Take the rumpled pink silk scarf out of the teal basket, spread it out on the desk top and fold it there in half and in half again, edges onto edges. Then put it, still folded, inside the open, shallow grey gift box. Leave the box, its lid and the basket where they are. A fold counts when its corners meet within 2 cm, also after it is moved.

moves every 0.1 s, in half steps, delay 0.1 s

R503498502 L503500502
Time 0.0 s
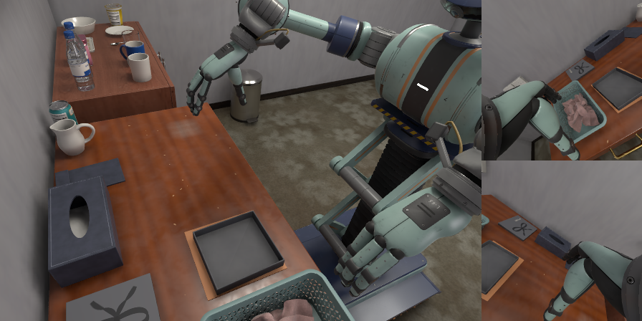C541 R490587398500600500408500460096t515488623i521606624m504606625r487607622e525560489 L552596308500600499592500540096t515512623i521394624m504394625r487393622e638593288

hold
R506500499498500499500
R509502494493500495500
R513504492491500491500
R516506487489500488500e497510490
R520508485484500484500e497508490
R525506481482500480500e496514492
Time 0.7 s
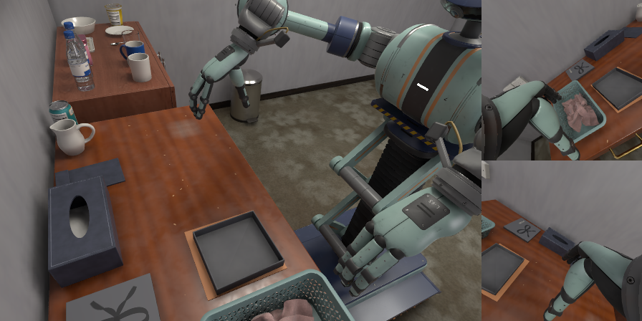C541 R493589395507599493409504460096t515488623i521606624m504606625r487607622e525561490 L552596308500600499592500540096t515512623i521394624m504394625r487393622e638593288

R530506477479502478500e496516492
R533504474475504473500e496516495
R537502472473504469500e496518495 L503498500
R541496470469506464500e495522497
R542492468467508460500e495524497
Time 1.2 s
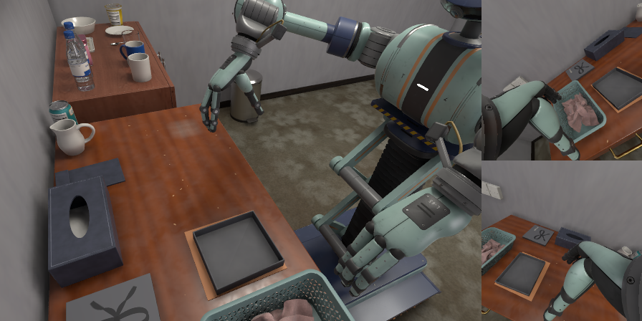C541 R503590386534588468411520460096t515488623i521606624m504606625r487607622e525564492 L552596308500600500592500540096t515512623i521394624m504394625r487393622e638593288

R542484468465510456500e497518498
R542476468464512450500e497522498
R539466469462514446500e497526500
R533458470461516441500e497524500
R527450472462518436500e497526498
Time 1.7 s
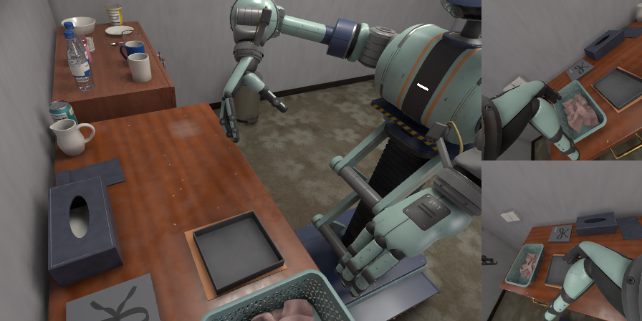C541 R514582377560554440420543459096t515488623i521606624m504606625r487607622e525568495 L552596308500600499592500540096t515512623i521394624m504394625r487393622e638593288

R517440475461522431500e497526498
R508434479460524425500e497530498
R495430482460526421500e496528495
R481432489462528415500e496528492
R465434495464528409500e497526493
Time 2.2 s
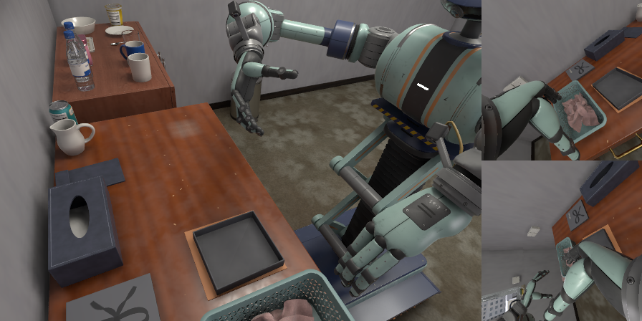C541 R515563370557483420453573451096t515488623i521606624m504606625r487607622e526573499 L552596308500600499592500540096t515512623i521394624m504394625r487393622e639593288

R448442500465530404500e497528493
R435454506465530400500e495530489 Le486506502
R423468512466530395500
R414490518468530392500
R412506524470532393500
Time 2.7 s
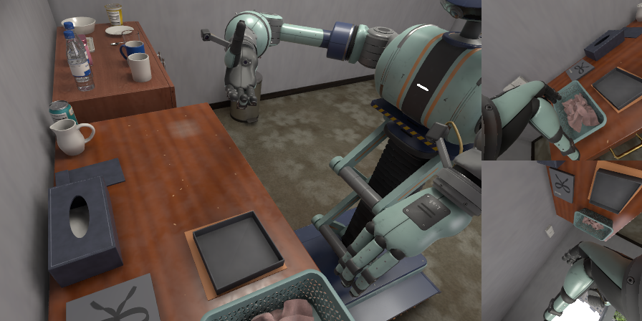C541 R495549371489432427510572431096t515488623i521606624m504606625r487607622e526577500 L552596308500600499592500540096t515512623i521394624m504394625r487393622e638593287

R416526529470532396500
R423538534472530400500
R432548538476528405500e496516488
R444550541478528413500e497512490
R457550541482526421500e497504490
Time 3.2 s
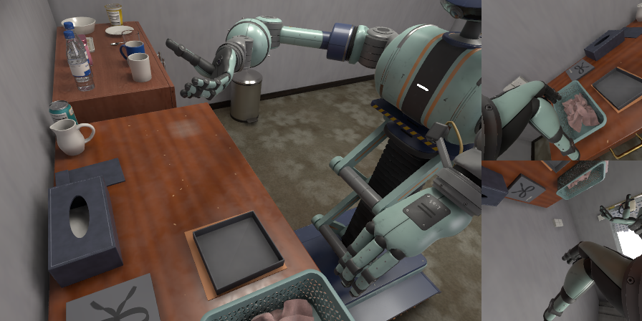C541 R470559381418464456537526411096t515488623i521606624m504606625r487607622e526580502 L552596308500600499592500540096t515512623i521394624m504394625r487393622e639593287

R469542541485524428500e498494496
R481534545488522438500e498492499
R489528546490520444500e500488503 Le485504504
R492522550491516447500e502486504
R494520554493516451500 Le481508506
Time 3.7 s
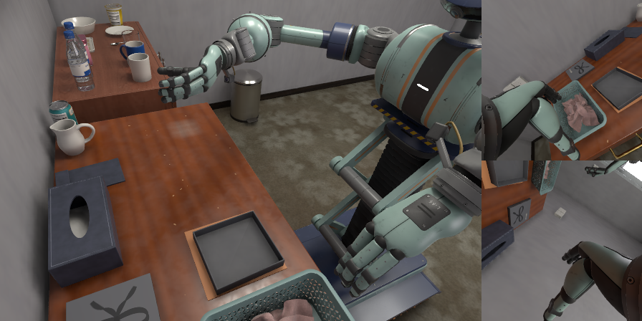C541 R461573394405521477522492403096t515488623i521606624m504606625r487607622e528577506 L552596308500600499592500540096t515512623i521394624m504394625r487393622e639593287

R496522561494516452500
R499528568494518452500
R499532578493520451500
R504542586491520450500
R505550591492522448500
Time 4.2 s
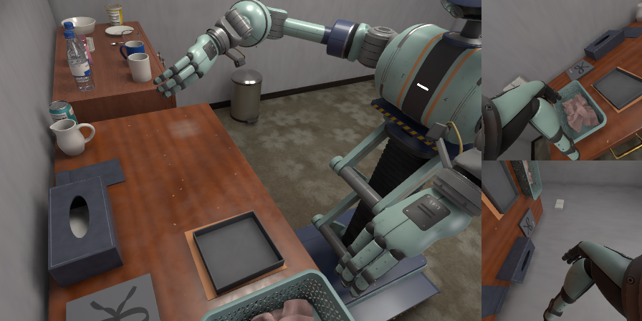C541 R461583414421561489499480402096t515488623i521606624m504606625r487607622e533574517 L552596308500600500592500540096t515512623i521394624m504394625r487393622e638593288

R509556595493526447500
R515556596495526448500
R522556594494526449500
R526552589494526452500
R529546584495524455500
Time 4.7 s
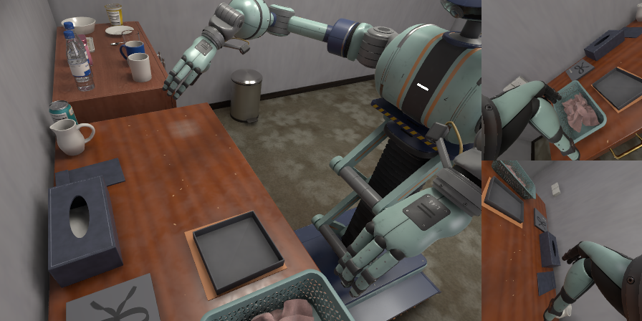C541 R465598437453589498469482407096t515488623i521606624m504606625r487607622e541577529 L552596308500600500592500540096t515512623i521394624m504394625r487393622e638593288

R529540577494524459500
R531534568495522462500
R530528558496518468500
R527522548497514473500
R524516539498512479500
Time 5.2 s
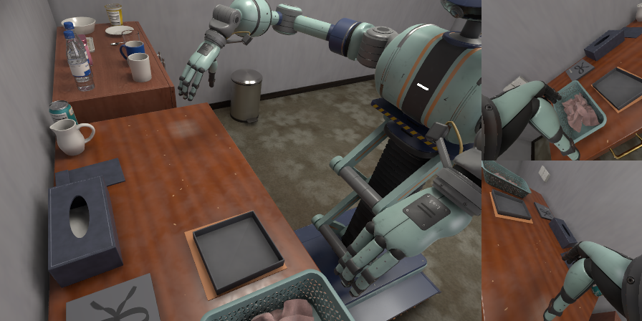C541 R474609456487599500447493415096t515488623i521606624m504606625r487607622e548578538 L552596308500600499592500540096t515512623i521394624m504394625r487393622e638593288

R521512529498510482500
R515506520499508487500
R511502512
R505500506
R503500502500500500500
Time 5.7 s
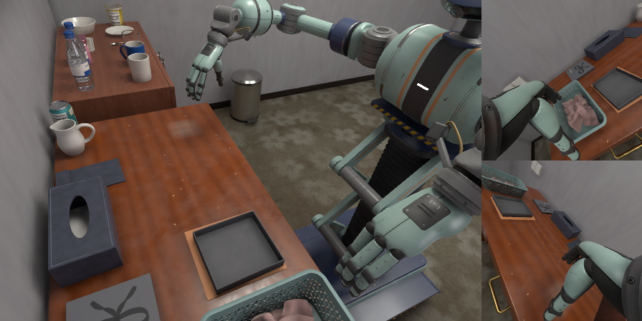C541 R478612462499600499441498419096t515488623i521606624m504606625r487607622e551578540 L552596308500600499592500540096t515512623i521394624m504394625r487393622e638593288

hold
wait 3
R504496501
hold
hold
hold
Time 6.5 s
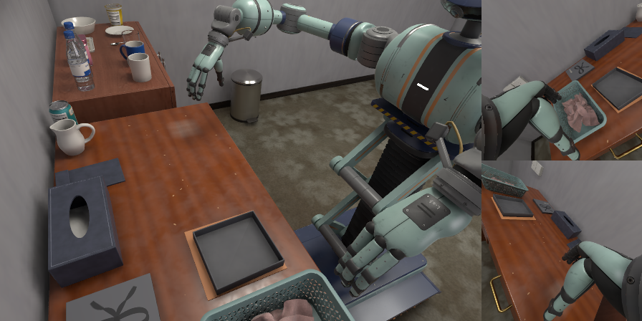C541 R478612462499600499441498419096t515488623i521606624m504606625r487607622e551578540 L552596308500600499592500540096t515512623i521394624m504394625r487393622e638593288

L492510497t500497501i500503501m500503500r500503500
L479522492t500494501i500506501m500507500r500507500
L464538485t500491501i500509501m500509500r500509500
R502498501 L455552481t500490500i500510500m500510500r500510500
L447558478499500502500t500490500i500510500m500511500r500510500
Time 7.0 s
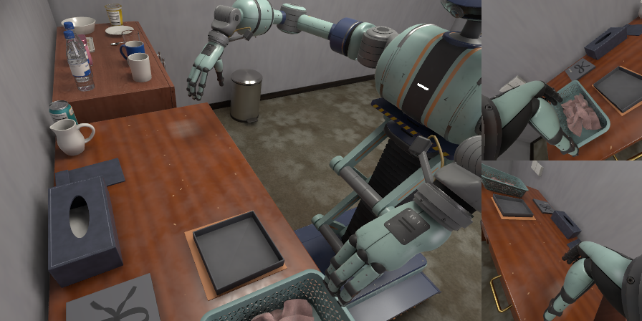C541 R478612462499600499441498419096t515488623i521606624m504606625r487607622e551578540 L545604305500600500592500540084t515502624i521405626m504403625r488403622e636597289

L444560475t500489500i500510500m500511500r500511500
L442562474t500494500i500510500m500511500r500511500
L444562475500498503500t500494500i500504500m500505500r500505500
L449556479t500495500i500504500m500504500r500504500
L455548481t500499500i500500499m500501500
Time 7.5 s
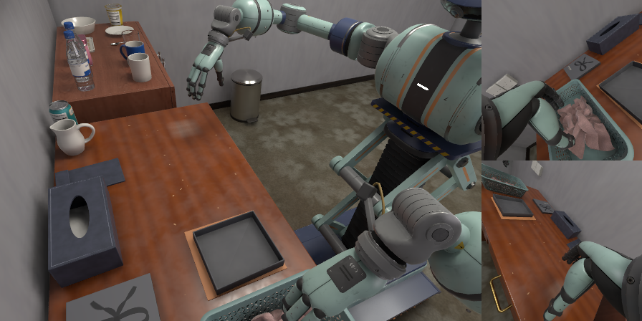C541 R478612462499600499441498419096t515488623i521606624m504606625r487607622e551578540 L528622297500600500592500540058t515490624i521417625m504417625r488416622e629604293

L468534487498500503500t500494500i500505500m500503500
L481522492t500499500i500501500m500501500
L492510497t500496500i500503500m500501500
Lt500501500i500499500
hold
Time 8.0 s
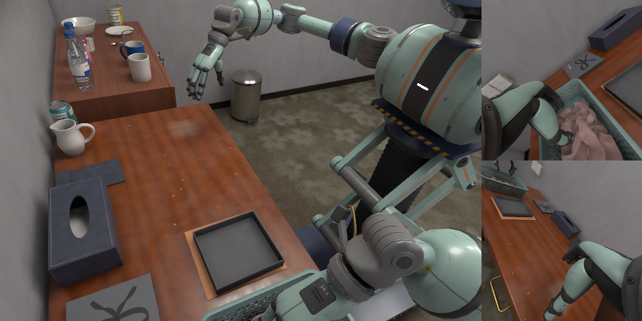C541 R478612462499600499441498419096t515488623i521606624m504606625r487607622e551578540 L523627295498600499591502540054t515488624i521419625m504419625r488417622e626606295

hold
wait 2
L506496502
L506494502
hold
hold
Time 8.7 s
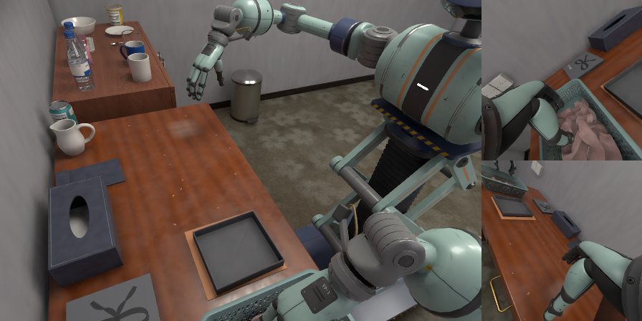C541 R478612462499600499441498419096t515488623i521606624m504606625r487607622e551578540 L524626296498600499591502540055t515488624i521419625m504419625r488417622e626606294

hold
L503516502
L503536502
L502548501
L503552500
L503554502
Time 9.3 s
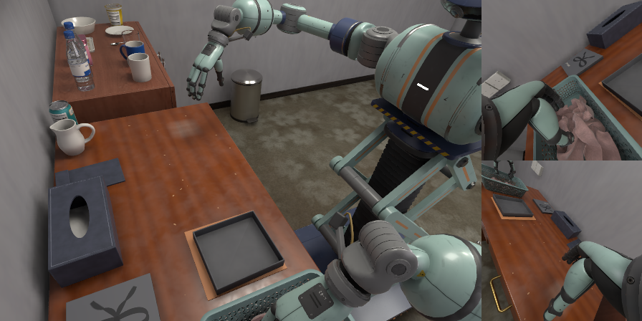C541 R478612462499600499441498419096t515488623i521606624m504606625r487607622e551578540 L524636296498600499591502540055t515488624i521419625m504419625r488418622e628610295

L504552501
L503544500e490514510
L502534501
L502518501
L503506502
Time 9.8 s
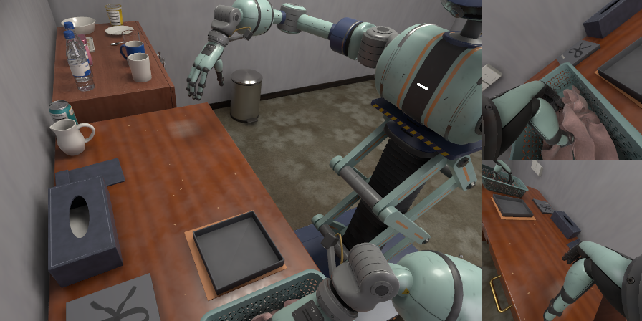C541 R478611462499600499441498419096t515488623i521606624m504606625r487607622e551578540 L524647296498600499591502540055t515488624i521419625m504419625r488418622e630614296

hold
hold
hold
Lt500498500i500502500m500502500r500502500
Lt500495500i500505500m500505500r500505500
Lm500505500r500505500
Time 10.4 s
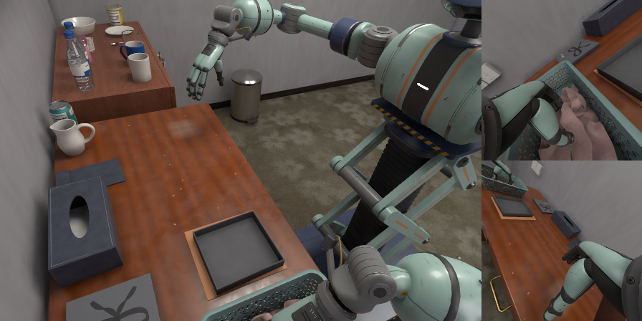C541 R478612462499600499441498419096t515488623i521606624m504606625r487607622e551578540 L524647296498600499591502540051t515487624i521421625m504421625r488420622e630614296

Lt500495500i500505500m500505500r500505500
Lt500496500i500505500m500505500r500505500
Lt500496500i500505500m500505500r500505500
Lt500496500i500505500m500505500r500505500
Lt500496500i500505500m500505500r500505500
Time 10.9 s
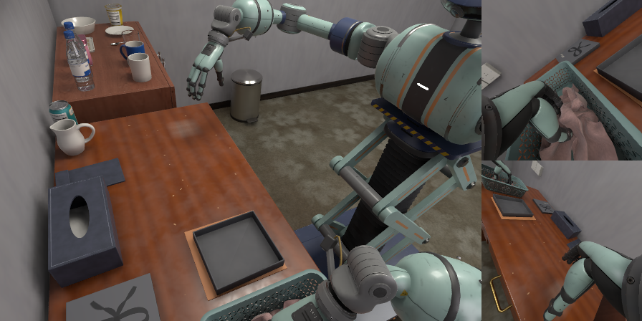C541 R478612462499600499441498419096t515488623i521606624m504606625r487607622e551578540 L524647296498600499591502540035t515479624i521429625m504430625r488428622e630614296

Lt500496500i500505500m500505500r500505500
Lt500496500i500505500m500505500r500505500
Lt499495500i500505500m500505500r500505500
Lt499495500i500505500m500505500r500505500
Lt500495500i500505500m500505500r500505500
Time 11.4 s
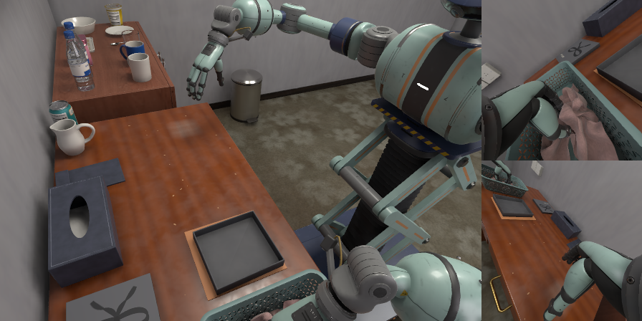C541 R478612462499600499441498419096t515488623i521606624m504606625r487607622e551578540 L524647296498600499591502540022t515473625i521436625m504437625r488436622e630614296

Lt500495500i500505500m500505500r500505500
Lt500495500i500505500m500505500r500505500
Lt500495500i500505500m500505500r500505500
Lt500495500i500506500m500505500r500505500
Lt500495500i500506500m500505500r500505500
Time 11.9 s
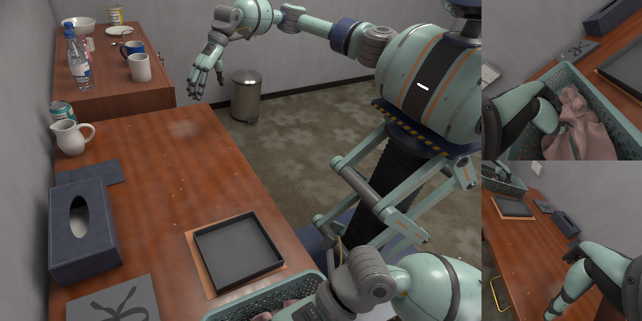C541 R478612462499600499441498419096t515488623i521606624m504606625r487607622e551578540 L524647296498600499591502540006t515465625i521445626m504445626r488444622e630614296

Lt500494500i500506500m500506500r500505500
Lt500494500i500507499m500506500r500505500
Lt500494499i500506498m500506499r500506500
Lt500494499i500504499m500502499r500505500
Lt501483495i499509497m500506497
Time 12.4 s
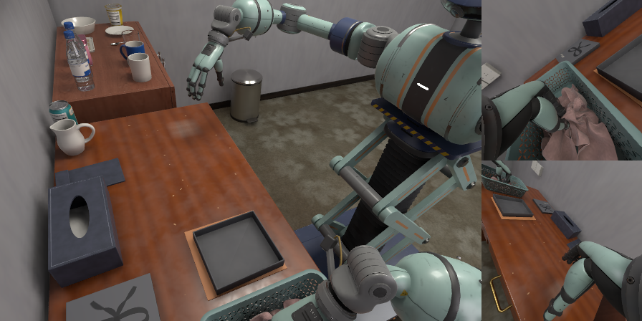C541 R478612462499600499441498419096t515488623i521606624m504606625r487607622e551578540 L524647296498600499591502540001t515465626i521450626m504449627r487452622e630614296

Lt503471489i498515494m501509495
Lt504464484i497520491m501511494
hold
Lm501512494
hold
hold
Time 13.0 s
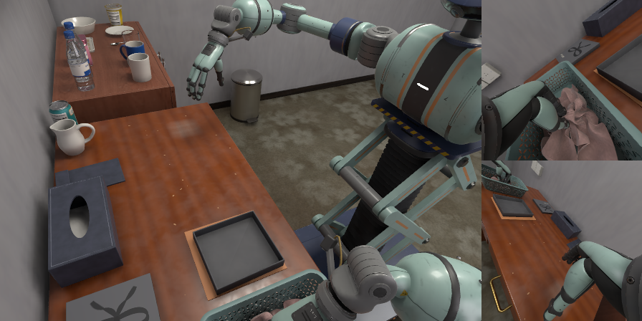C541 R478612462499600499441498419096t515488623i521606624m504606625r487607622e551578540 L524647296498600499591502540000t516464626i522450626m509449627r488453622e630614296

hold
hold
hold
L503480502
L504458505
L503436507
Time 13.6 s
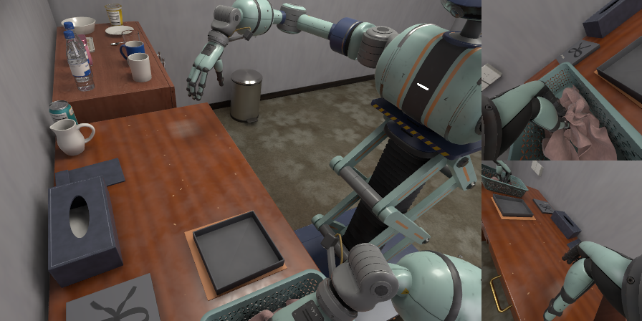C541 R478612462499600499441498419096t515488623i521606624m504606625r487607622e551578540 L524643296498600499591502540000t516464626i522450626m509449627r488453622e630612296

L503424510
L503416510
L503416510
L505416511
L505418511
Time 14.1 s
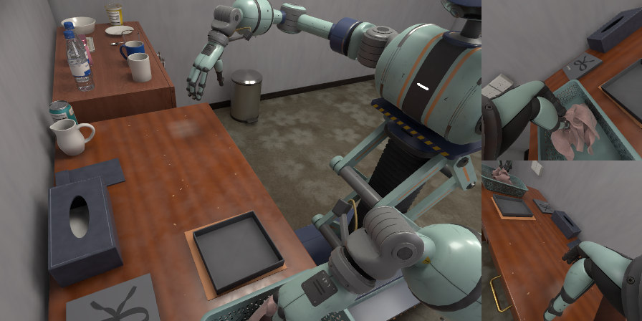C541 R478612462499600499441498419096t515488623i521606624m504606625r487607622e551578540 L524619298498600499591502540000t516464626i522450626m509449627r488453622e625605294

L503420510
L503424510
L503440507e469470505
L504460505
L503480502
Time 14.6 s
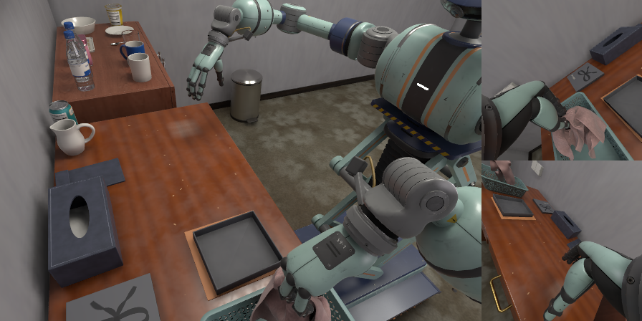C541 R478612462499600499441498419096t515488623i521606624m504606625r487607622e551578540 L524604300498600499591502540000t516464626i522450626m509449627r488453622e620596294

hold
hold
hold
hold
hold
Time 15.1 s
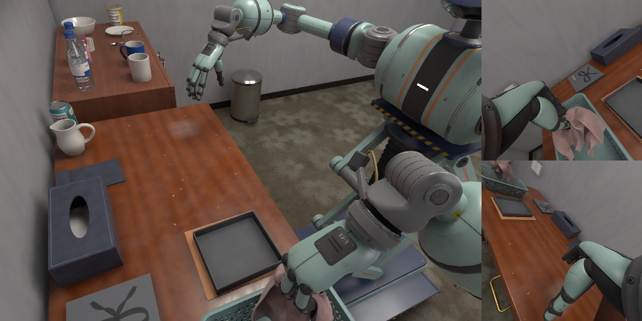C541 R478612462499600499441498419096t515488623i521606624m504606625r487607622e551578540 L524604300498600499591502540000t516464626i522450626m509449627r488453622e620596294

L503500502
hold
hold
hold
hold
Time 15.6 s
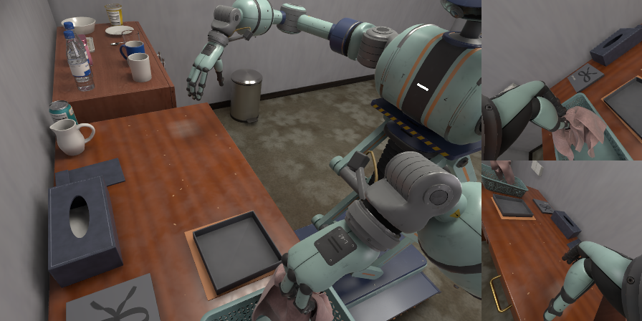C541 R478612462499600499441498419096t515488623i521606624m504606625r487607622e551578540 L524604300498600499591502540000t516464626i522450626m509449627r488453622e620596294

hold
hold
hold
hold
Rt500503501i500497501m500497500r500497500 L499492522500502500500
Rt500506501i500494501m500493500r500493500 L494486547500504500500
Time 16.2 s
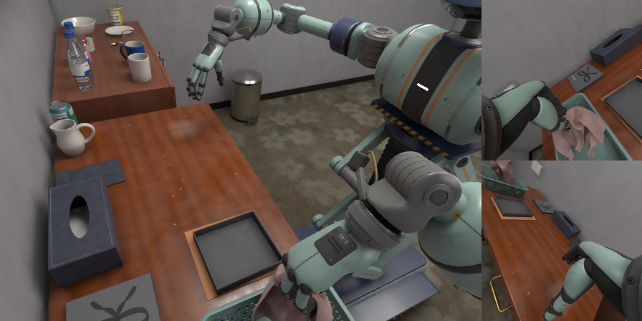C541 R478611462499600499441498419096t515488623i521605624m504606625r487606622e551578540 L524604301499600499592502540000t516464626i522450626m509449627r488453622e619596295

Rt500509501i500491501m500491500r500491500 L489480575500508503500
Rt500510500i500490500m500490500r500490500 L488476594500510503500
Rt500510500i500490500m500489500r500490500 L485480605499510502500
Rt500511500i500490500m500489500r500489500 L483484605499510502500
Rt500511500i500490500m500489500r500489500 L480490605499510502500
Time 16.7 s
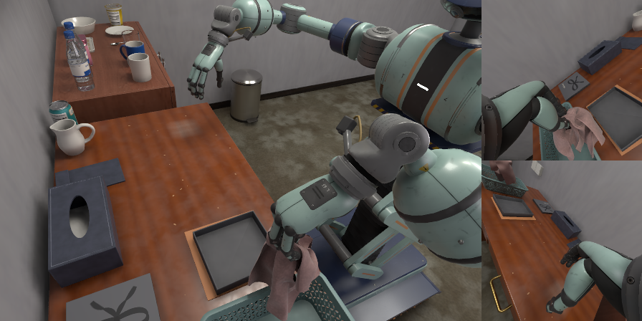C541 R478611462499600499441498419074t515502624i521590625m504591625r488592622e551578540 L521599323497600499594503533000t516464626i522450626m509449627r488453622e607596301

Rt500511500i500490500m500489500r500489500 L479496607502508501500e438496547
Rt500511500i500489500m500489500r500490500 L479500607502508501500e441498549
Rt500506500i500493500m500493500 L477502606500508503500e443502553
Rt500506499m500498499r500495500 L477504606499508502500e445504557
Rt500498500i500499500m500499500r500499500 L477504606499508502500e445500561
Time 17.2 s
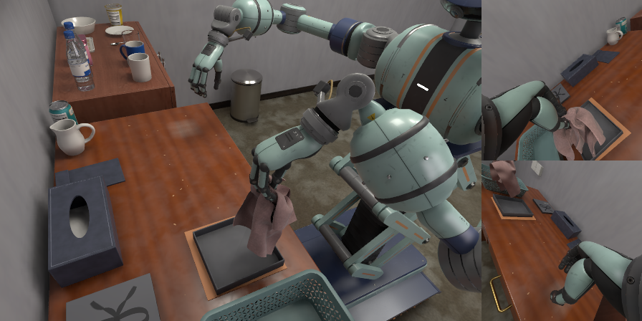C541 R478611462499600499441498419043t515518624i521576626m504576625r488576622e551578540 L513599354495600499597505525000t516464626i522450626m509449627r488453622e593595314

Rt500501500i500497500m500497500r500497500 L477504606500508503500e448498564
Ri500499500m500499501 L477504606500508503500e452496564
Rt501513499i500493499m500498500 L477504606500508503500e457470555
Rt500501500i500499500 L475508605500508503500e461452548
Rt499500500i500499500 L470514599500506503500e463470560
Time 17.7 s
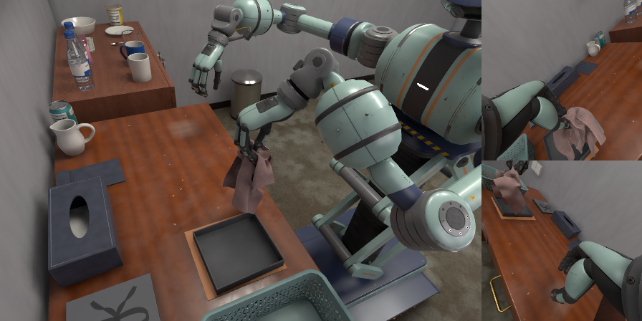C541 R478612462499600499441498419033t516524624i521570625m504574625r488573622e551579540 L506601383494600499598506518000t516464626i522450626m509449627r488453622e580588329

Ri500502500m500499500 L465520592e464492572
L456530584500504500500
L451540573e473496569
L449546559e479480558
L449552545500500503500e483470549
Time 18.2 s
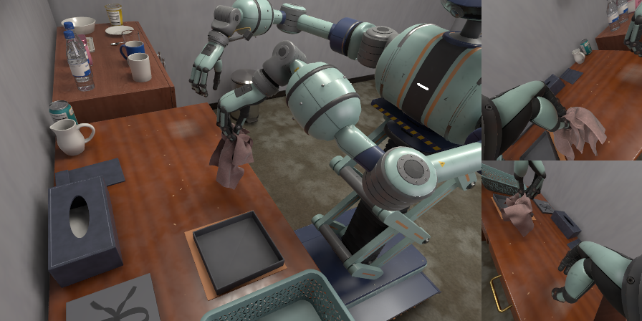C541 R478612462499600499441498419037t515521624i521572625m504573625r488573622e551578540 L494609403494600498599506515000t516464626i522450626m509449627r488453622e572584347

L457556523e491480533
L465558505501500506500e496496519
L471558492e498514513
L475566487500500503500e499536516
L473562486500500503500e499540519
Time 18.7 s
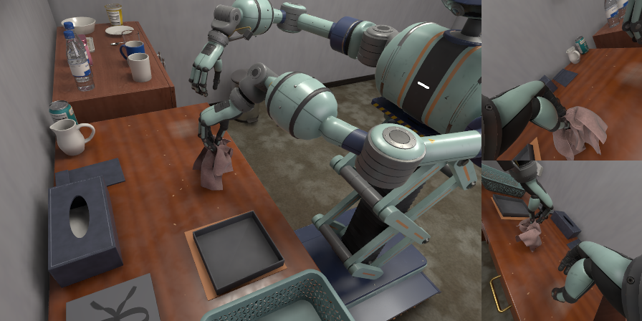C541 R478612462499600499441498419037t515521624i521572625m504573625r488573622e551578540 L483626407492600498598509515000t516464626i522450626m509449627r488453622e571583352

L472556485499500504500e498538523
L470548484499500504500e497530529
L472542485499500504500
L470534484499500504500
L470532484499500504500
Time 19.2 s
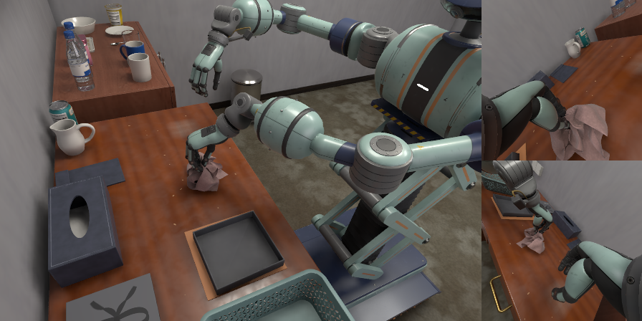C541 R478611462499600499441498419037t515521624i521572625m504573625r488573622e551578540 L474640403489599498598511515000t516464626i522450626m509449627r488453622e571590356

L473526486
L479522488500500503500
L490510493
L502502497
hold
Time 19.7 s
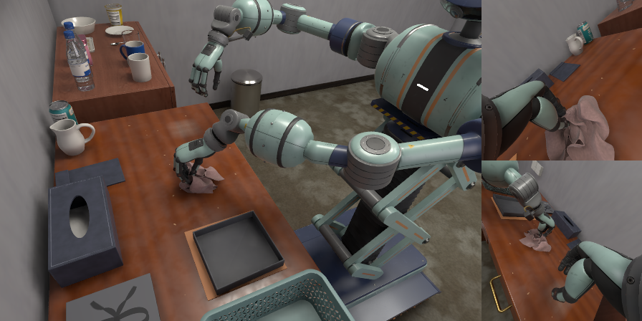C541 R478612462499600499441498419037t515521624i521572625m504573625r488573622e551578540 L467646400487599498598513515000t516464626i522450626m509449627r488453622e570593361

L507498500
hold
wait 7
Lt503469486i497515493m496509494r500497500
Lt501488495i498499499m496498498r499489501
Lt500509498i500485500m497485499r499480501
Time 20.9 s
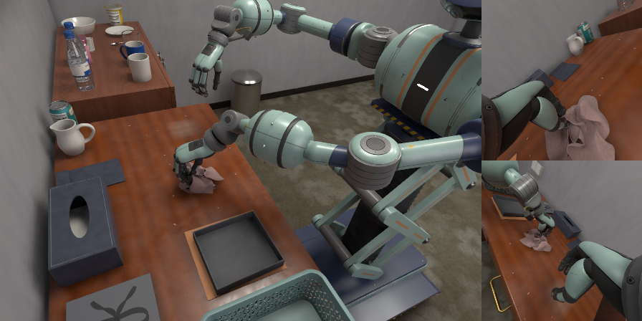C541 R478612462499600499441498419037t515521624i521572625m504573625r488573622e551578540 L467646400487599498598514515000t515461625i521446626m505446626r487446622e570593361

Lt500517499i500482500m499482499r500481500
Lt500520500i500484499m499484499r501488499
Lt500511501i500490500m499491500r501492499
Lt500503500
hold
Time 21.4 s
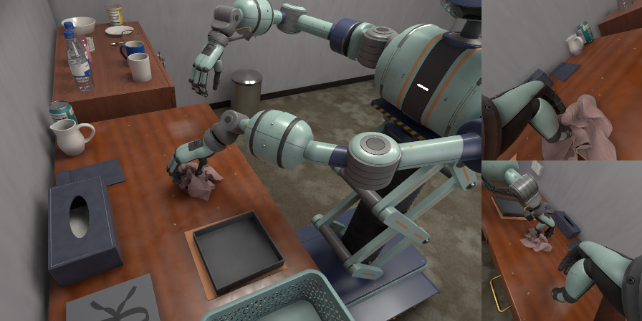C541 R478612462499600499441498419037t515521624i521572625m504573625r488573622e551578540 L467646399487599498598514515037t515480624i521428626m504428625r488428622e570593361

Lt500499500
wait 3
L507484500
L506466502
L506448499
R503498500 L508438499
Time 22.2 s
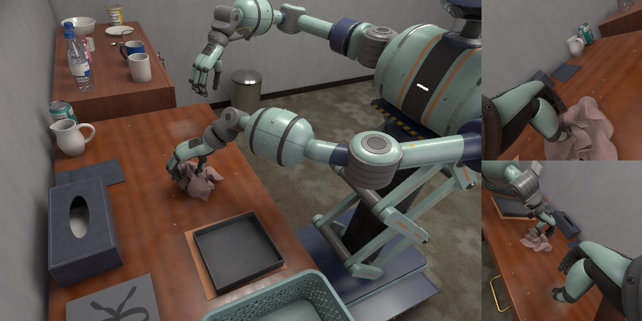C541 R478612462499600499441498419037t515521624i521572625m504573625r488573622e551578540 L467641400487599498598514515037t515479624i521427626m504428625r488427622e570590360

R504502491 L518438495500502500500
R507506480 L533442491500504497500
R507512466 L555454485501510496500e510482444
R506518453 L577464478500516493500e517486424
R509522442 L590476473500520490500e528496415
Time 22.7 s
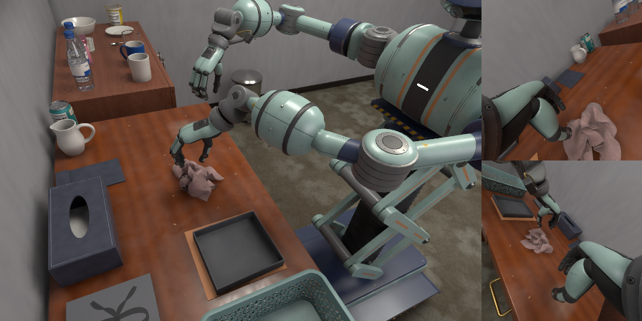C541 R479614456499600499441498419037t515521624i521572625m504573625r488573622e548579537 L475627397488599499599512510037t515479624i521427626m504427625r488427622e573583345

R510524441 L593480472501520488500e532502420
R507520444 L590482473500518490500e533500428
R508524450 L585486476500518490500e530498440
R507514459 L568486484501514491500
R507512473 L548492487500510493500
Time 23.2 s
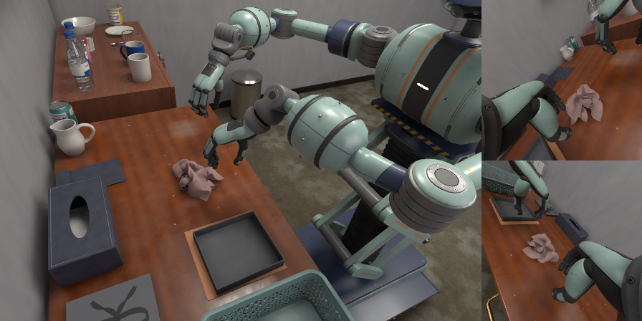C541 R480620441499600499441499419037t515521624i521572625m504573625r488573622e541582530 L498622390496600500600504493037t515479624i521427626m504427625r488427622e582581325

R503502485e481500475 L526490494
Re485498480 L513498499
hold
hold
R503498500 L502500501
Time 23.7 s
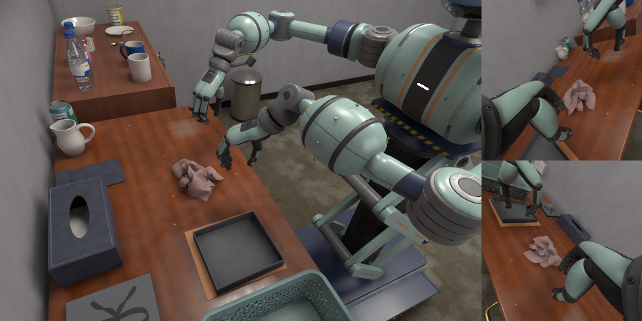C541 R480621438499600499441498419037t515521624i521572625m504573625r488573622e541581529 L503621388498600500599502490037t515479624i521427626m504427625r488427622e584580323

R506508487502498501500 L496508499500498497500
R512520472506494502500 L488520496496496495500
R518536457510490502500 L479534495493494493500
R522546444514488505500 L470544494491490491500
R524554434515486506500 L467550491490488490500
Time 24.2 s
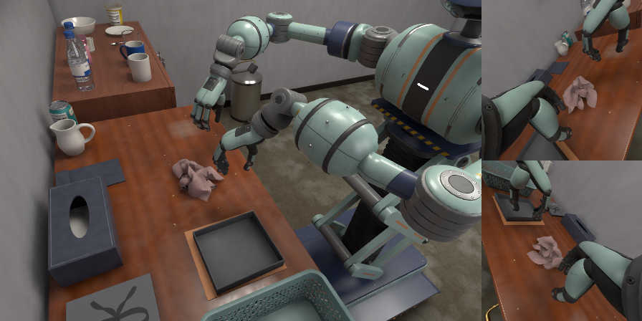C541 R483627431497600504445502416037t515521624i521572625m504573625r488573622e536583522 L499627387503600497600497493037t515479624i521427626m504427625r488427622e580582328

R527554431517486507500 L465552490488490489500
R526552435515486506500 L468548490490490490500
R523546443514488505500e468514424 L473542493491490491500
R517534458509490504500 L481530496492494494500
R511518474505494503500 L490518498495496497500
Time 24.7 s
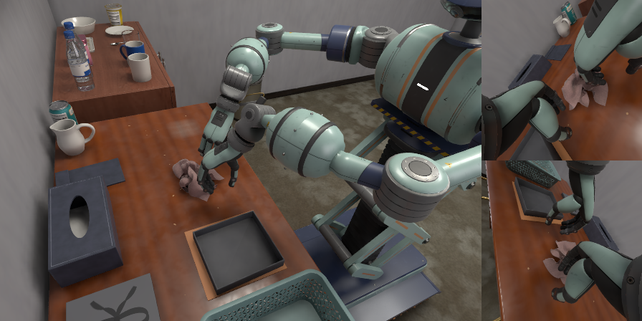C541 R488642414491598518456512411037t515521624i521572625m504573625r488573622e528587506 L490641384514598488599487504037t515479624i521427626m504427625r488427622e575586340

R508508489 L498508499
hold
R504500501500500500500
hold
hold
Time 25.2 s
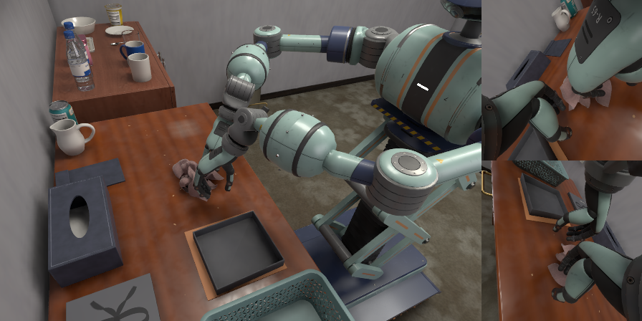C541 R489644412490598519457513411037t515521624i521572625m504573625r488573622e528587504 L489642384514598487599486505037t515479624i521427626m504427625r488427622e574587341

hold
R502506501 L502508501
R502514501 L500520503
R502520501 L501526506
R500518500 L501526506
R502516501 L500522507
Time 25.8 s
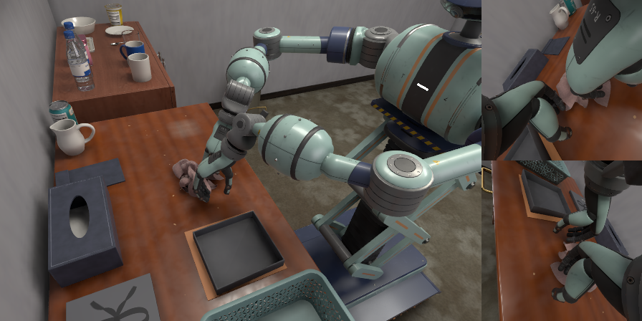C541 R489647412490598519457513411037t515521624i521572625m504573625r488573622e528589504 L488647385514598487599486505037t515479624i521427626m504427625r488427622e574590343

R504516501 L500516510
R503516502 L501514513
R502512501 L500514510
R503510502 L501508506
R502510504503500500500i500501501 Li500499500
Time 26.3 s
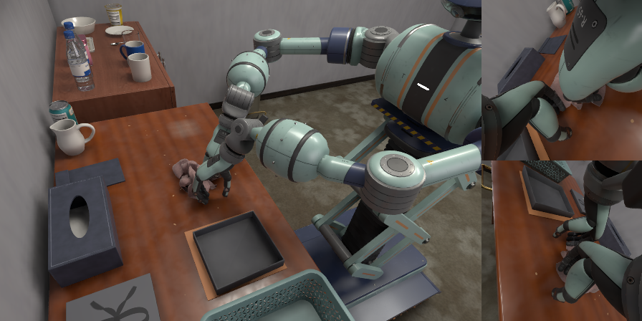C541 R489650411490598518457512410036t515521624i521571625m504573625r488573622e528591504 L487651387514598487599487505036t515479624i521429625m504427625r488427622e574592346

R502510504i501502501
hold
R505510506i501503501 L507504500i500498500
R515510513 L518506495i500497500
R525508520i501503501 L530506489
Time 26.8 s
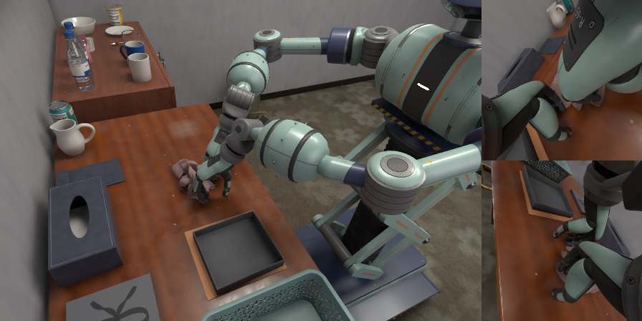C541 R490650412489598518457512411038t515521624i521574625m504573625r488573622e528591505 L489651386513598487599487505037t515479624i521428625m504427625r488427622e574592344

R532510525 L536508486
R534510529i501500501 L538508488e507504480
R531510532 L540508492i501499501
R530510533i501498500 L541508494
R529510535i501496500 L538510498i501500501
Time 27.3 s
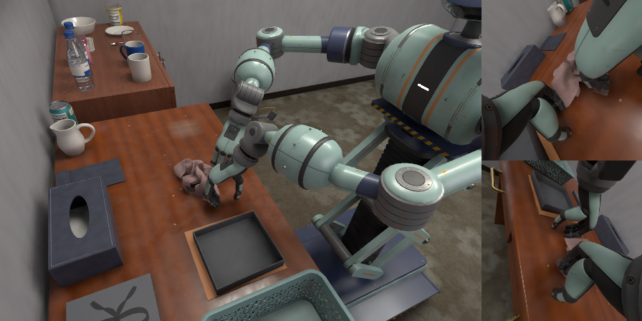C541 R497649419489598518457512410039t515521624i521576626m504573625r488573622e531591512 L498651384512598487599488505037t515479624i521426625m504427625r488427622e578591335

R524510532i501495499 L534510500
R515510520i501495499 L524510500
R508510510i501495499 Li500500501
Rt500501500i500496500 L507510500
hold
hold
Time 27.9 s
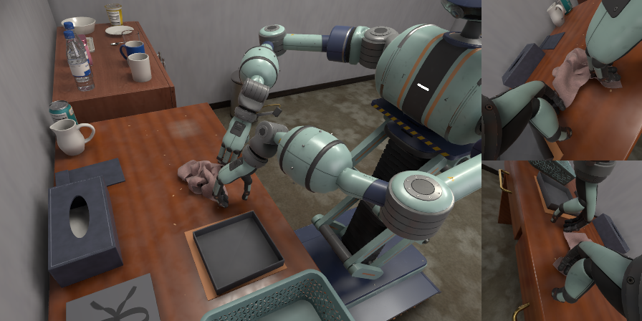C541 R500650422489598518457512410036t515521624i521572625m504573625r488573622e533591516 L501651384512598487599488505037t515479624i521427626m504427625r488427622e579592332

Li500501500
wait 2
L506510499498500496500
Li501499500
R503508507 L507510500
R502508521 L518510503
R500508539i500499500 L531510507i500499500
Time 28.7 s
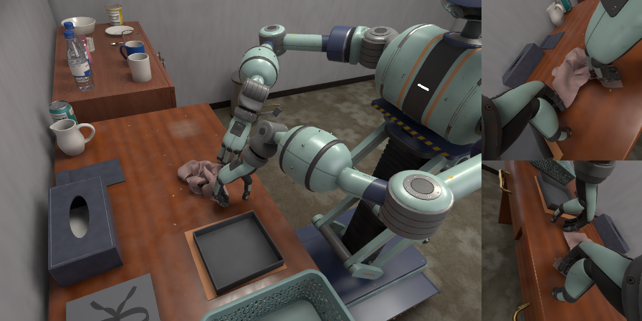C541 R500650423489598518457512410036t515522624i521571625m504573625r488573622e534590517 L502651384513598487599488505036t515479624i521428625m504427625r488427622e579592332

R498508552e513496524 L541510512i500499500
R498508555e515492528 L542510513
R494508554 L540510513
R488508552 L538510512i501498500
R482508553i500501500 L536510511
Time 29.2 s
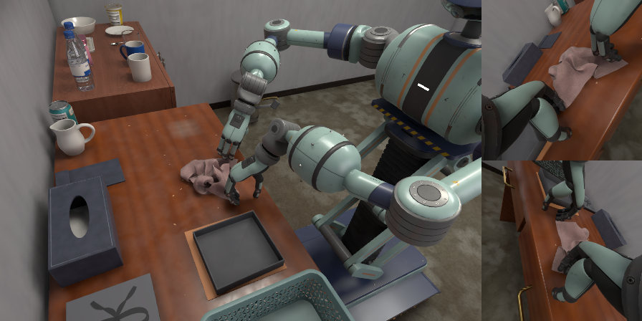C541 R498650436489598518457512410036t515522624i521571625m504573625r488573622e540588527 L511651387512598487599488505037t515479624i521428625m504427625r488427622e581593329

R480508552 L534508511
R479508551 L532508510i500499501
R477508550i499501501 L529508511e500502500
R478508548 L528510510
R482508543 L526510508
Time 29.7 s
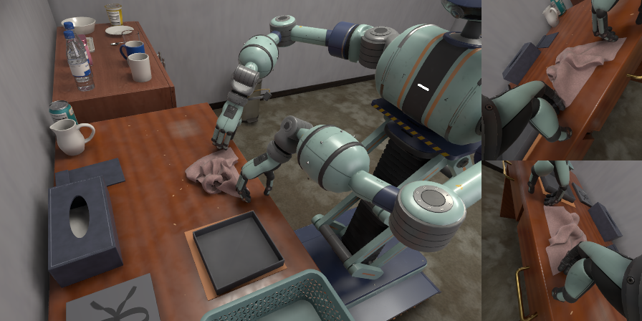C541 R492650447489598518457512410036t515522624i521571625m504573625r488573622e545587533 L518651390512598487599488505037t515479624i521427625m504427625r488427622e582592328

R488510531i500501501 L518510505i501500501
L510510502
Ri500501500
hold
R500508507t500499500i500502500 L506510502t500501500i501499501m500499500r500499500
R501494506t500495500i500506500m500504500r500504500 L506494502t500504500i501495501m500496500r500496500
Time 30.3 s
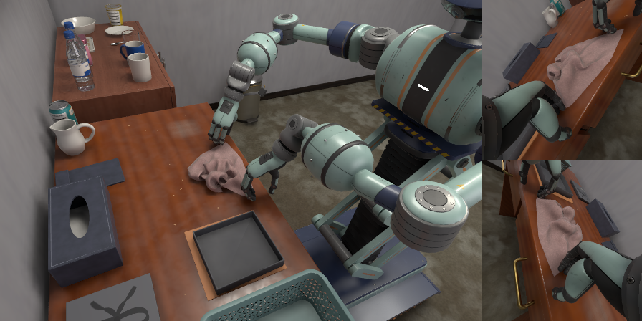C541 R490650451489598518457512410036t515521624i521572625m504573625r488573622e546586535 L520651391512598487599488505037t515479624i521428626m504427625r488427622e582592327

R499474504t500493500i500510500m500507500r500507500 L506474502t500507500i501491500m500493500r500493500
R500458497498504499500i500508500 L499460502501500498500i500492500
R501454491496508499500i500502500 L492456504503500502500i499497499
R500462483491516499500e481492479 L483462507505498506500i499501499
R497470473487526498500i500498500 L472470512508498510500
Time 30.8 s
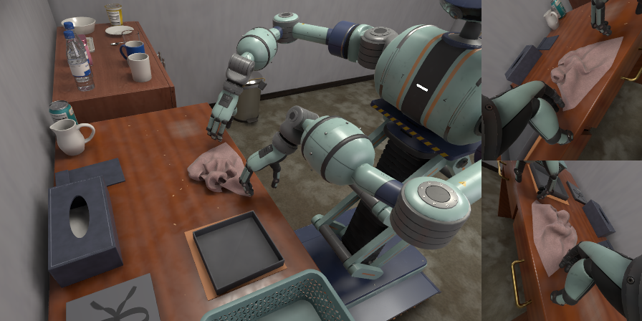C541 R490641449492598516452510413051t515515624i521580625m504580625r488580622e546584535 L518642392512599489599489505051t515486624i521420625m504420625r488420622e581589327

R497476469485532497500 L465474515509498511500
R497476466483534496500 L465476515509498511500
R497474469482532497500 L467474516509498511500
R499476470484530499500 L470476515508498513500
R499482477488524499500 L475482512508500510500
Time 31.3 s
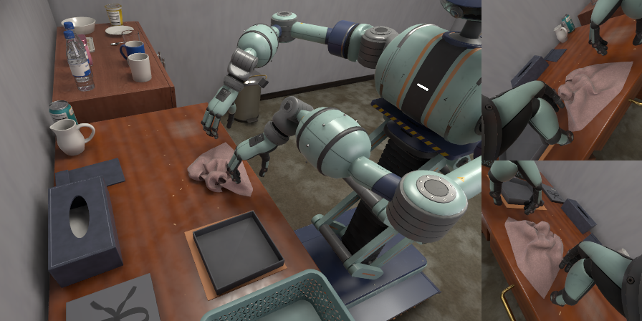C541 R489635440498600503428500430050t515514624i521579625m504580625r488580622e543584532 L508636396501600497600499507051t515486624i521421625m504420625r488420622e580588330

R500488486491516499500 L485488507505500506500
R503494492 L493494503
hold
hold
R508498496498500499500 L508502499498506499500
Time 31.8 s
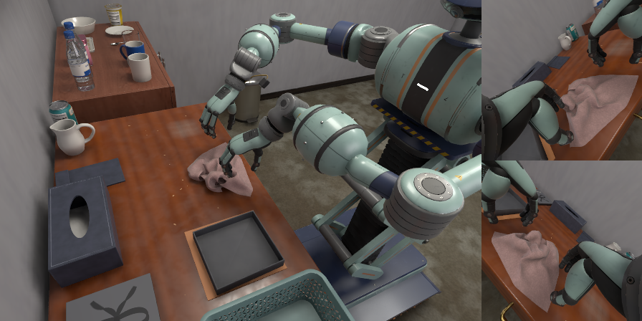C541 R489633437499600499424498436050t515514624i521579625m504580625r488580622e543584531 L505634397499600500600501507051t515486624i521421625m504420625r488420622e580588330

R515498486498498499500 L516506494497514498500
R522496476498496496500 L524510490496524495500
R528496471496494495500 L529512486495530494500e513502478
R533494467496492495500 L529514486493534493500e513498478
R533494467495492494500 L529514486491536491500
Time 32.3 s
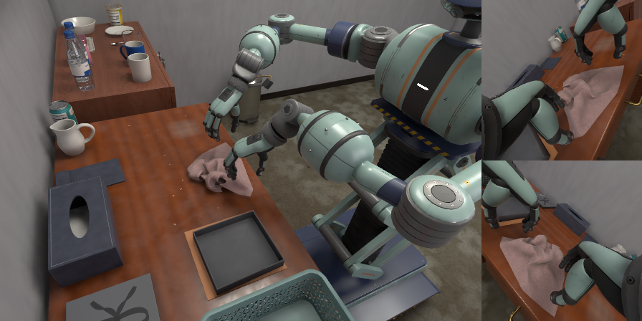C541 R494633432502600496426499433050t515514624i521579625m504580625r488580622e541585529 L510637394502600496599498487051t515486624i521421625m504420625r488420622e583587324

R533496467495492494500 L530514485491536491500
R530496467496494495500e479504471 L530512485493534493500
R528500471496496495500e479502468 L525514488495526494500
R523504474497496498500 L517518493496518495500
R518514474 L511524498498510496500
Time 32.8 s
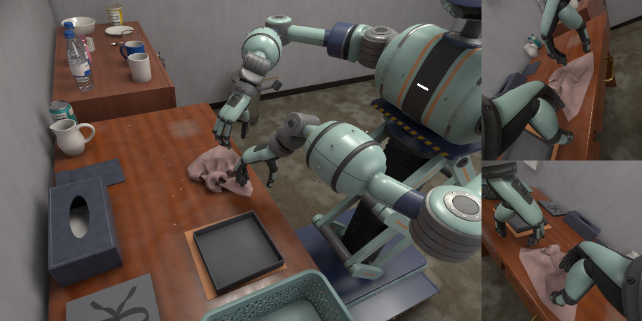C541 R501632423507599493430500429050t515514624i521579625m504580625r488580622e538585525 L517641390506599488591489460051t515486624i521421625m504420625r488420622e587588319

R517520473 L507528500
R515524472 L504532501
R515524472 L503532500
R511526474 L502528501
R506526475 L503524502
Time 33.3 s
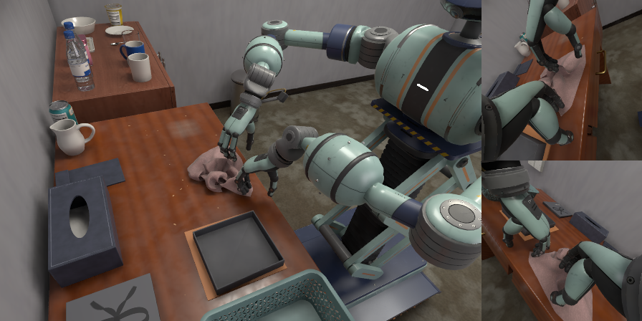C541 R505639414508599493430500428050t515514624i521579625m504580625r488580622e534589518 L517650389507599487590488457051t515486624i521421625m504420625r488420622e587593319

R496530478 L503512502
R488532479
R478532479
R476528478 Li501498501
R470518474500504500500
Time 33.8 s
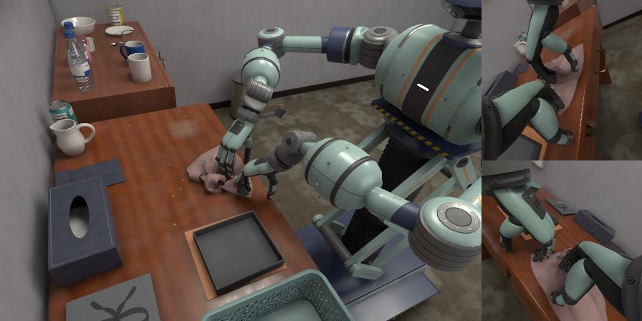C541 R501648408508599493430500428050t515514624i521579625m504580625r488580622e531593511 L517651389506599488590489457050t515486624i521422625m504420625r488420622e587593319

R465508470500508500500e479506446 Li501497501
R460504470500510500500
R457500470499510502500 Li501496501
R457498470499510502500
R459498469500510500500
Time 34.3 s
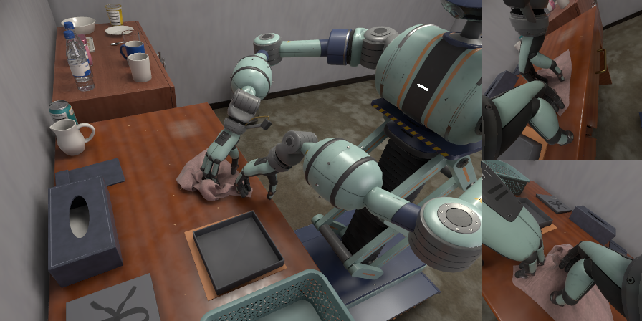C541 R491649401507599492425500434050t515514624i521579625m504580625r488580622e528594501 L517651389506599488590489457050t515486624i521422625m504420625r488420622e587593319

R459500469500510500500 Li501495501
R459500471500510503500
R458500473500510503500
R457498470500508500500e490500437 Li501495500
R457498470500508500500e492498435
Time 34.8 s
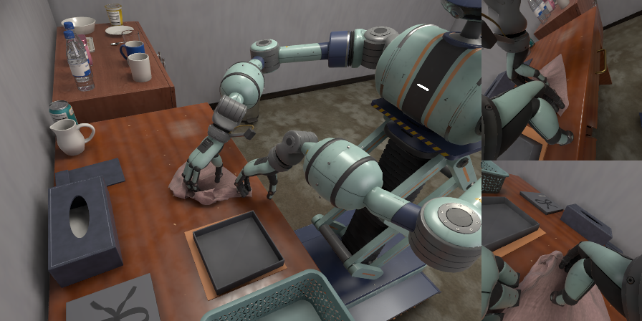C541 R479649392507599492419500441050t515514624i521579625m504580625r488580622e525594488 L517651389506599488590490457050t515486624i521422626m504420625r488420622e588593319

R459498471499508502500 Li501495500
R460496474499508502500
R461488475500508503500
R468472483501506506500
R478458489500502507500
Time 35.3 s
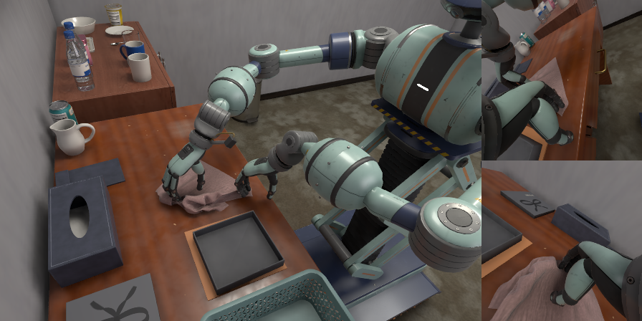C541 R466646384504600491415499447050t515514624i521579625m504580625r488580622e524593477 L517651389506599488590490457051t515486624i521420625m504420625r488420622e588593319

R485454497499500509500
R490462498500500507500
R496476499
hold
hold
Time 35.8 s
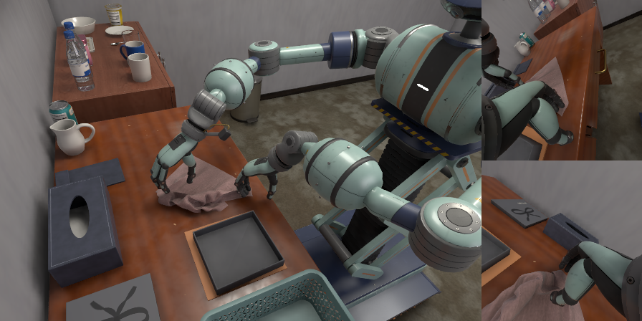C541 R463638383500600491415495447050t515514624i521579625m504580625r488580622e523590476 L517651389506599488590490457051t515486624i521420625m504420625r488420622e588593319

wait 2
Li500496501
R502500501
hold
Li500497500
R503500502
hold
R504500505
R505500521502496501500
R509502543504492501500 Li501497500
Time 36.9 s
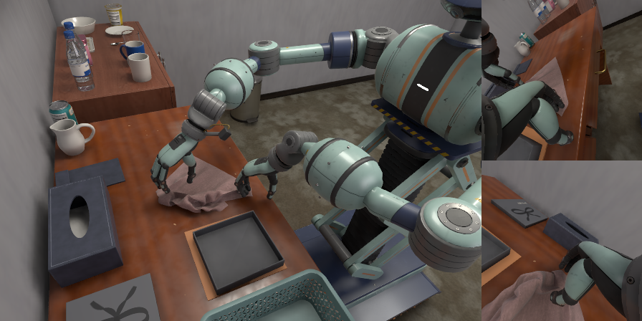C541 R463639384500600491415495447050t515514624i521579625m504580625r488580622e523590478 L517651390506599488590490457051t515486624i521421625m504420625r488420622e588593319

R513502565508488499500e502498536
R517502580511484498500e504492549
R518500586513482499500 Li501497501
R518504589513482499500
R518502589511482498500
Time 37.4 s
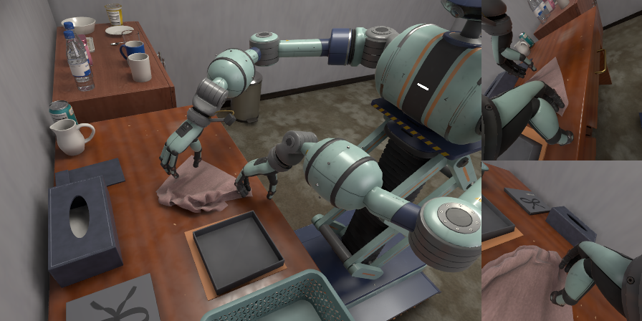C541 R467639404500600500423500436050t515514624i521579625m504580625r488580622e525588496 L517651389506599488590490457051t515486624i521420625m504420625r488420622e588593319

R518504589511482498500
R517504588512482496500
R517504583512482496500
R515510569508484499500
R510520551506490499500
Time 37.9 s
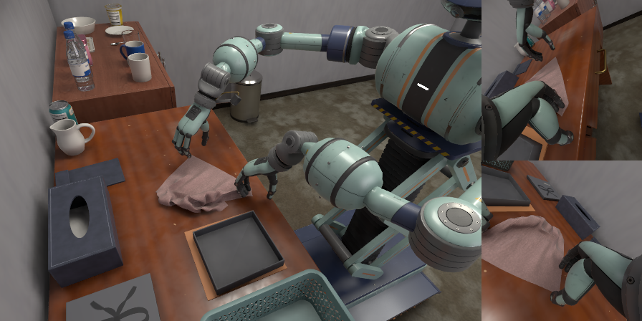C541 R471641429500599511436508424050t515514624i521579625m504580625r488580622e531587513 L517651389506599488590490457051t515486624i521421626m504420625r488420622e588593319

R507530529504494498500e500506497
R504536512503498500500
R501536506
R502534504
R503522502 Li500497500
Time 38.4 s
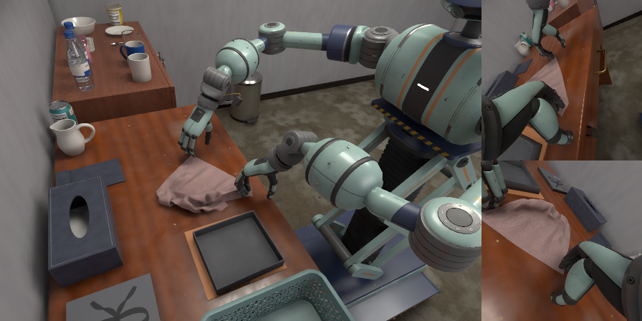C541 R471650433499599513438510422050t515514624i521578625m504580625r488580622e533589515 L517651389506599488590490457051t515486624i521421626m504420625r488420622e588593319

hold
hold
Ri501502500
R505510506
R515510518i501503501
R524510529
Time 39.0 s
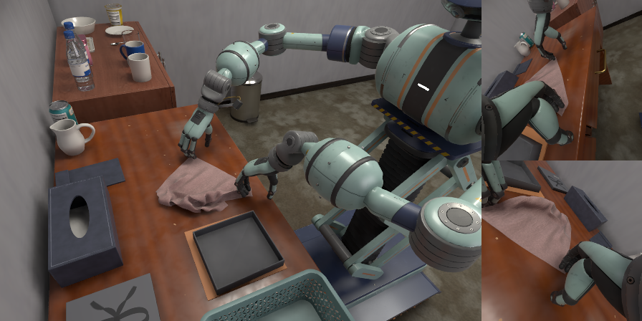C541 R472650433499599512438509422051t515514624i521580625m504580625r488580622e533589517 L517651389506599488590490457051t515486624i521420625m504420625r488420622e588593319

R532512537
R535512541i501495500 Li501498501
R537512541i501493500
R538512539i500492500
R541512536i500492500 Li501498500
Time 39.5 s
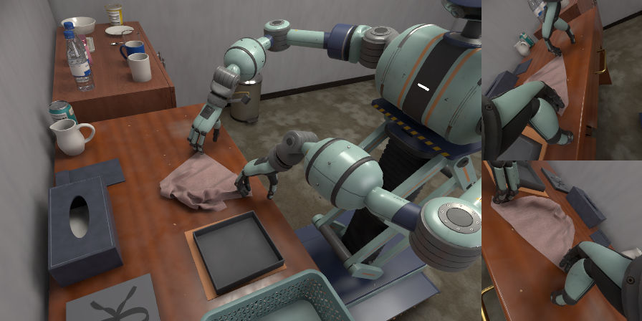C541 R480650443498599512438508422052t515514624i521583626m504580625r488580622e540588527 L517651389506599488590490457051t515486624i521420626m504420625r488420622e588593319

R542512534i500492500
R544512531
R545512529i500494500
R542512527
R536510522 Li500499500
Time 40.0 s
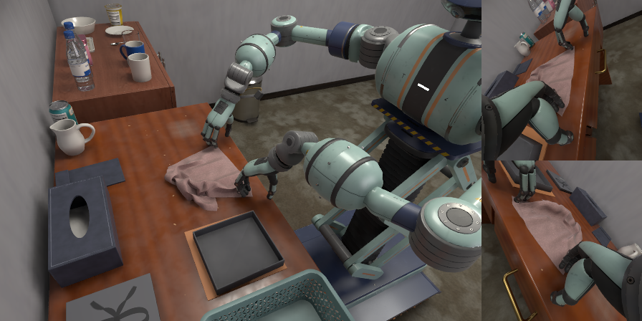C541 R490650449498599512438508422050t515514624i521579626m504580625r488580622e547587535 L517651389506599488590490457051t515486624i521420625m504420625r488420622e588593319

R521510515
R511510508
Ri501496499
hold
hold
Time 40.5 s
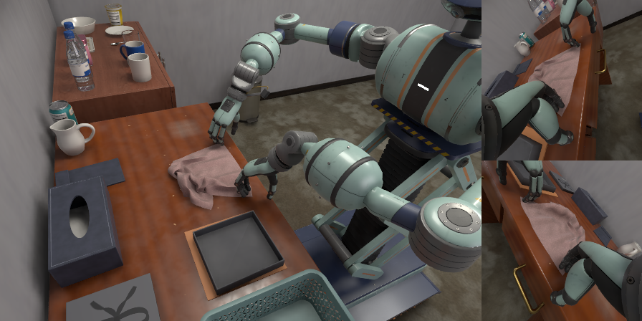C541 R493650451498599512438509422049t515514624i521577625m504580625r488580622e548587537 L517651390506599488590490457051t515486624i521420625m504420625r488420622e587593319

Ri501499500
hold
R502494501i501500501 L503492500i501499501
R500476500 L498474499
R495468494498504499500i500501501 L492466501500492500500
R494472488497508500500i499502500 L488474506502484504500i499501500e487488515
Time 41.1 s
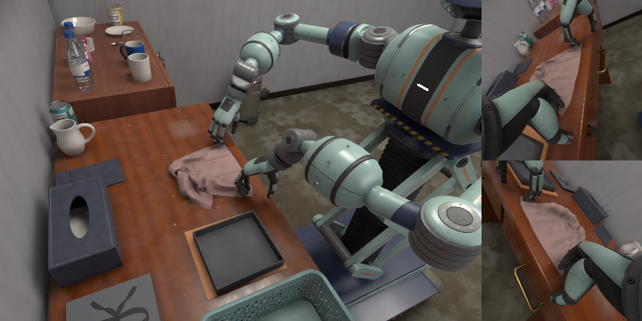C541 R492647451500599513438510422049t515514624i522577625m504580625r488580622e548586537 L516648389507599487590489458052t515486624i522419626m504420625r488420622e587591320

R493486483494512501500 L486488510504476505500
R489494480493516503500 L481494509505468506500
R488500479493518503500 L479500509505464506500
R489500478492518501500 L478502511504464508500
R490502476490518503500e475506470 L479502512504466508500
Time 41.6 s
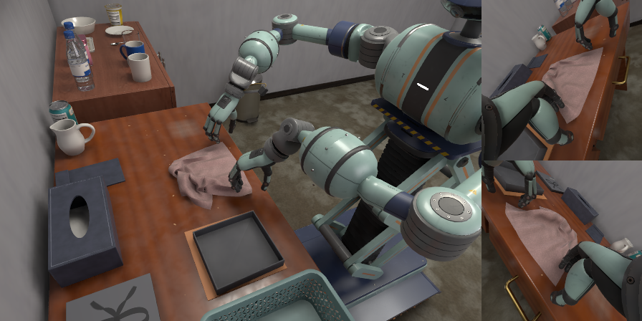C541 R489645445500600507427505432050t515514624i521579625m504580625r488580622e545587533 L510646392504600494599495487051t515486624i521420626m504420625r488420622e584592325

R490502476490518503500 L479500512507466507500
R491500479493518503500 L480502511507466507500
R493504483493518503500 L484504509504468508500
R496510485493512503500 L487510508501476506500
R497518490496508502500 L491518506500484503500
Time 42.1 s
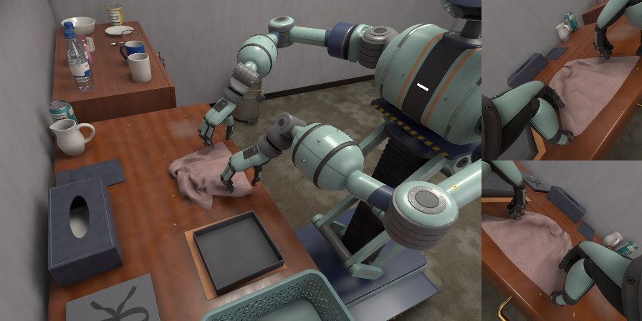C541 R486646439499600500417499444050t515514624i521579625m504580625r488580622e542588530 L505647394499600499599501514051t515486624i521420626m504420625r488420622e580596332

R499526494 L497526505e496514517
R501530498 L502530501e499514509
R502522501 L503520500
hold
R503510502 L502508501500500500500
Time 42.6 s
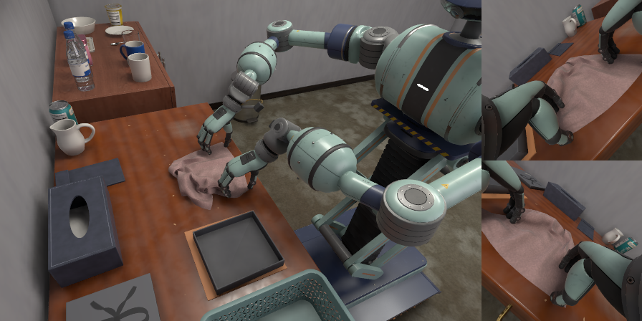C541 R486651438498600499416498446050t515515624i521579625m504580625r488580622e541590528 L504652395498600500598502519050t515485624i521420626m504420625r488420622e580598333

L502508501
Rt501500501i500501500 Lm501500500
Li500501499
R503500502 L500498503
R502488501 L495486504
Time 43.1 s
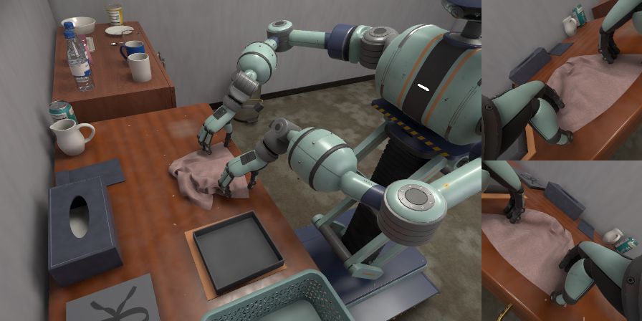C541 R486651438499600499416498446050t515515625i521580625m504580625r488580622e541590528 L503651395499600500598501519050t515486624i521421625m504420625r488420622e580598333

R497486498t501499500 L489484502
R492492497 L488492496
R495508497 L492506497
R498518499 L498518499
R500516500 L502516501
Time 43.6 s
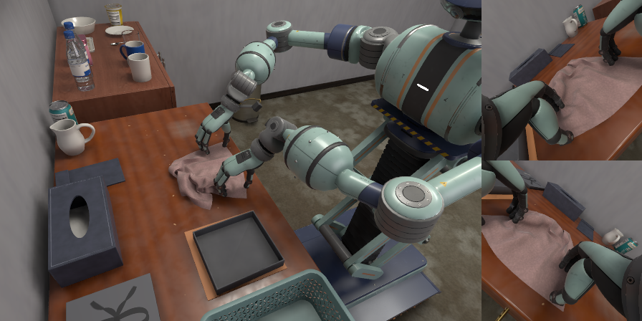C541 R484651437498600499416498446052t515513624i521580625m504579625r488580622e540591527 L501652395498600500598502519051t515486624i521421625m504420625r488420622e579598335

Rt500501500 L503508500
hold
hold
Rt500503500i500497500m500497500r500497500 Lt500497500i500502500m500503500r500503500
Rt500505500i500495500m500495500r500495500 Lt500495500i500504500m500505500r500505500
Ri500495500r500495500 Li500504500r500505500
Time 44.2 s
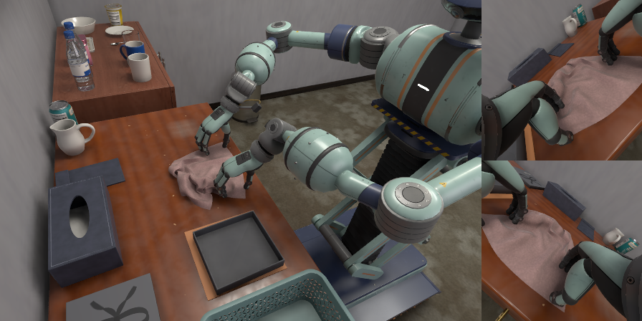C541 R484651437498600499416498446050t515513624i521578625m504578625r488578622e540591527 L501652395498600500598502519049t515486624i521422625m505422625r488422622e579598335

Rt500505500i500495500m500496500r500495500 Li500504500m499505500r500505500
Rt500505500i500495500m500496500r500495500 Lt500495500i500504500m499505500r500505500
Rt500505500i500495500m500496500r500495500 Lm500505500r500505500
Rt500505500i500495500m500496500r500495500 Li500504500m500505500r500505500
Rt500506500i500495500m500496500r500495500 Lt501494500m500505500r500505500
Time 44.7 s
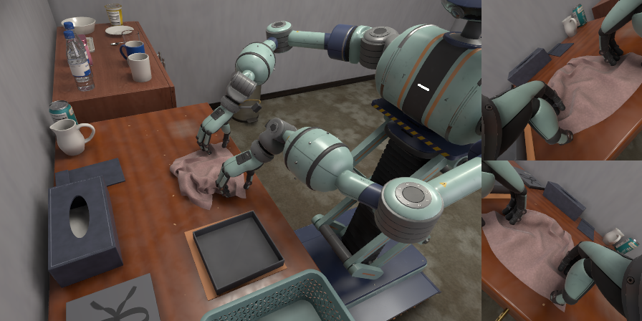C541 R484651437498600499416498446040t515516624i521570625m504570625r488570622e540591527 L501652395499600500598501519040t514485624i521429625m504431625r488431622e579598335

Ri500495500m500496500r500495500 Li500503500m500505500r500505500
Rt500506500i500495500m500496500r500495500 Lt501493500i500503500m500505500r500505500
Rt500506500i500495500m500496500r500495500 Li500503501m500505500r500505500
Rt501507500i500495500m500496500r500495500 Lt500492500i500503501m500505500r500505500
Rt501507500i500495500m500496500r500495500 Lt500491500i500504500m500505500r500505500
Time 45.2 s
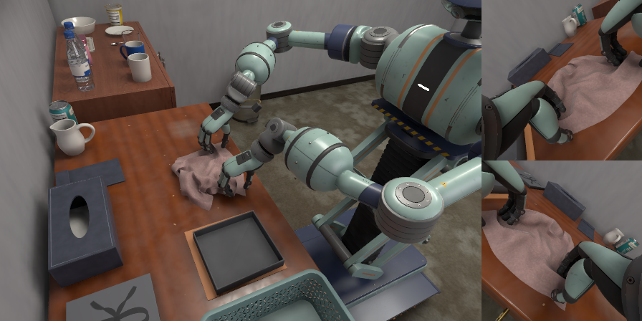C541 R484651437499600499416498446029t514520625i521562626m504564625r488562622e540591527 L501652395498600500598502519031t515482625i521434626m504438625r488439622e579598335

Rt501508500i500494500m500496501r500495500 Lt500492500i500506500m500505500r500505500
R502512501t501508500i500494500m500496501r500495500 Lt500491500i500506500m500505500r500505500
Rt500508500i500494500m500495500r500495500 Lt500491499i500506500m500505500r500505500
Rt500509500i500494500m500494500r500495500 Lt500490499i500506500m500505500r500505500
Rt501509499i500494499m500494499r500494500 Lt500490499i500506500m500505500r500506500
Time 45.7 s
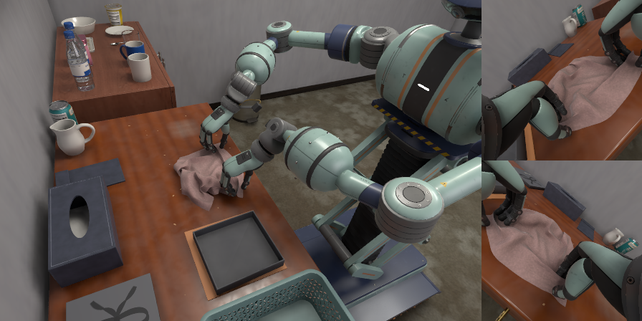C541 R484651437498600499416498446016t514525625i521555626m504558626r488555622e540591527 L501652395498600500598502519018t514476625i521441626m504445625r488446622e579598335

Rt501510499i500493499m500494500r500494500 Li500506500m500505500r500506500
Rt501510499m500495500r500495500 Lt501494500i500507500m500505500r500505500
Rm500495500 Lt501494500i500506499m500504500
Rm500495500 Lt500494500i500506499
Rt502513496i499496498m500496498 Lt500493500
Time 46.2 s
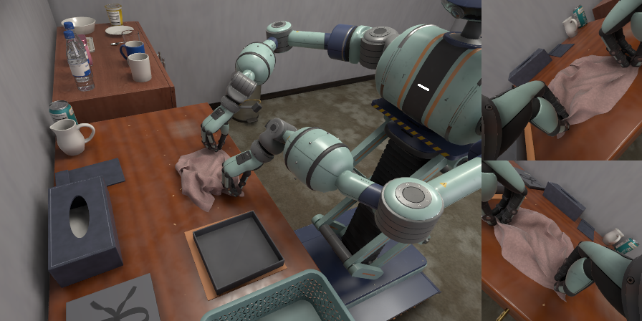C541 R484651437498600499416498446001t514533625i521547625m504550626r488547622e540591527 L501652395498600500598502519000t515466625i521451625m504452626r488453622e579598335

Rt503524491i499490495m500493496 Lt500492499
Rt504533485i498485492m501491494 Lt501490499
Ri498487494 Lt501490499i500501500m500502499
Lt502481493i499507497m501505497
Lt504470487i498515493m501509495
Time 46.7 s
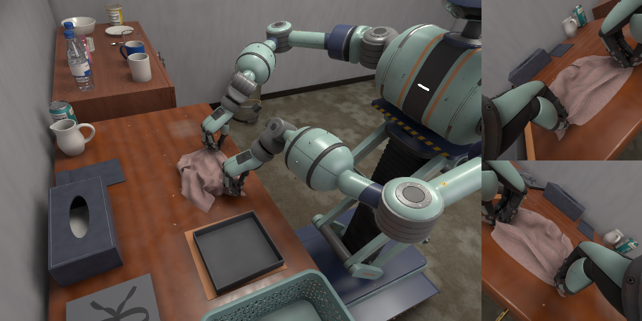C541 R484651437498600499416497446000t515537624i521545624m504551625r488547622e540591527 L501651395498600500598502519000t514463626i521449626m503452626r488453622e579598335

Lt504465483i498519491m501510494
Ri498487493
Li496518492
hold
Rt505529487 Li498519491
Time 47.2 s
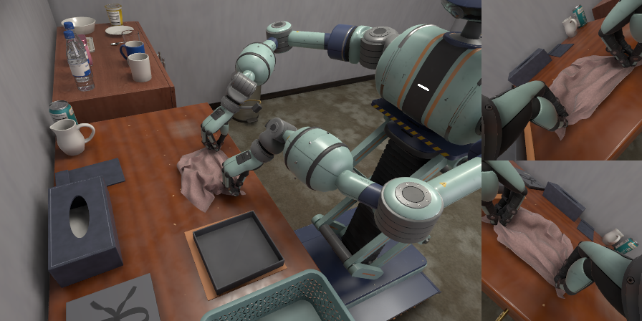C541 R484651437498600499416497446000t514538624i521544623m505550625r488547622e540591527 L501652395498600500598502519000t514461625i521450626m502453625r488453622e579598335

hold
hold
R502494501 L500492500
R503476500 L499476502
R502462497m500490495 L499462504
R506462499m500489495 L504460505
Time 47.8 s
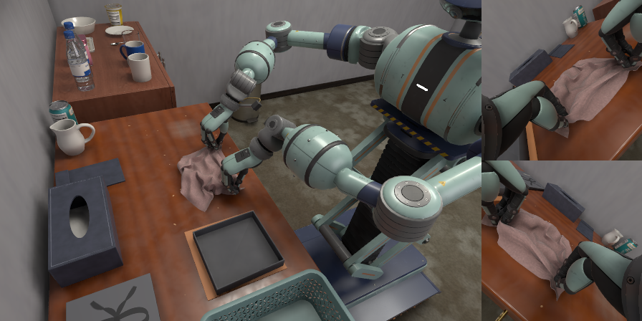C541 R484646436498600499416498446000t514540623i522545624m504550625r488547622e540590527 L500646395498600500598502519000t514460625i522449626m502453625r488453622e579596335

R506474499t505527487 L505474503e497488505
Rt505527487i497485492 Le497492505
Rm502489495
hold
hold
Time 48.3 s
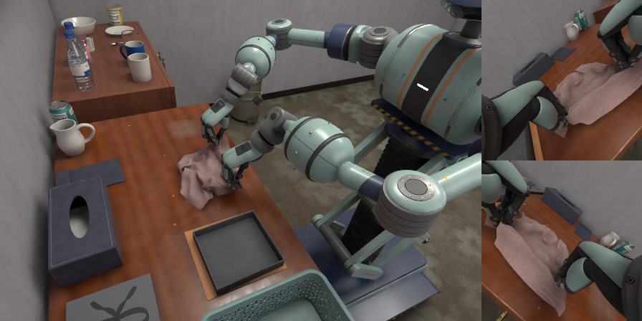C541 R484644436498600499416498446000t513541623i521545624m502549626r488547622e540588527 L500645395498600500598502519000t514460625i522449626m502453625r488453622e578593335

hold
R503496502 L504496501
R502496501
hold
hold
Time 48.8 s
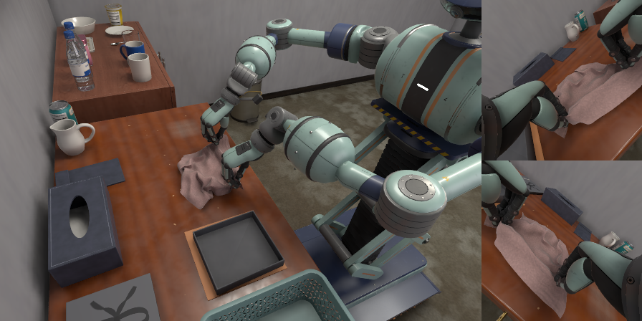C541 R484643436498600499416498446000t513541623i521545624m502549626r488547622e540588527 L500644395498600500598502519000t514460625i522449626m502453625r488453622e578593334

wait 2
R503496500t505522490i498489495m503493496r499503500
R501494498t503503498i500508502m502506499r498512501
Rt502481501i500526502m501525500r499527501
R502496501t501474502i502534502m501527501r500527501
Rt500474502i500523500m501518500r501516499
Rt500486500i499513498m501511499r501509498
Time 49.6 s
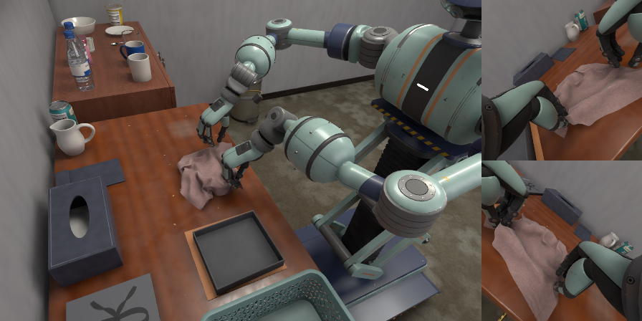C541 R484643436498600499416498446037t515522625i522574627m504573627r486574623e540588527 L500644395498600500598502519000t514460625i522449626m502453625r488453622e578593334

Rr501505499
hold
hold
Rr500501500
R506500502500502500500
R514504505500508500500
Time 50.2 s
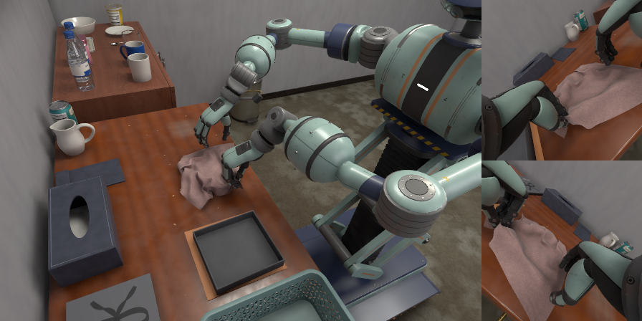C541 R484643436498600499416498446053t515513624i521581625m504581625r487581622e540588527 L500644395498600500598502519000t514460625i522449626m502453625r488453622e578593334

R521506508500514500500
R529508508500520500500
R530512509500522500500
R524520507500516500500
R517526504500508500500
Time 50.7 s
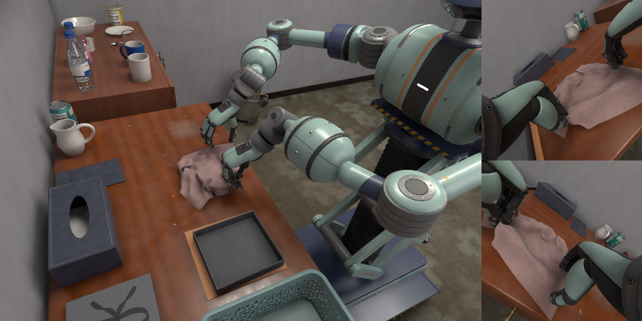C541 R490646438498600499408498460053t515513624i521581625m504581625r487581622e541590528 L500644395498600500598502519000t514460625i522449626m502453625r488453622e578593334

R509530501e488508482
R504528501e488508482
R502514501
Rt500501500
hold
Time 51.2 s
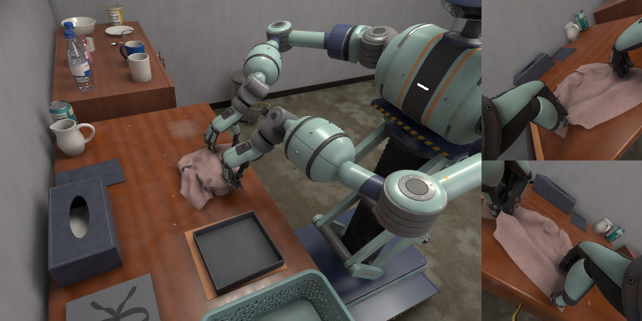C541 R491651438498600499408498461053t515513624i521581625m504581625r487581622e541591528 L501644395498600500598502519000t514460625i522449626m502453625r488453622e578593334

hold
Rt500503500i500498500m500498500r500498500
Rt500506500i500494500m500494500r500494500
Rt500509500i500491500m500491500r500491500
Rt500512500i500490500m500490500r500490500
Rt501511500i500489500m500489500r500489500
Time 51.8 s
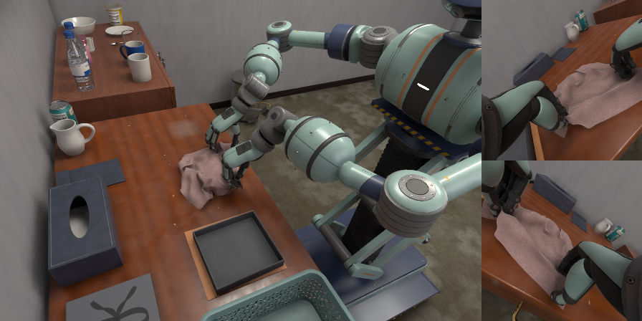C541 R491651438499600499408498461035t514521624i521570625m504570625r487570622e541591528 L501644395498600500598502519000t514460625i522449626m502453625r488453622e578593335

Rt501510500i500489500m500489500r500489500
Rt501510500i500495500m500495500r500494500
Rt500506500i500498500r500496500
Rt501510498i500493498m500496499r500495500
Rt502519493i500486495m500492497r500494500
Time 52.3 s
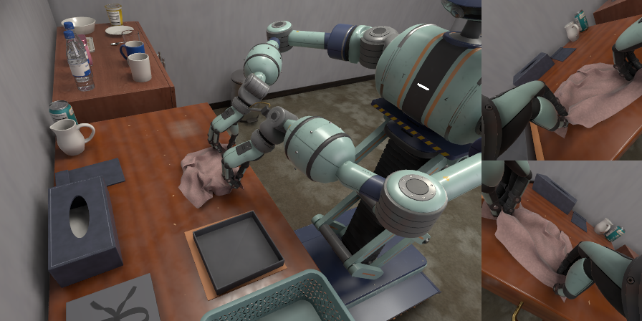C541 R491651438499600499408498461011t515534623i521559624m504561625r487559622e541591528 L500644395498600500598502519000t514460625i522449626m502453625r488453622e578593335

Rt503525490i499482494m500490497r500495500
Rt502517493i499489496m500493498r500496500
Rt502512495i499491497
Rt502509497i500492498m500498500r500497500
Rt501505499i500494499m500500501r500497500
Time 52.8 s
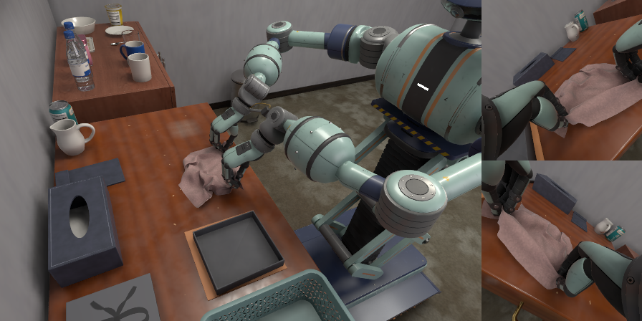C541 R491651438498600499408498461000t515541621i520554624m504553623r487554622e541591528 L500644395498600500598502519000t514460625i522449626m502453625r488453622e578593335

Rt501501500i500496500r500497499
Rt500500501i500497500m500501501r500497499
Rt500499501i500498500
Rm500500501
Rt500499501i501500500r500499500
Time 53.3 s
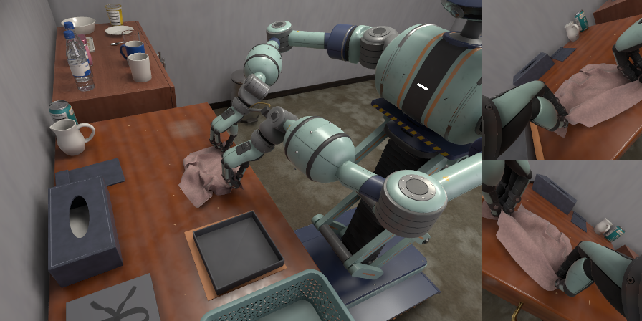C541 R491651438498600499408498461000t515538623i521552624m504554624r487550621e541591528 L500644395498600500598502519000t514460625i522449626m502453625r488453622e578593335

Rt501502499i500498499m500499500
Rt502512496i500492498m500496499r500499500
Rt503521491i499487495m500493497
Rt503524489i499485493m500493497
Rt503524489i498485493m500494497r500498500
hold
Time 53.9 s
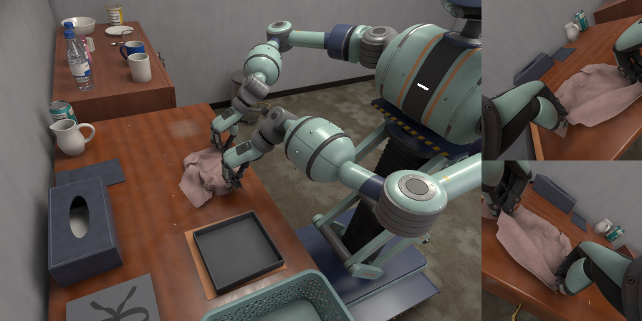C541 R491651438498600499408498461000t515540622i524551624m504550623r487549621e541591528 L500644395498600500598502519000t514460625i522449626m502453625r488453622e578593335

hold
Rt503524489i497485493
hold
Ri499484493m501494497
hold
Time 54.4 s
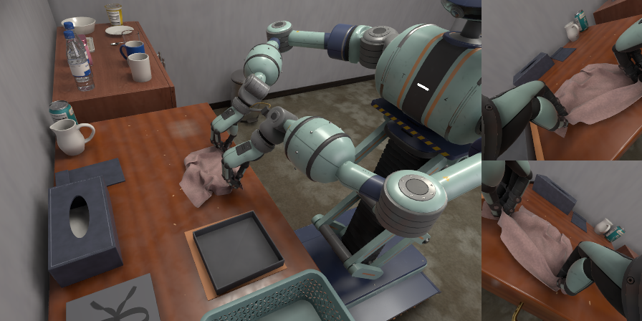C541 R491651438498600499408498461000t512541622i517552625m503551624r487547621e541591528 L500644395498600500598502519000t514460625i522449626m502453625r488453622e578593335

hold
R499492502501498498500i502483493m501492497 L502494501
R496480499501494498500 L502490501
R492468497500492500500t506525489 L502486501
R493462495500492500500i500482492m502492496 L504486501
R495462497500492500500i499482492 L504484501
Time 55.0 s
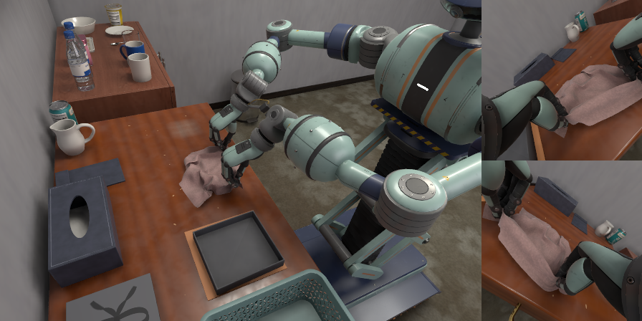C541 R489646437499600499410499457000t514541623i520551625m503550625r487547621e541589528 L500642395498600500598502519000t514460625i522449626m502453625r488453622e578592334

R494464498500492500500t505526488 L503486500
R494466498499494502500 L502488501
R495472497499494502500 L502490501
R498482499m500491496 L503492502
hold
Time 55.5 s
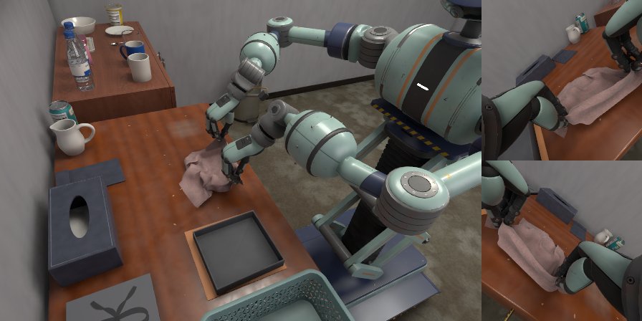C541 R487638437498600499413498451000t515541623i522551626m504551625r487547621e541586528 L500639395498600499598502519000t514460625i522449626m502453625r488453622e578591334

L503498500
Ri497481491m501491495
hold
hold
hold
R502502501
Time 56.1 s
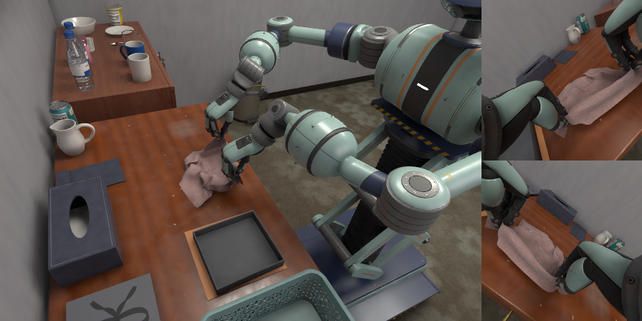C541 R487638437498600499413498452000t515541623i522551626m504550625r487547621e541586528 L500639395498600500598502519000t514460625i522449626m502453625r488453622e578591334

hold
hold
hold
R494478498498500503500 L500480500499498504500
R485458497495498507500 L495458497499496509500
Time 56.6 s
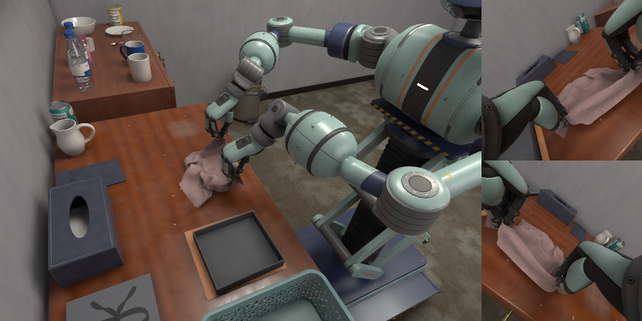C541 R486636436497600498413496451000t515541623i522551626m504550625r487547621e541586528 L500637395496600499598504520000t514460625i522449626m502453625r488453622e578590334

R476436496495496511500 L489436492496494512500
R467424494494496513500 L485422490495494514500
R460418491492496514500 L481416489496494517500e495464504
R456420486490496515500e483484479 L474418484497492518500e494460505
R448428483489496516500e477484470 L463426479496494519500
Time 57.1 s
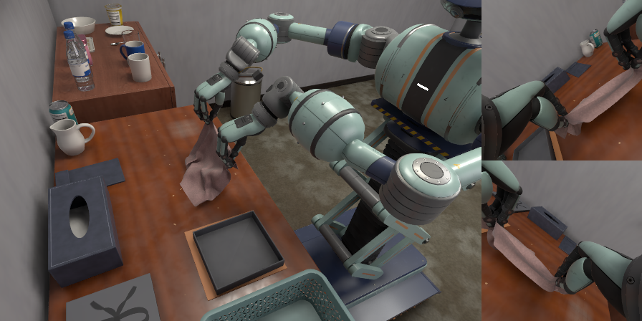C541 R475615433485598490416482449000t515541623i522551626m504550625r487547621e540582527 L493616391482598495595519526000t514460625i522449626m502453625r488453622e577581334

R440436477489498519500 L451436476493496520500
R434450473489498519500 L442450471493498520500
R427458471488500521500 L431454469494500523500
R424464469488500521500 L428464467494500523500
R425466467489500519500 L426466466494500523500e489500526
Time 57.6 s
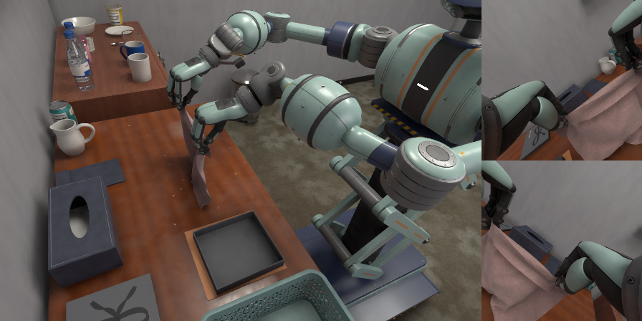C541 R457604426469593481421464451000t515541623i522551626m504550625r487547621e534581519 L476604384465593490590536525000t514460625i522449626m502453625r488453622e576576336

R425468467489500519500 L425468464494500523500e488498531
R425470467488500521500 L426468466494500523500
R430472468489500519500 L430470468495500521500
R437474471489502516500 L437474471495500518500
R453478479491502513500 L456480476495500514500
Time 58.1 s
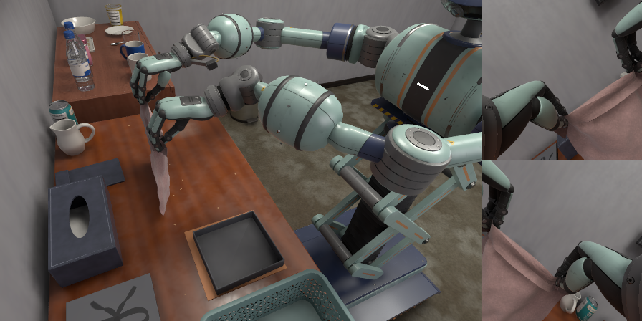C541 R434595416454584471429445456000t515541623i522551626m504550625r487547621e528582506 L454596374448584485581554523000t514460625i522449626m502453625r488453622e573575344

R472488488496500509500 L475486487498500510500
R489492495498500506500 L492492494
hold
L504498501499500502500
R504498501
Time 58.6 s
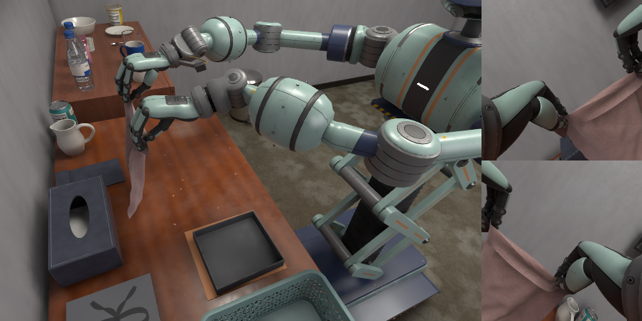C541 R431594415451582470430443457000t515541623i522551626m504550625r487547621e527582503 L451594372445582484579557522000t514460625i522449626m502453625r488453622e572575347

hold
hold
hold
L507498500
R507498500
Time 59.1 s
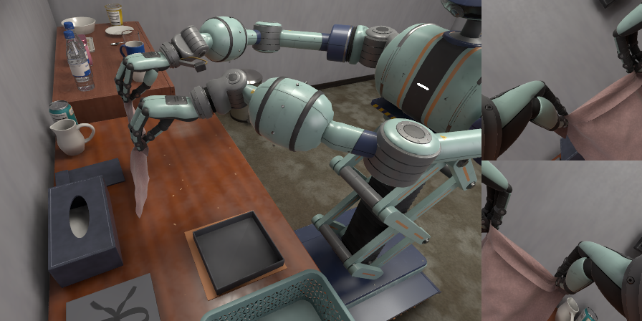C541 R431594415451582470430443457000t515541623i522551626m504550625r487547621e527582503 L451594372445582484579557522000t514460625i522449626m502453625r488453622e572575347

hold
R504498501
hold
hold
hold
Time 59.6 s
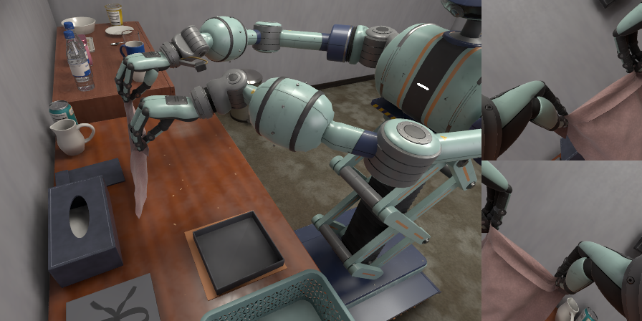C541 R431593415451582470430443457000t515541623i522551626m504550625r487547621e527582503 L451594372445582484579557522000t514460625i522449626m502453625r488453622e572575347

hold
hold
hold
hold
hold
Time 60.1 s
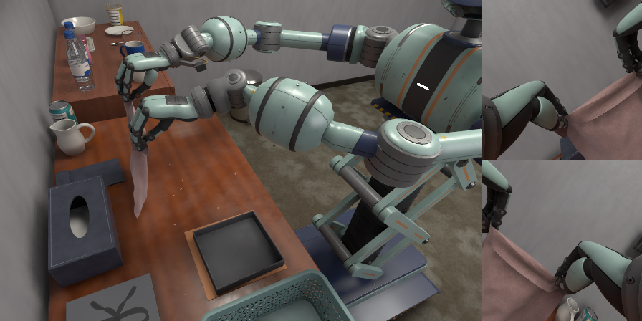C541 R431593415451582470430443457000t515541623i522551626m504550625r487547621e527582503 L451594372445582484579557522000t514460625i522449626m502453625r488453622e572575347

hold
hold
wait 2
R520512509502500494500e495498489 L521512508502500494500
R537528516506500487500e500498503 L537528516504500488500
R550538523510500485500e503504510 L550540523505500482500e501512496
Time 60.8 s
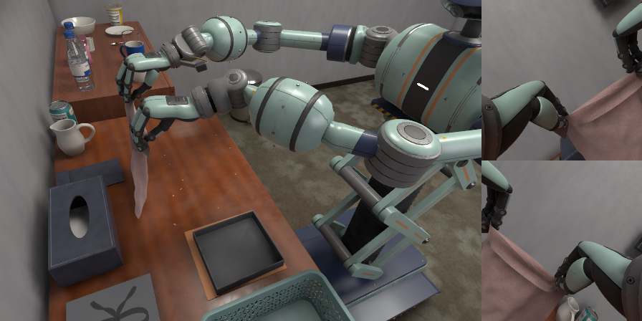C541 R435597416455585472428447456000t515541623i522551626m504550625r487547621e528582505 L454597374449584485581554523000t514460625i522449626m502453625r488453622e573576345

R556544525513500482500e505506511 L556544525508500479500
R559550524512500479500e505504511 L559548524506500477500
R559550524512500479500 L558550526507500476500
R556550525513500478500 L556552525507500476500
R556550525513500478500 L555550526507500476500
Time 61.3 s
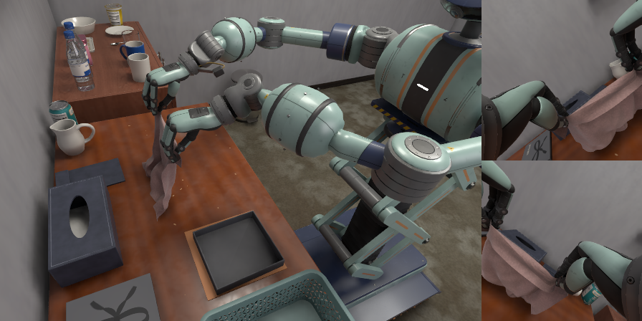C541 R450610423471594482420466451000t515541623i522551626m504550625r487547621e531582513 L469611380467594491590534526000t514460625i522449626m502453625r488453622e575579339

R557552523513498478500 L556552525506500475500
R554550523513500478500 L554552523506500475500
R548546522512500479500 L548546522507500476500e500518507
R545544519512500479500 L545544519506500477500
R542542517512500479500 L543542518506500477500
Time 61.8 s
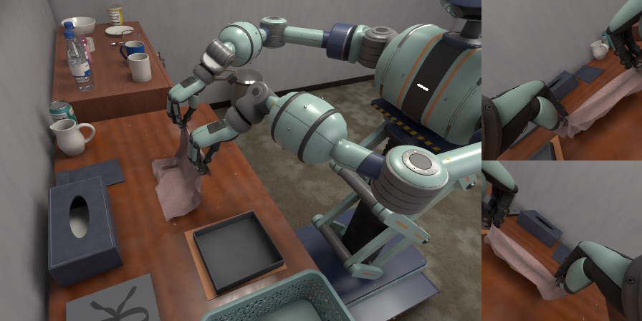C541 R464624429491599493416489448000t515541623i522551626m504550625r487547621e533583517 L483625386489599497595512528000t514460625i522449626m502453625r488453622e575583338

R542544517514500480500 L542546520506500477500
R542542517513500482500 L539542518506500477500
R540542516511500481500 L537542516506500477500
R531542515511500481500 L533542516507500480500
R523540509511500484500 L525540510505500482500
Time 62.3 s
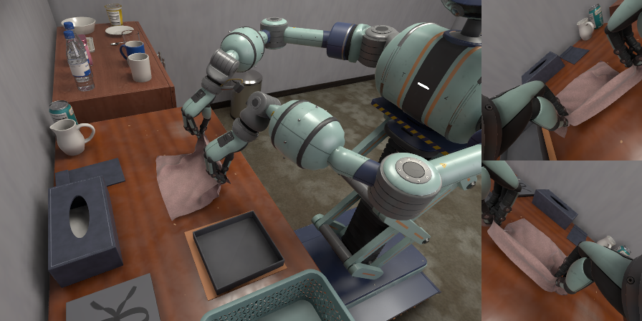C541 R474635433507600504415508448000t515541623i522551626m504550625r487547621e534585518 L493636391508600502596492528000t514459625i522449626m502453625r488453622e575590340

R512540504508500489500 L511540505503500485500
R500538500506500492500 L500538500502500490500
R494536498505500493500 L497536498503502492500
R495532497505500493500 L495532497502500494500e494512523
R498518499e484508467 L497518498
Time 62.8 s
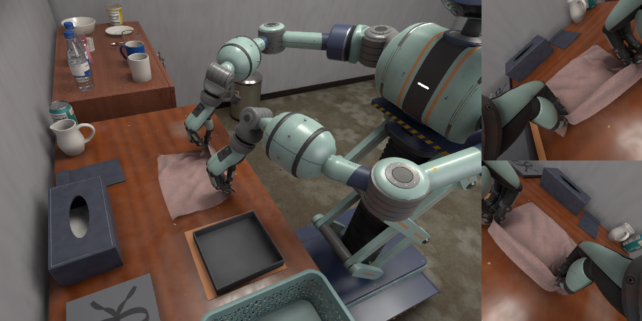C541 R475646434517598510417520448000t515541623i522551626m504550625r487547621e531589513 L494647391519598505594480527000t514459625i522449626m502452625r488453622e575594343

hold
hold
hold
hold
hold
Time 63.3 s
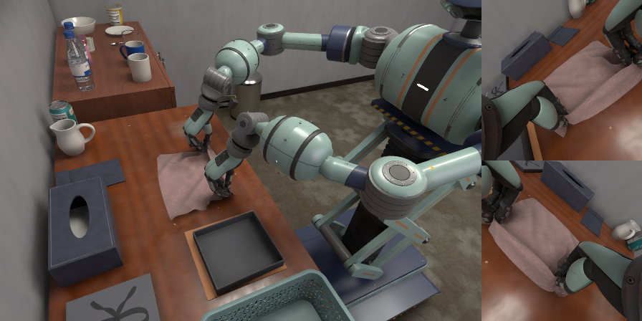C541 R475648434518598511417521449000t515541623i522551626m504550625r487547621e531588512 L493649391520598505594480527000t514459625i522449626m502452625r488453622e575594344

R500500500 L503500500
hold
R502498501
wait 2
Rt503522490i498484493m501493496r500502501 Lt504473487i498517493m503507496r500498500
Rt502506497i499498498m500505499r499511502 Lt502491495i499502498m501495500r499491501
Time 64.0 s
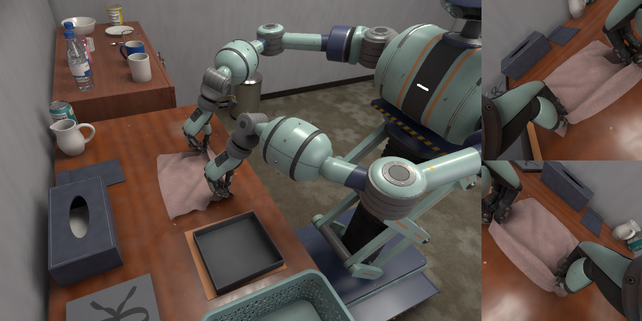C541 R474648433518598511417521449000t514541623i518552626m504551625r487549622e531588512 L493649391520598505594480527000t514459625i519448626m504452626r488452622e575594344

Rt501486501i501514500m500513500r499521501 Lt501513500i500486500m501483500r499481501
Rt502480502i503518500m500516500r500522500 Lt500520500i502483499m500479501r500481500
Rt501478502i501517500m500513500 Lt500521501i501482499m501485500r501488499
Rt500489500i500510499m500510500r501507499 Lt500511500m500490499r501492499
Rt500497500 Lt500503500m500495499r500494499
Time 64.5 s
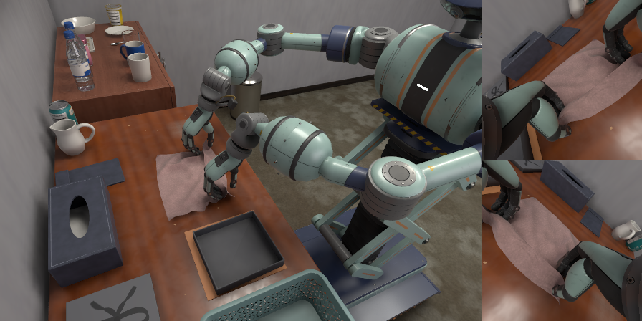C541 R474648434518598511417521449036t515521624i521572625m504570625r487573622e531588512 L493649391520598505594480527036t515479624i521428626m504429625r488430622e575594344

Ri500501500 Lm500497500
Lr500498500
hold
R504490501500498500500 L504490501
R506476502 L508476503500502500500
R511464505496492502500 L514466505500508503500
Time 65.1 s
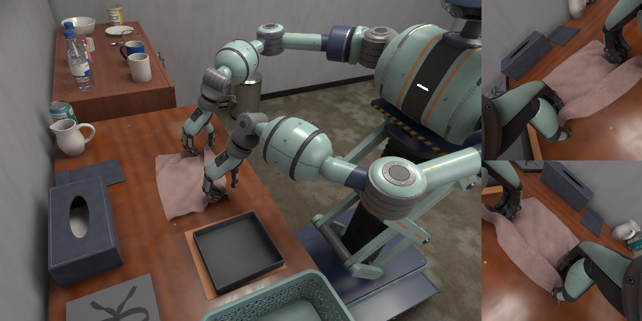C541 R474646434518598511417521448036t515521624i521572625m504572625r488573622e531587513 L494647391520598505594480527037t515479625i521428626m504428625r488427622e575593343

R519462508493484507500 L520462509499516509500
R526460511490478510500 L526458511498522513500
R531456512489474512500 L530456513499526516500
R526460511492476511500 L526462511498524513500
R519472508495484507500 L521472508499518509500
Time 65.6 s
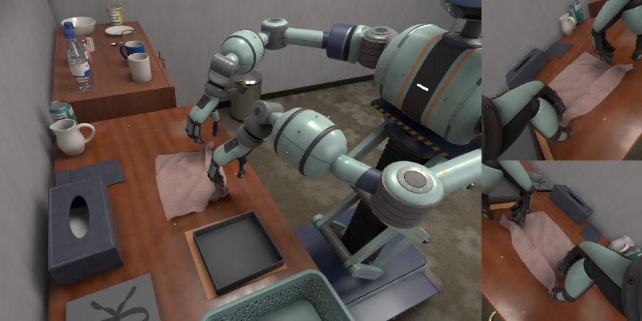C541 R480635436506600506428509431036t515521624i521572625m504572625r488573622e537585523 L499636394509600501599491508037t515479625i521428626m504428625r488427622e578590334

R511484505496490502500 L514482505499510504500
R505492503497496500500
R504498501
hold
hold
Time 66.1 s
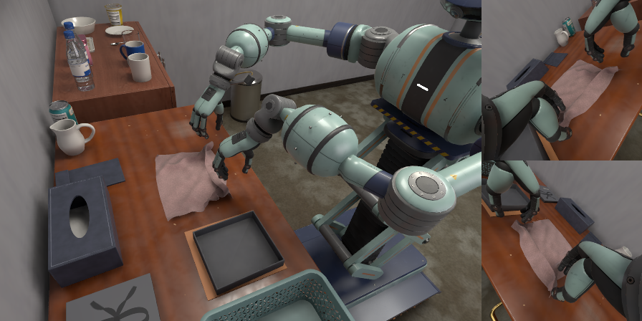C541 R481633436505600505431507428036t515521624i521572625m504572625r488573622e538584525 L500634394507600500600493504037t515479625i521428626m504428625r488427622e578589333

hold
R510510502503496502500 L502510511496504499500
R518522503508492506500 L501522520492510497500
R524534504511488505500 L500534527488512496500
R524538504513486506500 L501538530486512495500
R519536501508490506500 L501536523490510498500
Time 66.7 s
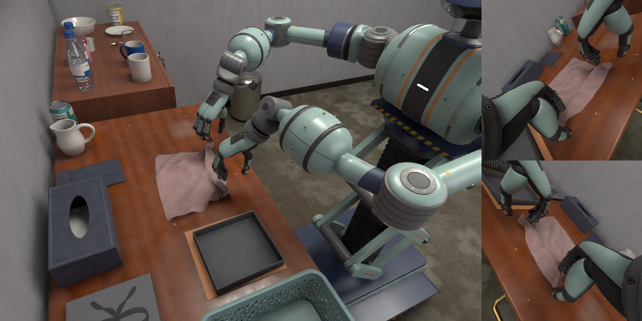C541 R485640437500599512436510424036t515521624i521572625m504572625r488573622e538586525 L500641399509599492599490496037t515479625i521428626m504428625r488427622e576591339

R510532500505496503500e488510482 L499532512496506499500e494512523
R503530500502498501500e486506478 L500532503
R498530499e488512479 L498530499
R498530499 L498530499
R498526499 L500524500
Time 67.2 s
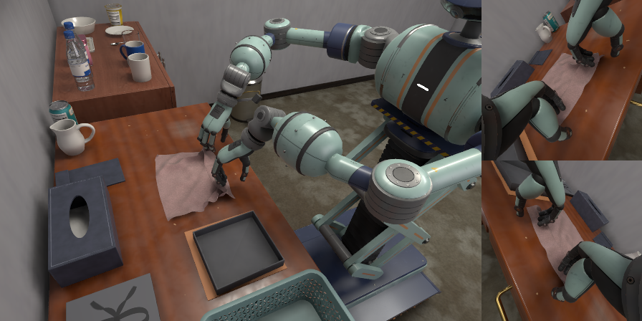C541 R485648437498599514438510422036t515521624i521572625m504572625r488573622e538588524 L499649400510599489599490494037t515479625i521428626m504428625r488427622e575594342

R502516501 L503514500
L504508498498500499500
hold
Ri501502501
Li500499500
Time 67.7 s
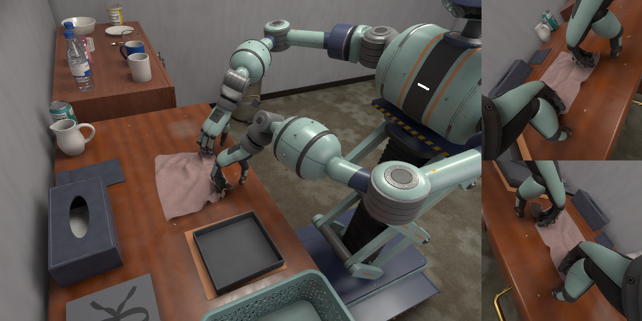C541 R485650436497599513438509422035t515521624i521571625m504572625r488573622e538589524 L499651400509599489599491494037t515479625i521429625m504428625r488427622e575595342

hold
Ri500503501
R511510505i500504501 L509508501
R522508511 L521508505
R531510515 L532508510i500499501
R535510517i501501500 L537508514
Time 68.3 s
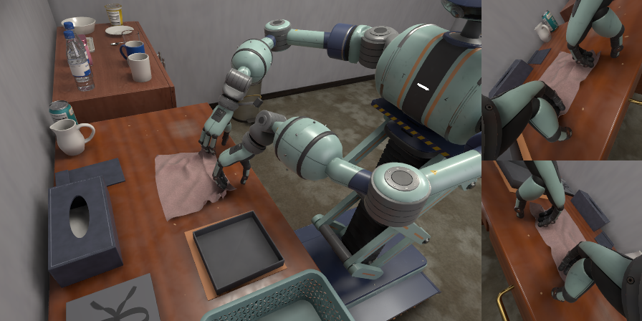C541 R489650438497599513438508422038t515521624i520576626m504572625r488573622e539589526 L502651401508599489599491494038t515479625i520427625m504428625r488427622e576595341

R535510520i502499500 L537508514
R535510520i502497500 L535508512i501501500
R536510518 L535510512
R538510519i501496499 L538510512
R535510520i501496499 L538508512i501501500
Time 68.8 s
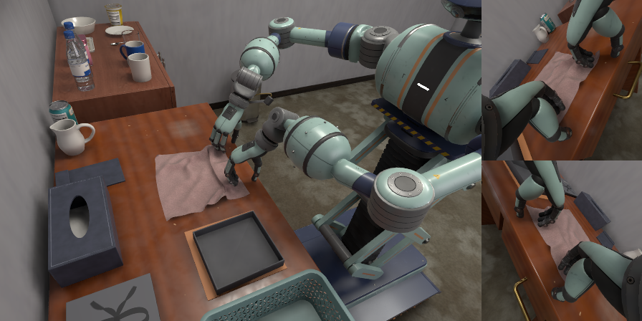C541 R496650442497599513438508422037t515521624i522574626m504572625r488573622e544588532 L510651404508599489599491494037t515479625i521427625m504428625r488427622e577597339

R532510517i500496500 L534508511
R525508513 L526508508i501501500e500506503
Le500500500
hold
hold
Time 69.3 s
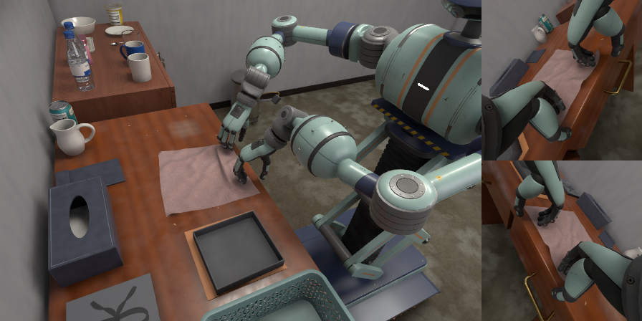C541 R500650443497599513438509422036t515521624i521571625m504572625r488573622e546588534 L514651406508599489599491494037t515479625i522428625m504428625r488427622e577596338

Ri500501500
R504498505t500497500i500504500m500504500r500503500 L504498501t500503500i500497501m500496500r500496500
R504478505t500493500i500509500m500507500r500507500 L504478501t500507500i500492501m500493500r500493500
R496462502500504500500t500491500i500513500m500509500r500509500 L500462497501498498500t500509500i500488500m500491500r500491500
R488454496497510500500i500508500 L492454490502492501500i499492500
R476456493494518501500i500503500 L483456479504486505500i499497500
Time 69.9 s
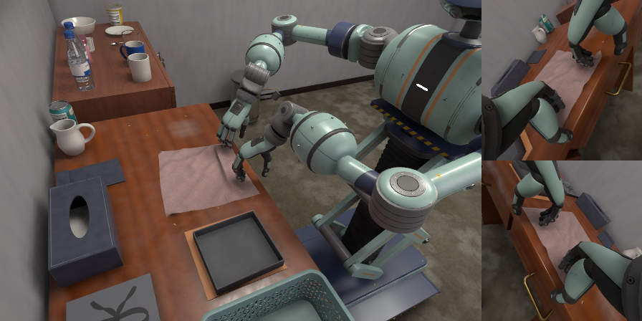C541 R499644444499599513435509424054t515513624i521583625m504581625r487582622e546586534 L513645405509599490599490496055t515487625i521417626m504419625r488418622e577593337

R462458491492528501500 L473458469504480508500i500501500
R454460489490534503500e471492468 L466460461506476509500
R450460487489536505500 L464460460508476510500
R453462487488534504500 L466462461506476509500
R458464487489532502500 L468464465506478509500
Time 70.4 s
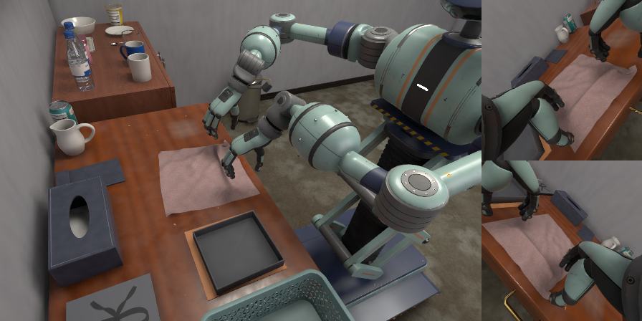C541 R488634440499600505417502444056t515512624i521583625m504582625r487583622e541584529 L505635396503600497599497515056t515489625i521418626m504418625r488417622e578590334

R464470492492526501500 L475470473504482508500
R476478493495518504500 L485478480503486507500e500492500
R488488496498510503500 L492486490
R497494500499504502500
L502500501500498500500
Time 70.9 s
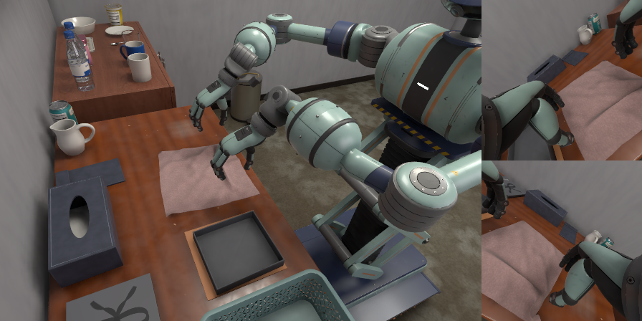C541 R480628438498600499409498459056t515512624i521583625m504582625r487583622e539583526 L499629391498600500596502527056t515489625i521418626m504418625r488417622e578587333

hold
L503498502500500500500
hold
hold
L505498503
hold
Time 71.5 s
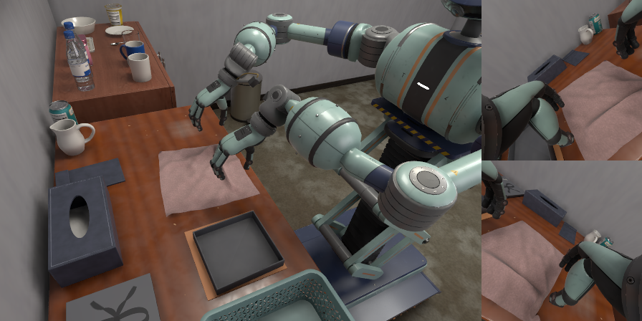C541 R480629438498600499409498459056t515512624i521583625m504582625r487583622e539583526 L499629391498600500596502527056t515489625i521418626m504418625r488417622e578587333

hold
hold
R490500500501494498500 L502500511500506503500
R476504500503484500500 L503500524499512504500
R458508500503474500500 L504502537498520506500
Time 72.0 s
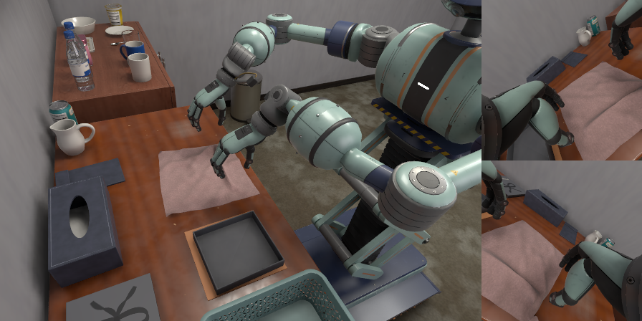C541 R478629438499600500411499454056t515512624i521583625m504582625r487583622e538583525 L499629393497600500597503523056t515489625i521418626m504418625r488417622e578588334

R446510501504468498500 L502504546500526507500
R441512500507466497500 L503506551499528509500
R442512499506464499500 L502506553499528509500
R447510499506462499500 L501506554500528510500
R451512500506464499500 L499508558500530510500e492508519
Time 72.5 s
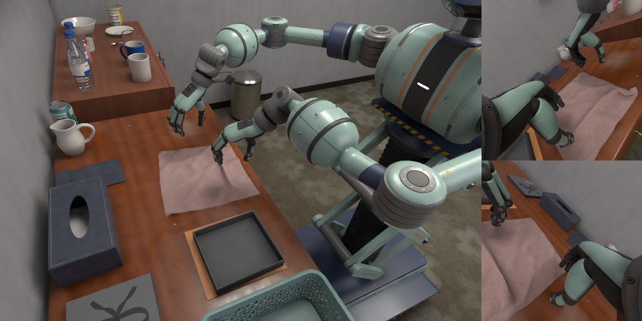C541 R460633438500600506433504426056t515512624i521583625m504582625r487583622e533585517 L499631408488599501599512495056t515489625i521418626m504418625r488417622e577590337

R458516497504470501500 L492512570500532510500
R465518498504476501500 L486514583503534510500
R472516498506480502500 L483516591505536511500
R481520496505480503500 L483522593505536511500
R483520496503480502500 L481522594506534512500e487520564
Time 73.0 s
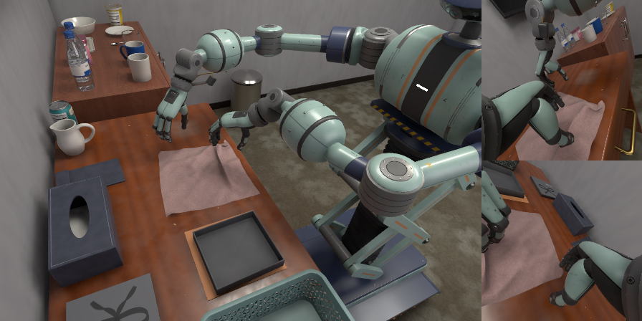C541 R451638437497599510450507414056t515512624i521583625m504582625r487583622e529588507 L494637432480598509591522464056t515489625i521418626m504418625r488417622e573594348

R483518496503482502500 L481522594506534512500
R485518497505484503500 L481518589505534511500
R490518498504484501500 L484518582503530510500
R492510497503488500500 L489512561504522508500
R497504498502492501500 L495508538504514505500
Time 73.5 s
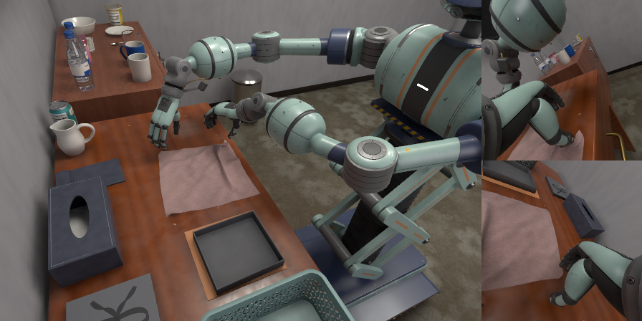C541 R447643436495599513462510408056t515512624i521583625m504582625r487583622e526590498 L488641452476595518577530444056t515489625i521418626m504418625r488417622e571597365

L501502516500508503500
R504498501 L505500503
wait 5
L506500499
hold
hold
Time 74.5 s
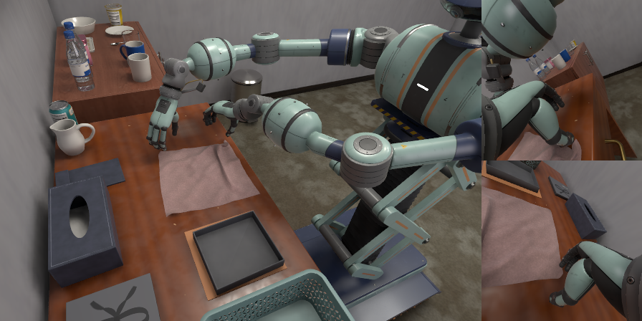C541 R446643436494599513463510408056t515512624i521583625m504582625r487583622e526590497 L488642454476595519575531441056t515489625i521418626m504418625r488417622e571597367

hold
R504508501 L507512500
R503518502 L507524500
R503524502 L506528499
R503524502 L506528499
R504522501 L507526500
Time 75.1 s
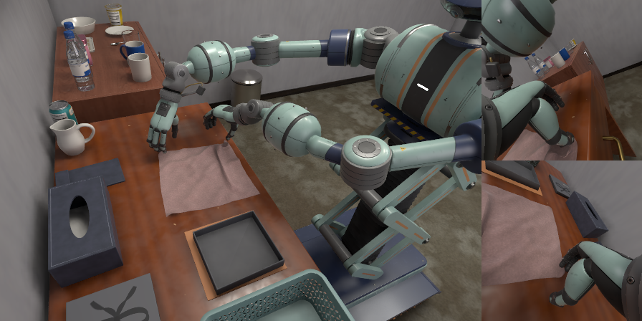C541 R446648436494599513463510408056t515512624i521583625m504582625r487583622e526592496 L487647453476595519575531441056t515489625i521418626m504418625r488417622e572601368

R503518502 L507524500
R503510502
L506514499
Lt501503500
Lt502504500
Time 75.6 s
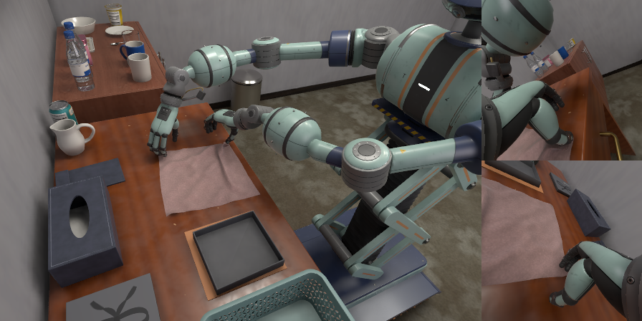C541 R446650436494599512463509407055t515512624i521582625m504582625r487583622e526594496 L488649453476595519575531441053t514486624i521418626m504418625r488417622e572602368

R503510502
R495510497501506498500 Lt502505501
R486510492498514499500 Lt502506501
R479510488497518500500i499504501
R478510487497520500500i499505501 Lt502507501
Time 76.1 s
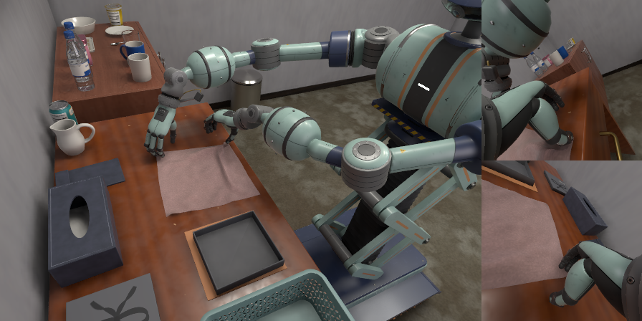C541 R442650433495599510455506411053t515512624i521578625m504582625r487583622e525594492 L488649453476595518575530441054t514486624i521418626m504418625r488417622e572602368

R482510487497518500500i499507501
R487510491499514502500i499508501 Lt502508501
R495510494500508500500i499510501
Ri500510500 Lt503510500
R503510502503502500500i500512500 Lt503511500
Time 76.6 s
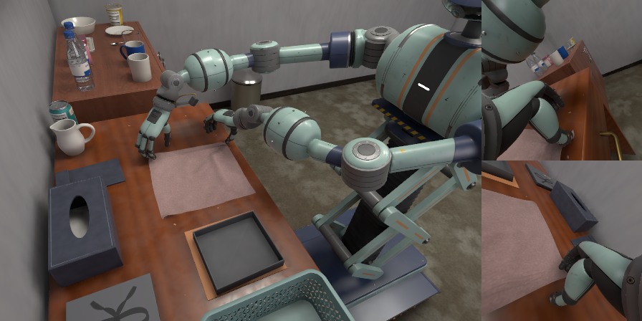C541 R439650431495600508447504415053t515512624i521578625m504582625r487583622e525594488 L488649453476595518574531441053t514485625i521418626m504418625r488417622e572602368

Ri500512500
Ri500513500 Lt503512500
R503506502i500513500 L504510501t504513500
R508490503i500513500e495490469 L504492501e498492503
R509470504i500512500 L505474496501498498500t504513500e495482497
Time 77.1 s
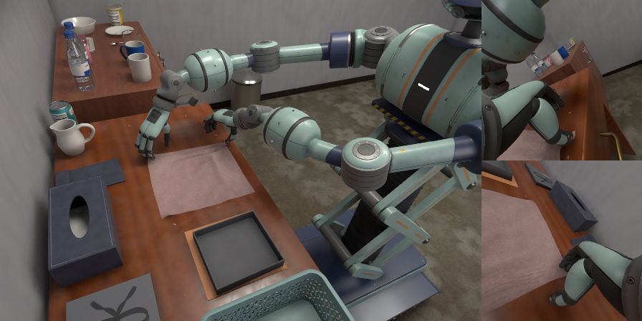C541 R439649431496600509447505415059t515512624i521590625m504582625r487583622e525593489 L488648453476595518575530441062t517495625i521418626m504418625r488417622e572601368

R515458506500506500500i500501500 L503462482501492498500
R527458504499512502500i500493500 L507460466501484496500t498495500
R533466506497516500500i500491500 L507468444500474493500t497491500
R537474504497518500500 L507476431499466492500
R537478504496520499500 L504480425498464489500t499495500
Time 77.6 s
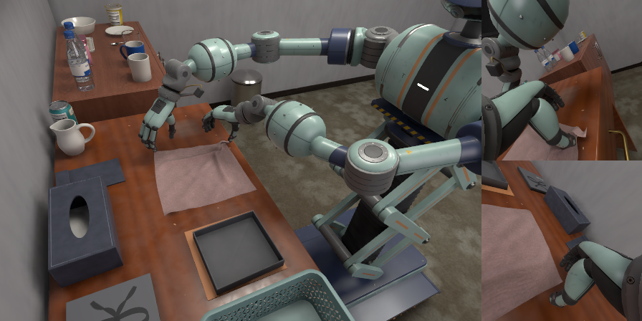C541 R446640432496600507437503423056t515512624i521583625m504582625r487583622e526588500 L488640440478597513588526459058t515490625i521418626m504418625r488417622e572597359

R538476502496522499500 L504478425498464489500e501482467
R540476506496522499500 L505476423498464489500t500499500
R541474504497520500500 L505478423498464489500
R538474505497520500500 L504478425498466489500
R538476502496522499500e503490507 L504480425496466488500
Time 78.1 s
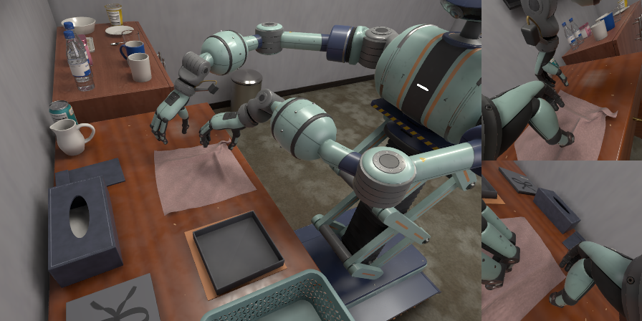C541 R454635433497600504424501435056t515512624i521583625m504582625r487583622e530585510 L488635420484599507598517487056t515489625i521418626m504418625r488417622e573592349

R538478505496522499500e503490507 L504478422496464488500
R538476505496520499500e500492503 L504478422497464490500
R539476503496520499500 L504480425497464490500
R538476502497520500500 L504478425498464489500
R535478502497518500500 L504478432498468489500
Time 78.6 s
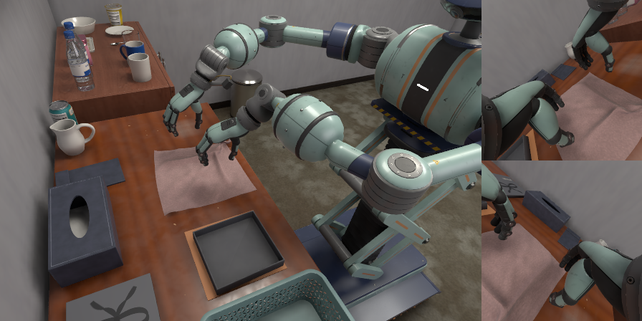C541 R465628433498600500412498453056t515512624i521583625m504582625r487583622e533582516 L489629397494600501597505524056t515489625i521418626m504418625r488417622e574588342

R529482503497516498500 L504484442499474492500e501488496
R522488503498512499500 L503488461499482494500e500490500
R513490502 L502490477498488496500
R509496501500502500500 L502496490
hold
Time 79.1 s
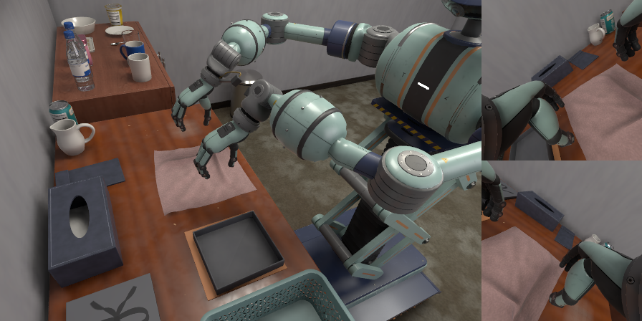C541 R469626434498600499409498459056t515512624i521583625m504582625r487583622e534580518 L489627389499600500593502536056t515489625i521418626m504418625r488417622e575584340

hold
hold
R513500516498494503500 L506502516500508500500t500504500i500496500m500496500r500496500
R524502536497486505500 L506506533500516500500t500505500i500495500m500495500r500495500
R535504559493476507500 L508510552500524500500
R545506571490470510500 L508512565500532500500r500498500
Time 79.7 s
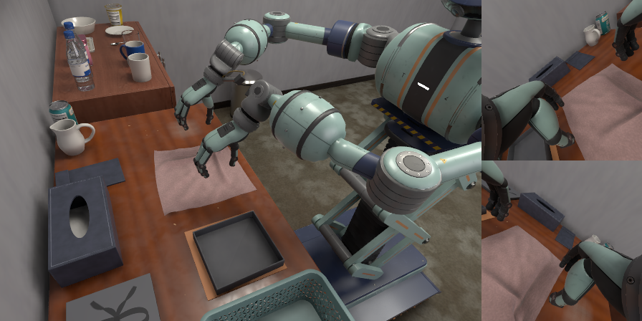C541 R473627440495600496413494450056t515512624i521583625m504582625r487583622e540581528 L490628395499600500597501525065t515493625i521413626m504413625r488413622e574586342

R549510576492468511500 L508516569500536500500e489506529
R549512576492468511500 L507518571502536501500e489494529
R545518568492470511500 L502520570499536502500e488498538
R540520558492472514500 L499520575499538502500
R537530548494474515500 L498530577497538500500
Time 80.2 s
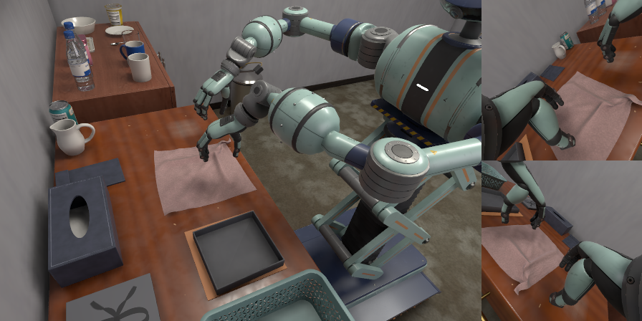C541 R483630457486598488430481431056t515512624i521583625m504582625r487583622e561581548 L490633412498600499600502495066t515493625i521413626m504413625r488412622e572585350

R533534543496476517500 L494530574496536502500
R533538540496476517500 L493532576496536502500
R531536536496476517500 L493532573496534502500
R527528528497482515500 L496532558497528500500
R518518520498488510500 L498530540499520502500
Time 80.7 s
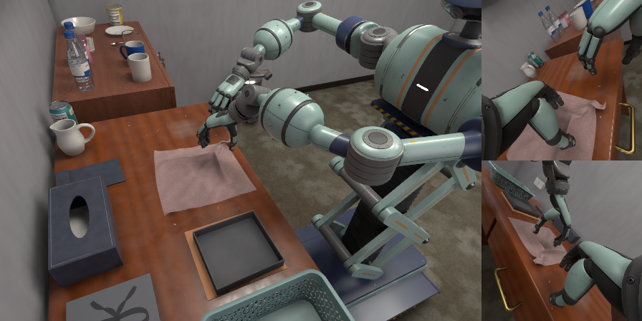C541 R491640468473594479452467418056t515512624i521583625m504582625r487583622e573579554 L487643433497600496592501460066t515493625i521413626m504413625r488412622e570591366

R510508510498492506500 L502532521
R504502505 L504534508500504500500
L504536501
L506532499
L506518499
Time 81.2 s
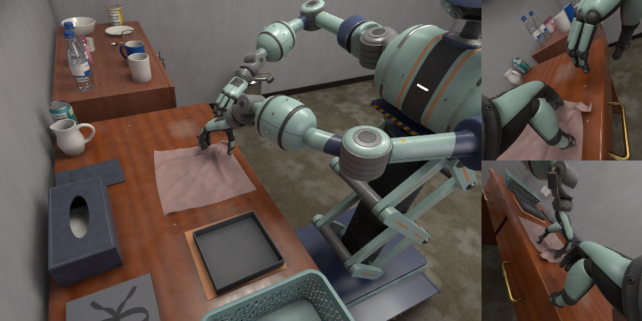C541 R492641470471593477456466417056t515512624i521583625m504582625r487583622e574579555 L487652436497600496589501455066t515494625i521413626m504413625r488412622e570596370

hold
hold
hold
hold
L503510500t501502500i500498500m500498500r500498500
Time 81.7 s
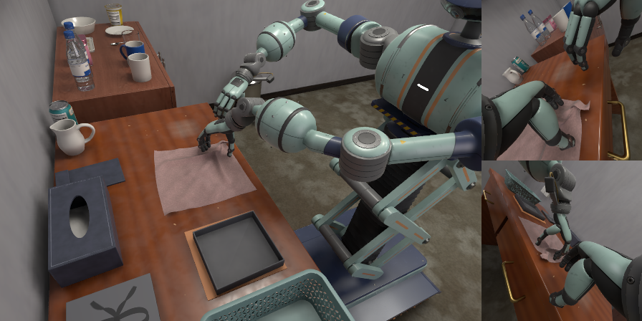C541 R493641470471593477456466417056t515512624i521583625m504582625r487583622e574579555 L487652436496600496589501455066t515494624i521413626m504413625r488412622e571596370

L502510501t501506500i500494500m500494500r500495500
L500510500t501510500i500489499m500491500r500491500
L500508500t501515499i500485499m500490500r500490500
L500508500t502516498i500490499m500488499r500491500
L500508500t502514496i500497500m500489499r500493500
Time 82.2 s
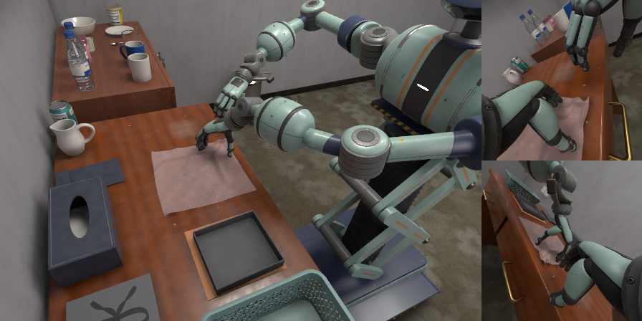C541 R492641470471593477456466417056t515512624i521583625m504582625r487583622e574579555 L486652437497600496589501455091t514506624i521398625m504403625r487402622e570596372

L502506501t502509497i500499500m500491500
L500506503t501504498
L500504503t500497502i500500501m500497501
L502504501t499494503
L502504501t499492503i500502501m500501501
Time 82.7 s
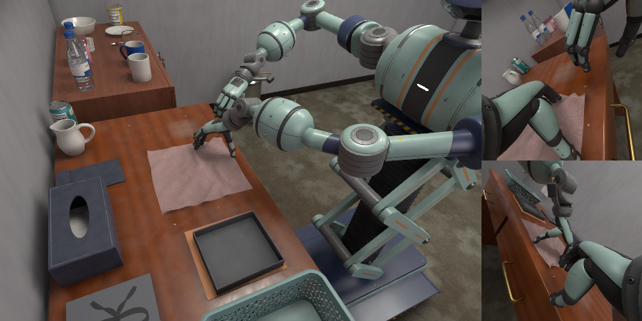C541 R493641470471593477456466417056t515512624i521583625m504582625r487583622e574579555 L484652438496600497589502455096t516516621i521395625m504392625r487397622e571596374

L500504500t499492503m500502501
Lt500490503i500504501m500503500r500502500
Lt500483504i500509502m500507500r500505500
Lt501479504i500511502m500508500
Lt501482504m500506501r500504500
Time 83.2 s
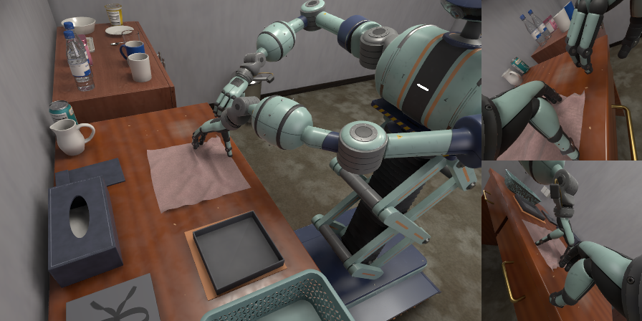C541 R493641470471593477456466417056t515512624i521583625m504582625r487583622e574579555 L483652438497600496589501455089t514505625i521403627m504399625r487401622e571596376

Lt501490502i500504500m500503500r500504500
Lt501497500i500500499m500501500
Lt501500500i500498500m500499500
Li500498500m500499500r500502500
Lt502500500
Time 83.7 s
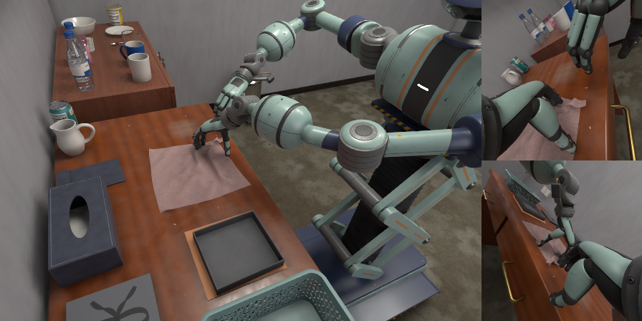C541 R493641470471593477456466417056t515512624i521583625m504582625r487583622e574579555 L483652438497600496589501455084t514502626i521405626m504401626r488406622e571596376

Lt502501500
L507506497t502499500
L507490497t502490501i500505500m500503500
L507472497t502478501i500512501m500507500
R501498496504498498500 L512460489502496501500t502472500i500515501m500509500
R500496493508496499500 L523460477501490498500t501477498i500513500m500508500r500502500
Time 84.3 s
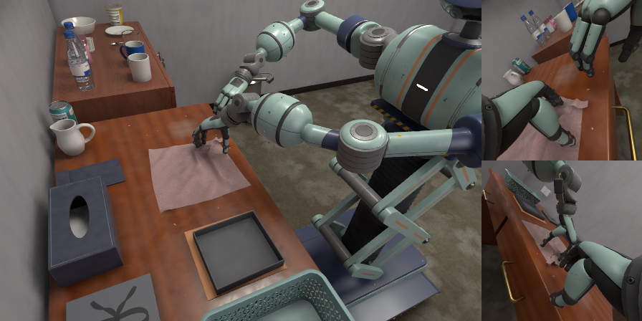C541 R492641469472594479457468416056t515512624i521583625m504582625r487583622e574579555 L485646436497600496590501457050t516478626i521418627m504409626r488406622e570594373

R498496486514494498500 L537472458502484497500t499519498i500490498m500500499
R497494480521492495500 L550486442503478495500t499523498i500490498m500501500r500505500
R496494478522490493500 L556496434502476494500t499517499i500495499m500504500r500508500e511504422
R496494485514494498500 L540498457501484496500t500499498i500505499r500505500e508500454
L518498485500494497500t500497500i500504500m500505500r500505500
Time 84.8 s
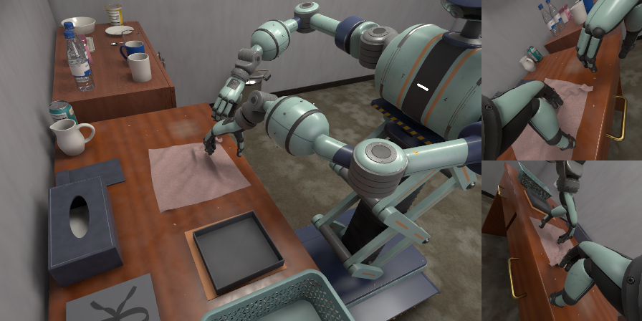C541 R491640465476597491461482410056t515512624i521583625m504582625r487583622e567580551 L495644424500600498596499472066t515494625i521413626m504414625r488414622e572592354

Lt500496500i500504500m500504500r500503500
R502498504500500500500 Lt500493500i500504500m500502500r500503500
Lt501481498i500510499m500504499
Lt500499500i500501500m500501500
R503498500 L507498497
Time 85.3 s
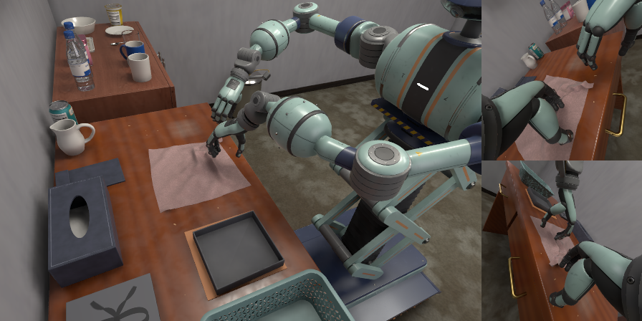C541 R491640465476597491461482410056t515512624i521583625m504582625r487583622e567580551 L495644424502600498596498473049t515483624i521421625m504418625r488417622e572592354

R501500496506498499500 L516500487500494500500
R499502492510496497500 L528502473501490498500
R498504486512494496500 L538504463502488497500
R497504483514492498500 L541504458502484494500
R497504483514494498500 L544506458502484494500
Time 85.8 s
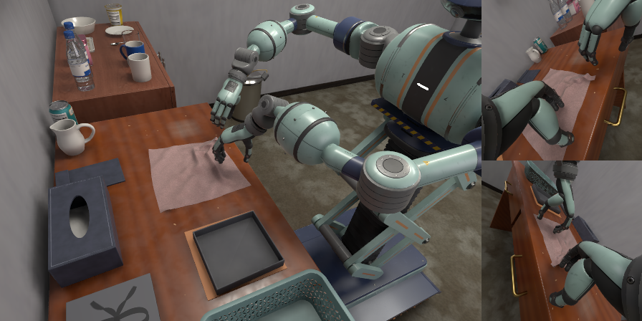C541 R490642462479598500465492406056t515512624i521583625m504582625r487583622e562581548 L503645415504600499599496484056t515488625i521418625m504418625r488417622e574594345

R496506485515494496500 L544506458501484496500
R496506485517492497500 L545504456501484496500e517504458
R497504483514492498500 L543502459502484494500
R498502486511496498500 L535502468501488496500
R499502492508498499500 L525502478500492497500
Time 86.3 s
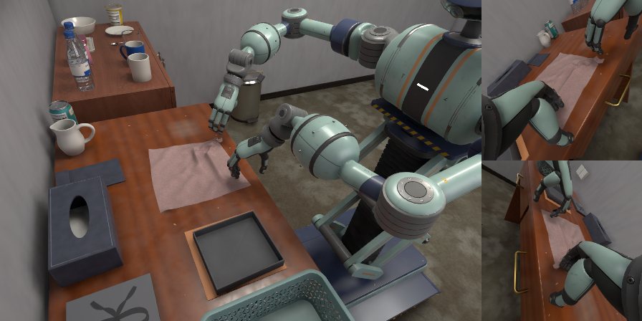C541 R489643459482598510470505405056t515512624i521583625m504582625r487583622e554583542 L513646405508600502600493496056t515488625i521418625m504418625r488417622e579595333

R500500497506498499500 L512500489
L505500496
hold
hold
R503508502 L503506502
R503520502 L503514502
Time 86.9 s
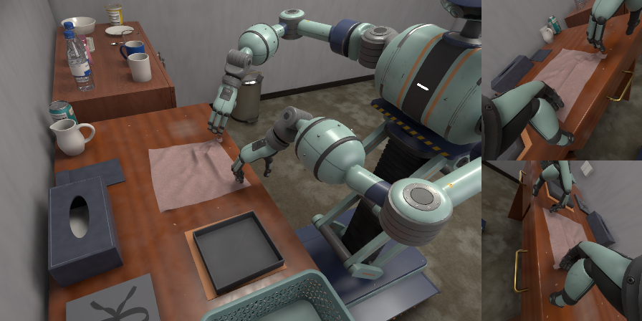C541 R488643458482598513471507405056t515512624i521583625m504582625r487583622e553584541 L514647404508600501600492498056t515488625i521418625m504418625r488417622e580596332

R502526501 L503518502
R502524501 L502516501
R502522501 L502516501
R502520501 L503514500
R503512500 L504508501
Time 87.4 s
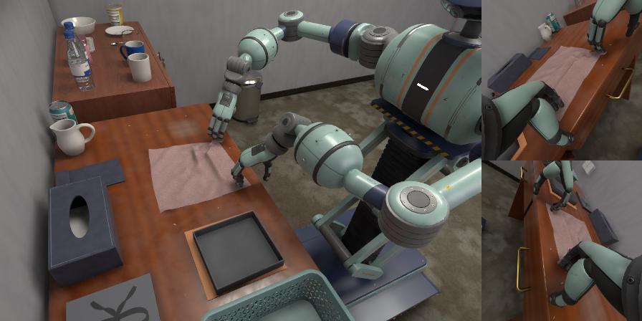C541 R488650458482598512471506405056t515512624i521582625m504582625r487583622e552585541 L514651404508600501600493498055t515488625i521419625m504418625r488417622e581598332

R503510502 Li501499500
hold
hold
Ri501501501 L507508490m500499501
Ri502502501 L511508481
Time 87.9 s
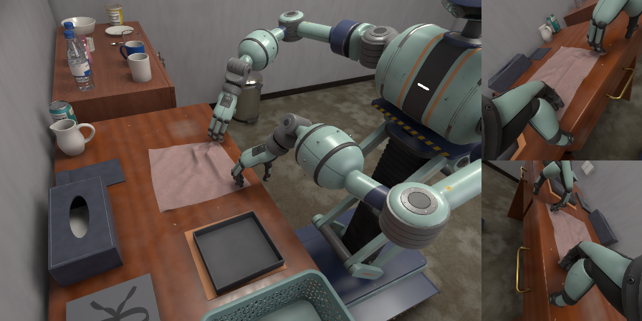C541 R488650458481598511471506404055t515512624i520581625m504582625r487583622e552585541 L514651404507600501600493498056t515489625i521418625m504418625r488417622e581598331

L516508474i500499500
L516508474
L513508475
L512508476m499499501
Ri502503500 L510508485501498496500
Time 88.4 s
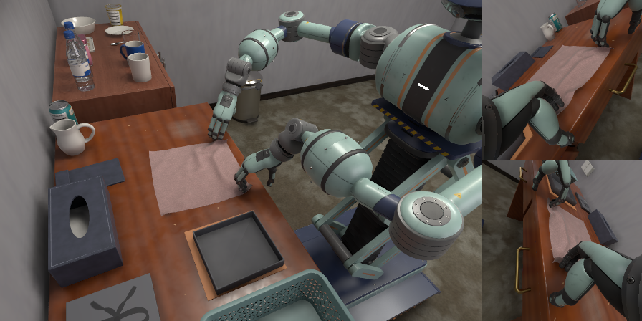C541 R488650458481598511471505404055t515512624i521581626m504582625r487583622e552585541 L517651397507600501600493497056t515489625i521417625m504418625r488417622e585599325

hold
L504508498
Lm499498501
R503506502t500499500i501504500m500502500r500501500 L504504498t500501500i500499500m500497501r500499500e498498503
R504492501 L504490498e496490502
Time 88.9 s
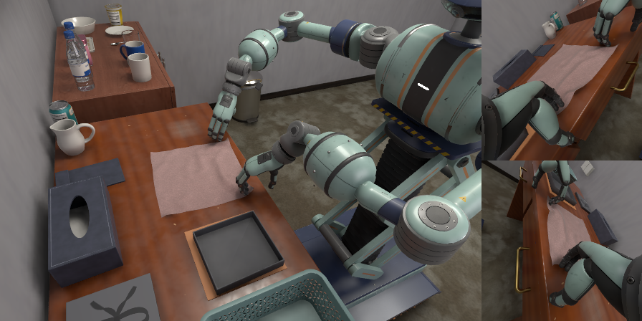C541 R488650458482598512471506405057t515511624i521583625m504583625r487583622e552585541 L518651396508600502600492498057t515489625i521417625m504417625r488417622e585598325

R503476500i501504500m500501500 L501474498
R496464495500504500500i500501500 L494464498
R491466489498512499500i499499500 L488466496499498502500m500501500
R481478479495522497500i499498500 L474478492499492502500
R471488472492530497500 L460488487499490504500
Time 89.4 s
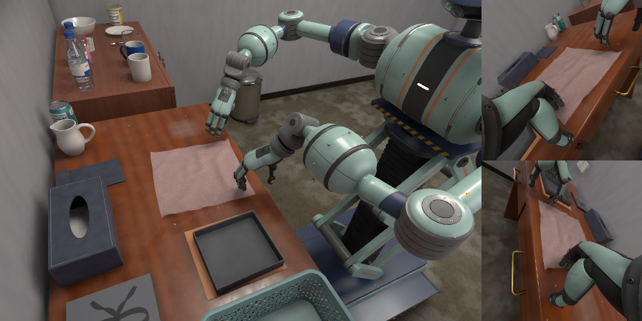C541 R486643456484598512463505407058t515511624i521585625m504583625r487583622e550584539 L514644395508600502600492501058t515489625i521417625m504416626r488416622e583594325

R467492467492534497500 L453492484499488504500m500501499
R466492464492534497500 L453492484499488504500
R466492464492534497500 L453492484498488506500
R465492466492536497500e458508449 L453492484497488505500e482492529
R465492466491536499500e457504446 L452492486498488503500
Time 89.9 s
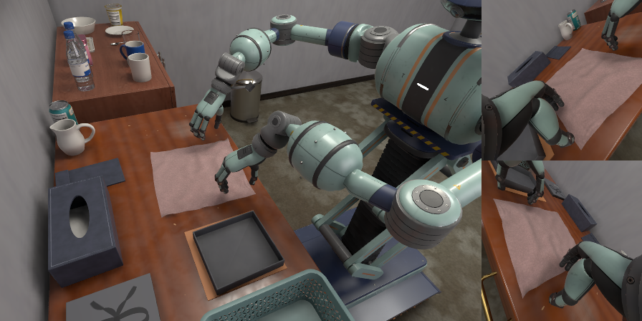C541 R476642446492599508435501424058t515511624i521584625m504583625r487583621e542586530 L500643390504600501599496512058t515489625i521417625m504417625r488416622e580592330

R465494466491536499500e460508445 L453492484499488504500
R466494464491536496500 L454494485498490506500
R468492465491534496500 L454492485498490506500
R471492468492532497500 L456492486498490506500
R475494473494528498500 L464494489499490504500
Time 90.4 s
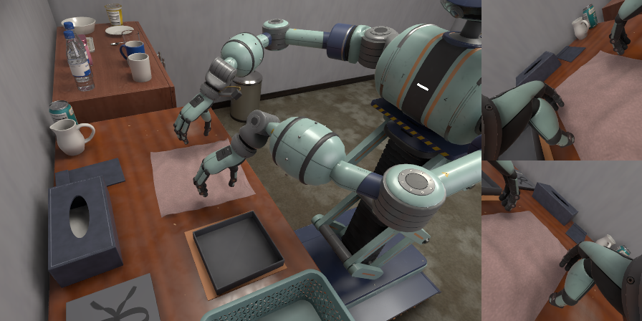C541 R467640436498600502414499449058t515511624i521584625m504583625r487583621e535587520 L487641386500600500598500522058t515489625i521417625m504417625r488416622e577591337

R482494480496520499500 L476496493500492503500
R491496489497512500500 L486496495
R498496496 L497496498499498502500
hold
hold
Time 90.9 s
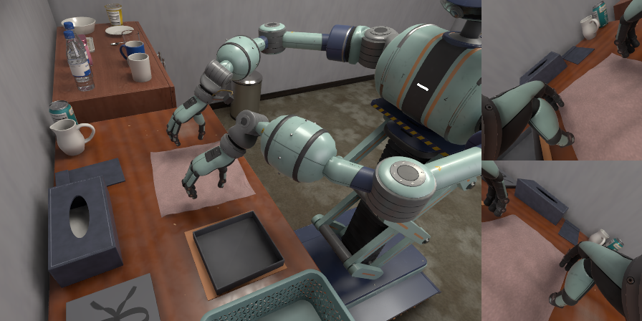C541 R463640433498600499409498458058t515511624i521584625m504583625r487583622e533588515 L482641384498600500597502526058t515489625i521417625m504417625r488416622e575591340

hold
R503516502 L504514501
R503532502 L504530501
R503540502 L504540501
R503538500 L502538501
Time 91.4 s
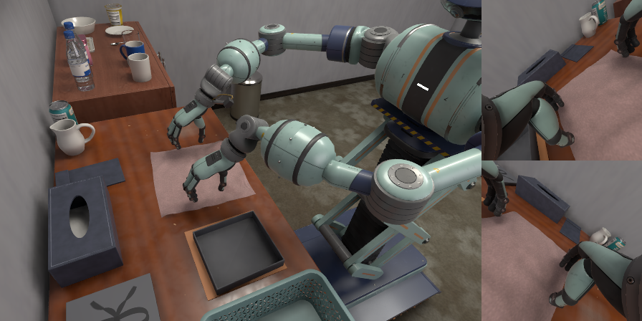C541 R463645433498600499409498458058t515511624i521584625m504583625r487583621e533590515 L482646384498600500597502526058t515489625i521417625m504417625r488416622e576594341

R503536500 L503536502e495516521
R504532501 L504530501e497516518
R503518502 L504516501e499514516
hold
Rt500499500
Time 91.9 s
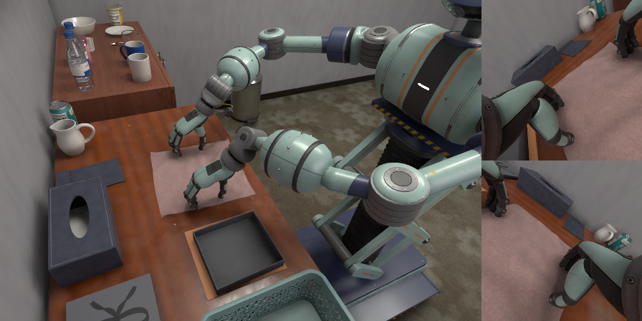C541 R463651433498600499409498458058t515511624i521584625m504583625r487583621e533592514 L482652385498600500597502526058t515489624i521417625m504417625r488416622e576596342

Lt500501500
Rt500502500i500498500m500498500r500498500 Lt500499500i500502500m500501500r500502500
Rt500505500i500495500m500495500r500495500 Lt500495500i500505500m500505500r500505500
Ri500495500 Li500505500
Rt500505500i500495500m500495500r500495500 L503508500i500505500m500505500r500505500
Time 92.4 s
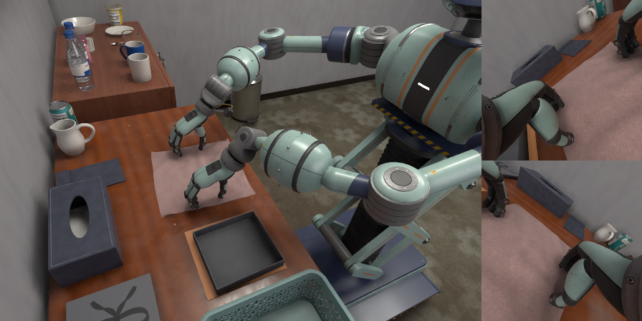C541 R464651433498600499409498458053t514512624i521580625m504579625r487579622e533592514 L482652385498600500597501526052t514488624i521421625m504421625r488420622e576596342

Rt501505500i500495500m500495500r500495500 Lt501495500i500505500m500505500r500505500
Ri500495500m500495500r500495500 Li500505500m500505500r500505500
Rt501505500i500495500m500496500r500495500 Lt501495500i500505500m500504500r500505500
Ri500495500m500496500r500495500 Li500505500m500504500r500505500
Rt500505500i500496500m500496500r500495500 Lt500495500i500505500m500504500r500505500
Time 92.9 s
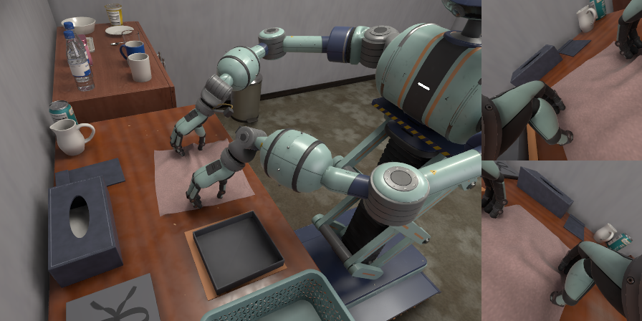C541 R464651433498600499409498457043t515515624i521572625m504573625r488572622e533592514 L482652385499600500597501526042t515485624i521428625m504428625r488428622e576596342

Rt500505500i500495500m500496500r500495500 Lt500495500i500505500m500504500r500505500
Rt500505500i500495500m500496500r500495500 Lt500495500i500505500m500504500r500505500
Rt501505500i500495500m500496500r500495500 Lt501495500i500505500m500504500r500505500
Rt501505500i500495500m500496500r500495500 Lt501495500i500505500m500504500r500505500
Rt501505500i500495500m500496500r500495500 Lt501494500i500505500m500504500r500505500
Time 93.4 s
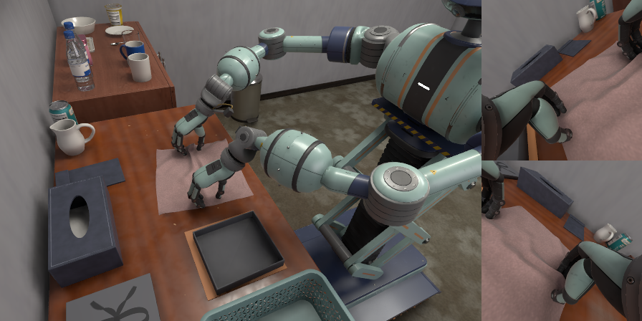C541 R464651433498600499409498458031t515519624i521564625m504565625r488563622e533592514 L482652385498600500597501526030t515480624i521437625m504435625r488437622e576596342

Rt500505500i500495500m500496500r500495500 Li500505500m500504500r500505500
Rt500505500i500495500m500496500r500495500 Lt500494500i500505500m500504500r500506500
Rt500505500i500495500m500496500r500495500 Lt500495500i500505500m500504500r500506500
Rt501505500i500495500m500496500r500495500 Lt500495500i500505500m500504500r500506500
Rt501505500i500495500m500496500r500495500 Lt501494500i500506500m500504500r500506500
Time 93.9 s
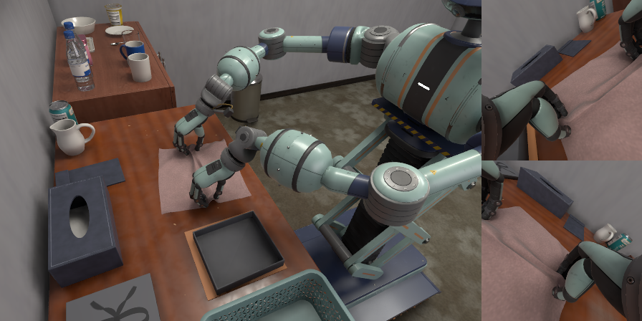C541 R464651433498600499409498458020t514524624i521558625m504560625r487556622e533592514 L482652385498600500597502526018t514475624i521444626m504440625r488445622e576596342

Rt501505500i500495500m500496500r500495500 Lt501494500i500506500m500505500r500506500
R503510502t500505500i500494500m500495500r500495500 Lt500494500i500506499m500505500r500506500
Rt500506500i500494499m500495500r500495500 Lt500495500i500506498m500505500
Rt500506500i500493498m500495500r500495500 Lt500495500m500505500
Rt501506500m500495500 Lt500494500m500505500
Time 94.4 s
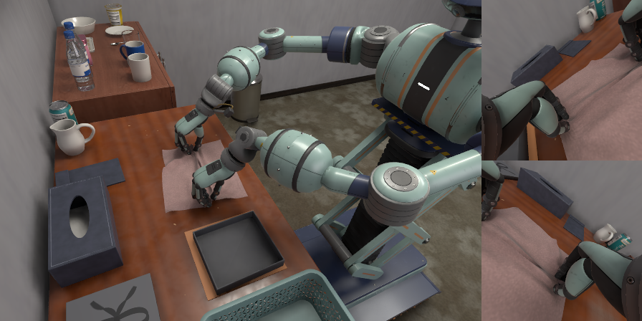C541 R464651433498600499409498458006t514530624i521549625m504553625r487548622e533592514 L482652385498600500597502526003t515467624i521452624m504448625r488452622e576596342

Rt501506500m500495500 Lt500494500m500505500
Rt501507500m500495500 Lt500493500m500505500
Rt501507498m500498499 Lt502487496i499504498m500503498
Rt502519494i499492497m500494497 Lt503475491i498511496m501507496
Rt503529488i498486494m501491495 Lt504467484i498517492m501510494
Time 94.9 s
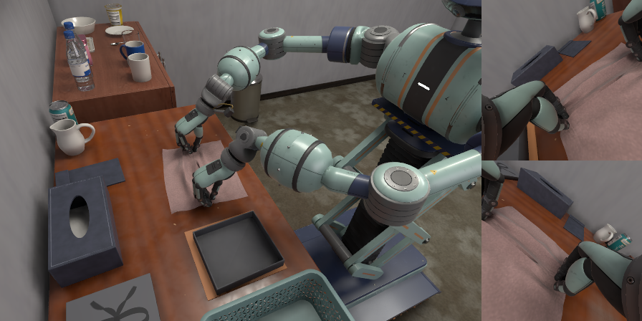C541 R464651433498600499410498457000t515534624i521547625m504549626r487546622e533592514 L482652385498600500597502526000t514464625i521451625m504451625r488452622e576596342

Rt504532486i498484492m501490494 Lt504468485i498518492
Rm501490495
Ri498484492
hold
Lt505468486i498517492
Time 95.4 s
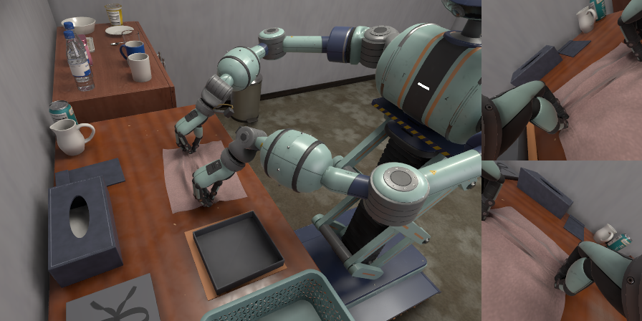C541 R464651433498600499410497457000t515536624i521546624m506549625r487546622e533592514 L482652385498600500597502526000t514463624i521452625m502452625r488453622e576596342

hold
Rm499489495
Lm503510495
R502498504 L504496498
R502480504t505529487 L503482500
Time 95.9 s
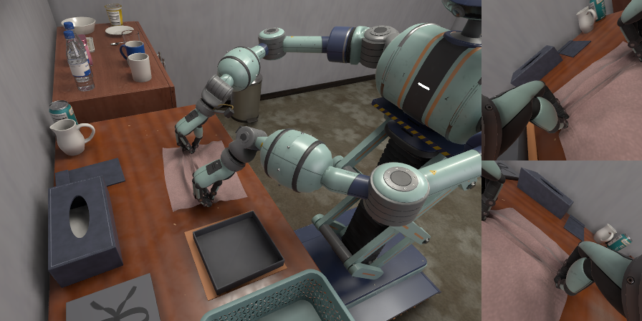C541 R464650433498600499410498457000t512539623i521543623m502548626r487546622e533592514 L482651385498600500597502526000t514462625i521453625m506450626r488453622e576596342

R502466501 L500468503
R504460498 L502460504
R507470497 L505468503
hold
hold
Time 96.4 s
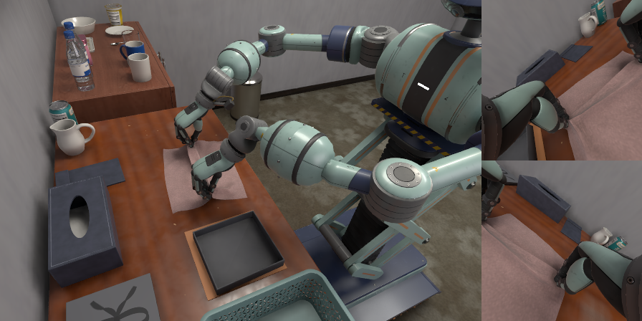C541 R464644433498600499409498458000t512541623i521544624m502548626r487546622e533590515 L482645385498600500597502526000t514462625i521453625m506450626r488453622e575593341

hold
hold
hold
hold
hold
R490488493
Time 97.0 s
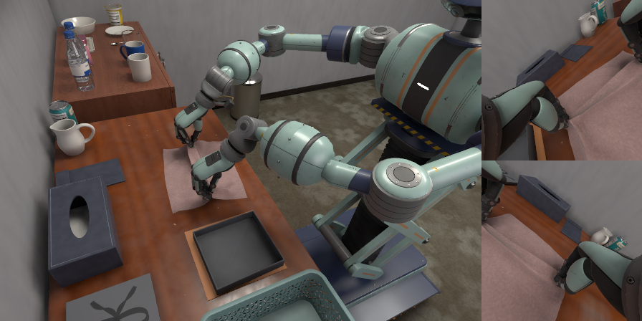C541 R464644433498600499409498458000t512541623i521544624m502548626r487546622e533590515 L482645385498600500597502526000t514462625i521453625m506450626r488453622e575593341

R478480487
R465486483
R461500482
R460512484e476504440
R463522486e478510438
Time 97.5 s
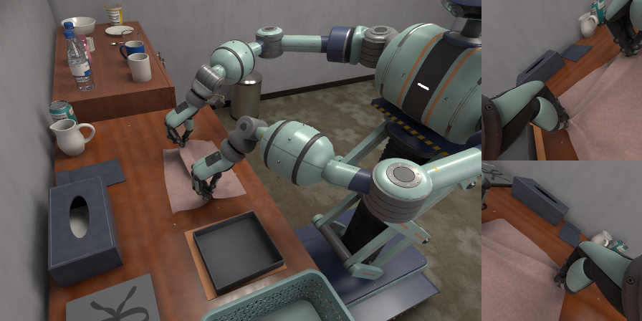C541 R455642429499600499409498458000t512541623i521544624m502548626r487546622e529590506 L482645385498600500597502526000t514462625i521453625m506450626r488453622e575593341

R475524490
R489528495
R497528500
R504526501
R504516501
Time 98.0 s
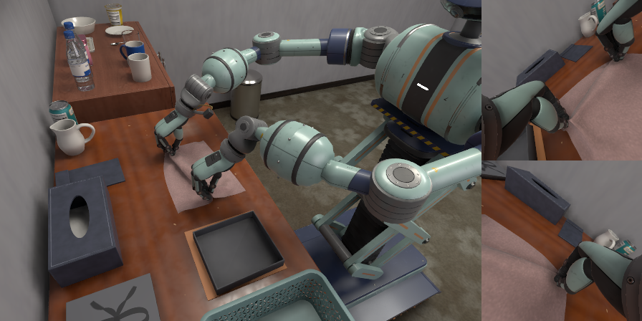C541 R450650427498600499409498458000t512541623i521545624m502548626r487546622e528593502 L482645385498600500597502526000t514462625i521453625m506450626r488453622e575593341

hold
hold
hold
R509486504 L500492500
R513466506 L497484498
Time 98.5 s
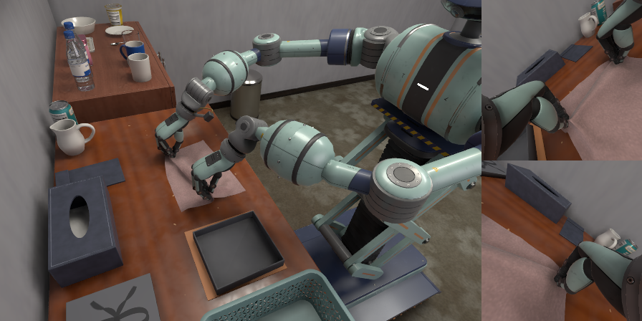C541 R450650427498600499409498458000t512541623i521545624m502549626r487546622e528593502 L482644385498600500597502526000t514462625i521453625m506450626r488453622e575593341

R514450508 L495476497
R517442507499500502500 L497470498498500503500
R519436508494496508500 L495456497498498510500
R518430505491492516500 L492442497495496518500e496478502
R515428506489490519500 L489434495494494523500e497476500
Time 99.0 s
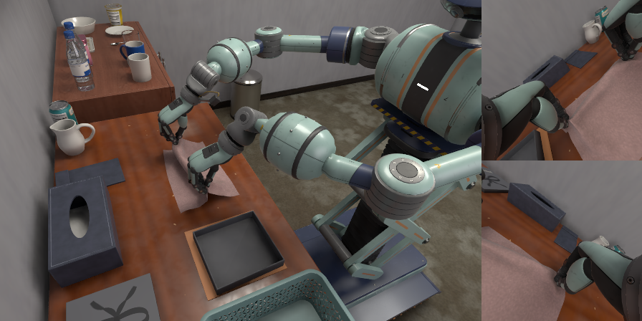C541 R454634428492600496411491455000t512542623i521545624m502549626r487546622e530588510 L479635384491600498596509527000t514462625i521453625m506450626r488453622e575588341

R511428505487488522500 L487432494493494524500e499480502
R502438504486492527500 L486440492490494528500e498484503
R494450498484498530500 L484450491490498532500
R487462494482500529500 L484462491489500534500
R484466491483500527500 L482466490490500532500
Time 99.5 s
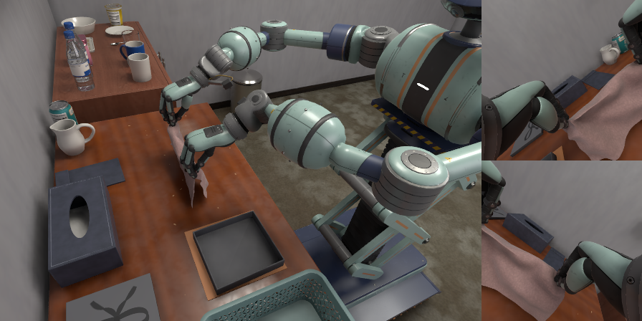C541 R452619428468593482419463454000t512541623i521545624m502549626r487546622e534587519 L473620381465593489588537529000t514462625i521453625m506450626r488453622e576583337

R487476494487500522500 L486476495492500526500
R492484497491500516500e495508489 L492482497495500518500
R497490498496500509500
L503496500
hold
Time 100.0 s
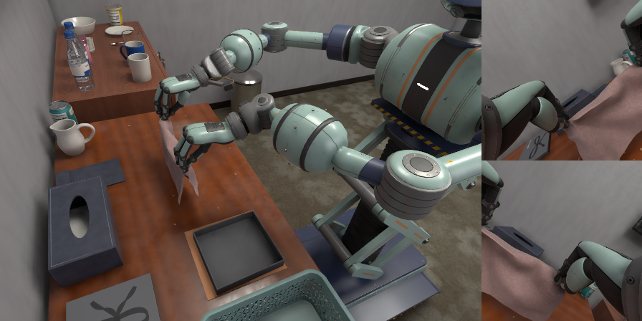C541 R449614426456587475425450457000t512542623i521545624m502549626r487546622e535588520 L470616380452587485582550527000t514463625i521453624m506451626r488453622e576584337

hold
hold
hold
hold
hold
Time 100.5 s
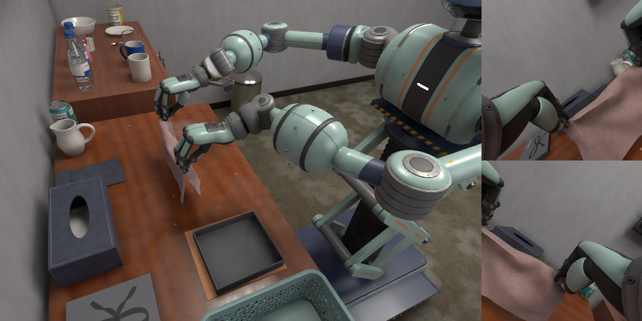C541 R449614426456587475425450457000t512542623i521545624m502549626r487546622e535588520 L470616380452587485582550527000t514463625i521453624m506451626r488453622e576584337

hold
hold
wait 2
R519510508499500502500 L519510508499500502500
R536522515 L534522514498500503500
R544530521498500503500 L543530518499500504500
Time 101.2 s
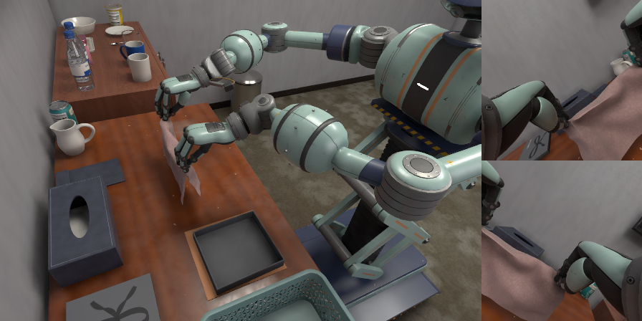C541 R453617428456586475425449457000t512542623i521545624m502549626r487546622e537590522 L473618381451586484582551526000t514463625i521453624m506451626r488453622e577586335

R546530522 L547532521499500504500e506526495
R548534522498498503500 L548534522e504522498
R547532521498498503500 L548534522498500503500e504522498
R547536521497500505500 L548536522498500503500e506532499
R547534521497502505500 L547532521498500506500e506536502
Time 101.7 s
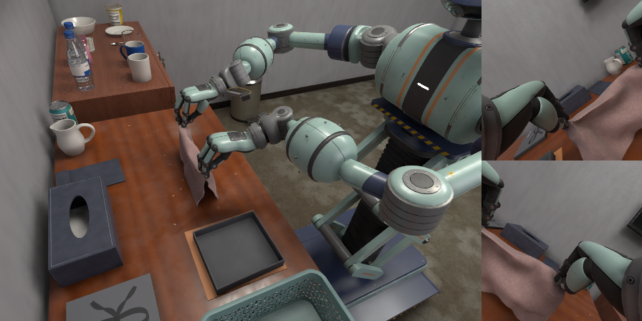C541 R463625432453584473427446458000t512542623i521545624m502549626r487546622e545594531 L484627386449584484580554526000t514463625i521453624m506451626r488453622e579592333

R548534522497500505500 L547534521498500506500e506532502
R547534521497500505500 L547536521498500506500e505530503
R544534521497500505500 L544534521498500506500
R541532519497500505500 L541530519497500505500
R538530515497500505500 L537530516498500503500
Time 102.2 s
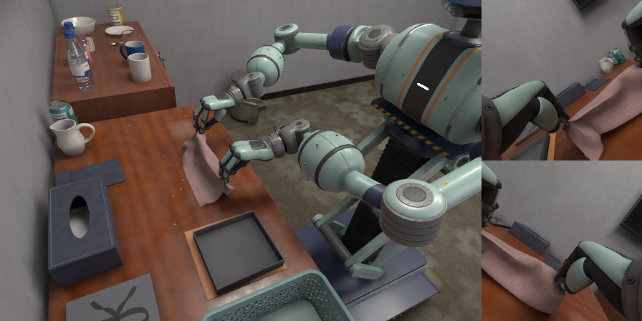C541 R475635438449581471430441460000t512542623i521545624m502549626r487546622e552596538 L496636391444581482577559525000t514463625i521453624m506451626r488453622e581599333

R536526515 L534526514499500504500
R533526516499500504500 L533526516499500504500
R533526516499500504500 L533524516497500505500e501518508
R533526516498500503500 L533526516498500503500e501518508
R533526516498500503500 L531524515499500504500e504522508
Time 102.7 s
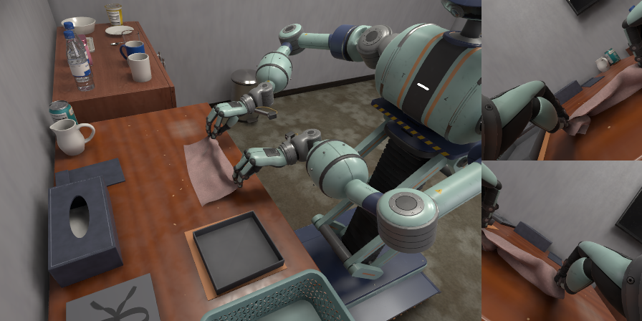C541 R484643442446578469432438461000t512542623i521545624m502549626r487546622e557598542 L505644395441578481574562524000t514463625i521453624m506451626r488453622e582605335

R531524515498500503500 L531524515499500504500e504522508
R528520512498500503500 L528520512498500503500
R517514507 L517512507
hold
R502500501
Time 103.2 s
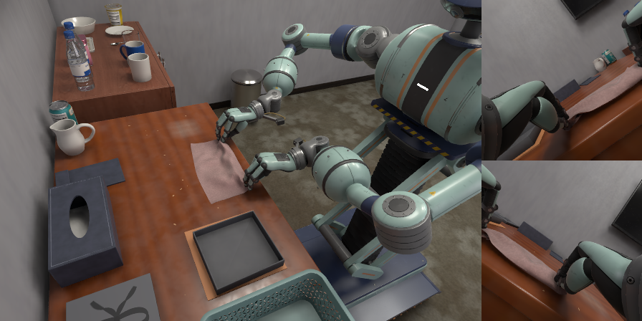C541 R490647444444577468433436462000t512542623i521545624m502549626r487546622e559598544 L510649398439576480573564523000t514463625i521453624m506451626r488453622e582609336

hold
hold
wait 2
R500500503 L500498500
hold
hold
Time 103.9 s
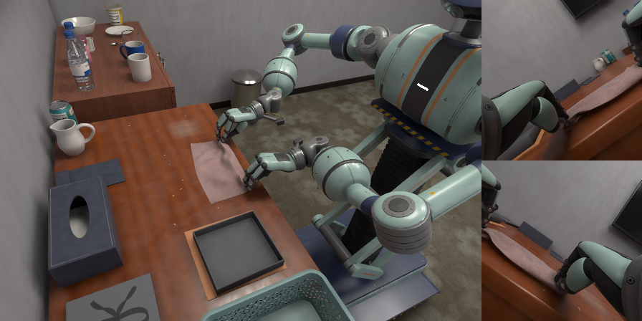C541 R489647444445577468433436462000t512542623i521545624m502549626r487546622e559598544 L510649397439577480573564523000t514463625i521453624m506451626r488453622e582609336

R503498502
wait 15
Rt506525489r500501500 Lt505469485
Rt505515494i499496498m502496496r500506500 Lt504478491i499507497m499505497r499495500
Rt503497500i500510501m502509499r499517502 Lt502497497i500491500m499491499r499488500
Rt502484502i500518501m501515500r499519500 Lt501511500i500482502m498483500r499480500
Rt502482502i500519501m501514500r501511499 Lt502514500i500480500m499486499r500484500
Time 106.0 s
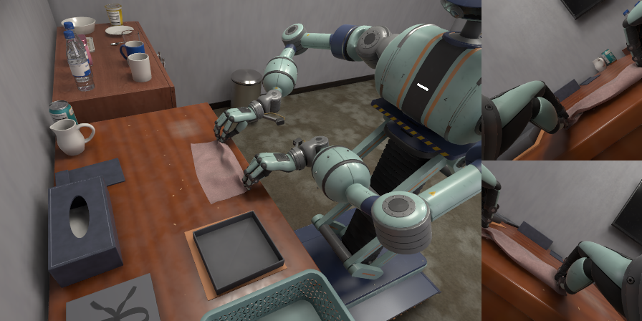C541 R489647444445577468433436462003t514538623i521554625m503557625r487561623e559598544 L510649398439577480573564523004t514462623i521445625m505442625r487441622e582609336

Rt501487501i500515501m501512500r501507499 Lt501514501i500485500m499488500r501492500
Rr501504500 Lt500505500i500494499m500495500r501497500
Rt500499500 Li500499500
hold
hold
R505498503 L503496502
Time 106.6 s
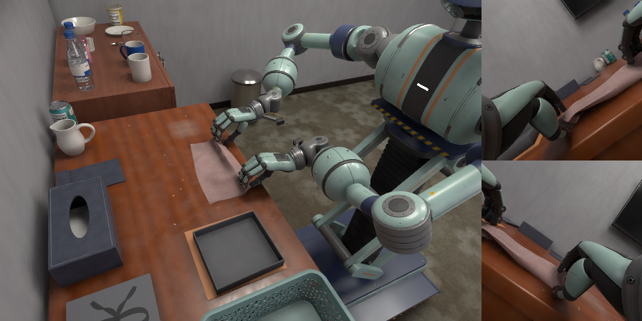C541 R489647444445577468433436462029t515525625i521568626m504569625r488568622e559598544 L510649398439577480573564523029t515475624i521431625m504431625r488432622e582609336

R516492509 L517490507
R527484514 L528482512
R528476512501498498500 L530476513502502497500
R522470511505496493500 L522470511503504492500
R511462508510494485500 L512460504504506483500e498470482
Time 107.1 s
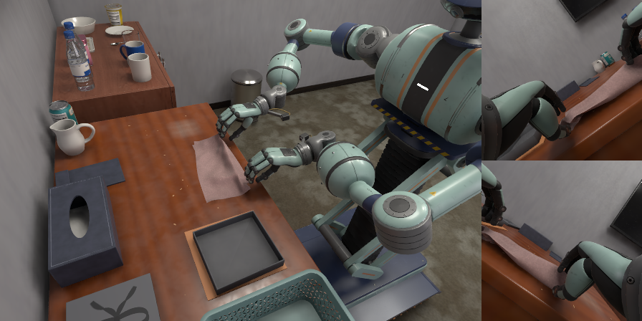C541 R495643446447579468433438460029t515525625i521568626m504569625r488568622e562593547 L515644400441579482575562523029t515475624i521432625m504431625r488432622e582608335

R505452503515490479500 L507452500506508475500e498458474
R502452501516488477500 L508448496507510473500e504458466
R503456500514488476500 L509452487507512476500e510462461
R501468491514482480500 L517454468507510480500
R499480484512472489500 L529458442502506487500
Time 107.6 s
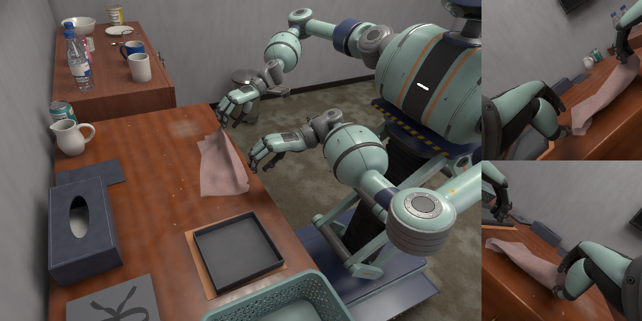C541 R495632446466591475428458444029t515525625i521569626m504569625r488568622e562585548 L518632397458590492589543519029t515475624i521432625m504431625r488432622e584597326

R495490479511466495500 L537462423501504491500
R493496478511466495500 L539466413500504493500e565472414
R493498475511466495500 L540468411500504493500e573468417
R493498475512466496500 L540468411502502494500e581468420
R493500475512466496500 L542468412502502494500
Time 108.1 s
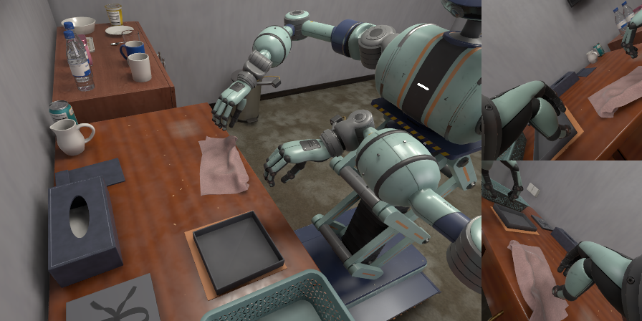C541 R493631440478595477448468421029t515525625i521569626m504569625r488568622e556586544 L528623374464593494592536516029t515475624i521432625m504431625r488431622e602588304

R493500475511466495500 L542468412500504493500
R493498475511466495500 L540468411501504491500
R494498474511466495500 L540468411501504491500
R494498474511468498500e449512444 L540468411500502493500e598472458
R493498475511468498500 L540468411500502493500e599474467
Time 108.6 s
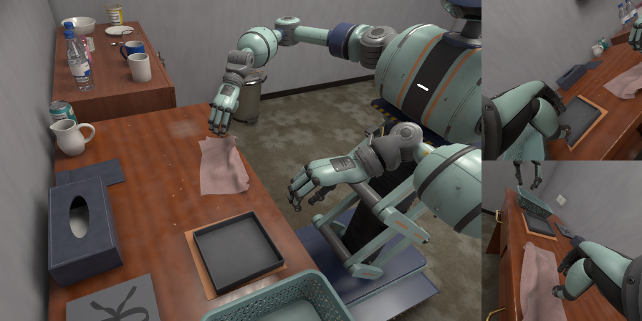C541 R490631432488598482477480405029t515525625i521569626m504569625r488568622e547589535 L540614347471596496595529512029t515475624i521432625m504431625r488431622e629581289

R493498475511466495500 L540468411502504494500e598480476
R493498475511466495500 L540470411502504494500
R493498475512466496500 L542470409500504493500
R491496474511468498500 L542466409500504493500
R491498474510468497500 L540468411500502493500
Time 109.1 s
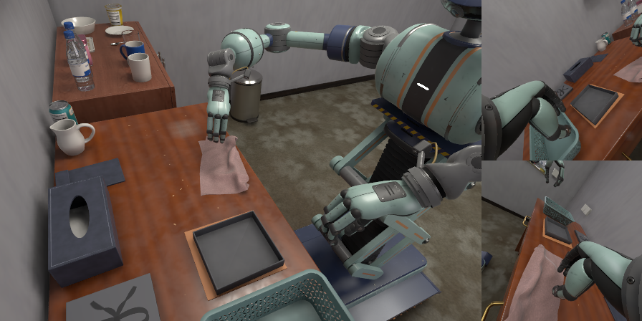C541 R488631426496599490504490401029t515525625i521569626m504569625r488568622e536590521 L550607325477597497597524509029t515475624i521432625m504431625r488431622e658576285

R493498475511468495500 L542468412500502493500
R493496478510470497500 L538472422502504494500
R497498480508476499500 L532476434502504494500
R499498487506484499500 L523484453
R499498494506490499500 L514490473500500497500
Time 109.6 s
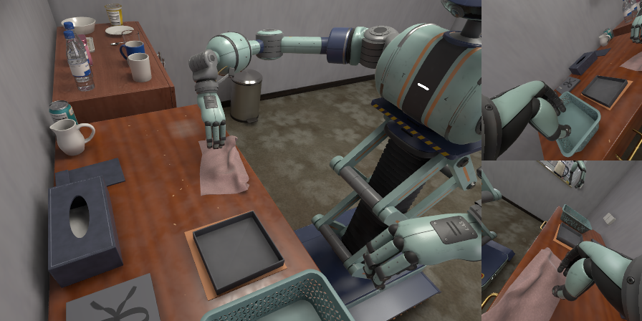C541 R486631421500600497529497404029t515525625i521569626m504569625r488568622e529591507 L559600305482598499598518507029t515475624i521432625m504431625r488431622e672575286

R501498498503494500500 L508494489
hold
hold
R503500502 L499498504
R500500507502504501500 L490502518
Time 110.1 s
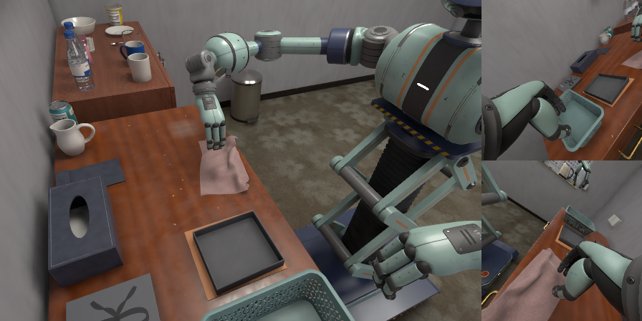C541 R486631421501600498531498405029t515525625i521569626m504569625r488568622e529591505 L559600304482598499598518507029t515475624i521432625m504431625r488431622e672575286

R498500513500506503500 L479506534500502497500
R498502520500508503500 L463514557501502496500e418492491
R498504528500512503500 L448518574501502496500
R495504531501514506500 L441518584499502494500
R495504531501514506500 L439520587499500494500
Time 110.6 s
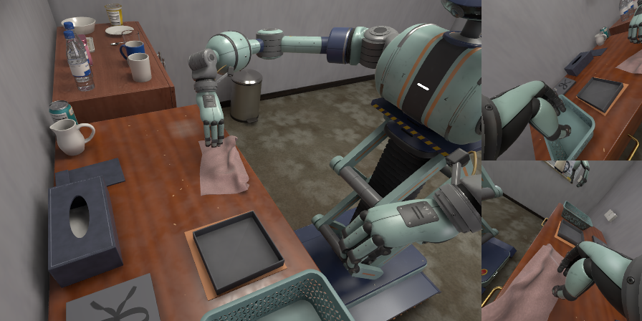C541 R484632427497600500521500402029t515525625i521569626m504569625r488568622e531590511 L546604321487599499599513505029t515475624i521432625m504431625r488431622e655574285

R497504529501514506500 L438520588499500494500
R497504532501512506500 L438520588501502496500
R497504532501512506500e503496510 L438520588501502496500e377500529
R497504532502514504500 L441522588502502494500e382496539
R494502533502514504500 L439520587501502496500
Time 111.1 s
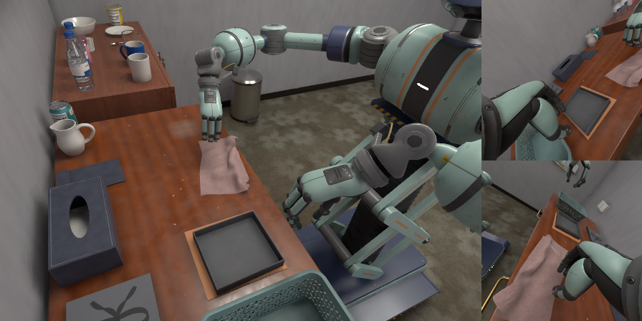C541 R482634435493600502508502400029t515525625i521569626m504569625r488568622e535589520 L529611345493600500600507504029t515475624i521432625m504431625r488431622e624573290

R495504531501514506500 L439522587499502494500
R495506531503514507500 L440526582499502494500
R495510531504514505500 L440532578501502496500
R495512531502514504500 L443536570502502494500
R497512529502514504500 L446540563500502493500e426520563
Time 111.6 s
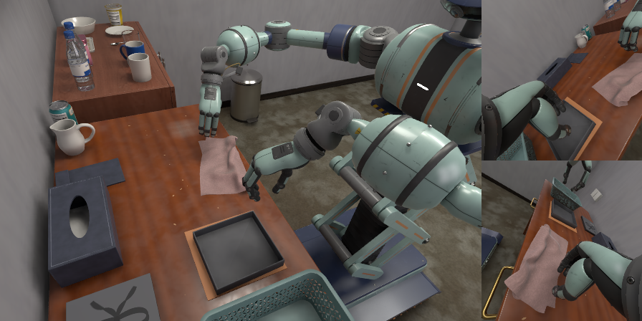C541 R480636443489599504496504400029t515525625i521569626m504569625r488568622e539589526 L514618364499600500600501503029t515475624i521432625m504431625r488431622e599575305

R495512528504514505500 L450544558500502493500e434522563
R495514528504512505500 L450546558502502494500e438526567
R495516528504512505500 L449548555502502494500e441528571
R495516528503514507500e500504500 L448548554500504493500
R495516528504514505500 L449548555500504493500
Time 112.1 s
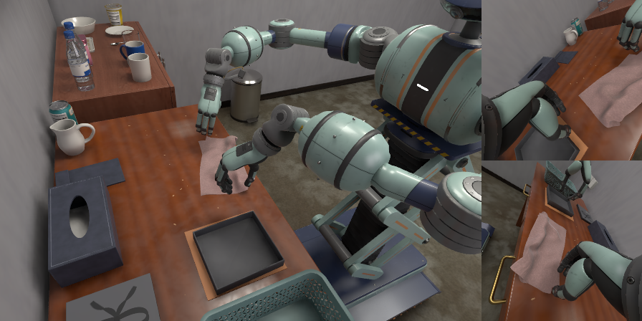C541 R478641450485598509484507402029t515525625i521569626m504569625r488568622e543589531 L500632379507600501600493500029t515475624i521432625m504431625r488431622e584580322

R493510527502514504500 L449544555502502494500
R498518528502512504500 L453550553502502494500
R496514527504512505500 L456544549501502496500
R496510519502510504500 L468534539501502496500
R498506513500506503500 L480522525
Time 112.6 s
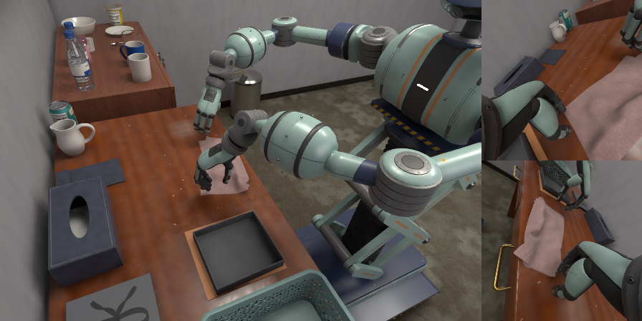C541 R476644457483598513472508404029t515525625i521569626m504569625r488568622e546588534 L487643393514599502599486498029t515475624i521432625m504431625r488431622e574586343

L492508511500500500500
hold
hold
hold
L504498501
hold
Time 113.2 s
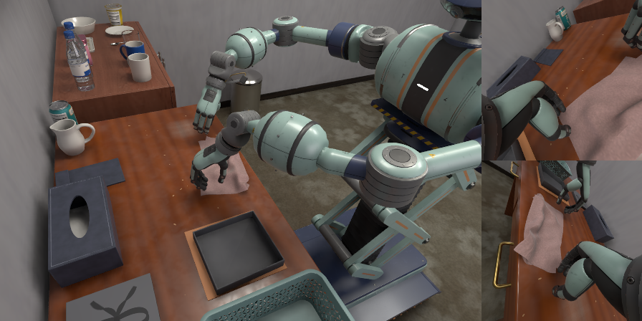C541 R476645458483598514471508405029t515525625i521569626m504569625r488568622e546588535 L485645394514599502599486498029t515475624i521432625m504431625r488431622e573587346

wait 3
R506510499 L504512501
R507522500 L504526501
R507528500 L504532501
R507526500 L504528501
R506514499 L504516501
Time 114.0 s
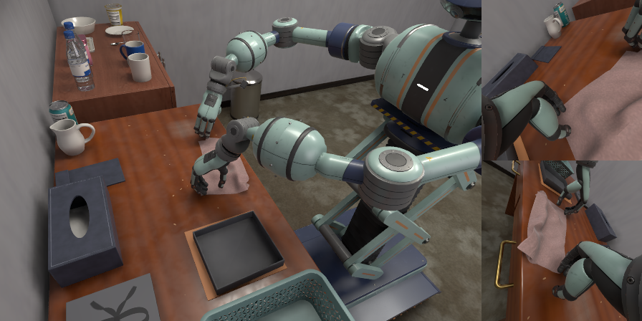C541 R476650457482598513471508405029t515525625i521568625m504569625r488568622e546589535 L485651394514599502599486498028t515475624i521432625m504432625r488431622e573591347

hold
hold
hold
R493506503 L503504502
R485506504 L500504503
R478506504i500503501 L498504503
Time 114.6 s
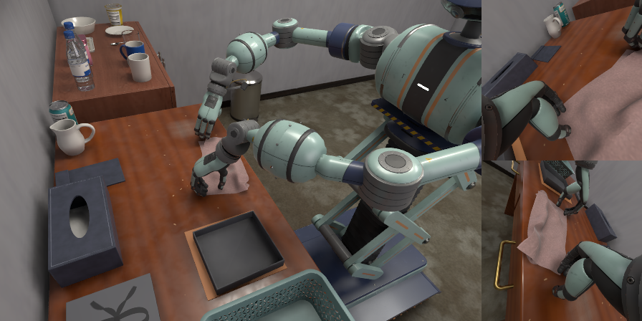C541 R475650457482598513471507405028t515525625i521566625m504569625r488568622e546590534 L485651394513599502599487498028t515475624i521433625m504432625r488431622e573591347

R476506500 L497504500i501498501
R473506496i500505501 L497504498i501497501m499498501
R470506494 L498504496
R470506491i500507501 L497504493i500496501
R474504492 L497504493i500496501m500498501
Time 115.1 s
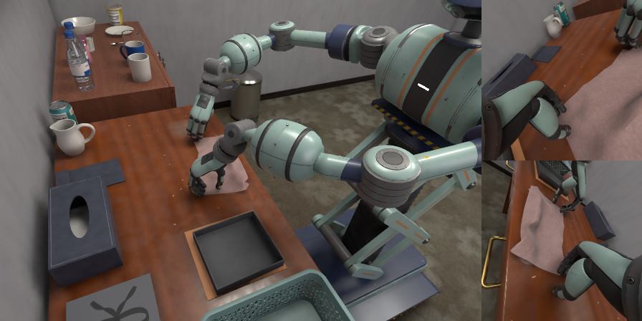C541 R468650456482598513471508405028t515525625i521565625m504569625r488568622e542591529 L483651394513599502599487498027t515475624i521433625m504433625r488431622e573591349

R485504494i501508502 Li500496501m500497501
Li500496501
Li500495501
Ri500508501
R500506500
R491506496 L501504496
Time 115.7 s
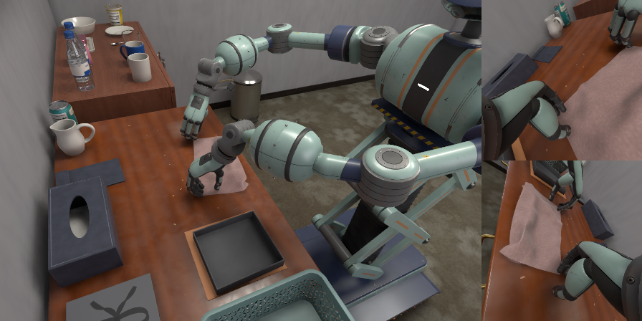C541 R465650455482598513471508405029t515525625i521568625m504569625r488568622e540592527 L482651393513599502599487498029t515475624i521432626m504431625r488431622e573591349

R481506489 L497504490
R476506486 L495506489m501499500
R476506486 L496506488
R476506486 L499504487
R477506484i500506502 L499504487i499497500
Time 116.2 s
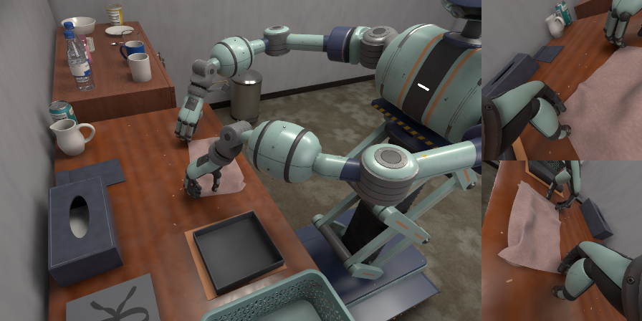C541 R459650451482598513471507405029t515525625i521569625m504569625r488568622e536593521 L480651391513599502599487498030t515475624i521431626m505430625r488431622e572591350

R477506484 L498504486m500501500
R477506484 L496504488
R478508482 L495504487i500498500m499501500
R478508482 L496504485
R480508483 L498504486
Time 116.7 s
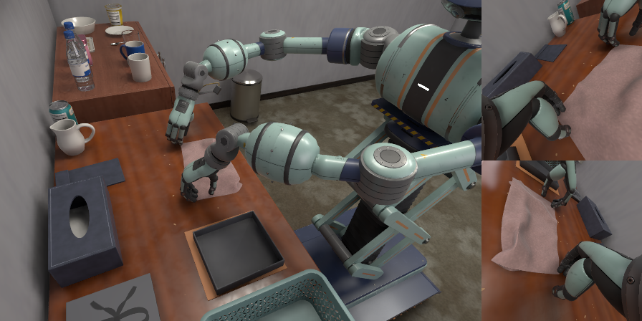C541 R453650447482598513471507405029t515525625i521567626m504569625r488568622e532594513 L478651387513599502599487498029t515475624i521431625m504432625r488431622e572591351

R483508486i500508501 L499504487
R491508491 Li501498501
hold
L506502499
Li500498501
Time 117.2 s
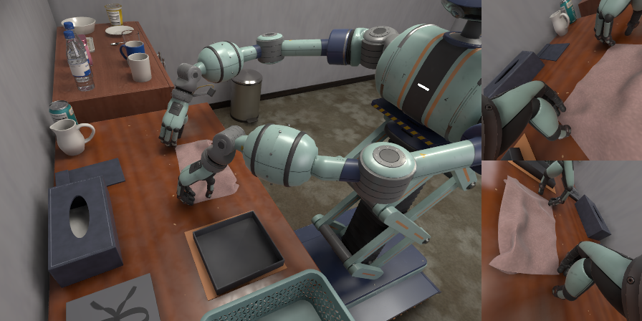C541 R450650444482598513471507405029t515525625i521568625m504569625r488568622e531595509 L477651386513599502599487498028t515475624i521432625m504432625r488431622e572591351

R502504501t500499500i500510501m500501500r500502500 L507500500
R502490501t500496500i500514500m500504500r500505500e486496471 L507488500i500498501
R501476498t500493500i500517500m500507500r500508500e487486474 L506472499
R503462495i500508499m500506500e485488472 L508460499i500501500
R510460490500498500500i500497500e486494471 L515458496500502500500i500502499
R517470468500490497500i500493500e484500457 L523460484500506503500
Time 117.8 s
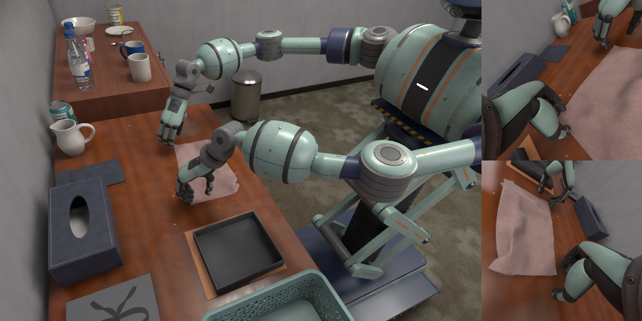C541 R450645444483598513471508405046t515518625i521583625m504575625r488576622e530591509 L477646385514599502599486498029t515475624i521430626m504432625r488431622e572588349

R525484447497480493500e478504441 L536468474499510504500
R531494429497474490500e476508430 L545474463501514506500e525494437
R535494419497474490500i500499500e476508420 L550474460501516506500
R537494416494474491500e476512412 L551472458500516507500
R537494419494472491500e480508410 L552472461501514508500
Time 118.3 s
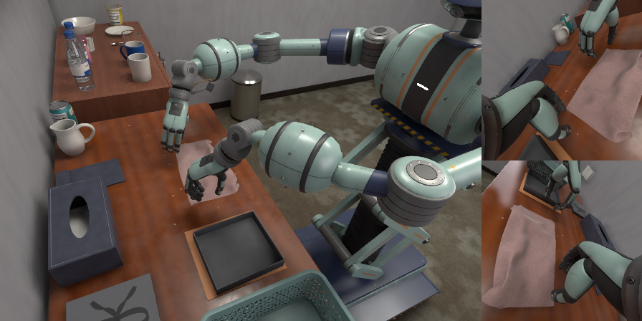C541 R458641424488599507494506400044t515518625i521577626m504576625r488577622e526592497 L488637376508600500599492485028t515475624i521432625m504432625r488431622e581584328

R537496419495472489500 L552474461501514506500
R536494418494472491500 L550476460501516506500
R537496419494472491500 L550474460501516506500
R538496422497474490500 L552474461501514506500
R537494426496474492500 L548474463501514506500
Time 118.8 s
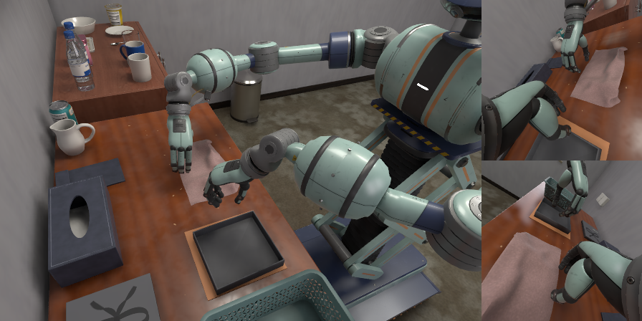C541 R466641403496600501519502402044t515518625i521577626m504576625r488577622e524593477 L500631365501600500596499473028t515475624i521432625m504432625r488431622e594584310

R534494434496478492500 L543478467500514503500
R528496453496484495500 L532486476500510503500
R520496472500490497500 L521490488
R511496491 L512494496500502500500
R510496500500498500500
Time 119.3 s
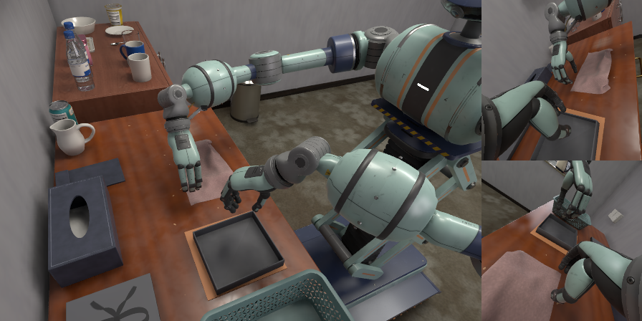C541 R472641389501600499534499406044t515518625i521577626m504576625r488577622e524592463 L508627358498600501593502464028t515475624i521432625m504432625r488431622e602584303

hold
L502500501
R508500506
R509510504499500502500
R510524502499498502500
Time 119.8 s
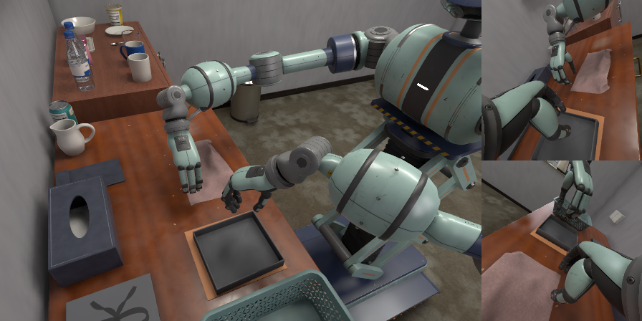C541 R472641389501600499535499406044t515518625i521577626m504576625r488577622e525593463 L508627358498600501593502464028t515475624i521432625m504432625r488431622e601584303

R510532502500496500500
R510532502
R512530504500498500500
R512526504500498500500
hold
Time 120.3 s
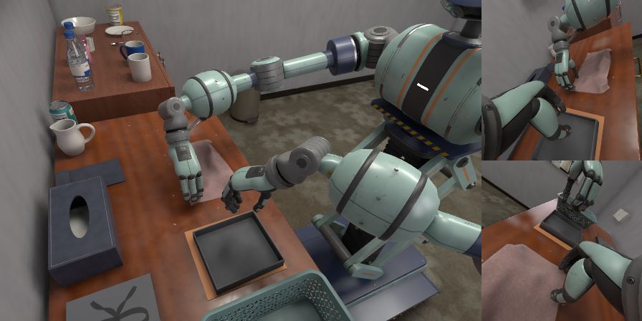C541 R472651389502600499537498407044t515518625i521577626m504576625r488577622e526596458 L508627358498600501593502464028t515475624i521432625m504432625r488431622e601584304

R514502505
hold
hold
Rt500502500i500498500m500498500r500498500
Rt500506500i500494500m500495500r500494500
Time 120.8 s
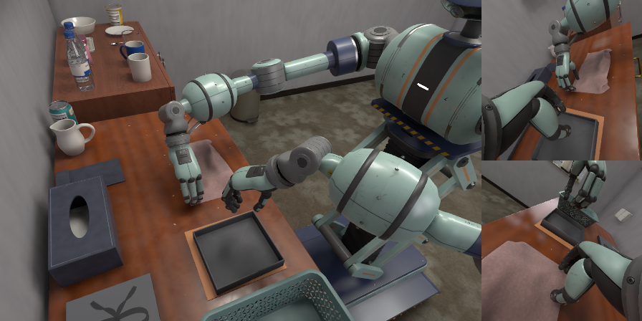C541 R472651388501600499537499407044t515517625i521576626m504576625r488576622e526596457 L508627358498600501593502464028t515475624i521432625m504432625r488431622e601584304

hold
Ri500494500m500495500r500494500
Rt500505500i500494500m500495500r500494500
Rt500505500i500494500m500495500r500494500
Rt500505500i500494500m500495500r500494500
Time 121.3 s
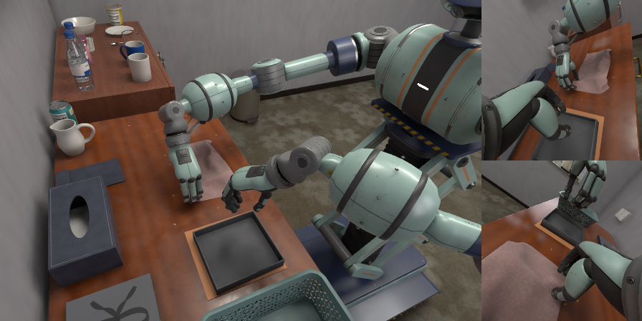C541 R472651388501600499537499407028t515523625i521566626m504567625r488566622e526596457 L508627358498600501593502464028t515475624i521432625m504432625r488431622e601584304

Rt500506500i500494500m500495500r500494500
Rt500506500i500494500m500495500r500494500
Rt500506500i500493500m500495500r500494500
Rt500506499i500493499m500495500r500494500
Rt501507499i500493499m500495500r500494500
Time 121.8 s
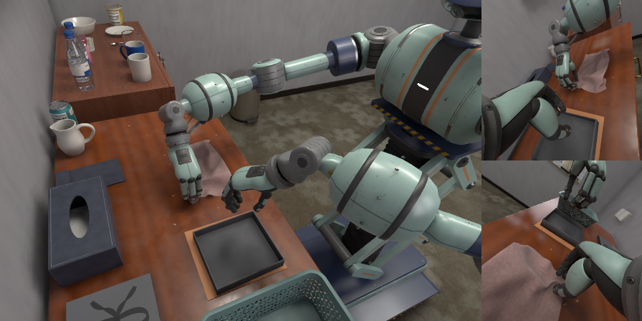C541 R472651388501600499537499407014t514530625i521558626m504559625r488557622e526596457 L508627358498600501593502464028t515475624i521432625m504432625r488431622e601584304

Rt501506500i500493500m500495500r500494499
Rm500495500r500494499
Rt500504500i500494499m500495500r500495500
Rt500505500i500494498m500495500r500496500
Rt500506500m500495500r500497500
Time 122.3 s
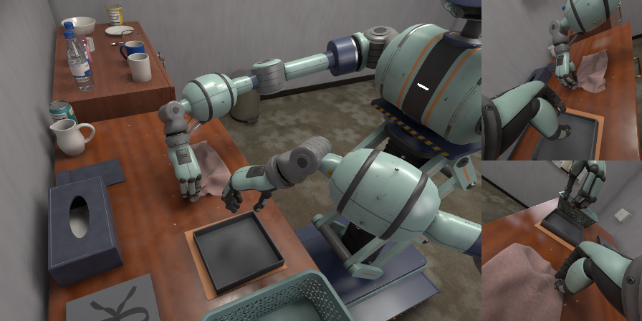C541 R472651388501600499538498407000t515536625i521550625m504552626r488548622e526596457 L508627358498600501593502464028t515475624i521432625m504432625r488431622e601584304

Rt500501500m500494500
R513504509500500500500t501509497i499495498m500497498
Rt503521492i499488495m501495496
Rt504531487i498483492m501492495
Rt505532485i497482491
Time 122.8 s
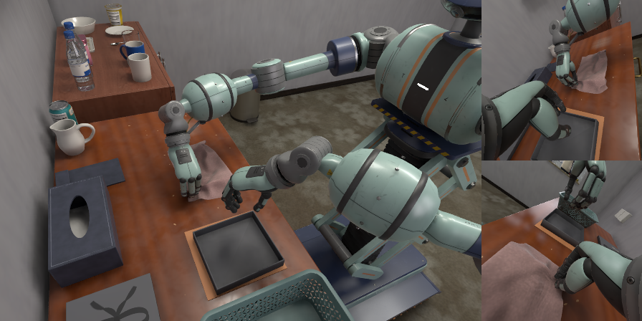C541 R472651389501600499538498407000t514539624i523548625m504550625r488547622e526596458 L508627358498600501593502464028t515475624i521432625m504432625r488431622e601584304

R514502505
hold
Rt505530486
hold
hold
R513488509
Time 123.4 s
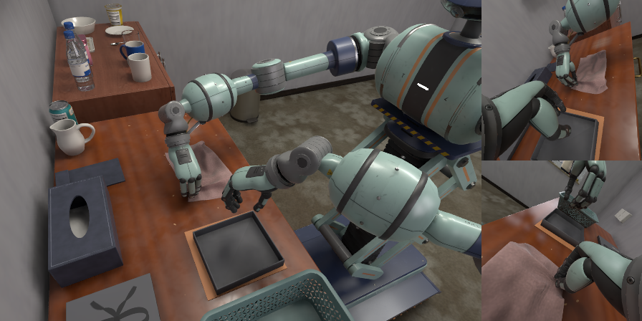C541 R472651388501600499538498407000t514539624i522549625m504550625r488547622e526596457 L508627358498600501593502464028t515475624i521432625m504432625r488431622e601584304

R516472511
R516462511i497481491
R517458514e499478502
R519456515e498480506
R519454518e499486509
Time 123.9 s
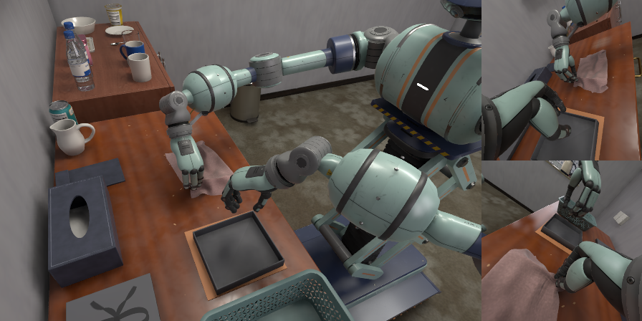C541 R474642391501600499538498407000t514540624i522549625m504550625r488547622e524593466 L508627358498600501593502464028t515475624i521432625m504432625r488431622e601584304

R521458519
R521458519
R519464518
R517470514
R511480508
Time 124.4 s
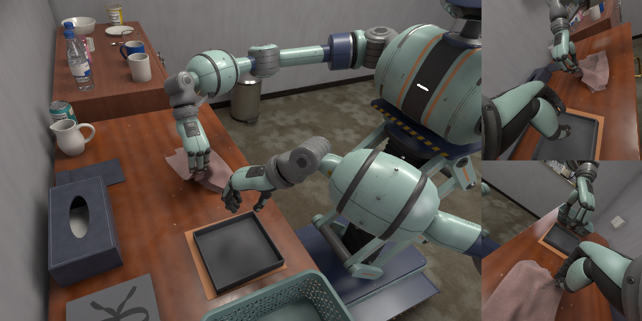C541 R478632395501600499538498407000t514540624i522549625m504550625r488547622e523590475 L508627358498600501593502464028t515475624i521432625m504432625r488431622e601584304

hold
hold
hold
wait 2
R500504490492502504500
R494508474484502506500
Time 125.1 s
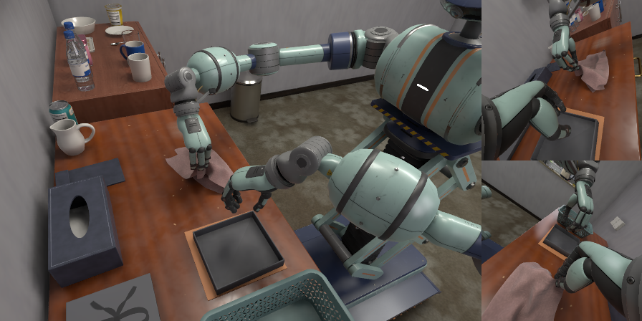C541 R478632395501600498538498407000t514540624i522549625m504550625r488547622e523591476 L508627358498600501593502464028t515475624i521432625m504432625r488431622e601584304

R489512463478500507500
R488512455475500507500
R488516455474502509500
R489516460474502509500
R490520469481502506500
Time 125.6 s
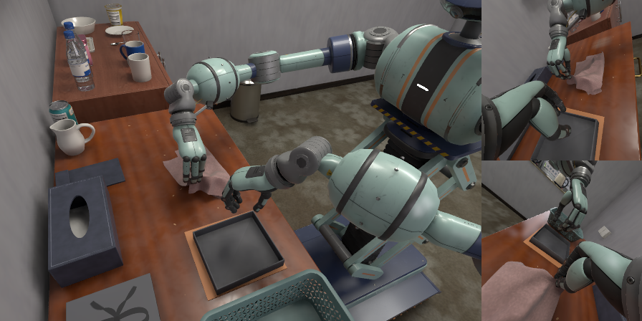C541 R473635383494597477537481409000t514540624i522549625m504550626r488547622e525598471 L508627358498600501593502464028t515475624i521432625m504432625r488431622e601584304

R494524474488500506500 L503498502
R497528483493500507500
R497528493497500508500
R495526507507502507500
R496520517516504509500
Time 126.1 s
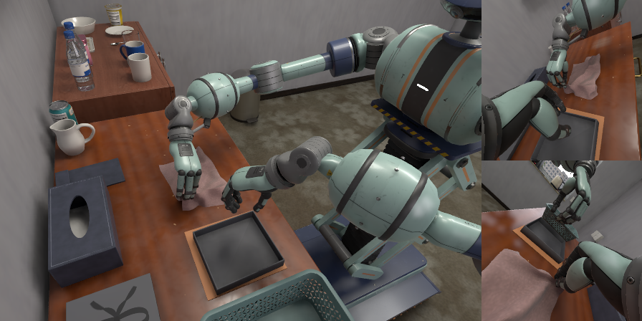C541 R469644378488595471538477410000t514540624i522549625m504550626r488547622e526601466 L508627358498600501593502464028t515475624i521432625m504432625r488431622e601584304

R496516524520506509500
R497516525520506509500e498482474
R499514522517504507500
R500510517514504505500
R502506511508502503500
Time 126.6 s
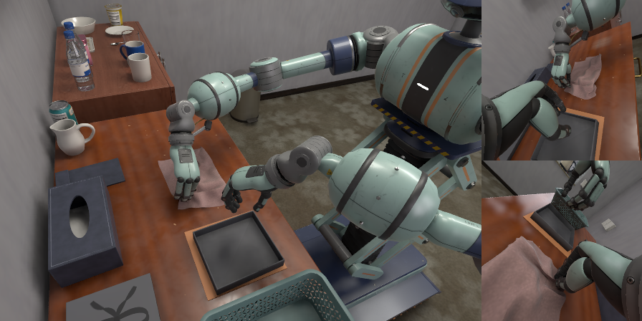C541 R467649383481597488535495407000t514540624i522549625m504550626r488547622e525598467 L508627358498600501593502464028t515475624i521432625m504432625r488431622e601583304

hold
hold
hold
hold
R506502502
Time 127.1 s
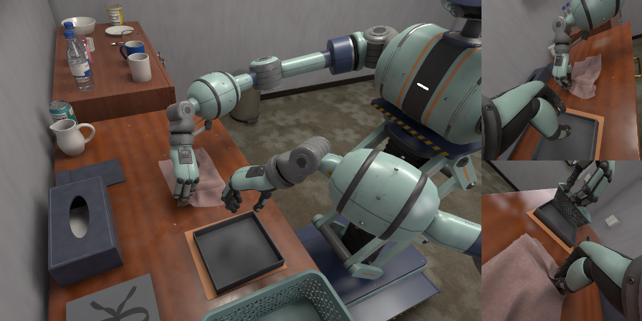C541 R467650384480597489535496407000t514540624i522549625m504550626r488547622e525598467 L508627358498600501593502464028t515475624i521432625m504432625r488431622e601583304

R506506502
R508504503
hold
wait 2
Rt504524489i498485493m500494496r499503501
Rt503504497i499503500m500508500r499514502
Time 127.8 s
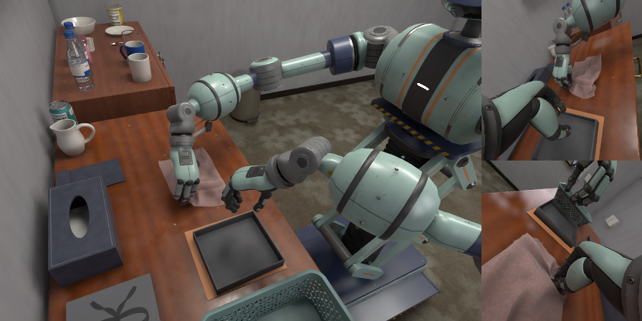C541 R467650383480597488535496407000t514540624i521549625m504550626r488547622e525599467 L508627358498600501593502464028t515475624i521432625m504432625r488431622e601583304

Rt502480501i500520501m500524501r499526502
Rt503472501i501528500m501527501r499532500
Rt502473501i501529499m500519499r501521499
Rt500486499i500522498m500509498r501509498
Rt500493499i500512498m500503499
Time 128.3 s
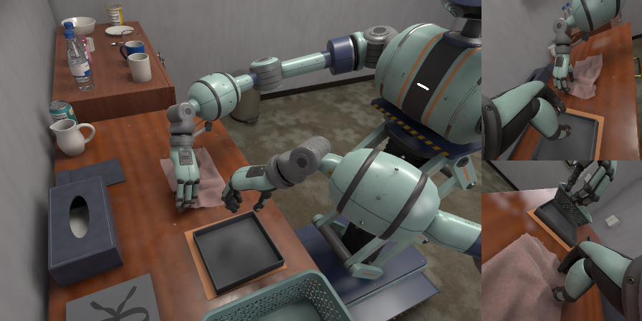C541 R467650383481597488535496407048t515515624i521578625m504578626r487581623e525599467 L508627358498600501593502464028t515475624i521432625m504432625r488431622e601583304

Rt500495500i500501500m500502500
Ri500497501
Ri500496501
Rt501499500
hold
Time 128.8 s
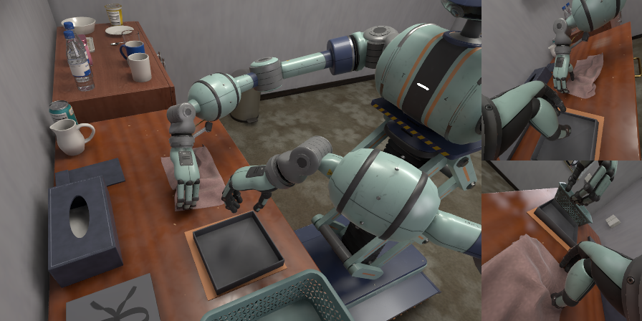C541 R467651383480597489535496406055t514511624i521581625m504580625r487581622e525599467 L508627358498600501593502464028t515475624i521432625m504432625r488431622e601583304

hold
R504480508t502500500 Lt500504500i500496500m500496500r500496500
R504460512t502500501 Lt500507500i500493500m500492500r500492500
R501448516500502500500t500502500 L500498503t500507500i500493500
R501450520500504500500t499502500 L499500504
R499462522501514498500t499502500 L498502506500498500500
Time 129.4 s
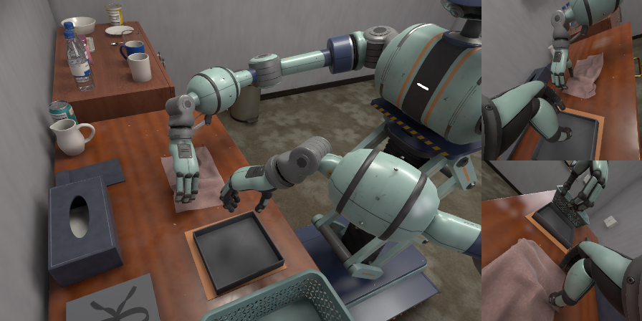C541 R466643386480597489534496406054t516512624i521581625m504580625r487581622e524595470 L507627358498600501593502464042t515481624i521425625m504425625r488424622e601584304

R496480527501526496500 L495502507500494500500
R494488533501532496500 L491502509500494500500
R492492539501536496500e498492523 L489504509500494500500
R491494540500538493500 L489504509500492500500
R488492541500536493500 L489504509499492502500
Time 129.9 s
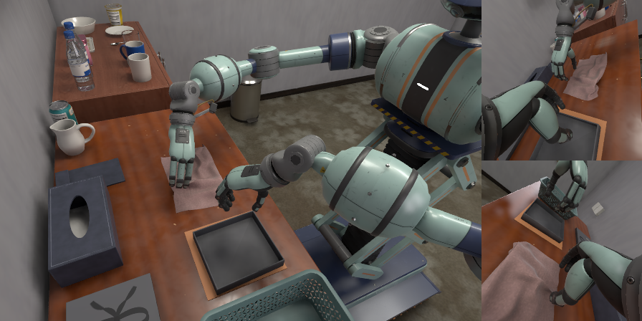C541 R464639394483598495508496400053t515513624i521581625m504580625r487581622e524593483 L504628360498600501595502469044t515482624i521424625m504424625r488424622e598584306

R491494540502536494500 L489504509499494502500
R491494540501536496500 L489504512500494500500
R491494540501536496500 L489504512500492500500e477502523
R490494539502538494500 L488504511500492500500
R490494535500538493500 L484506513500492500500
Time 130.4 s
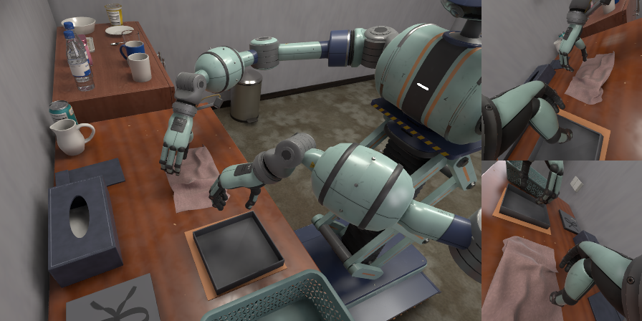C541 R461638405488599500474497403053t515513624i521581625m504580625r487581622e525591493 L500630363498600500597502476044t515482624i521424625m504424625r488424622e594584310

R490496532499536494500 L480510515500490500500
R489502534498536496500 L466514525499486502500
R489504534498538496500 L453518533499480502500
R488508531498538496500 L446522538500476500500
R487508525497536498500 L444524539500476500500
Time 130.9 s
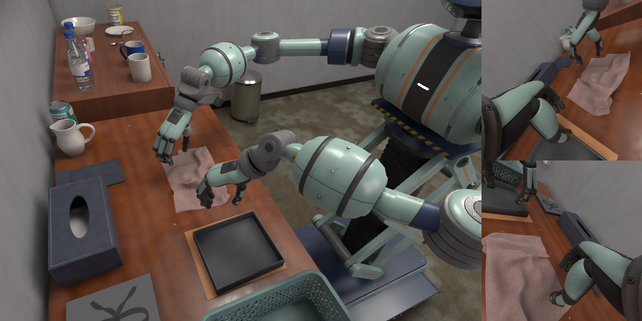C541 R457638414494600502442498418053t515513624i521581625m504580625r487581622e526590498 L490634369498600500599502489044t515482624i521424625m504424625r488424622e585586321

R488510524497536498500e494500484 L442526540499476502500
R488508524498536496500 L442524540499476502500
R489506522497536498500 L446522538499478502500
R492506521497532498500 L454520534499480502500
R496506517497522498500 L470514525499486502500
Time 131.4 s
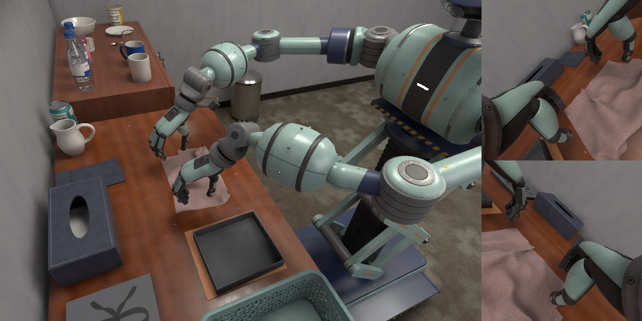C541 R453641420497600500418498442053t515513624i521581625m504580625r487581622e527589500 L474641379499600500599501511044t515482624i521424625m504424625r488424622e574588344

R499502509498514499500 L484508516499490502500
R500500503500508500500 L495502507
hold
R504498501
hold
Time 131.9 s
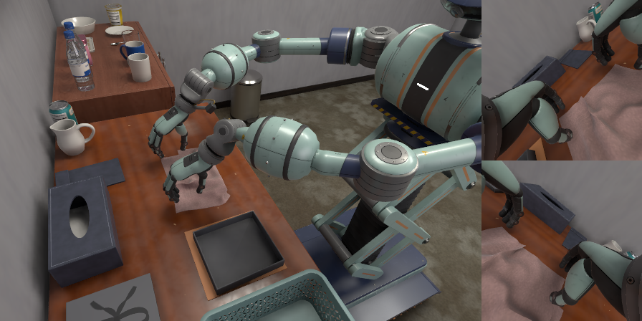C541 R452642421498600499413498450053t515513624i521581625m504580625r487581622e527590500 L470643382498600499598502517044t515482624i521424625m504424625r488424622e572589350

hold
hold
R502510501500502500500t500503500i500496500m500497500r500496500 L506510499502494501500
R502522501500504500500t500505500i500495500m500495500r500495500 L507522497502490501500
R503530500500504500500r500495500 L507528497500490500500
R503528500500504500500t500504500i500496500m500495500r500495500 L507528497
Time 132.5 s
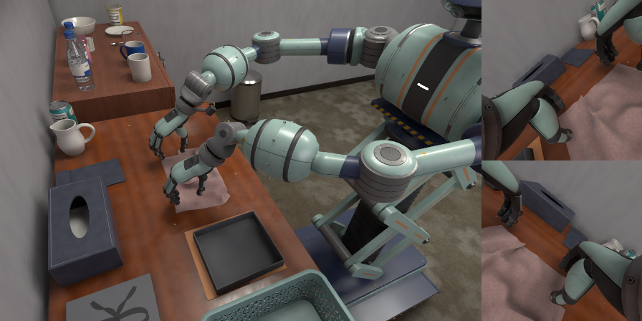C541 R452646421499600499412498452044t515517624i521577625m504576625r487576622e527591500 L470647381498600500597502523044t515482624i521424625m504424625r488424622e572591352

R504528501t500504500i500496500 L507528500500498500500
R503526502t500502500i500499500m500499500 L507524500500498500500e497510532
R503516502t501511498i500495499m500497499 L509514501e498508528
Rt500502500i500499500m500499500
Rt500505499i500498500m500498500r500497500
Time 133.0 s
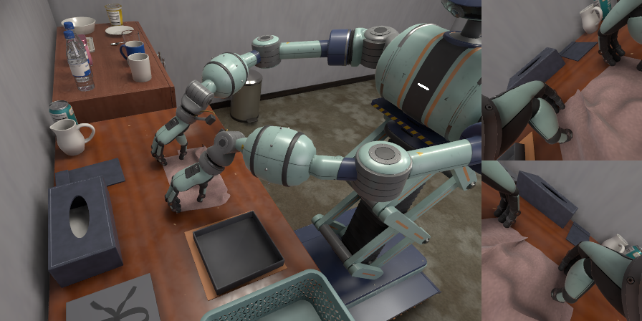C541 R452651421499600499412498453033t516524624i521572624m504572625r487573622e527594499 L470652381498600500597502524043t515482624i521424625m504424625r488424622e572593353

Rt499497501i500501501m500501501r500500499
Rt499496501r500501500 Lt501502501
hold
Rt500496501
Rt500495501
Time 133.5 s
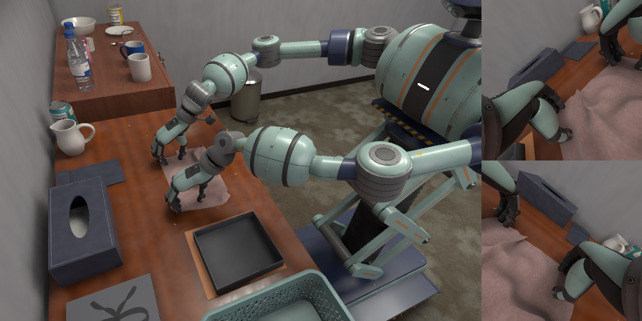C541 R451650421498600499412498453034t515523624i521572625m504572625r487573622e527594499 L470652381498600500597502524043t515482625i521424625m504424625r488424622e572592353

Rt500499501i500498500m500498500r500497500 Lt500498500i500502500m500502500r500503500
Rt500503500i500495500m500495500r500495500 Lt500495500i500505500m500505500r500506500
Rm500495500r500495500
Rt500504500i500495500m500495500r500495500 Lt500495500i500505500m500505500r500506500
Ri500495500m500495500r500495500 Lt500495500i500505500m500505500r500506500
Rt500504500i500495500m500495500r500495500 Lt500495500i500505500m500505500r500506500
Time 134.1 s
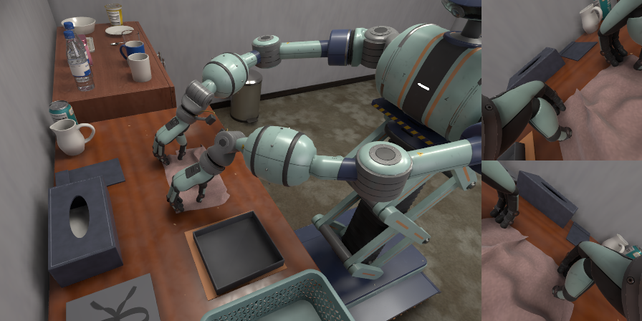C541 R452650421499600499412498453023t515526624i521564625m504564625r487565622e527594499 L470652381498600500597502524031t514478625i521432625m504432625r488433622e572592353

Rt500504500i500495500m500495500r500495500 Lt500494500i500505500m500505500r500506500
Rt500504500i500495500m500495500r500495500 Lt501494500i500505500m500505500r500506500
Rt500504500i500495500m500495500r500494500 Lt501493500i500505500m500505500r500506500
Rt500504500i500495500m500495500r500494500 Lt501493500i500505500m500505500r500506499
Rt500505500i500495500m500494500r500494500 Lt501493499i500505500m500505500r500506499
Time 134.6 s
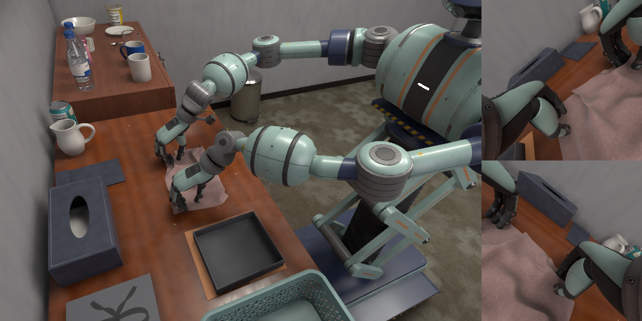C541 R452650421499600499412498453011t515531624i521557626m504556626r487556622e527594499 L470652381498600500597502524017t515471625i521439625m504440625r488443622e572592353

Rt500505500i500495500m500494500r500494500 Lt500493499i500505500m500505500r500506500
Rt500505500i500494500m500494500r500494500 Lt500493500i500505500m500505500
Rt501505500i500494499m500494499r500494500 Lt500495500i500505500m500505500r500505500
Rt501505500i500494498m500495499 Lt500494500i500506500m500505500r500506500
Rt501503500i500496499m500498500 Lt501493500i500506500m500506500
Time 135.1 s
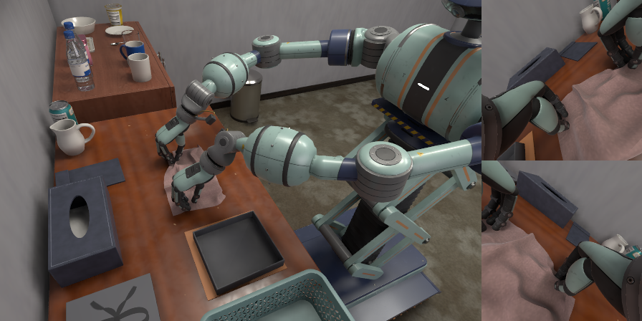C541 R452650421498600499412498453000t514535625i521551626m504550626r487548622e527594499 L470652381498600500597502524004t514465625i521446626m504447626r487450622e572593353

Rt502514496i499491497m500496498 Lt501493500i500506499m500506500
Rt503525490i498484494m501492496 Lt501491499i500505498m500505499
Rt504532485i498481491m501489494 Lt500491499
Rt504533485i497481491 Lt501492498i499502499
Ri495483492 Lt502483493i498508497m501504498
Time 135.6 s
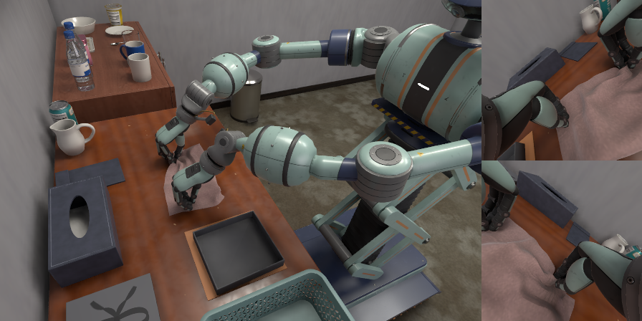C541 R452651421498600499412498453000t513539624i521549625m502549625r487547622e527594499 L470652381498600500597502524000t514459626i521450625m503452625r488453622e572592353

Ri497482491 Lt504473487i498515494m501507496
Lt504469484i498519492m501509495
Rm503489495
Ri497481491
hold
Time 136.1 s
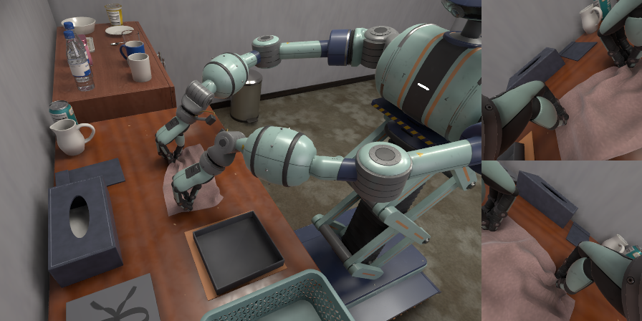C541 R451650421498600499412498453000t513539624i522548625m505549626r487547622e527594499 L470652381498600500597502524000t513456624i521452625m503454624r488453622e572593353

R504508501
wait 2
R506494502 L506488499
R508478503 L507474500
R507466505 L510462500
R508458506 L514458500
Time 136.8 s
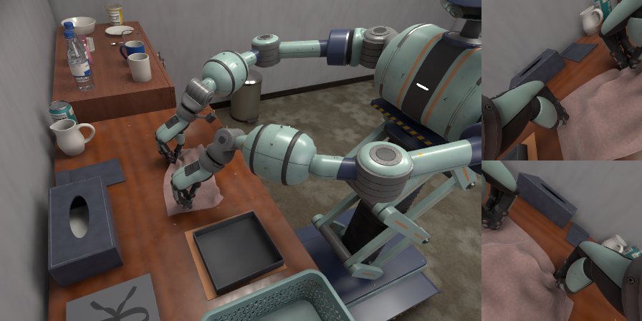C541 R452646422499600499412499453000t513538624i521548625m505549627r487547622e527592500 L470647381498600500597502524000t513456624i521452625m503454624r488453622e572591351

R507456507 L516458501
R506460512e494484488 L516460499t502501501i500498501m501496501r500496500
R507464515 L515462496
R507464515 L517464497t502500500
R508466513 L517466497t502493497i499505498m501500499r500499500
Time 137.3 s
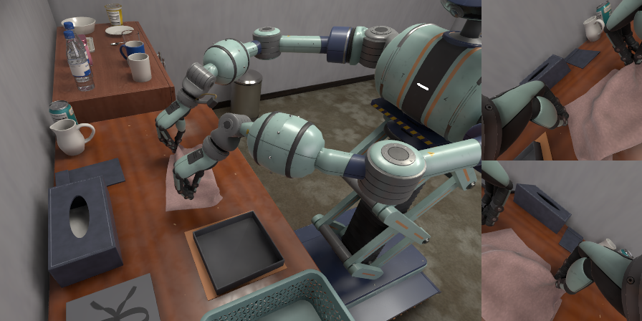C541 R453637424499600499412498453000t513538624i521548625m505549627r487547622e528587504 L473638380498600500597502524000t514458625i521448626m503450625r488449622e573586346

R506470512 L515470496t501493498i499505498
R505482506 L511482498t501496499i500503499
Lt501496499m500501500
Lm500501500
Lt501497499
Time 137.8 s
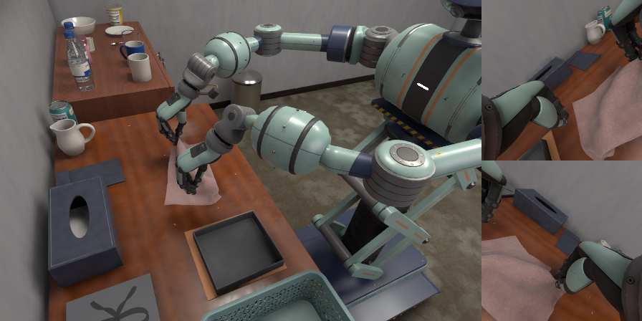C541 R454633426499600499412499453000t513538624i521548625m505549627r487547622e528586505 L474634380498600500597502524000t514457624i522448626m504450625r488449622e573584344

R503498502
Lt501498499i499503499
hold
hold
Lt501496499
hold
hold
Lt501497499
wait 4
Lt500497499i500502499
hold
hold
Li500503499
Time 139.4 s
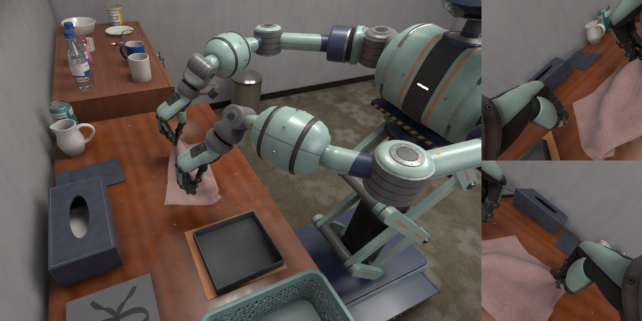C541 R454633426499600499412498453000t513538624i521548625m505549627r487547622e528586505 L474634380498600500597502524000t514457624i522448626m504450625r488449622e573584344

Lt501496499
hold
hold
Lt500497499
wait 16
Li500502499
hold
hold
Lt500497498i499503499
hold
hold
L497504505498504506500e493504520
L487512508498510513500
L475520512499514519500
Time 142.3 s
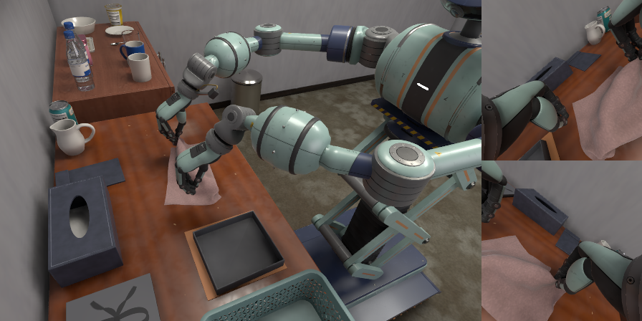C541 R454633426499600499412498453000t513538624i521548625m505549627r487547622e528586505 L472635381494600499598506521000t514458623i522448626m504450625r488449622e573584344

L468528514498518523500
L467530516496522527500
L469532517496522527500
L475530514497520525500
L480526511498516520500
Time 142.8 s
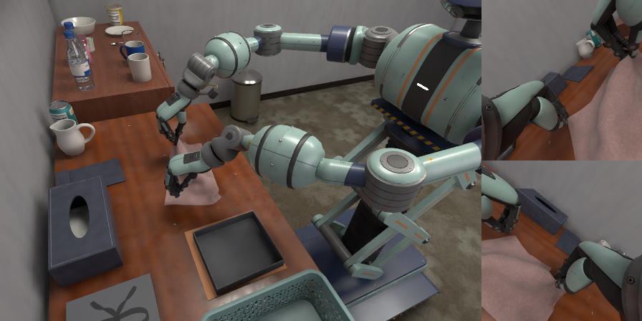C541 R454633426499600499412498453000t513538624i521548625m505549627r487547622e528586505 L462644384471596500596529502000t514458623i522448626m504450625r488449622e574593346

L490526508499508512500
L498530506501504506500
L503530502
L509528501
L510516502
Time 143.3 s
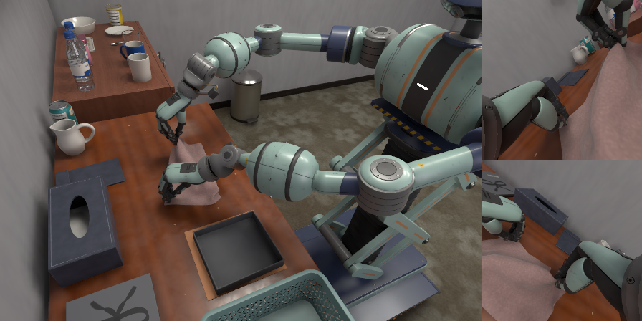C541 R454633426499600499412498453000t513538624i521548625m505549627r487547622e528586505 L458652385466594501594534498000t514457623i522448626m504450625r488449622e574599350

Li500505499m500504500r500504500
Lt502487496i499511496m500507498
Lt503477490i498517493m501510496
Lt504472486i497519491m501510494
Lt505472487
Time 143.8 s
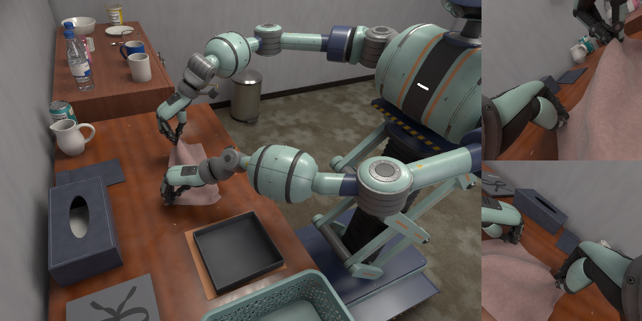C541 R454633426499600499412498453000t513538624i521548625m505549627r487547622e528586505 L459652385465594501594535498000t513455623i518449626m504452625r488453622e574599350

hold
Lt506474487i499520491m502509495
hold
hold
hold
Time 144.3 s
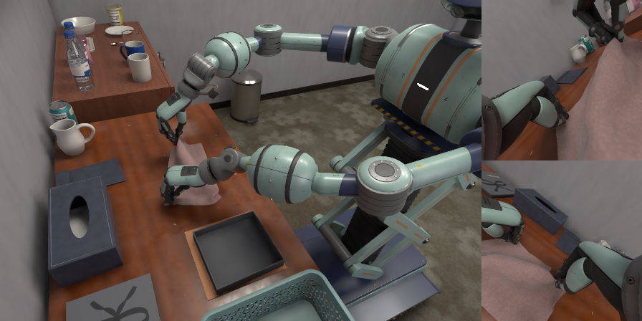C541 R454633426499600499412498453000t513538624i521548625m505549627r487547622e528586505 L459652386465594501594535498000t513453623i522451625m502453625r488453622e574599350

Lt506474487
R506500502 L513502499500498497500
R514506505 L526504498500496497500
R521512508 L539504496501494496500
R526514508 L547502496499494494500e508502479
R526514508 L547502496500494493500e507500480
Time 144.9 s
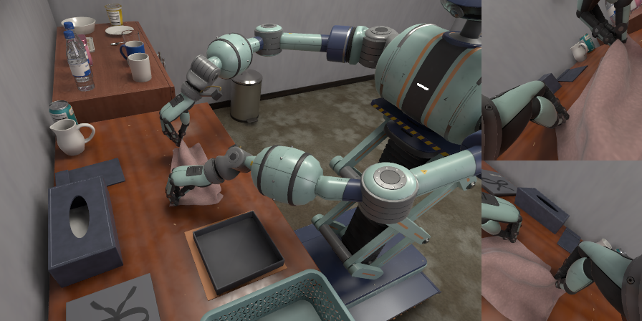C541 R458636427498600499412498453000t513538624i521548625m505549627r487547622e529587508 L465652385468595499595532501000t513452623i522451625m502453625r488453622e576599344

R523514509 L544504497500494493500e506502485
R523516509 L544504497500494493500
R523514509 L543504498501494496500
R521512508 L536504498501494496500
L523504499
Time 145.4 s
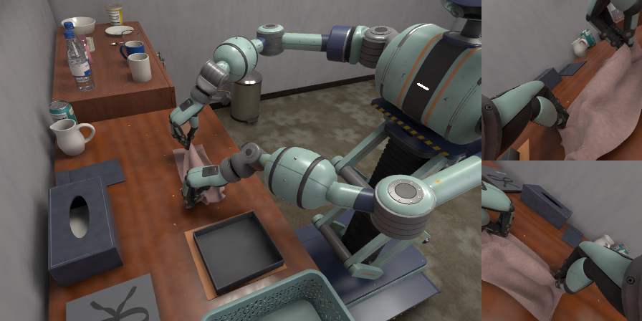C541 R463639429498600499412498453000t513538624i521548625m505549627r487547622e531588512 L474652384471596498595529506000t513452623i522451625m502453625r488453622e579599336

hold
hold
hold
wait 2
L504488501
L506472499
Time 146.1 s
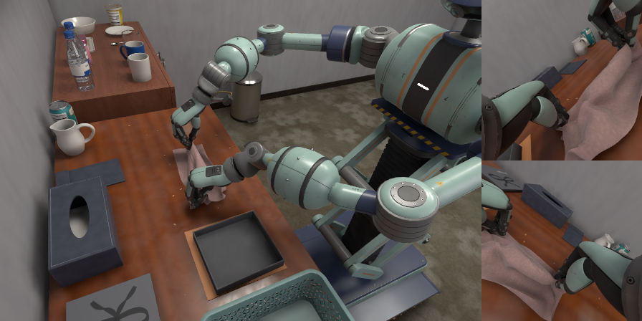C541 R463640429499600499412499453000t513538624i521548625m505549627r487547622e531588512 L475650384472596498596528506000t513452623i522451625m502453625r488453622e579599336

L506460502
L513460506500498497500
L525472513501494496500
L539488520501490491500t502504501i499499500m502497500r500496500e494492508
L541502522501488491500
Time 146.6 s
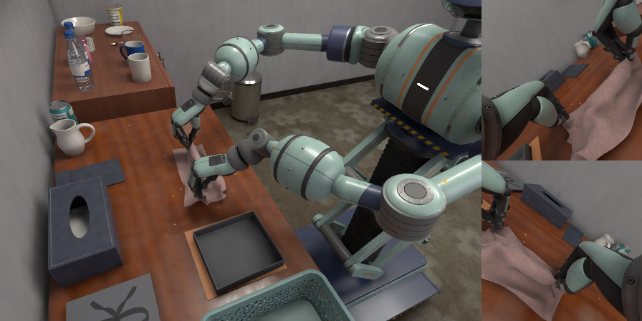C541 R463640429499600499412499453000t513538624i521548625m505549627r487547622e531588512 L480644386475597498596525511000t513453623i522449626m503452625r488452622e579595334

L535508520500490493500
L522520513t503487495i499511496m501504498
L511526505t502489496i499509496m500503498
L504530501t501498500i499504499m500501500
L503528500t501501500i499503499m499500500
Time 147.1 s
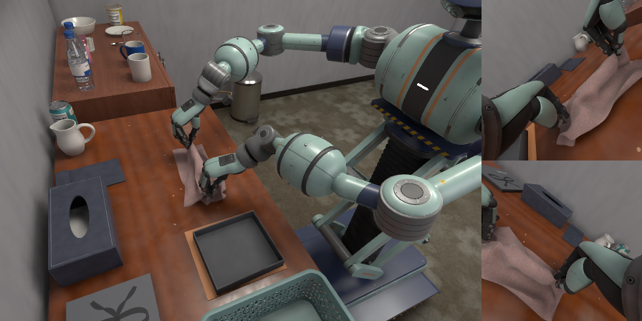C541 R463639429499600499412499453000t513538624i521548625m505549627r487547622e531589512 L485651389479598497597521515000t514454624i522447626m504450625r488449622e579598335

L502516501t501501500i500503499
L503504502t502488495i499513495m501507498r500504500
Lt504477489i498517492m501510496
Lt505472486i497518491m502511495
Li497518491
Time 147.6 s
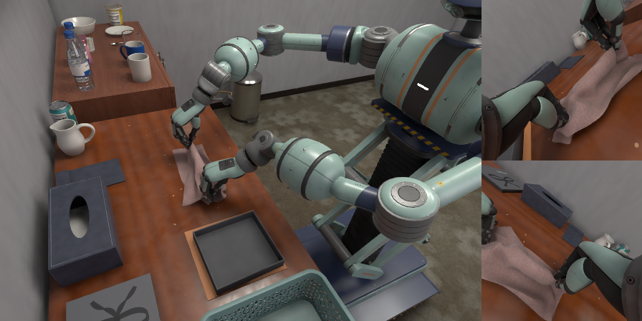C541 R463639429499600499412498453000t513538624i521548625m505549627r487547622e531589513 L485652389478598497596522515000t512454623i520450625m502453625r487453622e579599336

hold
hold
hold
Li497517492
Lt506475488
hold
hold
Lt506475487
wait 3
L518502505
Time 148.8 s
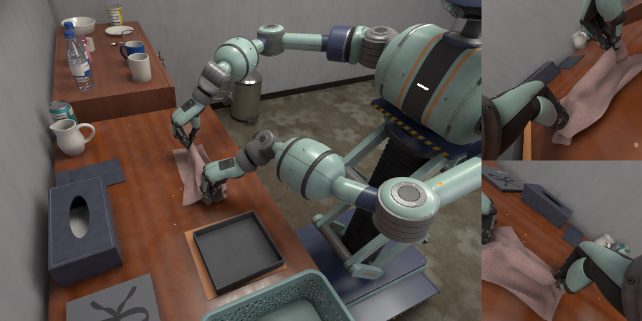C541 R463639429499600499412498453000t513538624i521548625m505549627r487547622e531589512 L485652389478598497596522515000t512452623i521451625m502453625r487453622e579599336

L535502512e503504495
L546502515
L546502515
L545502517
L545502517
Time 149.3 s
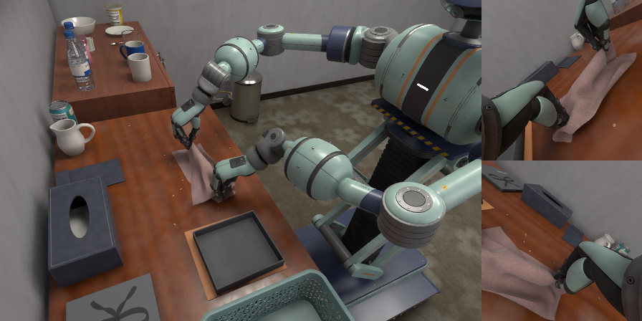C541 R463639429499600499412499453000t513538624i521548625m505549627r487547622e531589512 L493651392478598497596522515000t512452623i521451625m502452625r487453622e581600332

L543502515
L537502514e503506500
L523502509e499498502
L510502502e499504504
Le499506504
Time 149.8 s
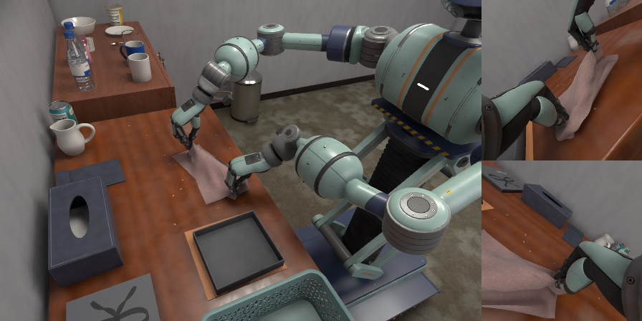C541 R463639429499600499412498453000t513538624i521548625m505549627r487547622e531588512 L501651395478598496596522515000t512452623i521451625m502452625r487453622e582600331

L504502501501500498500
hold
hold
hold
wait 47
L503488502t506480490i498513494m503506496r500497500
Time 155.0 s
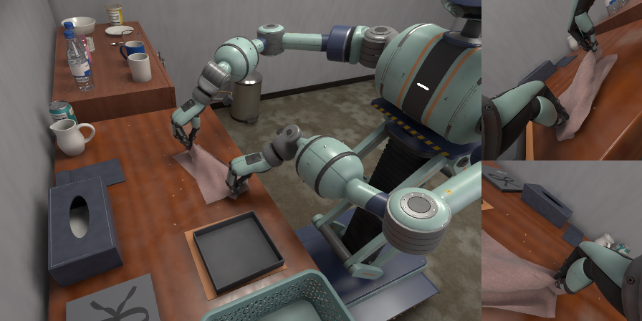C541 R463639429499600499412498453000t513538624i521548625m505549627r487547622e531588512 L502651395479598497597521515000t512452623i521451625m502452625r487453622e582600331

L502474501t504500498i500497499m501494500r499488501
L500466500t503517501i501478502m500478500r499478501
L498466499t502529502i499477500m499472500r500477500
L494472498500504497500t501525503i499480500m501479500r501485499
L486482495500512493500t500518501i499489499m501490500r501491499
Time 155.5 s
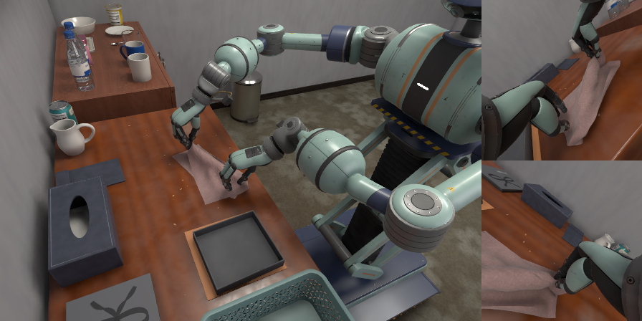C541 R463639429499600499412498453000t513538624i521548625m505549627r487547622e531588512 L500644395481598497597520513037t515477625i522426626m504424625r487427622e581596330

L479492492500518490500r500494500
L471496492499522487500r500496500
L469498493499522487500
L469500493501522488500
L470502491501522488500e486486520
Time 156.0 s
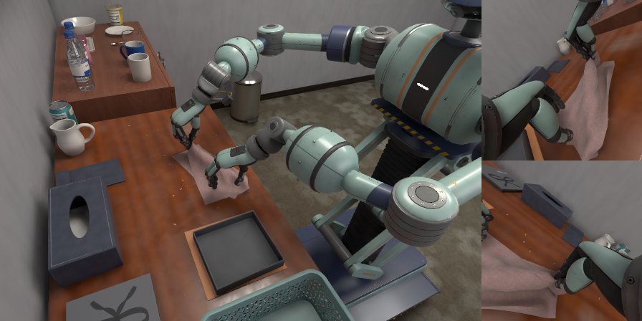C541 R463640429499600499412498453000t513538624i521548625m505549627r487547622e531588512 L492644392492600500599508493046t515483625i521423626m504423626r487422622e580592331

L470500491500522490500e486488524
L477498494500518493500
L486498495500512493500
hold
L502498501500502500500
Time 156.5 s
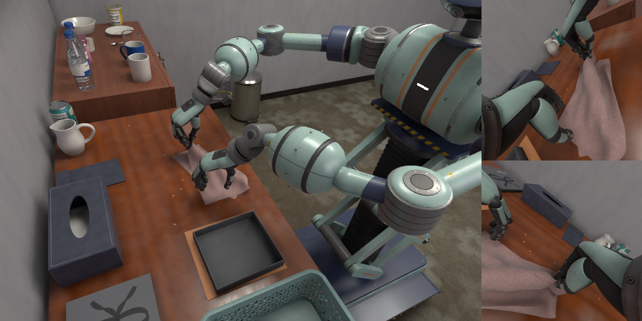C541 R463639429499600499412498453000t513538624i521548625m505549627r487547622e531588513 L487644391498600500598502481046t515483625i521423626m504423626r487422622e578590334

hold
hold
hold
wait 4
L504510501500502500500
L503522500500504500500
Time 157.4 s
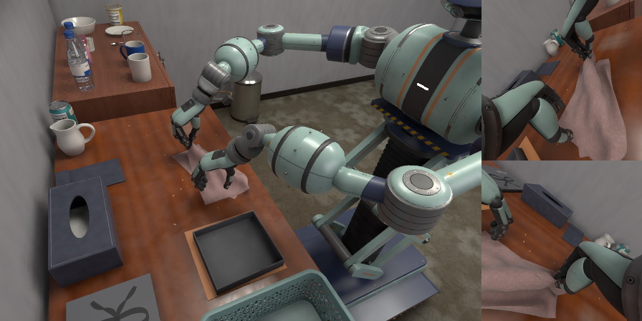C541 R463639429499600499412498453000t513538624i521548625m505549627r487547622e531588513 L487646391498600500598502480046t515483625i521423626m504423626r487422622e578590334

L501526498500504500500
L502526501500504500500
L502524501500504500500
L503522500500504500500
L503512500
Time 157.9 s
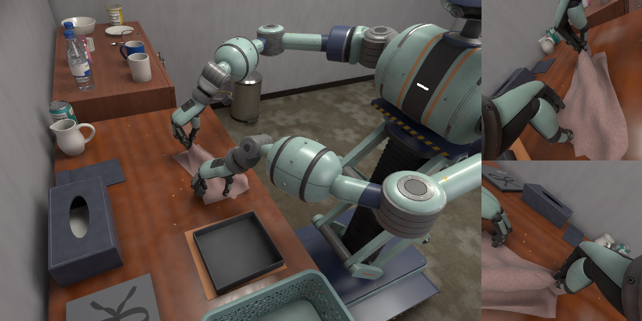C541 R463639429499600499412498453000t513538624i521548625m505549627r487547622e531588512 L486652391498600501597502476047t515484625i521423626m504423626r487422622e578594335

hold
hold
L504510498t500497500i500502500m500502500r500502500
Lt500494500i500505500m500506500r500505500
Li500506500r500505500
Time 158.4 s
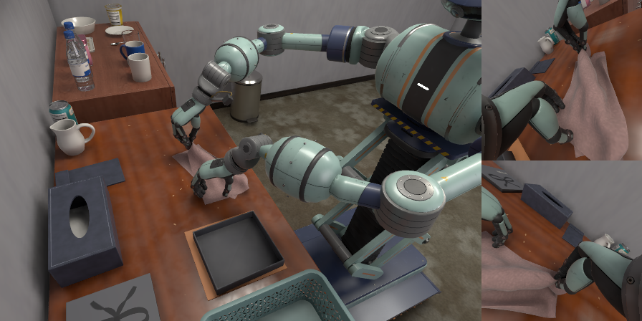C541 R463639429499600499412498453000t513538624i521548625m505549627r487547622e531588512 L487652390499600501597502476041t515482625i521426626m504427626r487425622e578594335

Li500506500m500506500r500505500
Lt500495500i500506500m500506500r500505500
Lt500495500i500506500m500506500r500505500
Lt500495500i500506500m500506500r500505500
Lt500495500i500506500m500506500r500505500
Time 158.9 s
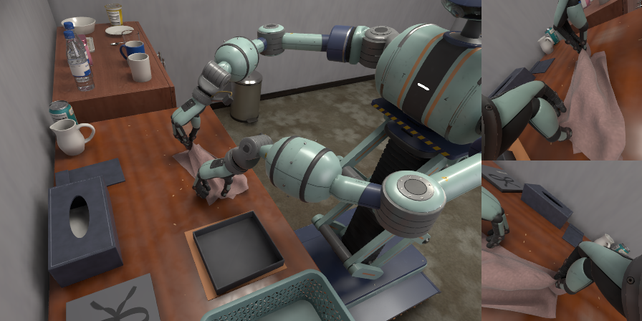C541 R463639429499600499412498453000t513538624i521548625m505549627r487547622e531588512 L487652390499600501597502476029t515478625i521435626m504435626r488432622e578594335

Lt500494500i500506500m500506500r500505500
Lt501494500i500506500m500506500r500505500
Lt501494500i500506500m500506500r500505500
Lt501494500i500507500m500506500r500505500
Lt501494500i499507500m500506500r500506500
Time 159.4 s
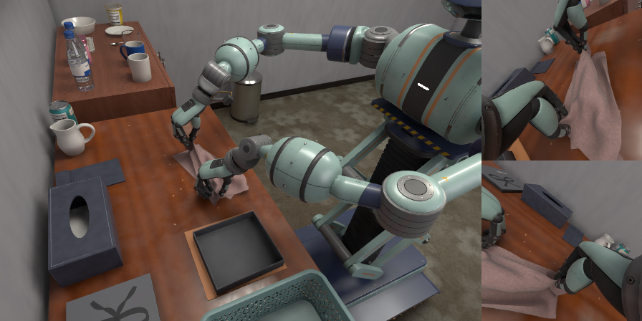C541 R463639429499600499412498453000t513538624i521548625m505549627r487547622e531588512 L486651390498600501597502476011t515471625i522444626m504445626r487441622e578594335

Lt500494500i499508499m500506500r500506500
Lt500494500i500508498m500506499r500506500
Lt500494500m500505500r500506500
Lt500494500r500506500
R502500501 Lt501488496i499507497m501504498r500505500
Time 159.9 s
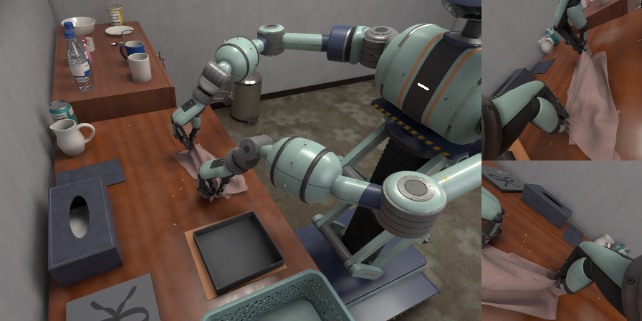C541 R463639429499600499412498453000t513538624i521548625m505549627r487547622e531588512 L486651390498600501597502476000t515466625i522450626m504452626r487451622e578594335

Lt502476491i498515494m501507496
Lt504468485i497520490m501510494
hold
hold
hold
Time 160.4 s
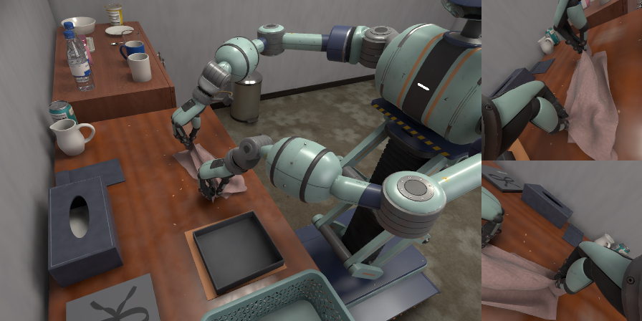C541 R463639429499600499412498453000t513538624i521548625m505549627r487547622e531589512 L486652390498600501597502476000t515463624i521450626m503452625r487453622e578594335

hold
L504498501
L503486502
L502474504
L504468505
L505468503
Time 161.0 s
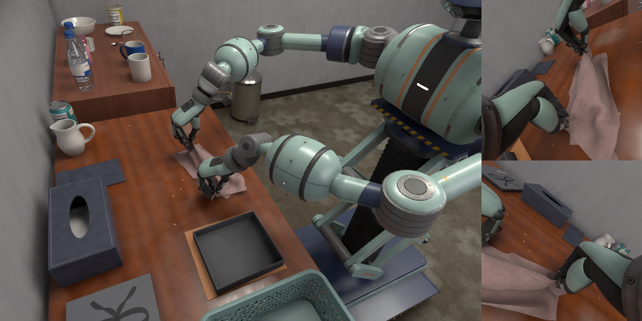C541 R463640429499600499412499453000t513538624i521548625m505549627r487547622e531588513 L486648391498600501597502476000t515463624i521450626m503452626r487453622e578592334

L503472502
L503484502
L503494502
hold
hold
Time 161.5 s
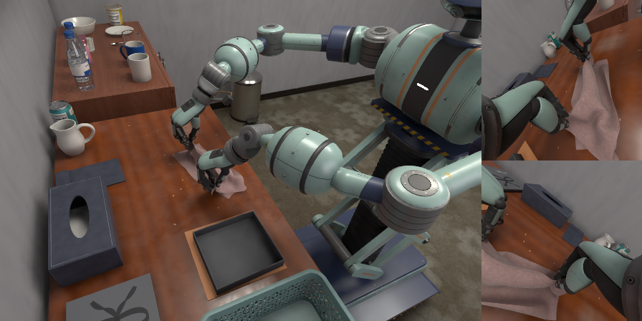C541 R463640429499600499412499453000t513538624i521548625m505549627r487547622e531588513 L486644391498600501597502476000t515463624i521450626m503452626r487453622e578590334

hold
R506482502498500503500 L503480500500500503500e494492508
R509466504497498505500 L503460500500498507500
R511454508497498508500 L504444498501496508500
R511450508496498509500 L506442499501494508500
R510448507494498508500e499482502 L501440498501494508500
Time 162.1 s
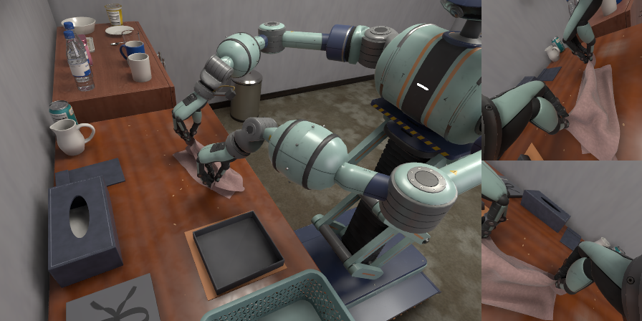C541 R464631430493600497413492452000t513538624i521548625m505549627r487547622e533586516 L486634391493600501597508479000t515463624i521450626m503452626r487453622e579585332

R508448506495498507500e498486499 L501442498503494510500
R505446503494498508500e496488495 L500440497502494511500
R500444503493498510500 L496438495501494513500
R494440501492498514500 L493436493501494516500
R488432496490498518500 L488428489503494520500
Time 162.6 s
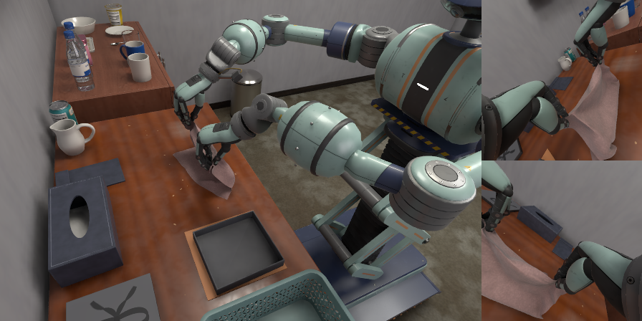C541 R464618431486599492414483451000t513538624i521548625m505549627r487547622e535581520 L484619390483598502597517484000t515463624i521450626m503452626r487453622e580579329

R480432493489500519500 L485430487505494521500e500486497
R474434492489500519500 L479434485504494522500e500486500
R466440489489500519500 L470438484501494523500e498490506
R460448484489500519500 L463450479502496521500e491500513
R452454478489500519500 L453454477502500521500
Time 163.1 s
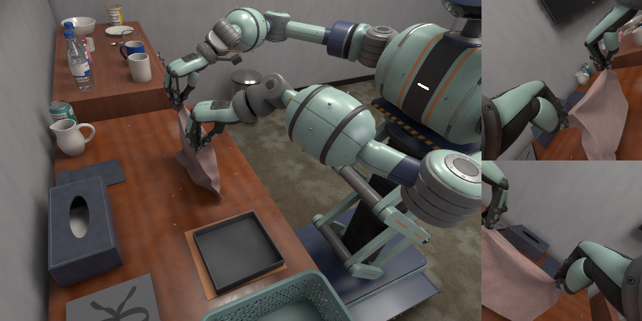C541 R455599427467593481420462454000t513538624i521548625m505549627r487547622e534579519 L475600385462592504592538490000t515463624i521450626m503452626r487453622e581575327

R450460477490500518500 L451462476502500521500
R459476481492500514500 L461474480501500516500
R470480487495500511500 L473478486501500513500
R487488494495500507500 L487488494
R498494499
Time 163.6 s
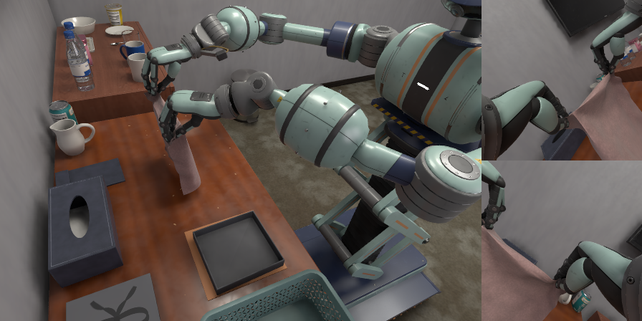C541 R444592423457587476425451456000t513538624i521548625m505549627r487547622e531579513 L465593380450587505586550491000t515463624i521450625m503452626r487453622e580575329

hold
hold
hold
hold
hold
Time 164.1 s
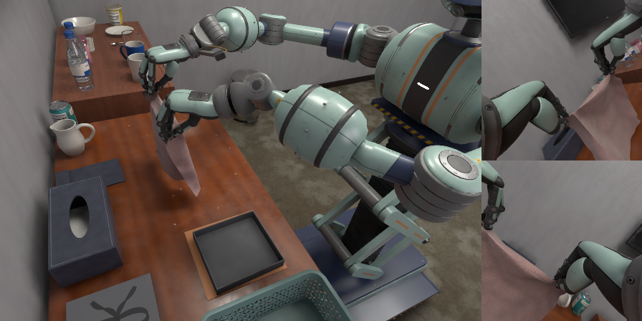C541 R444592422457587475425450457000t513538624i521548625m505549627r487547622e531580513 L464593380450586505586550491000t515463624i521450625m503452626r487453622e580575329

hold
hold
hold
hold
hold
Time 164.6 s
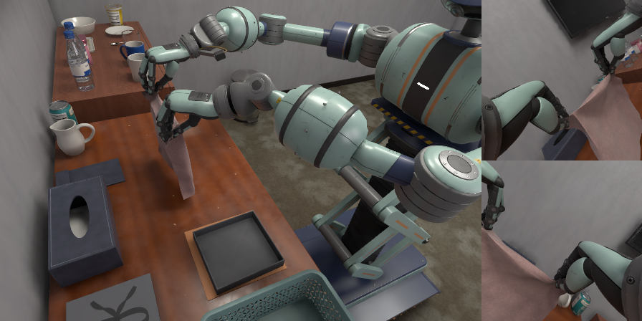C541 R444592423457587475425450457000t513538624i521548625m505549627r487547622e531580513 L464593380450586505586550491000t515463624i521450625m503452626r487453622e580575329

hold
hold
hold
hold
hold
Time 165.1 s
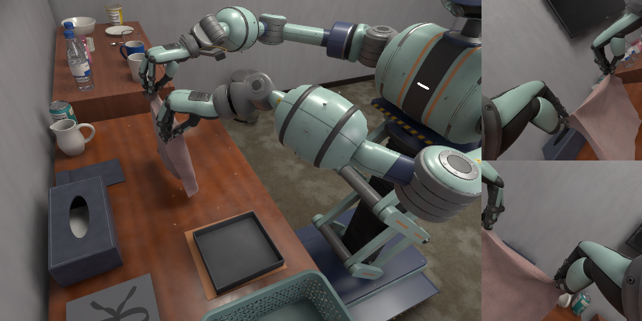C541 R444592423457587475425450457000t513538624i521548625m505549627r487547622e531580513 L464593380450586505586550491000t515463624i521450625m503452626r487453622e580575329

hold
hold
hold
hold
hold
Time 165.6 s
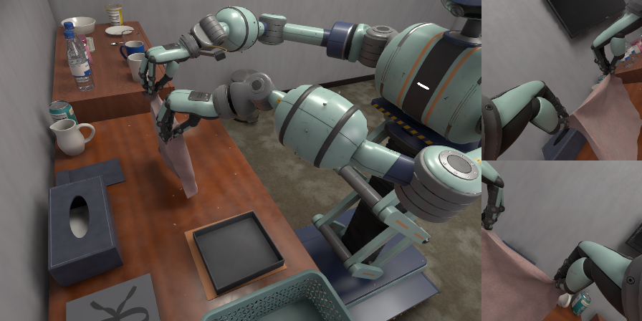C541 R444592423457587475425450457000t513538624i521548625m505549627r487547622e531580513 L464593380450586505586550491000t515463624i521450625m503452626r487453622e580575329

hold
hold
L505498503500494500500
R505500503500502500500 L505500503500486500500
R505500503500504500500 L507502505500476500500
R505502503 L508502506500468500500
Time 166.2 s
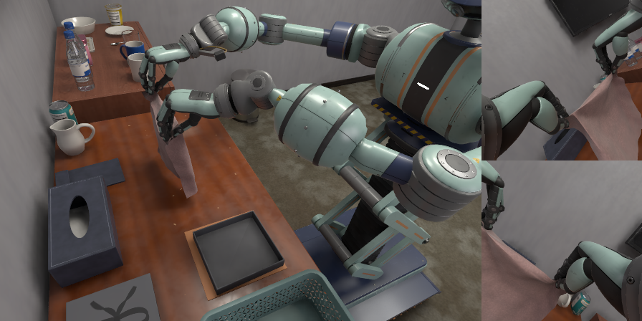C541 R444592423457587476424450458000t513538624i521548625m505549627r487547622e531580514 L465594380450586500586550500000t515463624i521450625m503452626r487453622e579576331

R506502502500504500500 L508502506500466500500e481498541
R507502505 L507502505500464500500
R508500503500504500500 L507498505499466502500
R505500503 L507498505499470502500
R504500501500502500500 L506500502498476499500
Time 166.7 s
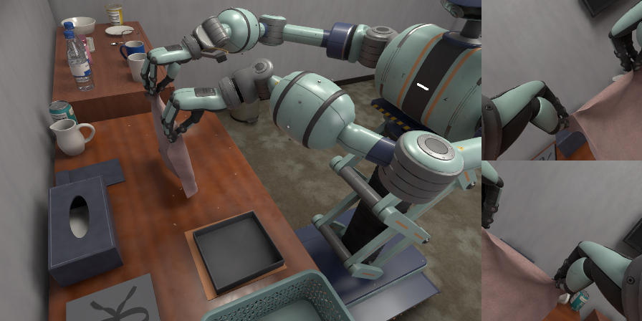C541 R445593423456587477423450460000t513538624i521548625m505549627r487547622e531581514 L466594380451586486583551524000t515463624i521450625m503452626r487453622e574574340

R503500502 L504500501498484499500
L504500501
L504500501500498500500
hold
hold
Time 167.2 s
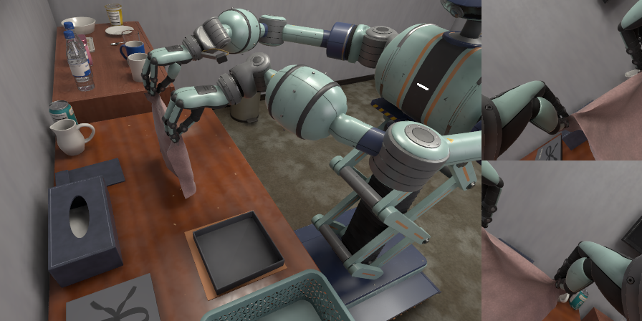C541 R445593423456587477423450461000t513538624i521548625m505549627r487547622e531581514 L466594380453586481580550532000t515463624i521450626m503452626r487453622e573574343

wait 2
R519508508 L519508508500502500500
R536516515 L536518515500504500500
R547522521 L548524519500504500500
R550524523e512510521 L551524521500504500500e504520481
R550528523500498500500e514506522 L551526521500504500500e505520482
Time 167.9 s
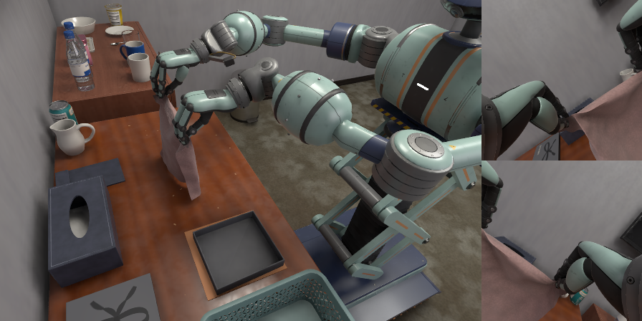C541 R454598427456587477423450461000t513538624i521548625m505549627r487547622e535583521 L474599384452586483581551530000t515463624i521450626m503452626r487453622e575577338

R550526523 L549526520500504500500e508518486
R551528521500498500500 L550530523500506497500
R551528521 L550528523
R550528523501498498500 L550530523
R547528523 L548530522501500498500
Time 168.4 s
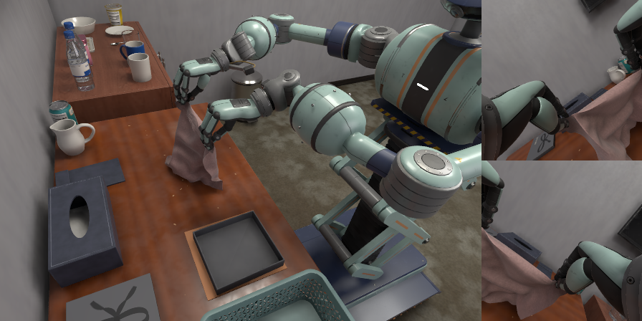C541 R467606433456587477423450459000t513538624i521548625m505549627r487547622e543584531 L487608390452587484582550527000t515463624i521450626m503452626r487453622e577582334

R547530521502500497500 L547530521500500497500
R547532521 L548532519501500496500e503518495
R548530522 L547530521
R548530522501500496500 L547530521500500497500
R544528521502500494500 L546528522501500496500
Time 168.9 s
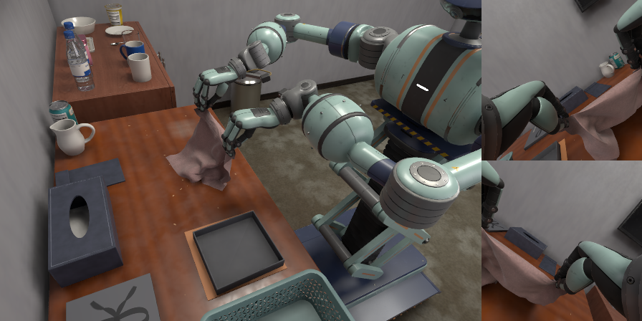C541 R479615438458588478422453459000t513538624i521548625m505549627r487547622e550586538 L500616395454588485583548527000t515463624i521450626m503452626r487453622e578587333

R542528520503500495500 L542526520502500494500
R541526519505500493500 L541526519503500492500
R539524518503500492500 L542526517501500491500
R541526519503500492500 L541526519501500491500e501516506
R541526519505500493500 L539526518503500492500e502516504
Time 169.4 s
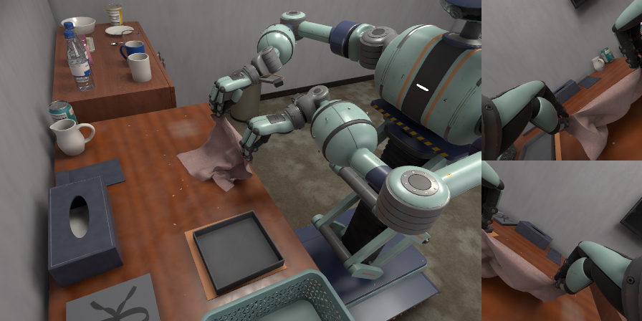C541 R490623443464591480419459457000t513538624i521548625m505549627r487547622e555585543 L511624400460591487587542528000t515463624i521450626m503452626r487453622e578591335

R537522516503500495500 L536522515503500492500e502516504
R530520513503500495500 L530520513502500494500e503516500
R517510507 L519510508
R508502503
hold
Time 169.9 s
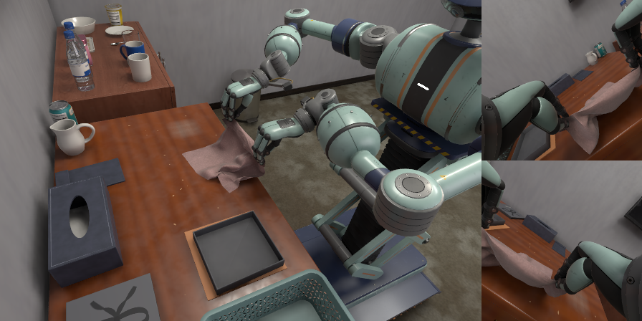C541 R496627446467593483418462457000t513538624i521548625m505549627r487547622e558584546 L517628403464593488588538529000t515463624i521450626m503452626r487453622e578594336

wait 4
L502498501
hold
hold
R492480497500498500500 L492480497496502499500
R484460491499496502500 L484462491491504499500
R476442486499494502500 L478446487488506499500
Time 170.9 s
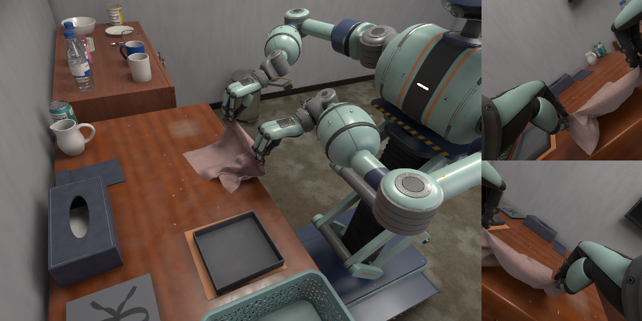C541 R494623445467593482419462456000t513538624i521548625m505549627r487547622e557583545 L514624402464592486589538526000t515463624i521450626m503452626r487453622e577591336

R471434482499492502500 L473440483484506499500
R469428481499492502500 L469434481484506499500e497450498
R468430483499492502500 L468434483484508499500e499450494
R464432482498492503500 L465436480484508499500
R459436478498494503500e456492462 L461444480484508499500
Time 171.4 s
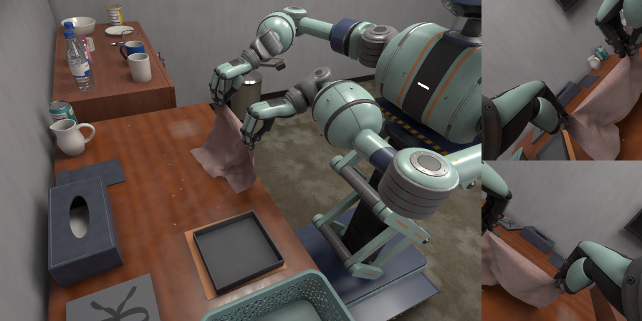C541 R486607440467592479422461451000t513538624i521548625m505549627r487547622e551581540 L506609397464590476590540515000t515463624i521450626m503452626r487453622e577578335

R453440477497496505500e455494456 L454448478482506502500
R448448476495498507500e454500453 L450456474480504503500
R444458475495500507500e454500451 L444462475479504505500
R440462475496500509500 L441470473478504504500
R436468472496500509500 L437476471479502505500
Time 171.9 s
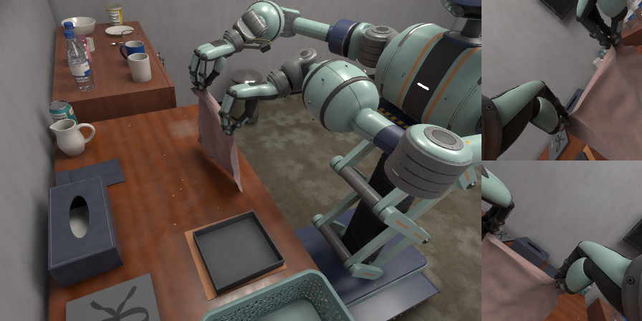C541 R470591432463589474426455450000t513538624i521548625m505549627r487547622e542579531 L490596389461583461590543502000t516463624i521450626m503453625r487453622e576569338

R434474473496502509500 L436480470481502506500
R437482475494502508500 L439486472485502504500e491502523
R443490477495500507500 L443492473491502506500e493502520
R444496478498500506500 L446498472495502507500
R446502479498500506500 L446504472498502506500
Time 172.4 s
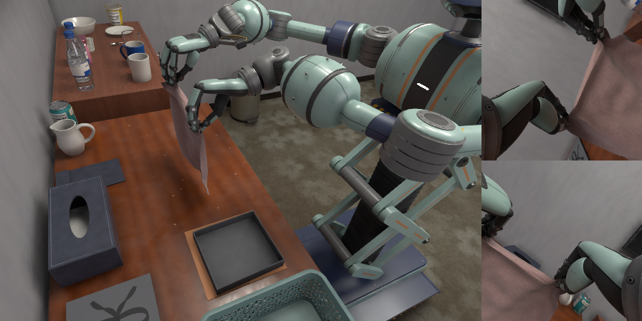C541 R455587425458586471429449452000t513538624i521548625m505549627r487547622e534580519 L475593383457577453588546496000t516463624i521450626m503453625r487453622e574567343

R444504478497502505500e470504442 L446506472498502506500
R446508479497502505500e471504440 L448510473498504506500
R446508479497500508500e472504439 L449508472
R449508479e473508434 L452508474499502504500
R457506482497500505500e476506440 L460508477499502504500
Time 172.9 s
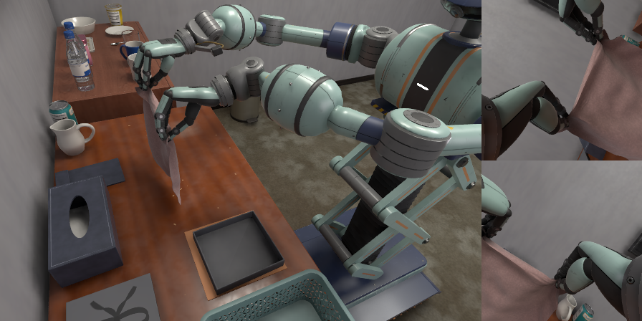C541 R438588418454583469431445453000t513538624i521548625m505549627r487547622e529580508 L458594375453575453586550493000t516462624i521450626m503453625r487453622e572570348

R468506487e482506449 L469510481499502504500
R483502496e485508458 L486504488
R497504500500502503500e491508471 L501504496
R504502505
hold
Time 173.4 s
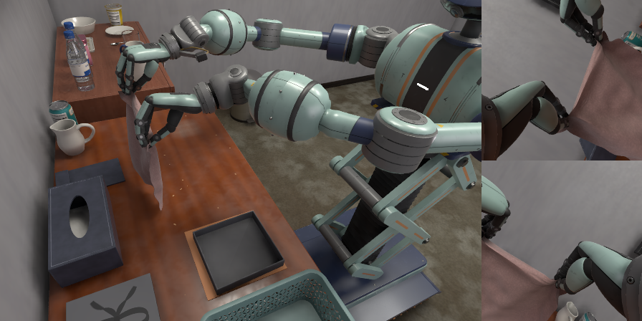C541 R432589415453582468432443454000t513538624i521548625m505549627r487547622e527581504 L453595372451574453585552493000t516462624i521450626m503453625r487453622e571571351

hold
hold
hold
hold
hold
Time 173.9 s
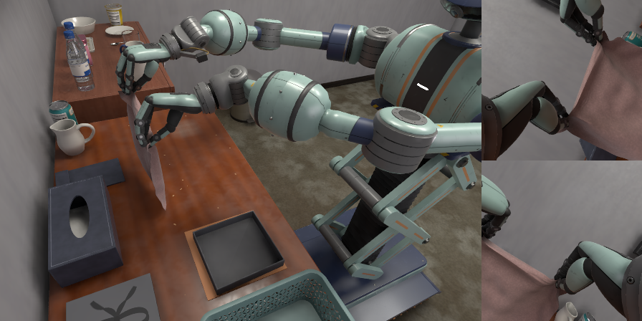C541 R432588415452582468432442454000t513538624i521548625m505549627r487547622e527581504 L453595373451574453585552492000t516462624i521450626m503453625r487453622e571571351

hold
hold
hold
hold
hold
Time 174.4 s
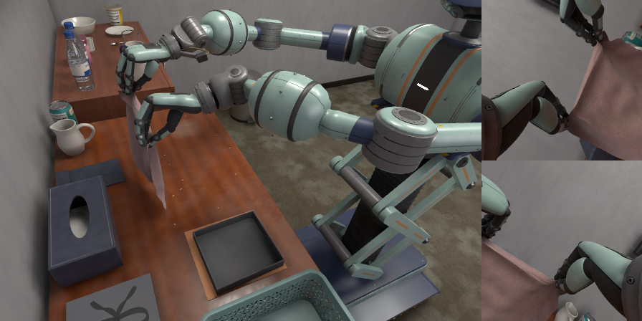C541 R432588415452582468432442454000t513538624i521548625m505549627r487547622e527581504 L453595373451574453585552492000t516462624i521450626m503453625r487453622e571571351

hold
hold
hold
hold
hold
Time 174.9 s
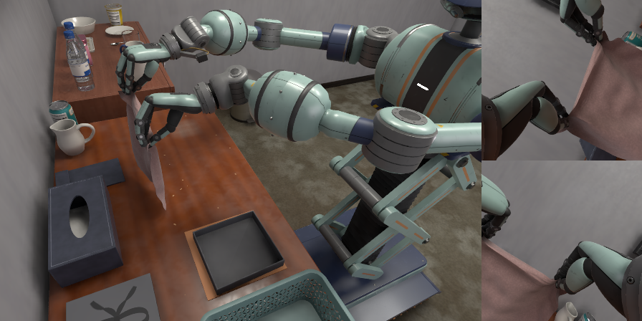C541 R432588415452582468432442454000t513538624i521548625m505549627r487547622e527581504 L453595373451574453585552492000t516462624i521450626m503453625r487453622e571571351

R505504506 L509502501
R519510511501500498500 L521508508
R536516518 L535514512498498499500
R547520523501500498500 L547520516500498497500
R550522526502500497500 L551520518
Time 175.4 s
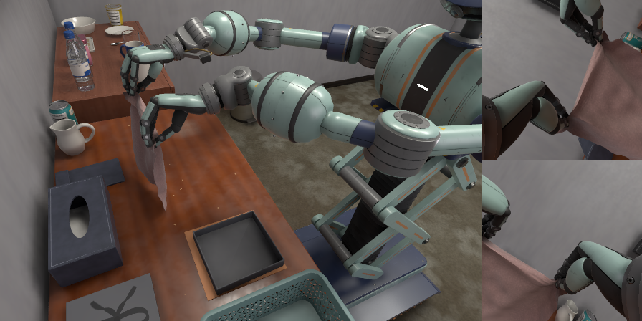C541 R437591417453582468432443454000t513538624i521548625m505549627r487547622e529582509 L457597375452574453585552493000t516462624i521450626m503453625r487453622e572572347

R550524526 L549520520500498497500
R550526526 L549522520501498496500e504512491
R549526527502500497500e513512524 L551522521e502508490
R550528526e512506521 L551522521500498497500
R550524526 L551522521500498497500
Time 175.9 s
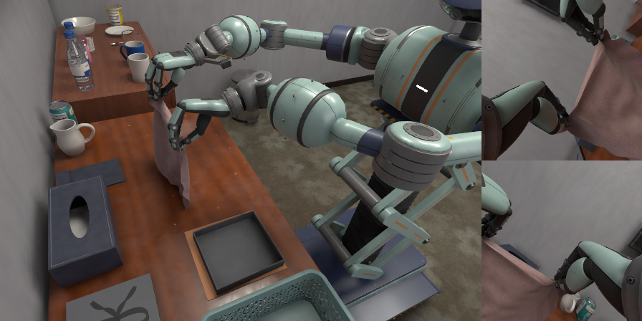C541 R451597424455584469431445453000t513538624i521548625m505549627r487547622e535585520 L471602381453575453586550494000t516462624i521450626m503453625r487453622e574573342

R553534525502500497500 L552532520501498496500
R550532526 L551528521
R550532526502502497500 L550528523500498497500
R552532527 L551528521501498496500
R552532527502500497500 L551528521e498516499
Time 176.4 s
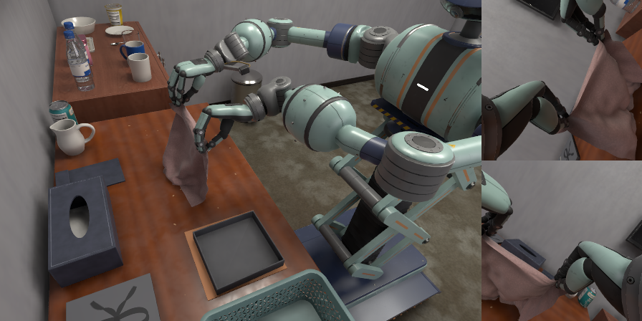C541 R464605429456585470429447453000t513538624i521548625m505549627r487547622e542587530 L484611387456576453588547495000t516462624i521450626m503453625r487453622e575577339

R550532526 L549526520501498498500
R549532524 L548526519501498498500
R549532524502500497500 L547528521502498497500
R547532523 L545528519502498497500
R547532523502500497500 L545526519
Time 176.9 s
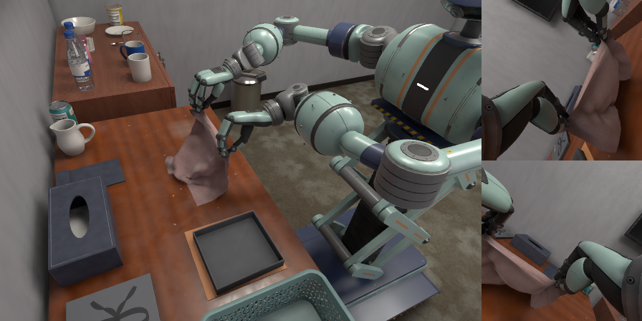C541 R476614435458586471428449452000t513538624i521548625m505549627r487547622e549587538 L497618392458578454589546497000t516462624i521450626m503453625r487453622e575581339

R546532525 L545528519502498497500e499520504
R546532525504500498500 L545526519504498498500e499516504
R546530522 L543522518504500498500
R544526521502500497500 L542520517502500497500
R541522522503500495500 L538518515502498497500
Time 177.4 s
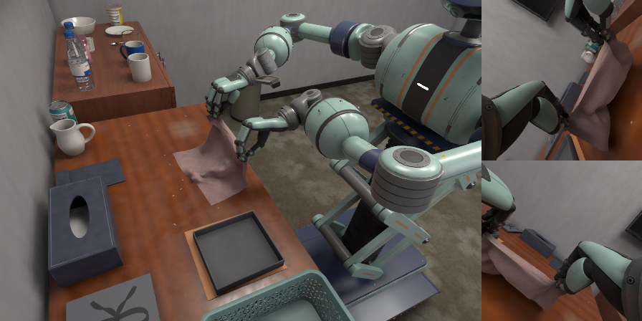C541 R488622440460588473427452451000t513538624i521548625m505549627r487547622e556586544 L508625397460580456590544499000t516462624i521450626m503453625r487453622e575585340

R539520520503500495500 L537516516503498495500
R538520519 L537514516503498495500
R536518518502502497500 L536514515504498498500
R532516517503500495500 L530512513504498498500
R521510512502500497500 L519506508
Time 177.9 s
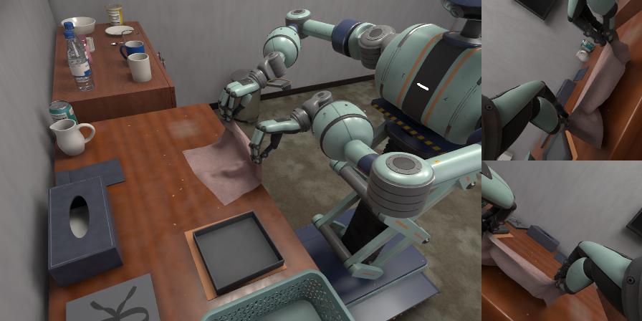C541 R496626444463590475426456450000t513538624i521548625m505549627r487547622e561584547 L517629401463583458591542502000t516462624i521450626m503453625r487453622e575590342

hold
hold
R505502503
hold
hold
R489506495502500497500 L493504495505502496500
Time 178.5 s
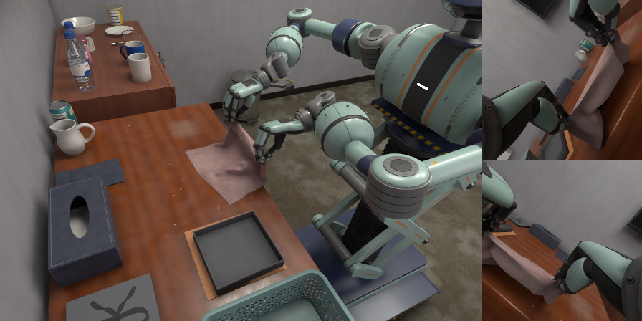C541 R497627444464590476425456450000t513538624i521548625m505549627r487547622e561584548 L518630401464583458591541503000t516462624i521450626m503453625r487453622e575590342

R472512488505500493500 L484508489512502494500e510504475
R461514482507502490500 L474512484516502491500
R459514481507502490500 L472512485517504490500
R461516480507502490500e447520450 L473514483519506491500
R461518480507502490500 L474516484519506491500
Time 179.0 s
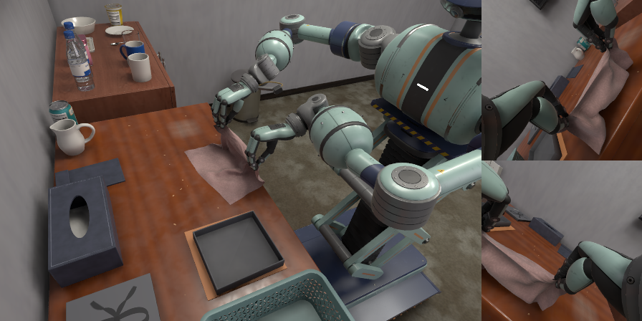C541 R486631439472594482421467449000t513538624i521548625m505549627r487547622e552589540 L511634398470591473594532505000t516462624i521450626m503453625r487453622e578592336

R461520480508502489500 L473518483517506490500
R464526482509502487500 L473522483518508488500
R465528483509502487500 L473524483519508487500
R467528484508500489500 L474526482518508485500
R473530486508500489500 L479524485516508487500
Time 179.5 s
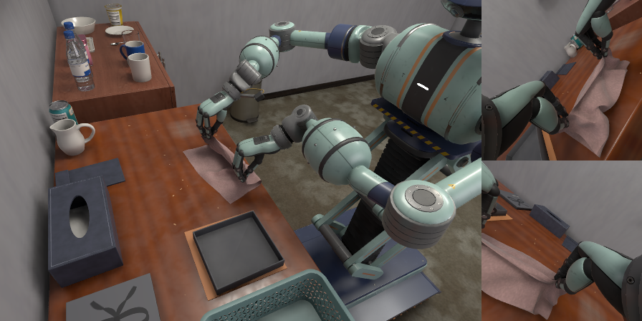C541 R476639434484598490417481447000t513538624i521548625m505549627r487547622e542592529 L504641394481598490598520503000t516462624i521449626m503453625r487453622e581596330

R480530491508502489500 L484526489514506488500
R489528495507502490500 L492526494511504488500e504510498
R497526500506500492500 L498524496510502490500e502510501
R503526502505500493500 L501522498507500490500e502514504
R505522503505500493500 L504520501506500492500e500514507
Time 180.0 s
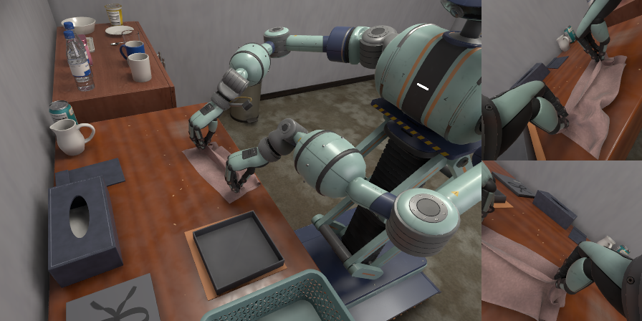C541 R474646433492600495416491447000t513538624i521548625m505549627r487547622e538595523 L502648394490600498600510502000t516462624i521449626m503453625r487453622e583599328

R505514503503500495500 L504512501503500495500e499508504
L503504500
hold
hold
R510484507495500507500 L509486504497500508500
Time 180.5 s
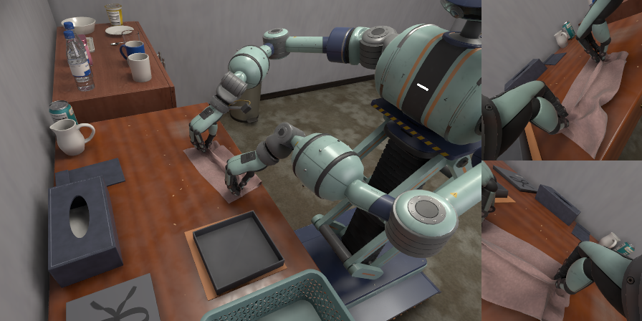C541 R475648433494600496415493447000t513538624i521548625m505549627r487547622e538595522 L503649394493600500600507502000t516462624i521449626m503453625r487453622e583599328

R518472510491500513500 L520474509497500515500
R525460513488498521500 L528462512495498521500
R530454513487498522500 L531458515492496526500
R528454515486498524500 L532458517492496529500
R525458513483498525500 L528462515494498530500
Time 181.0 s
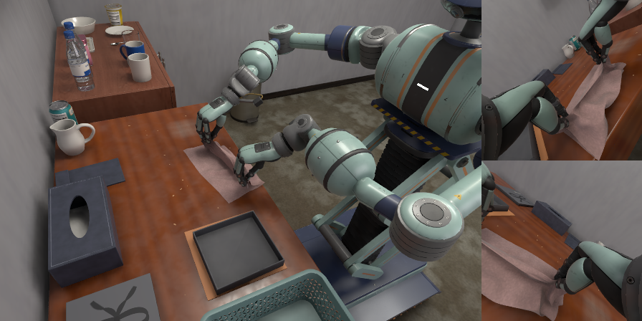C541 R480637436475596484420470448000t513538624i521548625m505549627r487547622e545593532 L509639397470595494595531504000t516462624i521449626m503453625r487453622e584599327

R514474508480498528500e519502518 L517476507497498532500e506510495
R500492500481498531500 L503492500500498534500
R487508494481498531500 L490508493503500534500
R482518490480498528500 L482518490504502532500
R484522491485498521500 L484518491503502527500
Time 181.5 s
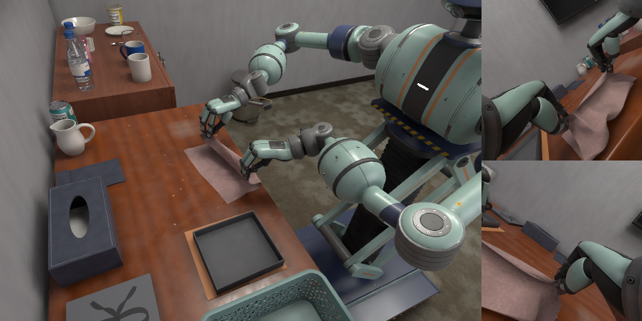C541 R477637434452582468432443455000t513538624i521548625m505549627r487547622e551597537 L506639396443582495582558505000t516462624i521449626m503453625r487453622e588606324

R487520494490498515500 L487516494502500518500
R487518494494500508500 L487518494502500511500
R487522494497500505500 L487520494e503510502
R489524492497500505500 L486522492499500504500e500504503
R489524495 L488520496e501510506
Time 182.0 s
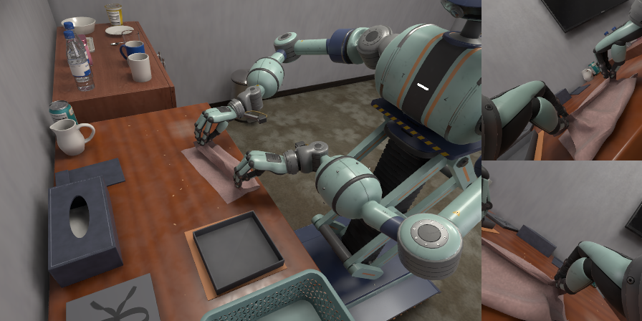C541 R473643432447577464436436457000t513538624i521547625m505549627r487547622e551604534 L501645394436577495577564505000t516462624i521450626m503453625r487453622e590610324

R494514498500500503500 L496512499e502510504
R500502500 L500502500e500504503
hold
hold
hold
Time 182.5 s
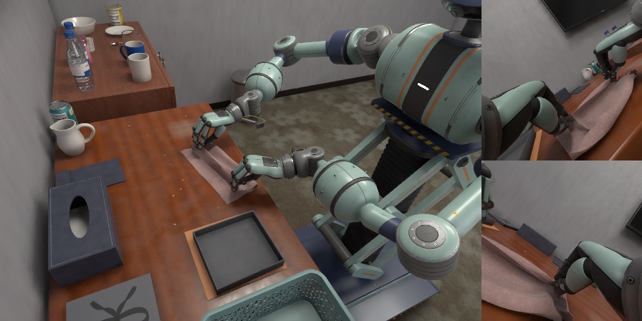C541 R472644431447577465436436457000t513538624i521547625m505549627r487547622e551606533 L501646394436577495577564505000t516462624i521450626m503453625r487453622e590611325

hold
R500506503503496495500 L503504500500504497500
R497510505508494489500 L506510499500508493500
R494512505511494484500 L505512496500508486500
R494510505515492479500 L504510498501506478500
R492506504519494477500 L501506498501506471500
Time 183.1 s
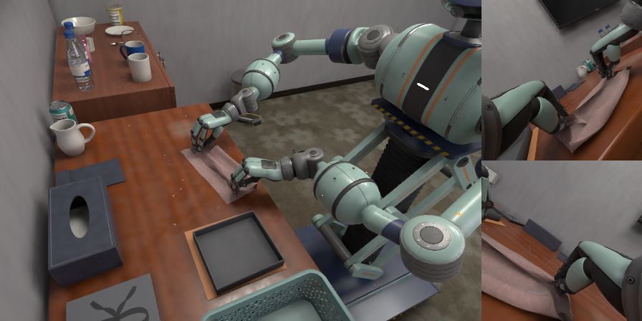C541 R471647432458585468432448449000t513538624i521548625m505549627r487547622e547601532 L502649394444583499583556501000t516462624i521449626m503453625r487453622e590609323

R493504503520496475500 L501506498501504467500e482460502
R495506504521498473500 L500502497500502468500
R497506505520498475500 L500500497499502470500
R497506505515498481500 L501500498500504476500
R497500505511498488500 L501500498500502483500
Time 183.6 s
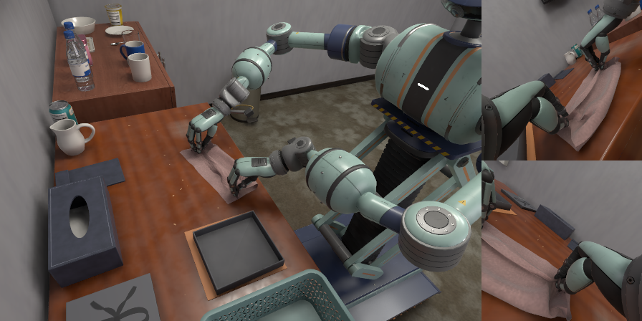C541 R471649432480596483425473440000t513538624i521548625m505549627r487547622e541591527 L502650394469595501595531498000t516461624i521448626m503453625r487453622e586599324

Lt503472487
R501500506504500498500
L504500498498500499500
hold
R501498506 L504498498
R509482511498502506500 L512482504499498502500
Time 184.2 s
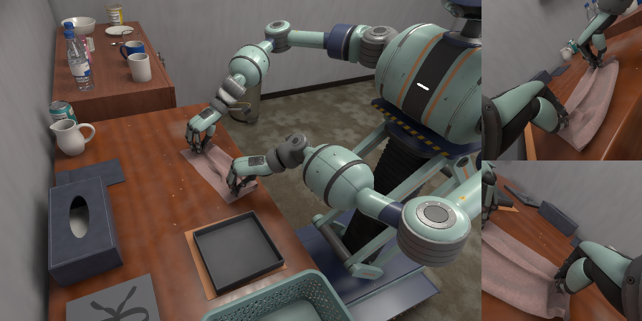C541 R471649432482597484425476439000t513538624i521548625m505549627r487547622e540590526 L502650394472596501596528498000t516461624i521448626m503453625r487453622e585598324

R516464519494502508500e508490513 L520462509500494507500e497490500
R526452523492502511500 L527450517499492509500e496484499
R529448525492504511500 L532450520499494509500
R533452530495502507500 L536454525498496506500
R536458532498500503500 L539456528
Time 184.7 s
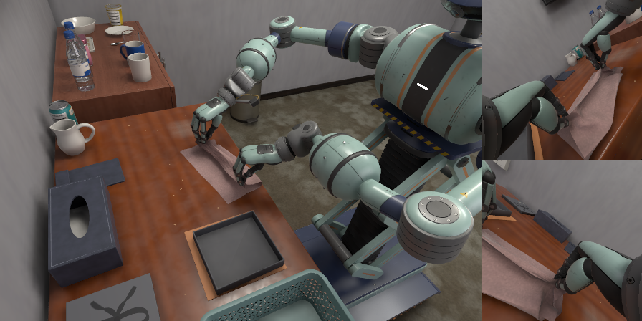C541 R476638436474594479426467442000t513538624i521548625m505549627r487547622e547587535 L507640398466594499594534503000t516461624i521448626m503453625r487453622e584595325

R537466534 L543466530
R539476535 L543476530e492494511
R537492531 L539492528e494500508
R530504526 L533506523e496508509
R517508517 L521508512
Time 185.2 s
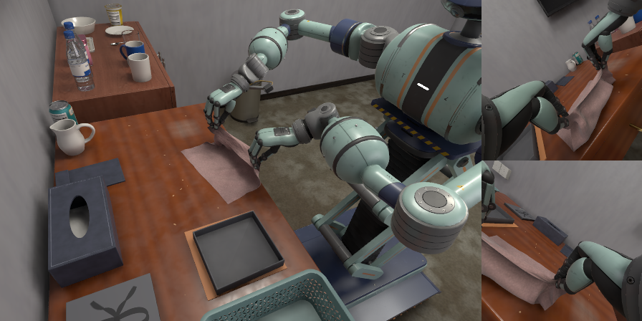C541 R486633443473594479426466442000t513538624i521548625m505549627r487547622e555584543 L517634405465594499594535503000t516461624i521448626m503453625r487453622e582593328

hold
hold
hold
hold
R493506503495502507500 L496506495500500507500
R485514497492502511500 L488514489500502514500
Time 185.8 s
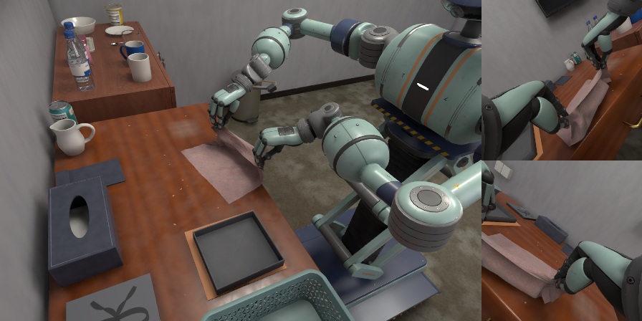C541 R487633444473594478426465442000t513538624i521548625m505549627r487547622e556584544 L518635406465594499594535503000t516461624i521448626m503453625r487453622e582594328

R479522492487500518500 L483522483499504522500
R472526490485500521500 L478526479500504524500
R474528489486500520500 L478528479499504522500
R475530487489500516500 L481530479499502519500e516524487
R473532486491502513500 L481532479499500516500
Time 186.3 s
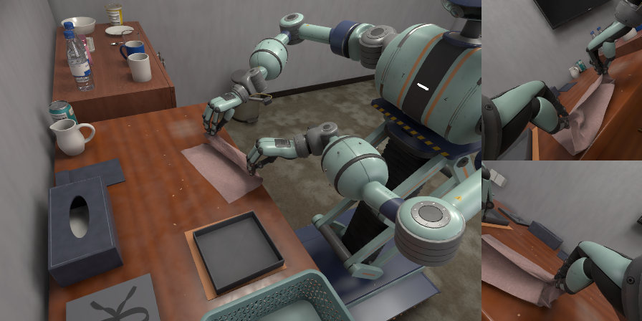C541 R479640440458585467433447448000t513538624i521548625m505549627r487547622e554591541 L511642402447585500585553500000t516461624i521448626m503453625r487453622e586601324

R474532484493502510500 L481532479498500513500
R478528487502500501500 L482528480500500500500
R481522492510500490500 L486522485500500486500
R485514494511502488500 L488514489500500483500
R490510498510502490500e467488470 L493510493500500486500
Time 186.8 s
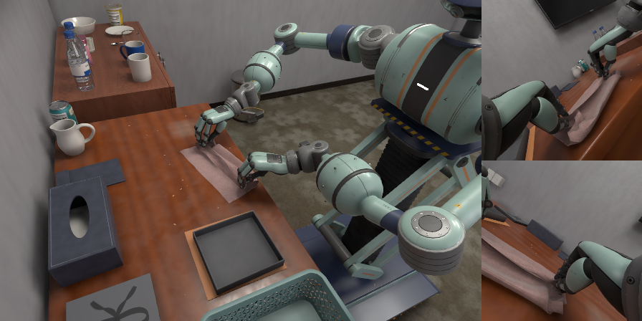C541 R474647436461586469432450447000t513538624i521548625m505549627r487547622e548595535 L506648398449586500586551500000t516461624i521448626m503453625r487453622e587603324

R494506501 L499506494499500492500
hold
hold
hold
R495502504506500495500 L498500496500500493500
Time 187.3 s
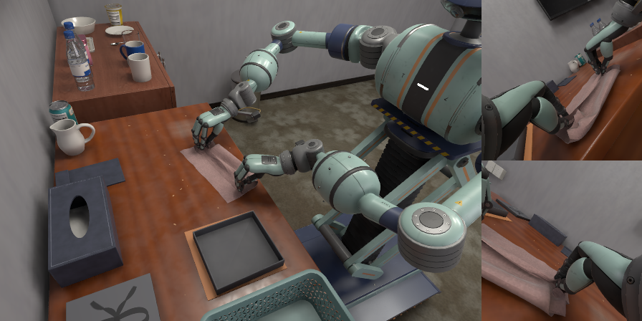C541 R473648435463588471430453446000t513538624i521548625m505549627r487547622e547593534 L505649397453588500588547500000t516461624i521448626m503453625r487453622e587602324

R492502501511500488500 L495502494500500483500
R488504499515500481500 L490502490498500474500e484466509
R485506497520500475500 L487502491499500470500e482462512
R485506497523500474500 L489502492500500468500e481466516
R487506498522500476500 L491504491500498468500
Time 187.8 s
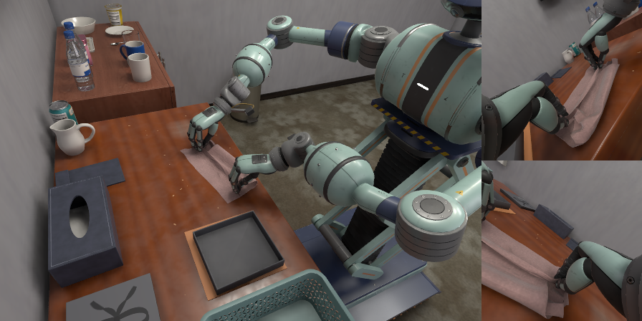C541 R471649434482597485423477440000t513538624i521548625m505549627r487547622e539585527 L502651396476597500597524500000t516461624i521448626m503453625r487453622e583594326

R490506500518502481500 L494504491500500473500
R493506503512502486500 L496504495498500482500
L501502496500500490500
R501504506504500498500
R501504506
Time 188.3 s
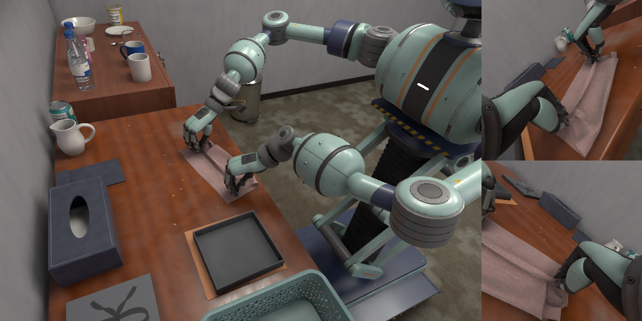C541 R470650433490599492422488439000t513538624i521548625m505549627r487547622e536581522 L502651395487599501599513500000t516461624i522448626m503453625r487453622e581591328

hold
hold
R500506507502500497500 L504504498498500496500
R498508506505500493500 L504506498499500492500
R499508504506500495500 L504504498499500492500
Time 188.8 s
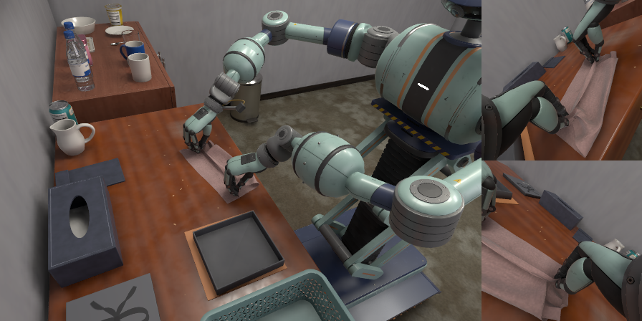C541 R470650433493600493422490439000t513538624i521548625m505549627r487547622e535581520 L502651396490599501599510500000t516461624i522448626m503453625r487453622e581590329

R501506506
hold
hold
R498506506501504498500t505527488i498485493m500491494r500502500 L501504496498498499500t502476489i498519491m501506496r500498500
R495506504501506498500t503511495i499501499m499503497r499510501 L498506496500496497500t500491496i499505497m501495499r499489501
R495506504503506500500t502492500i500514501m499515499r500515500 L498506496500496497500t499509500i500489500m500484500r499481500
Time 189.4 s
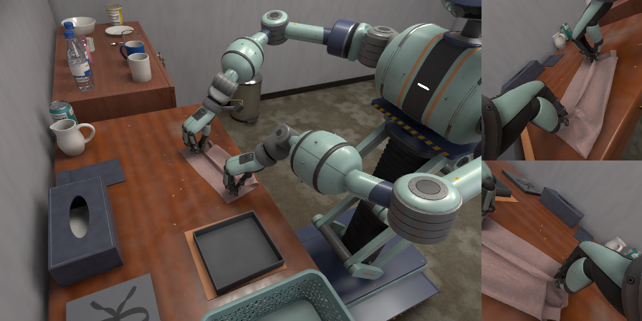C541 R469650433494600495420493440000t513539624i521551626m505551626r487551622e534581519 L501652395492600500600508501000t516460623i521446626m503451625r487449622e580590330

R496504502503508500500t502485501i500514500m499517500r500516500 L498504496498496499500t499516501i500485500m501481500r500485500
R497502498500508500500t501482502i500518500m499516500r501510499 L497502498498496499500t499518502i500484500m500484500r501493499
R498502496500506500500t500486501m500508500r500508499 L496502499500496497500t499516501i500486498r501494499
R498504499501506498500t500490500i500505499r500505500 L497504500500496497500t499512501i500495499
R497504498501506498500 L497504500501496498500t499510501i500501500r500496500
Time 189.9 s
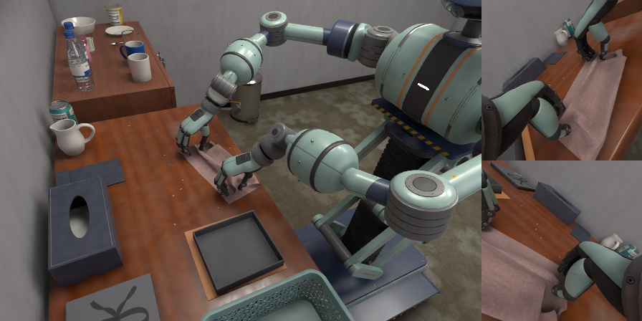C541 R467650433495600497416494445032t516523624i521571625m504570625r487569621e533581517 L499651395494600500600506504032t515476624i521428624m504431625r488432621e579590331

R497504498501506498500t499495500i500499500 L496504499500496500500
R498502499501506498500t499499500i500501500r500499500 L496506499498496499500
R500502500t500509499i500498500m500498499r500496500 L500506500t500503500
Rt501518497i500493498m500495498 Lt500501500
Rt502525494i500488497m500493498r500497500 Lt500500501
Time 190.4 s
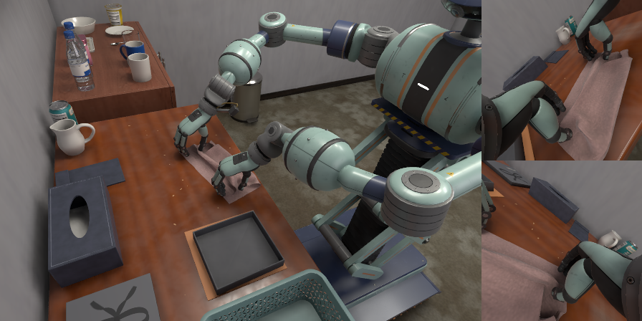C541 R466651432496600497414495449019t516532622i521565624m504566624r487566622e532581516 L498651395495600499600505507036t515481624i521431625m504430625r488431622e579590333

Rt501518495r500498500 Lt500498501
Rt500505499i500497500r500497500
Rt499495503i500501502m500499501r500496500 Lt500497500
Rt499492504i500503502r500496500 Lt500496500
Rt499493503r500496500 Lt501496500
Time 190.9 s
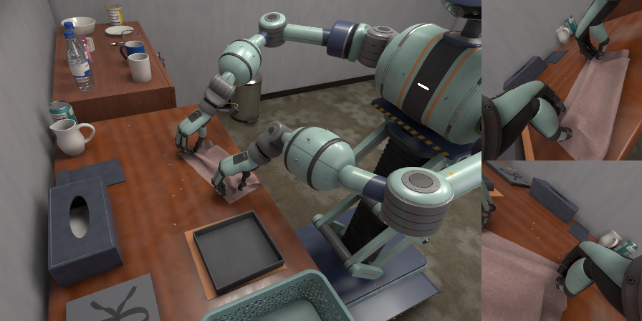C541 R466651432496600497414495448010t516538622i521561624m504562624r487561622e532581516 L498651395495600499600505507033t514478625i521431625m504430625r488431622e579590333

Rt500497501i500501500m500498500r500496500 Lt501496499
Rt500498501
Rt500497501m500499501 Lt501497499
Ri500501501 Lt501498500
hold
Rr500499500 Lt501500501
Ri500503500m500504500r500504500
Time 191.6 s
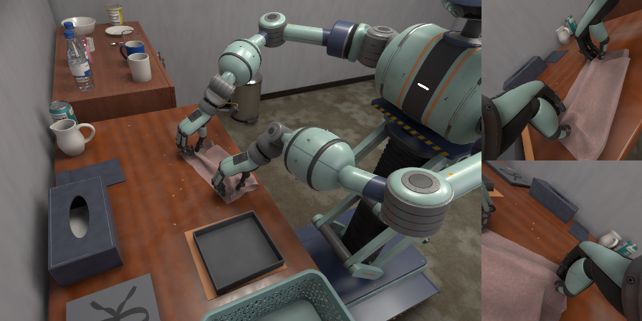C541 R466651432496600497414495448013t515534623i521563625m504561625r487558622e532581516 L498651394494600499600506507029t515474624i521431625m504430625r488431622e579590333

Ri500507500m500506499r501506499
Ri500508500m500506499r501506499
Ri500509500m500508500r501508500 Lt501501500
Ri500509501m500509501r500509501
Ri500510500m500509501r500509501 Lt501502500
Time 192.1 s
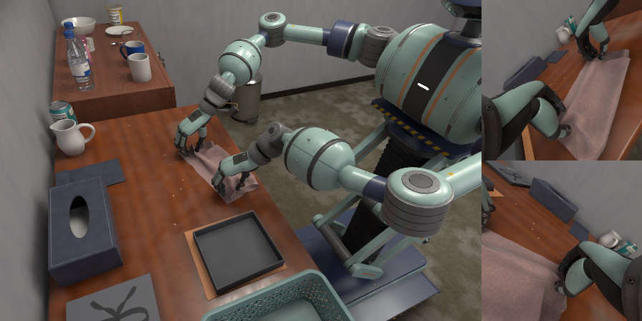C541 R466651432496600497414495448024t515534623i521575626m504571625r488568621e532581516 L498651394494600499600506507029t515474624i521431625m504430625r488431622e579590333

Ri500508500m500509501r500509500
Rm500509500r500509500
Rm500506500r499509500 Lt501502501
Rr499507500
hold
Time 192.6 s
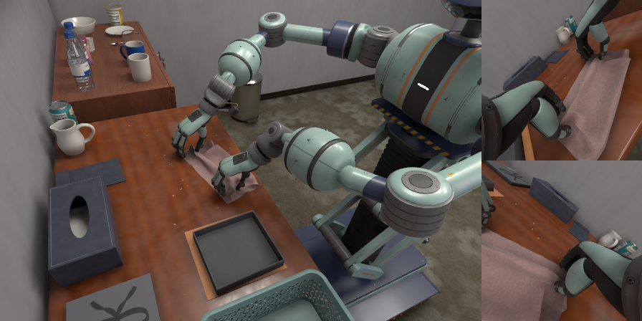C541 R466651432496600497414495448034t515534623i521582626m504583625r487582622e532581516 L498651394494600499600506507029t515475624i521431625m504430625r488431622e579590333

Lt501503500
hold
Lt501504500i500499500r500499500
L503506500501496498500t501507501i500497500m500497500r500497500
L503504500501488498500r500497500
L503504500500484497500t500507501
L504506498500486497500e493506517
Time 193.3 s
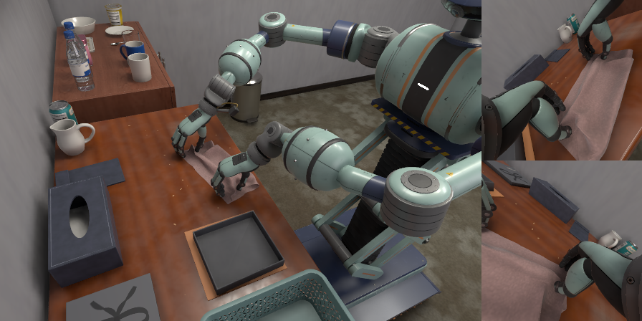C541 R466651432496600497414495448034t515534623i521582626m504583625r487584622e532581516 L498651394496600500599504514036t515479625i521428625m504428625r487428622e578590334

L502506497501486496500
L502506497501484496500
L502506497500484497500
L504504498500484497500
L504504498t500502500
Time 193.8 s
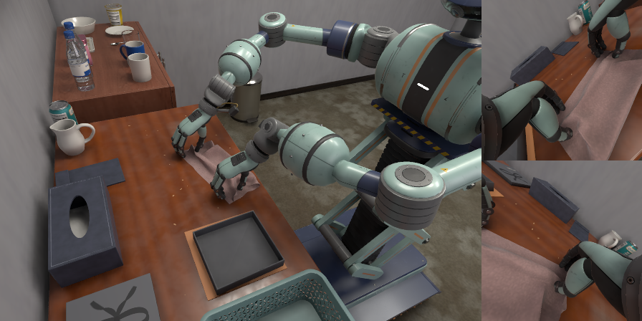C541 R466651432496600497414495448034t515534623i521582626m504583625r487584622e532581516 L498652393499600500596501527039t515481625i521428625m504427625r487427622e577590337

L503504500500496500500t500501500
L503504500500498500500
Lt500499500
hold
hold
R502492501 L504494501t500498499
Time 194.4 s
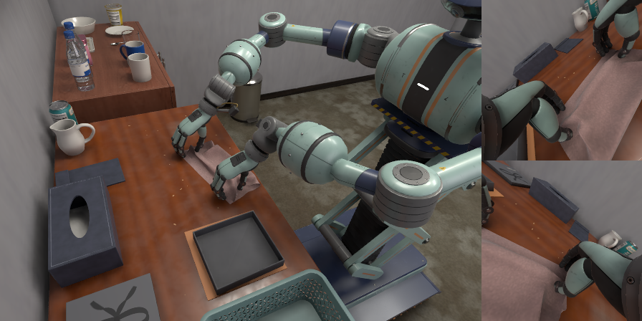C541 R466651432496600497414495448034t515534623i521582626m504583625r487584622e532581516 L498652393500600500596500529039t515481625i521428625m504427625r487427622e576590337

R502480501 L504482501
R503472502 L512470494499504502500t500498500
R504472505e493488485 L523462484499508504500e510480472
R505474506 L533458474498512506500
R504474508 L539454469498514506500
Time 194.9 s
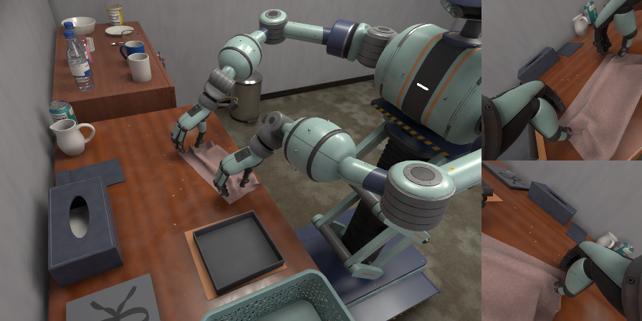C541 R466644433496600497414495448035t515533624i521582626m504583625r487584622e533578517 L502643389496600499597504523036t515479624i521428625m504427625r487427622e579585330

R503474507 L542452468498514506500
R503472507 L542452468498514506500
R504476508 L537460472499514504500
R504482508 L530468477500512503500
R502490504 L519480487
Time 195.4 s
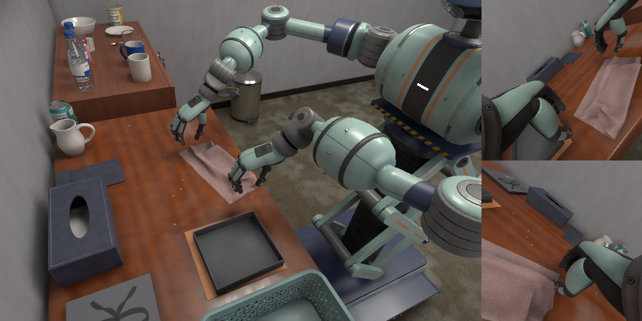C541 R466639435496600497415495448035t515533624i521582626m504583625r487584622e534576519 L511632381491600499599509511036t515479624i521428625m504427625r487427622e588580316

L508492496500502500500
R502498501 L503498502
hold
Rt499496501i500498500m500504500r500504500
Ri501492501m500510500r500510500
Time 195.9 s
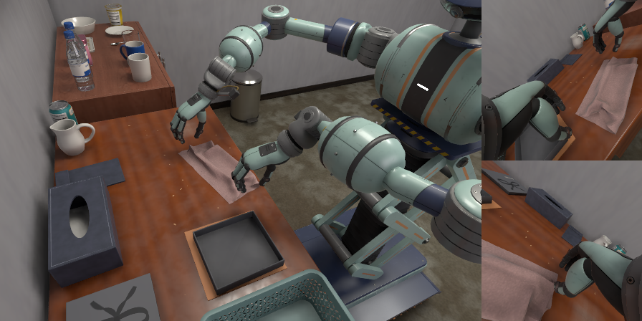C541 R466638435496600497414495448037t515532624i521581626m504585626r487586622e534576519 L512632381491600499599509510036t515479624i521428625m504427625r487427622e589579315

hold
Rt500498500i500492500m500506500
Ri499490499
Ri499490499
hold
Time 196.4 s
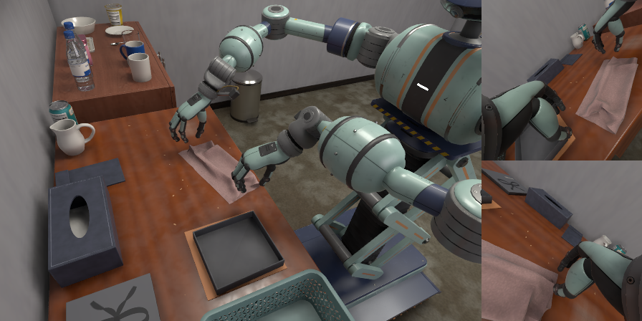C541 R466638435496600497414495448036t515529624i521566626m504593626r487593622e534576519 L512632381491600499599509510036t515479624i521428625m504427625r487427622e589579315

hold
hold
hold
R507508490500494500500
R511518481501486498500
R511522478501482498500
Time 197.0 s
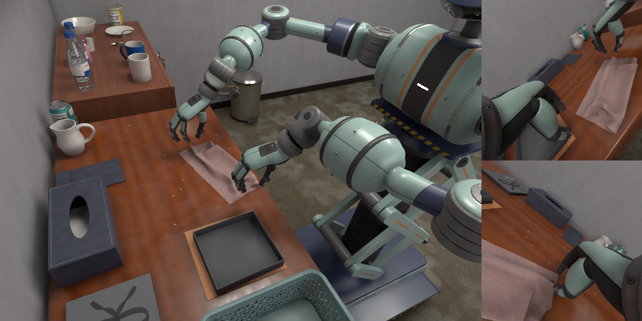C541 R467640433496600497416495446035t515529624i521564625m504593626r487593622e533577518 L512632381491600499599509510036t515479624i521428625m504427625r487427622e589579315

R508524481501482498500
R508524489501488498500
R506524495
R506524499
R504524501
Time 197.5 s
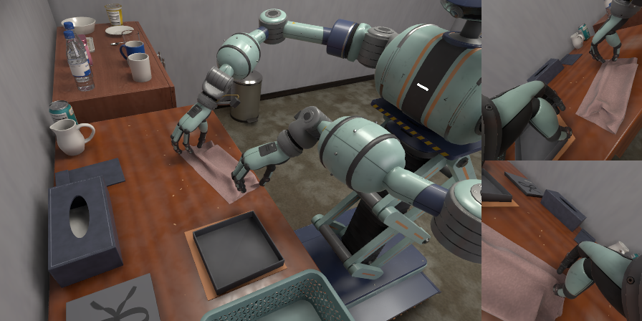C541 R468647430498600498422497437035t515529624i521564625m504593626r487593622e532579515 L512632381491600499599509510036t515479624i521428625m504427625r487427622e589579315

hold
hold
R504498501
hold
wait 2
Rt502517498i501494500
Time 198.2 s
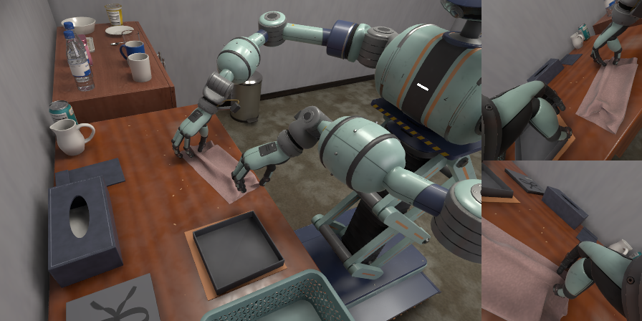C541 R468649430498600498422497437035t515529624i521564625m504593626r487593622e532580515 L512632381491600499599509510036t515479624i521428625m504427625r487427622e589579315

Rt503522494
Rt504523493i500494500
Rt503516494i499493499
hold
Ri499491498
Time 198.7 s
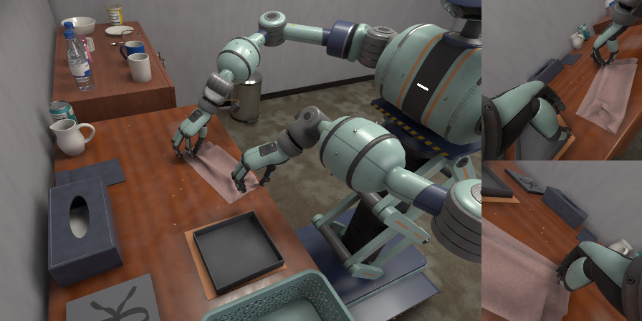C541 R468649430498600498422497437011t517551619i522562627m504593626r487593622e532580515 L512632381491600499599509510036t515479624i521428625m504427625r487427622e589579315

Ri499490497
hold
Rt502506497
hold
hold
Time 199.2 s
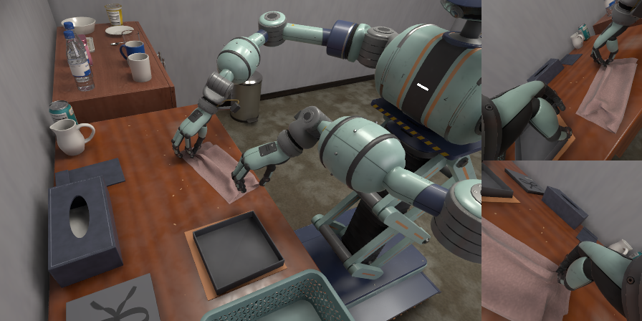C541 R468649430498600498422497437010t516553619i522561627m504593626r487593622e532580515 L512632381491600499599509510036t515479624i521428625m504427625r487427622e589579315

hold
hold
hold
hold
hold
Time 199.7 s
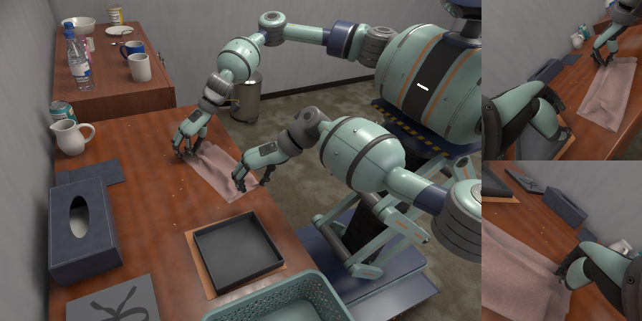C541 R468649430498600498422497437009t515553619i522560627m504593626r487593622e532580515 L512632381491600499599509510036t515479624i521428625m504427625r487427622e589579315

hold
hold
hold
hold
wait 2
R502494504495500507500
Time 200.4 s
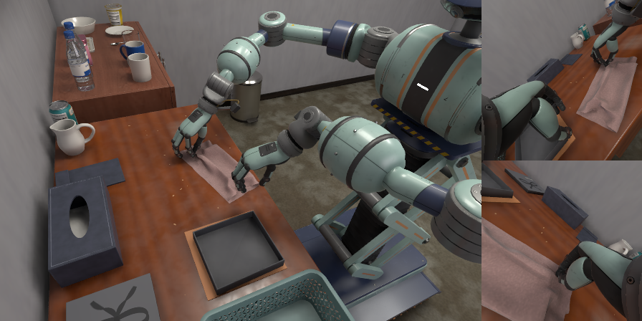C541 R468649430498600498422497437008t516553619i521559626m504593626r487593622e532580515 L512632381491600499599509510036t515479624i521428625m504427625r487427622e589579315

R504490505491500513500e502502504
R507486507485500519500
R509482509482500522500
R509484509485500519500
R507488505488500514500
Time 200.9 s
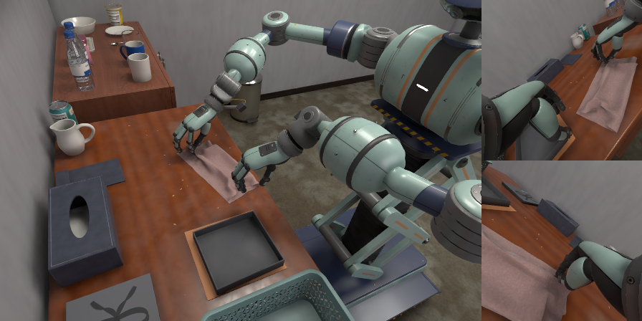C541 R468645431481597484425475439008t516553619i521559626m504593626r487593622e537582523 L512632381491600499599509510036t515479624i521428625m504427625r487427622e589579315

hold
hold
hold
hold
R495484511499498502500t501486504i500506500m500482501r500480501
R487474518499494502500t499471505i500511500m500476499r500480500
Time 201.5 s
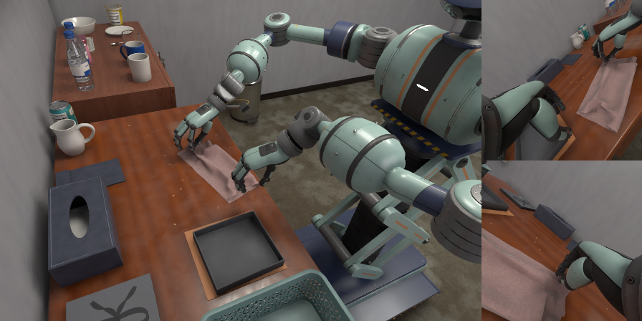C541 R468644431479596483426472439008t516552619i521559626m504589626r487589622e538583525 L512632381491600499599509510036t515479624i521428625m504427625r487427622e589579315

R487482518497482500500t499472505i500511500m500480499
R492494511493472500500t499483502i500506499r500492499
R495498507492474501500m500498500
R497498505493478503500
R497498505496480502500
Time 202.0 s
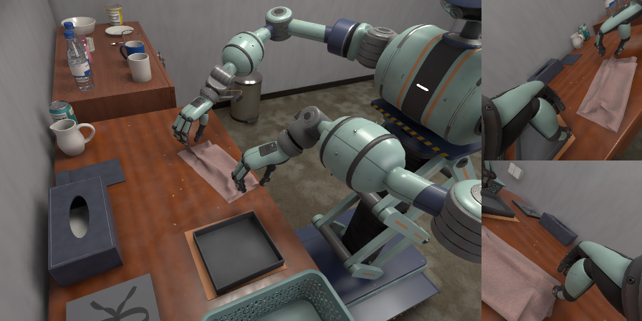C541 R465641434482595475438469428030t515524624i521569625m504569625r487571622e539578526 L512632381491600499599509510036t515479624i521428625m504427625r487427622e589579315

R495498504496482502500
R495500504493478503500
R493502507493474503500
R493500507492470504500
R491498506490466503500
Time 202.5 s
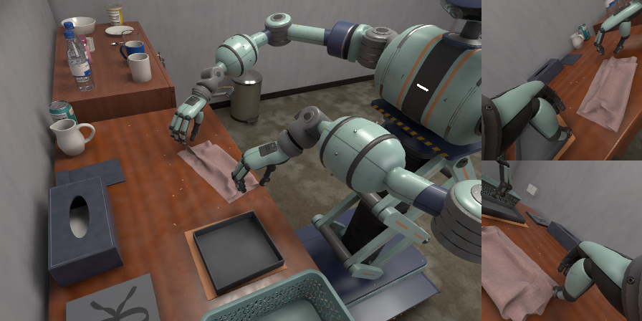C541 R461642436486593466457463418031t515524624i521569625m504569625r487570622e539588526 L512632381491600499599509510036t515479624i521428625m504427625r487427622e589579315

R489500509490464503500
R488500511489464505500
R486498510489464505500
R486498510490464503500
R491498509492466504500
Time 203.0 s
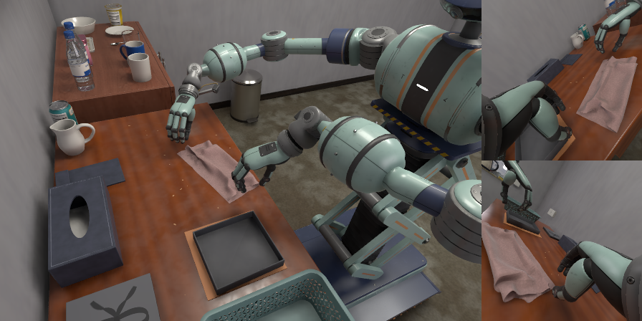C541 R456642438496589454487454412031t515524624i521569625m504569625r487570622e534598514 L512632381491600499599509510036t515479624i521428625m504427625r487427622e589579315

R494498508492470504500
R498496506495476504500e463512386
R505496503497484500500
R512500501498490499500
R512496501
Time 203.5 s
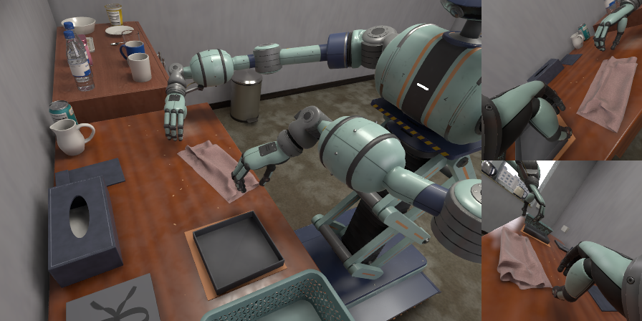C541 R454642439504586450506449414031t515524624i521569625m504569625r487570622e528600497 L512632381491600499599509510036t515479624i521428625m504427625r487427622e589579315

hold
hold
hold
R512498501503506500500t500497500i500503500m500503500r500503500
R513498499507512497500
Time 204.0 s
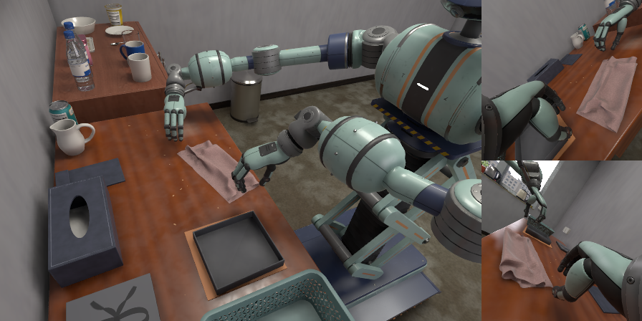C541 R454642439504587450505450413032t515524624i521570625m504570625r487571622e528600498 L512632381491600499599509510036t515479624i521428625m504427625r487427622e589579315

R516500499510520497500
R520498497512526496500
R520498497515530496500
R518498495516532494500
R518500495516532494500
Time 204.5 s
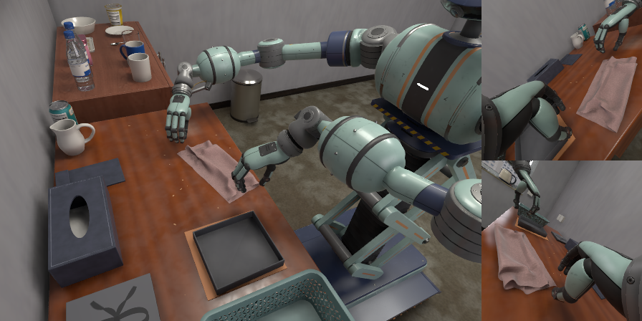C541 R457643439498592460484460410036t515521624i521572625m504572625r487573622e535598516 L512632381491600499599509510036t515479624i521428625m504427625r487427622e589579315

R518500495516532494500
R518500495516532494500
R519498494517532493500
R521498495516532491500
R518498495516532494500
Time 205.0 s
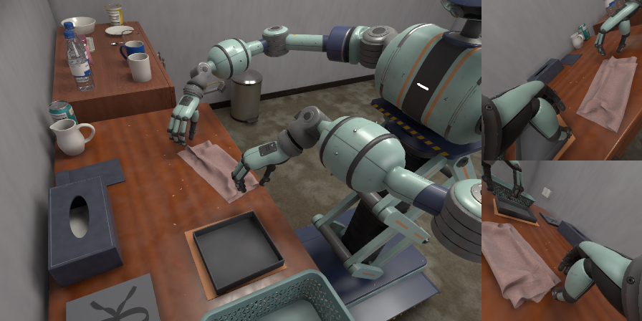C541 R462643438495597477453478415036t515521624i521572625m504572625r487573622e537590523 L512632381491600499599509510036t515479624i521428625m504427625r487427622e589579315

R518500495516532494500
R517500497517534493500
R517500497517534493500
R513500495516532494500
R512504496513526495500
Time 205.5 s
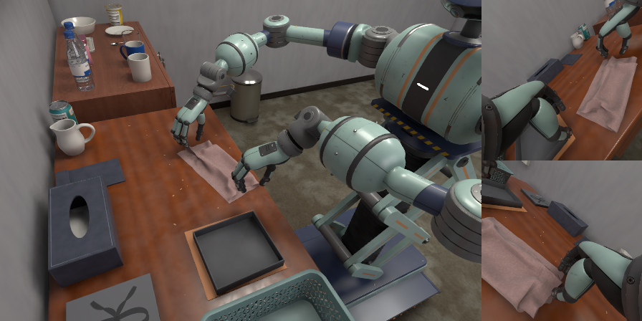C541 R466644437496600492430492429036t515521624i521572625m504572625r487573622e536583522 L512632381491600499599509510036t515479624i521428625m504427625r487427622e589579315

R510506497510520497500
R508512499
R507520500e486506475
R506526502
R503522502
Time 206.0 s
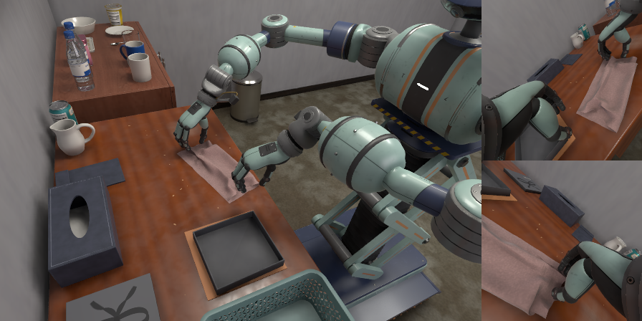C541 R467648436498600498423497437036t515521624i521572625m504572625r487573622e535584520 L512632381491600499599509510036t515479624i521428625m504427625r487427622e589579315

R504516501
R504504501500502500500
R504502501
hold
Rt501500501
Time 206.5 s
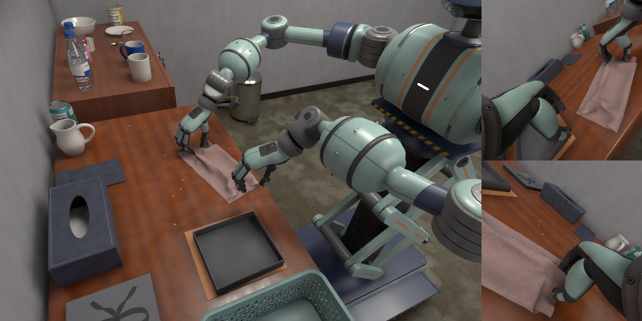C541 R467650436498600498422497438036t514521624i521572625m504572625r487573622e535584520 L512632381491600499599509510036t515479624i521428625m504427625r487427622e589579315

Ri500507500m500507500r500506500
Ri499513501m500510501r501512501
Ri499513500m500511501r501512501
Ri500512500m500510500r500512500
Ri500509500m500510500r500510499
Rm500509499
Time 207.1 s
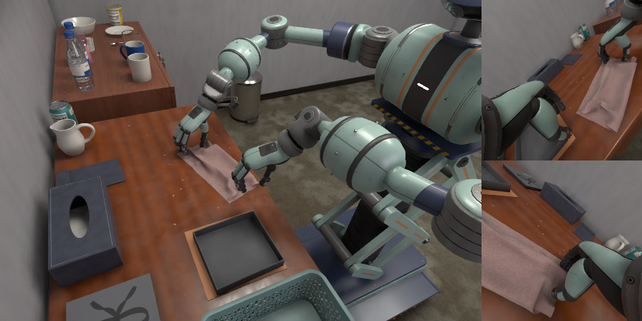C541 R467650436498600498422497438053t514521625i521591626m504588626r488590622e535584520 L512632381491600499599509510036t515479624i521428625m504427625r487427622e589579315

hold
hold
hold
hold
R504488501
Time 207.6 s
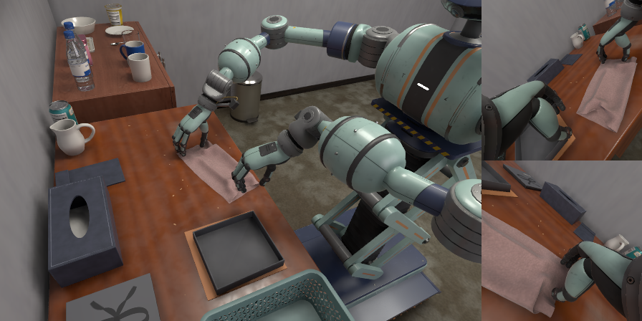C541 R467650436498600498422497438057t514521625i521593626m504593625r488594622e535584520 L512632381491600499599509510036t515479624i521428625m504427625r487427622e589579315

R504474501500498500500 L504498498
R505470496500492500500 L511490488499500502500
R510476492500484500500 L519480479
R515478489500474500500e488502479 L529470466e528486471
R516480487500466500500e488500479 L535464454500502503500e541482458
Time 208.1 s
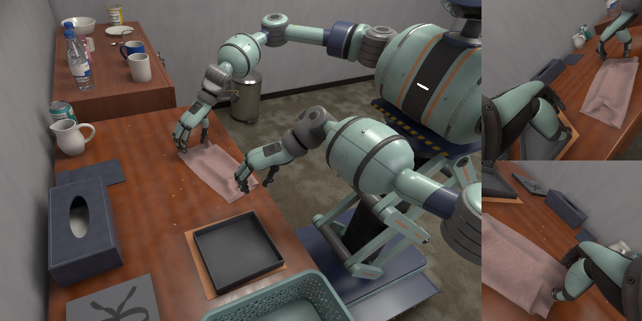C541 R469644434498600499432498426057t515521625i521593626m504593625r488594622e535582520 L516627375490599499599510510036t515479624i521428625m504427625r487427622e593577311

R519482484498464499500e486502475 L538462449
R520482482498464499500e487506476 L540462450
R521482483500462500500e483504471 L537458450499502502500
R520484485500462500500 L539460452499502502500
R519482484500464500500 L540458450500502503500
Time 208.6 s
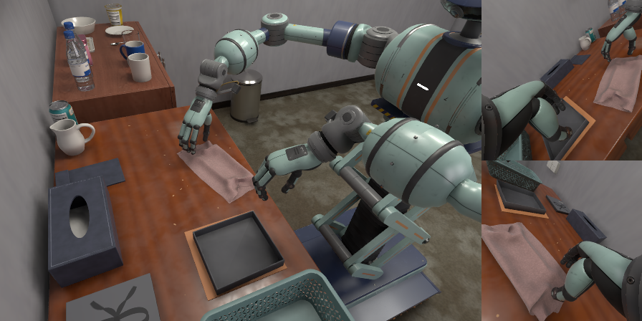C541 R473640430499600498458498409057t515521625i521593626m504593625r488594622e534582519 L525618362488599499599512508036t515479624i521428625m504427625r487427622e608571299

R519482484500464500500 L538460449
R521484483501464498500 L538464449499502502500
R520486485501464498500 L538466449499502502500
R519488484498462499500 L538470446
R519492484498462499500 L539472444e560496476
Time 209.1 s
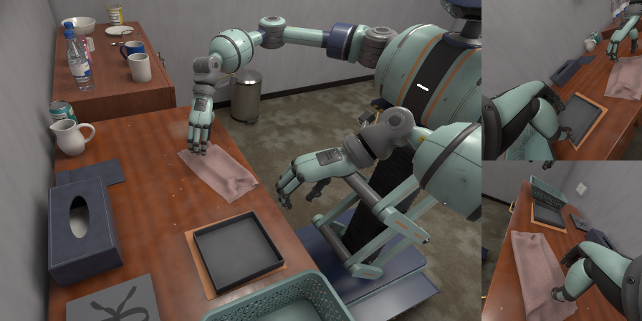C541 R478636426500600498492498400057t515521625i521593626m504593625r488594622e531583514 L535609347486599499599514507036t515479624i521428625m504427625r487427622e626569290

R519496484500464500500 L539476442500500503500e563496480
R519496484500464500500 L540482440
R519498484500464500500 L541486438
R517500483500464500500 L540486440
R519502484500464500500 L540486440499500502500
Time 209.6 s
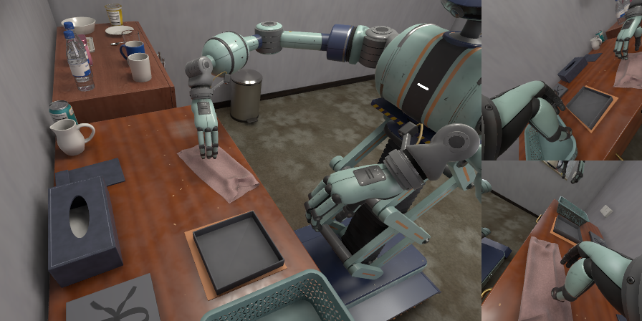C541 R482636421501600498526498403057t515521625i521593626m504593625r488594622e528585505 L545604331484599499599516507036t515479624i521428625m504427625r487427622e646570285

R519500484500464500500 L539486437
R519498484500464500500e482504436 L539486437
R519500484500464500500e483504434 L540486440502500501500
R516500484500466500500e484504432 L537488443500500503500
R515500486500472500500 L533490450
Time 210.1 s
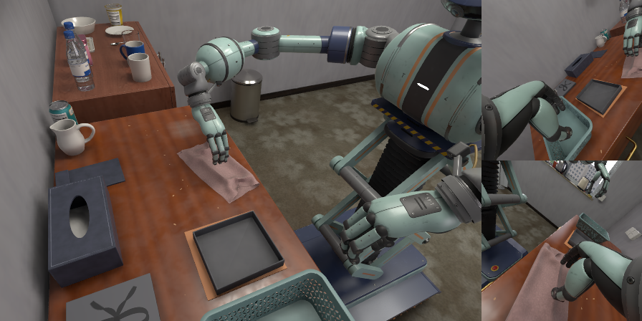C541 R486637416501600498559498419057t515521625i521593626m504593625r488594622e525586495 L555601312482598499598518507036t515479624i521428625m504427625r487427622e665572285

R511498491500480500500 L522490464
R510500497500488500500 L515494479
R506500499500494500500
R504498501 L504498498
hold
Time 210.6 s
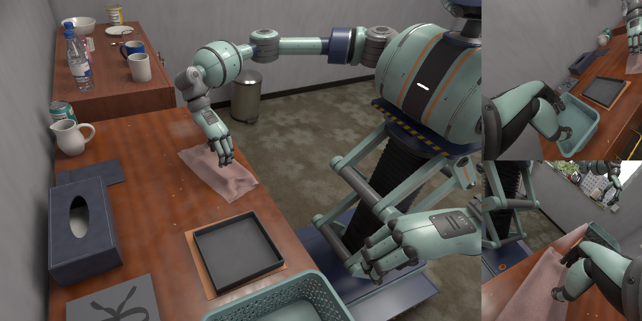C541 R488637414501600498566498425057t515521625i521593626m504593625r488594622e524586491 L558600308482598499598518507036t515479624i521428625m504427625r487427622e670573286

hold
R503512502t500489499m500498500r500499500
R503528502i500496499m500495500r500495500
R503534500t500491500i500493500
R503534500i500496500m500495500r500495500
R504534501i500495500m500495500r500495500
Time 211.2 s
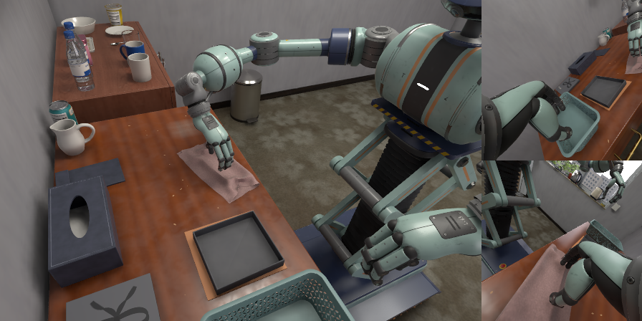C541 R487644414502600499565498424063t515510625i521587625m504588625r488589622e524590491 L558600308482598499598518507036t515479624i521428625m504427625r487427622e670573286

R504532501t500499500i501500500m500499500r500495500
R504530501t500507499i500497500m500499500
R502528501t500500499m500499500r500499500
R502516501t500503500i500497500m500498500r500498500
Rt500497500i500499500m500498500r499500500
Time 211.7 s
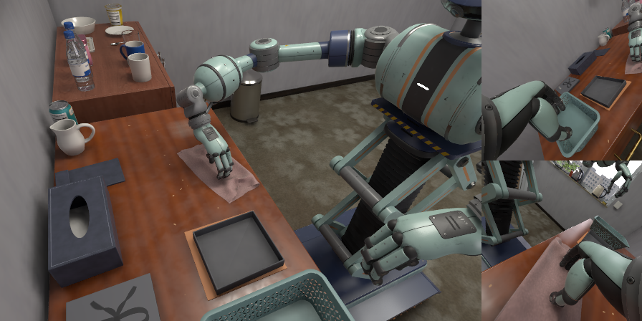C541 R487651414501600498565498424057t516513624i521584625m504585625r488584622e525593489 L558600308482598499598518507036t515479624i521428625m504427625r487427622e670573286

Rt499496501m500498500
Rr500501500
Rt499500500i500498500m500498500r500498500
Rt500504500i500495500m500496500r500495500
Rm500495500
Rt500505500i500495500m500495500r500495500
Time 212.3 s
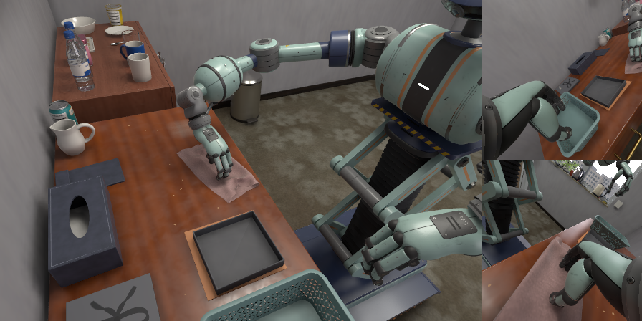C541 R487651414501600499565499424052t515513624i521579625m504580625r487580622e525593489 L558600308482598499598518507036t515479624i521428625m504427625r487427622e670573286

Ri500495500m500495500r500495500
Ri500495500m500495500r500495500
Rt500504500i500495500m500495500r500495500
Rt500505500i500495500m500495500r500495500
R506506502i500495500m500495500r500495500
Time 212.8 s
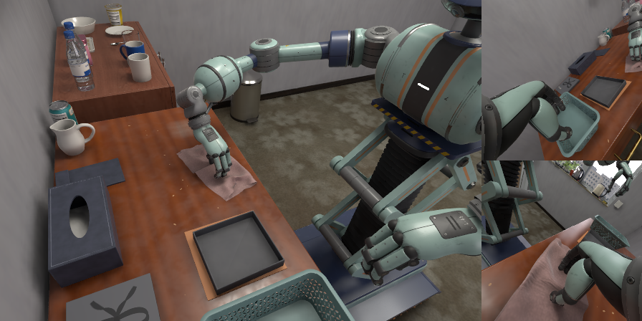C541 R487651414501600499565499424042t515516624i521572626m504573625r487572622e525593489 L558600308482598499598518507036t515479624i521428625m504427625r487427622e670573286

Rt500505500i500494500m500495500r500495500
Rt500505500i500494500m500496500r500495500
Rt500505500i500494500m500496500r500495500
Rt500505500i500494500m500496500r500495500
Rt500505500i500494500m500496500r500495500
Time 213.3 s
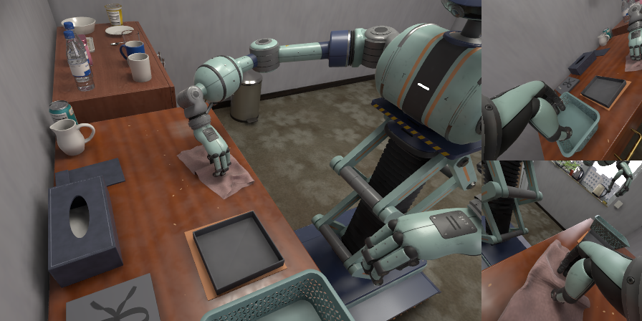C541 R487651414501600499565498424030t515520624i521564626m504566625r487564622e525593489 L558600308482598499598518507036t515479624i521428625m504427625r487427622e670573286

Rt500505500i500494500m500496500r500495500
Rt500506500i500494500m500495500r500495500
Rt500506500i500494500m500495500r500494500
Rt500506500i500494500m500495500r500494500
Rt500506500i500493499m500495500r500494500
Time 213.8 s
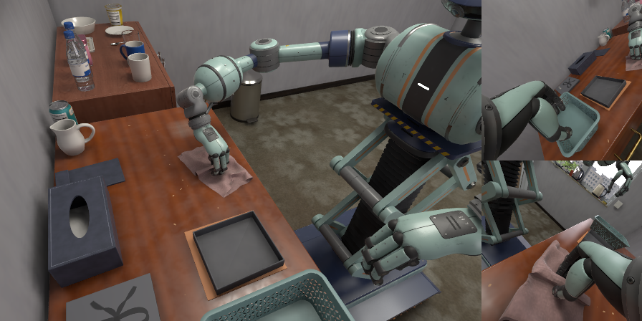C541 R487651414501600499565498424015t515526625i521555626m504558625r487556622e525593489 L558600308482598499598518507036t515479624i521428625m504427625r487427622e670573286

Rt500506500i500493499m500495500r500494500
Rt500507500i500494499m500495500r500494500
Rt500507500m500495500r500495500
Rt500505500m500495500
Rt501502499m500495500
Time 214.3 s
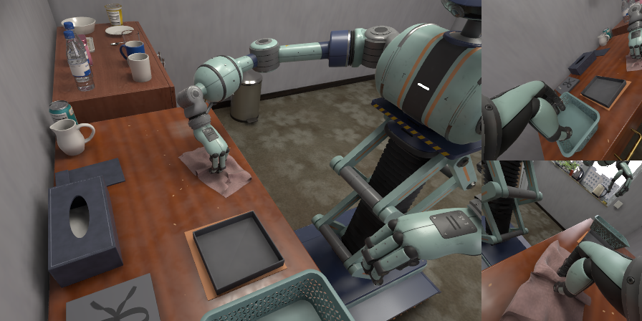C541 R487651414501600499565498424003t514532625i521549625m504551626r487547622e525593490 L558600308482598499598518507036t515479624i521428625m504427625r487427622e670573286

Rt501510498i500497499m500498499
Rt502521493i499491496m500496497
Rt503531488i498485493m500493495
Rt504532486i498483492
Rm501493496
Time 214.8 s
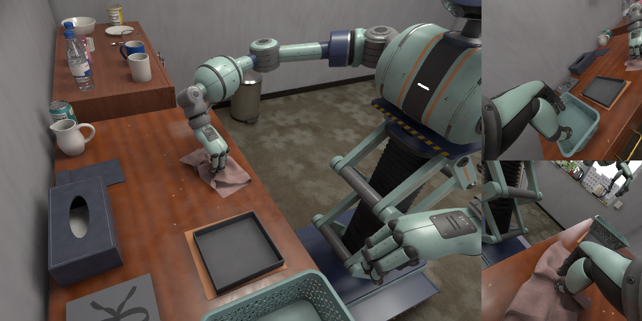C541 R487651414501600499565498424000t515536624i521549625m503549624r487547622e525593490 L558600308482598499598518507036t515479624i521428625m504427625r487427622e670573286

hold
Rt504531486i498481491
hold
Rm501492496
hold
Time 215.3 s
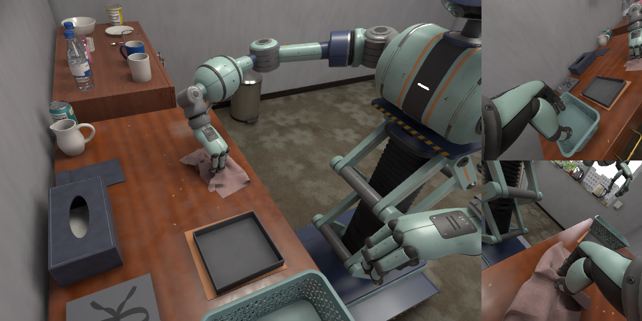C541 R487651414501600498565498424000t515536624i522549625m503548624r487547622e525593489 L558600308482598499598518507036t515479624i521428625m504427625r487427622e670573286

hold
R504490501
R504474501
R503462502t504531486e493482478
R505464503 L503498502
R503476502
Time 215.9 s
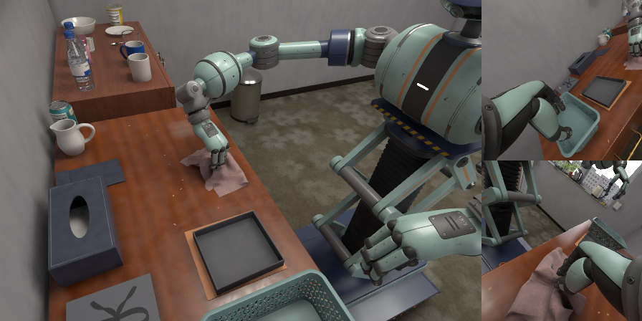C541 R487645414501600499565498424000t515537624i522549625m503548624r487547622e524589490 L558600308483598499598518507036t515479624i521428625m504427625r487427622e670573286

hold
hold
hold
R504498501
R504494501
R502482501
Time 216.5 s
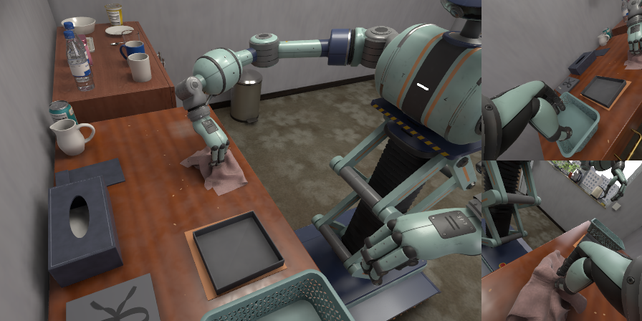C541 R487644414501600499565498424000t515537624i522549625m503548624r487547622e524589490 L558600308482598499598518507036t515479624i521428625m504427625r487427622e670573286

R500470500
R500462500
R500462500
R500462500
R501468498
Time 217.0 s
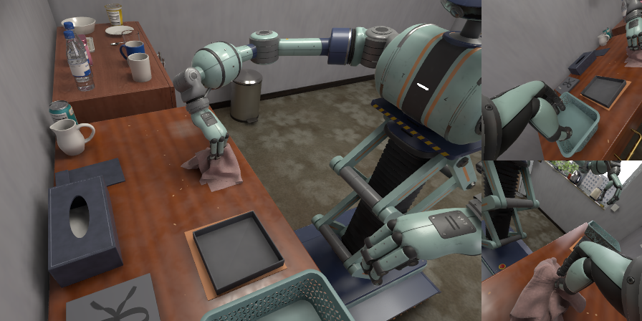C541 R486636414501600498565498424000t515537624i522549625m503548624r487547622e524585490 L558600308482598499598518507036t515479624i521428625m504427625r487427622e670573286

R502480501
hold
hold
hold
hold
R501486498500508500500
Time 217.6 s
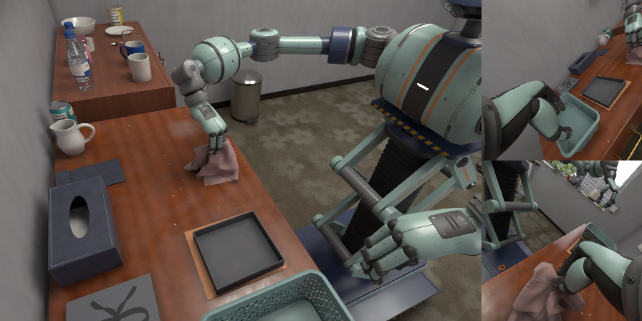C541 R486632414501600499565498424000t515537624i522549625m503548624r487547622e524585490 L558600308482598499598518507036t515479624i521428625m504427625r487427622e670573286

R498470499498516499500
R496452499497524498500
R492446497494530498500e498478499
R485450494493534500500e498484496
R480460493493534500500e499494494
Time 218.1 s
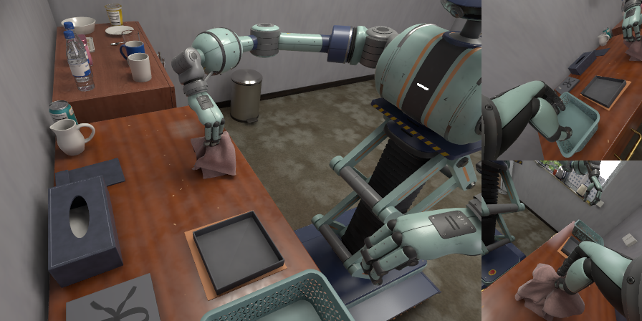C541 R484623413502600495549494413000t515537624i522549625m503548624r487547622e525580495 L558600308482598499598518507036t515479624i521428625m504427625r487427622e670573286

R485476494490534500500e500502503
R489488495489534502500e504502512
R491492496489536505500e504506515
R491492496489536505500
R490496498489534505500
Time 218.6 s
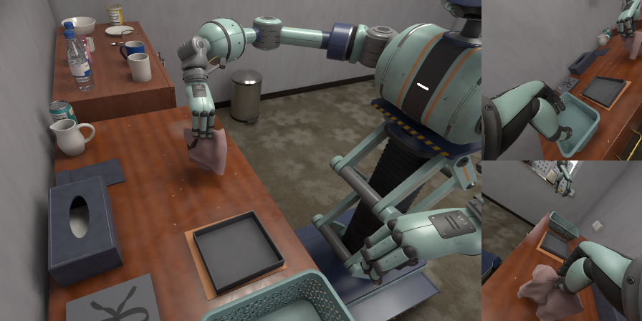C541 R479617410497599485515486402000t515537624i522549625m503548624r487547622e527579504 L558600308482598499598518507036t515479624i521428625m504427625r487427622e670573286

R488496496491534506500
R486496495491534506500
R486496495489534505500
R487496494489534505500
R487498494489534505500e497492498
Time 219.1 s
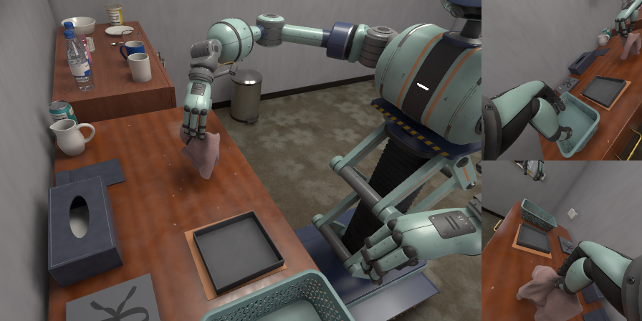C541 R474617409488597479488477403000t515537624i522550625m503548624r487547622e530579510 L558600308482598499598518507036t515479624i521428625m504427625r487427622e670573286

R486498492489534505500
R485496494489536505500
R486496495490536503500
R487496494490534503500
R487496491489534505500
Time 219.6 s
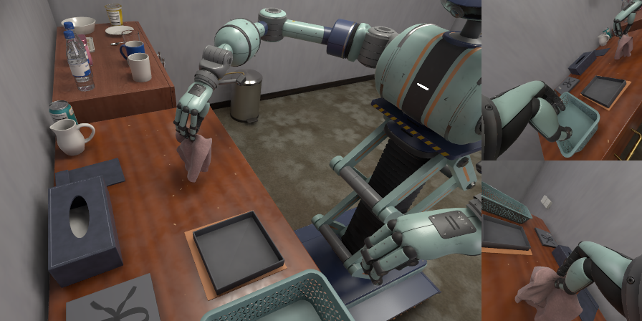C541 R469616407478594475459468415000t515537624i522550625m503548624r487547622e531575512 L558600308482598499598518507036t515479624i521428625m504427625r487427622e670573286

R487498491489536505500
R486498492491536506500
R486498492491536506500
R486498492489534505500
R485496490489534505500
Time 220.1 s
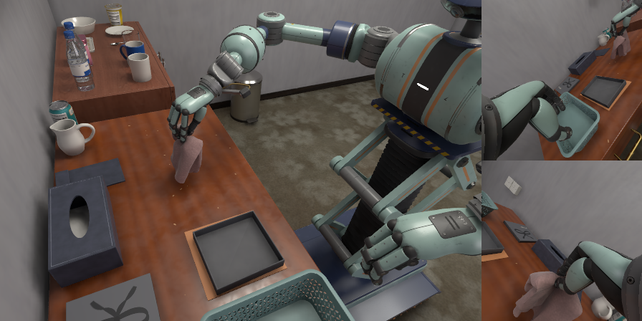C541 R464616404465590476434458438000t515538624i522550625m503547624r487547622e529581509 L558600308482598499598518507036t515479624i521428625m504427625r487427622e670573286

R485496490488534506500
R487498491489534505500
R489498495492528504500e487514459
R493496495495520504500
R497496498496514502500
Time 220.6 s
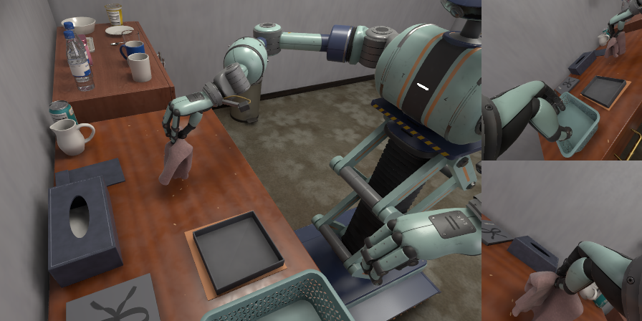C541 R460615402456587479422451460000t515538624i522550626m503547624r487547622e527585502 L558600308483598499598518507036t515479624i521428625m504427625r487427622e670573286

R498496499497508500500
R502498501499504502500
hold
hold
R502498501
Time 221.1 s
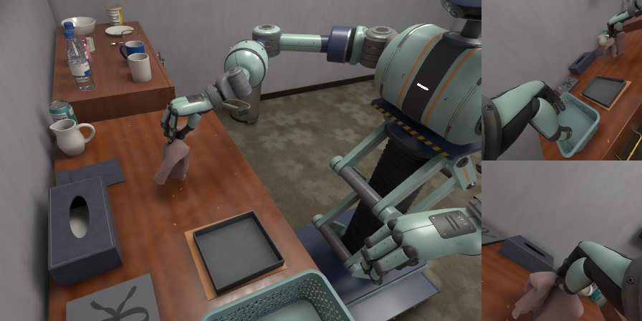C541 R459615401454587480421450465000t515538624i522550626m503547624r487547622e526586501 L558600308482598499598518507036t515479624i521428625m504427625r487427622e670573286

hold
hold
hold
hold
R519508508
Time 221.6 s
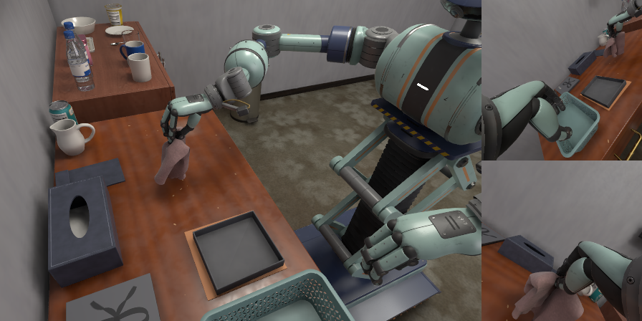C541 R459615401454587480421450465000t515538624i522550626m503547624r487547622e526586501 L558600308482598499598518507036t515479624i521428625m504427625r487427622e670573286

R536520515499500502500
R544528521498500503500
R547528521
R548532522500500503500
R549532520499500504500
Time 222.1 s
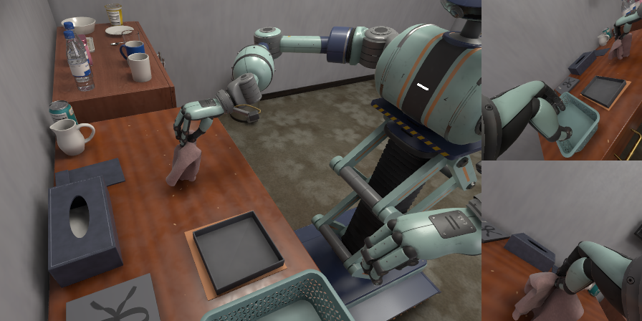C541 R469622406452585479422448466000t515538624i522550626m503547624r487547622e529591508 L558600308482598499598518507036t515479624i521428625m504427625r487427622e670573286

R548534522497500505500e510520514
R547532521497500505500
R547532521498500506500
R547536521498500506500
R545534519498500506500
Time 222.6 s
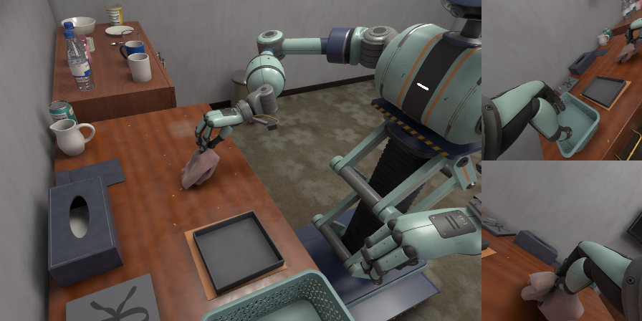C541 R480631411448582477425443467000t515538624i522550626m503547624r487547622e534597514 L558600308482598499598518507036t515479624i521428625m504427625r487427622e670573286

R543532518497498505500
R539530518498500503500
R534528514499500504500
R532528513499500504500
R531528515498500503500
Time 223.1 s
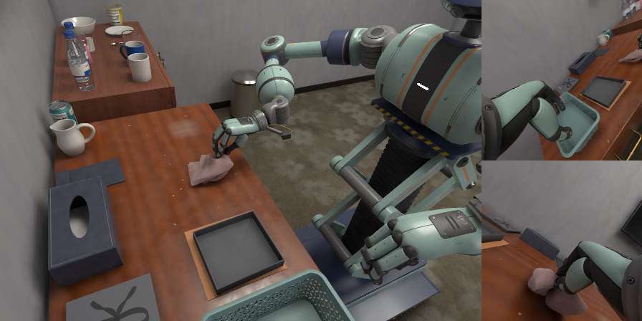C541 R491640416444579476427439468000t515538624i522550626m503547624r487547622e538602518 L558600308482598499598518507036t515479624i521428625m504427625r487427622e670573286

R531526515498500503500e504514501
R531526515498500506500
R531524512
R526522511498500503500
R517512507
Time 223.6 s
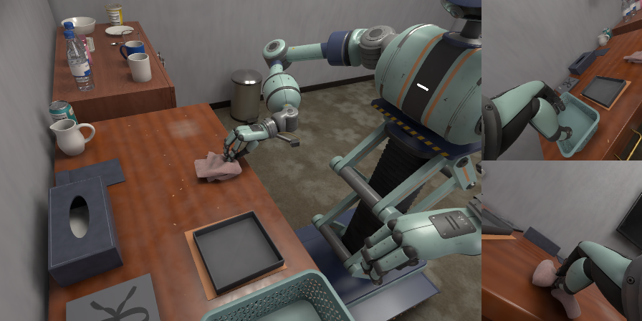C541 R498647419442577474430436469000t515538624i522550626m503547624r487547622e541607521 L558600308482598499598518507036t515479624i521428625m504427625r487427622e670573286

hold
hold
hold
Rt503527488i497483492m501495497r500502500
Rt501512495i499497498m501506500r500507500
Rt500493500i499512501m500514501r499517500
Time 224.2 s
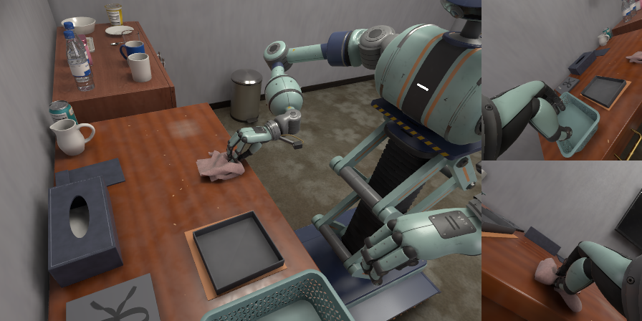C541 R499648419441577474430436469000t515539623i522553626m504551624r487551622e541607521 L558600308482598499598518507036t515479624i521428625m504427625r487427622e670573286

Rt500486500i499516500m500517501r500519500
Rt500482501i499517500m501514500
Rt500490500i500510499m501510500r501508500
R502500501t500497500
R502500501m500502501
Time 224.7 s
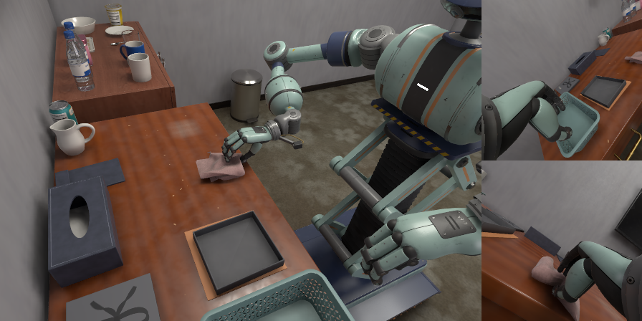C541 R499648419441577474430436469030t515525624i521569625m504570625r488570622e541607521 L558600308482598499598518507036t515479624i521428625m504427625r487427622e670573286

Rt500500501
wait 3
Rt499498501
hold
Rt499498500
R500502503
Rt499497500
hold
hold
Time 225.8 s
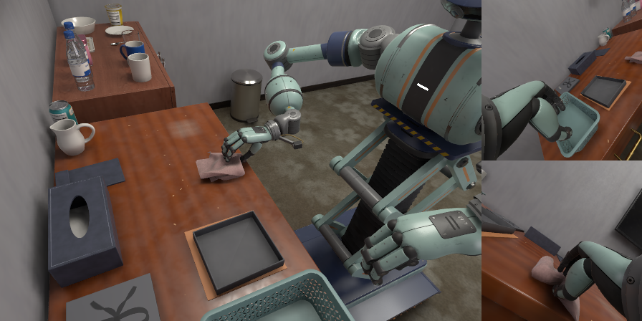C541 R499648419441577474430436469029t515526624i521569625m504569625r488570622e541607521 L558600308482598499598518507036t515479624i521428625m504427625r487427622e670573286

R513492506
R521482515t499496500
R519474518501496498500t500498500
R512474518505494493500t500501500
R496474519509488487500
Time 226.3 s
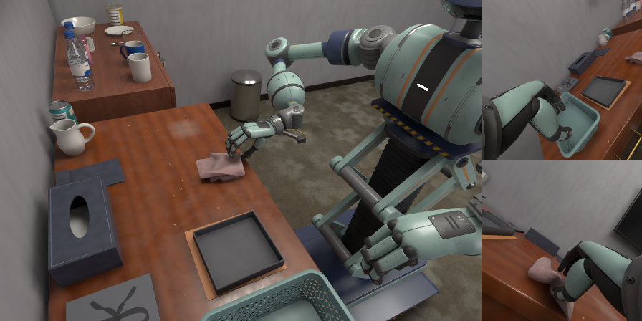C541 R502643423445579474429439465032t515523625i521569625m504569625r488570622e543603526 L558600308482598499598518507036t515479624i521428625m504427625r487427622e670573286

R482474522514482480500
R474472523513478478500
R473472525514476476500
R471476524514476476500
R469482520515474479500e494454501
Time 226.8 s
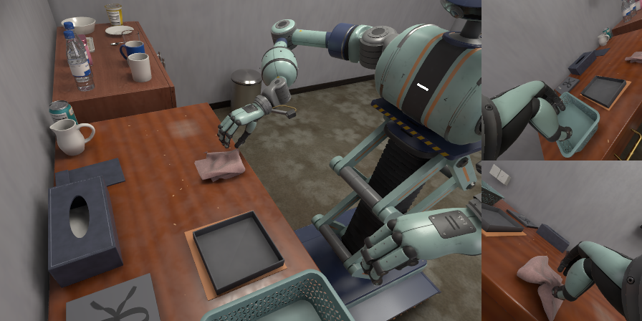C541 R496638429466591476428458445031t515524625i521569625m504569625r488570622e547589535 L558600308482598499598518507036t515479624i521428625m504427625r487427622e670573286

R471488517515472481500
R474492513516470484500
R475498512516470487500
R471498509516470487500
R473498508516468487500
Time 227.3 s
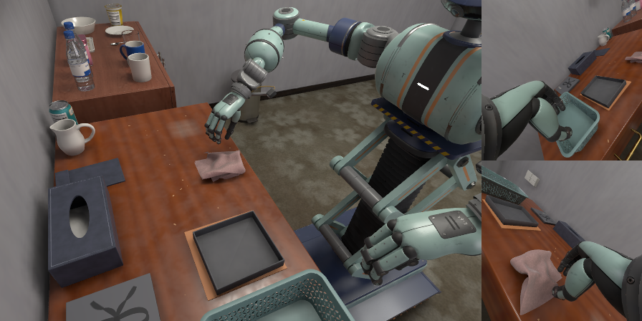C541 R487636433486598485443480420031t515524625i521569625m504569625r488570622e545580534 L558600308482598499598518507036t515479624i521428625m504427625r487427622e670573286

R473500508516468487500
R475500507515470489500
R479500505512472489500
R486500502509480491500
R493500503506488495500
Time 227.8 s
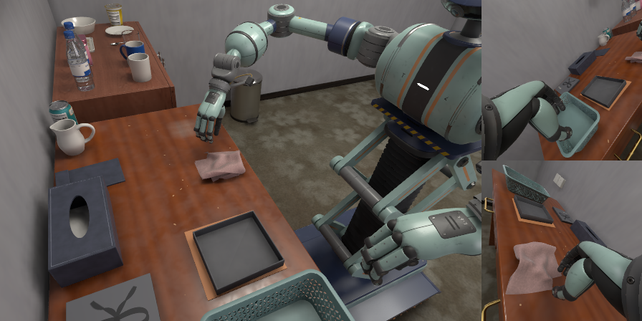C541 R481637434498600494462494408031t515524625i521569625m504569625r488570622e539577527 L558600308482598499598518507036t515479624i521428625m504427625r487427622e670573286

R500498503504494498500
hold
hold
hold
R502498501
R502500501500498500500
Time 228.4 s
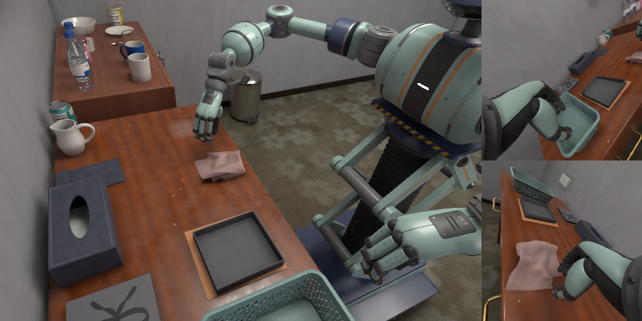C541 R481636434498600495464495407031t515524625i521569625m504569625r488570622e538577526 L558600308482598499598518507036t515479624i521428625m504427625r487427622e670573286

R499502502496494499500
R492504504490490500500
R484506506484482501500
R477510506480476501500
R474512506477472501500
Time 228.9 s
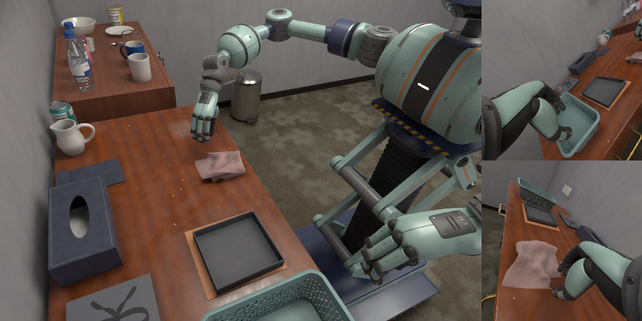C541 R477638435499599485476485404031t515524625i521569625m504569625r488570622e538582525 L558600308482598499598518507036t515479624i521428625m504427625r487427622e670573286

R472512505477472501500
R472512505476470503500
R472512505476470503500
R472510505476472503500
R472510505477472501500
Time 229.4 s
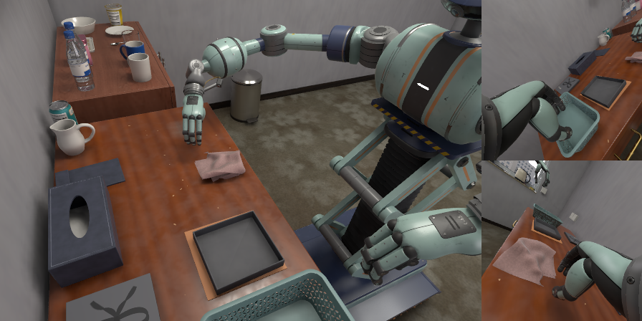C541 R468641436505593464503464407031t515524625i521569625m504569625r488570622e533593515 L558600308482598499598518507036t515479624i521428625m504427625r487427622e670573286

R479510505480474501500
R485508504483478503500e468534392
R489504505486484502500e472528390
R500504503490488500500e476518395
R507500500496492499500
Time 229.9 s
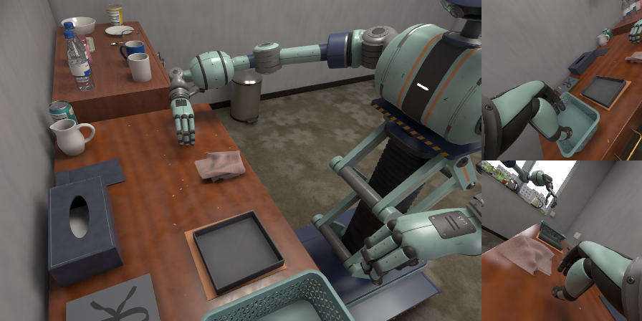C541 R463644436512586451521450416031t515524625i521569625m504569625r488570622e528600496 L558600308482598499598518507036t515479624i521428625m504427625r487427622e670573286

R512498501
hold
hold
hold
hold
R511496498502506501500t500499500i500501500m500502500r500502500
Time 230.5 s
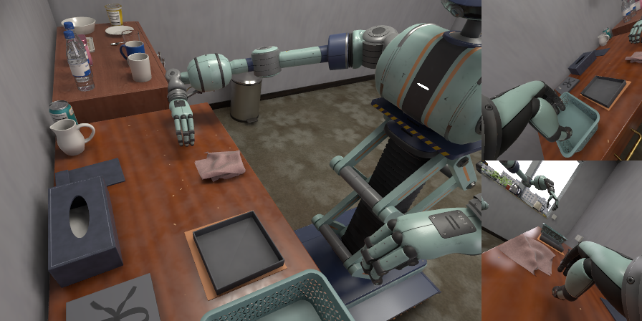C541 R462644436513587452521450416031t515524625i521569625m504569625r488570622e527600493 L558600308482598499598518507036t515479624i521428625m504427625r487427622e670573286

R513498495506512502500t500495500i500505500m500505500r500505500
R518498495510518500500t500492500i500508500m500508500r500508500
R520498492513522499500t500490500i500510500m500510500r500510500
R520496489514526500500
R521498488517528500500
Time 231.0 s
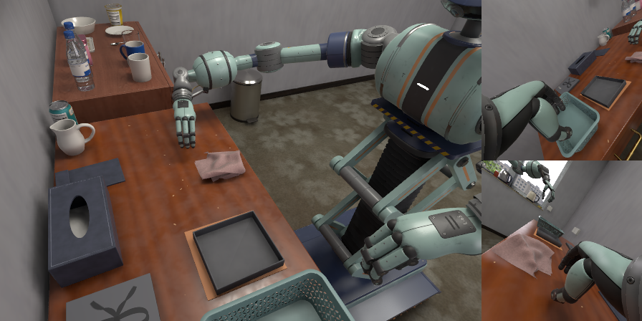C541 R465644434505591459506459409051t514514625i521580625m504580626r488581622e532600510 L558600308482598499598518507036t515479624i521428625m504427625r487427622e670573286

R521498488517530500500
R522496486516530499500
R522496486516530499500
R520496485518530498500
R519496487518530498500e491466496
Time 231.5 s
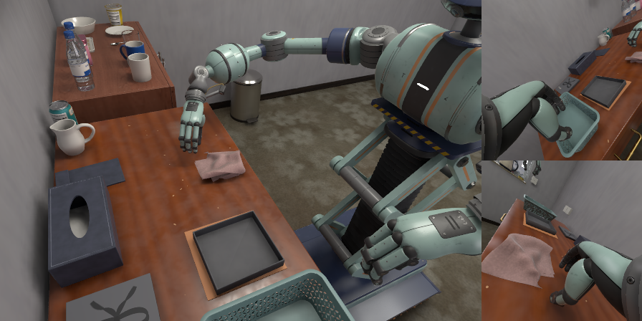C541 R469644431498596472482472406054t514513625i521581625m504581626r488582622e536593520 L558600308483598499598518507036t515479624i521428625m504427625r487427622e670573286

R521496488517530500500
R521496488517530500500
R521496488518530498500
R519498487518530498500
R516498487517530500500
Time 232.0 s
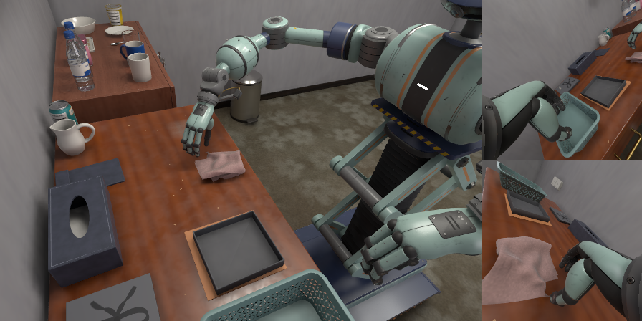C541 R475644427494599491454490412054t514513625i521581625m504581626r488582622e535583521 L558600308482598499598518507036t515479624i521428625m504427625r487427622e670573286

R514502490514524500500
R512506494510518500500
R508514496506512499500
R507522497
R506528499500500500500
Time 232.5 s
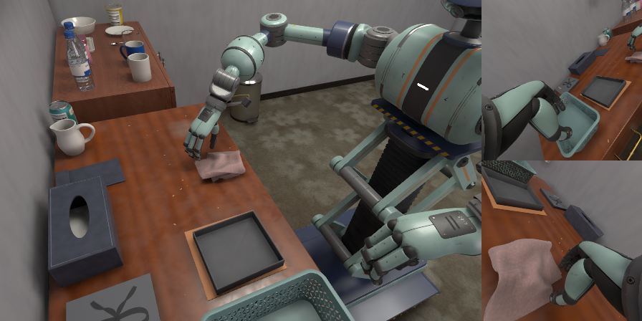C541 R477647426494600500441497419054t514513625i521581625m504581626r488582622e533583517 L558600308482598499598518507036t515479624i521428625m504427625r487427622e670573286

R504526501
R503516502
R503506502
Rt501500500
hold
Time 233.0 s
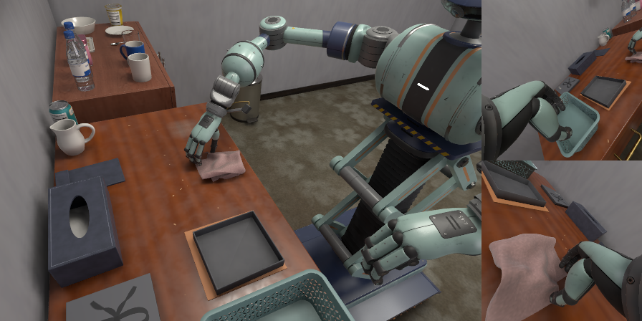C541 R477651426494600500441497419054t514512624i521581625m504581626r488582622e533584517 L558600308482598499598518507036t515479624i521428625m504427625r487427622e670573286

hold
R504506505500496500500t501496500i500504500m500503500r500503500
R504506508500490500500t501492500i500507501m500507500r500507500e491498484
R503506510500486500500t501486499i500510500m500510499r500510500e494498488
R502504511497486500500t501482499i500511500m500511500r500511500
R502504511498486499500t501482498i500513499m500511500r500511500
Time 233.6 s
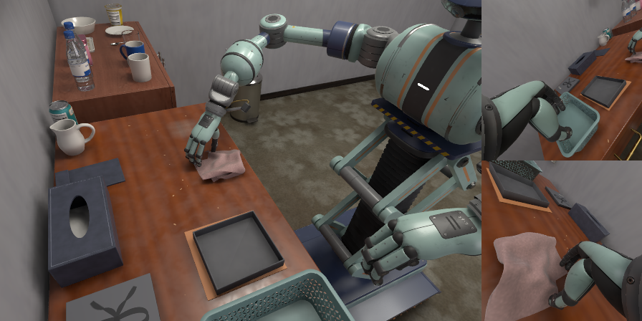C541 R477651426494600500448497415072t515503624i521590626m504590625r488591622e533583518 L558600308482598499598518507036t515479624i521428625m504427625r487427622e670574286

R500504510500486500500t501483497i500514499m500511500r500510499
R501502508500486500500t500485496i500515497m500511500r500509499
R503502510500486500500t499495499i500510497m500509500r500507500
R501500508500486500500t499504502i500502499m500506500r500504500
R500500510500488500500t499507503i500497502
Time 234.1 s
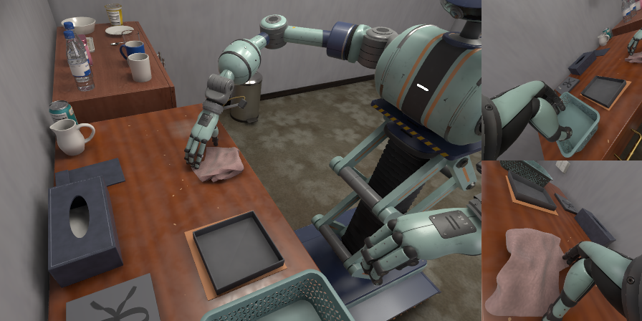C541 R476651429494600499460496408096t515483621i521610623m504608625r487606622e534584519 L558600308482598499598518507036t515479624i521428625m504427625r487427622e670574286

R500500510500488500500i500495502
R501500508500486500500t500503501
R500500507501486498500m500499500
R500500507501486498500m500498500
R499500509500486500500m500497500
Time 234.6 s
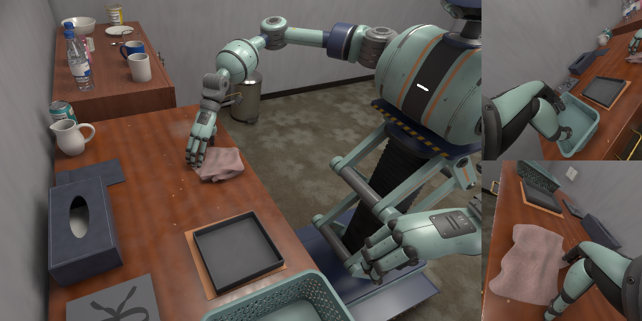C541 R475651431494600498470496405096t515488623i521606624m504609625r487606621e534585519 L558600308482598499598518507036t515479624i521428625m504427625r487427622e670574286

R499500509500486500500m500497500
R499500509500488500500
R498500506500488500500i500499500m500498500
R498500506500492500500
R500500503500496500500i500499500
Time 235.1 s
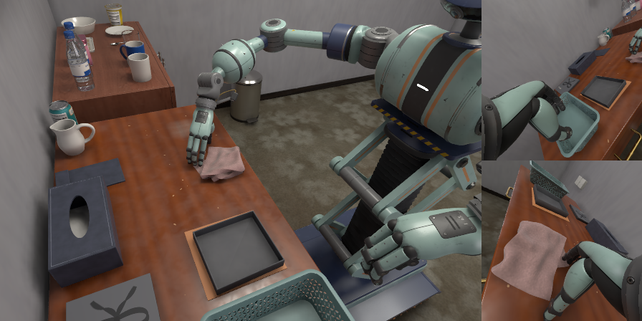C541 R474651432494600497482496402096t515489623i521604625m504605625r487606621e534587518 L558600308482598499598518507036t515479624i521428625m504427625r487427622e670574286

hold
Rt499501500i500502499
R503500502t499505501i500501499m500498500r500499500
R500486503t500508501i500498500m500494500r500495500
R498466503t500510501i500495500m500491501r500492500e486486478
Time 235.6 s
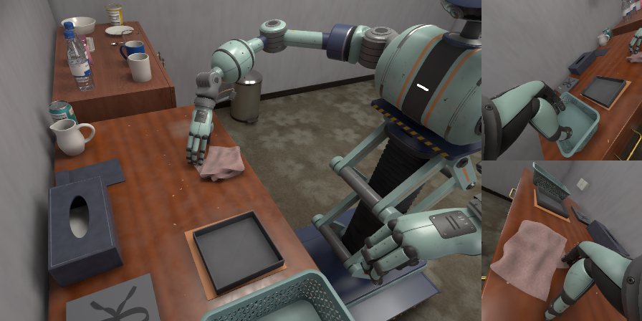C541 R474650433494600497483496402093t515493624i521599626m504602625r487604622e534587518 L558600308482598499598518507036t515479624i521428625m504427625r487427622e670574286

R500460503501496498500t500510500i500494499m500490500r500490500e489488480
R509466504501488498500t500510500i500497498m500490500r500490500e489496480
R515482503501478498500t500511500i501497498m500490500r500490500
R513490502501470498500t500511500i501496499m500489500r500489500
R516496501500464497500t500511500i500493500m500489500r500489500
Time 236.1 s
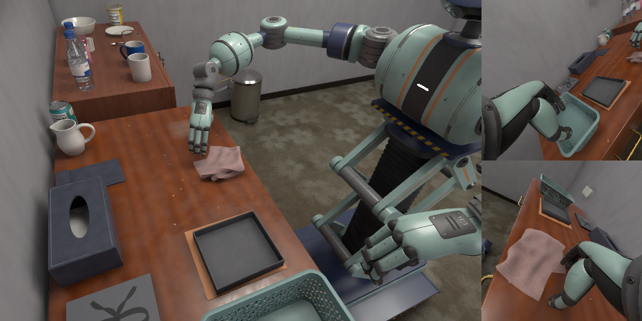C541 R476644433496600497502497400060t515511624i521589625m504584625r487586621e533585517 L558600308482598499598518507036t515479624i521428625m504427625r487427622e670574286

R518500503500462497500t500510500i500491500m500489500r500489500
R519500504502464497500t500502500i500490500m500495500r500495500
R520500502502464497500t500502500i500489500m500495500r500495500
R522500501501464498500t500502500i500495500r500496500
R520502502501464498500t500503500i500496500
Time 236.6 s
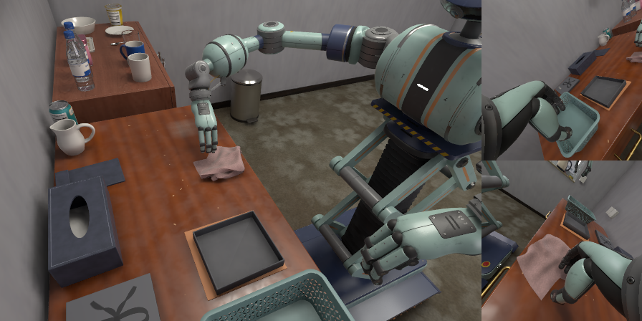C541 R481644434499600497536498407042t515518625i521576625m504574625r488575622e531587512 L558600308482598499598518507036t515479624i521428625m504427625r487427622e670574286

R519502504502466497500t500505499i500497499m500498499
R518502503502468497500t500499500i500499500m499500500e483502451
R514500500501476498500t500499500i500499500m500501500
R509498501500486500500t500499500
R508500503500494500500
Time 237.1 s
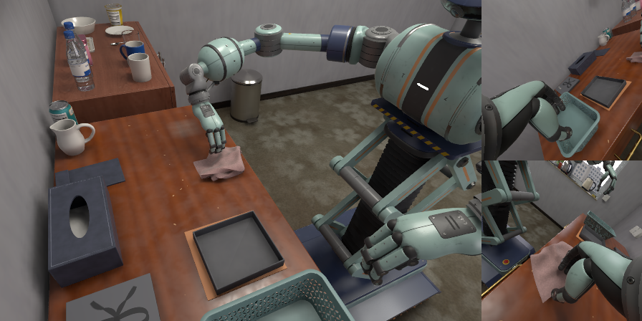C541 R484645434501600498555498417040t515519624i521574625m504574625r488575622e529587507 L558600308482598499598518507036t515479624i521428625m504427625r487427622e670573286

R506498502500498500500
Rm500499500
hold
R502498501
hold
R503502502500502500500r500498500
R503510502500506500500t500505500i500498500m500499500
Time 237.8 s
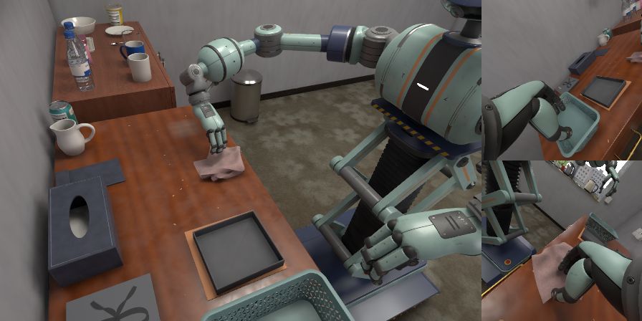C541 R484646434501600498555498416039t515520624i521574625m504573625r488574622e529587507 L558600308482598499598518507036t515479624i521428625m504427625r487427622e670573286

R502518504500508500500t500500501i500499500m500500501r500499500
R504522505500508500500t500502500i500499500m500499500
R505522503500510500500t500499500
R505520503500510500500
R503514502500508500500
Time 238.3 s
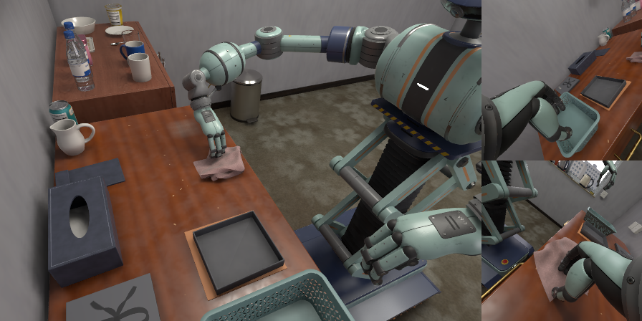C541 R484651435501600498548498412036t515522624i521572625m504572625r488573622e530590509 L558600308482598499598518507036t515479624i521428625m504427625r487427622e670573286

R502510504
hold
Rm500500501
hold
Rt500502500i500498500m500498500r500497500
R502510504502500501500t500504500i500496500m500496500r500495500
Ri500496500m500496500r500495500
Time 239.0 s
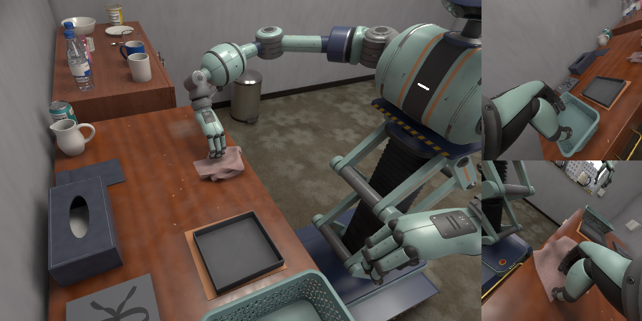C541 R484651435501600498547498412034t515522624i521571625m504571625r488571622e530590509 L558600308482598499598518507036t515479624i521428625m504427625r487427622e670573286

Rt500504500i500496500m500496500r500495500
Rt500504500i500496500m500496500r500495500
Ri500496500r500495500
Rt500504500i500496500m500496500r500495500
Rt500504500i500496500r500495500
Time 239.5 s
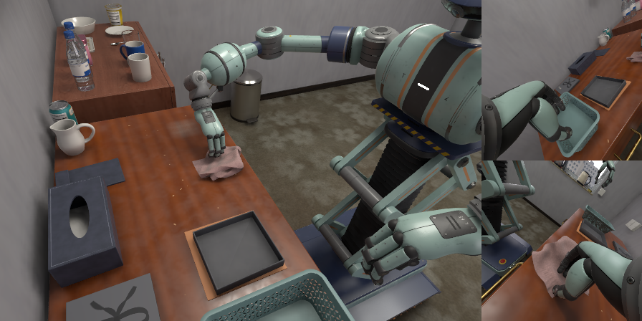C541 R484651435501600498547498412023t515527624i521565625m504565625r488563622e530590509 L558600308482598499598518507036t515479624i521428625m504427625r487427622e670573286

Rt500504500m500496500r500495500
Rt500504500i500497500r500495500
Rt500504501i500497501m500497501r500495500
Rt500504500i500497501m500497501r500495500
Rt500505500i500496500m500496500r500495500
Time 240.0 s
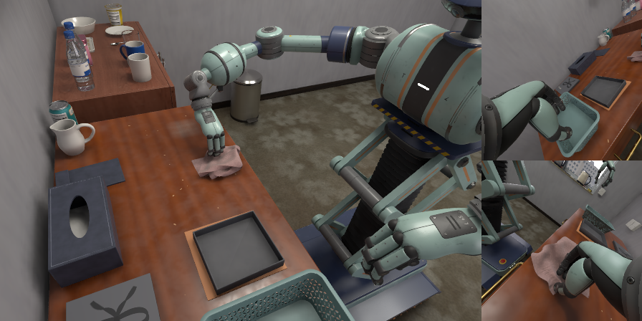C541 R484651435500600498547498412012t515533625i521559626m504559625r488555622e530590509 L558600308482598499598518507036t515479624i521428625m504427625r487427622e670573286

Rt500506500i500494500m500495500r500495500
Rm500496500r500495500
Rt500505500i500496500m500496500r500495500
Rt500506500i500495500m500496500
Rt501507500m500496501
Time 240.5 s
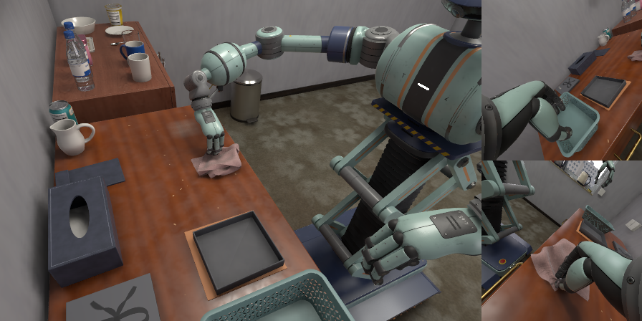C541 R484651435500600498547498412000t514539625i521552626m504552625r487547622e530590509 L558600308482598499598518507036t515479624i521428625m504427625r487427622e670573286

Rm500495500
Rt501504498i500498499m500497499
Rt501514495i499491497m500497498
Rt502526490i498485494m500494497
Rt504535484i498480491m501491495
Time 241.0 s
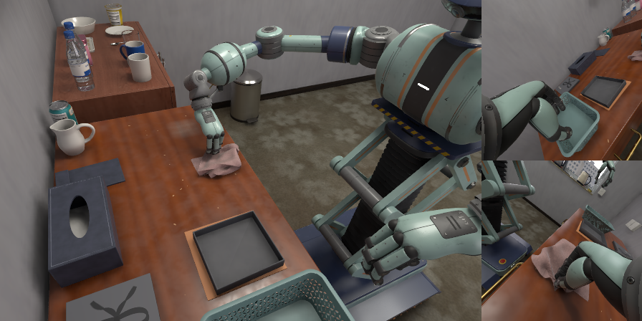C541 R484651435500600498547498412000t515539626i521551626m504550625r487547622e530590509 L558600308482598499598518507036t515479624i521428625m504427625r487427622e670573286

hold
hold
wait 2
R504496501
R501480498
R498464496
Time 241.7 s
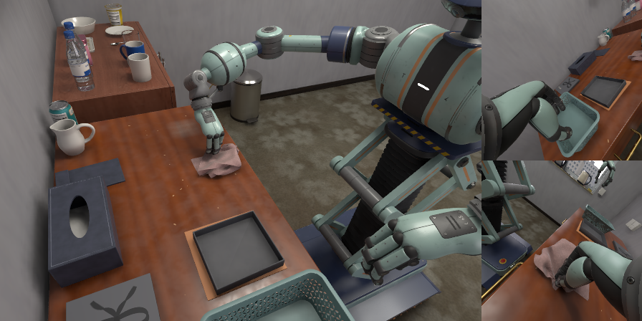C541 R484650435501600499547499412000t515541625i521550626m505551625r487547622e530589509 L558600308482598499598518507036t515479624i521428625m504427625r487427622e670573286

R498456496
R501454496
R499456494e488482472
R498462496
R500468497
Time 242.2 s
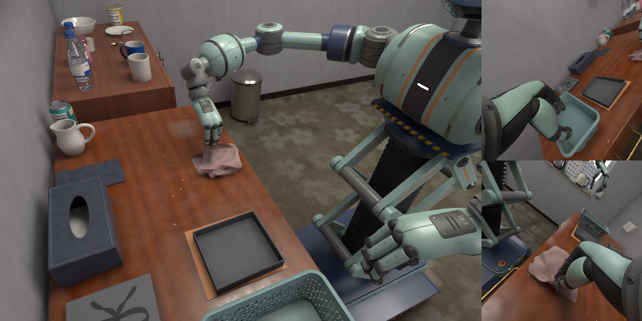C541 R482638433501600499547498412000t515541625i521550626m505551625r487547622e529584508 L558600308482598499598518507036t515479624i521428625m504427625r487427622e670574286

R501480498
hold
hold
hold
hold
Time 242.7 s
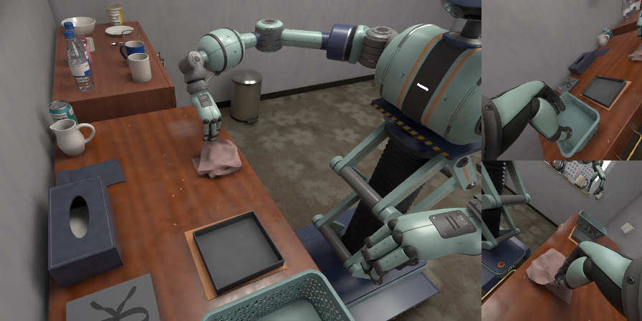C541 R482636433501600499547498412000t515541625i521550626m505551625r487547622e529583508 L558600308482598499598518507036t515479624i521428625m504427625r487427622e670573286

R500480497498504499500
R494458491496510499500
R490440483494514498500
R488430482492514497500
R487426481492516497500
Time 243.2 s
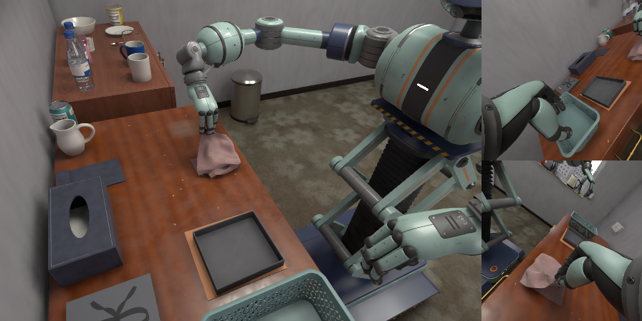C541 R479622429503600493538493408000t515541625i521550626m505551625r487547622e528580507 L558600308482598499598518507036t515479624i521428625m504427625r487427622e670573286

R487426481492516497500e488474465 Le481500496
R487426481492516497500
R488424479491518499500
R488424479491520499500
R488422479488522499500
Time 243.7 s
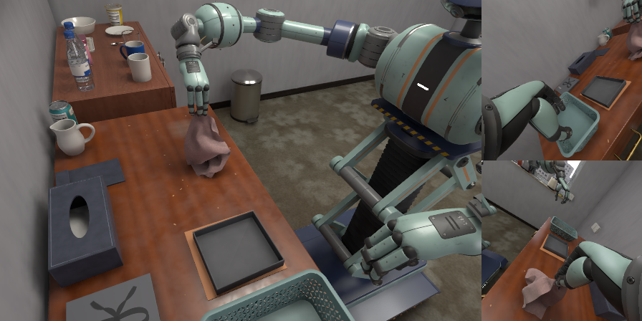C541 R475602423503599485521485403000t515541625i521550626m505550625r487547622e528573505 L558600308483598499598517507036t515479624i521428625m504427625r487427622e670574286

R489422478486524500500
R489420478484528501500e495476482
R489420478484530501500e499474487
R492418477483530503500e498476486
R492418477483528503500e495478479
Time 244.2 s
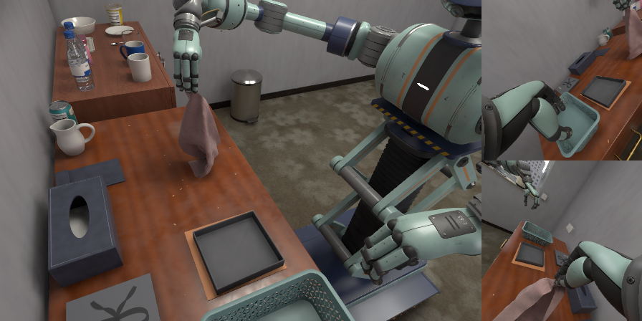C541 R471580416497595470496470405000t515542625i521550626m505550625r487547622e529566507 L558600308483598499598518507036t515479624i521428625m504427625r487427622e670573286

R490422476483528500500e496478478
R490422476483528500500
R492428480486526502500
R498446486489518502500
R500466490493512500500
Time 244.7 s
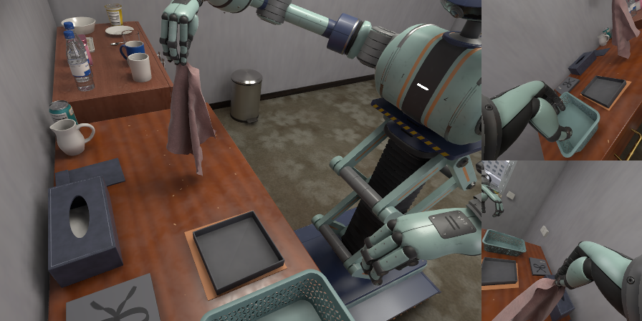C541 R468563410489591460477459412000t515542625i521550626m505550625r487547622e530559507 L558600308482598499598518507036t515479624i521428625m504427625r487427622e670574286

R501484496
R503494500499502502500
hold
hold
hold
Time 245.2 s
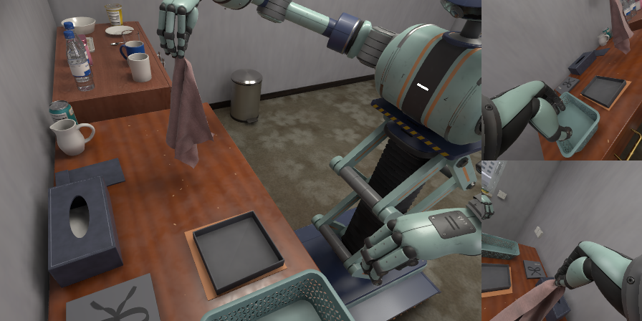C541 R468561410488591459475458413000t515542625i521550626m505550625r487547622e530559506 L558600308482598499598518507036t515479624i521428625m504427625r487427622e670574286

hold
hold
hold
hold
hold
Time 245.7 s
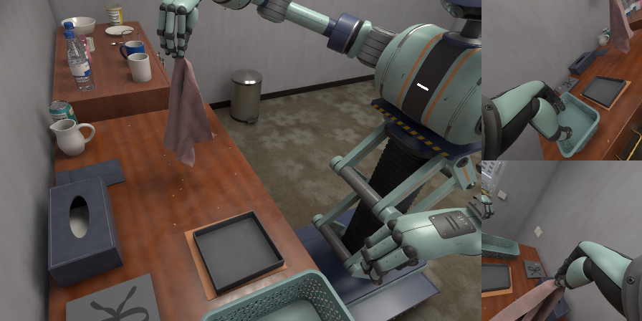C541 R468562410488591459475458413000t515542625i521550626m505550625r487547622e530559507 L558600308482598499598518507036t515479624i521428625m504427625r487427622e670574286

hold
hold
hold
hold
hold
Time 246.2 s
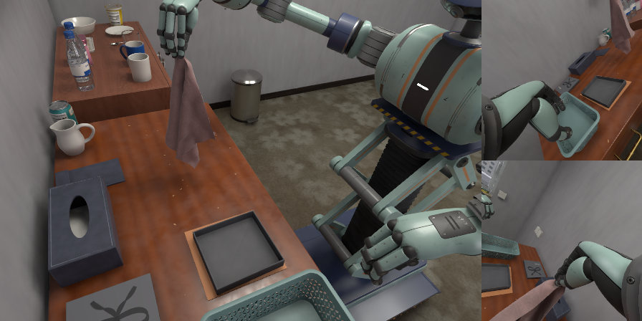C541 R468562410488591459475458413000t515542625i521550626m505550625r487547622e530559507 L558600308482598499598518507036t515479624i521428625m504427625r487427622e670574286

hold
hold
hold
hold
hold
hold
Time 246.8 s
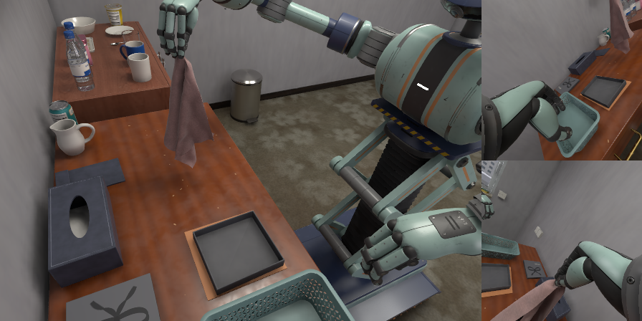C541 R468562410488591459475458413000t515542625i521550626m505550625r487547622e530559507 L558600308482598499598518507036t515479624i521428625m504427625r487427622e670574286

hold
hold
hold
R521498495500506500500
R537498489500514500500
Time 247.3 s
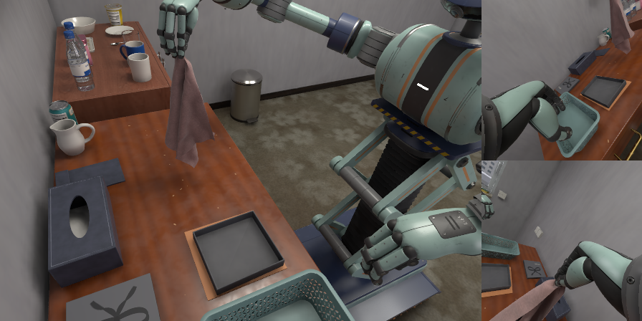C541 R468562409488591460474458413000t515542625i521550626m505550625r487547622e531558507 L558600308483598499598518507036t515479624i521428625m504427625r487427622e670574286

R554496482500524500500
R566496475500530500500
R572496475500530500500e514462505
R573498473500530500500
R573498473500532500500
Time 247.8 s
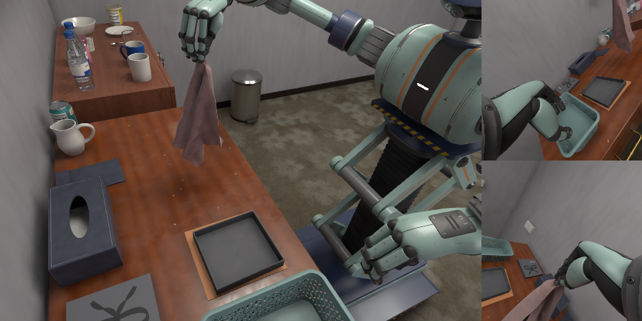C541 R483561404479591464455458421000t515542625i521549625m505550625r487547622e537550514 L558600308482598499598518507036t515479624i521428625m504427625r487427622e670573286

R573498473500532500500
R571496472500530500500
R571496472500530500500
R571496472499532502500
R571496472499532502500
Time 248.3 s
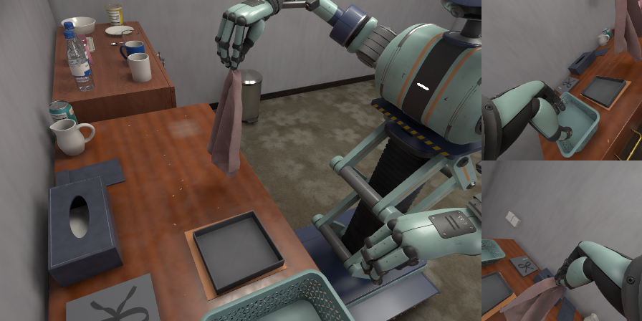C541 R502562396469591471435458437000t514543625i521549625m505550625r487547622e538539507 L558600308483598499598517507036t515479624i521428625m504427625r487427622e670573286

R570496473498530499500e501454430
R564496474500528500500e504454427
R550498481500520500500
R534498487500514500500
R515498496
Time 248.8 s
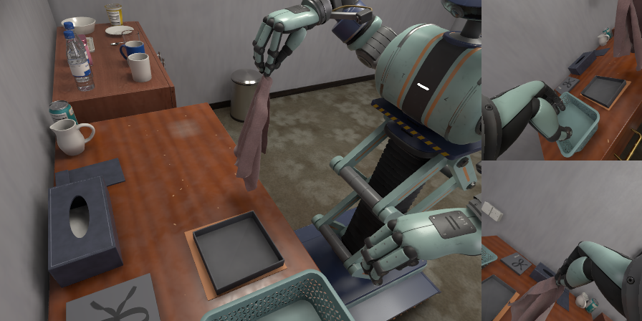C541 R517562390463590479422457455000t514543625i521549625m505550625r487547622e541528493 L558600308482598499598518507036t515479624i521428625m504427625r487427622e670573286

R507498500
hold
hold
hold
hold
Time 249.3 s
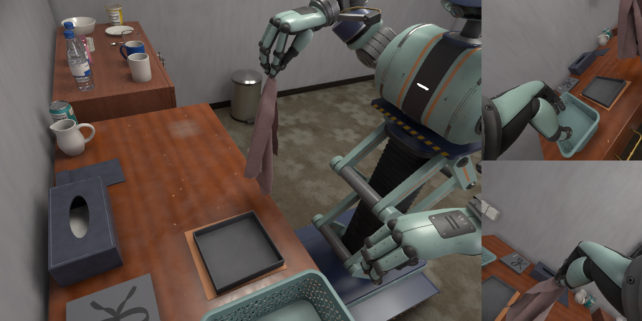C541 R518561389463590480421457456000t514543625i521549625m505550625r487547622e541528493 L558600308482598499598518507036t515479624i521428625m504427625r487427622e670573286

hold
hold
hold
hold
hold
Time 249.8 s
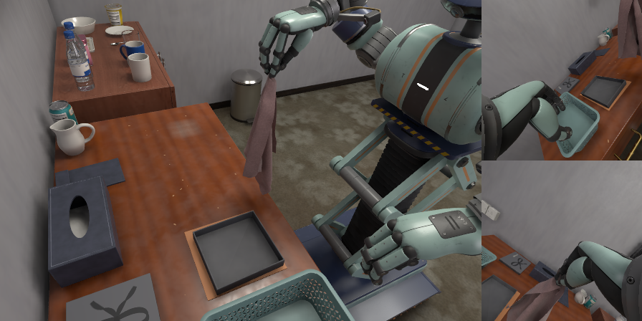C541 R518561390463591479421457456000t514543625i521549625m505550625r487547622e541528493 L558600308482598499598518507036t515479624i521428625m504427625r487427622e670573286

hold
hold
hold
hold
hold
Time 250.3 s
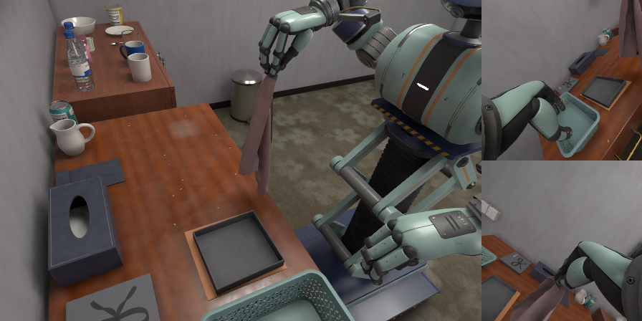C541 R518561390463591480421457456000t514544625i521549625m505551625r487547622e541528493 L558600308482598499598518507036t515479624i521428625m504427625r487427622e670573286

hold
hold
hold
hold
hold
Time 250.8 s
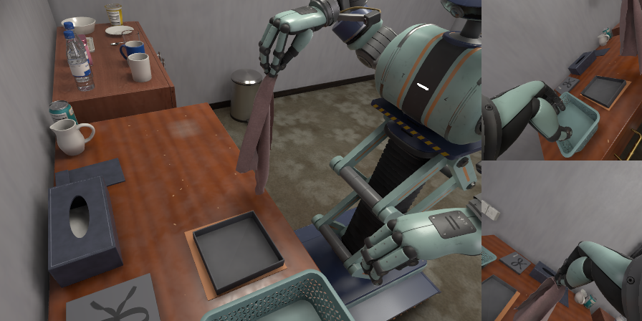C541 R518561390463591480421457456000t514544625i521549625m505551626r487547622e541528493 L558600308482598499598518507036t515479624i521428625m504427625r487427622e670573286

hold
hold
hold
hold
hold
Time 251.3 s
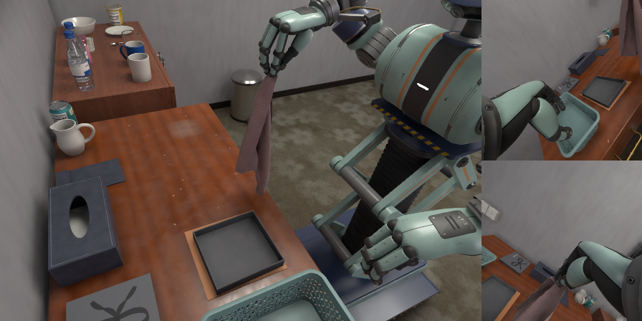C541 R518561390463591479421457456000t514544625i521549625m505551626r487547622e541528493 L558600308482598499598518507036t515479624i521428625m504427625r487427622e670573286

hold
hold
hold
hold
hold
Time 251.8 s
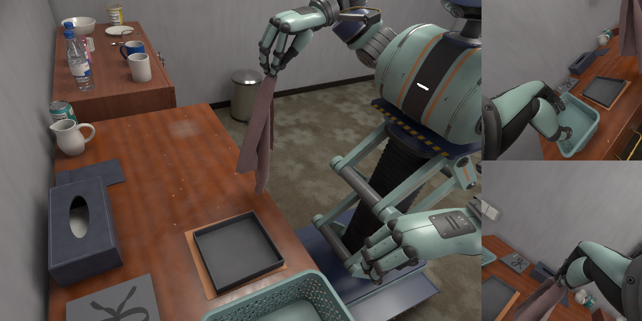C541 R518561390463591479421457456000t513544624i521549625m505552626r487547622e541528493 L558600308482598499598518507036t515479624i521428625m504427625r487427622e670573286

hold
hold
hold
hold
hold
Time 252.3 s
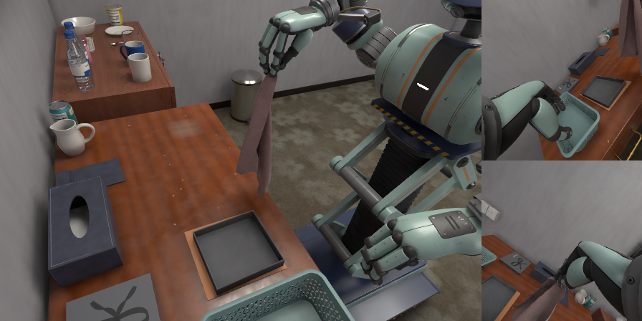C541 R518561390463591479421457456000t513544624i521549625m505552626r487547622e541528493 L558600308482598499598518507036t515479624i521428625m504427625r487427622e670573286

hold
hold
hold
hold
hold
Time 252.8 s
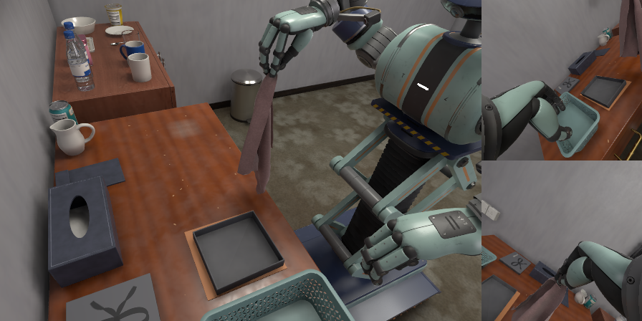C541 R518561390463591479421457456000t513545624i521549625m505553626r487547622e541528493 L558600308482598499598518507036t515479624i521428625m504427625r487427622e670573286

hold
hold
hold
hold
hold
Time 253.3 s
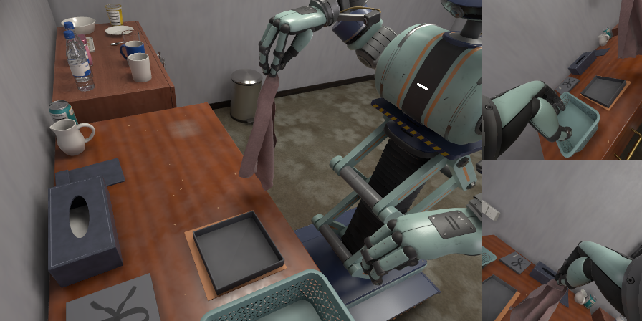C541 R518561390463591480421457456000t512545624i521548625m505554627r487547622e541528493 L558600308482598499598518507036t515479624i521428625m504427625r487427622e670573286

hold
hold
hold
hold
hold
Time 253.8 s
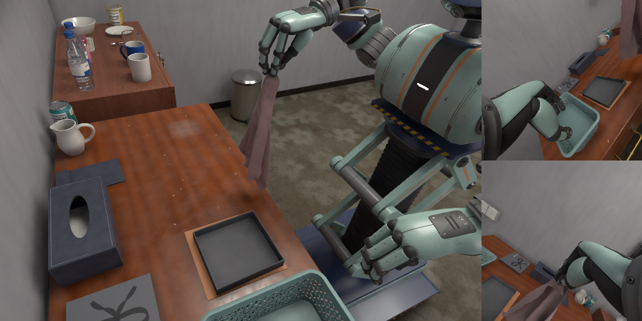C541 R518561390463591479421457456000t512545624i521547625m505554627r487547622e541528493 L558600308482598499598518507036t515479624i521428625m504427625r487427622e670573286

hold
hold
hold
hold
hold
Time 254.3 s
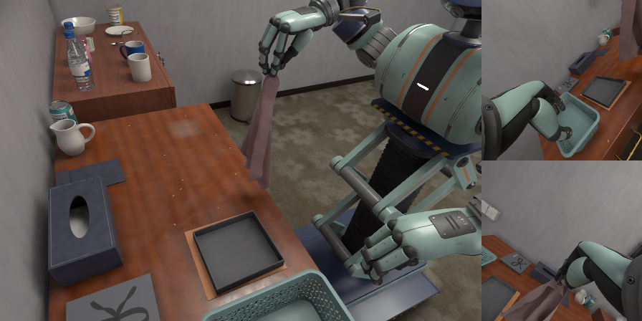C541 R518561390463591480421457456000t512545624i521547625m505554627r487547622e541528493 L558600308482598499598518507036t515479624i521428625m504427625r487427622e670573286

hold
hold
hold
hold
R485510507
R469522513
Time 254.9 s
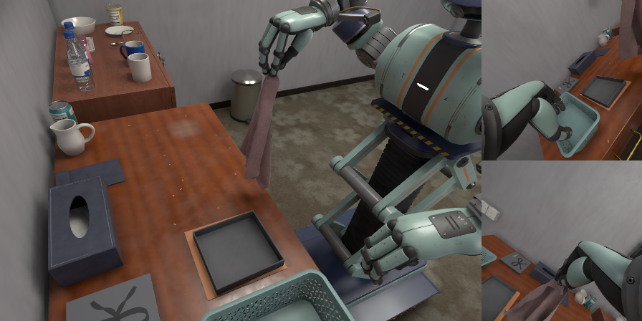C541 R517562390463590480421457456000t512545624i521547625m505554627r487547622e540529493 L558600308482598499598518507036t515479624i521428625m504427625r487427622e670573286

R457530519
R456534521
R456536521
R456538521i498484492e484536513
R455540519e483536510
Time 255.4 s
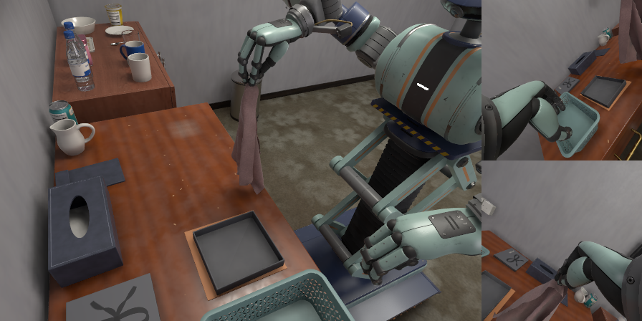C541 R504572395463591479421458456000t512545624i521547625m505554627r487547622e537537500 L558600308482598499598518507036t515479624i521428625m504427625r487427622e670574286

R453544521e481540509
R453546521e481542509
R453548521e484540506
R455546519500500500500
R455546519
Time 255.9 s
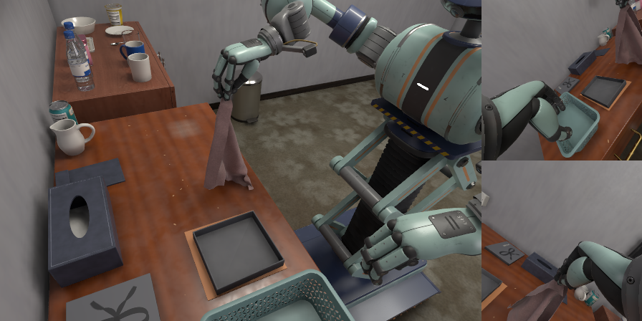C541 R492583399463591480421458456000t512545624i521547624m505555627r487547622e534546505 L558600308483598499598518507036t515479624i521428625m504427625r487427622e670573286

R453546521
R455548522
R456548521
R455548519500500500500
R455548519501500498500e488526489
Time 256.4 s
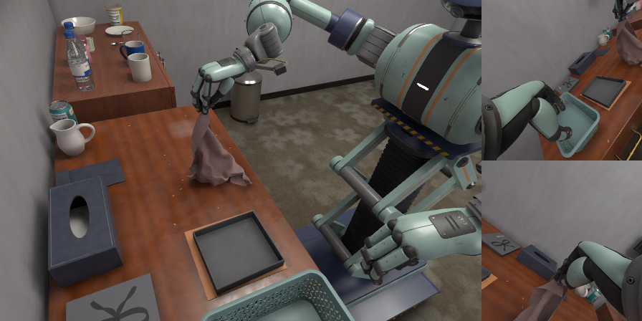C541 R477598405463591480421458456000t512545624i521547624m505555627r487547622e532556508 L558600308482598499598518507036t515479624i521428625m504427625r487427622e670573286

R456548521502500497500e487524484
R457546519502500497500e487524484
R456546521502500497500e487524481
R455548519502500497500e484526477
R456548518501500496500e484526474
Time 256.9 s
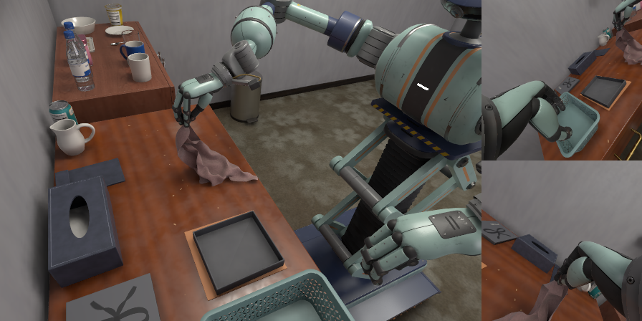C541 R464611410466592482419462455000t512546624i521547624m505555627r487547622e531561508 L558600308482598499598518507036t515479624i521428625m504427625r487427622e670573286

R457548519501500496500
R457548519502500497500
R457548519502500497500
R460548518503500495500
R464542516505500493500
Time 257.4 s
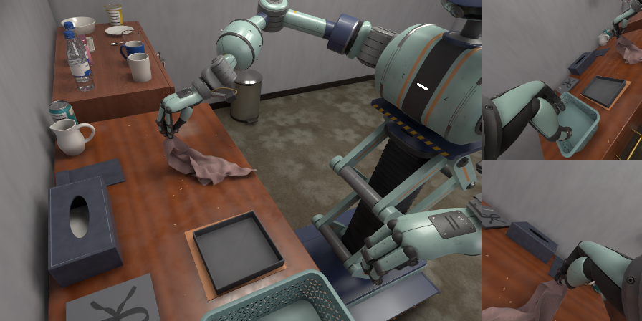C541 R452625415471594484418467454000t512546624i521547624m505555628r487547622e528567505 L558600308482598499598518507036t515479624i521428625m504427625r487427622e670574286

R468538514506500492500e484508452
R471536514504500491500e484504447
R471536514504500491500
R474536513507500490500
R474540513507500490500e483534444
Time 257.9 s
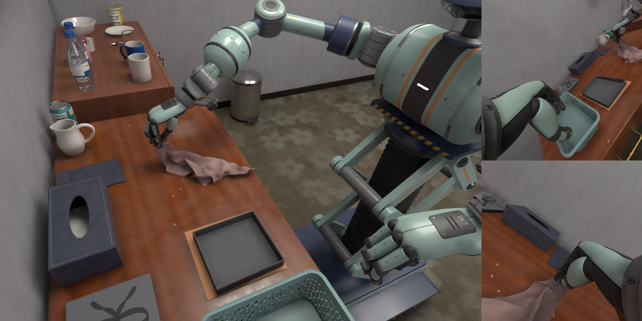C541 R442636418480597488415477453000t512546624i521547624m505555628r487547622e526567497 L558600308482598499598518507036t515479624i521428625m504427625r487427622e670574286

R474538513507500490500e485546448
R476538513504500491500
R479530512503500492500
R484526509505500493500
R494512505
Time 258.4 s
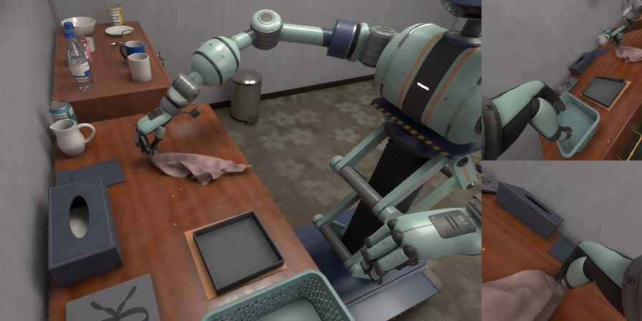C541 R434646421488599493414486452000t512546624i521547624m505555628r487547622e523575488 L558600308482598499598518507036t515479624i521428625m504427625r487427622e670573286

hold
R508496503
hold
hold
hold
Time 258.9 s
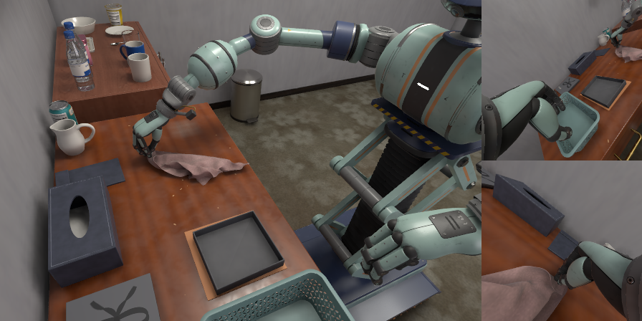C541 R434646422488599493414486452000t512546624i521547624m505555628r487547622e523576488 L558600308482598499598518507036t515479624i521428625m504427625r487427622e670573286

hold
R506496502
hold
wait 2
L490500518
L476504537
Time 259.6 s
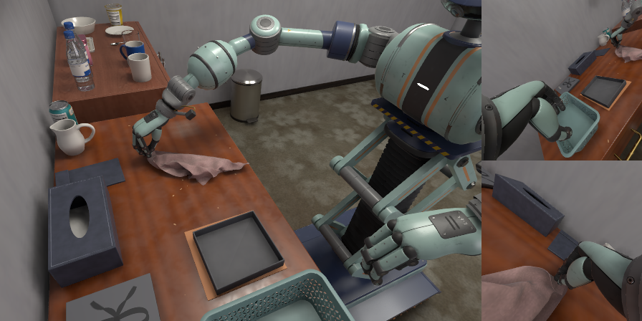C541 R434646422488599493414486452000t512546624i521547624m505555628r487547622e523576488 L558600309482598499598518507036t515479624i521428625m504427625r487427622e668573286

L461510558498502499500
L450512575500502497500e400482496
L442514586
L441512588501502498500
L441514588
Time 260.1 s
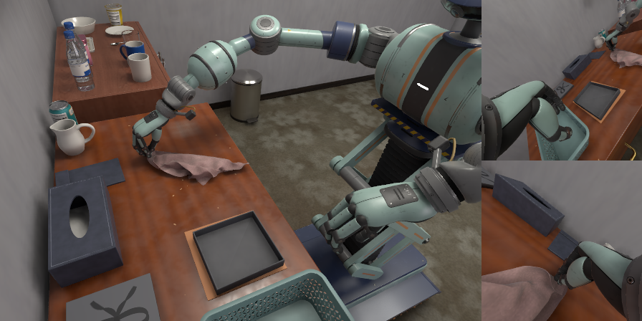C541 R434646422488599493414486452000t512546624i521547624m505555628r487547622e523576488 L544603327484599499599516506036t515479624i521428625m504427625r487427622e646569286

L441516588500502500500
L439520587498502499500e382496532
L439524584500504497500e386498540
L440526578500506497500e396506544
L441530574501508496500e403514547
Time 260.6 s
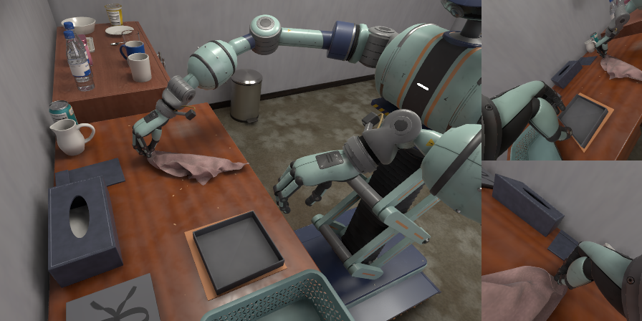C541 R434647422488599493414486452000t512546624i521547624m505555628r487547622e523576488 L526610352487599499599513502036t515479624i521428625m504427625r487427622e617568294

L441532571501510496500e411516550
L440534568500510497500
L441538566500510497500
L440538568500510497500
L441538566499510494500
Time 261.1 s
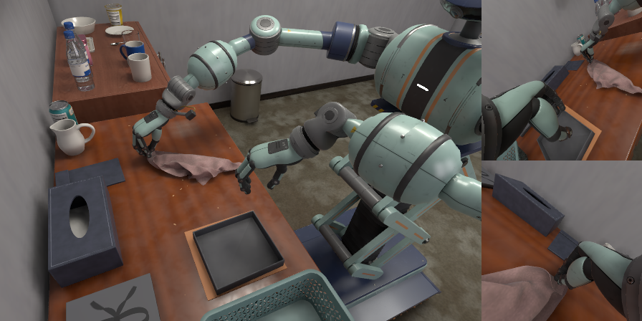C541 R434646422488599493414486452000t512546624i521547624m505555628r487547622e523576488 L510619368491600500599509494036t515479624i521428625m504427625r487427622e596572308

L441538566499510494500e433522571
L441538566500510497500
L441538566500508497500
L445536561500508497500
L451532556500508497500
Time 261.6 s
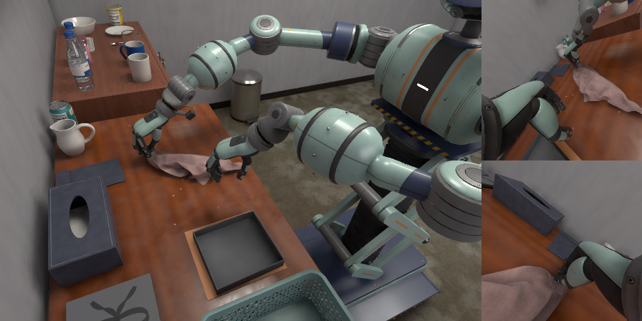C541 R434646422488599493414486452000t512546624i521547624m505555628r487547622e523576488 L492631388497600500599503484036t515479624i521428625m504427625r487427622e580578327

L466522542501506498500
L480514528500504500500
L492504511
hold
hold
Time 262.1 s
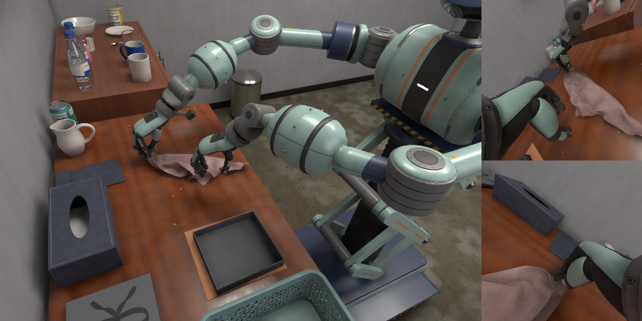C541 R434646422488599493414486452000t512546624i521547624m505555628r487547622e523576488 L486634394498600500598502481036t515479624i521428625m504427625r487427622e576580336

hold
hold
L501506506498494496500
L498516510494490491500
L494528515490484486500
L493534517487480484500e472528585
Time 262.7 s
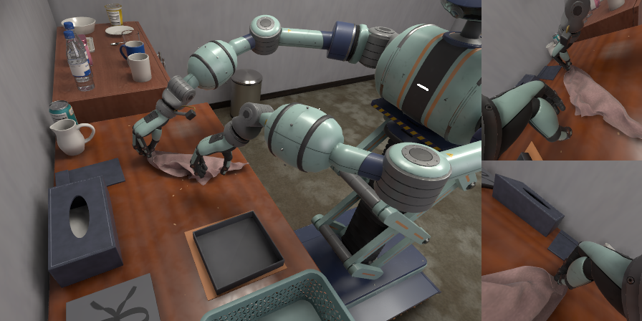C541 R434646422488599493414486452000t512546624i521547624m505555628r487547622e523576488 L485637395503600497599497486036t515479624i521428625m504427625r487427622e574581343

L496532517489482485500
L498530513492486490500
L499530509496492495500
L503534507
L504532505
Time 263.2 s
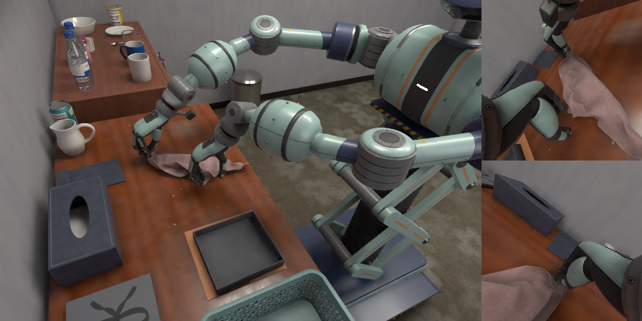C541 R434646422488599493414486452000t512546624i521547624m505555628r487547622e523576488 L484647399514599491599486499036t515479624i521428625m504427625r487427622e571586355

L502530504
L503518502
hold
R507498500 Li501497501
hold
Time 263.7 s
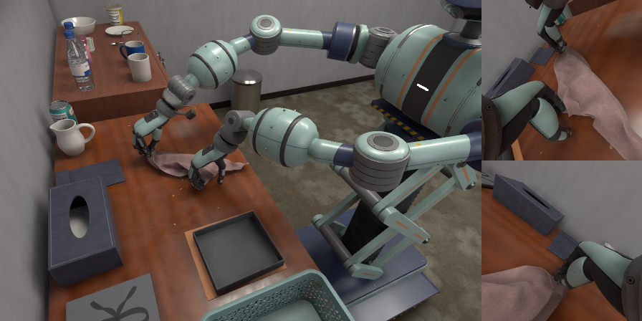C541 R434646421488599493414486452000t512546624i521547624m505555628r487547622e523576488 L483651399513599491599487499035t515479624i521430625m504427625r487427622e571588356

hold
L508506503491500499500i501496501
L507506500486500500500
L507506490487500498500i500495501e499518529
L507506480492500497500e501524516
L506508470
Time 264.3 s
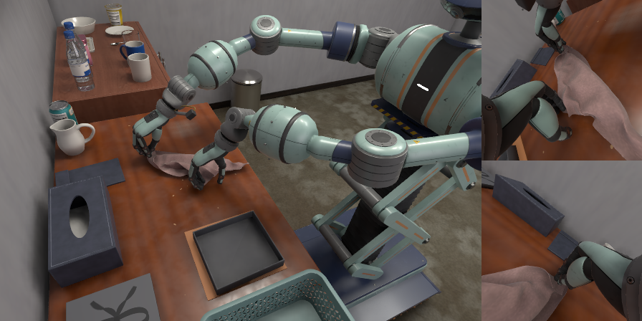C541 R434646422488599493414486452000t512546624i521547624m505555628r487547622e523576488 L483651398513598484599487500036t515479624i521429625m504427625r487427622e570589358

L507508466497500498500i500495501
L506508463
L506508463
L506508460
L506508463i500495502
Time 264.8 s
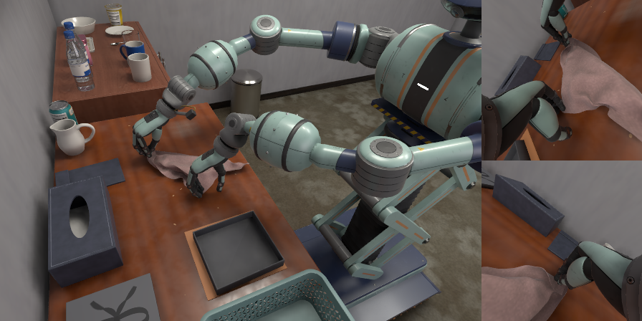C541 R434646422488599493414486452000t512546624i521547624m505555628r487547622e523576488 L483651389512598483599488500036t515479624i521429625m504427625r487427622e572589351

L505508465
L506508467i500495501
L506510477
Li501495500
hold
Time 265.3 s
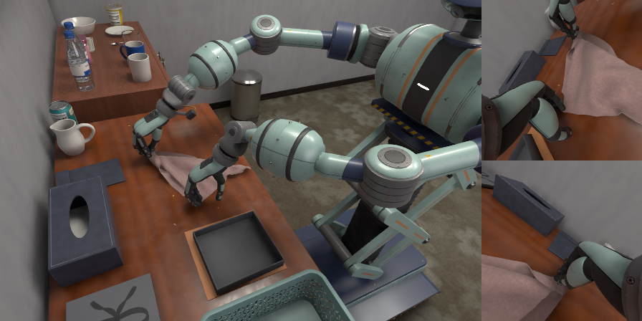C541 R434646422488599493414486452000t512546624i521547624m505555628r487547622e523576488 L483651383512598483599488500037t515479624i521428626m504427625r487427622e573590347

hold
hold
L507488497t500504500i500491501m500497501r500496500
L506470499500498497500t500507500i500487500m500493500r500493500
L501466506502492501500t500507500m500493500r500493500
L501476513504484505500t500505500i500499499
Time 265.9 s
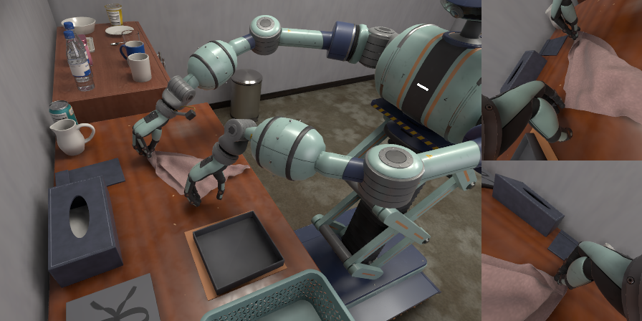C541 R434647421488599493414486452000t512546624i521547624m505555628r487547622e523576488 L483647383513598483599487502049t515483624i521417626m504423625r487422622e573588347

L501486516506474509500i500504500r500498500
L500492517506468512500e489502534
L498498520506466512500
L498500520506466512500
L499504522506464512500
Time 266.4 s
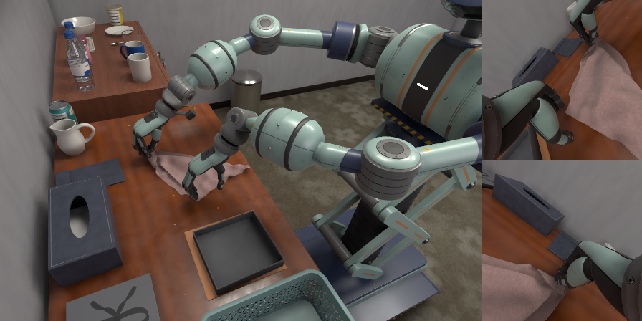C541 R434646421488599493414486452000t512546624i521547624m505555628r487547622e523576488 L481645388508599491596495528052t515487624i521420626m504420625r487419622e571587352

L499502522505464511500
L501502520505466511500
L502504518505470511500
L502512514504478508500
L503520510504488505500
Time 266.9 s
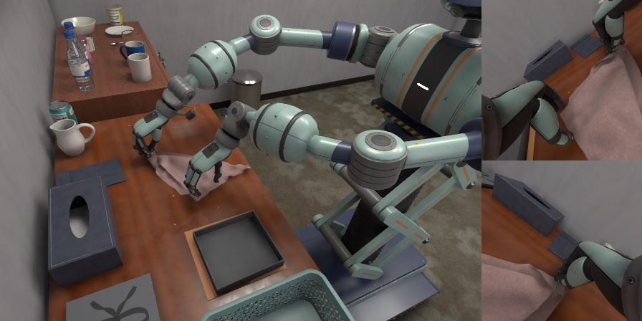C541 R434646422488599493414486452000t512546624i521547624m505555628r487547622e523576488 L480647393500600498583502556052t515487624i521420626m504420625r487419622e570590360

L504526505
L504528501500498500500
L504518501
hold
hold
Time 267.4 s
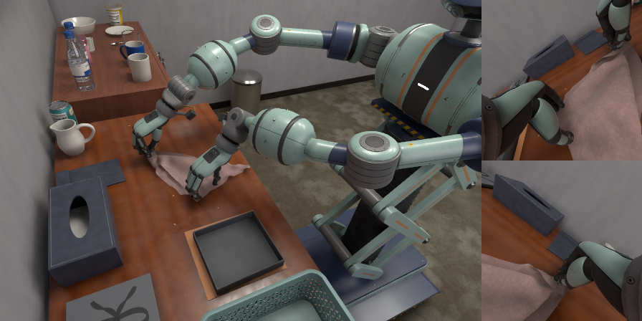C541 R434646422488599493414486452000t512546624i521547624m505555628r487547622e523576488 L480652394498600499581502559052t515487624i521420625m504420625r487419622e570593362

hold
Lt500496500i500504500m500503500r500504500
Lt500495500i500505500m500505500r500505500
Li500505500r500505500
Lt501495500i500505500m500504500r500505500
Li500505500m500504500r500505500
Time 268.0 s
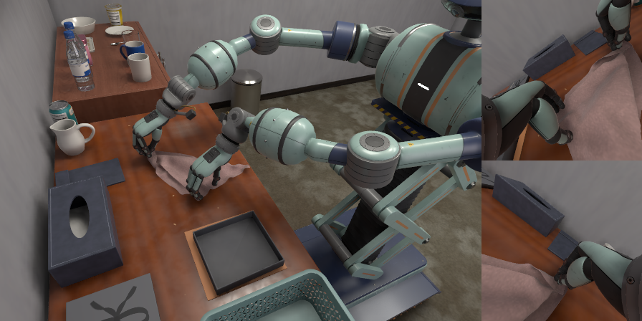C541 R434646422488599493414486452000t512546624i521547624m505555628r487547622e523576488 L480652394498600499581502559045t514484624i521423625m504425625r487425622e570593362

Lt501496500i500505500m500504500r500505500
Lt500496500i500505500m500504500r500505500
Lt500495500i500505500m500504500r500505500
Li500505500m500504500r500505500
Lt500495500i500505500m500504500r500505500
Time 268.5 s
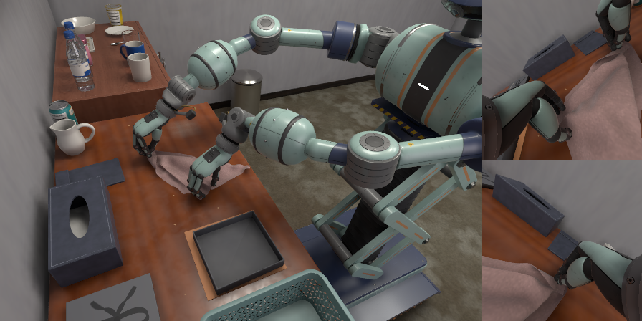C541 R434646422488599493414486452000t512546624i521547624m505555628r487547622e523576488 L479652394498600499581503559033t514478624i521430625m504432625r487433622e570593362

Lt501495500i500505500m500504500r500505500
Lt501495500i500505500m500504500r500505500
Lt500495500i500505500m500504500r500505500
Lt500495500i500505500m500504500r500505500
Lt500495500i500505500m500504500r500505500
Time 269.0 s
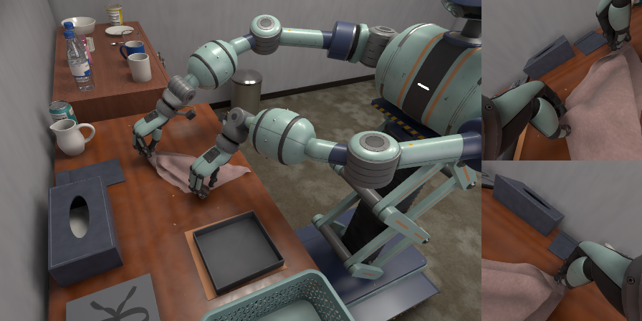C541 R434646422488599493414486452000t512546624i521547624m505555628r487547622e523576488 L479652394498600499581503559020t515472625i521437625m504438625r487441622e570593362

Lt500495500i500505500m500504500r500505500
Lt500494500i500505500m500504500r500505500
Lt500494499i500504500m500504500r500505500
Lt500494499i500504500m500504500r500506500
Lt500494499i500504500m500504500r500506500
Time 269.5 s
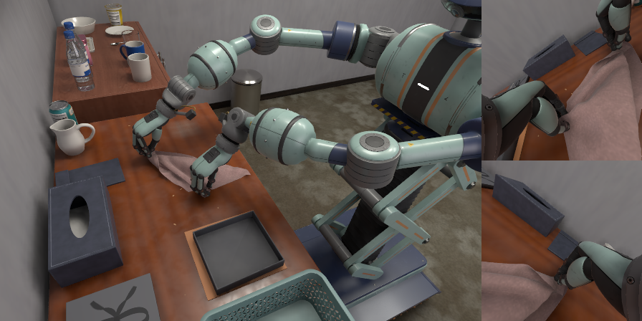C541 R434646422488599493414486452000t512546624i521547624m505555628r487547622e523576488 L479652394498600499581503559006t515465624i521445625m504444625r487449622e570593362

Lt500495500i500504500m500504500
Li500502500m500504500
Lt500495500i500499500m500505500
Lt500494500m500505500
Lt500493500m500505500
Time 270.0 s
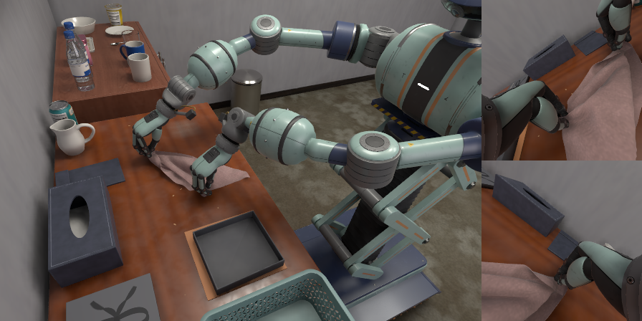C541 R434646422488599493414486452000t512546624i521547624m505555628r487547622e523576488 L479652394498600499581503559000t515462625i521446625m504449626r487453622e570592362

L507510500t500492498i500505499m500503499
Lt501480492i499512496m501506497
Lt503470486i498519493m501510495
Lt503467484i498519492m501511495
hold
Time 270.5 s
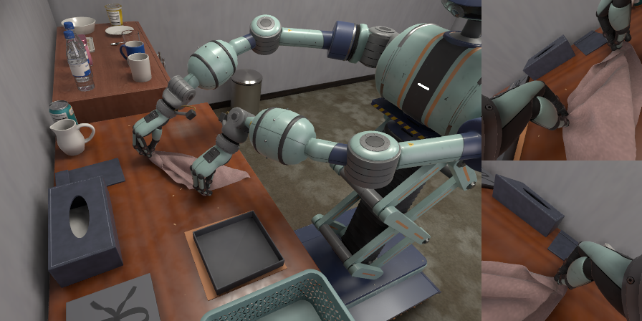C541 R434646422488599493414486452000t512546624i521547624m505555628r487547622e523576488 L479652394498600499581503559000t514455623i524448626m503454624r487454622e570593362

Lm502507496
Li496518492
hold
hold
hold
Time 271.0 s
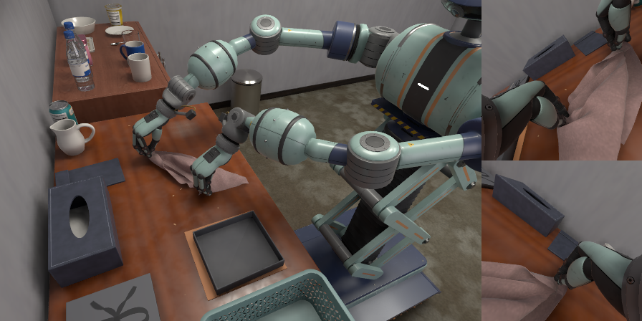C541 R434646422488599493414486452000t512546624i521547624m505555628r487547622e523576488 L479652394497600499581503559000t513454623i522448626m504453625r487454622e570593362

R510482502 L507492500
R513466502 L506474502
R515456503 L503456502e494476515
R518454503 L504448505
R517456504 L505452503
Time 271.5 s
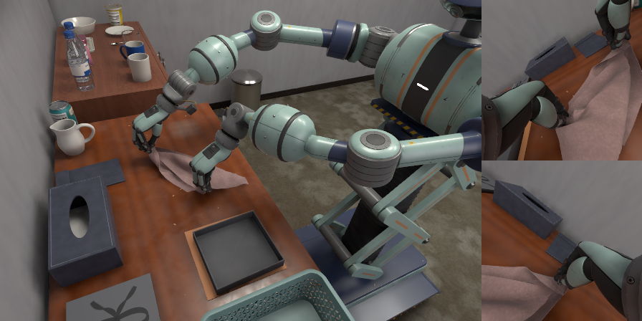C541 R435640422488599493414486452000t512546624i521547624m505555628r487547622e524572491 L479646394498600499581502559000t513453623i522447626m504452625r487454622e570587361

R515466503 L505462503
R510480502e494498477 L503478500
Re494508474 L504492501
hold
hold
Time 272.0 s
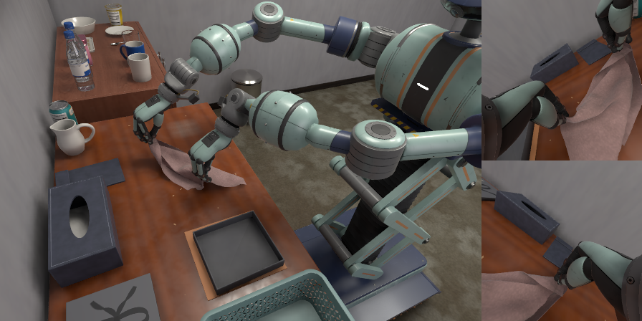C541 R437634422488599493414486452000t512546624i521547624m505555628r487547622e525568493 L479639395499600499581502559000t513453623i522447626m504452625r487454622e570585361

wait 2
L504498501
hold
R510490502 L507494500500502500500
R519476508500496500500 L512484501499504502500
R530458513500492500500 L517470500499508502500
R539442520500490500500 L522458501499510502500
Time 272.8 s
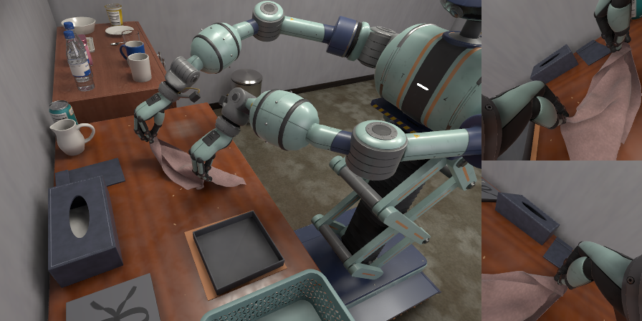C541 R439629423488599493415486449000t512546624i521547624m505555628r487547622e526566497 L481636395498600498583503556000t513453623i522447626m504452625r487454622e570584358

R546432522500488500500e512478528 L523452502500512503500
R548428522500486500500e512480528 L524452500499512504500
R548430522500486500500e513482526 L524450500498512503500
R549432524501486498500 L526450501499512502500
R553434525500486497500 L529452503499514502500
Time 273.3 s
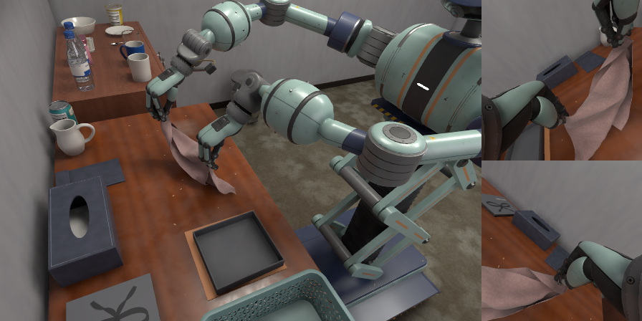C541 R450613429488599492421486440000t512546624i521547624m505555628r487547622e532559511 L486625395495600498588506547000t513453623i522447626m504452625r487454622e572577349

R556436525500486497500 L532452503499514502500e506482477
R560442525501486498500 L535454505499514502500e509476477
R565446526501484498500e517492524 L540454506499514502500e508480474
R568454528502484497500 L544456507500516500500i498520491
R568452528502484497500 L546452508500516500500
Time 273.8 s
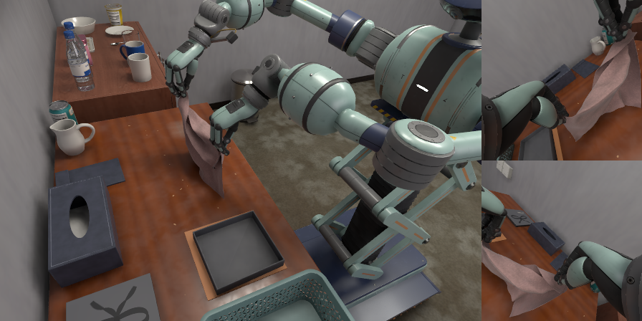C541 R467596436491599491431487428000t512546624i521547624m505556628r487547622e541556524 L496611396492600498594508534000t513453623i521447626m504452625r487454622e575570340

R571462528503484495500 L546460508500514500500
R569460527503486495500 L545460509499514502500
R562466524502488497500 L541466507500514500500
R546474518502490497500 L531472505500510500500
R529484511 L519482504500506500500
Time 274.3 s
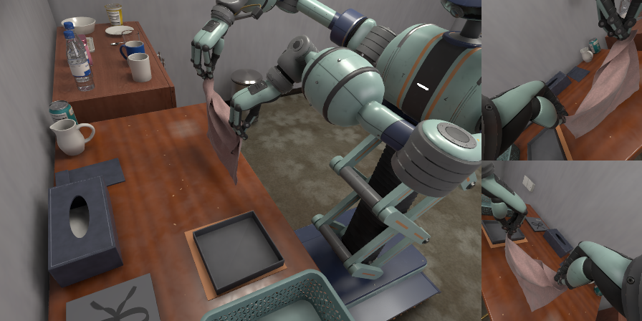C541 R484587443494600493440491420000t512546624i521546624m505556628r487547622e548558533 L506601397491600498597509522000t512453623i521446626m504452626r487454622e578566333

R514492505501498498500
hold
hold
hold
hold
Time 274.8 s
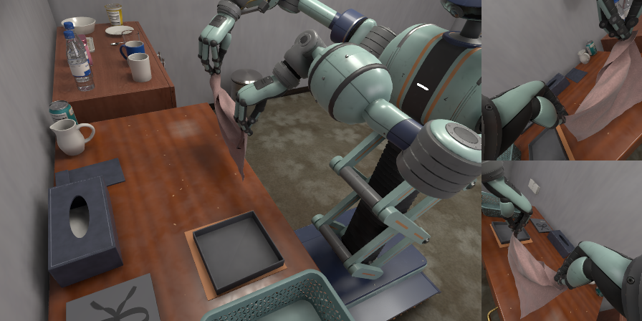C541 R485586443495600493441491420000t512546624i521546624m505556628r487547622e548558534 L507601398491600498597509521000t512453623i520446626m504452626r487454622e579566333

hold
hold
hold
hold
hold
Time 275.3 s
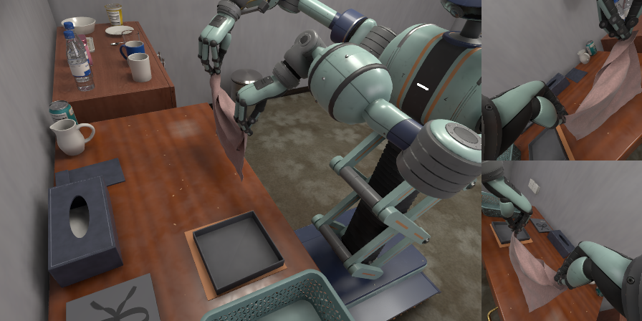C541 R485586443495600493441491420000t512546624i521546624m505556628r487547622e548558534 L507601398491600498597509521000t512453623i520446626m504451626r487454622e579566333

hold
hold
hold
hold
hold
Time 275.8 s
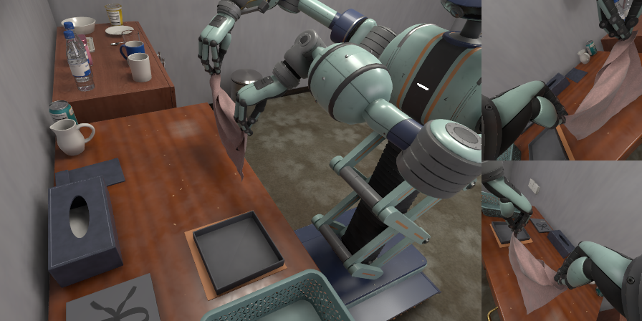C541 R485586443495600493441491420000t512546624i521546624m505556628r487547622e548558534 L507601398491600498597509521000t512453623i520446626m504451626r487454622e579566333

hold
hold
hold
hold
hold
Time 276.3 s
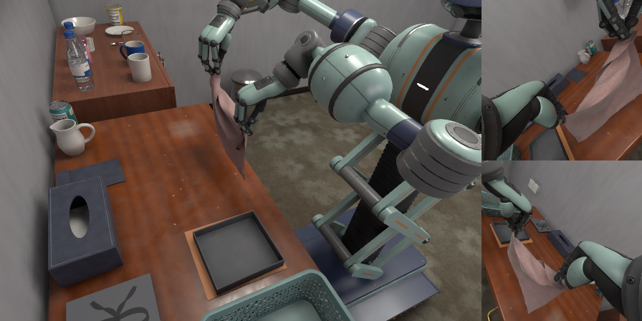C541 R485586443495600493441491420000t512546624i521546624m505556628r487547622e548558534 L507601398491600498597509521000t512453623i520446626m504451626r487454622e579566333

hold
L504498501
hold
hold
hold
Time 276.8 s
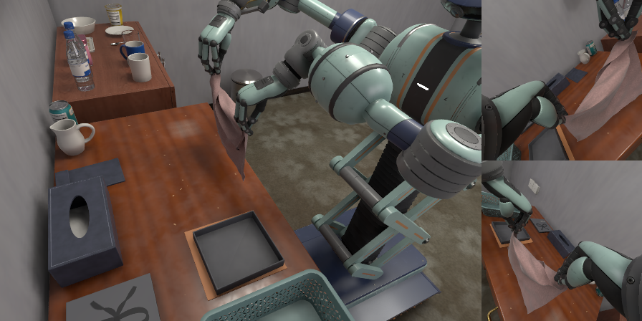C541 R485586443495600493441491420000t512546624i521546624m505556628r487547622e548558534 L507601398491600498597509521000t512453623i520446626m504451626r487454622e579566333

hold
hold
hold
hold
hold
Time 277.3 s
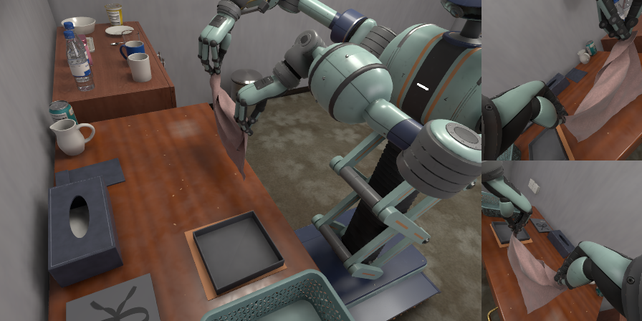C541 R485586443495600493441491420000t512546624i521546624m505556628r487547622e548558534 L507601398491600498597509521000t512453623i520446626m504451626r487454622e579566333

hold
hold
hold
hold
hold
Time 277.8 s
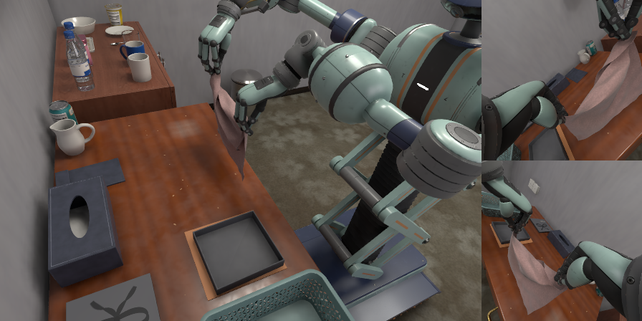C541 R485586443495600493441491420000t512546624i521546624m505556628r487547622e548558534 L507601398491600498597509521000t512453623i520446626m504451626r487454622e579566333

hold
hold
hold
hold
hold
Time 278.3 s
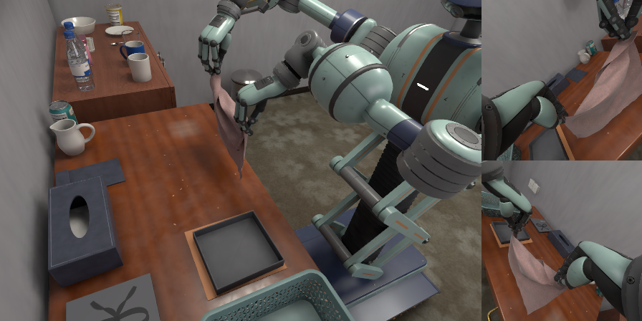C541 R485586443495600493441491420000t512546624i521546624m505556628r487547622e548558534 L507601398491600498597509521000t512452623i520447626m504450627r487454622e579566333

hold
hold
hold
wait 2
R509518504 L509518504
R513540506 L516540509
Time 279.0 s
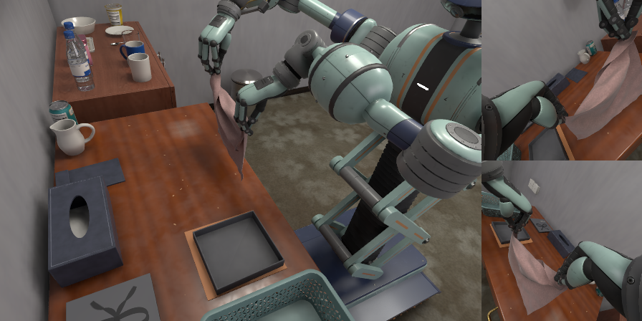C541 R486589444495600493441492420000t512546624i521546624m505556628r487547622e548558534 L508604398491600498597509521000t512452623i520447626m504450627r487454622e579567333

R505554503e490510493 L511554505e498532496
R492554497t507528486e483504483 L498554499499500502500
R474548489500502500500e472500470 L481548489499500504500
R459542481500504500500e461496455 L465540483498500506500
R452536478499504502500 L458536480498500506500
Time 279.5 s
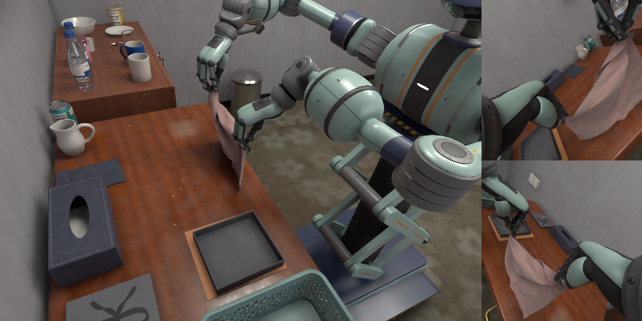C541 R479603441495600493439492421000t512546624i521546624m505556628r487547622e546561532 L503617396488599497597512520000t512452623i520447626m504450627r487454622e578574332

R450538477499504502500 L458534480500500507500
R451540480500506500500 L461532482499500509500
R453542479500508500500 L464532482499500509500
R453544479500508503500 L464534482499500509500
R453546479500506503500 L463534484499500509500
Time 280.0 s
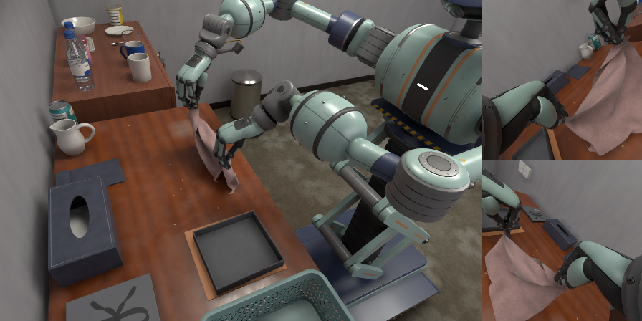C541 R465614435494600494435492424000t512546624i521546624m505556628r487547622e538562522 L491626391481598496596519520000t512452623i520447626m504450626r487454622e578581332

R455546481500506500500e460512435 L464534485499500509500e492524514
R455546481500508500500 L467532484499500509500
R457544482499508502500 L469530485499500509500
R461544482499506502500 L472530488497500508500
R465540483499506504500 L474526489498500506500
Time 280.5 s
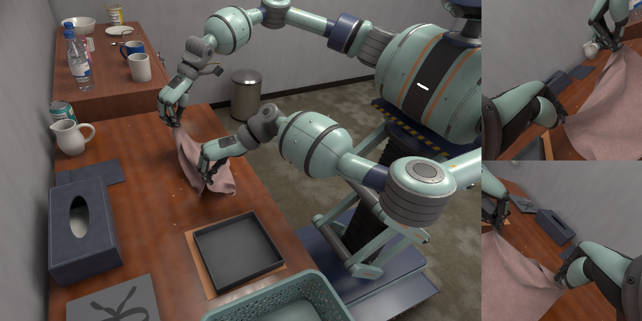C541 R452627429495600493430492429000t512546624i521546624m505556628r487547622e530566510 L481635386474596494594526520000t512452623i520447626m504450626r487454622e577586335

R470536484499506504500 L478524489
R472534485498508503500 L480522491500500503500
R472534485498508503500 L480520491499500504500
R473536486498506503500 L481522492
R473538486498506503500 L481522492499500504500
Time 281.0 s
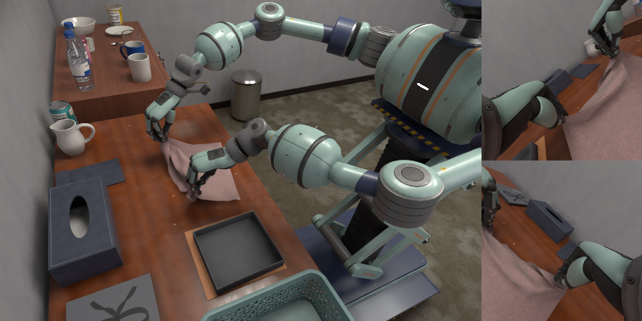C541 R443636425492599492427489433000t512546624i521546624m505556628r487547622e526572500 L475641384472596494594528520000t512452623i520447626m504450626r487454622e576590338

R473536486498506503500e481540433 L480522493499500504500
R476534486498506503500 L481522492
R478530487499506504500 L484518491499500502500
R482526490500506503500 L489514495499500504500
R495512494 L496508499
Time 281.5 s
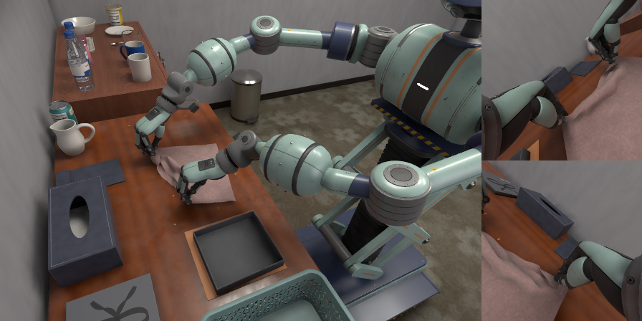C541 R435647421490599491423487437000t512546624i521546624m505556628r487547622e523579489 L469647382469595494593531520000t512452623i520447626m504450626r487454622e576594341

hold
R508494503499500502500
R508494503
hold
hold
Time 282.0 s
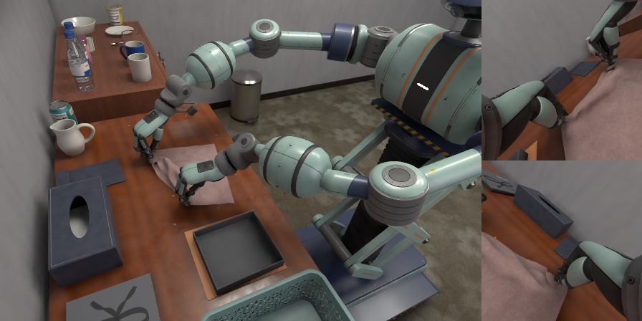C541 R435647421490599491423486437000t512546624i521546624m505556628r487547622e523580489 L469647382469595494593532520000t512452623i520447626m504450626r487454622e576595342

hold
Li499520491
Rt506521490i498490495m500489494r500504500 Lt506482491i500515493m501506496r500496500
Rt504501498i500504500m499501497r499513501 Lt504501499i500501498m500495499r499486502
Rt504486501i501517502m499514500r499517500 Lt502518502i499487500m500483499r500480500
Rt504480501i501520501m500514499r500517501 Lt503520503i498484501m500486500r500485500
Rt503479502m500510499r501509499 Lt503525502i498485499m500488499r501493499
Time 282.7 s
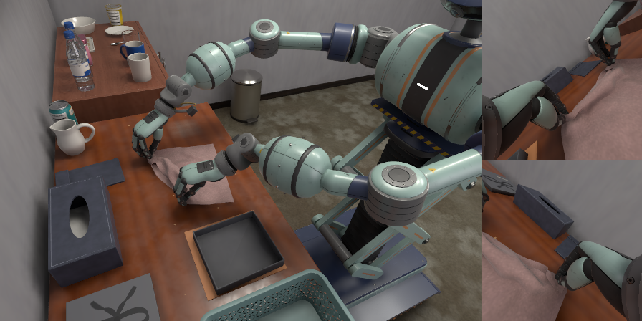C541 R435647421490599491423486437014t515536624i522561626m504567627r487563622e523580489 L469647382469595494593532520014t515465624i522437626m504437626r487436622e576595342

Rt500488500r501507499 Lt500512500i499493499m500493500r500495499
Rt500495500m500500499 Lt499505500i500498499m500496500
Rt500499500 Lt499499500i500501500r500497500
hold
Li500501500
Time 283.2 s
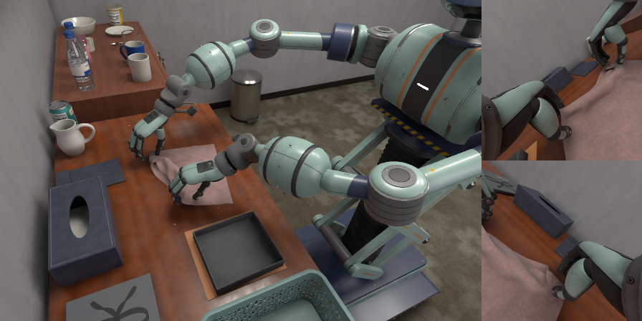C541 R435647421490599491423486437031t515524624i521569626m504570625r488570621e523580489 L469647382469595494593532520031t515476625i521430625m504431625r487431622e576595342

hold
hold
R504478501t500499500i500502500m500501500r500501500 L504480501t500502500i500498500m500498500r500498500
R503458500t500495500i500505500m500505500r500505500 L504462501t500506500i500494500m500494500r500494500e490480510
R507448500t500492500i500508500m500508500r500508500 L506452502t500509500i500491500m500491500r500491500
R517452504t500491500i500509500m500509500r500509500 L512452504500500497500t500509500i500491500m500491500r500491500
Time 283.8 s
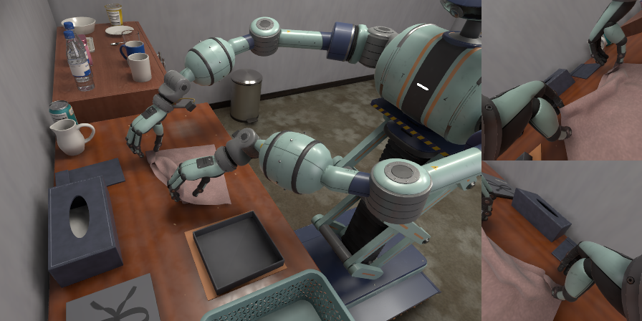C541 R435639421490599491423486437043t515518625i521575626m504576625r488576621e524577490 L469640382469595494593532520044t515482625i521424625m504424626r487423622e575590340

R537462514503506500500 L523464506501502491500
R560476525505512496500t500496500e507458525 L533478506502506487500
R580488532505516493500 L541488507503506482500
R592494535505516493500e517480549 L545492509504506481500
R596498538505516493500 L548498509504506481500
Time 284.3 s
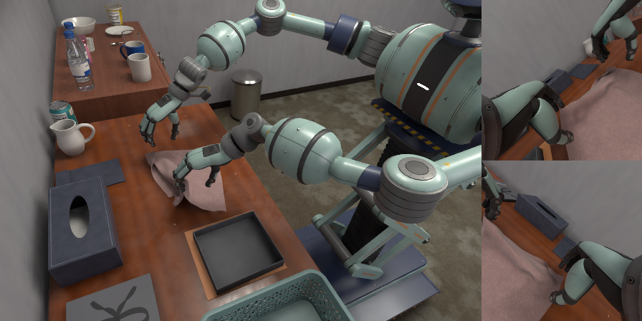C541 R453635428493600495416491446052t515513625i521580626m504580625r488581621e528565504 L479636383483598497597518516052t515487624i521420625m504420626r487419622e577585336

R592498540503516492500 L546498511502508480500
R588498535503514492500 L542496510503508482500
R579498531505512493500 L539496508501506484500
R560498523505510493500e506496509 L530498506502504487500e500496503
R540500516e500494497 L519498504501502491500
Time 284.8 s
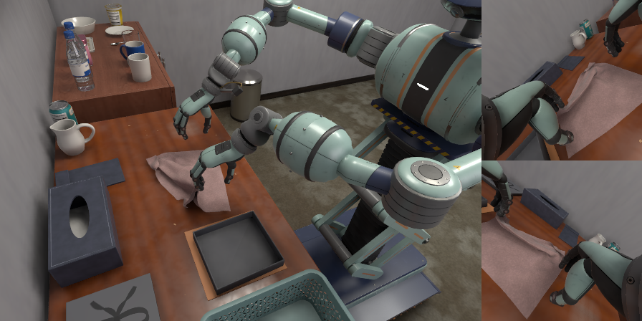C541 R471635436497600499411497455052t515513625i521580626m504580625r488581621e535563519 L488636385496600499599504511052t515487624i521420625m504420626r487419622e578583332

R519500508502502497500e494498488 L510498502
R508502503
hold
hold
hold
R507512493500504500500t500503500i500498500m500498500r500498500 L504514488500496500500t500496500i500502500m500502500r500502500
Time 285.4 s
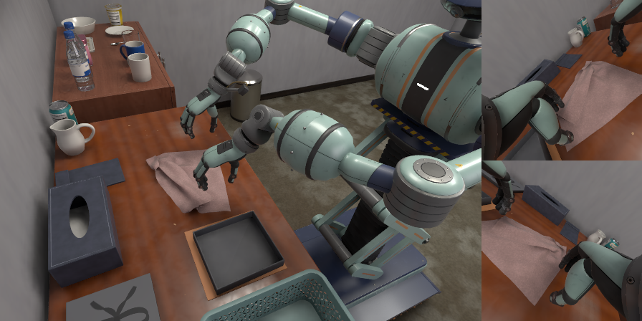C541 R474635437498600500410498456052t515513625i521580626m504580625r488581621e536563519 L489636386498600500599502511052t515487624i521420625m504420626r487419622e578583332

R512530486500510500500t500506500i500494500m500495500r500495500 L503532475500490500500t500493500i500505500m500505500r500505500
R514542480500514500500m500495500 L502546465500486500500m500505500r500505500
R512546479499514502500i500497500m500499500r500496500 L501550467500486500500t500496500i500505500m500506500r500505500
R512544486499508502500t501511498i500493498m500497499 L503546478i500501500m500501500r500504500
R508538496500504500500t500501500i500498500m500499500 L504536491500496500500t501489498i500506499m500503499
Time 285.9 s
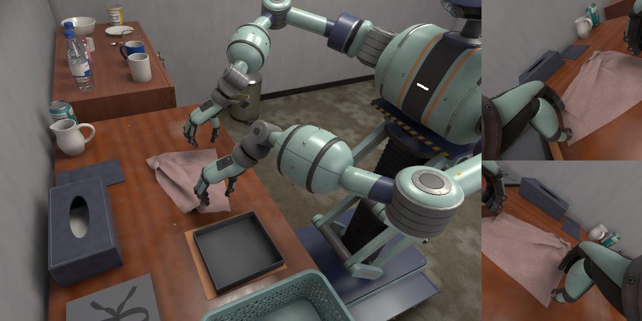C541 R476646432498600499406498465039t515521624i521573625m504576625r488575621e532567514 L489647378498600500598502520039t515480625i521426625m504426626r487426622e580589330

R504532501i500501500m500498500 L504532498t500499500i500502500m500501500
R504528501e485512470 L504528501t500495499i500504500m500503500
R502516501 L504518501t500505501i500499501m500500501
Lm501500500
Lt500505501i500499500m500499500
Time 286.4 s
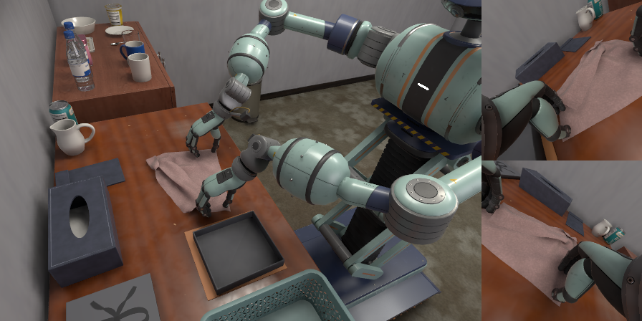C541 R476651432498600499406498466039t514520624i521574626m504574625r488575621e531569512 L489652378498600500598502521032t515475624i521428626m504428625r487427622e580592331

Lt500506501
Lt500506501i500499500
Lt500506501
Rt501499500 Lt500507501
Rt502499500
L503508502499500502500t500508501
R503506502499500504500 L505508503498500506500
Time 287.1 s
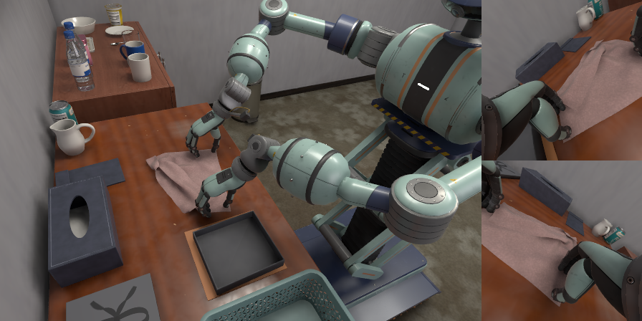C541 R476651432499600499406498466039t515520624i521574625m504574625r488575621e531569512 L489652378498600500598502521035t515477624i521428625m504427625r487427622e580592331

L506510502498502506500t500507501
R505508503 L506510502
L504510501499500502500
hold
Lt501506501
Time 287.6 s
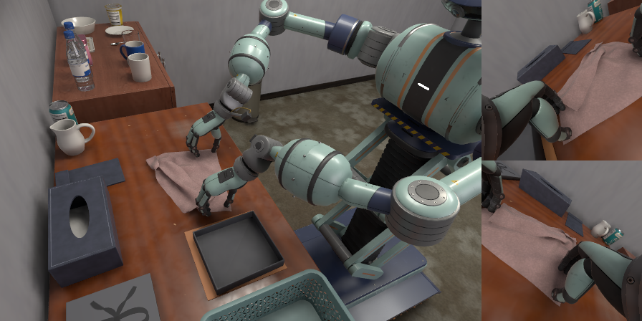C541 R476651432497600499406497466039t515520624i521574625m504574625r488575621e531569512 L489651378494600499598506521037t514479624i521428625m504427625r487427622e580592330

Rt501502500i500496500m500497500r500497500 Lt501499501i500504500m500504500r500504500
Rt501504500i500495500m500495500r500495500 Lt501496500i500505500m500505500r500506500
Ri500495500 Lt501496500i500506500m500505500
R500508503i500495500m500495500r500496500 Lt501495500i500506500m500505500r500506500
Rt501503500i500495500m500495500r500496500 Li500506500m500505500r500506500
Rt500503500i500495500m500495500r500496500 Lt501496500i500506500m500505500r500506500
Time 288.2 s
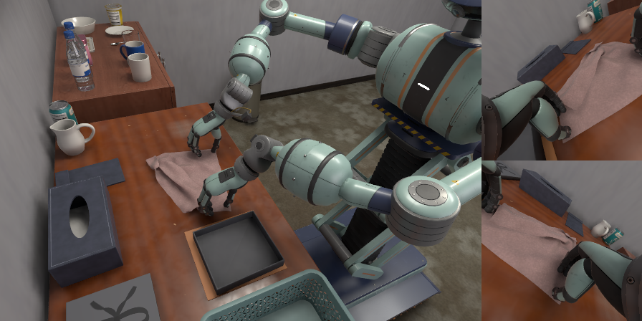C541 R477651432497600499406497466029t515523624i521566626m504566625r488568621e531569512 L489651378495600499598506520024t514475624i521436626m504435625r487436622e580592330

Rt500504501i500494500m500495500r500496500 Lt501495500i500506500m500505500r500506500
Ri500494500m500495500r500496500 Li500506500m500505500r500506500
Rt501505500i500494500m500495500r500496500 Lt500495500i500506500m500505500r500506500
Rt501507500i500494500m500495500r500496500 Lt500496500i500506500m500505500r500506500
Rt501507500i500494500m500495500r500496500 Lt500496500i500506500m500505500r500506500
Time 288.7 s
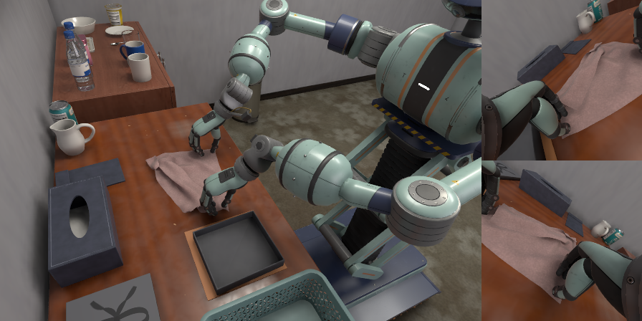C541 R477651432497600499406497466018t515526625i521558626m504559625r488562621e531569512 L489651378494600499598506520012t515469624i521444626m504442626r487444622e581593330

Rt500506500i500494500m500495500r500496500 Lt500495500i500507499m500506500r500506500
Rt500506500i500494499m500495500r500496500 Lt500495500i500507498m500506500r500506499
Rt500506500i500493499m500495500r500496500 Lt500495500m500506499
Rt501506500m500495500r500495500 Lt501496500m500505499
Rt501507500m500495500r500495500 Lt501495500
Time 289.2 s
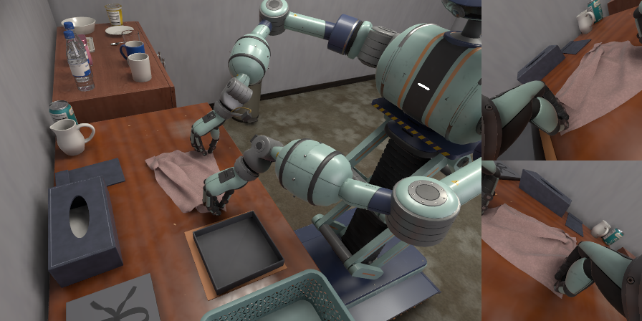C541 R476651432497600499406497466000t514535625i521548625m504551626r488555621e531569512 L489652378494600499598506520000t514463624i521452625m504452625r487453621e581593330

Rt501507500m500496500r500495500 Lt501495500m500502500
Rt501507500r500495500 Lt501494500
Rt501509499r500495500 Lt501493499
Rt501509499 Lt501492499i500501500
Rt502514495i499495498m500496498 Li499500500
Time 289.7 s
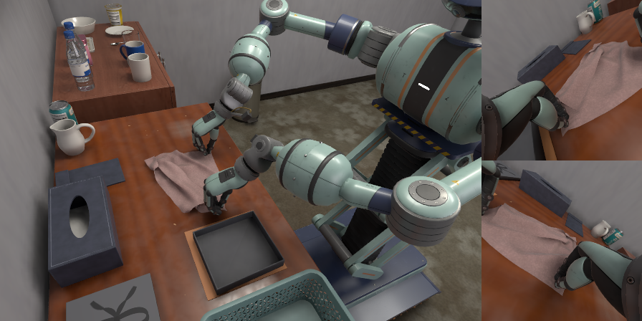C541 R477651432497600499406496466000t514540626i522550625m504548626r488548622e531569512 L489651378494600499598506520000t514460625i522450626m504453626r487453621e581593330

Rt503525489i498488495m501493496 Lt501492497i499505498m500503499
Rt504535484i497481491m501490494 Lt503481492i498512495m501506497
Rt504532485 Lt504471486i498517492m501509495
Lt505469485i498517492
hold
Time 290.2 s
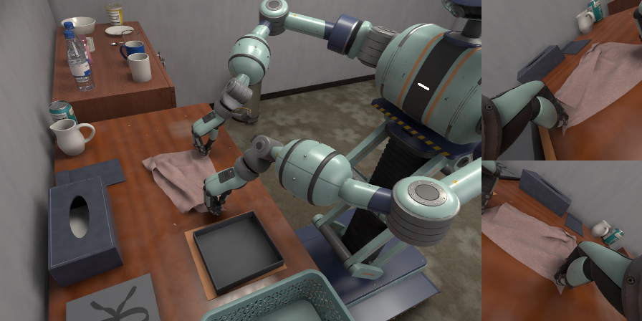C541 R476651432496600499406496466000t515546624i522550626m505547625r488547622e531570513 L489652378494600499598506520000t513455624i522451625m503455625r487453621e581593330

hold
hold
Li496517492
R502500504 L503500500e496500509
R503488502 L503488500e494492508
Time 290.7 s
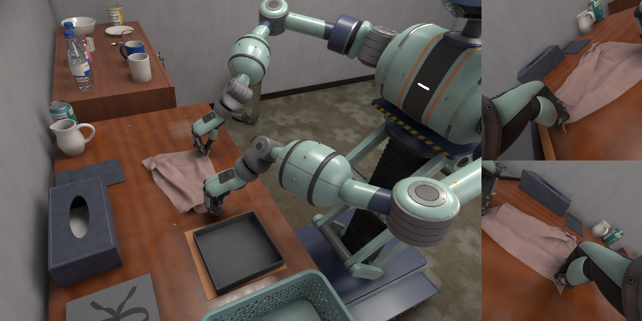C541 R476651432496600499406496466000t515546624i522551626m505547625r488547622e531569513 L489652378494600499598506521000t513450622i522452625m503455624r487453621e581592330

R503474500 L502474501t505478488
R504464498 L502464504
R506464499 L504462505
R504468501 L504466505
R503478500t500497500i499499499m499503500r500504500 L503478502
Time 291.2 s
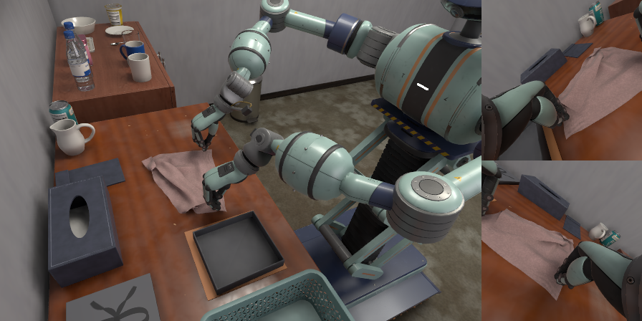C541 R477643431497600499406496466000t515546624i522551626m505547625r488547622e532566514 L489644378494600499598506521000t513449622i522451625m503455625r487453621e580588329

R503490500 L502490501t502507503i499498501m501495501r500496500
Rr500503500
Rt502512495i499491497m500498498
Rt501512496i499492497m500498499 Lt500506501i499503499
Rt501504499i499496499m499500500 Li500503499
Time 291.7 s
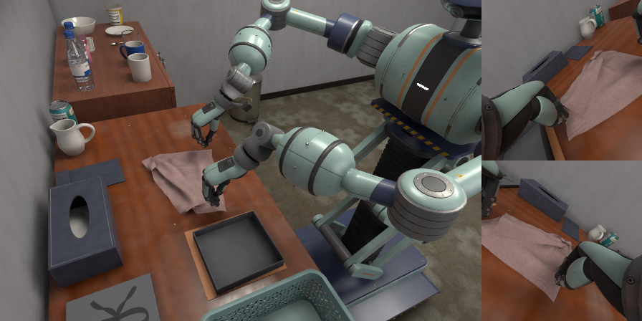C541 R477642431497600499406497466000t515545624i522552626m504549625r488551621e532566514 L489643378494600499598506521000t514451623i522447627m504453625r487449621e580587329

Rt500501499i499497499m499501500 Lt500506500i500502499
Rt500500499i499498499m500501500 Li500502499m499497501
Lt499504500
Rt501503499i500497499
R502498501 L504498501i500501500
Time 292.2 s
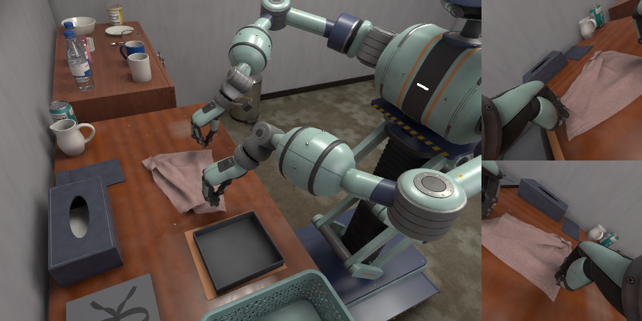C541 R477642431497600499406497466000t514543624i522552626m504550625r488551621e532566514 L489643378494600499598506521000t514452621i523448626m503453624r487449621e580587329

R499498494500494500500t500497500i500503500m500506501r499505501 Lt499510502i501496502m499491503r500495501
R496498485502488501500t500485501i501513501m500514502r500510500 L506498502500498497500t498522502i501485502m498482503r500485501
R492498470504478501500t500477501i500519500m500517501r500520500 L509498501497498493500t498527502i501481501m498476503r500482500
R489498460506470499500t500481500m500517500e477492445 L510498502497500493500t499521501i501482500m500487500r501488499
R485498455506466499500i499510499r500511500e476492437 L512498504496500495500t501511500i499494498m500492500r500492500
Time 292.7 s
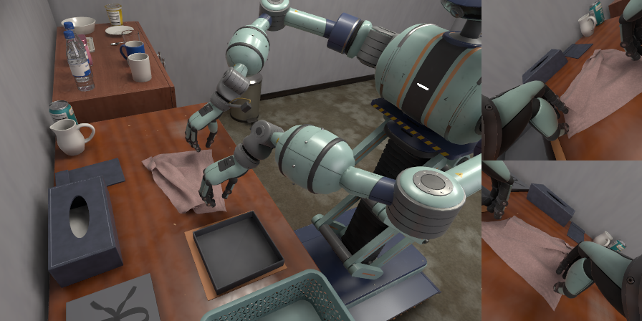C541 R474642424497600502414498449033t514522624i522570626m504570626r487570622e530564509 L490643379498600497598502521034t513479623i524429628m502431627r488431621e580587330

R484498452506464502500 L514498505495498494500t501504500i498496498m500495499r500495500
R486498451506464502500t500499500 L514498505496498492500t501500500m500496499
R486498451507464500500t501501501i499500500 L512498504496498492500t501499501i499498499m502498499
R487498449507464500500i500499500 L513498502496498492500
R487498449506464502500i500499500 L513498502496498492500i499500500m501500500
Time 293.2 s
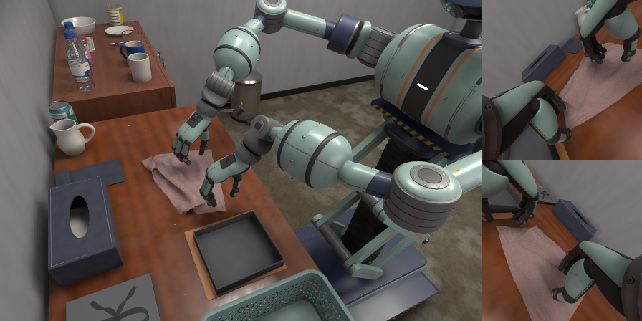C541 R469642410495600507436502423037t515521625i521572626m504573626r487573622e526563496 L494643379505600493597496523038t514480624i522427626m504427625r487427622e578585332

R487498452504462501500 L512498504496498492500
R487498452504462501500 L513498506496498492500t501499501i499501500m500501500
R487498452506464502500 L514498505496498492500
R487498452509464501500 L513498502495498494500t501499500
R488498450507462500500 L513500502495498494500
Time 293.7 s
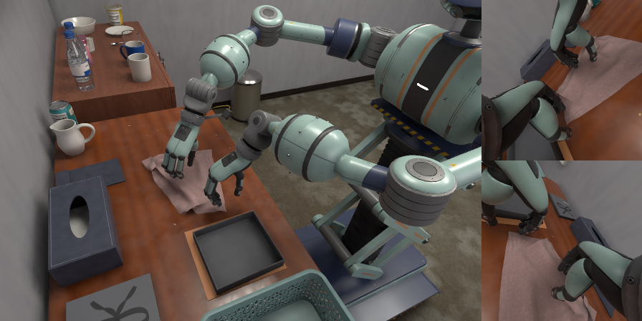C541 R463642397491599511466507406036t515522625i521572626m504573626r487573622e523571482 L496643380512599489596491525036t515479625i521428626m504428625r487427622e577584334

R489498453506462502500 L512500504496498492500
R492500463506466502500 L510502502496500492500
R496506471504472501500 L509506504496500495500
R501518484502484501500 L508520503e492510519
R505530493 L506532502
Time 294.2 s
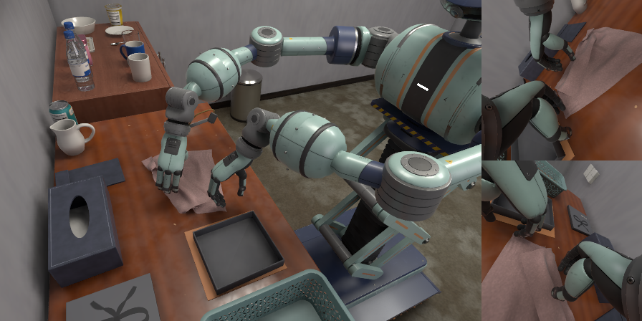C541 R461645388488599511489510401036t515522625i521572626m504573626r487573622e523579467 L498646380517598486596487526036t515478624i521428626m504428625r487427622e576584337

R503532500 L504532501
R506532502 L504530501
R506516502 L503518500
Li500499500
R507502505
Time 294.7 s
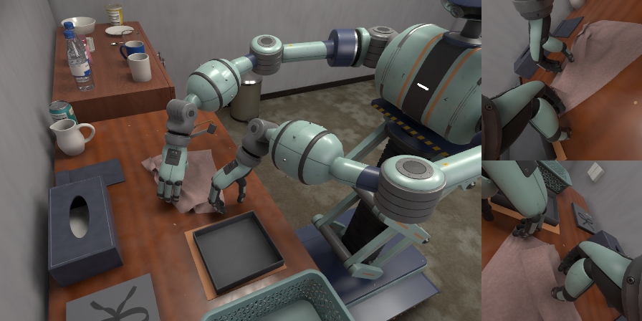C541 R460650388488599511488510401036t515522625i521572625m504573626r487573622e523583465 L498651380516598486596488526035t515478624i521429625m504428625r487427622e576587337

Ri500501500
hold
L506506502i501498500
L517506507
L530506516i501498500
Ri501502501 L538508522
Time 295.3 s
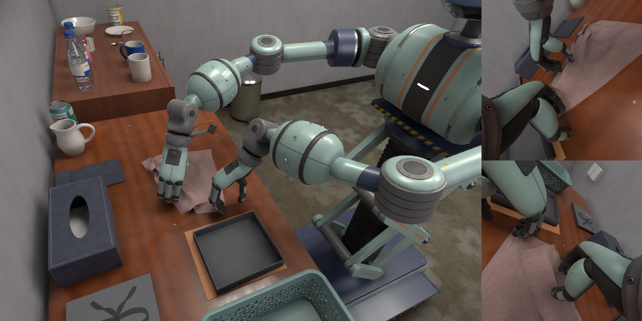C541 R460650388488599511488509401036t515522625i521571625m504573626r487573622e523583465 L500651381516598486596488526036t515478624i521427625m504428625r487427622e577587336

L540508523
L541508522501500496500
L541508522
R505504503 L540508523i500501501
L540508523i500502501e499508504
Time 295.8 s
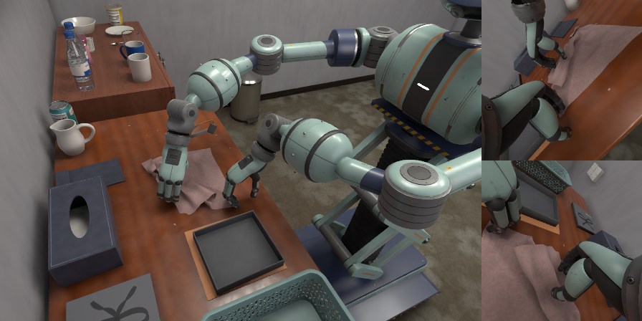C541 R460650388488599511488509401036t515522625i521571626m504573626r487573622e523583465 L510651387516598487596488526037t515478624i521426625m504428625r487427622e577588334

Ri501503500 L541508522e499506504
L541510522i501503500e498510506
Ri500503500 L537510521e498512506
L533510519i501502500e499512504
L522510511i501502500
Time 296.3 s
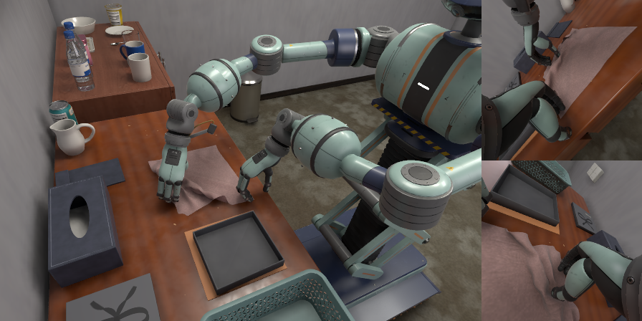C541 R460650388488599511488509401036t515522625i521572625m504573626r487573622e523583465 L518651392515598487596488527036t515478624i521427625m504428625r487427622e577587334

L512510504
hold
hold
hold
R505484503t500499499i500504501r500501500 L506498502t500502500i501500500m500498500r500498500
R504466505t500495499i500508501m500504499r500505500e504490473 L506488502t500506500i500495500m500494500r500495500
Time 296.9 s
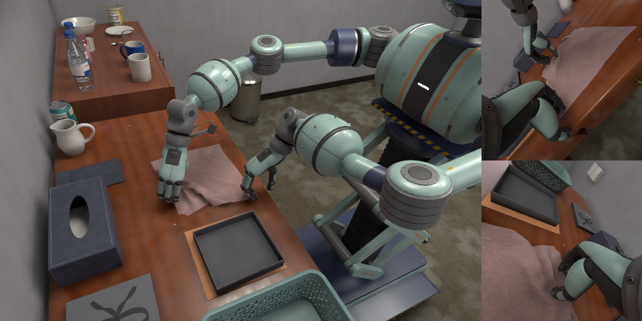C541 R460648388488599511488510401038t515521624i521575626m504573626r487573622e523583465 L519650393517598487596487526037t515479624i522428625m504427625r487426622e577587334

R506450509t500492499i500508500m500507499r500508500 L502476501t500508500i500491500m500492500r500492500
R511448515502504501500t500493500i500505500m500507500 L500470500500500500500r500494500
R516462533497514500500i500501499 L496476499502500504500
R520482551496526499500 L491484496504498505500
R525496566494532498500 L485490494504498508500i499500500
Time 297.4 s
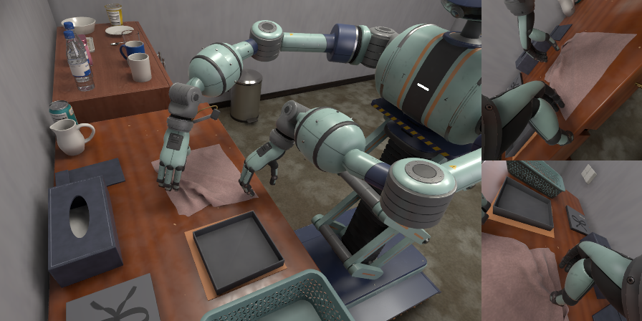C541 R463640394489599511478508403052t515513624i521580625m504580625r487581622e523574477 L518645392515598488596488527052t515486624i522420625m504420625r487419622e578585333

R531498571492534497500 L482492495506498509500
R533500575492536497500e510478566 L483492496506498509500
R533500575492536497500e514478561 L483492496506498509500
R532500576492536497500e516482558 L482492495506498509500
R534502577492536497500e517492556 L483494493506496509500
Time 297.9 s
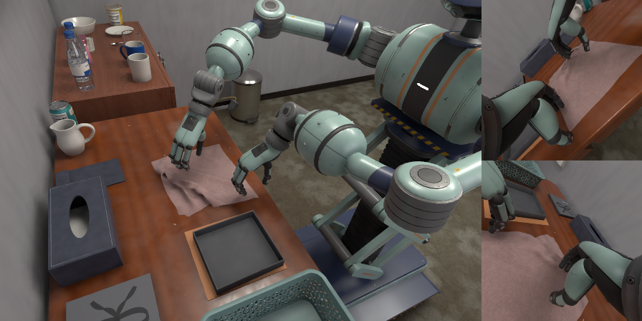C541 R471641416495600505446501416052t515513624i521580625m504580625r487581622e527565500 L511643390506600494596495528052t515487624i521420625m504420625r487419622e579586331

R535502576492536497500e517514559 L483494496505496511500
R534502573492536497500e521524561 L483492496506498509500
R531500568492534497500 L485492497504498508500
R527502558495528497500 L488496496504498508500
R522500542497520498500 L492496497
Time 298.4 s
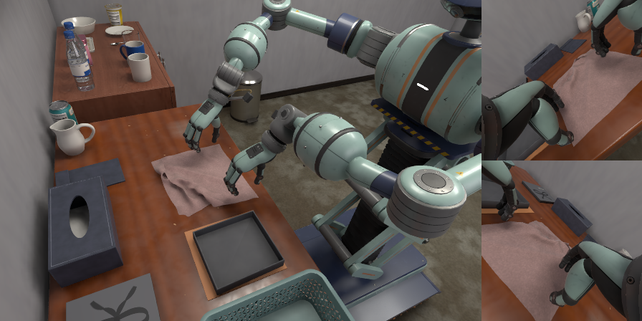C541 R479641433498600499423498436052t515513624i521580625m504580625r487581622e535567520 L507642389499600499595501530052t515487624i521420625m504420625r487419622e580587330

R513500526498512499500 L495496497502500504500
R508498513
hold
R503498500500500500500
hold
R503502500 L502502501
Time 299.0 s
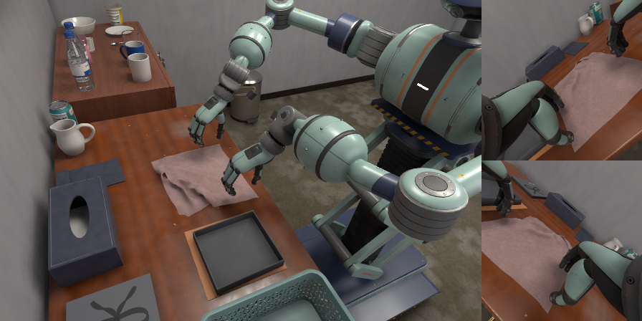C541 R480641435498600499421498439052t515513624i521580625m504580625r487581622e537568523 L506642389498600500595502530052t515487624i521420625m504420625r487419622e580587329

R504514501500502500500 L502514501
R502526501 L503528502e496512509
R502534501500502500500 L503534502e498520510
R502534501500502500500 L500532503e498522510
R502532501500504500500 L500532503e496522512
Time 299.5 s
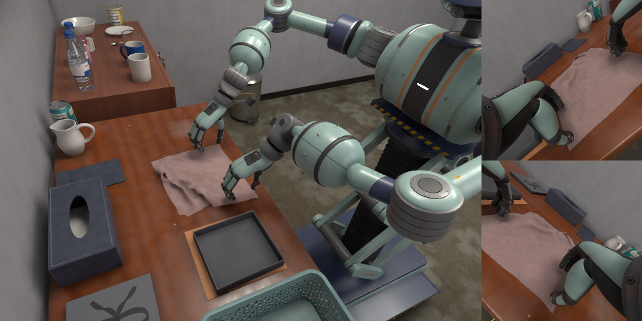C541 R479649435499600499420498440052t515513624i521580625m504580625r487581622e536571521 L505650389498600499595502530052t515487624i521420625m504420625r487419622e580589330

R502530501 L503530502e498524510
R503516500 L503516502e499518509
Le499516509
hold
hold
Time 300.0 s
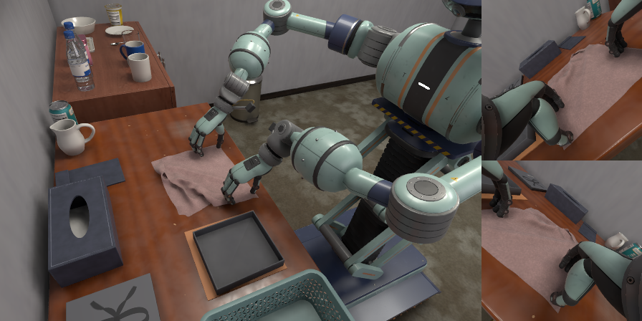C541 R479651435498600499419498441053t514513624i521580625m504580625r487581622e535572520 L506652390498600500595502530052t515486624i521420625m504420625r487419622e580591331

Rt501503500i500498500m500499500r500498500 Lt501499501i500502500m500502500r500502500
Rt501506500i500495500m500495500r500495500 Lt501495501i500505500m500505500r500505500
Rr500495500
Ri500496500m500495500r500495500 Li500505500m500505500r500505500
Rt501505500i500496500m500495500r500495500 Lt501495500i500505500m500505500r500505500
Ri500496500r500495500 L500512500i500505500m500505500r500505500
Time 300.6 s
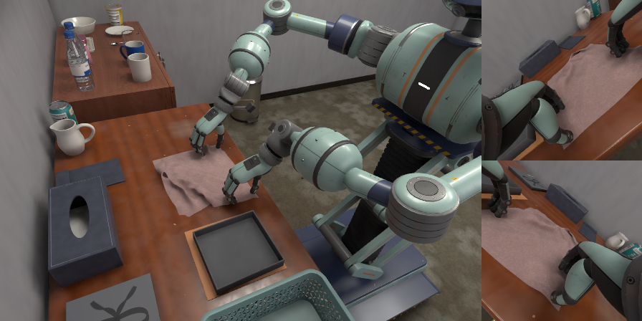C541 R480651435499600499419498441044t514516624i521575625m504574625r487575622e535572520 L506652390498600500595502530045t514485625i521426625m504426625r487425622e580591331

R500508503m500496500r500495500 Lt501495500i500505500m500505500r500505500
Rt501505500i500497500m500496500r500495500 Lt501494500i500505500m500505500r500505500
Ri500497500m500496500r500494500 Li500505500m500505500r500505500
Rt501505500i500497500m500496500r500494500 Lt501494500i500505500m500505500r500505500
Ri500497500m500496500r500494500 Lt501493500i500505500m500505500r500505500
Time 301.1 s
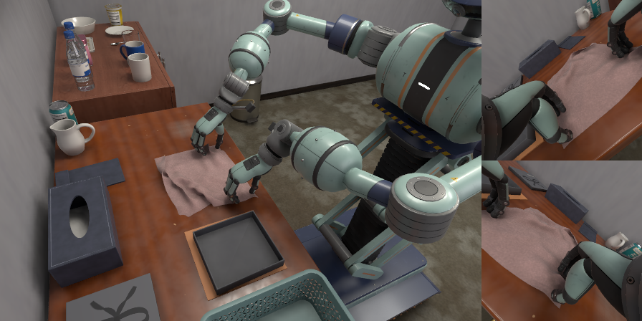C541 R480651435499600499419498441034t515519624i521569625m504567625r487565622e535572520 L506652390498600500595502530033t514482625i521435625m504435625r487434622e580591331

Rt500505500i500497500m500496500r500494500 Li500505500m500505500r500505500
Ri500497500m500496500r500494500 Lt501493500i500505500m500505500r500505500
Rt500505500i500497500m500496500r500494500 Lt501493500i500505500m500506500r500505500
Rt501505500i500497500m500496500r500494500 Lt500493500i500505500m500506500r500505500
Rt501505500i500497500m500496500r500494500 Lt500493500i500505500m500506500r500505500
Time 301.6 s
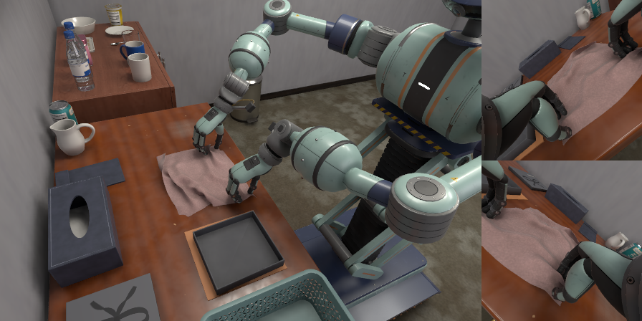C541 R480651435499600499419498441026t514523624i521565625m504562625r487556622e535572520 L506652390498600500595502530020t515477625i521442626m504442626r487441622e580591331

Rt501505500i500497500m500496500r500494500 Lt500492500i500506500m500506500r500505500
Rt501506500i500497500m500496500r500494500 Lt501492500i500506500m500506500r500505500
Ri500497500m500496500r500495499 Lt501492499i500506499m500506499r500505500
Rt500506500i500497500m500495500 Lt501493499i500506498m500505499r500506500
Rt500506500i500497500m500495500 Lt500494500r500505500
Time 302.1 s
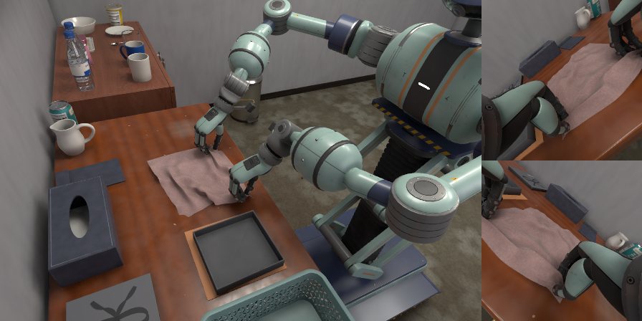C541 R480651435499600499419498441014t515528624i521560625m504555625r487547621e535572520 L506652390498600500595502530000t515466624i521450625m504452625r487450622e580592331

Rt500506500i500497500m500495500 Lt500499500i500501500m501500500
Rt500506500i500496500m500495500 Lt501488497i499507498m501503499
Rt501506500m500495500 Lt503477491i499514494m501507496
Rt501507500i500496501 Lt504470486i498519491m501510495
Rt501508499i500496500 Lt504470486
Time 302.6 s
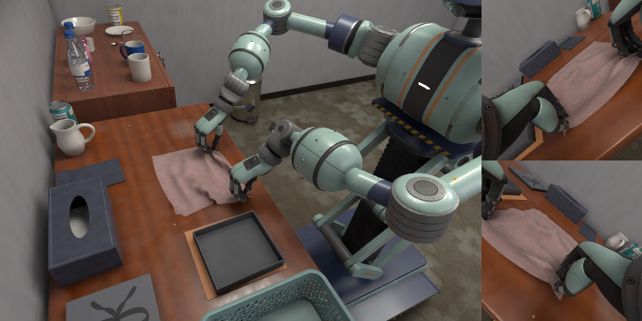C541 R480651435498600499419498441004t514533625i521555625m504549626r487547621e535572520 L505652390497600500595503530000t515463624i524451625m504453625r487453622e580592331

Rt501503499i500494499 Lt503472487i494517492
Ri500493498 Lt504472487i496518491
Ri500494499 Lm502507496
Ri500495499 Lt504471487
Rt501513496i499495498m501496498 Li497519491
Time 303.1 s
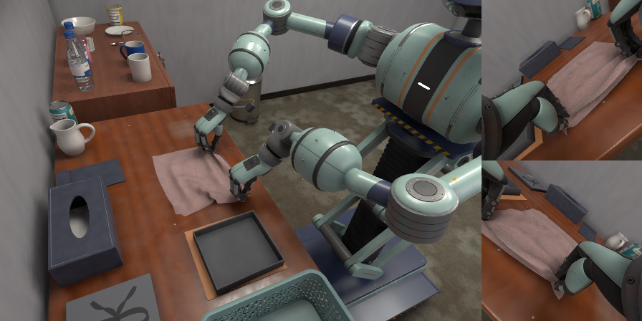C541 R479651435498600499419498441001t515534625i521551626m504548626r487547621e535572520 L505652390497600500595503530000t514462624i522451625m503455624r487453622e580592331

Rt502525491i498489495m501493496
Rt504533486i498484492m501490495
hold
Rt504531486i499484492
Rt504531486
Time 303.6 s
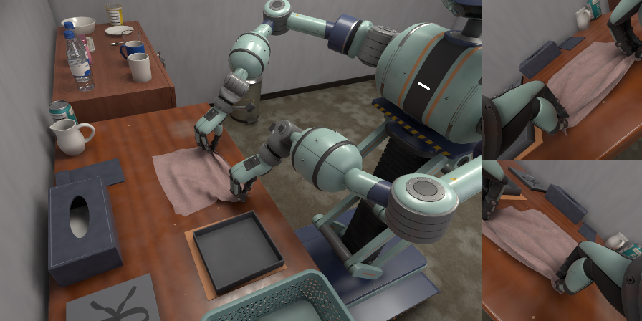C541 R479651435498600499419498441000t515537624i521550625m503548626r487547621e535572520 L505652390497600500595503530000t514462624i521451625m503455625r487453622e580592331

Ri498483492
hold
Ri497483492
Rt503531486
R502502504 L503502500
R503490502 L503490500
R503476500 L502476501
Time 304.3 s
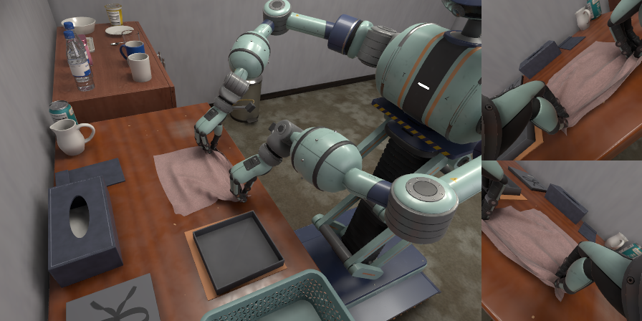C541 R479650435499600499419498441000t516539624i522551626m504546626r487547621e535572521 L505651390498600500595502530000t514461624i521450625m503454625r487453622e580591330

R504466498 L502466504
R506464499 L502464504
R504468501 L502468504
R503478500 L502476504
R504490501
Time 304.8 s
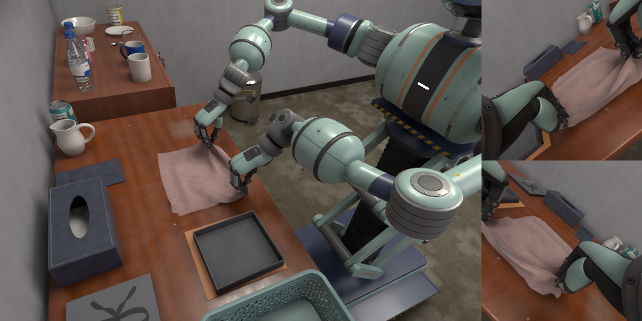C541 R480642434498600499419498441000t516539624i522551626m504546626r487547621e536569522 L505643390498600500595502530000t514461624i521450625m503454625r487453622e580588330

hold
hold
hold
hold
R494482501498502503500 L496480499499500502500
R487460501495504507500 L487458498498500506500e494476505
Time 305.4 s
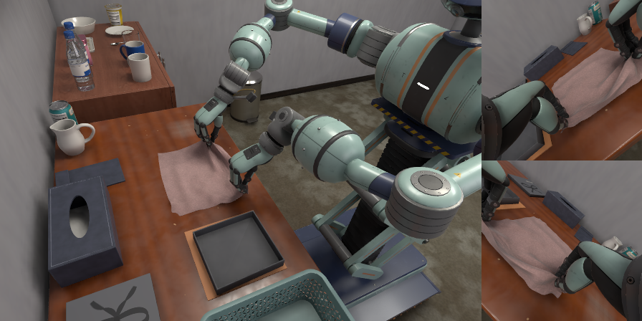C541 R478640434497600498419496442000t516539624i522551626m504546626r487547621e537569522 L504641390497600499595503530000t514461624i521450625m503454625r487453622e579587330

R483438500494504508500e497482490 L478434497496502512500
R480426501493504510500e499472492 L472420498495502514500
R472414498491506513500 L466408496497502515500
R471422497491506513500 L463416494494502515500
R461426492491506516500 L455420488495502518500
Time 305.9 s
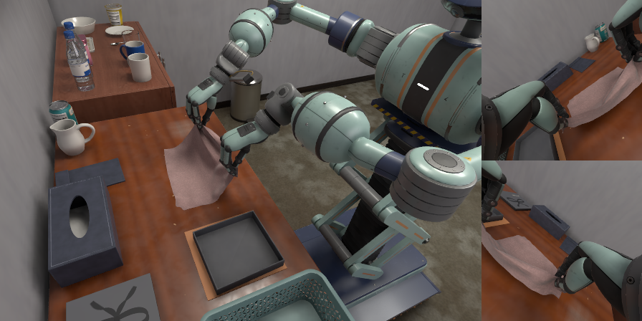C541 R472621434487599491417485446000t516539624i522551626m504546626r487547621e539564524 L495621389485599495595516528000t514461624i521450625m503454625r487453622e578575332

R452432488490504518500 L448426483495502518500
R443442480489502519500 L440438475493502520500
R435450474488500521500e473492454 L432448472494502523500
R430460471486500520500e467494443 L429456469494500523500
R427464468488500521500 L426460466493500524500
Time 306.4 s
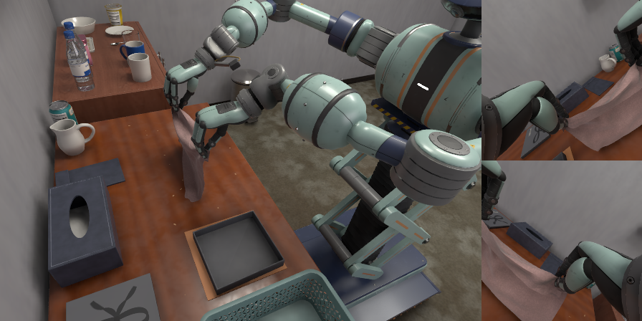C541 R452605426469593480421463451000t516539624i522551626m504546625r487547621e536561518 L475604381465593490589537525000t514461624i521450625m503454625r487453622e577570335

R428468467488500521500 L426464466493500524500
R430470468488500521500 L426466466494500523500e482510539
R433470470487500518500 L430466468494500523500e485506543
R439472472489500516500 L437468471495500521500
R454480478492500514500 L454478478496500517500
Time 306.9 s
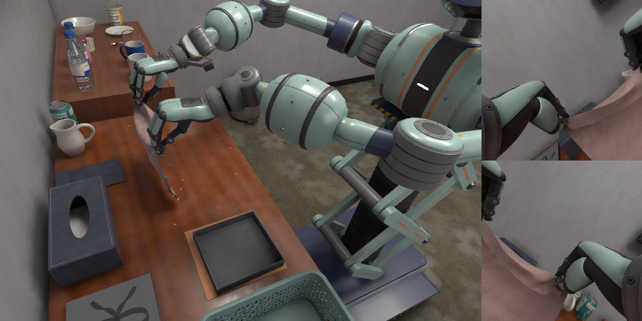C541 R434598418456585472428447455000t516539624i522551626m504546625r487547621e529563506 L456596372449585485581553523000t514461624i521450625m503454625r487453622e574570342

R473486486495500511500 L473484486498500510500
R491492496 L492492494498500506500
hold
L506498502
hold
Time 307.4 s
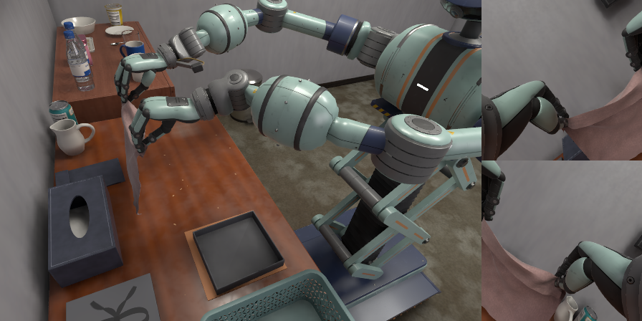C541 R429595416452582470431443456000t516539624i522551626m504546625r487547621e528565503 L451594370445582484579558522000t514461624i521450625m503454625r487453622e573571344

hold
hold
hold
R507502500
hold
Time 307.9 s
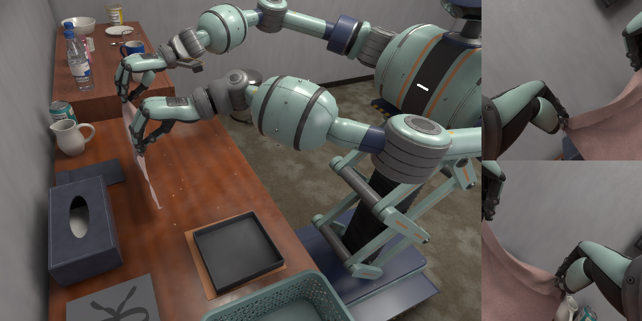C541 R429596416452582470431443456000t516539624i522551626m504546625r487547621e528565503 L451594370445582484579558522000t514461624i521450625m503454625r487453622e573571344

hold
hold
hold
hold
hold
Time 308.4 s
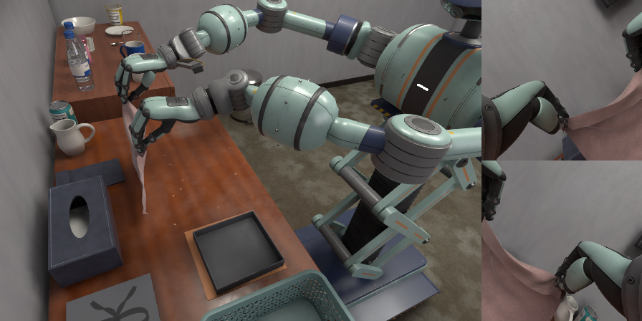C541 R429596416452582470431443456000t516539624i522551626m504546625r487547621e528565503 L451594370445582484579558522000t514461624i521450625m503454625r487453622e573571344

hold
hold
hold
hold
hold
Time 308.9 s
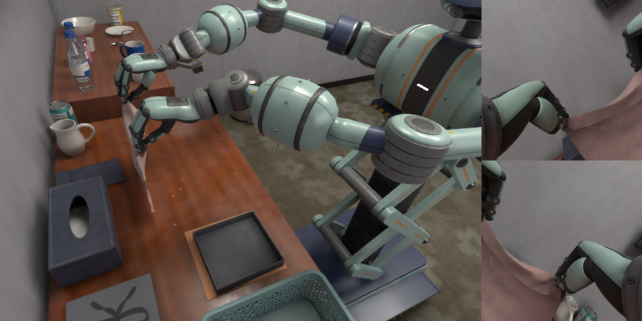C541 R429596416452582470431443456000t516539624i522551626m504546625r487547621e528565503 L451594370445582484579558522000t514461624i521450625m503454625r487453622e573571344

hold
hold
hold
R493512495 L492508494
R484524489 L482520490
R489534492502500497500 L487530494502500497500
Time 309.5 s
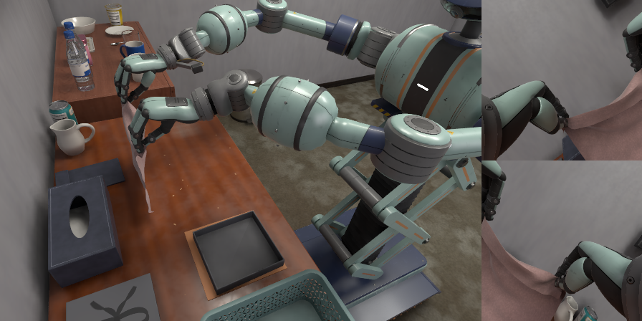C541 R427598415452582470431443456000t516539624i522551626m504546625r487547621e527566500 L449596369445582484579558522000t514461624i521450625m503454625r487453622e572572347

R504536501505500493500e489504463 L504532501503500492500
R530526513504500491500e496496488 L531526512502500490500
R551518521505500489500e503492507 L551518521504500488500
R560524525508502489500e505494513 L559522524505500486500
R557528523509502487500e505498511 L555526526504500483500
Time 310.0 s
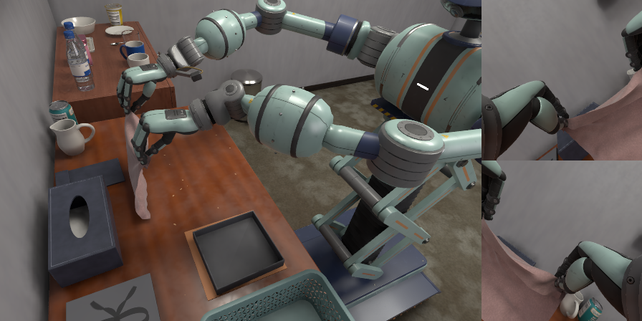C541 R434606418459587474426451454000t516539624i522551626m504546625r487547621e529565505 L456603372453587487584549524000t514461624i521450625m503454625r487453622e574574342

R554536523510500482500e502496504 L553534525505500482500
R553538522510500482500 L554540523505500482500
R554538523511500484500 L556542525504500481500e502514497
R556538522511498484500e494500491 L556540525505500479500e500512500
R553538522510500482500 L554540523507500480500e497518500
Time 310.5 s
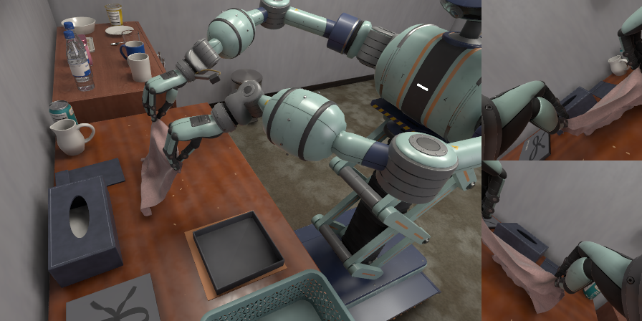C541 R447615424471594482420466450000t516539624i522551626m504546625r487547621e532563512 L469613378467594490590535526000t514461624i521450625m503454625r487453622e576575337

R551540521511500481500e494500488 L553544525507500480500e499522502
R548536519511500481500e496504492 L550540523505500479500e497518505
R548538519511500481500e494508488 L547540521505500479500e497520508
R545534519511500481500 L545536519507500480500
R541530519513500482500 L545536519505500479500
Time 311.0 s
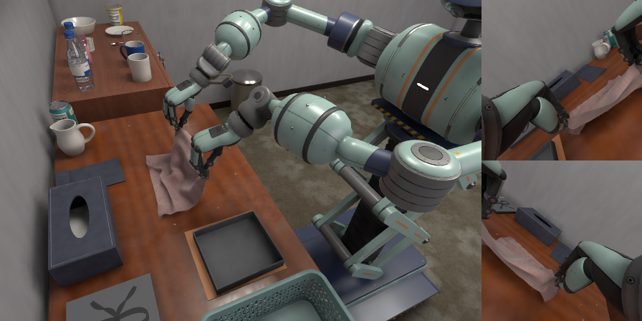C541 R460626430487599492416485448000t516540624i522552626m504546625r487547621e533563515 L483625384484599496595516527000t514461624i521450626m503454625r487453622e576579336

R540530516513500482500 L542534520506500477500
R540532516511500481500 L541536522506500477500
R541534519511500481500 L542538520505500479500
R539532518513500482500 L541536519507500480500
R532532513511500484500 L534536514505500482500
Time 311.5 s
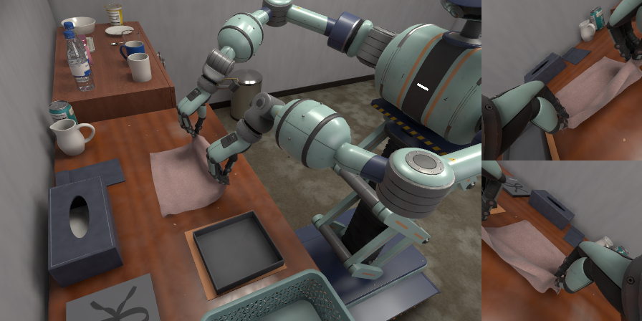C541 R471636435506600504415507447000t516540624i522552626m504546625r487547621e533564515 L495636390506600502596493527000t514461624i521450626m503454625r487453622e576584336

R521534508509500484500i497481491e482506466 L523538509504500483500
R508536503506500487500 L508536503505500486500
R498534499506500492500i497481491 L498536499502500490500e494520523
R495534497505500493500 L495534497501500491500e492516526
R495530497503500495500 L495530497502500494500
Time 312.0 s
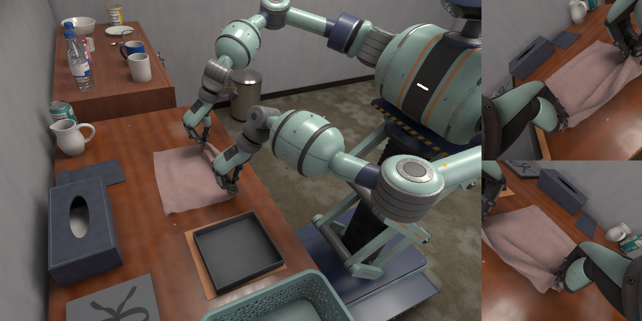C541 R473646435517598510417520448000t516541624i522552626m504546625r487547621e530565510 L497646391518598505594481527000t514461624i521450626m502454625r487453622e575588339

R500518500 L498518499
hold
hold
hold
hold
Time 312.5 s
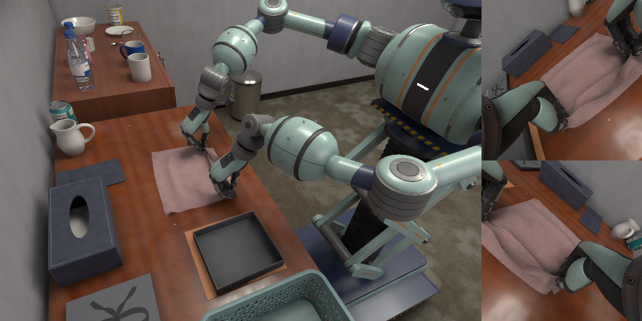C541 R473649435518598511417521448000t516541624i521552626m504546625r487547621e530567508 L497649391520598506594480527000t514461624i521450626m502454625r487453622e575589340

hold
R502498501
L504498501
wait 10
Rt503526487m501493495r500501500 Lt504473488i498519491
Rt501514493i499491496m500502498r500507501 Lt503484493i499507497m502499498r499493501
Rt500494500i500510501m500516501r499516501 Lt502505499i500489501m500484501r499482501
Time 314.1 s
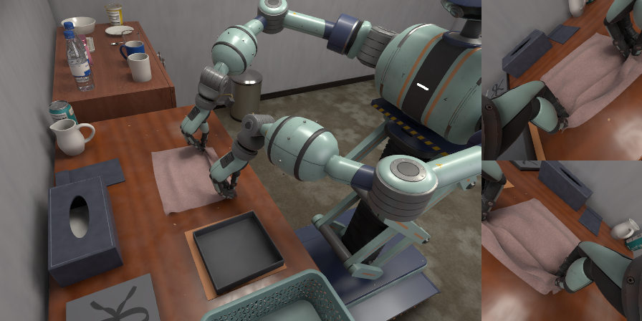C541 R472649435518598511417521448000t516542623i522553626m503546624r487549621e530567508 L497649391519598506594480527000t514460623i521449626m503453625r487452622e575589340

Rt499480501i499517499m500525501r500525502 Lt501517501i500480501m501478501r500474501
Rt499477502i499516499m501519500r501518500 Lt501521502i500481500m501483500r500482500
Rt499484501i500512499m501513500r501510499 Lt500515502i500486499m501487500r501491499
Rt500494500 Lt500505501i500495499
Rt500499500 Lt500501500i500499499m500497500r501499499
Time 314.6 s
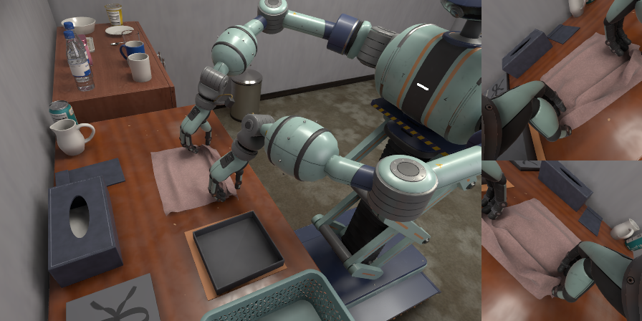C541 R472649435518598511417521448035t515521624i521572625m504571625r488572622e530567508 L497649391519598506594480527036t515479625i521428626m504429625r487428622e575589340

hold
hold
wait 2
R503478502 L504480501
R503460502 L504462501
R508452503i500499500 L506452502
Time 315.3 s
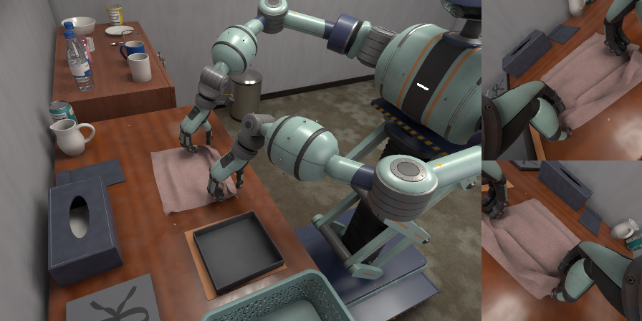C541 R472646435518598511417521448037t515521624i521573625m504573625r488573622e530565509 L497646391519598506594480527037t515479625i521428625m504428625r488427622e575587339

R514456505499496502500 L512454504499504502500
R519464508497488505500 L517462507498512506500
R524472512493480510500 L520474509498520510500
R530478513490474510500 L524480512498526513500
R532482513490474510500e513506526 L526480511497526515500
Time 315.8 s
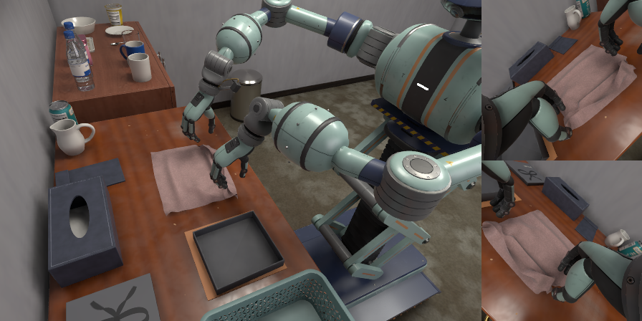C541 R476636437511599509422514439037t515521624i521572625m504573625r488573622e535564518 L500637392514599503598486517037t515479625i521428625m504428625r488427622e577584334

R526486511493480507500 L523484509499520512500
R519490508495488507500 L517490507500514507500
R511496505498494503500
hold
hold
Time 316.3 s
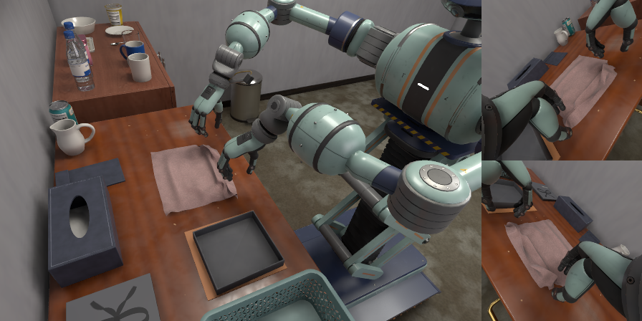C541 R480634439504600505431507428037t515521624i521572625m504573625r488573622e538565524 L503635393507600500600493503037t515479625i521428625m504428625r488427622e579583330

hold
hold
hold
R512506501503506502500 L505506506496494499500
R520516499509514504500 L508516510490486498500
R533524499514522508500 L510526517486478495500
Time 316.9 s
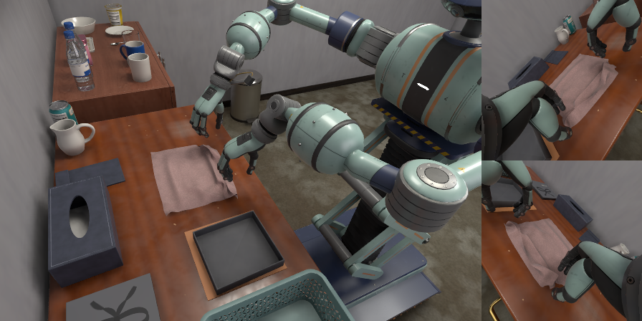C541 R482636439504600508427508432037t515521624i521572625m504573625r488573622e538564523 L504636394508600497599492508037t515479625i521428625m504428625r488427622e578584333

R538530498518526510500 L512530518483474493500e474502558
R534530497518524510500 L512532518483476493500
R524528497514520508500 L508528513483480496500
R514530498507512505500e477518467 L504532508491488499500
R510536500e480530473 L504536505e497538518
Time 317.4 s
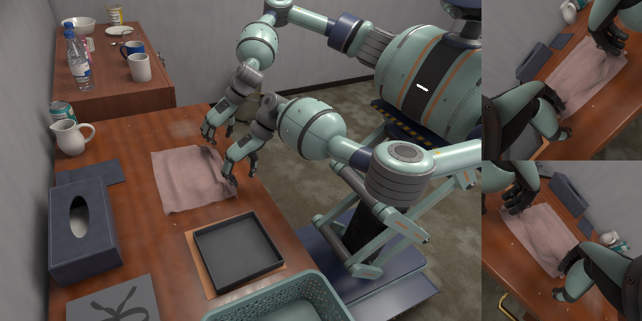C541 R489645438500598519415510448037t515521624i521572625m504573625r488573622e535566518 L506646397514598487595490528037t515479625i521428625m504428625r488427622e573585344

R504538501 L502538501e500552517
R501534498 L502536501498498499500e501546516
R501520498 L500520500
R504506501503502500500i500501500
L504506501i500498501
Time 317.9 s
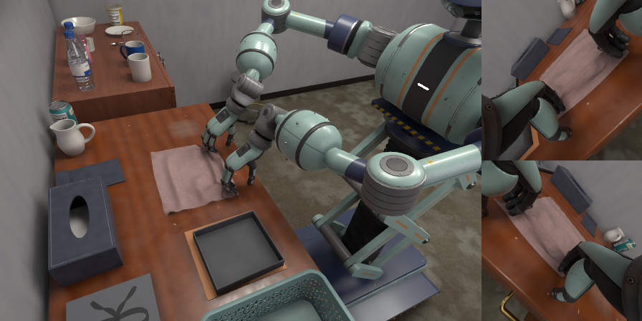C541 R489650438499598518415509448036t515521624i521571625m504573625r488573622e533570517 L505651397513598488595491529036t515479625i521429625m504428625r488427622e574592345

Li500498501
R505506503i501502501 L506506502
R514506508 L517506507i500497501
R524506514 L527508514
R531506519 L533508519i501499501
R534508521 L537510521
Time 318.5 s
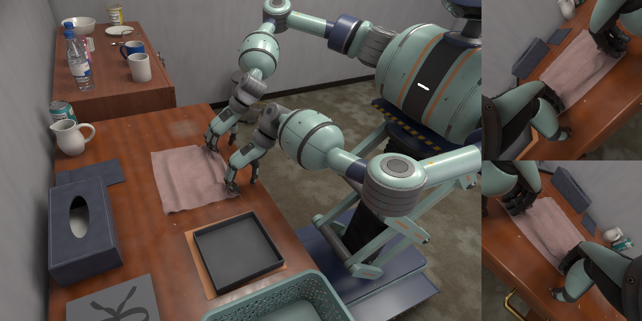C541 R493650440499598518415508448038t515521624i521576626m504573625r488573622e535570520 L510651400512598487595492529038t515479625i521424626m504428625r488427622e574592344

R531508522i500497500 L537510521i501502500
R531508522i500496500 L538510519i501504500
R529508521 L536512518i501505499
R526508518i500495499 L532510517i501506499
R518508513 L522510513
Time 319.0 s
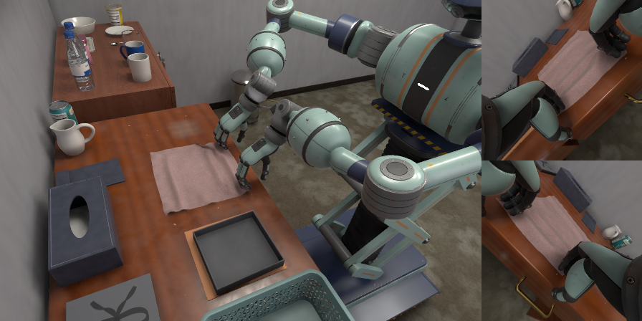C541 R499650444498598518415508448037t515521624i521573625m504573625r488573622e539572526 L517651404513598487595492529037t515479625i521427625m504428625r488427622e574594344

Ri501496499 Li501504500
Ri501497500
hold
hold
R504490505i500498500 L508494503i500500501m500499500
R504474505e490482483 L504480501t500504500i500496501m500496500r500496500
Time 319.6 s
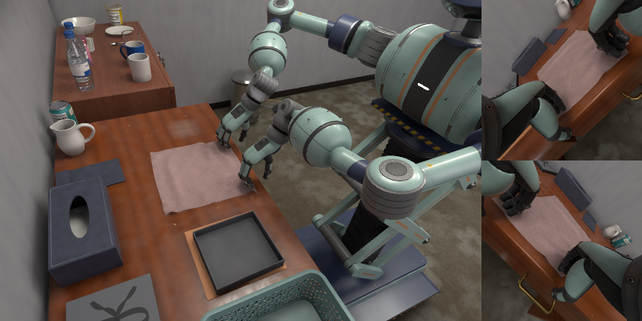C541 R500650445499598518415509448036t515521624i521571625m504573625r488573622e539572527 L517651404513598488595491529036t515479625i522430625m504428625r488427622e574594344

R494462505500498497500i500501500e495480489 L493466493499500502500t500507500i500491500m500492500r500493500
R486462510495496497500 L484460484504500505500t500510500i499488500m500490500r500490500
R476470513491494496500i500502500 L474462474508502510500
R469480517486490495500 L467468467511502512500
R466484518486488495500 L462470464511500515500e514492463
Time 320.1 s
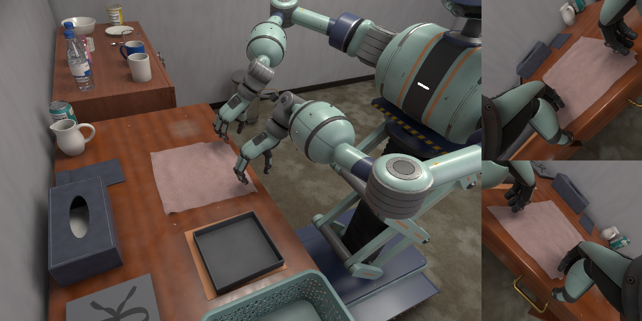C541 R495642447502599513418509443037t515521624i521572625m504573625r488573622e543569531 L512642399507599492596495528058t515489625i521417626m504417625r488417622e576590339

R466484518486490495500 L464472465511500515500
R474486516488492496500 L472478470509502511500
R482488512490494498500 L481482479507502507500
R491494506 L490490490504500505500
hold
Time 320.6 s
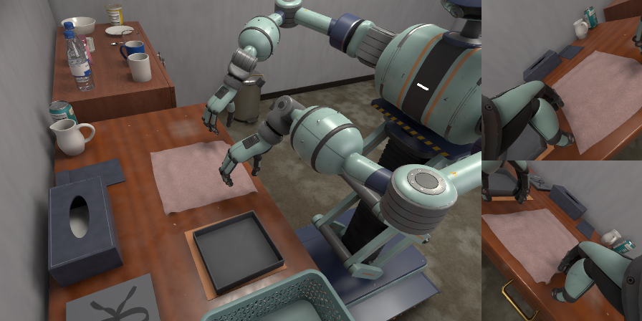C541 R488639450504600503422505437037t515521624i521572625m504573625r488573622e547571535 L504637393498600499596502527058t515490625i521417626m504417625r488416622e579588332

hold
R504498501 L504500501
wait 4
L504500501
hold
hold
hold
R502502497500494500500t500496500i500504500m500504500r500504500
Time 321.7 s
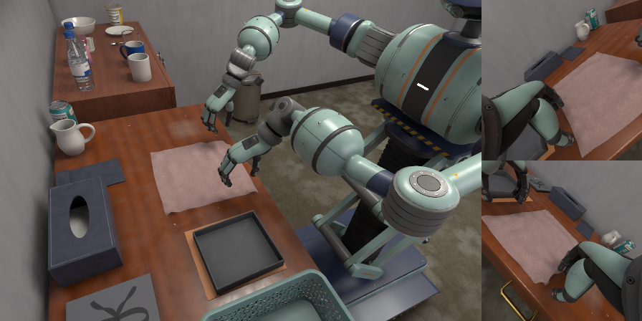C541 R488639450504600503422505437037t515521624i521572625m504573625r488573622e547571535 L504637392498600500596502527058t515490625i521417626m504417625r488416622e579588332

R503504492499486502500t500493500i500507500m500507500r500507500
R502508487498478503500t500494500
R501512484497472505500e477498474
R501514481497468505500e473498469
R501512481497468505500e473502469
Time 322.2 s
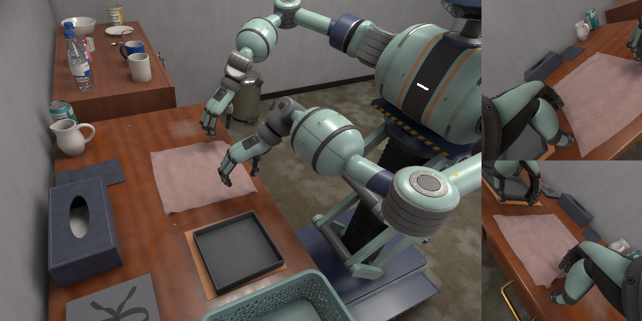C541 R487642446500600502438501422050t515514624i521579625m504579625r488579622e545571533 L504637392498600500596502527058t515490625i521417626m504417625r488416622e579588332

R501514481497468505500e473506469
R500514483497468505500e475506470
R502514487498476503500
R503514492498484503500
R503516495499492502500
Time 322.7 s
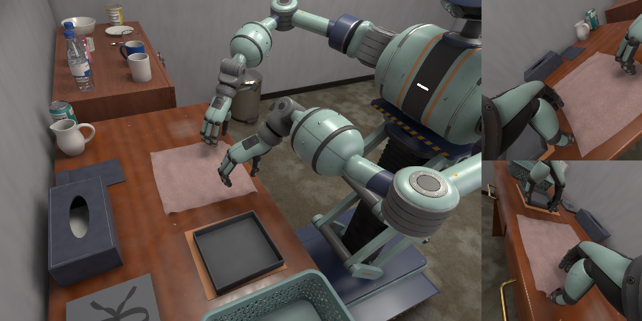C541 R486646441496600499458497409050t515514624i521579625m504580625r488579622e542572530 L504637392498600500596502527058t515490625i521417626m504417625r488416622e579588332

R506524499
R506526499500500500500
R504526501
R504516501
hold
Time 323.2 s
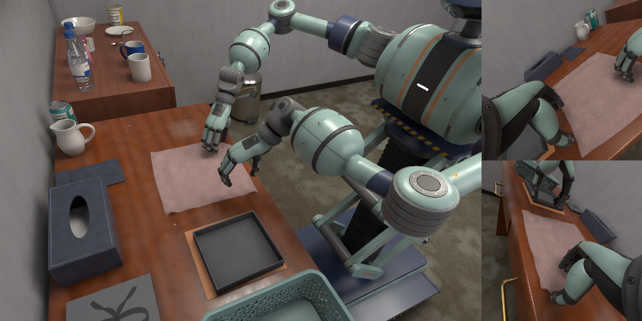C541 R486651441496600499459497409051t515514624i521579625m504580625r488579622e541574529 L504637392498600500596502527058t515490625i521417626m504417625r488416622e579588332

hold
hold
R505508506t500498500i499504500m500503500r500504500
R507506507t500493500i499509500m500507500r500507500
R507506507t500488500i499514500m500510500r500510500
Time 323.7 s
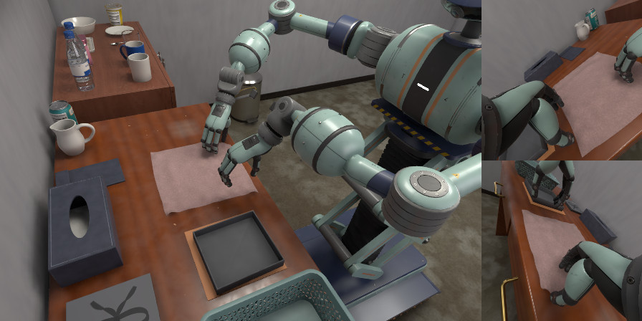C541 R487651441496600499459497409054t515514624i521583625m504583625r487583622e541574529 L504637392498600500596502527058t515490625i521417626m504417625r488416622e579588332

R508506510t500482500i500516499m500511500r500510500
R508506510t501479499m500509500r500509500
R508506510t501482498i501503500r500506500
R509504509t501493499m500505500
R509504509t500504501i500498501 L502498501
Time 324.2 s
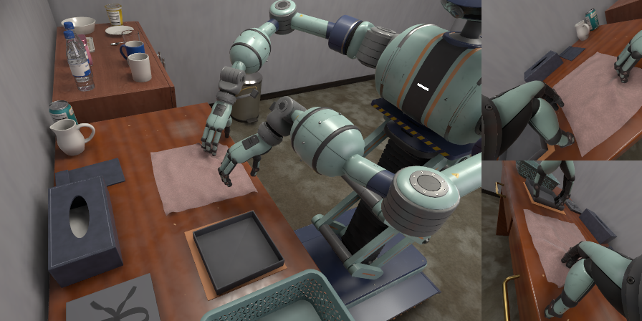C541 R487651443495600498459497409090t516491623i521597625m504595625r487596622e542575531 L504637392498600500596502527058t515490625i521417626m504417625r488416622e579588332

R507504507t499507502
R507502507t499506501m501501501
R506504509i500499500r500499500
R506504509t500508501i500496500m500497500r500496500
Rt500513502i500493501m500494500r500495500
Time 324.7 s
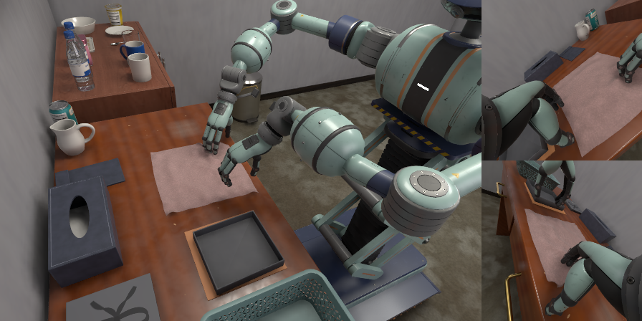C541 R488651444495600499459497409084t516497624i521595625m504597625r487594622e543575532 L504637392498600500596502527058t515490625i521417626m504417625r488416622e579588332

Rt499501500i500501500m500498500r500502500
Rt499500500
hold
Ri500502500r500501500
hold
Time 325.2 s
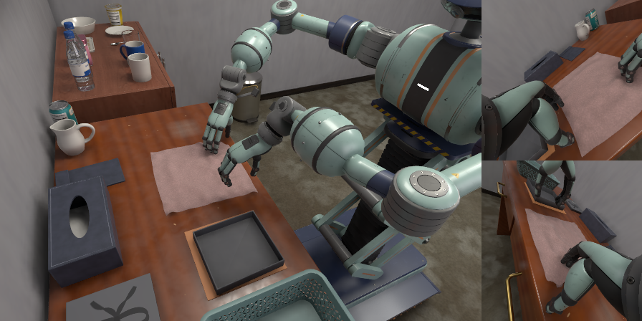C541 R488651444496600499459497409082t515498625i521595625m504595625r487596622e543575532 L504637392498600500596502527058t515490625i521417626m504417625r488416622e579588332

Ri500499500
Ri500499500
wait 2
R503484502i500499500m500499501
R500466503t499504500i500496500m500495501r500496500 L499500502
R491460496500510500500t500507500i500493500m500491500r500493500e483484479 L491500499
R480470491500520500500t500510500i500490500m500490500r500490500e478482472 L483502496
R468480487498528499500t500504500i500496500m500496500r500495500e470484462 L476504493
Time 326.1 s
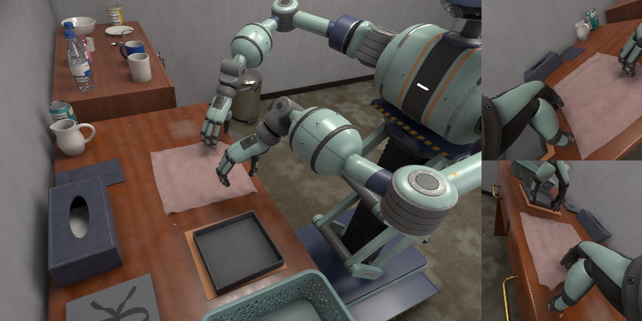C541 R485645444496600499453497412068t515505625i521588626m504587626r487589622e543572532 L502637392498600500596502527058t515490625i521417626m504417625r488416622e578588333

R459488486498536499500t500503500i500496500m500497500r500495500 L469506493500498500500
R454488482500538500500t500503500 L463506494
R457490482500538500500 L464506492
R455490483500538500500i500499500m500499500 L464504492
R455490483500538500500t501509499i500494499m500496499 L466504493
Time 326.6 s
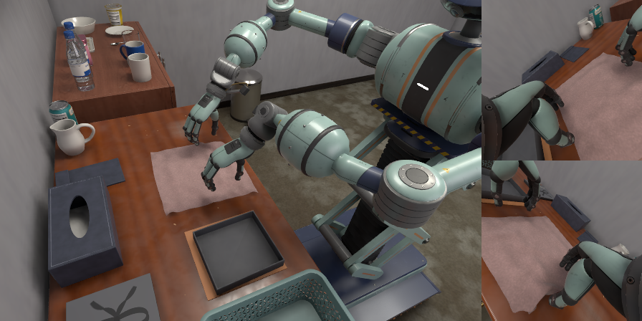C541 R471642439498600500423498436059t515510625i521584625m504584626r487584622e537569523 L490640389498600500596502528058t515490625i521417626m504417625r488416622e576589337

R457488485498536499500t500499500i501500500m500499500 L469504493499498502500
R463490486498532499500t500499500i500501500m500501500 L470504494
R475492490499524502500 L479502495
R485494494500514503500m500501500e480496459 L490500498
R496496499500506500500
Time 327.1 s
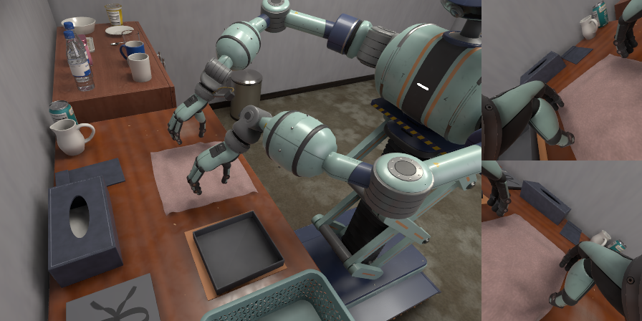C541 R463640435498600499411498454058t515510624i521583625m504583625r487584622e532567515 L484641388498600499596502529058t515490625i521417626m504417625r488416622e575590342

L502498501
R503500502
hold
hold
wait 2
R506498502
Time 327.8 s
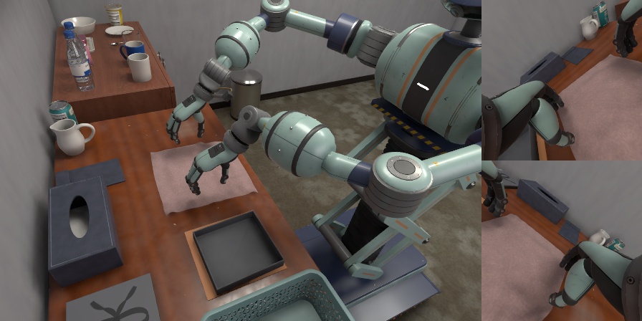C541 R463640436499600499411498454058t515510624i521583625m504583625r487584622e532567514 L484641388498600499596502529058t515490625i521417626m504417625r488416622e574590342

hold
R504498501
hold
hold
R504514501 L504514501
R504532501 L504530501e497516515
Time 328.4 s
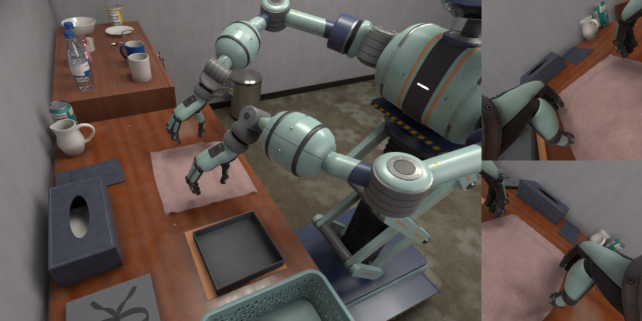C541 R463642435499600499411498454058t515510624i521583625m504583625r487584622e532568514 L484643388498600499596502529058t515490625i521417626m504417625r488416622e575590342

R504540501 L504540501
R503538500 L502538501
R504536501 L504538501
R504530501 L504532501
R504518501 L504518501
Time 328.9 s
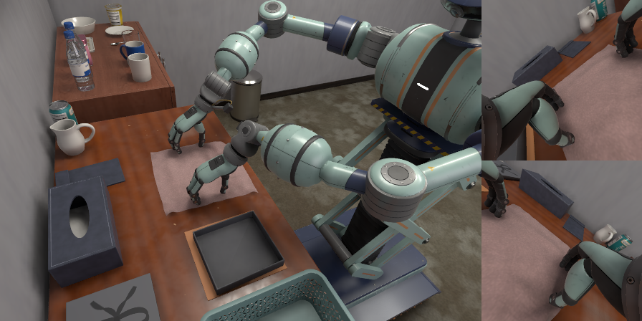C541 R463651435499600499411498454059t514510624i521583625m504583625r487584622e531572512 L484652388498600499596503529058t515490624i521417626m504417625r488416622e575595343

L504512501
hold
hold
Rt501502500i500498500m500498500r500498500 Lt501497500m500502500r500502500
Rt501505500i500495500m500495500r500495500 Lt500494500i500503499m500505500r500505500
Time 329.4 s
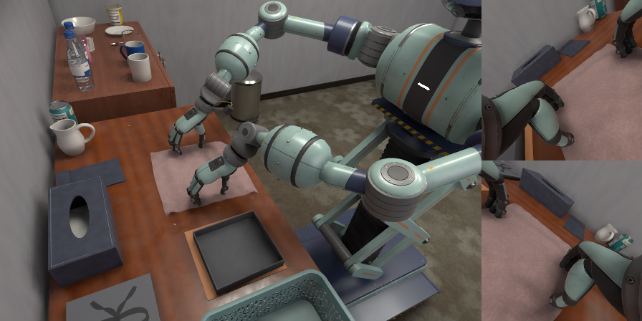C541 R463651435499600499411498454057t514510624i521582625m504582625r487583622e531572512 L484652388498600500596502529057t515489624i521417626m504418625r488417622e575595344

hold
Rt501505500i500495500m500495500r500495500 Li500504500m500505500r500505500
Rt501505500i500495500m500495500r500495500 Lt501495500i500505500m500505500r500505500
Rt501505500i500495500m500495500r500495500 Lm500505500r500505500
Rt501505500i500495500m500495500r500495500 Lt501500500i500505500m500505500r500505500
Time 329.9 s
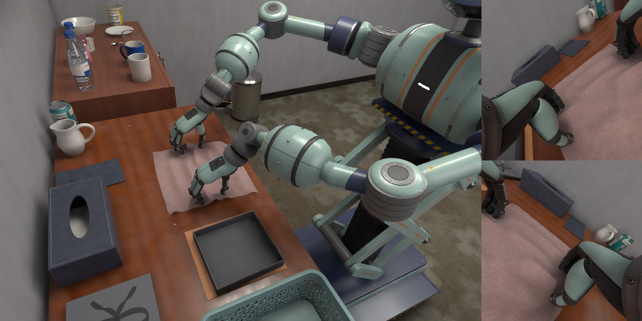C541 R464651435499600499411498454047t514513624i521575625m504575625r487576622e531572512 L484652388498600500596502529049t514488624i521423625m504425625r488425622e575595344

Rt501505500i500495500m500495500r500495500 Li500504500m500505500r500505500
Ri500495500m500496500r500494500 Li500504500m500505500r500505500
Rt500505500i500495500m500496500r500494500 Li500505500m500505500r500505500
Rt500505500i500495500m500496500r500494500 Lm500505500r500505500
Rt500505500i500495500m500496500r500494500 Li500504500m500505500r500505500
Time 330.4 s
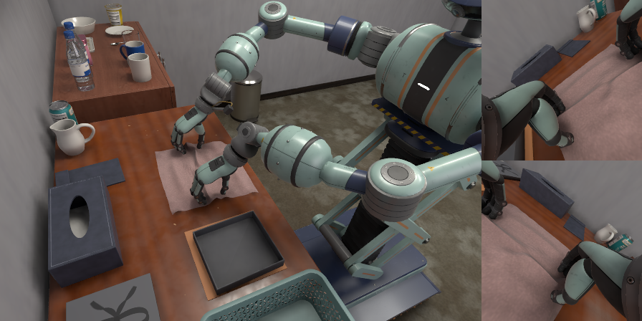C541 R463651435499600499411498454036t514518624i521568625m504568625r488567622e531572512 L484652388498600499596502529043t514489624i521430625m504433625r488433622e575595344

Rt501505500i500495500m500496500r500494500 Li500505500m500505500r500505500
Rt501505500i500495500m500496500r500494500 Lm500505500r500505500
Rt501505500i500495500m500496500r500494500 Li500505500m500505500r500505500
Rt500505500i500495500m500496500r500494500 Li500505500m500505500r500505500
Rt500505500i500495500m500496500r500494500 Li500505500m500505500r500505500
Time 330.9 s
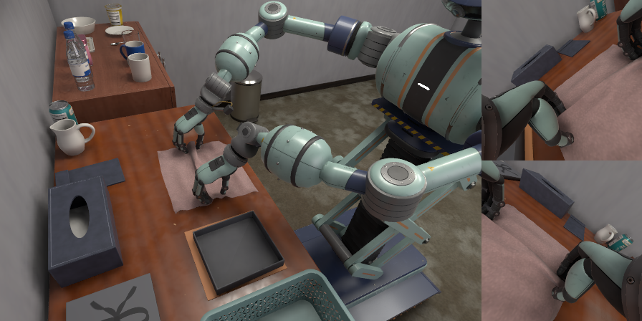C541 R463651435499600498411498454022t515524624i521560625m504561625r487556622e531572512 L484652388498600499596502529035t514489624i521438625m504442625r488441622e575595344

Rt500505500i500495500m500495500r500494500 Li500505500m500505500r500505500
Rt500505500i500495500m500495500r500494500 Li500505500m500505500r500505500
Rt500505500i500495500m500495500r500494499 Li500505500m500505500r500505500
Rt500506500i500495500m500495500r500495499 Li500505500m500505500r500505500
Rt501506500i500495499m500495500 Li500505500m500505500r500505500
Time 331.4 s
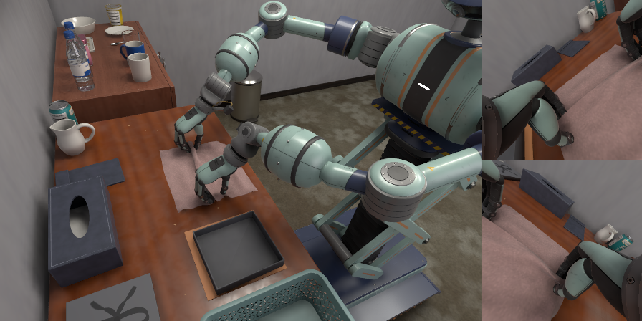C541 R463651435498600498411498454009t514530624i521553626m504554625r487548621e531572512 L484652388498600499596502529028t514489624i521445625m504449625r488448622e575595344

Rt501505500i500494499m500495500 Li500505500m500505500r500505500
Rt501505500m500495500 Li500505499
Rt500505500m500495500 Li500505499
Rt500506500 Lt501486500
Rt501508498i500496498m500498499 Lt502474497i499508497m500504498
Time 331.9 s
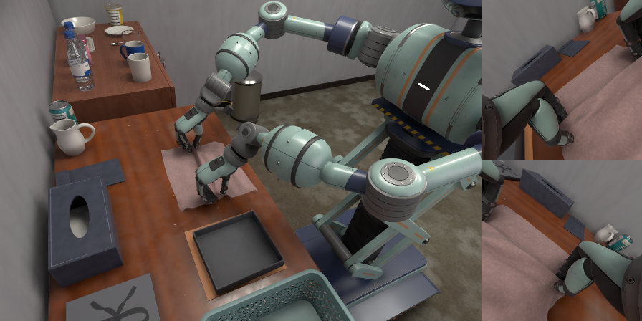C541 R464651435498600498411498454000t515534625i521549625m504548626r487547621e531572512 L484652388498600499596502529017t514485624i521453625m504454625r488453622e575595344

R502512504t502519493i499489495m500495497 Lt503463492i499514493m501507496
Rt504529488i498482492m501491495 Lt503467490i498515492m501507496
Rt504531486i497481491 Lt502475491i499513493
Rm501491495
hold
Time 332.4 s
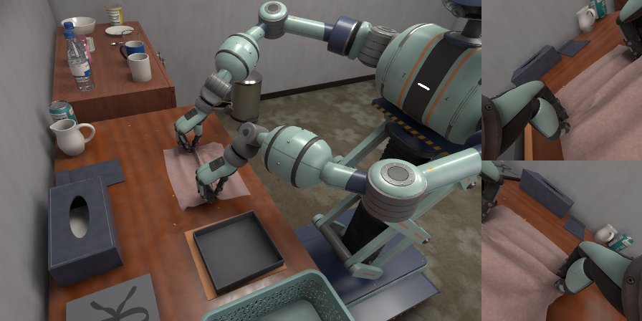C541 R463651435498600498411498454000t514536624i521549625m505548625r487547621e531572512 L484652388498600499596502529000t516470623i521456623m507456624r488453622e575595344

hold
Lt502475491
hold
R502508504 L503506500
R502492504 L502490501
R503474502e493490483 L500474503
R503460500e494482484 L500460503
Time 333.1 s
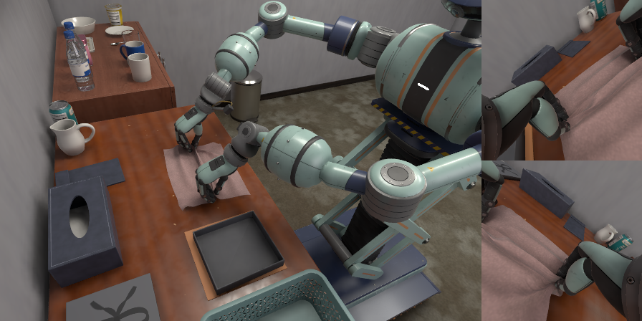C541 R463649435499600499411499454000t514537624i521549625m504547625r487547621e531571512 L483650388498600499596502529000t516469623i521455624m507456624r488453622e575594343

R506458499 L505458503
R507474500 L505472503
hold
hold
hold
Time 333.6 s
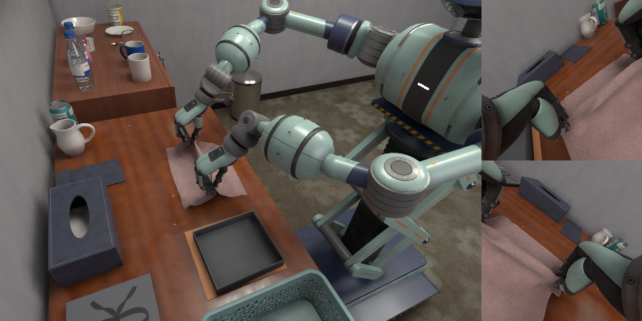C541 R464644435499600499411498454000t514537624i521549625m504547625r487547621e531568513 L483645389498600499596502529000t516469623i521455624m507456624r488453622e574591343

hold
hold
hold
hold
R498478499498500506500 L501478498499500504500
R497456498495498511500 L501456496498498510500
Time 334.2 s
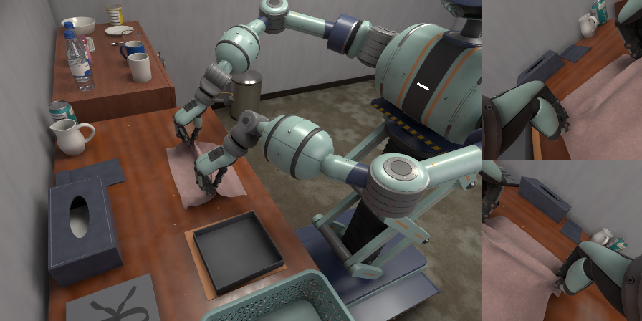C541 R463642434497600498411497454000t514537624i521549625m504547625r487547621e532568514 L483643389497600499596504529000t516469623i521455624m507456624r488453622e574591343

R495440497492496514500 L497438493496498517500e499478494
R492436494491494516500 L497434493495498518500e499474494
R486436492490494518500 L491434491493498520500e496474499
R480440491489496519500e495494489 L485438490493498520500
R474448489487498522500 L478446487491500523500
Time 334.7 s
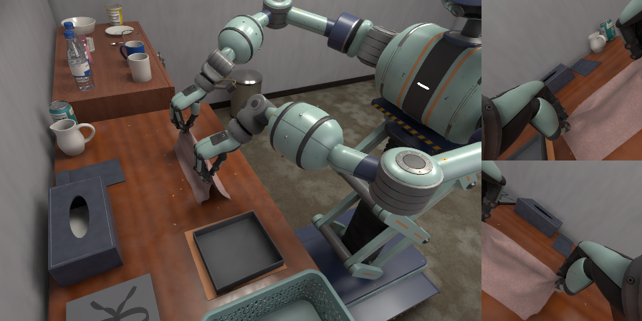C541 R459626432482598490415479452000t514537624i521549625m504547625r487547621e535566518 L480627386480598494593521530000t516469623i521455624m507456624r488453622e575583339

R469450485483500527500 L472448485491500530500
R466464486485500528500 L470462484490500532500
R463466484485500528500 L467464484489500529500
R470476487488500521500 L472474488491500523500
R481484492491500513500 L481482492496500517500
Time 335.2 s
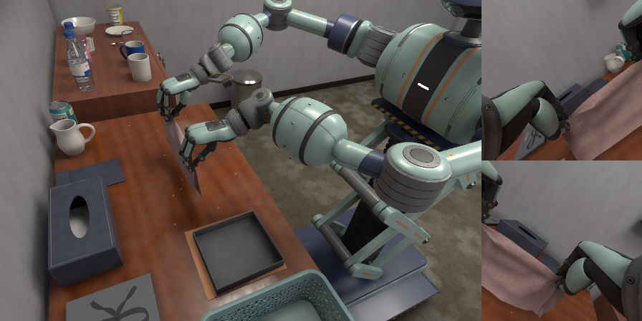C541 R449616428461589478423455456000t514537624i521549625m504547625r487547621e534570518 L471616382457589486585545527000t516469623i521455624m507455624r488453622e575581338

R492490497494500508500 L495490497499500509500
hold
hold
hold
hold
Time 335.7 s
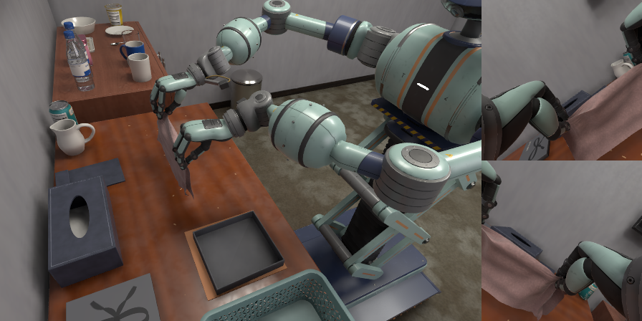C541 R447614427457587475425450457000t514537624i521549625m504547625r487547621e534571518 L469614381452586485582550527000t516469623i521455624m507455624r488453622e575581338

hold
hold
hold
hold
hold
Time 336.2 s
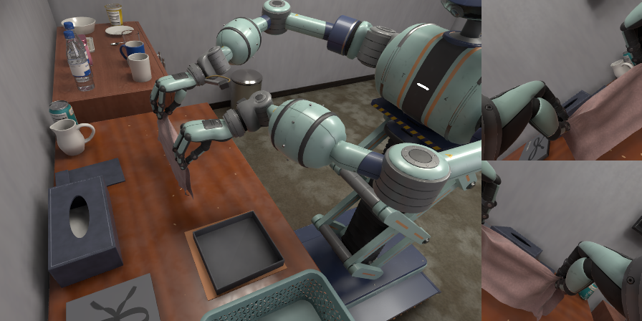C541 R447614427457587475425450457000t514537624i521549625m504547625r487547621e534571518 L469615381452587485582550527000t516469623i521455624m507455624r488453622e575581338

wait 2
R521500505503500495500 L521500505501500496500
R542500510507500490500 L542502510502500490500
R561500514509500484500 L561502514504500483500
R573502514511500481500e505476503 L573504514507498480500e505496482
R576506517511502481500e505478503 L576504517508498479500e505494482
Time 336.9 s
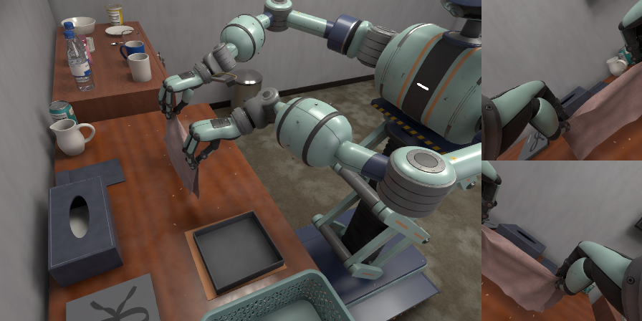C541 R459615429466592480420461454000t514537624i521549625m504547625r487547621e537568523 L480616383462592488587540529000t516469623i521455624m507455624r488453622e577580334

R576506517511502481500e505482503 L576506517509498477500e506500485
R576504517512500479500 L575506518507500476500e506504487
R576504517512500479500 L573506517506500477500e506502487
R572506516511502481500 L571506518506498477500
R566510517511502481500 L566508517507498480500
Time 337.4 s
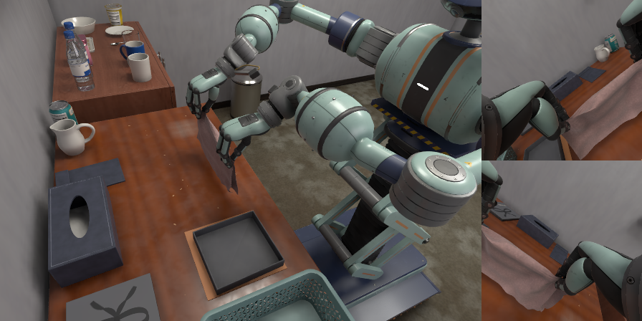C541 R479617434483598490414480453000t514537624i521549625m504547625r487547621e541564528 L501618388482598494593519532000t516469623i521455624m507455624r488453622e579579329

R557510516510500482500 L556510517505500482500
R547512516508500486500 L547512516506500485500
R542512517506500487500 L543512518505500486500
R539514518506500487500 L539516518505500486500
R523518509508500486500 L524520512504500483500
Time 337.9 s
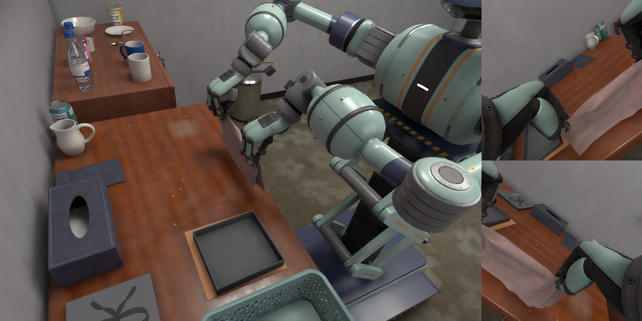C541 R491621438495600497413494452000t514537624i521549625m504547625r487547621e544565531 L513621392494600499594506532000t516469623i521455624m507455624r488453622e580581328

R503522502509500484500e474488464 L502522501504500483500
R481524492509500484500e464486450 L480524491506500485500
R467524484508500486500e458490439 L467526484506500485500
R464528482506500487500e459492437 L464528482505500486500
R464530482506500487500e458498431 L463528484505500486500
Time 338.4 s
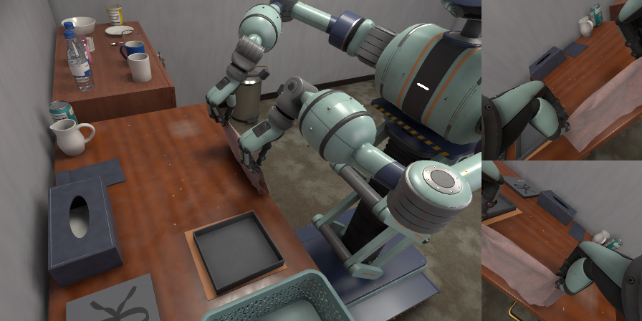C541 R488627437509599505413510452000t514537624i521549625m504547625r487547621e538562522 L510628391509600503594490532000t516469623i521455624m507455624r488453622e579584331

R463532484509500487500 L463530484505500486500
R463534484509500487500 L461534482506500485500
R464536485508500486500 L463536484506500485500
R464536485506500487500 L465536483505500486500
R470532487505500489500 L472532488504500488500
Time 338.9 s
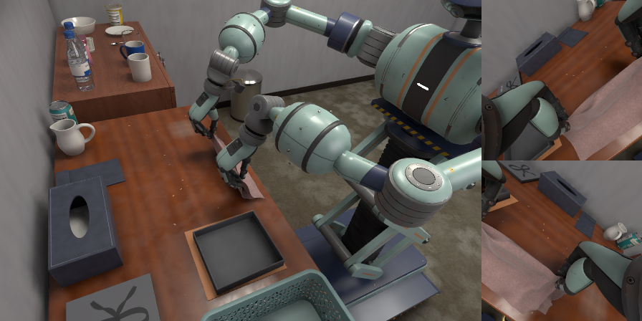C541 R477638432524596513416527453000t514537624i521549625m504547625r487547621e530564507 L498639386525596509591473531000t516469623i521455624m507455624r488453622e576588338

R476528488506500492500 L476528488503500492500
R480526491505500493500 L478526489503500492500
R481526489505500493500 L481526489503500492500
R481526492505500493500 L482526490503500492500
R483522493503500495500 L486522492502500494500
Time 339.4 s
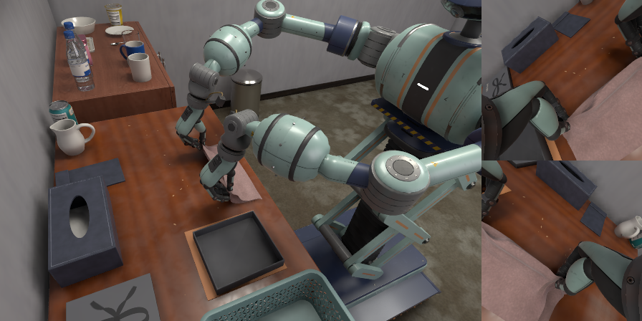C541 R470646429531593517418536455000t514537624i521549625m504547625r487547621e525569496 L492647383534593512588464530000t516469623i521455624m507455624r488453622e573591346

R491512496502500497500 L493512495
R500502500 L503502500500500500500
hold
hold
hold
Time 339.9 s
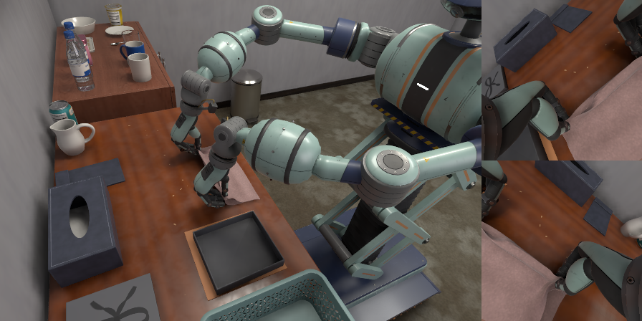C541 R469648428533593518419537455000t514537624i521549625m504547625r487547621e525571494 L490648382535593512588463530000t516469623i521455624m507455624r488453622e573591349

hold
R502498501 L504496501
L503496500
R503498502
hold
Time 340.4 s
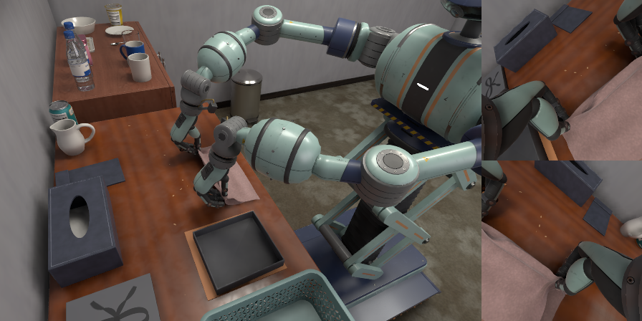C541 R468648428533593518419537455000t514537624i521549625m504547625r487547621e525571493 L490648382535593512588463530000t516469623i521455624m507455624r488453622e572591350

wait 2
Rt504526489i498484492m501494496r500502501 Lt502478492i498511494m498505496r500498500
Rt503511495i500500499m500505499r499511501 Lt501489497i500497500m497495499r500493500
Rt501493500i500513500m500516500r499516501 Lt499502501i500482502m499483501r499483500
Rt501486501i500517500m500519500r500516500 Lt499508502i500479501m499479501r500481501
Rt500482502i499517500m501515500r501509499 Lt499512503i499481501m499483501r500488500
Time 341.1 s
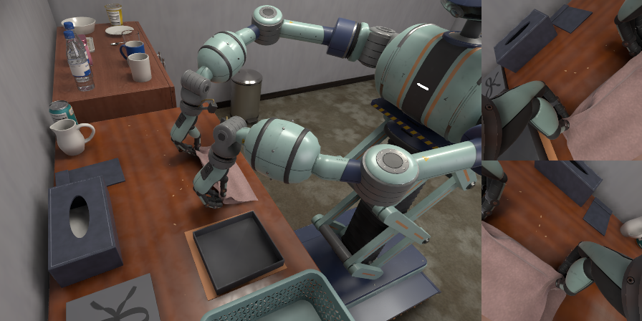C541 R468648428533593518419537455013t515533623i521560625m504561625r487562622e525571493 L490648382535593512588463530015t515469623i521440625m505440625r487438622e572591350

Rt500490501m500508500r501508499 Lt500507501m499490500r500492499
Rt500497500i500503500 Lt500502500i500496500m499496500r500496499
Lm500499500
hold
hold
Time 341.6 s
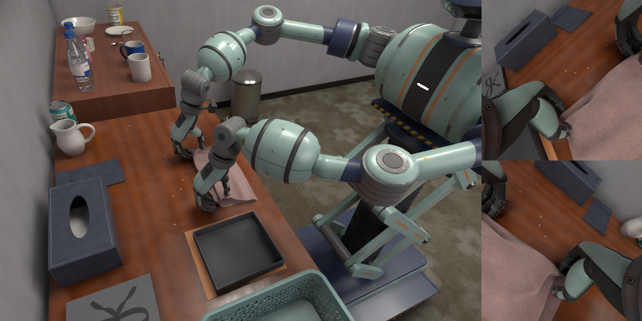C541 R468648428533593518419537455030t515524624i521569625m504569625r488570621e525571493 L490648382535593512588463530031t515476624i521430625m504431625r487430621e572591350

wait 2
R494486498498500503500 L500486497499500504500
R487474494497500505500 L492472494498500506500
R490468493495498507500e496496475 L491468491497500508500
R498470496494494508500 L496470495496502509500
R504470501492486511500 L503472495496506512500e500488493
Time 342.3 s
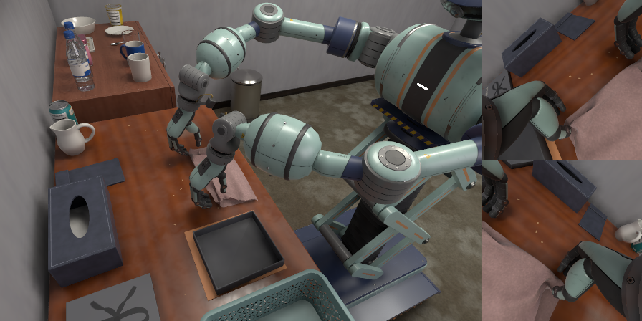C541 R465642426528595515418532452030t515524624i521569625m504569625r488570621e525568494 L487643380530595510590468530031t515476624i521430625m504431625r487430621e572589348

R512472504491480513500 L510470500496508517500
R519470504488474514500 L514468500495508518500
R522468503487472515500 L517468500495510518500
R521468505488474514500 L517468500497510518500
R519472504489476512500 L516472501497508515500
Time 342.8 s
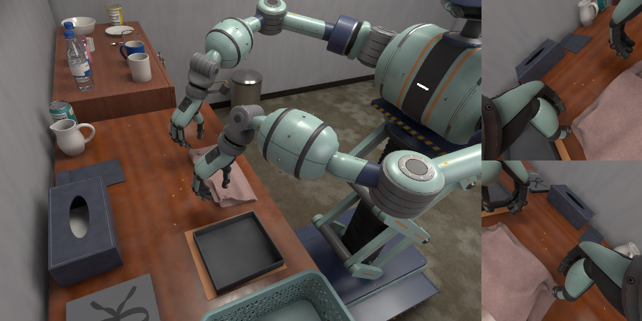C541 R469634427510599509430514430030t515524624i521569625m504569625r488570621e529567506 L489634380513599504596486523031t515476624i521430625m504431625r487430621e576586336

R515478503491482509500 L513478499496506512500
R512486504495488507500 L510486500497504508500
L506494499499502504500
hold
L503498502
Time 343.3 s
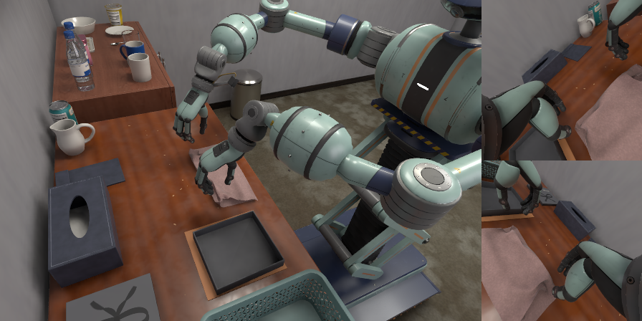C541 R470631427506600507435509425030t515524624i521569625m504569625r488570621e531567511 L490632379508600502598492521031t515476624i521430625m504431625r487430621e578585332

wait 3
R504498501 L504498501
L506498502
R504498501
hold
hold
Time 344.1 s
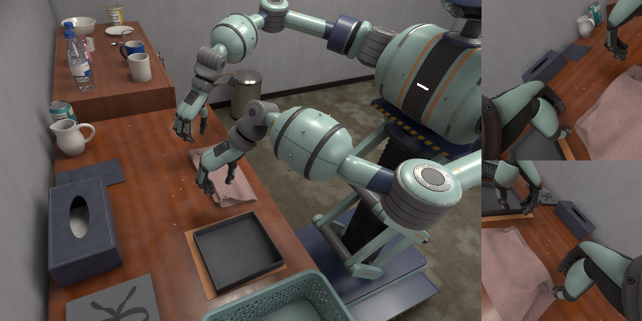C541 R471631427506600507435509425030t515524624i521569625m504569625r488570621e531567511 L490632380508600502598492521031t515476624i521430625m504431625r487430621e578585332

R509500501499494502500t500498500i500502500m500502500r500502500 L509498501
R514502500498488503500t500495500i500506500m500506500r500506500 L516500501498500499500
R523506502498480506500t500492500i500509500m500509500r500509500 L525500503
R529510503498472506500t500491500i500509500m500509500r500509500 L531500505497500500500
R532512503497466508500e497516498 L535500505497500500500
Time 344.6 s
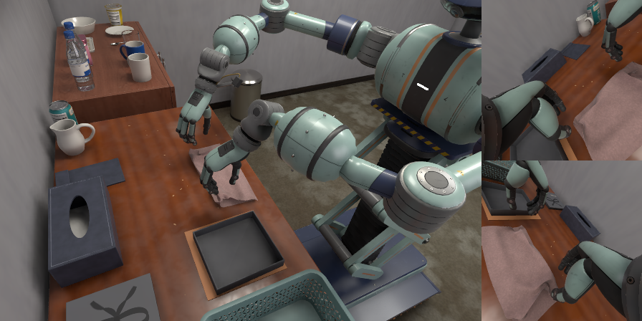C541 R475633427500600506449505414049t515515624i521579626m504579625r488579621e532569514 L496632380508600500598492521031t515476624i521430625m504431625r487430621e579585330

R533512501497464508500 L537502506496500499500e506502492
R533512501499464509500 L538502505e506502492
R536512501499464509500 L538500505496500499500e506504492
R536512501496464509500 L538502505e506508492
R536514501497464508500 L538502505496500499500e506508492
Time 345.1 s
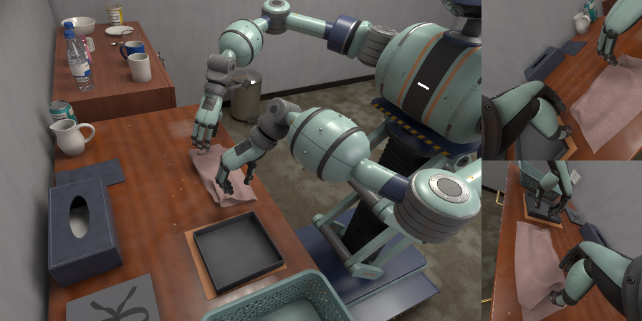C541 R483637427489599502480500402052t515513624i521580625m504580625r488581621e534572519 L505633381508600497598493521031t515476624i521430625m504431625r487430621e582585326

R535512502497466508500 L538500505e505506493
R535512502497464508500 L538502505497500498500e505504493
R533510501498464510500 L538502505497500498500
R535512502498464510500 L537502506496500499500
R535512502497464508500 L537500506
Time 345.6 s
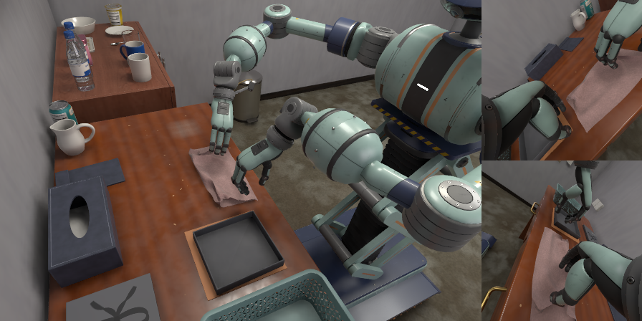C541 R491640427481598495510497401052t515513624i521580625m504580625r488581621e536577523 L514634382508599494597493521031t515476624i521430625m504431625r487430621e584585322

R533512501497466508500 L535502505497500500500
R530510502499468509500 L532502503497500500500
R526510501500474507500 L529500503
R519506501499482504500 L521500505498500499500
R512504501499490502500 L512500504
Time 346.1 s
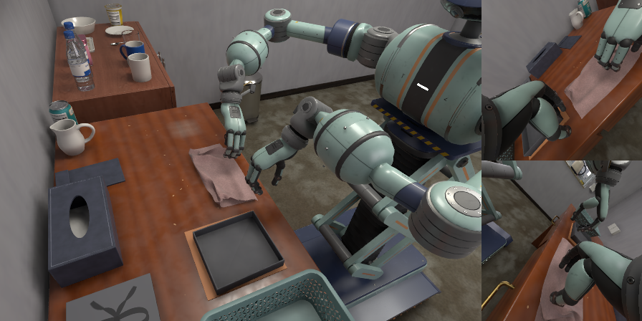C541 R497643427477597489536498407052t515513624i521580625m504580625r488581621e537580524 L521634383508599492597494521031t515476624i521430625m504431625r487430621e585585320

R506500502500494500500
R503498502500498500500 L504498501
hold
hold
R502510497
R503522492
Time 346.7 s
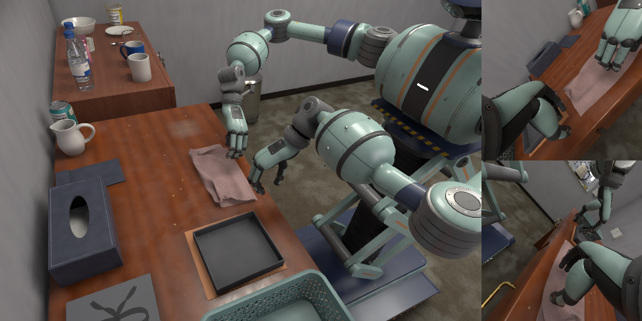C541 R497644427477597488538498408052t515513624i521580625m504580625r488581621e537581524 L522635383508599492597494521031t515476624i521430625m504431625r487430621e585586320

R503528492e484510474
R502526497
R503522500
R504520501
R503512500
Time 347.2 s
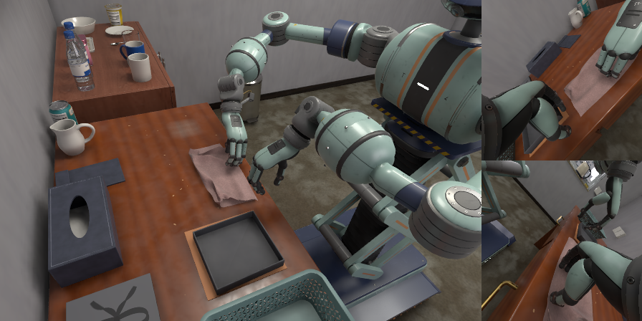C541 R497651425477597488538497408052t515513624i521580625m504580625r488581621e536583522 L522635383508599492597494521031t515476624i521430625m504431625r487430621e585585320

hold
hold
Rt501503500i500499500m500499500r500498500
Rt501506500i500495500m500495500r500495500
hold
Rt501505500m500495500r500495500
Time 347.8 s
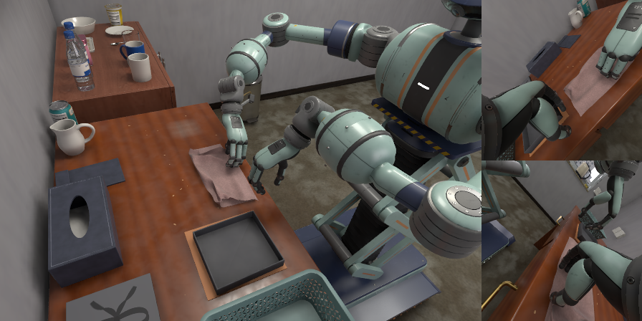C541 R498651425477596487538497408048t514515624i521578625m504577625r488578621e536583522 L522634383508599492597494521031t515476624i521430625m504431625r487430621e585585320

Rt501504500i500495500m500496500r500495500
Rt501504500m500496500
Rm500496500r500496500
Rt501504500m500496500r500496500
Ri500495500m500496500r500496500
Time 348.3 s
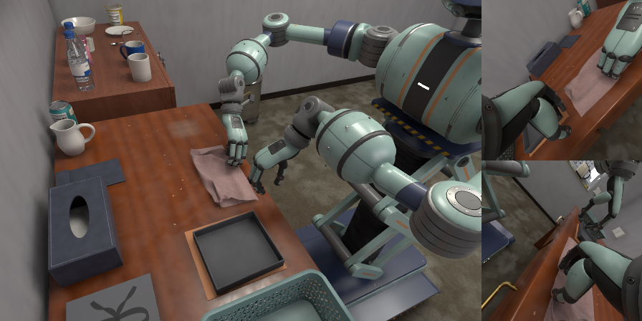C541 R498651425477596487538497408039t515520624i521578625m504571625r488571621e536583522 L522634383508599492597494521031t515476624i521430625m504431625r487430621e585585320

Rt500504500m500496500r500496500
Rt500504500i500499500m500496500r500496500
Rm500496500r500496500
Rt501504500m500496500r500496500
Rt501504500i500499500m500496500r500496500
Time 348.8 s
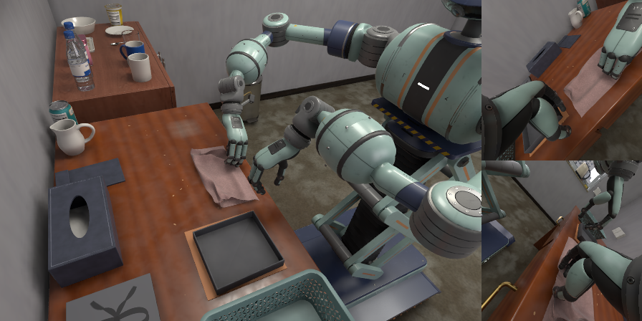C541 R498651425477596487538497408032t514525624i521578625m504565625r488565621e536583522 L522634383508599492597494521031t515476624i521430625m504431625r487430621e585585320

Ri500499500m500496500r500496500
Rt501504500i500500501m500495500r500496500
Rt501504500m500495500r500496500
Rt501504500m500495500r500496500
Rt500503500i500500499m500495500r500496500
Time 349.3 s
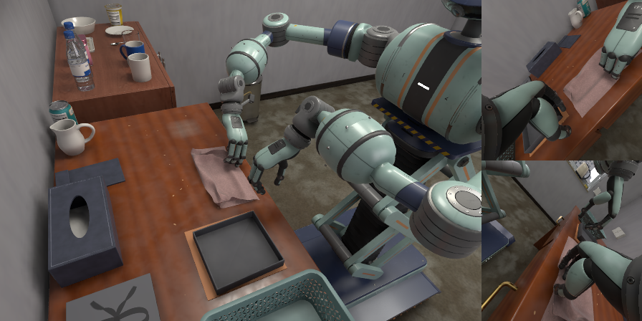C541 R498650425477596487538496408023t515530624i521578626m504558625r488558621e536583522 L522634383508599492597494521031t515476624i521430625m504431625r487430621e585585320

Rt500503500m500495500r500496500
Rt500503500m500495500r500496500
Rt501503500m500495500r500496500
Rt501503501i500500501m500495500r500495500
Rt501504500m500496500r500495500
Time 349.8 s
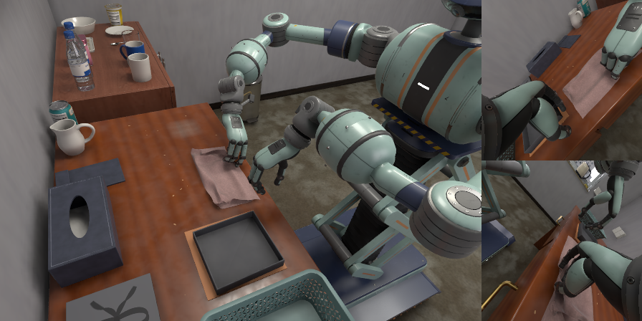C541 R498651425477596487538497408016t514534624i521579625m504549626r488551621e536583522 L522634383508599492597494521031t515476624i521430625m504431625r487430621e585585320

Rt501505500r500496500
Rt501506500i500501500
hold
Rt501506499
Rt501508499
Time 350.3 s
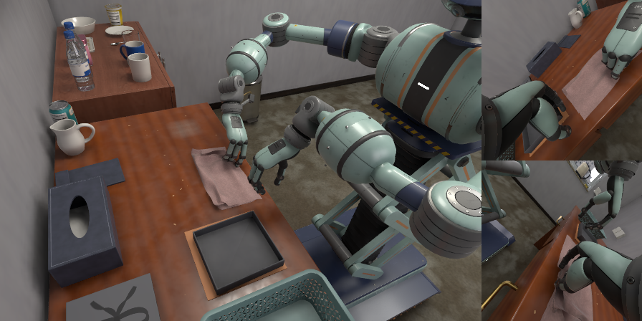C541 R498651425477596487538497408011t514538625i521579625m503549626r488547621e536583522 L522634383508599492597494521031t515476624i521430625m504431625r487430621e585585320

Rt501508498i500497500m501496498r500510500
Rt502519493i500490499m501493496
Rt504529486i500484497m502489494
Rt503529485i500483497m502488494
Rt500516491
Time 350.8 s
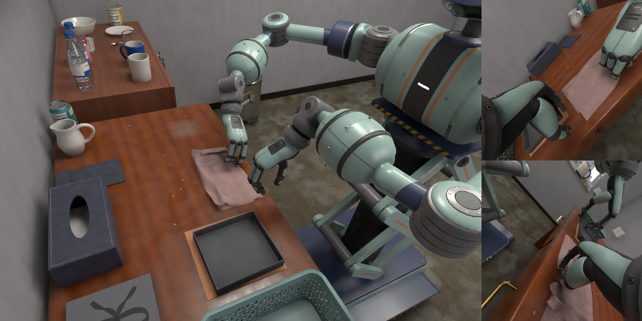C541 R498651425477596487538497408000t519559617i521572624m505542623r488557621e536583522 L522634383508599492597494521031t515476624i521430625m504431625r487430621e585585320

Rt500509495m500496498
Rr500499500
hold
hold
R501496506507500500500
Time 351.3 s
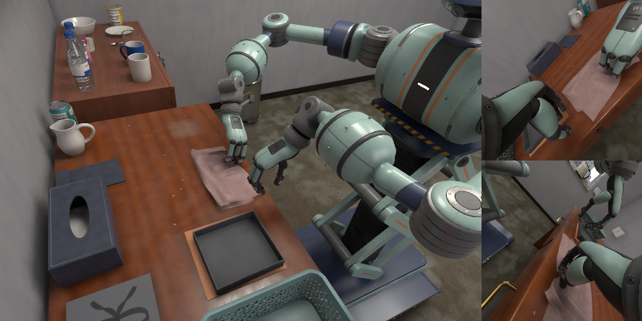C541 R497651425477596487538497408000t519562616i521572624m505539621r488556621e536583522 L522634383508599492597494521031t515476624i521430625m504431625r487430621e585585320

R498484503512502501500
R496474499512504501500
R497468498512502501500t498501500i499494499m499501501
R498470499510502502500t497493504i499498500m499503502
R497474500509502501500i499498500
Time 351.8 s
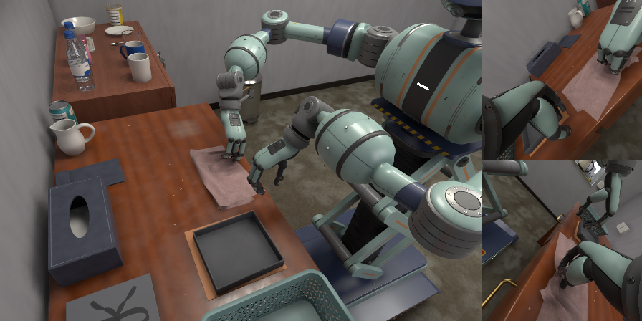C541 R496645425476597497536506407000t518561617i521573625m505540622r488556621e534579519 L522634383508599492597494521031t515476624i521430625m504431625r487430621e585585320

R502484501506502502500t498495503
Rr500499500
Rt499500500i500499500
hold
R502500501 L502500504
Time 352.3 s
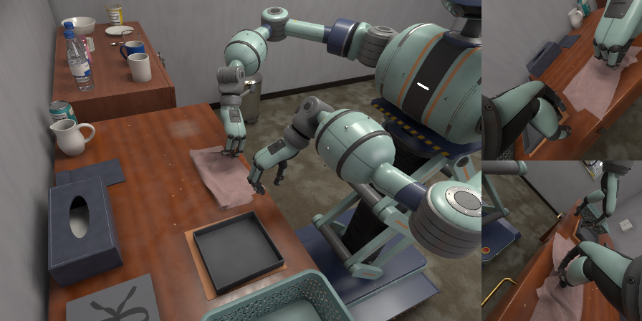C541 R496643425476597500535509407000t517557619i521571625m505542623r488555621e534577519 L522634383508599492597494521031t515476624i521430625m504431625r487430621e585585320

R501502498497500498500 L506504516500498497500
R502506497495498497500 L509510529499498494500
R503508495495498497500 L509514536499498492500
R503508495495498497500 L510514539499496492500
R503508495495500497500e489510480 L511514540499496492500
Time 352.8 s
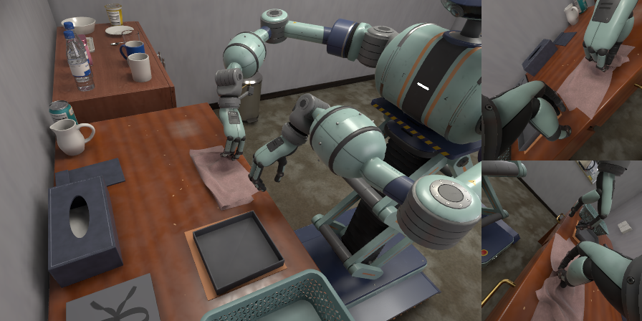C541 R496645424479598495537504407000t517557619i521571625m505542623r488555621e534579518 L524638391515599491596488524031t515476624i521430625m504431625r487430621e581587327

R502508497495500497500e489508480 L510514539500498493500
R502506497495498497500 L509512536499498494500
R504508498497498498500 L508510530499496494500
R504504498 L506504519
hold
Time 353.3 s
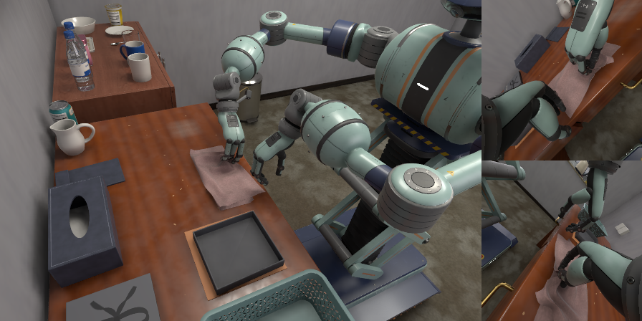C541 R496647423481598492537500407000t517557619i521571625m505542623r488555621e533580518 L525641398520598491595483526031t515476624i521430625m504431625r487430621e578589334

hold
hold
Rm500501500
Rt498492503m500507502r500504500
Rt499482504i500500501m499523505r500509500
Rt498472504m499529504r500514500
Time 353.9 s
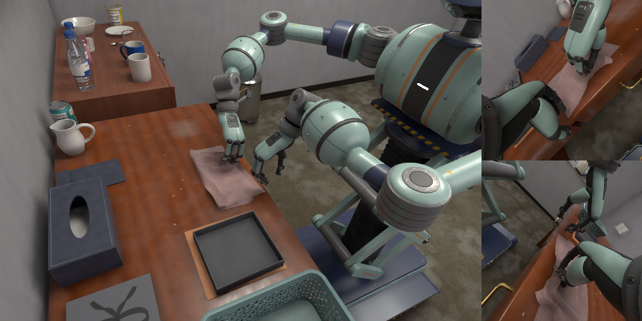C541 R496647423481598492537500407000t517554621i521570625m504545624r488557621e533580518 L525641398519598491595483526031t515476624i521430625m504431625r487430621e578589334

Rt499477503i500501501m500518501r500512500
Rt499481501m500510498r500508500
hold
hold
hold
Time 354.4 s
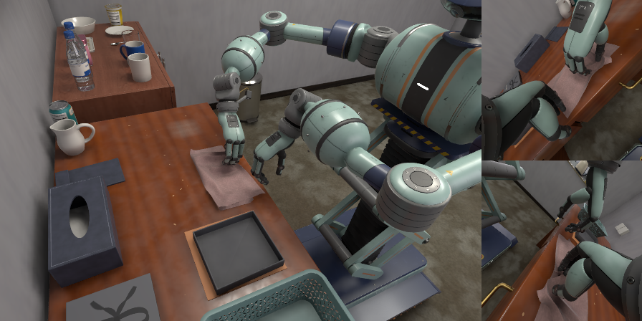C541 R496647423481598492537500407034t515523624i521571626m504571625r487572621e533580518 L525641398519598491595483526031t515476624i521430625m504431625r487430621e578589334

hold
hold
hold
R502484504492498497500
R503470507486496492500
R504468512480496486500
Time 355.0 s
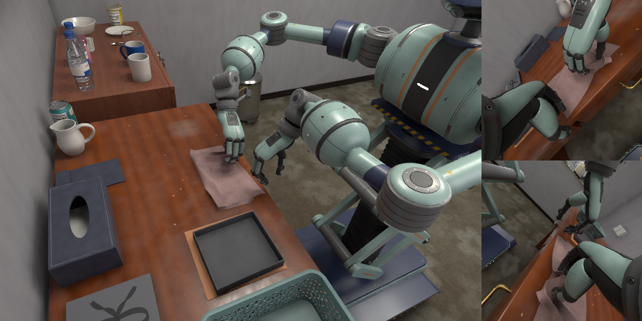C541 R496644423483598487539494408034t515522624i521571626m504571625r487572621e534581519 L525641398519598491595483526031t515476624i521430625m504431625r487430621e578589334

R507474515477496484500 L503500502
R506482516475496483500
R506490516475496483500
R504494512478496487500 L502498501
R504496508484498491500
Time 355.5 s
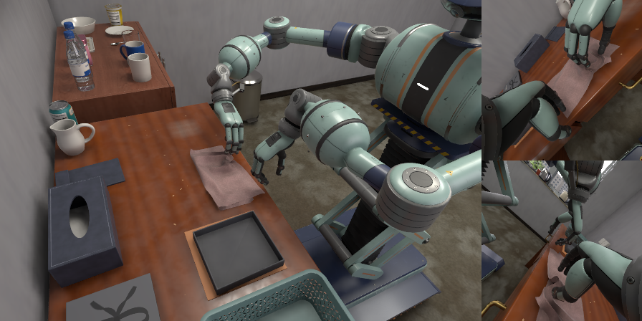C541 R497640426499593465540468414035t515522624i521571626m504571625r487572621e538587524 L525641398520598491595483526031t515476624i521430625m504431625r487430621e578589334

hold
R503498502
hold
hold
R503508502 L501508496494500498500
R504516505 L501520488488500496500e496500509
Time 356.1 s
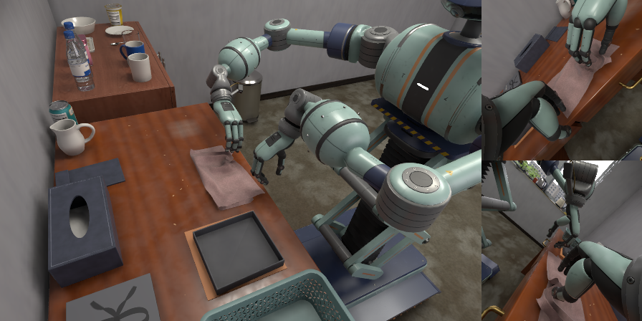C541 R498640427500593463539466415035t515522624i521571626m504571625r487572621e538588525 L525641398520598491595483526031t515476624i521430625m504431625r487430621e577589335

R504522505 L501526488485500497500
R504522505 L501526491487500498500
R505524503 L502526494
R503522502e484514474 L503524495498500499500
R503522500500498500500e486510475 L504522498
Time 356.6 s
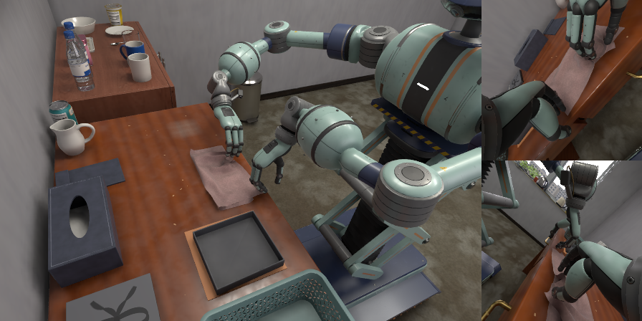C541 R498647428500593463539466415035t515522624i521571626m504571625r487572621e539590524 L525649394522596481595484528031t515476624i521430625m504431625r487430621e577590337

R503520500 L503520500
R503512502500500500500 L502512501
R503508502
hold
Rt501497501
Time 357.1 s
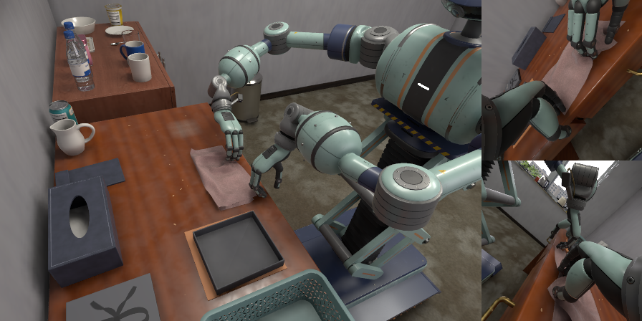C541 R498649428500593463540466415032t515524623i521571626m504571625r487572621e538591524 L525651394521596481595484528030t515476624i521432625m504431625r487430621e577592337

L502506501
R503506502495500497500 L492506501495500497500i500498501
R503506502489498495500t500496501 L482506502491500496500
R502506504487498494500 L473506500491500496500
R499506504487498494500t501496501 L472504498491500496500i501492502
R498506506e494528481 L481504489492500497500
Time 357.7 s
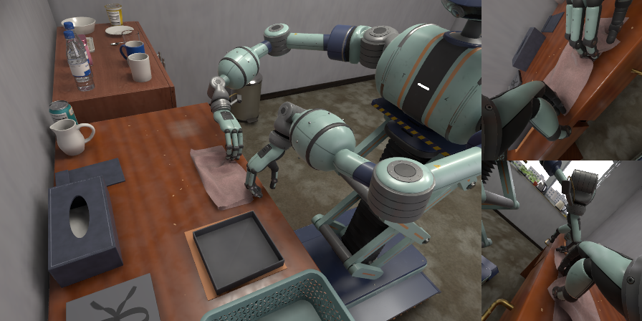C541 R498649428503590457539459418033t514524624i521571626m504571625r487572621e539593524 L520651394524594476594484529027t515476624i520437624m504431625r487430621e575591342

R496508509497500498500t501495502e494526481 L488504482i501489503
R492506514498500499500t501494502 L494504481i501488503
R488506521t500491502 L498504482i501487503
R486506524t500489501 L499506484i501487502
R487506522 L500506486i501487502
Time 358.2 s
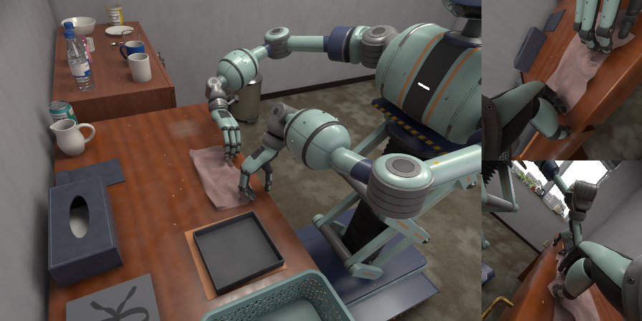C541 R495649432505589455540457419030t516527624i521571626m504571625r487572621e540595524 L518651390524593474594484529029t515476624i521434625m504431625r487430621e575590341

R492506514t500488501 Li500487501
R497506508t500487501 Li500488501
Li500488501
Rt499486501
hold
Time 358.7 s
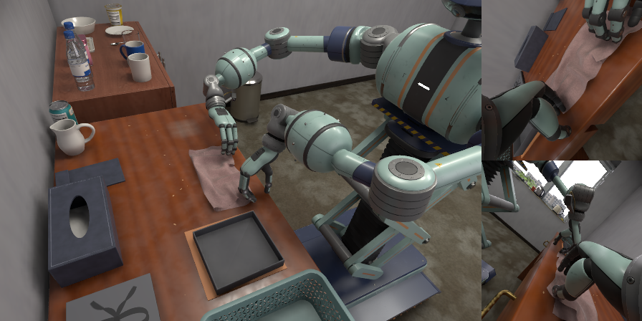C541 R494648433505589455539457419032t515525624i521571626m504571625r487572621e540595525 L518650389524594473594485529031t515476624i521430625m504431625r487430621e575590340

Rt499486501
hold
R499502504t499483500i500502499m500502500r500502500 L500500497t500504500i501486501m500496500r500496500
R499486504t500482500i500503499m500503500r500503500 L500484497t500505500i501484501m500495500r500495500
R499474502t500483500 L498472499500502500500i501486500
R499470502t500491500 L497466500500504500500i500500499e498480499
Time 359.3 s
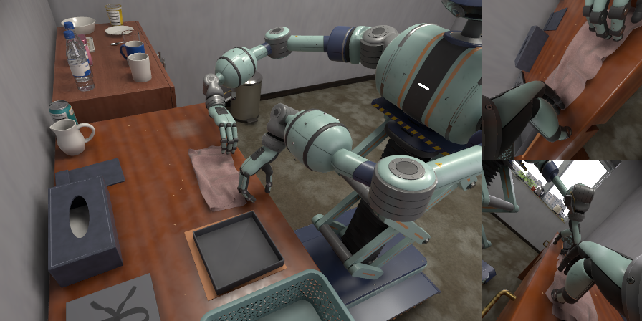C541 R493646433505589455539457419051t515508624i521574625m504574625r487575622e540594525 L517648389524593473594484529045t515480624i522415626m504426625r487426621e575588340

R500472503503502502500t500507500 L500470500502510501500i499509499
R502482501508506503500t500512500 L498480499503522502500i499510500
R500492500510508502500t500511500 L496492499505530503500
R497496500512508504500t500506500 L494496498508534503500i500503500
R497496500511508505500 L494498498508534503500
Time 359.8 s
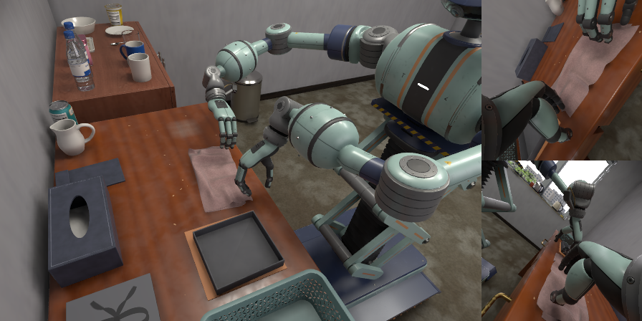C541 R493642434502592460536462415042t515517624i521574625m504574625r487575622e540591527 L515644389517595472598485511041t515481624i521425626m504426625r487425621e577585334

R497496500511510505500 L494498498507534505500
R500498500512508504500t500501500 L493498500508534506500
R497498500512508504500 L493498500508534503500
R497500500512508504500 L492498497508534503500
R497498500514508505500 L492498497507534505500e513504478
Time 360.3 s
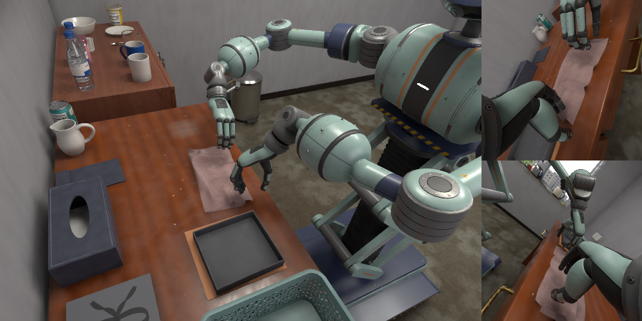C541 R491642434495595471530473409041t515519624i521574625m504574625r487575622e540588527 L512643388505597475597489478040t515481624i521426625m504426625r487425621e582587326

R497498500514508505500 L492498497507534505500
R497498500512508504500 L492496497508534503500
R497496500511508505500 L492496497509534504500
R498498499511508505500 L492498497509534504500
R498498499512508504500 L492500497508534503500
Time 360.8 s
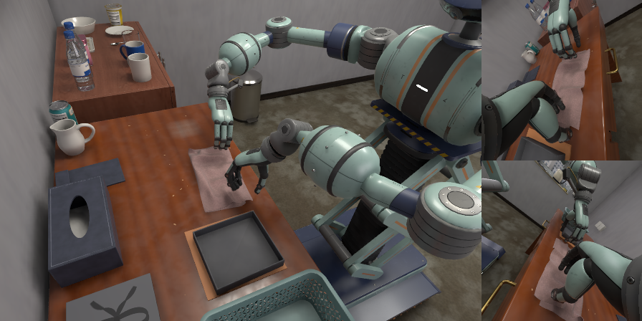C541 R489642434490598483524486404041t515519624i521574625m504574625r487575622e539586527 L509643387494598482585495447040t515481624i521426625m504426625r487425621e586588319

R497498500512510504500 L492498497507534505500
R497500500512508504500 L492498497507532505500
R497498500509506504500e483488476 L494498498505528503500
R500498500508506503500 L496498499503522502500
L500498500503514502500
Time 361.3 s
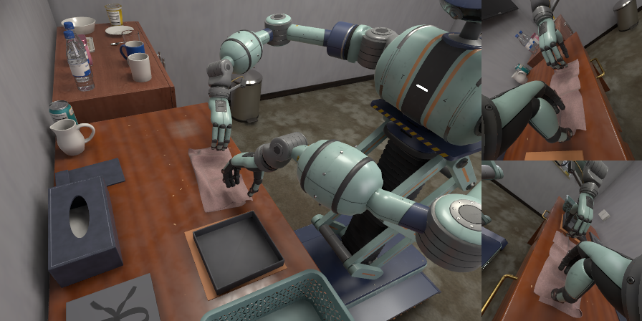C541 R488642434486599493517496402041t515519624i521574625m504574625r487575622e538582525 L506643387487599490566501425040t515481624i521426625m504426625r487425621e588589317

R503500502502502501500 L503500500502506501500
L502498501500502500500
hold
hold
hold
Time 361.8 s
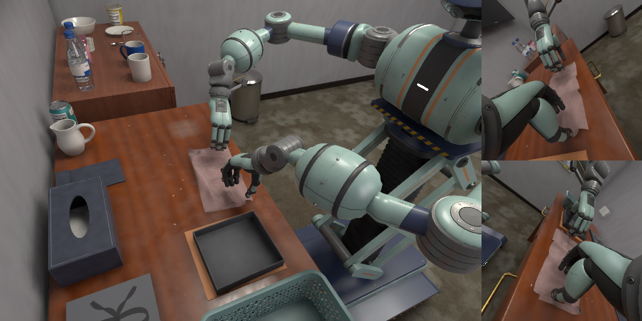C541 R488642434485599495516497401041t515519624i521574625m504574625r487575622e538582525 L505643386486599492563503422040t515481624i521426625m504426625r487425621e589590317

R500512503 L500512500502500501500
R498526506497498500500 L497528500
R498530506 L497534500502500501500
R498528506498500499500 L499530502
R500524503 L502526501e496518512
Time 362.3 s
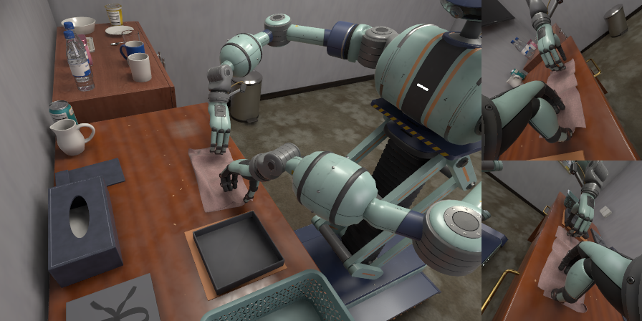C541 R487649435486599493516496401041t515519624i521574625m504574625r487575622e538585525 L504650386485599493562504422040t515481624i521426625m504426625r487425621e589594318

R504520501 L503524500e496518512
R504512501 L503514500e494514513
L504512501500500500500e496512509
hold
Rt502500500
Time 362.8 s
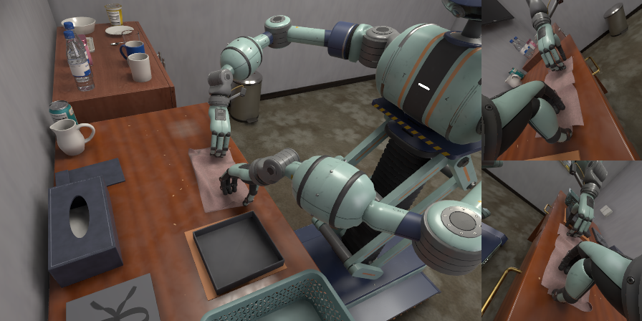C541 R487651435485599494516496401041t514519624i521574625m504574625r487575622e538586525 L504651387485599493563504422041t515481624i521426625m504426625r487425621e589594318

hold
R500508500498504499500 L501510498502494501500
R500506500498510499500 L500510497502486501500
R499508502500516500500t502501500 L498510496500476500500t501499501
R497508500500520500500 L496510495500470500500
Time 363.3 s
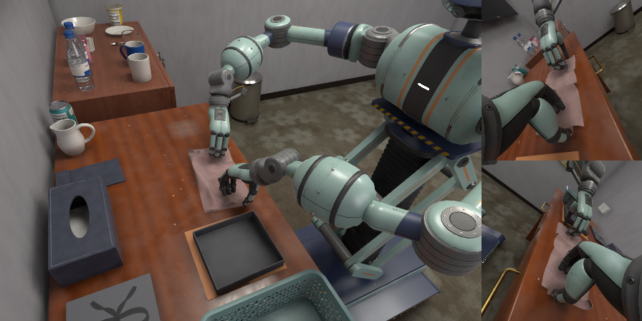C541 R486651435484599495507496400041t514519624i521574625m504574625r487575622e538585525 L503651386486599491572504431041t515481624i521426625m504426625r487425621e588594318

R497508500500522500500 L498510496500466500500
R497508500498524499500 L499512494500466500500
R497508500498524499500t503501501 L497510493502466501500
R499508502500522500500t503502501 L499510494502468501500
R499508502500516500500 L500510497502476501500t502499500
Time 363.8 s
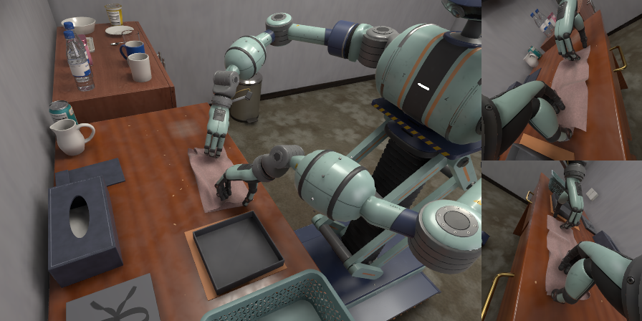C541 R485650435483599498489496401041t514519624i521574625m504574625r487575622e539584527 L502651384488599488588505453040t514481625i521426625m504426625r487425621e588596320

R499508502498512499500 L500510497502484501500
L501510498500490500500t503499500
hold
Lt504499500
hold
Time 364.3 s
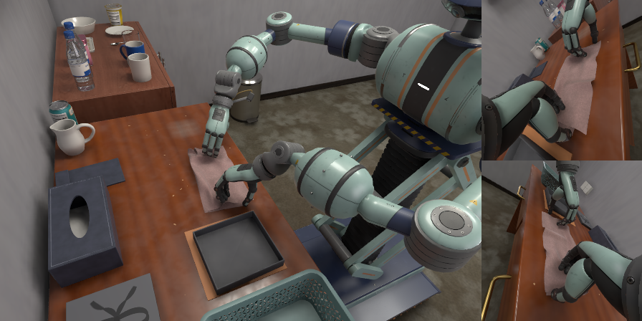C541 R484650435483599498483495401041t515519625i521574625m504574625r487575622e539583527 L502651384489599487592505460041t513481624i521426625m504426625r487425621e587597321

hold
Rt503502500 L502510501500500497500t505499500
L502510501499500494500
hold
Rt503502499
L504510501
Le494502508
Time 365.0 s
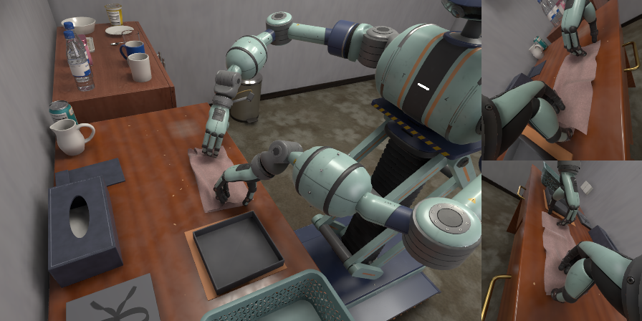C541 R484651435483599498484495401041t515519624i521574625m504574625r487575622e539583527 L502652384491599486592502460040t515481624i521426625m504426625r487425621e587596322

hold
Lt503499500
L503510500500498500500t503501500i500497500m500498500r500498500
Rt503502501 L500510500500490500500t503505500i501493500m500494500r500494500
L497510500498484499500t503508500i501490500m500493500r500493500
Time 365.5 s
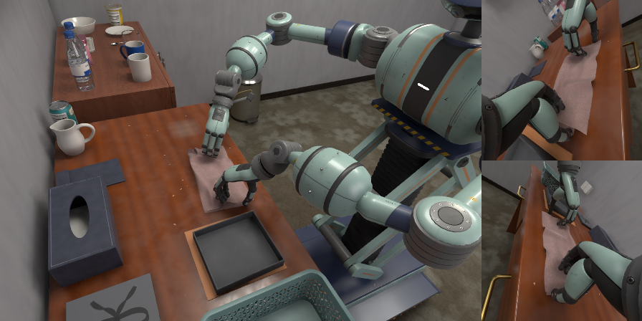C541 R484651435483599498484495401041t515519624i521574625m504574625r487575622e539583527 L501652384492599486593503463044t516482624i521424625m504423625r487423621e586596322

L496510499501482498500t503509501i500491500
L497510498501480498500t503508501i500493500
L497510498500480500500t503507501i500496500
Rt502502500 L498510496500482500500i500501500
L501510496500482500500t503505500i500504500
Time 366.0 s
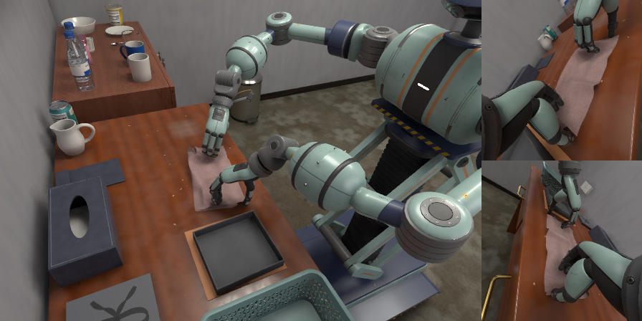C541 R484650435483599498483495401040t515519625i521574625m504574625r487575622e539583527 L499652383495599485598502480058t516490625i521415625m504418625r487418621e584596325

L502510494500480500500
L502510497500484500500t502503500
L504510498500488500500t500497500i500502500m500501500r500502500
Lt500491500i500504500m500502500r500505500
Lt501486499i500507500m500504500
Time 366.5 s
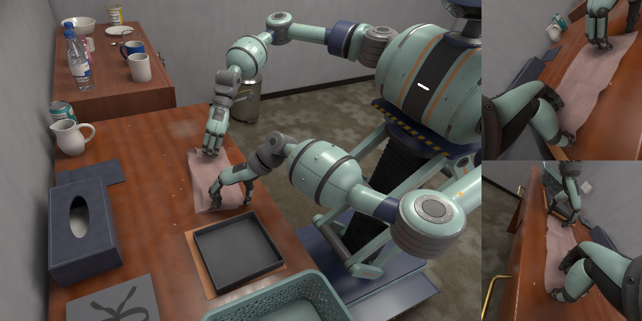C541 R484650435483599498483495401040t515519625i521574625m504574625r487575622e539583527 L499652382497599485600502491055t515489624i521419625m504420625r487421621e583597327

Lt501487499r500504500
Lt501491499m500503500r500504500
Li500503500m500504500r500505500
Lt500499500r500505500
hold
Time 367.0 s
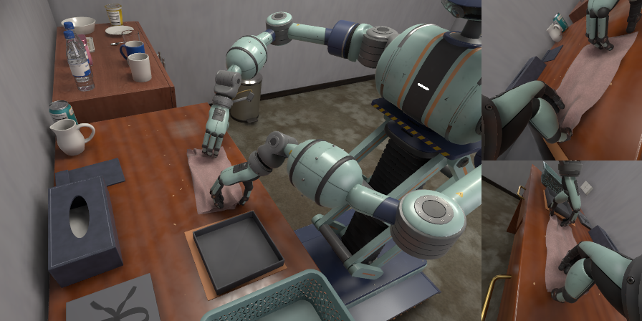C541 R484650435483599498483495401040t515519625i521574625m504574625r487575622e539583527 L499652382496599485600503491040t515480624i521423625m504425625r487428621e584597327

Lm500501500r500503500
R504502501 L503502500t500501500
R504488501t502502499 L503488500
R504472498 L503474500
R503462495500498500500t500499500 L503462500t500503501i500499500m500498500r500493500
R501464491501494498500t498498500 L502462497502498501500t500506501i500495500m500494500r500489500e493478503
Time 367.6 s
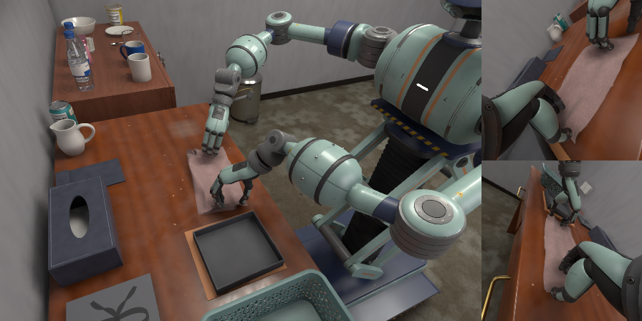C541 R484647435484599498484495401038t517521624i521574625m504574625r487575622e540582527 L499648382497599485600502491040t515480624i521425625m504426625r487430621e583595326

R499468484501486496500 L500466493504496501500t500507500i500493500m500492500r500489500e497486500
R496474478502478494500t499499500 L497472490506494499500t500505500e500496500
R496474471503474492500 L498474489508492499500e500498500
R497476473503476492500 L498474489507492500500e500498500
R499480480501484496500 L499478492504496501500e499498502
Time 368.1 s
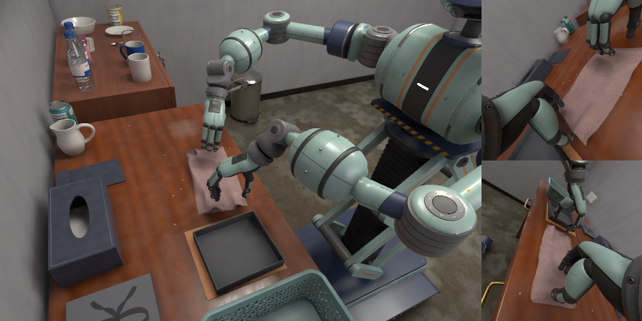C541 R483639429490599498503498400040t515519624i521574625m504574625r487575622e534581520 L498640379497599490600502497055t514488624i521418625m504418625r487418621e584591324

R502488490500490497500 L500488497503498500500e495500507
R502494497
hold
hold
hold
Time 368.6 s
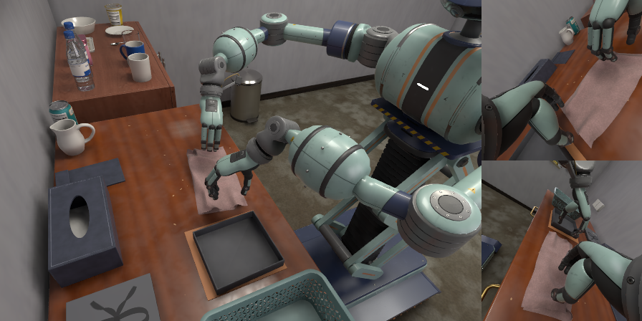C541 R483638427492600497507498400040t515519624i521574625m504574625r487575622e533581518 L498638379498600492600502498056t514488624i521418625m504418625r487418621e584590324

L505500503499504502500t501498500i500501500r500501500
R505500503497498500500 L508500506497512500500m500502500
R507502505493494500500 L509502509497520500500t500499500
R507502507491492499500 L509502511498528503500i500501500
R507504507491492499500 L512504511497532505500
R508504506490492500500 L514504512495534504500
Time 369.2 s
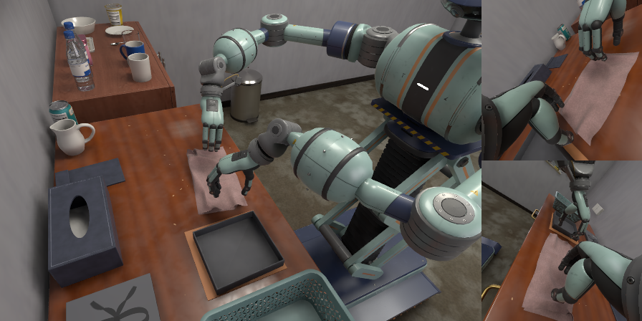C541 R484638428492599491512492401040t515519624i521574625m504574625r487575622e534583519 L499639381493599490597504477053t515487624i521419625m504420625r487419621e586591321

R510504507488492499500 L512504514496536502500
R510504507488492499500 L512506514496536502500
R509504509488492499500 L512506514495536504500
R510504507488492499500 L512504514497536505500e501502498
R508504506490490500500e493512485 L512504514498536503500e501500498
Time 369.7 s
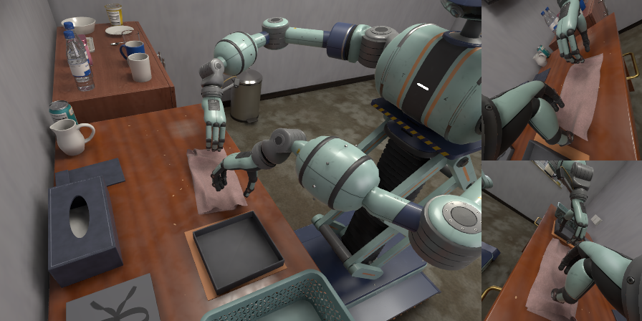C541 R485640429494598481519482403040t515519624i521574625m504574625r487575622e536587522 L501641384487598488586505449052t515487624i521420625m504420625r487419621e588591318

R508504506490490500500 L511504512496536502500
R507502507488492499500 L511504512496536502500
R509506509488492499500 L512504514495536504500
R510506507490492498500 L512504514495536504500
R508502506490490498500 L514506512496536502500
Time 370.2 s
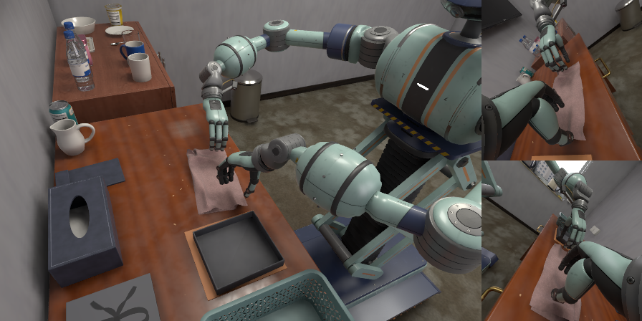C541 R487641430496595471527473408040t515519624i521574625m504574625r487575622e538589524 L503642387480598490563505423052t515487624i521420625m504420625r487419621e589591318

R508504506490490500500 L514504512496536502500
R508504506490492500500 L512504514495534504500
R507504507491494499500 L511504512495530504500
R507502507491494499500 L510504510496526502500
L508502506499518502500
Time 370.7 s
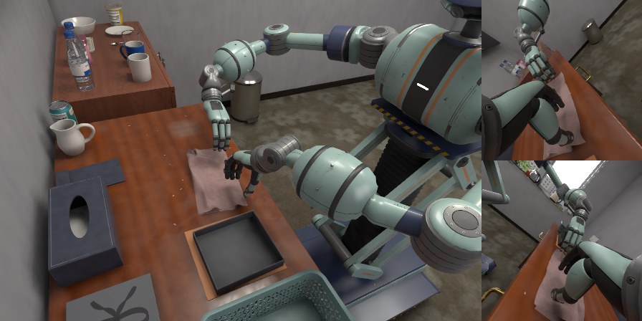C541 R489642432500592461534464413040t515519624i521574625m504574625r487575622e539593524 L506644390475597493534502406052t515487624i521420625m504420625r487419621e588593319

R504500501497498500500 L505500503500510500500
hold
hold
hold
R503508502 L505510503e492504511
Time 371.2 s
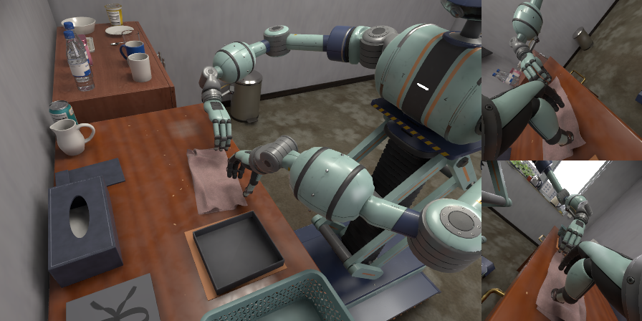C541 R489643432500592460535463414040t515519624i521574625m504574625r487575622e539593524 L506644391475597495530503405052t515487624i521420625m504420625r487419621e588594319

R503520502 L505524503e494514513
R502524501 L503528502
R503520500 L503528502
R504516501 L503524502
R504514501 L505522503
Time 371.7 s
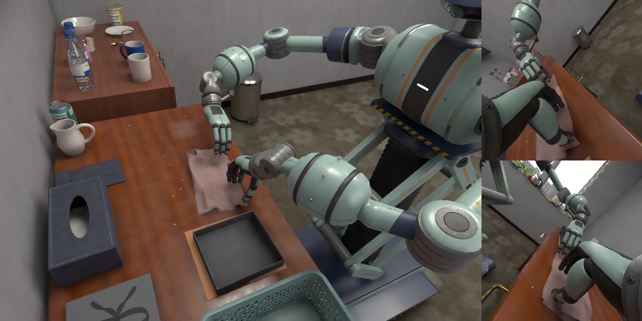C541 R489648432500592460535462414040t515520624i521574625m504574625r487575622e539596523 L506651391475597495530503405052t515487624i521420625m504420625r487419621e588597320

R503510500 L503512502
Lt501499500
Rt501497501
R502508501
Rt501495501 L503510500t502498500
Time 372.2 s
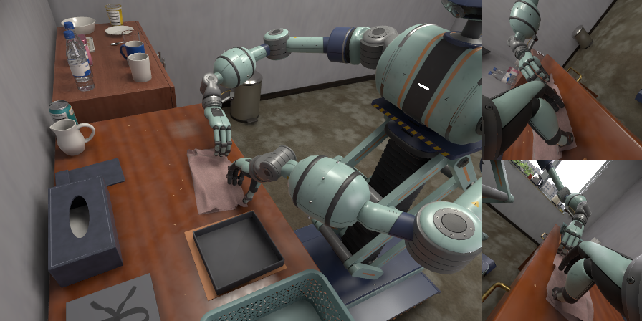C541 R489648432499592460535463414037t514523624i521574625m504574625r487575622e539596523 L506652392474596495530503405053t514488624i521420625m504420625r487419621e588597320

Li500501500m500502500r500502500
Rt501493502 L502510501t501494500i500505500m500505500r500505500
L502510504
Rt501492501 L501510506m500505500r500505500
Rt502492501 L501510506i500505500m500505500r500505500
Rt502491501 L501510506t502495500m500505500r500505500
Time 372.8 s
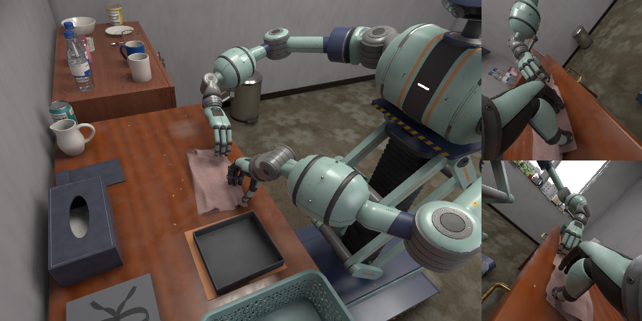C541 R489648432499592460535463414037t514522624i521574625m504574625r487575622e539596523 L506652393474596495530503405046t513486624i521424625m504427625r487426622e587598321

L499510504i500504500m500505500r500505500
Rt502490501 L499510504t502495500i501504500m500505500r500505500
L501510506t502494500m500505500r500505500
Rt502489501 Li500504500m500505500r500505500
L501510506t501494500m500505500r500505500
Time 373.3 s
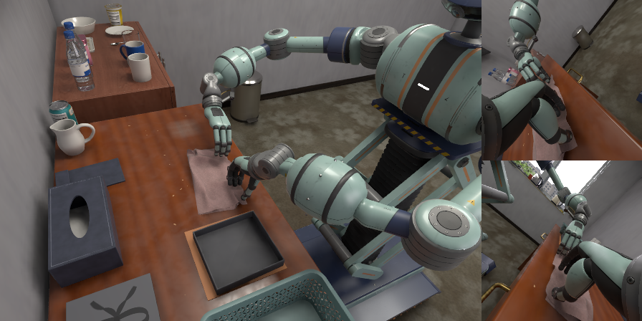C541 R489648431499592460535463414038t515522624i521574625m504574625r487575622e539596523 L505652394474596495530503405037t513483624i521428625m504435625r487434622e587598322

L501510506i500503501m500505500r500505500
Rt502488500 L501510506t502493500i500503501m500505500r500505500
L501510506t502493500i500503500m500505500r500505500
L499510504t501494500i501504500m500505500r500505500
Rt502489501 L499510504t501494500i501504500m500505500r500505500
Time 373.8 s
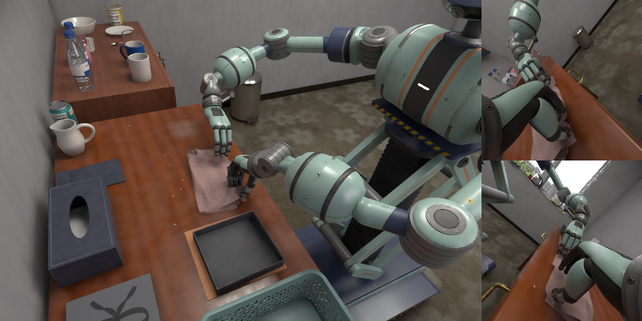C541 R489648431499592460535463414040t515519624i521574625m504574625r487575622e539596523 L505651395474596495530503405025t514478625i521434625m504442625r487442622e586598323

Rt502489501 L501510506t501493500m500505500r500505500
L502510504t501493500i500504501m500505500r500505500
L502510504t501493500m500505500r500505500
Lt501493500i500504500m500505500r500505500
Lt500494500i500505500m500505500r500505500
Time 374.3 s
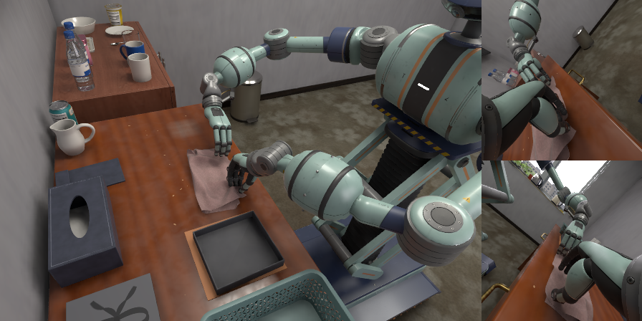C541 R489648431499592460535463414040t515519624i521574625m504574625r487575622e539596523 L504651397474596495530503405008t515468625i521440625m504450626r487449622e585598324

Lt500494500i500505500
Lt500493500i500506500
Lt500493499i500507499
Lt500492499i500508499
Lt500491499i500508499
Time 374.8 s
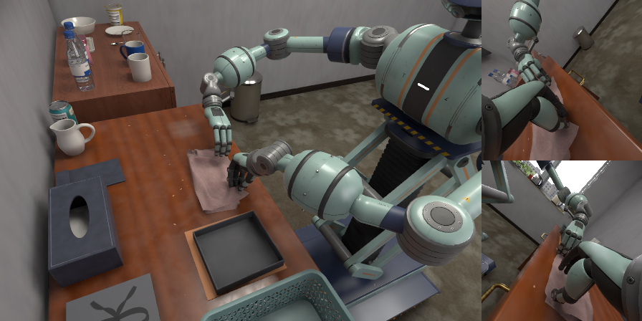C541 R489648431499592460535463414041t515519624i521574625m504574625r487575622e539596523 L504651397474596496530504405000t515461625i521445627m504451627r487453622e585598324

Li500508498
Rt503490501 Lt500494498m500504498
Lt501482493i499511496m501507496
Lt503473487i499514493m501510494
Rt503490502 L501508498t504468484i498517492m501512493
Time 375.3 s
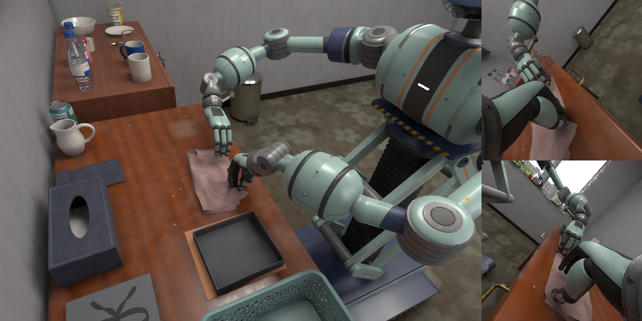C541 R489648431499592460535463414040t515519624i521574625m504574625r487575622e539596523 L505652396474596495530503405000t514459625i519451625m504451626r487453622e585598324

L497498500
L492484501501498496500i500517492
L489472502503496495500
Rt502489500 L489464502502496497500t502475489i497513494m497510494
Rt501489500 L490466503502498497500t501483494i498508497m497508496
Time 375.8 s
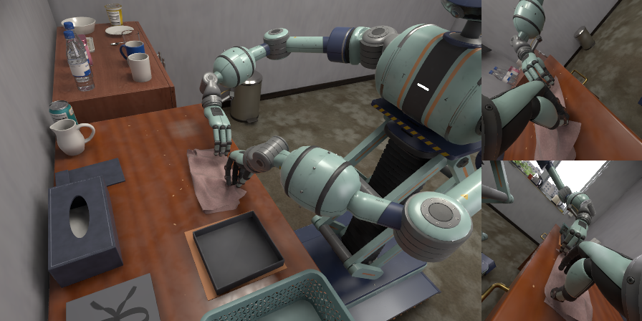C541 R489648431499592460535463414040t516520625i521574625m504574625r487575622e539596523 L502647396477597496532503405000t516458625i522451625m507450627r487453622e584595325

L490470503502498497500t501485494
L493482503
hold
Rt501489500 Lt501484494
hold
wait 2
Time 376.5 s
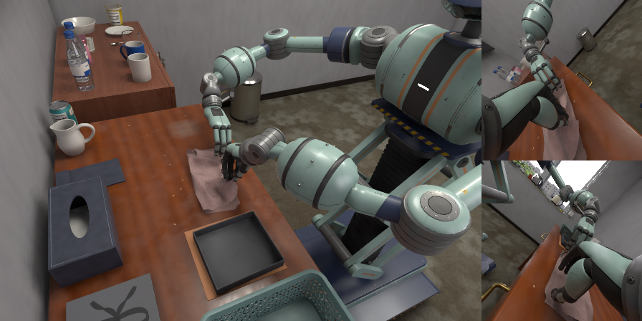C541 R489648431499592460535463414040t515519624i521574625m504574625r487575622e539596523 L501643397478598497533504406000t515458625i520450625m505451627r487453622e583594326

hold
Rt501489501 L500500500
hold
L502500501
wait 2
L502500501
L499502504497498498500
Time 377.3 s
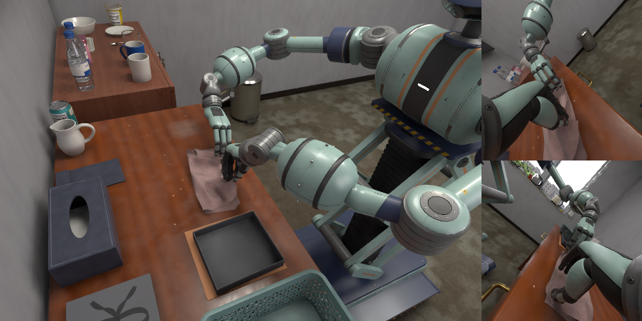C541 R489648431499592460535463414040t515519624i521574625m504574625r487575622e539596523 L501643397478598497533504406000t515458625i520450625m505451627r487453622e583594326

L493504510492498497500
L488506514488498496500e472488544
Rt501490501 L486510517485496494500
L487512515485496494500
L491516513486498495500
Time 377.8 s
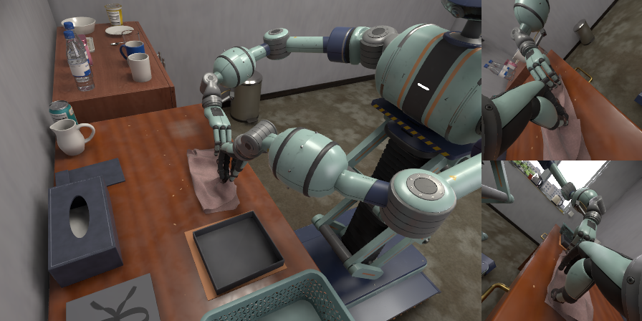C541 R489648431499592460535463414040t515519624i521574625m504574625r487575622e539596523 L497646399483598485536492407000t515458625i520450625m505451627r487453622e578590335

L493516510488498496500
Rt500490501 L494514508488496496500
L497510505491498499500
L499504504496500499500
hold
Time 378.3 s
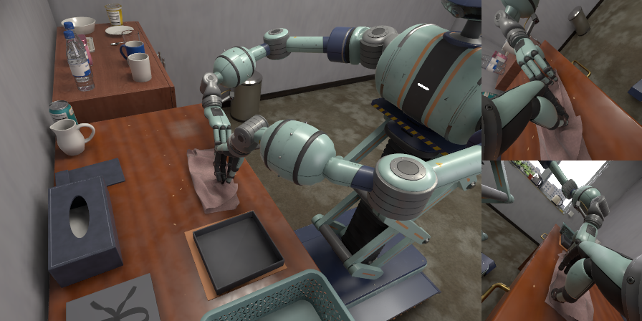C541 R489648431499592460535463414040t515520624i521574625m504574625r487575622e539596523 L496649401486596477537483409000t515458625i520450625m505451627r487453622e575589341

hold
Rt501490500
Lt501486495i500507497m500505497r500499500
Lt501498498i501496500m499495499r499490501
Lt500514500i500485501m499485499r499480501
Lt500518500i501478501m500481499r499479500
Lt500517500i500482499m500487499r501486499
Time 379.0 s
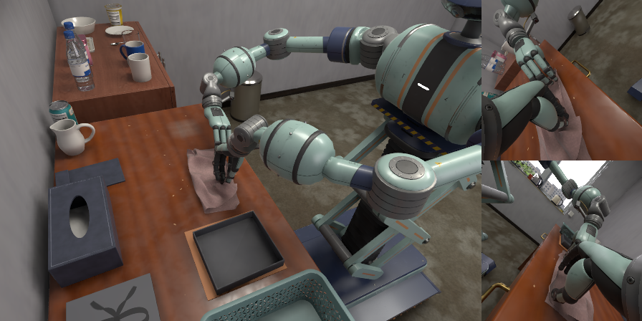C541 R489648431500592460535463414040t515519624i521574625m504574625r487575622e539596523 L496649401486596477537483409008t515465624i521443627m504442625r486439623e575589341

Lm500491500r501493499
hold
hold
Rt501491501
hold
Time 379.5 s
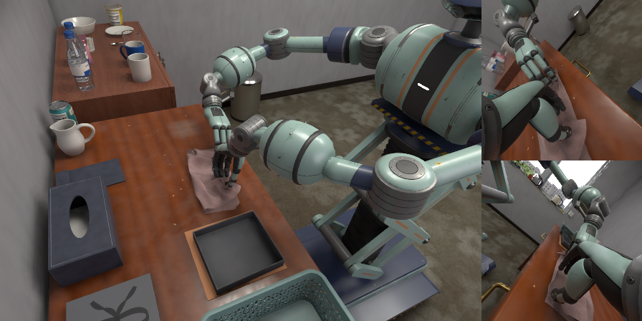C541 R489648431500592460535463414040t515520624i521574625m504574625r487575622e539596523 L496649401486596477537483409034t515478624i521429625m504429625r487428622e575589341

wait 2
L502482501
L503466500
Rt501491502 L503462495503498502500
L504472488509498504500
L504484476520498507500
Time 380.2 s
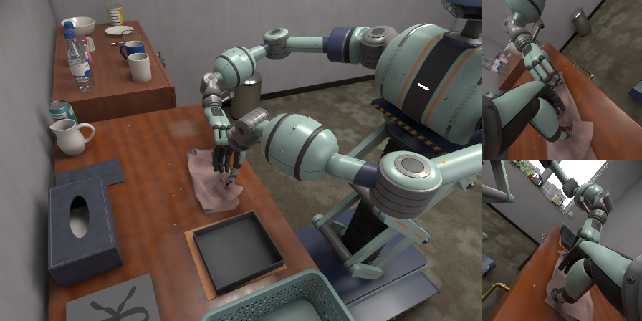C541 R489648432499592460535463414040t515520625i521574625m504574625r487575622e539596523 L496642399484597482538489408034t515478624i521429625m504429625r487428622e576587338

L506496467529496508500
L506502463533496509500
Rt501490500 L508504461535496510500e537552455
L508506461536496511500
L506506463535496510500
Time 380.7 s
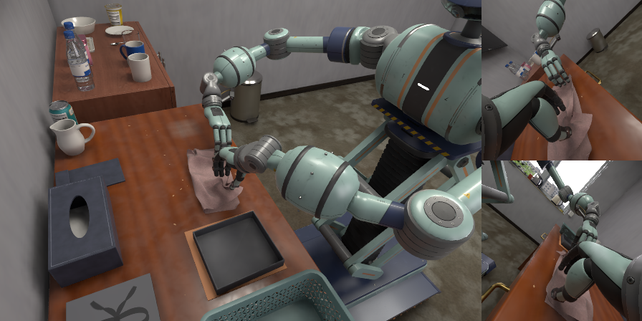C541 R489648432499592460535463414040t515520624i521574625m504574625r487575622e539596523 L497642391476597509540518410034t515478624i521429625m504429625r487428622e587598322

L505508469529496508500
L505512479520496507500
L506520487509498504500
L505524493
L502518497
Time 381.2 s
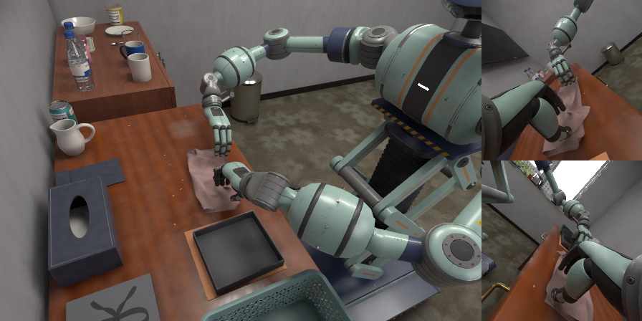C541 R489648431499592460535463414040t515520624i521574625m504574625r487575622e539596523 L497646385471593524541534416034t515478624i521429625m504429625r487428622e594608318

hold
hold
hold
L500506503
L500514503
L508512499
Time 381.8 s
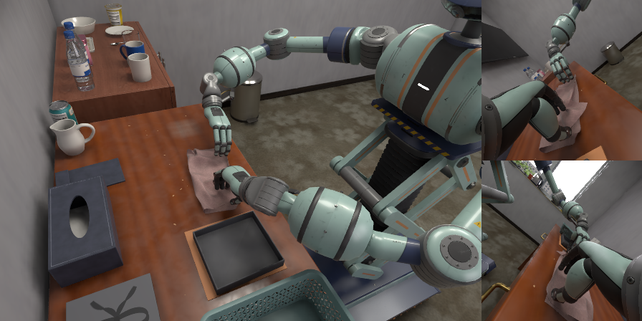C541 R489648431499592460535463414040t515520624i521574625m504574625r487575622e539596523 L497649385471593523541534415034t515478624i521429625m504429625r487428622e594609319

L515502496
Rt500490501 L521500495500500500500
L521500495
L516504494
L512508496
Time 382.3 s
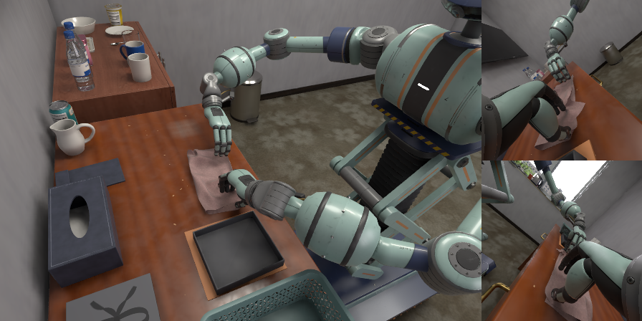C541 R489648431499592460535463414040t515520624i521574625m504574625r487575622e539596523 L502650384471593524541534416032t514475624i521429625m504429625r487428622e597610315

L507508500
Lt502504501
L503506502
Lt503506502
hold
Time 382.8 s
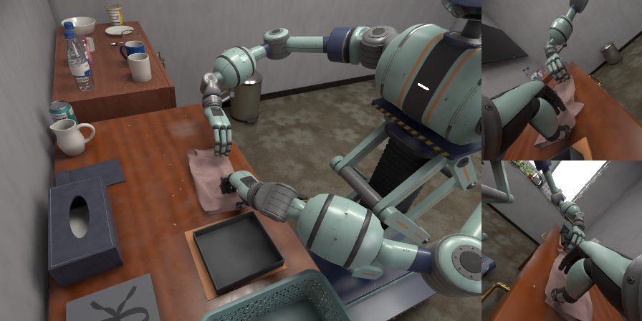C541 R489648431499592460535463414040t515520624i521574625m504574625r487575622e539596523 L502650383471593524541534416031t514474624i521429625m504429625r487428622e598610315

Lt503507502
Rt501490500 Lt504508501
Lt504509501
hold
L503504502t504510501
L505492503e489496509
Rt501491501 L505480503t504510501
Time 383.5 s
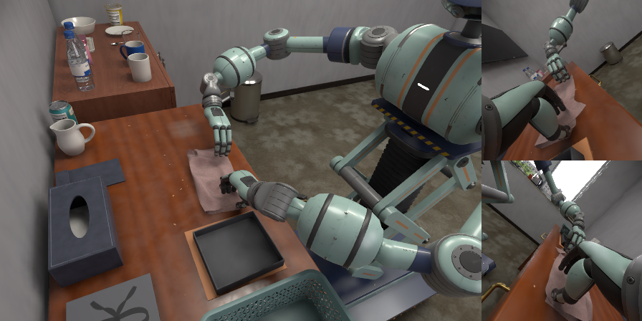C541 R489648431500592460535463414040t515519624i521574625m504574625r487575622e539596523 L502649384471593524541534415036t516479625i521429625m504429625r487428622e598609315

L503470507
L500470514t498497500
L497476525t497494499
Rt502491502 L496484534t497494499
L495490538
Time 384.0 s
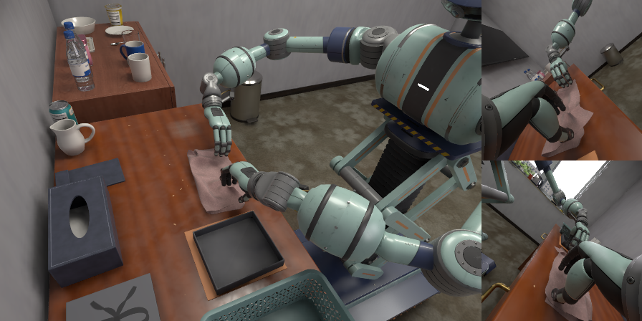C541 R489648431500592460535463414040t515520624i521574625m504574625r487575622e539596523 L502643387471593524541534415037t516480625i521429625m504429625r487428622e595606315

L494494537
Rt501491501 L493494534t500499500
L495494528
hold
L501498506
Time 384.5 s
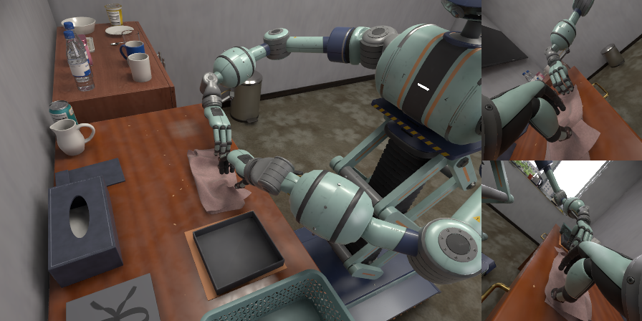C541 R489648432499592460535463414040t515520625i521574625m504574625r487575622e539596523 L500642396471593524541534415034t515478624i521429625m504429625r487428622e591605319

hold
hold
L501500498498494499500t500502500i500497500m500497500r500497500
Rt501490500 L501500496498488499500t500503500e496492502
L503500492496478499500
L501502491496472499500
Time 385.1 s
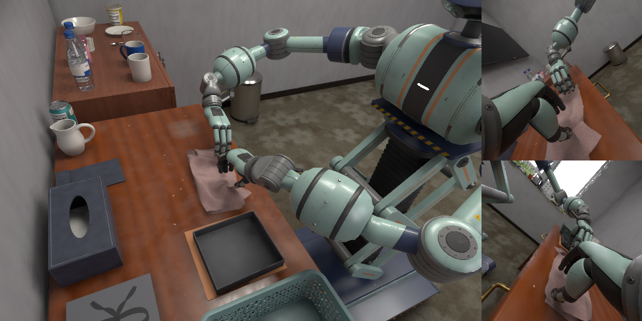C541 R489648431499592460535463414040t515520624i521574625m504574625r487575622e539595523 L500642395471593521547533418039t515480624i521426625m504427625r487426622e592602317

L502502490496468499500
L502502490496464499500
L502502490496464499500
L500504490495464497500
Rt501491501 L498502489494464498500
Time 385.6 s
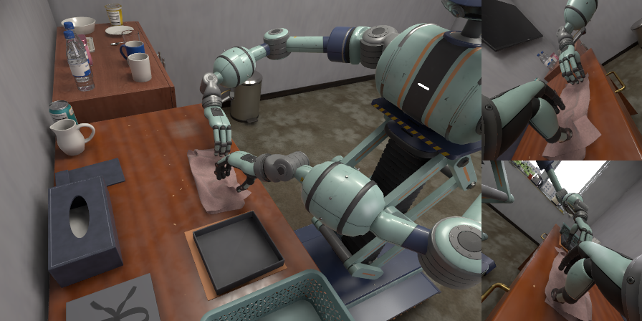C541 R489648431499592460535463414040t515519624i521574625m504574625r487575622e539595523 L499643390467594505573529438040t515481624i521426625m504426625r487425622e593602316

L500502490496464499500e493520517
L501502488496464499500e489516519
L499502487494464498500
L498502489494464498500
L498502489496464499500
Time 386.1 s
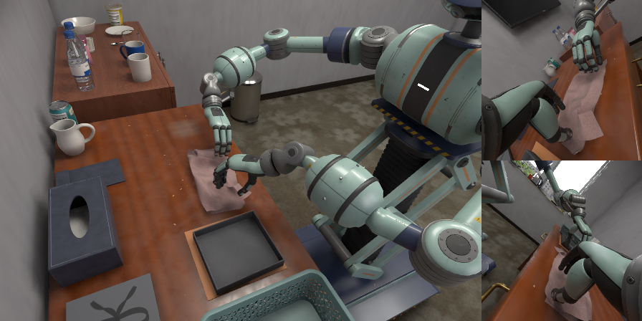C541 R489648431499592460535463414040t515520624i521574625m504574625r487575622e539596523 L498643386469595490590526465040t515481624i521426625m504426625r487425622e591607320

L498502489496464499500
L498502489494464498500
L498502489494468498500
L499502492496474499500
L499500494497482500500
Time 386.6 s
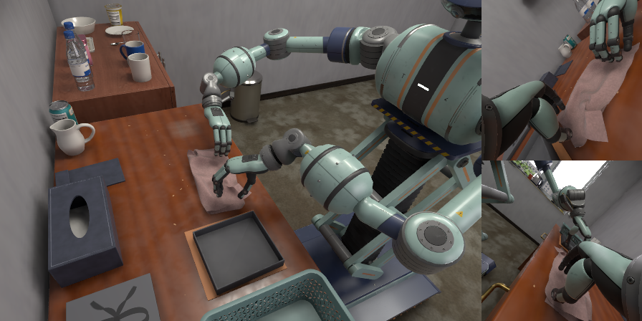C541 R489648431499592460535463414040t515520624i521574625m504574625r487575622e539596523 L498644382475594478597524493040t515481624i521426625m504426625r487425622e588610327

L500500497497490500500
hold
L502500501498498499500
hold
hold
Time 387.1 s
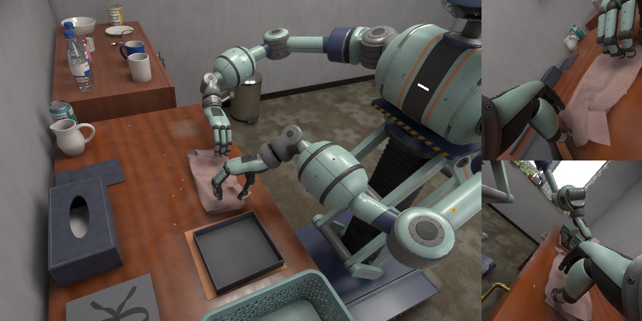C541 R489648431499592460535463414040t515520624i521574625m504574625r487575622e539596523 L498644381476594475597524498040t515481624i521426625m504426625r487425622e587610328

L501510498500496500500
L501518496500492500500
Rt501491502 L503522495500490500500e498508510
L506518495500490500500
L511514495
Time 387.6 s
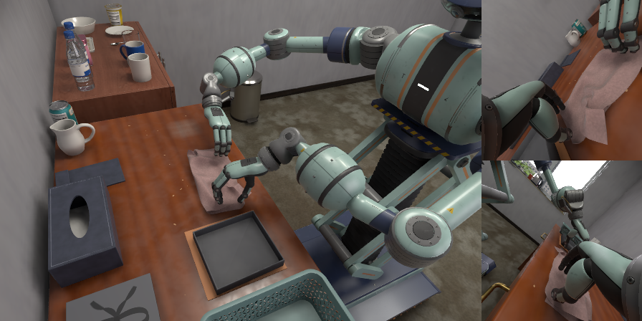C541 R489648431499592460535463414040t515520625i521574625m504574625r487575622e539596523 L498648380478594474597524503040t515481624i521426625m504426625r487425622e587611329

L512514496500496497500
Rt501491500 L507512497501494496500
L502514501502494494500
Rt501491500 L500512500
hold
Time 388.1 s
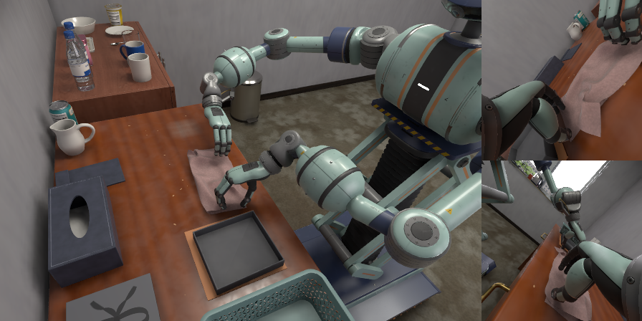C541 R489648432499592460535463414040t515520624i521574625m504574625r487575622e539596523 L500650380482595474597521508039t513480624i521426625m504426625r487425622e587613330

Rt501490501 Lt503501501
hold
Lt503502501
Rt501490500 L500512500501500496500t503502501
L498512499500498490500
L497514498500498486500t504503501
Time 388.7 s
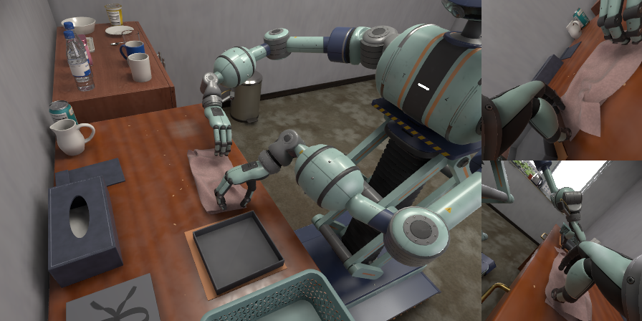C541 R489648431499592460535463414040t515519624i521574625m504574625r487575622e539596523 L500651380486596474598517509038t514479624i521426625m504426625r487425622e586612331

Rt502491501 L497514498501498484500
L498514499502498487500
L500514500501498491500t504504501
L500512500501500496500
hold
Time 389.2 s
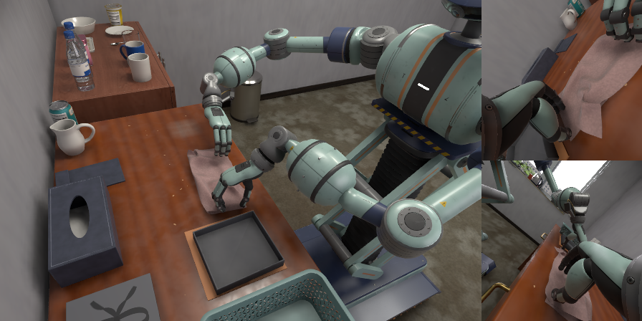C541 R489648431499592460535463414040t515519624i521574625m504574625r487575622e539596523 L499651379496597475599507511039t514479624i521426625m504426625r487425622e584610334

L503512500t505504500
hold
Lt505505500i500499500m500499500r500499500
Rt502491501 L500512500500498500500t505509501i500495500m500495500r500495500
L498510499501496498500t505513501i500493500m500493500r500493500
L497510500501494498500t505514501
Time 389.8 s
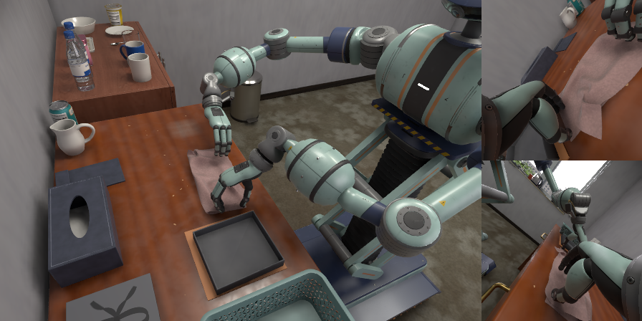C541 R489648431499592460535463414040t515520624i521574625m504574625r487575622e539596523 L499651379497597475599506512046t515482624i521422626m504422625r487421622e584610334

L497512500500494500500t505514500
Rt502491501 L498512499t505513500
L500512500500496500500
hold
Lt505508500
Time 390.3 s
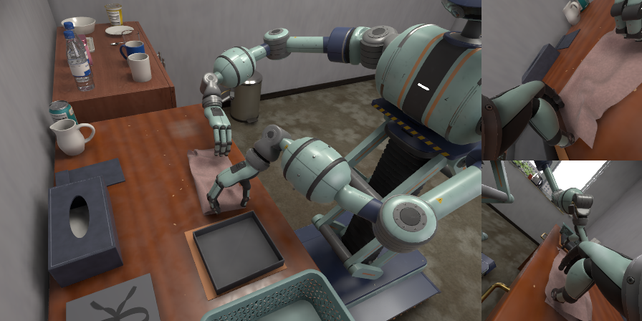C541 R489648431499592460535463414040t515520624i521574625m504574625r487575622e539596523 L498651379499597476599505516058t515491624i521419625m504419625r487418622e583610336

L504512501
Lt505505500
Lt501498500i500502500m500501500r500503500
Lt500491500i500504500m500503500r500506500
Lt500486499i500507499m501504499
Lr500504500
Lt501490500m500502500r500504500
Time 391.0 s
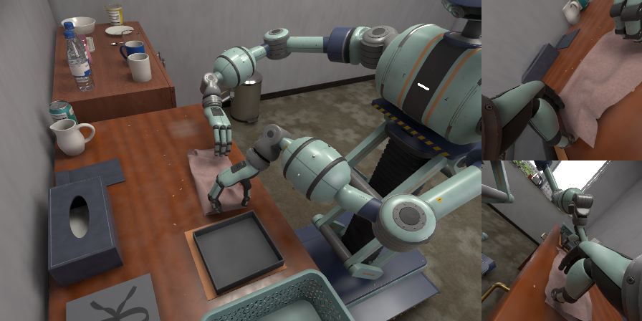C541 R489648431499592460535463414040t515520624i521574625m504574625r487575622e539596523 L498652379499597476599505516047t514486624i521425625m504423625r487424622e583610336

Lm500502500r500504500
Lt502496500r500504500
Lm500502500
Lr500502500
Lt501499501i500500501
Lr500501500
Rt501491501 Lm500501500r500501500
Li500501500r500502500
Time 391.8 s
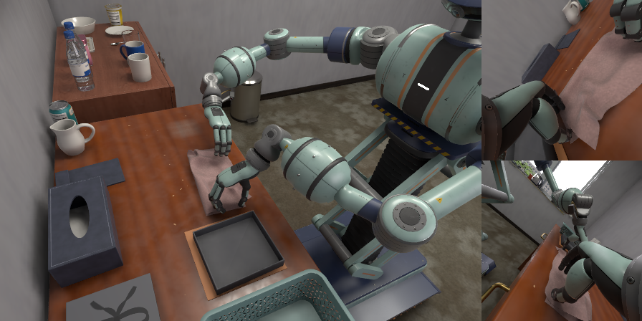C541 R489648431499592460535463414040t515520624i521574625m504574625r487575622e539596523 L498651379499597476599505516041t514482624i521426625m504426625r487431622e583610336

L501510498500500500500m500501500
L501512498501500496500i500501500m500501500
L501512498501498496500r500501500
hold
L502512497498498499500i500501500
Lm500501500
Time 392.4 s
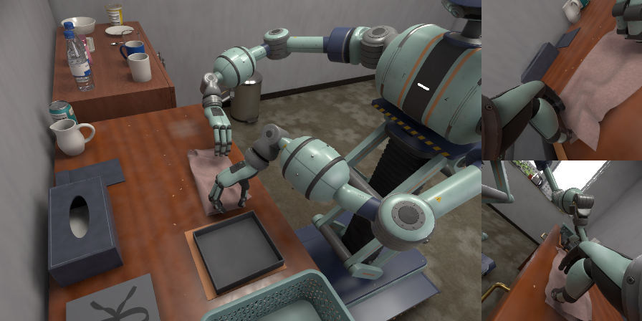C541 R489648431499592460535463414040t515520624i521574625m504574625r487575622e539596523 L498651379501597476598504517040t514482624i521427625m504427625r487432622e582610337

Rt501491500
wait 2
L500512497t501500500i500499501m500498501r500499500
L498512496500498497500t501506500i500493501m500492501r500490501
L496510495501496498500t501511500i500486500m500486500r500484501
Rt502492501 L496512495500496500500t501512500i500483500m500485500
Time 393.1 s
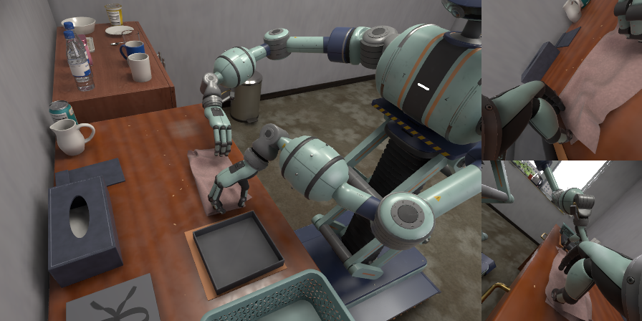C541 R489648431499592460535463414040t515519624i521574625m504574625r487575622e539596523 L497651378501597476598503519050t514486624i520423625m504420626r487423623e582610337

L495510497498496499500t501511500i501485500r500488499
Lt501511500i501490500m500496500r500492499
L501510498t502511500i500497500
L503510500500500500500
L503510500t503509499i500502500
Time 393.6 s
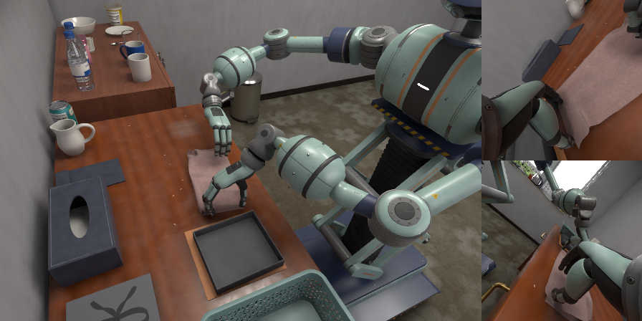C541 R489648431499592460535463414040t515520624i521574625m504574625r487575622e539596523 L496652378502597476598503521071t513495625i521408626m504411626r487411622e581609339

Rt502492502 Lt503504500i500499500r500501500
Lt502493500i500503500m500502499r500504500
Lt502485500i500507500m500504499
R502508501 L504506498t502477499i500511500m500505499
R502498501 L502494497t502481499m500505500r500502500
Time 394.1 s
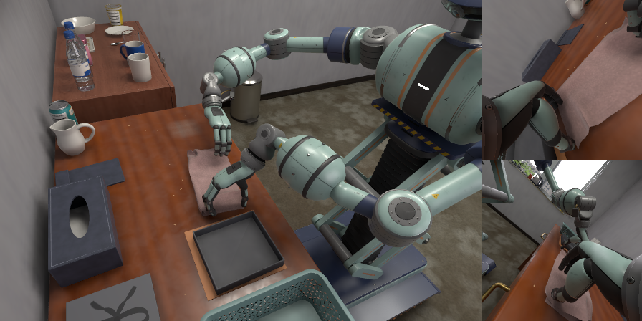C541 R489648432499592460535463414040t515520625i521574625m504574625r487575622e539596523 L496652378502597476598503521060t513489624i520413625m504415624r487414622e581609338

R502484501 L502480497t502489499i500507500m500505500r500505500
R501472498t501493500 L504468498i500505500m500507501r500508500e494480498
R502466494500500500500t499500499 L508462496t500510501i501500500m500501501r500502500
R502468487509502501500t499505499 L512464494504508501500t500513501i501495500m500496500r500496500
R500478483514504500500t499506499 L511474495506512502500t500515501i500491500m500491500r500491500
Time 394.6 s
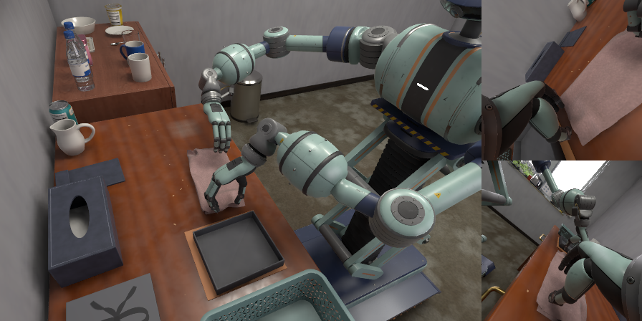C541 R489642430500593463535465413045t516514625i521574625m504574625r487575622e538593523 L497644377502597477598503519052t515486624i521419625m504419625r487418622e582606335

Rt499505500 L507488497503508500500t500510500i500492500m500492500r500492500
hold
L503498502500500500500
hold
hold
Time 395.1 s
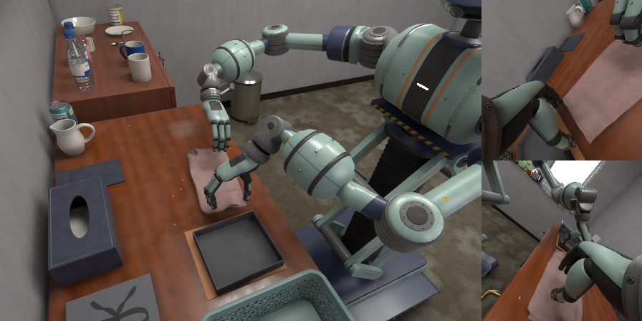C541 R488641429499594466533468411040t515519625i521574625m504574625r487575622e537592522 L498643376501598478599503515070t515495624i521411625m504411625r487411622e582605333

R500494486507500500500t500499500 L507488493503504502500t500498500i500501500m500501500r500501500
R495490472514502500500t500496500i500504501m500504500r500504500 L511476488505506503500t500495500i500504500m500504500r500504500
R493486458522502501500t500493500i500507501m500507500r500507500 L515464481508510503500t500491500i500508500m500508500r500507500
R491486450524504500500i500506500 L520458475510514502500t500489500i500510500m500510500r500510500
R494490449524504500500 L522460469512518504500t500489500i500511500m500511500r500511500
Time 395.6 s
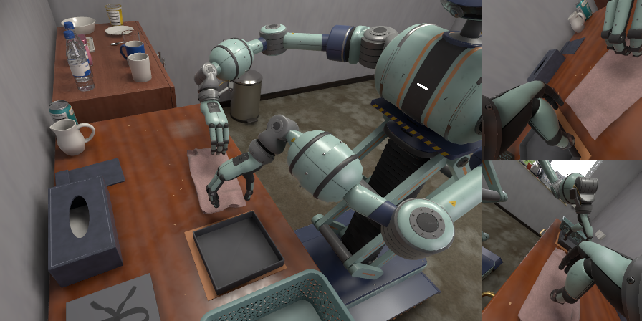C541 R486639421499598480532481407052t515514625i521580626m504580625r487581622e531588513 L500636372497599484600504508054t515487624i521419625m504419625r487418622e586604325

R496496453520502499500 L527464465513522502500t500501500i500501500m500501500r500506500
R498500457514502500500 L531466463512526501500t500493499i500504499m500502499r500506500
R504506459512500501500 L530468460512526501500t500501500i500502500m500502500r500501500
R503508461510500500500e481494433 L529470462513526499500t500497500i500505500m500505500r500503500
R504508463510502500500e483496434 L530472465513524499500t500501500i500501500m500501500
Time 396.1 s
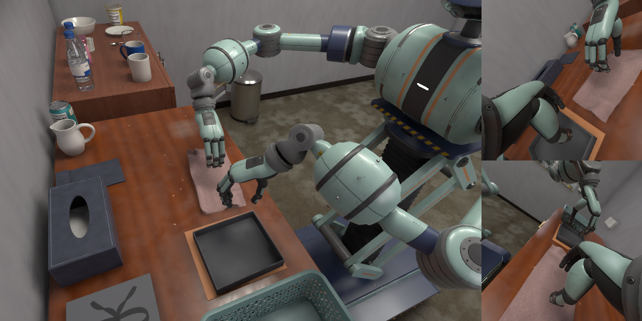C541 R486640410500600493531494405054t515512625i521581625m504581625r487582622e526585499 L506629364493600495599506488042t515481624i521425625m504424625r487426622e598603311

R502504472507502500500 L524478473509518501500t501487498i500506499m500502499
R503504482504500501500 L517484483504512501500t500499500i500501500m500501500
R503502492 L509490494503506500500t500499500
L504496498t500492499i500506500m500504500
R503498502500500500500 Lt500501500i500499500m500501500
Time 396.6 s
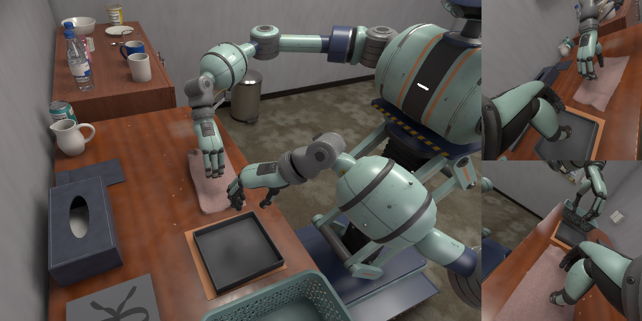C541 R485641405500600498530498405054t515512625i521581625m504581625r487582622e524584494 L510624358493600502597508476035t515477624i521428625m504427625r487427622e603602306

Li500498500
R503500502
R501512506
R498526510
R498534510
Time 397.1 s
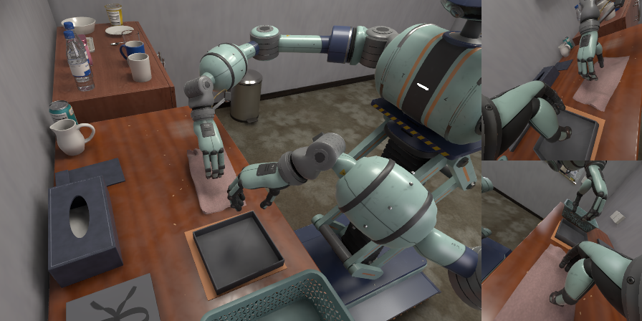C541 R485644406500600498530498405054t515512625i521581625m504581625r487582622e525586494 L511624358493600502597507476036t515478624i521427625m504428625r487427622e603602306

R500532507
R502530504
R503524502
R503514502
hold
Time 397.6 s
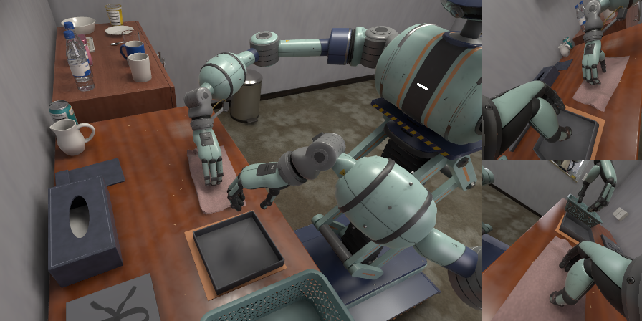C541 R484651406500600498530498405055t515512625i521581625m504581625r487582622e525589493 L511624358493600502597507476036t515478624i521427625m504428625r487427622e603602306

R503508502
hold
Rt500504499i500498500m500498500r500498500
Rt500507500i500495500m500495500r500495500
Rt500506500
Rt500505500i500495500m500495500r500495500
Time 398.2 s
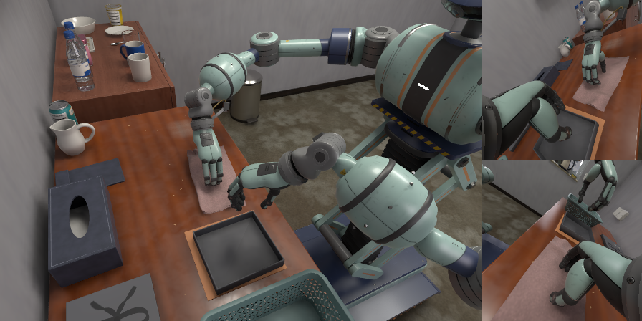C541 R484651406500600498530499405048t515514624i521577625m504577625r487578622e525589493 L511624358493600502597507476036t515478624i521427625m504428625r487427622e603602306

Rt500505500i500495500m500495500r500495500
Ri500495500m500495500r500495500
Rt500505500i500495500m500496500r500495500
Rt500505500i500495500m500496500r500495500
Rt500505500i500495500m500496500r500495500
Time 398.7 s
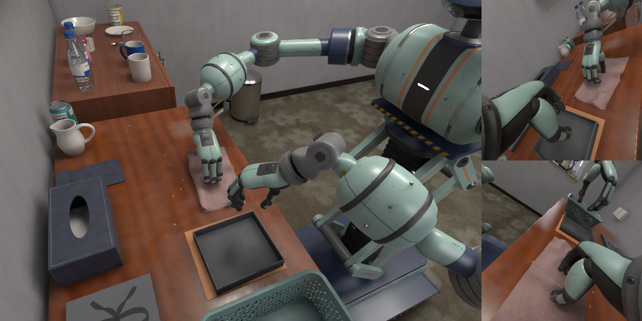C541 R484651407500600499530499405040t515517624i521571625m504571625r487571622e525589493 L511624358493600502597507476036t515478624i521427625m504428625r487427622e603602306

Rt500506500i500495500m500496500r500495500
Rt500506500i500495500m500496500r500495500
Rt500506500i500495500m500496500r500495500
Rt500506500i500495500m500496500r500495500
Rt500507500i500495500m500496500r500495500
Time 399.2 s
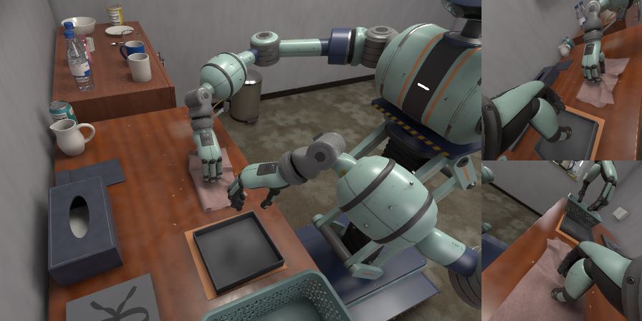C541 R484651407500600499530499405027t514521625i521562625m504564625r487562622e525589493 L511624358493600502597507476036t515478624i521427625m504428625r487427622e603602306

Rt501507500i500495500m500496500r500495500
Rt501507500i500495500m500496500r500495500
Rt501507500i500494500m500496501r500495500
Rt500507499i500494499m500495500r500495500
Rt500508500i500494500m500495500r500495500
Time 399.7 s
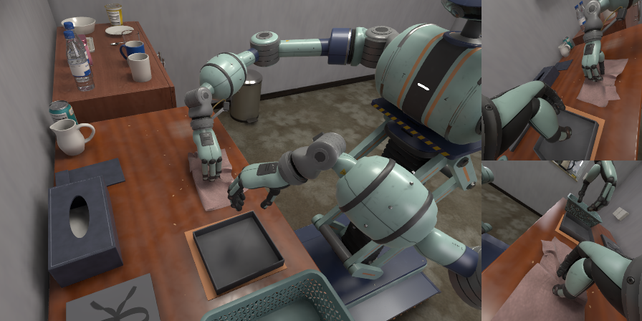C541 R484651406500600498530499405014t515528625i521555626m504558625r487555622e525589493 L511624358493600502597507476036t515478624i521427625m504428625r487427622e603602306

Rt500507500i500495500m500495500r500495500
Rt500506500i500494499m500495500r500495500
Rt501502499m500495500r500496500
Rt501502499m500495500
Rt501505499i500498499m500499500
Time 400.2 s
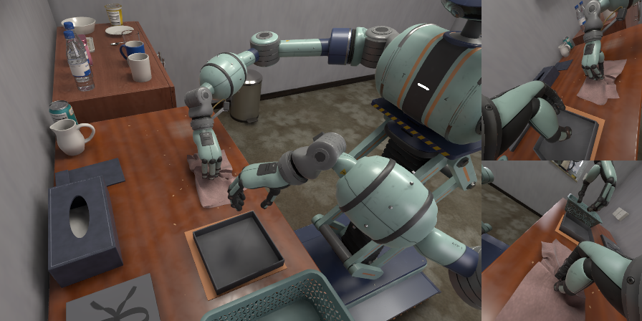C541 R484651406500600498530498405004t514532625i521550626m504551626r487548622e525589493 L511624358493600502597507476036t515478624i521427625m504428625r487427622e603602306

Rt502517496i499492497m500498498
Rt503528490i499487494m501495496
Rt505535485i498482491m501492495
Rm501492496
hold
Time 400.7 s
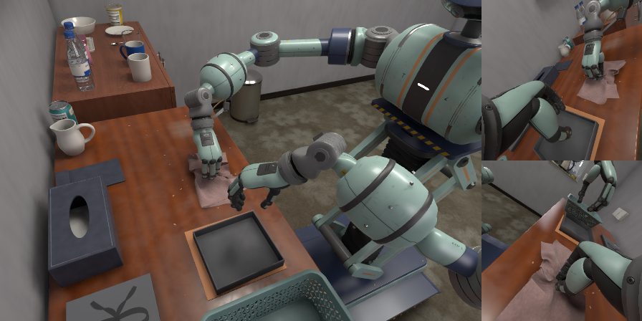C541 R484651406500600498530498405000t513535624i520550626m504550625r487548622e525589493 L511624358493600502597507476036t515478624i521427625m504428625r487427622e603602306

hold
Rt505531486
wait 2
R502492504
R502476504
R502462501e495486479
R503456500e495480479
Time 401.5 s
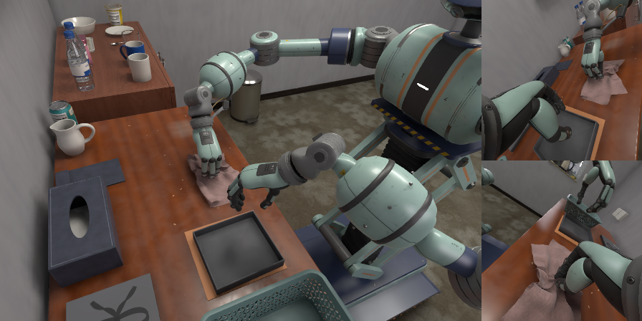C541 R484648407500600498530498405000t513539624i522550625m504551625r487547622e525587494 L510625358493600502597507476036t515478624i521427625m504428625r487427622e603602306

R503450500
R502450501 L503498502
R500446500
R500444500
R500440500
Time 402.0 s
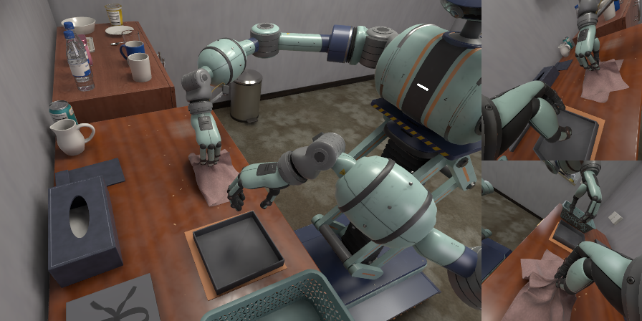C541 R484635406500600498530498405000t513539624i522550625m504551625r487547622e524581494 L510624358493600502597507476036t515478624i521427625m504428625r487427622e603602306

R500438500
R501440498e496476471
R501442498
R500448500
R502460501
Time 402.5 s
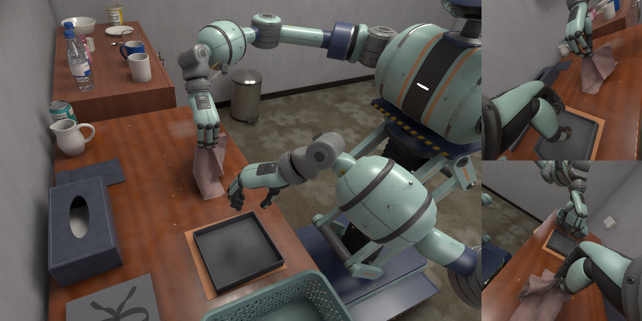C541 R483618406500600498530498405000t513539624i522550625m504551625r487547622e524574493 L511624358493600502597507476036t515478624i521427625m504428625r487427622e603602306

R502476501
hold
hold
hold
hold
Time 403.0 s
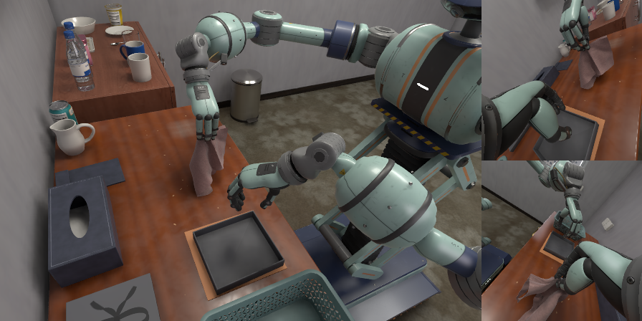C541 R483615406500600498530498405000t513539624i522550625m504551625r487547622e524573493 L510624358493600502597507476036t515478624i521427625m504428625r487427622e603602306

hold
hold
hold
hold
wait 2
R486502495499504504500
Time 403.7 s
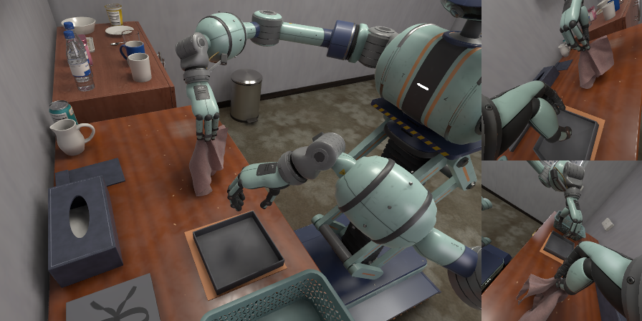C541 R483615406500600498530498405000t513539624i522550625m504551625r487547622e524573493 L510624358493600502597507476036t515478624i521427625m504428625r487427622e603602306

R468506490498508510500
R455508483497510515500
R448510480499510516500
R447514482499512516500e493508441
R449518482497512518500e495508445
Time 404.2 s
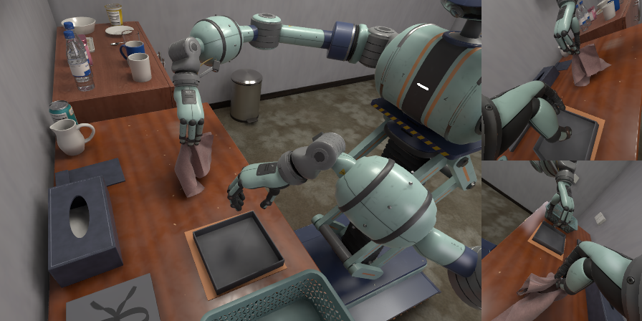C541 R468619401487599497520499402000t513539624i522550625m504551625r487547622e523573486 L510624358493600502597507476036t515478624i521427625m504428625r487427622e603602306

R454522482496512519500
R461528482496512519500
R465532483496510519500
R467534484497510518500
R472538488497510515500
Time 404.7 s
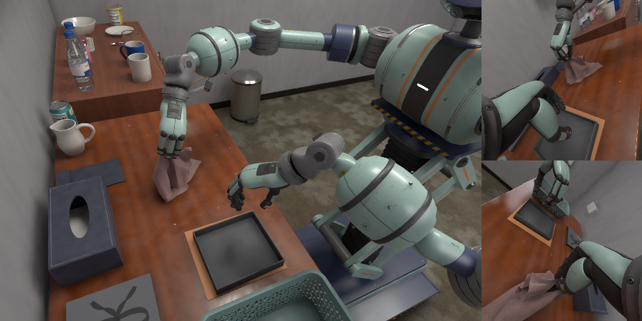C541 R455627396471596496510499401000t513539624i522550625m504551625r487547622e523577481 L511624358493600502597507476036t515478624i521427625m504428625r487427622e603602306

R476538488498508513500
R481534492499504509500
R487532494
R490532493
R492534494
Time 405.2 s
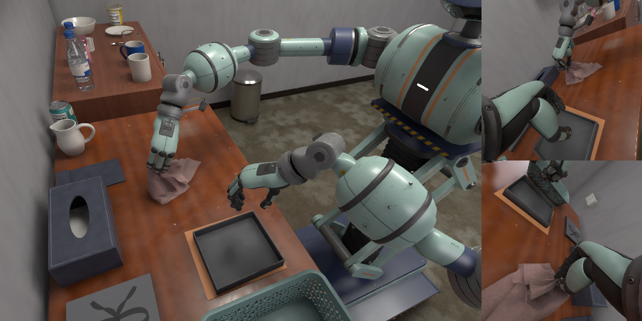C541 R449637393466594496508498400000t513539624i522550625m504551625r487547622e522583475 L510624358493600502597507476036t515478624i521427625m504428625r487427622e603602306

R493530495
R494526498
R501514498
R506502502
hold
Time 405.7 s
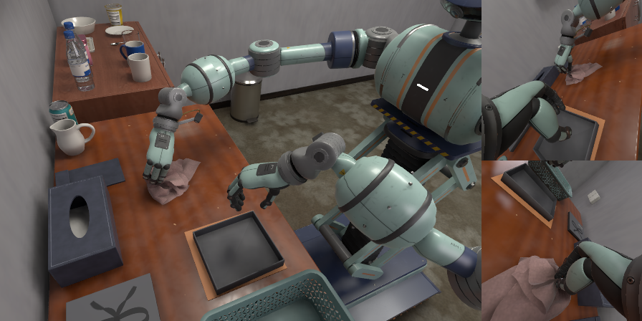C541 R447643392466594496508498400000t513539624i522550625m504551625r487547622e523587470 L510624358493600502597507476036t515478624i521427625m504428625r487427622e603602306

hold
hold
hold
R505494503
hold
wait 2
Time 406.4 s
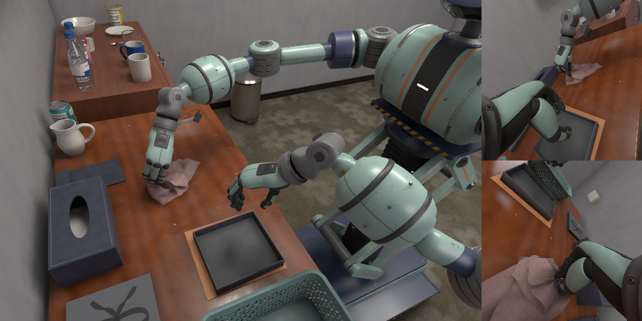C541 R447642392466594496508498400000t513539624i522550625m504551625r487547622e523587469 L511624358493600502597507476036t515478624i521427625m504428625r487427622e603602306

R514478505500500497500
R520456509501500496500e500482483
R525434513500500493500e502468494
R531422515499500492500
R533418516500500490500
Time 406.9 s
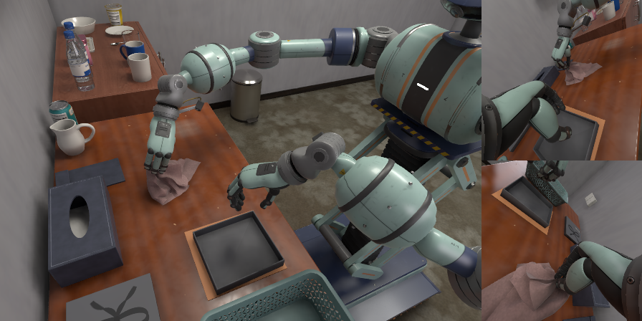C541 R451630394471596495508498400000t513539624i522550625m504551625r487547622e522580475 L511624358493600502597507476036t515478624i521427625m504428625r487427622e603602306

R533420516501500488500
R536422515499500487500
R541424519498502489500
R546428522500502490500e503468510
R550432523501500491500
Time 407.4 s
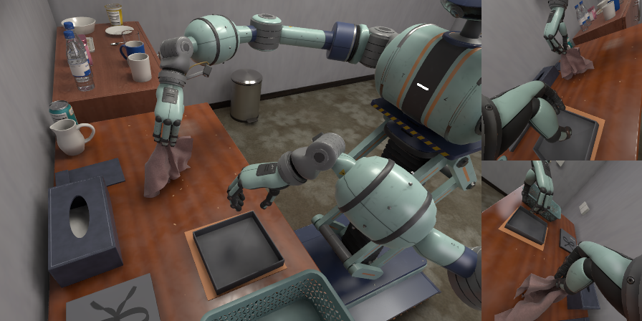C541 R461610398481598495507496400000t513539624i522550625m504551625r487547622e523570484 L510624358493600502597507476036t515478624i521427625m504428625r487427622e603602306

R553434522499500492500
R554438523499500492500
R555438526500500490500
R557438527501500491500
R556440525500500493500e508478513
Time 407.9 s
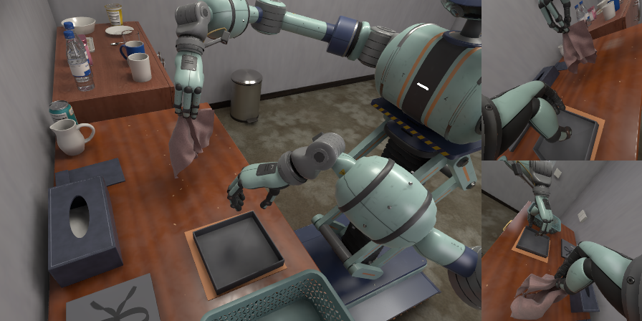C541 R475593405489599495507496400000t513539624i522550625m504551625r487547622e526562495 L510624358493600502597507476036t515478624i521427625m504428625r487427622e603602306

R551444521499500492500e507478507
R539456518
R528470512501500496500
R514484508
hold
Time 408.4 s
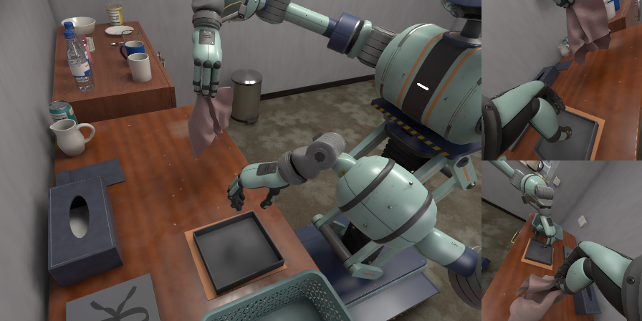C541 R484584409493600495507495400000t513539624i522550625m504551625r487547622e529558501 L510624358493600502597507476036t515478624i521427625m504428625r487427622e603602306

hold
R504500501
hold
hold
hold
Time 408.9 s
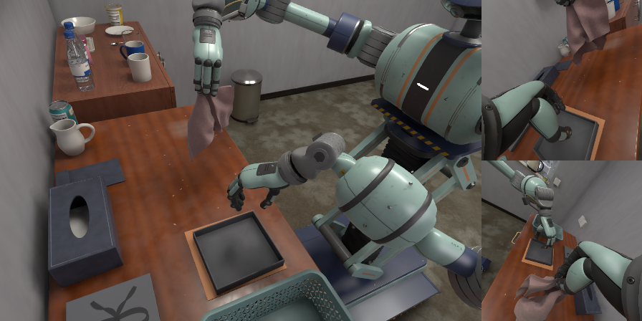C541 R484584409493600495507495400000t513539624i522550625m504551625r487547622e529558501 L511624358493600502597507476036t515478624i521427625m504428625r487427622e603602306

hold
hold
hold
hold
hold
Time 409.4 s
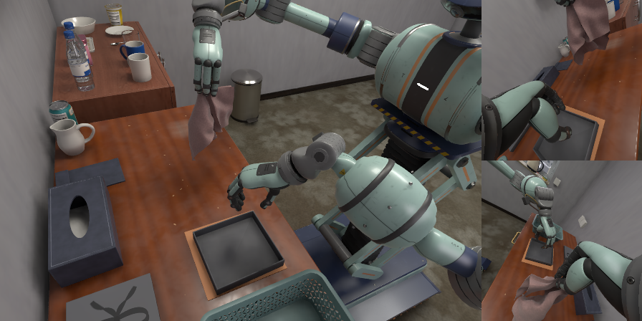C541 R484584409493600495507495400000t513539624i522550625m504551625r487547622e529558501 L511624358493600502597507476036t515478624i521427625m504428625r487427622e603602306

hold
hold
hold
hold
hold
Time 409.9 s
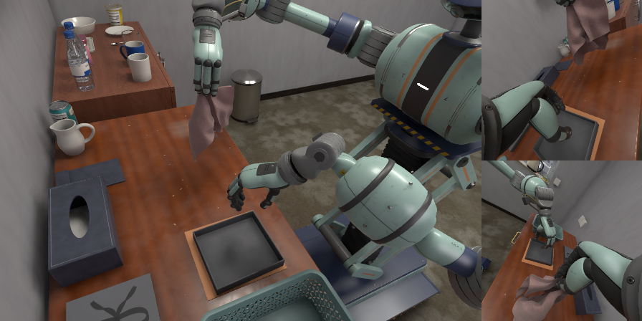C541 R484584408493600495507495400000t513539624i522550625m504551625r487547622e529558501 L510624358493600502597507476036t515478624i521427625m504428625r487427622e603602306

hold
hold
hold
hold
R518508503500492500500
R534518504500484500500
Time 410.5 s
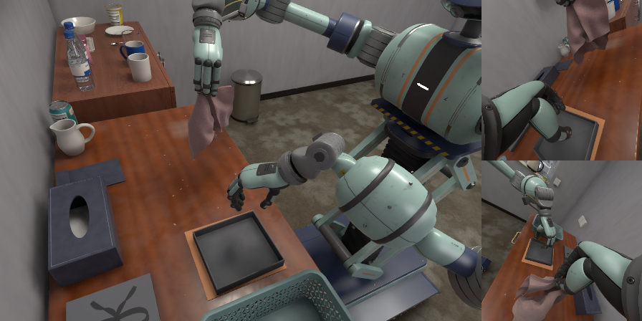C541 R486585409493600495511495401000t513539624i522550625m504551625r487547622e529558501 L511624358493600502597507476036t515478624i521427625m504428625r487427622e603602306

R547526506501476498500
R556532507502470497500
R563536508502468497500
R564538506501468496500e493522493
R555536505501468496500
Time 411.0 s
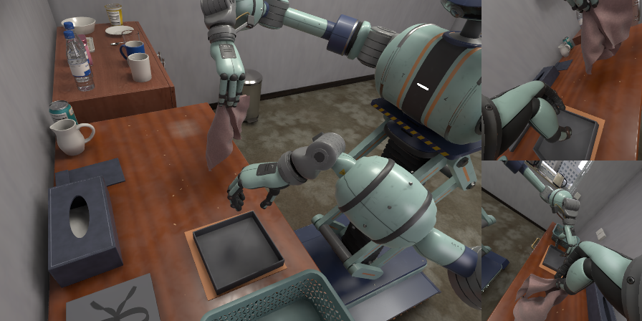C541 R501595410497600495538496407000t513539624i522550625m504551625r487547622e529564505 L510624358493600502597507476036t515478624i521427625m504428625r487427622e603602306

R544536504501472498500
R520538499500482500500
R493540495499492502500
R476540493499498504500
R467538491499500504500
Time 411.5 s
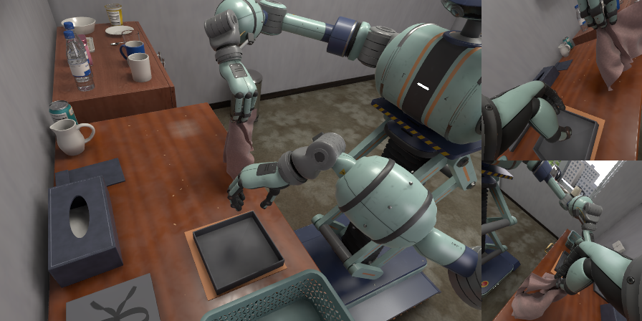C541 R501606409496600494548497413000t513539624i522550625m504551625r487547622e527569503 L510624358493600502597507476036t515478624i521427625m504428625r487427622e603602306

R461532490497500505500
R460530487497500508500
R458530487496500509500e487516456
R458530487497500508500e486514451
R458528487499500509500e487518449
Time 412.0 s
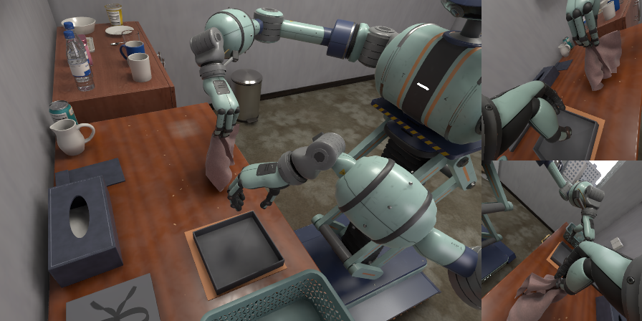C541 R490614405491599492549497413000t513539624i522550625m504551625r487547622e525573497 L511624358493600502597507476036t515478624i521427625m504428625r487427622e603602306

R459528486498500510500e488522450
R458532487496502509500e490520451
R458530487496504509500e492518453
R461532490496506509500
R462532488496506509500
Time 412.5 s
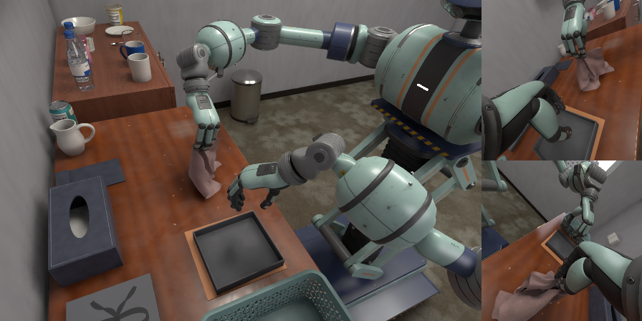C541 R476623401482598489546498411000t513539624i522550625m504551625r487547622e524577490 L510624358493600502597507476036t515478624i521427625m504428625r487427622e603602306

R461534490496506509500
R462534491496506509500
R462534491496508509500
R465534490496508509500
R470532491497506508500
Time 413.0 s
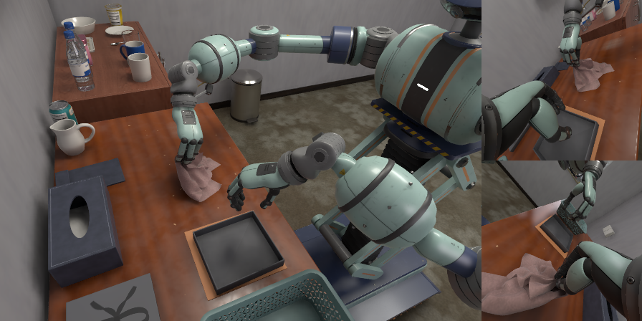C541 R464633398474596487541498409000t513539624i522550625m504551625r487547622e523582484 L510624358493600502597507476036t515478624i521427625m504428625r487427622e603602306

R473530493498506506500
R475528494498508506500
R476528496498508506500
R479526495498508503500
R483522496498508503500
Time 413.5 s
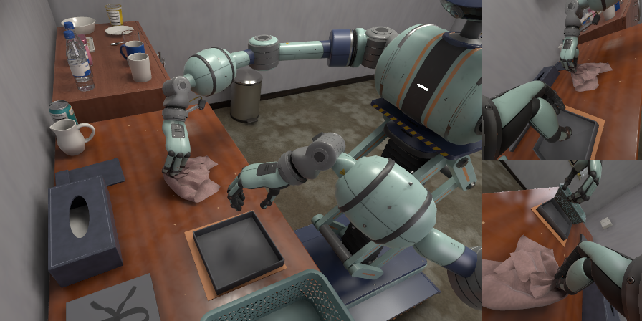C541 R457640396470594487535498406000t513539624i522550625m504551625r487547622e523587477 L510624358493600502597507476036t515478624i521427625m504428625r487427622e603602306

R494512498
hold
hold
hold
hold
Rt506527488i497482492
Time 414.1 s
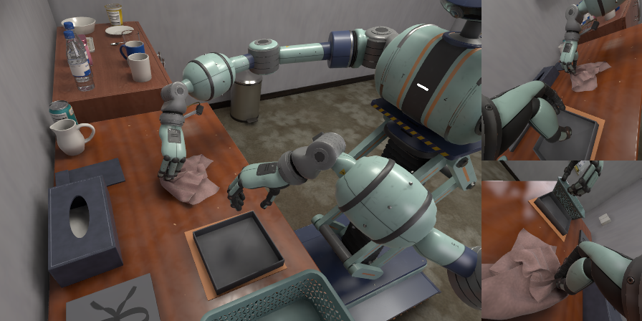C541 R455642395469594487533498406000t513539624i522550625m504551625r487547622e523589476 L510624358493600502597507476036t515478624i521427625m504428625r487427622e603602306

Rt504518493i498491496m500499498r499506501
Rt503498499i499510501m500511500r499516501
Rt502484501i500519501m500516500r500523500
Rt503481501i500523500m500519501
Rt501485501r501510499
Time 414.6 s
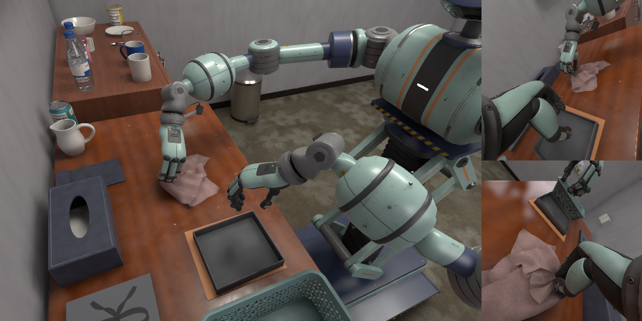C541 R455642395469594487533498406024t515527624i521564627m504566625r487569622e523589476 L511624358493600502597507476036t515478624i521427625m504428625r487427622e603602306

Rt500494500r501504499
Rt500499500i500502500
Rr500501500
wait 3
R506478502
R508458503e500484473
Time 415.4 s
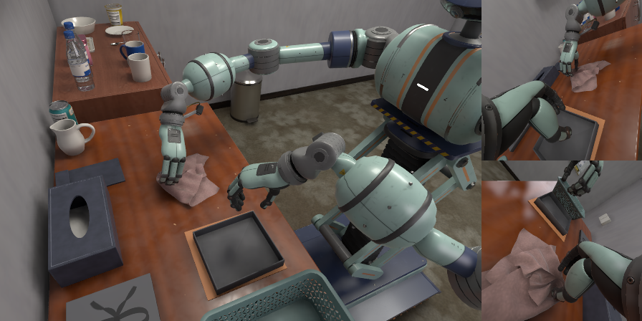C541 R455642396469594487533498406037t515521624i521572626m504572626r488573622e523588476 L510624358493600502597507476036t515478624i521427625m504428625r487427622e603602306

R509448504e499476477
R511448508 L502500504
R514458512501506498500 L499502509498498499500
R516468519501514498500 L496504517497496498500
R518480530505524496500 L493506524495494497500
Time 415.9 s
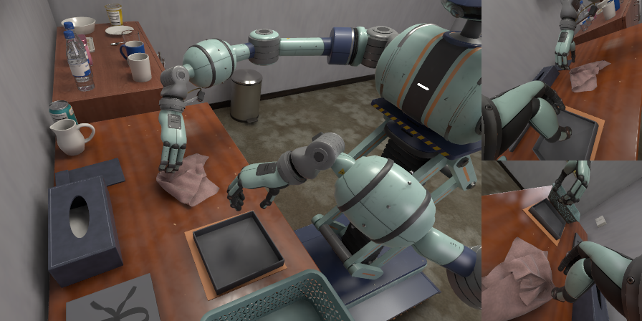C541 R457630397469594488530498405037t515521624i521572626m504572626r488573622e523581482 L510625359493600501597507477036t515478624i521427625m504428625r487427622e602602308

R522488538506530495500 L490510532493492495500
R527494538505534493500 L486510537493490495500e460494536
R527498541505536493500 L486512537493490495500
R527498541505536493500e504480522 L486512537495490494500
R527498541503534492500e505482521 L486512537495490494500
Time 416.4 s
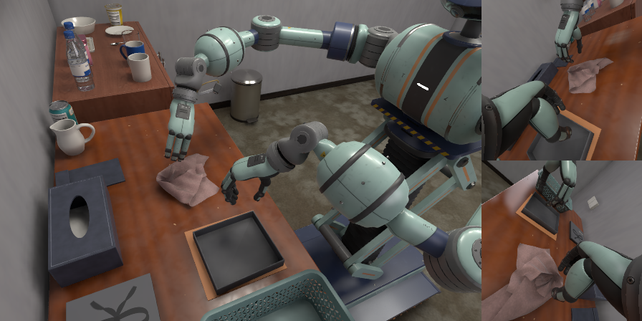C541 R463629408473596503498502400037t515521624i521572626m504572626r488573622e525574497 L506629369499600495599500486036t515478624i521427625m504428625r487427622e593601316

R527500538505534493500e506486516 L485512538492490494500
R528504540506536492500e503490510 L485514538492490494500
R529506535506536492500e502488504 L484514537493492495500
R529508532505536493500e502492504 L484512537493492495500
R530512531503536495500e502494504 L482514539493492495500
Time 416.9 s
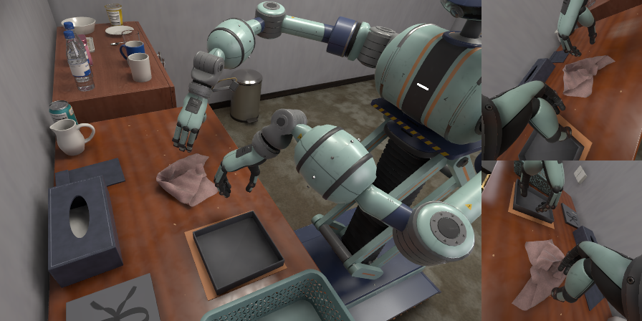C541 R470630418483598514466507406037t515521624i521572626m504572626r488573622e528568506 L501633378506599489600494495036t515478624i521427625m504428625r487427622e584600327

R531514529503536495500 L481514541496492495500
R529518528503536495500 L481516541496492495500
R530520523502534497500 L480516539493492495500
R530520523502532497500 L481516538493492495500
R527518521503530495500 L485512536496492495500e477482554
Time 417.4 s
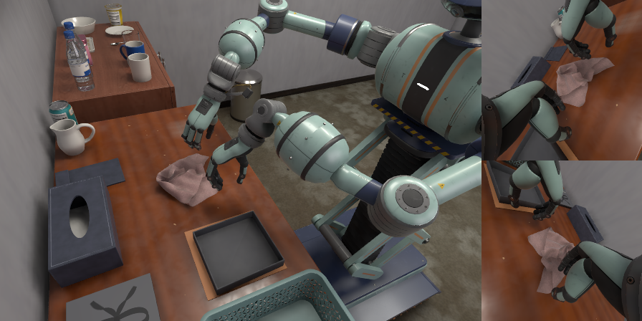C541 R478636425492598520438511422037t515521624i521572626m504572626r488573622e530567510 L495638389512598485599488503036t515478624i521427625m504428625r487427622e576598342

R521514515502524497500 L489508526e481480541
R516508509501516498500 L494504515498498499500e488484528
L500502507
R505500503
hold
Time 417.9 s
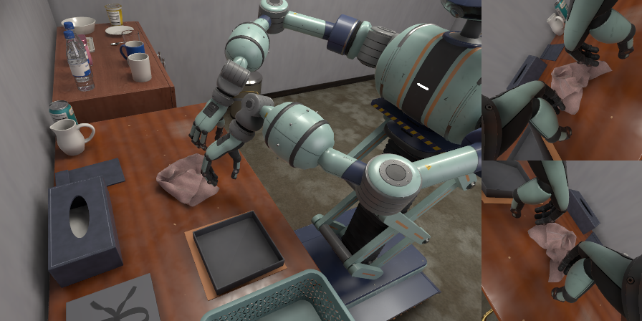C541 R481638428497598522429513431037t515521624i521572626m504572626r488573622e531568511 L493639393515598483599486505036t515478624i521427625m504428625r487427622e574594347

L503498500
hold
hold
R504498501 L504498501
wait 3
R498518510 L499516502e495498514
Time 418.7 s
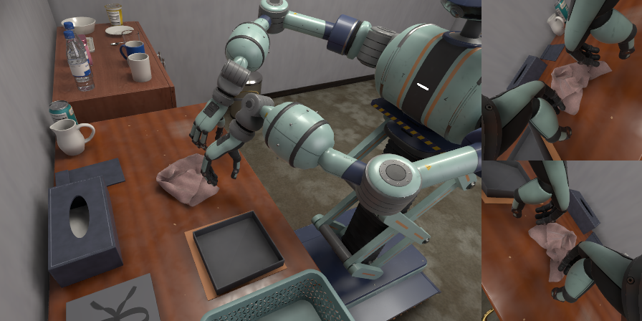C541 R481638428497598522429513430037t515521624i521572626m504572626r488573622e531568511 L493639393514598484599486505036t515478624i521427625m504428625r487427622e574595347

R490536518 L496534502e494496515
R490542518 L498540503e494496515
R495538511 L499536502e498502513
R501534506 L502532501e499512516
R503530502 L504530501e499516516
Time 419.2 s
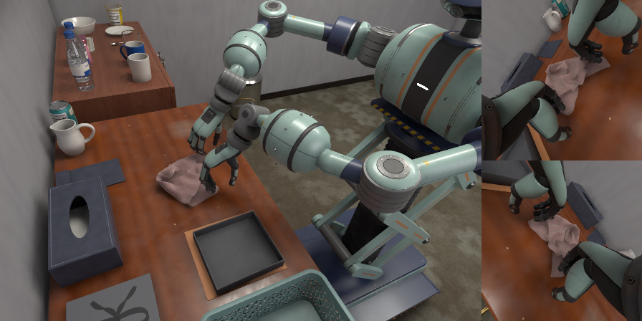C541 R479648431497598522429513431037t515521624i521572626m504572626r488573622e530572511 L492649393514598483599486505036t515478624i521427625m504428625r487427622e573594348

R503518502 L504518501
R503506502
Lt500501501
hold
R504506505 L507504500i500499501
R510506514i501502500 L520504499
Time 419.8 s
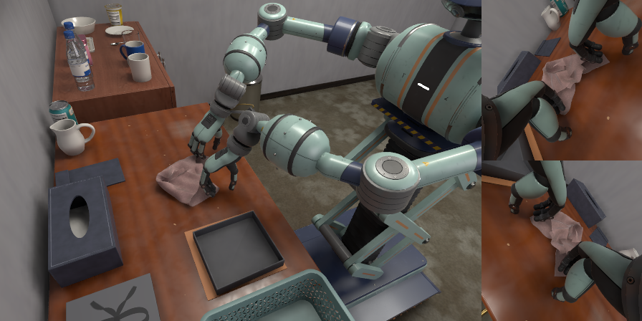C541 R479650431497598521429512430036t515521624i521571625m504572626r488573622e530573511 L492651393514598484599487505036t515479625i521428625m504428625r487427622e574594347

R517506524 L534506497
R523506533 L542506495
R524506536 L546506498
R522506535i500498500 L546506498i501501500
R522506535e504500508 L547506496i501502500
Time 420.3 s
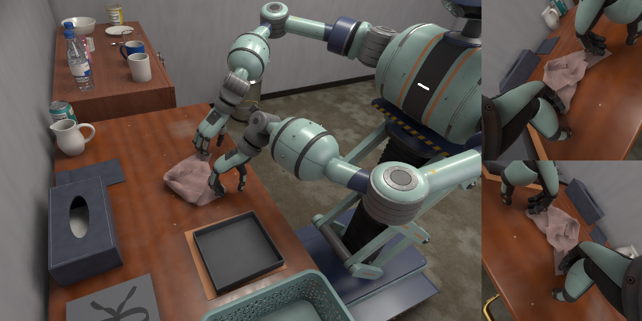C541 R483650437496598521429512430038t515521624i521574625m504572626r488573622e534574519 L500651392513598484599488505037t515479625i521426626m504428625r487427622e577596340

R524506536i500497500 L547506496
R524506536 L546506498
R522506535 L546506498
R522504535i500498500 L546506498
R521504532 L542506495
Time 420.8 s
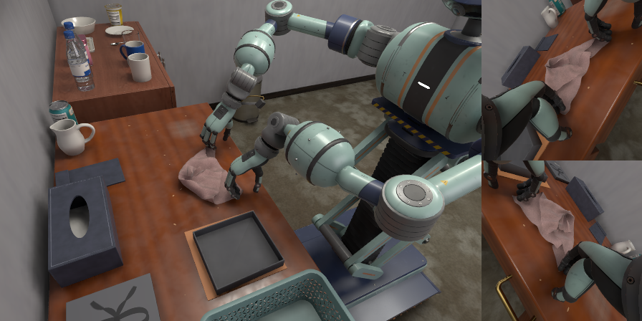C541 R488650446496598521429512430037t515521624i521572625m504572626r488573622e539574527 L512651391513598484599488505037t515479625i521428625m504428625r487427622e580597333

R518504527 L537506496
R513504516 L524506497
L512506501
Li499500500
hold
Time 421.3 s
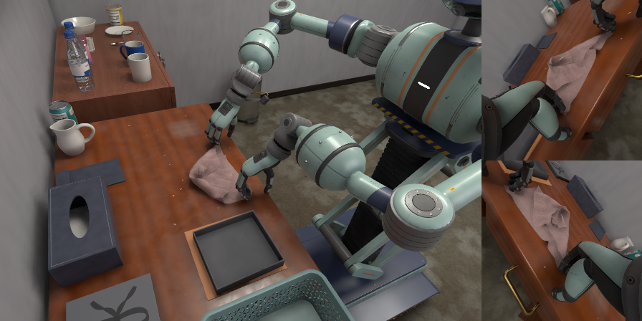C541 R490650449496598521429512430036t515521624i521572625m504572626r488573622e541574530 L516651391513598484599488505036t515479625i521428625m504428625r487427622e581598331

R505502503
R502490501
R499478494
R495482479i500501500 Li501500501
R492498473 Li501499501
R495514479 L506506499
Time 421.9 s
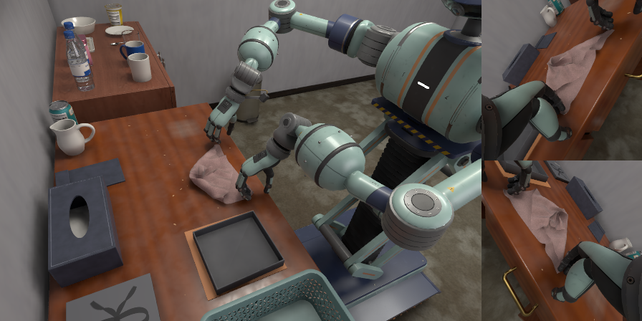C541 R489647446497598522429513430036t515521624i521572625m504572626r488573622e539573527 L516651391513598484599488505036t515479625i521428626m504428625r487427622e581598331

R500524493
R502518501
R504510505
R502510514
R503510524i500502501 Li501499500
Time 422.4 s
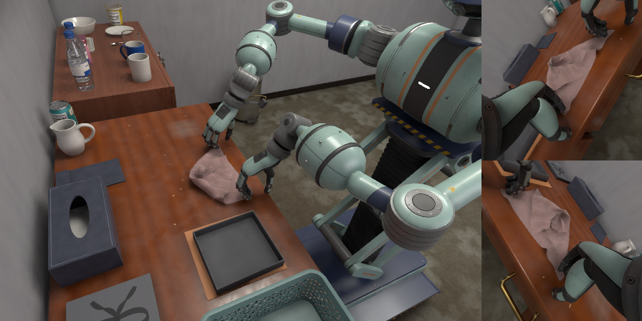C541 R488650444496598521429512430036t515521624i521571625m504572626r488573622e538574526 L516651391513598484599488505037t515479625i521428626m504428625r487427622e581598331

R501510530
R501510530
R501510523e494496491 Li500499500
Le497502505
hold
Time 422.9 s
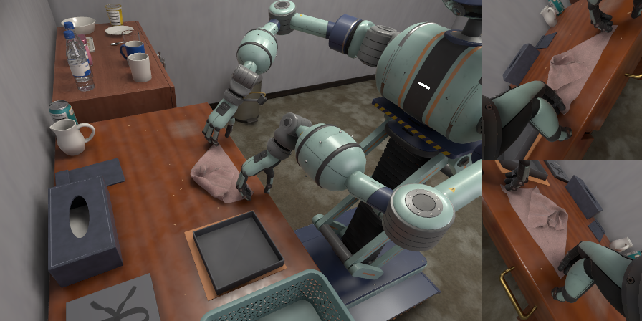C541 R488650448496598520429511430037t515521624i521573625m504572626r488573622e541574529 L517651391513598484599488505037t515479625i521427625m504428625r487427622e581598331

hold
hold
R504492508t500499500i500503501m500502500r500502500 L503488500t500501500i500498500m500498500r500498500
R504474505504500498500t500495500i500507501m500505500r500505500 L502472501500498497500t500505500i500494500m500495500r500495500
R501468498501492498500t500492500i500508500m500508500r500508500 L497466500500496500500t500508500i500492500m500492500r500492500
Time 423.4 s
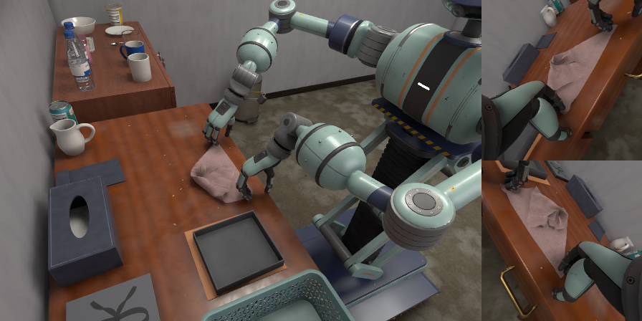C541 R488648449497598522429513430041t515520624i521576626m504574626r487575622e541573529 L516648391514598484599487506041t515480625i521425625m504426625r487425622e581596331

R503472492499484502500i500505499 L497472500499494502500i500494500
R505482493496476502500 L496480499500492503500i500498500
R503488495496470502500t500499500 L493488500501488506500
R502492494496466502500 L491492499501486506500
R501492491495466504500 L492492501499486504500
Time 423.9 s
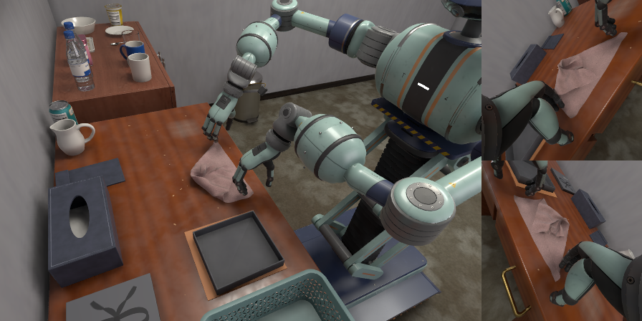C541 R488643447490598518448510415053t515513624i521581625m504581626r487581622e543572531 L514644390512598486598490515053t515487625i521420625m504420625r487419622e580594332

R503492492495466504500 L493492500499488504500
R503494492495466504500 L491492499501488506500
R504494491496464502500 L490494500501486506500
R504494491496464502500 L490494500501486506500
R504494491493466503500 L491492499501488506500
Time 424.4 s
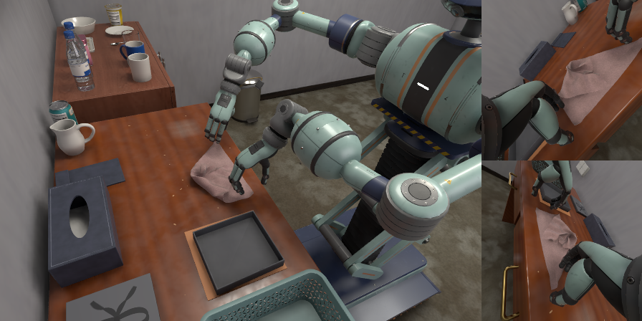C541 R488642444482598509478505403053t515513624i521581625m504581626r487581622e543573532 L511642390510599488596494527053t515487625i521420625m504420625r487419622e579594335

R503494492493466503500 L491492499499488504500
R503492492495464504500 L493492500499486504500
R501494491496464502500 L492492501501486506500
R502494490496466502500e475504470 L490494500501488506500e494496513
R502494490495466504500 L491494499501488506500
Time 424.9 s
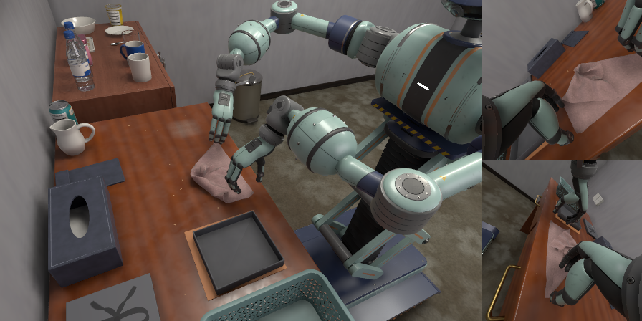C541 R487640441479598499506500400053t515513624i521581625m504581626r487581622e542575530 L508641390507599489593498538053t515487625i521420625m504420625r487419622e577594337

R501492491495464504500 L491492499501486506500
R503492492495466504500 L493494500499488504500
R503494492495470504500 L493494500499490504500
R502496494498476503500 L494494501500490503500
R502496497499484502500 L497496500500494503500
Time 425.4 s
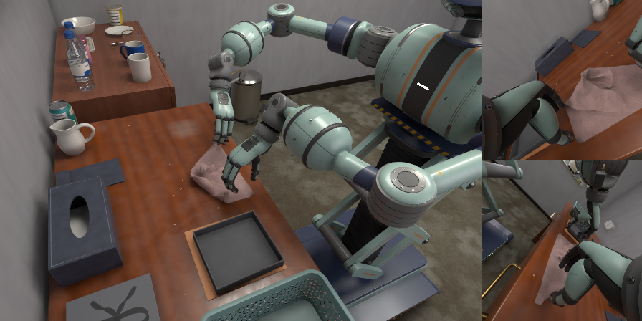C541 R487639438477597488538497407053t515513624i521581625m504581626r487581622e539577527 L505639390504599490587501548053t515487625i521420625m504420625r487419622e576593340

R503496500500492500500
R503498500500496500500 L502498501500498500500
hold
hold
R503498502
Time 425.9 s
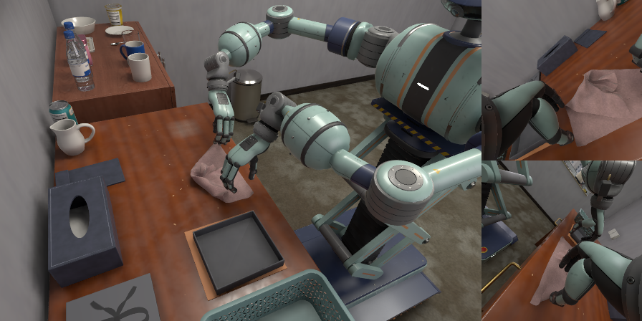C541 R487639438478597486542497409053t515513624i521581625m504581626r487581622e539577526 L504639390504599490587502550053t515487625i521420625m504420625r487419622e576593341

R503500502 L504500501
R503512502 L506512499497496500500
R504526501 L504526498496492499500
R504534501498500499500 L504534498497490498500
R503536502 L505536496497488498500
R504532501e484512477 L504532498
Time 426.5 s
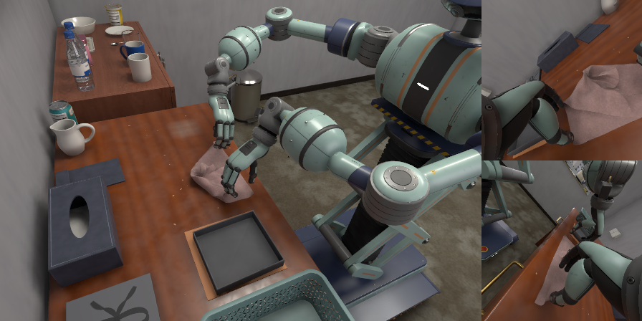C541 R487646438479597486541496409053t515513624i521581625m504581626r487581622e538580526 L505646389506599488583502556053t515487625i521420625m504420625r487419622e576597343

R504526501 L504528501
R503522502 L504524501
R503520502 L503522500
R502512501
L504506501
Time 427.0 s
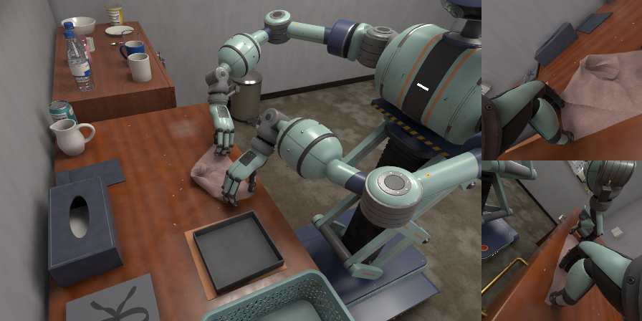C541 R487651438478596486541496409053t514513624i521581625m504581626r487581622e538581525 L505652389506599488582502557053t515487625i521420625m504420625r487419622e576600344

R502510501
hold
Rt501501500 Lt500497500i500502500m500501500r500502500
Lt500494500i500505500m500505500r500505500
Lr500505500
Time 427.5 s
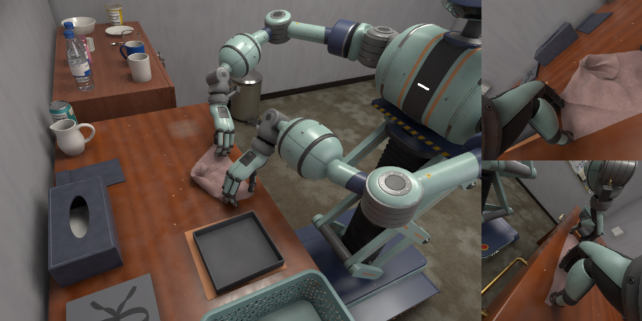C541 R487651438478596486541496409053t514513624i521581625m504581626r487581622e538581525 L505652389506599488582502557051t515486625i521421625m504420625r487420622e576600344

Ri500499500 Li500505500m500505500r500505500
Li500505500m500504500r500505500
Lt501495500i500505500m500504500r500505500
Rt502501501 Lt501495500i500505500m500504500r500505500
Lt501494500i500505500m500504500r500505500
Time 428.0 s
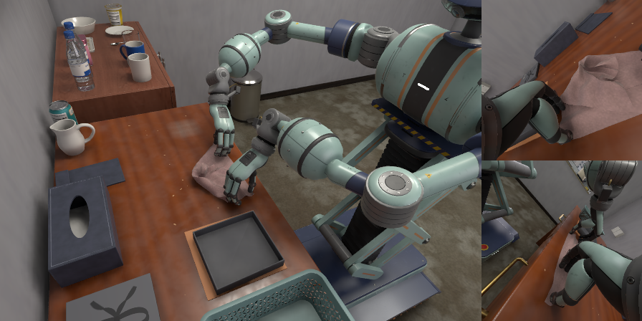C541 R487651438478596486541496409053t514513624i521581625m504581626r487581622e538581525 L505652389506599488582502557040t514484625i521429625m504428625r487429622e576600344

Lt501494500i500505500m500504500r500505500
Rt502502500 Lt501493499i500505500m500504500r500505500
Lt501492499i500505500m500504500r500505500
Li500505500m500504500r500505500
Lt500495500i500505500m500504500r500505500
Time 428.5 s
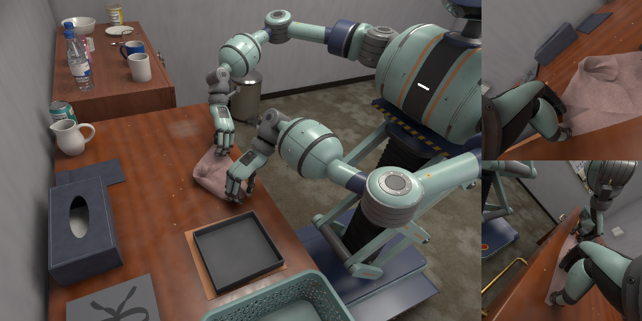C541 R487651438477596486541497409053t515513624i521580625m504581626r487581622e538581525 L505652389505599488582502557028t515477624i521436625m504434625r487437622e576600344

L502506501t500496500i500505500m500504500r500506500
L502506501498500499500t500496500i500506500m500504500r500506500
Lt500495500i500506500m500504500r500506500
Rt502502500i500501500 Lt500495500i500506500m500504500r500506500
Lt500495500i500506500m500505500r500506500
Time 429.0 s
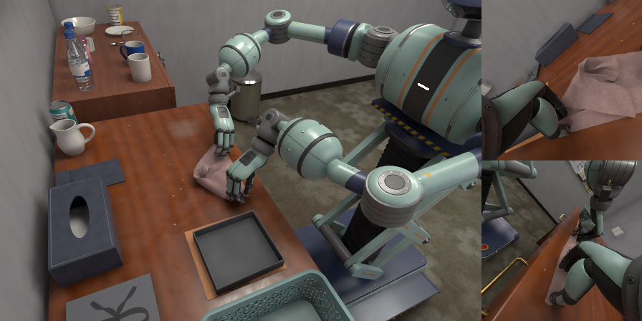C541 R487651438477596486541497409053t515513624i521580625m504581626r487581622e538581525 L505652389505599487582503557015t515471624i521443626m504440625r487446622e576600344

Lt500495500i500507499m500505500r500506500
Lt500495500i500507498m500505500
Lt500495500i500506498m500505500
Lt500494500m500505500
Lt501499500i500501500m500505500
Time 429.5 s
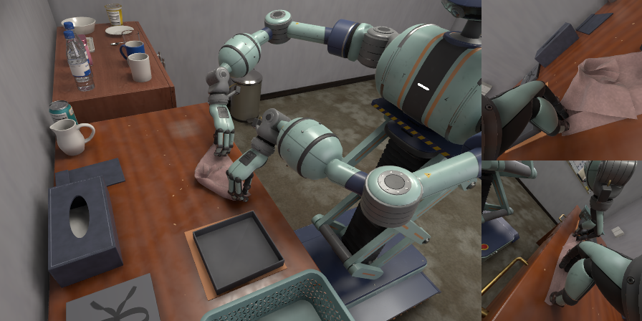C541 R487651438477596486541497409053t515513624i521580625m504581626r487581622e538581525 L505652389505599487582503557004t514466625i521449626m504447626r487452622e576600344

Lm500506500
Rt503502501 Lt502486496i499508498m500504498
Lt503475491i498514494m500505496
Lt504467486i498518492m501507495
Li499518492
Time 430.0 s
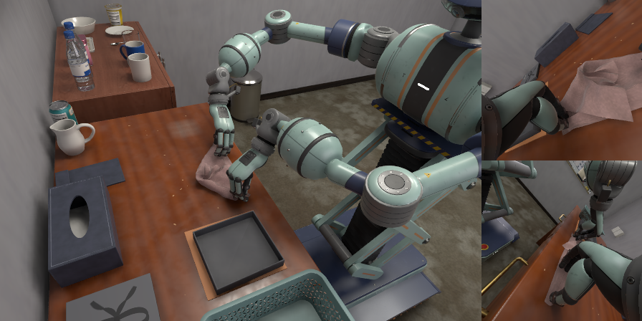C541 R487651438477596486541497409053t515513625i521581625m504581626r487581622e538581525 L505652389505599487582503557000t513463624i519451625m504452624r487452622e576600344

hold
Lt505469486
hold
Rt502502500 L502506501
L497500508
L494492515e491490520
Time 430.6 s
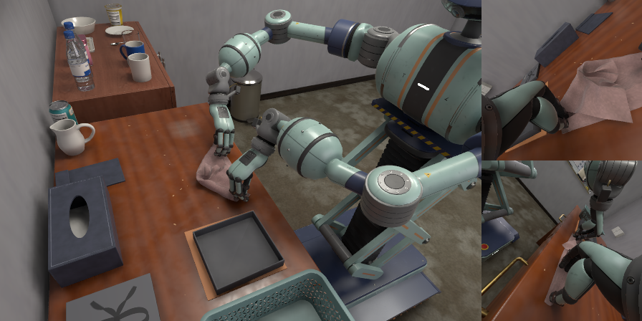C541 R487651438477596486541497409053t515513625i521581625m504581626r487581622e538581525 L504651390506599487582503557000t514462624i521450625m506452625r487452622e576600345

Rt503502499 L492486521
Rt502502499 L492482521t505476489i498516493m499506497
L492482521t504487495i499508497m499506498
Ri500499500 L495484518t504491497i499505498m499505498
L498490510t504489496i499506497r500501500
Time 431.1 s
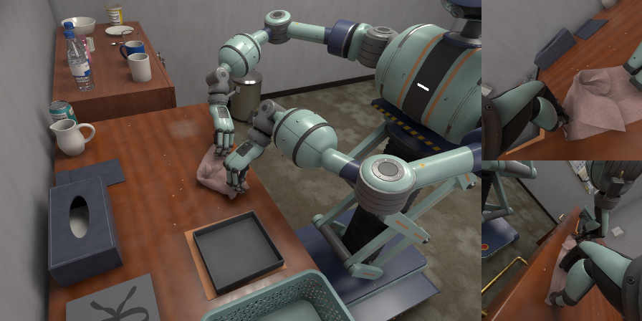C541 R487651438478596486541496409053t515513624i521581625m504581626r487581622e538581525 L502647395506599487582503557000t512457623i521454624m504451626r487452622e573597350

Rt502502501 L500496503i499507497m501505497
Lt505485495i498509496m501506497
Lt505483493i498511495m501507496
Lt505484493i499509495m501505496r500496500
Lt505488495i499506497m501504497
Rt502502500 L500500500t505480491i498510495m501507496
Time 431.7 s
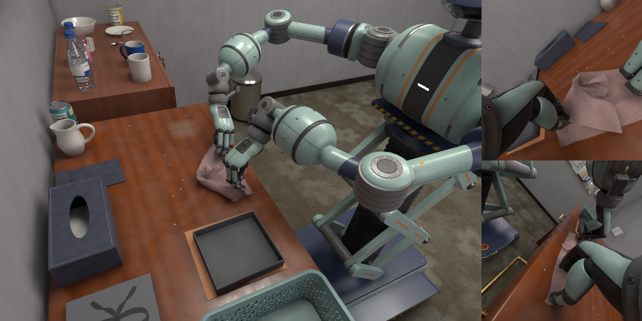C541 R487651438477596486541497409053t515513624i521580625m504581626r487581622e538581525 L502647395506599487582503557000t512454622i522453624m504450625r487451622e573597350

L499500502t505479490i498512494
Lt504488495i499507497m501505498
Lt502498499i498501500m501502499
Lt502504501i500498501m501501500
Lm500501499
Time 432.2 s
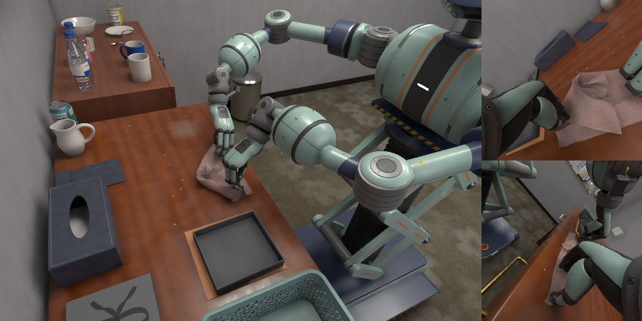C541 R487651438477596486541497409053t515513624i521580625m504581626r487581622e538581525 L502647395506599487582503557000t512454622i522451625m504448626r487449622e573597351

Rt500504500i500497500m500496500r500496500 Lt501503500i500499500
Rt500505500i500495500m500495500r500495500
Rm500495500r500495500 Lt501501500m500501500
Ri500495500m500495500r500495500 Li501497501
Ri500495500m500495500r500495500
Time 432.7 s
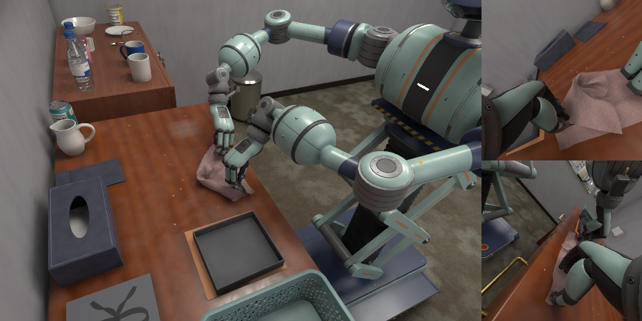C541 R487651438478596486541496409047t514514624i521577625m504575626r488575622e538581525 L502647395506599487582503557000t512457622i522453625m503449626r487449622e573597351

Rt501505500i500495500m500494500r500495500 Lt501500500
Rt501505500i500495500m500494500r500495500
Rt501505500i500495500m500494500r500495500
Rt501506500i500495500m500494500r500495500
Ri500494500m500494500r500495500 Lt501501500
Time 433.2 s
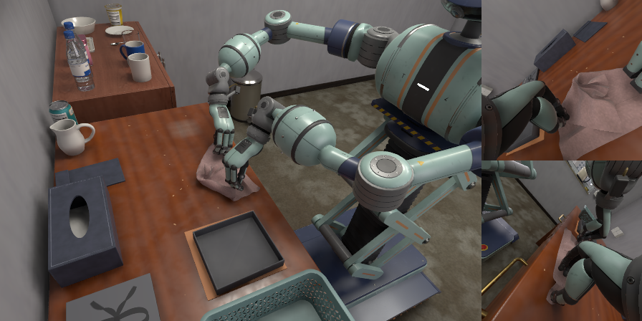C541 R487651438478596485541496409038t514517624i521573626m504565626r488567622e538582525 L502647395506599487582503557000t512457622i522452625m503449626r487449622e573597351

Rt501506500m500494500r500495500 Li501497501
Rt501506500i500493500m500494500r500495500
R502510504500500500500t501506500i501493500m500494500r500495500 L502500501
Rt501506500i501492499m500494499r500495500
Rt501506500i500491499m500494500r500495500
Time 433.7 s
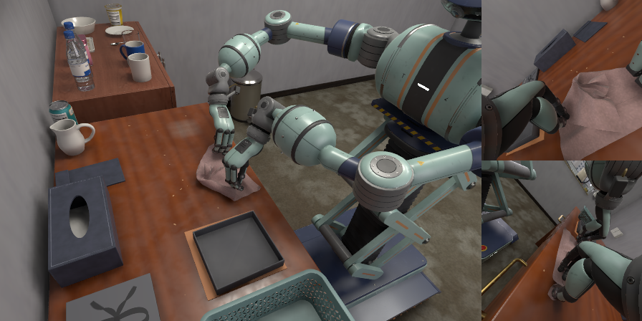C541 R487650437478596484541495409024t514524624i521569626m504556626r488559622e538582525 L502647395506599487582503557000t513457622i523450625m503449626r487449622e573597351

Rt501506500i500491499m500495500r500495500 Li500499500
Rt501506500i500494500m500495500r500495500
Rt501507500i500494500m500494500r500494500 Li500499500m500501499
Rt501507500i500493500r500494500 Lt501499500
Rt500506500i500492500r500494500
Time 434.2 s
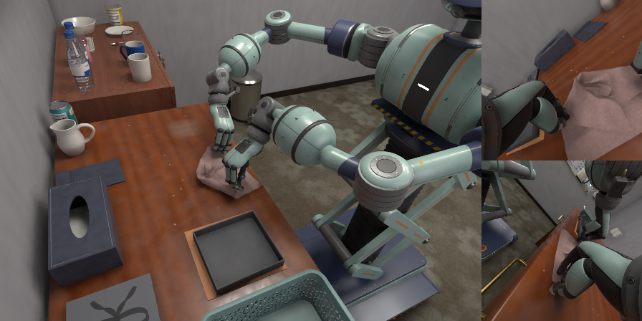C541 R488650437478596484541495409009t515531625i521561627m504548626r487551622e538582525 L502647395506599487582503557000t512458622i522452625m503450625r487449622e573597351

Rt500507500i500491499 Lm501501500
Rt500507499i501489498
Rt500507499i501489497
Rt500508499i500491498m500499499
Rt500507498i499495498m500497498
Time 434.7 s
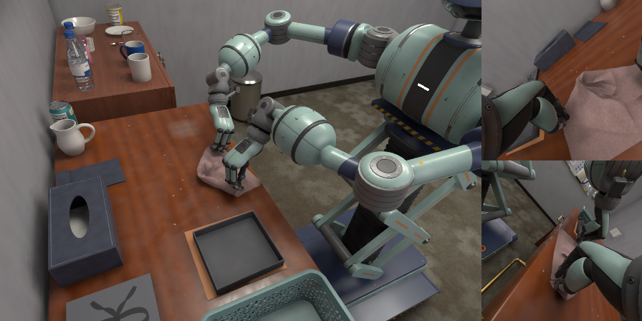C541 R487650437478596484541494409000t515536625i522553626m504548627r487547622e538582525 L502647395506599487582503557000t513458623i522452625m504450626r487449622e573597351

Rt502519493i498488496m500493496 Lt500499499
Rt503530487i498482492m501490494
Rt505533484i498481491m502488493
Rt504530486m502489494 Lm500501499
hold
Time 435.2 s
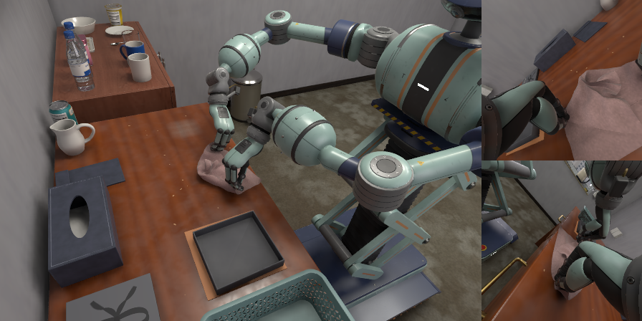C541 R487651437478596485541495409000t514543623i522548625m502548626r487547622e538582525 L502647395506599487582503557000t512459622i522452625m504450625r487449622e573597351

hold
hold
R505502506i497484492 L505488496
R505496506 L506476492
R502488504 L507470490
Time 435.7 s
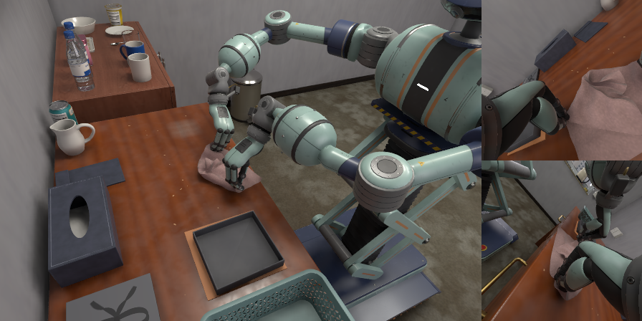C541 R487650438478596485541495409000t514544623i521550625m502549626r487547622e538582525 L502644394506599487582503557000t512459622i522452625m504450625r487449622e573596349

R502480501 L507470490e500478490
R504478501t503518492i498487494m503491495 L507470490e499472492
R504480501t502510497i499491497m503494497 L507474490e499474492
Rt502510496 L506486495e500488497
R502496501 Le499496502
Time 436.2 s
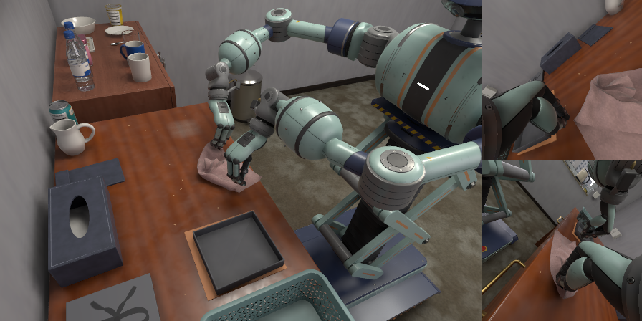C541 R487646438478596485541495409000t515543624i521551626m504549627r487547622e538580526 L503639392506599487582503557000t512459622i522452625m504450625r487449622e573589346

hold
hold
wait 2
L503498502
L503496502
L504496501
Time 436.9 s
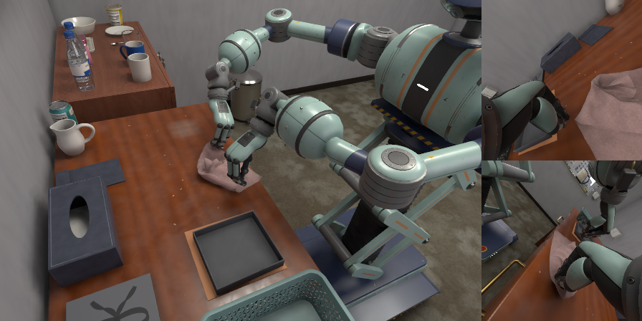C541 R487646438478596485541495409000t516543623i522550626m504549627r487547622e538580526 L503638392506599487582503557000t512459622i522452625m504450625r487449622e573588346

hold
hold
hold
L509504511503498502500t500502500i501494501m500498500r500497500
L516508523505496503500t500513502i503482504m500489501r500489501
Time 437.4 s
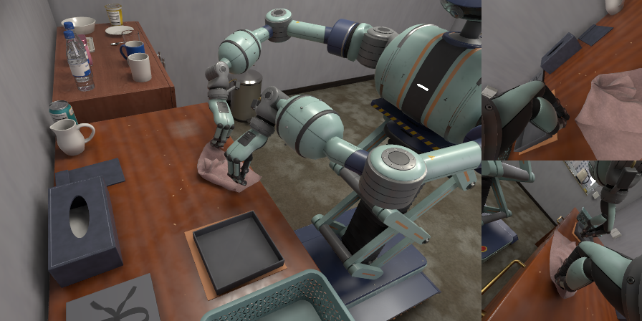C541 R487646438478596485541495409000t516543623i522550626m504549627r487547622e538580526 L504639393505599489582503558000t512460622i523451625m504449625r487448622e573589346

L518510527505496503500t500526502i502471503m500479501r500479501
L519508525505496506500t501527501i501471500m500478500r500477500
L519508525505494506500t501518500i499482499r501485499
L519510525505494503500t501507500i498490498m500489500r500491499
L517510524505496503500i498497499m500493500r500494499
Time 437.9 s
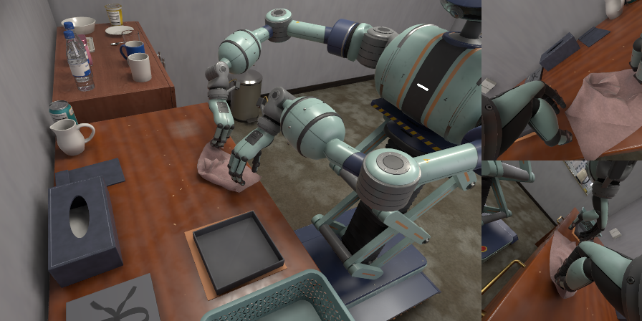C541 R487646438478596485541495409000t516543623i522550626m504549627r487547622e538580526 L509642400501600494579503562053t513488624i523419627m504422626r487422622e573593348

L516508523505496503500t501500500
L511504515503498502500
Lt501499500
Li499501500
hold
hold
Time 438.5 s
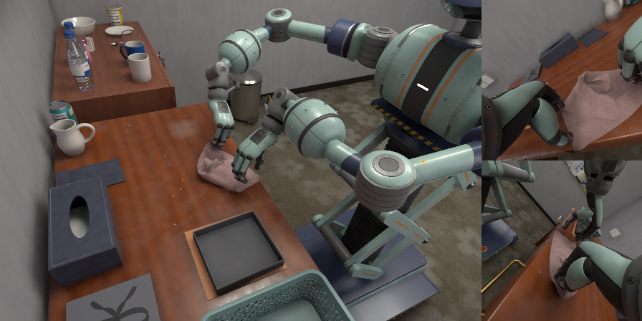C541 R487646438478596485541495409000t516543623i522550626m504549627r487547622e538580526 L510643403500600496578503563053t514487624i521420626m504419626r487419621e573595349

hold
L504510501503500502500
L504524501507500507500i500500499
L504530501509500509500
L504530501510500507500
L506528499508500506500
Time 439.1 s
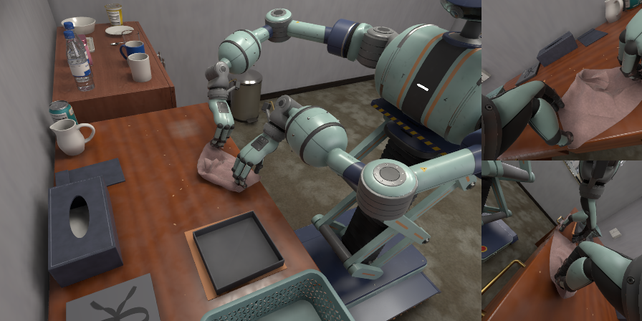C541 R487646438478596485541495409000t516543623i522550626m504549627r487547622e538580526 L510650403494600503578503563053t514487624i521420625m504419626r487419621e575599346

L504526501505500506500
L504514501505500503500
hold
Lt501500501
hold
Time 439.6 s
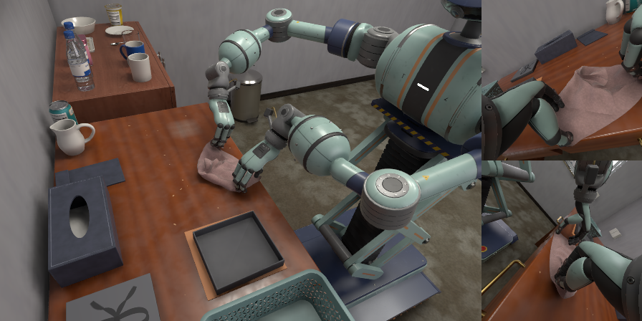C541 R487646438478596485541495409000t516543623i522550626m504549627r487547622e538580526 L510652403492600506578503563052t514487624i521420625m504419625r487419621e576602344

L502506501497500500500
L502506501494500501500t502500501
L503508502493498503500
hold
L503510500497500500500
L503510500t503500500
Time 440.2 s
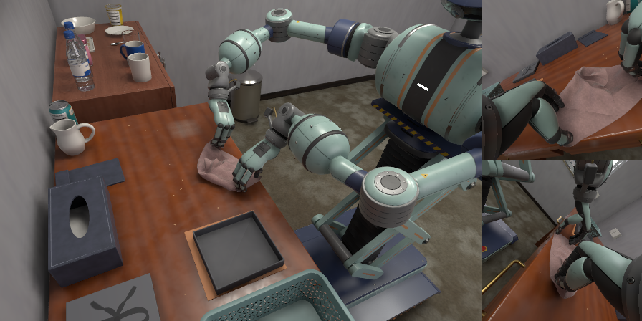C541 R488646438478596485541495409000t516543623i522550626m504549627r487547622e538580526 L510651403491600503578505563052t514487625i521420625m504419625r487419621e576602345

hold
Lt502499500i500502501m500502500r500502500
Lt501495500i500505500m500505500r500505500
Lm500505500
Li500506500m500505500r500505500
Lt501495500i500505500m500505500r500505500
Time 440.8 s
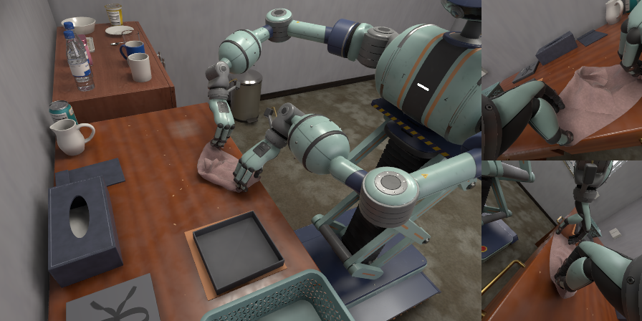C541 R488646438478596485541495409000t516543623i522550626m504549627r487547622e538580526 L510651403491600503578505563045t514485625i521425625m504425625r487424621e576602345

Li500505500m500505500r500505500
Lt500495500i500505500m500505500r500505500
Lt500495500i500505500m500505500r500505500
Lt500495500i500505500m500505500r500505500
Lt500495500i500505500m500505500r500505500
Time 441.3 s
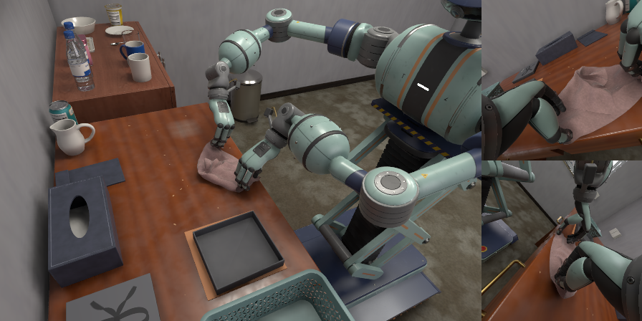C541 R487646438478596485541495409000t516543623i522550626m504549627r487547622e538580526 L510651403491600503578505563034t515481624i521433625m504433625r487432621e576602345

Lt500494500i500505500m500505500r500505500
Li500505500m500505500r500505500
Lt500493500i500505500m500505500r500505500
Lt500494500i500505500m500505500r500505500
Lt500494500i500506500m500506500r500505500
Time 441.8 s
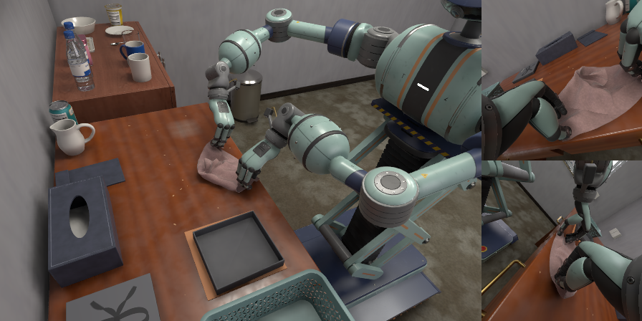C541 R487646438478596485541495409000t516543623i522550626m504549627r487547622e538580526 L510651403491600503578505563019t515475624i521441626m504441626r487440622e576602345

Lt500494500i500506500m500506500r500505500
Lt500494500i500506500m500506500r500505500
Lt500495500i500506500m500506500r500505500
Lt500495500i500506499m500505500r500505500
Lt500495500i500505498m500505500r500505500
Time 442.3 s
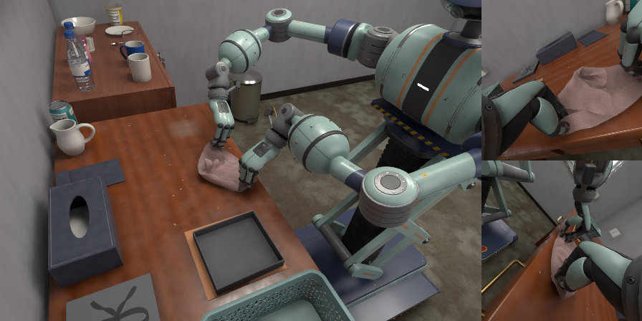C541 R487646438478596485541495409000t516543623i522550626m504549627r487547622e538580526 L510652403491600503578505563003t515467624i521449626m504450625r487447622e576602345

Lt500495500r500505500
Lt500498500i500501500m500500499
Lt501488496i499507497m500503498
Lt502478491i498514494m501506497
Lt504471486i497519491m501509495
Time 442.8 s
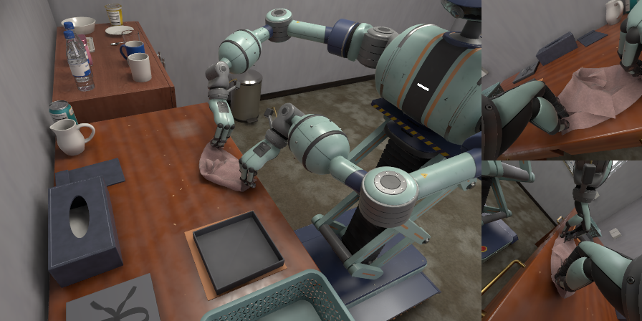C541 R487646438478596485541495409000t516543623i522550626m504549627r487547622e538580526 L510652403491600503578505563000t515463624i521450625m504452625r487453622e576602346

hold
Lt504472487m501508496
hold
hold
hold
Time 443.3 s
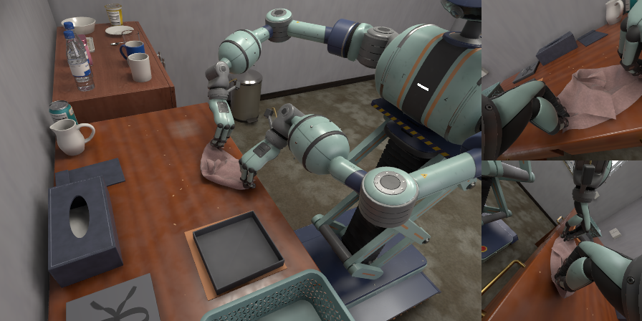C541 R487646438478596485541495409000t516543623i522550626m504549627r487547622e538580526 L510652403491600502578506563000t515461623i522451625m505453624r487453622e576602346

hold
L499492502
L496480502e495484504
L494472501
L497470500
L499482502
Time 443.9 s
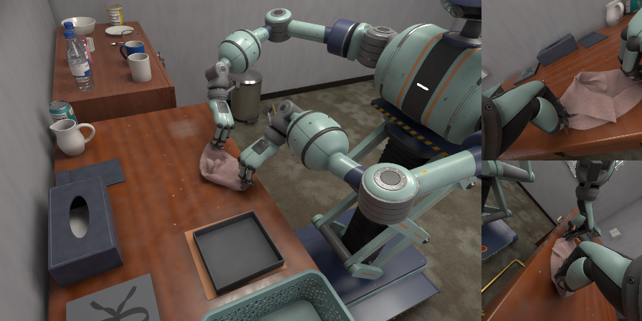C541 R487646438478596485541495409000t516543623i522550626m504549627r487547622e538580526 L509648403491600502577505563000t515461623i522451625m505453625r487453622e575598346

L502492501
hold
hold
R502482501501506498500 L500484500498504499500
R500466500501514496500 L500466497498506499500
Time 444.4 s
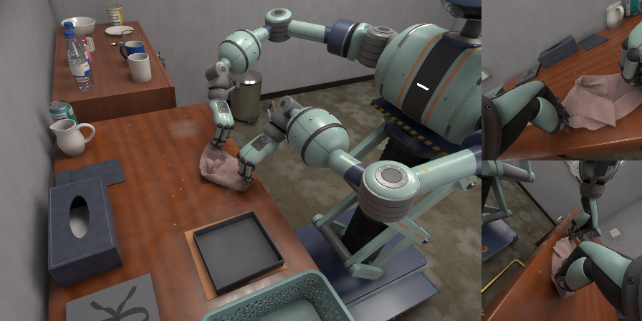C541 R487644438479597486538495408000t516543623i522550626m504549627r487547622e539580526 L508644403492600502579505561000t515461623i522451625m505453625r487453622e575597346

R497450500500520493500 L496450495496510499500
R497442500501524491500 L495444494494512498500
R497438500501528491500e492472487 L493440493494514498500
R496438499501528491500 L493440493496514499500
R491436496499528492500 L491438491496514499500e497464493
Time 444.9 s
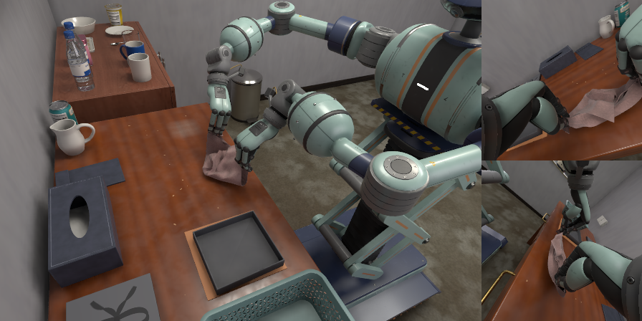C541 R486630438484598490518493402000t516543623i522550626m504549627r487547622e540573528 L506631401493600498585507553000t515461623i522451625m505453625r487453622e574589343

R489438495499526492500 L487436491496512499500e498460496
R480436493493528493500 L480434486495512504500e499466494
R475432490489528495500 L475434483496512509500e501466488
R472434488488530496500e486488478 L471434482496510512500
R469430485487530498500e482476473 L468430480496510512500
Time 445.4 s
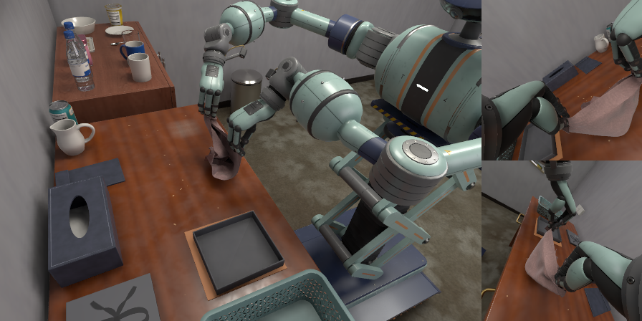C541 R480613435488598487491486401000t516543623i522550626m504549627r487547622e541568528 L500614396487599495589514543000t515461623i522451625m505453625r487453622e574577340

R467430484487528498500 L467430481495512511500
R469438485487528498500 L468438480495512511500
R467434484487530498500 L468434480496510512500
R469434485487530498500 L468434480496510512500
R472436485487528498500 L471436482495510511500
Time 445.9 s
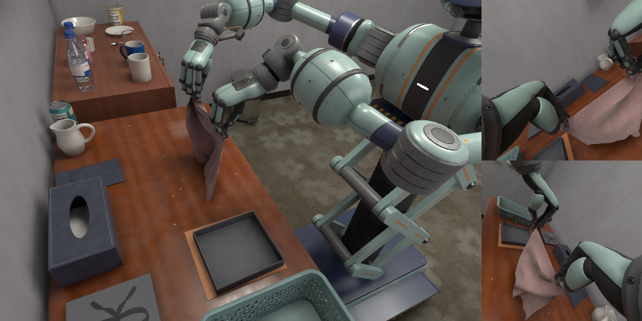C541 R469593430485596477462473411000t516543623i522550626m504549627r487547622e540562525 L489594390476597493591526531000t515461623i522451625m505453625r487453622e576569338

R473440486490524498500e484472464 L473440483495510511500
R481456492491518499500 L481456489497508508500
R489470495493512500500 L487472494498504506500
R497488498497506500500 L497486498
hold
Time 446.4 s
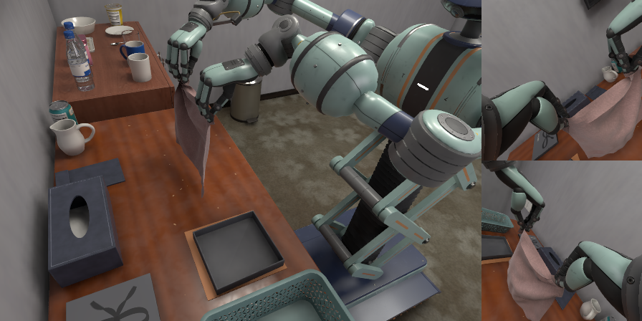C541 R465585428484595473451469418000t516543623i522550626m504549627r487547622e539557523 L484585388470595492591531526000t515462623i522451625m505453625r487453622e577565338

hold
hold
L502500501
R503498502
hold
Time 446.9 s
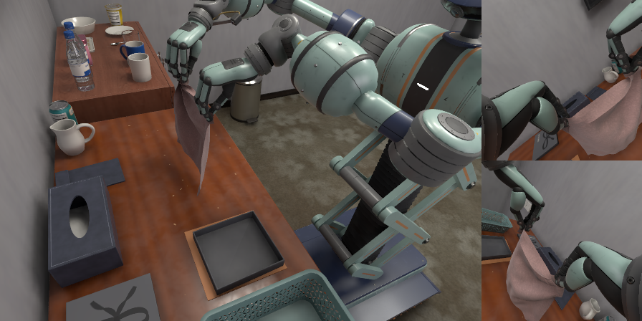C541 R465585428484595473451469418000t516543623i522550626m504549627r487547622e539557523 L484585388470595492591531527000t515462623i522451625m505453625r487453622e577565338

hold
hold
hold
hold
hold
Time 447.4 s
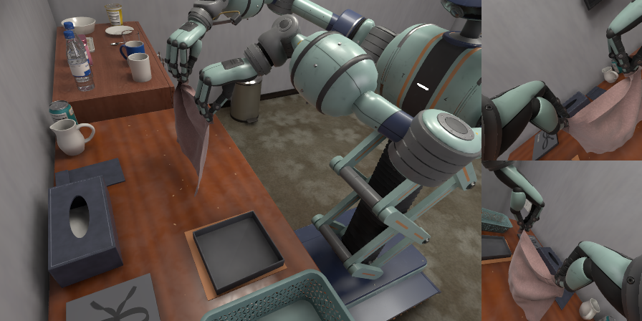C541 R465585428484595473451469418000t516543623i522550626m504549627r487547622e539557523 L484585388470595492591531526000t515462623i522451625m505453625r487453622e577565338

hold
hold
hold
hold
hold
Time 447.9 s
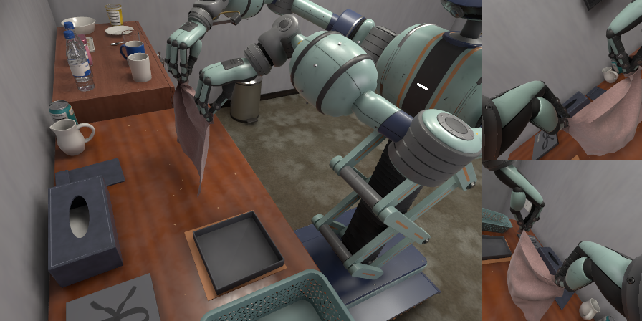C541 R465585428484595473451469418000t516543623i522550626m504549627r487547622e539557523 L484585388470595492591531526000t515462623i522451625m505453625r487453622e577565338

hold
hold
hold
hold
R489498492496504502500 L486502492499500504500
R468500483492508504500 L467508481499500509500
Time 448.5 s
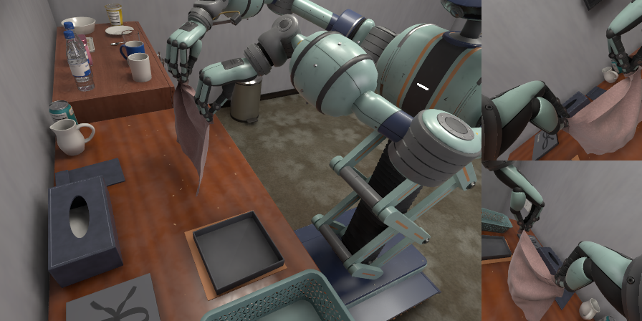C541 R463585427482594472450467420000t516543623i522550626m504549627r487547622e539557522 L481586387468594491591533526000t515462623i522451625m505453625r487453622e576565338

R450502474490512508500 L447514470496500512500
R438502466488514511500 L433516463496500517500
R435500464485514514500t501513495m500493496e463510435 L429516462493500520500e488524524
R434500466485514514500t501516493i498488495e463512430 L430518461493500520500t504472487m500509495
R436500465485514514500t502519492i498487494m501492495e463518428 L430514461493500520500
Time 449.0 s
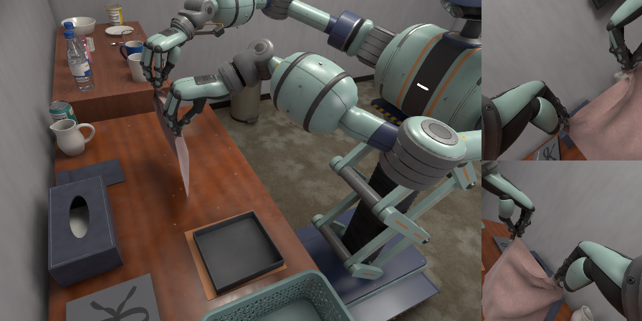C541 R446585418471589464445454430000t515543623i521550625m503548626r487547622e533558511 L464590377456589487585546525000t515462624i522451625m505453625r487453622e575570341

R441504466486514512500t502521491i498485494m502491495e466522427 L433518463495502518500
R463514476490512508500t503524489i499484493 L453526472
R488528489496510502500t503527487i498483492m502490494 L480536486499500504500i496518491
R518534505505506496500t503523489i497484493 L510536502502500497500
R545538517510502492500t501515494i500488495m499492496 L536538515504500488500
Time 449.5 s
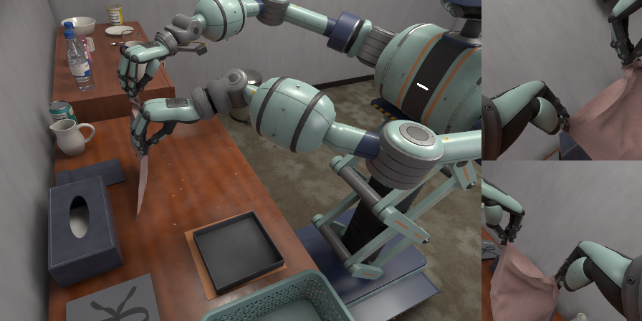C541 R438592414465586463440449438000t518543624i522550626m508550627r487547622e530559504 L454599372451586487583551524000t515462624i523451625m504453625r487453622e573576345

R554542521512502489500t499511496i499490496m497493496 L545536519505500486500i496518491
R554544521512502489500t500513495m498493496e502494501 L545540519504500483500
R552546520514500488500t501512496e501494498 L545540519505500482500
R551548521514500488500t501513495i498491496 L545538519505500482500
R553548522514500488500t501512495e496518502 L547538521504500483500
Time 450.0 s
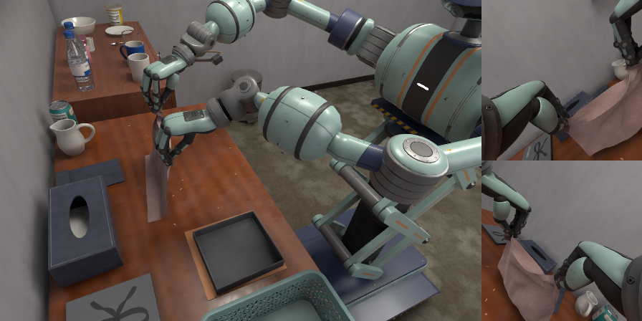C541 R450604419474593473436462433000t516543624i522550625m504548627r487547622e533555511 L465609377464593490589538525000t515461623i522451625m504453625r487453622e574579340

R553546522514502488500e495526504 L548538522504500483500
R551546521514502488500e494518498 L547538521505500482500
R551544518512500486500e494518498 L546536522505500482500
R551546518512500486500e493526500 L547538521505500482500
R549546520514498488500 L547538521504500483500
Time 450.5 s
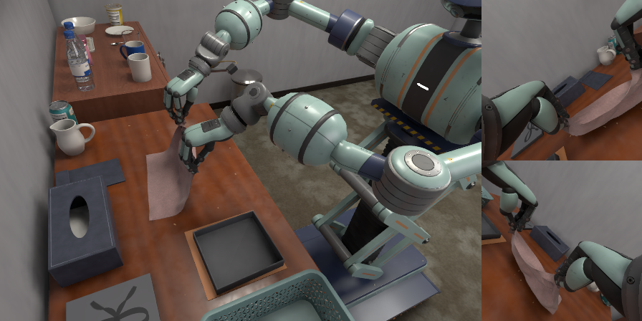C541 R464619425486598486432480430000t516543624i522549625m504548627r487547622e535559517 L478621383480598495594520527000t515461623i522451625m504453625r487453622e576583337

R547542521514496488500 L544534521504500483500
R546536518514496488500 L542530520505500482500e496510509
R545534517514496488500 L542528517505500482500
R543534518512494489500 L542526517504500483500
R543534518512494489500 L543528518504500483500
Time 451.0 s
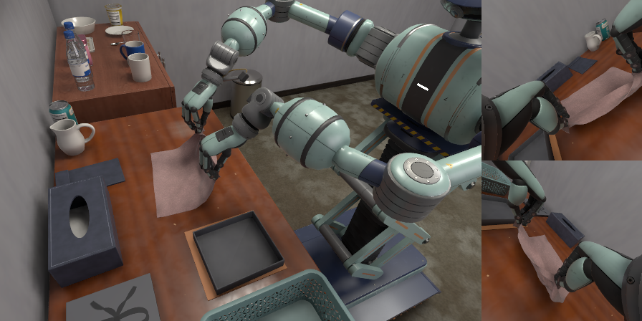C541 R476629430497600497434496425000t516543624i522549625m504548627r487547622e536561520 L490630388496600500596504527000t515461623i522451625m504453625r487453622e576586336

R543534518514494488500 L542530520504500483500
R543534518514494488500e488520486 L542530520504500483500
R543536515514494488500 L542530520505500482500
R536536515512494489500 L536530515504500483500
R529536511511494491500 L526534511503500485500
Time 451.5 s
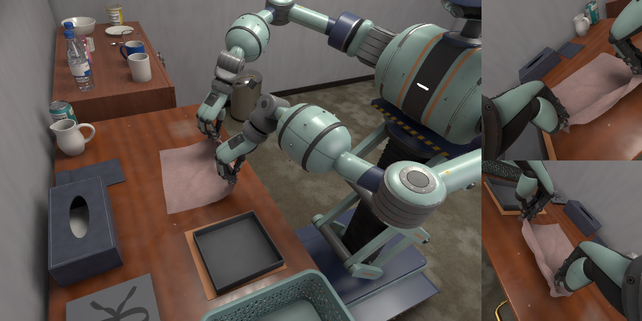C541 R486639435507599509438512422000t516543624i522549625m504548627r487547622e536565521 L500639393511599504595488527000t515461623i522451625m504453625r487453622e577591337

R517536504510496492500 L514538505502500487500
R504536501507496493500 L500538500502500490500
R497534498506496495500 L494536498503500492500
R497530498506496495500 L494530498502500494500
R498516499504498498500 L498518499
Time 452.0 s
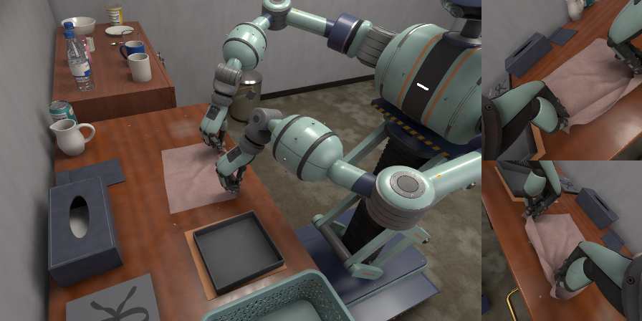C541 R486648435513598517442521421000t516543624i522549625m504548627r487547622e533567516 L500648393520598506594480527000t515461623i522451625m504453625r487453622e577596340

L503506500501500498500
hold
hold
R494480498495502504500 L495478497498500506500e498490503
R483460493491504509500 L487458491496500512500e494478501
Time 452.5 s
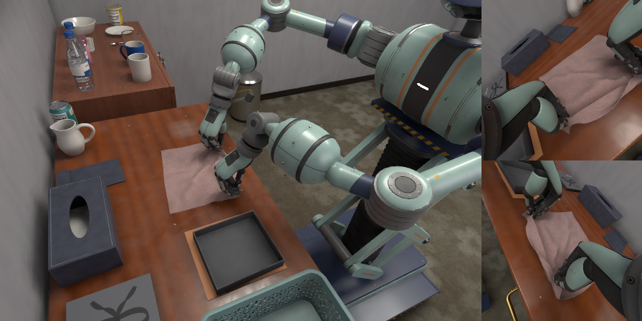C541 R485646434511598514441518421000t516543624i522549625m504548627r487547622e533567515 L499646392517598506595482527000t515461623i522451625m504453625r487453622e577595339

R473438486486506512500 L479436485495500518500e494470498
R467424481482508515500 L473424483493500520500e496468499
R461414480481510516500 L471416482494500523500e497468498
R461414480481510516500 L469414481493500524500e496464499
R459416478481508516500 L466416479493500524500
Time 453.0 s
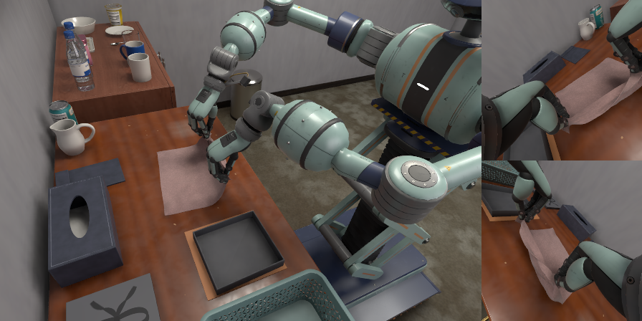C541 R475627429499600500435499424000t516543624i522549625m504548627r487547622e535563518 L490628387499600500596501528000t515461623i522451625m504453625r487453622e576585336

R456420479481508516500e490486476 L463420479493500524500
R451426476480508518500 L457428477492500526500
R445434474480506518500 L454434475492500526500
R441446473483502517500t501514495 L448444473493500524500
R439454472483500517500 L443452473494500525500
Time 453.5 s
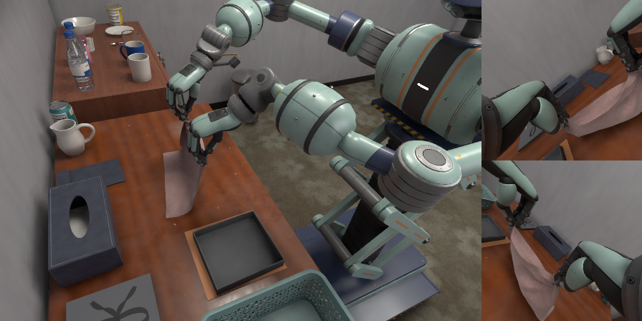C541 R458607420482596481433474430000t516543624i522549625m504548627r487547622e534560515 L475608380474596493593527527000t515461623i522451625m504453625r487453622e576577336

R436458470482500519500t501512496e474510447 L441458473494500525500
R436462470482500519500t501515494i498490496m501493496e471512440 L439462472493500524500
R436462470482500519500t502518492i498488495 L439464472493500524500
R437464471480500518500t502521491i498486494m501492495 L440464470493500524500
R439464472480500518500t503524489i498485493m501491494 L443466473492500526500e488500541
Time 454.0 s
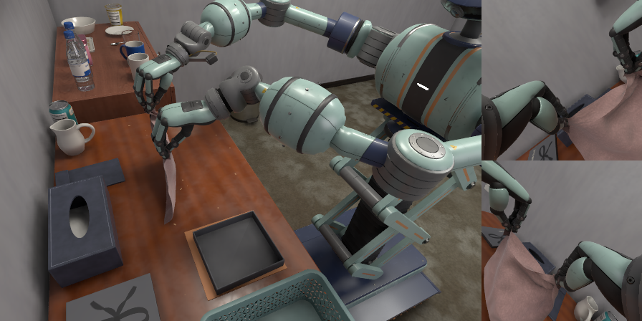C541 R440597412468589466439454436000t515543624i522549625m503548626r487547622e529563505 L458598372456589488585546525000t515461623i522451625m504453625r487453622e574576342

R448472476483500517500t503526487i497483492m502490494 L453474477493500524500
R484500489495500507500t504527486 L486498492499500509500
R523530506506500495500 L521528508503500492500
R545540517512502489500t502524489i497484493 L542540517504500483500
R549544520514502488500t501520491i496486494m499490495 L548546522505500482500
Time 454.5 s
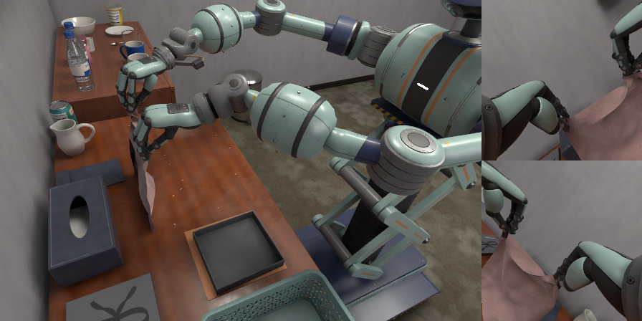C541 R436600411466587465439451437000t517544623i522550626m506550627r487547622e527566502 L455601371453587487584549524000t515461623i522451625m504453625r487453622e574577343

R549546520515500486500t500512495i498490496m498492496e500500497 L549546524505500482500
R549548520515500486500t500515494i501488495 L548546522507500480500e501514498
R549544520516502487500t501514495 L550546523506500477500
R551544521518502485500i499489496 L550544523505500479500
R552544520516500484500t501512496i498491497m502495497 L550546523505500479500
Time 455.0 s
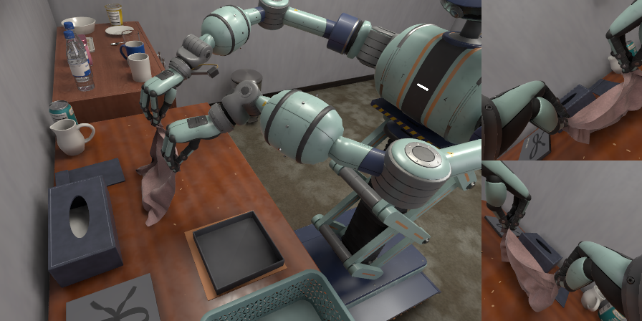C541 R449613416478595478434469432000t515543624i522550625m503548626r487547622e530563507 L468614377470595491591531526000t515461623i522451625m504453625r487453622e575581339

R549544520516500484500 L549546520508500479500
R546544518516498484500t501512495 L547542521508500479500
R546542518515498486500 L545540519505500479500
R546538518515496486500e491504481 L544538521504502481500
R543534518515494486500 L542536520507500480500
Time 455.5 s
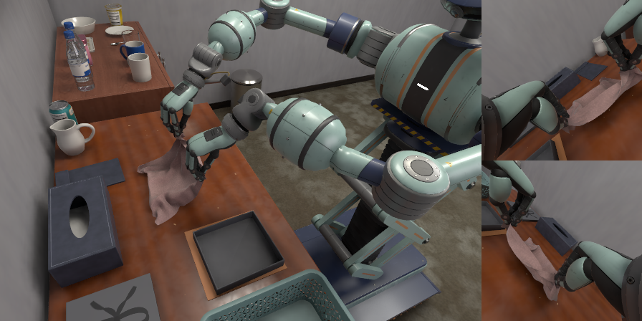C541 R461626422492599491432488428000t516543624i520551626m504548626r487547622e531563510 L481626382488599497595512527000t515461623i522451625m504453625r487453622e576585337

R542534517516492487500 L542534520507500480500
R542538517516494487500 L541534519507500480500
R542536517515494486500 L541534519505500479500e495512514
R542536517515494486500 L541534519504500481500
R534536514515494489500 L534534514504500483500
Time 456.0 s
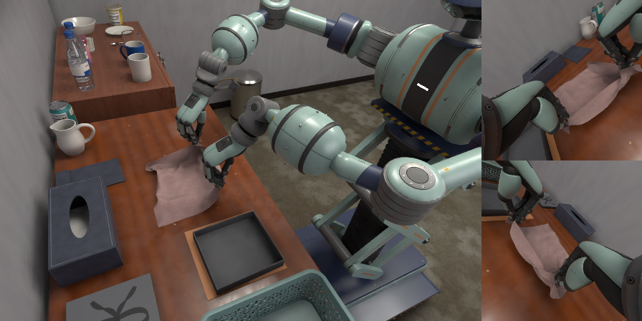C541 R473637427505600507437509423000t516543624i520551626m504549626r487547622e531565510 L493637388508600503596491527000t515460623i522450625m504453625r487453622e576589337

R526536508512494489500 L525538510504500483500
R515536503511494491500e482516460 L512538504505500486500
R504536501509494494500e481518457 L502538501502500490500
R498534499506496495500e481520455 L494534498503500492500
R498532499505498496500 L497532498502500494500
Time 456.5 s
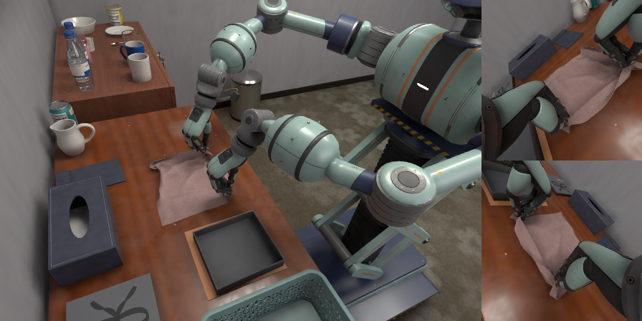C541 R475646428512598515442519421000t516543624i520551626m504549627r487547622e528567505 L494646388518598506594481527000t515460623i522450625m504453625r487453622e576594340

R501518498504498498500 L498518499
hold
R503498502
hold
hold
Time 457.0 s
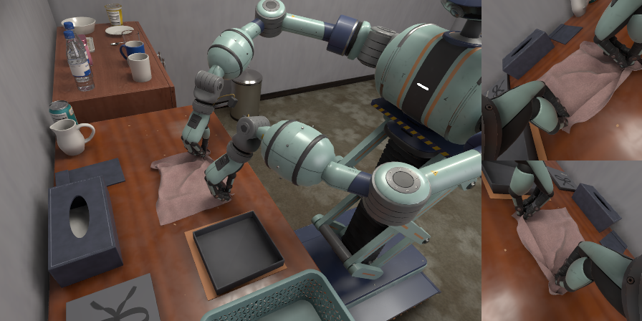C541 R474649427512598517442521421000t516543624i520551626m504549627r487547622e527568503 L494649388519598506594480527000t515460623i522450625m504453625r487453622e576595341

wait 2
R500480500495502504500 L500480497499500504500
R494458498493504507500 L493460495497500508500
R488434496490506510500 L487438494495500514500
R485420494486506512500 L485424494495502518500
R481412492482508515500e505482503 L482418490495500521500
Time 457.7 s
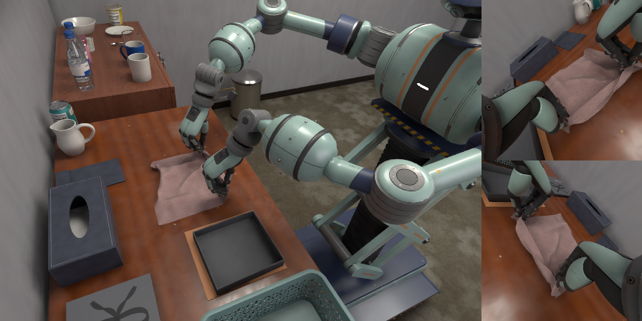C541 R471639426507599510439513422000t516543624i520551626m504549626r487547622e530565508 L491640387512599504595488527000t515460623i522450625m504453625r487453622e576590339

R480410493482508515500e504480501 L481414489495500521500e497462498
R480408493482508515500e502480497 L481414489493500520500
R480410491484508513500 L480414491492500521500
R475412490482508515500 L475418487494500523500
R469416488484508516500 L469422485494500523500
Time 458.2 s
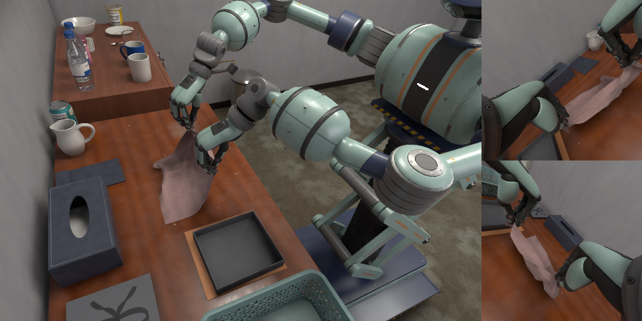C541 R465615423494600494433492426000t516543624i520551626m504549626r487547622e533558512 L484617384492600498596508527000t515461623i522450625m504453625r487453622e576579337

R464422485484506516500 L464430482494500523500
R461430482481502516500 L459438481494500523500
R455438481480500518500e484500464 L456446479493500524500
R452444478483500517500t501514495i500489496m500493497e481504457 L452450478493500524500
R448444476483500517500t500512495i500490496m500494496e475510448 L448454476493500524500
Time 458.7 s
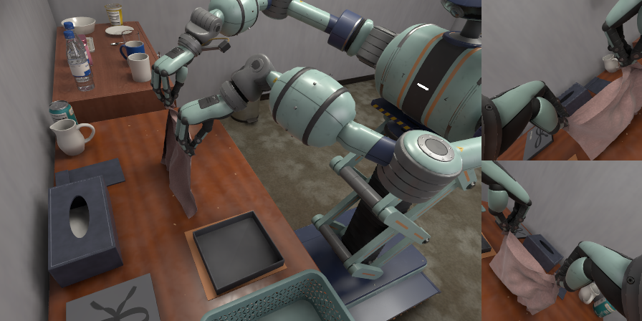C541 R451594417478595477434468432000t516543624i521550626m504548626r487547622e532556509 L470598377469595491591532526000t515461623i522451625m504453625r487453622e575573339

R448448476483500517500 L450456474493500524500
R447456478483500517500t501515494i498489496m501494496 L450462474493500524500
R450464477483500517500t501514495i498491496m501494497 L448470476494500523500e487498540
R453480477485500514500 L450486477496500519500e486494544
R457494477489500512500t501516493i497488495m501493496 L456496479497500515500e488498548
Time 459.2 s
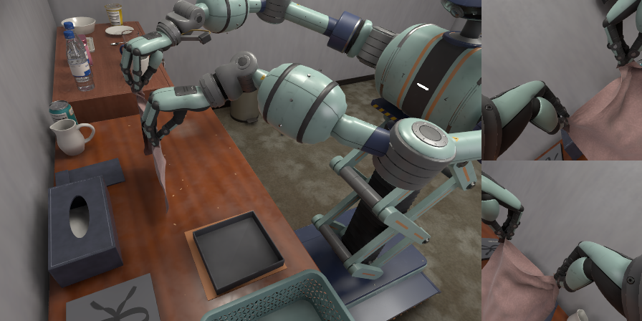C541 R435583410465586463440449438000t516543624i522551626m503548626r487547622e528560500 L454590370451586486583551524000t514461623i522451625m504453625r487453622e573570344

R463502479491500509500t501514494i498489495 L465502480496500512500
R472508485493500507500t501512496i498490496m501494497 L474506484498500510500
R487504494 L489506492498500506500
hold
R509494501
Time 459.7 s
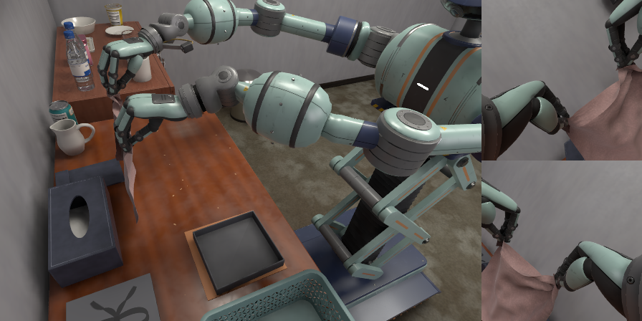C541 R427584407461582458443443441000t516544624i521552626m503549626r487547622e525565493 L446591366445582485579557523000t514461623i522451625m504453625r487453622e572571350

hold
hold
L507500500
hold
hold
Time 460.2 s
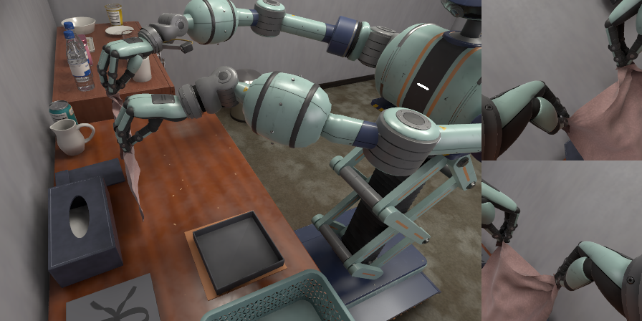C541 R427584407461582458443443441000t516544624i521552626m503549626r487547622e525565493 L446591366445582485579557523000t514461623i522451625m504453625r487453622e572571350

hold
hold
hold
hold
hold
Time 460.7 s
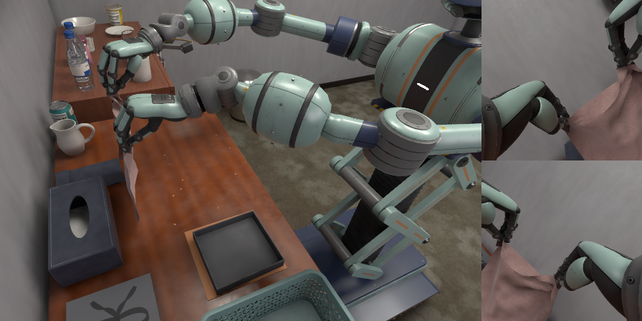C541 R427584407461582458443443441000t516544624i521552626m503549626r487547622e525565493 L446590366445582485579557523000t514461623i522451625m504453625r487453622e572571350

hold
hold
hold
hold
hold
R521508508504500498500 L521512508501500496500
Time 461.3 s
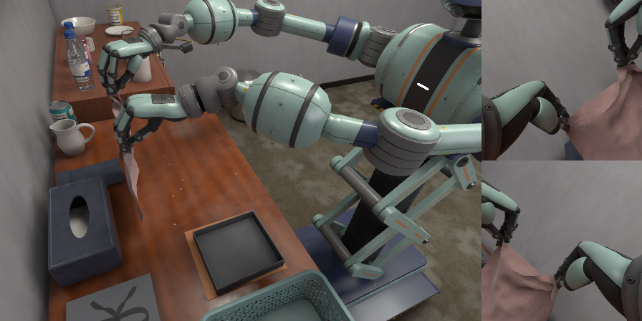C541 R427584407461582458443443441000t516544624i521552626m503549626r487547622e525565493 L446590366445582485579557523000t514461623i522451625m504453625r487453622e572571350

R537524514508500496500 L537526516501500491500
R548534519510502492500 L549538520504500488500
R552540520511502488500 L554544523506500485500
R553544522514500488500t501514494i499487495m502493496e504494508 L556546525505500482500
R553548522514500488500t502517492i499486494m502492495e503498507 L553546525505500482500e503516492
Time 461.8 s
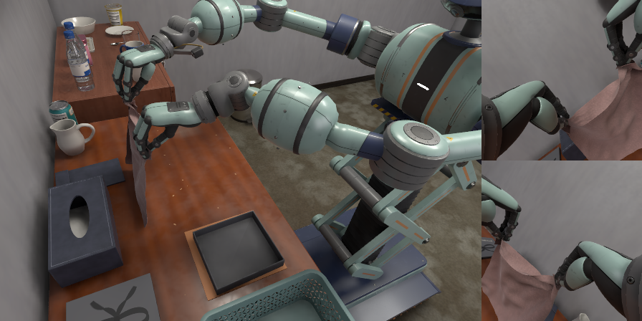C541 R438595412468589467439454436000t516544624i522551626m503549626r487547622e528562502 L458601372455588487585547524000t514461623i522451625m504453625r487453622e574575341

R551546521514500488500t502520491i498484493m502491495e500504503 L550544523505500482500e501514496
R548548519514500488500t502522489i496484492m501490494 L548540522504500483500e498518499
R546550518514500488500t502521491i496485494m501490495 L547542521505500482500e497522500
R546548518514500488500t500512495i497490496m500493496 L543538518505500482500e497516505
R545552519514502488500t500510496i495491497 L542542520505500482500
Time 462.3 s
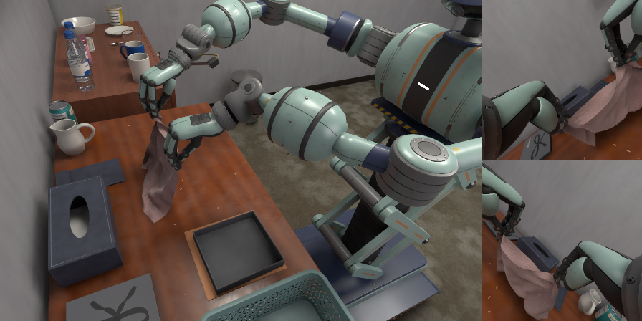C541 R450609417478595478434469431000t517545623i525550626m505549627r487547622e531560508 L470613377470595492591531526000t515461623i522451625m504453625r487453622e576577337

R545548519512502486500 L544538521504500483500
R546548518512500486500 L545538519505500482500
R546546518514498488500m501494497 L543536518505500482500
R543542518514496488500 L541534519505500482500
R542538517514496488500 L539532518504500483500
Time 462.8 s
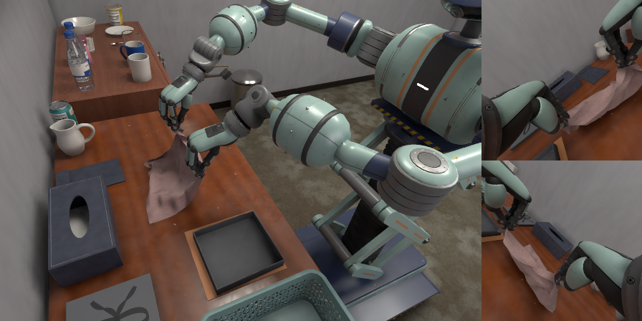C541 R460621421489599488432484429000t516544623i521552626m503548626r487547622e532562511 L481623382484599496595516527000t515460623i522450625m504453625r487453622e576582336

R540536516512494489500e489506480 L539530518504500483500
R540534516512494489500 L539530518505500482500
R543534515514494488500 L539530518505500482500
R542536517515494489500 L539530518504502483500e495514511
R540536516514494488500 L538530519504502483500
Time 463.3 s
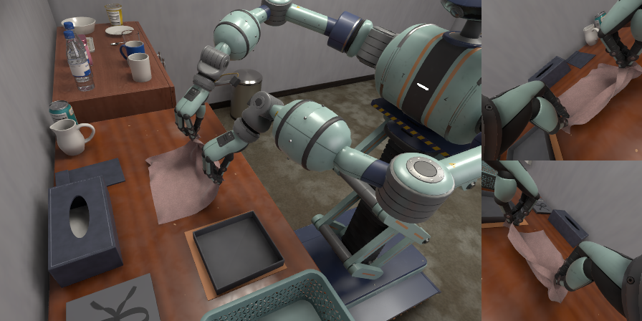C541 R472632426501600502435502424000t516544623i521551626m503548626r487547622e532562512 L492633387502600501596498527000t514460623i522450625m504453625r487453622e577585335

R540534516512494489500 L537530516504500483500
R534536514512494489500 L531532515504500483500
R525538510511496491500 L522534511503500485500
R512538504510496492500 L509536504504500488500
R503536500509496494500e478518455 L501538498502500490500
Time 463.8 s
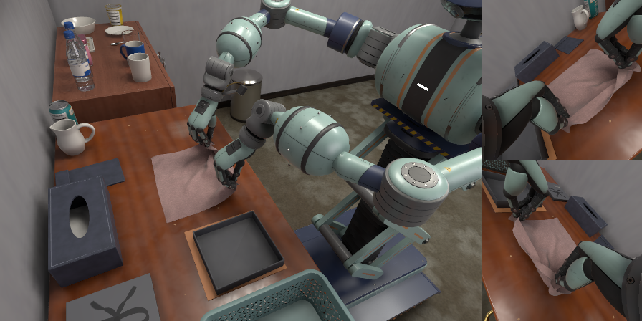C541 R479642430509599512439515422000t516544623i521551626m503548626r487547622e531565511 L499641390515599504595485527000t515460623i522450626m504452625r487453622e577589337

R497532498506496495500e477518452 L495536497503500492500
R497528498505496496500e481518457 L497530498502500494500
R500516500 L500518500
hold
hold
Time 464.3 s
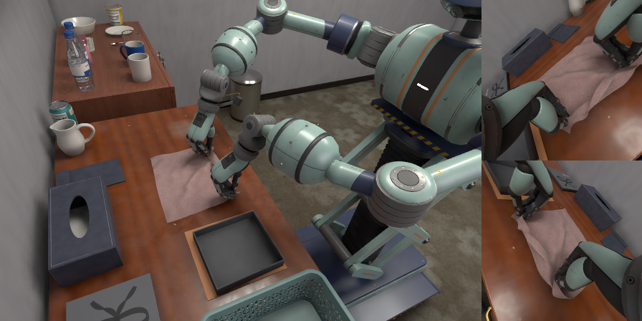C541 R478649429512598517442521421000t516544623i521551626m503548626r487547622e529566506 L498649390520598506594479527000t515460623i522450626m504452625r487453622e576593339

R504498501
hold
hold
R508498503499494502500 L506496502499498502500
R513496506498488503500 L509494501
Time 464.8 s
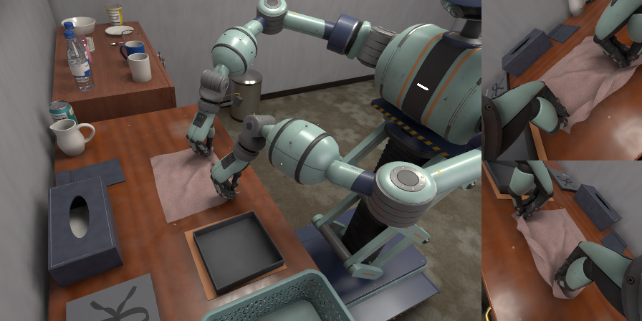C541 R478649429511598516445520419000t516544623i521551626m503548626r487547622e529567507 L498649390519598506594480528000t515460623i522450626m504452625r487453622e576593339

R518494510495480507500 L512492504499496504500
R521494512493472507500 L514492508499492504500
R524494514493468507500 L516492509499492504500
R525494513493468507500 L516490509498492506500
R525494513493468510500 L517492507497492505500
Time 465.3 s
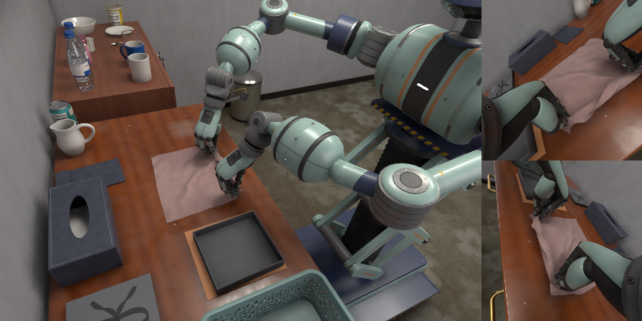C541 R483647432500599512467511406000t516544623i521551626m503548626r487547622e532570515 L501647392514599506593484534000t515460623i522450626m504452625r487453622e577592337

R525496513491468509500 L517492507498494503500
R524498514493468507500 L515494506499494502500
R521500515493468507500t501513495i499488496e503518507 L512498504499494502500
R520504514493468507500t501515494i499487495m502493496e500518503 L509502504500496500500
R518506513493468507500t501514494i499488495 L509502504500496500500
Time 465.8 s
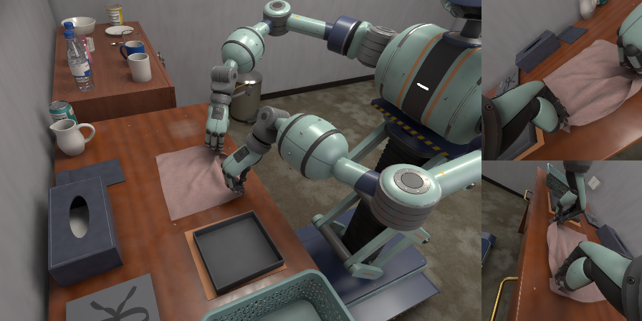C541 R488648435490599503496503400000t516544624i521551626m504548626r487547622e536574523 L503647393513599506591486539000t515460623i522450626m504453625r487453622e577592337

R518506510494470505500t501511496i499490496m501494497 L507502505
R513504509497474505500 L503506502500498500500
R508504506498480503500 L498510499
R503504502499486502500 L493512495
R500502500500492500500 L495508497
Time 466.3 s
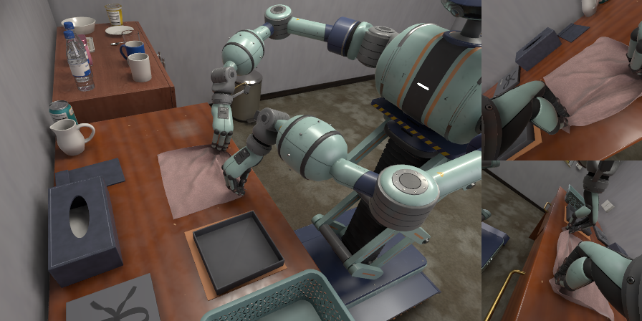C541 R489649436486599498514500401000t516544624i522551626m503549627r487547622e538578525 L503649393513599506591486540000t515460623i522450626m504453625r487453622e577594338

hold
hold
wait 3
Rt500510496i498491497m501495497r500502500 Lt504476489i497518492m501508496r500499500
Rt499499499i499501499m500505499r499510501 Lt502489495i498505497m500497498r500492501
Rt499485501i501514500m500520502r499520501 Lt501509500i499486501m499480502r499482501
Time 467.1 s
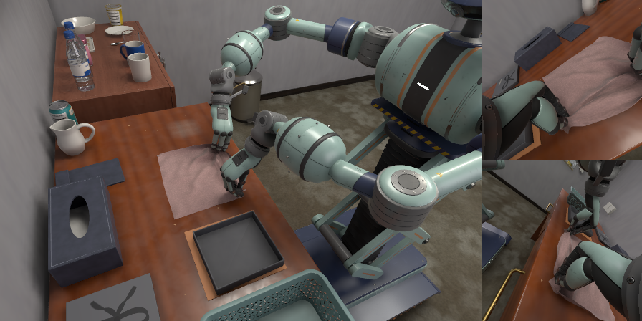C541 R489649436486599498516500401000t516544624i521552626m503549626r487548622e537578524 L502649392513599506591486540000t515460623i521450626m504452626r487452622e577594338

Rt499482501i501518500m501519500r499522500 Lt501518501i500479500m500479500r500481500
R504498501t500480501i499515500m501514499r501515500 Lt501520502i500478499r501487499
Ri499509499m500508498r501508499 Lt500513501i500487499m500491499r501492499
Rt500494500i499504499 Lt500504500r500494500
Li501500500
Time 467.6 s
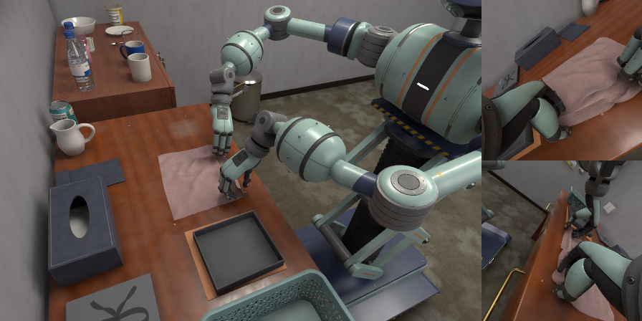C541 R489649436486599498516500401034t515522624i521570625m504571626r487572622e537578524 L502649392513599506591486540036t515479624i521427625m504429625r488431622e577594338

Rm500501500 Li500501500m500499500
hold
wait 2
R502478501 L503480502
R502460501 L503460502e495480504
R504454505500502500500 L507452500e494472501
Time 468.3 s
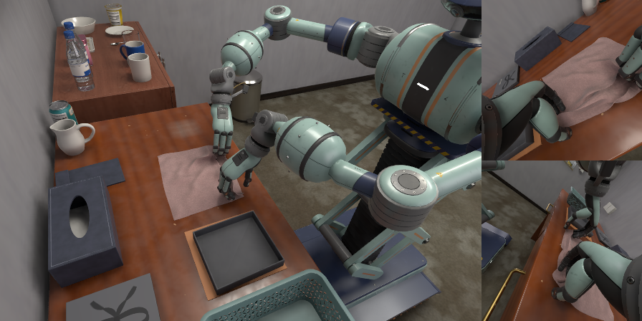C541 R489645436486599498516500401036t515521624i521572625m504572625r487573622e538577525 L502646393513599506591486540037t515479624i521428625m504428625r487427622e576591338

R505458511502506501500 L513458499500502500500e497480498
R505468511503516500500e497482490 L513470499497506500500e501494498
R504482508504528501500 L511482498494510498500e499496502
R503486507504534501500 L513488499494514498500
R505490511506536499500 L514492500494514498500
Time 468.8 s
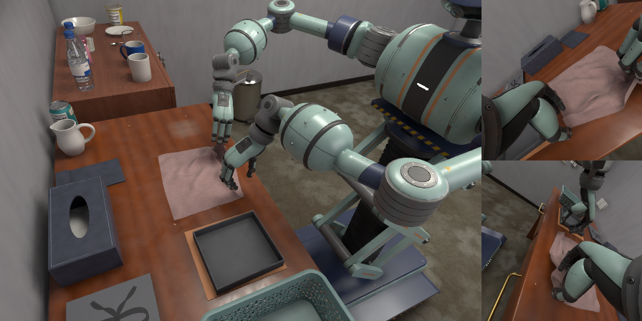C541 R490639438486599502500502400036t515521624i521572625m504572625r487573622e540572528 L505639392513599502593487535037t515479624i521428625m504428625r487427622e577587335

R504488512507536500500 L516488501494514498500
R504490512506536502500 L519490501494516498500
R504490512504536501500 L518492498494514498500
R506490512506536499500e490484486 L518492498494514498500
R505490513507536500500e488480482 L518492498494514498500
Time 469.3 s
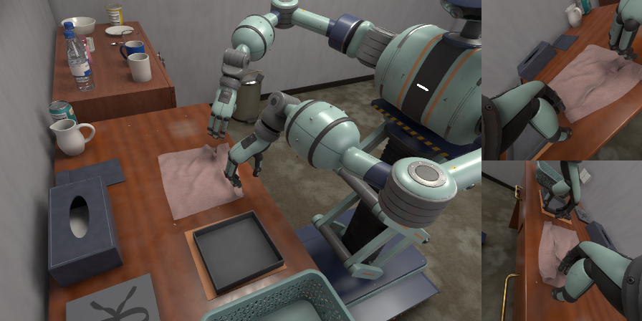C541 R490636441489599511468507406036t515521624i521572625m504572625r487573622e542569530 L509637391515599495596487523037t515479624i521428625m504428625r487427622e578585333

R504490512507536500500 L517492500493514500500
R505492513506536499500 L518492498493514500500
R505490513504534501500 L517490500494514498500
R504490512504532501500 L517492500495512497500
R503492510504528501500 L514494500494512498500
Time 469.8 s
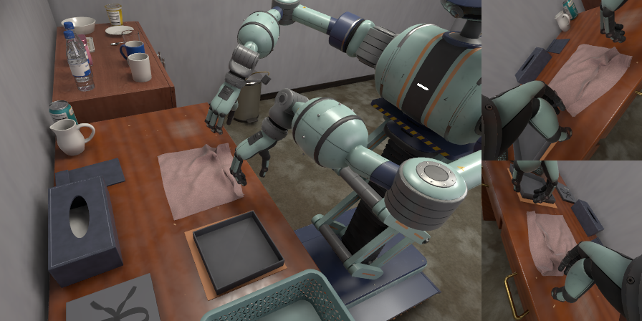C541 R491634445494598519439512422036t515521624i521572625m504572625r487573622e543566530 L513635390514598487599487511037t515479624i521428625m504428625r487427622e579583331

R504494505504520501500 L510496500496508499500
R504496505503510500500 L507496500498504499500
hold
R503498502500502500500
L503498502
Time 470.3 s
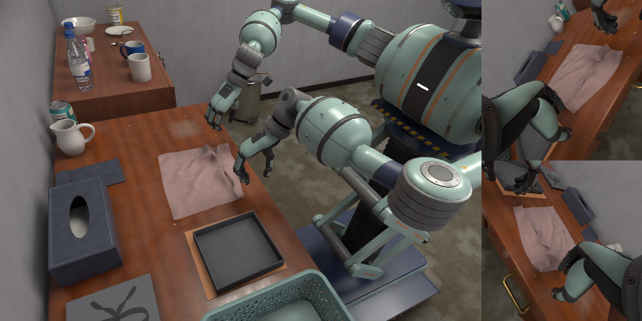C541 R491633446497598522429514430036t515521624i521572625m504572625r487573622e542566529 L514634390515598484599486506037t515479624i521428625m504428625r487427622e579582330

hold
R502498501 L502500504
R494498498493498500500 L497510518500496500500
R483498493487496498500 L490520535500492500500
R477498491482494497500 L485528546500490500500
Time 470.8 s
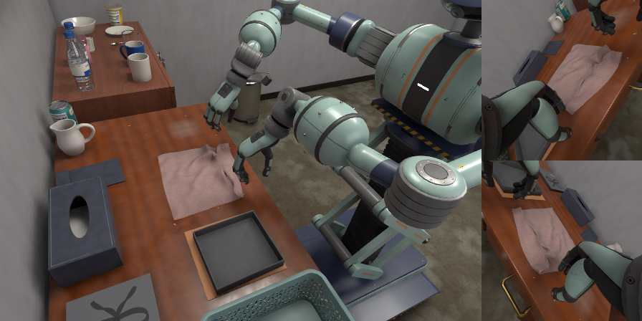C541 R488633445498599516431510429036t515521624i521572625m504572625r487573622e542566529 L513637395515598484599486510037t515479624i521428625m504428625r487427622e577583334

R475498490480494498500 L483532549499488502500
R475498490477494498500 L483534549499486502500
R478496489478494499500 L487534547500488500500e483518559
R486498495486496500500 L493532531e489520544
R494496498 L497530515499498502500e497520522
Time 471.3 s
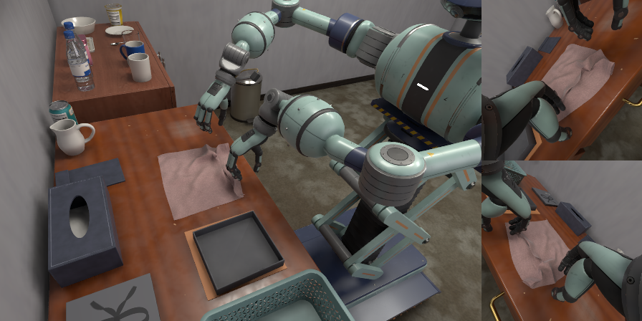C541 R482633442499600499434499425036t515521624i521572625m504572625r487573622e543569531 L509646406517597485597486519037t515479624i521428625m504428625r487427622e572588348

L501532506
L503528502502498501500
L506514502
L510506502
L523504506
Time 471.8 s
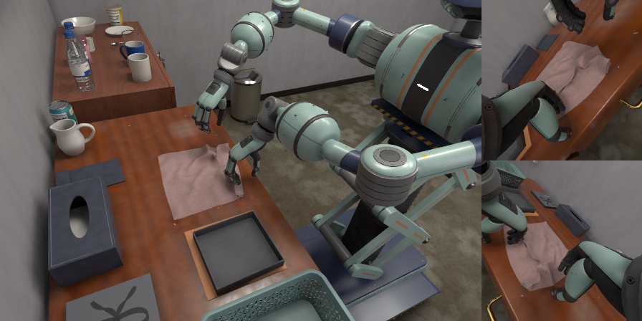C541 R482632442498600499434498425036t515521624i521572625m504572625r487573622e543569531 L509651407515598486597487520037t515479624i521428625m504428625r487427622e572591349

L531504507i501499500e504522498
L535504510e507538500
L536504511
L535504512i500499501
L532504510
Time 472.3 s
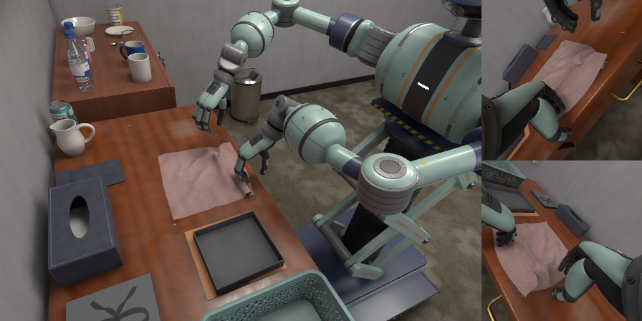C541 R482632442498600499434498425036t515521624i521572625m504572625r487573622e543569531 L516651409515598486597488520037t515479624i521428625m504428625r487427622e574595348

L523504506
hold
hold
hold
hold
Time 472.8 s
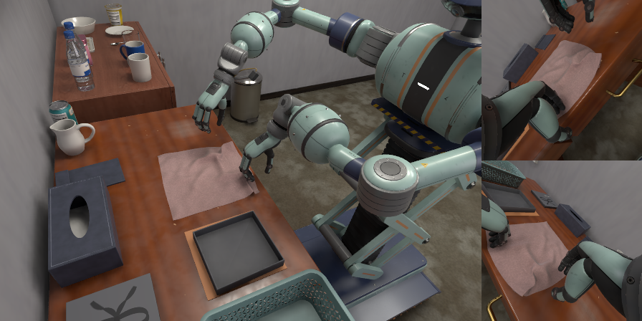C541 R482632442498600499434498425036t515521624i521572625m504572625r487573622e543569531 L518651410515598486597488520037t515479624i521427626m504428625r487427622e574596347

Li501501500
hold
R504500501
R513504499507496500500 L504498501
R524508500514492500500 L504490501
R536508498522488501500 L503478500
R543512498526486501500 L505472496500502500500i499500500
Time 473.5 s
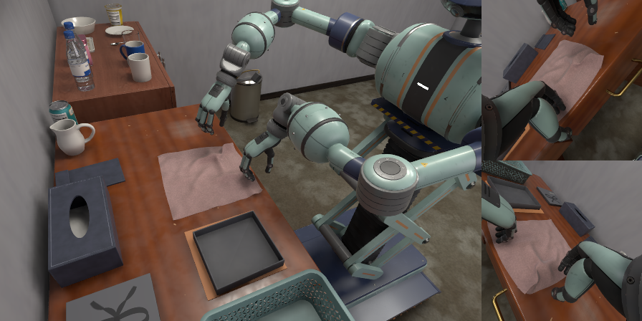C541 R487634442498599511439507421036t515521624i521572625m504572625r487573622e542568529 L519648410516598486597487519037t515479624i522428626m504428625r487427622e574595347

R545516495520490502500e477488467 L507474483500508500500
R547520492513494502500e481492472 L508482464501516498500
R547524489e483500476 L511490449501522498500
R545526488 L514496442502524501500
R541526490 L513498446502522501500
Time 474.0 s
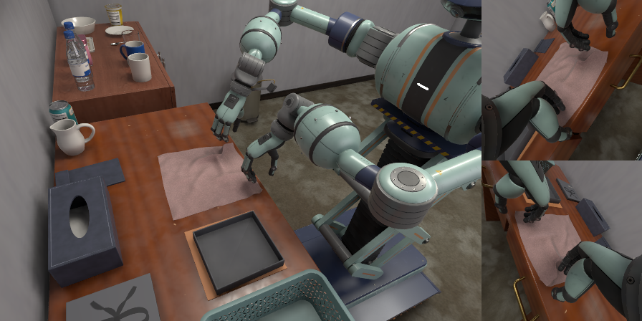C541 R499641439496598519443513419036t515521624i521572625m504572625r487573622e540567527 L521645398513598484599487502037t515479624i521428626m504428625r487427622e578593334

R537528492 L511502456501520498500e527498448
R522530496 L506514475501512498500
R510532500 L502526490
R503530502 L503530500
R502526501 L503524500
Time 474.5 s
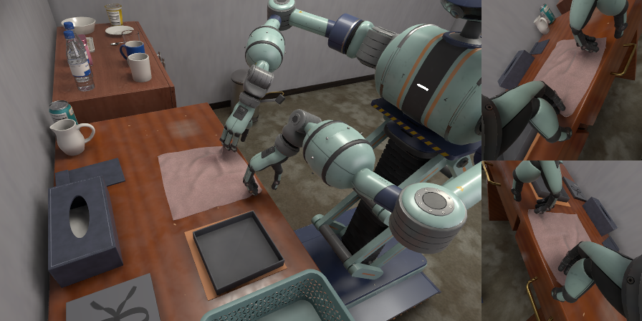C541 R503649438496598519443514419036t515521624i521572625m504572625r487573622e539570526 L521650393513598484599486495037t515479624i521428626m504428625r487427622e582594327

R504514498 L504514501
R506506495 L507506500
R508504489 L509506501
R510504482i501503501 L510506500i501499500
R511504478 L512506501
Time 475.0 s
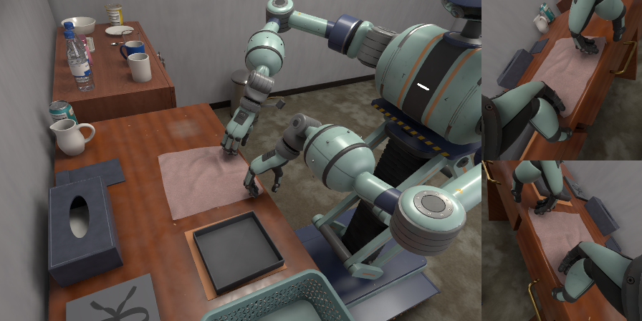C541 R504650435496598519442513419035t515521624i521569624m504572625r487573622e537571523 L522651393512598484599487495037t515479624i521428625m504428625r487427622e583595327

R512502479i501505502 L513506502
R511504481i501506502e477494460 L513506502
R509504480 L512506501
R509504480i501506501 L512506501i501499501
R511506481i501507501 L512506501
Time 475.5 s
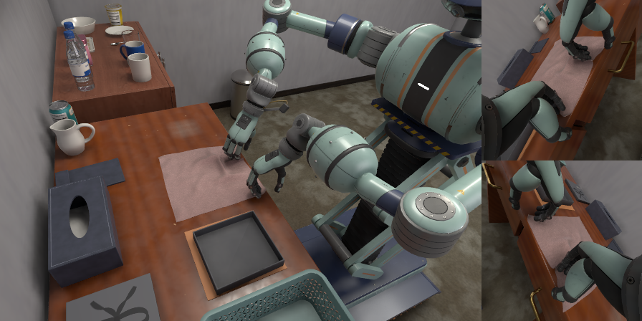C541 R506650430496598519442513419036t515521624i521570626m504572625r487573622e534570518 L524651393512598484599488495037t515479624i521428625m504428625r487427622e583595326

L512506501
R506506499 Li500499500
R503506502i500507500
hold
R503502502
R503488502i501506501
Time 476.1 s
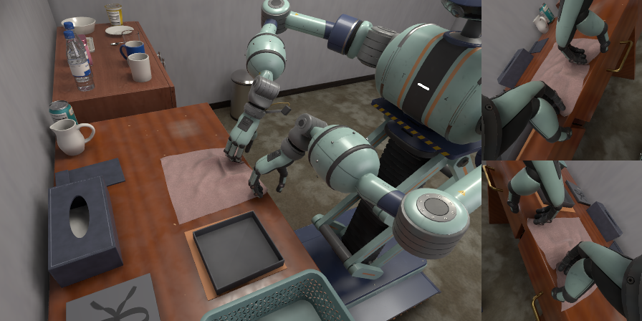C541 R506650428496598519443513419037t515521624i521573625m504572625r487573622e533570517 L525651393512598484599487495037t515479624i521428625m504428625r487427622e584596326

R501472506
R495470521i500498500 Li500498501
R493480541i499495500
R490492556 L504506501
R489498558i500497500
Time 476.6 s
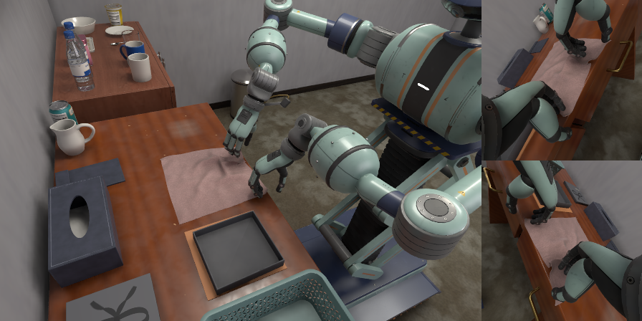C541 R505645434496598519443513419038t515521624i521574626m504572625r487573622e538569525 L525651393512598484599487495037t515479624i521428625m504428625r487427622e584596326

R490508549
R494516537
R498526520e492504490
R500528507 Li500497501
R500518500
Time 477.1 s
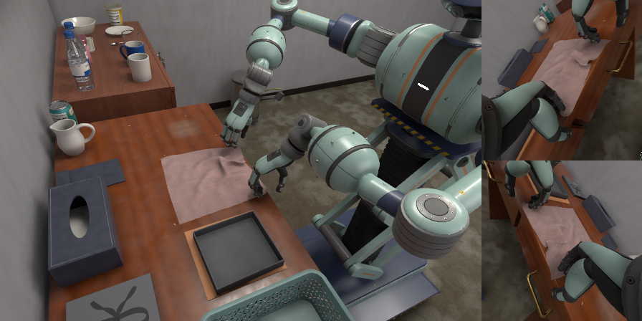C541 R503650444496598519443513419037t515521624i521572626m504572625r487573622e542571530 L525651393512598484599487495037t515479624i521428625m504428625r487427622e584596326

R500508503
R498506513
R494506523i500502500
R490506528
R489506529
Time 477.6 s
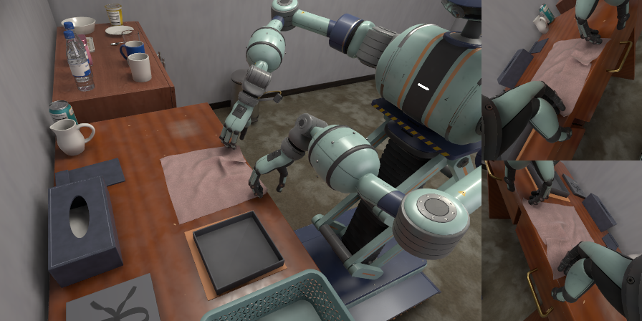C541 R501650446496598518443513419036t515521624i521572625m504572625r487573622e544572532 L525651393512598484599488495037t515479624i521428626m504428625r487427622e584596326

R489506529 Li501497500
R492506526
R495506518i500502500
hold
hold
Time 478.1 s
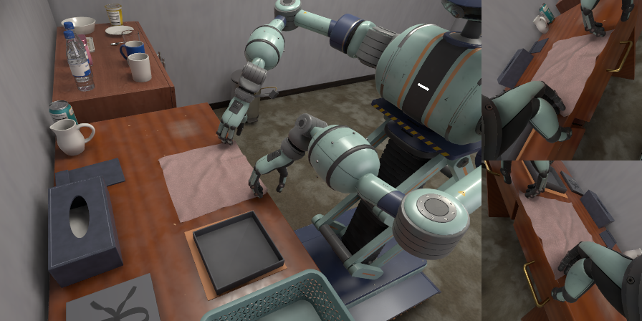C541 R499650451496598518443512419037t515521624i521572625m504572625r487573622e546573535 L525651393512598484599487495037t515479624i521428625m504428625r487427622e584596326

Ri499501501
R502502504t500498500i499504501m500502500r500503500 L503504500t500502500i500495500m500498500r500497500
R502488504t500494500i499508501m500506500r500506500 L503490500t500505500i500490500m500494500r500494500
R500474503t500491500i499513500m500509500r500509500 L502474501t500509500i500486500m500491500r500491500
R495464497500502500500t500491500i500510500m500509500r500508500 L494462501500498500500t500509500m500491500r500492500
R490464490497506500500i501504500 L488464496500494503500i500497500
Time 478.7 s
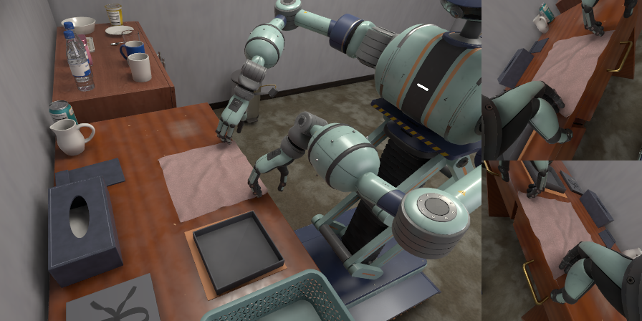C541 R498646451496598519442513420055t515513624i520584625m504581626r487581622e547572536 L525646393512598484599487496056t515487624i521415625m504419626r487419622e583593326

R475476480494514501500i501499500 L470476491504488505500i500502500
R457488470490522500500 L452486488506482509500r500499500e494496508
R449494464489528502500 L442494486508478510500
R449496462488530504500 L440494485509476511500
R449494462486528502500 L441494483508476513500
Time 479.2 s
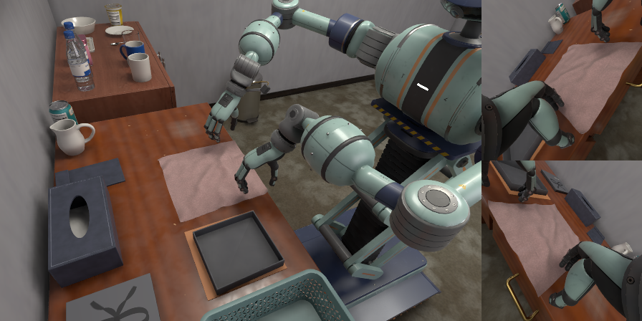C541 R488642444498599512429507430059t515510624i521583625m504584625r487583622e540570528 L513643390508599491599493510059t515490624i521417625m504416625r487417622e581592328

R450496463486528502500 L441494483506476512500
R452496464488528504500 L442494486506476512500
R454496468490524503500 L448496488508478510500
R466496476492518501500e471500450 L461496490506484509500
R480496483493512503500 L477496491503490507500
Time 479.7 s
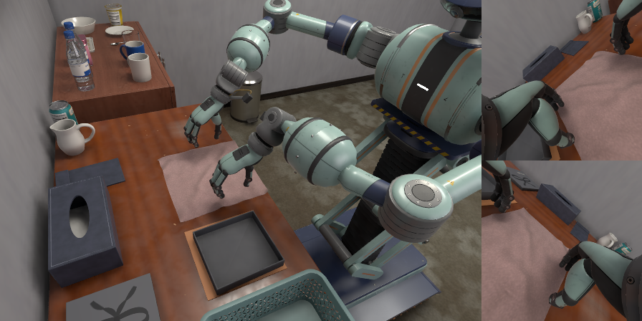C541 R474642433499600500413500451059t515510624i521583625m504584625r487583622e534571518 L496642386499600499595501532059t515490624i521417625m504416625r487416622e579594333

R493496493 L491496499
R502500501499502502500
hold
L503498500500498500500
R503498500 L503498500
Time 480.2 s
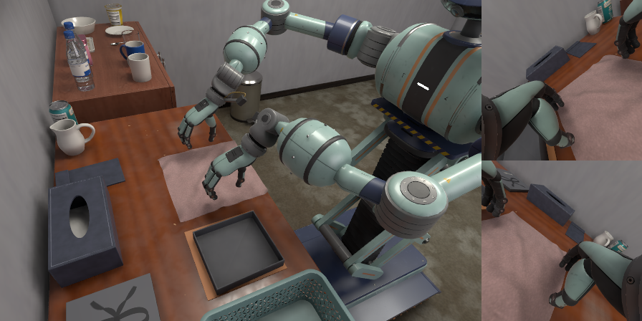C541 R472641432498600499412498453059t515510624i521583625m504584625r487583622e533571517 L494642385498600499594502534059t515490624i521417625m504416625r487416622e579594334

hold
R504500501 L503500502
R503512502 L503514502
R503526502501500498500 L503526502
R503534502 L503534500
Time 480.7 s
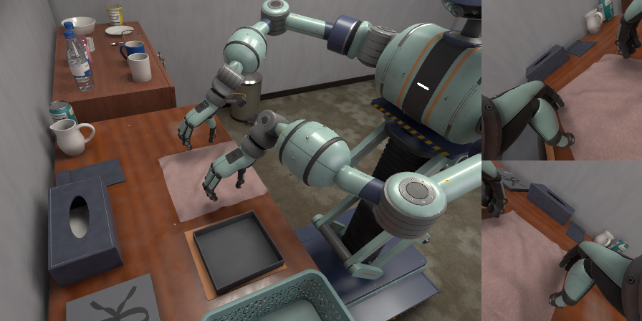C541 R472645432499600499412499453059t515510624i521583625m504584625r487583622e533572516 L494645385498600499594502534059t515490624i521417625m504416625r487416622e579596335

R502532501 L503534500e498514510
R504532501 L504532501e499512509
R504528501 L503526500e499518512
R504516501 L503518502
L503506502
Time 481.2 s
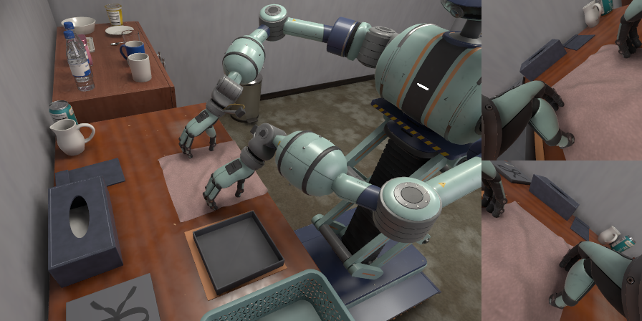C541 R472651432498600499412498453059t514510624i521583625m504584625r487583622e532575515 L494652385498600499594502534059t515490624i521417625m504416625r487416622e579598335

hold
Rt501500500
Rt501503500i500498500m500498500r500498500 Lt501497501i500502500m500502500r500502500
Rt501506500i500495500m500495500r500495500 Lt500494501i500505500m500505500r500505500
Li500505500
Ri500495500m500495500r500495500 Li500505500m500505500r500505500
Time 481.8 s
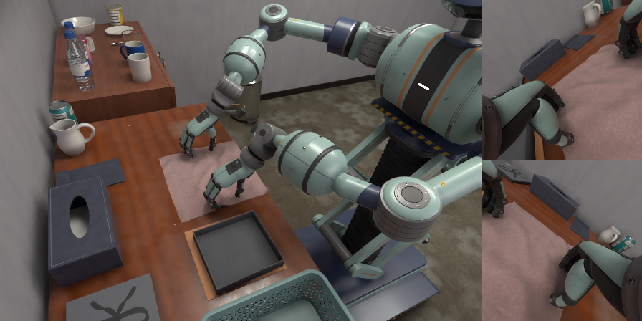C541 R473651432499600499412498453051t515513624i521579625m504579625r487579622e532575515 L494652386498600500594502534052t514488625i521421625m504421625r487421622e579598335

Rt500505500i500495500m500495500r500495500 Li500505500m500505500r500505500
Ri500495500m500495500r500495500 Lt501496500i500505500m500505500r500505500
Rt500504500i500495500m500495500r500495500 Li500505500m500505500r500506500
Rt500504500i500495500m500495500r500495500 Lt501495500i500505500m500505500r500506500
Rt500505500i500495500m500495500r500495500 Lt501494500i500505500m500505500r500506500
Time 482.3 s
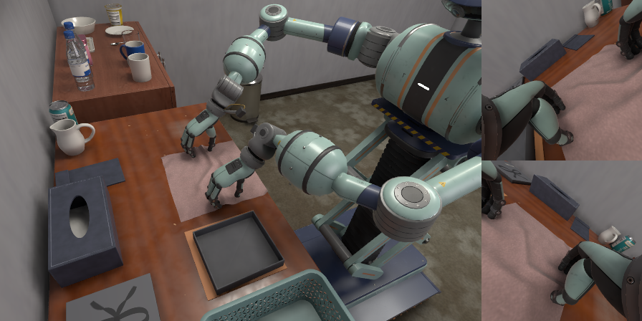C541 R473651432499600499412498453040t514517624i521572626m504571625r487571622e532575515 L494652386498600500594502534043t514486625i521429625m504429625r487430622e579598335

Ri500495500m500495500r500495500 Li500505500m500505500r500506500
Rt501505500i500495500m500495500r500494500 Lt501494500i500505500m500505500r500506500
Rt501505500i500495500m500495500r500494500 Lt501493500i500505500m500505500r500506500
Rt501505500i500495500m500495500r500494500 Lt501493500i500505500m500505500r500506500
Rt500505500i500494500m500495500r500494500 Lt501492500i500505500m500505500r500506500
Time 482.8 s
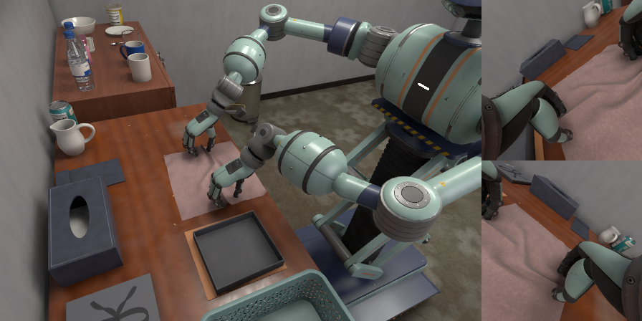C541 R473651432499600499412498453028t515522624i521565626m504564625r487563622e532575515 L494652386498600500594502534031t514482625i521436625m504436626r487438622e579598335

Rt500505500i500495500m500495500r500494500 Lt501492500i500505500m500506500r500506500
Rt500505500i500494500m500495500r500494500 L501508498t501492500i500505500m500506500r500506500
Rt500505500i500494500m500495500r500494500 Lt501491499i500505500m500506500r500506500
Rt500505500i500494500m500495500r500494500 L501508498500500500500t501491499i500505500m500506500r500506499
Rt500505500i500494500m500495500r500494500 Lt501491500i500505500m500506500r500506499
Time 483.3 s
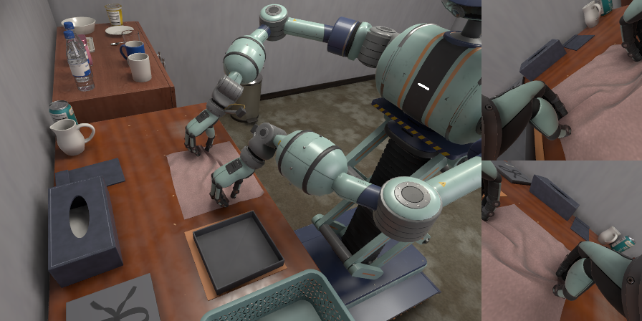C541 R472651432498600499412498453012t515529624i521555626m504556625r487552622e532575515 L494652385498600500594502534012t515472624i521445626m504446625r487449622e579598335

Rt500506500i500494500m500495500r500494500 Li500505500m500506500r500505500
Rt500506500i500494499m500495500 Lt500493500i500506500m500506500
Rt501507500i500494499m500495500 Lt500491499i500506499
R500508503t501506500m500495500 Lt500490499m500504499
Rt501507500 Lt501489497i499505498
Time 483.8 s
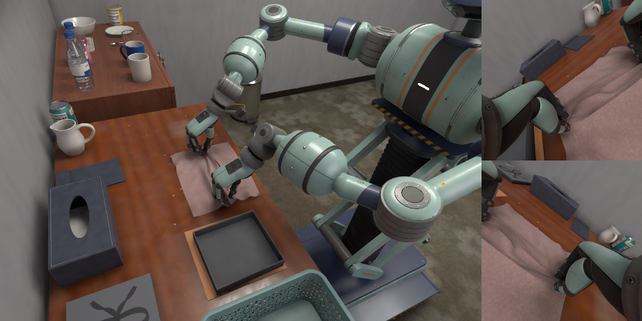C541 R473651432499600499412498453001t515533625i521549625m504549626r487548622e532575515 L494651385498600500594502534004t514469626i522450626m503451626r487453622e579598335

Rt501509498i499496499m501497499 Lt502477492i498512495m501507496
Rt502522492i499489495m501493496 Lt504469487i498517492m502509495
Rt504532486i498483492m501490495 Lt504467485i498519491m501509495
Rt504534485i497481491m501489494
hold
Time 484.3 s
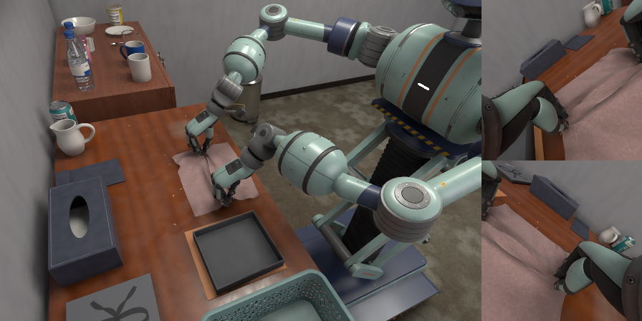C541 R472651432499600499412498453000t514535625i522549625m503548626r487547622e532575515 L494652385498600500594502534000t514464625i521451625m503454625r487453622e579598335

hold
hold
hold
R503494502 L503492502
R504478501 L503478502
R503466500 L500466503
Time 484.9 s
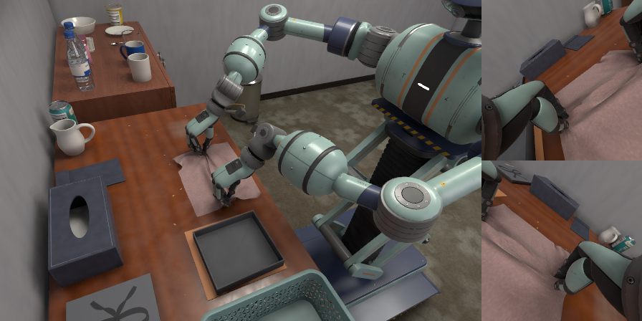C541 R472650432499600499412499453000t514535625i521548625m504548626r487547622e532574515 L494650386498600500594502534000t514463624i521451625m503455625r487453622e579598335

R504466498 L502464504
R504476498 L504476505
Re489496478 L503492502
hold
hold
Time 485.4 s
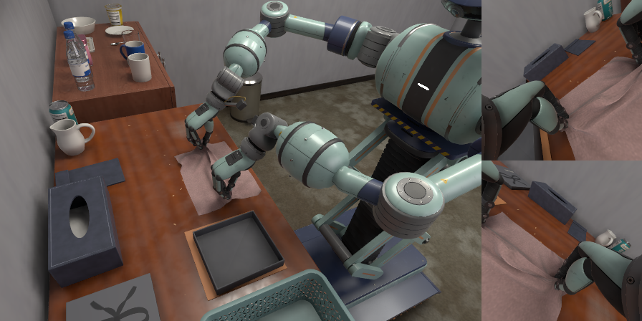C541 R472645431499600499412499453000t514535625i521548625m504548626r487547622e532572516 L494645386498600500594502534000t513463624i521451625m503454625r487453622e578595335

hold
R508478503501500498500 L506480502501502498500
R509458504502500497500 L509458504
R511444505502498497500 L511442505501500496500
R514438508503498495500 L514436505502500494500e491466506
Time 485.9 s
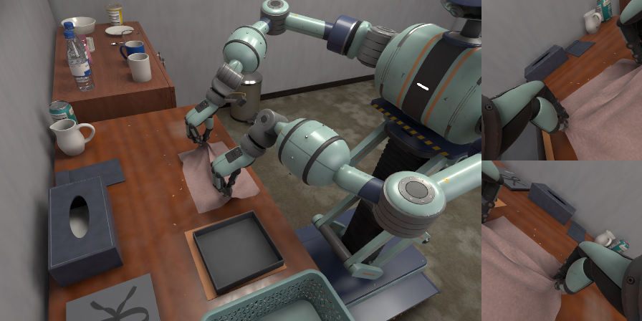C541 R473639432500600500412500453000t514536625i522548625m504548626r487547622e533569517 L495640386499600500594501534000t513463624i521451625m503454625r487453622e578592335

R518436510502498494500 L517434507502502494500
R520438509502498494500e500474493 L520436509502502494500
R530444513506500492500 L530444513504502491500
R539450518508500489500 L539450518505502486500
R548460522506500487500 L547460521503500485500
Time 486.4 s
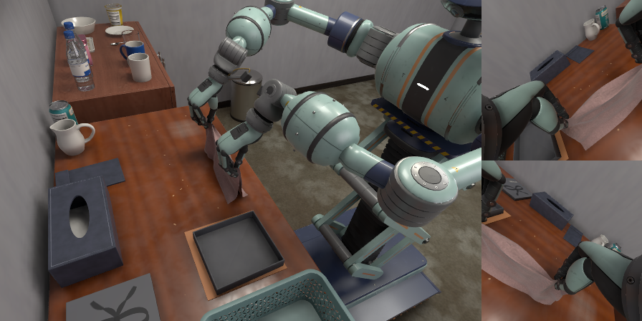C541 R479623435506600504413507452000t514536625i522548625m504548626r487547622e537562520 L501623389506600503594493532000t513463624i521451625m503454625r487453622e577583334

R552466524506500487500 L553468525505500486500
R555472526508500486500 L555472526505500486500
R554474523508500486500 L554474523505500486500
R546478518506500487500 L547478521505500486500e499488502
R534484514504500491500e497488490 L536486515502500490500e499482502
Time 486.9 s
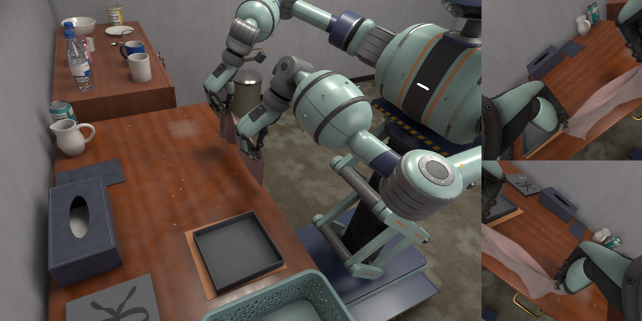C541 R493615441518598510414520453000t514536625i522548625m504548626r487547622e541560526 L515615395519598507593480531000t513462624i521451625m503454625r487453622e577580334

R520492509503500495500 L520492509e499488502
L508496503501500498500
L503500500
hold
hold
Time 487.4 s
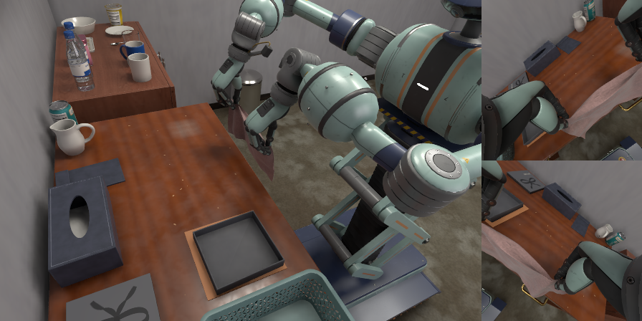C541 R497614442521597512415524453000t514536625i522548625m504548626r487547622e541559526 L518614396523597508592476531000t513462624i521451625m503454625r487453622e577578333

hold
hold
hold
hold
R514512508 L517510507
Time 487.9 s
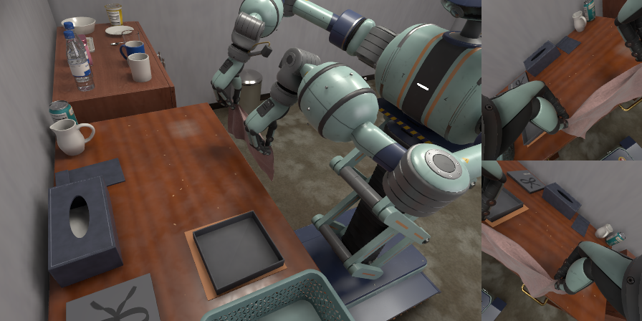C541 R497614442521597512415524453000t514536625i522548625m504548626r487547622e541559526 L518614396523597508592476531000t513462624i521451625m503454625r487453622e577578333

R528526515 L531524512
R533534519 L534534514
R530538516 L531536512
R516542509501500498500 L517540504500500497500
R497540500502500497500 L500538497501500496500
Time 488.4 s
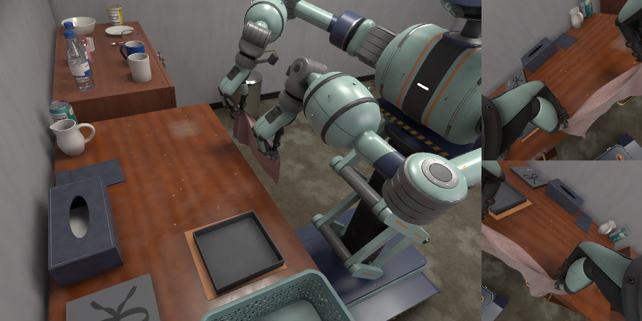C541 R503623446521597512415524453000t514536625i522548625m504548626r487547622e544564530 L525623399523597508592476531000t513462624i521451625m503454625r487453622e578584332

R479532492501500496500 L480530491501500496500
R464522485502500494500 L465522483502500494500
R457512482503500495500e461490444 L458512480502500494500
R455506481502500497500 L454508478503500495500
R453506479502500497500 L454508478502500497500
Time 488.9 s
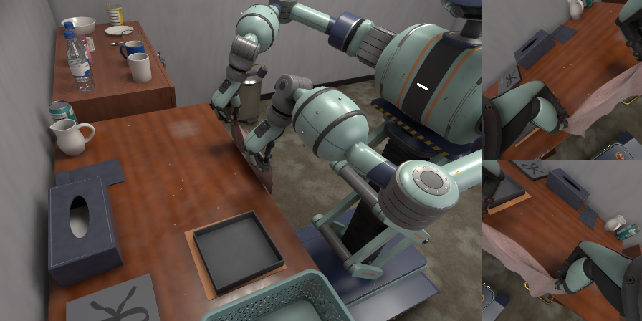C541 R493629441526596514416530454000t514536625i522548625m504548626r487547622e537563522 L515629395528595510590470531000t513462624i521451625m503454625r487453622e578586334

R455510481502500497500 L454510478501500496500
R455512481502500497500 L454514478
R457516482502500497500 L456516479501500498500
R459520481 L456520479501500498500
R459522481501500498500e472512436 L458522480501500498500
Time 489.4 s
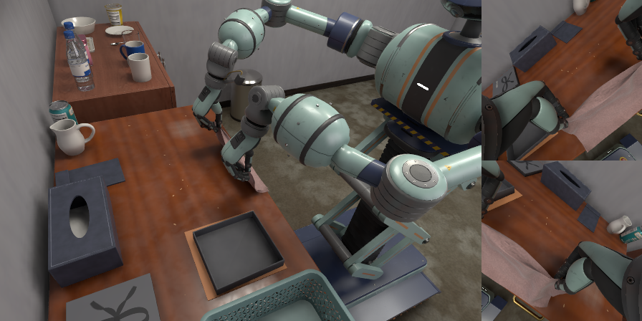C541 R480633436529594516417534455000t514536625i522548625m504548626r487547622e531564510 L502633389532594511589466530000t513462624i521451625m503454625r487453622e575587339

R461526482 L462526481
R464528485 L465528483500500500500e484496540
R468530487 L468530483e483492542
R469530488 L470526484e487500542
R474530489 L476526486
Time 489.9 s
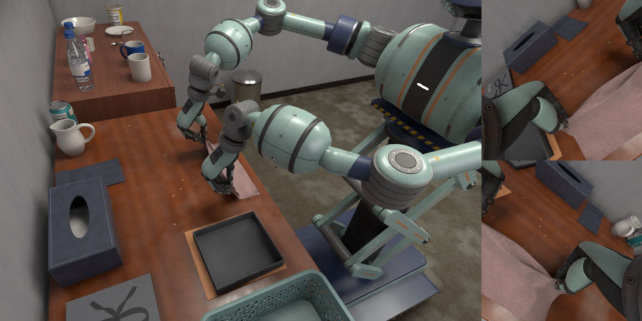C541 R470642431530594517418535455000t514536625i522548625m504548626r487547622e526568499 L492642385533594512589465530000t513462624i521451625m503454625r487453622e573587346

R478526489 L479526488
R480524491 L482526487
R483522493 L485522490
R491512496 L495510494
hold
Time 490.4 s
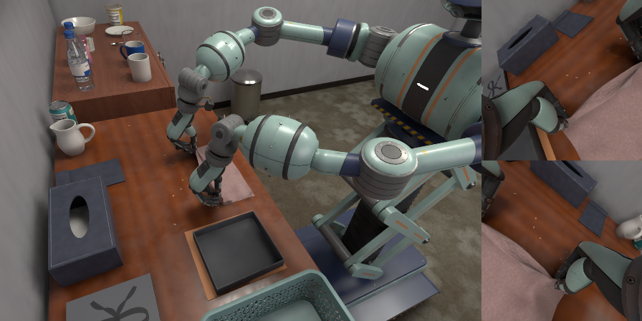C541 R464648428530594516418535455000t514536625i522548625m504548626r487547622e524573493 L486648382533594512589465530000t513462624i521451625m503454625r487453622e571589353

R503496502
hold
L507498500
R503496502 L507496500
R508484506499504504500 L510484502498500503500
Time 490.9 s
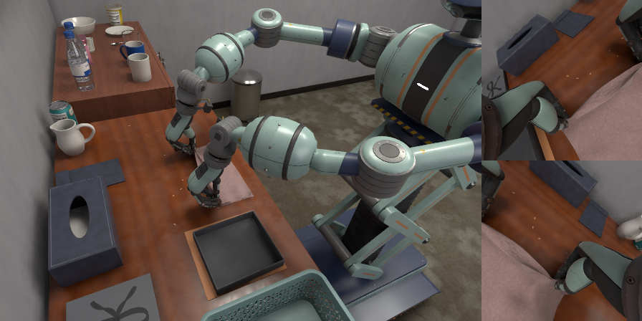C541 R464648428530594516418534455000t514536625i522548625m504548626r487547622e524573493 L486648382532594512589466530000t513462624i521451625m503454625r487453622e571589353

R514468508498512510500 L515468506496500509500
R522450511494520515500 L521452508494500515500
R525438513493526520500e510466524 L528440510493500520500
R528434515492528521500e513462526 L532434513492500521500
R531434515492528521500 L534434514492500521500
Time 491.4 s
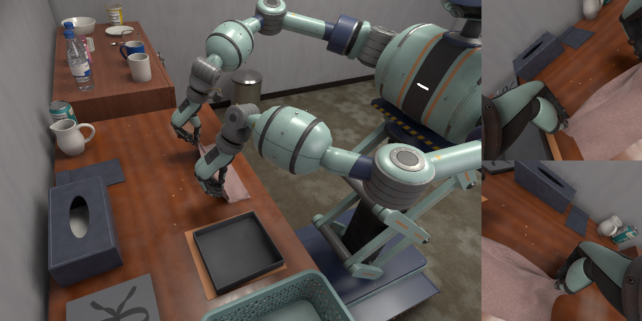C541 R469633431516599505405517473000t514536625i522548625m504548626r487547622e529563504 L491634384516599505593483532000t513462624i521451625m503454625r487453622e575584340

R536440518495526521500 L536440515493502520500e510478472
R541446519495522521500 L541446519495502518500e510474475
R548450519496518519500 L548450522495500518500e510480475
R554452523496514519500 L556452525495500518500
R559454524499512519500 L559456527495500518500
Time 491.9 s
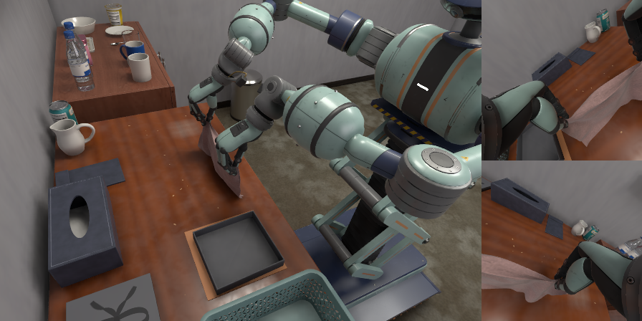C541 R480620436497600500401497490000t514536625i522548625m504548626r487547622e535558516 L502620389497600500595503532000t513462624i521451625m503454625r487453622e578576331

R559458524499512519500 L560460525493500517500
R551466521499510516500 L550466523492500514500
R540474516499506512500 L539474518496500509500
R520486509501504506500 L522486511499500504500
R508496503
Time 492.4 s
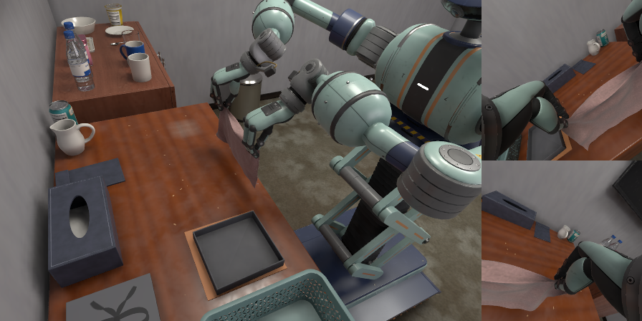C541 R490613440486599500401486497000t514536625i522548625m504548626r487547622e540557523 L512613393487599496594514532000t513462624i521451625m503454625r487453622e580573329

hold
hold
hold
hold
hold
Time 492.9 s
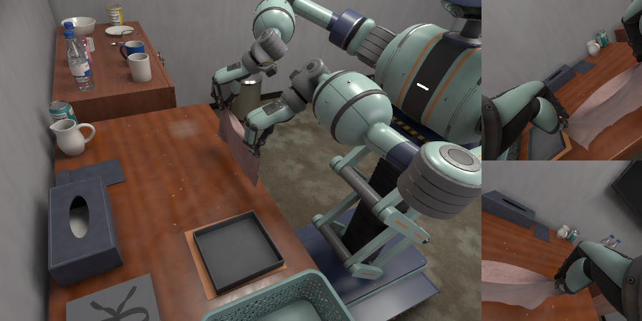C541 R490613440486599500401486497000t514536625i522548625m504548626r487547622e540557523 L512613393487599496594514532000t513462624i521451625m503454625r487453622e580573329

R502498501
hold
L503498502499500502500
hold
hold
hold
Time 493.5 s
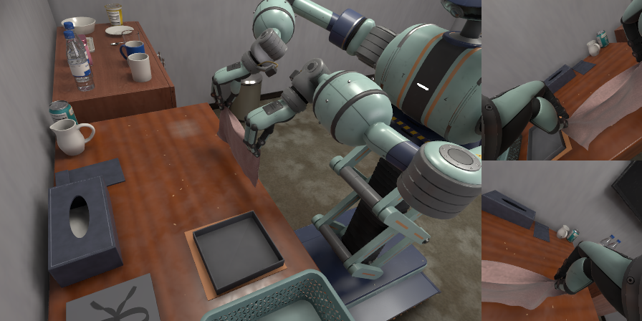C541 R490613440486599500401486497000t514536625i522548625m504548626r487547622e540557523 L512613393486599496594514532000t513462624i521451625m503454625r487453622e580573329

hold
R520500509500498493500 L519500508503500492500
R539502518500496486500e505498506 L534502514505500486500e497502500
R550502523501496481500e508498510 L544502521505500482500
R555502526501496478500e510502514 L548502522507500480500
R555504526502494477500 L550504523508500479500
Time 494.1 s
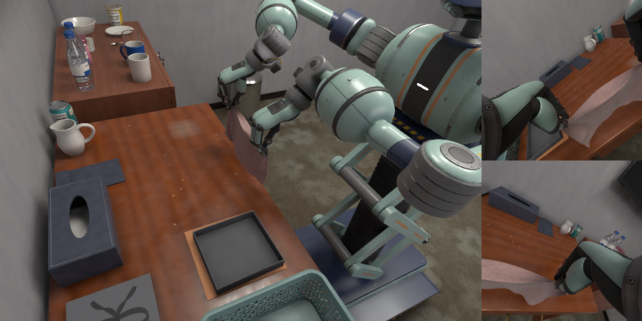C541 R500614444499600500400499494000t514536625i522548625m504548626r487547622e544557528 L520614397499600500595501532000t513462624i521451625m503454625r487453622e579572330

R553508525502494477500 L548506522508500479500
R547514521502494480500 L541512519507500480500
R537522516503494482500 L533522516505500482500
R524532512500496486500 L522530511505500486500
R513540506501496488500 L513536506502500490500
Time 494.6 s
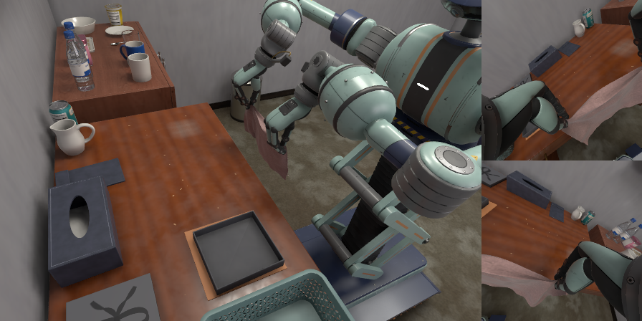C541 R510618449515599502402515489000t514536625i522548625m504548626r487547622e547561534 L530618401515599506593484532000t513462624i521451625m503454625r487453622e579576331

R508544506501496491500 L508540503503500492500
R505542503501496491500 L505538503503500492500
R497536498501494491500 L498532499503500492500
R486530492500494493500e475494470 L489526495502500494500
R474518489501496496500 L478516489501500496500
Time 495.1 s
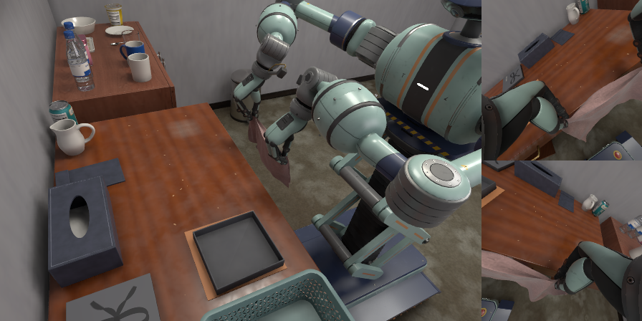C541 R511629449524597504404524485000t514536625i522548625m504548626r487547622e545564532 L530628402522597508592476531000t513462624i521451625m503454625r487453622e579583331

R466506486501496498500 L472506488501500496500
R464500485500494497500 L470502487
R466500486500496497500 L470500487501500498500
R464498485500496497500 L469500485501500498500e497496505
R461498482502494497500e471492455 L465500483502500497500e498498510
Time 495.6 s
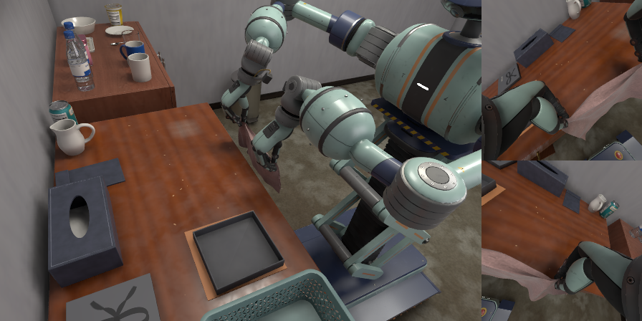C541 R500631445527596505406528480000t514536625i522548625m504548626r487547622e540562525 L521630398526596509591472531000t513462624i521451625m503454625r487453622e578582332

R459498481502492497500e468490451 L462498481
R458496480500492497500e470490449 L459498481501500498500
R459502481500492497500 L459506481501500496500
R457504482500492497500 L458506483501500496500
R457508482502490497500 L458510480502500497500
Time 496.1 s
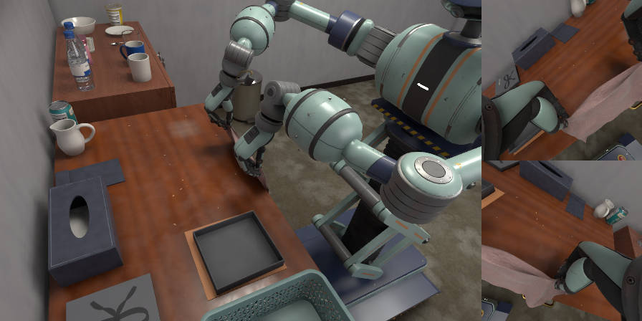C541 R488632439530595508409531474000t514536625i522548625m504548626r487547622e534561516 L510631392530595510590468531000t513462624i521451625m502454625r487453622e577582335

R456512479502488497500 L458514480
R458516480501490496500 L458518480501500498500
R458520483500490497500 L461522480500500497500
R460524484500488500500 L463526484
R464528485500488500500e475522438 L465528483
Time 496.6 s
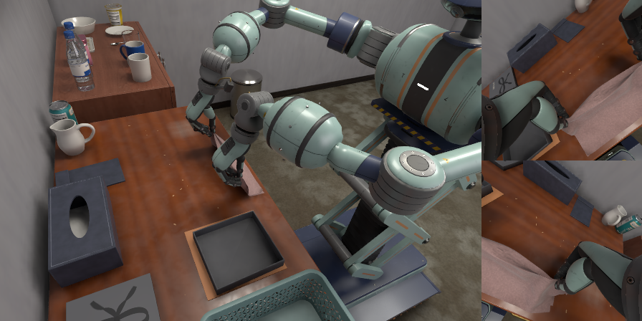C541 R475637434532594513413534464000t514536625i522548625m504548626r487547622e529564505 L497637387533594511589465530000t513462624i521451625m502454625r487453622e574585342

R469528485500488500500 L468528483
R472526485499490502500 L472528485
R474528489499494502500 L476528486
R477526491499496502500 L481526489
R480524491500496500500 L485524490
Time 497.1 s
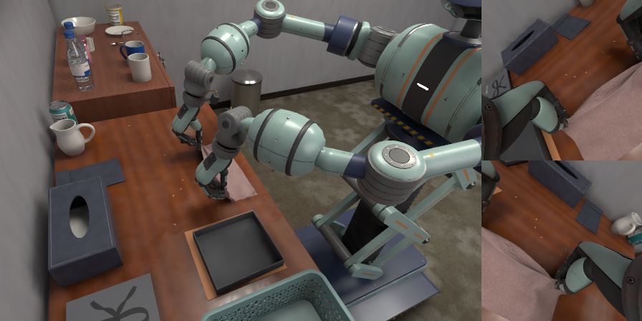C541 R467645430531594515416534458000t514536625i522548625m504548626r487547622e525569496 L489645383533594511589466530000t513462624i521451625m502454625r487453622e572588349

R483522493502496501500 L487522491
R491512496 L495512494500500500500
R499502502
hold
hold
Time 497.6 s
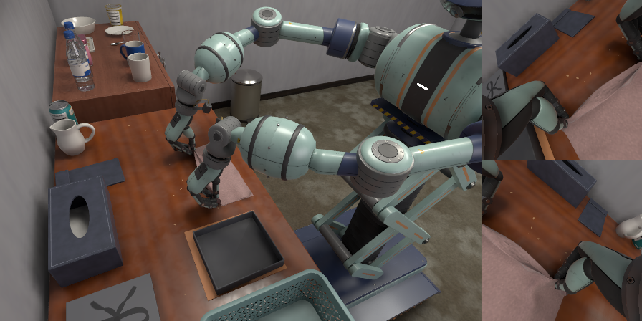C541 R464648428530594516417534456000t514536625i522548625m504548626r487547622e524572492 L486648382533594511589465530000t513462624i521451625m502454625r487453622e571589353

Lt505471487i498518491
Rt504522491i498491496m500497497r500505500 L507498500t504481492i499510496m502501498r500495500
Rt502503497i499508500m500509498r500512500 Lt503499498i500493500m501488500r500487501
Rt501489500i500519500m500515500r499521500 Lt502513501i500482500m501481500r499479500
Rt501485500i500517500m500519501r500516500 Lt501517501i499482499m501481500r500484500
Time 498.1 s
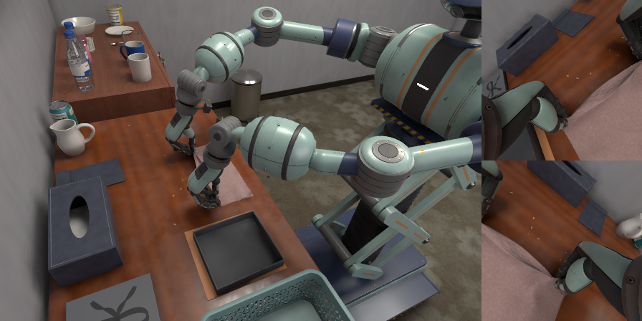C541 R464648428530594516417534456000t515538623i521553626m504553624r487556622e524571493 L486648382533594511589465530000t514460622i522446626m503446625r487444622e571589353

Ri500515500m500514501r500510500 Lt500515501i499486499r501490499
Rt500495500i500506500m500507500 Lt500506500i500495500
R504498501i500501500
hold
hold
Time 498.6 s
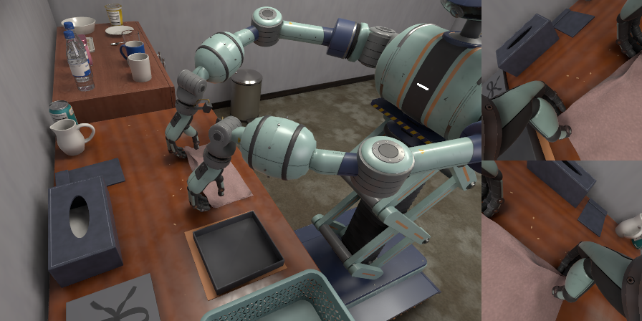C541 R464648428530594516417534456031t515524624i521569625m504570626r487569622e524571493 L486648382533594511589465530031t515476624i521430625m504430625r488430621e571589353

hold
R502480501 L506480502
R500462500 L506462499
R501452498 L507452497
R503454500500498500500 L511454495
R507462500496492502500 L516460491501506506500e499486487
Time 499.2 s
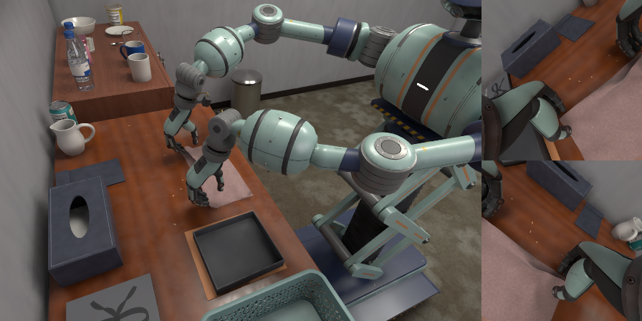C541 R463641428530594516417534456031t515524624i521569626m504570626r487569622e525568493 L486641381533594511589466530031t515476624i521431625m504430625r488430621e571585352

R513470502494484505500e500496500 L520468485500512510500e508488461
R522476501491476509500e504498512 L530474477500520514500e518498439
R527478500488470511500 L538474473499524519500
R530480502486468510500 L545476468499526519500
R532482503486468510500 L546478469499526519500
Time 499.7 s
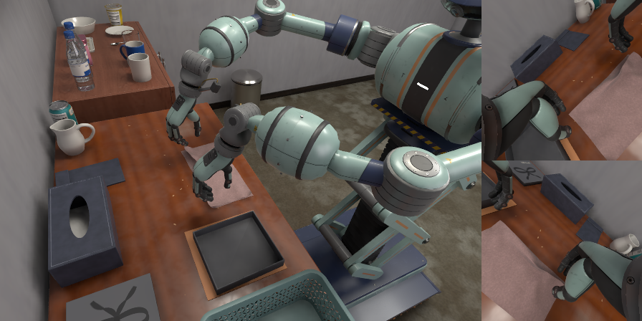C541 R467634428520597514426524438031t515524624i521569626m504570626r487569622e528566503 L492633375522597506596478516031t515476624i521431625m504430625r488430621e579583330

R532482503488468511500 L546478469501526520500
R532482503488466511500 L547478467501526520500
R530482502485466511500 L546478466499526519500
R530482502486468510500 L545478468500526517500
R528482502489470509500 L542480471499526516500
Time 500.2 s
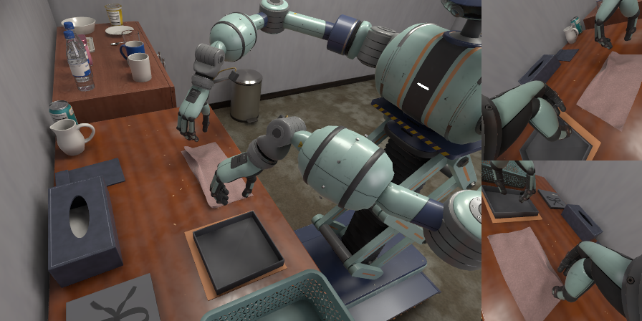C541 R474629428506600505447508415031t515524624i521569626m504570626r487569622e532569515 L503628366504600502600497491031t515476624i521431625m504430625r488430621e594585310

R526484501489474509500e503510507 L538482473500522514500
R520490502491480506500 L528488481500516510500
R513492502495488504500 L520492489500510507500
R506498502499494502500 L510496497
hold
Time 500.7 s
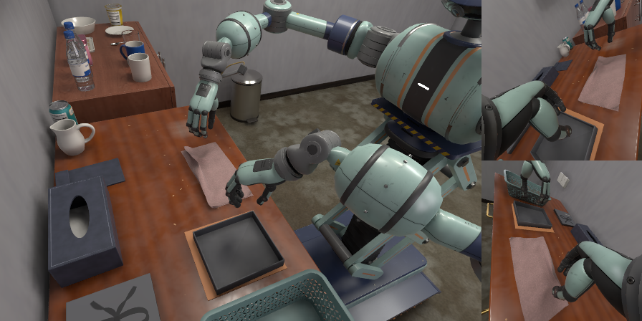C541 R479626428499600498464498407031t515524624i521569626m504570626r487569622e534571519 L510624361493600502597508476031t515476624i521431625m504430625r488430621e603587303

hold
L504498501
R503498502500502500500t500498500i500502500m500502500r500502500
R500502503499508502500t500495500i500506500m500505500r500506500
R498508503497514500500t500492500i500509500m500508500r501509500
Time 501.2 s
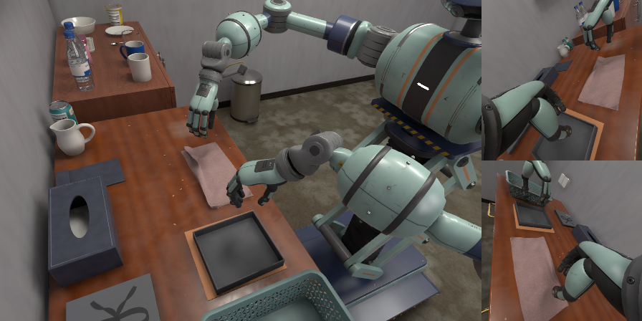C541 R478627428499600498462498408035t515522624i521571626m504572626r487572622e535571519 L510624360493600502597507476031t515476624i521431625m504430625r488430621e603586303

R494514505496522502500t500490500i500510500m500510500r501511499
R490520508498530503500t500489500i500510500m500511500r500511499
R489522509498534503500t500488500i500511500m500511500r500511500
R487524508497536505500t500488500i500511500m500511500r500511500
R487526508497538505500t500489500i500511500m500511500r500510500e488502479
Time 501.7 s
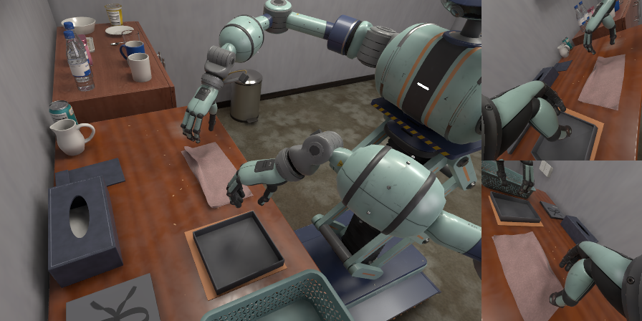C541 R475632429497600496441495419065t515507624i521587626m504587626r488588622e535571521 L510624360493600502597507476031t515476624i521431625m504430625r488430621e603586303

R487524508497538505500t500492500i500508500r500507500 Le490500508
R487522508497536505500r500504500
R488524506497536505500
R488522506497534505500
R491518506497530505500
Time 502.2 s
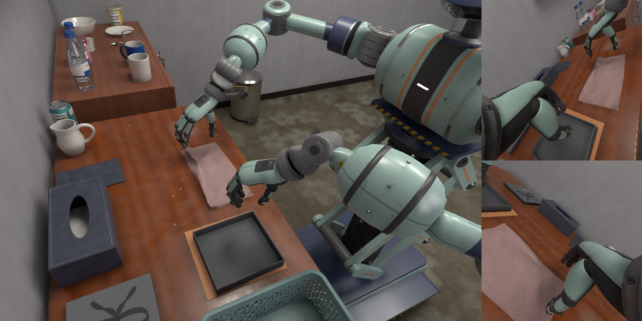C541 R470639431491599495416489447084t515497624i521597626m504596626r488596622e534574519 L510624360493600502597507476031t515476624i521431625m504430625r488430621e603586303

R495514504498522503500
R498508503499514502500
hold
hold
hold
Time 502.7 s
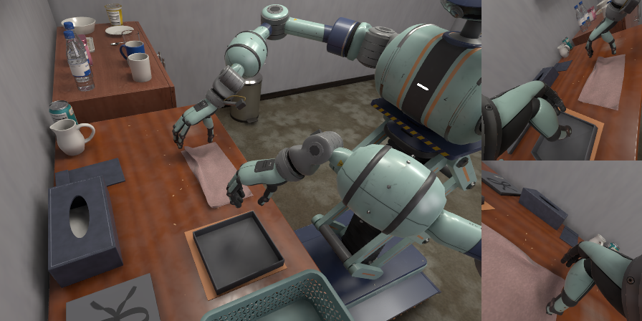C541 R469641431489599495411487457084t515497624i521597626m504596626r488597622e534575518 L510624360493600502597507476031t515476624i521431625m504430625r488430621e603586303

R503510502
R503522502
R504526501
R503522500
R503522500
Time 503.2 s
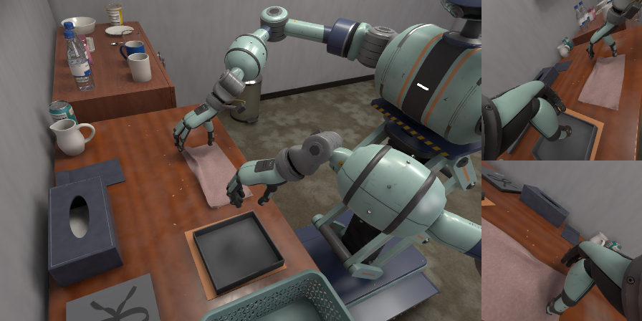C541 R469646432489599495411488457084t515497624i521597626m504596626r488597622e533578518 L510624360493600502597507476031t515476624i521431625m504430625r488430621e603586303

R504520501e487508476
R503512502
hold
hold
hold
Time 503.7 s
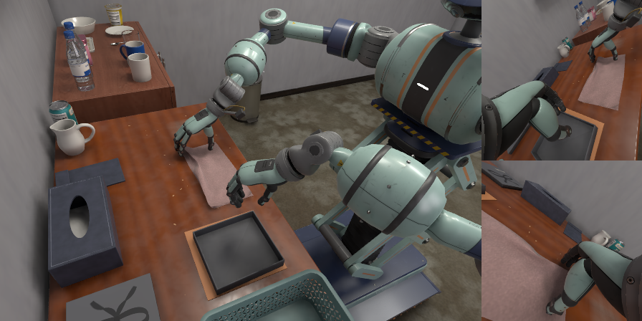C541 R469649432489599495411488457084t515497624i521597626m504596626r488597622e533579517 L510624360493600502597507476031t515476624i521431625m504430625r488430621e603586303

hold
Ri500491501m500488500r500487501
Ri501487501m500489500r499487501
Ri501487501m500489500r499487500
Ri500487500m500491500r500488499
Ri499487499m500491500r500489499
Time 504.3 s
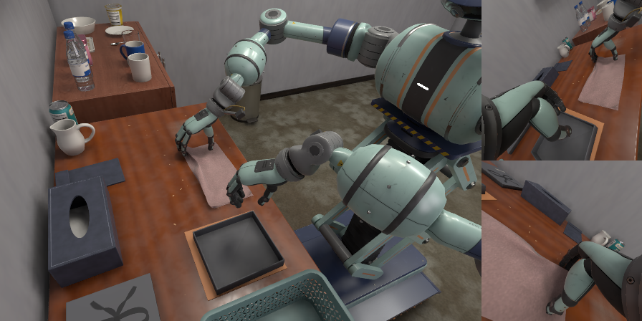C541 R469649432489599495411488457071t515497624i522583627m504584626r487582622e533578517 L510624360493600502597507476031t515476624i521431625m504430625r488430621e603586303

Ri499488499m500491500r501491500
Rm500491500r500493500
Rm500493499
hold
hold
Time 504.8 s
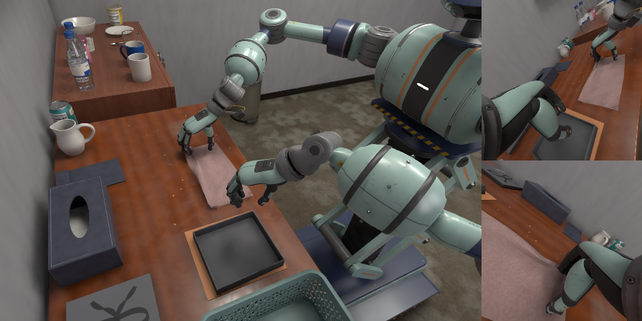C541 R469649432489599495411488457057t515498624i521569626m504570625r487569622e533578517 L510624360493600502597507476031t515476624i521431625m504430625r488430621e603586303

Rm500499500
hold
R504496501497500505500
R506494502495500511500
R508494503492500514500
R508492503491500516500
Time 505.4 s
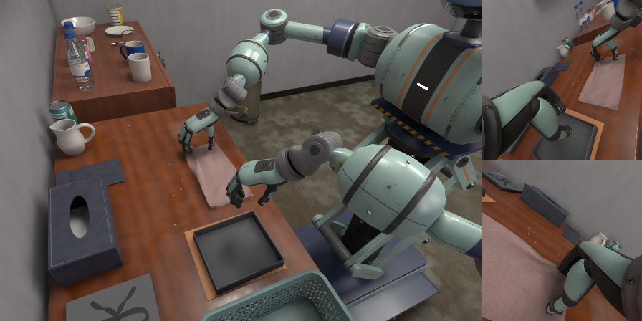C541 R469648432482598491412480457057t515498624i521569626m504569625r487569622e534580520 L510624360493600502597507476031t515476624i521431625m504430625r488430621e603586303

R508492503491500516500
R506492502493500517500
R508492503493500517500
R508492503491500516500
R507490505491500516500
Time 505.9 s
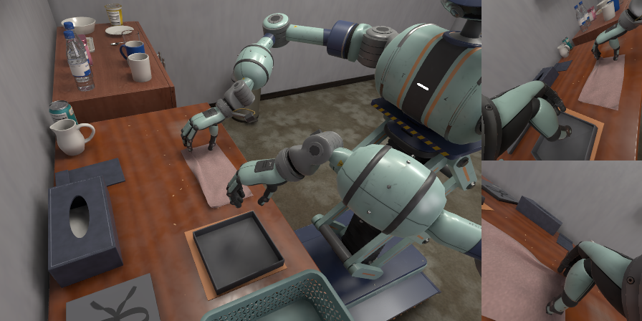C541 R470646432466593484417462460057t515498624i521569626m504569625r487569622e538585524 L510624360493600502597507476031t515476624i521431625m504430625r488430621e603586303

R508492503493500517500
R508492503493500517500
R508494503494500513500
R505496503495500507500
hold
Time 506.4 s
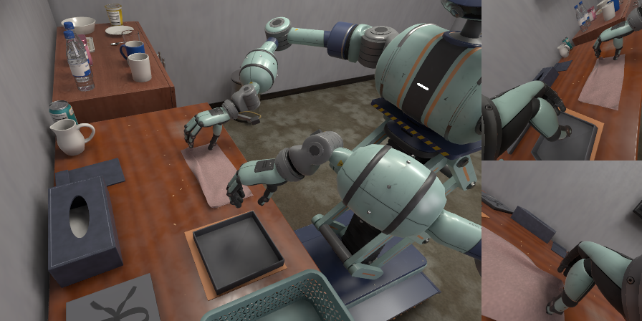C541 R470645433456588479421452462057t515498624i521569626m504569625r487569622e540588527 L510624360493600502597507476031t515476624i521431625m504430625r488430621e603586303

R503498500
hold
hold
R497502500503500492500
R496508499507500483500e478484472
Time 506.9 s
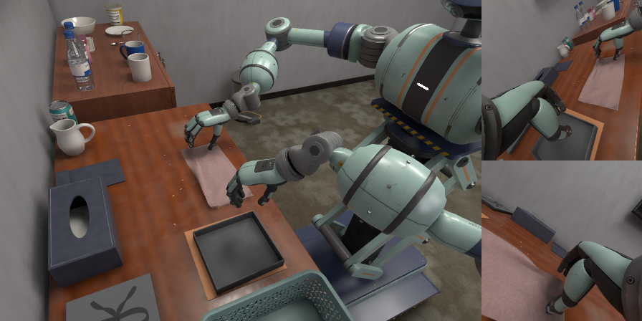C541 R470645432460590480419455461057t515498624i521569626m504569625r487569622e540588527 L510624361493600502597507476031t515476624i521431625m504430625r488430621e603586303

R494508498508500479500e474476467
R496508499509500477500
R496508499509500477500
R496508499506500477500
R498508499505500479500
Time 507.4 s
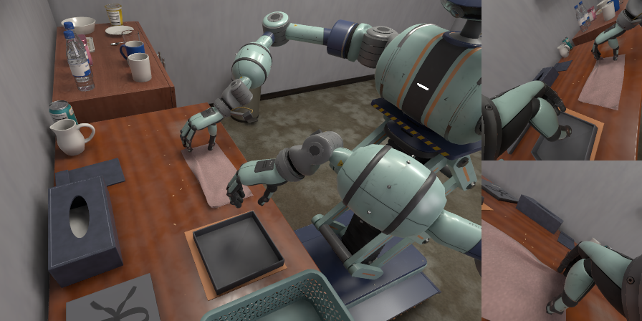C541 R469648432478597486413474459056t515498624i521569626m504569625r487569622e536581522 L510624360493600502597507476031t515476624i521431625m504430625r488430621e603586303

R498506499505498482500
R499506502505498486500
R500504500502500490500
R503502500502500494500
hold
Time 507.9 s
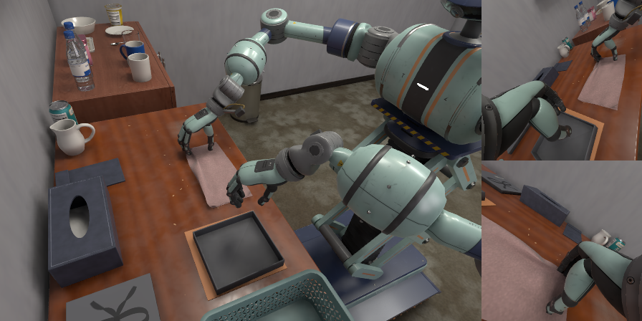C541 R469649432491599489411487457056t515498624i521569626m504569625r487569622e534579518 L510624360493600502597507476031t515476624i521431625m504430625r488430621e603586303

hold
Ri500493499m500493500r500493500
Ri501489497m500490497r500489497
Ri501489498m500490497r500489496
Ri500491498m501490496r501489496
Ri499492498m501491497r501491497
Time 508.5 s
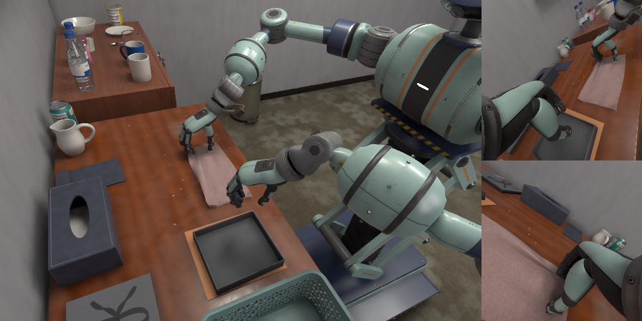C541 R469649432490599490411487457044t515498624i522557623m504557622r487556618e534579518 L510624360493600502597507476031t515476624i521431625m504430625r488430621e603586303

Ri499491497m501491497r501492497
Ri499491497m500493497r501493497
hold
hold
hold
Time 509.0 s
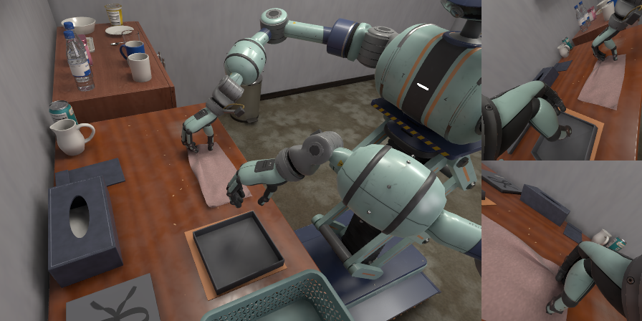C541 R469649432490599490411487457033t515498624i520545620m505547618r489546614e534579518 L510624360493600502597507476031t515476624i521431625m504430625r488430621e603586303

hold
hold
R502502501503500492500
R500506500508500486500
R500508497508500486500
R501508498506498487500
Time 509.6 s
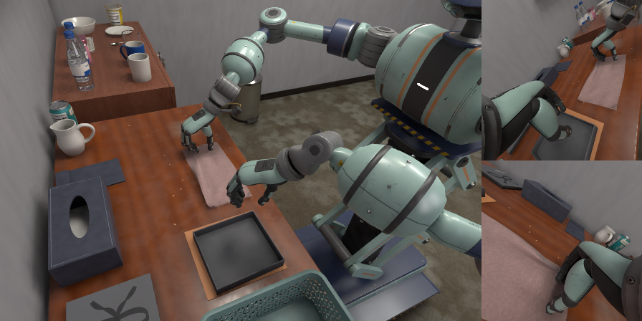C541 R468651431498600493410496457034t515497624i520545620m505547618r489546614e532577515 L510624360493600502597507476031t515476624i521431625m504430625r488430621e603586303

R502504501504500491500e484492464
hold
R503500502500500500500
hold
hold
hold
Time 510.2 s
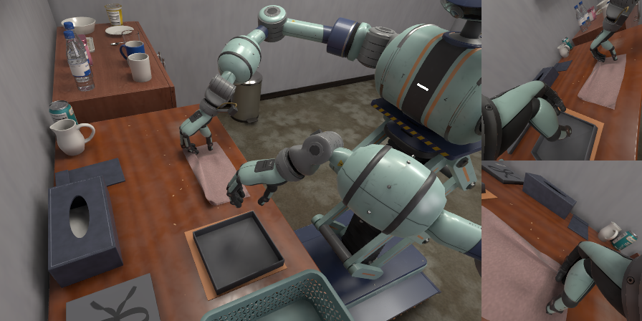C541 R468651431503600495410500456033t515498624i520545620m505546618r489546614e531575513 L510624360493600502597507476031t515476624i521431625m504430625r488430621e603586303

Ri501510504m500508505r499509505
Rm500511506r500511505
Ri500509503m500510505r500511505
Ri500508502m500509503r500510503
Ri500509501m499509502r499509502
Ri500509502
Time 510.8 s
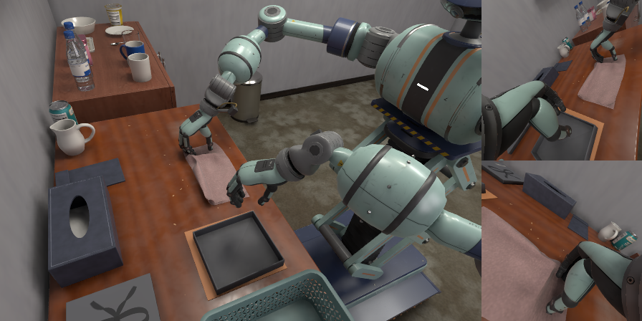C541 R468651431502600495410500456047t515498624i521559624m504559624r488562621e531575513 L510624360493600502597507476031t515476624i521431625m504430625r488430621e603586303

hold
hold
hold
hold
R503504502499500502500
R504504501498500506500
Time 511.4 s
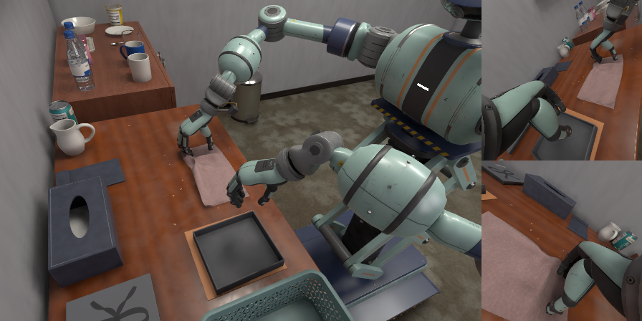C541 R468651431501600494410498456051t515497624i520563625m504563624r487565621e531575514 L510624360493600502597507476031t515476624i521431625m504430625r488430621e603586303

hold
hold
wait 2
Ri500506500m501508501r501508500
Ri500507500r501509501
Ri500508500m500508500r500509501
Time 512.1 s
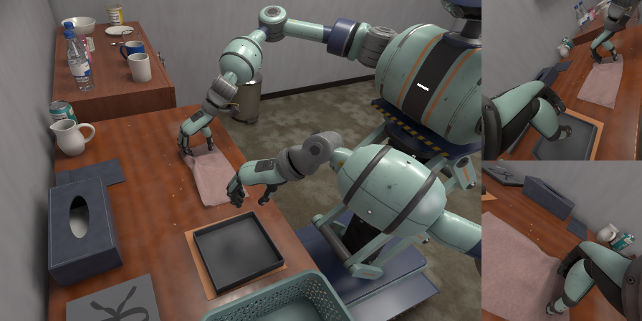C541 R469651431500600494410497456055t514497624i520566625m504566625r488569622e531576514 L510624360493600502597507476031t515476624i521431625m504430625r488430621e603586303

Ri500509500m500509501r500509500
Ri500510500m500510501r499509500
Ri500510500m500510501r500509499
Ri501509500m500510501
hold
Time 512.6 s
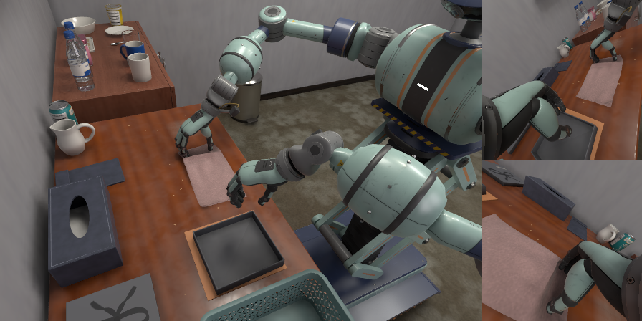C541 R469651431500600494410497456066t515498624i521580625m504578625r488584622e531576514 L510624360493600502597507476031t515476624i521431625m504430625r488430621e603586303

hold
Ri500502500
hold
hold
R502488504
R502474504
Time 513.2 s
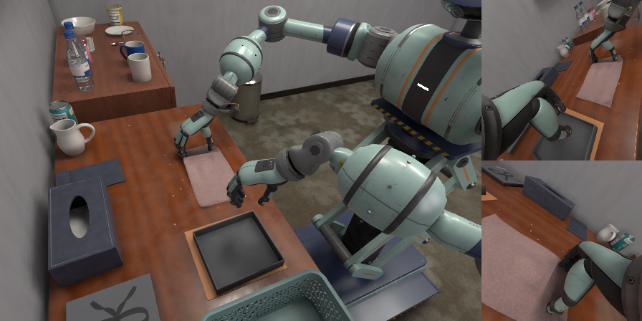C541 R469650431500600494410497456071t515498624i521584625m504583625r488585621e532576515 L510624360493600502597507476031t515476624i521431625m504430625r488430621e603586303

R503464502
R506460502500496500500
R508460506502486501500
R509458511503478502500
R512458514504472501500
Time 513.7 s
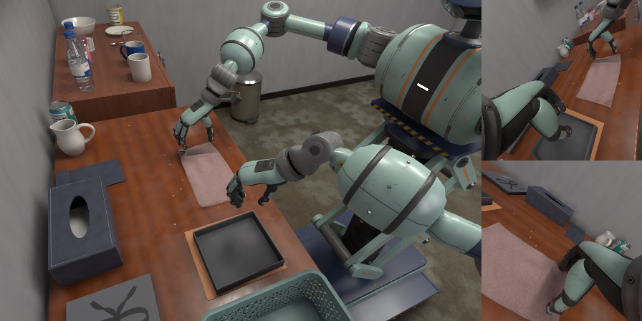C541 R470639433499600496416497446072t515498624i521584625m504584626r488585621e534572518 L510624360493600502597507476031t515476624i521431625m504430625r488430621e603586303

R514456512504470501500
R510464510504476501500
R507474507503484502500
R505488506502492501500
hold
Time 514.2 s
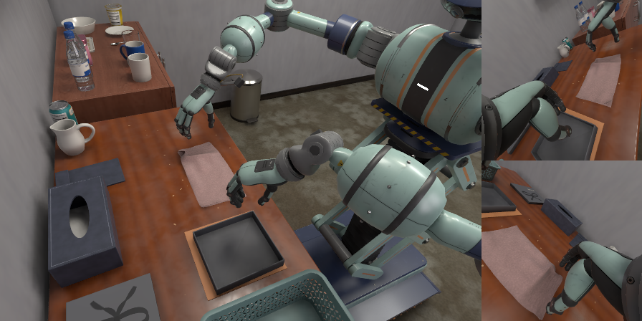C541 R471632435498600499426497433072t515498624i521584625m504584626r488585621e536569522 L510624360493600502597507476031t515476624i521431625m504430625r488430621e603586303

hold
hold
R503502500500496500500t500504500e484498474
R501504496500488500500t500508500
R497506493500480500500t500510500
R497510493501472498500t500505500
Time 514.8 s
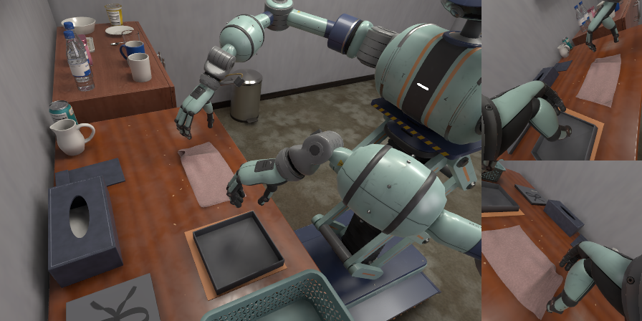C541 R470633434498600499432498427064t515505624i521584625m504584626r488585621e535569521 L510624360493600502597507476031t515476624i521431625m504430625r488430621e603586303

R497510490500468500500t500501500
R498512489498466499500t500503500
R498512489500466500500
R497512490500464500500
R495510489500464500500t500501500
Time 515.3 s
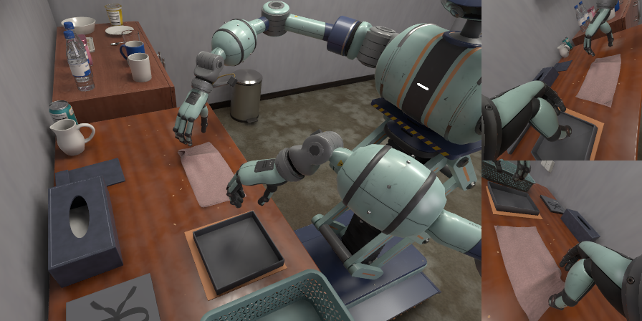C541 R469637432499600499454498411060t515509624i521584625m504584626r488585621e532574516 L510624360493600502597507476031t515476624i521431625m504430625r488430621e603586303

R497512490500466500500
R498512489500466500500
R497512490500464500500
R497510490500464500500e473526434
R497510490500466500500e473518430
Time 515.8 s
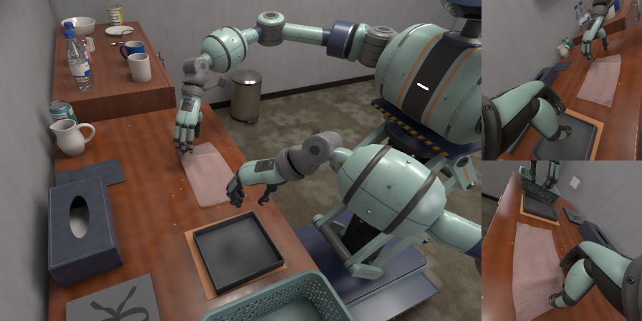C541 R467641428500600498489498401060t515509624i521584625m504584626r488585621e528580508 L510624360493600502597507476031t515476624i521431625m504430625r488430621e603586302

R499510492500466500500e478524431
R500510493500468500500e481526430
R501516496500476500500
R499514494499484502500
R504524498502492501500
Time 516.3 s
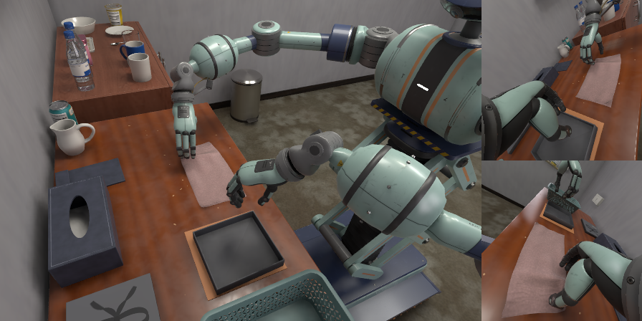C541 R465645426500600498515498401060t515509624i521584625m504584626r488585621e525584498 L510624360493600502597507476031t515476624i521431625m504430625r488430621e603586303

R504526501
R503528502
R503528502500500500500
R504516501
Rm500501500
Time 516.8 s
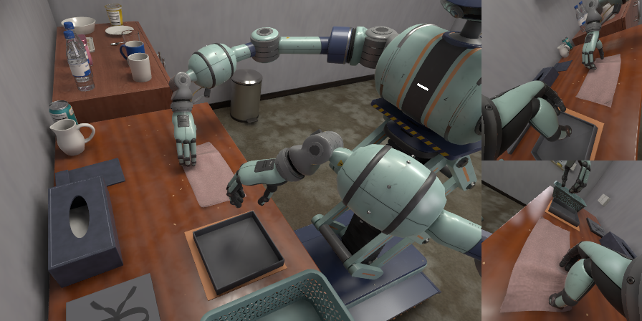C541 R465651426500600498516498401060t515509624i521584625m504583625r488585621e525587496 L510624360493600502597507476031t515476624i521431625m504430625r488430621e603586303

hold
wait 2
Rt498489500
hold
Rt498490500
Rt499493500
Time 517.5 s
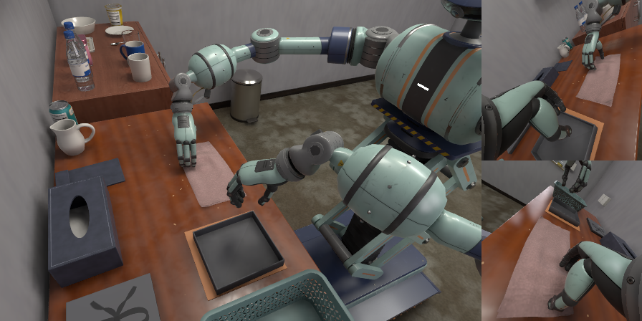C541 R465651426500600499516499401070t513499624i521584625m504583625r488585621e525588496 L510624360493600502597507476031t515476624i521431625m504430625r488430621e603586303

hold
hold
hold
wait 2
R505506503504500498500
R505508503507500497500
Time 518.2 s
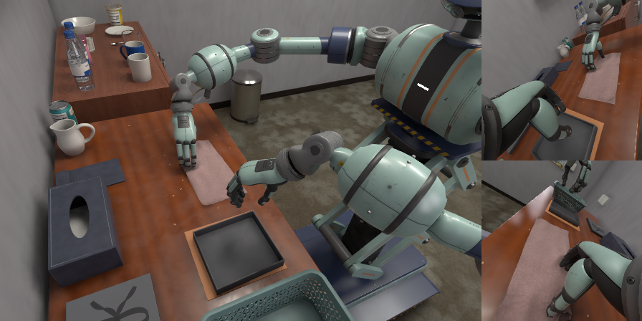C541 R465651426500600499516499401074t512495625i521584625m504583625r488585621e525587495 L510624360493600502597507476031t515476624i521431625m504430625r488430621e603586303

hold
hold
hold
Ri500507500m500510501r500509500
hold
Ri500507500
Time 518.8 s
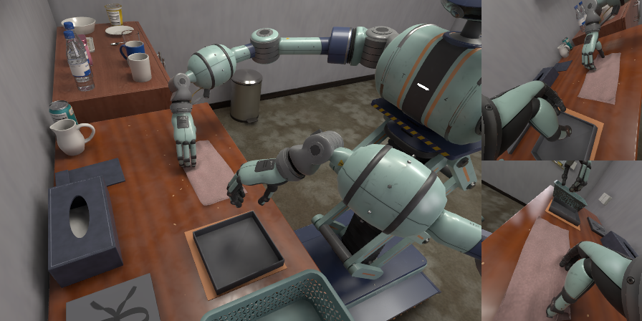C541 R465651426501600500516500401078t513494625i521587625m504586625r488590622e525587495 L510624360493600502597507476031t515476624i521431625m504430625r488430621e603586303

Ri500504500
hold
hold
hold
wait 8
R506496502
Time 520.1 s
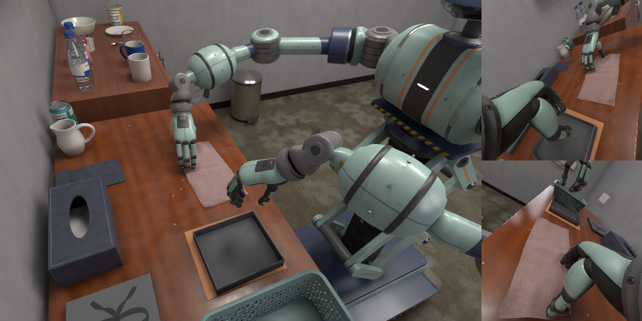C541 R465651426501600500516500401082t513494625i521593625m504590624r488594621e525587495 L510624361493600502597507476031t515476624i521431625m504430625r488430621e603586303

R506484502
R504474501
R503466502
R508464506
R515464510500496500500
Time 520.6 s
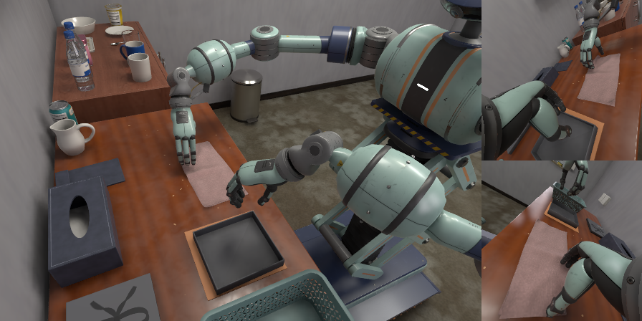C541 R466644426501600501516501401084t513494625i521593625m504593625r488594621e525584496 L510624360493600502597507476031t515476624i521431625m504430625r488430621e603586303

R520462517497492500500e500486497
R522460521494490501500
R522464521497492500500
R520468517497492500500
R513482509
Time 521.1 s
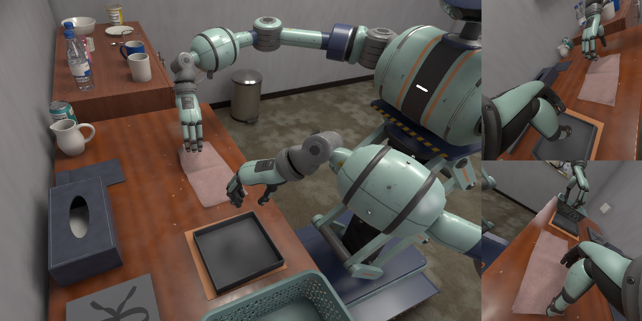C541 R470635431500600498524498403084t513494625i521593625m504593625r488594621e527580503 L510624360493600502597507476031t515476624i521431625m504430625r488430621e603586303

L502500501
hold
hold
Rt501506500i500500501m500508500r500506500
Rt502512501i501512498m500513499r499512498
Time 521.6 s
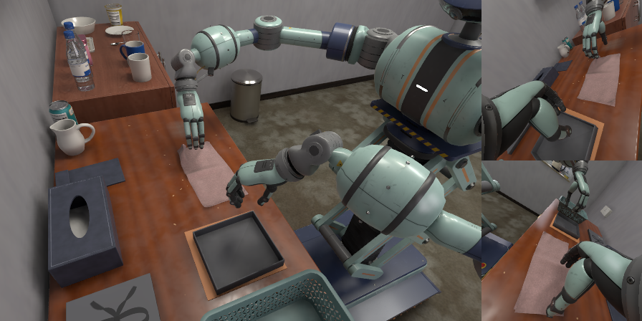C541 R470635431500600498524498403083t513498625i521594626m504598626r488598621e527580504 L510624360493600502597507476031t515476624i521431625m504430625r488430621e603586303

Rt503527502i501513497m500513499r499512498
Rt502525501i501512497m500513498r499512497
Rt503525499i501512496m500513497r499510497
Rt503524497i501511496m500511497r499508497
Rt503518497i501510495m500508498r499506498
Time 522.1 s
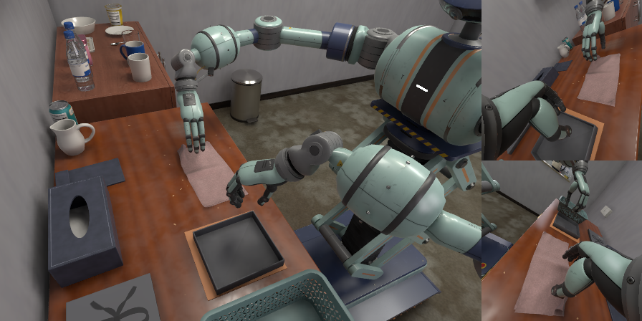C541 R470635431500600498524498403069t517532625i523613620m504617622r486614617e527580504 L510624360493600502597507476031t515476624i521431625m504430625r488430621e603586303

Ri500508496m500506499r500504499
Rm500504499r500503500
Ri500502499m500504499r500503500
Ri500502499m500504499r500503499
Rr500504498
R503498502
R496502509495500504500
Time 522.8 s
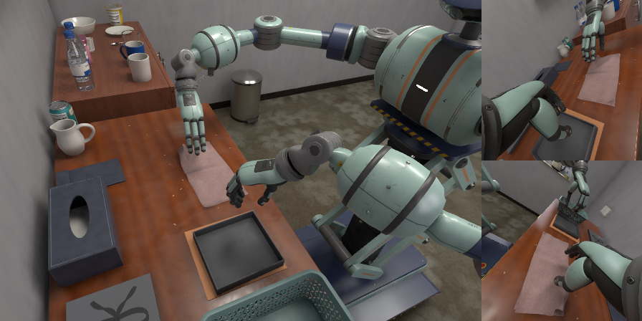C541 R470635431500600498524498403067t519543623i523623616m504626620r486622615e527580504 L510624360493600502597507476031t515476624i521431625m504430625r488430621e603586303

R487508518489500509500r500501500
R475514529481502513500
R466518535476502517500
R462522540473500520500
R464522538473500520500
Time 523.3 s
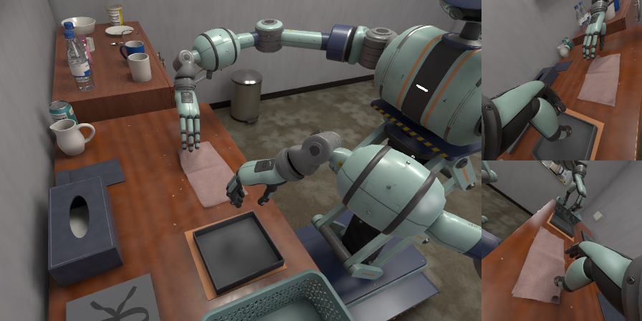C541 R463638437489598483524486404067t519543623i523623616m504626620r486624615e530586510 L510624361493600502597507476031t515476624i521431625m504430625r488430621e603586303

R472520529476502517500
R481520521481502513500
R490522508490500508500
R497526493
R502526487
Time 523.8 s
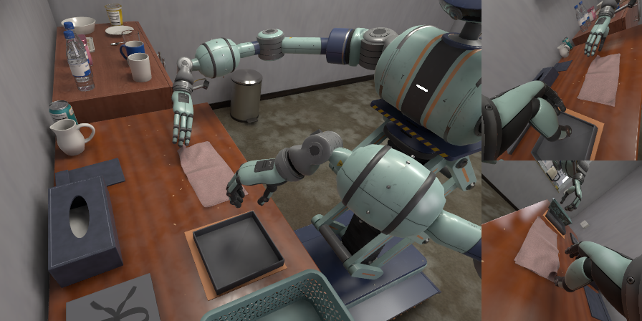C541 R455646441478592467526473407067t519543623i523623616m504626620r486623615e531594511 L510624361493600502597507476031t515476624i521431625m504430625r488430621e603586303

R505524486
R507514493
Re487502469
hold
hold
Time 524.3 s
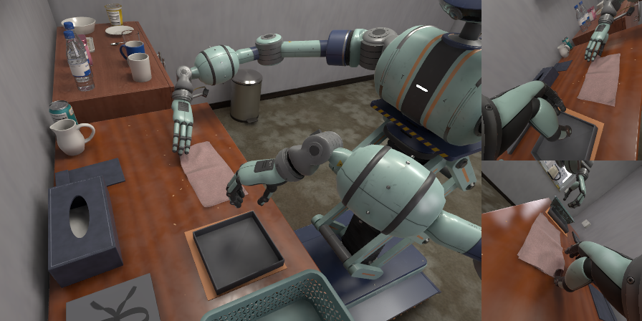C541 R455649439478592468526474407067t519543623i523623616m504626620r486623615e531595509 L510624361493600502597507476031t515476624i521431625m504430625r488430621e603586303

R507498493
R508498486
R510500482
R510500482
R507498483
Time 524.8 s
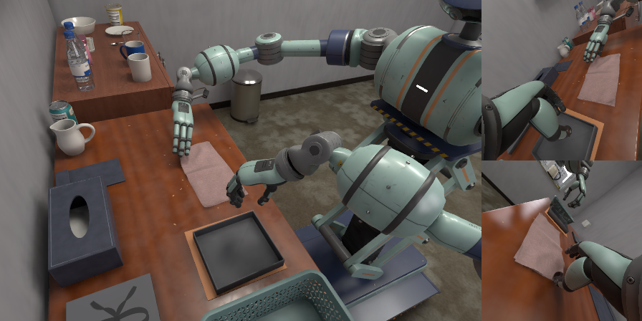C541 R456649436478592468526474407067t519543623i523623616m504626620r486623615e530595509 L510624360493600502597507476031t515476624i521431625m504430625r488430621e603586303

R504498483
R500498486
R496496488
R497496493
hold
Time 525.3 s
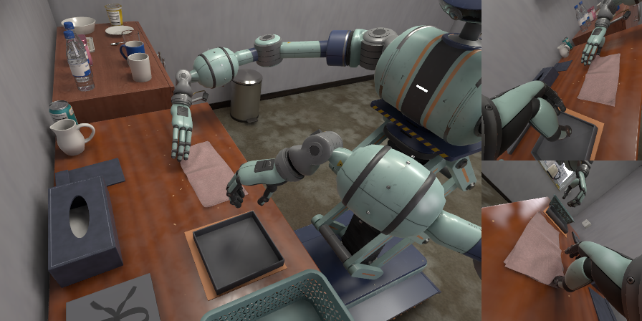C541 R455649432478592468526474407067t519543623i523623616m504626620r486623615e529595505 L510624360493600502597507476031t515476624i521431625m504430625r488430621e603586303

hold
hold
R498498499
R490498498
R489496505
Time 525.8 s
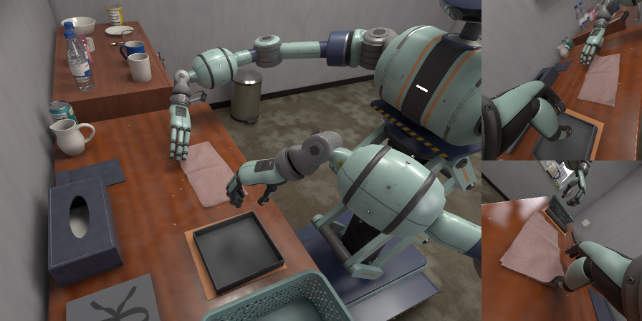C541 R453650432478592468526474407067t519543623i523623616m504626620r486623615e528596503 L510624361493600502597507476031t515476624i521431625m504430625r488430621e603586303

R492496514
R495496521
R498494523
R502488521503500500500
R506482519505500496500
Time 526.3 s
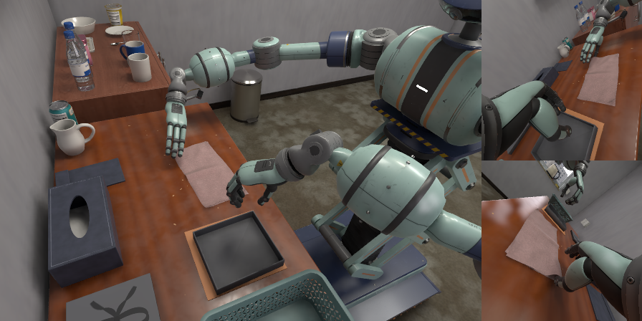C541 R451648437479593469526474407067t519543623i523623616m504626620r486623615e528595502 L510624360493600502597507476031t515476624i521431625m504430625r488430621e603586303

R513470516510502492500
R519460515515502489500
R519460511515500489500
R516468509511500491500e488478465
R513482506e489488468
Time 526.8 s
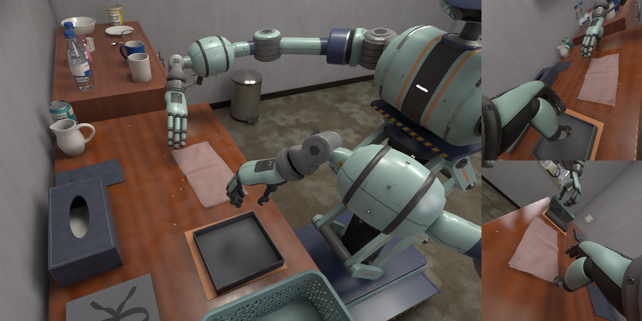C541 R454640440487597479524482404067t519543623i523623616m504626620r486623615e527588504 L510624360493600502597507476031t515476624i521431625m504430625r488430621e603586303

hold
R506498502
hold
hold
hold
R519498484504496498500t496467501i498461510m500464506r501462507
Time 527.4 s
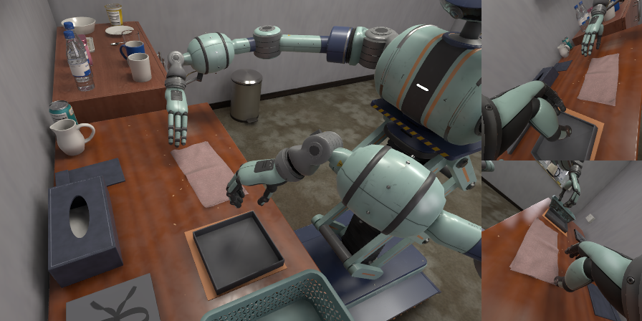C541 R454640440487597479524483404067t519541623i523622616m504625621r486622615e528587504 L510624360493600502597507476031t515476624i521431625m504430625r488430621e603586303

R534500465508490496500t496465501i498464510m500463505r501470507
R547502447511484495500t497469500i499475505
R555502436513482495500m500491499r501494500
R558502431513480495500e481494433
R560502432513480495500
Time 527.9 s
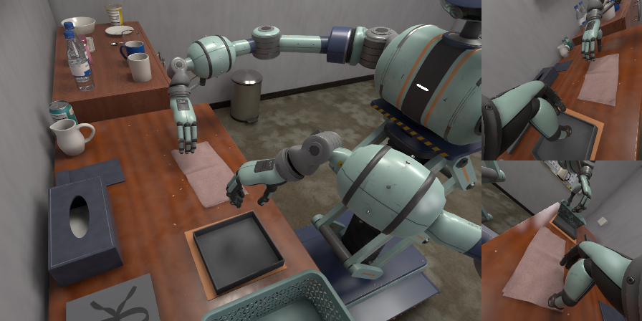C541 R466641426494599488536491407069t515505624i521589625m504589625r488590622e526585498 L510624360493600502597507476031t515476624i521431625m504430625r488430621e603586303

R558500431515480493500
R559504434515482493500
R548510446511484495500
R535518464508488496500
R520526482
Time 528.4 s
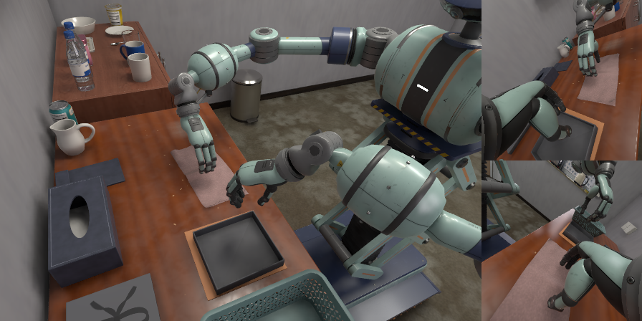C541 R478644411500600499550499414069t515505624i521589625m504589625r488589622e523585486 L510624360493600502597507476031t515476624i521431625m504430625r488430621e603586303

R511530495
R507532500e498520464
R506528502
R503514502
hold
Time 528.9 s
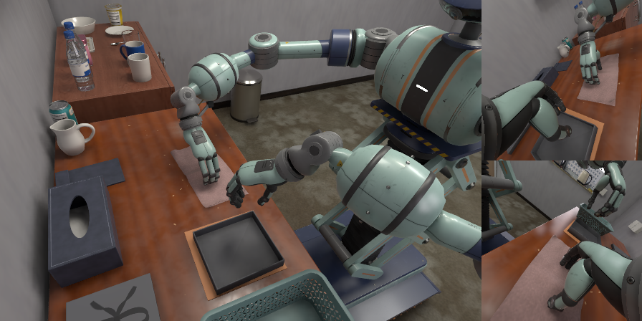C541 R479651410501600499551499414069t515504624i521589625m504588625r488589622e523588485 L510624360493600502597507476031t515476624i521431625m504430625r488430621e603586303

Rt500501500
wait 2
R503494507m500500501
R500486510t499502500
R500496507t499501500
R502512504
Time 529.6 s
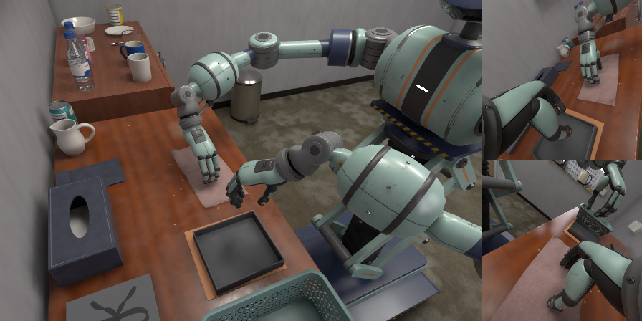C541 R479650411501600499551499414068t515506624i521589625m504589626r488589622e523587485 L509624360493600502597507476031t515476624i521431625m504430625r488430621e603586303

R506512502
hold
Rt501500500m500501500
hold
Rt501502500i500498500m500498500r500498500
R505506503t500506500i500495500m500495500r500495500
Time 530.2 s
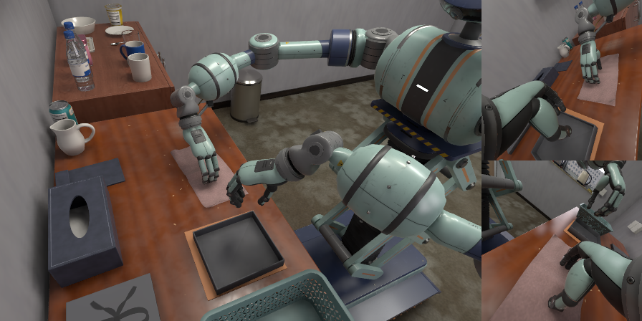C541 R479651411500600498551498414067t515505624i521587625m504587625r488588622e523588485 L510624360493600502597507476031t515476624i521431625m504430625r488430621e603586303

hold
Rt500506500i500495500m500495500r500495500
Rt500506500i500495500m500495500r500495500
Ri500495500r500495500
Rt501505500i500495500m500496500r500495500
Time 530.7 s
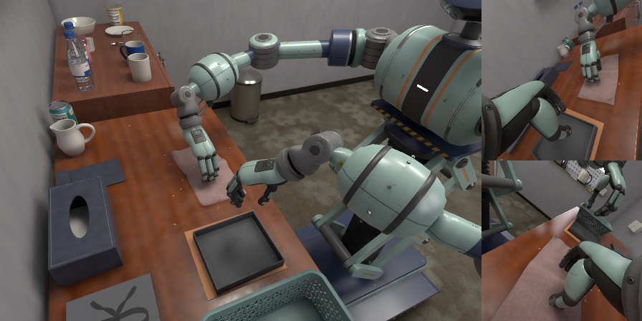C541 R479651411500600499550499414056t514510624i521581625m504581625r488581622e523588485 L510624360493600502597507476031t515476624i521431625m504430625r488430621e603586303

Rt501505500i500495500m500496500r500495500
Rt501505500i500495500m500496500r500495500
Rt500505500i500495500m500496500r500495500
Rt500505501i500495500m500496501r500495500
Ri500495500m500496501r500495500
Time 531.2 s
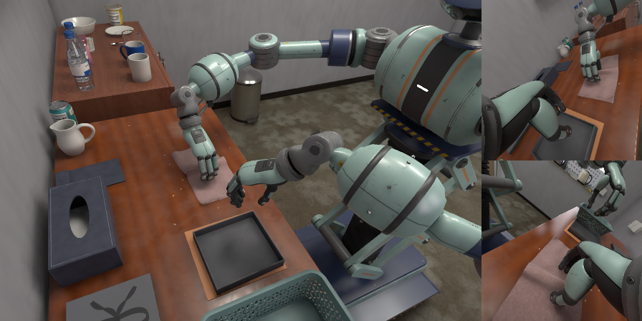C541 R479651411500600499550499414044t515515624i521574625m504574625r488572622e523588485 L510624360493600502597507476031t515476624i521431625m504430625r488430621e603586303

Rt500505500i500495500m500496500r500495500
Rt500506500i500495500m500495500r500495500
Ri500495500m500495500r500495500
Rt500506500i500495500m500495500r500495500
Rt500506500i500495500m500495500r500495500
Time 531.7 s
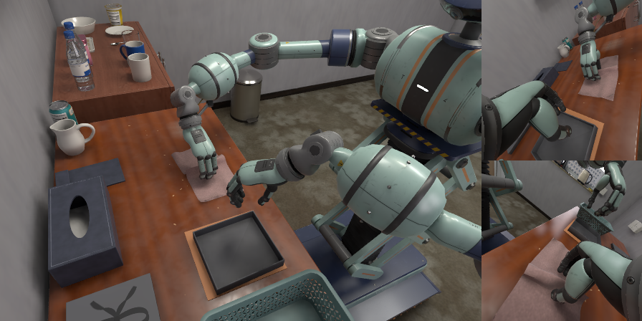C541 R479651411500600499550499414032t514520625i521566625m504566625r488564622e523588485 L510624360493600502597507476031t515476624i521431625m504430625r488430621e603586303

Rt500506500i500495500m500495500r500495500
Rt501507500i500495500m500495500r500495500
Rt501507500i500495500m500495500r500495500
Rt501507500i500494500m500495500r500495500
Rt500507500i500494500m500495500r500495500
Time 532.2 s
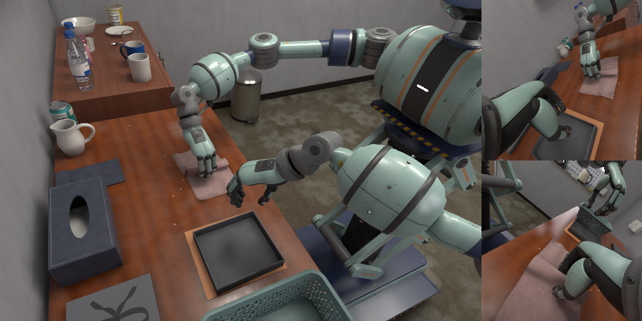C541 R479651411500600499550499414018t515526625i521559626m504559625r488557622e523588485 L510624360493600502597507476031t515476624i521431625m504430625r488430621e603586303

Rt500507500i500494500m500495500r500495500
Rt500507500i500494500m500495500r500494500
Rt500507499i500494499m500495500r500494500
Rt500507500i500493499m500495500r500495500
Rt500507500m500495500
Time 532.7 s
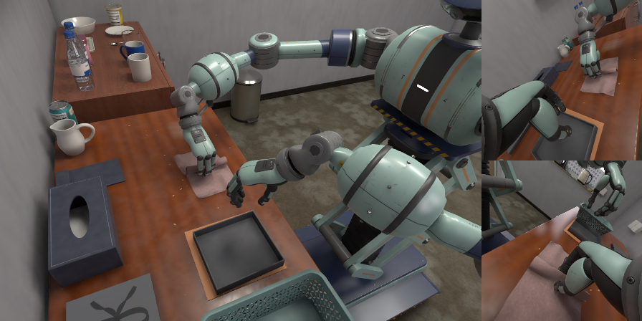C541 R479651411500600499550499414003t514534625i522551626m504552626r488548622e523588485 L510624360493600502597507476031t515476624i521431625m504430625r488430621e603586303

Rt500502500m500495500
Rt501510497i499495498m500497498
Rt502522492i498488495m500494496
Rt504533486i498483492m500491495
Rt505534485i498481491
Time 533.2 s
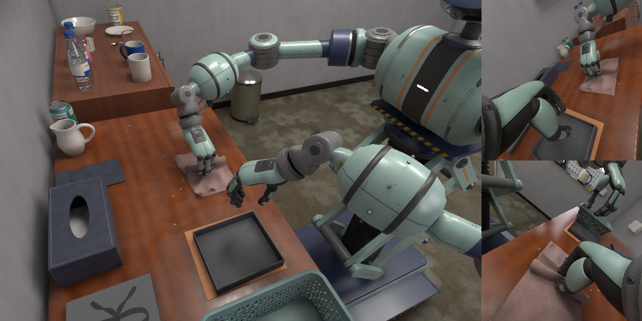C541 R479651411500600499550499414000t514537625i520550625m503550625r488547622e523588485 L510624361493600502597507476031t515476624i521431625m504430625r488430621e603586303

Rt505533485
Rm502491495
hold
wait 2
R504494501
R504480501
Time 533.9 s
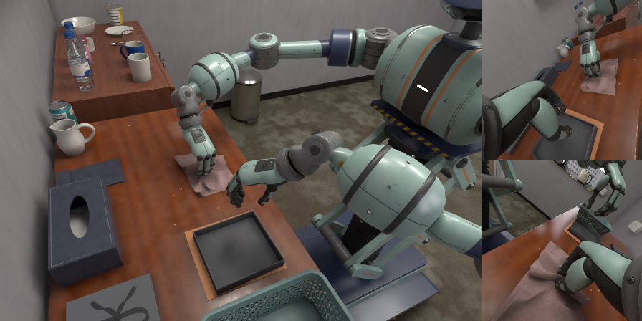C541 R479651411500600499550499414000t514537625i520551626m503550625r488547622e523588485 L510624361493600502597507476031t515476624i521431625m504430625r488430621e603586303

R504466501
R505460503
R505462503
R504468501
R503482500
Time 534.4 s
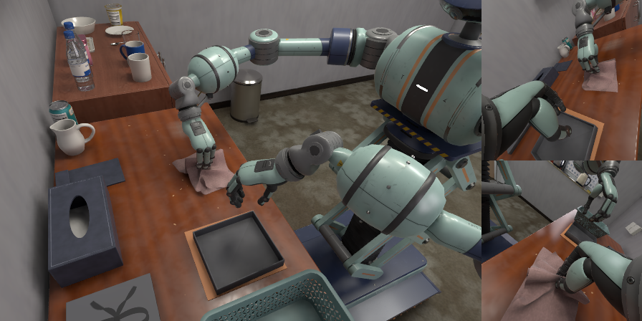C541 R479642411501600499551499414000t513538625i520551626m503550625r488547622e523584486 L510624361493600502597507476031t515476624i521431625m504430625r488430621e603586303

R503494502
hold
hold
hold
R504482501e496494468
R503466500500502500500
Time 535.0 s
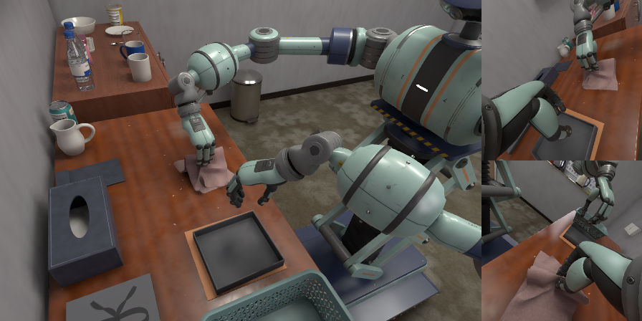C541 R479641411501600499551499414000t513538625i520551626m503550625r488547622e523583486 L510624360493600502597507476031t515476624i521431625m504430625r488430621e603586303

R501454498500504500500
R502456501500506500500
R502454501500506500500
R502454501500504500500
R502454501500504500500
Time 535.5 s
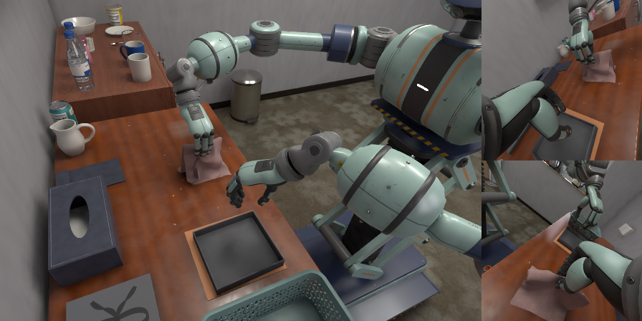C541 R478628410501600499547498412000t513538624i520551626m503550625r488547622e523577487 L510624360493600502597507476031t515476624i521431625m504430625r488430621e603586303

R502454501499506502500
R502460501
R502466501500504500500e497486469
R503480500
hold
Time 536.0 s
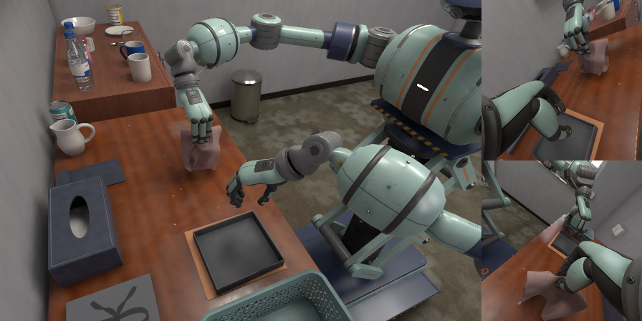C541 R478619410501600498544498410000t513538624i520551626m503550625r488547622e524572488 L510625361493600502597507476031t515476624i521431625m504430625r488430621e603586303

hold
hold
hold
hold
hold
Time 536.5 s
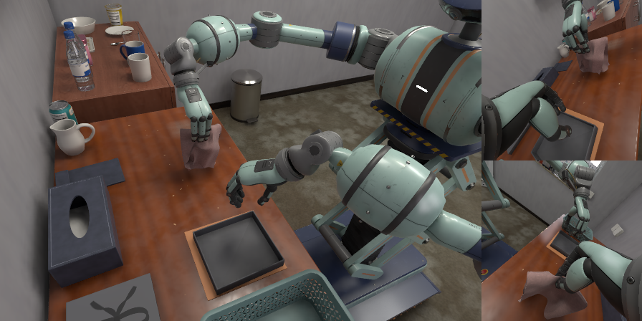C541 R478619410501600498544498410000t513538624i520551626m503550625r488547622e524572488 L510624360493600502597507476031t515476624i521431625m504430625r488430621e603586303

hold
hold
hold
hold
hold
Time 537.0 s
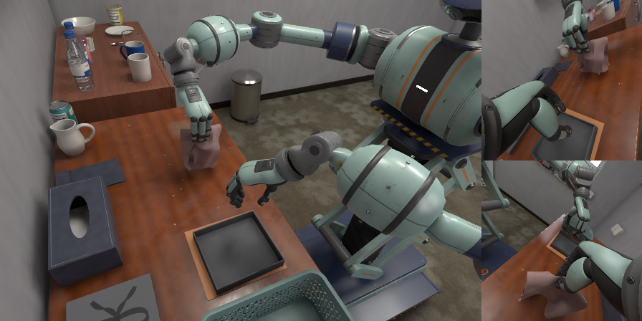C541 R478619410501600498544498410000t513538624i520551626m503550625r488547622e524572488 L510624360493600502597507476031t515476624i521431625m504430625r488430621e603586303

hold
hold
R503496500497506500500
R500494497497514500500
R497494498496522499500
R495494494493528500500
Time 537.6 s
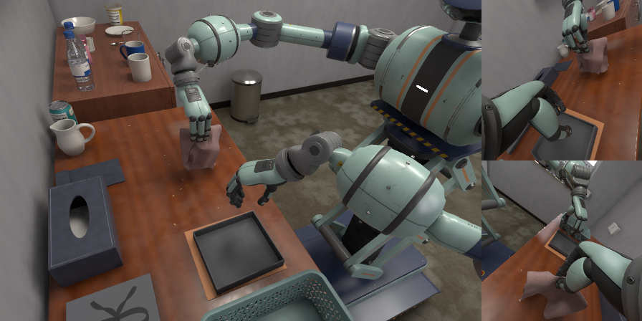C541 R477619409501600497537497407000t513538624i520551626m503550625r488547622e524572490 L510624360493600502597507476031t515476624i521431625m504430625r488430621e603586303

R491492491493534500500
R491492491493536500500
R491492491493536500500
R491492491492536501500e498498499
R491490491492536501500e498492496
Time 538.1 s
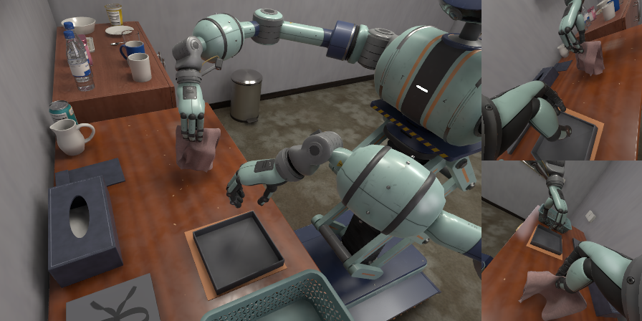C541 R473617406499599489503489401000t513539624i520551626m503550625r488547622e526571498 L510624360493600502597507476031t515476624i521431625m504430625r488430621e603586303

R492492490493536500500
R491494489493536500500
R490494490492534501500
R491494491491534506500
R493496493491534509500
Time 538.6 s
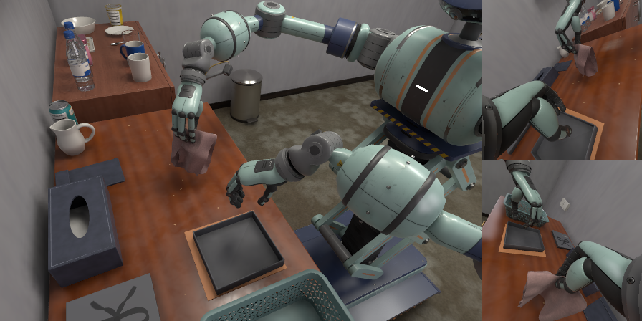C541 R470616403493598482471481406000t513539624i520551626m503550625r488547622e527567502 L510624360493600502597507476031t515476624i521431625m504430625r488430621e603586303

R493496493490534510500
R496496492488534511500e500472486
R497498493489532509500e498474479
R499498492491530509500e493496478
R497500490491528509500
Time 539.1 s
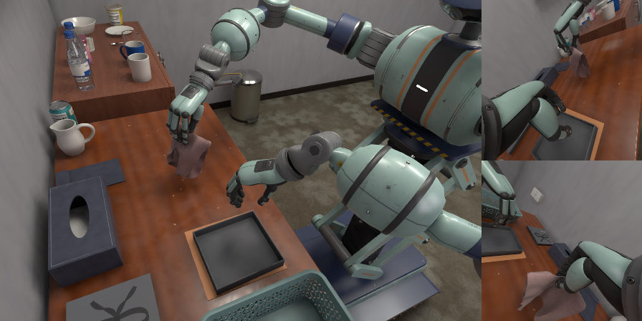C541 R467615401481595477449470419000t514539624i520551626m503550625r488547622e529560503 L510624360493600502597507476031t515476624i521431625m504430625r488430621e603586303

R494502491489530509500
R492502490488532511500
R492500490488532511500
R494498488489532512500
R494498488489534512500e485534462
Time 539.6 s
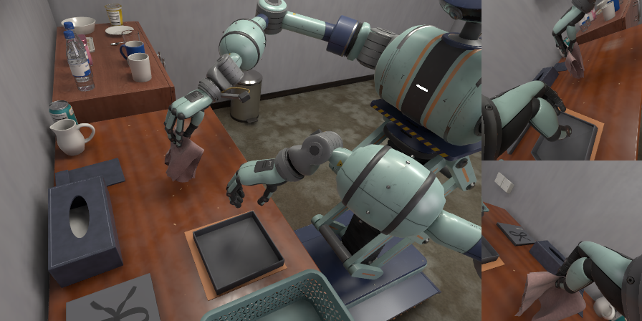C541 R464615397464590476430457443000t514539624i520551626m503550625r488547622e527569502 L510624361493600502597507476031t515476624i521431625m504430625r488430621e603586303

R494498488488532511500e485528458
R494498488489528509500
R496498492491524509500
R498498496495516507500
R501498498498508503500
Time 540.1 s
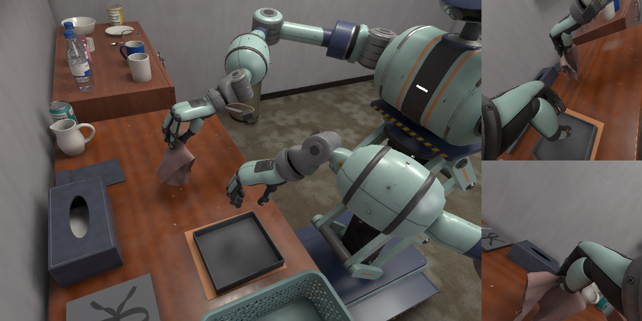C541 R461615395452585478423447464000t514539624i520551626m503550625r488547622e525574495 L510624360493600502597507476031t515476624i521431625m504430625r488430621e603586303

hold
hold
hold
hold
R500500500503500495500
R498502499506500487500
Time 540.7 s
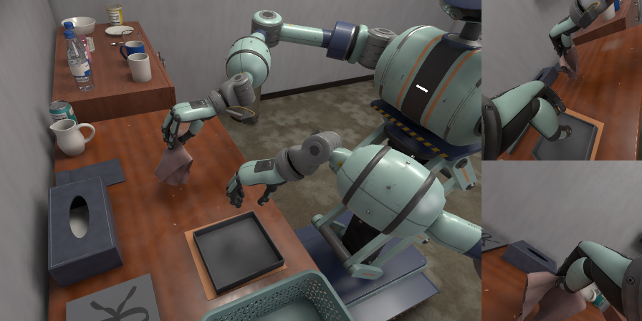C541 R461615395454586480421450465000t514539624i520551626m503550625r488547622e525574494 L510624360493600502597507476031t515476624i521431625m504430625r488430621e603586303

R494502498511500478500
R492504497513500470500
R492504497513500468500
R492504497514502466500e494480439
R492506497516502467500e494486432
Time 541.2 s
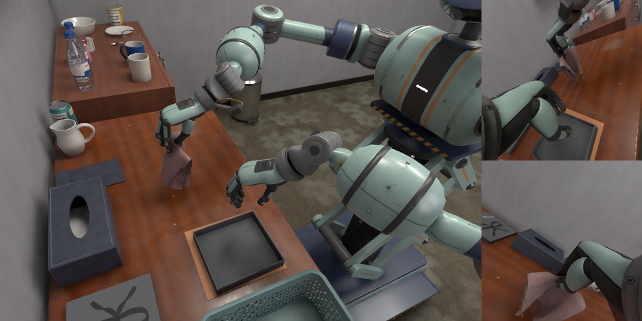C541 R459618394477597490411475461000t514539624i520551626m503550625r488547622e524567487 L510624360493600502597507476031t515476624i521431625m504430625r488430621e603586303

R492504494515500469500e497494432
R493506495513500468500
R495504497511500471500
R498504499509500480500
R502502501506500487500t505530486
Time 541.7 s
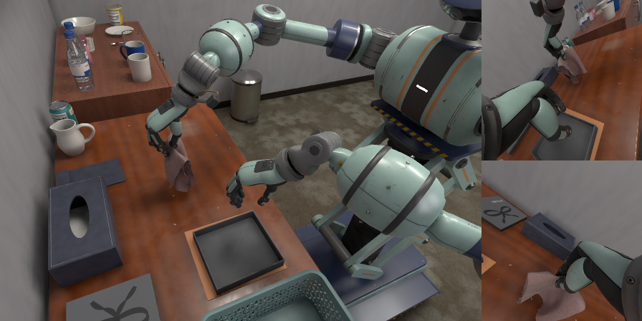C541 R457619393504600502409505460000t514539624i521551626m503550625r488547622e523565474 L510624360493600502597507476031t515476624i521431625m504430625r488430621e603586303

hold
R504500501501500498500
hold
hold
hold
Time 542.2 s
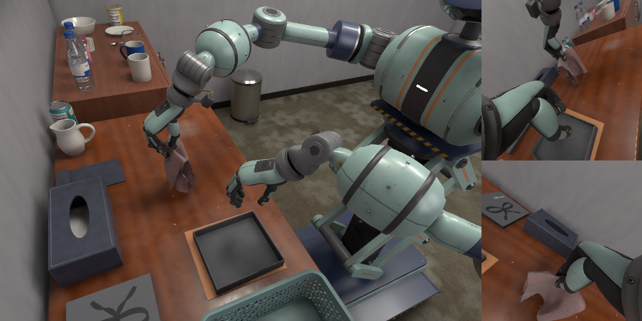C541 R457620393506600503409507460000t514539624i521551626m503550625r488547622e523566472 L510624360493600502597507476031t515476624i521431625m504430625r488430621e603586303

hold
hold
R504502512497500508500
R504508525494500513500
R506512533492500519500
R513516534489500522500
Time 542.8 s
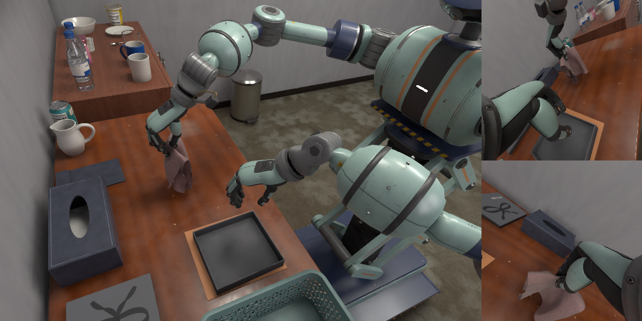C541 R457622398495600498409495460000t514539624i521551626m503550625r488547622e523566481 L510624361493600502597507476031t515476624i521431625m504430625r488430621e603586303

R526516526492500519500
R538518515494500513500e501512523
R545516505495500511500e501510513
R549514500496500509500e499512504
R551514497
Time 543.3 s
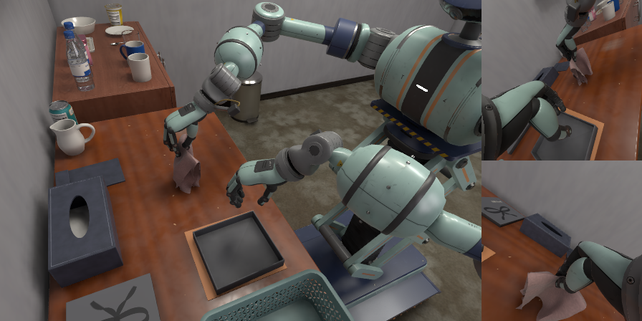C541 R466626400484598493410483460000t514539624i521551626m503550625r488547622e525568492 L510624360493600502597507476031t515476624i521431625m504430625r488430621e603586303

R549512493499500502500
R550512488498500503500
R550512488
R543510491500500503500
R536508491
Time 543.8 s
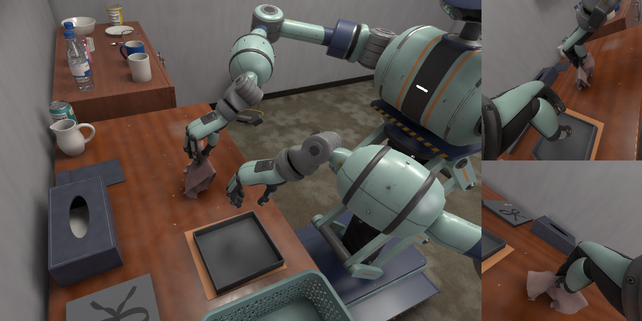C541 R478630397481598492410480461000t514539624i521551626m503550625r488547622e525570492 L510624360493600502597507476031t515476624i521431625m504430625r488430621e603586303

R523506494
hold
hold
hold
R502498501499500502500
R500486503
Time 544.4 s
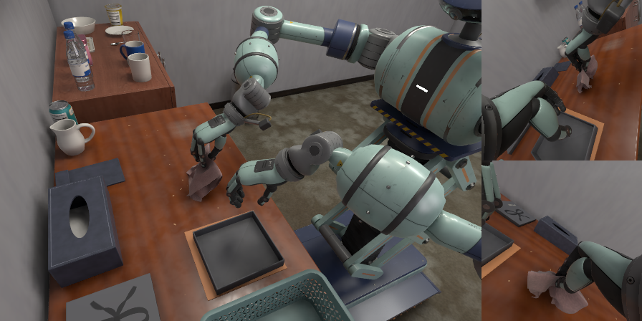C541 R480630396481598492411479461000t514539624i521551626m503550625r488547622e524571492 L510624360493600502597507476031t515476624i521431625m504430625r488430621e603586303

R499466504499500502500e500486493
R495448504498500503500e502476494
R489442505498500506500
R473450500497500508500
R446468494495500514500
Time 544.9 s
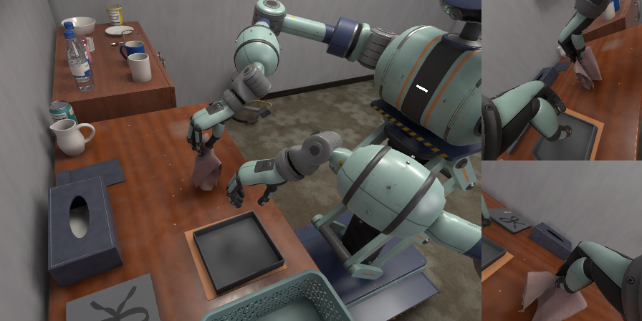C541 R475618396476596489412473461000t514539624i521551626m503550625r488547622e525565494 L510624361493600502597507476031t515476624i521431625m504430625r488430621e603586303

R428486488492500519500
R420500485491500520500e489528463
R418502481491500520500e489528456
R418502481491500520500e488534448
R419504483491500520500e489542446
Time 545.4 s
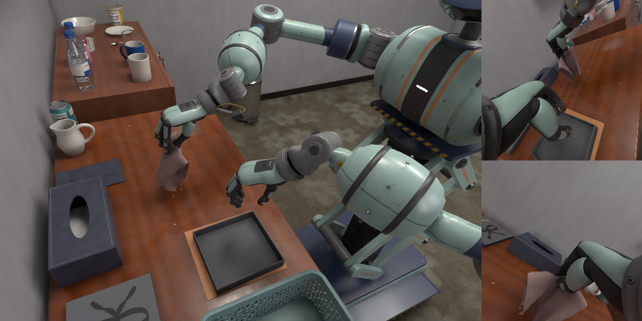C541 R451617391459589482418455464000t514539624i521551626m503550625r488547622e524570487 L510624360493600502597507476031t515476624i521431625m504430625r488430621e603586303

R420506485491500520500e491540443
R432504486493498517500e495536445
R451500490495500514500
R473500496496500509500
hold
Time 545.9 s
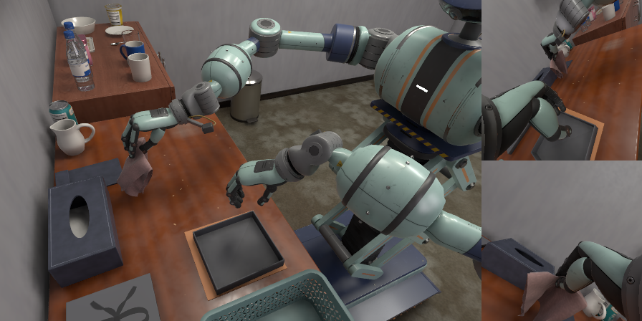C541 R436618388449583477424444466000t514539624i521551626m503550625r488547622e522577480 L510624360493600502597507476031t515476624i521431625m504430625r488430621e603586303

R502498501
hold
hold
hold
hold
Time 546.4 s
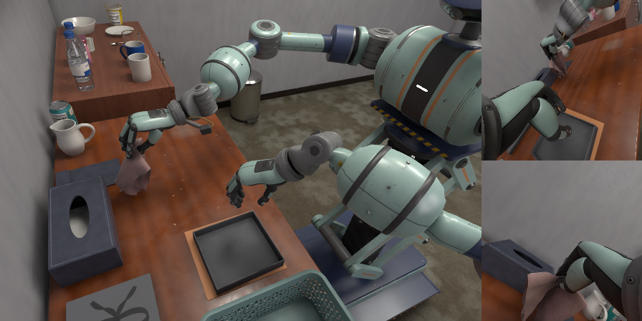C541 R436618388449583477424444466000t514539624i521551626m503550625r488547622e522577480 L510624360493600502597507476031t515476624i521431625m504430625r488430621e603586303

hold
hold
hold
hold
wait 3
R521494512502500494500
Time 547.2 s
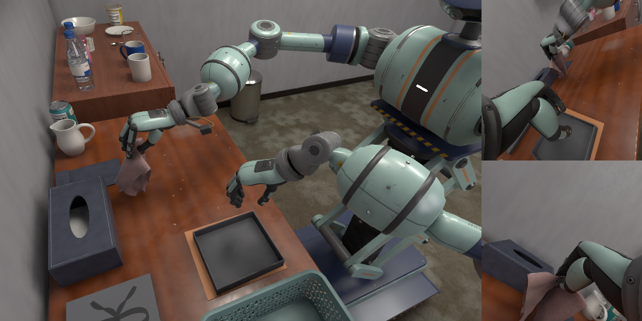C541 R436618388449583477424444466000t514539624i521551626m503550625r488547622e522577480 L510624360493600502597507476031t515476624i521431625m504430625r488430621e603586303

R541490522505498489500
R565484533508498481500
R581482542512498476500e507456532
R588482545514496473500
R593484545512496472500
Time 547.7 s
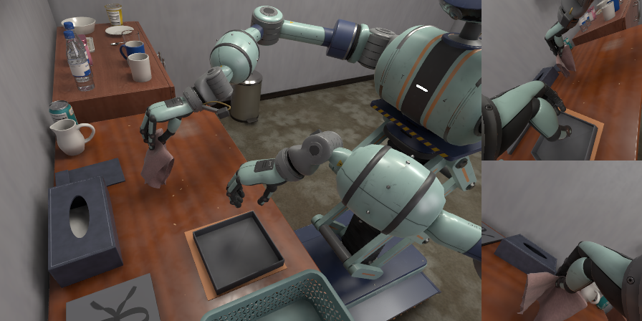C541 R454615397464592483417460461000t514539624i521551626m503550625r488547622e525567492 L510624360493600502597507476031t515476624i521431625m504430625r488430621e603586303

R594490547511496474500
R593494548511496478500e514480536
R593498548510496482500e515482535
R596498548509498484500
R596500548510498482500
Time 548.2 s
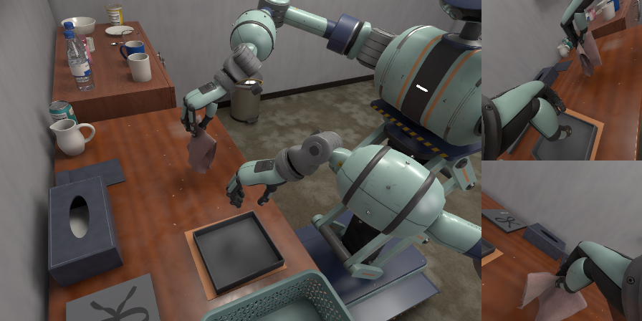C541 R479614410482598491413480455000t514539624i521551626m503550625r488547622e530561507 L510624360493600502597507476031t515476624i521431625m504430625r488430621e603586303

R594500547510496482500
R594500547510496482500e515494530
R594500547507498483500e517492529
R594500547507498483500
R593502548510496482500
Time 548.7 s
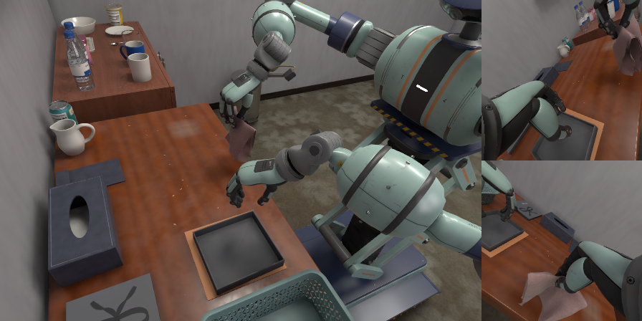C541 R504615423497600498412496452000t514539624i521551626m503550625r488547622e537560520 L510624360493600502597507476031t515476624i521431625m504430625r488430621e603586303

R585512543509496484500
R569526534508498486500
R544546521505500489500e496514499
R520562509e488518489
R508568503502500497500
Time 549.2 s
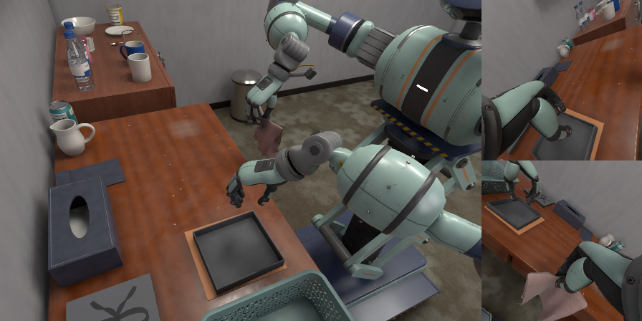C541 R520626431507600504413508451000t514539624i521551626m503550625r488547622e540563525 L510624360493600502597507476031t515476624i521431625m504430625r488430621e603586303

R503568502
R502568501501500498500
R502566501
R503556502501500498500
R503540502
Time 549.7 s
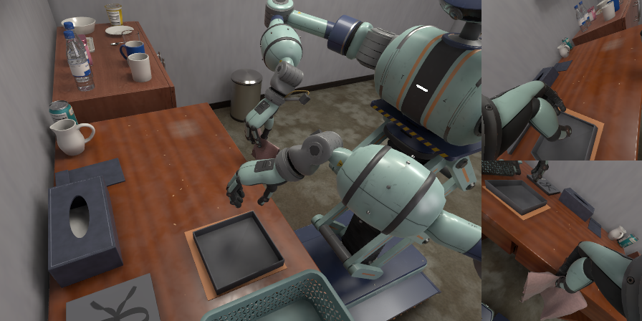C541 R520643431509599505414511451000t514539624i521551626m503550625r488547622e537571522 L510624360493600502597507476031t515476624i521431625m504430625r488430621e603586303

R503522500
hold
hold
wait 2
R486500492503500495500e484488474
R469502485505502489500
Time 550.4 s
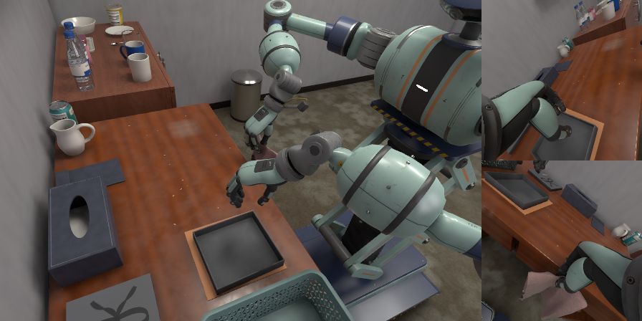C541 R519645430510599505414511451000t514539624i521551626m503550625r488547622e535572520 L510624360493600502597507476031t515476624i521431625m504430625r488430621e603586303

R459502481506504487500
R459504478508504489500
R461504480508502489500
R462504481508502486500
R465502483508502486500
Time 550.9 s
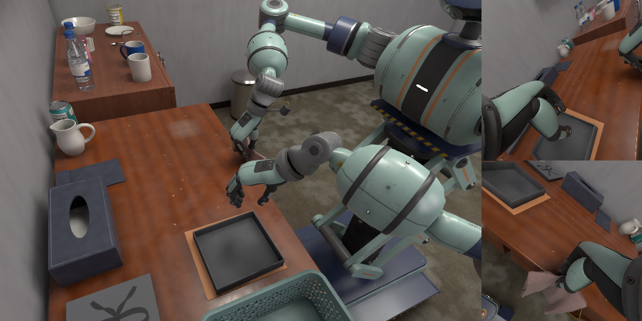C541 R508647425522597512415525454000t514539624i521551626m503550625r488547622e530569510 L510624360493600502597507476031t515476624i521431625m504430625r488430621e603586303

R468502483508500486500e479498443
R468502483508500486500e480498442
R468502483508500486500
R473502486508500486500
R478502489505500489500
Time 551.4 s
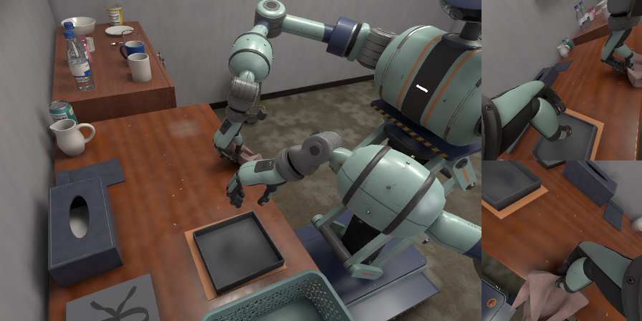C541 R499647420535592519419540457000t514539624i521552626m503550625r488547622e526569499 L510624360493600502597507476031t515476624i521431625m504430625r488430621e603586303

R489500495
hold
hold
hold
hold
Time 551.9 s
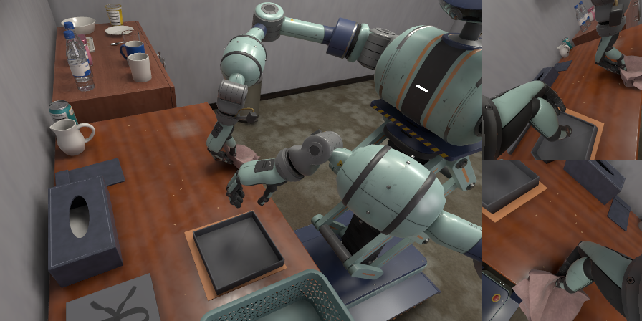C541 R497648419538590520421543457000t514539624i521552626m503550625r488547622e526569497 L510624361493600502597507476031t515476624i521431625m504430625r488430621e603586303

hold
hold
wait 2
R502494501
R503478502498502506500
R506458502495502511500
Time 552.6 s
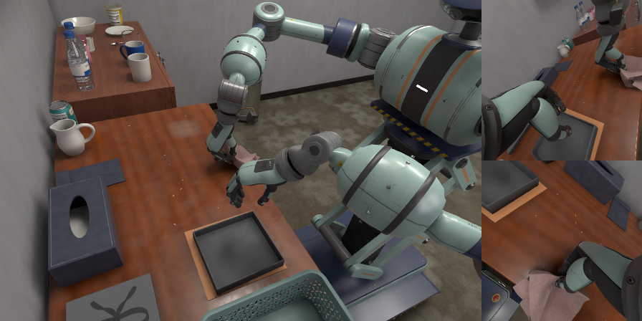C541 R497646419537591519420542458000t514539624i521552626m503550625r488547622e526568498 L509624360493600502597507476031t515476624i521431625m504430625r488430621e603586303

R508444503491502516500
R508438503492502519500
R508436503492502519500e508476510
R508436503490502518500e509474511
R505436503490502518500
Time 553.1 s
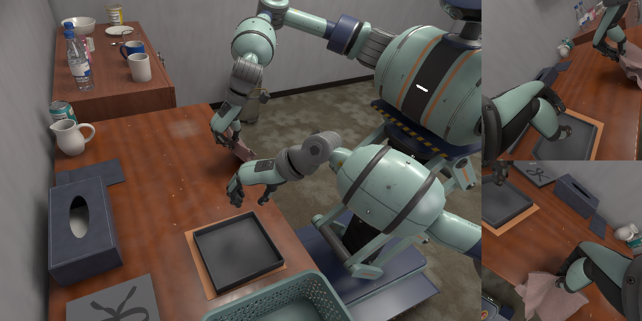C541 R498629420520597510413523457000t514539624i521552626m503550625r488547622e530561506 L510624360493600502597507476031t515476624i521431625m504430625r488430621e603586303

R503438502492502519500
R490442493491502520500
R472448485488502524500
R449462472488502524500
R432476462488502524500
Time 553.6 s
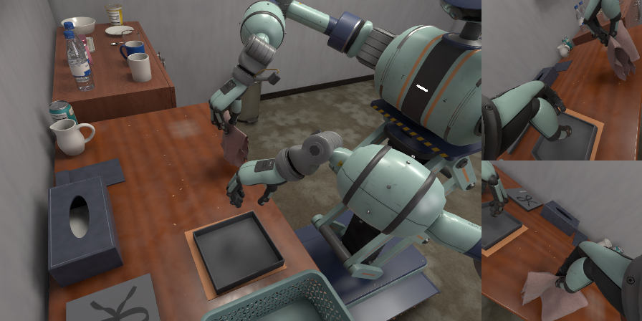C541 R491616416502600501410502457000t514539624i521551626m503550625r488547622e532558508 L510624361493600502597507476031t515476624i521431625m504430625r488430621e603586303

R422484458490502525500e477508445
R422486458489504526500e479508443
R424492459487504525500e479516446
R425498460487502525500e479524446
R428506464488500528500e479532446
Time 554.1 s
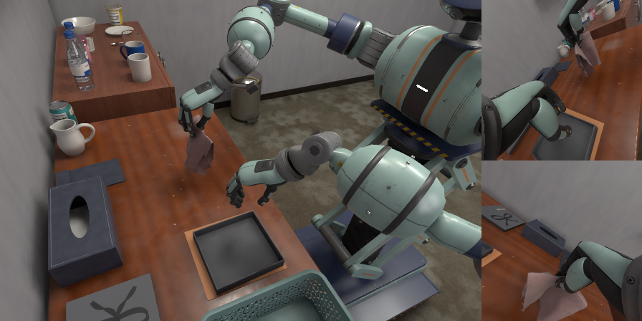C541 R466613403477597490411475461000t514539624i521551626m503550625r488547622e528560498 L510624361493600502597507476031t515476624i521431625m504430625r488430621e603586303

R429514465489500529500
R429518465488500528500
R431518466487500530500
R433520467488500528500
R437520468489500526500e488556438
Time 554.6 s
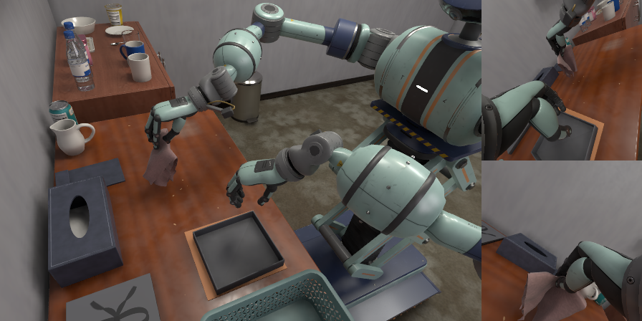C541 R447617394456588481420452465000t514539624i521551626m503550625r488547622e524571488 L510624360493600502597507476031t515476624i521431625m504430625r488430621e603586303

R450516474489500522500e491548443
R468510483492498514500
R487506494497500508500
R497500500
R503498502499500502500
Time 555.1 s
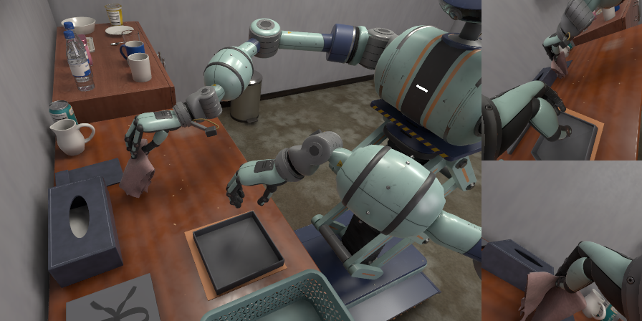C541 R439619389446581476426441467000t514539624i521551626m503550625r488547622e523577482 L510624361493600502597507476031t515476624i521431625m504430625r488430621e603586303

hold
hold
hold
hold
hold
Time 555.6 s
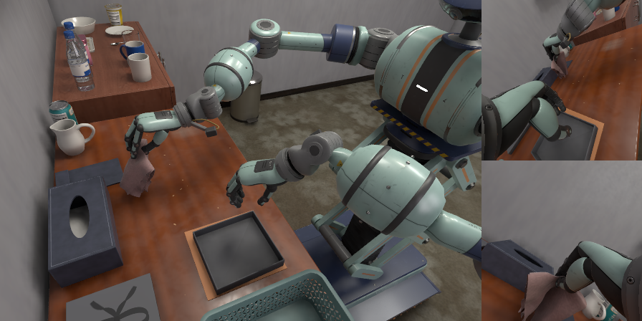C541 R439619389446581476426441467000t514539624i521551626m503550625r488547622e523577482 L510624360493600502597507476031t515476624i521431625m504430625r488430621e603586303

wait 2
R520506509
R539514518
R550516523501500498500
R553516522502500497500
R554516523503500495500e501504516
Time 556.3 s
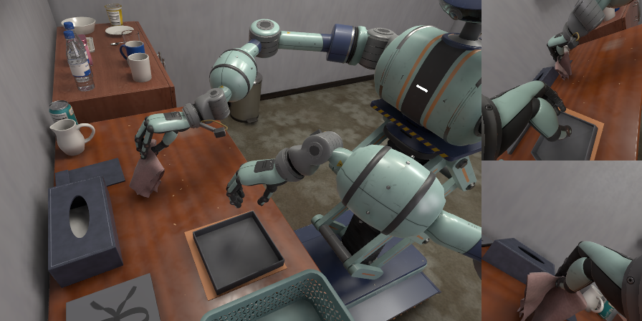C541 R448622393447582477425442467000t514539624i521551626m503550625r488547622e523579490 L510624361493600502597507476031t515476624i521431625m504430625r488430621e603586303

R556516525502500494500e501502516
R556514525503500492500e501502516
R554516523504500491500e501504513
R553516522505500489500e501500508 Le490504508
R553520522508500486500e501500506
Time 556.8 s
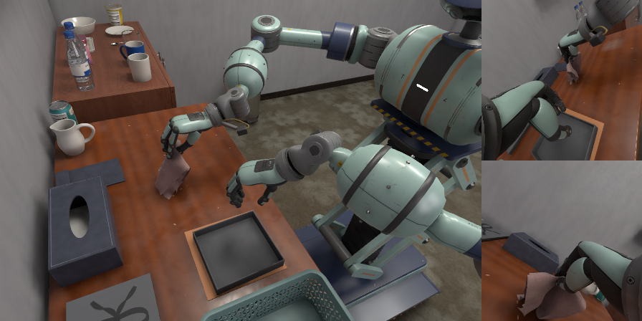C541 R461627399452585479422448466000t514539624i521551626m503550625r488547622e525578498 L510624361493600502597507476031t515476624i521431625m504430625r488430621e603586303

R551522521508500486500e500498503 Le493512507
R547520521506500485500
R543524518506500485500
R534514514505500489500
R523508509
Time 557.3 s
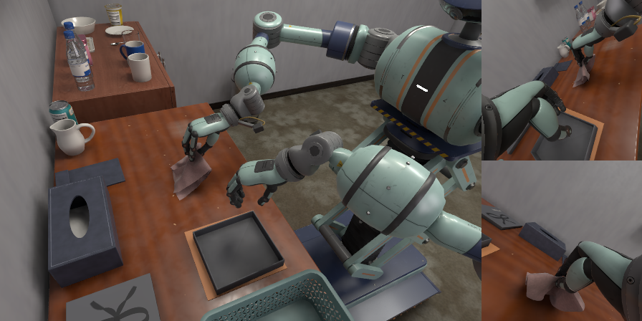C541 R473633404464592484416461463000t514539624i521551626m503550625r488547622e527577502 L510624360493600502597507476031t515476624i521431625m504430625r488430621e603586303

hold
hold
hold
hold
R517508507501500498500
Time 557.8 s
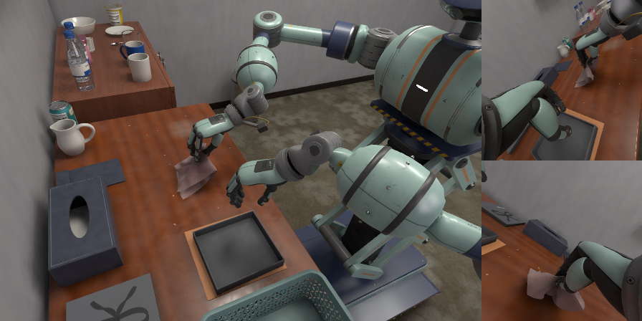C541 R475634405465593485415462462000t514539624i521551626m503550625r488547622e527577502 L510624360493600502597507476031t515476624i521431625m504430625r488430621e603586303

R531518512
R540522516501500496500
R542522517e500512500
R542522517501500498500e500510497
R543522515501500498500e499512494
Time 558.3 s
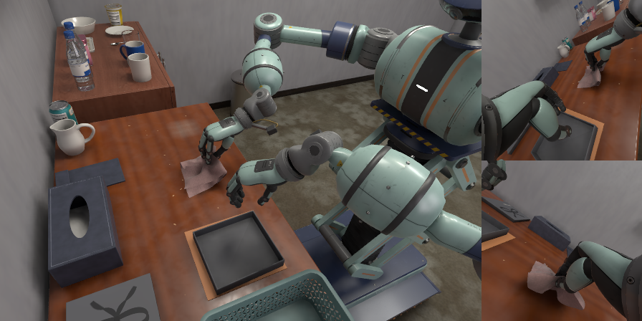C541 R485640409468593485415464462000t514539624i521551626m503550625r488547622e528579506 L510624361493600502597507476031t515476624i521431625m504430625r488430621e603587303

R541522514500500503500
R540520516497500508500
R539520518495500511500
R538518515495500511500
R537516514495500511500
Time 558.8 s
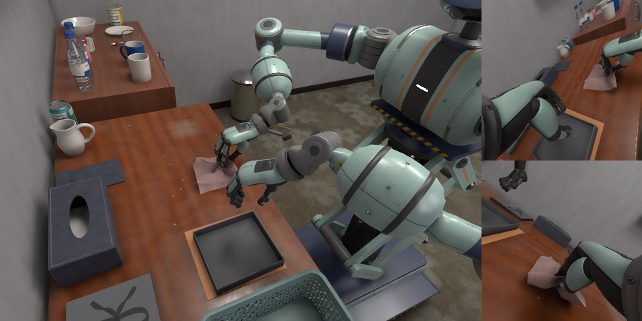C541 R495646413461591483417458463000t514539624i521551626m503550625r488547622e529585509 L510624361493600502597507476031t515476624i521431625m504430625r488430621e603586303

R531514512495500511500
R520508507
hold
hold
hold
hold
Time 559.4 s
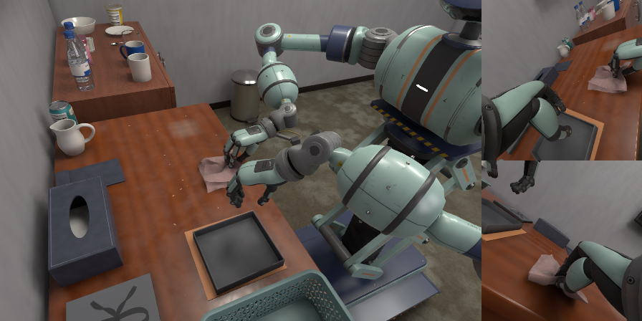C541 R499648414457588481419453464000t514539624i521551626m503550625r488547622e530589511 L510624360493600502597507476031t515476624i521431625m504430625r488430621e603586303

Rm501506500r501506500
hold
Rm501506500r501506500
Rm501506499r500506500
Rm501506499r500506500
Rm500506499r500506500
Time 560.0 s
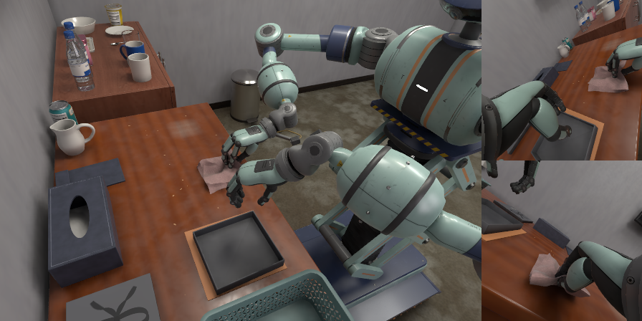C541 R499648414457588481419453464000t510544623i521552626m504561625r489557622e530589511 L510624360493600502597507476031t515476624i521431625m504430625r488430621e603586303

Rm500507500r500506499
Rm500508500r499506499
Rm500507501r499506500
Rr499508500
Rm500502500r500508500
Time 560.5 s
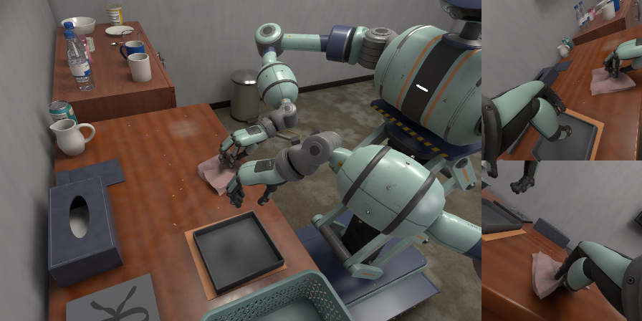C541 R499648414457588481419453464000t506550620i521549625m504572626r488567621e530589511 L510624360493600502597507476031t515476624i521431625m504430625r488430621e603586303

Rr500506500
hold
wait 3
Rt512482505i500505501
hold
Rt512481505
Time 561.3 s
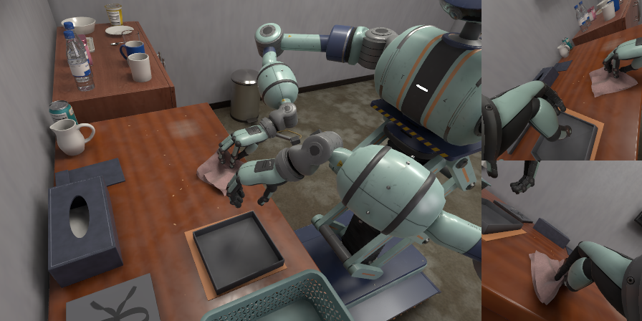C541 R499648414457588481419453464002t507544621i521549625m504573625r488573621e530589511 L510624360493600502597507476031t515476624i521431625m504430625r488430621e603586303

Rt512490502i500506501
hold
Ri501505500
Ri500502500
Ri500500499
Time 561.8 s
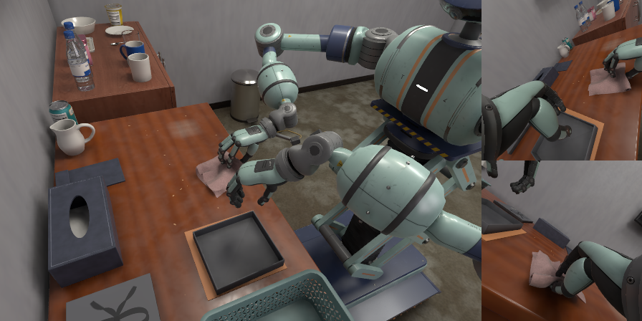C541 R499648414457588481419453464021t523529625i521558626m504573625r488573621e530589511 L510624360493600502597507476031t515476624i521431625m504430625r488430621e603586303

Ri500499499
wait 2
R503498502499496502500t492498499i500509500m500494500r500494500 L506502509501496506500t500502500i500498500m500498500r500497500
R503498502496490502500t492495499i500512500m500497500r500497500 L508504520502492511500i500497500m500497500
R503498502495484504500t494495500m500498500e505494513 L511508532501488516500t500502500
R502498501492478504500t498497500 L513510541501484523500
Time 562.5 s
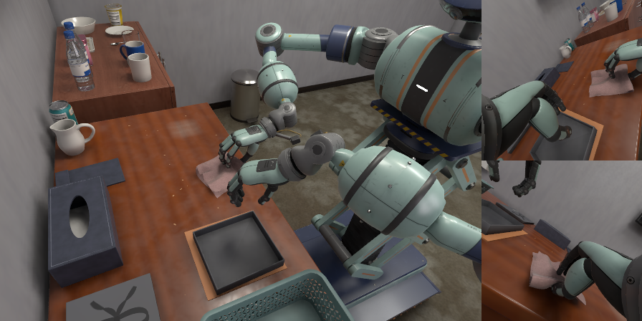C541 R499647414457587476422451460028t516525624i521568625m504569625r488570621e532588514 L510625364486599502597514481035t515478624i521428625m504428625r488428621e603589303

R503498500491476506500 L516514548503480527500
R503498502491474506500 L516514550502480528500
R503496502489474505500 L515514552502480528500
R502496501489474505500 L513514551504480529500
R503498500489474505500 L514514549504480529500e481554538
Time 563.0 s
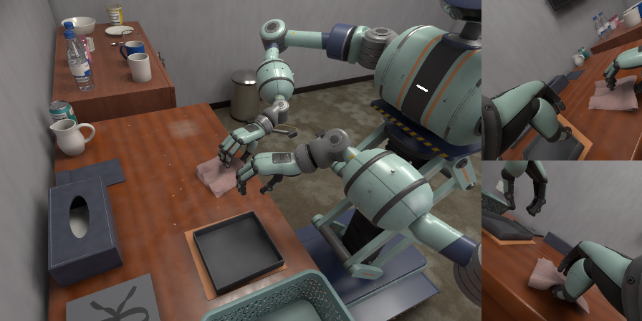C541 R499647413461582459436443448030t515524624i521569625m504569625r488570621e537589523 L513629377460592500592540500036t515478624i521428625m504427625r488427621e601603308

R503498500491474506500 L514514549502480528500
R502498501491474506500 L513514551502478528500
R502496501489474505500 L513516551502478528500
R502498501490476503500 L511516547503482527500
R502498501492480504500 L507518542501484523500
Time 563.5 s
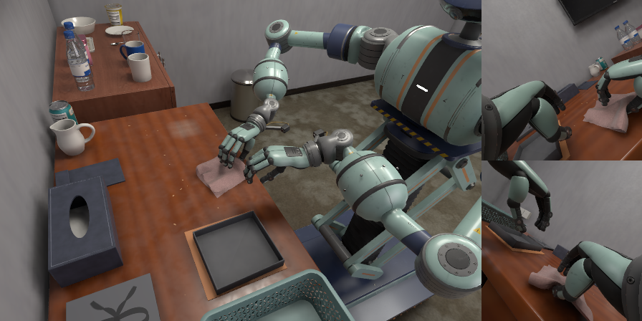C541 R499646413468577445451437440030t515524624i521569625m504569625r488570621e542592529 L515633389441580494579559517036t515478624i521428625m504427625r488427621e596618321

L503520541500490514500e483528545
L499522543e482516539
R503496500 L495526543e486514537
L493530541e490516535
L493530534e492514529
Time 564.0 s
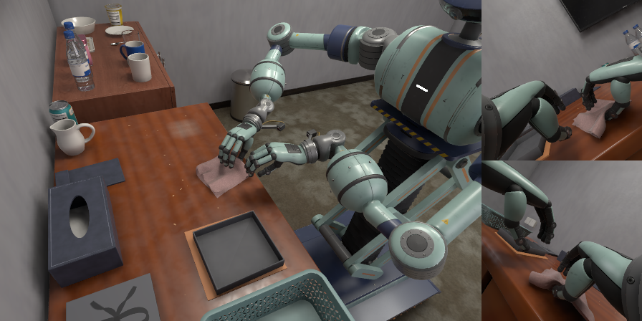C541 R499646413470575441456434438030t515524624i521569625m504569625r488570621e543594530 L514639400434575491572566522036t515478624i521428625m504427625r488427621e592624333

R503498500500498500500 L494530525
L496530517
L498526510
L500514507
hold
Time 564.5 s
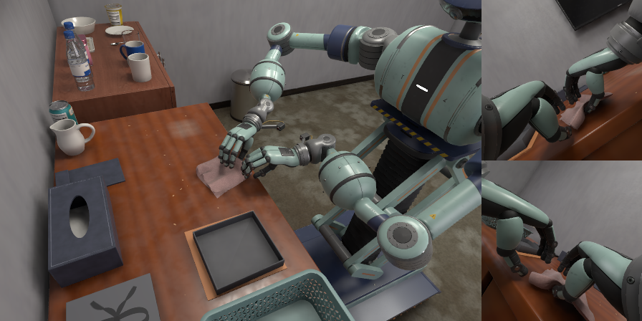C541 R499646412471575441457434438030t515524624i521569625m504569625r488570621e543594530 L512647405434575491572566522036t515478624i521428625m504427625r488427621e592628338

L503500500
hold
hold
hold
R499498504498504496500
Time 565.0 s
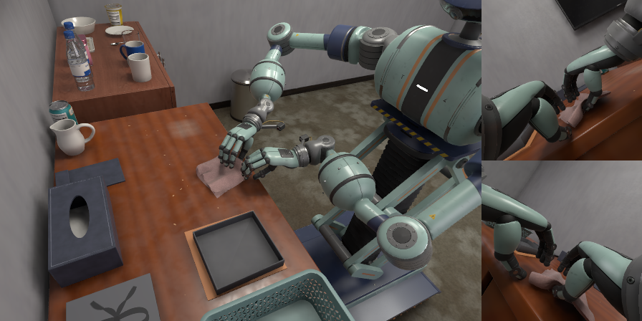C541 R499646412471575441457434438030t515524624i521569625m504569625r488570621e543594530 L512648405434575491572566522036t515478624i521428625m504427625r488427621e592628337

R494500508497510493500
R492502511494514491500e489500488 L502498501
R491500513494516488500
R490500515495518487500
R488500514494516488500
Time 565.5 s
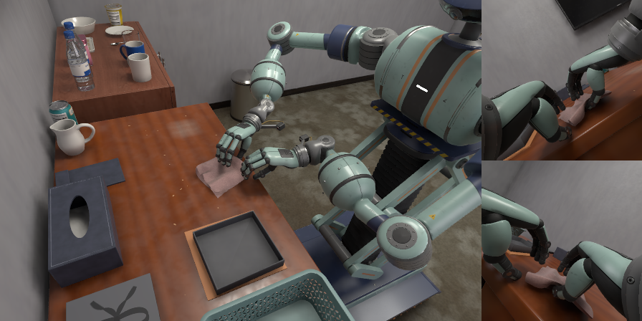C541 R497646415471575441445436446030t515524624i521569625m504569625r488570621e543593530 L512648405435575491572566522036t515478624i521428625m504427625r488427621e592628337

R492502511494512491500
R494500508497510493500
hold
R502498501
hold
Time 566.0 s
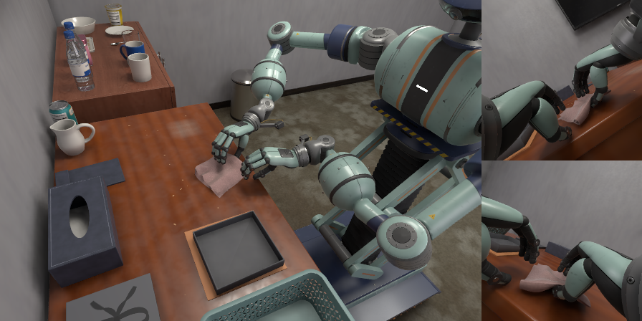C541 R495647417470575441436438454030t515524624i521569625m504569625r488570621e543593531 L512647405434575491572566522036t515478624i521428625m504427625r488427621e592628337

R502500501498500499500
hold
hold
Rt506506500i500494500
Rt506510501i501494500
Rt505510501i501494500
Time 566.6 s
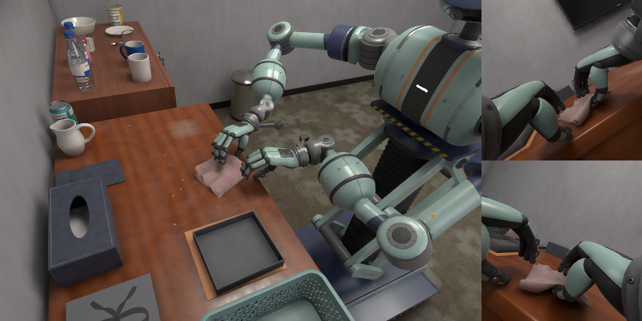C541 R495647417471575440436439454026t518527624i521566625m504569625r488570621e544593531 L512647405434575491572566522036t515478624i521428625m504427625r488427621e592628337

Rt502509500i500494500
Ri499494500
Ri499494500
Ri499494499
Ri500494499
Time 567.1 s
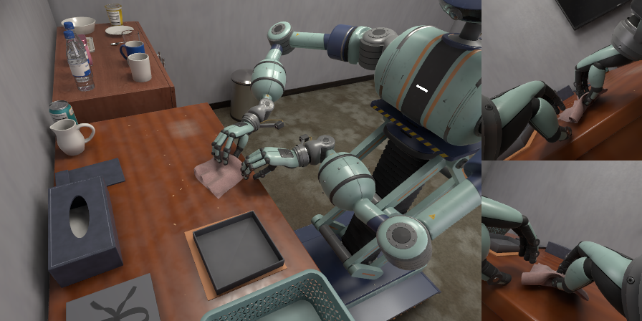C541 R495647417471575440436439454010t521538625i521556625m504569625r488570621e544593531 L512647405434575491572566522036t515478624i521428625m504427625r488427621e592628337

hold
hold
hold
hold
R500484500 L502488501
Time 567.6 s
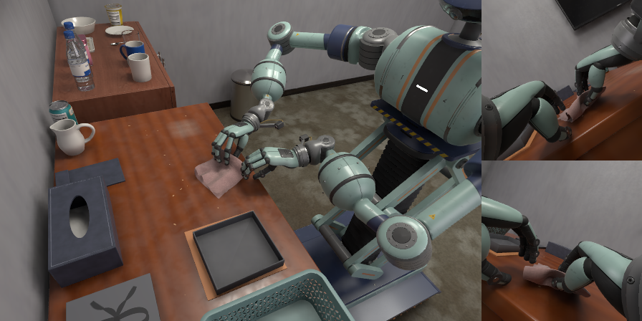C541 R495647417471575441436439454010t521537625i521553625m504569625r488570621e544593531 L512647405435575491572566522036t515478624i521428625m504427625r488427621e592628337

R496472499 L501476498
R494468498 L501470498e493484493
R497472498 L501474498e493484493
R498482499 L501484498e496490495
hold
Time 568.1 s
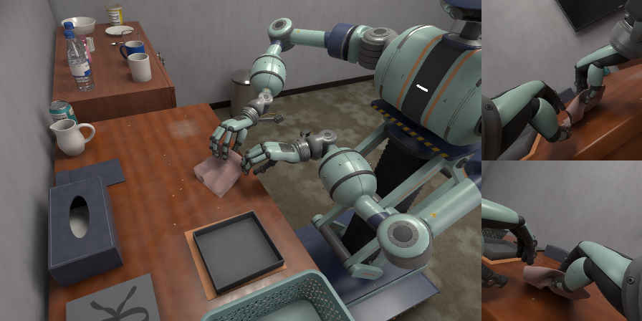C541 R493641416471575440436439454010t521537625i521553625m504569625r488570621e543590531 L512642404435575491572566522036t515478624i521428625m504427625r488427621e591625336

hold
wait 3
L500500503507500500500
L497502500516498501500
L494504498525496503500
L494506498531496505500
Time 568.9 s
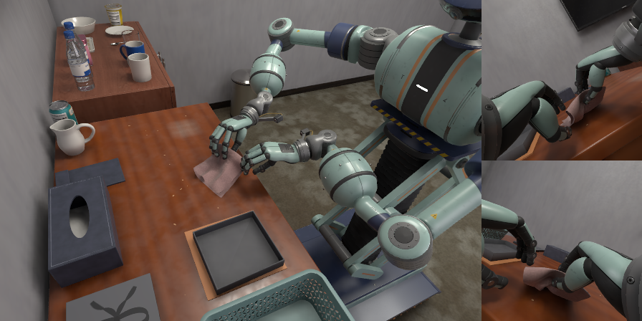C541 R493641416471575440436439454010t521537625i521553625m504569625r488570621e543590531 L511643404434575498571563530036t515478624i521428625m504427625r488427621e593627336

L494506501531496505500e515516496
L493506503529496503500
L492504504520498502500
L493504510510500502500
L493502517504500501500
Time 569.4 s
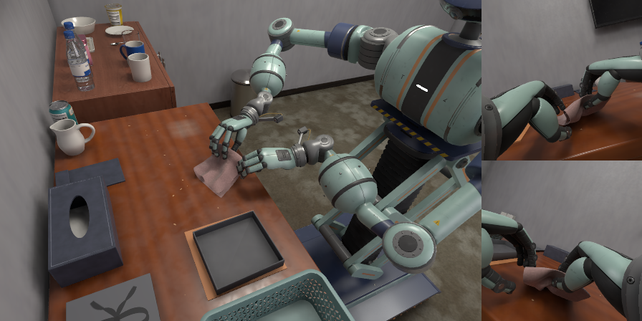C541 R493641416471575440436439454010t521537625i521553625m504569625r488570621e543590531 L508644405432572512569557545036t515478624i521428625m504427625r488427621e596632337

L491502520
L495500514
hold
L502498501
hold
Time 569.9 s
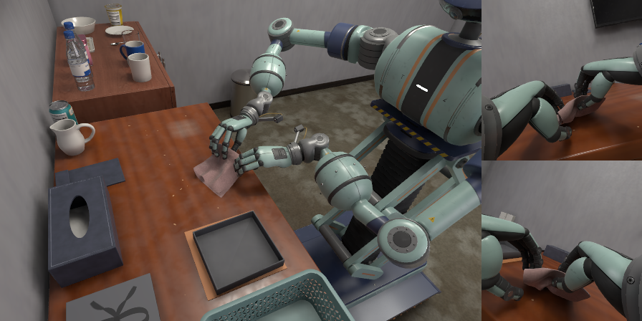C541 R493641416471575440436439454010t521537625i521553625m504569625r488570621e543590531 L507645408432572513569556546036t515478624i521428625m504427625r488427621e594632340

R502498501 Lt506494501i500507500
Lt505490502i501506501
Lt504489501i501506501
Lt502488499i500506500
Lt501492499i500506500
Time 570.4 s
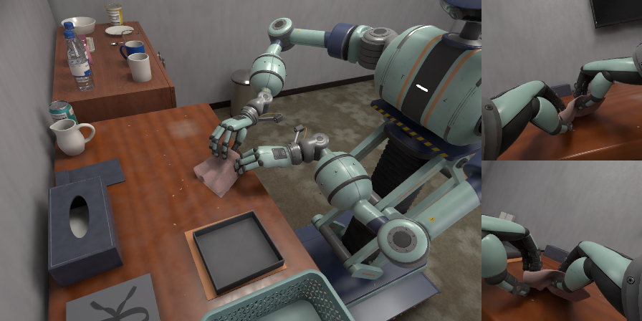C541 R493641416471575440436439454010t521537625i521553625m504569625r488570621e543590531 L507645408432572513569556546018t521465625i522437626m504427625r488427621e594632340

Li499507499
Li499507499
Li499508498
Li500506498
hold
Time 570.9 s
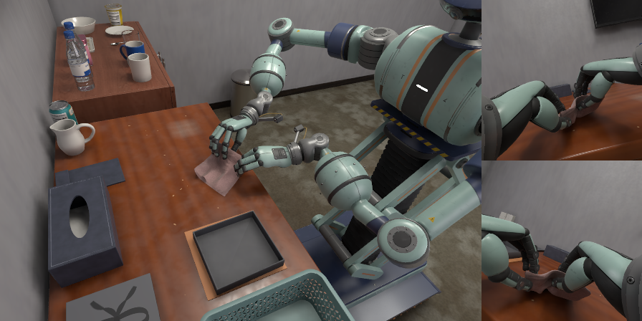C541 R493641416471575440436439454010t521537625i521553625m504569625r488570621e543590531 L507645408432572513569556546012t521463625i521445625m504427625r488427621e594632340

Li500503499
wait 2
R504504501500496500500 L506500502498496503500
R508510503500490500500 L510502502497494505500
R509512504499486502500 L514506505497492505500
R511514505499486502500 L513508502495490507500
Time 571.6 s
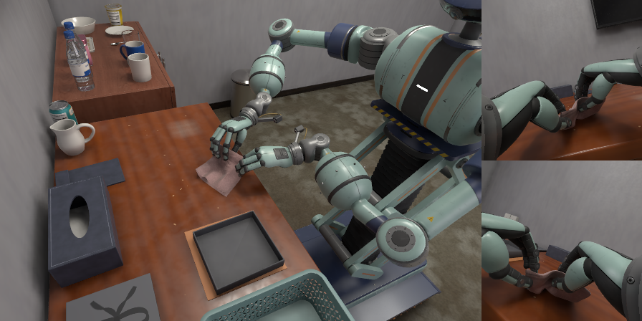C541 R495643416475575438440438449010t521537625i521553625m504569625r488570621e544591532 L508646409429570508564560548012t521463625i521446625m504427625r488427621e595634342

R511514505500486500500 L512506504494492505500
R508512506500490500500 L510502502495494504500e495498507
R505506503500494500500
hold
hold
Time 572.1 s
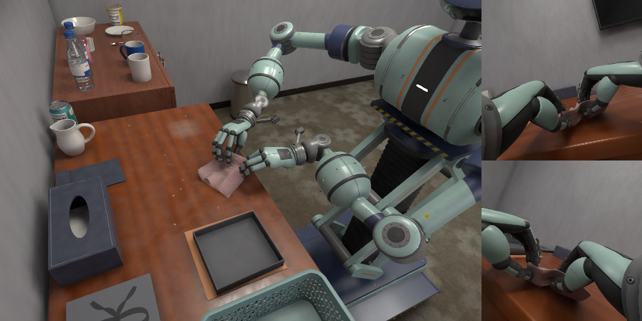C541 R496646417479575437443438445010t521537625i521553625m504569625r488570621e546594533 L510647408427569504561562549012t521463625i521446625m504427625r488427621e595634344

hold
hold
Rt500495500i500506501
hold
hold
Ri500502500
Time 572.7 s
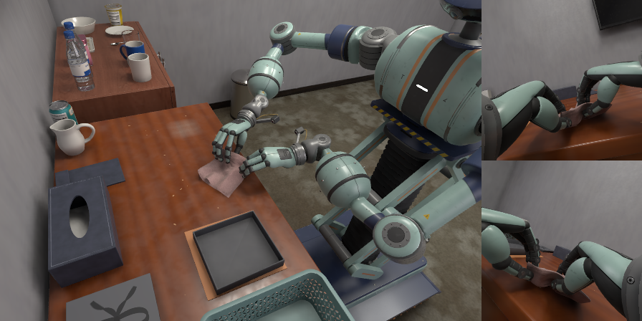C541 R496646417479575437443438445018t521532625i521559626m504569625r488570621e546594533 L510646408427569504561562549012t521463625i521446625m504427625r488427621e595634344

hold
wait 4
R495498507
R488500514500498500500
R486500517500496500500
R489502516500496500500
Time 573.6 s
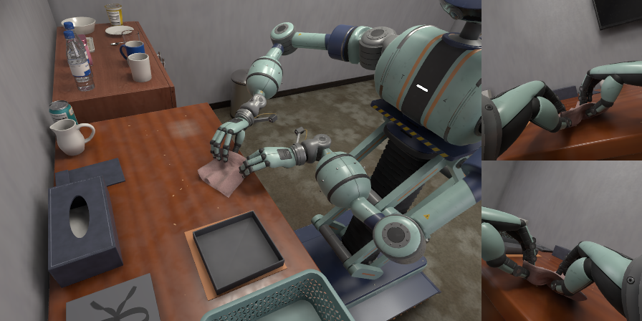C541 R493646420480575437444438444018t521532625i521559626m504569625r488570621e547595534 L510647408427569504561562549012t521463625i521446625m504427625r488427621e595634344

R490500515500496500500
R488500514500496500500
R490500508500496500500e511556491
R493502507500496500500e520572489
R492502514
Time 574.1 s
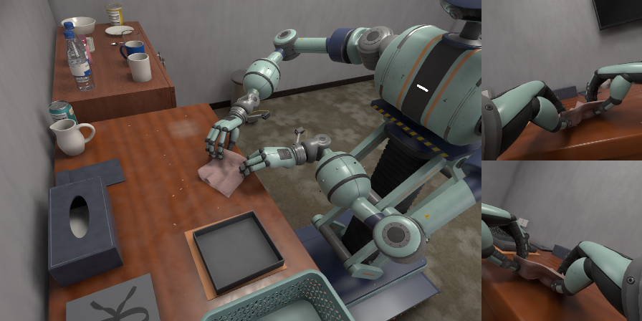C541 R490647422483575436446439442018t521532625i521559626m504569625r488570621e552604536 L510647408427569504561562549012t521463625i521446625m504427625r488427621e595634344

R487500518
R487500518500498500500
R492498511
hold
hold
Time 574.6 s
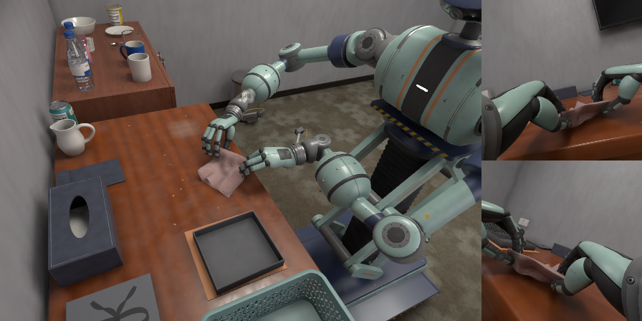C541 R487647426484575436447439441018t521532625i521559626m504569625r488570621e557613536 L510646408427569504561562549012t521463625i521446625m504427625r488427621e595634344

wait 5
Rt500506500i500493499
hold
hold
hold
hold
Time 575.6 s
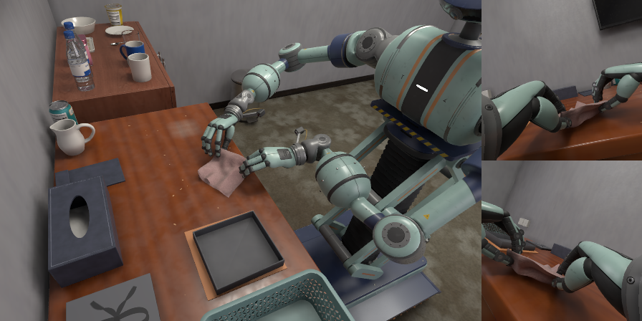C541 R487647426484575436447439441010t521537625i521553625m504569625r488570621e557613536 L510647408427569504561562549012t521463625i521446625m504427625r488427621e595634344

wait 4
R496482492501500498500 L496486492504496498500
R489468485503500495500e460474477 L490474486508492496500
R485460482506498495500 L488466482508490496500
R488464482508498496500 L487466481508490496500
R491468484506498495500 L489472485508492496500
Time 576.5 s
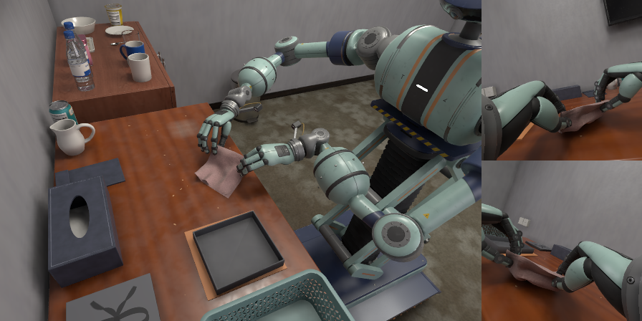C541 R484640422487578439446443438010t521537625i521553625m504569625r488570621e550604534 L507641405429571503560557556012t521463625i521446625m504427625r488427621e593633344

R495474487e470482477 L492478490507494497500
R499478484504500498500e463464476 L494480491504494498500
R496476488504500498500e461450472 L492478490504494498500
R495472487505500496500e460446470 L489476488507494497500
R490470486506500495500e463448466 L488474486507494497500
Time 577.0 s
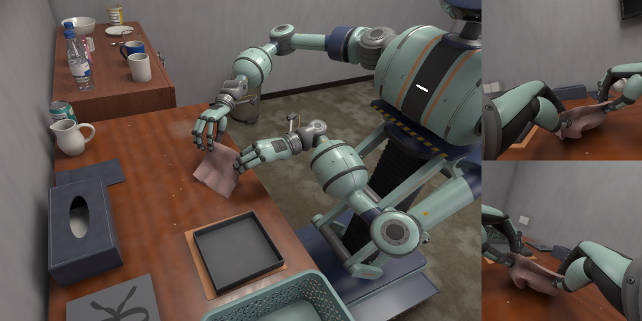C541 R481635419491581442444447436010t521537625i521553625m504569625r488570621e544591531 L504635401431573503558552563012t521463625i521446625m504427625r488427621e591631345

R494472481505500496500e462444461 L488476486505496496500
R495474487504502498500e464436460 L486478488504500498500
R491474491506506499500e469434461 L486480488504504498500
R491476491506508499500 L488478486502506497500
R490476490505508496500 L483478483502508497500
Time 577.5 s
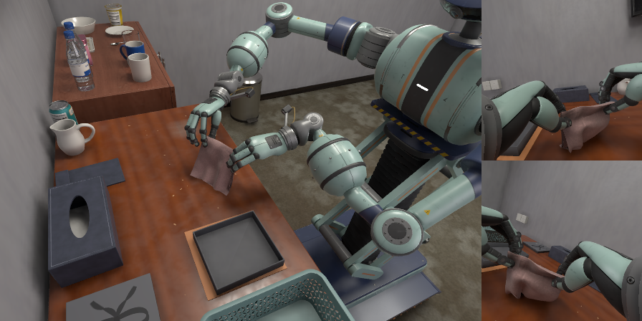C541 R478629416492583445440452436010t521537625i521553625m504569625r488570621e538572524 L500630398434575507560547564012t521463625i521446625m504427625r488427621e589628343

R482468487505510496500 L473468479505510496500e493472475
R479470485508512496500 L468468475506512495500
R477468484508512496500 L466468476505512496500
R474472484505512496500 L465474473503512495500
R473476483504514498500 L462478474503512495500
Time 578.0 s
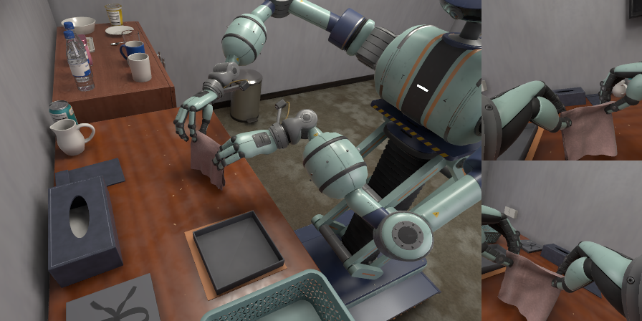C541 R470622412490586450431458441010t521537625i521553625m504569625r488570621e535553512 L490622391439577518570541559012t521463625i521446625m504427625r488427621e588621336

R470484484504514498500 L458484473504512498500
R468490480503512500500e477504445 L456492472502512501500e493476485
R468496480500512500500 L455496471500512500500
R468498480500512500500 L453498472500512500500
R466498479502512501500 L454498475500510500500
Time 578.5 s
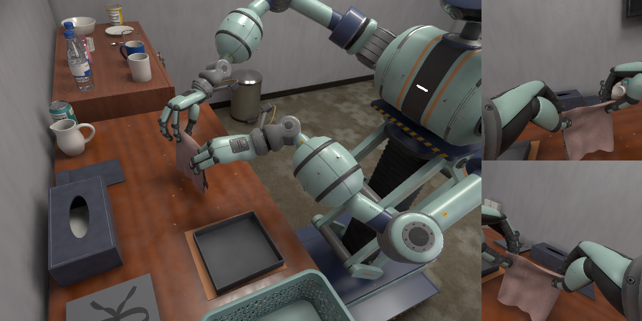C541 R461620407486587453424460448010t521537625i521553625m504569625r488570621e532548500 L478620384442578525576540552012t521463625i521446624m504427625r488427621e587615332

R466498479502512501500 L456498472500510500500
R467500481501512498500 L456498472500512500500
R466504486501512498500 L455498473500512500500
R469502488502510501500 L460498477500510500500
R475500490502510501500 L468498480502508501500e482472512
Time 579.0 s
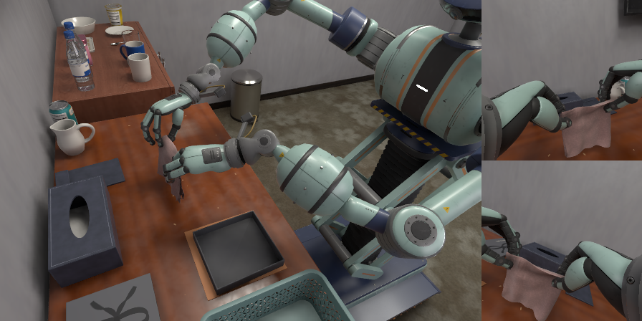C541 R450621401482588455419461457010t521537625i521553625m504569625r488570621e529547488 L464621376446578531581539543012t521463625i521446624m504427625r488427621e584610332

R487498494 L482498487e485478511
R498496496 L496496495500502500500e489490512
hold
hold
hold
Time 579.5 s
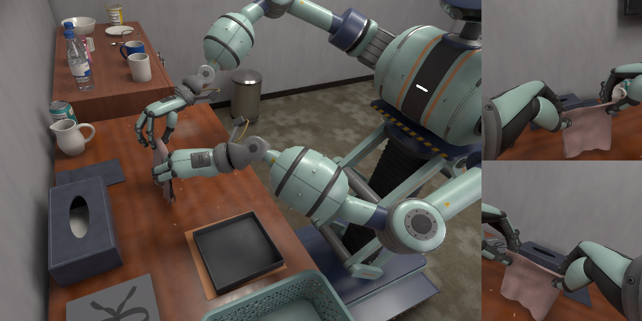C541 R448621401481588456418461458010t521537625i521553625m504569625r488570621e529548486 L462620375446578533582539542012t521463625i521446624m504427625r488427621e583607332

hold
hold
R506496499 L505500503
hold
R504496501
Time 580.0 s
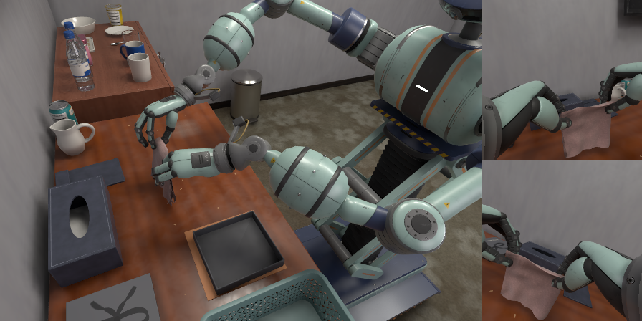C541 R449620400481588456418461458010t521537625i521553625m504569625r488570621e529548486 L463621375446578533582539542012t521463625i521446624m504427625r488427621e583607332

hold
hold
R520508509499500502500e491528506 L522510511499500502500
R542518517498500503500e491536530 L541522519498500503500
R554526523498500506500e492546543 L552530524497500505500
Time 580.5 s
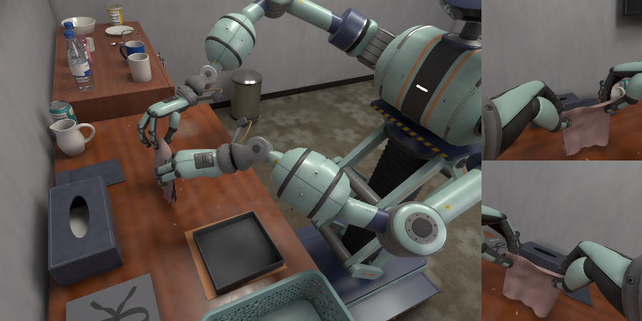C541 R454623402479587455419459459010t521537625i521553625m504569625r488570621e529550491 L468624378445577532581541542012t521463625i521446624m504427625r488427621e585611331

R558526526497500508500e494552547 L557530527495500507500
R558530526497500505500e496560548 L558536526497500505500
R556532525497500505500e499564550 L556534525498500506500
R558532526e501568547 L558534526
R558532526498500503500e505568545 L558534526498500503500
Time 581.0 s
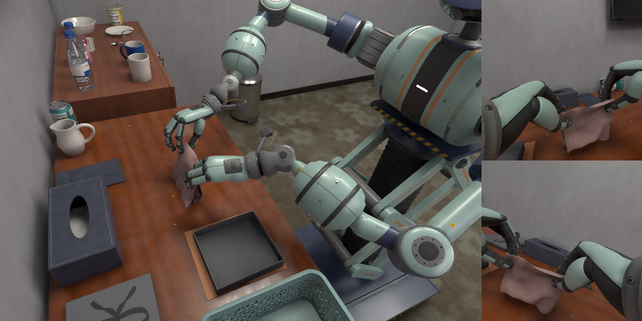C541 R467631408475585453421454460010t521537625i521553625m504569625r488570621e531563509 L481632384441575530579546541012t521463625i521446624m504427625r488427621e594623328

R556532525497500505500e507570539 L556532525497502505500
R554530523497498505500e509568533 L553530525497502505500
R551528521497498505500e509556526 L550528523497500505500e512514504
R547524521495500507500 L546524522497500508500e524532507
R545522519495500507500 L544524521497500508500e528542512
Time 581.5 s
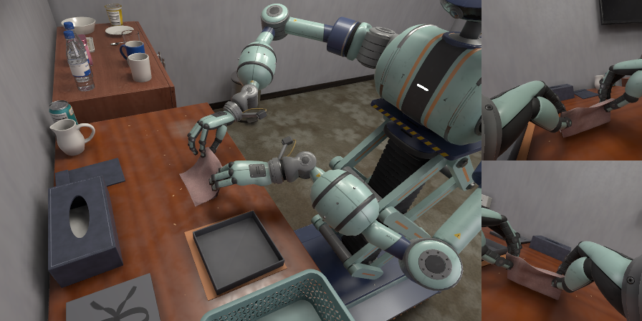C541 R480639414470582451423449461010t521537625i521553625m504569625r488570621e535578521 L494640390437573528576551539012t521463625i521446624m504427625r488427621e603632328

R543520518495500507500 L545524519495500507500
R543522518497500508500 L543522518495500507500
R543522518497500508500 L542522520497500508500
R542520517495498507500 L539520518497500508500
R536516515497498505500 L533518516497500505500
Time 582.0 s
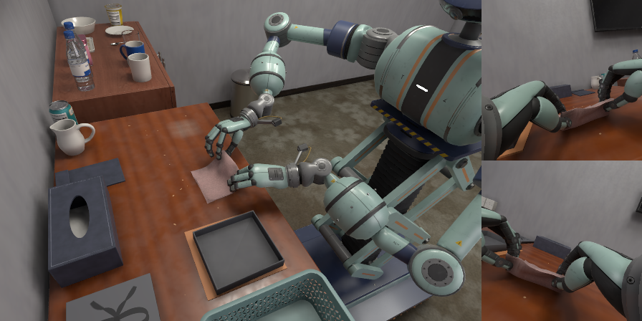C541 R491645419465578448427443463010t521537625i521553625m504569625r488570621e540586528 L505647394432569525573557538012t521463625i521446624m504427625r488427621e611642330

R521510508498500503500 L520508509498500503500
hold
L502498501
Le491490496
L502498501
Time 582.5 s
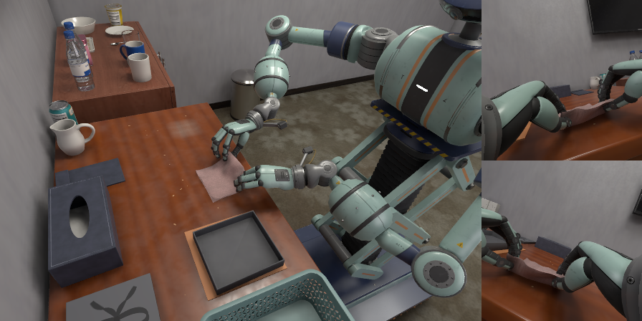C541 R494646420464577447428441464010t521537625i521553625m504569625r488570621e541587528 L507648396431568525572559537012t521463625i521446624m504427625r488427621e613643331

hold
hold
R502498501
R500500503
L500498500
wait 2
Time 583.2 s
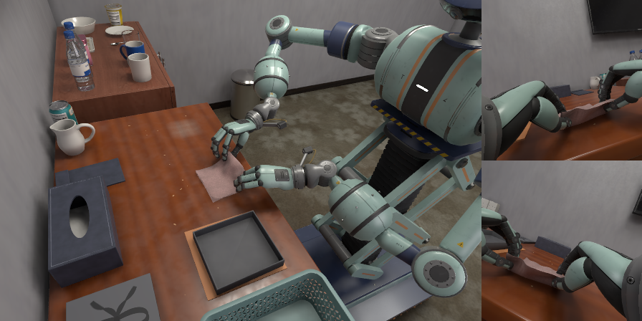C541 R493646420464577447428441464010t521537625i521553625m504569625r488570621e541587529 L507648395431568525572559537012t521463625i521446624m504427625r488427621e613642330

hold
Lt500502500i500497501
hold
hold
hold
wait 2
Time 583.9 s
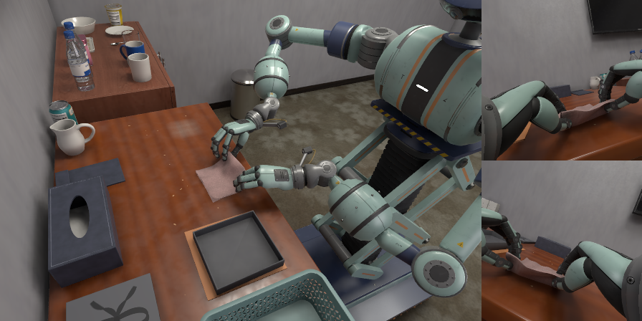C541 R493646420464577447428441464010t521537625i521553625m504569625r488570621e541587529 L507648395431568525572559537015t521465625i521443625m504427625r488427621e613642330

hold
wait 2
L503498502494498498500
L502496504489494495500
L503494507486488492500
L503496507481484492500
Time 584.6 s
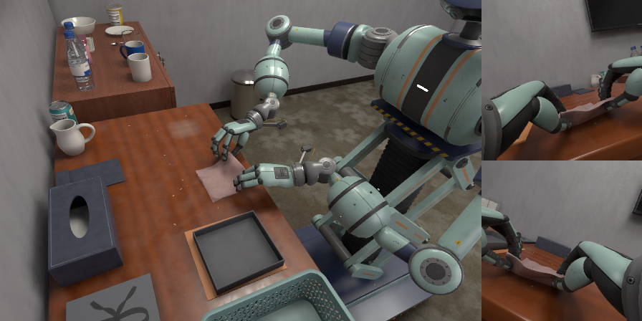C541 R493646420464577447428441464010t521537625i521553625m504569625r488570621e541587529 L507648396433573515572559537015t521465625i521443625m504427625r488427621e610642333

L503496507478482489500
L501494506480484491500
L501494506486488492500
L502498504489492495500
hold
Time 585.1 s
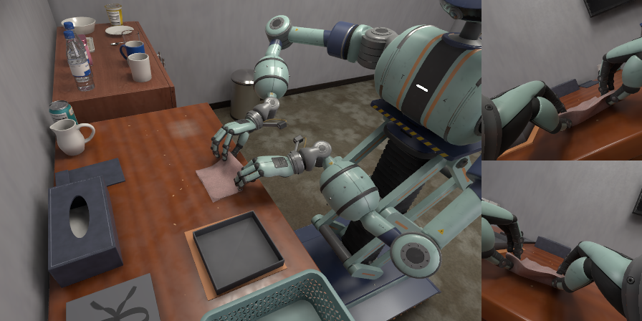C541 R493646420464577447428441464010t521537625i521553625m504569625r488570621e541587529 L507647396438578497572559537015t521465625i521443625m504427625r488427621e604641340

L503498500498498499500
hold
hold
Lt500496500i500505499
hold
L502498501
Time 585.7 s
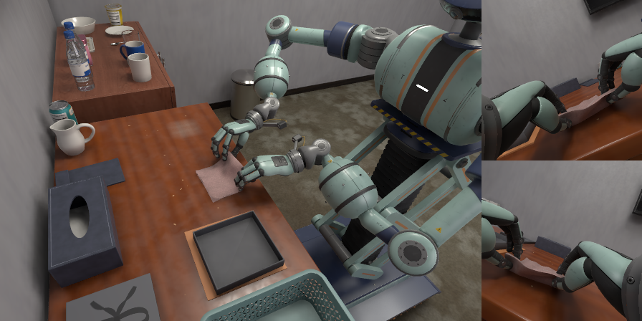C541 R493646420464577447428441464010t521537625i521553625m504569625r488570621e541587529 L508647396438579496572559537013t521464625i521446625m504427625r488427621e603641341

hold
hold
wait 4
R492482497501500498500 L492482497501500498500e483484493
R481466492503500495500e482474480 L482466490503500495500
R476456488505500493500e481464479 L478456487503500492500
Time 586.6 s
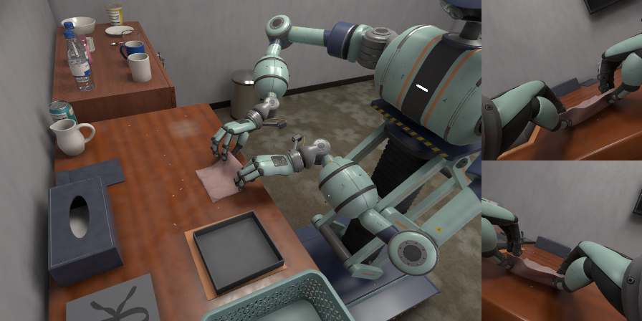C541 R491643419465578448427443463010t521537625i521553625m504569625r488570621e540585528 L505644395440580497573557538012t521463626i521446625m504427625r488427621e601639340

R476454488505500493500e480464476 L478454487503500492500
R478454487503500492500e480464473 L476452488503500492500e484484499
R476454486503500492500 L476454486503500492500e474470499
R474452482505500493500 L472454480505500493500e470460491
R470452477506502492500 L470452474505500493500
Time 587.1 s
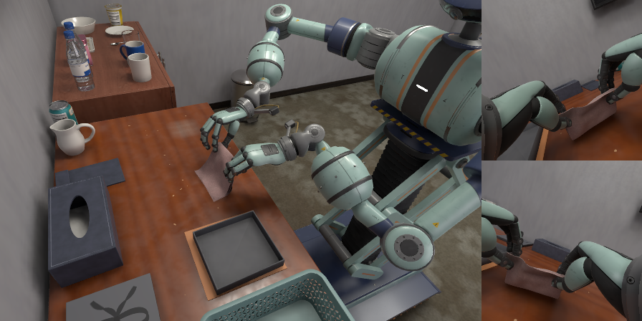C541 R485632416471582450423449461010t521537625i521553625m504569625r488570621e538574524 L499633391445583499577551539012t521463626i521446625m504427625r488427621e594631339

R467452470504502491500 L469452468503502492500
R466450464503502492500 L466450464503502492500
R469456461505502493500 L467454457505502493500
R470460452505502493500e470468428 L468460451505502493500
R474466440503502495500e469478419 L472466439
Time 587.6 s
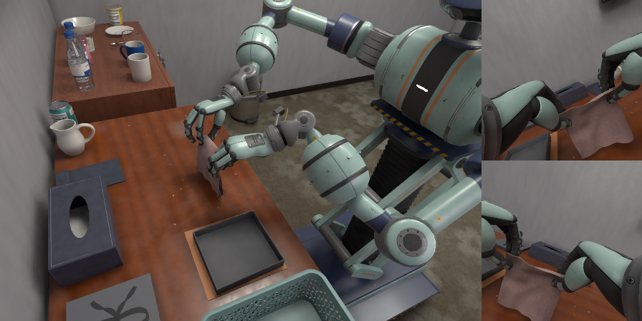C541 R475619405477586454419457460010t521537625i521553625m504569625r488570621e532562512 L489620380452588504581543540012t521463626i521446625m504427625r488427621e589622335

R476472430e468482407 L475470428501500498500
R479478422500502500500e471482402 L479478419
R483482417 L483482417500502500500
R485484416 L485486416500502500500
R489488419500502500500 L487488418501500498500
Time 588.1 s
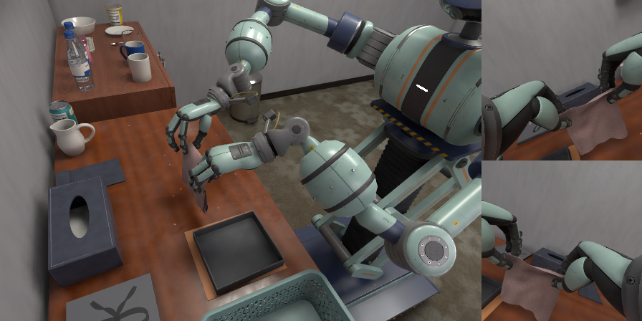C541 R469614383478587455418459461010t521537625i521553625m504569625r488570621e527557491 L483615359453588505582541539012t521463626i521446625m504427625r488427621e592616325

R492490424e490496400 L491490423e508478471
R498492430500500500500 L496494429500500500500
R503494436 L503494433
R505498440 L506496439
R509502442 L507500441
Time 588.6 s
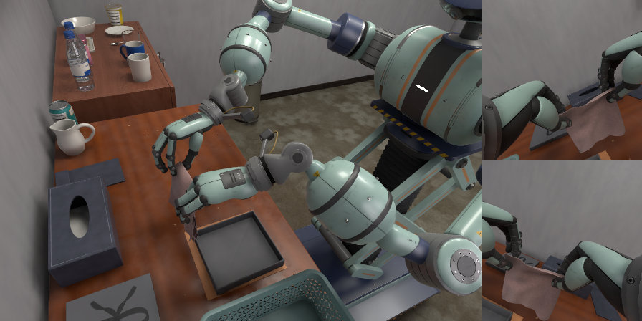C541 R468612364478587456417459461010t521537625i521553625m504569625r488570621e526555471 L481614339454588505582541539012t521463626i521446625m504427625r488427621e597612316

R511502442e505516420 L510502441
R511502442 L510502441
R511502442 L511504442
R512506448 L511506446
R513512458e503544443 L511510456
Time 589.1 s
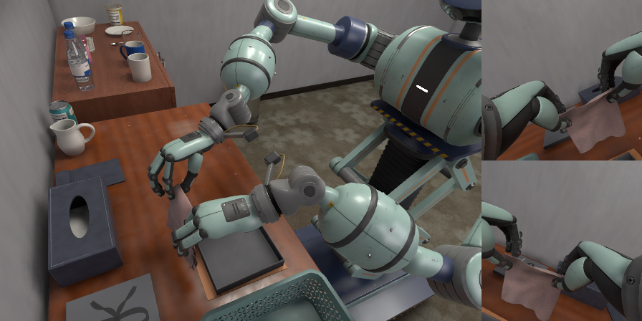C541 R470613349478587455417459461010t521537625i521553625m504569625r488570621e528558455 L483615324454588505582541539012t521463626i521446625m504427625r488427621e603612310

R512520476e498550464 L510518475
R508528496e498540474 L507524493
R505518503e501526481 L506518502
R505504503e501518484
hold
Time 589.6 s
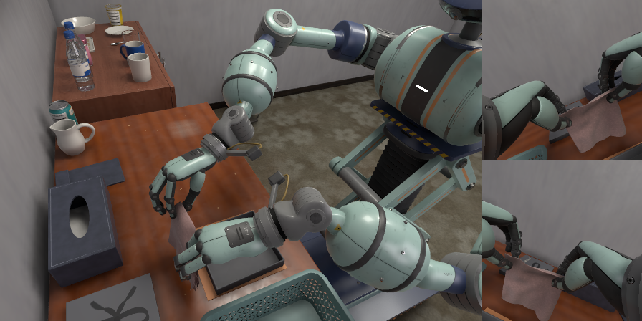C541 R471618344478587455417459461010t521537625i521553625m504569625r488570621e527563453 L484620319454588505582541539012t521463626i521446625m504427625r488427621e606614309

hold
hold
hold
L502498504
R505500503
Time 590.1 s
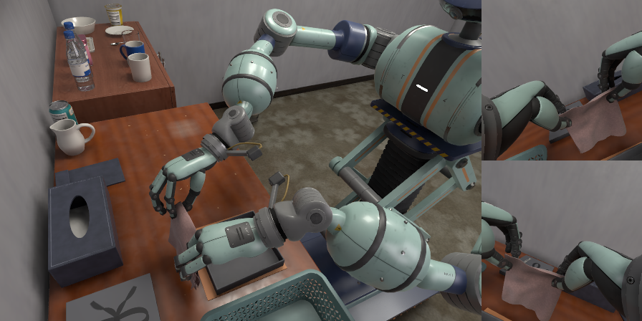C541 R471618344478587455417459461010t521537625i521553625m504569625r488570621e527563453 L484620320454588505582541539012t521463626i521446625m504427625r488427621e606614309

hold
hold
R519512508499500502500 L519508508499500502500
R534524514499500504500 L534518514498500503500
R541528519499500504500 L542522517498500503500
R542524517498500503500 L542522517499500504500
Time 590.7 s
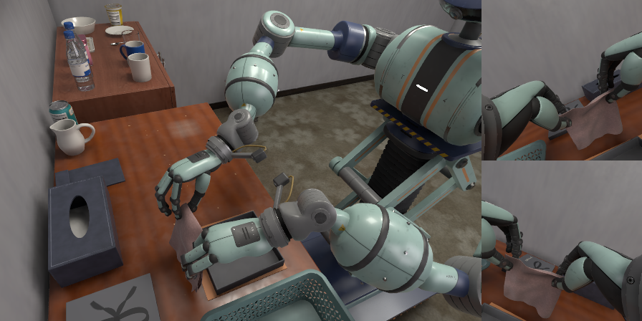C541 R475622346476586455418457461010t521537625i521553625m504569625r488570621e526566456 L489622322452588504582543539012t521463626i521446625m504427625r488427621e611618308

R543526518498500503500 L542524517499500504500e525522496
R542526520498500503500 L542524517497500505500
R542524520498500503500e496526509 L542522520
R542522520498500506500e497524500 L541524522498500503500
R539524518498500506500e498526503 L538524519499500504500
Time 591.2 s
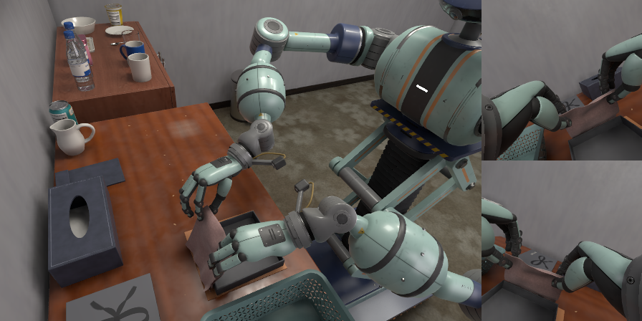C541 R487629351472584453420453463010t521537625i521553625m504569625r488570621e524571462 L500629327448586502580547538012t521463626i521446625m504427625r488427621e621624306

R537528516 L536528515499500504500
R533528516498500503500 L533528516498500503500
R531528515497500505500 L531530515498500503500
R530528513 L528526515498500503500
R528524512499498504500 L527524514498500503500
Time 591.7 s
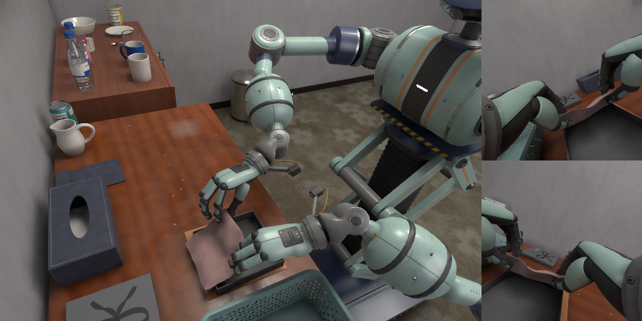C541 R494636355470582451422449464010t521537625i521553625m504569625r488570621e523578465 L508637330446584501578550537012t521463626i521446625m504427625r488427621e629631307

R528522512499498504500e501524496 L525522513499500504500
R527522514498500503500e502524494 L526520511499500504500
R526518511498500503500e502524494 L526518511498500503500
R523512509e502520494 L524512512
R524518512499500502500e502524494 L524518512499500502500
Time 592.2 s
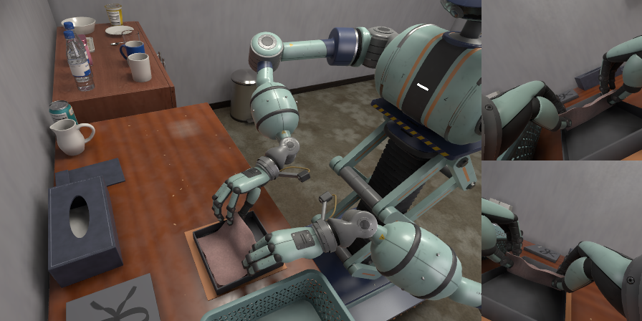C541 R501642358467580450424446464010t521537625i521553625m504569625r488570621e523583466 L514642333443582500576554537012t521463626i521446625m504427625r488427621e637635308

R520508509 L520510509
R514506508 L514506508
hold
hold
hold
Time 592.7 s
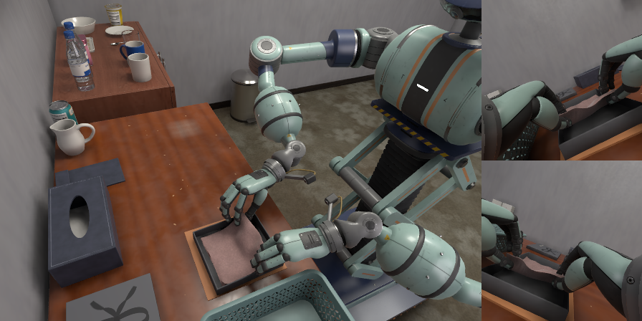C541 R504644360467580450424446464010t521537625i521553625m504569625r488570621e523585466 L517645335442581500576554537012t521463626i521446625m504427625r488427621e639636309

hold
hold
R503498500
R503498500502500501500
R503498500
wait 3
R500496503 L500500503
R500496507 L498500506
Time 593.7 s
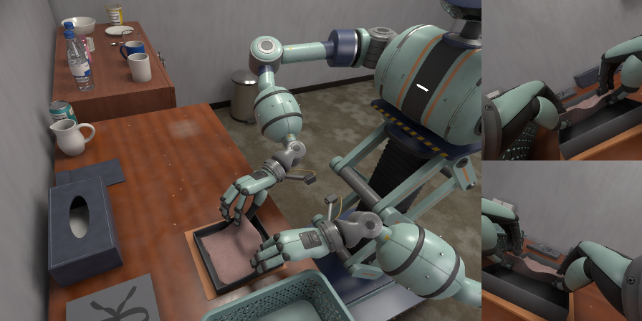C541 R504644360466580450424446464010t521537625i521553625m504569625r488570621e523584466 L517645335442581500576554537012t521463626i521446625m504427625r488427621e639636309

hold
hold
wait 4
L503498500
hold
hold
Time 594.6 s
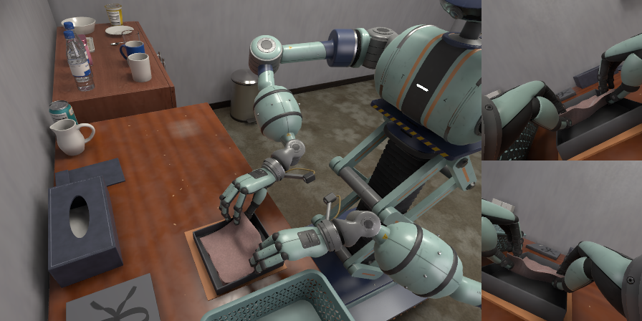C541 R503644360466580450424446464010t521537625i521553625m504569625r488570621e523584467 L517645335442581500576554537012t521463626i521446625m504427625r488427621e638637309

hold
Rt493494499i499510500m500493500r500493500 Lt493506498i499491500m500511500r500510500
Rt491489498i499516500m500496500r500496500 Lt492510498i499485500m500507500r500507500
Rt494491499i500513500
Rt499496500i500504501 Lt499505500i500495500
Li500501500
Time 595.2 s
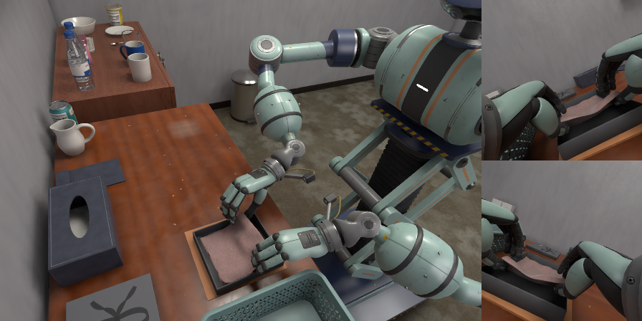C541 R503644360466580450424446464024t514528624i521567625m504565625r488566621e523584467 L517645335442581500576554537024t514472624i520432625m504435625r488434622e638637309

Ri500498500 Lt501499501
hold
hold
hold
R508494503 L509494504
R514488508 L517488504
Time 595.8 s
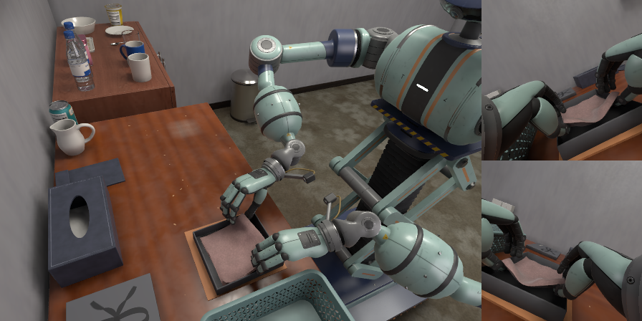C541 R504644360467580450424446464023t514528624i521565625m504565625r488566621e523584467 L517644335442581500576554537023t514472625i521434625m504434625r488434622e639637309

R516484511 L521486505
R516482511 L521484505
R518482513e499488502 L521482505
R520480514501500498500 L522482503e496488488
R519480515 L524480504501500498500e498484489
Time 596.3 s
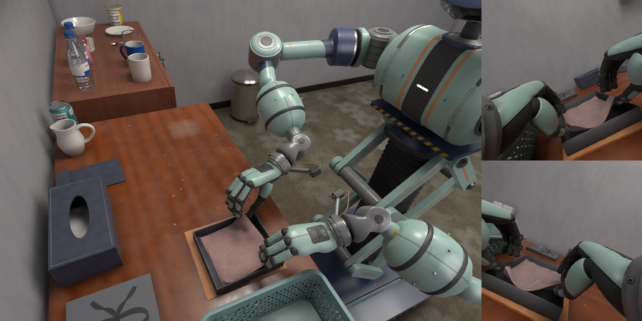C541 R508640363467580450424446464023t514528624i521565625m504565625r488566621e523581469 L523641336442582500576554537023t514472625i521434625m504434625r488434622e641635306

R519476515 L524474504e499486492
R519476518501500496500 L527476504501500496500
R518468520502500494500 L527470500502500494500
R518460520503500495500 L527460497502500494500
R517460521503500495500 L529458496503500492500
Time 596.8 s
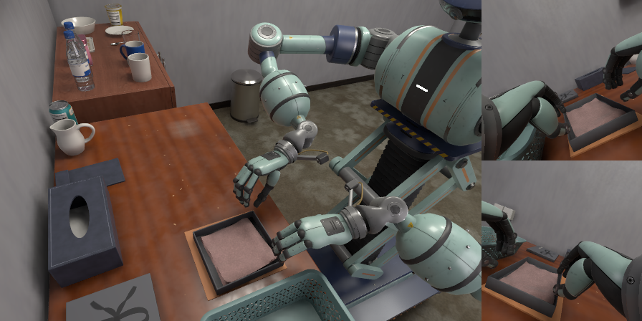C541 R513632368470582452422449463023t514528624i521565625m504565625r488566621e522575474 L529633336445584501578551537023t514472625i521434625m504434625r488434622e643630302

R515462520502500494500 L527460497
R512466518502500494500e502474514 L521466498503500495500
R509480511502500497500 L513480499
hold
hold
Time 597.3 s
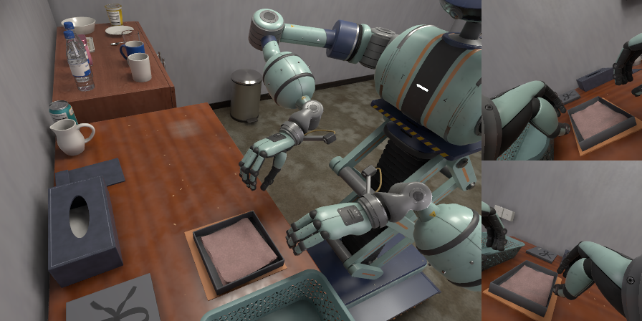C541 R515625372473584453420453462023t514528624i521565625m504565625r488566621e523569478 L534626336448586503580547538023t514472625i521434625m504434625r488434622e644626299

hold
R502486511507502500500t501498500i500502500m500502500r500502500 L508484499496500495500t501502500i500499500m500499500r500498500
R502474521516504499500t501495500i500506500m500506500r500505500 L513470495492502490500t501505500i500495500m500495500r500495500
R501460533523504499500t500492500i500509500m500509500r500509500 L518454488490502483500t500508500i500492500m500492500r500492500
R502452543531506497500t500490500i500510500m500510500r500510500 L520444485489502478500t500510500i500490500m500490500r500490500
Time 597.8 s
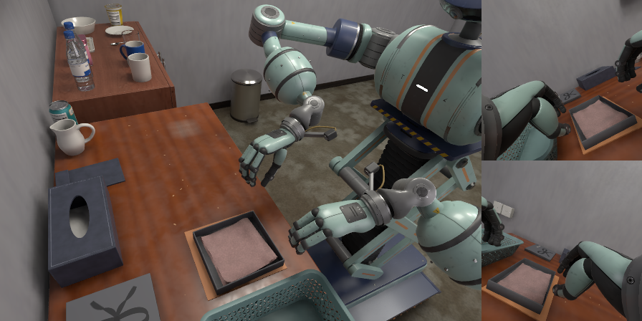C541 R515621376472588462419457459033t515523624i521571625m504571625r488571621e524562479 L536621334455589499583543536032t515476625i521430625m504430625r488429622e641621297

R500448549534506497500t500489500i500510500m500511500r500511500e520426509 L524440483486502475500t500511500i500489500m500489500r500489500
R499450550534506497500t500488500i500511500m500511500r500511500 L527444480486502475500t500512500i500489500m500489500r500489500
R495452560525504496500t500488500i500511500m500511500r500511500 L531448473492500480500t500512500i500489500m500489500r500489500
R492454567516502491500t500489500i500511500m500511500r500511500 L534450465499500484500t500511500i500489500m500489500r500489500
R489458575508500489500t500490500i500510500m500510500r500510500e520486575 L536454462502500487500t500511500i500490500m500490500r500490500
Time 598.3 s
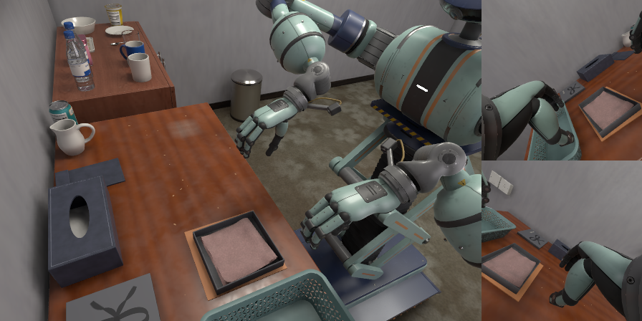C541 R514610390474596485416470454064t515507625i521586625m504587625r488587622e530546489 L543609328472596491590529531063t515492625i521414625m504414625r488414622e636608292

R488462577505500489500i500506500m500506500r500506500e523492579 L539460459502500490500
R486464576506500492500e524500578 L540464457504500491500
R488466572506500492500e523506568 L537466458504500491500
R489472558506502492500 L530472467503500492500
R492480539 L519480479502500494500
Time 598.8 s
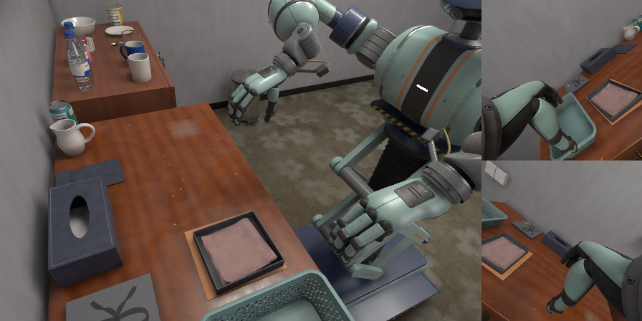C541 R510600411483598491414481452080t515499625i521594625m504594625r487595622e538545511 L553598316482598494593519532081t515501625i521406625m504406625r488406622e644599288

R498490520502500497500 L511490488
L505496496
R502498501500500500500
hold
hold
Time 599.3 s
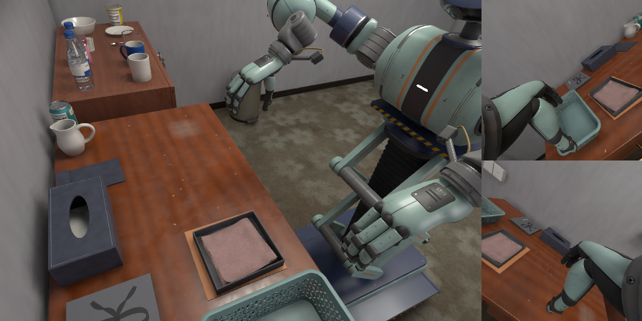C541 R509598414485598492414483452080t515499625i521594625m504594625r487595622e539545514 L555597315484599495593517532081t515501625i521406625m504406625r488406622e645598287

hold
hold
hold
hold
hold
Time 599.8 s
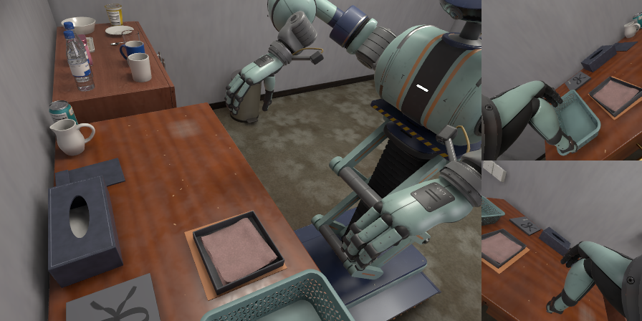C541 R509599414485598492414483452080t515499625i521594625m504594625r487595622e539545514 L555597315484599495593517532081t515501625i521406625m504406625r488406622e645598287

hold
hold
hold
hold
hold
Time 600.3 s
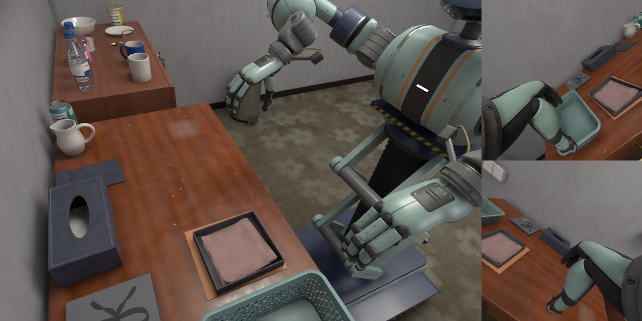C541 R509599414485598492414483452080t515499625i521594625m504594625r487595622e539545514 L555597315484599495593517532081t515501625i521406625m504406625r488406622e645598287

done
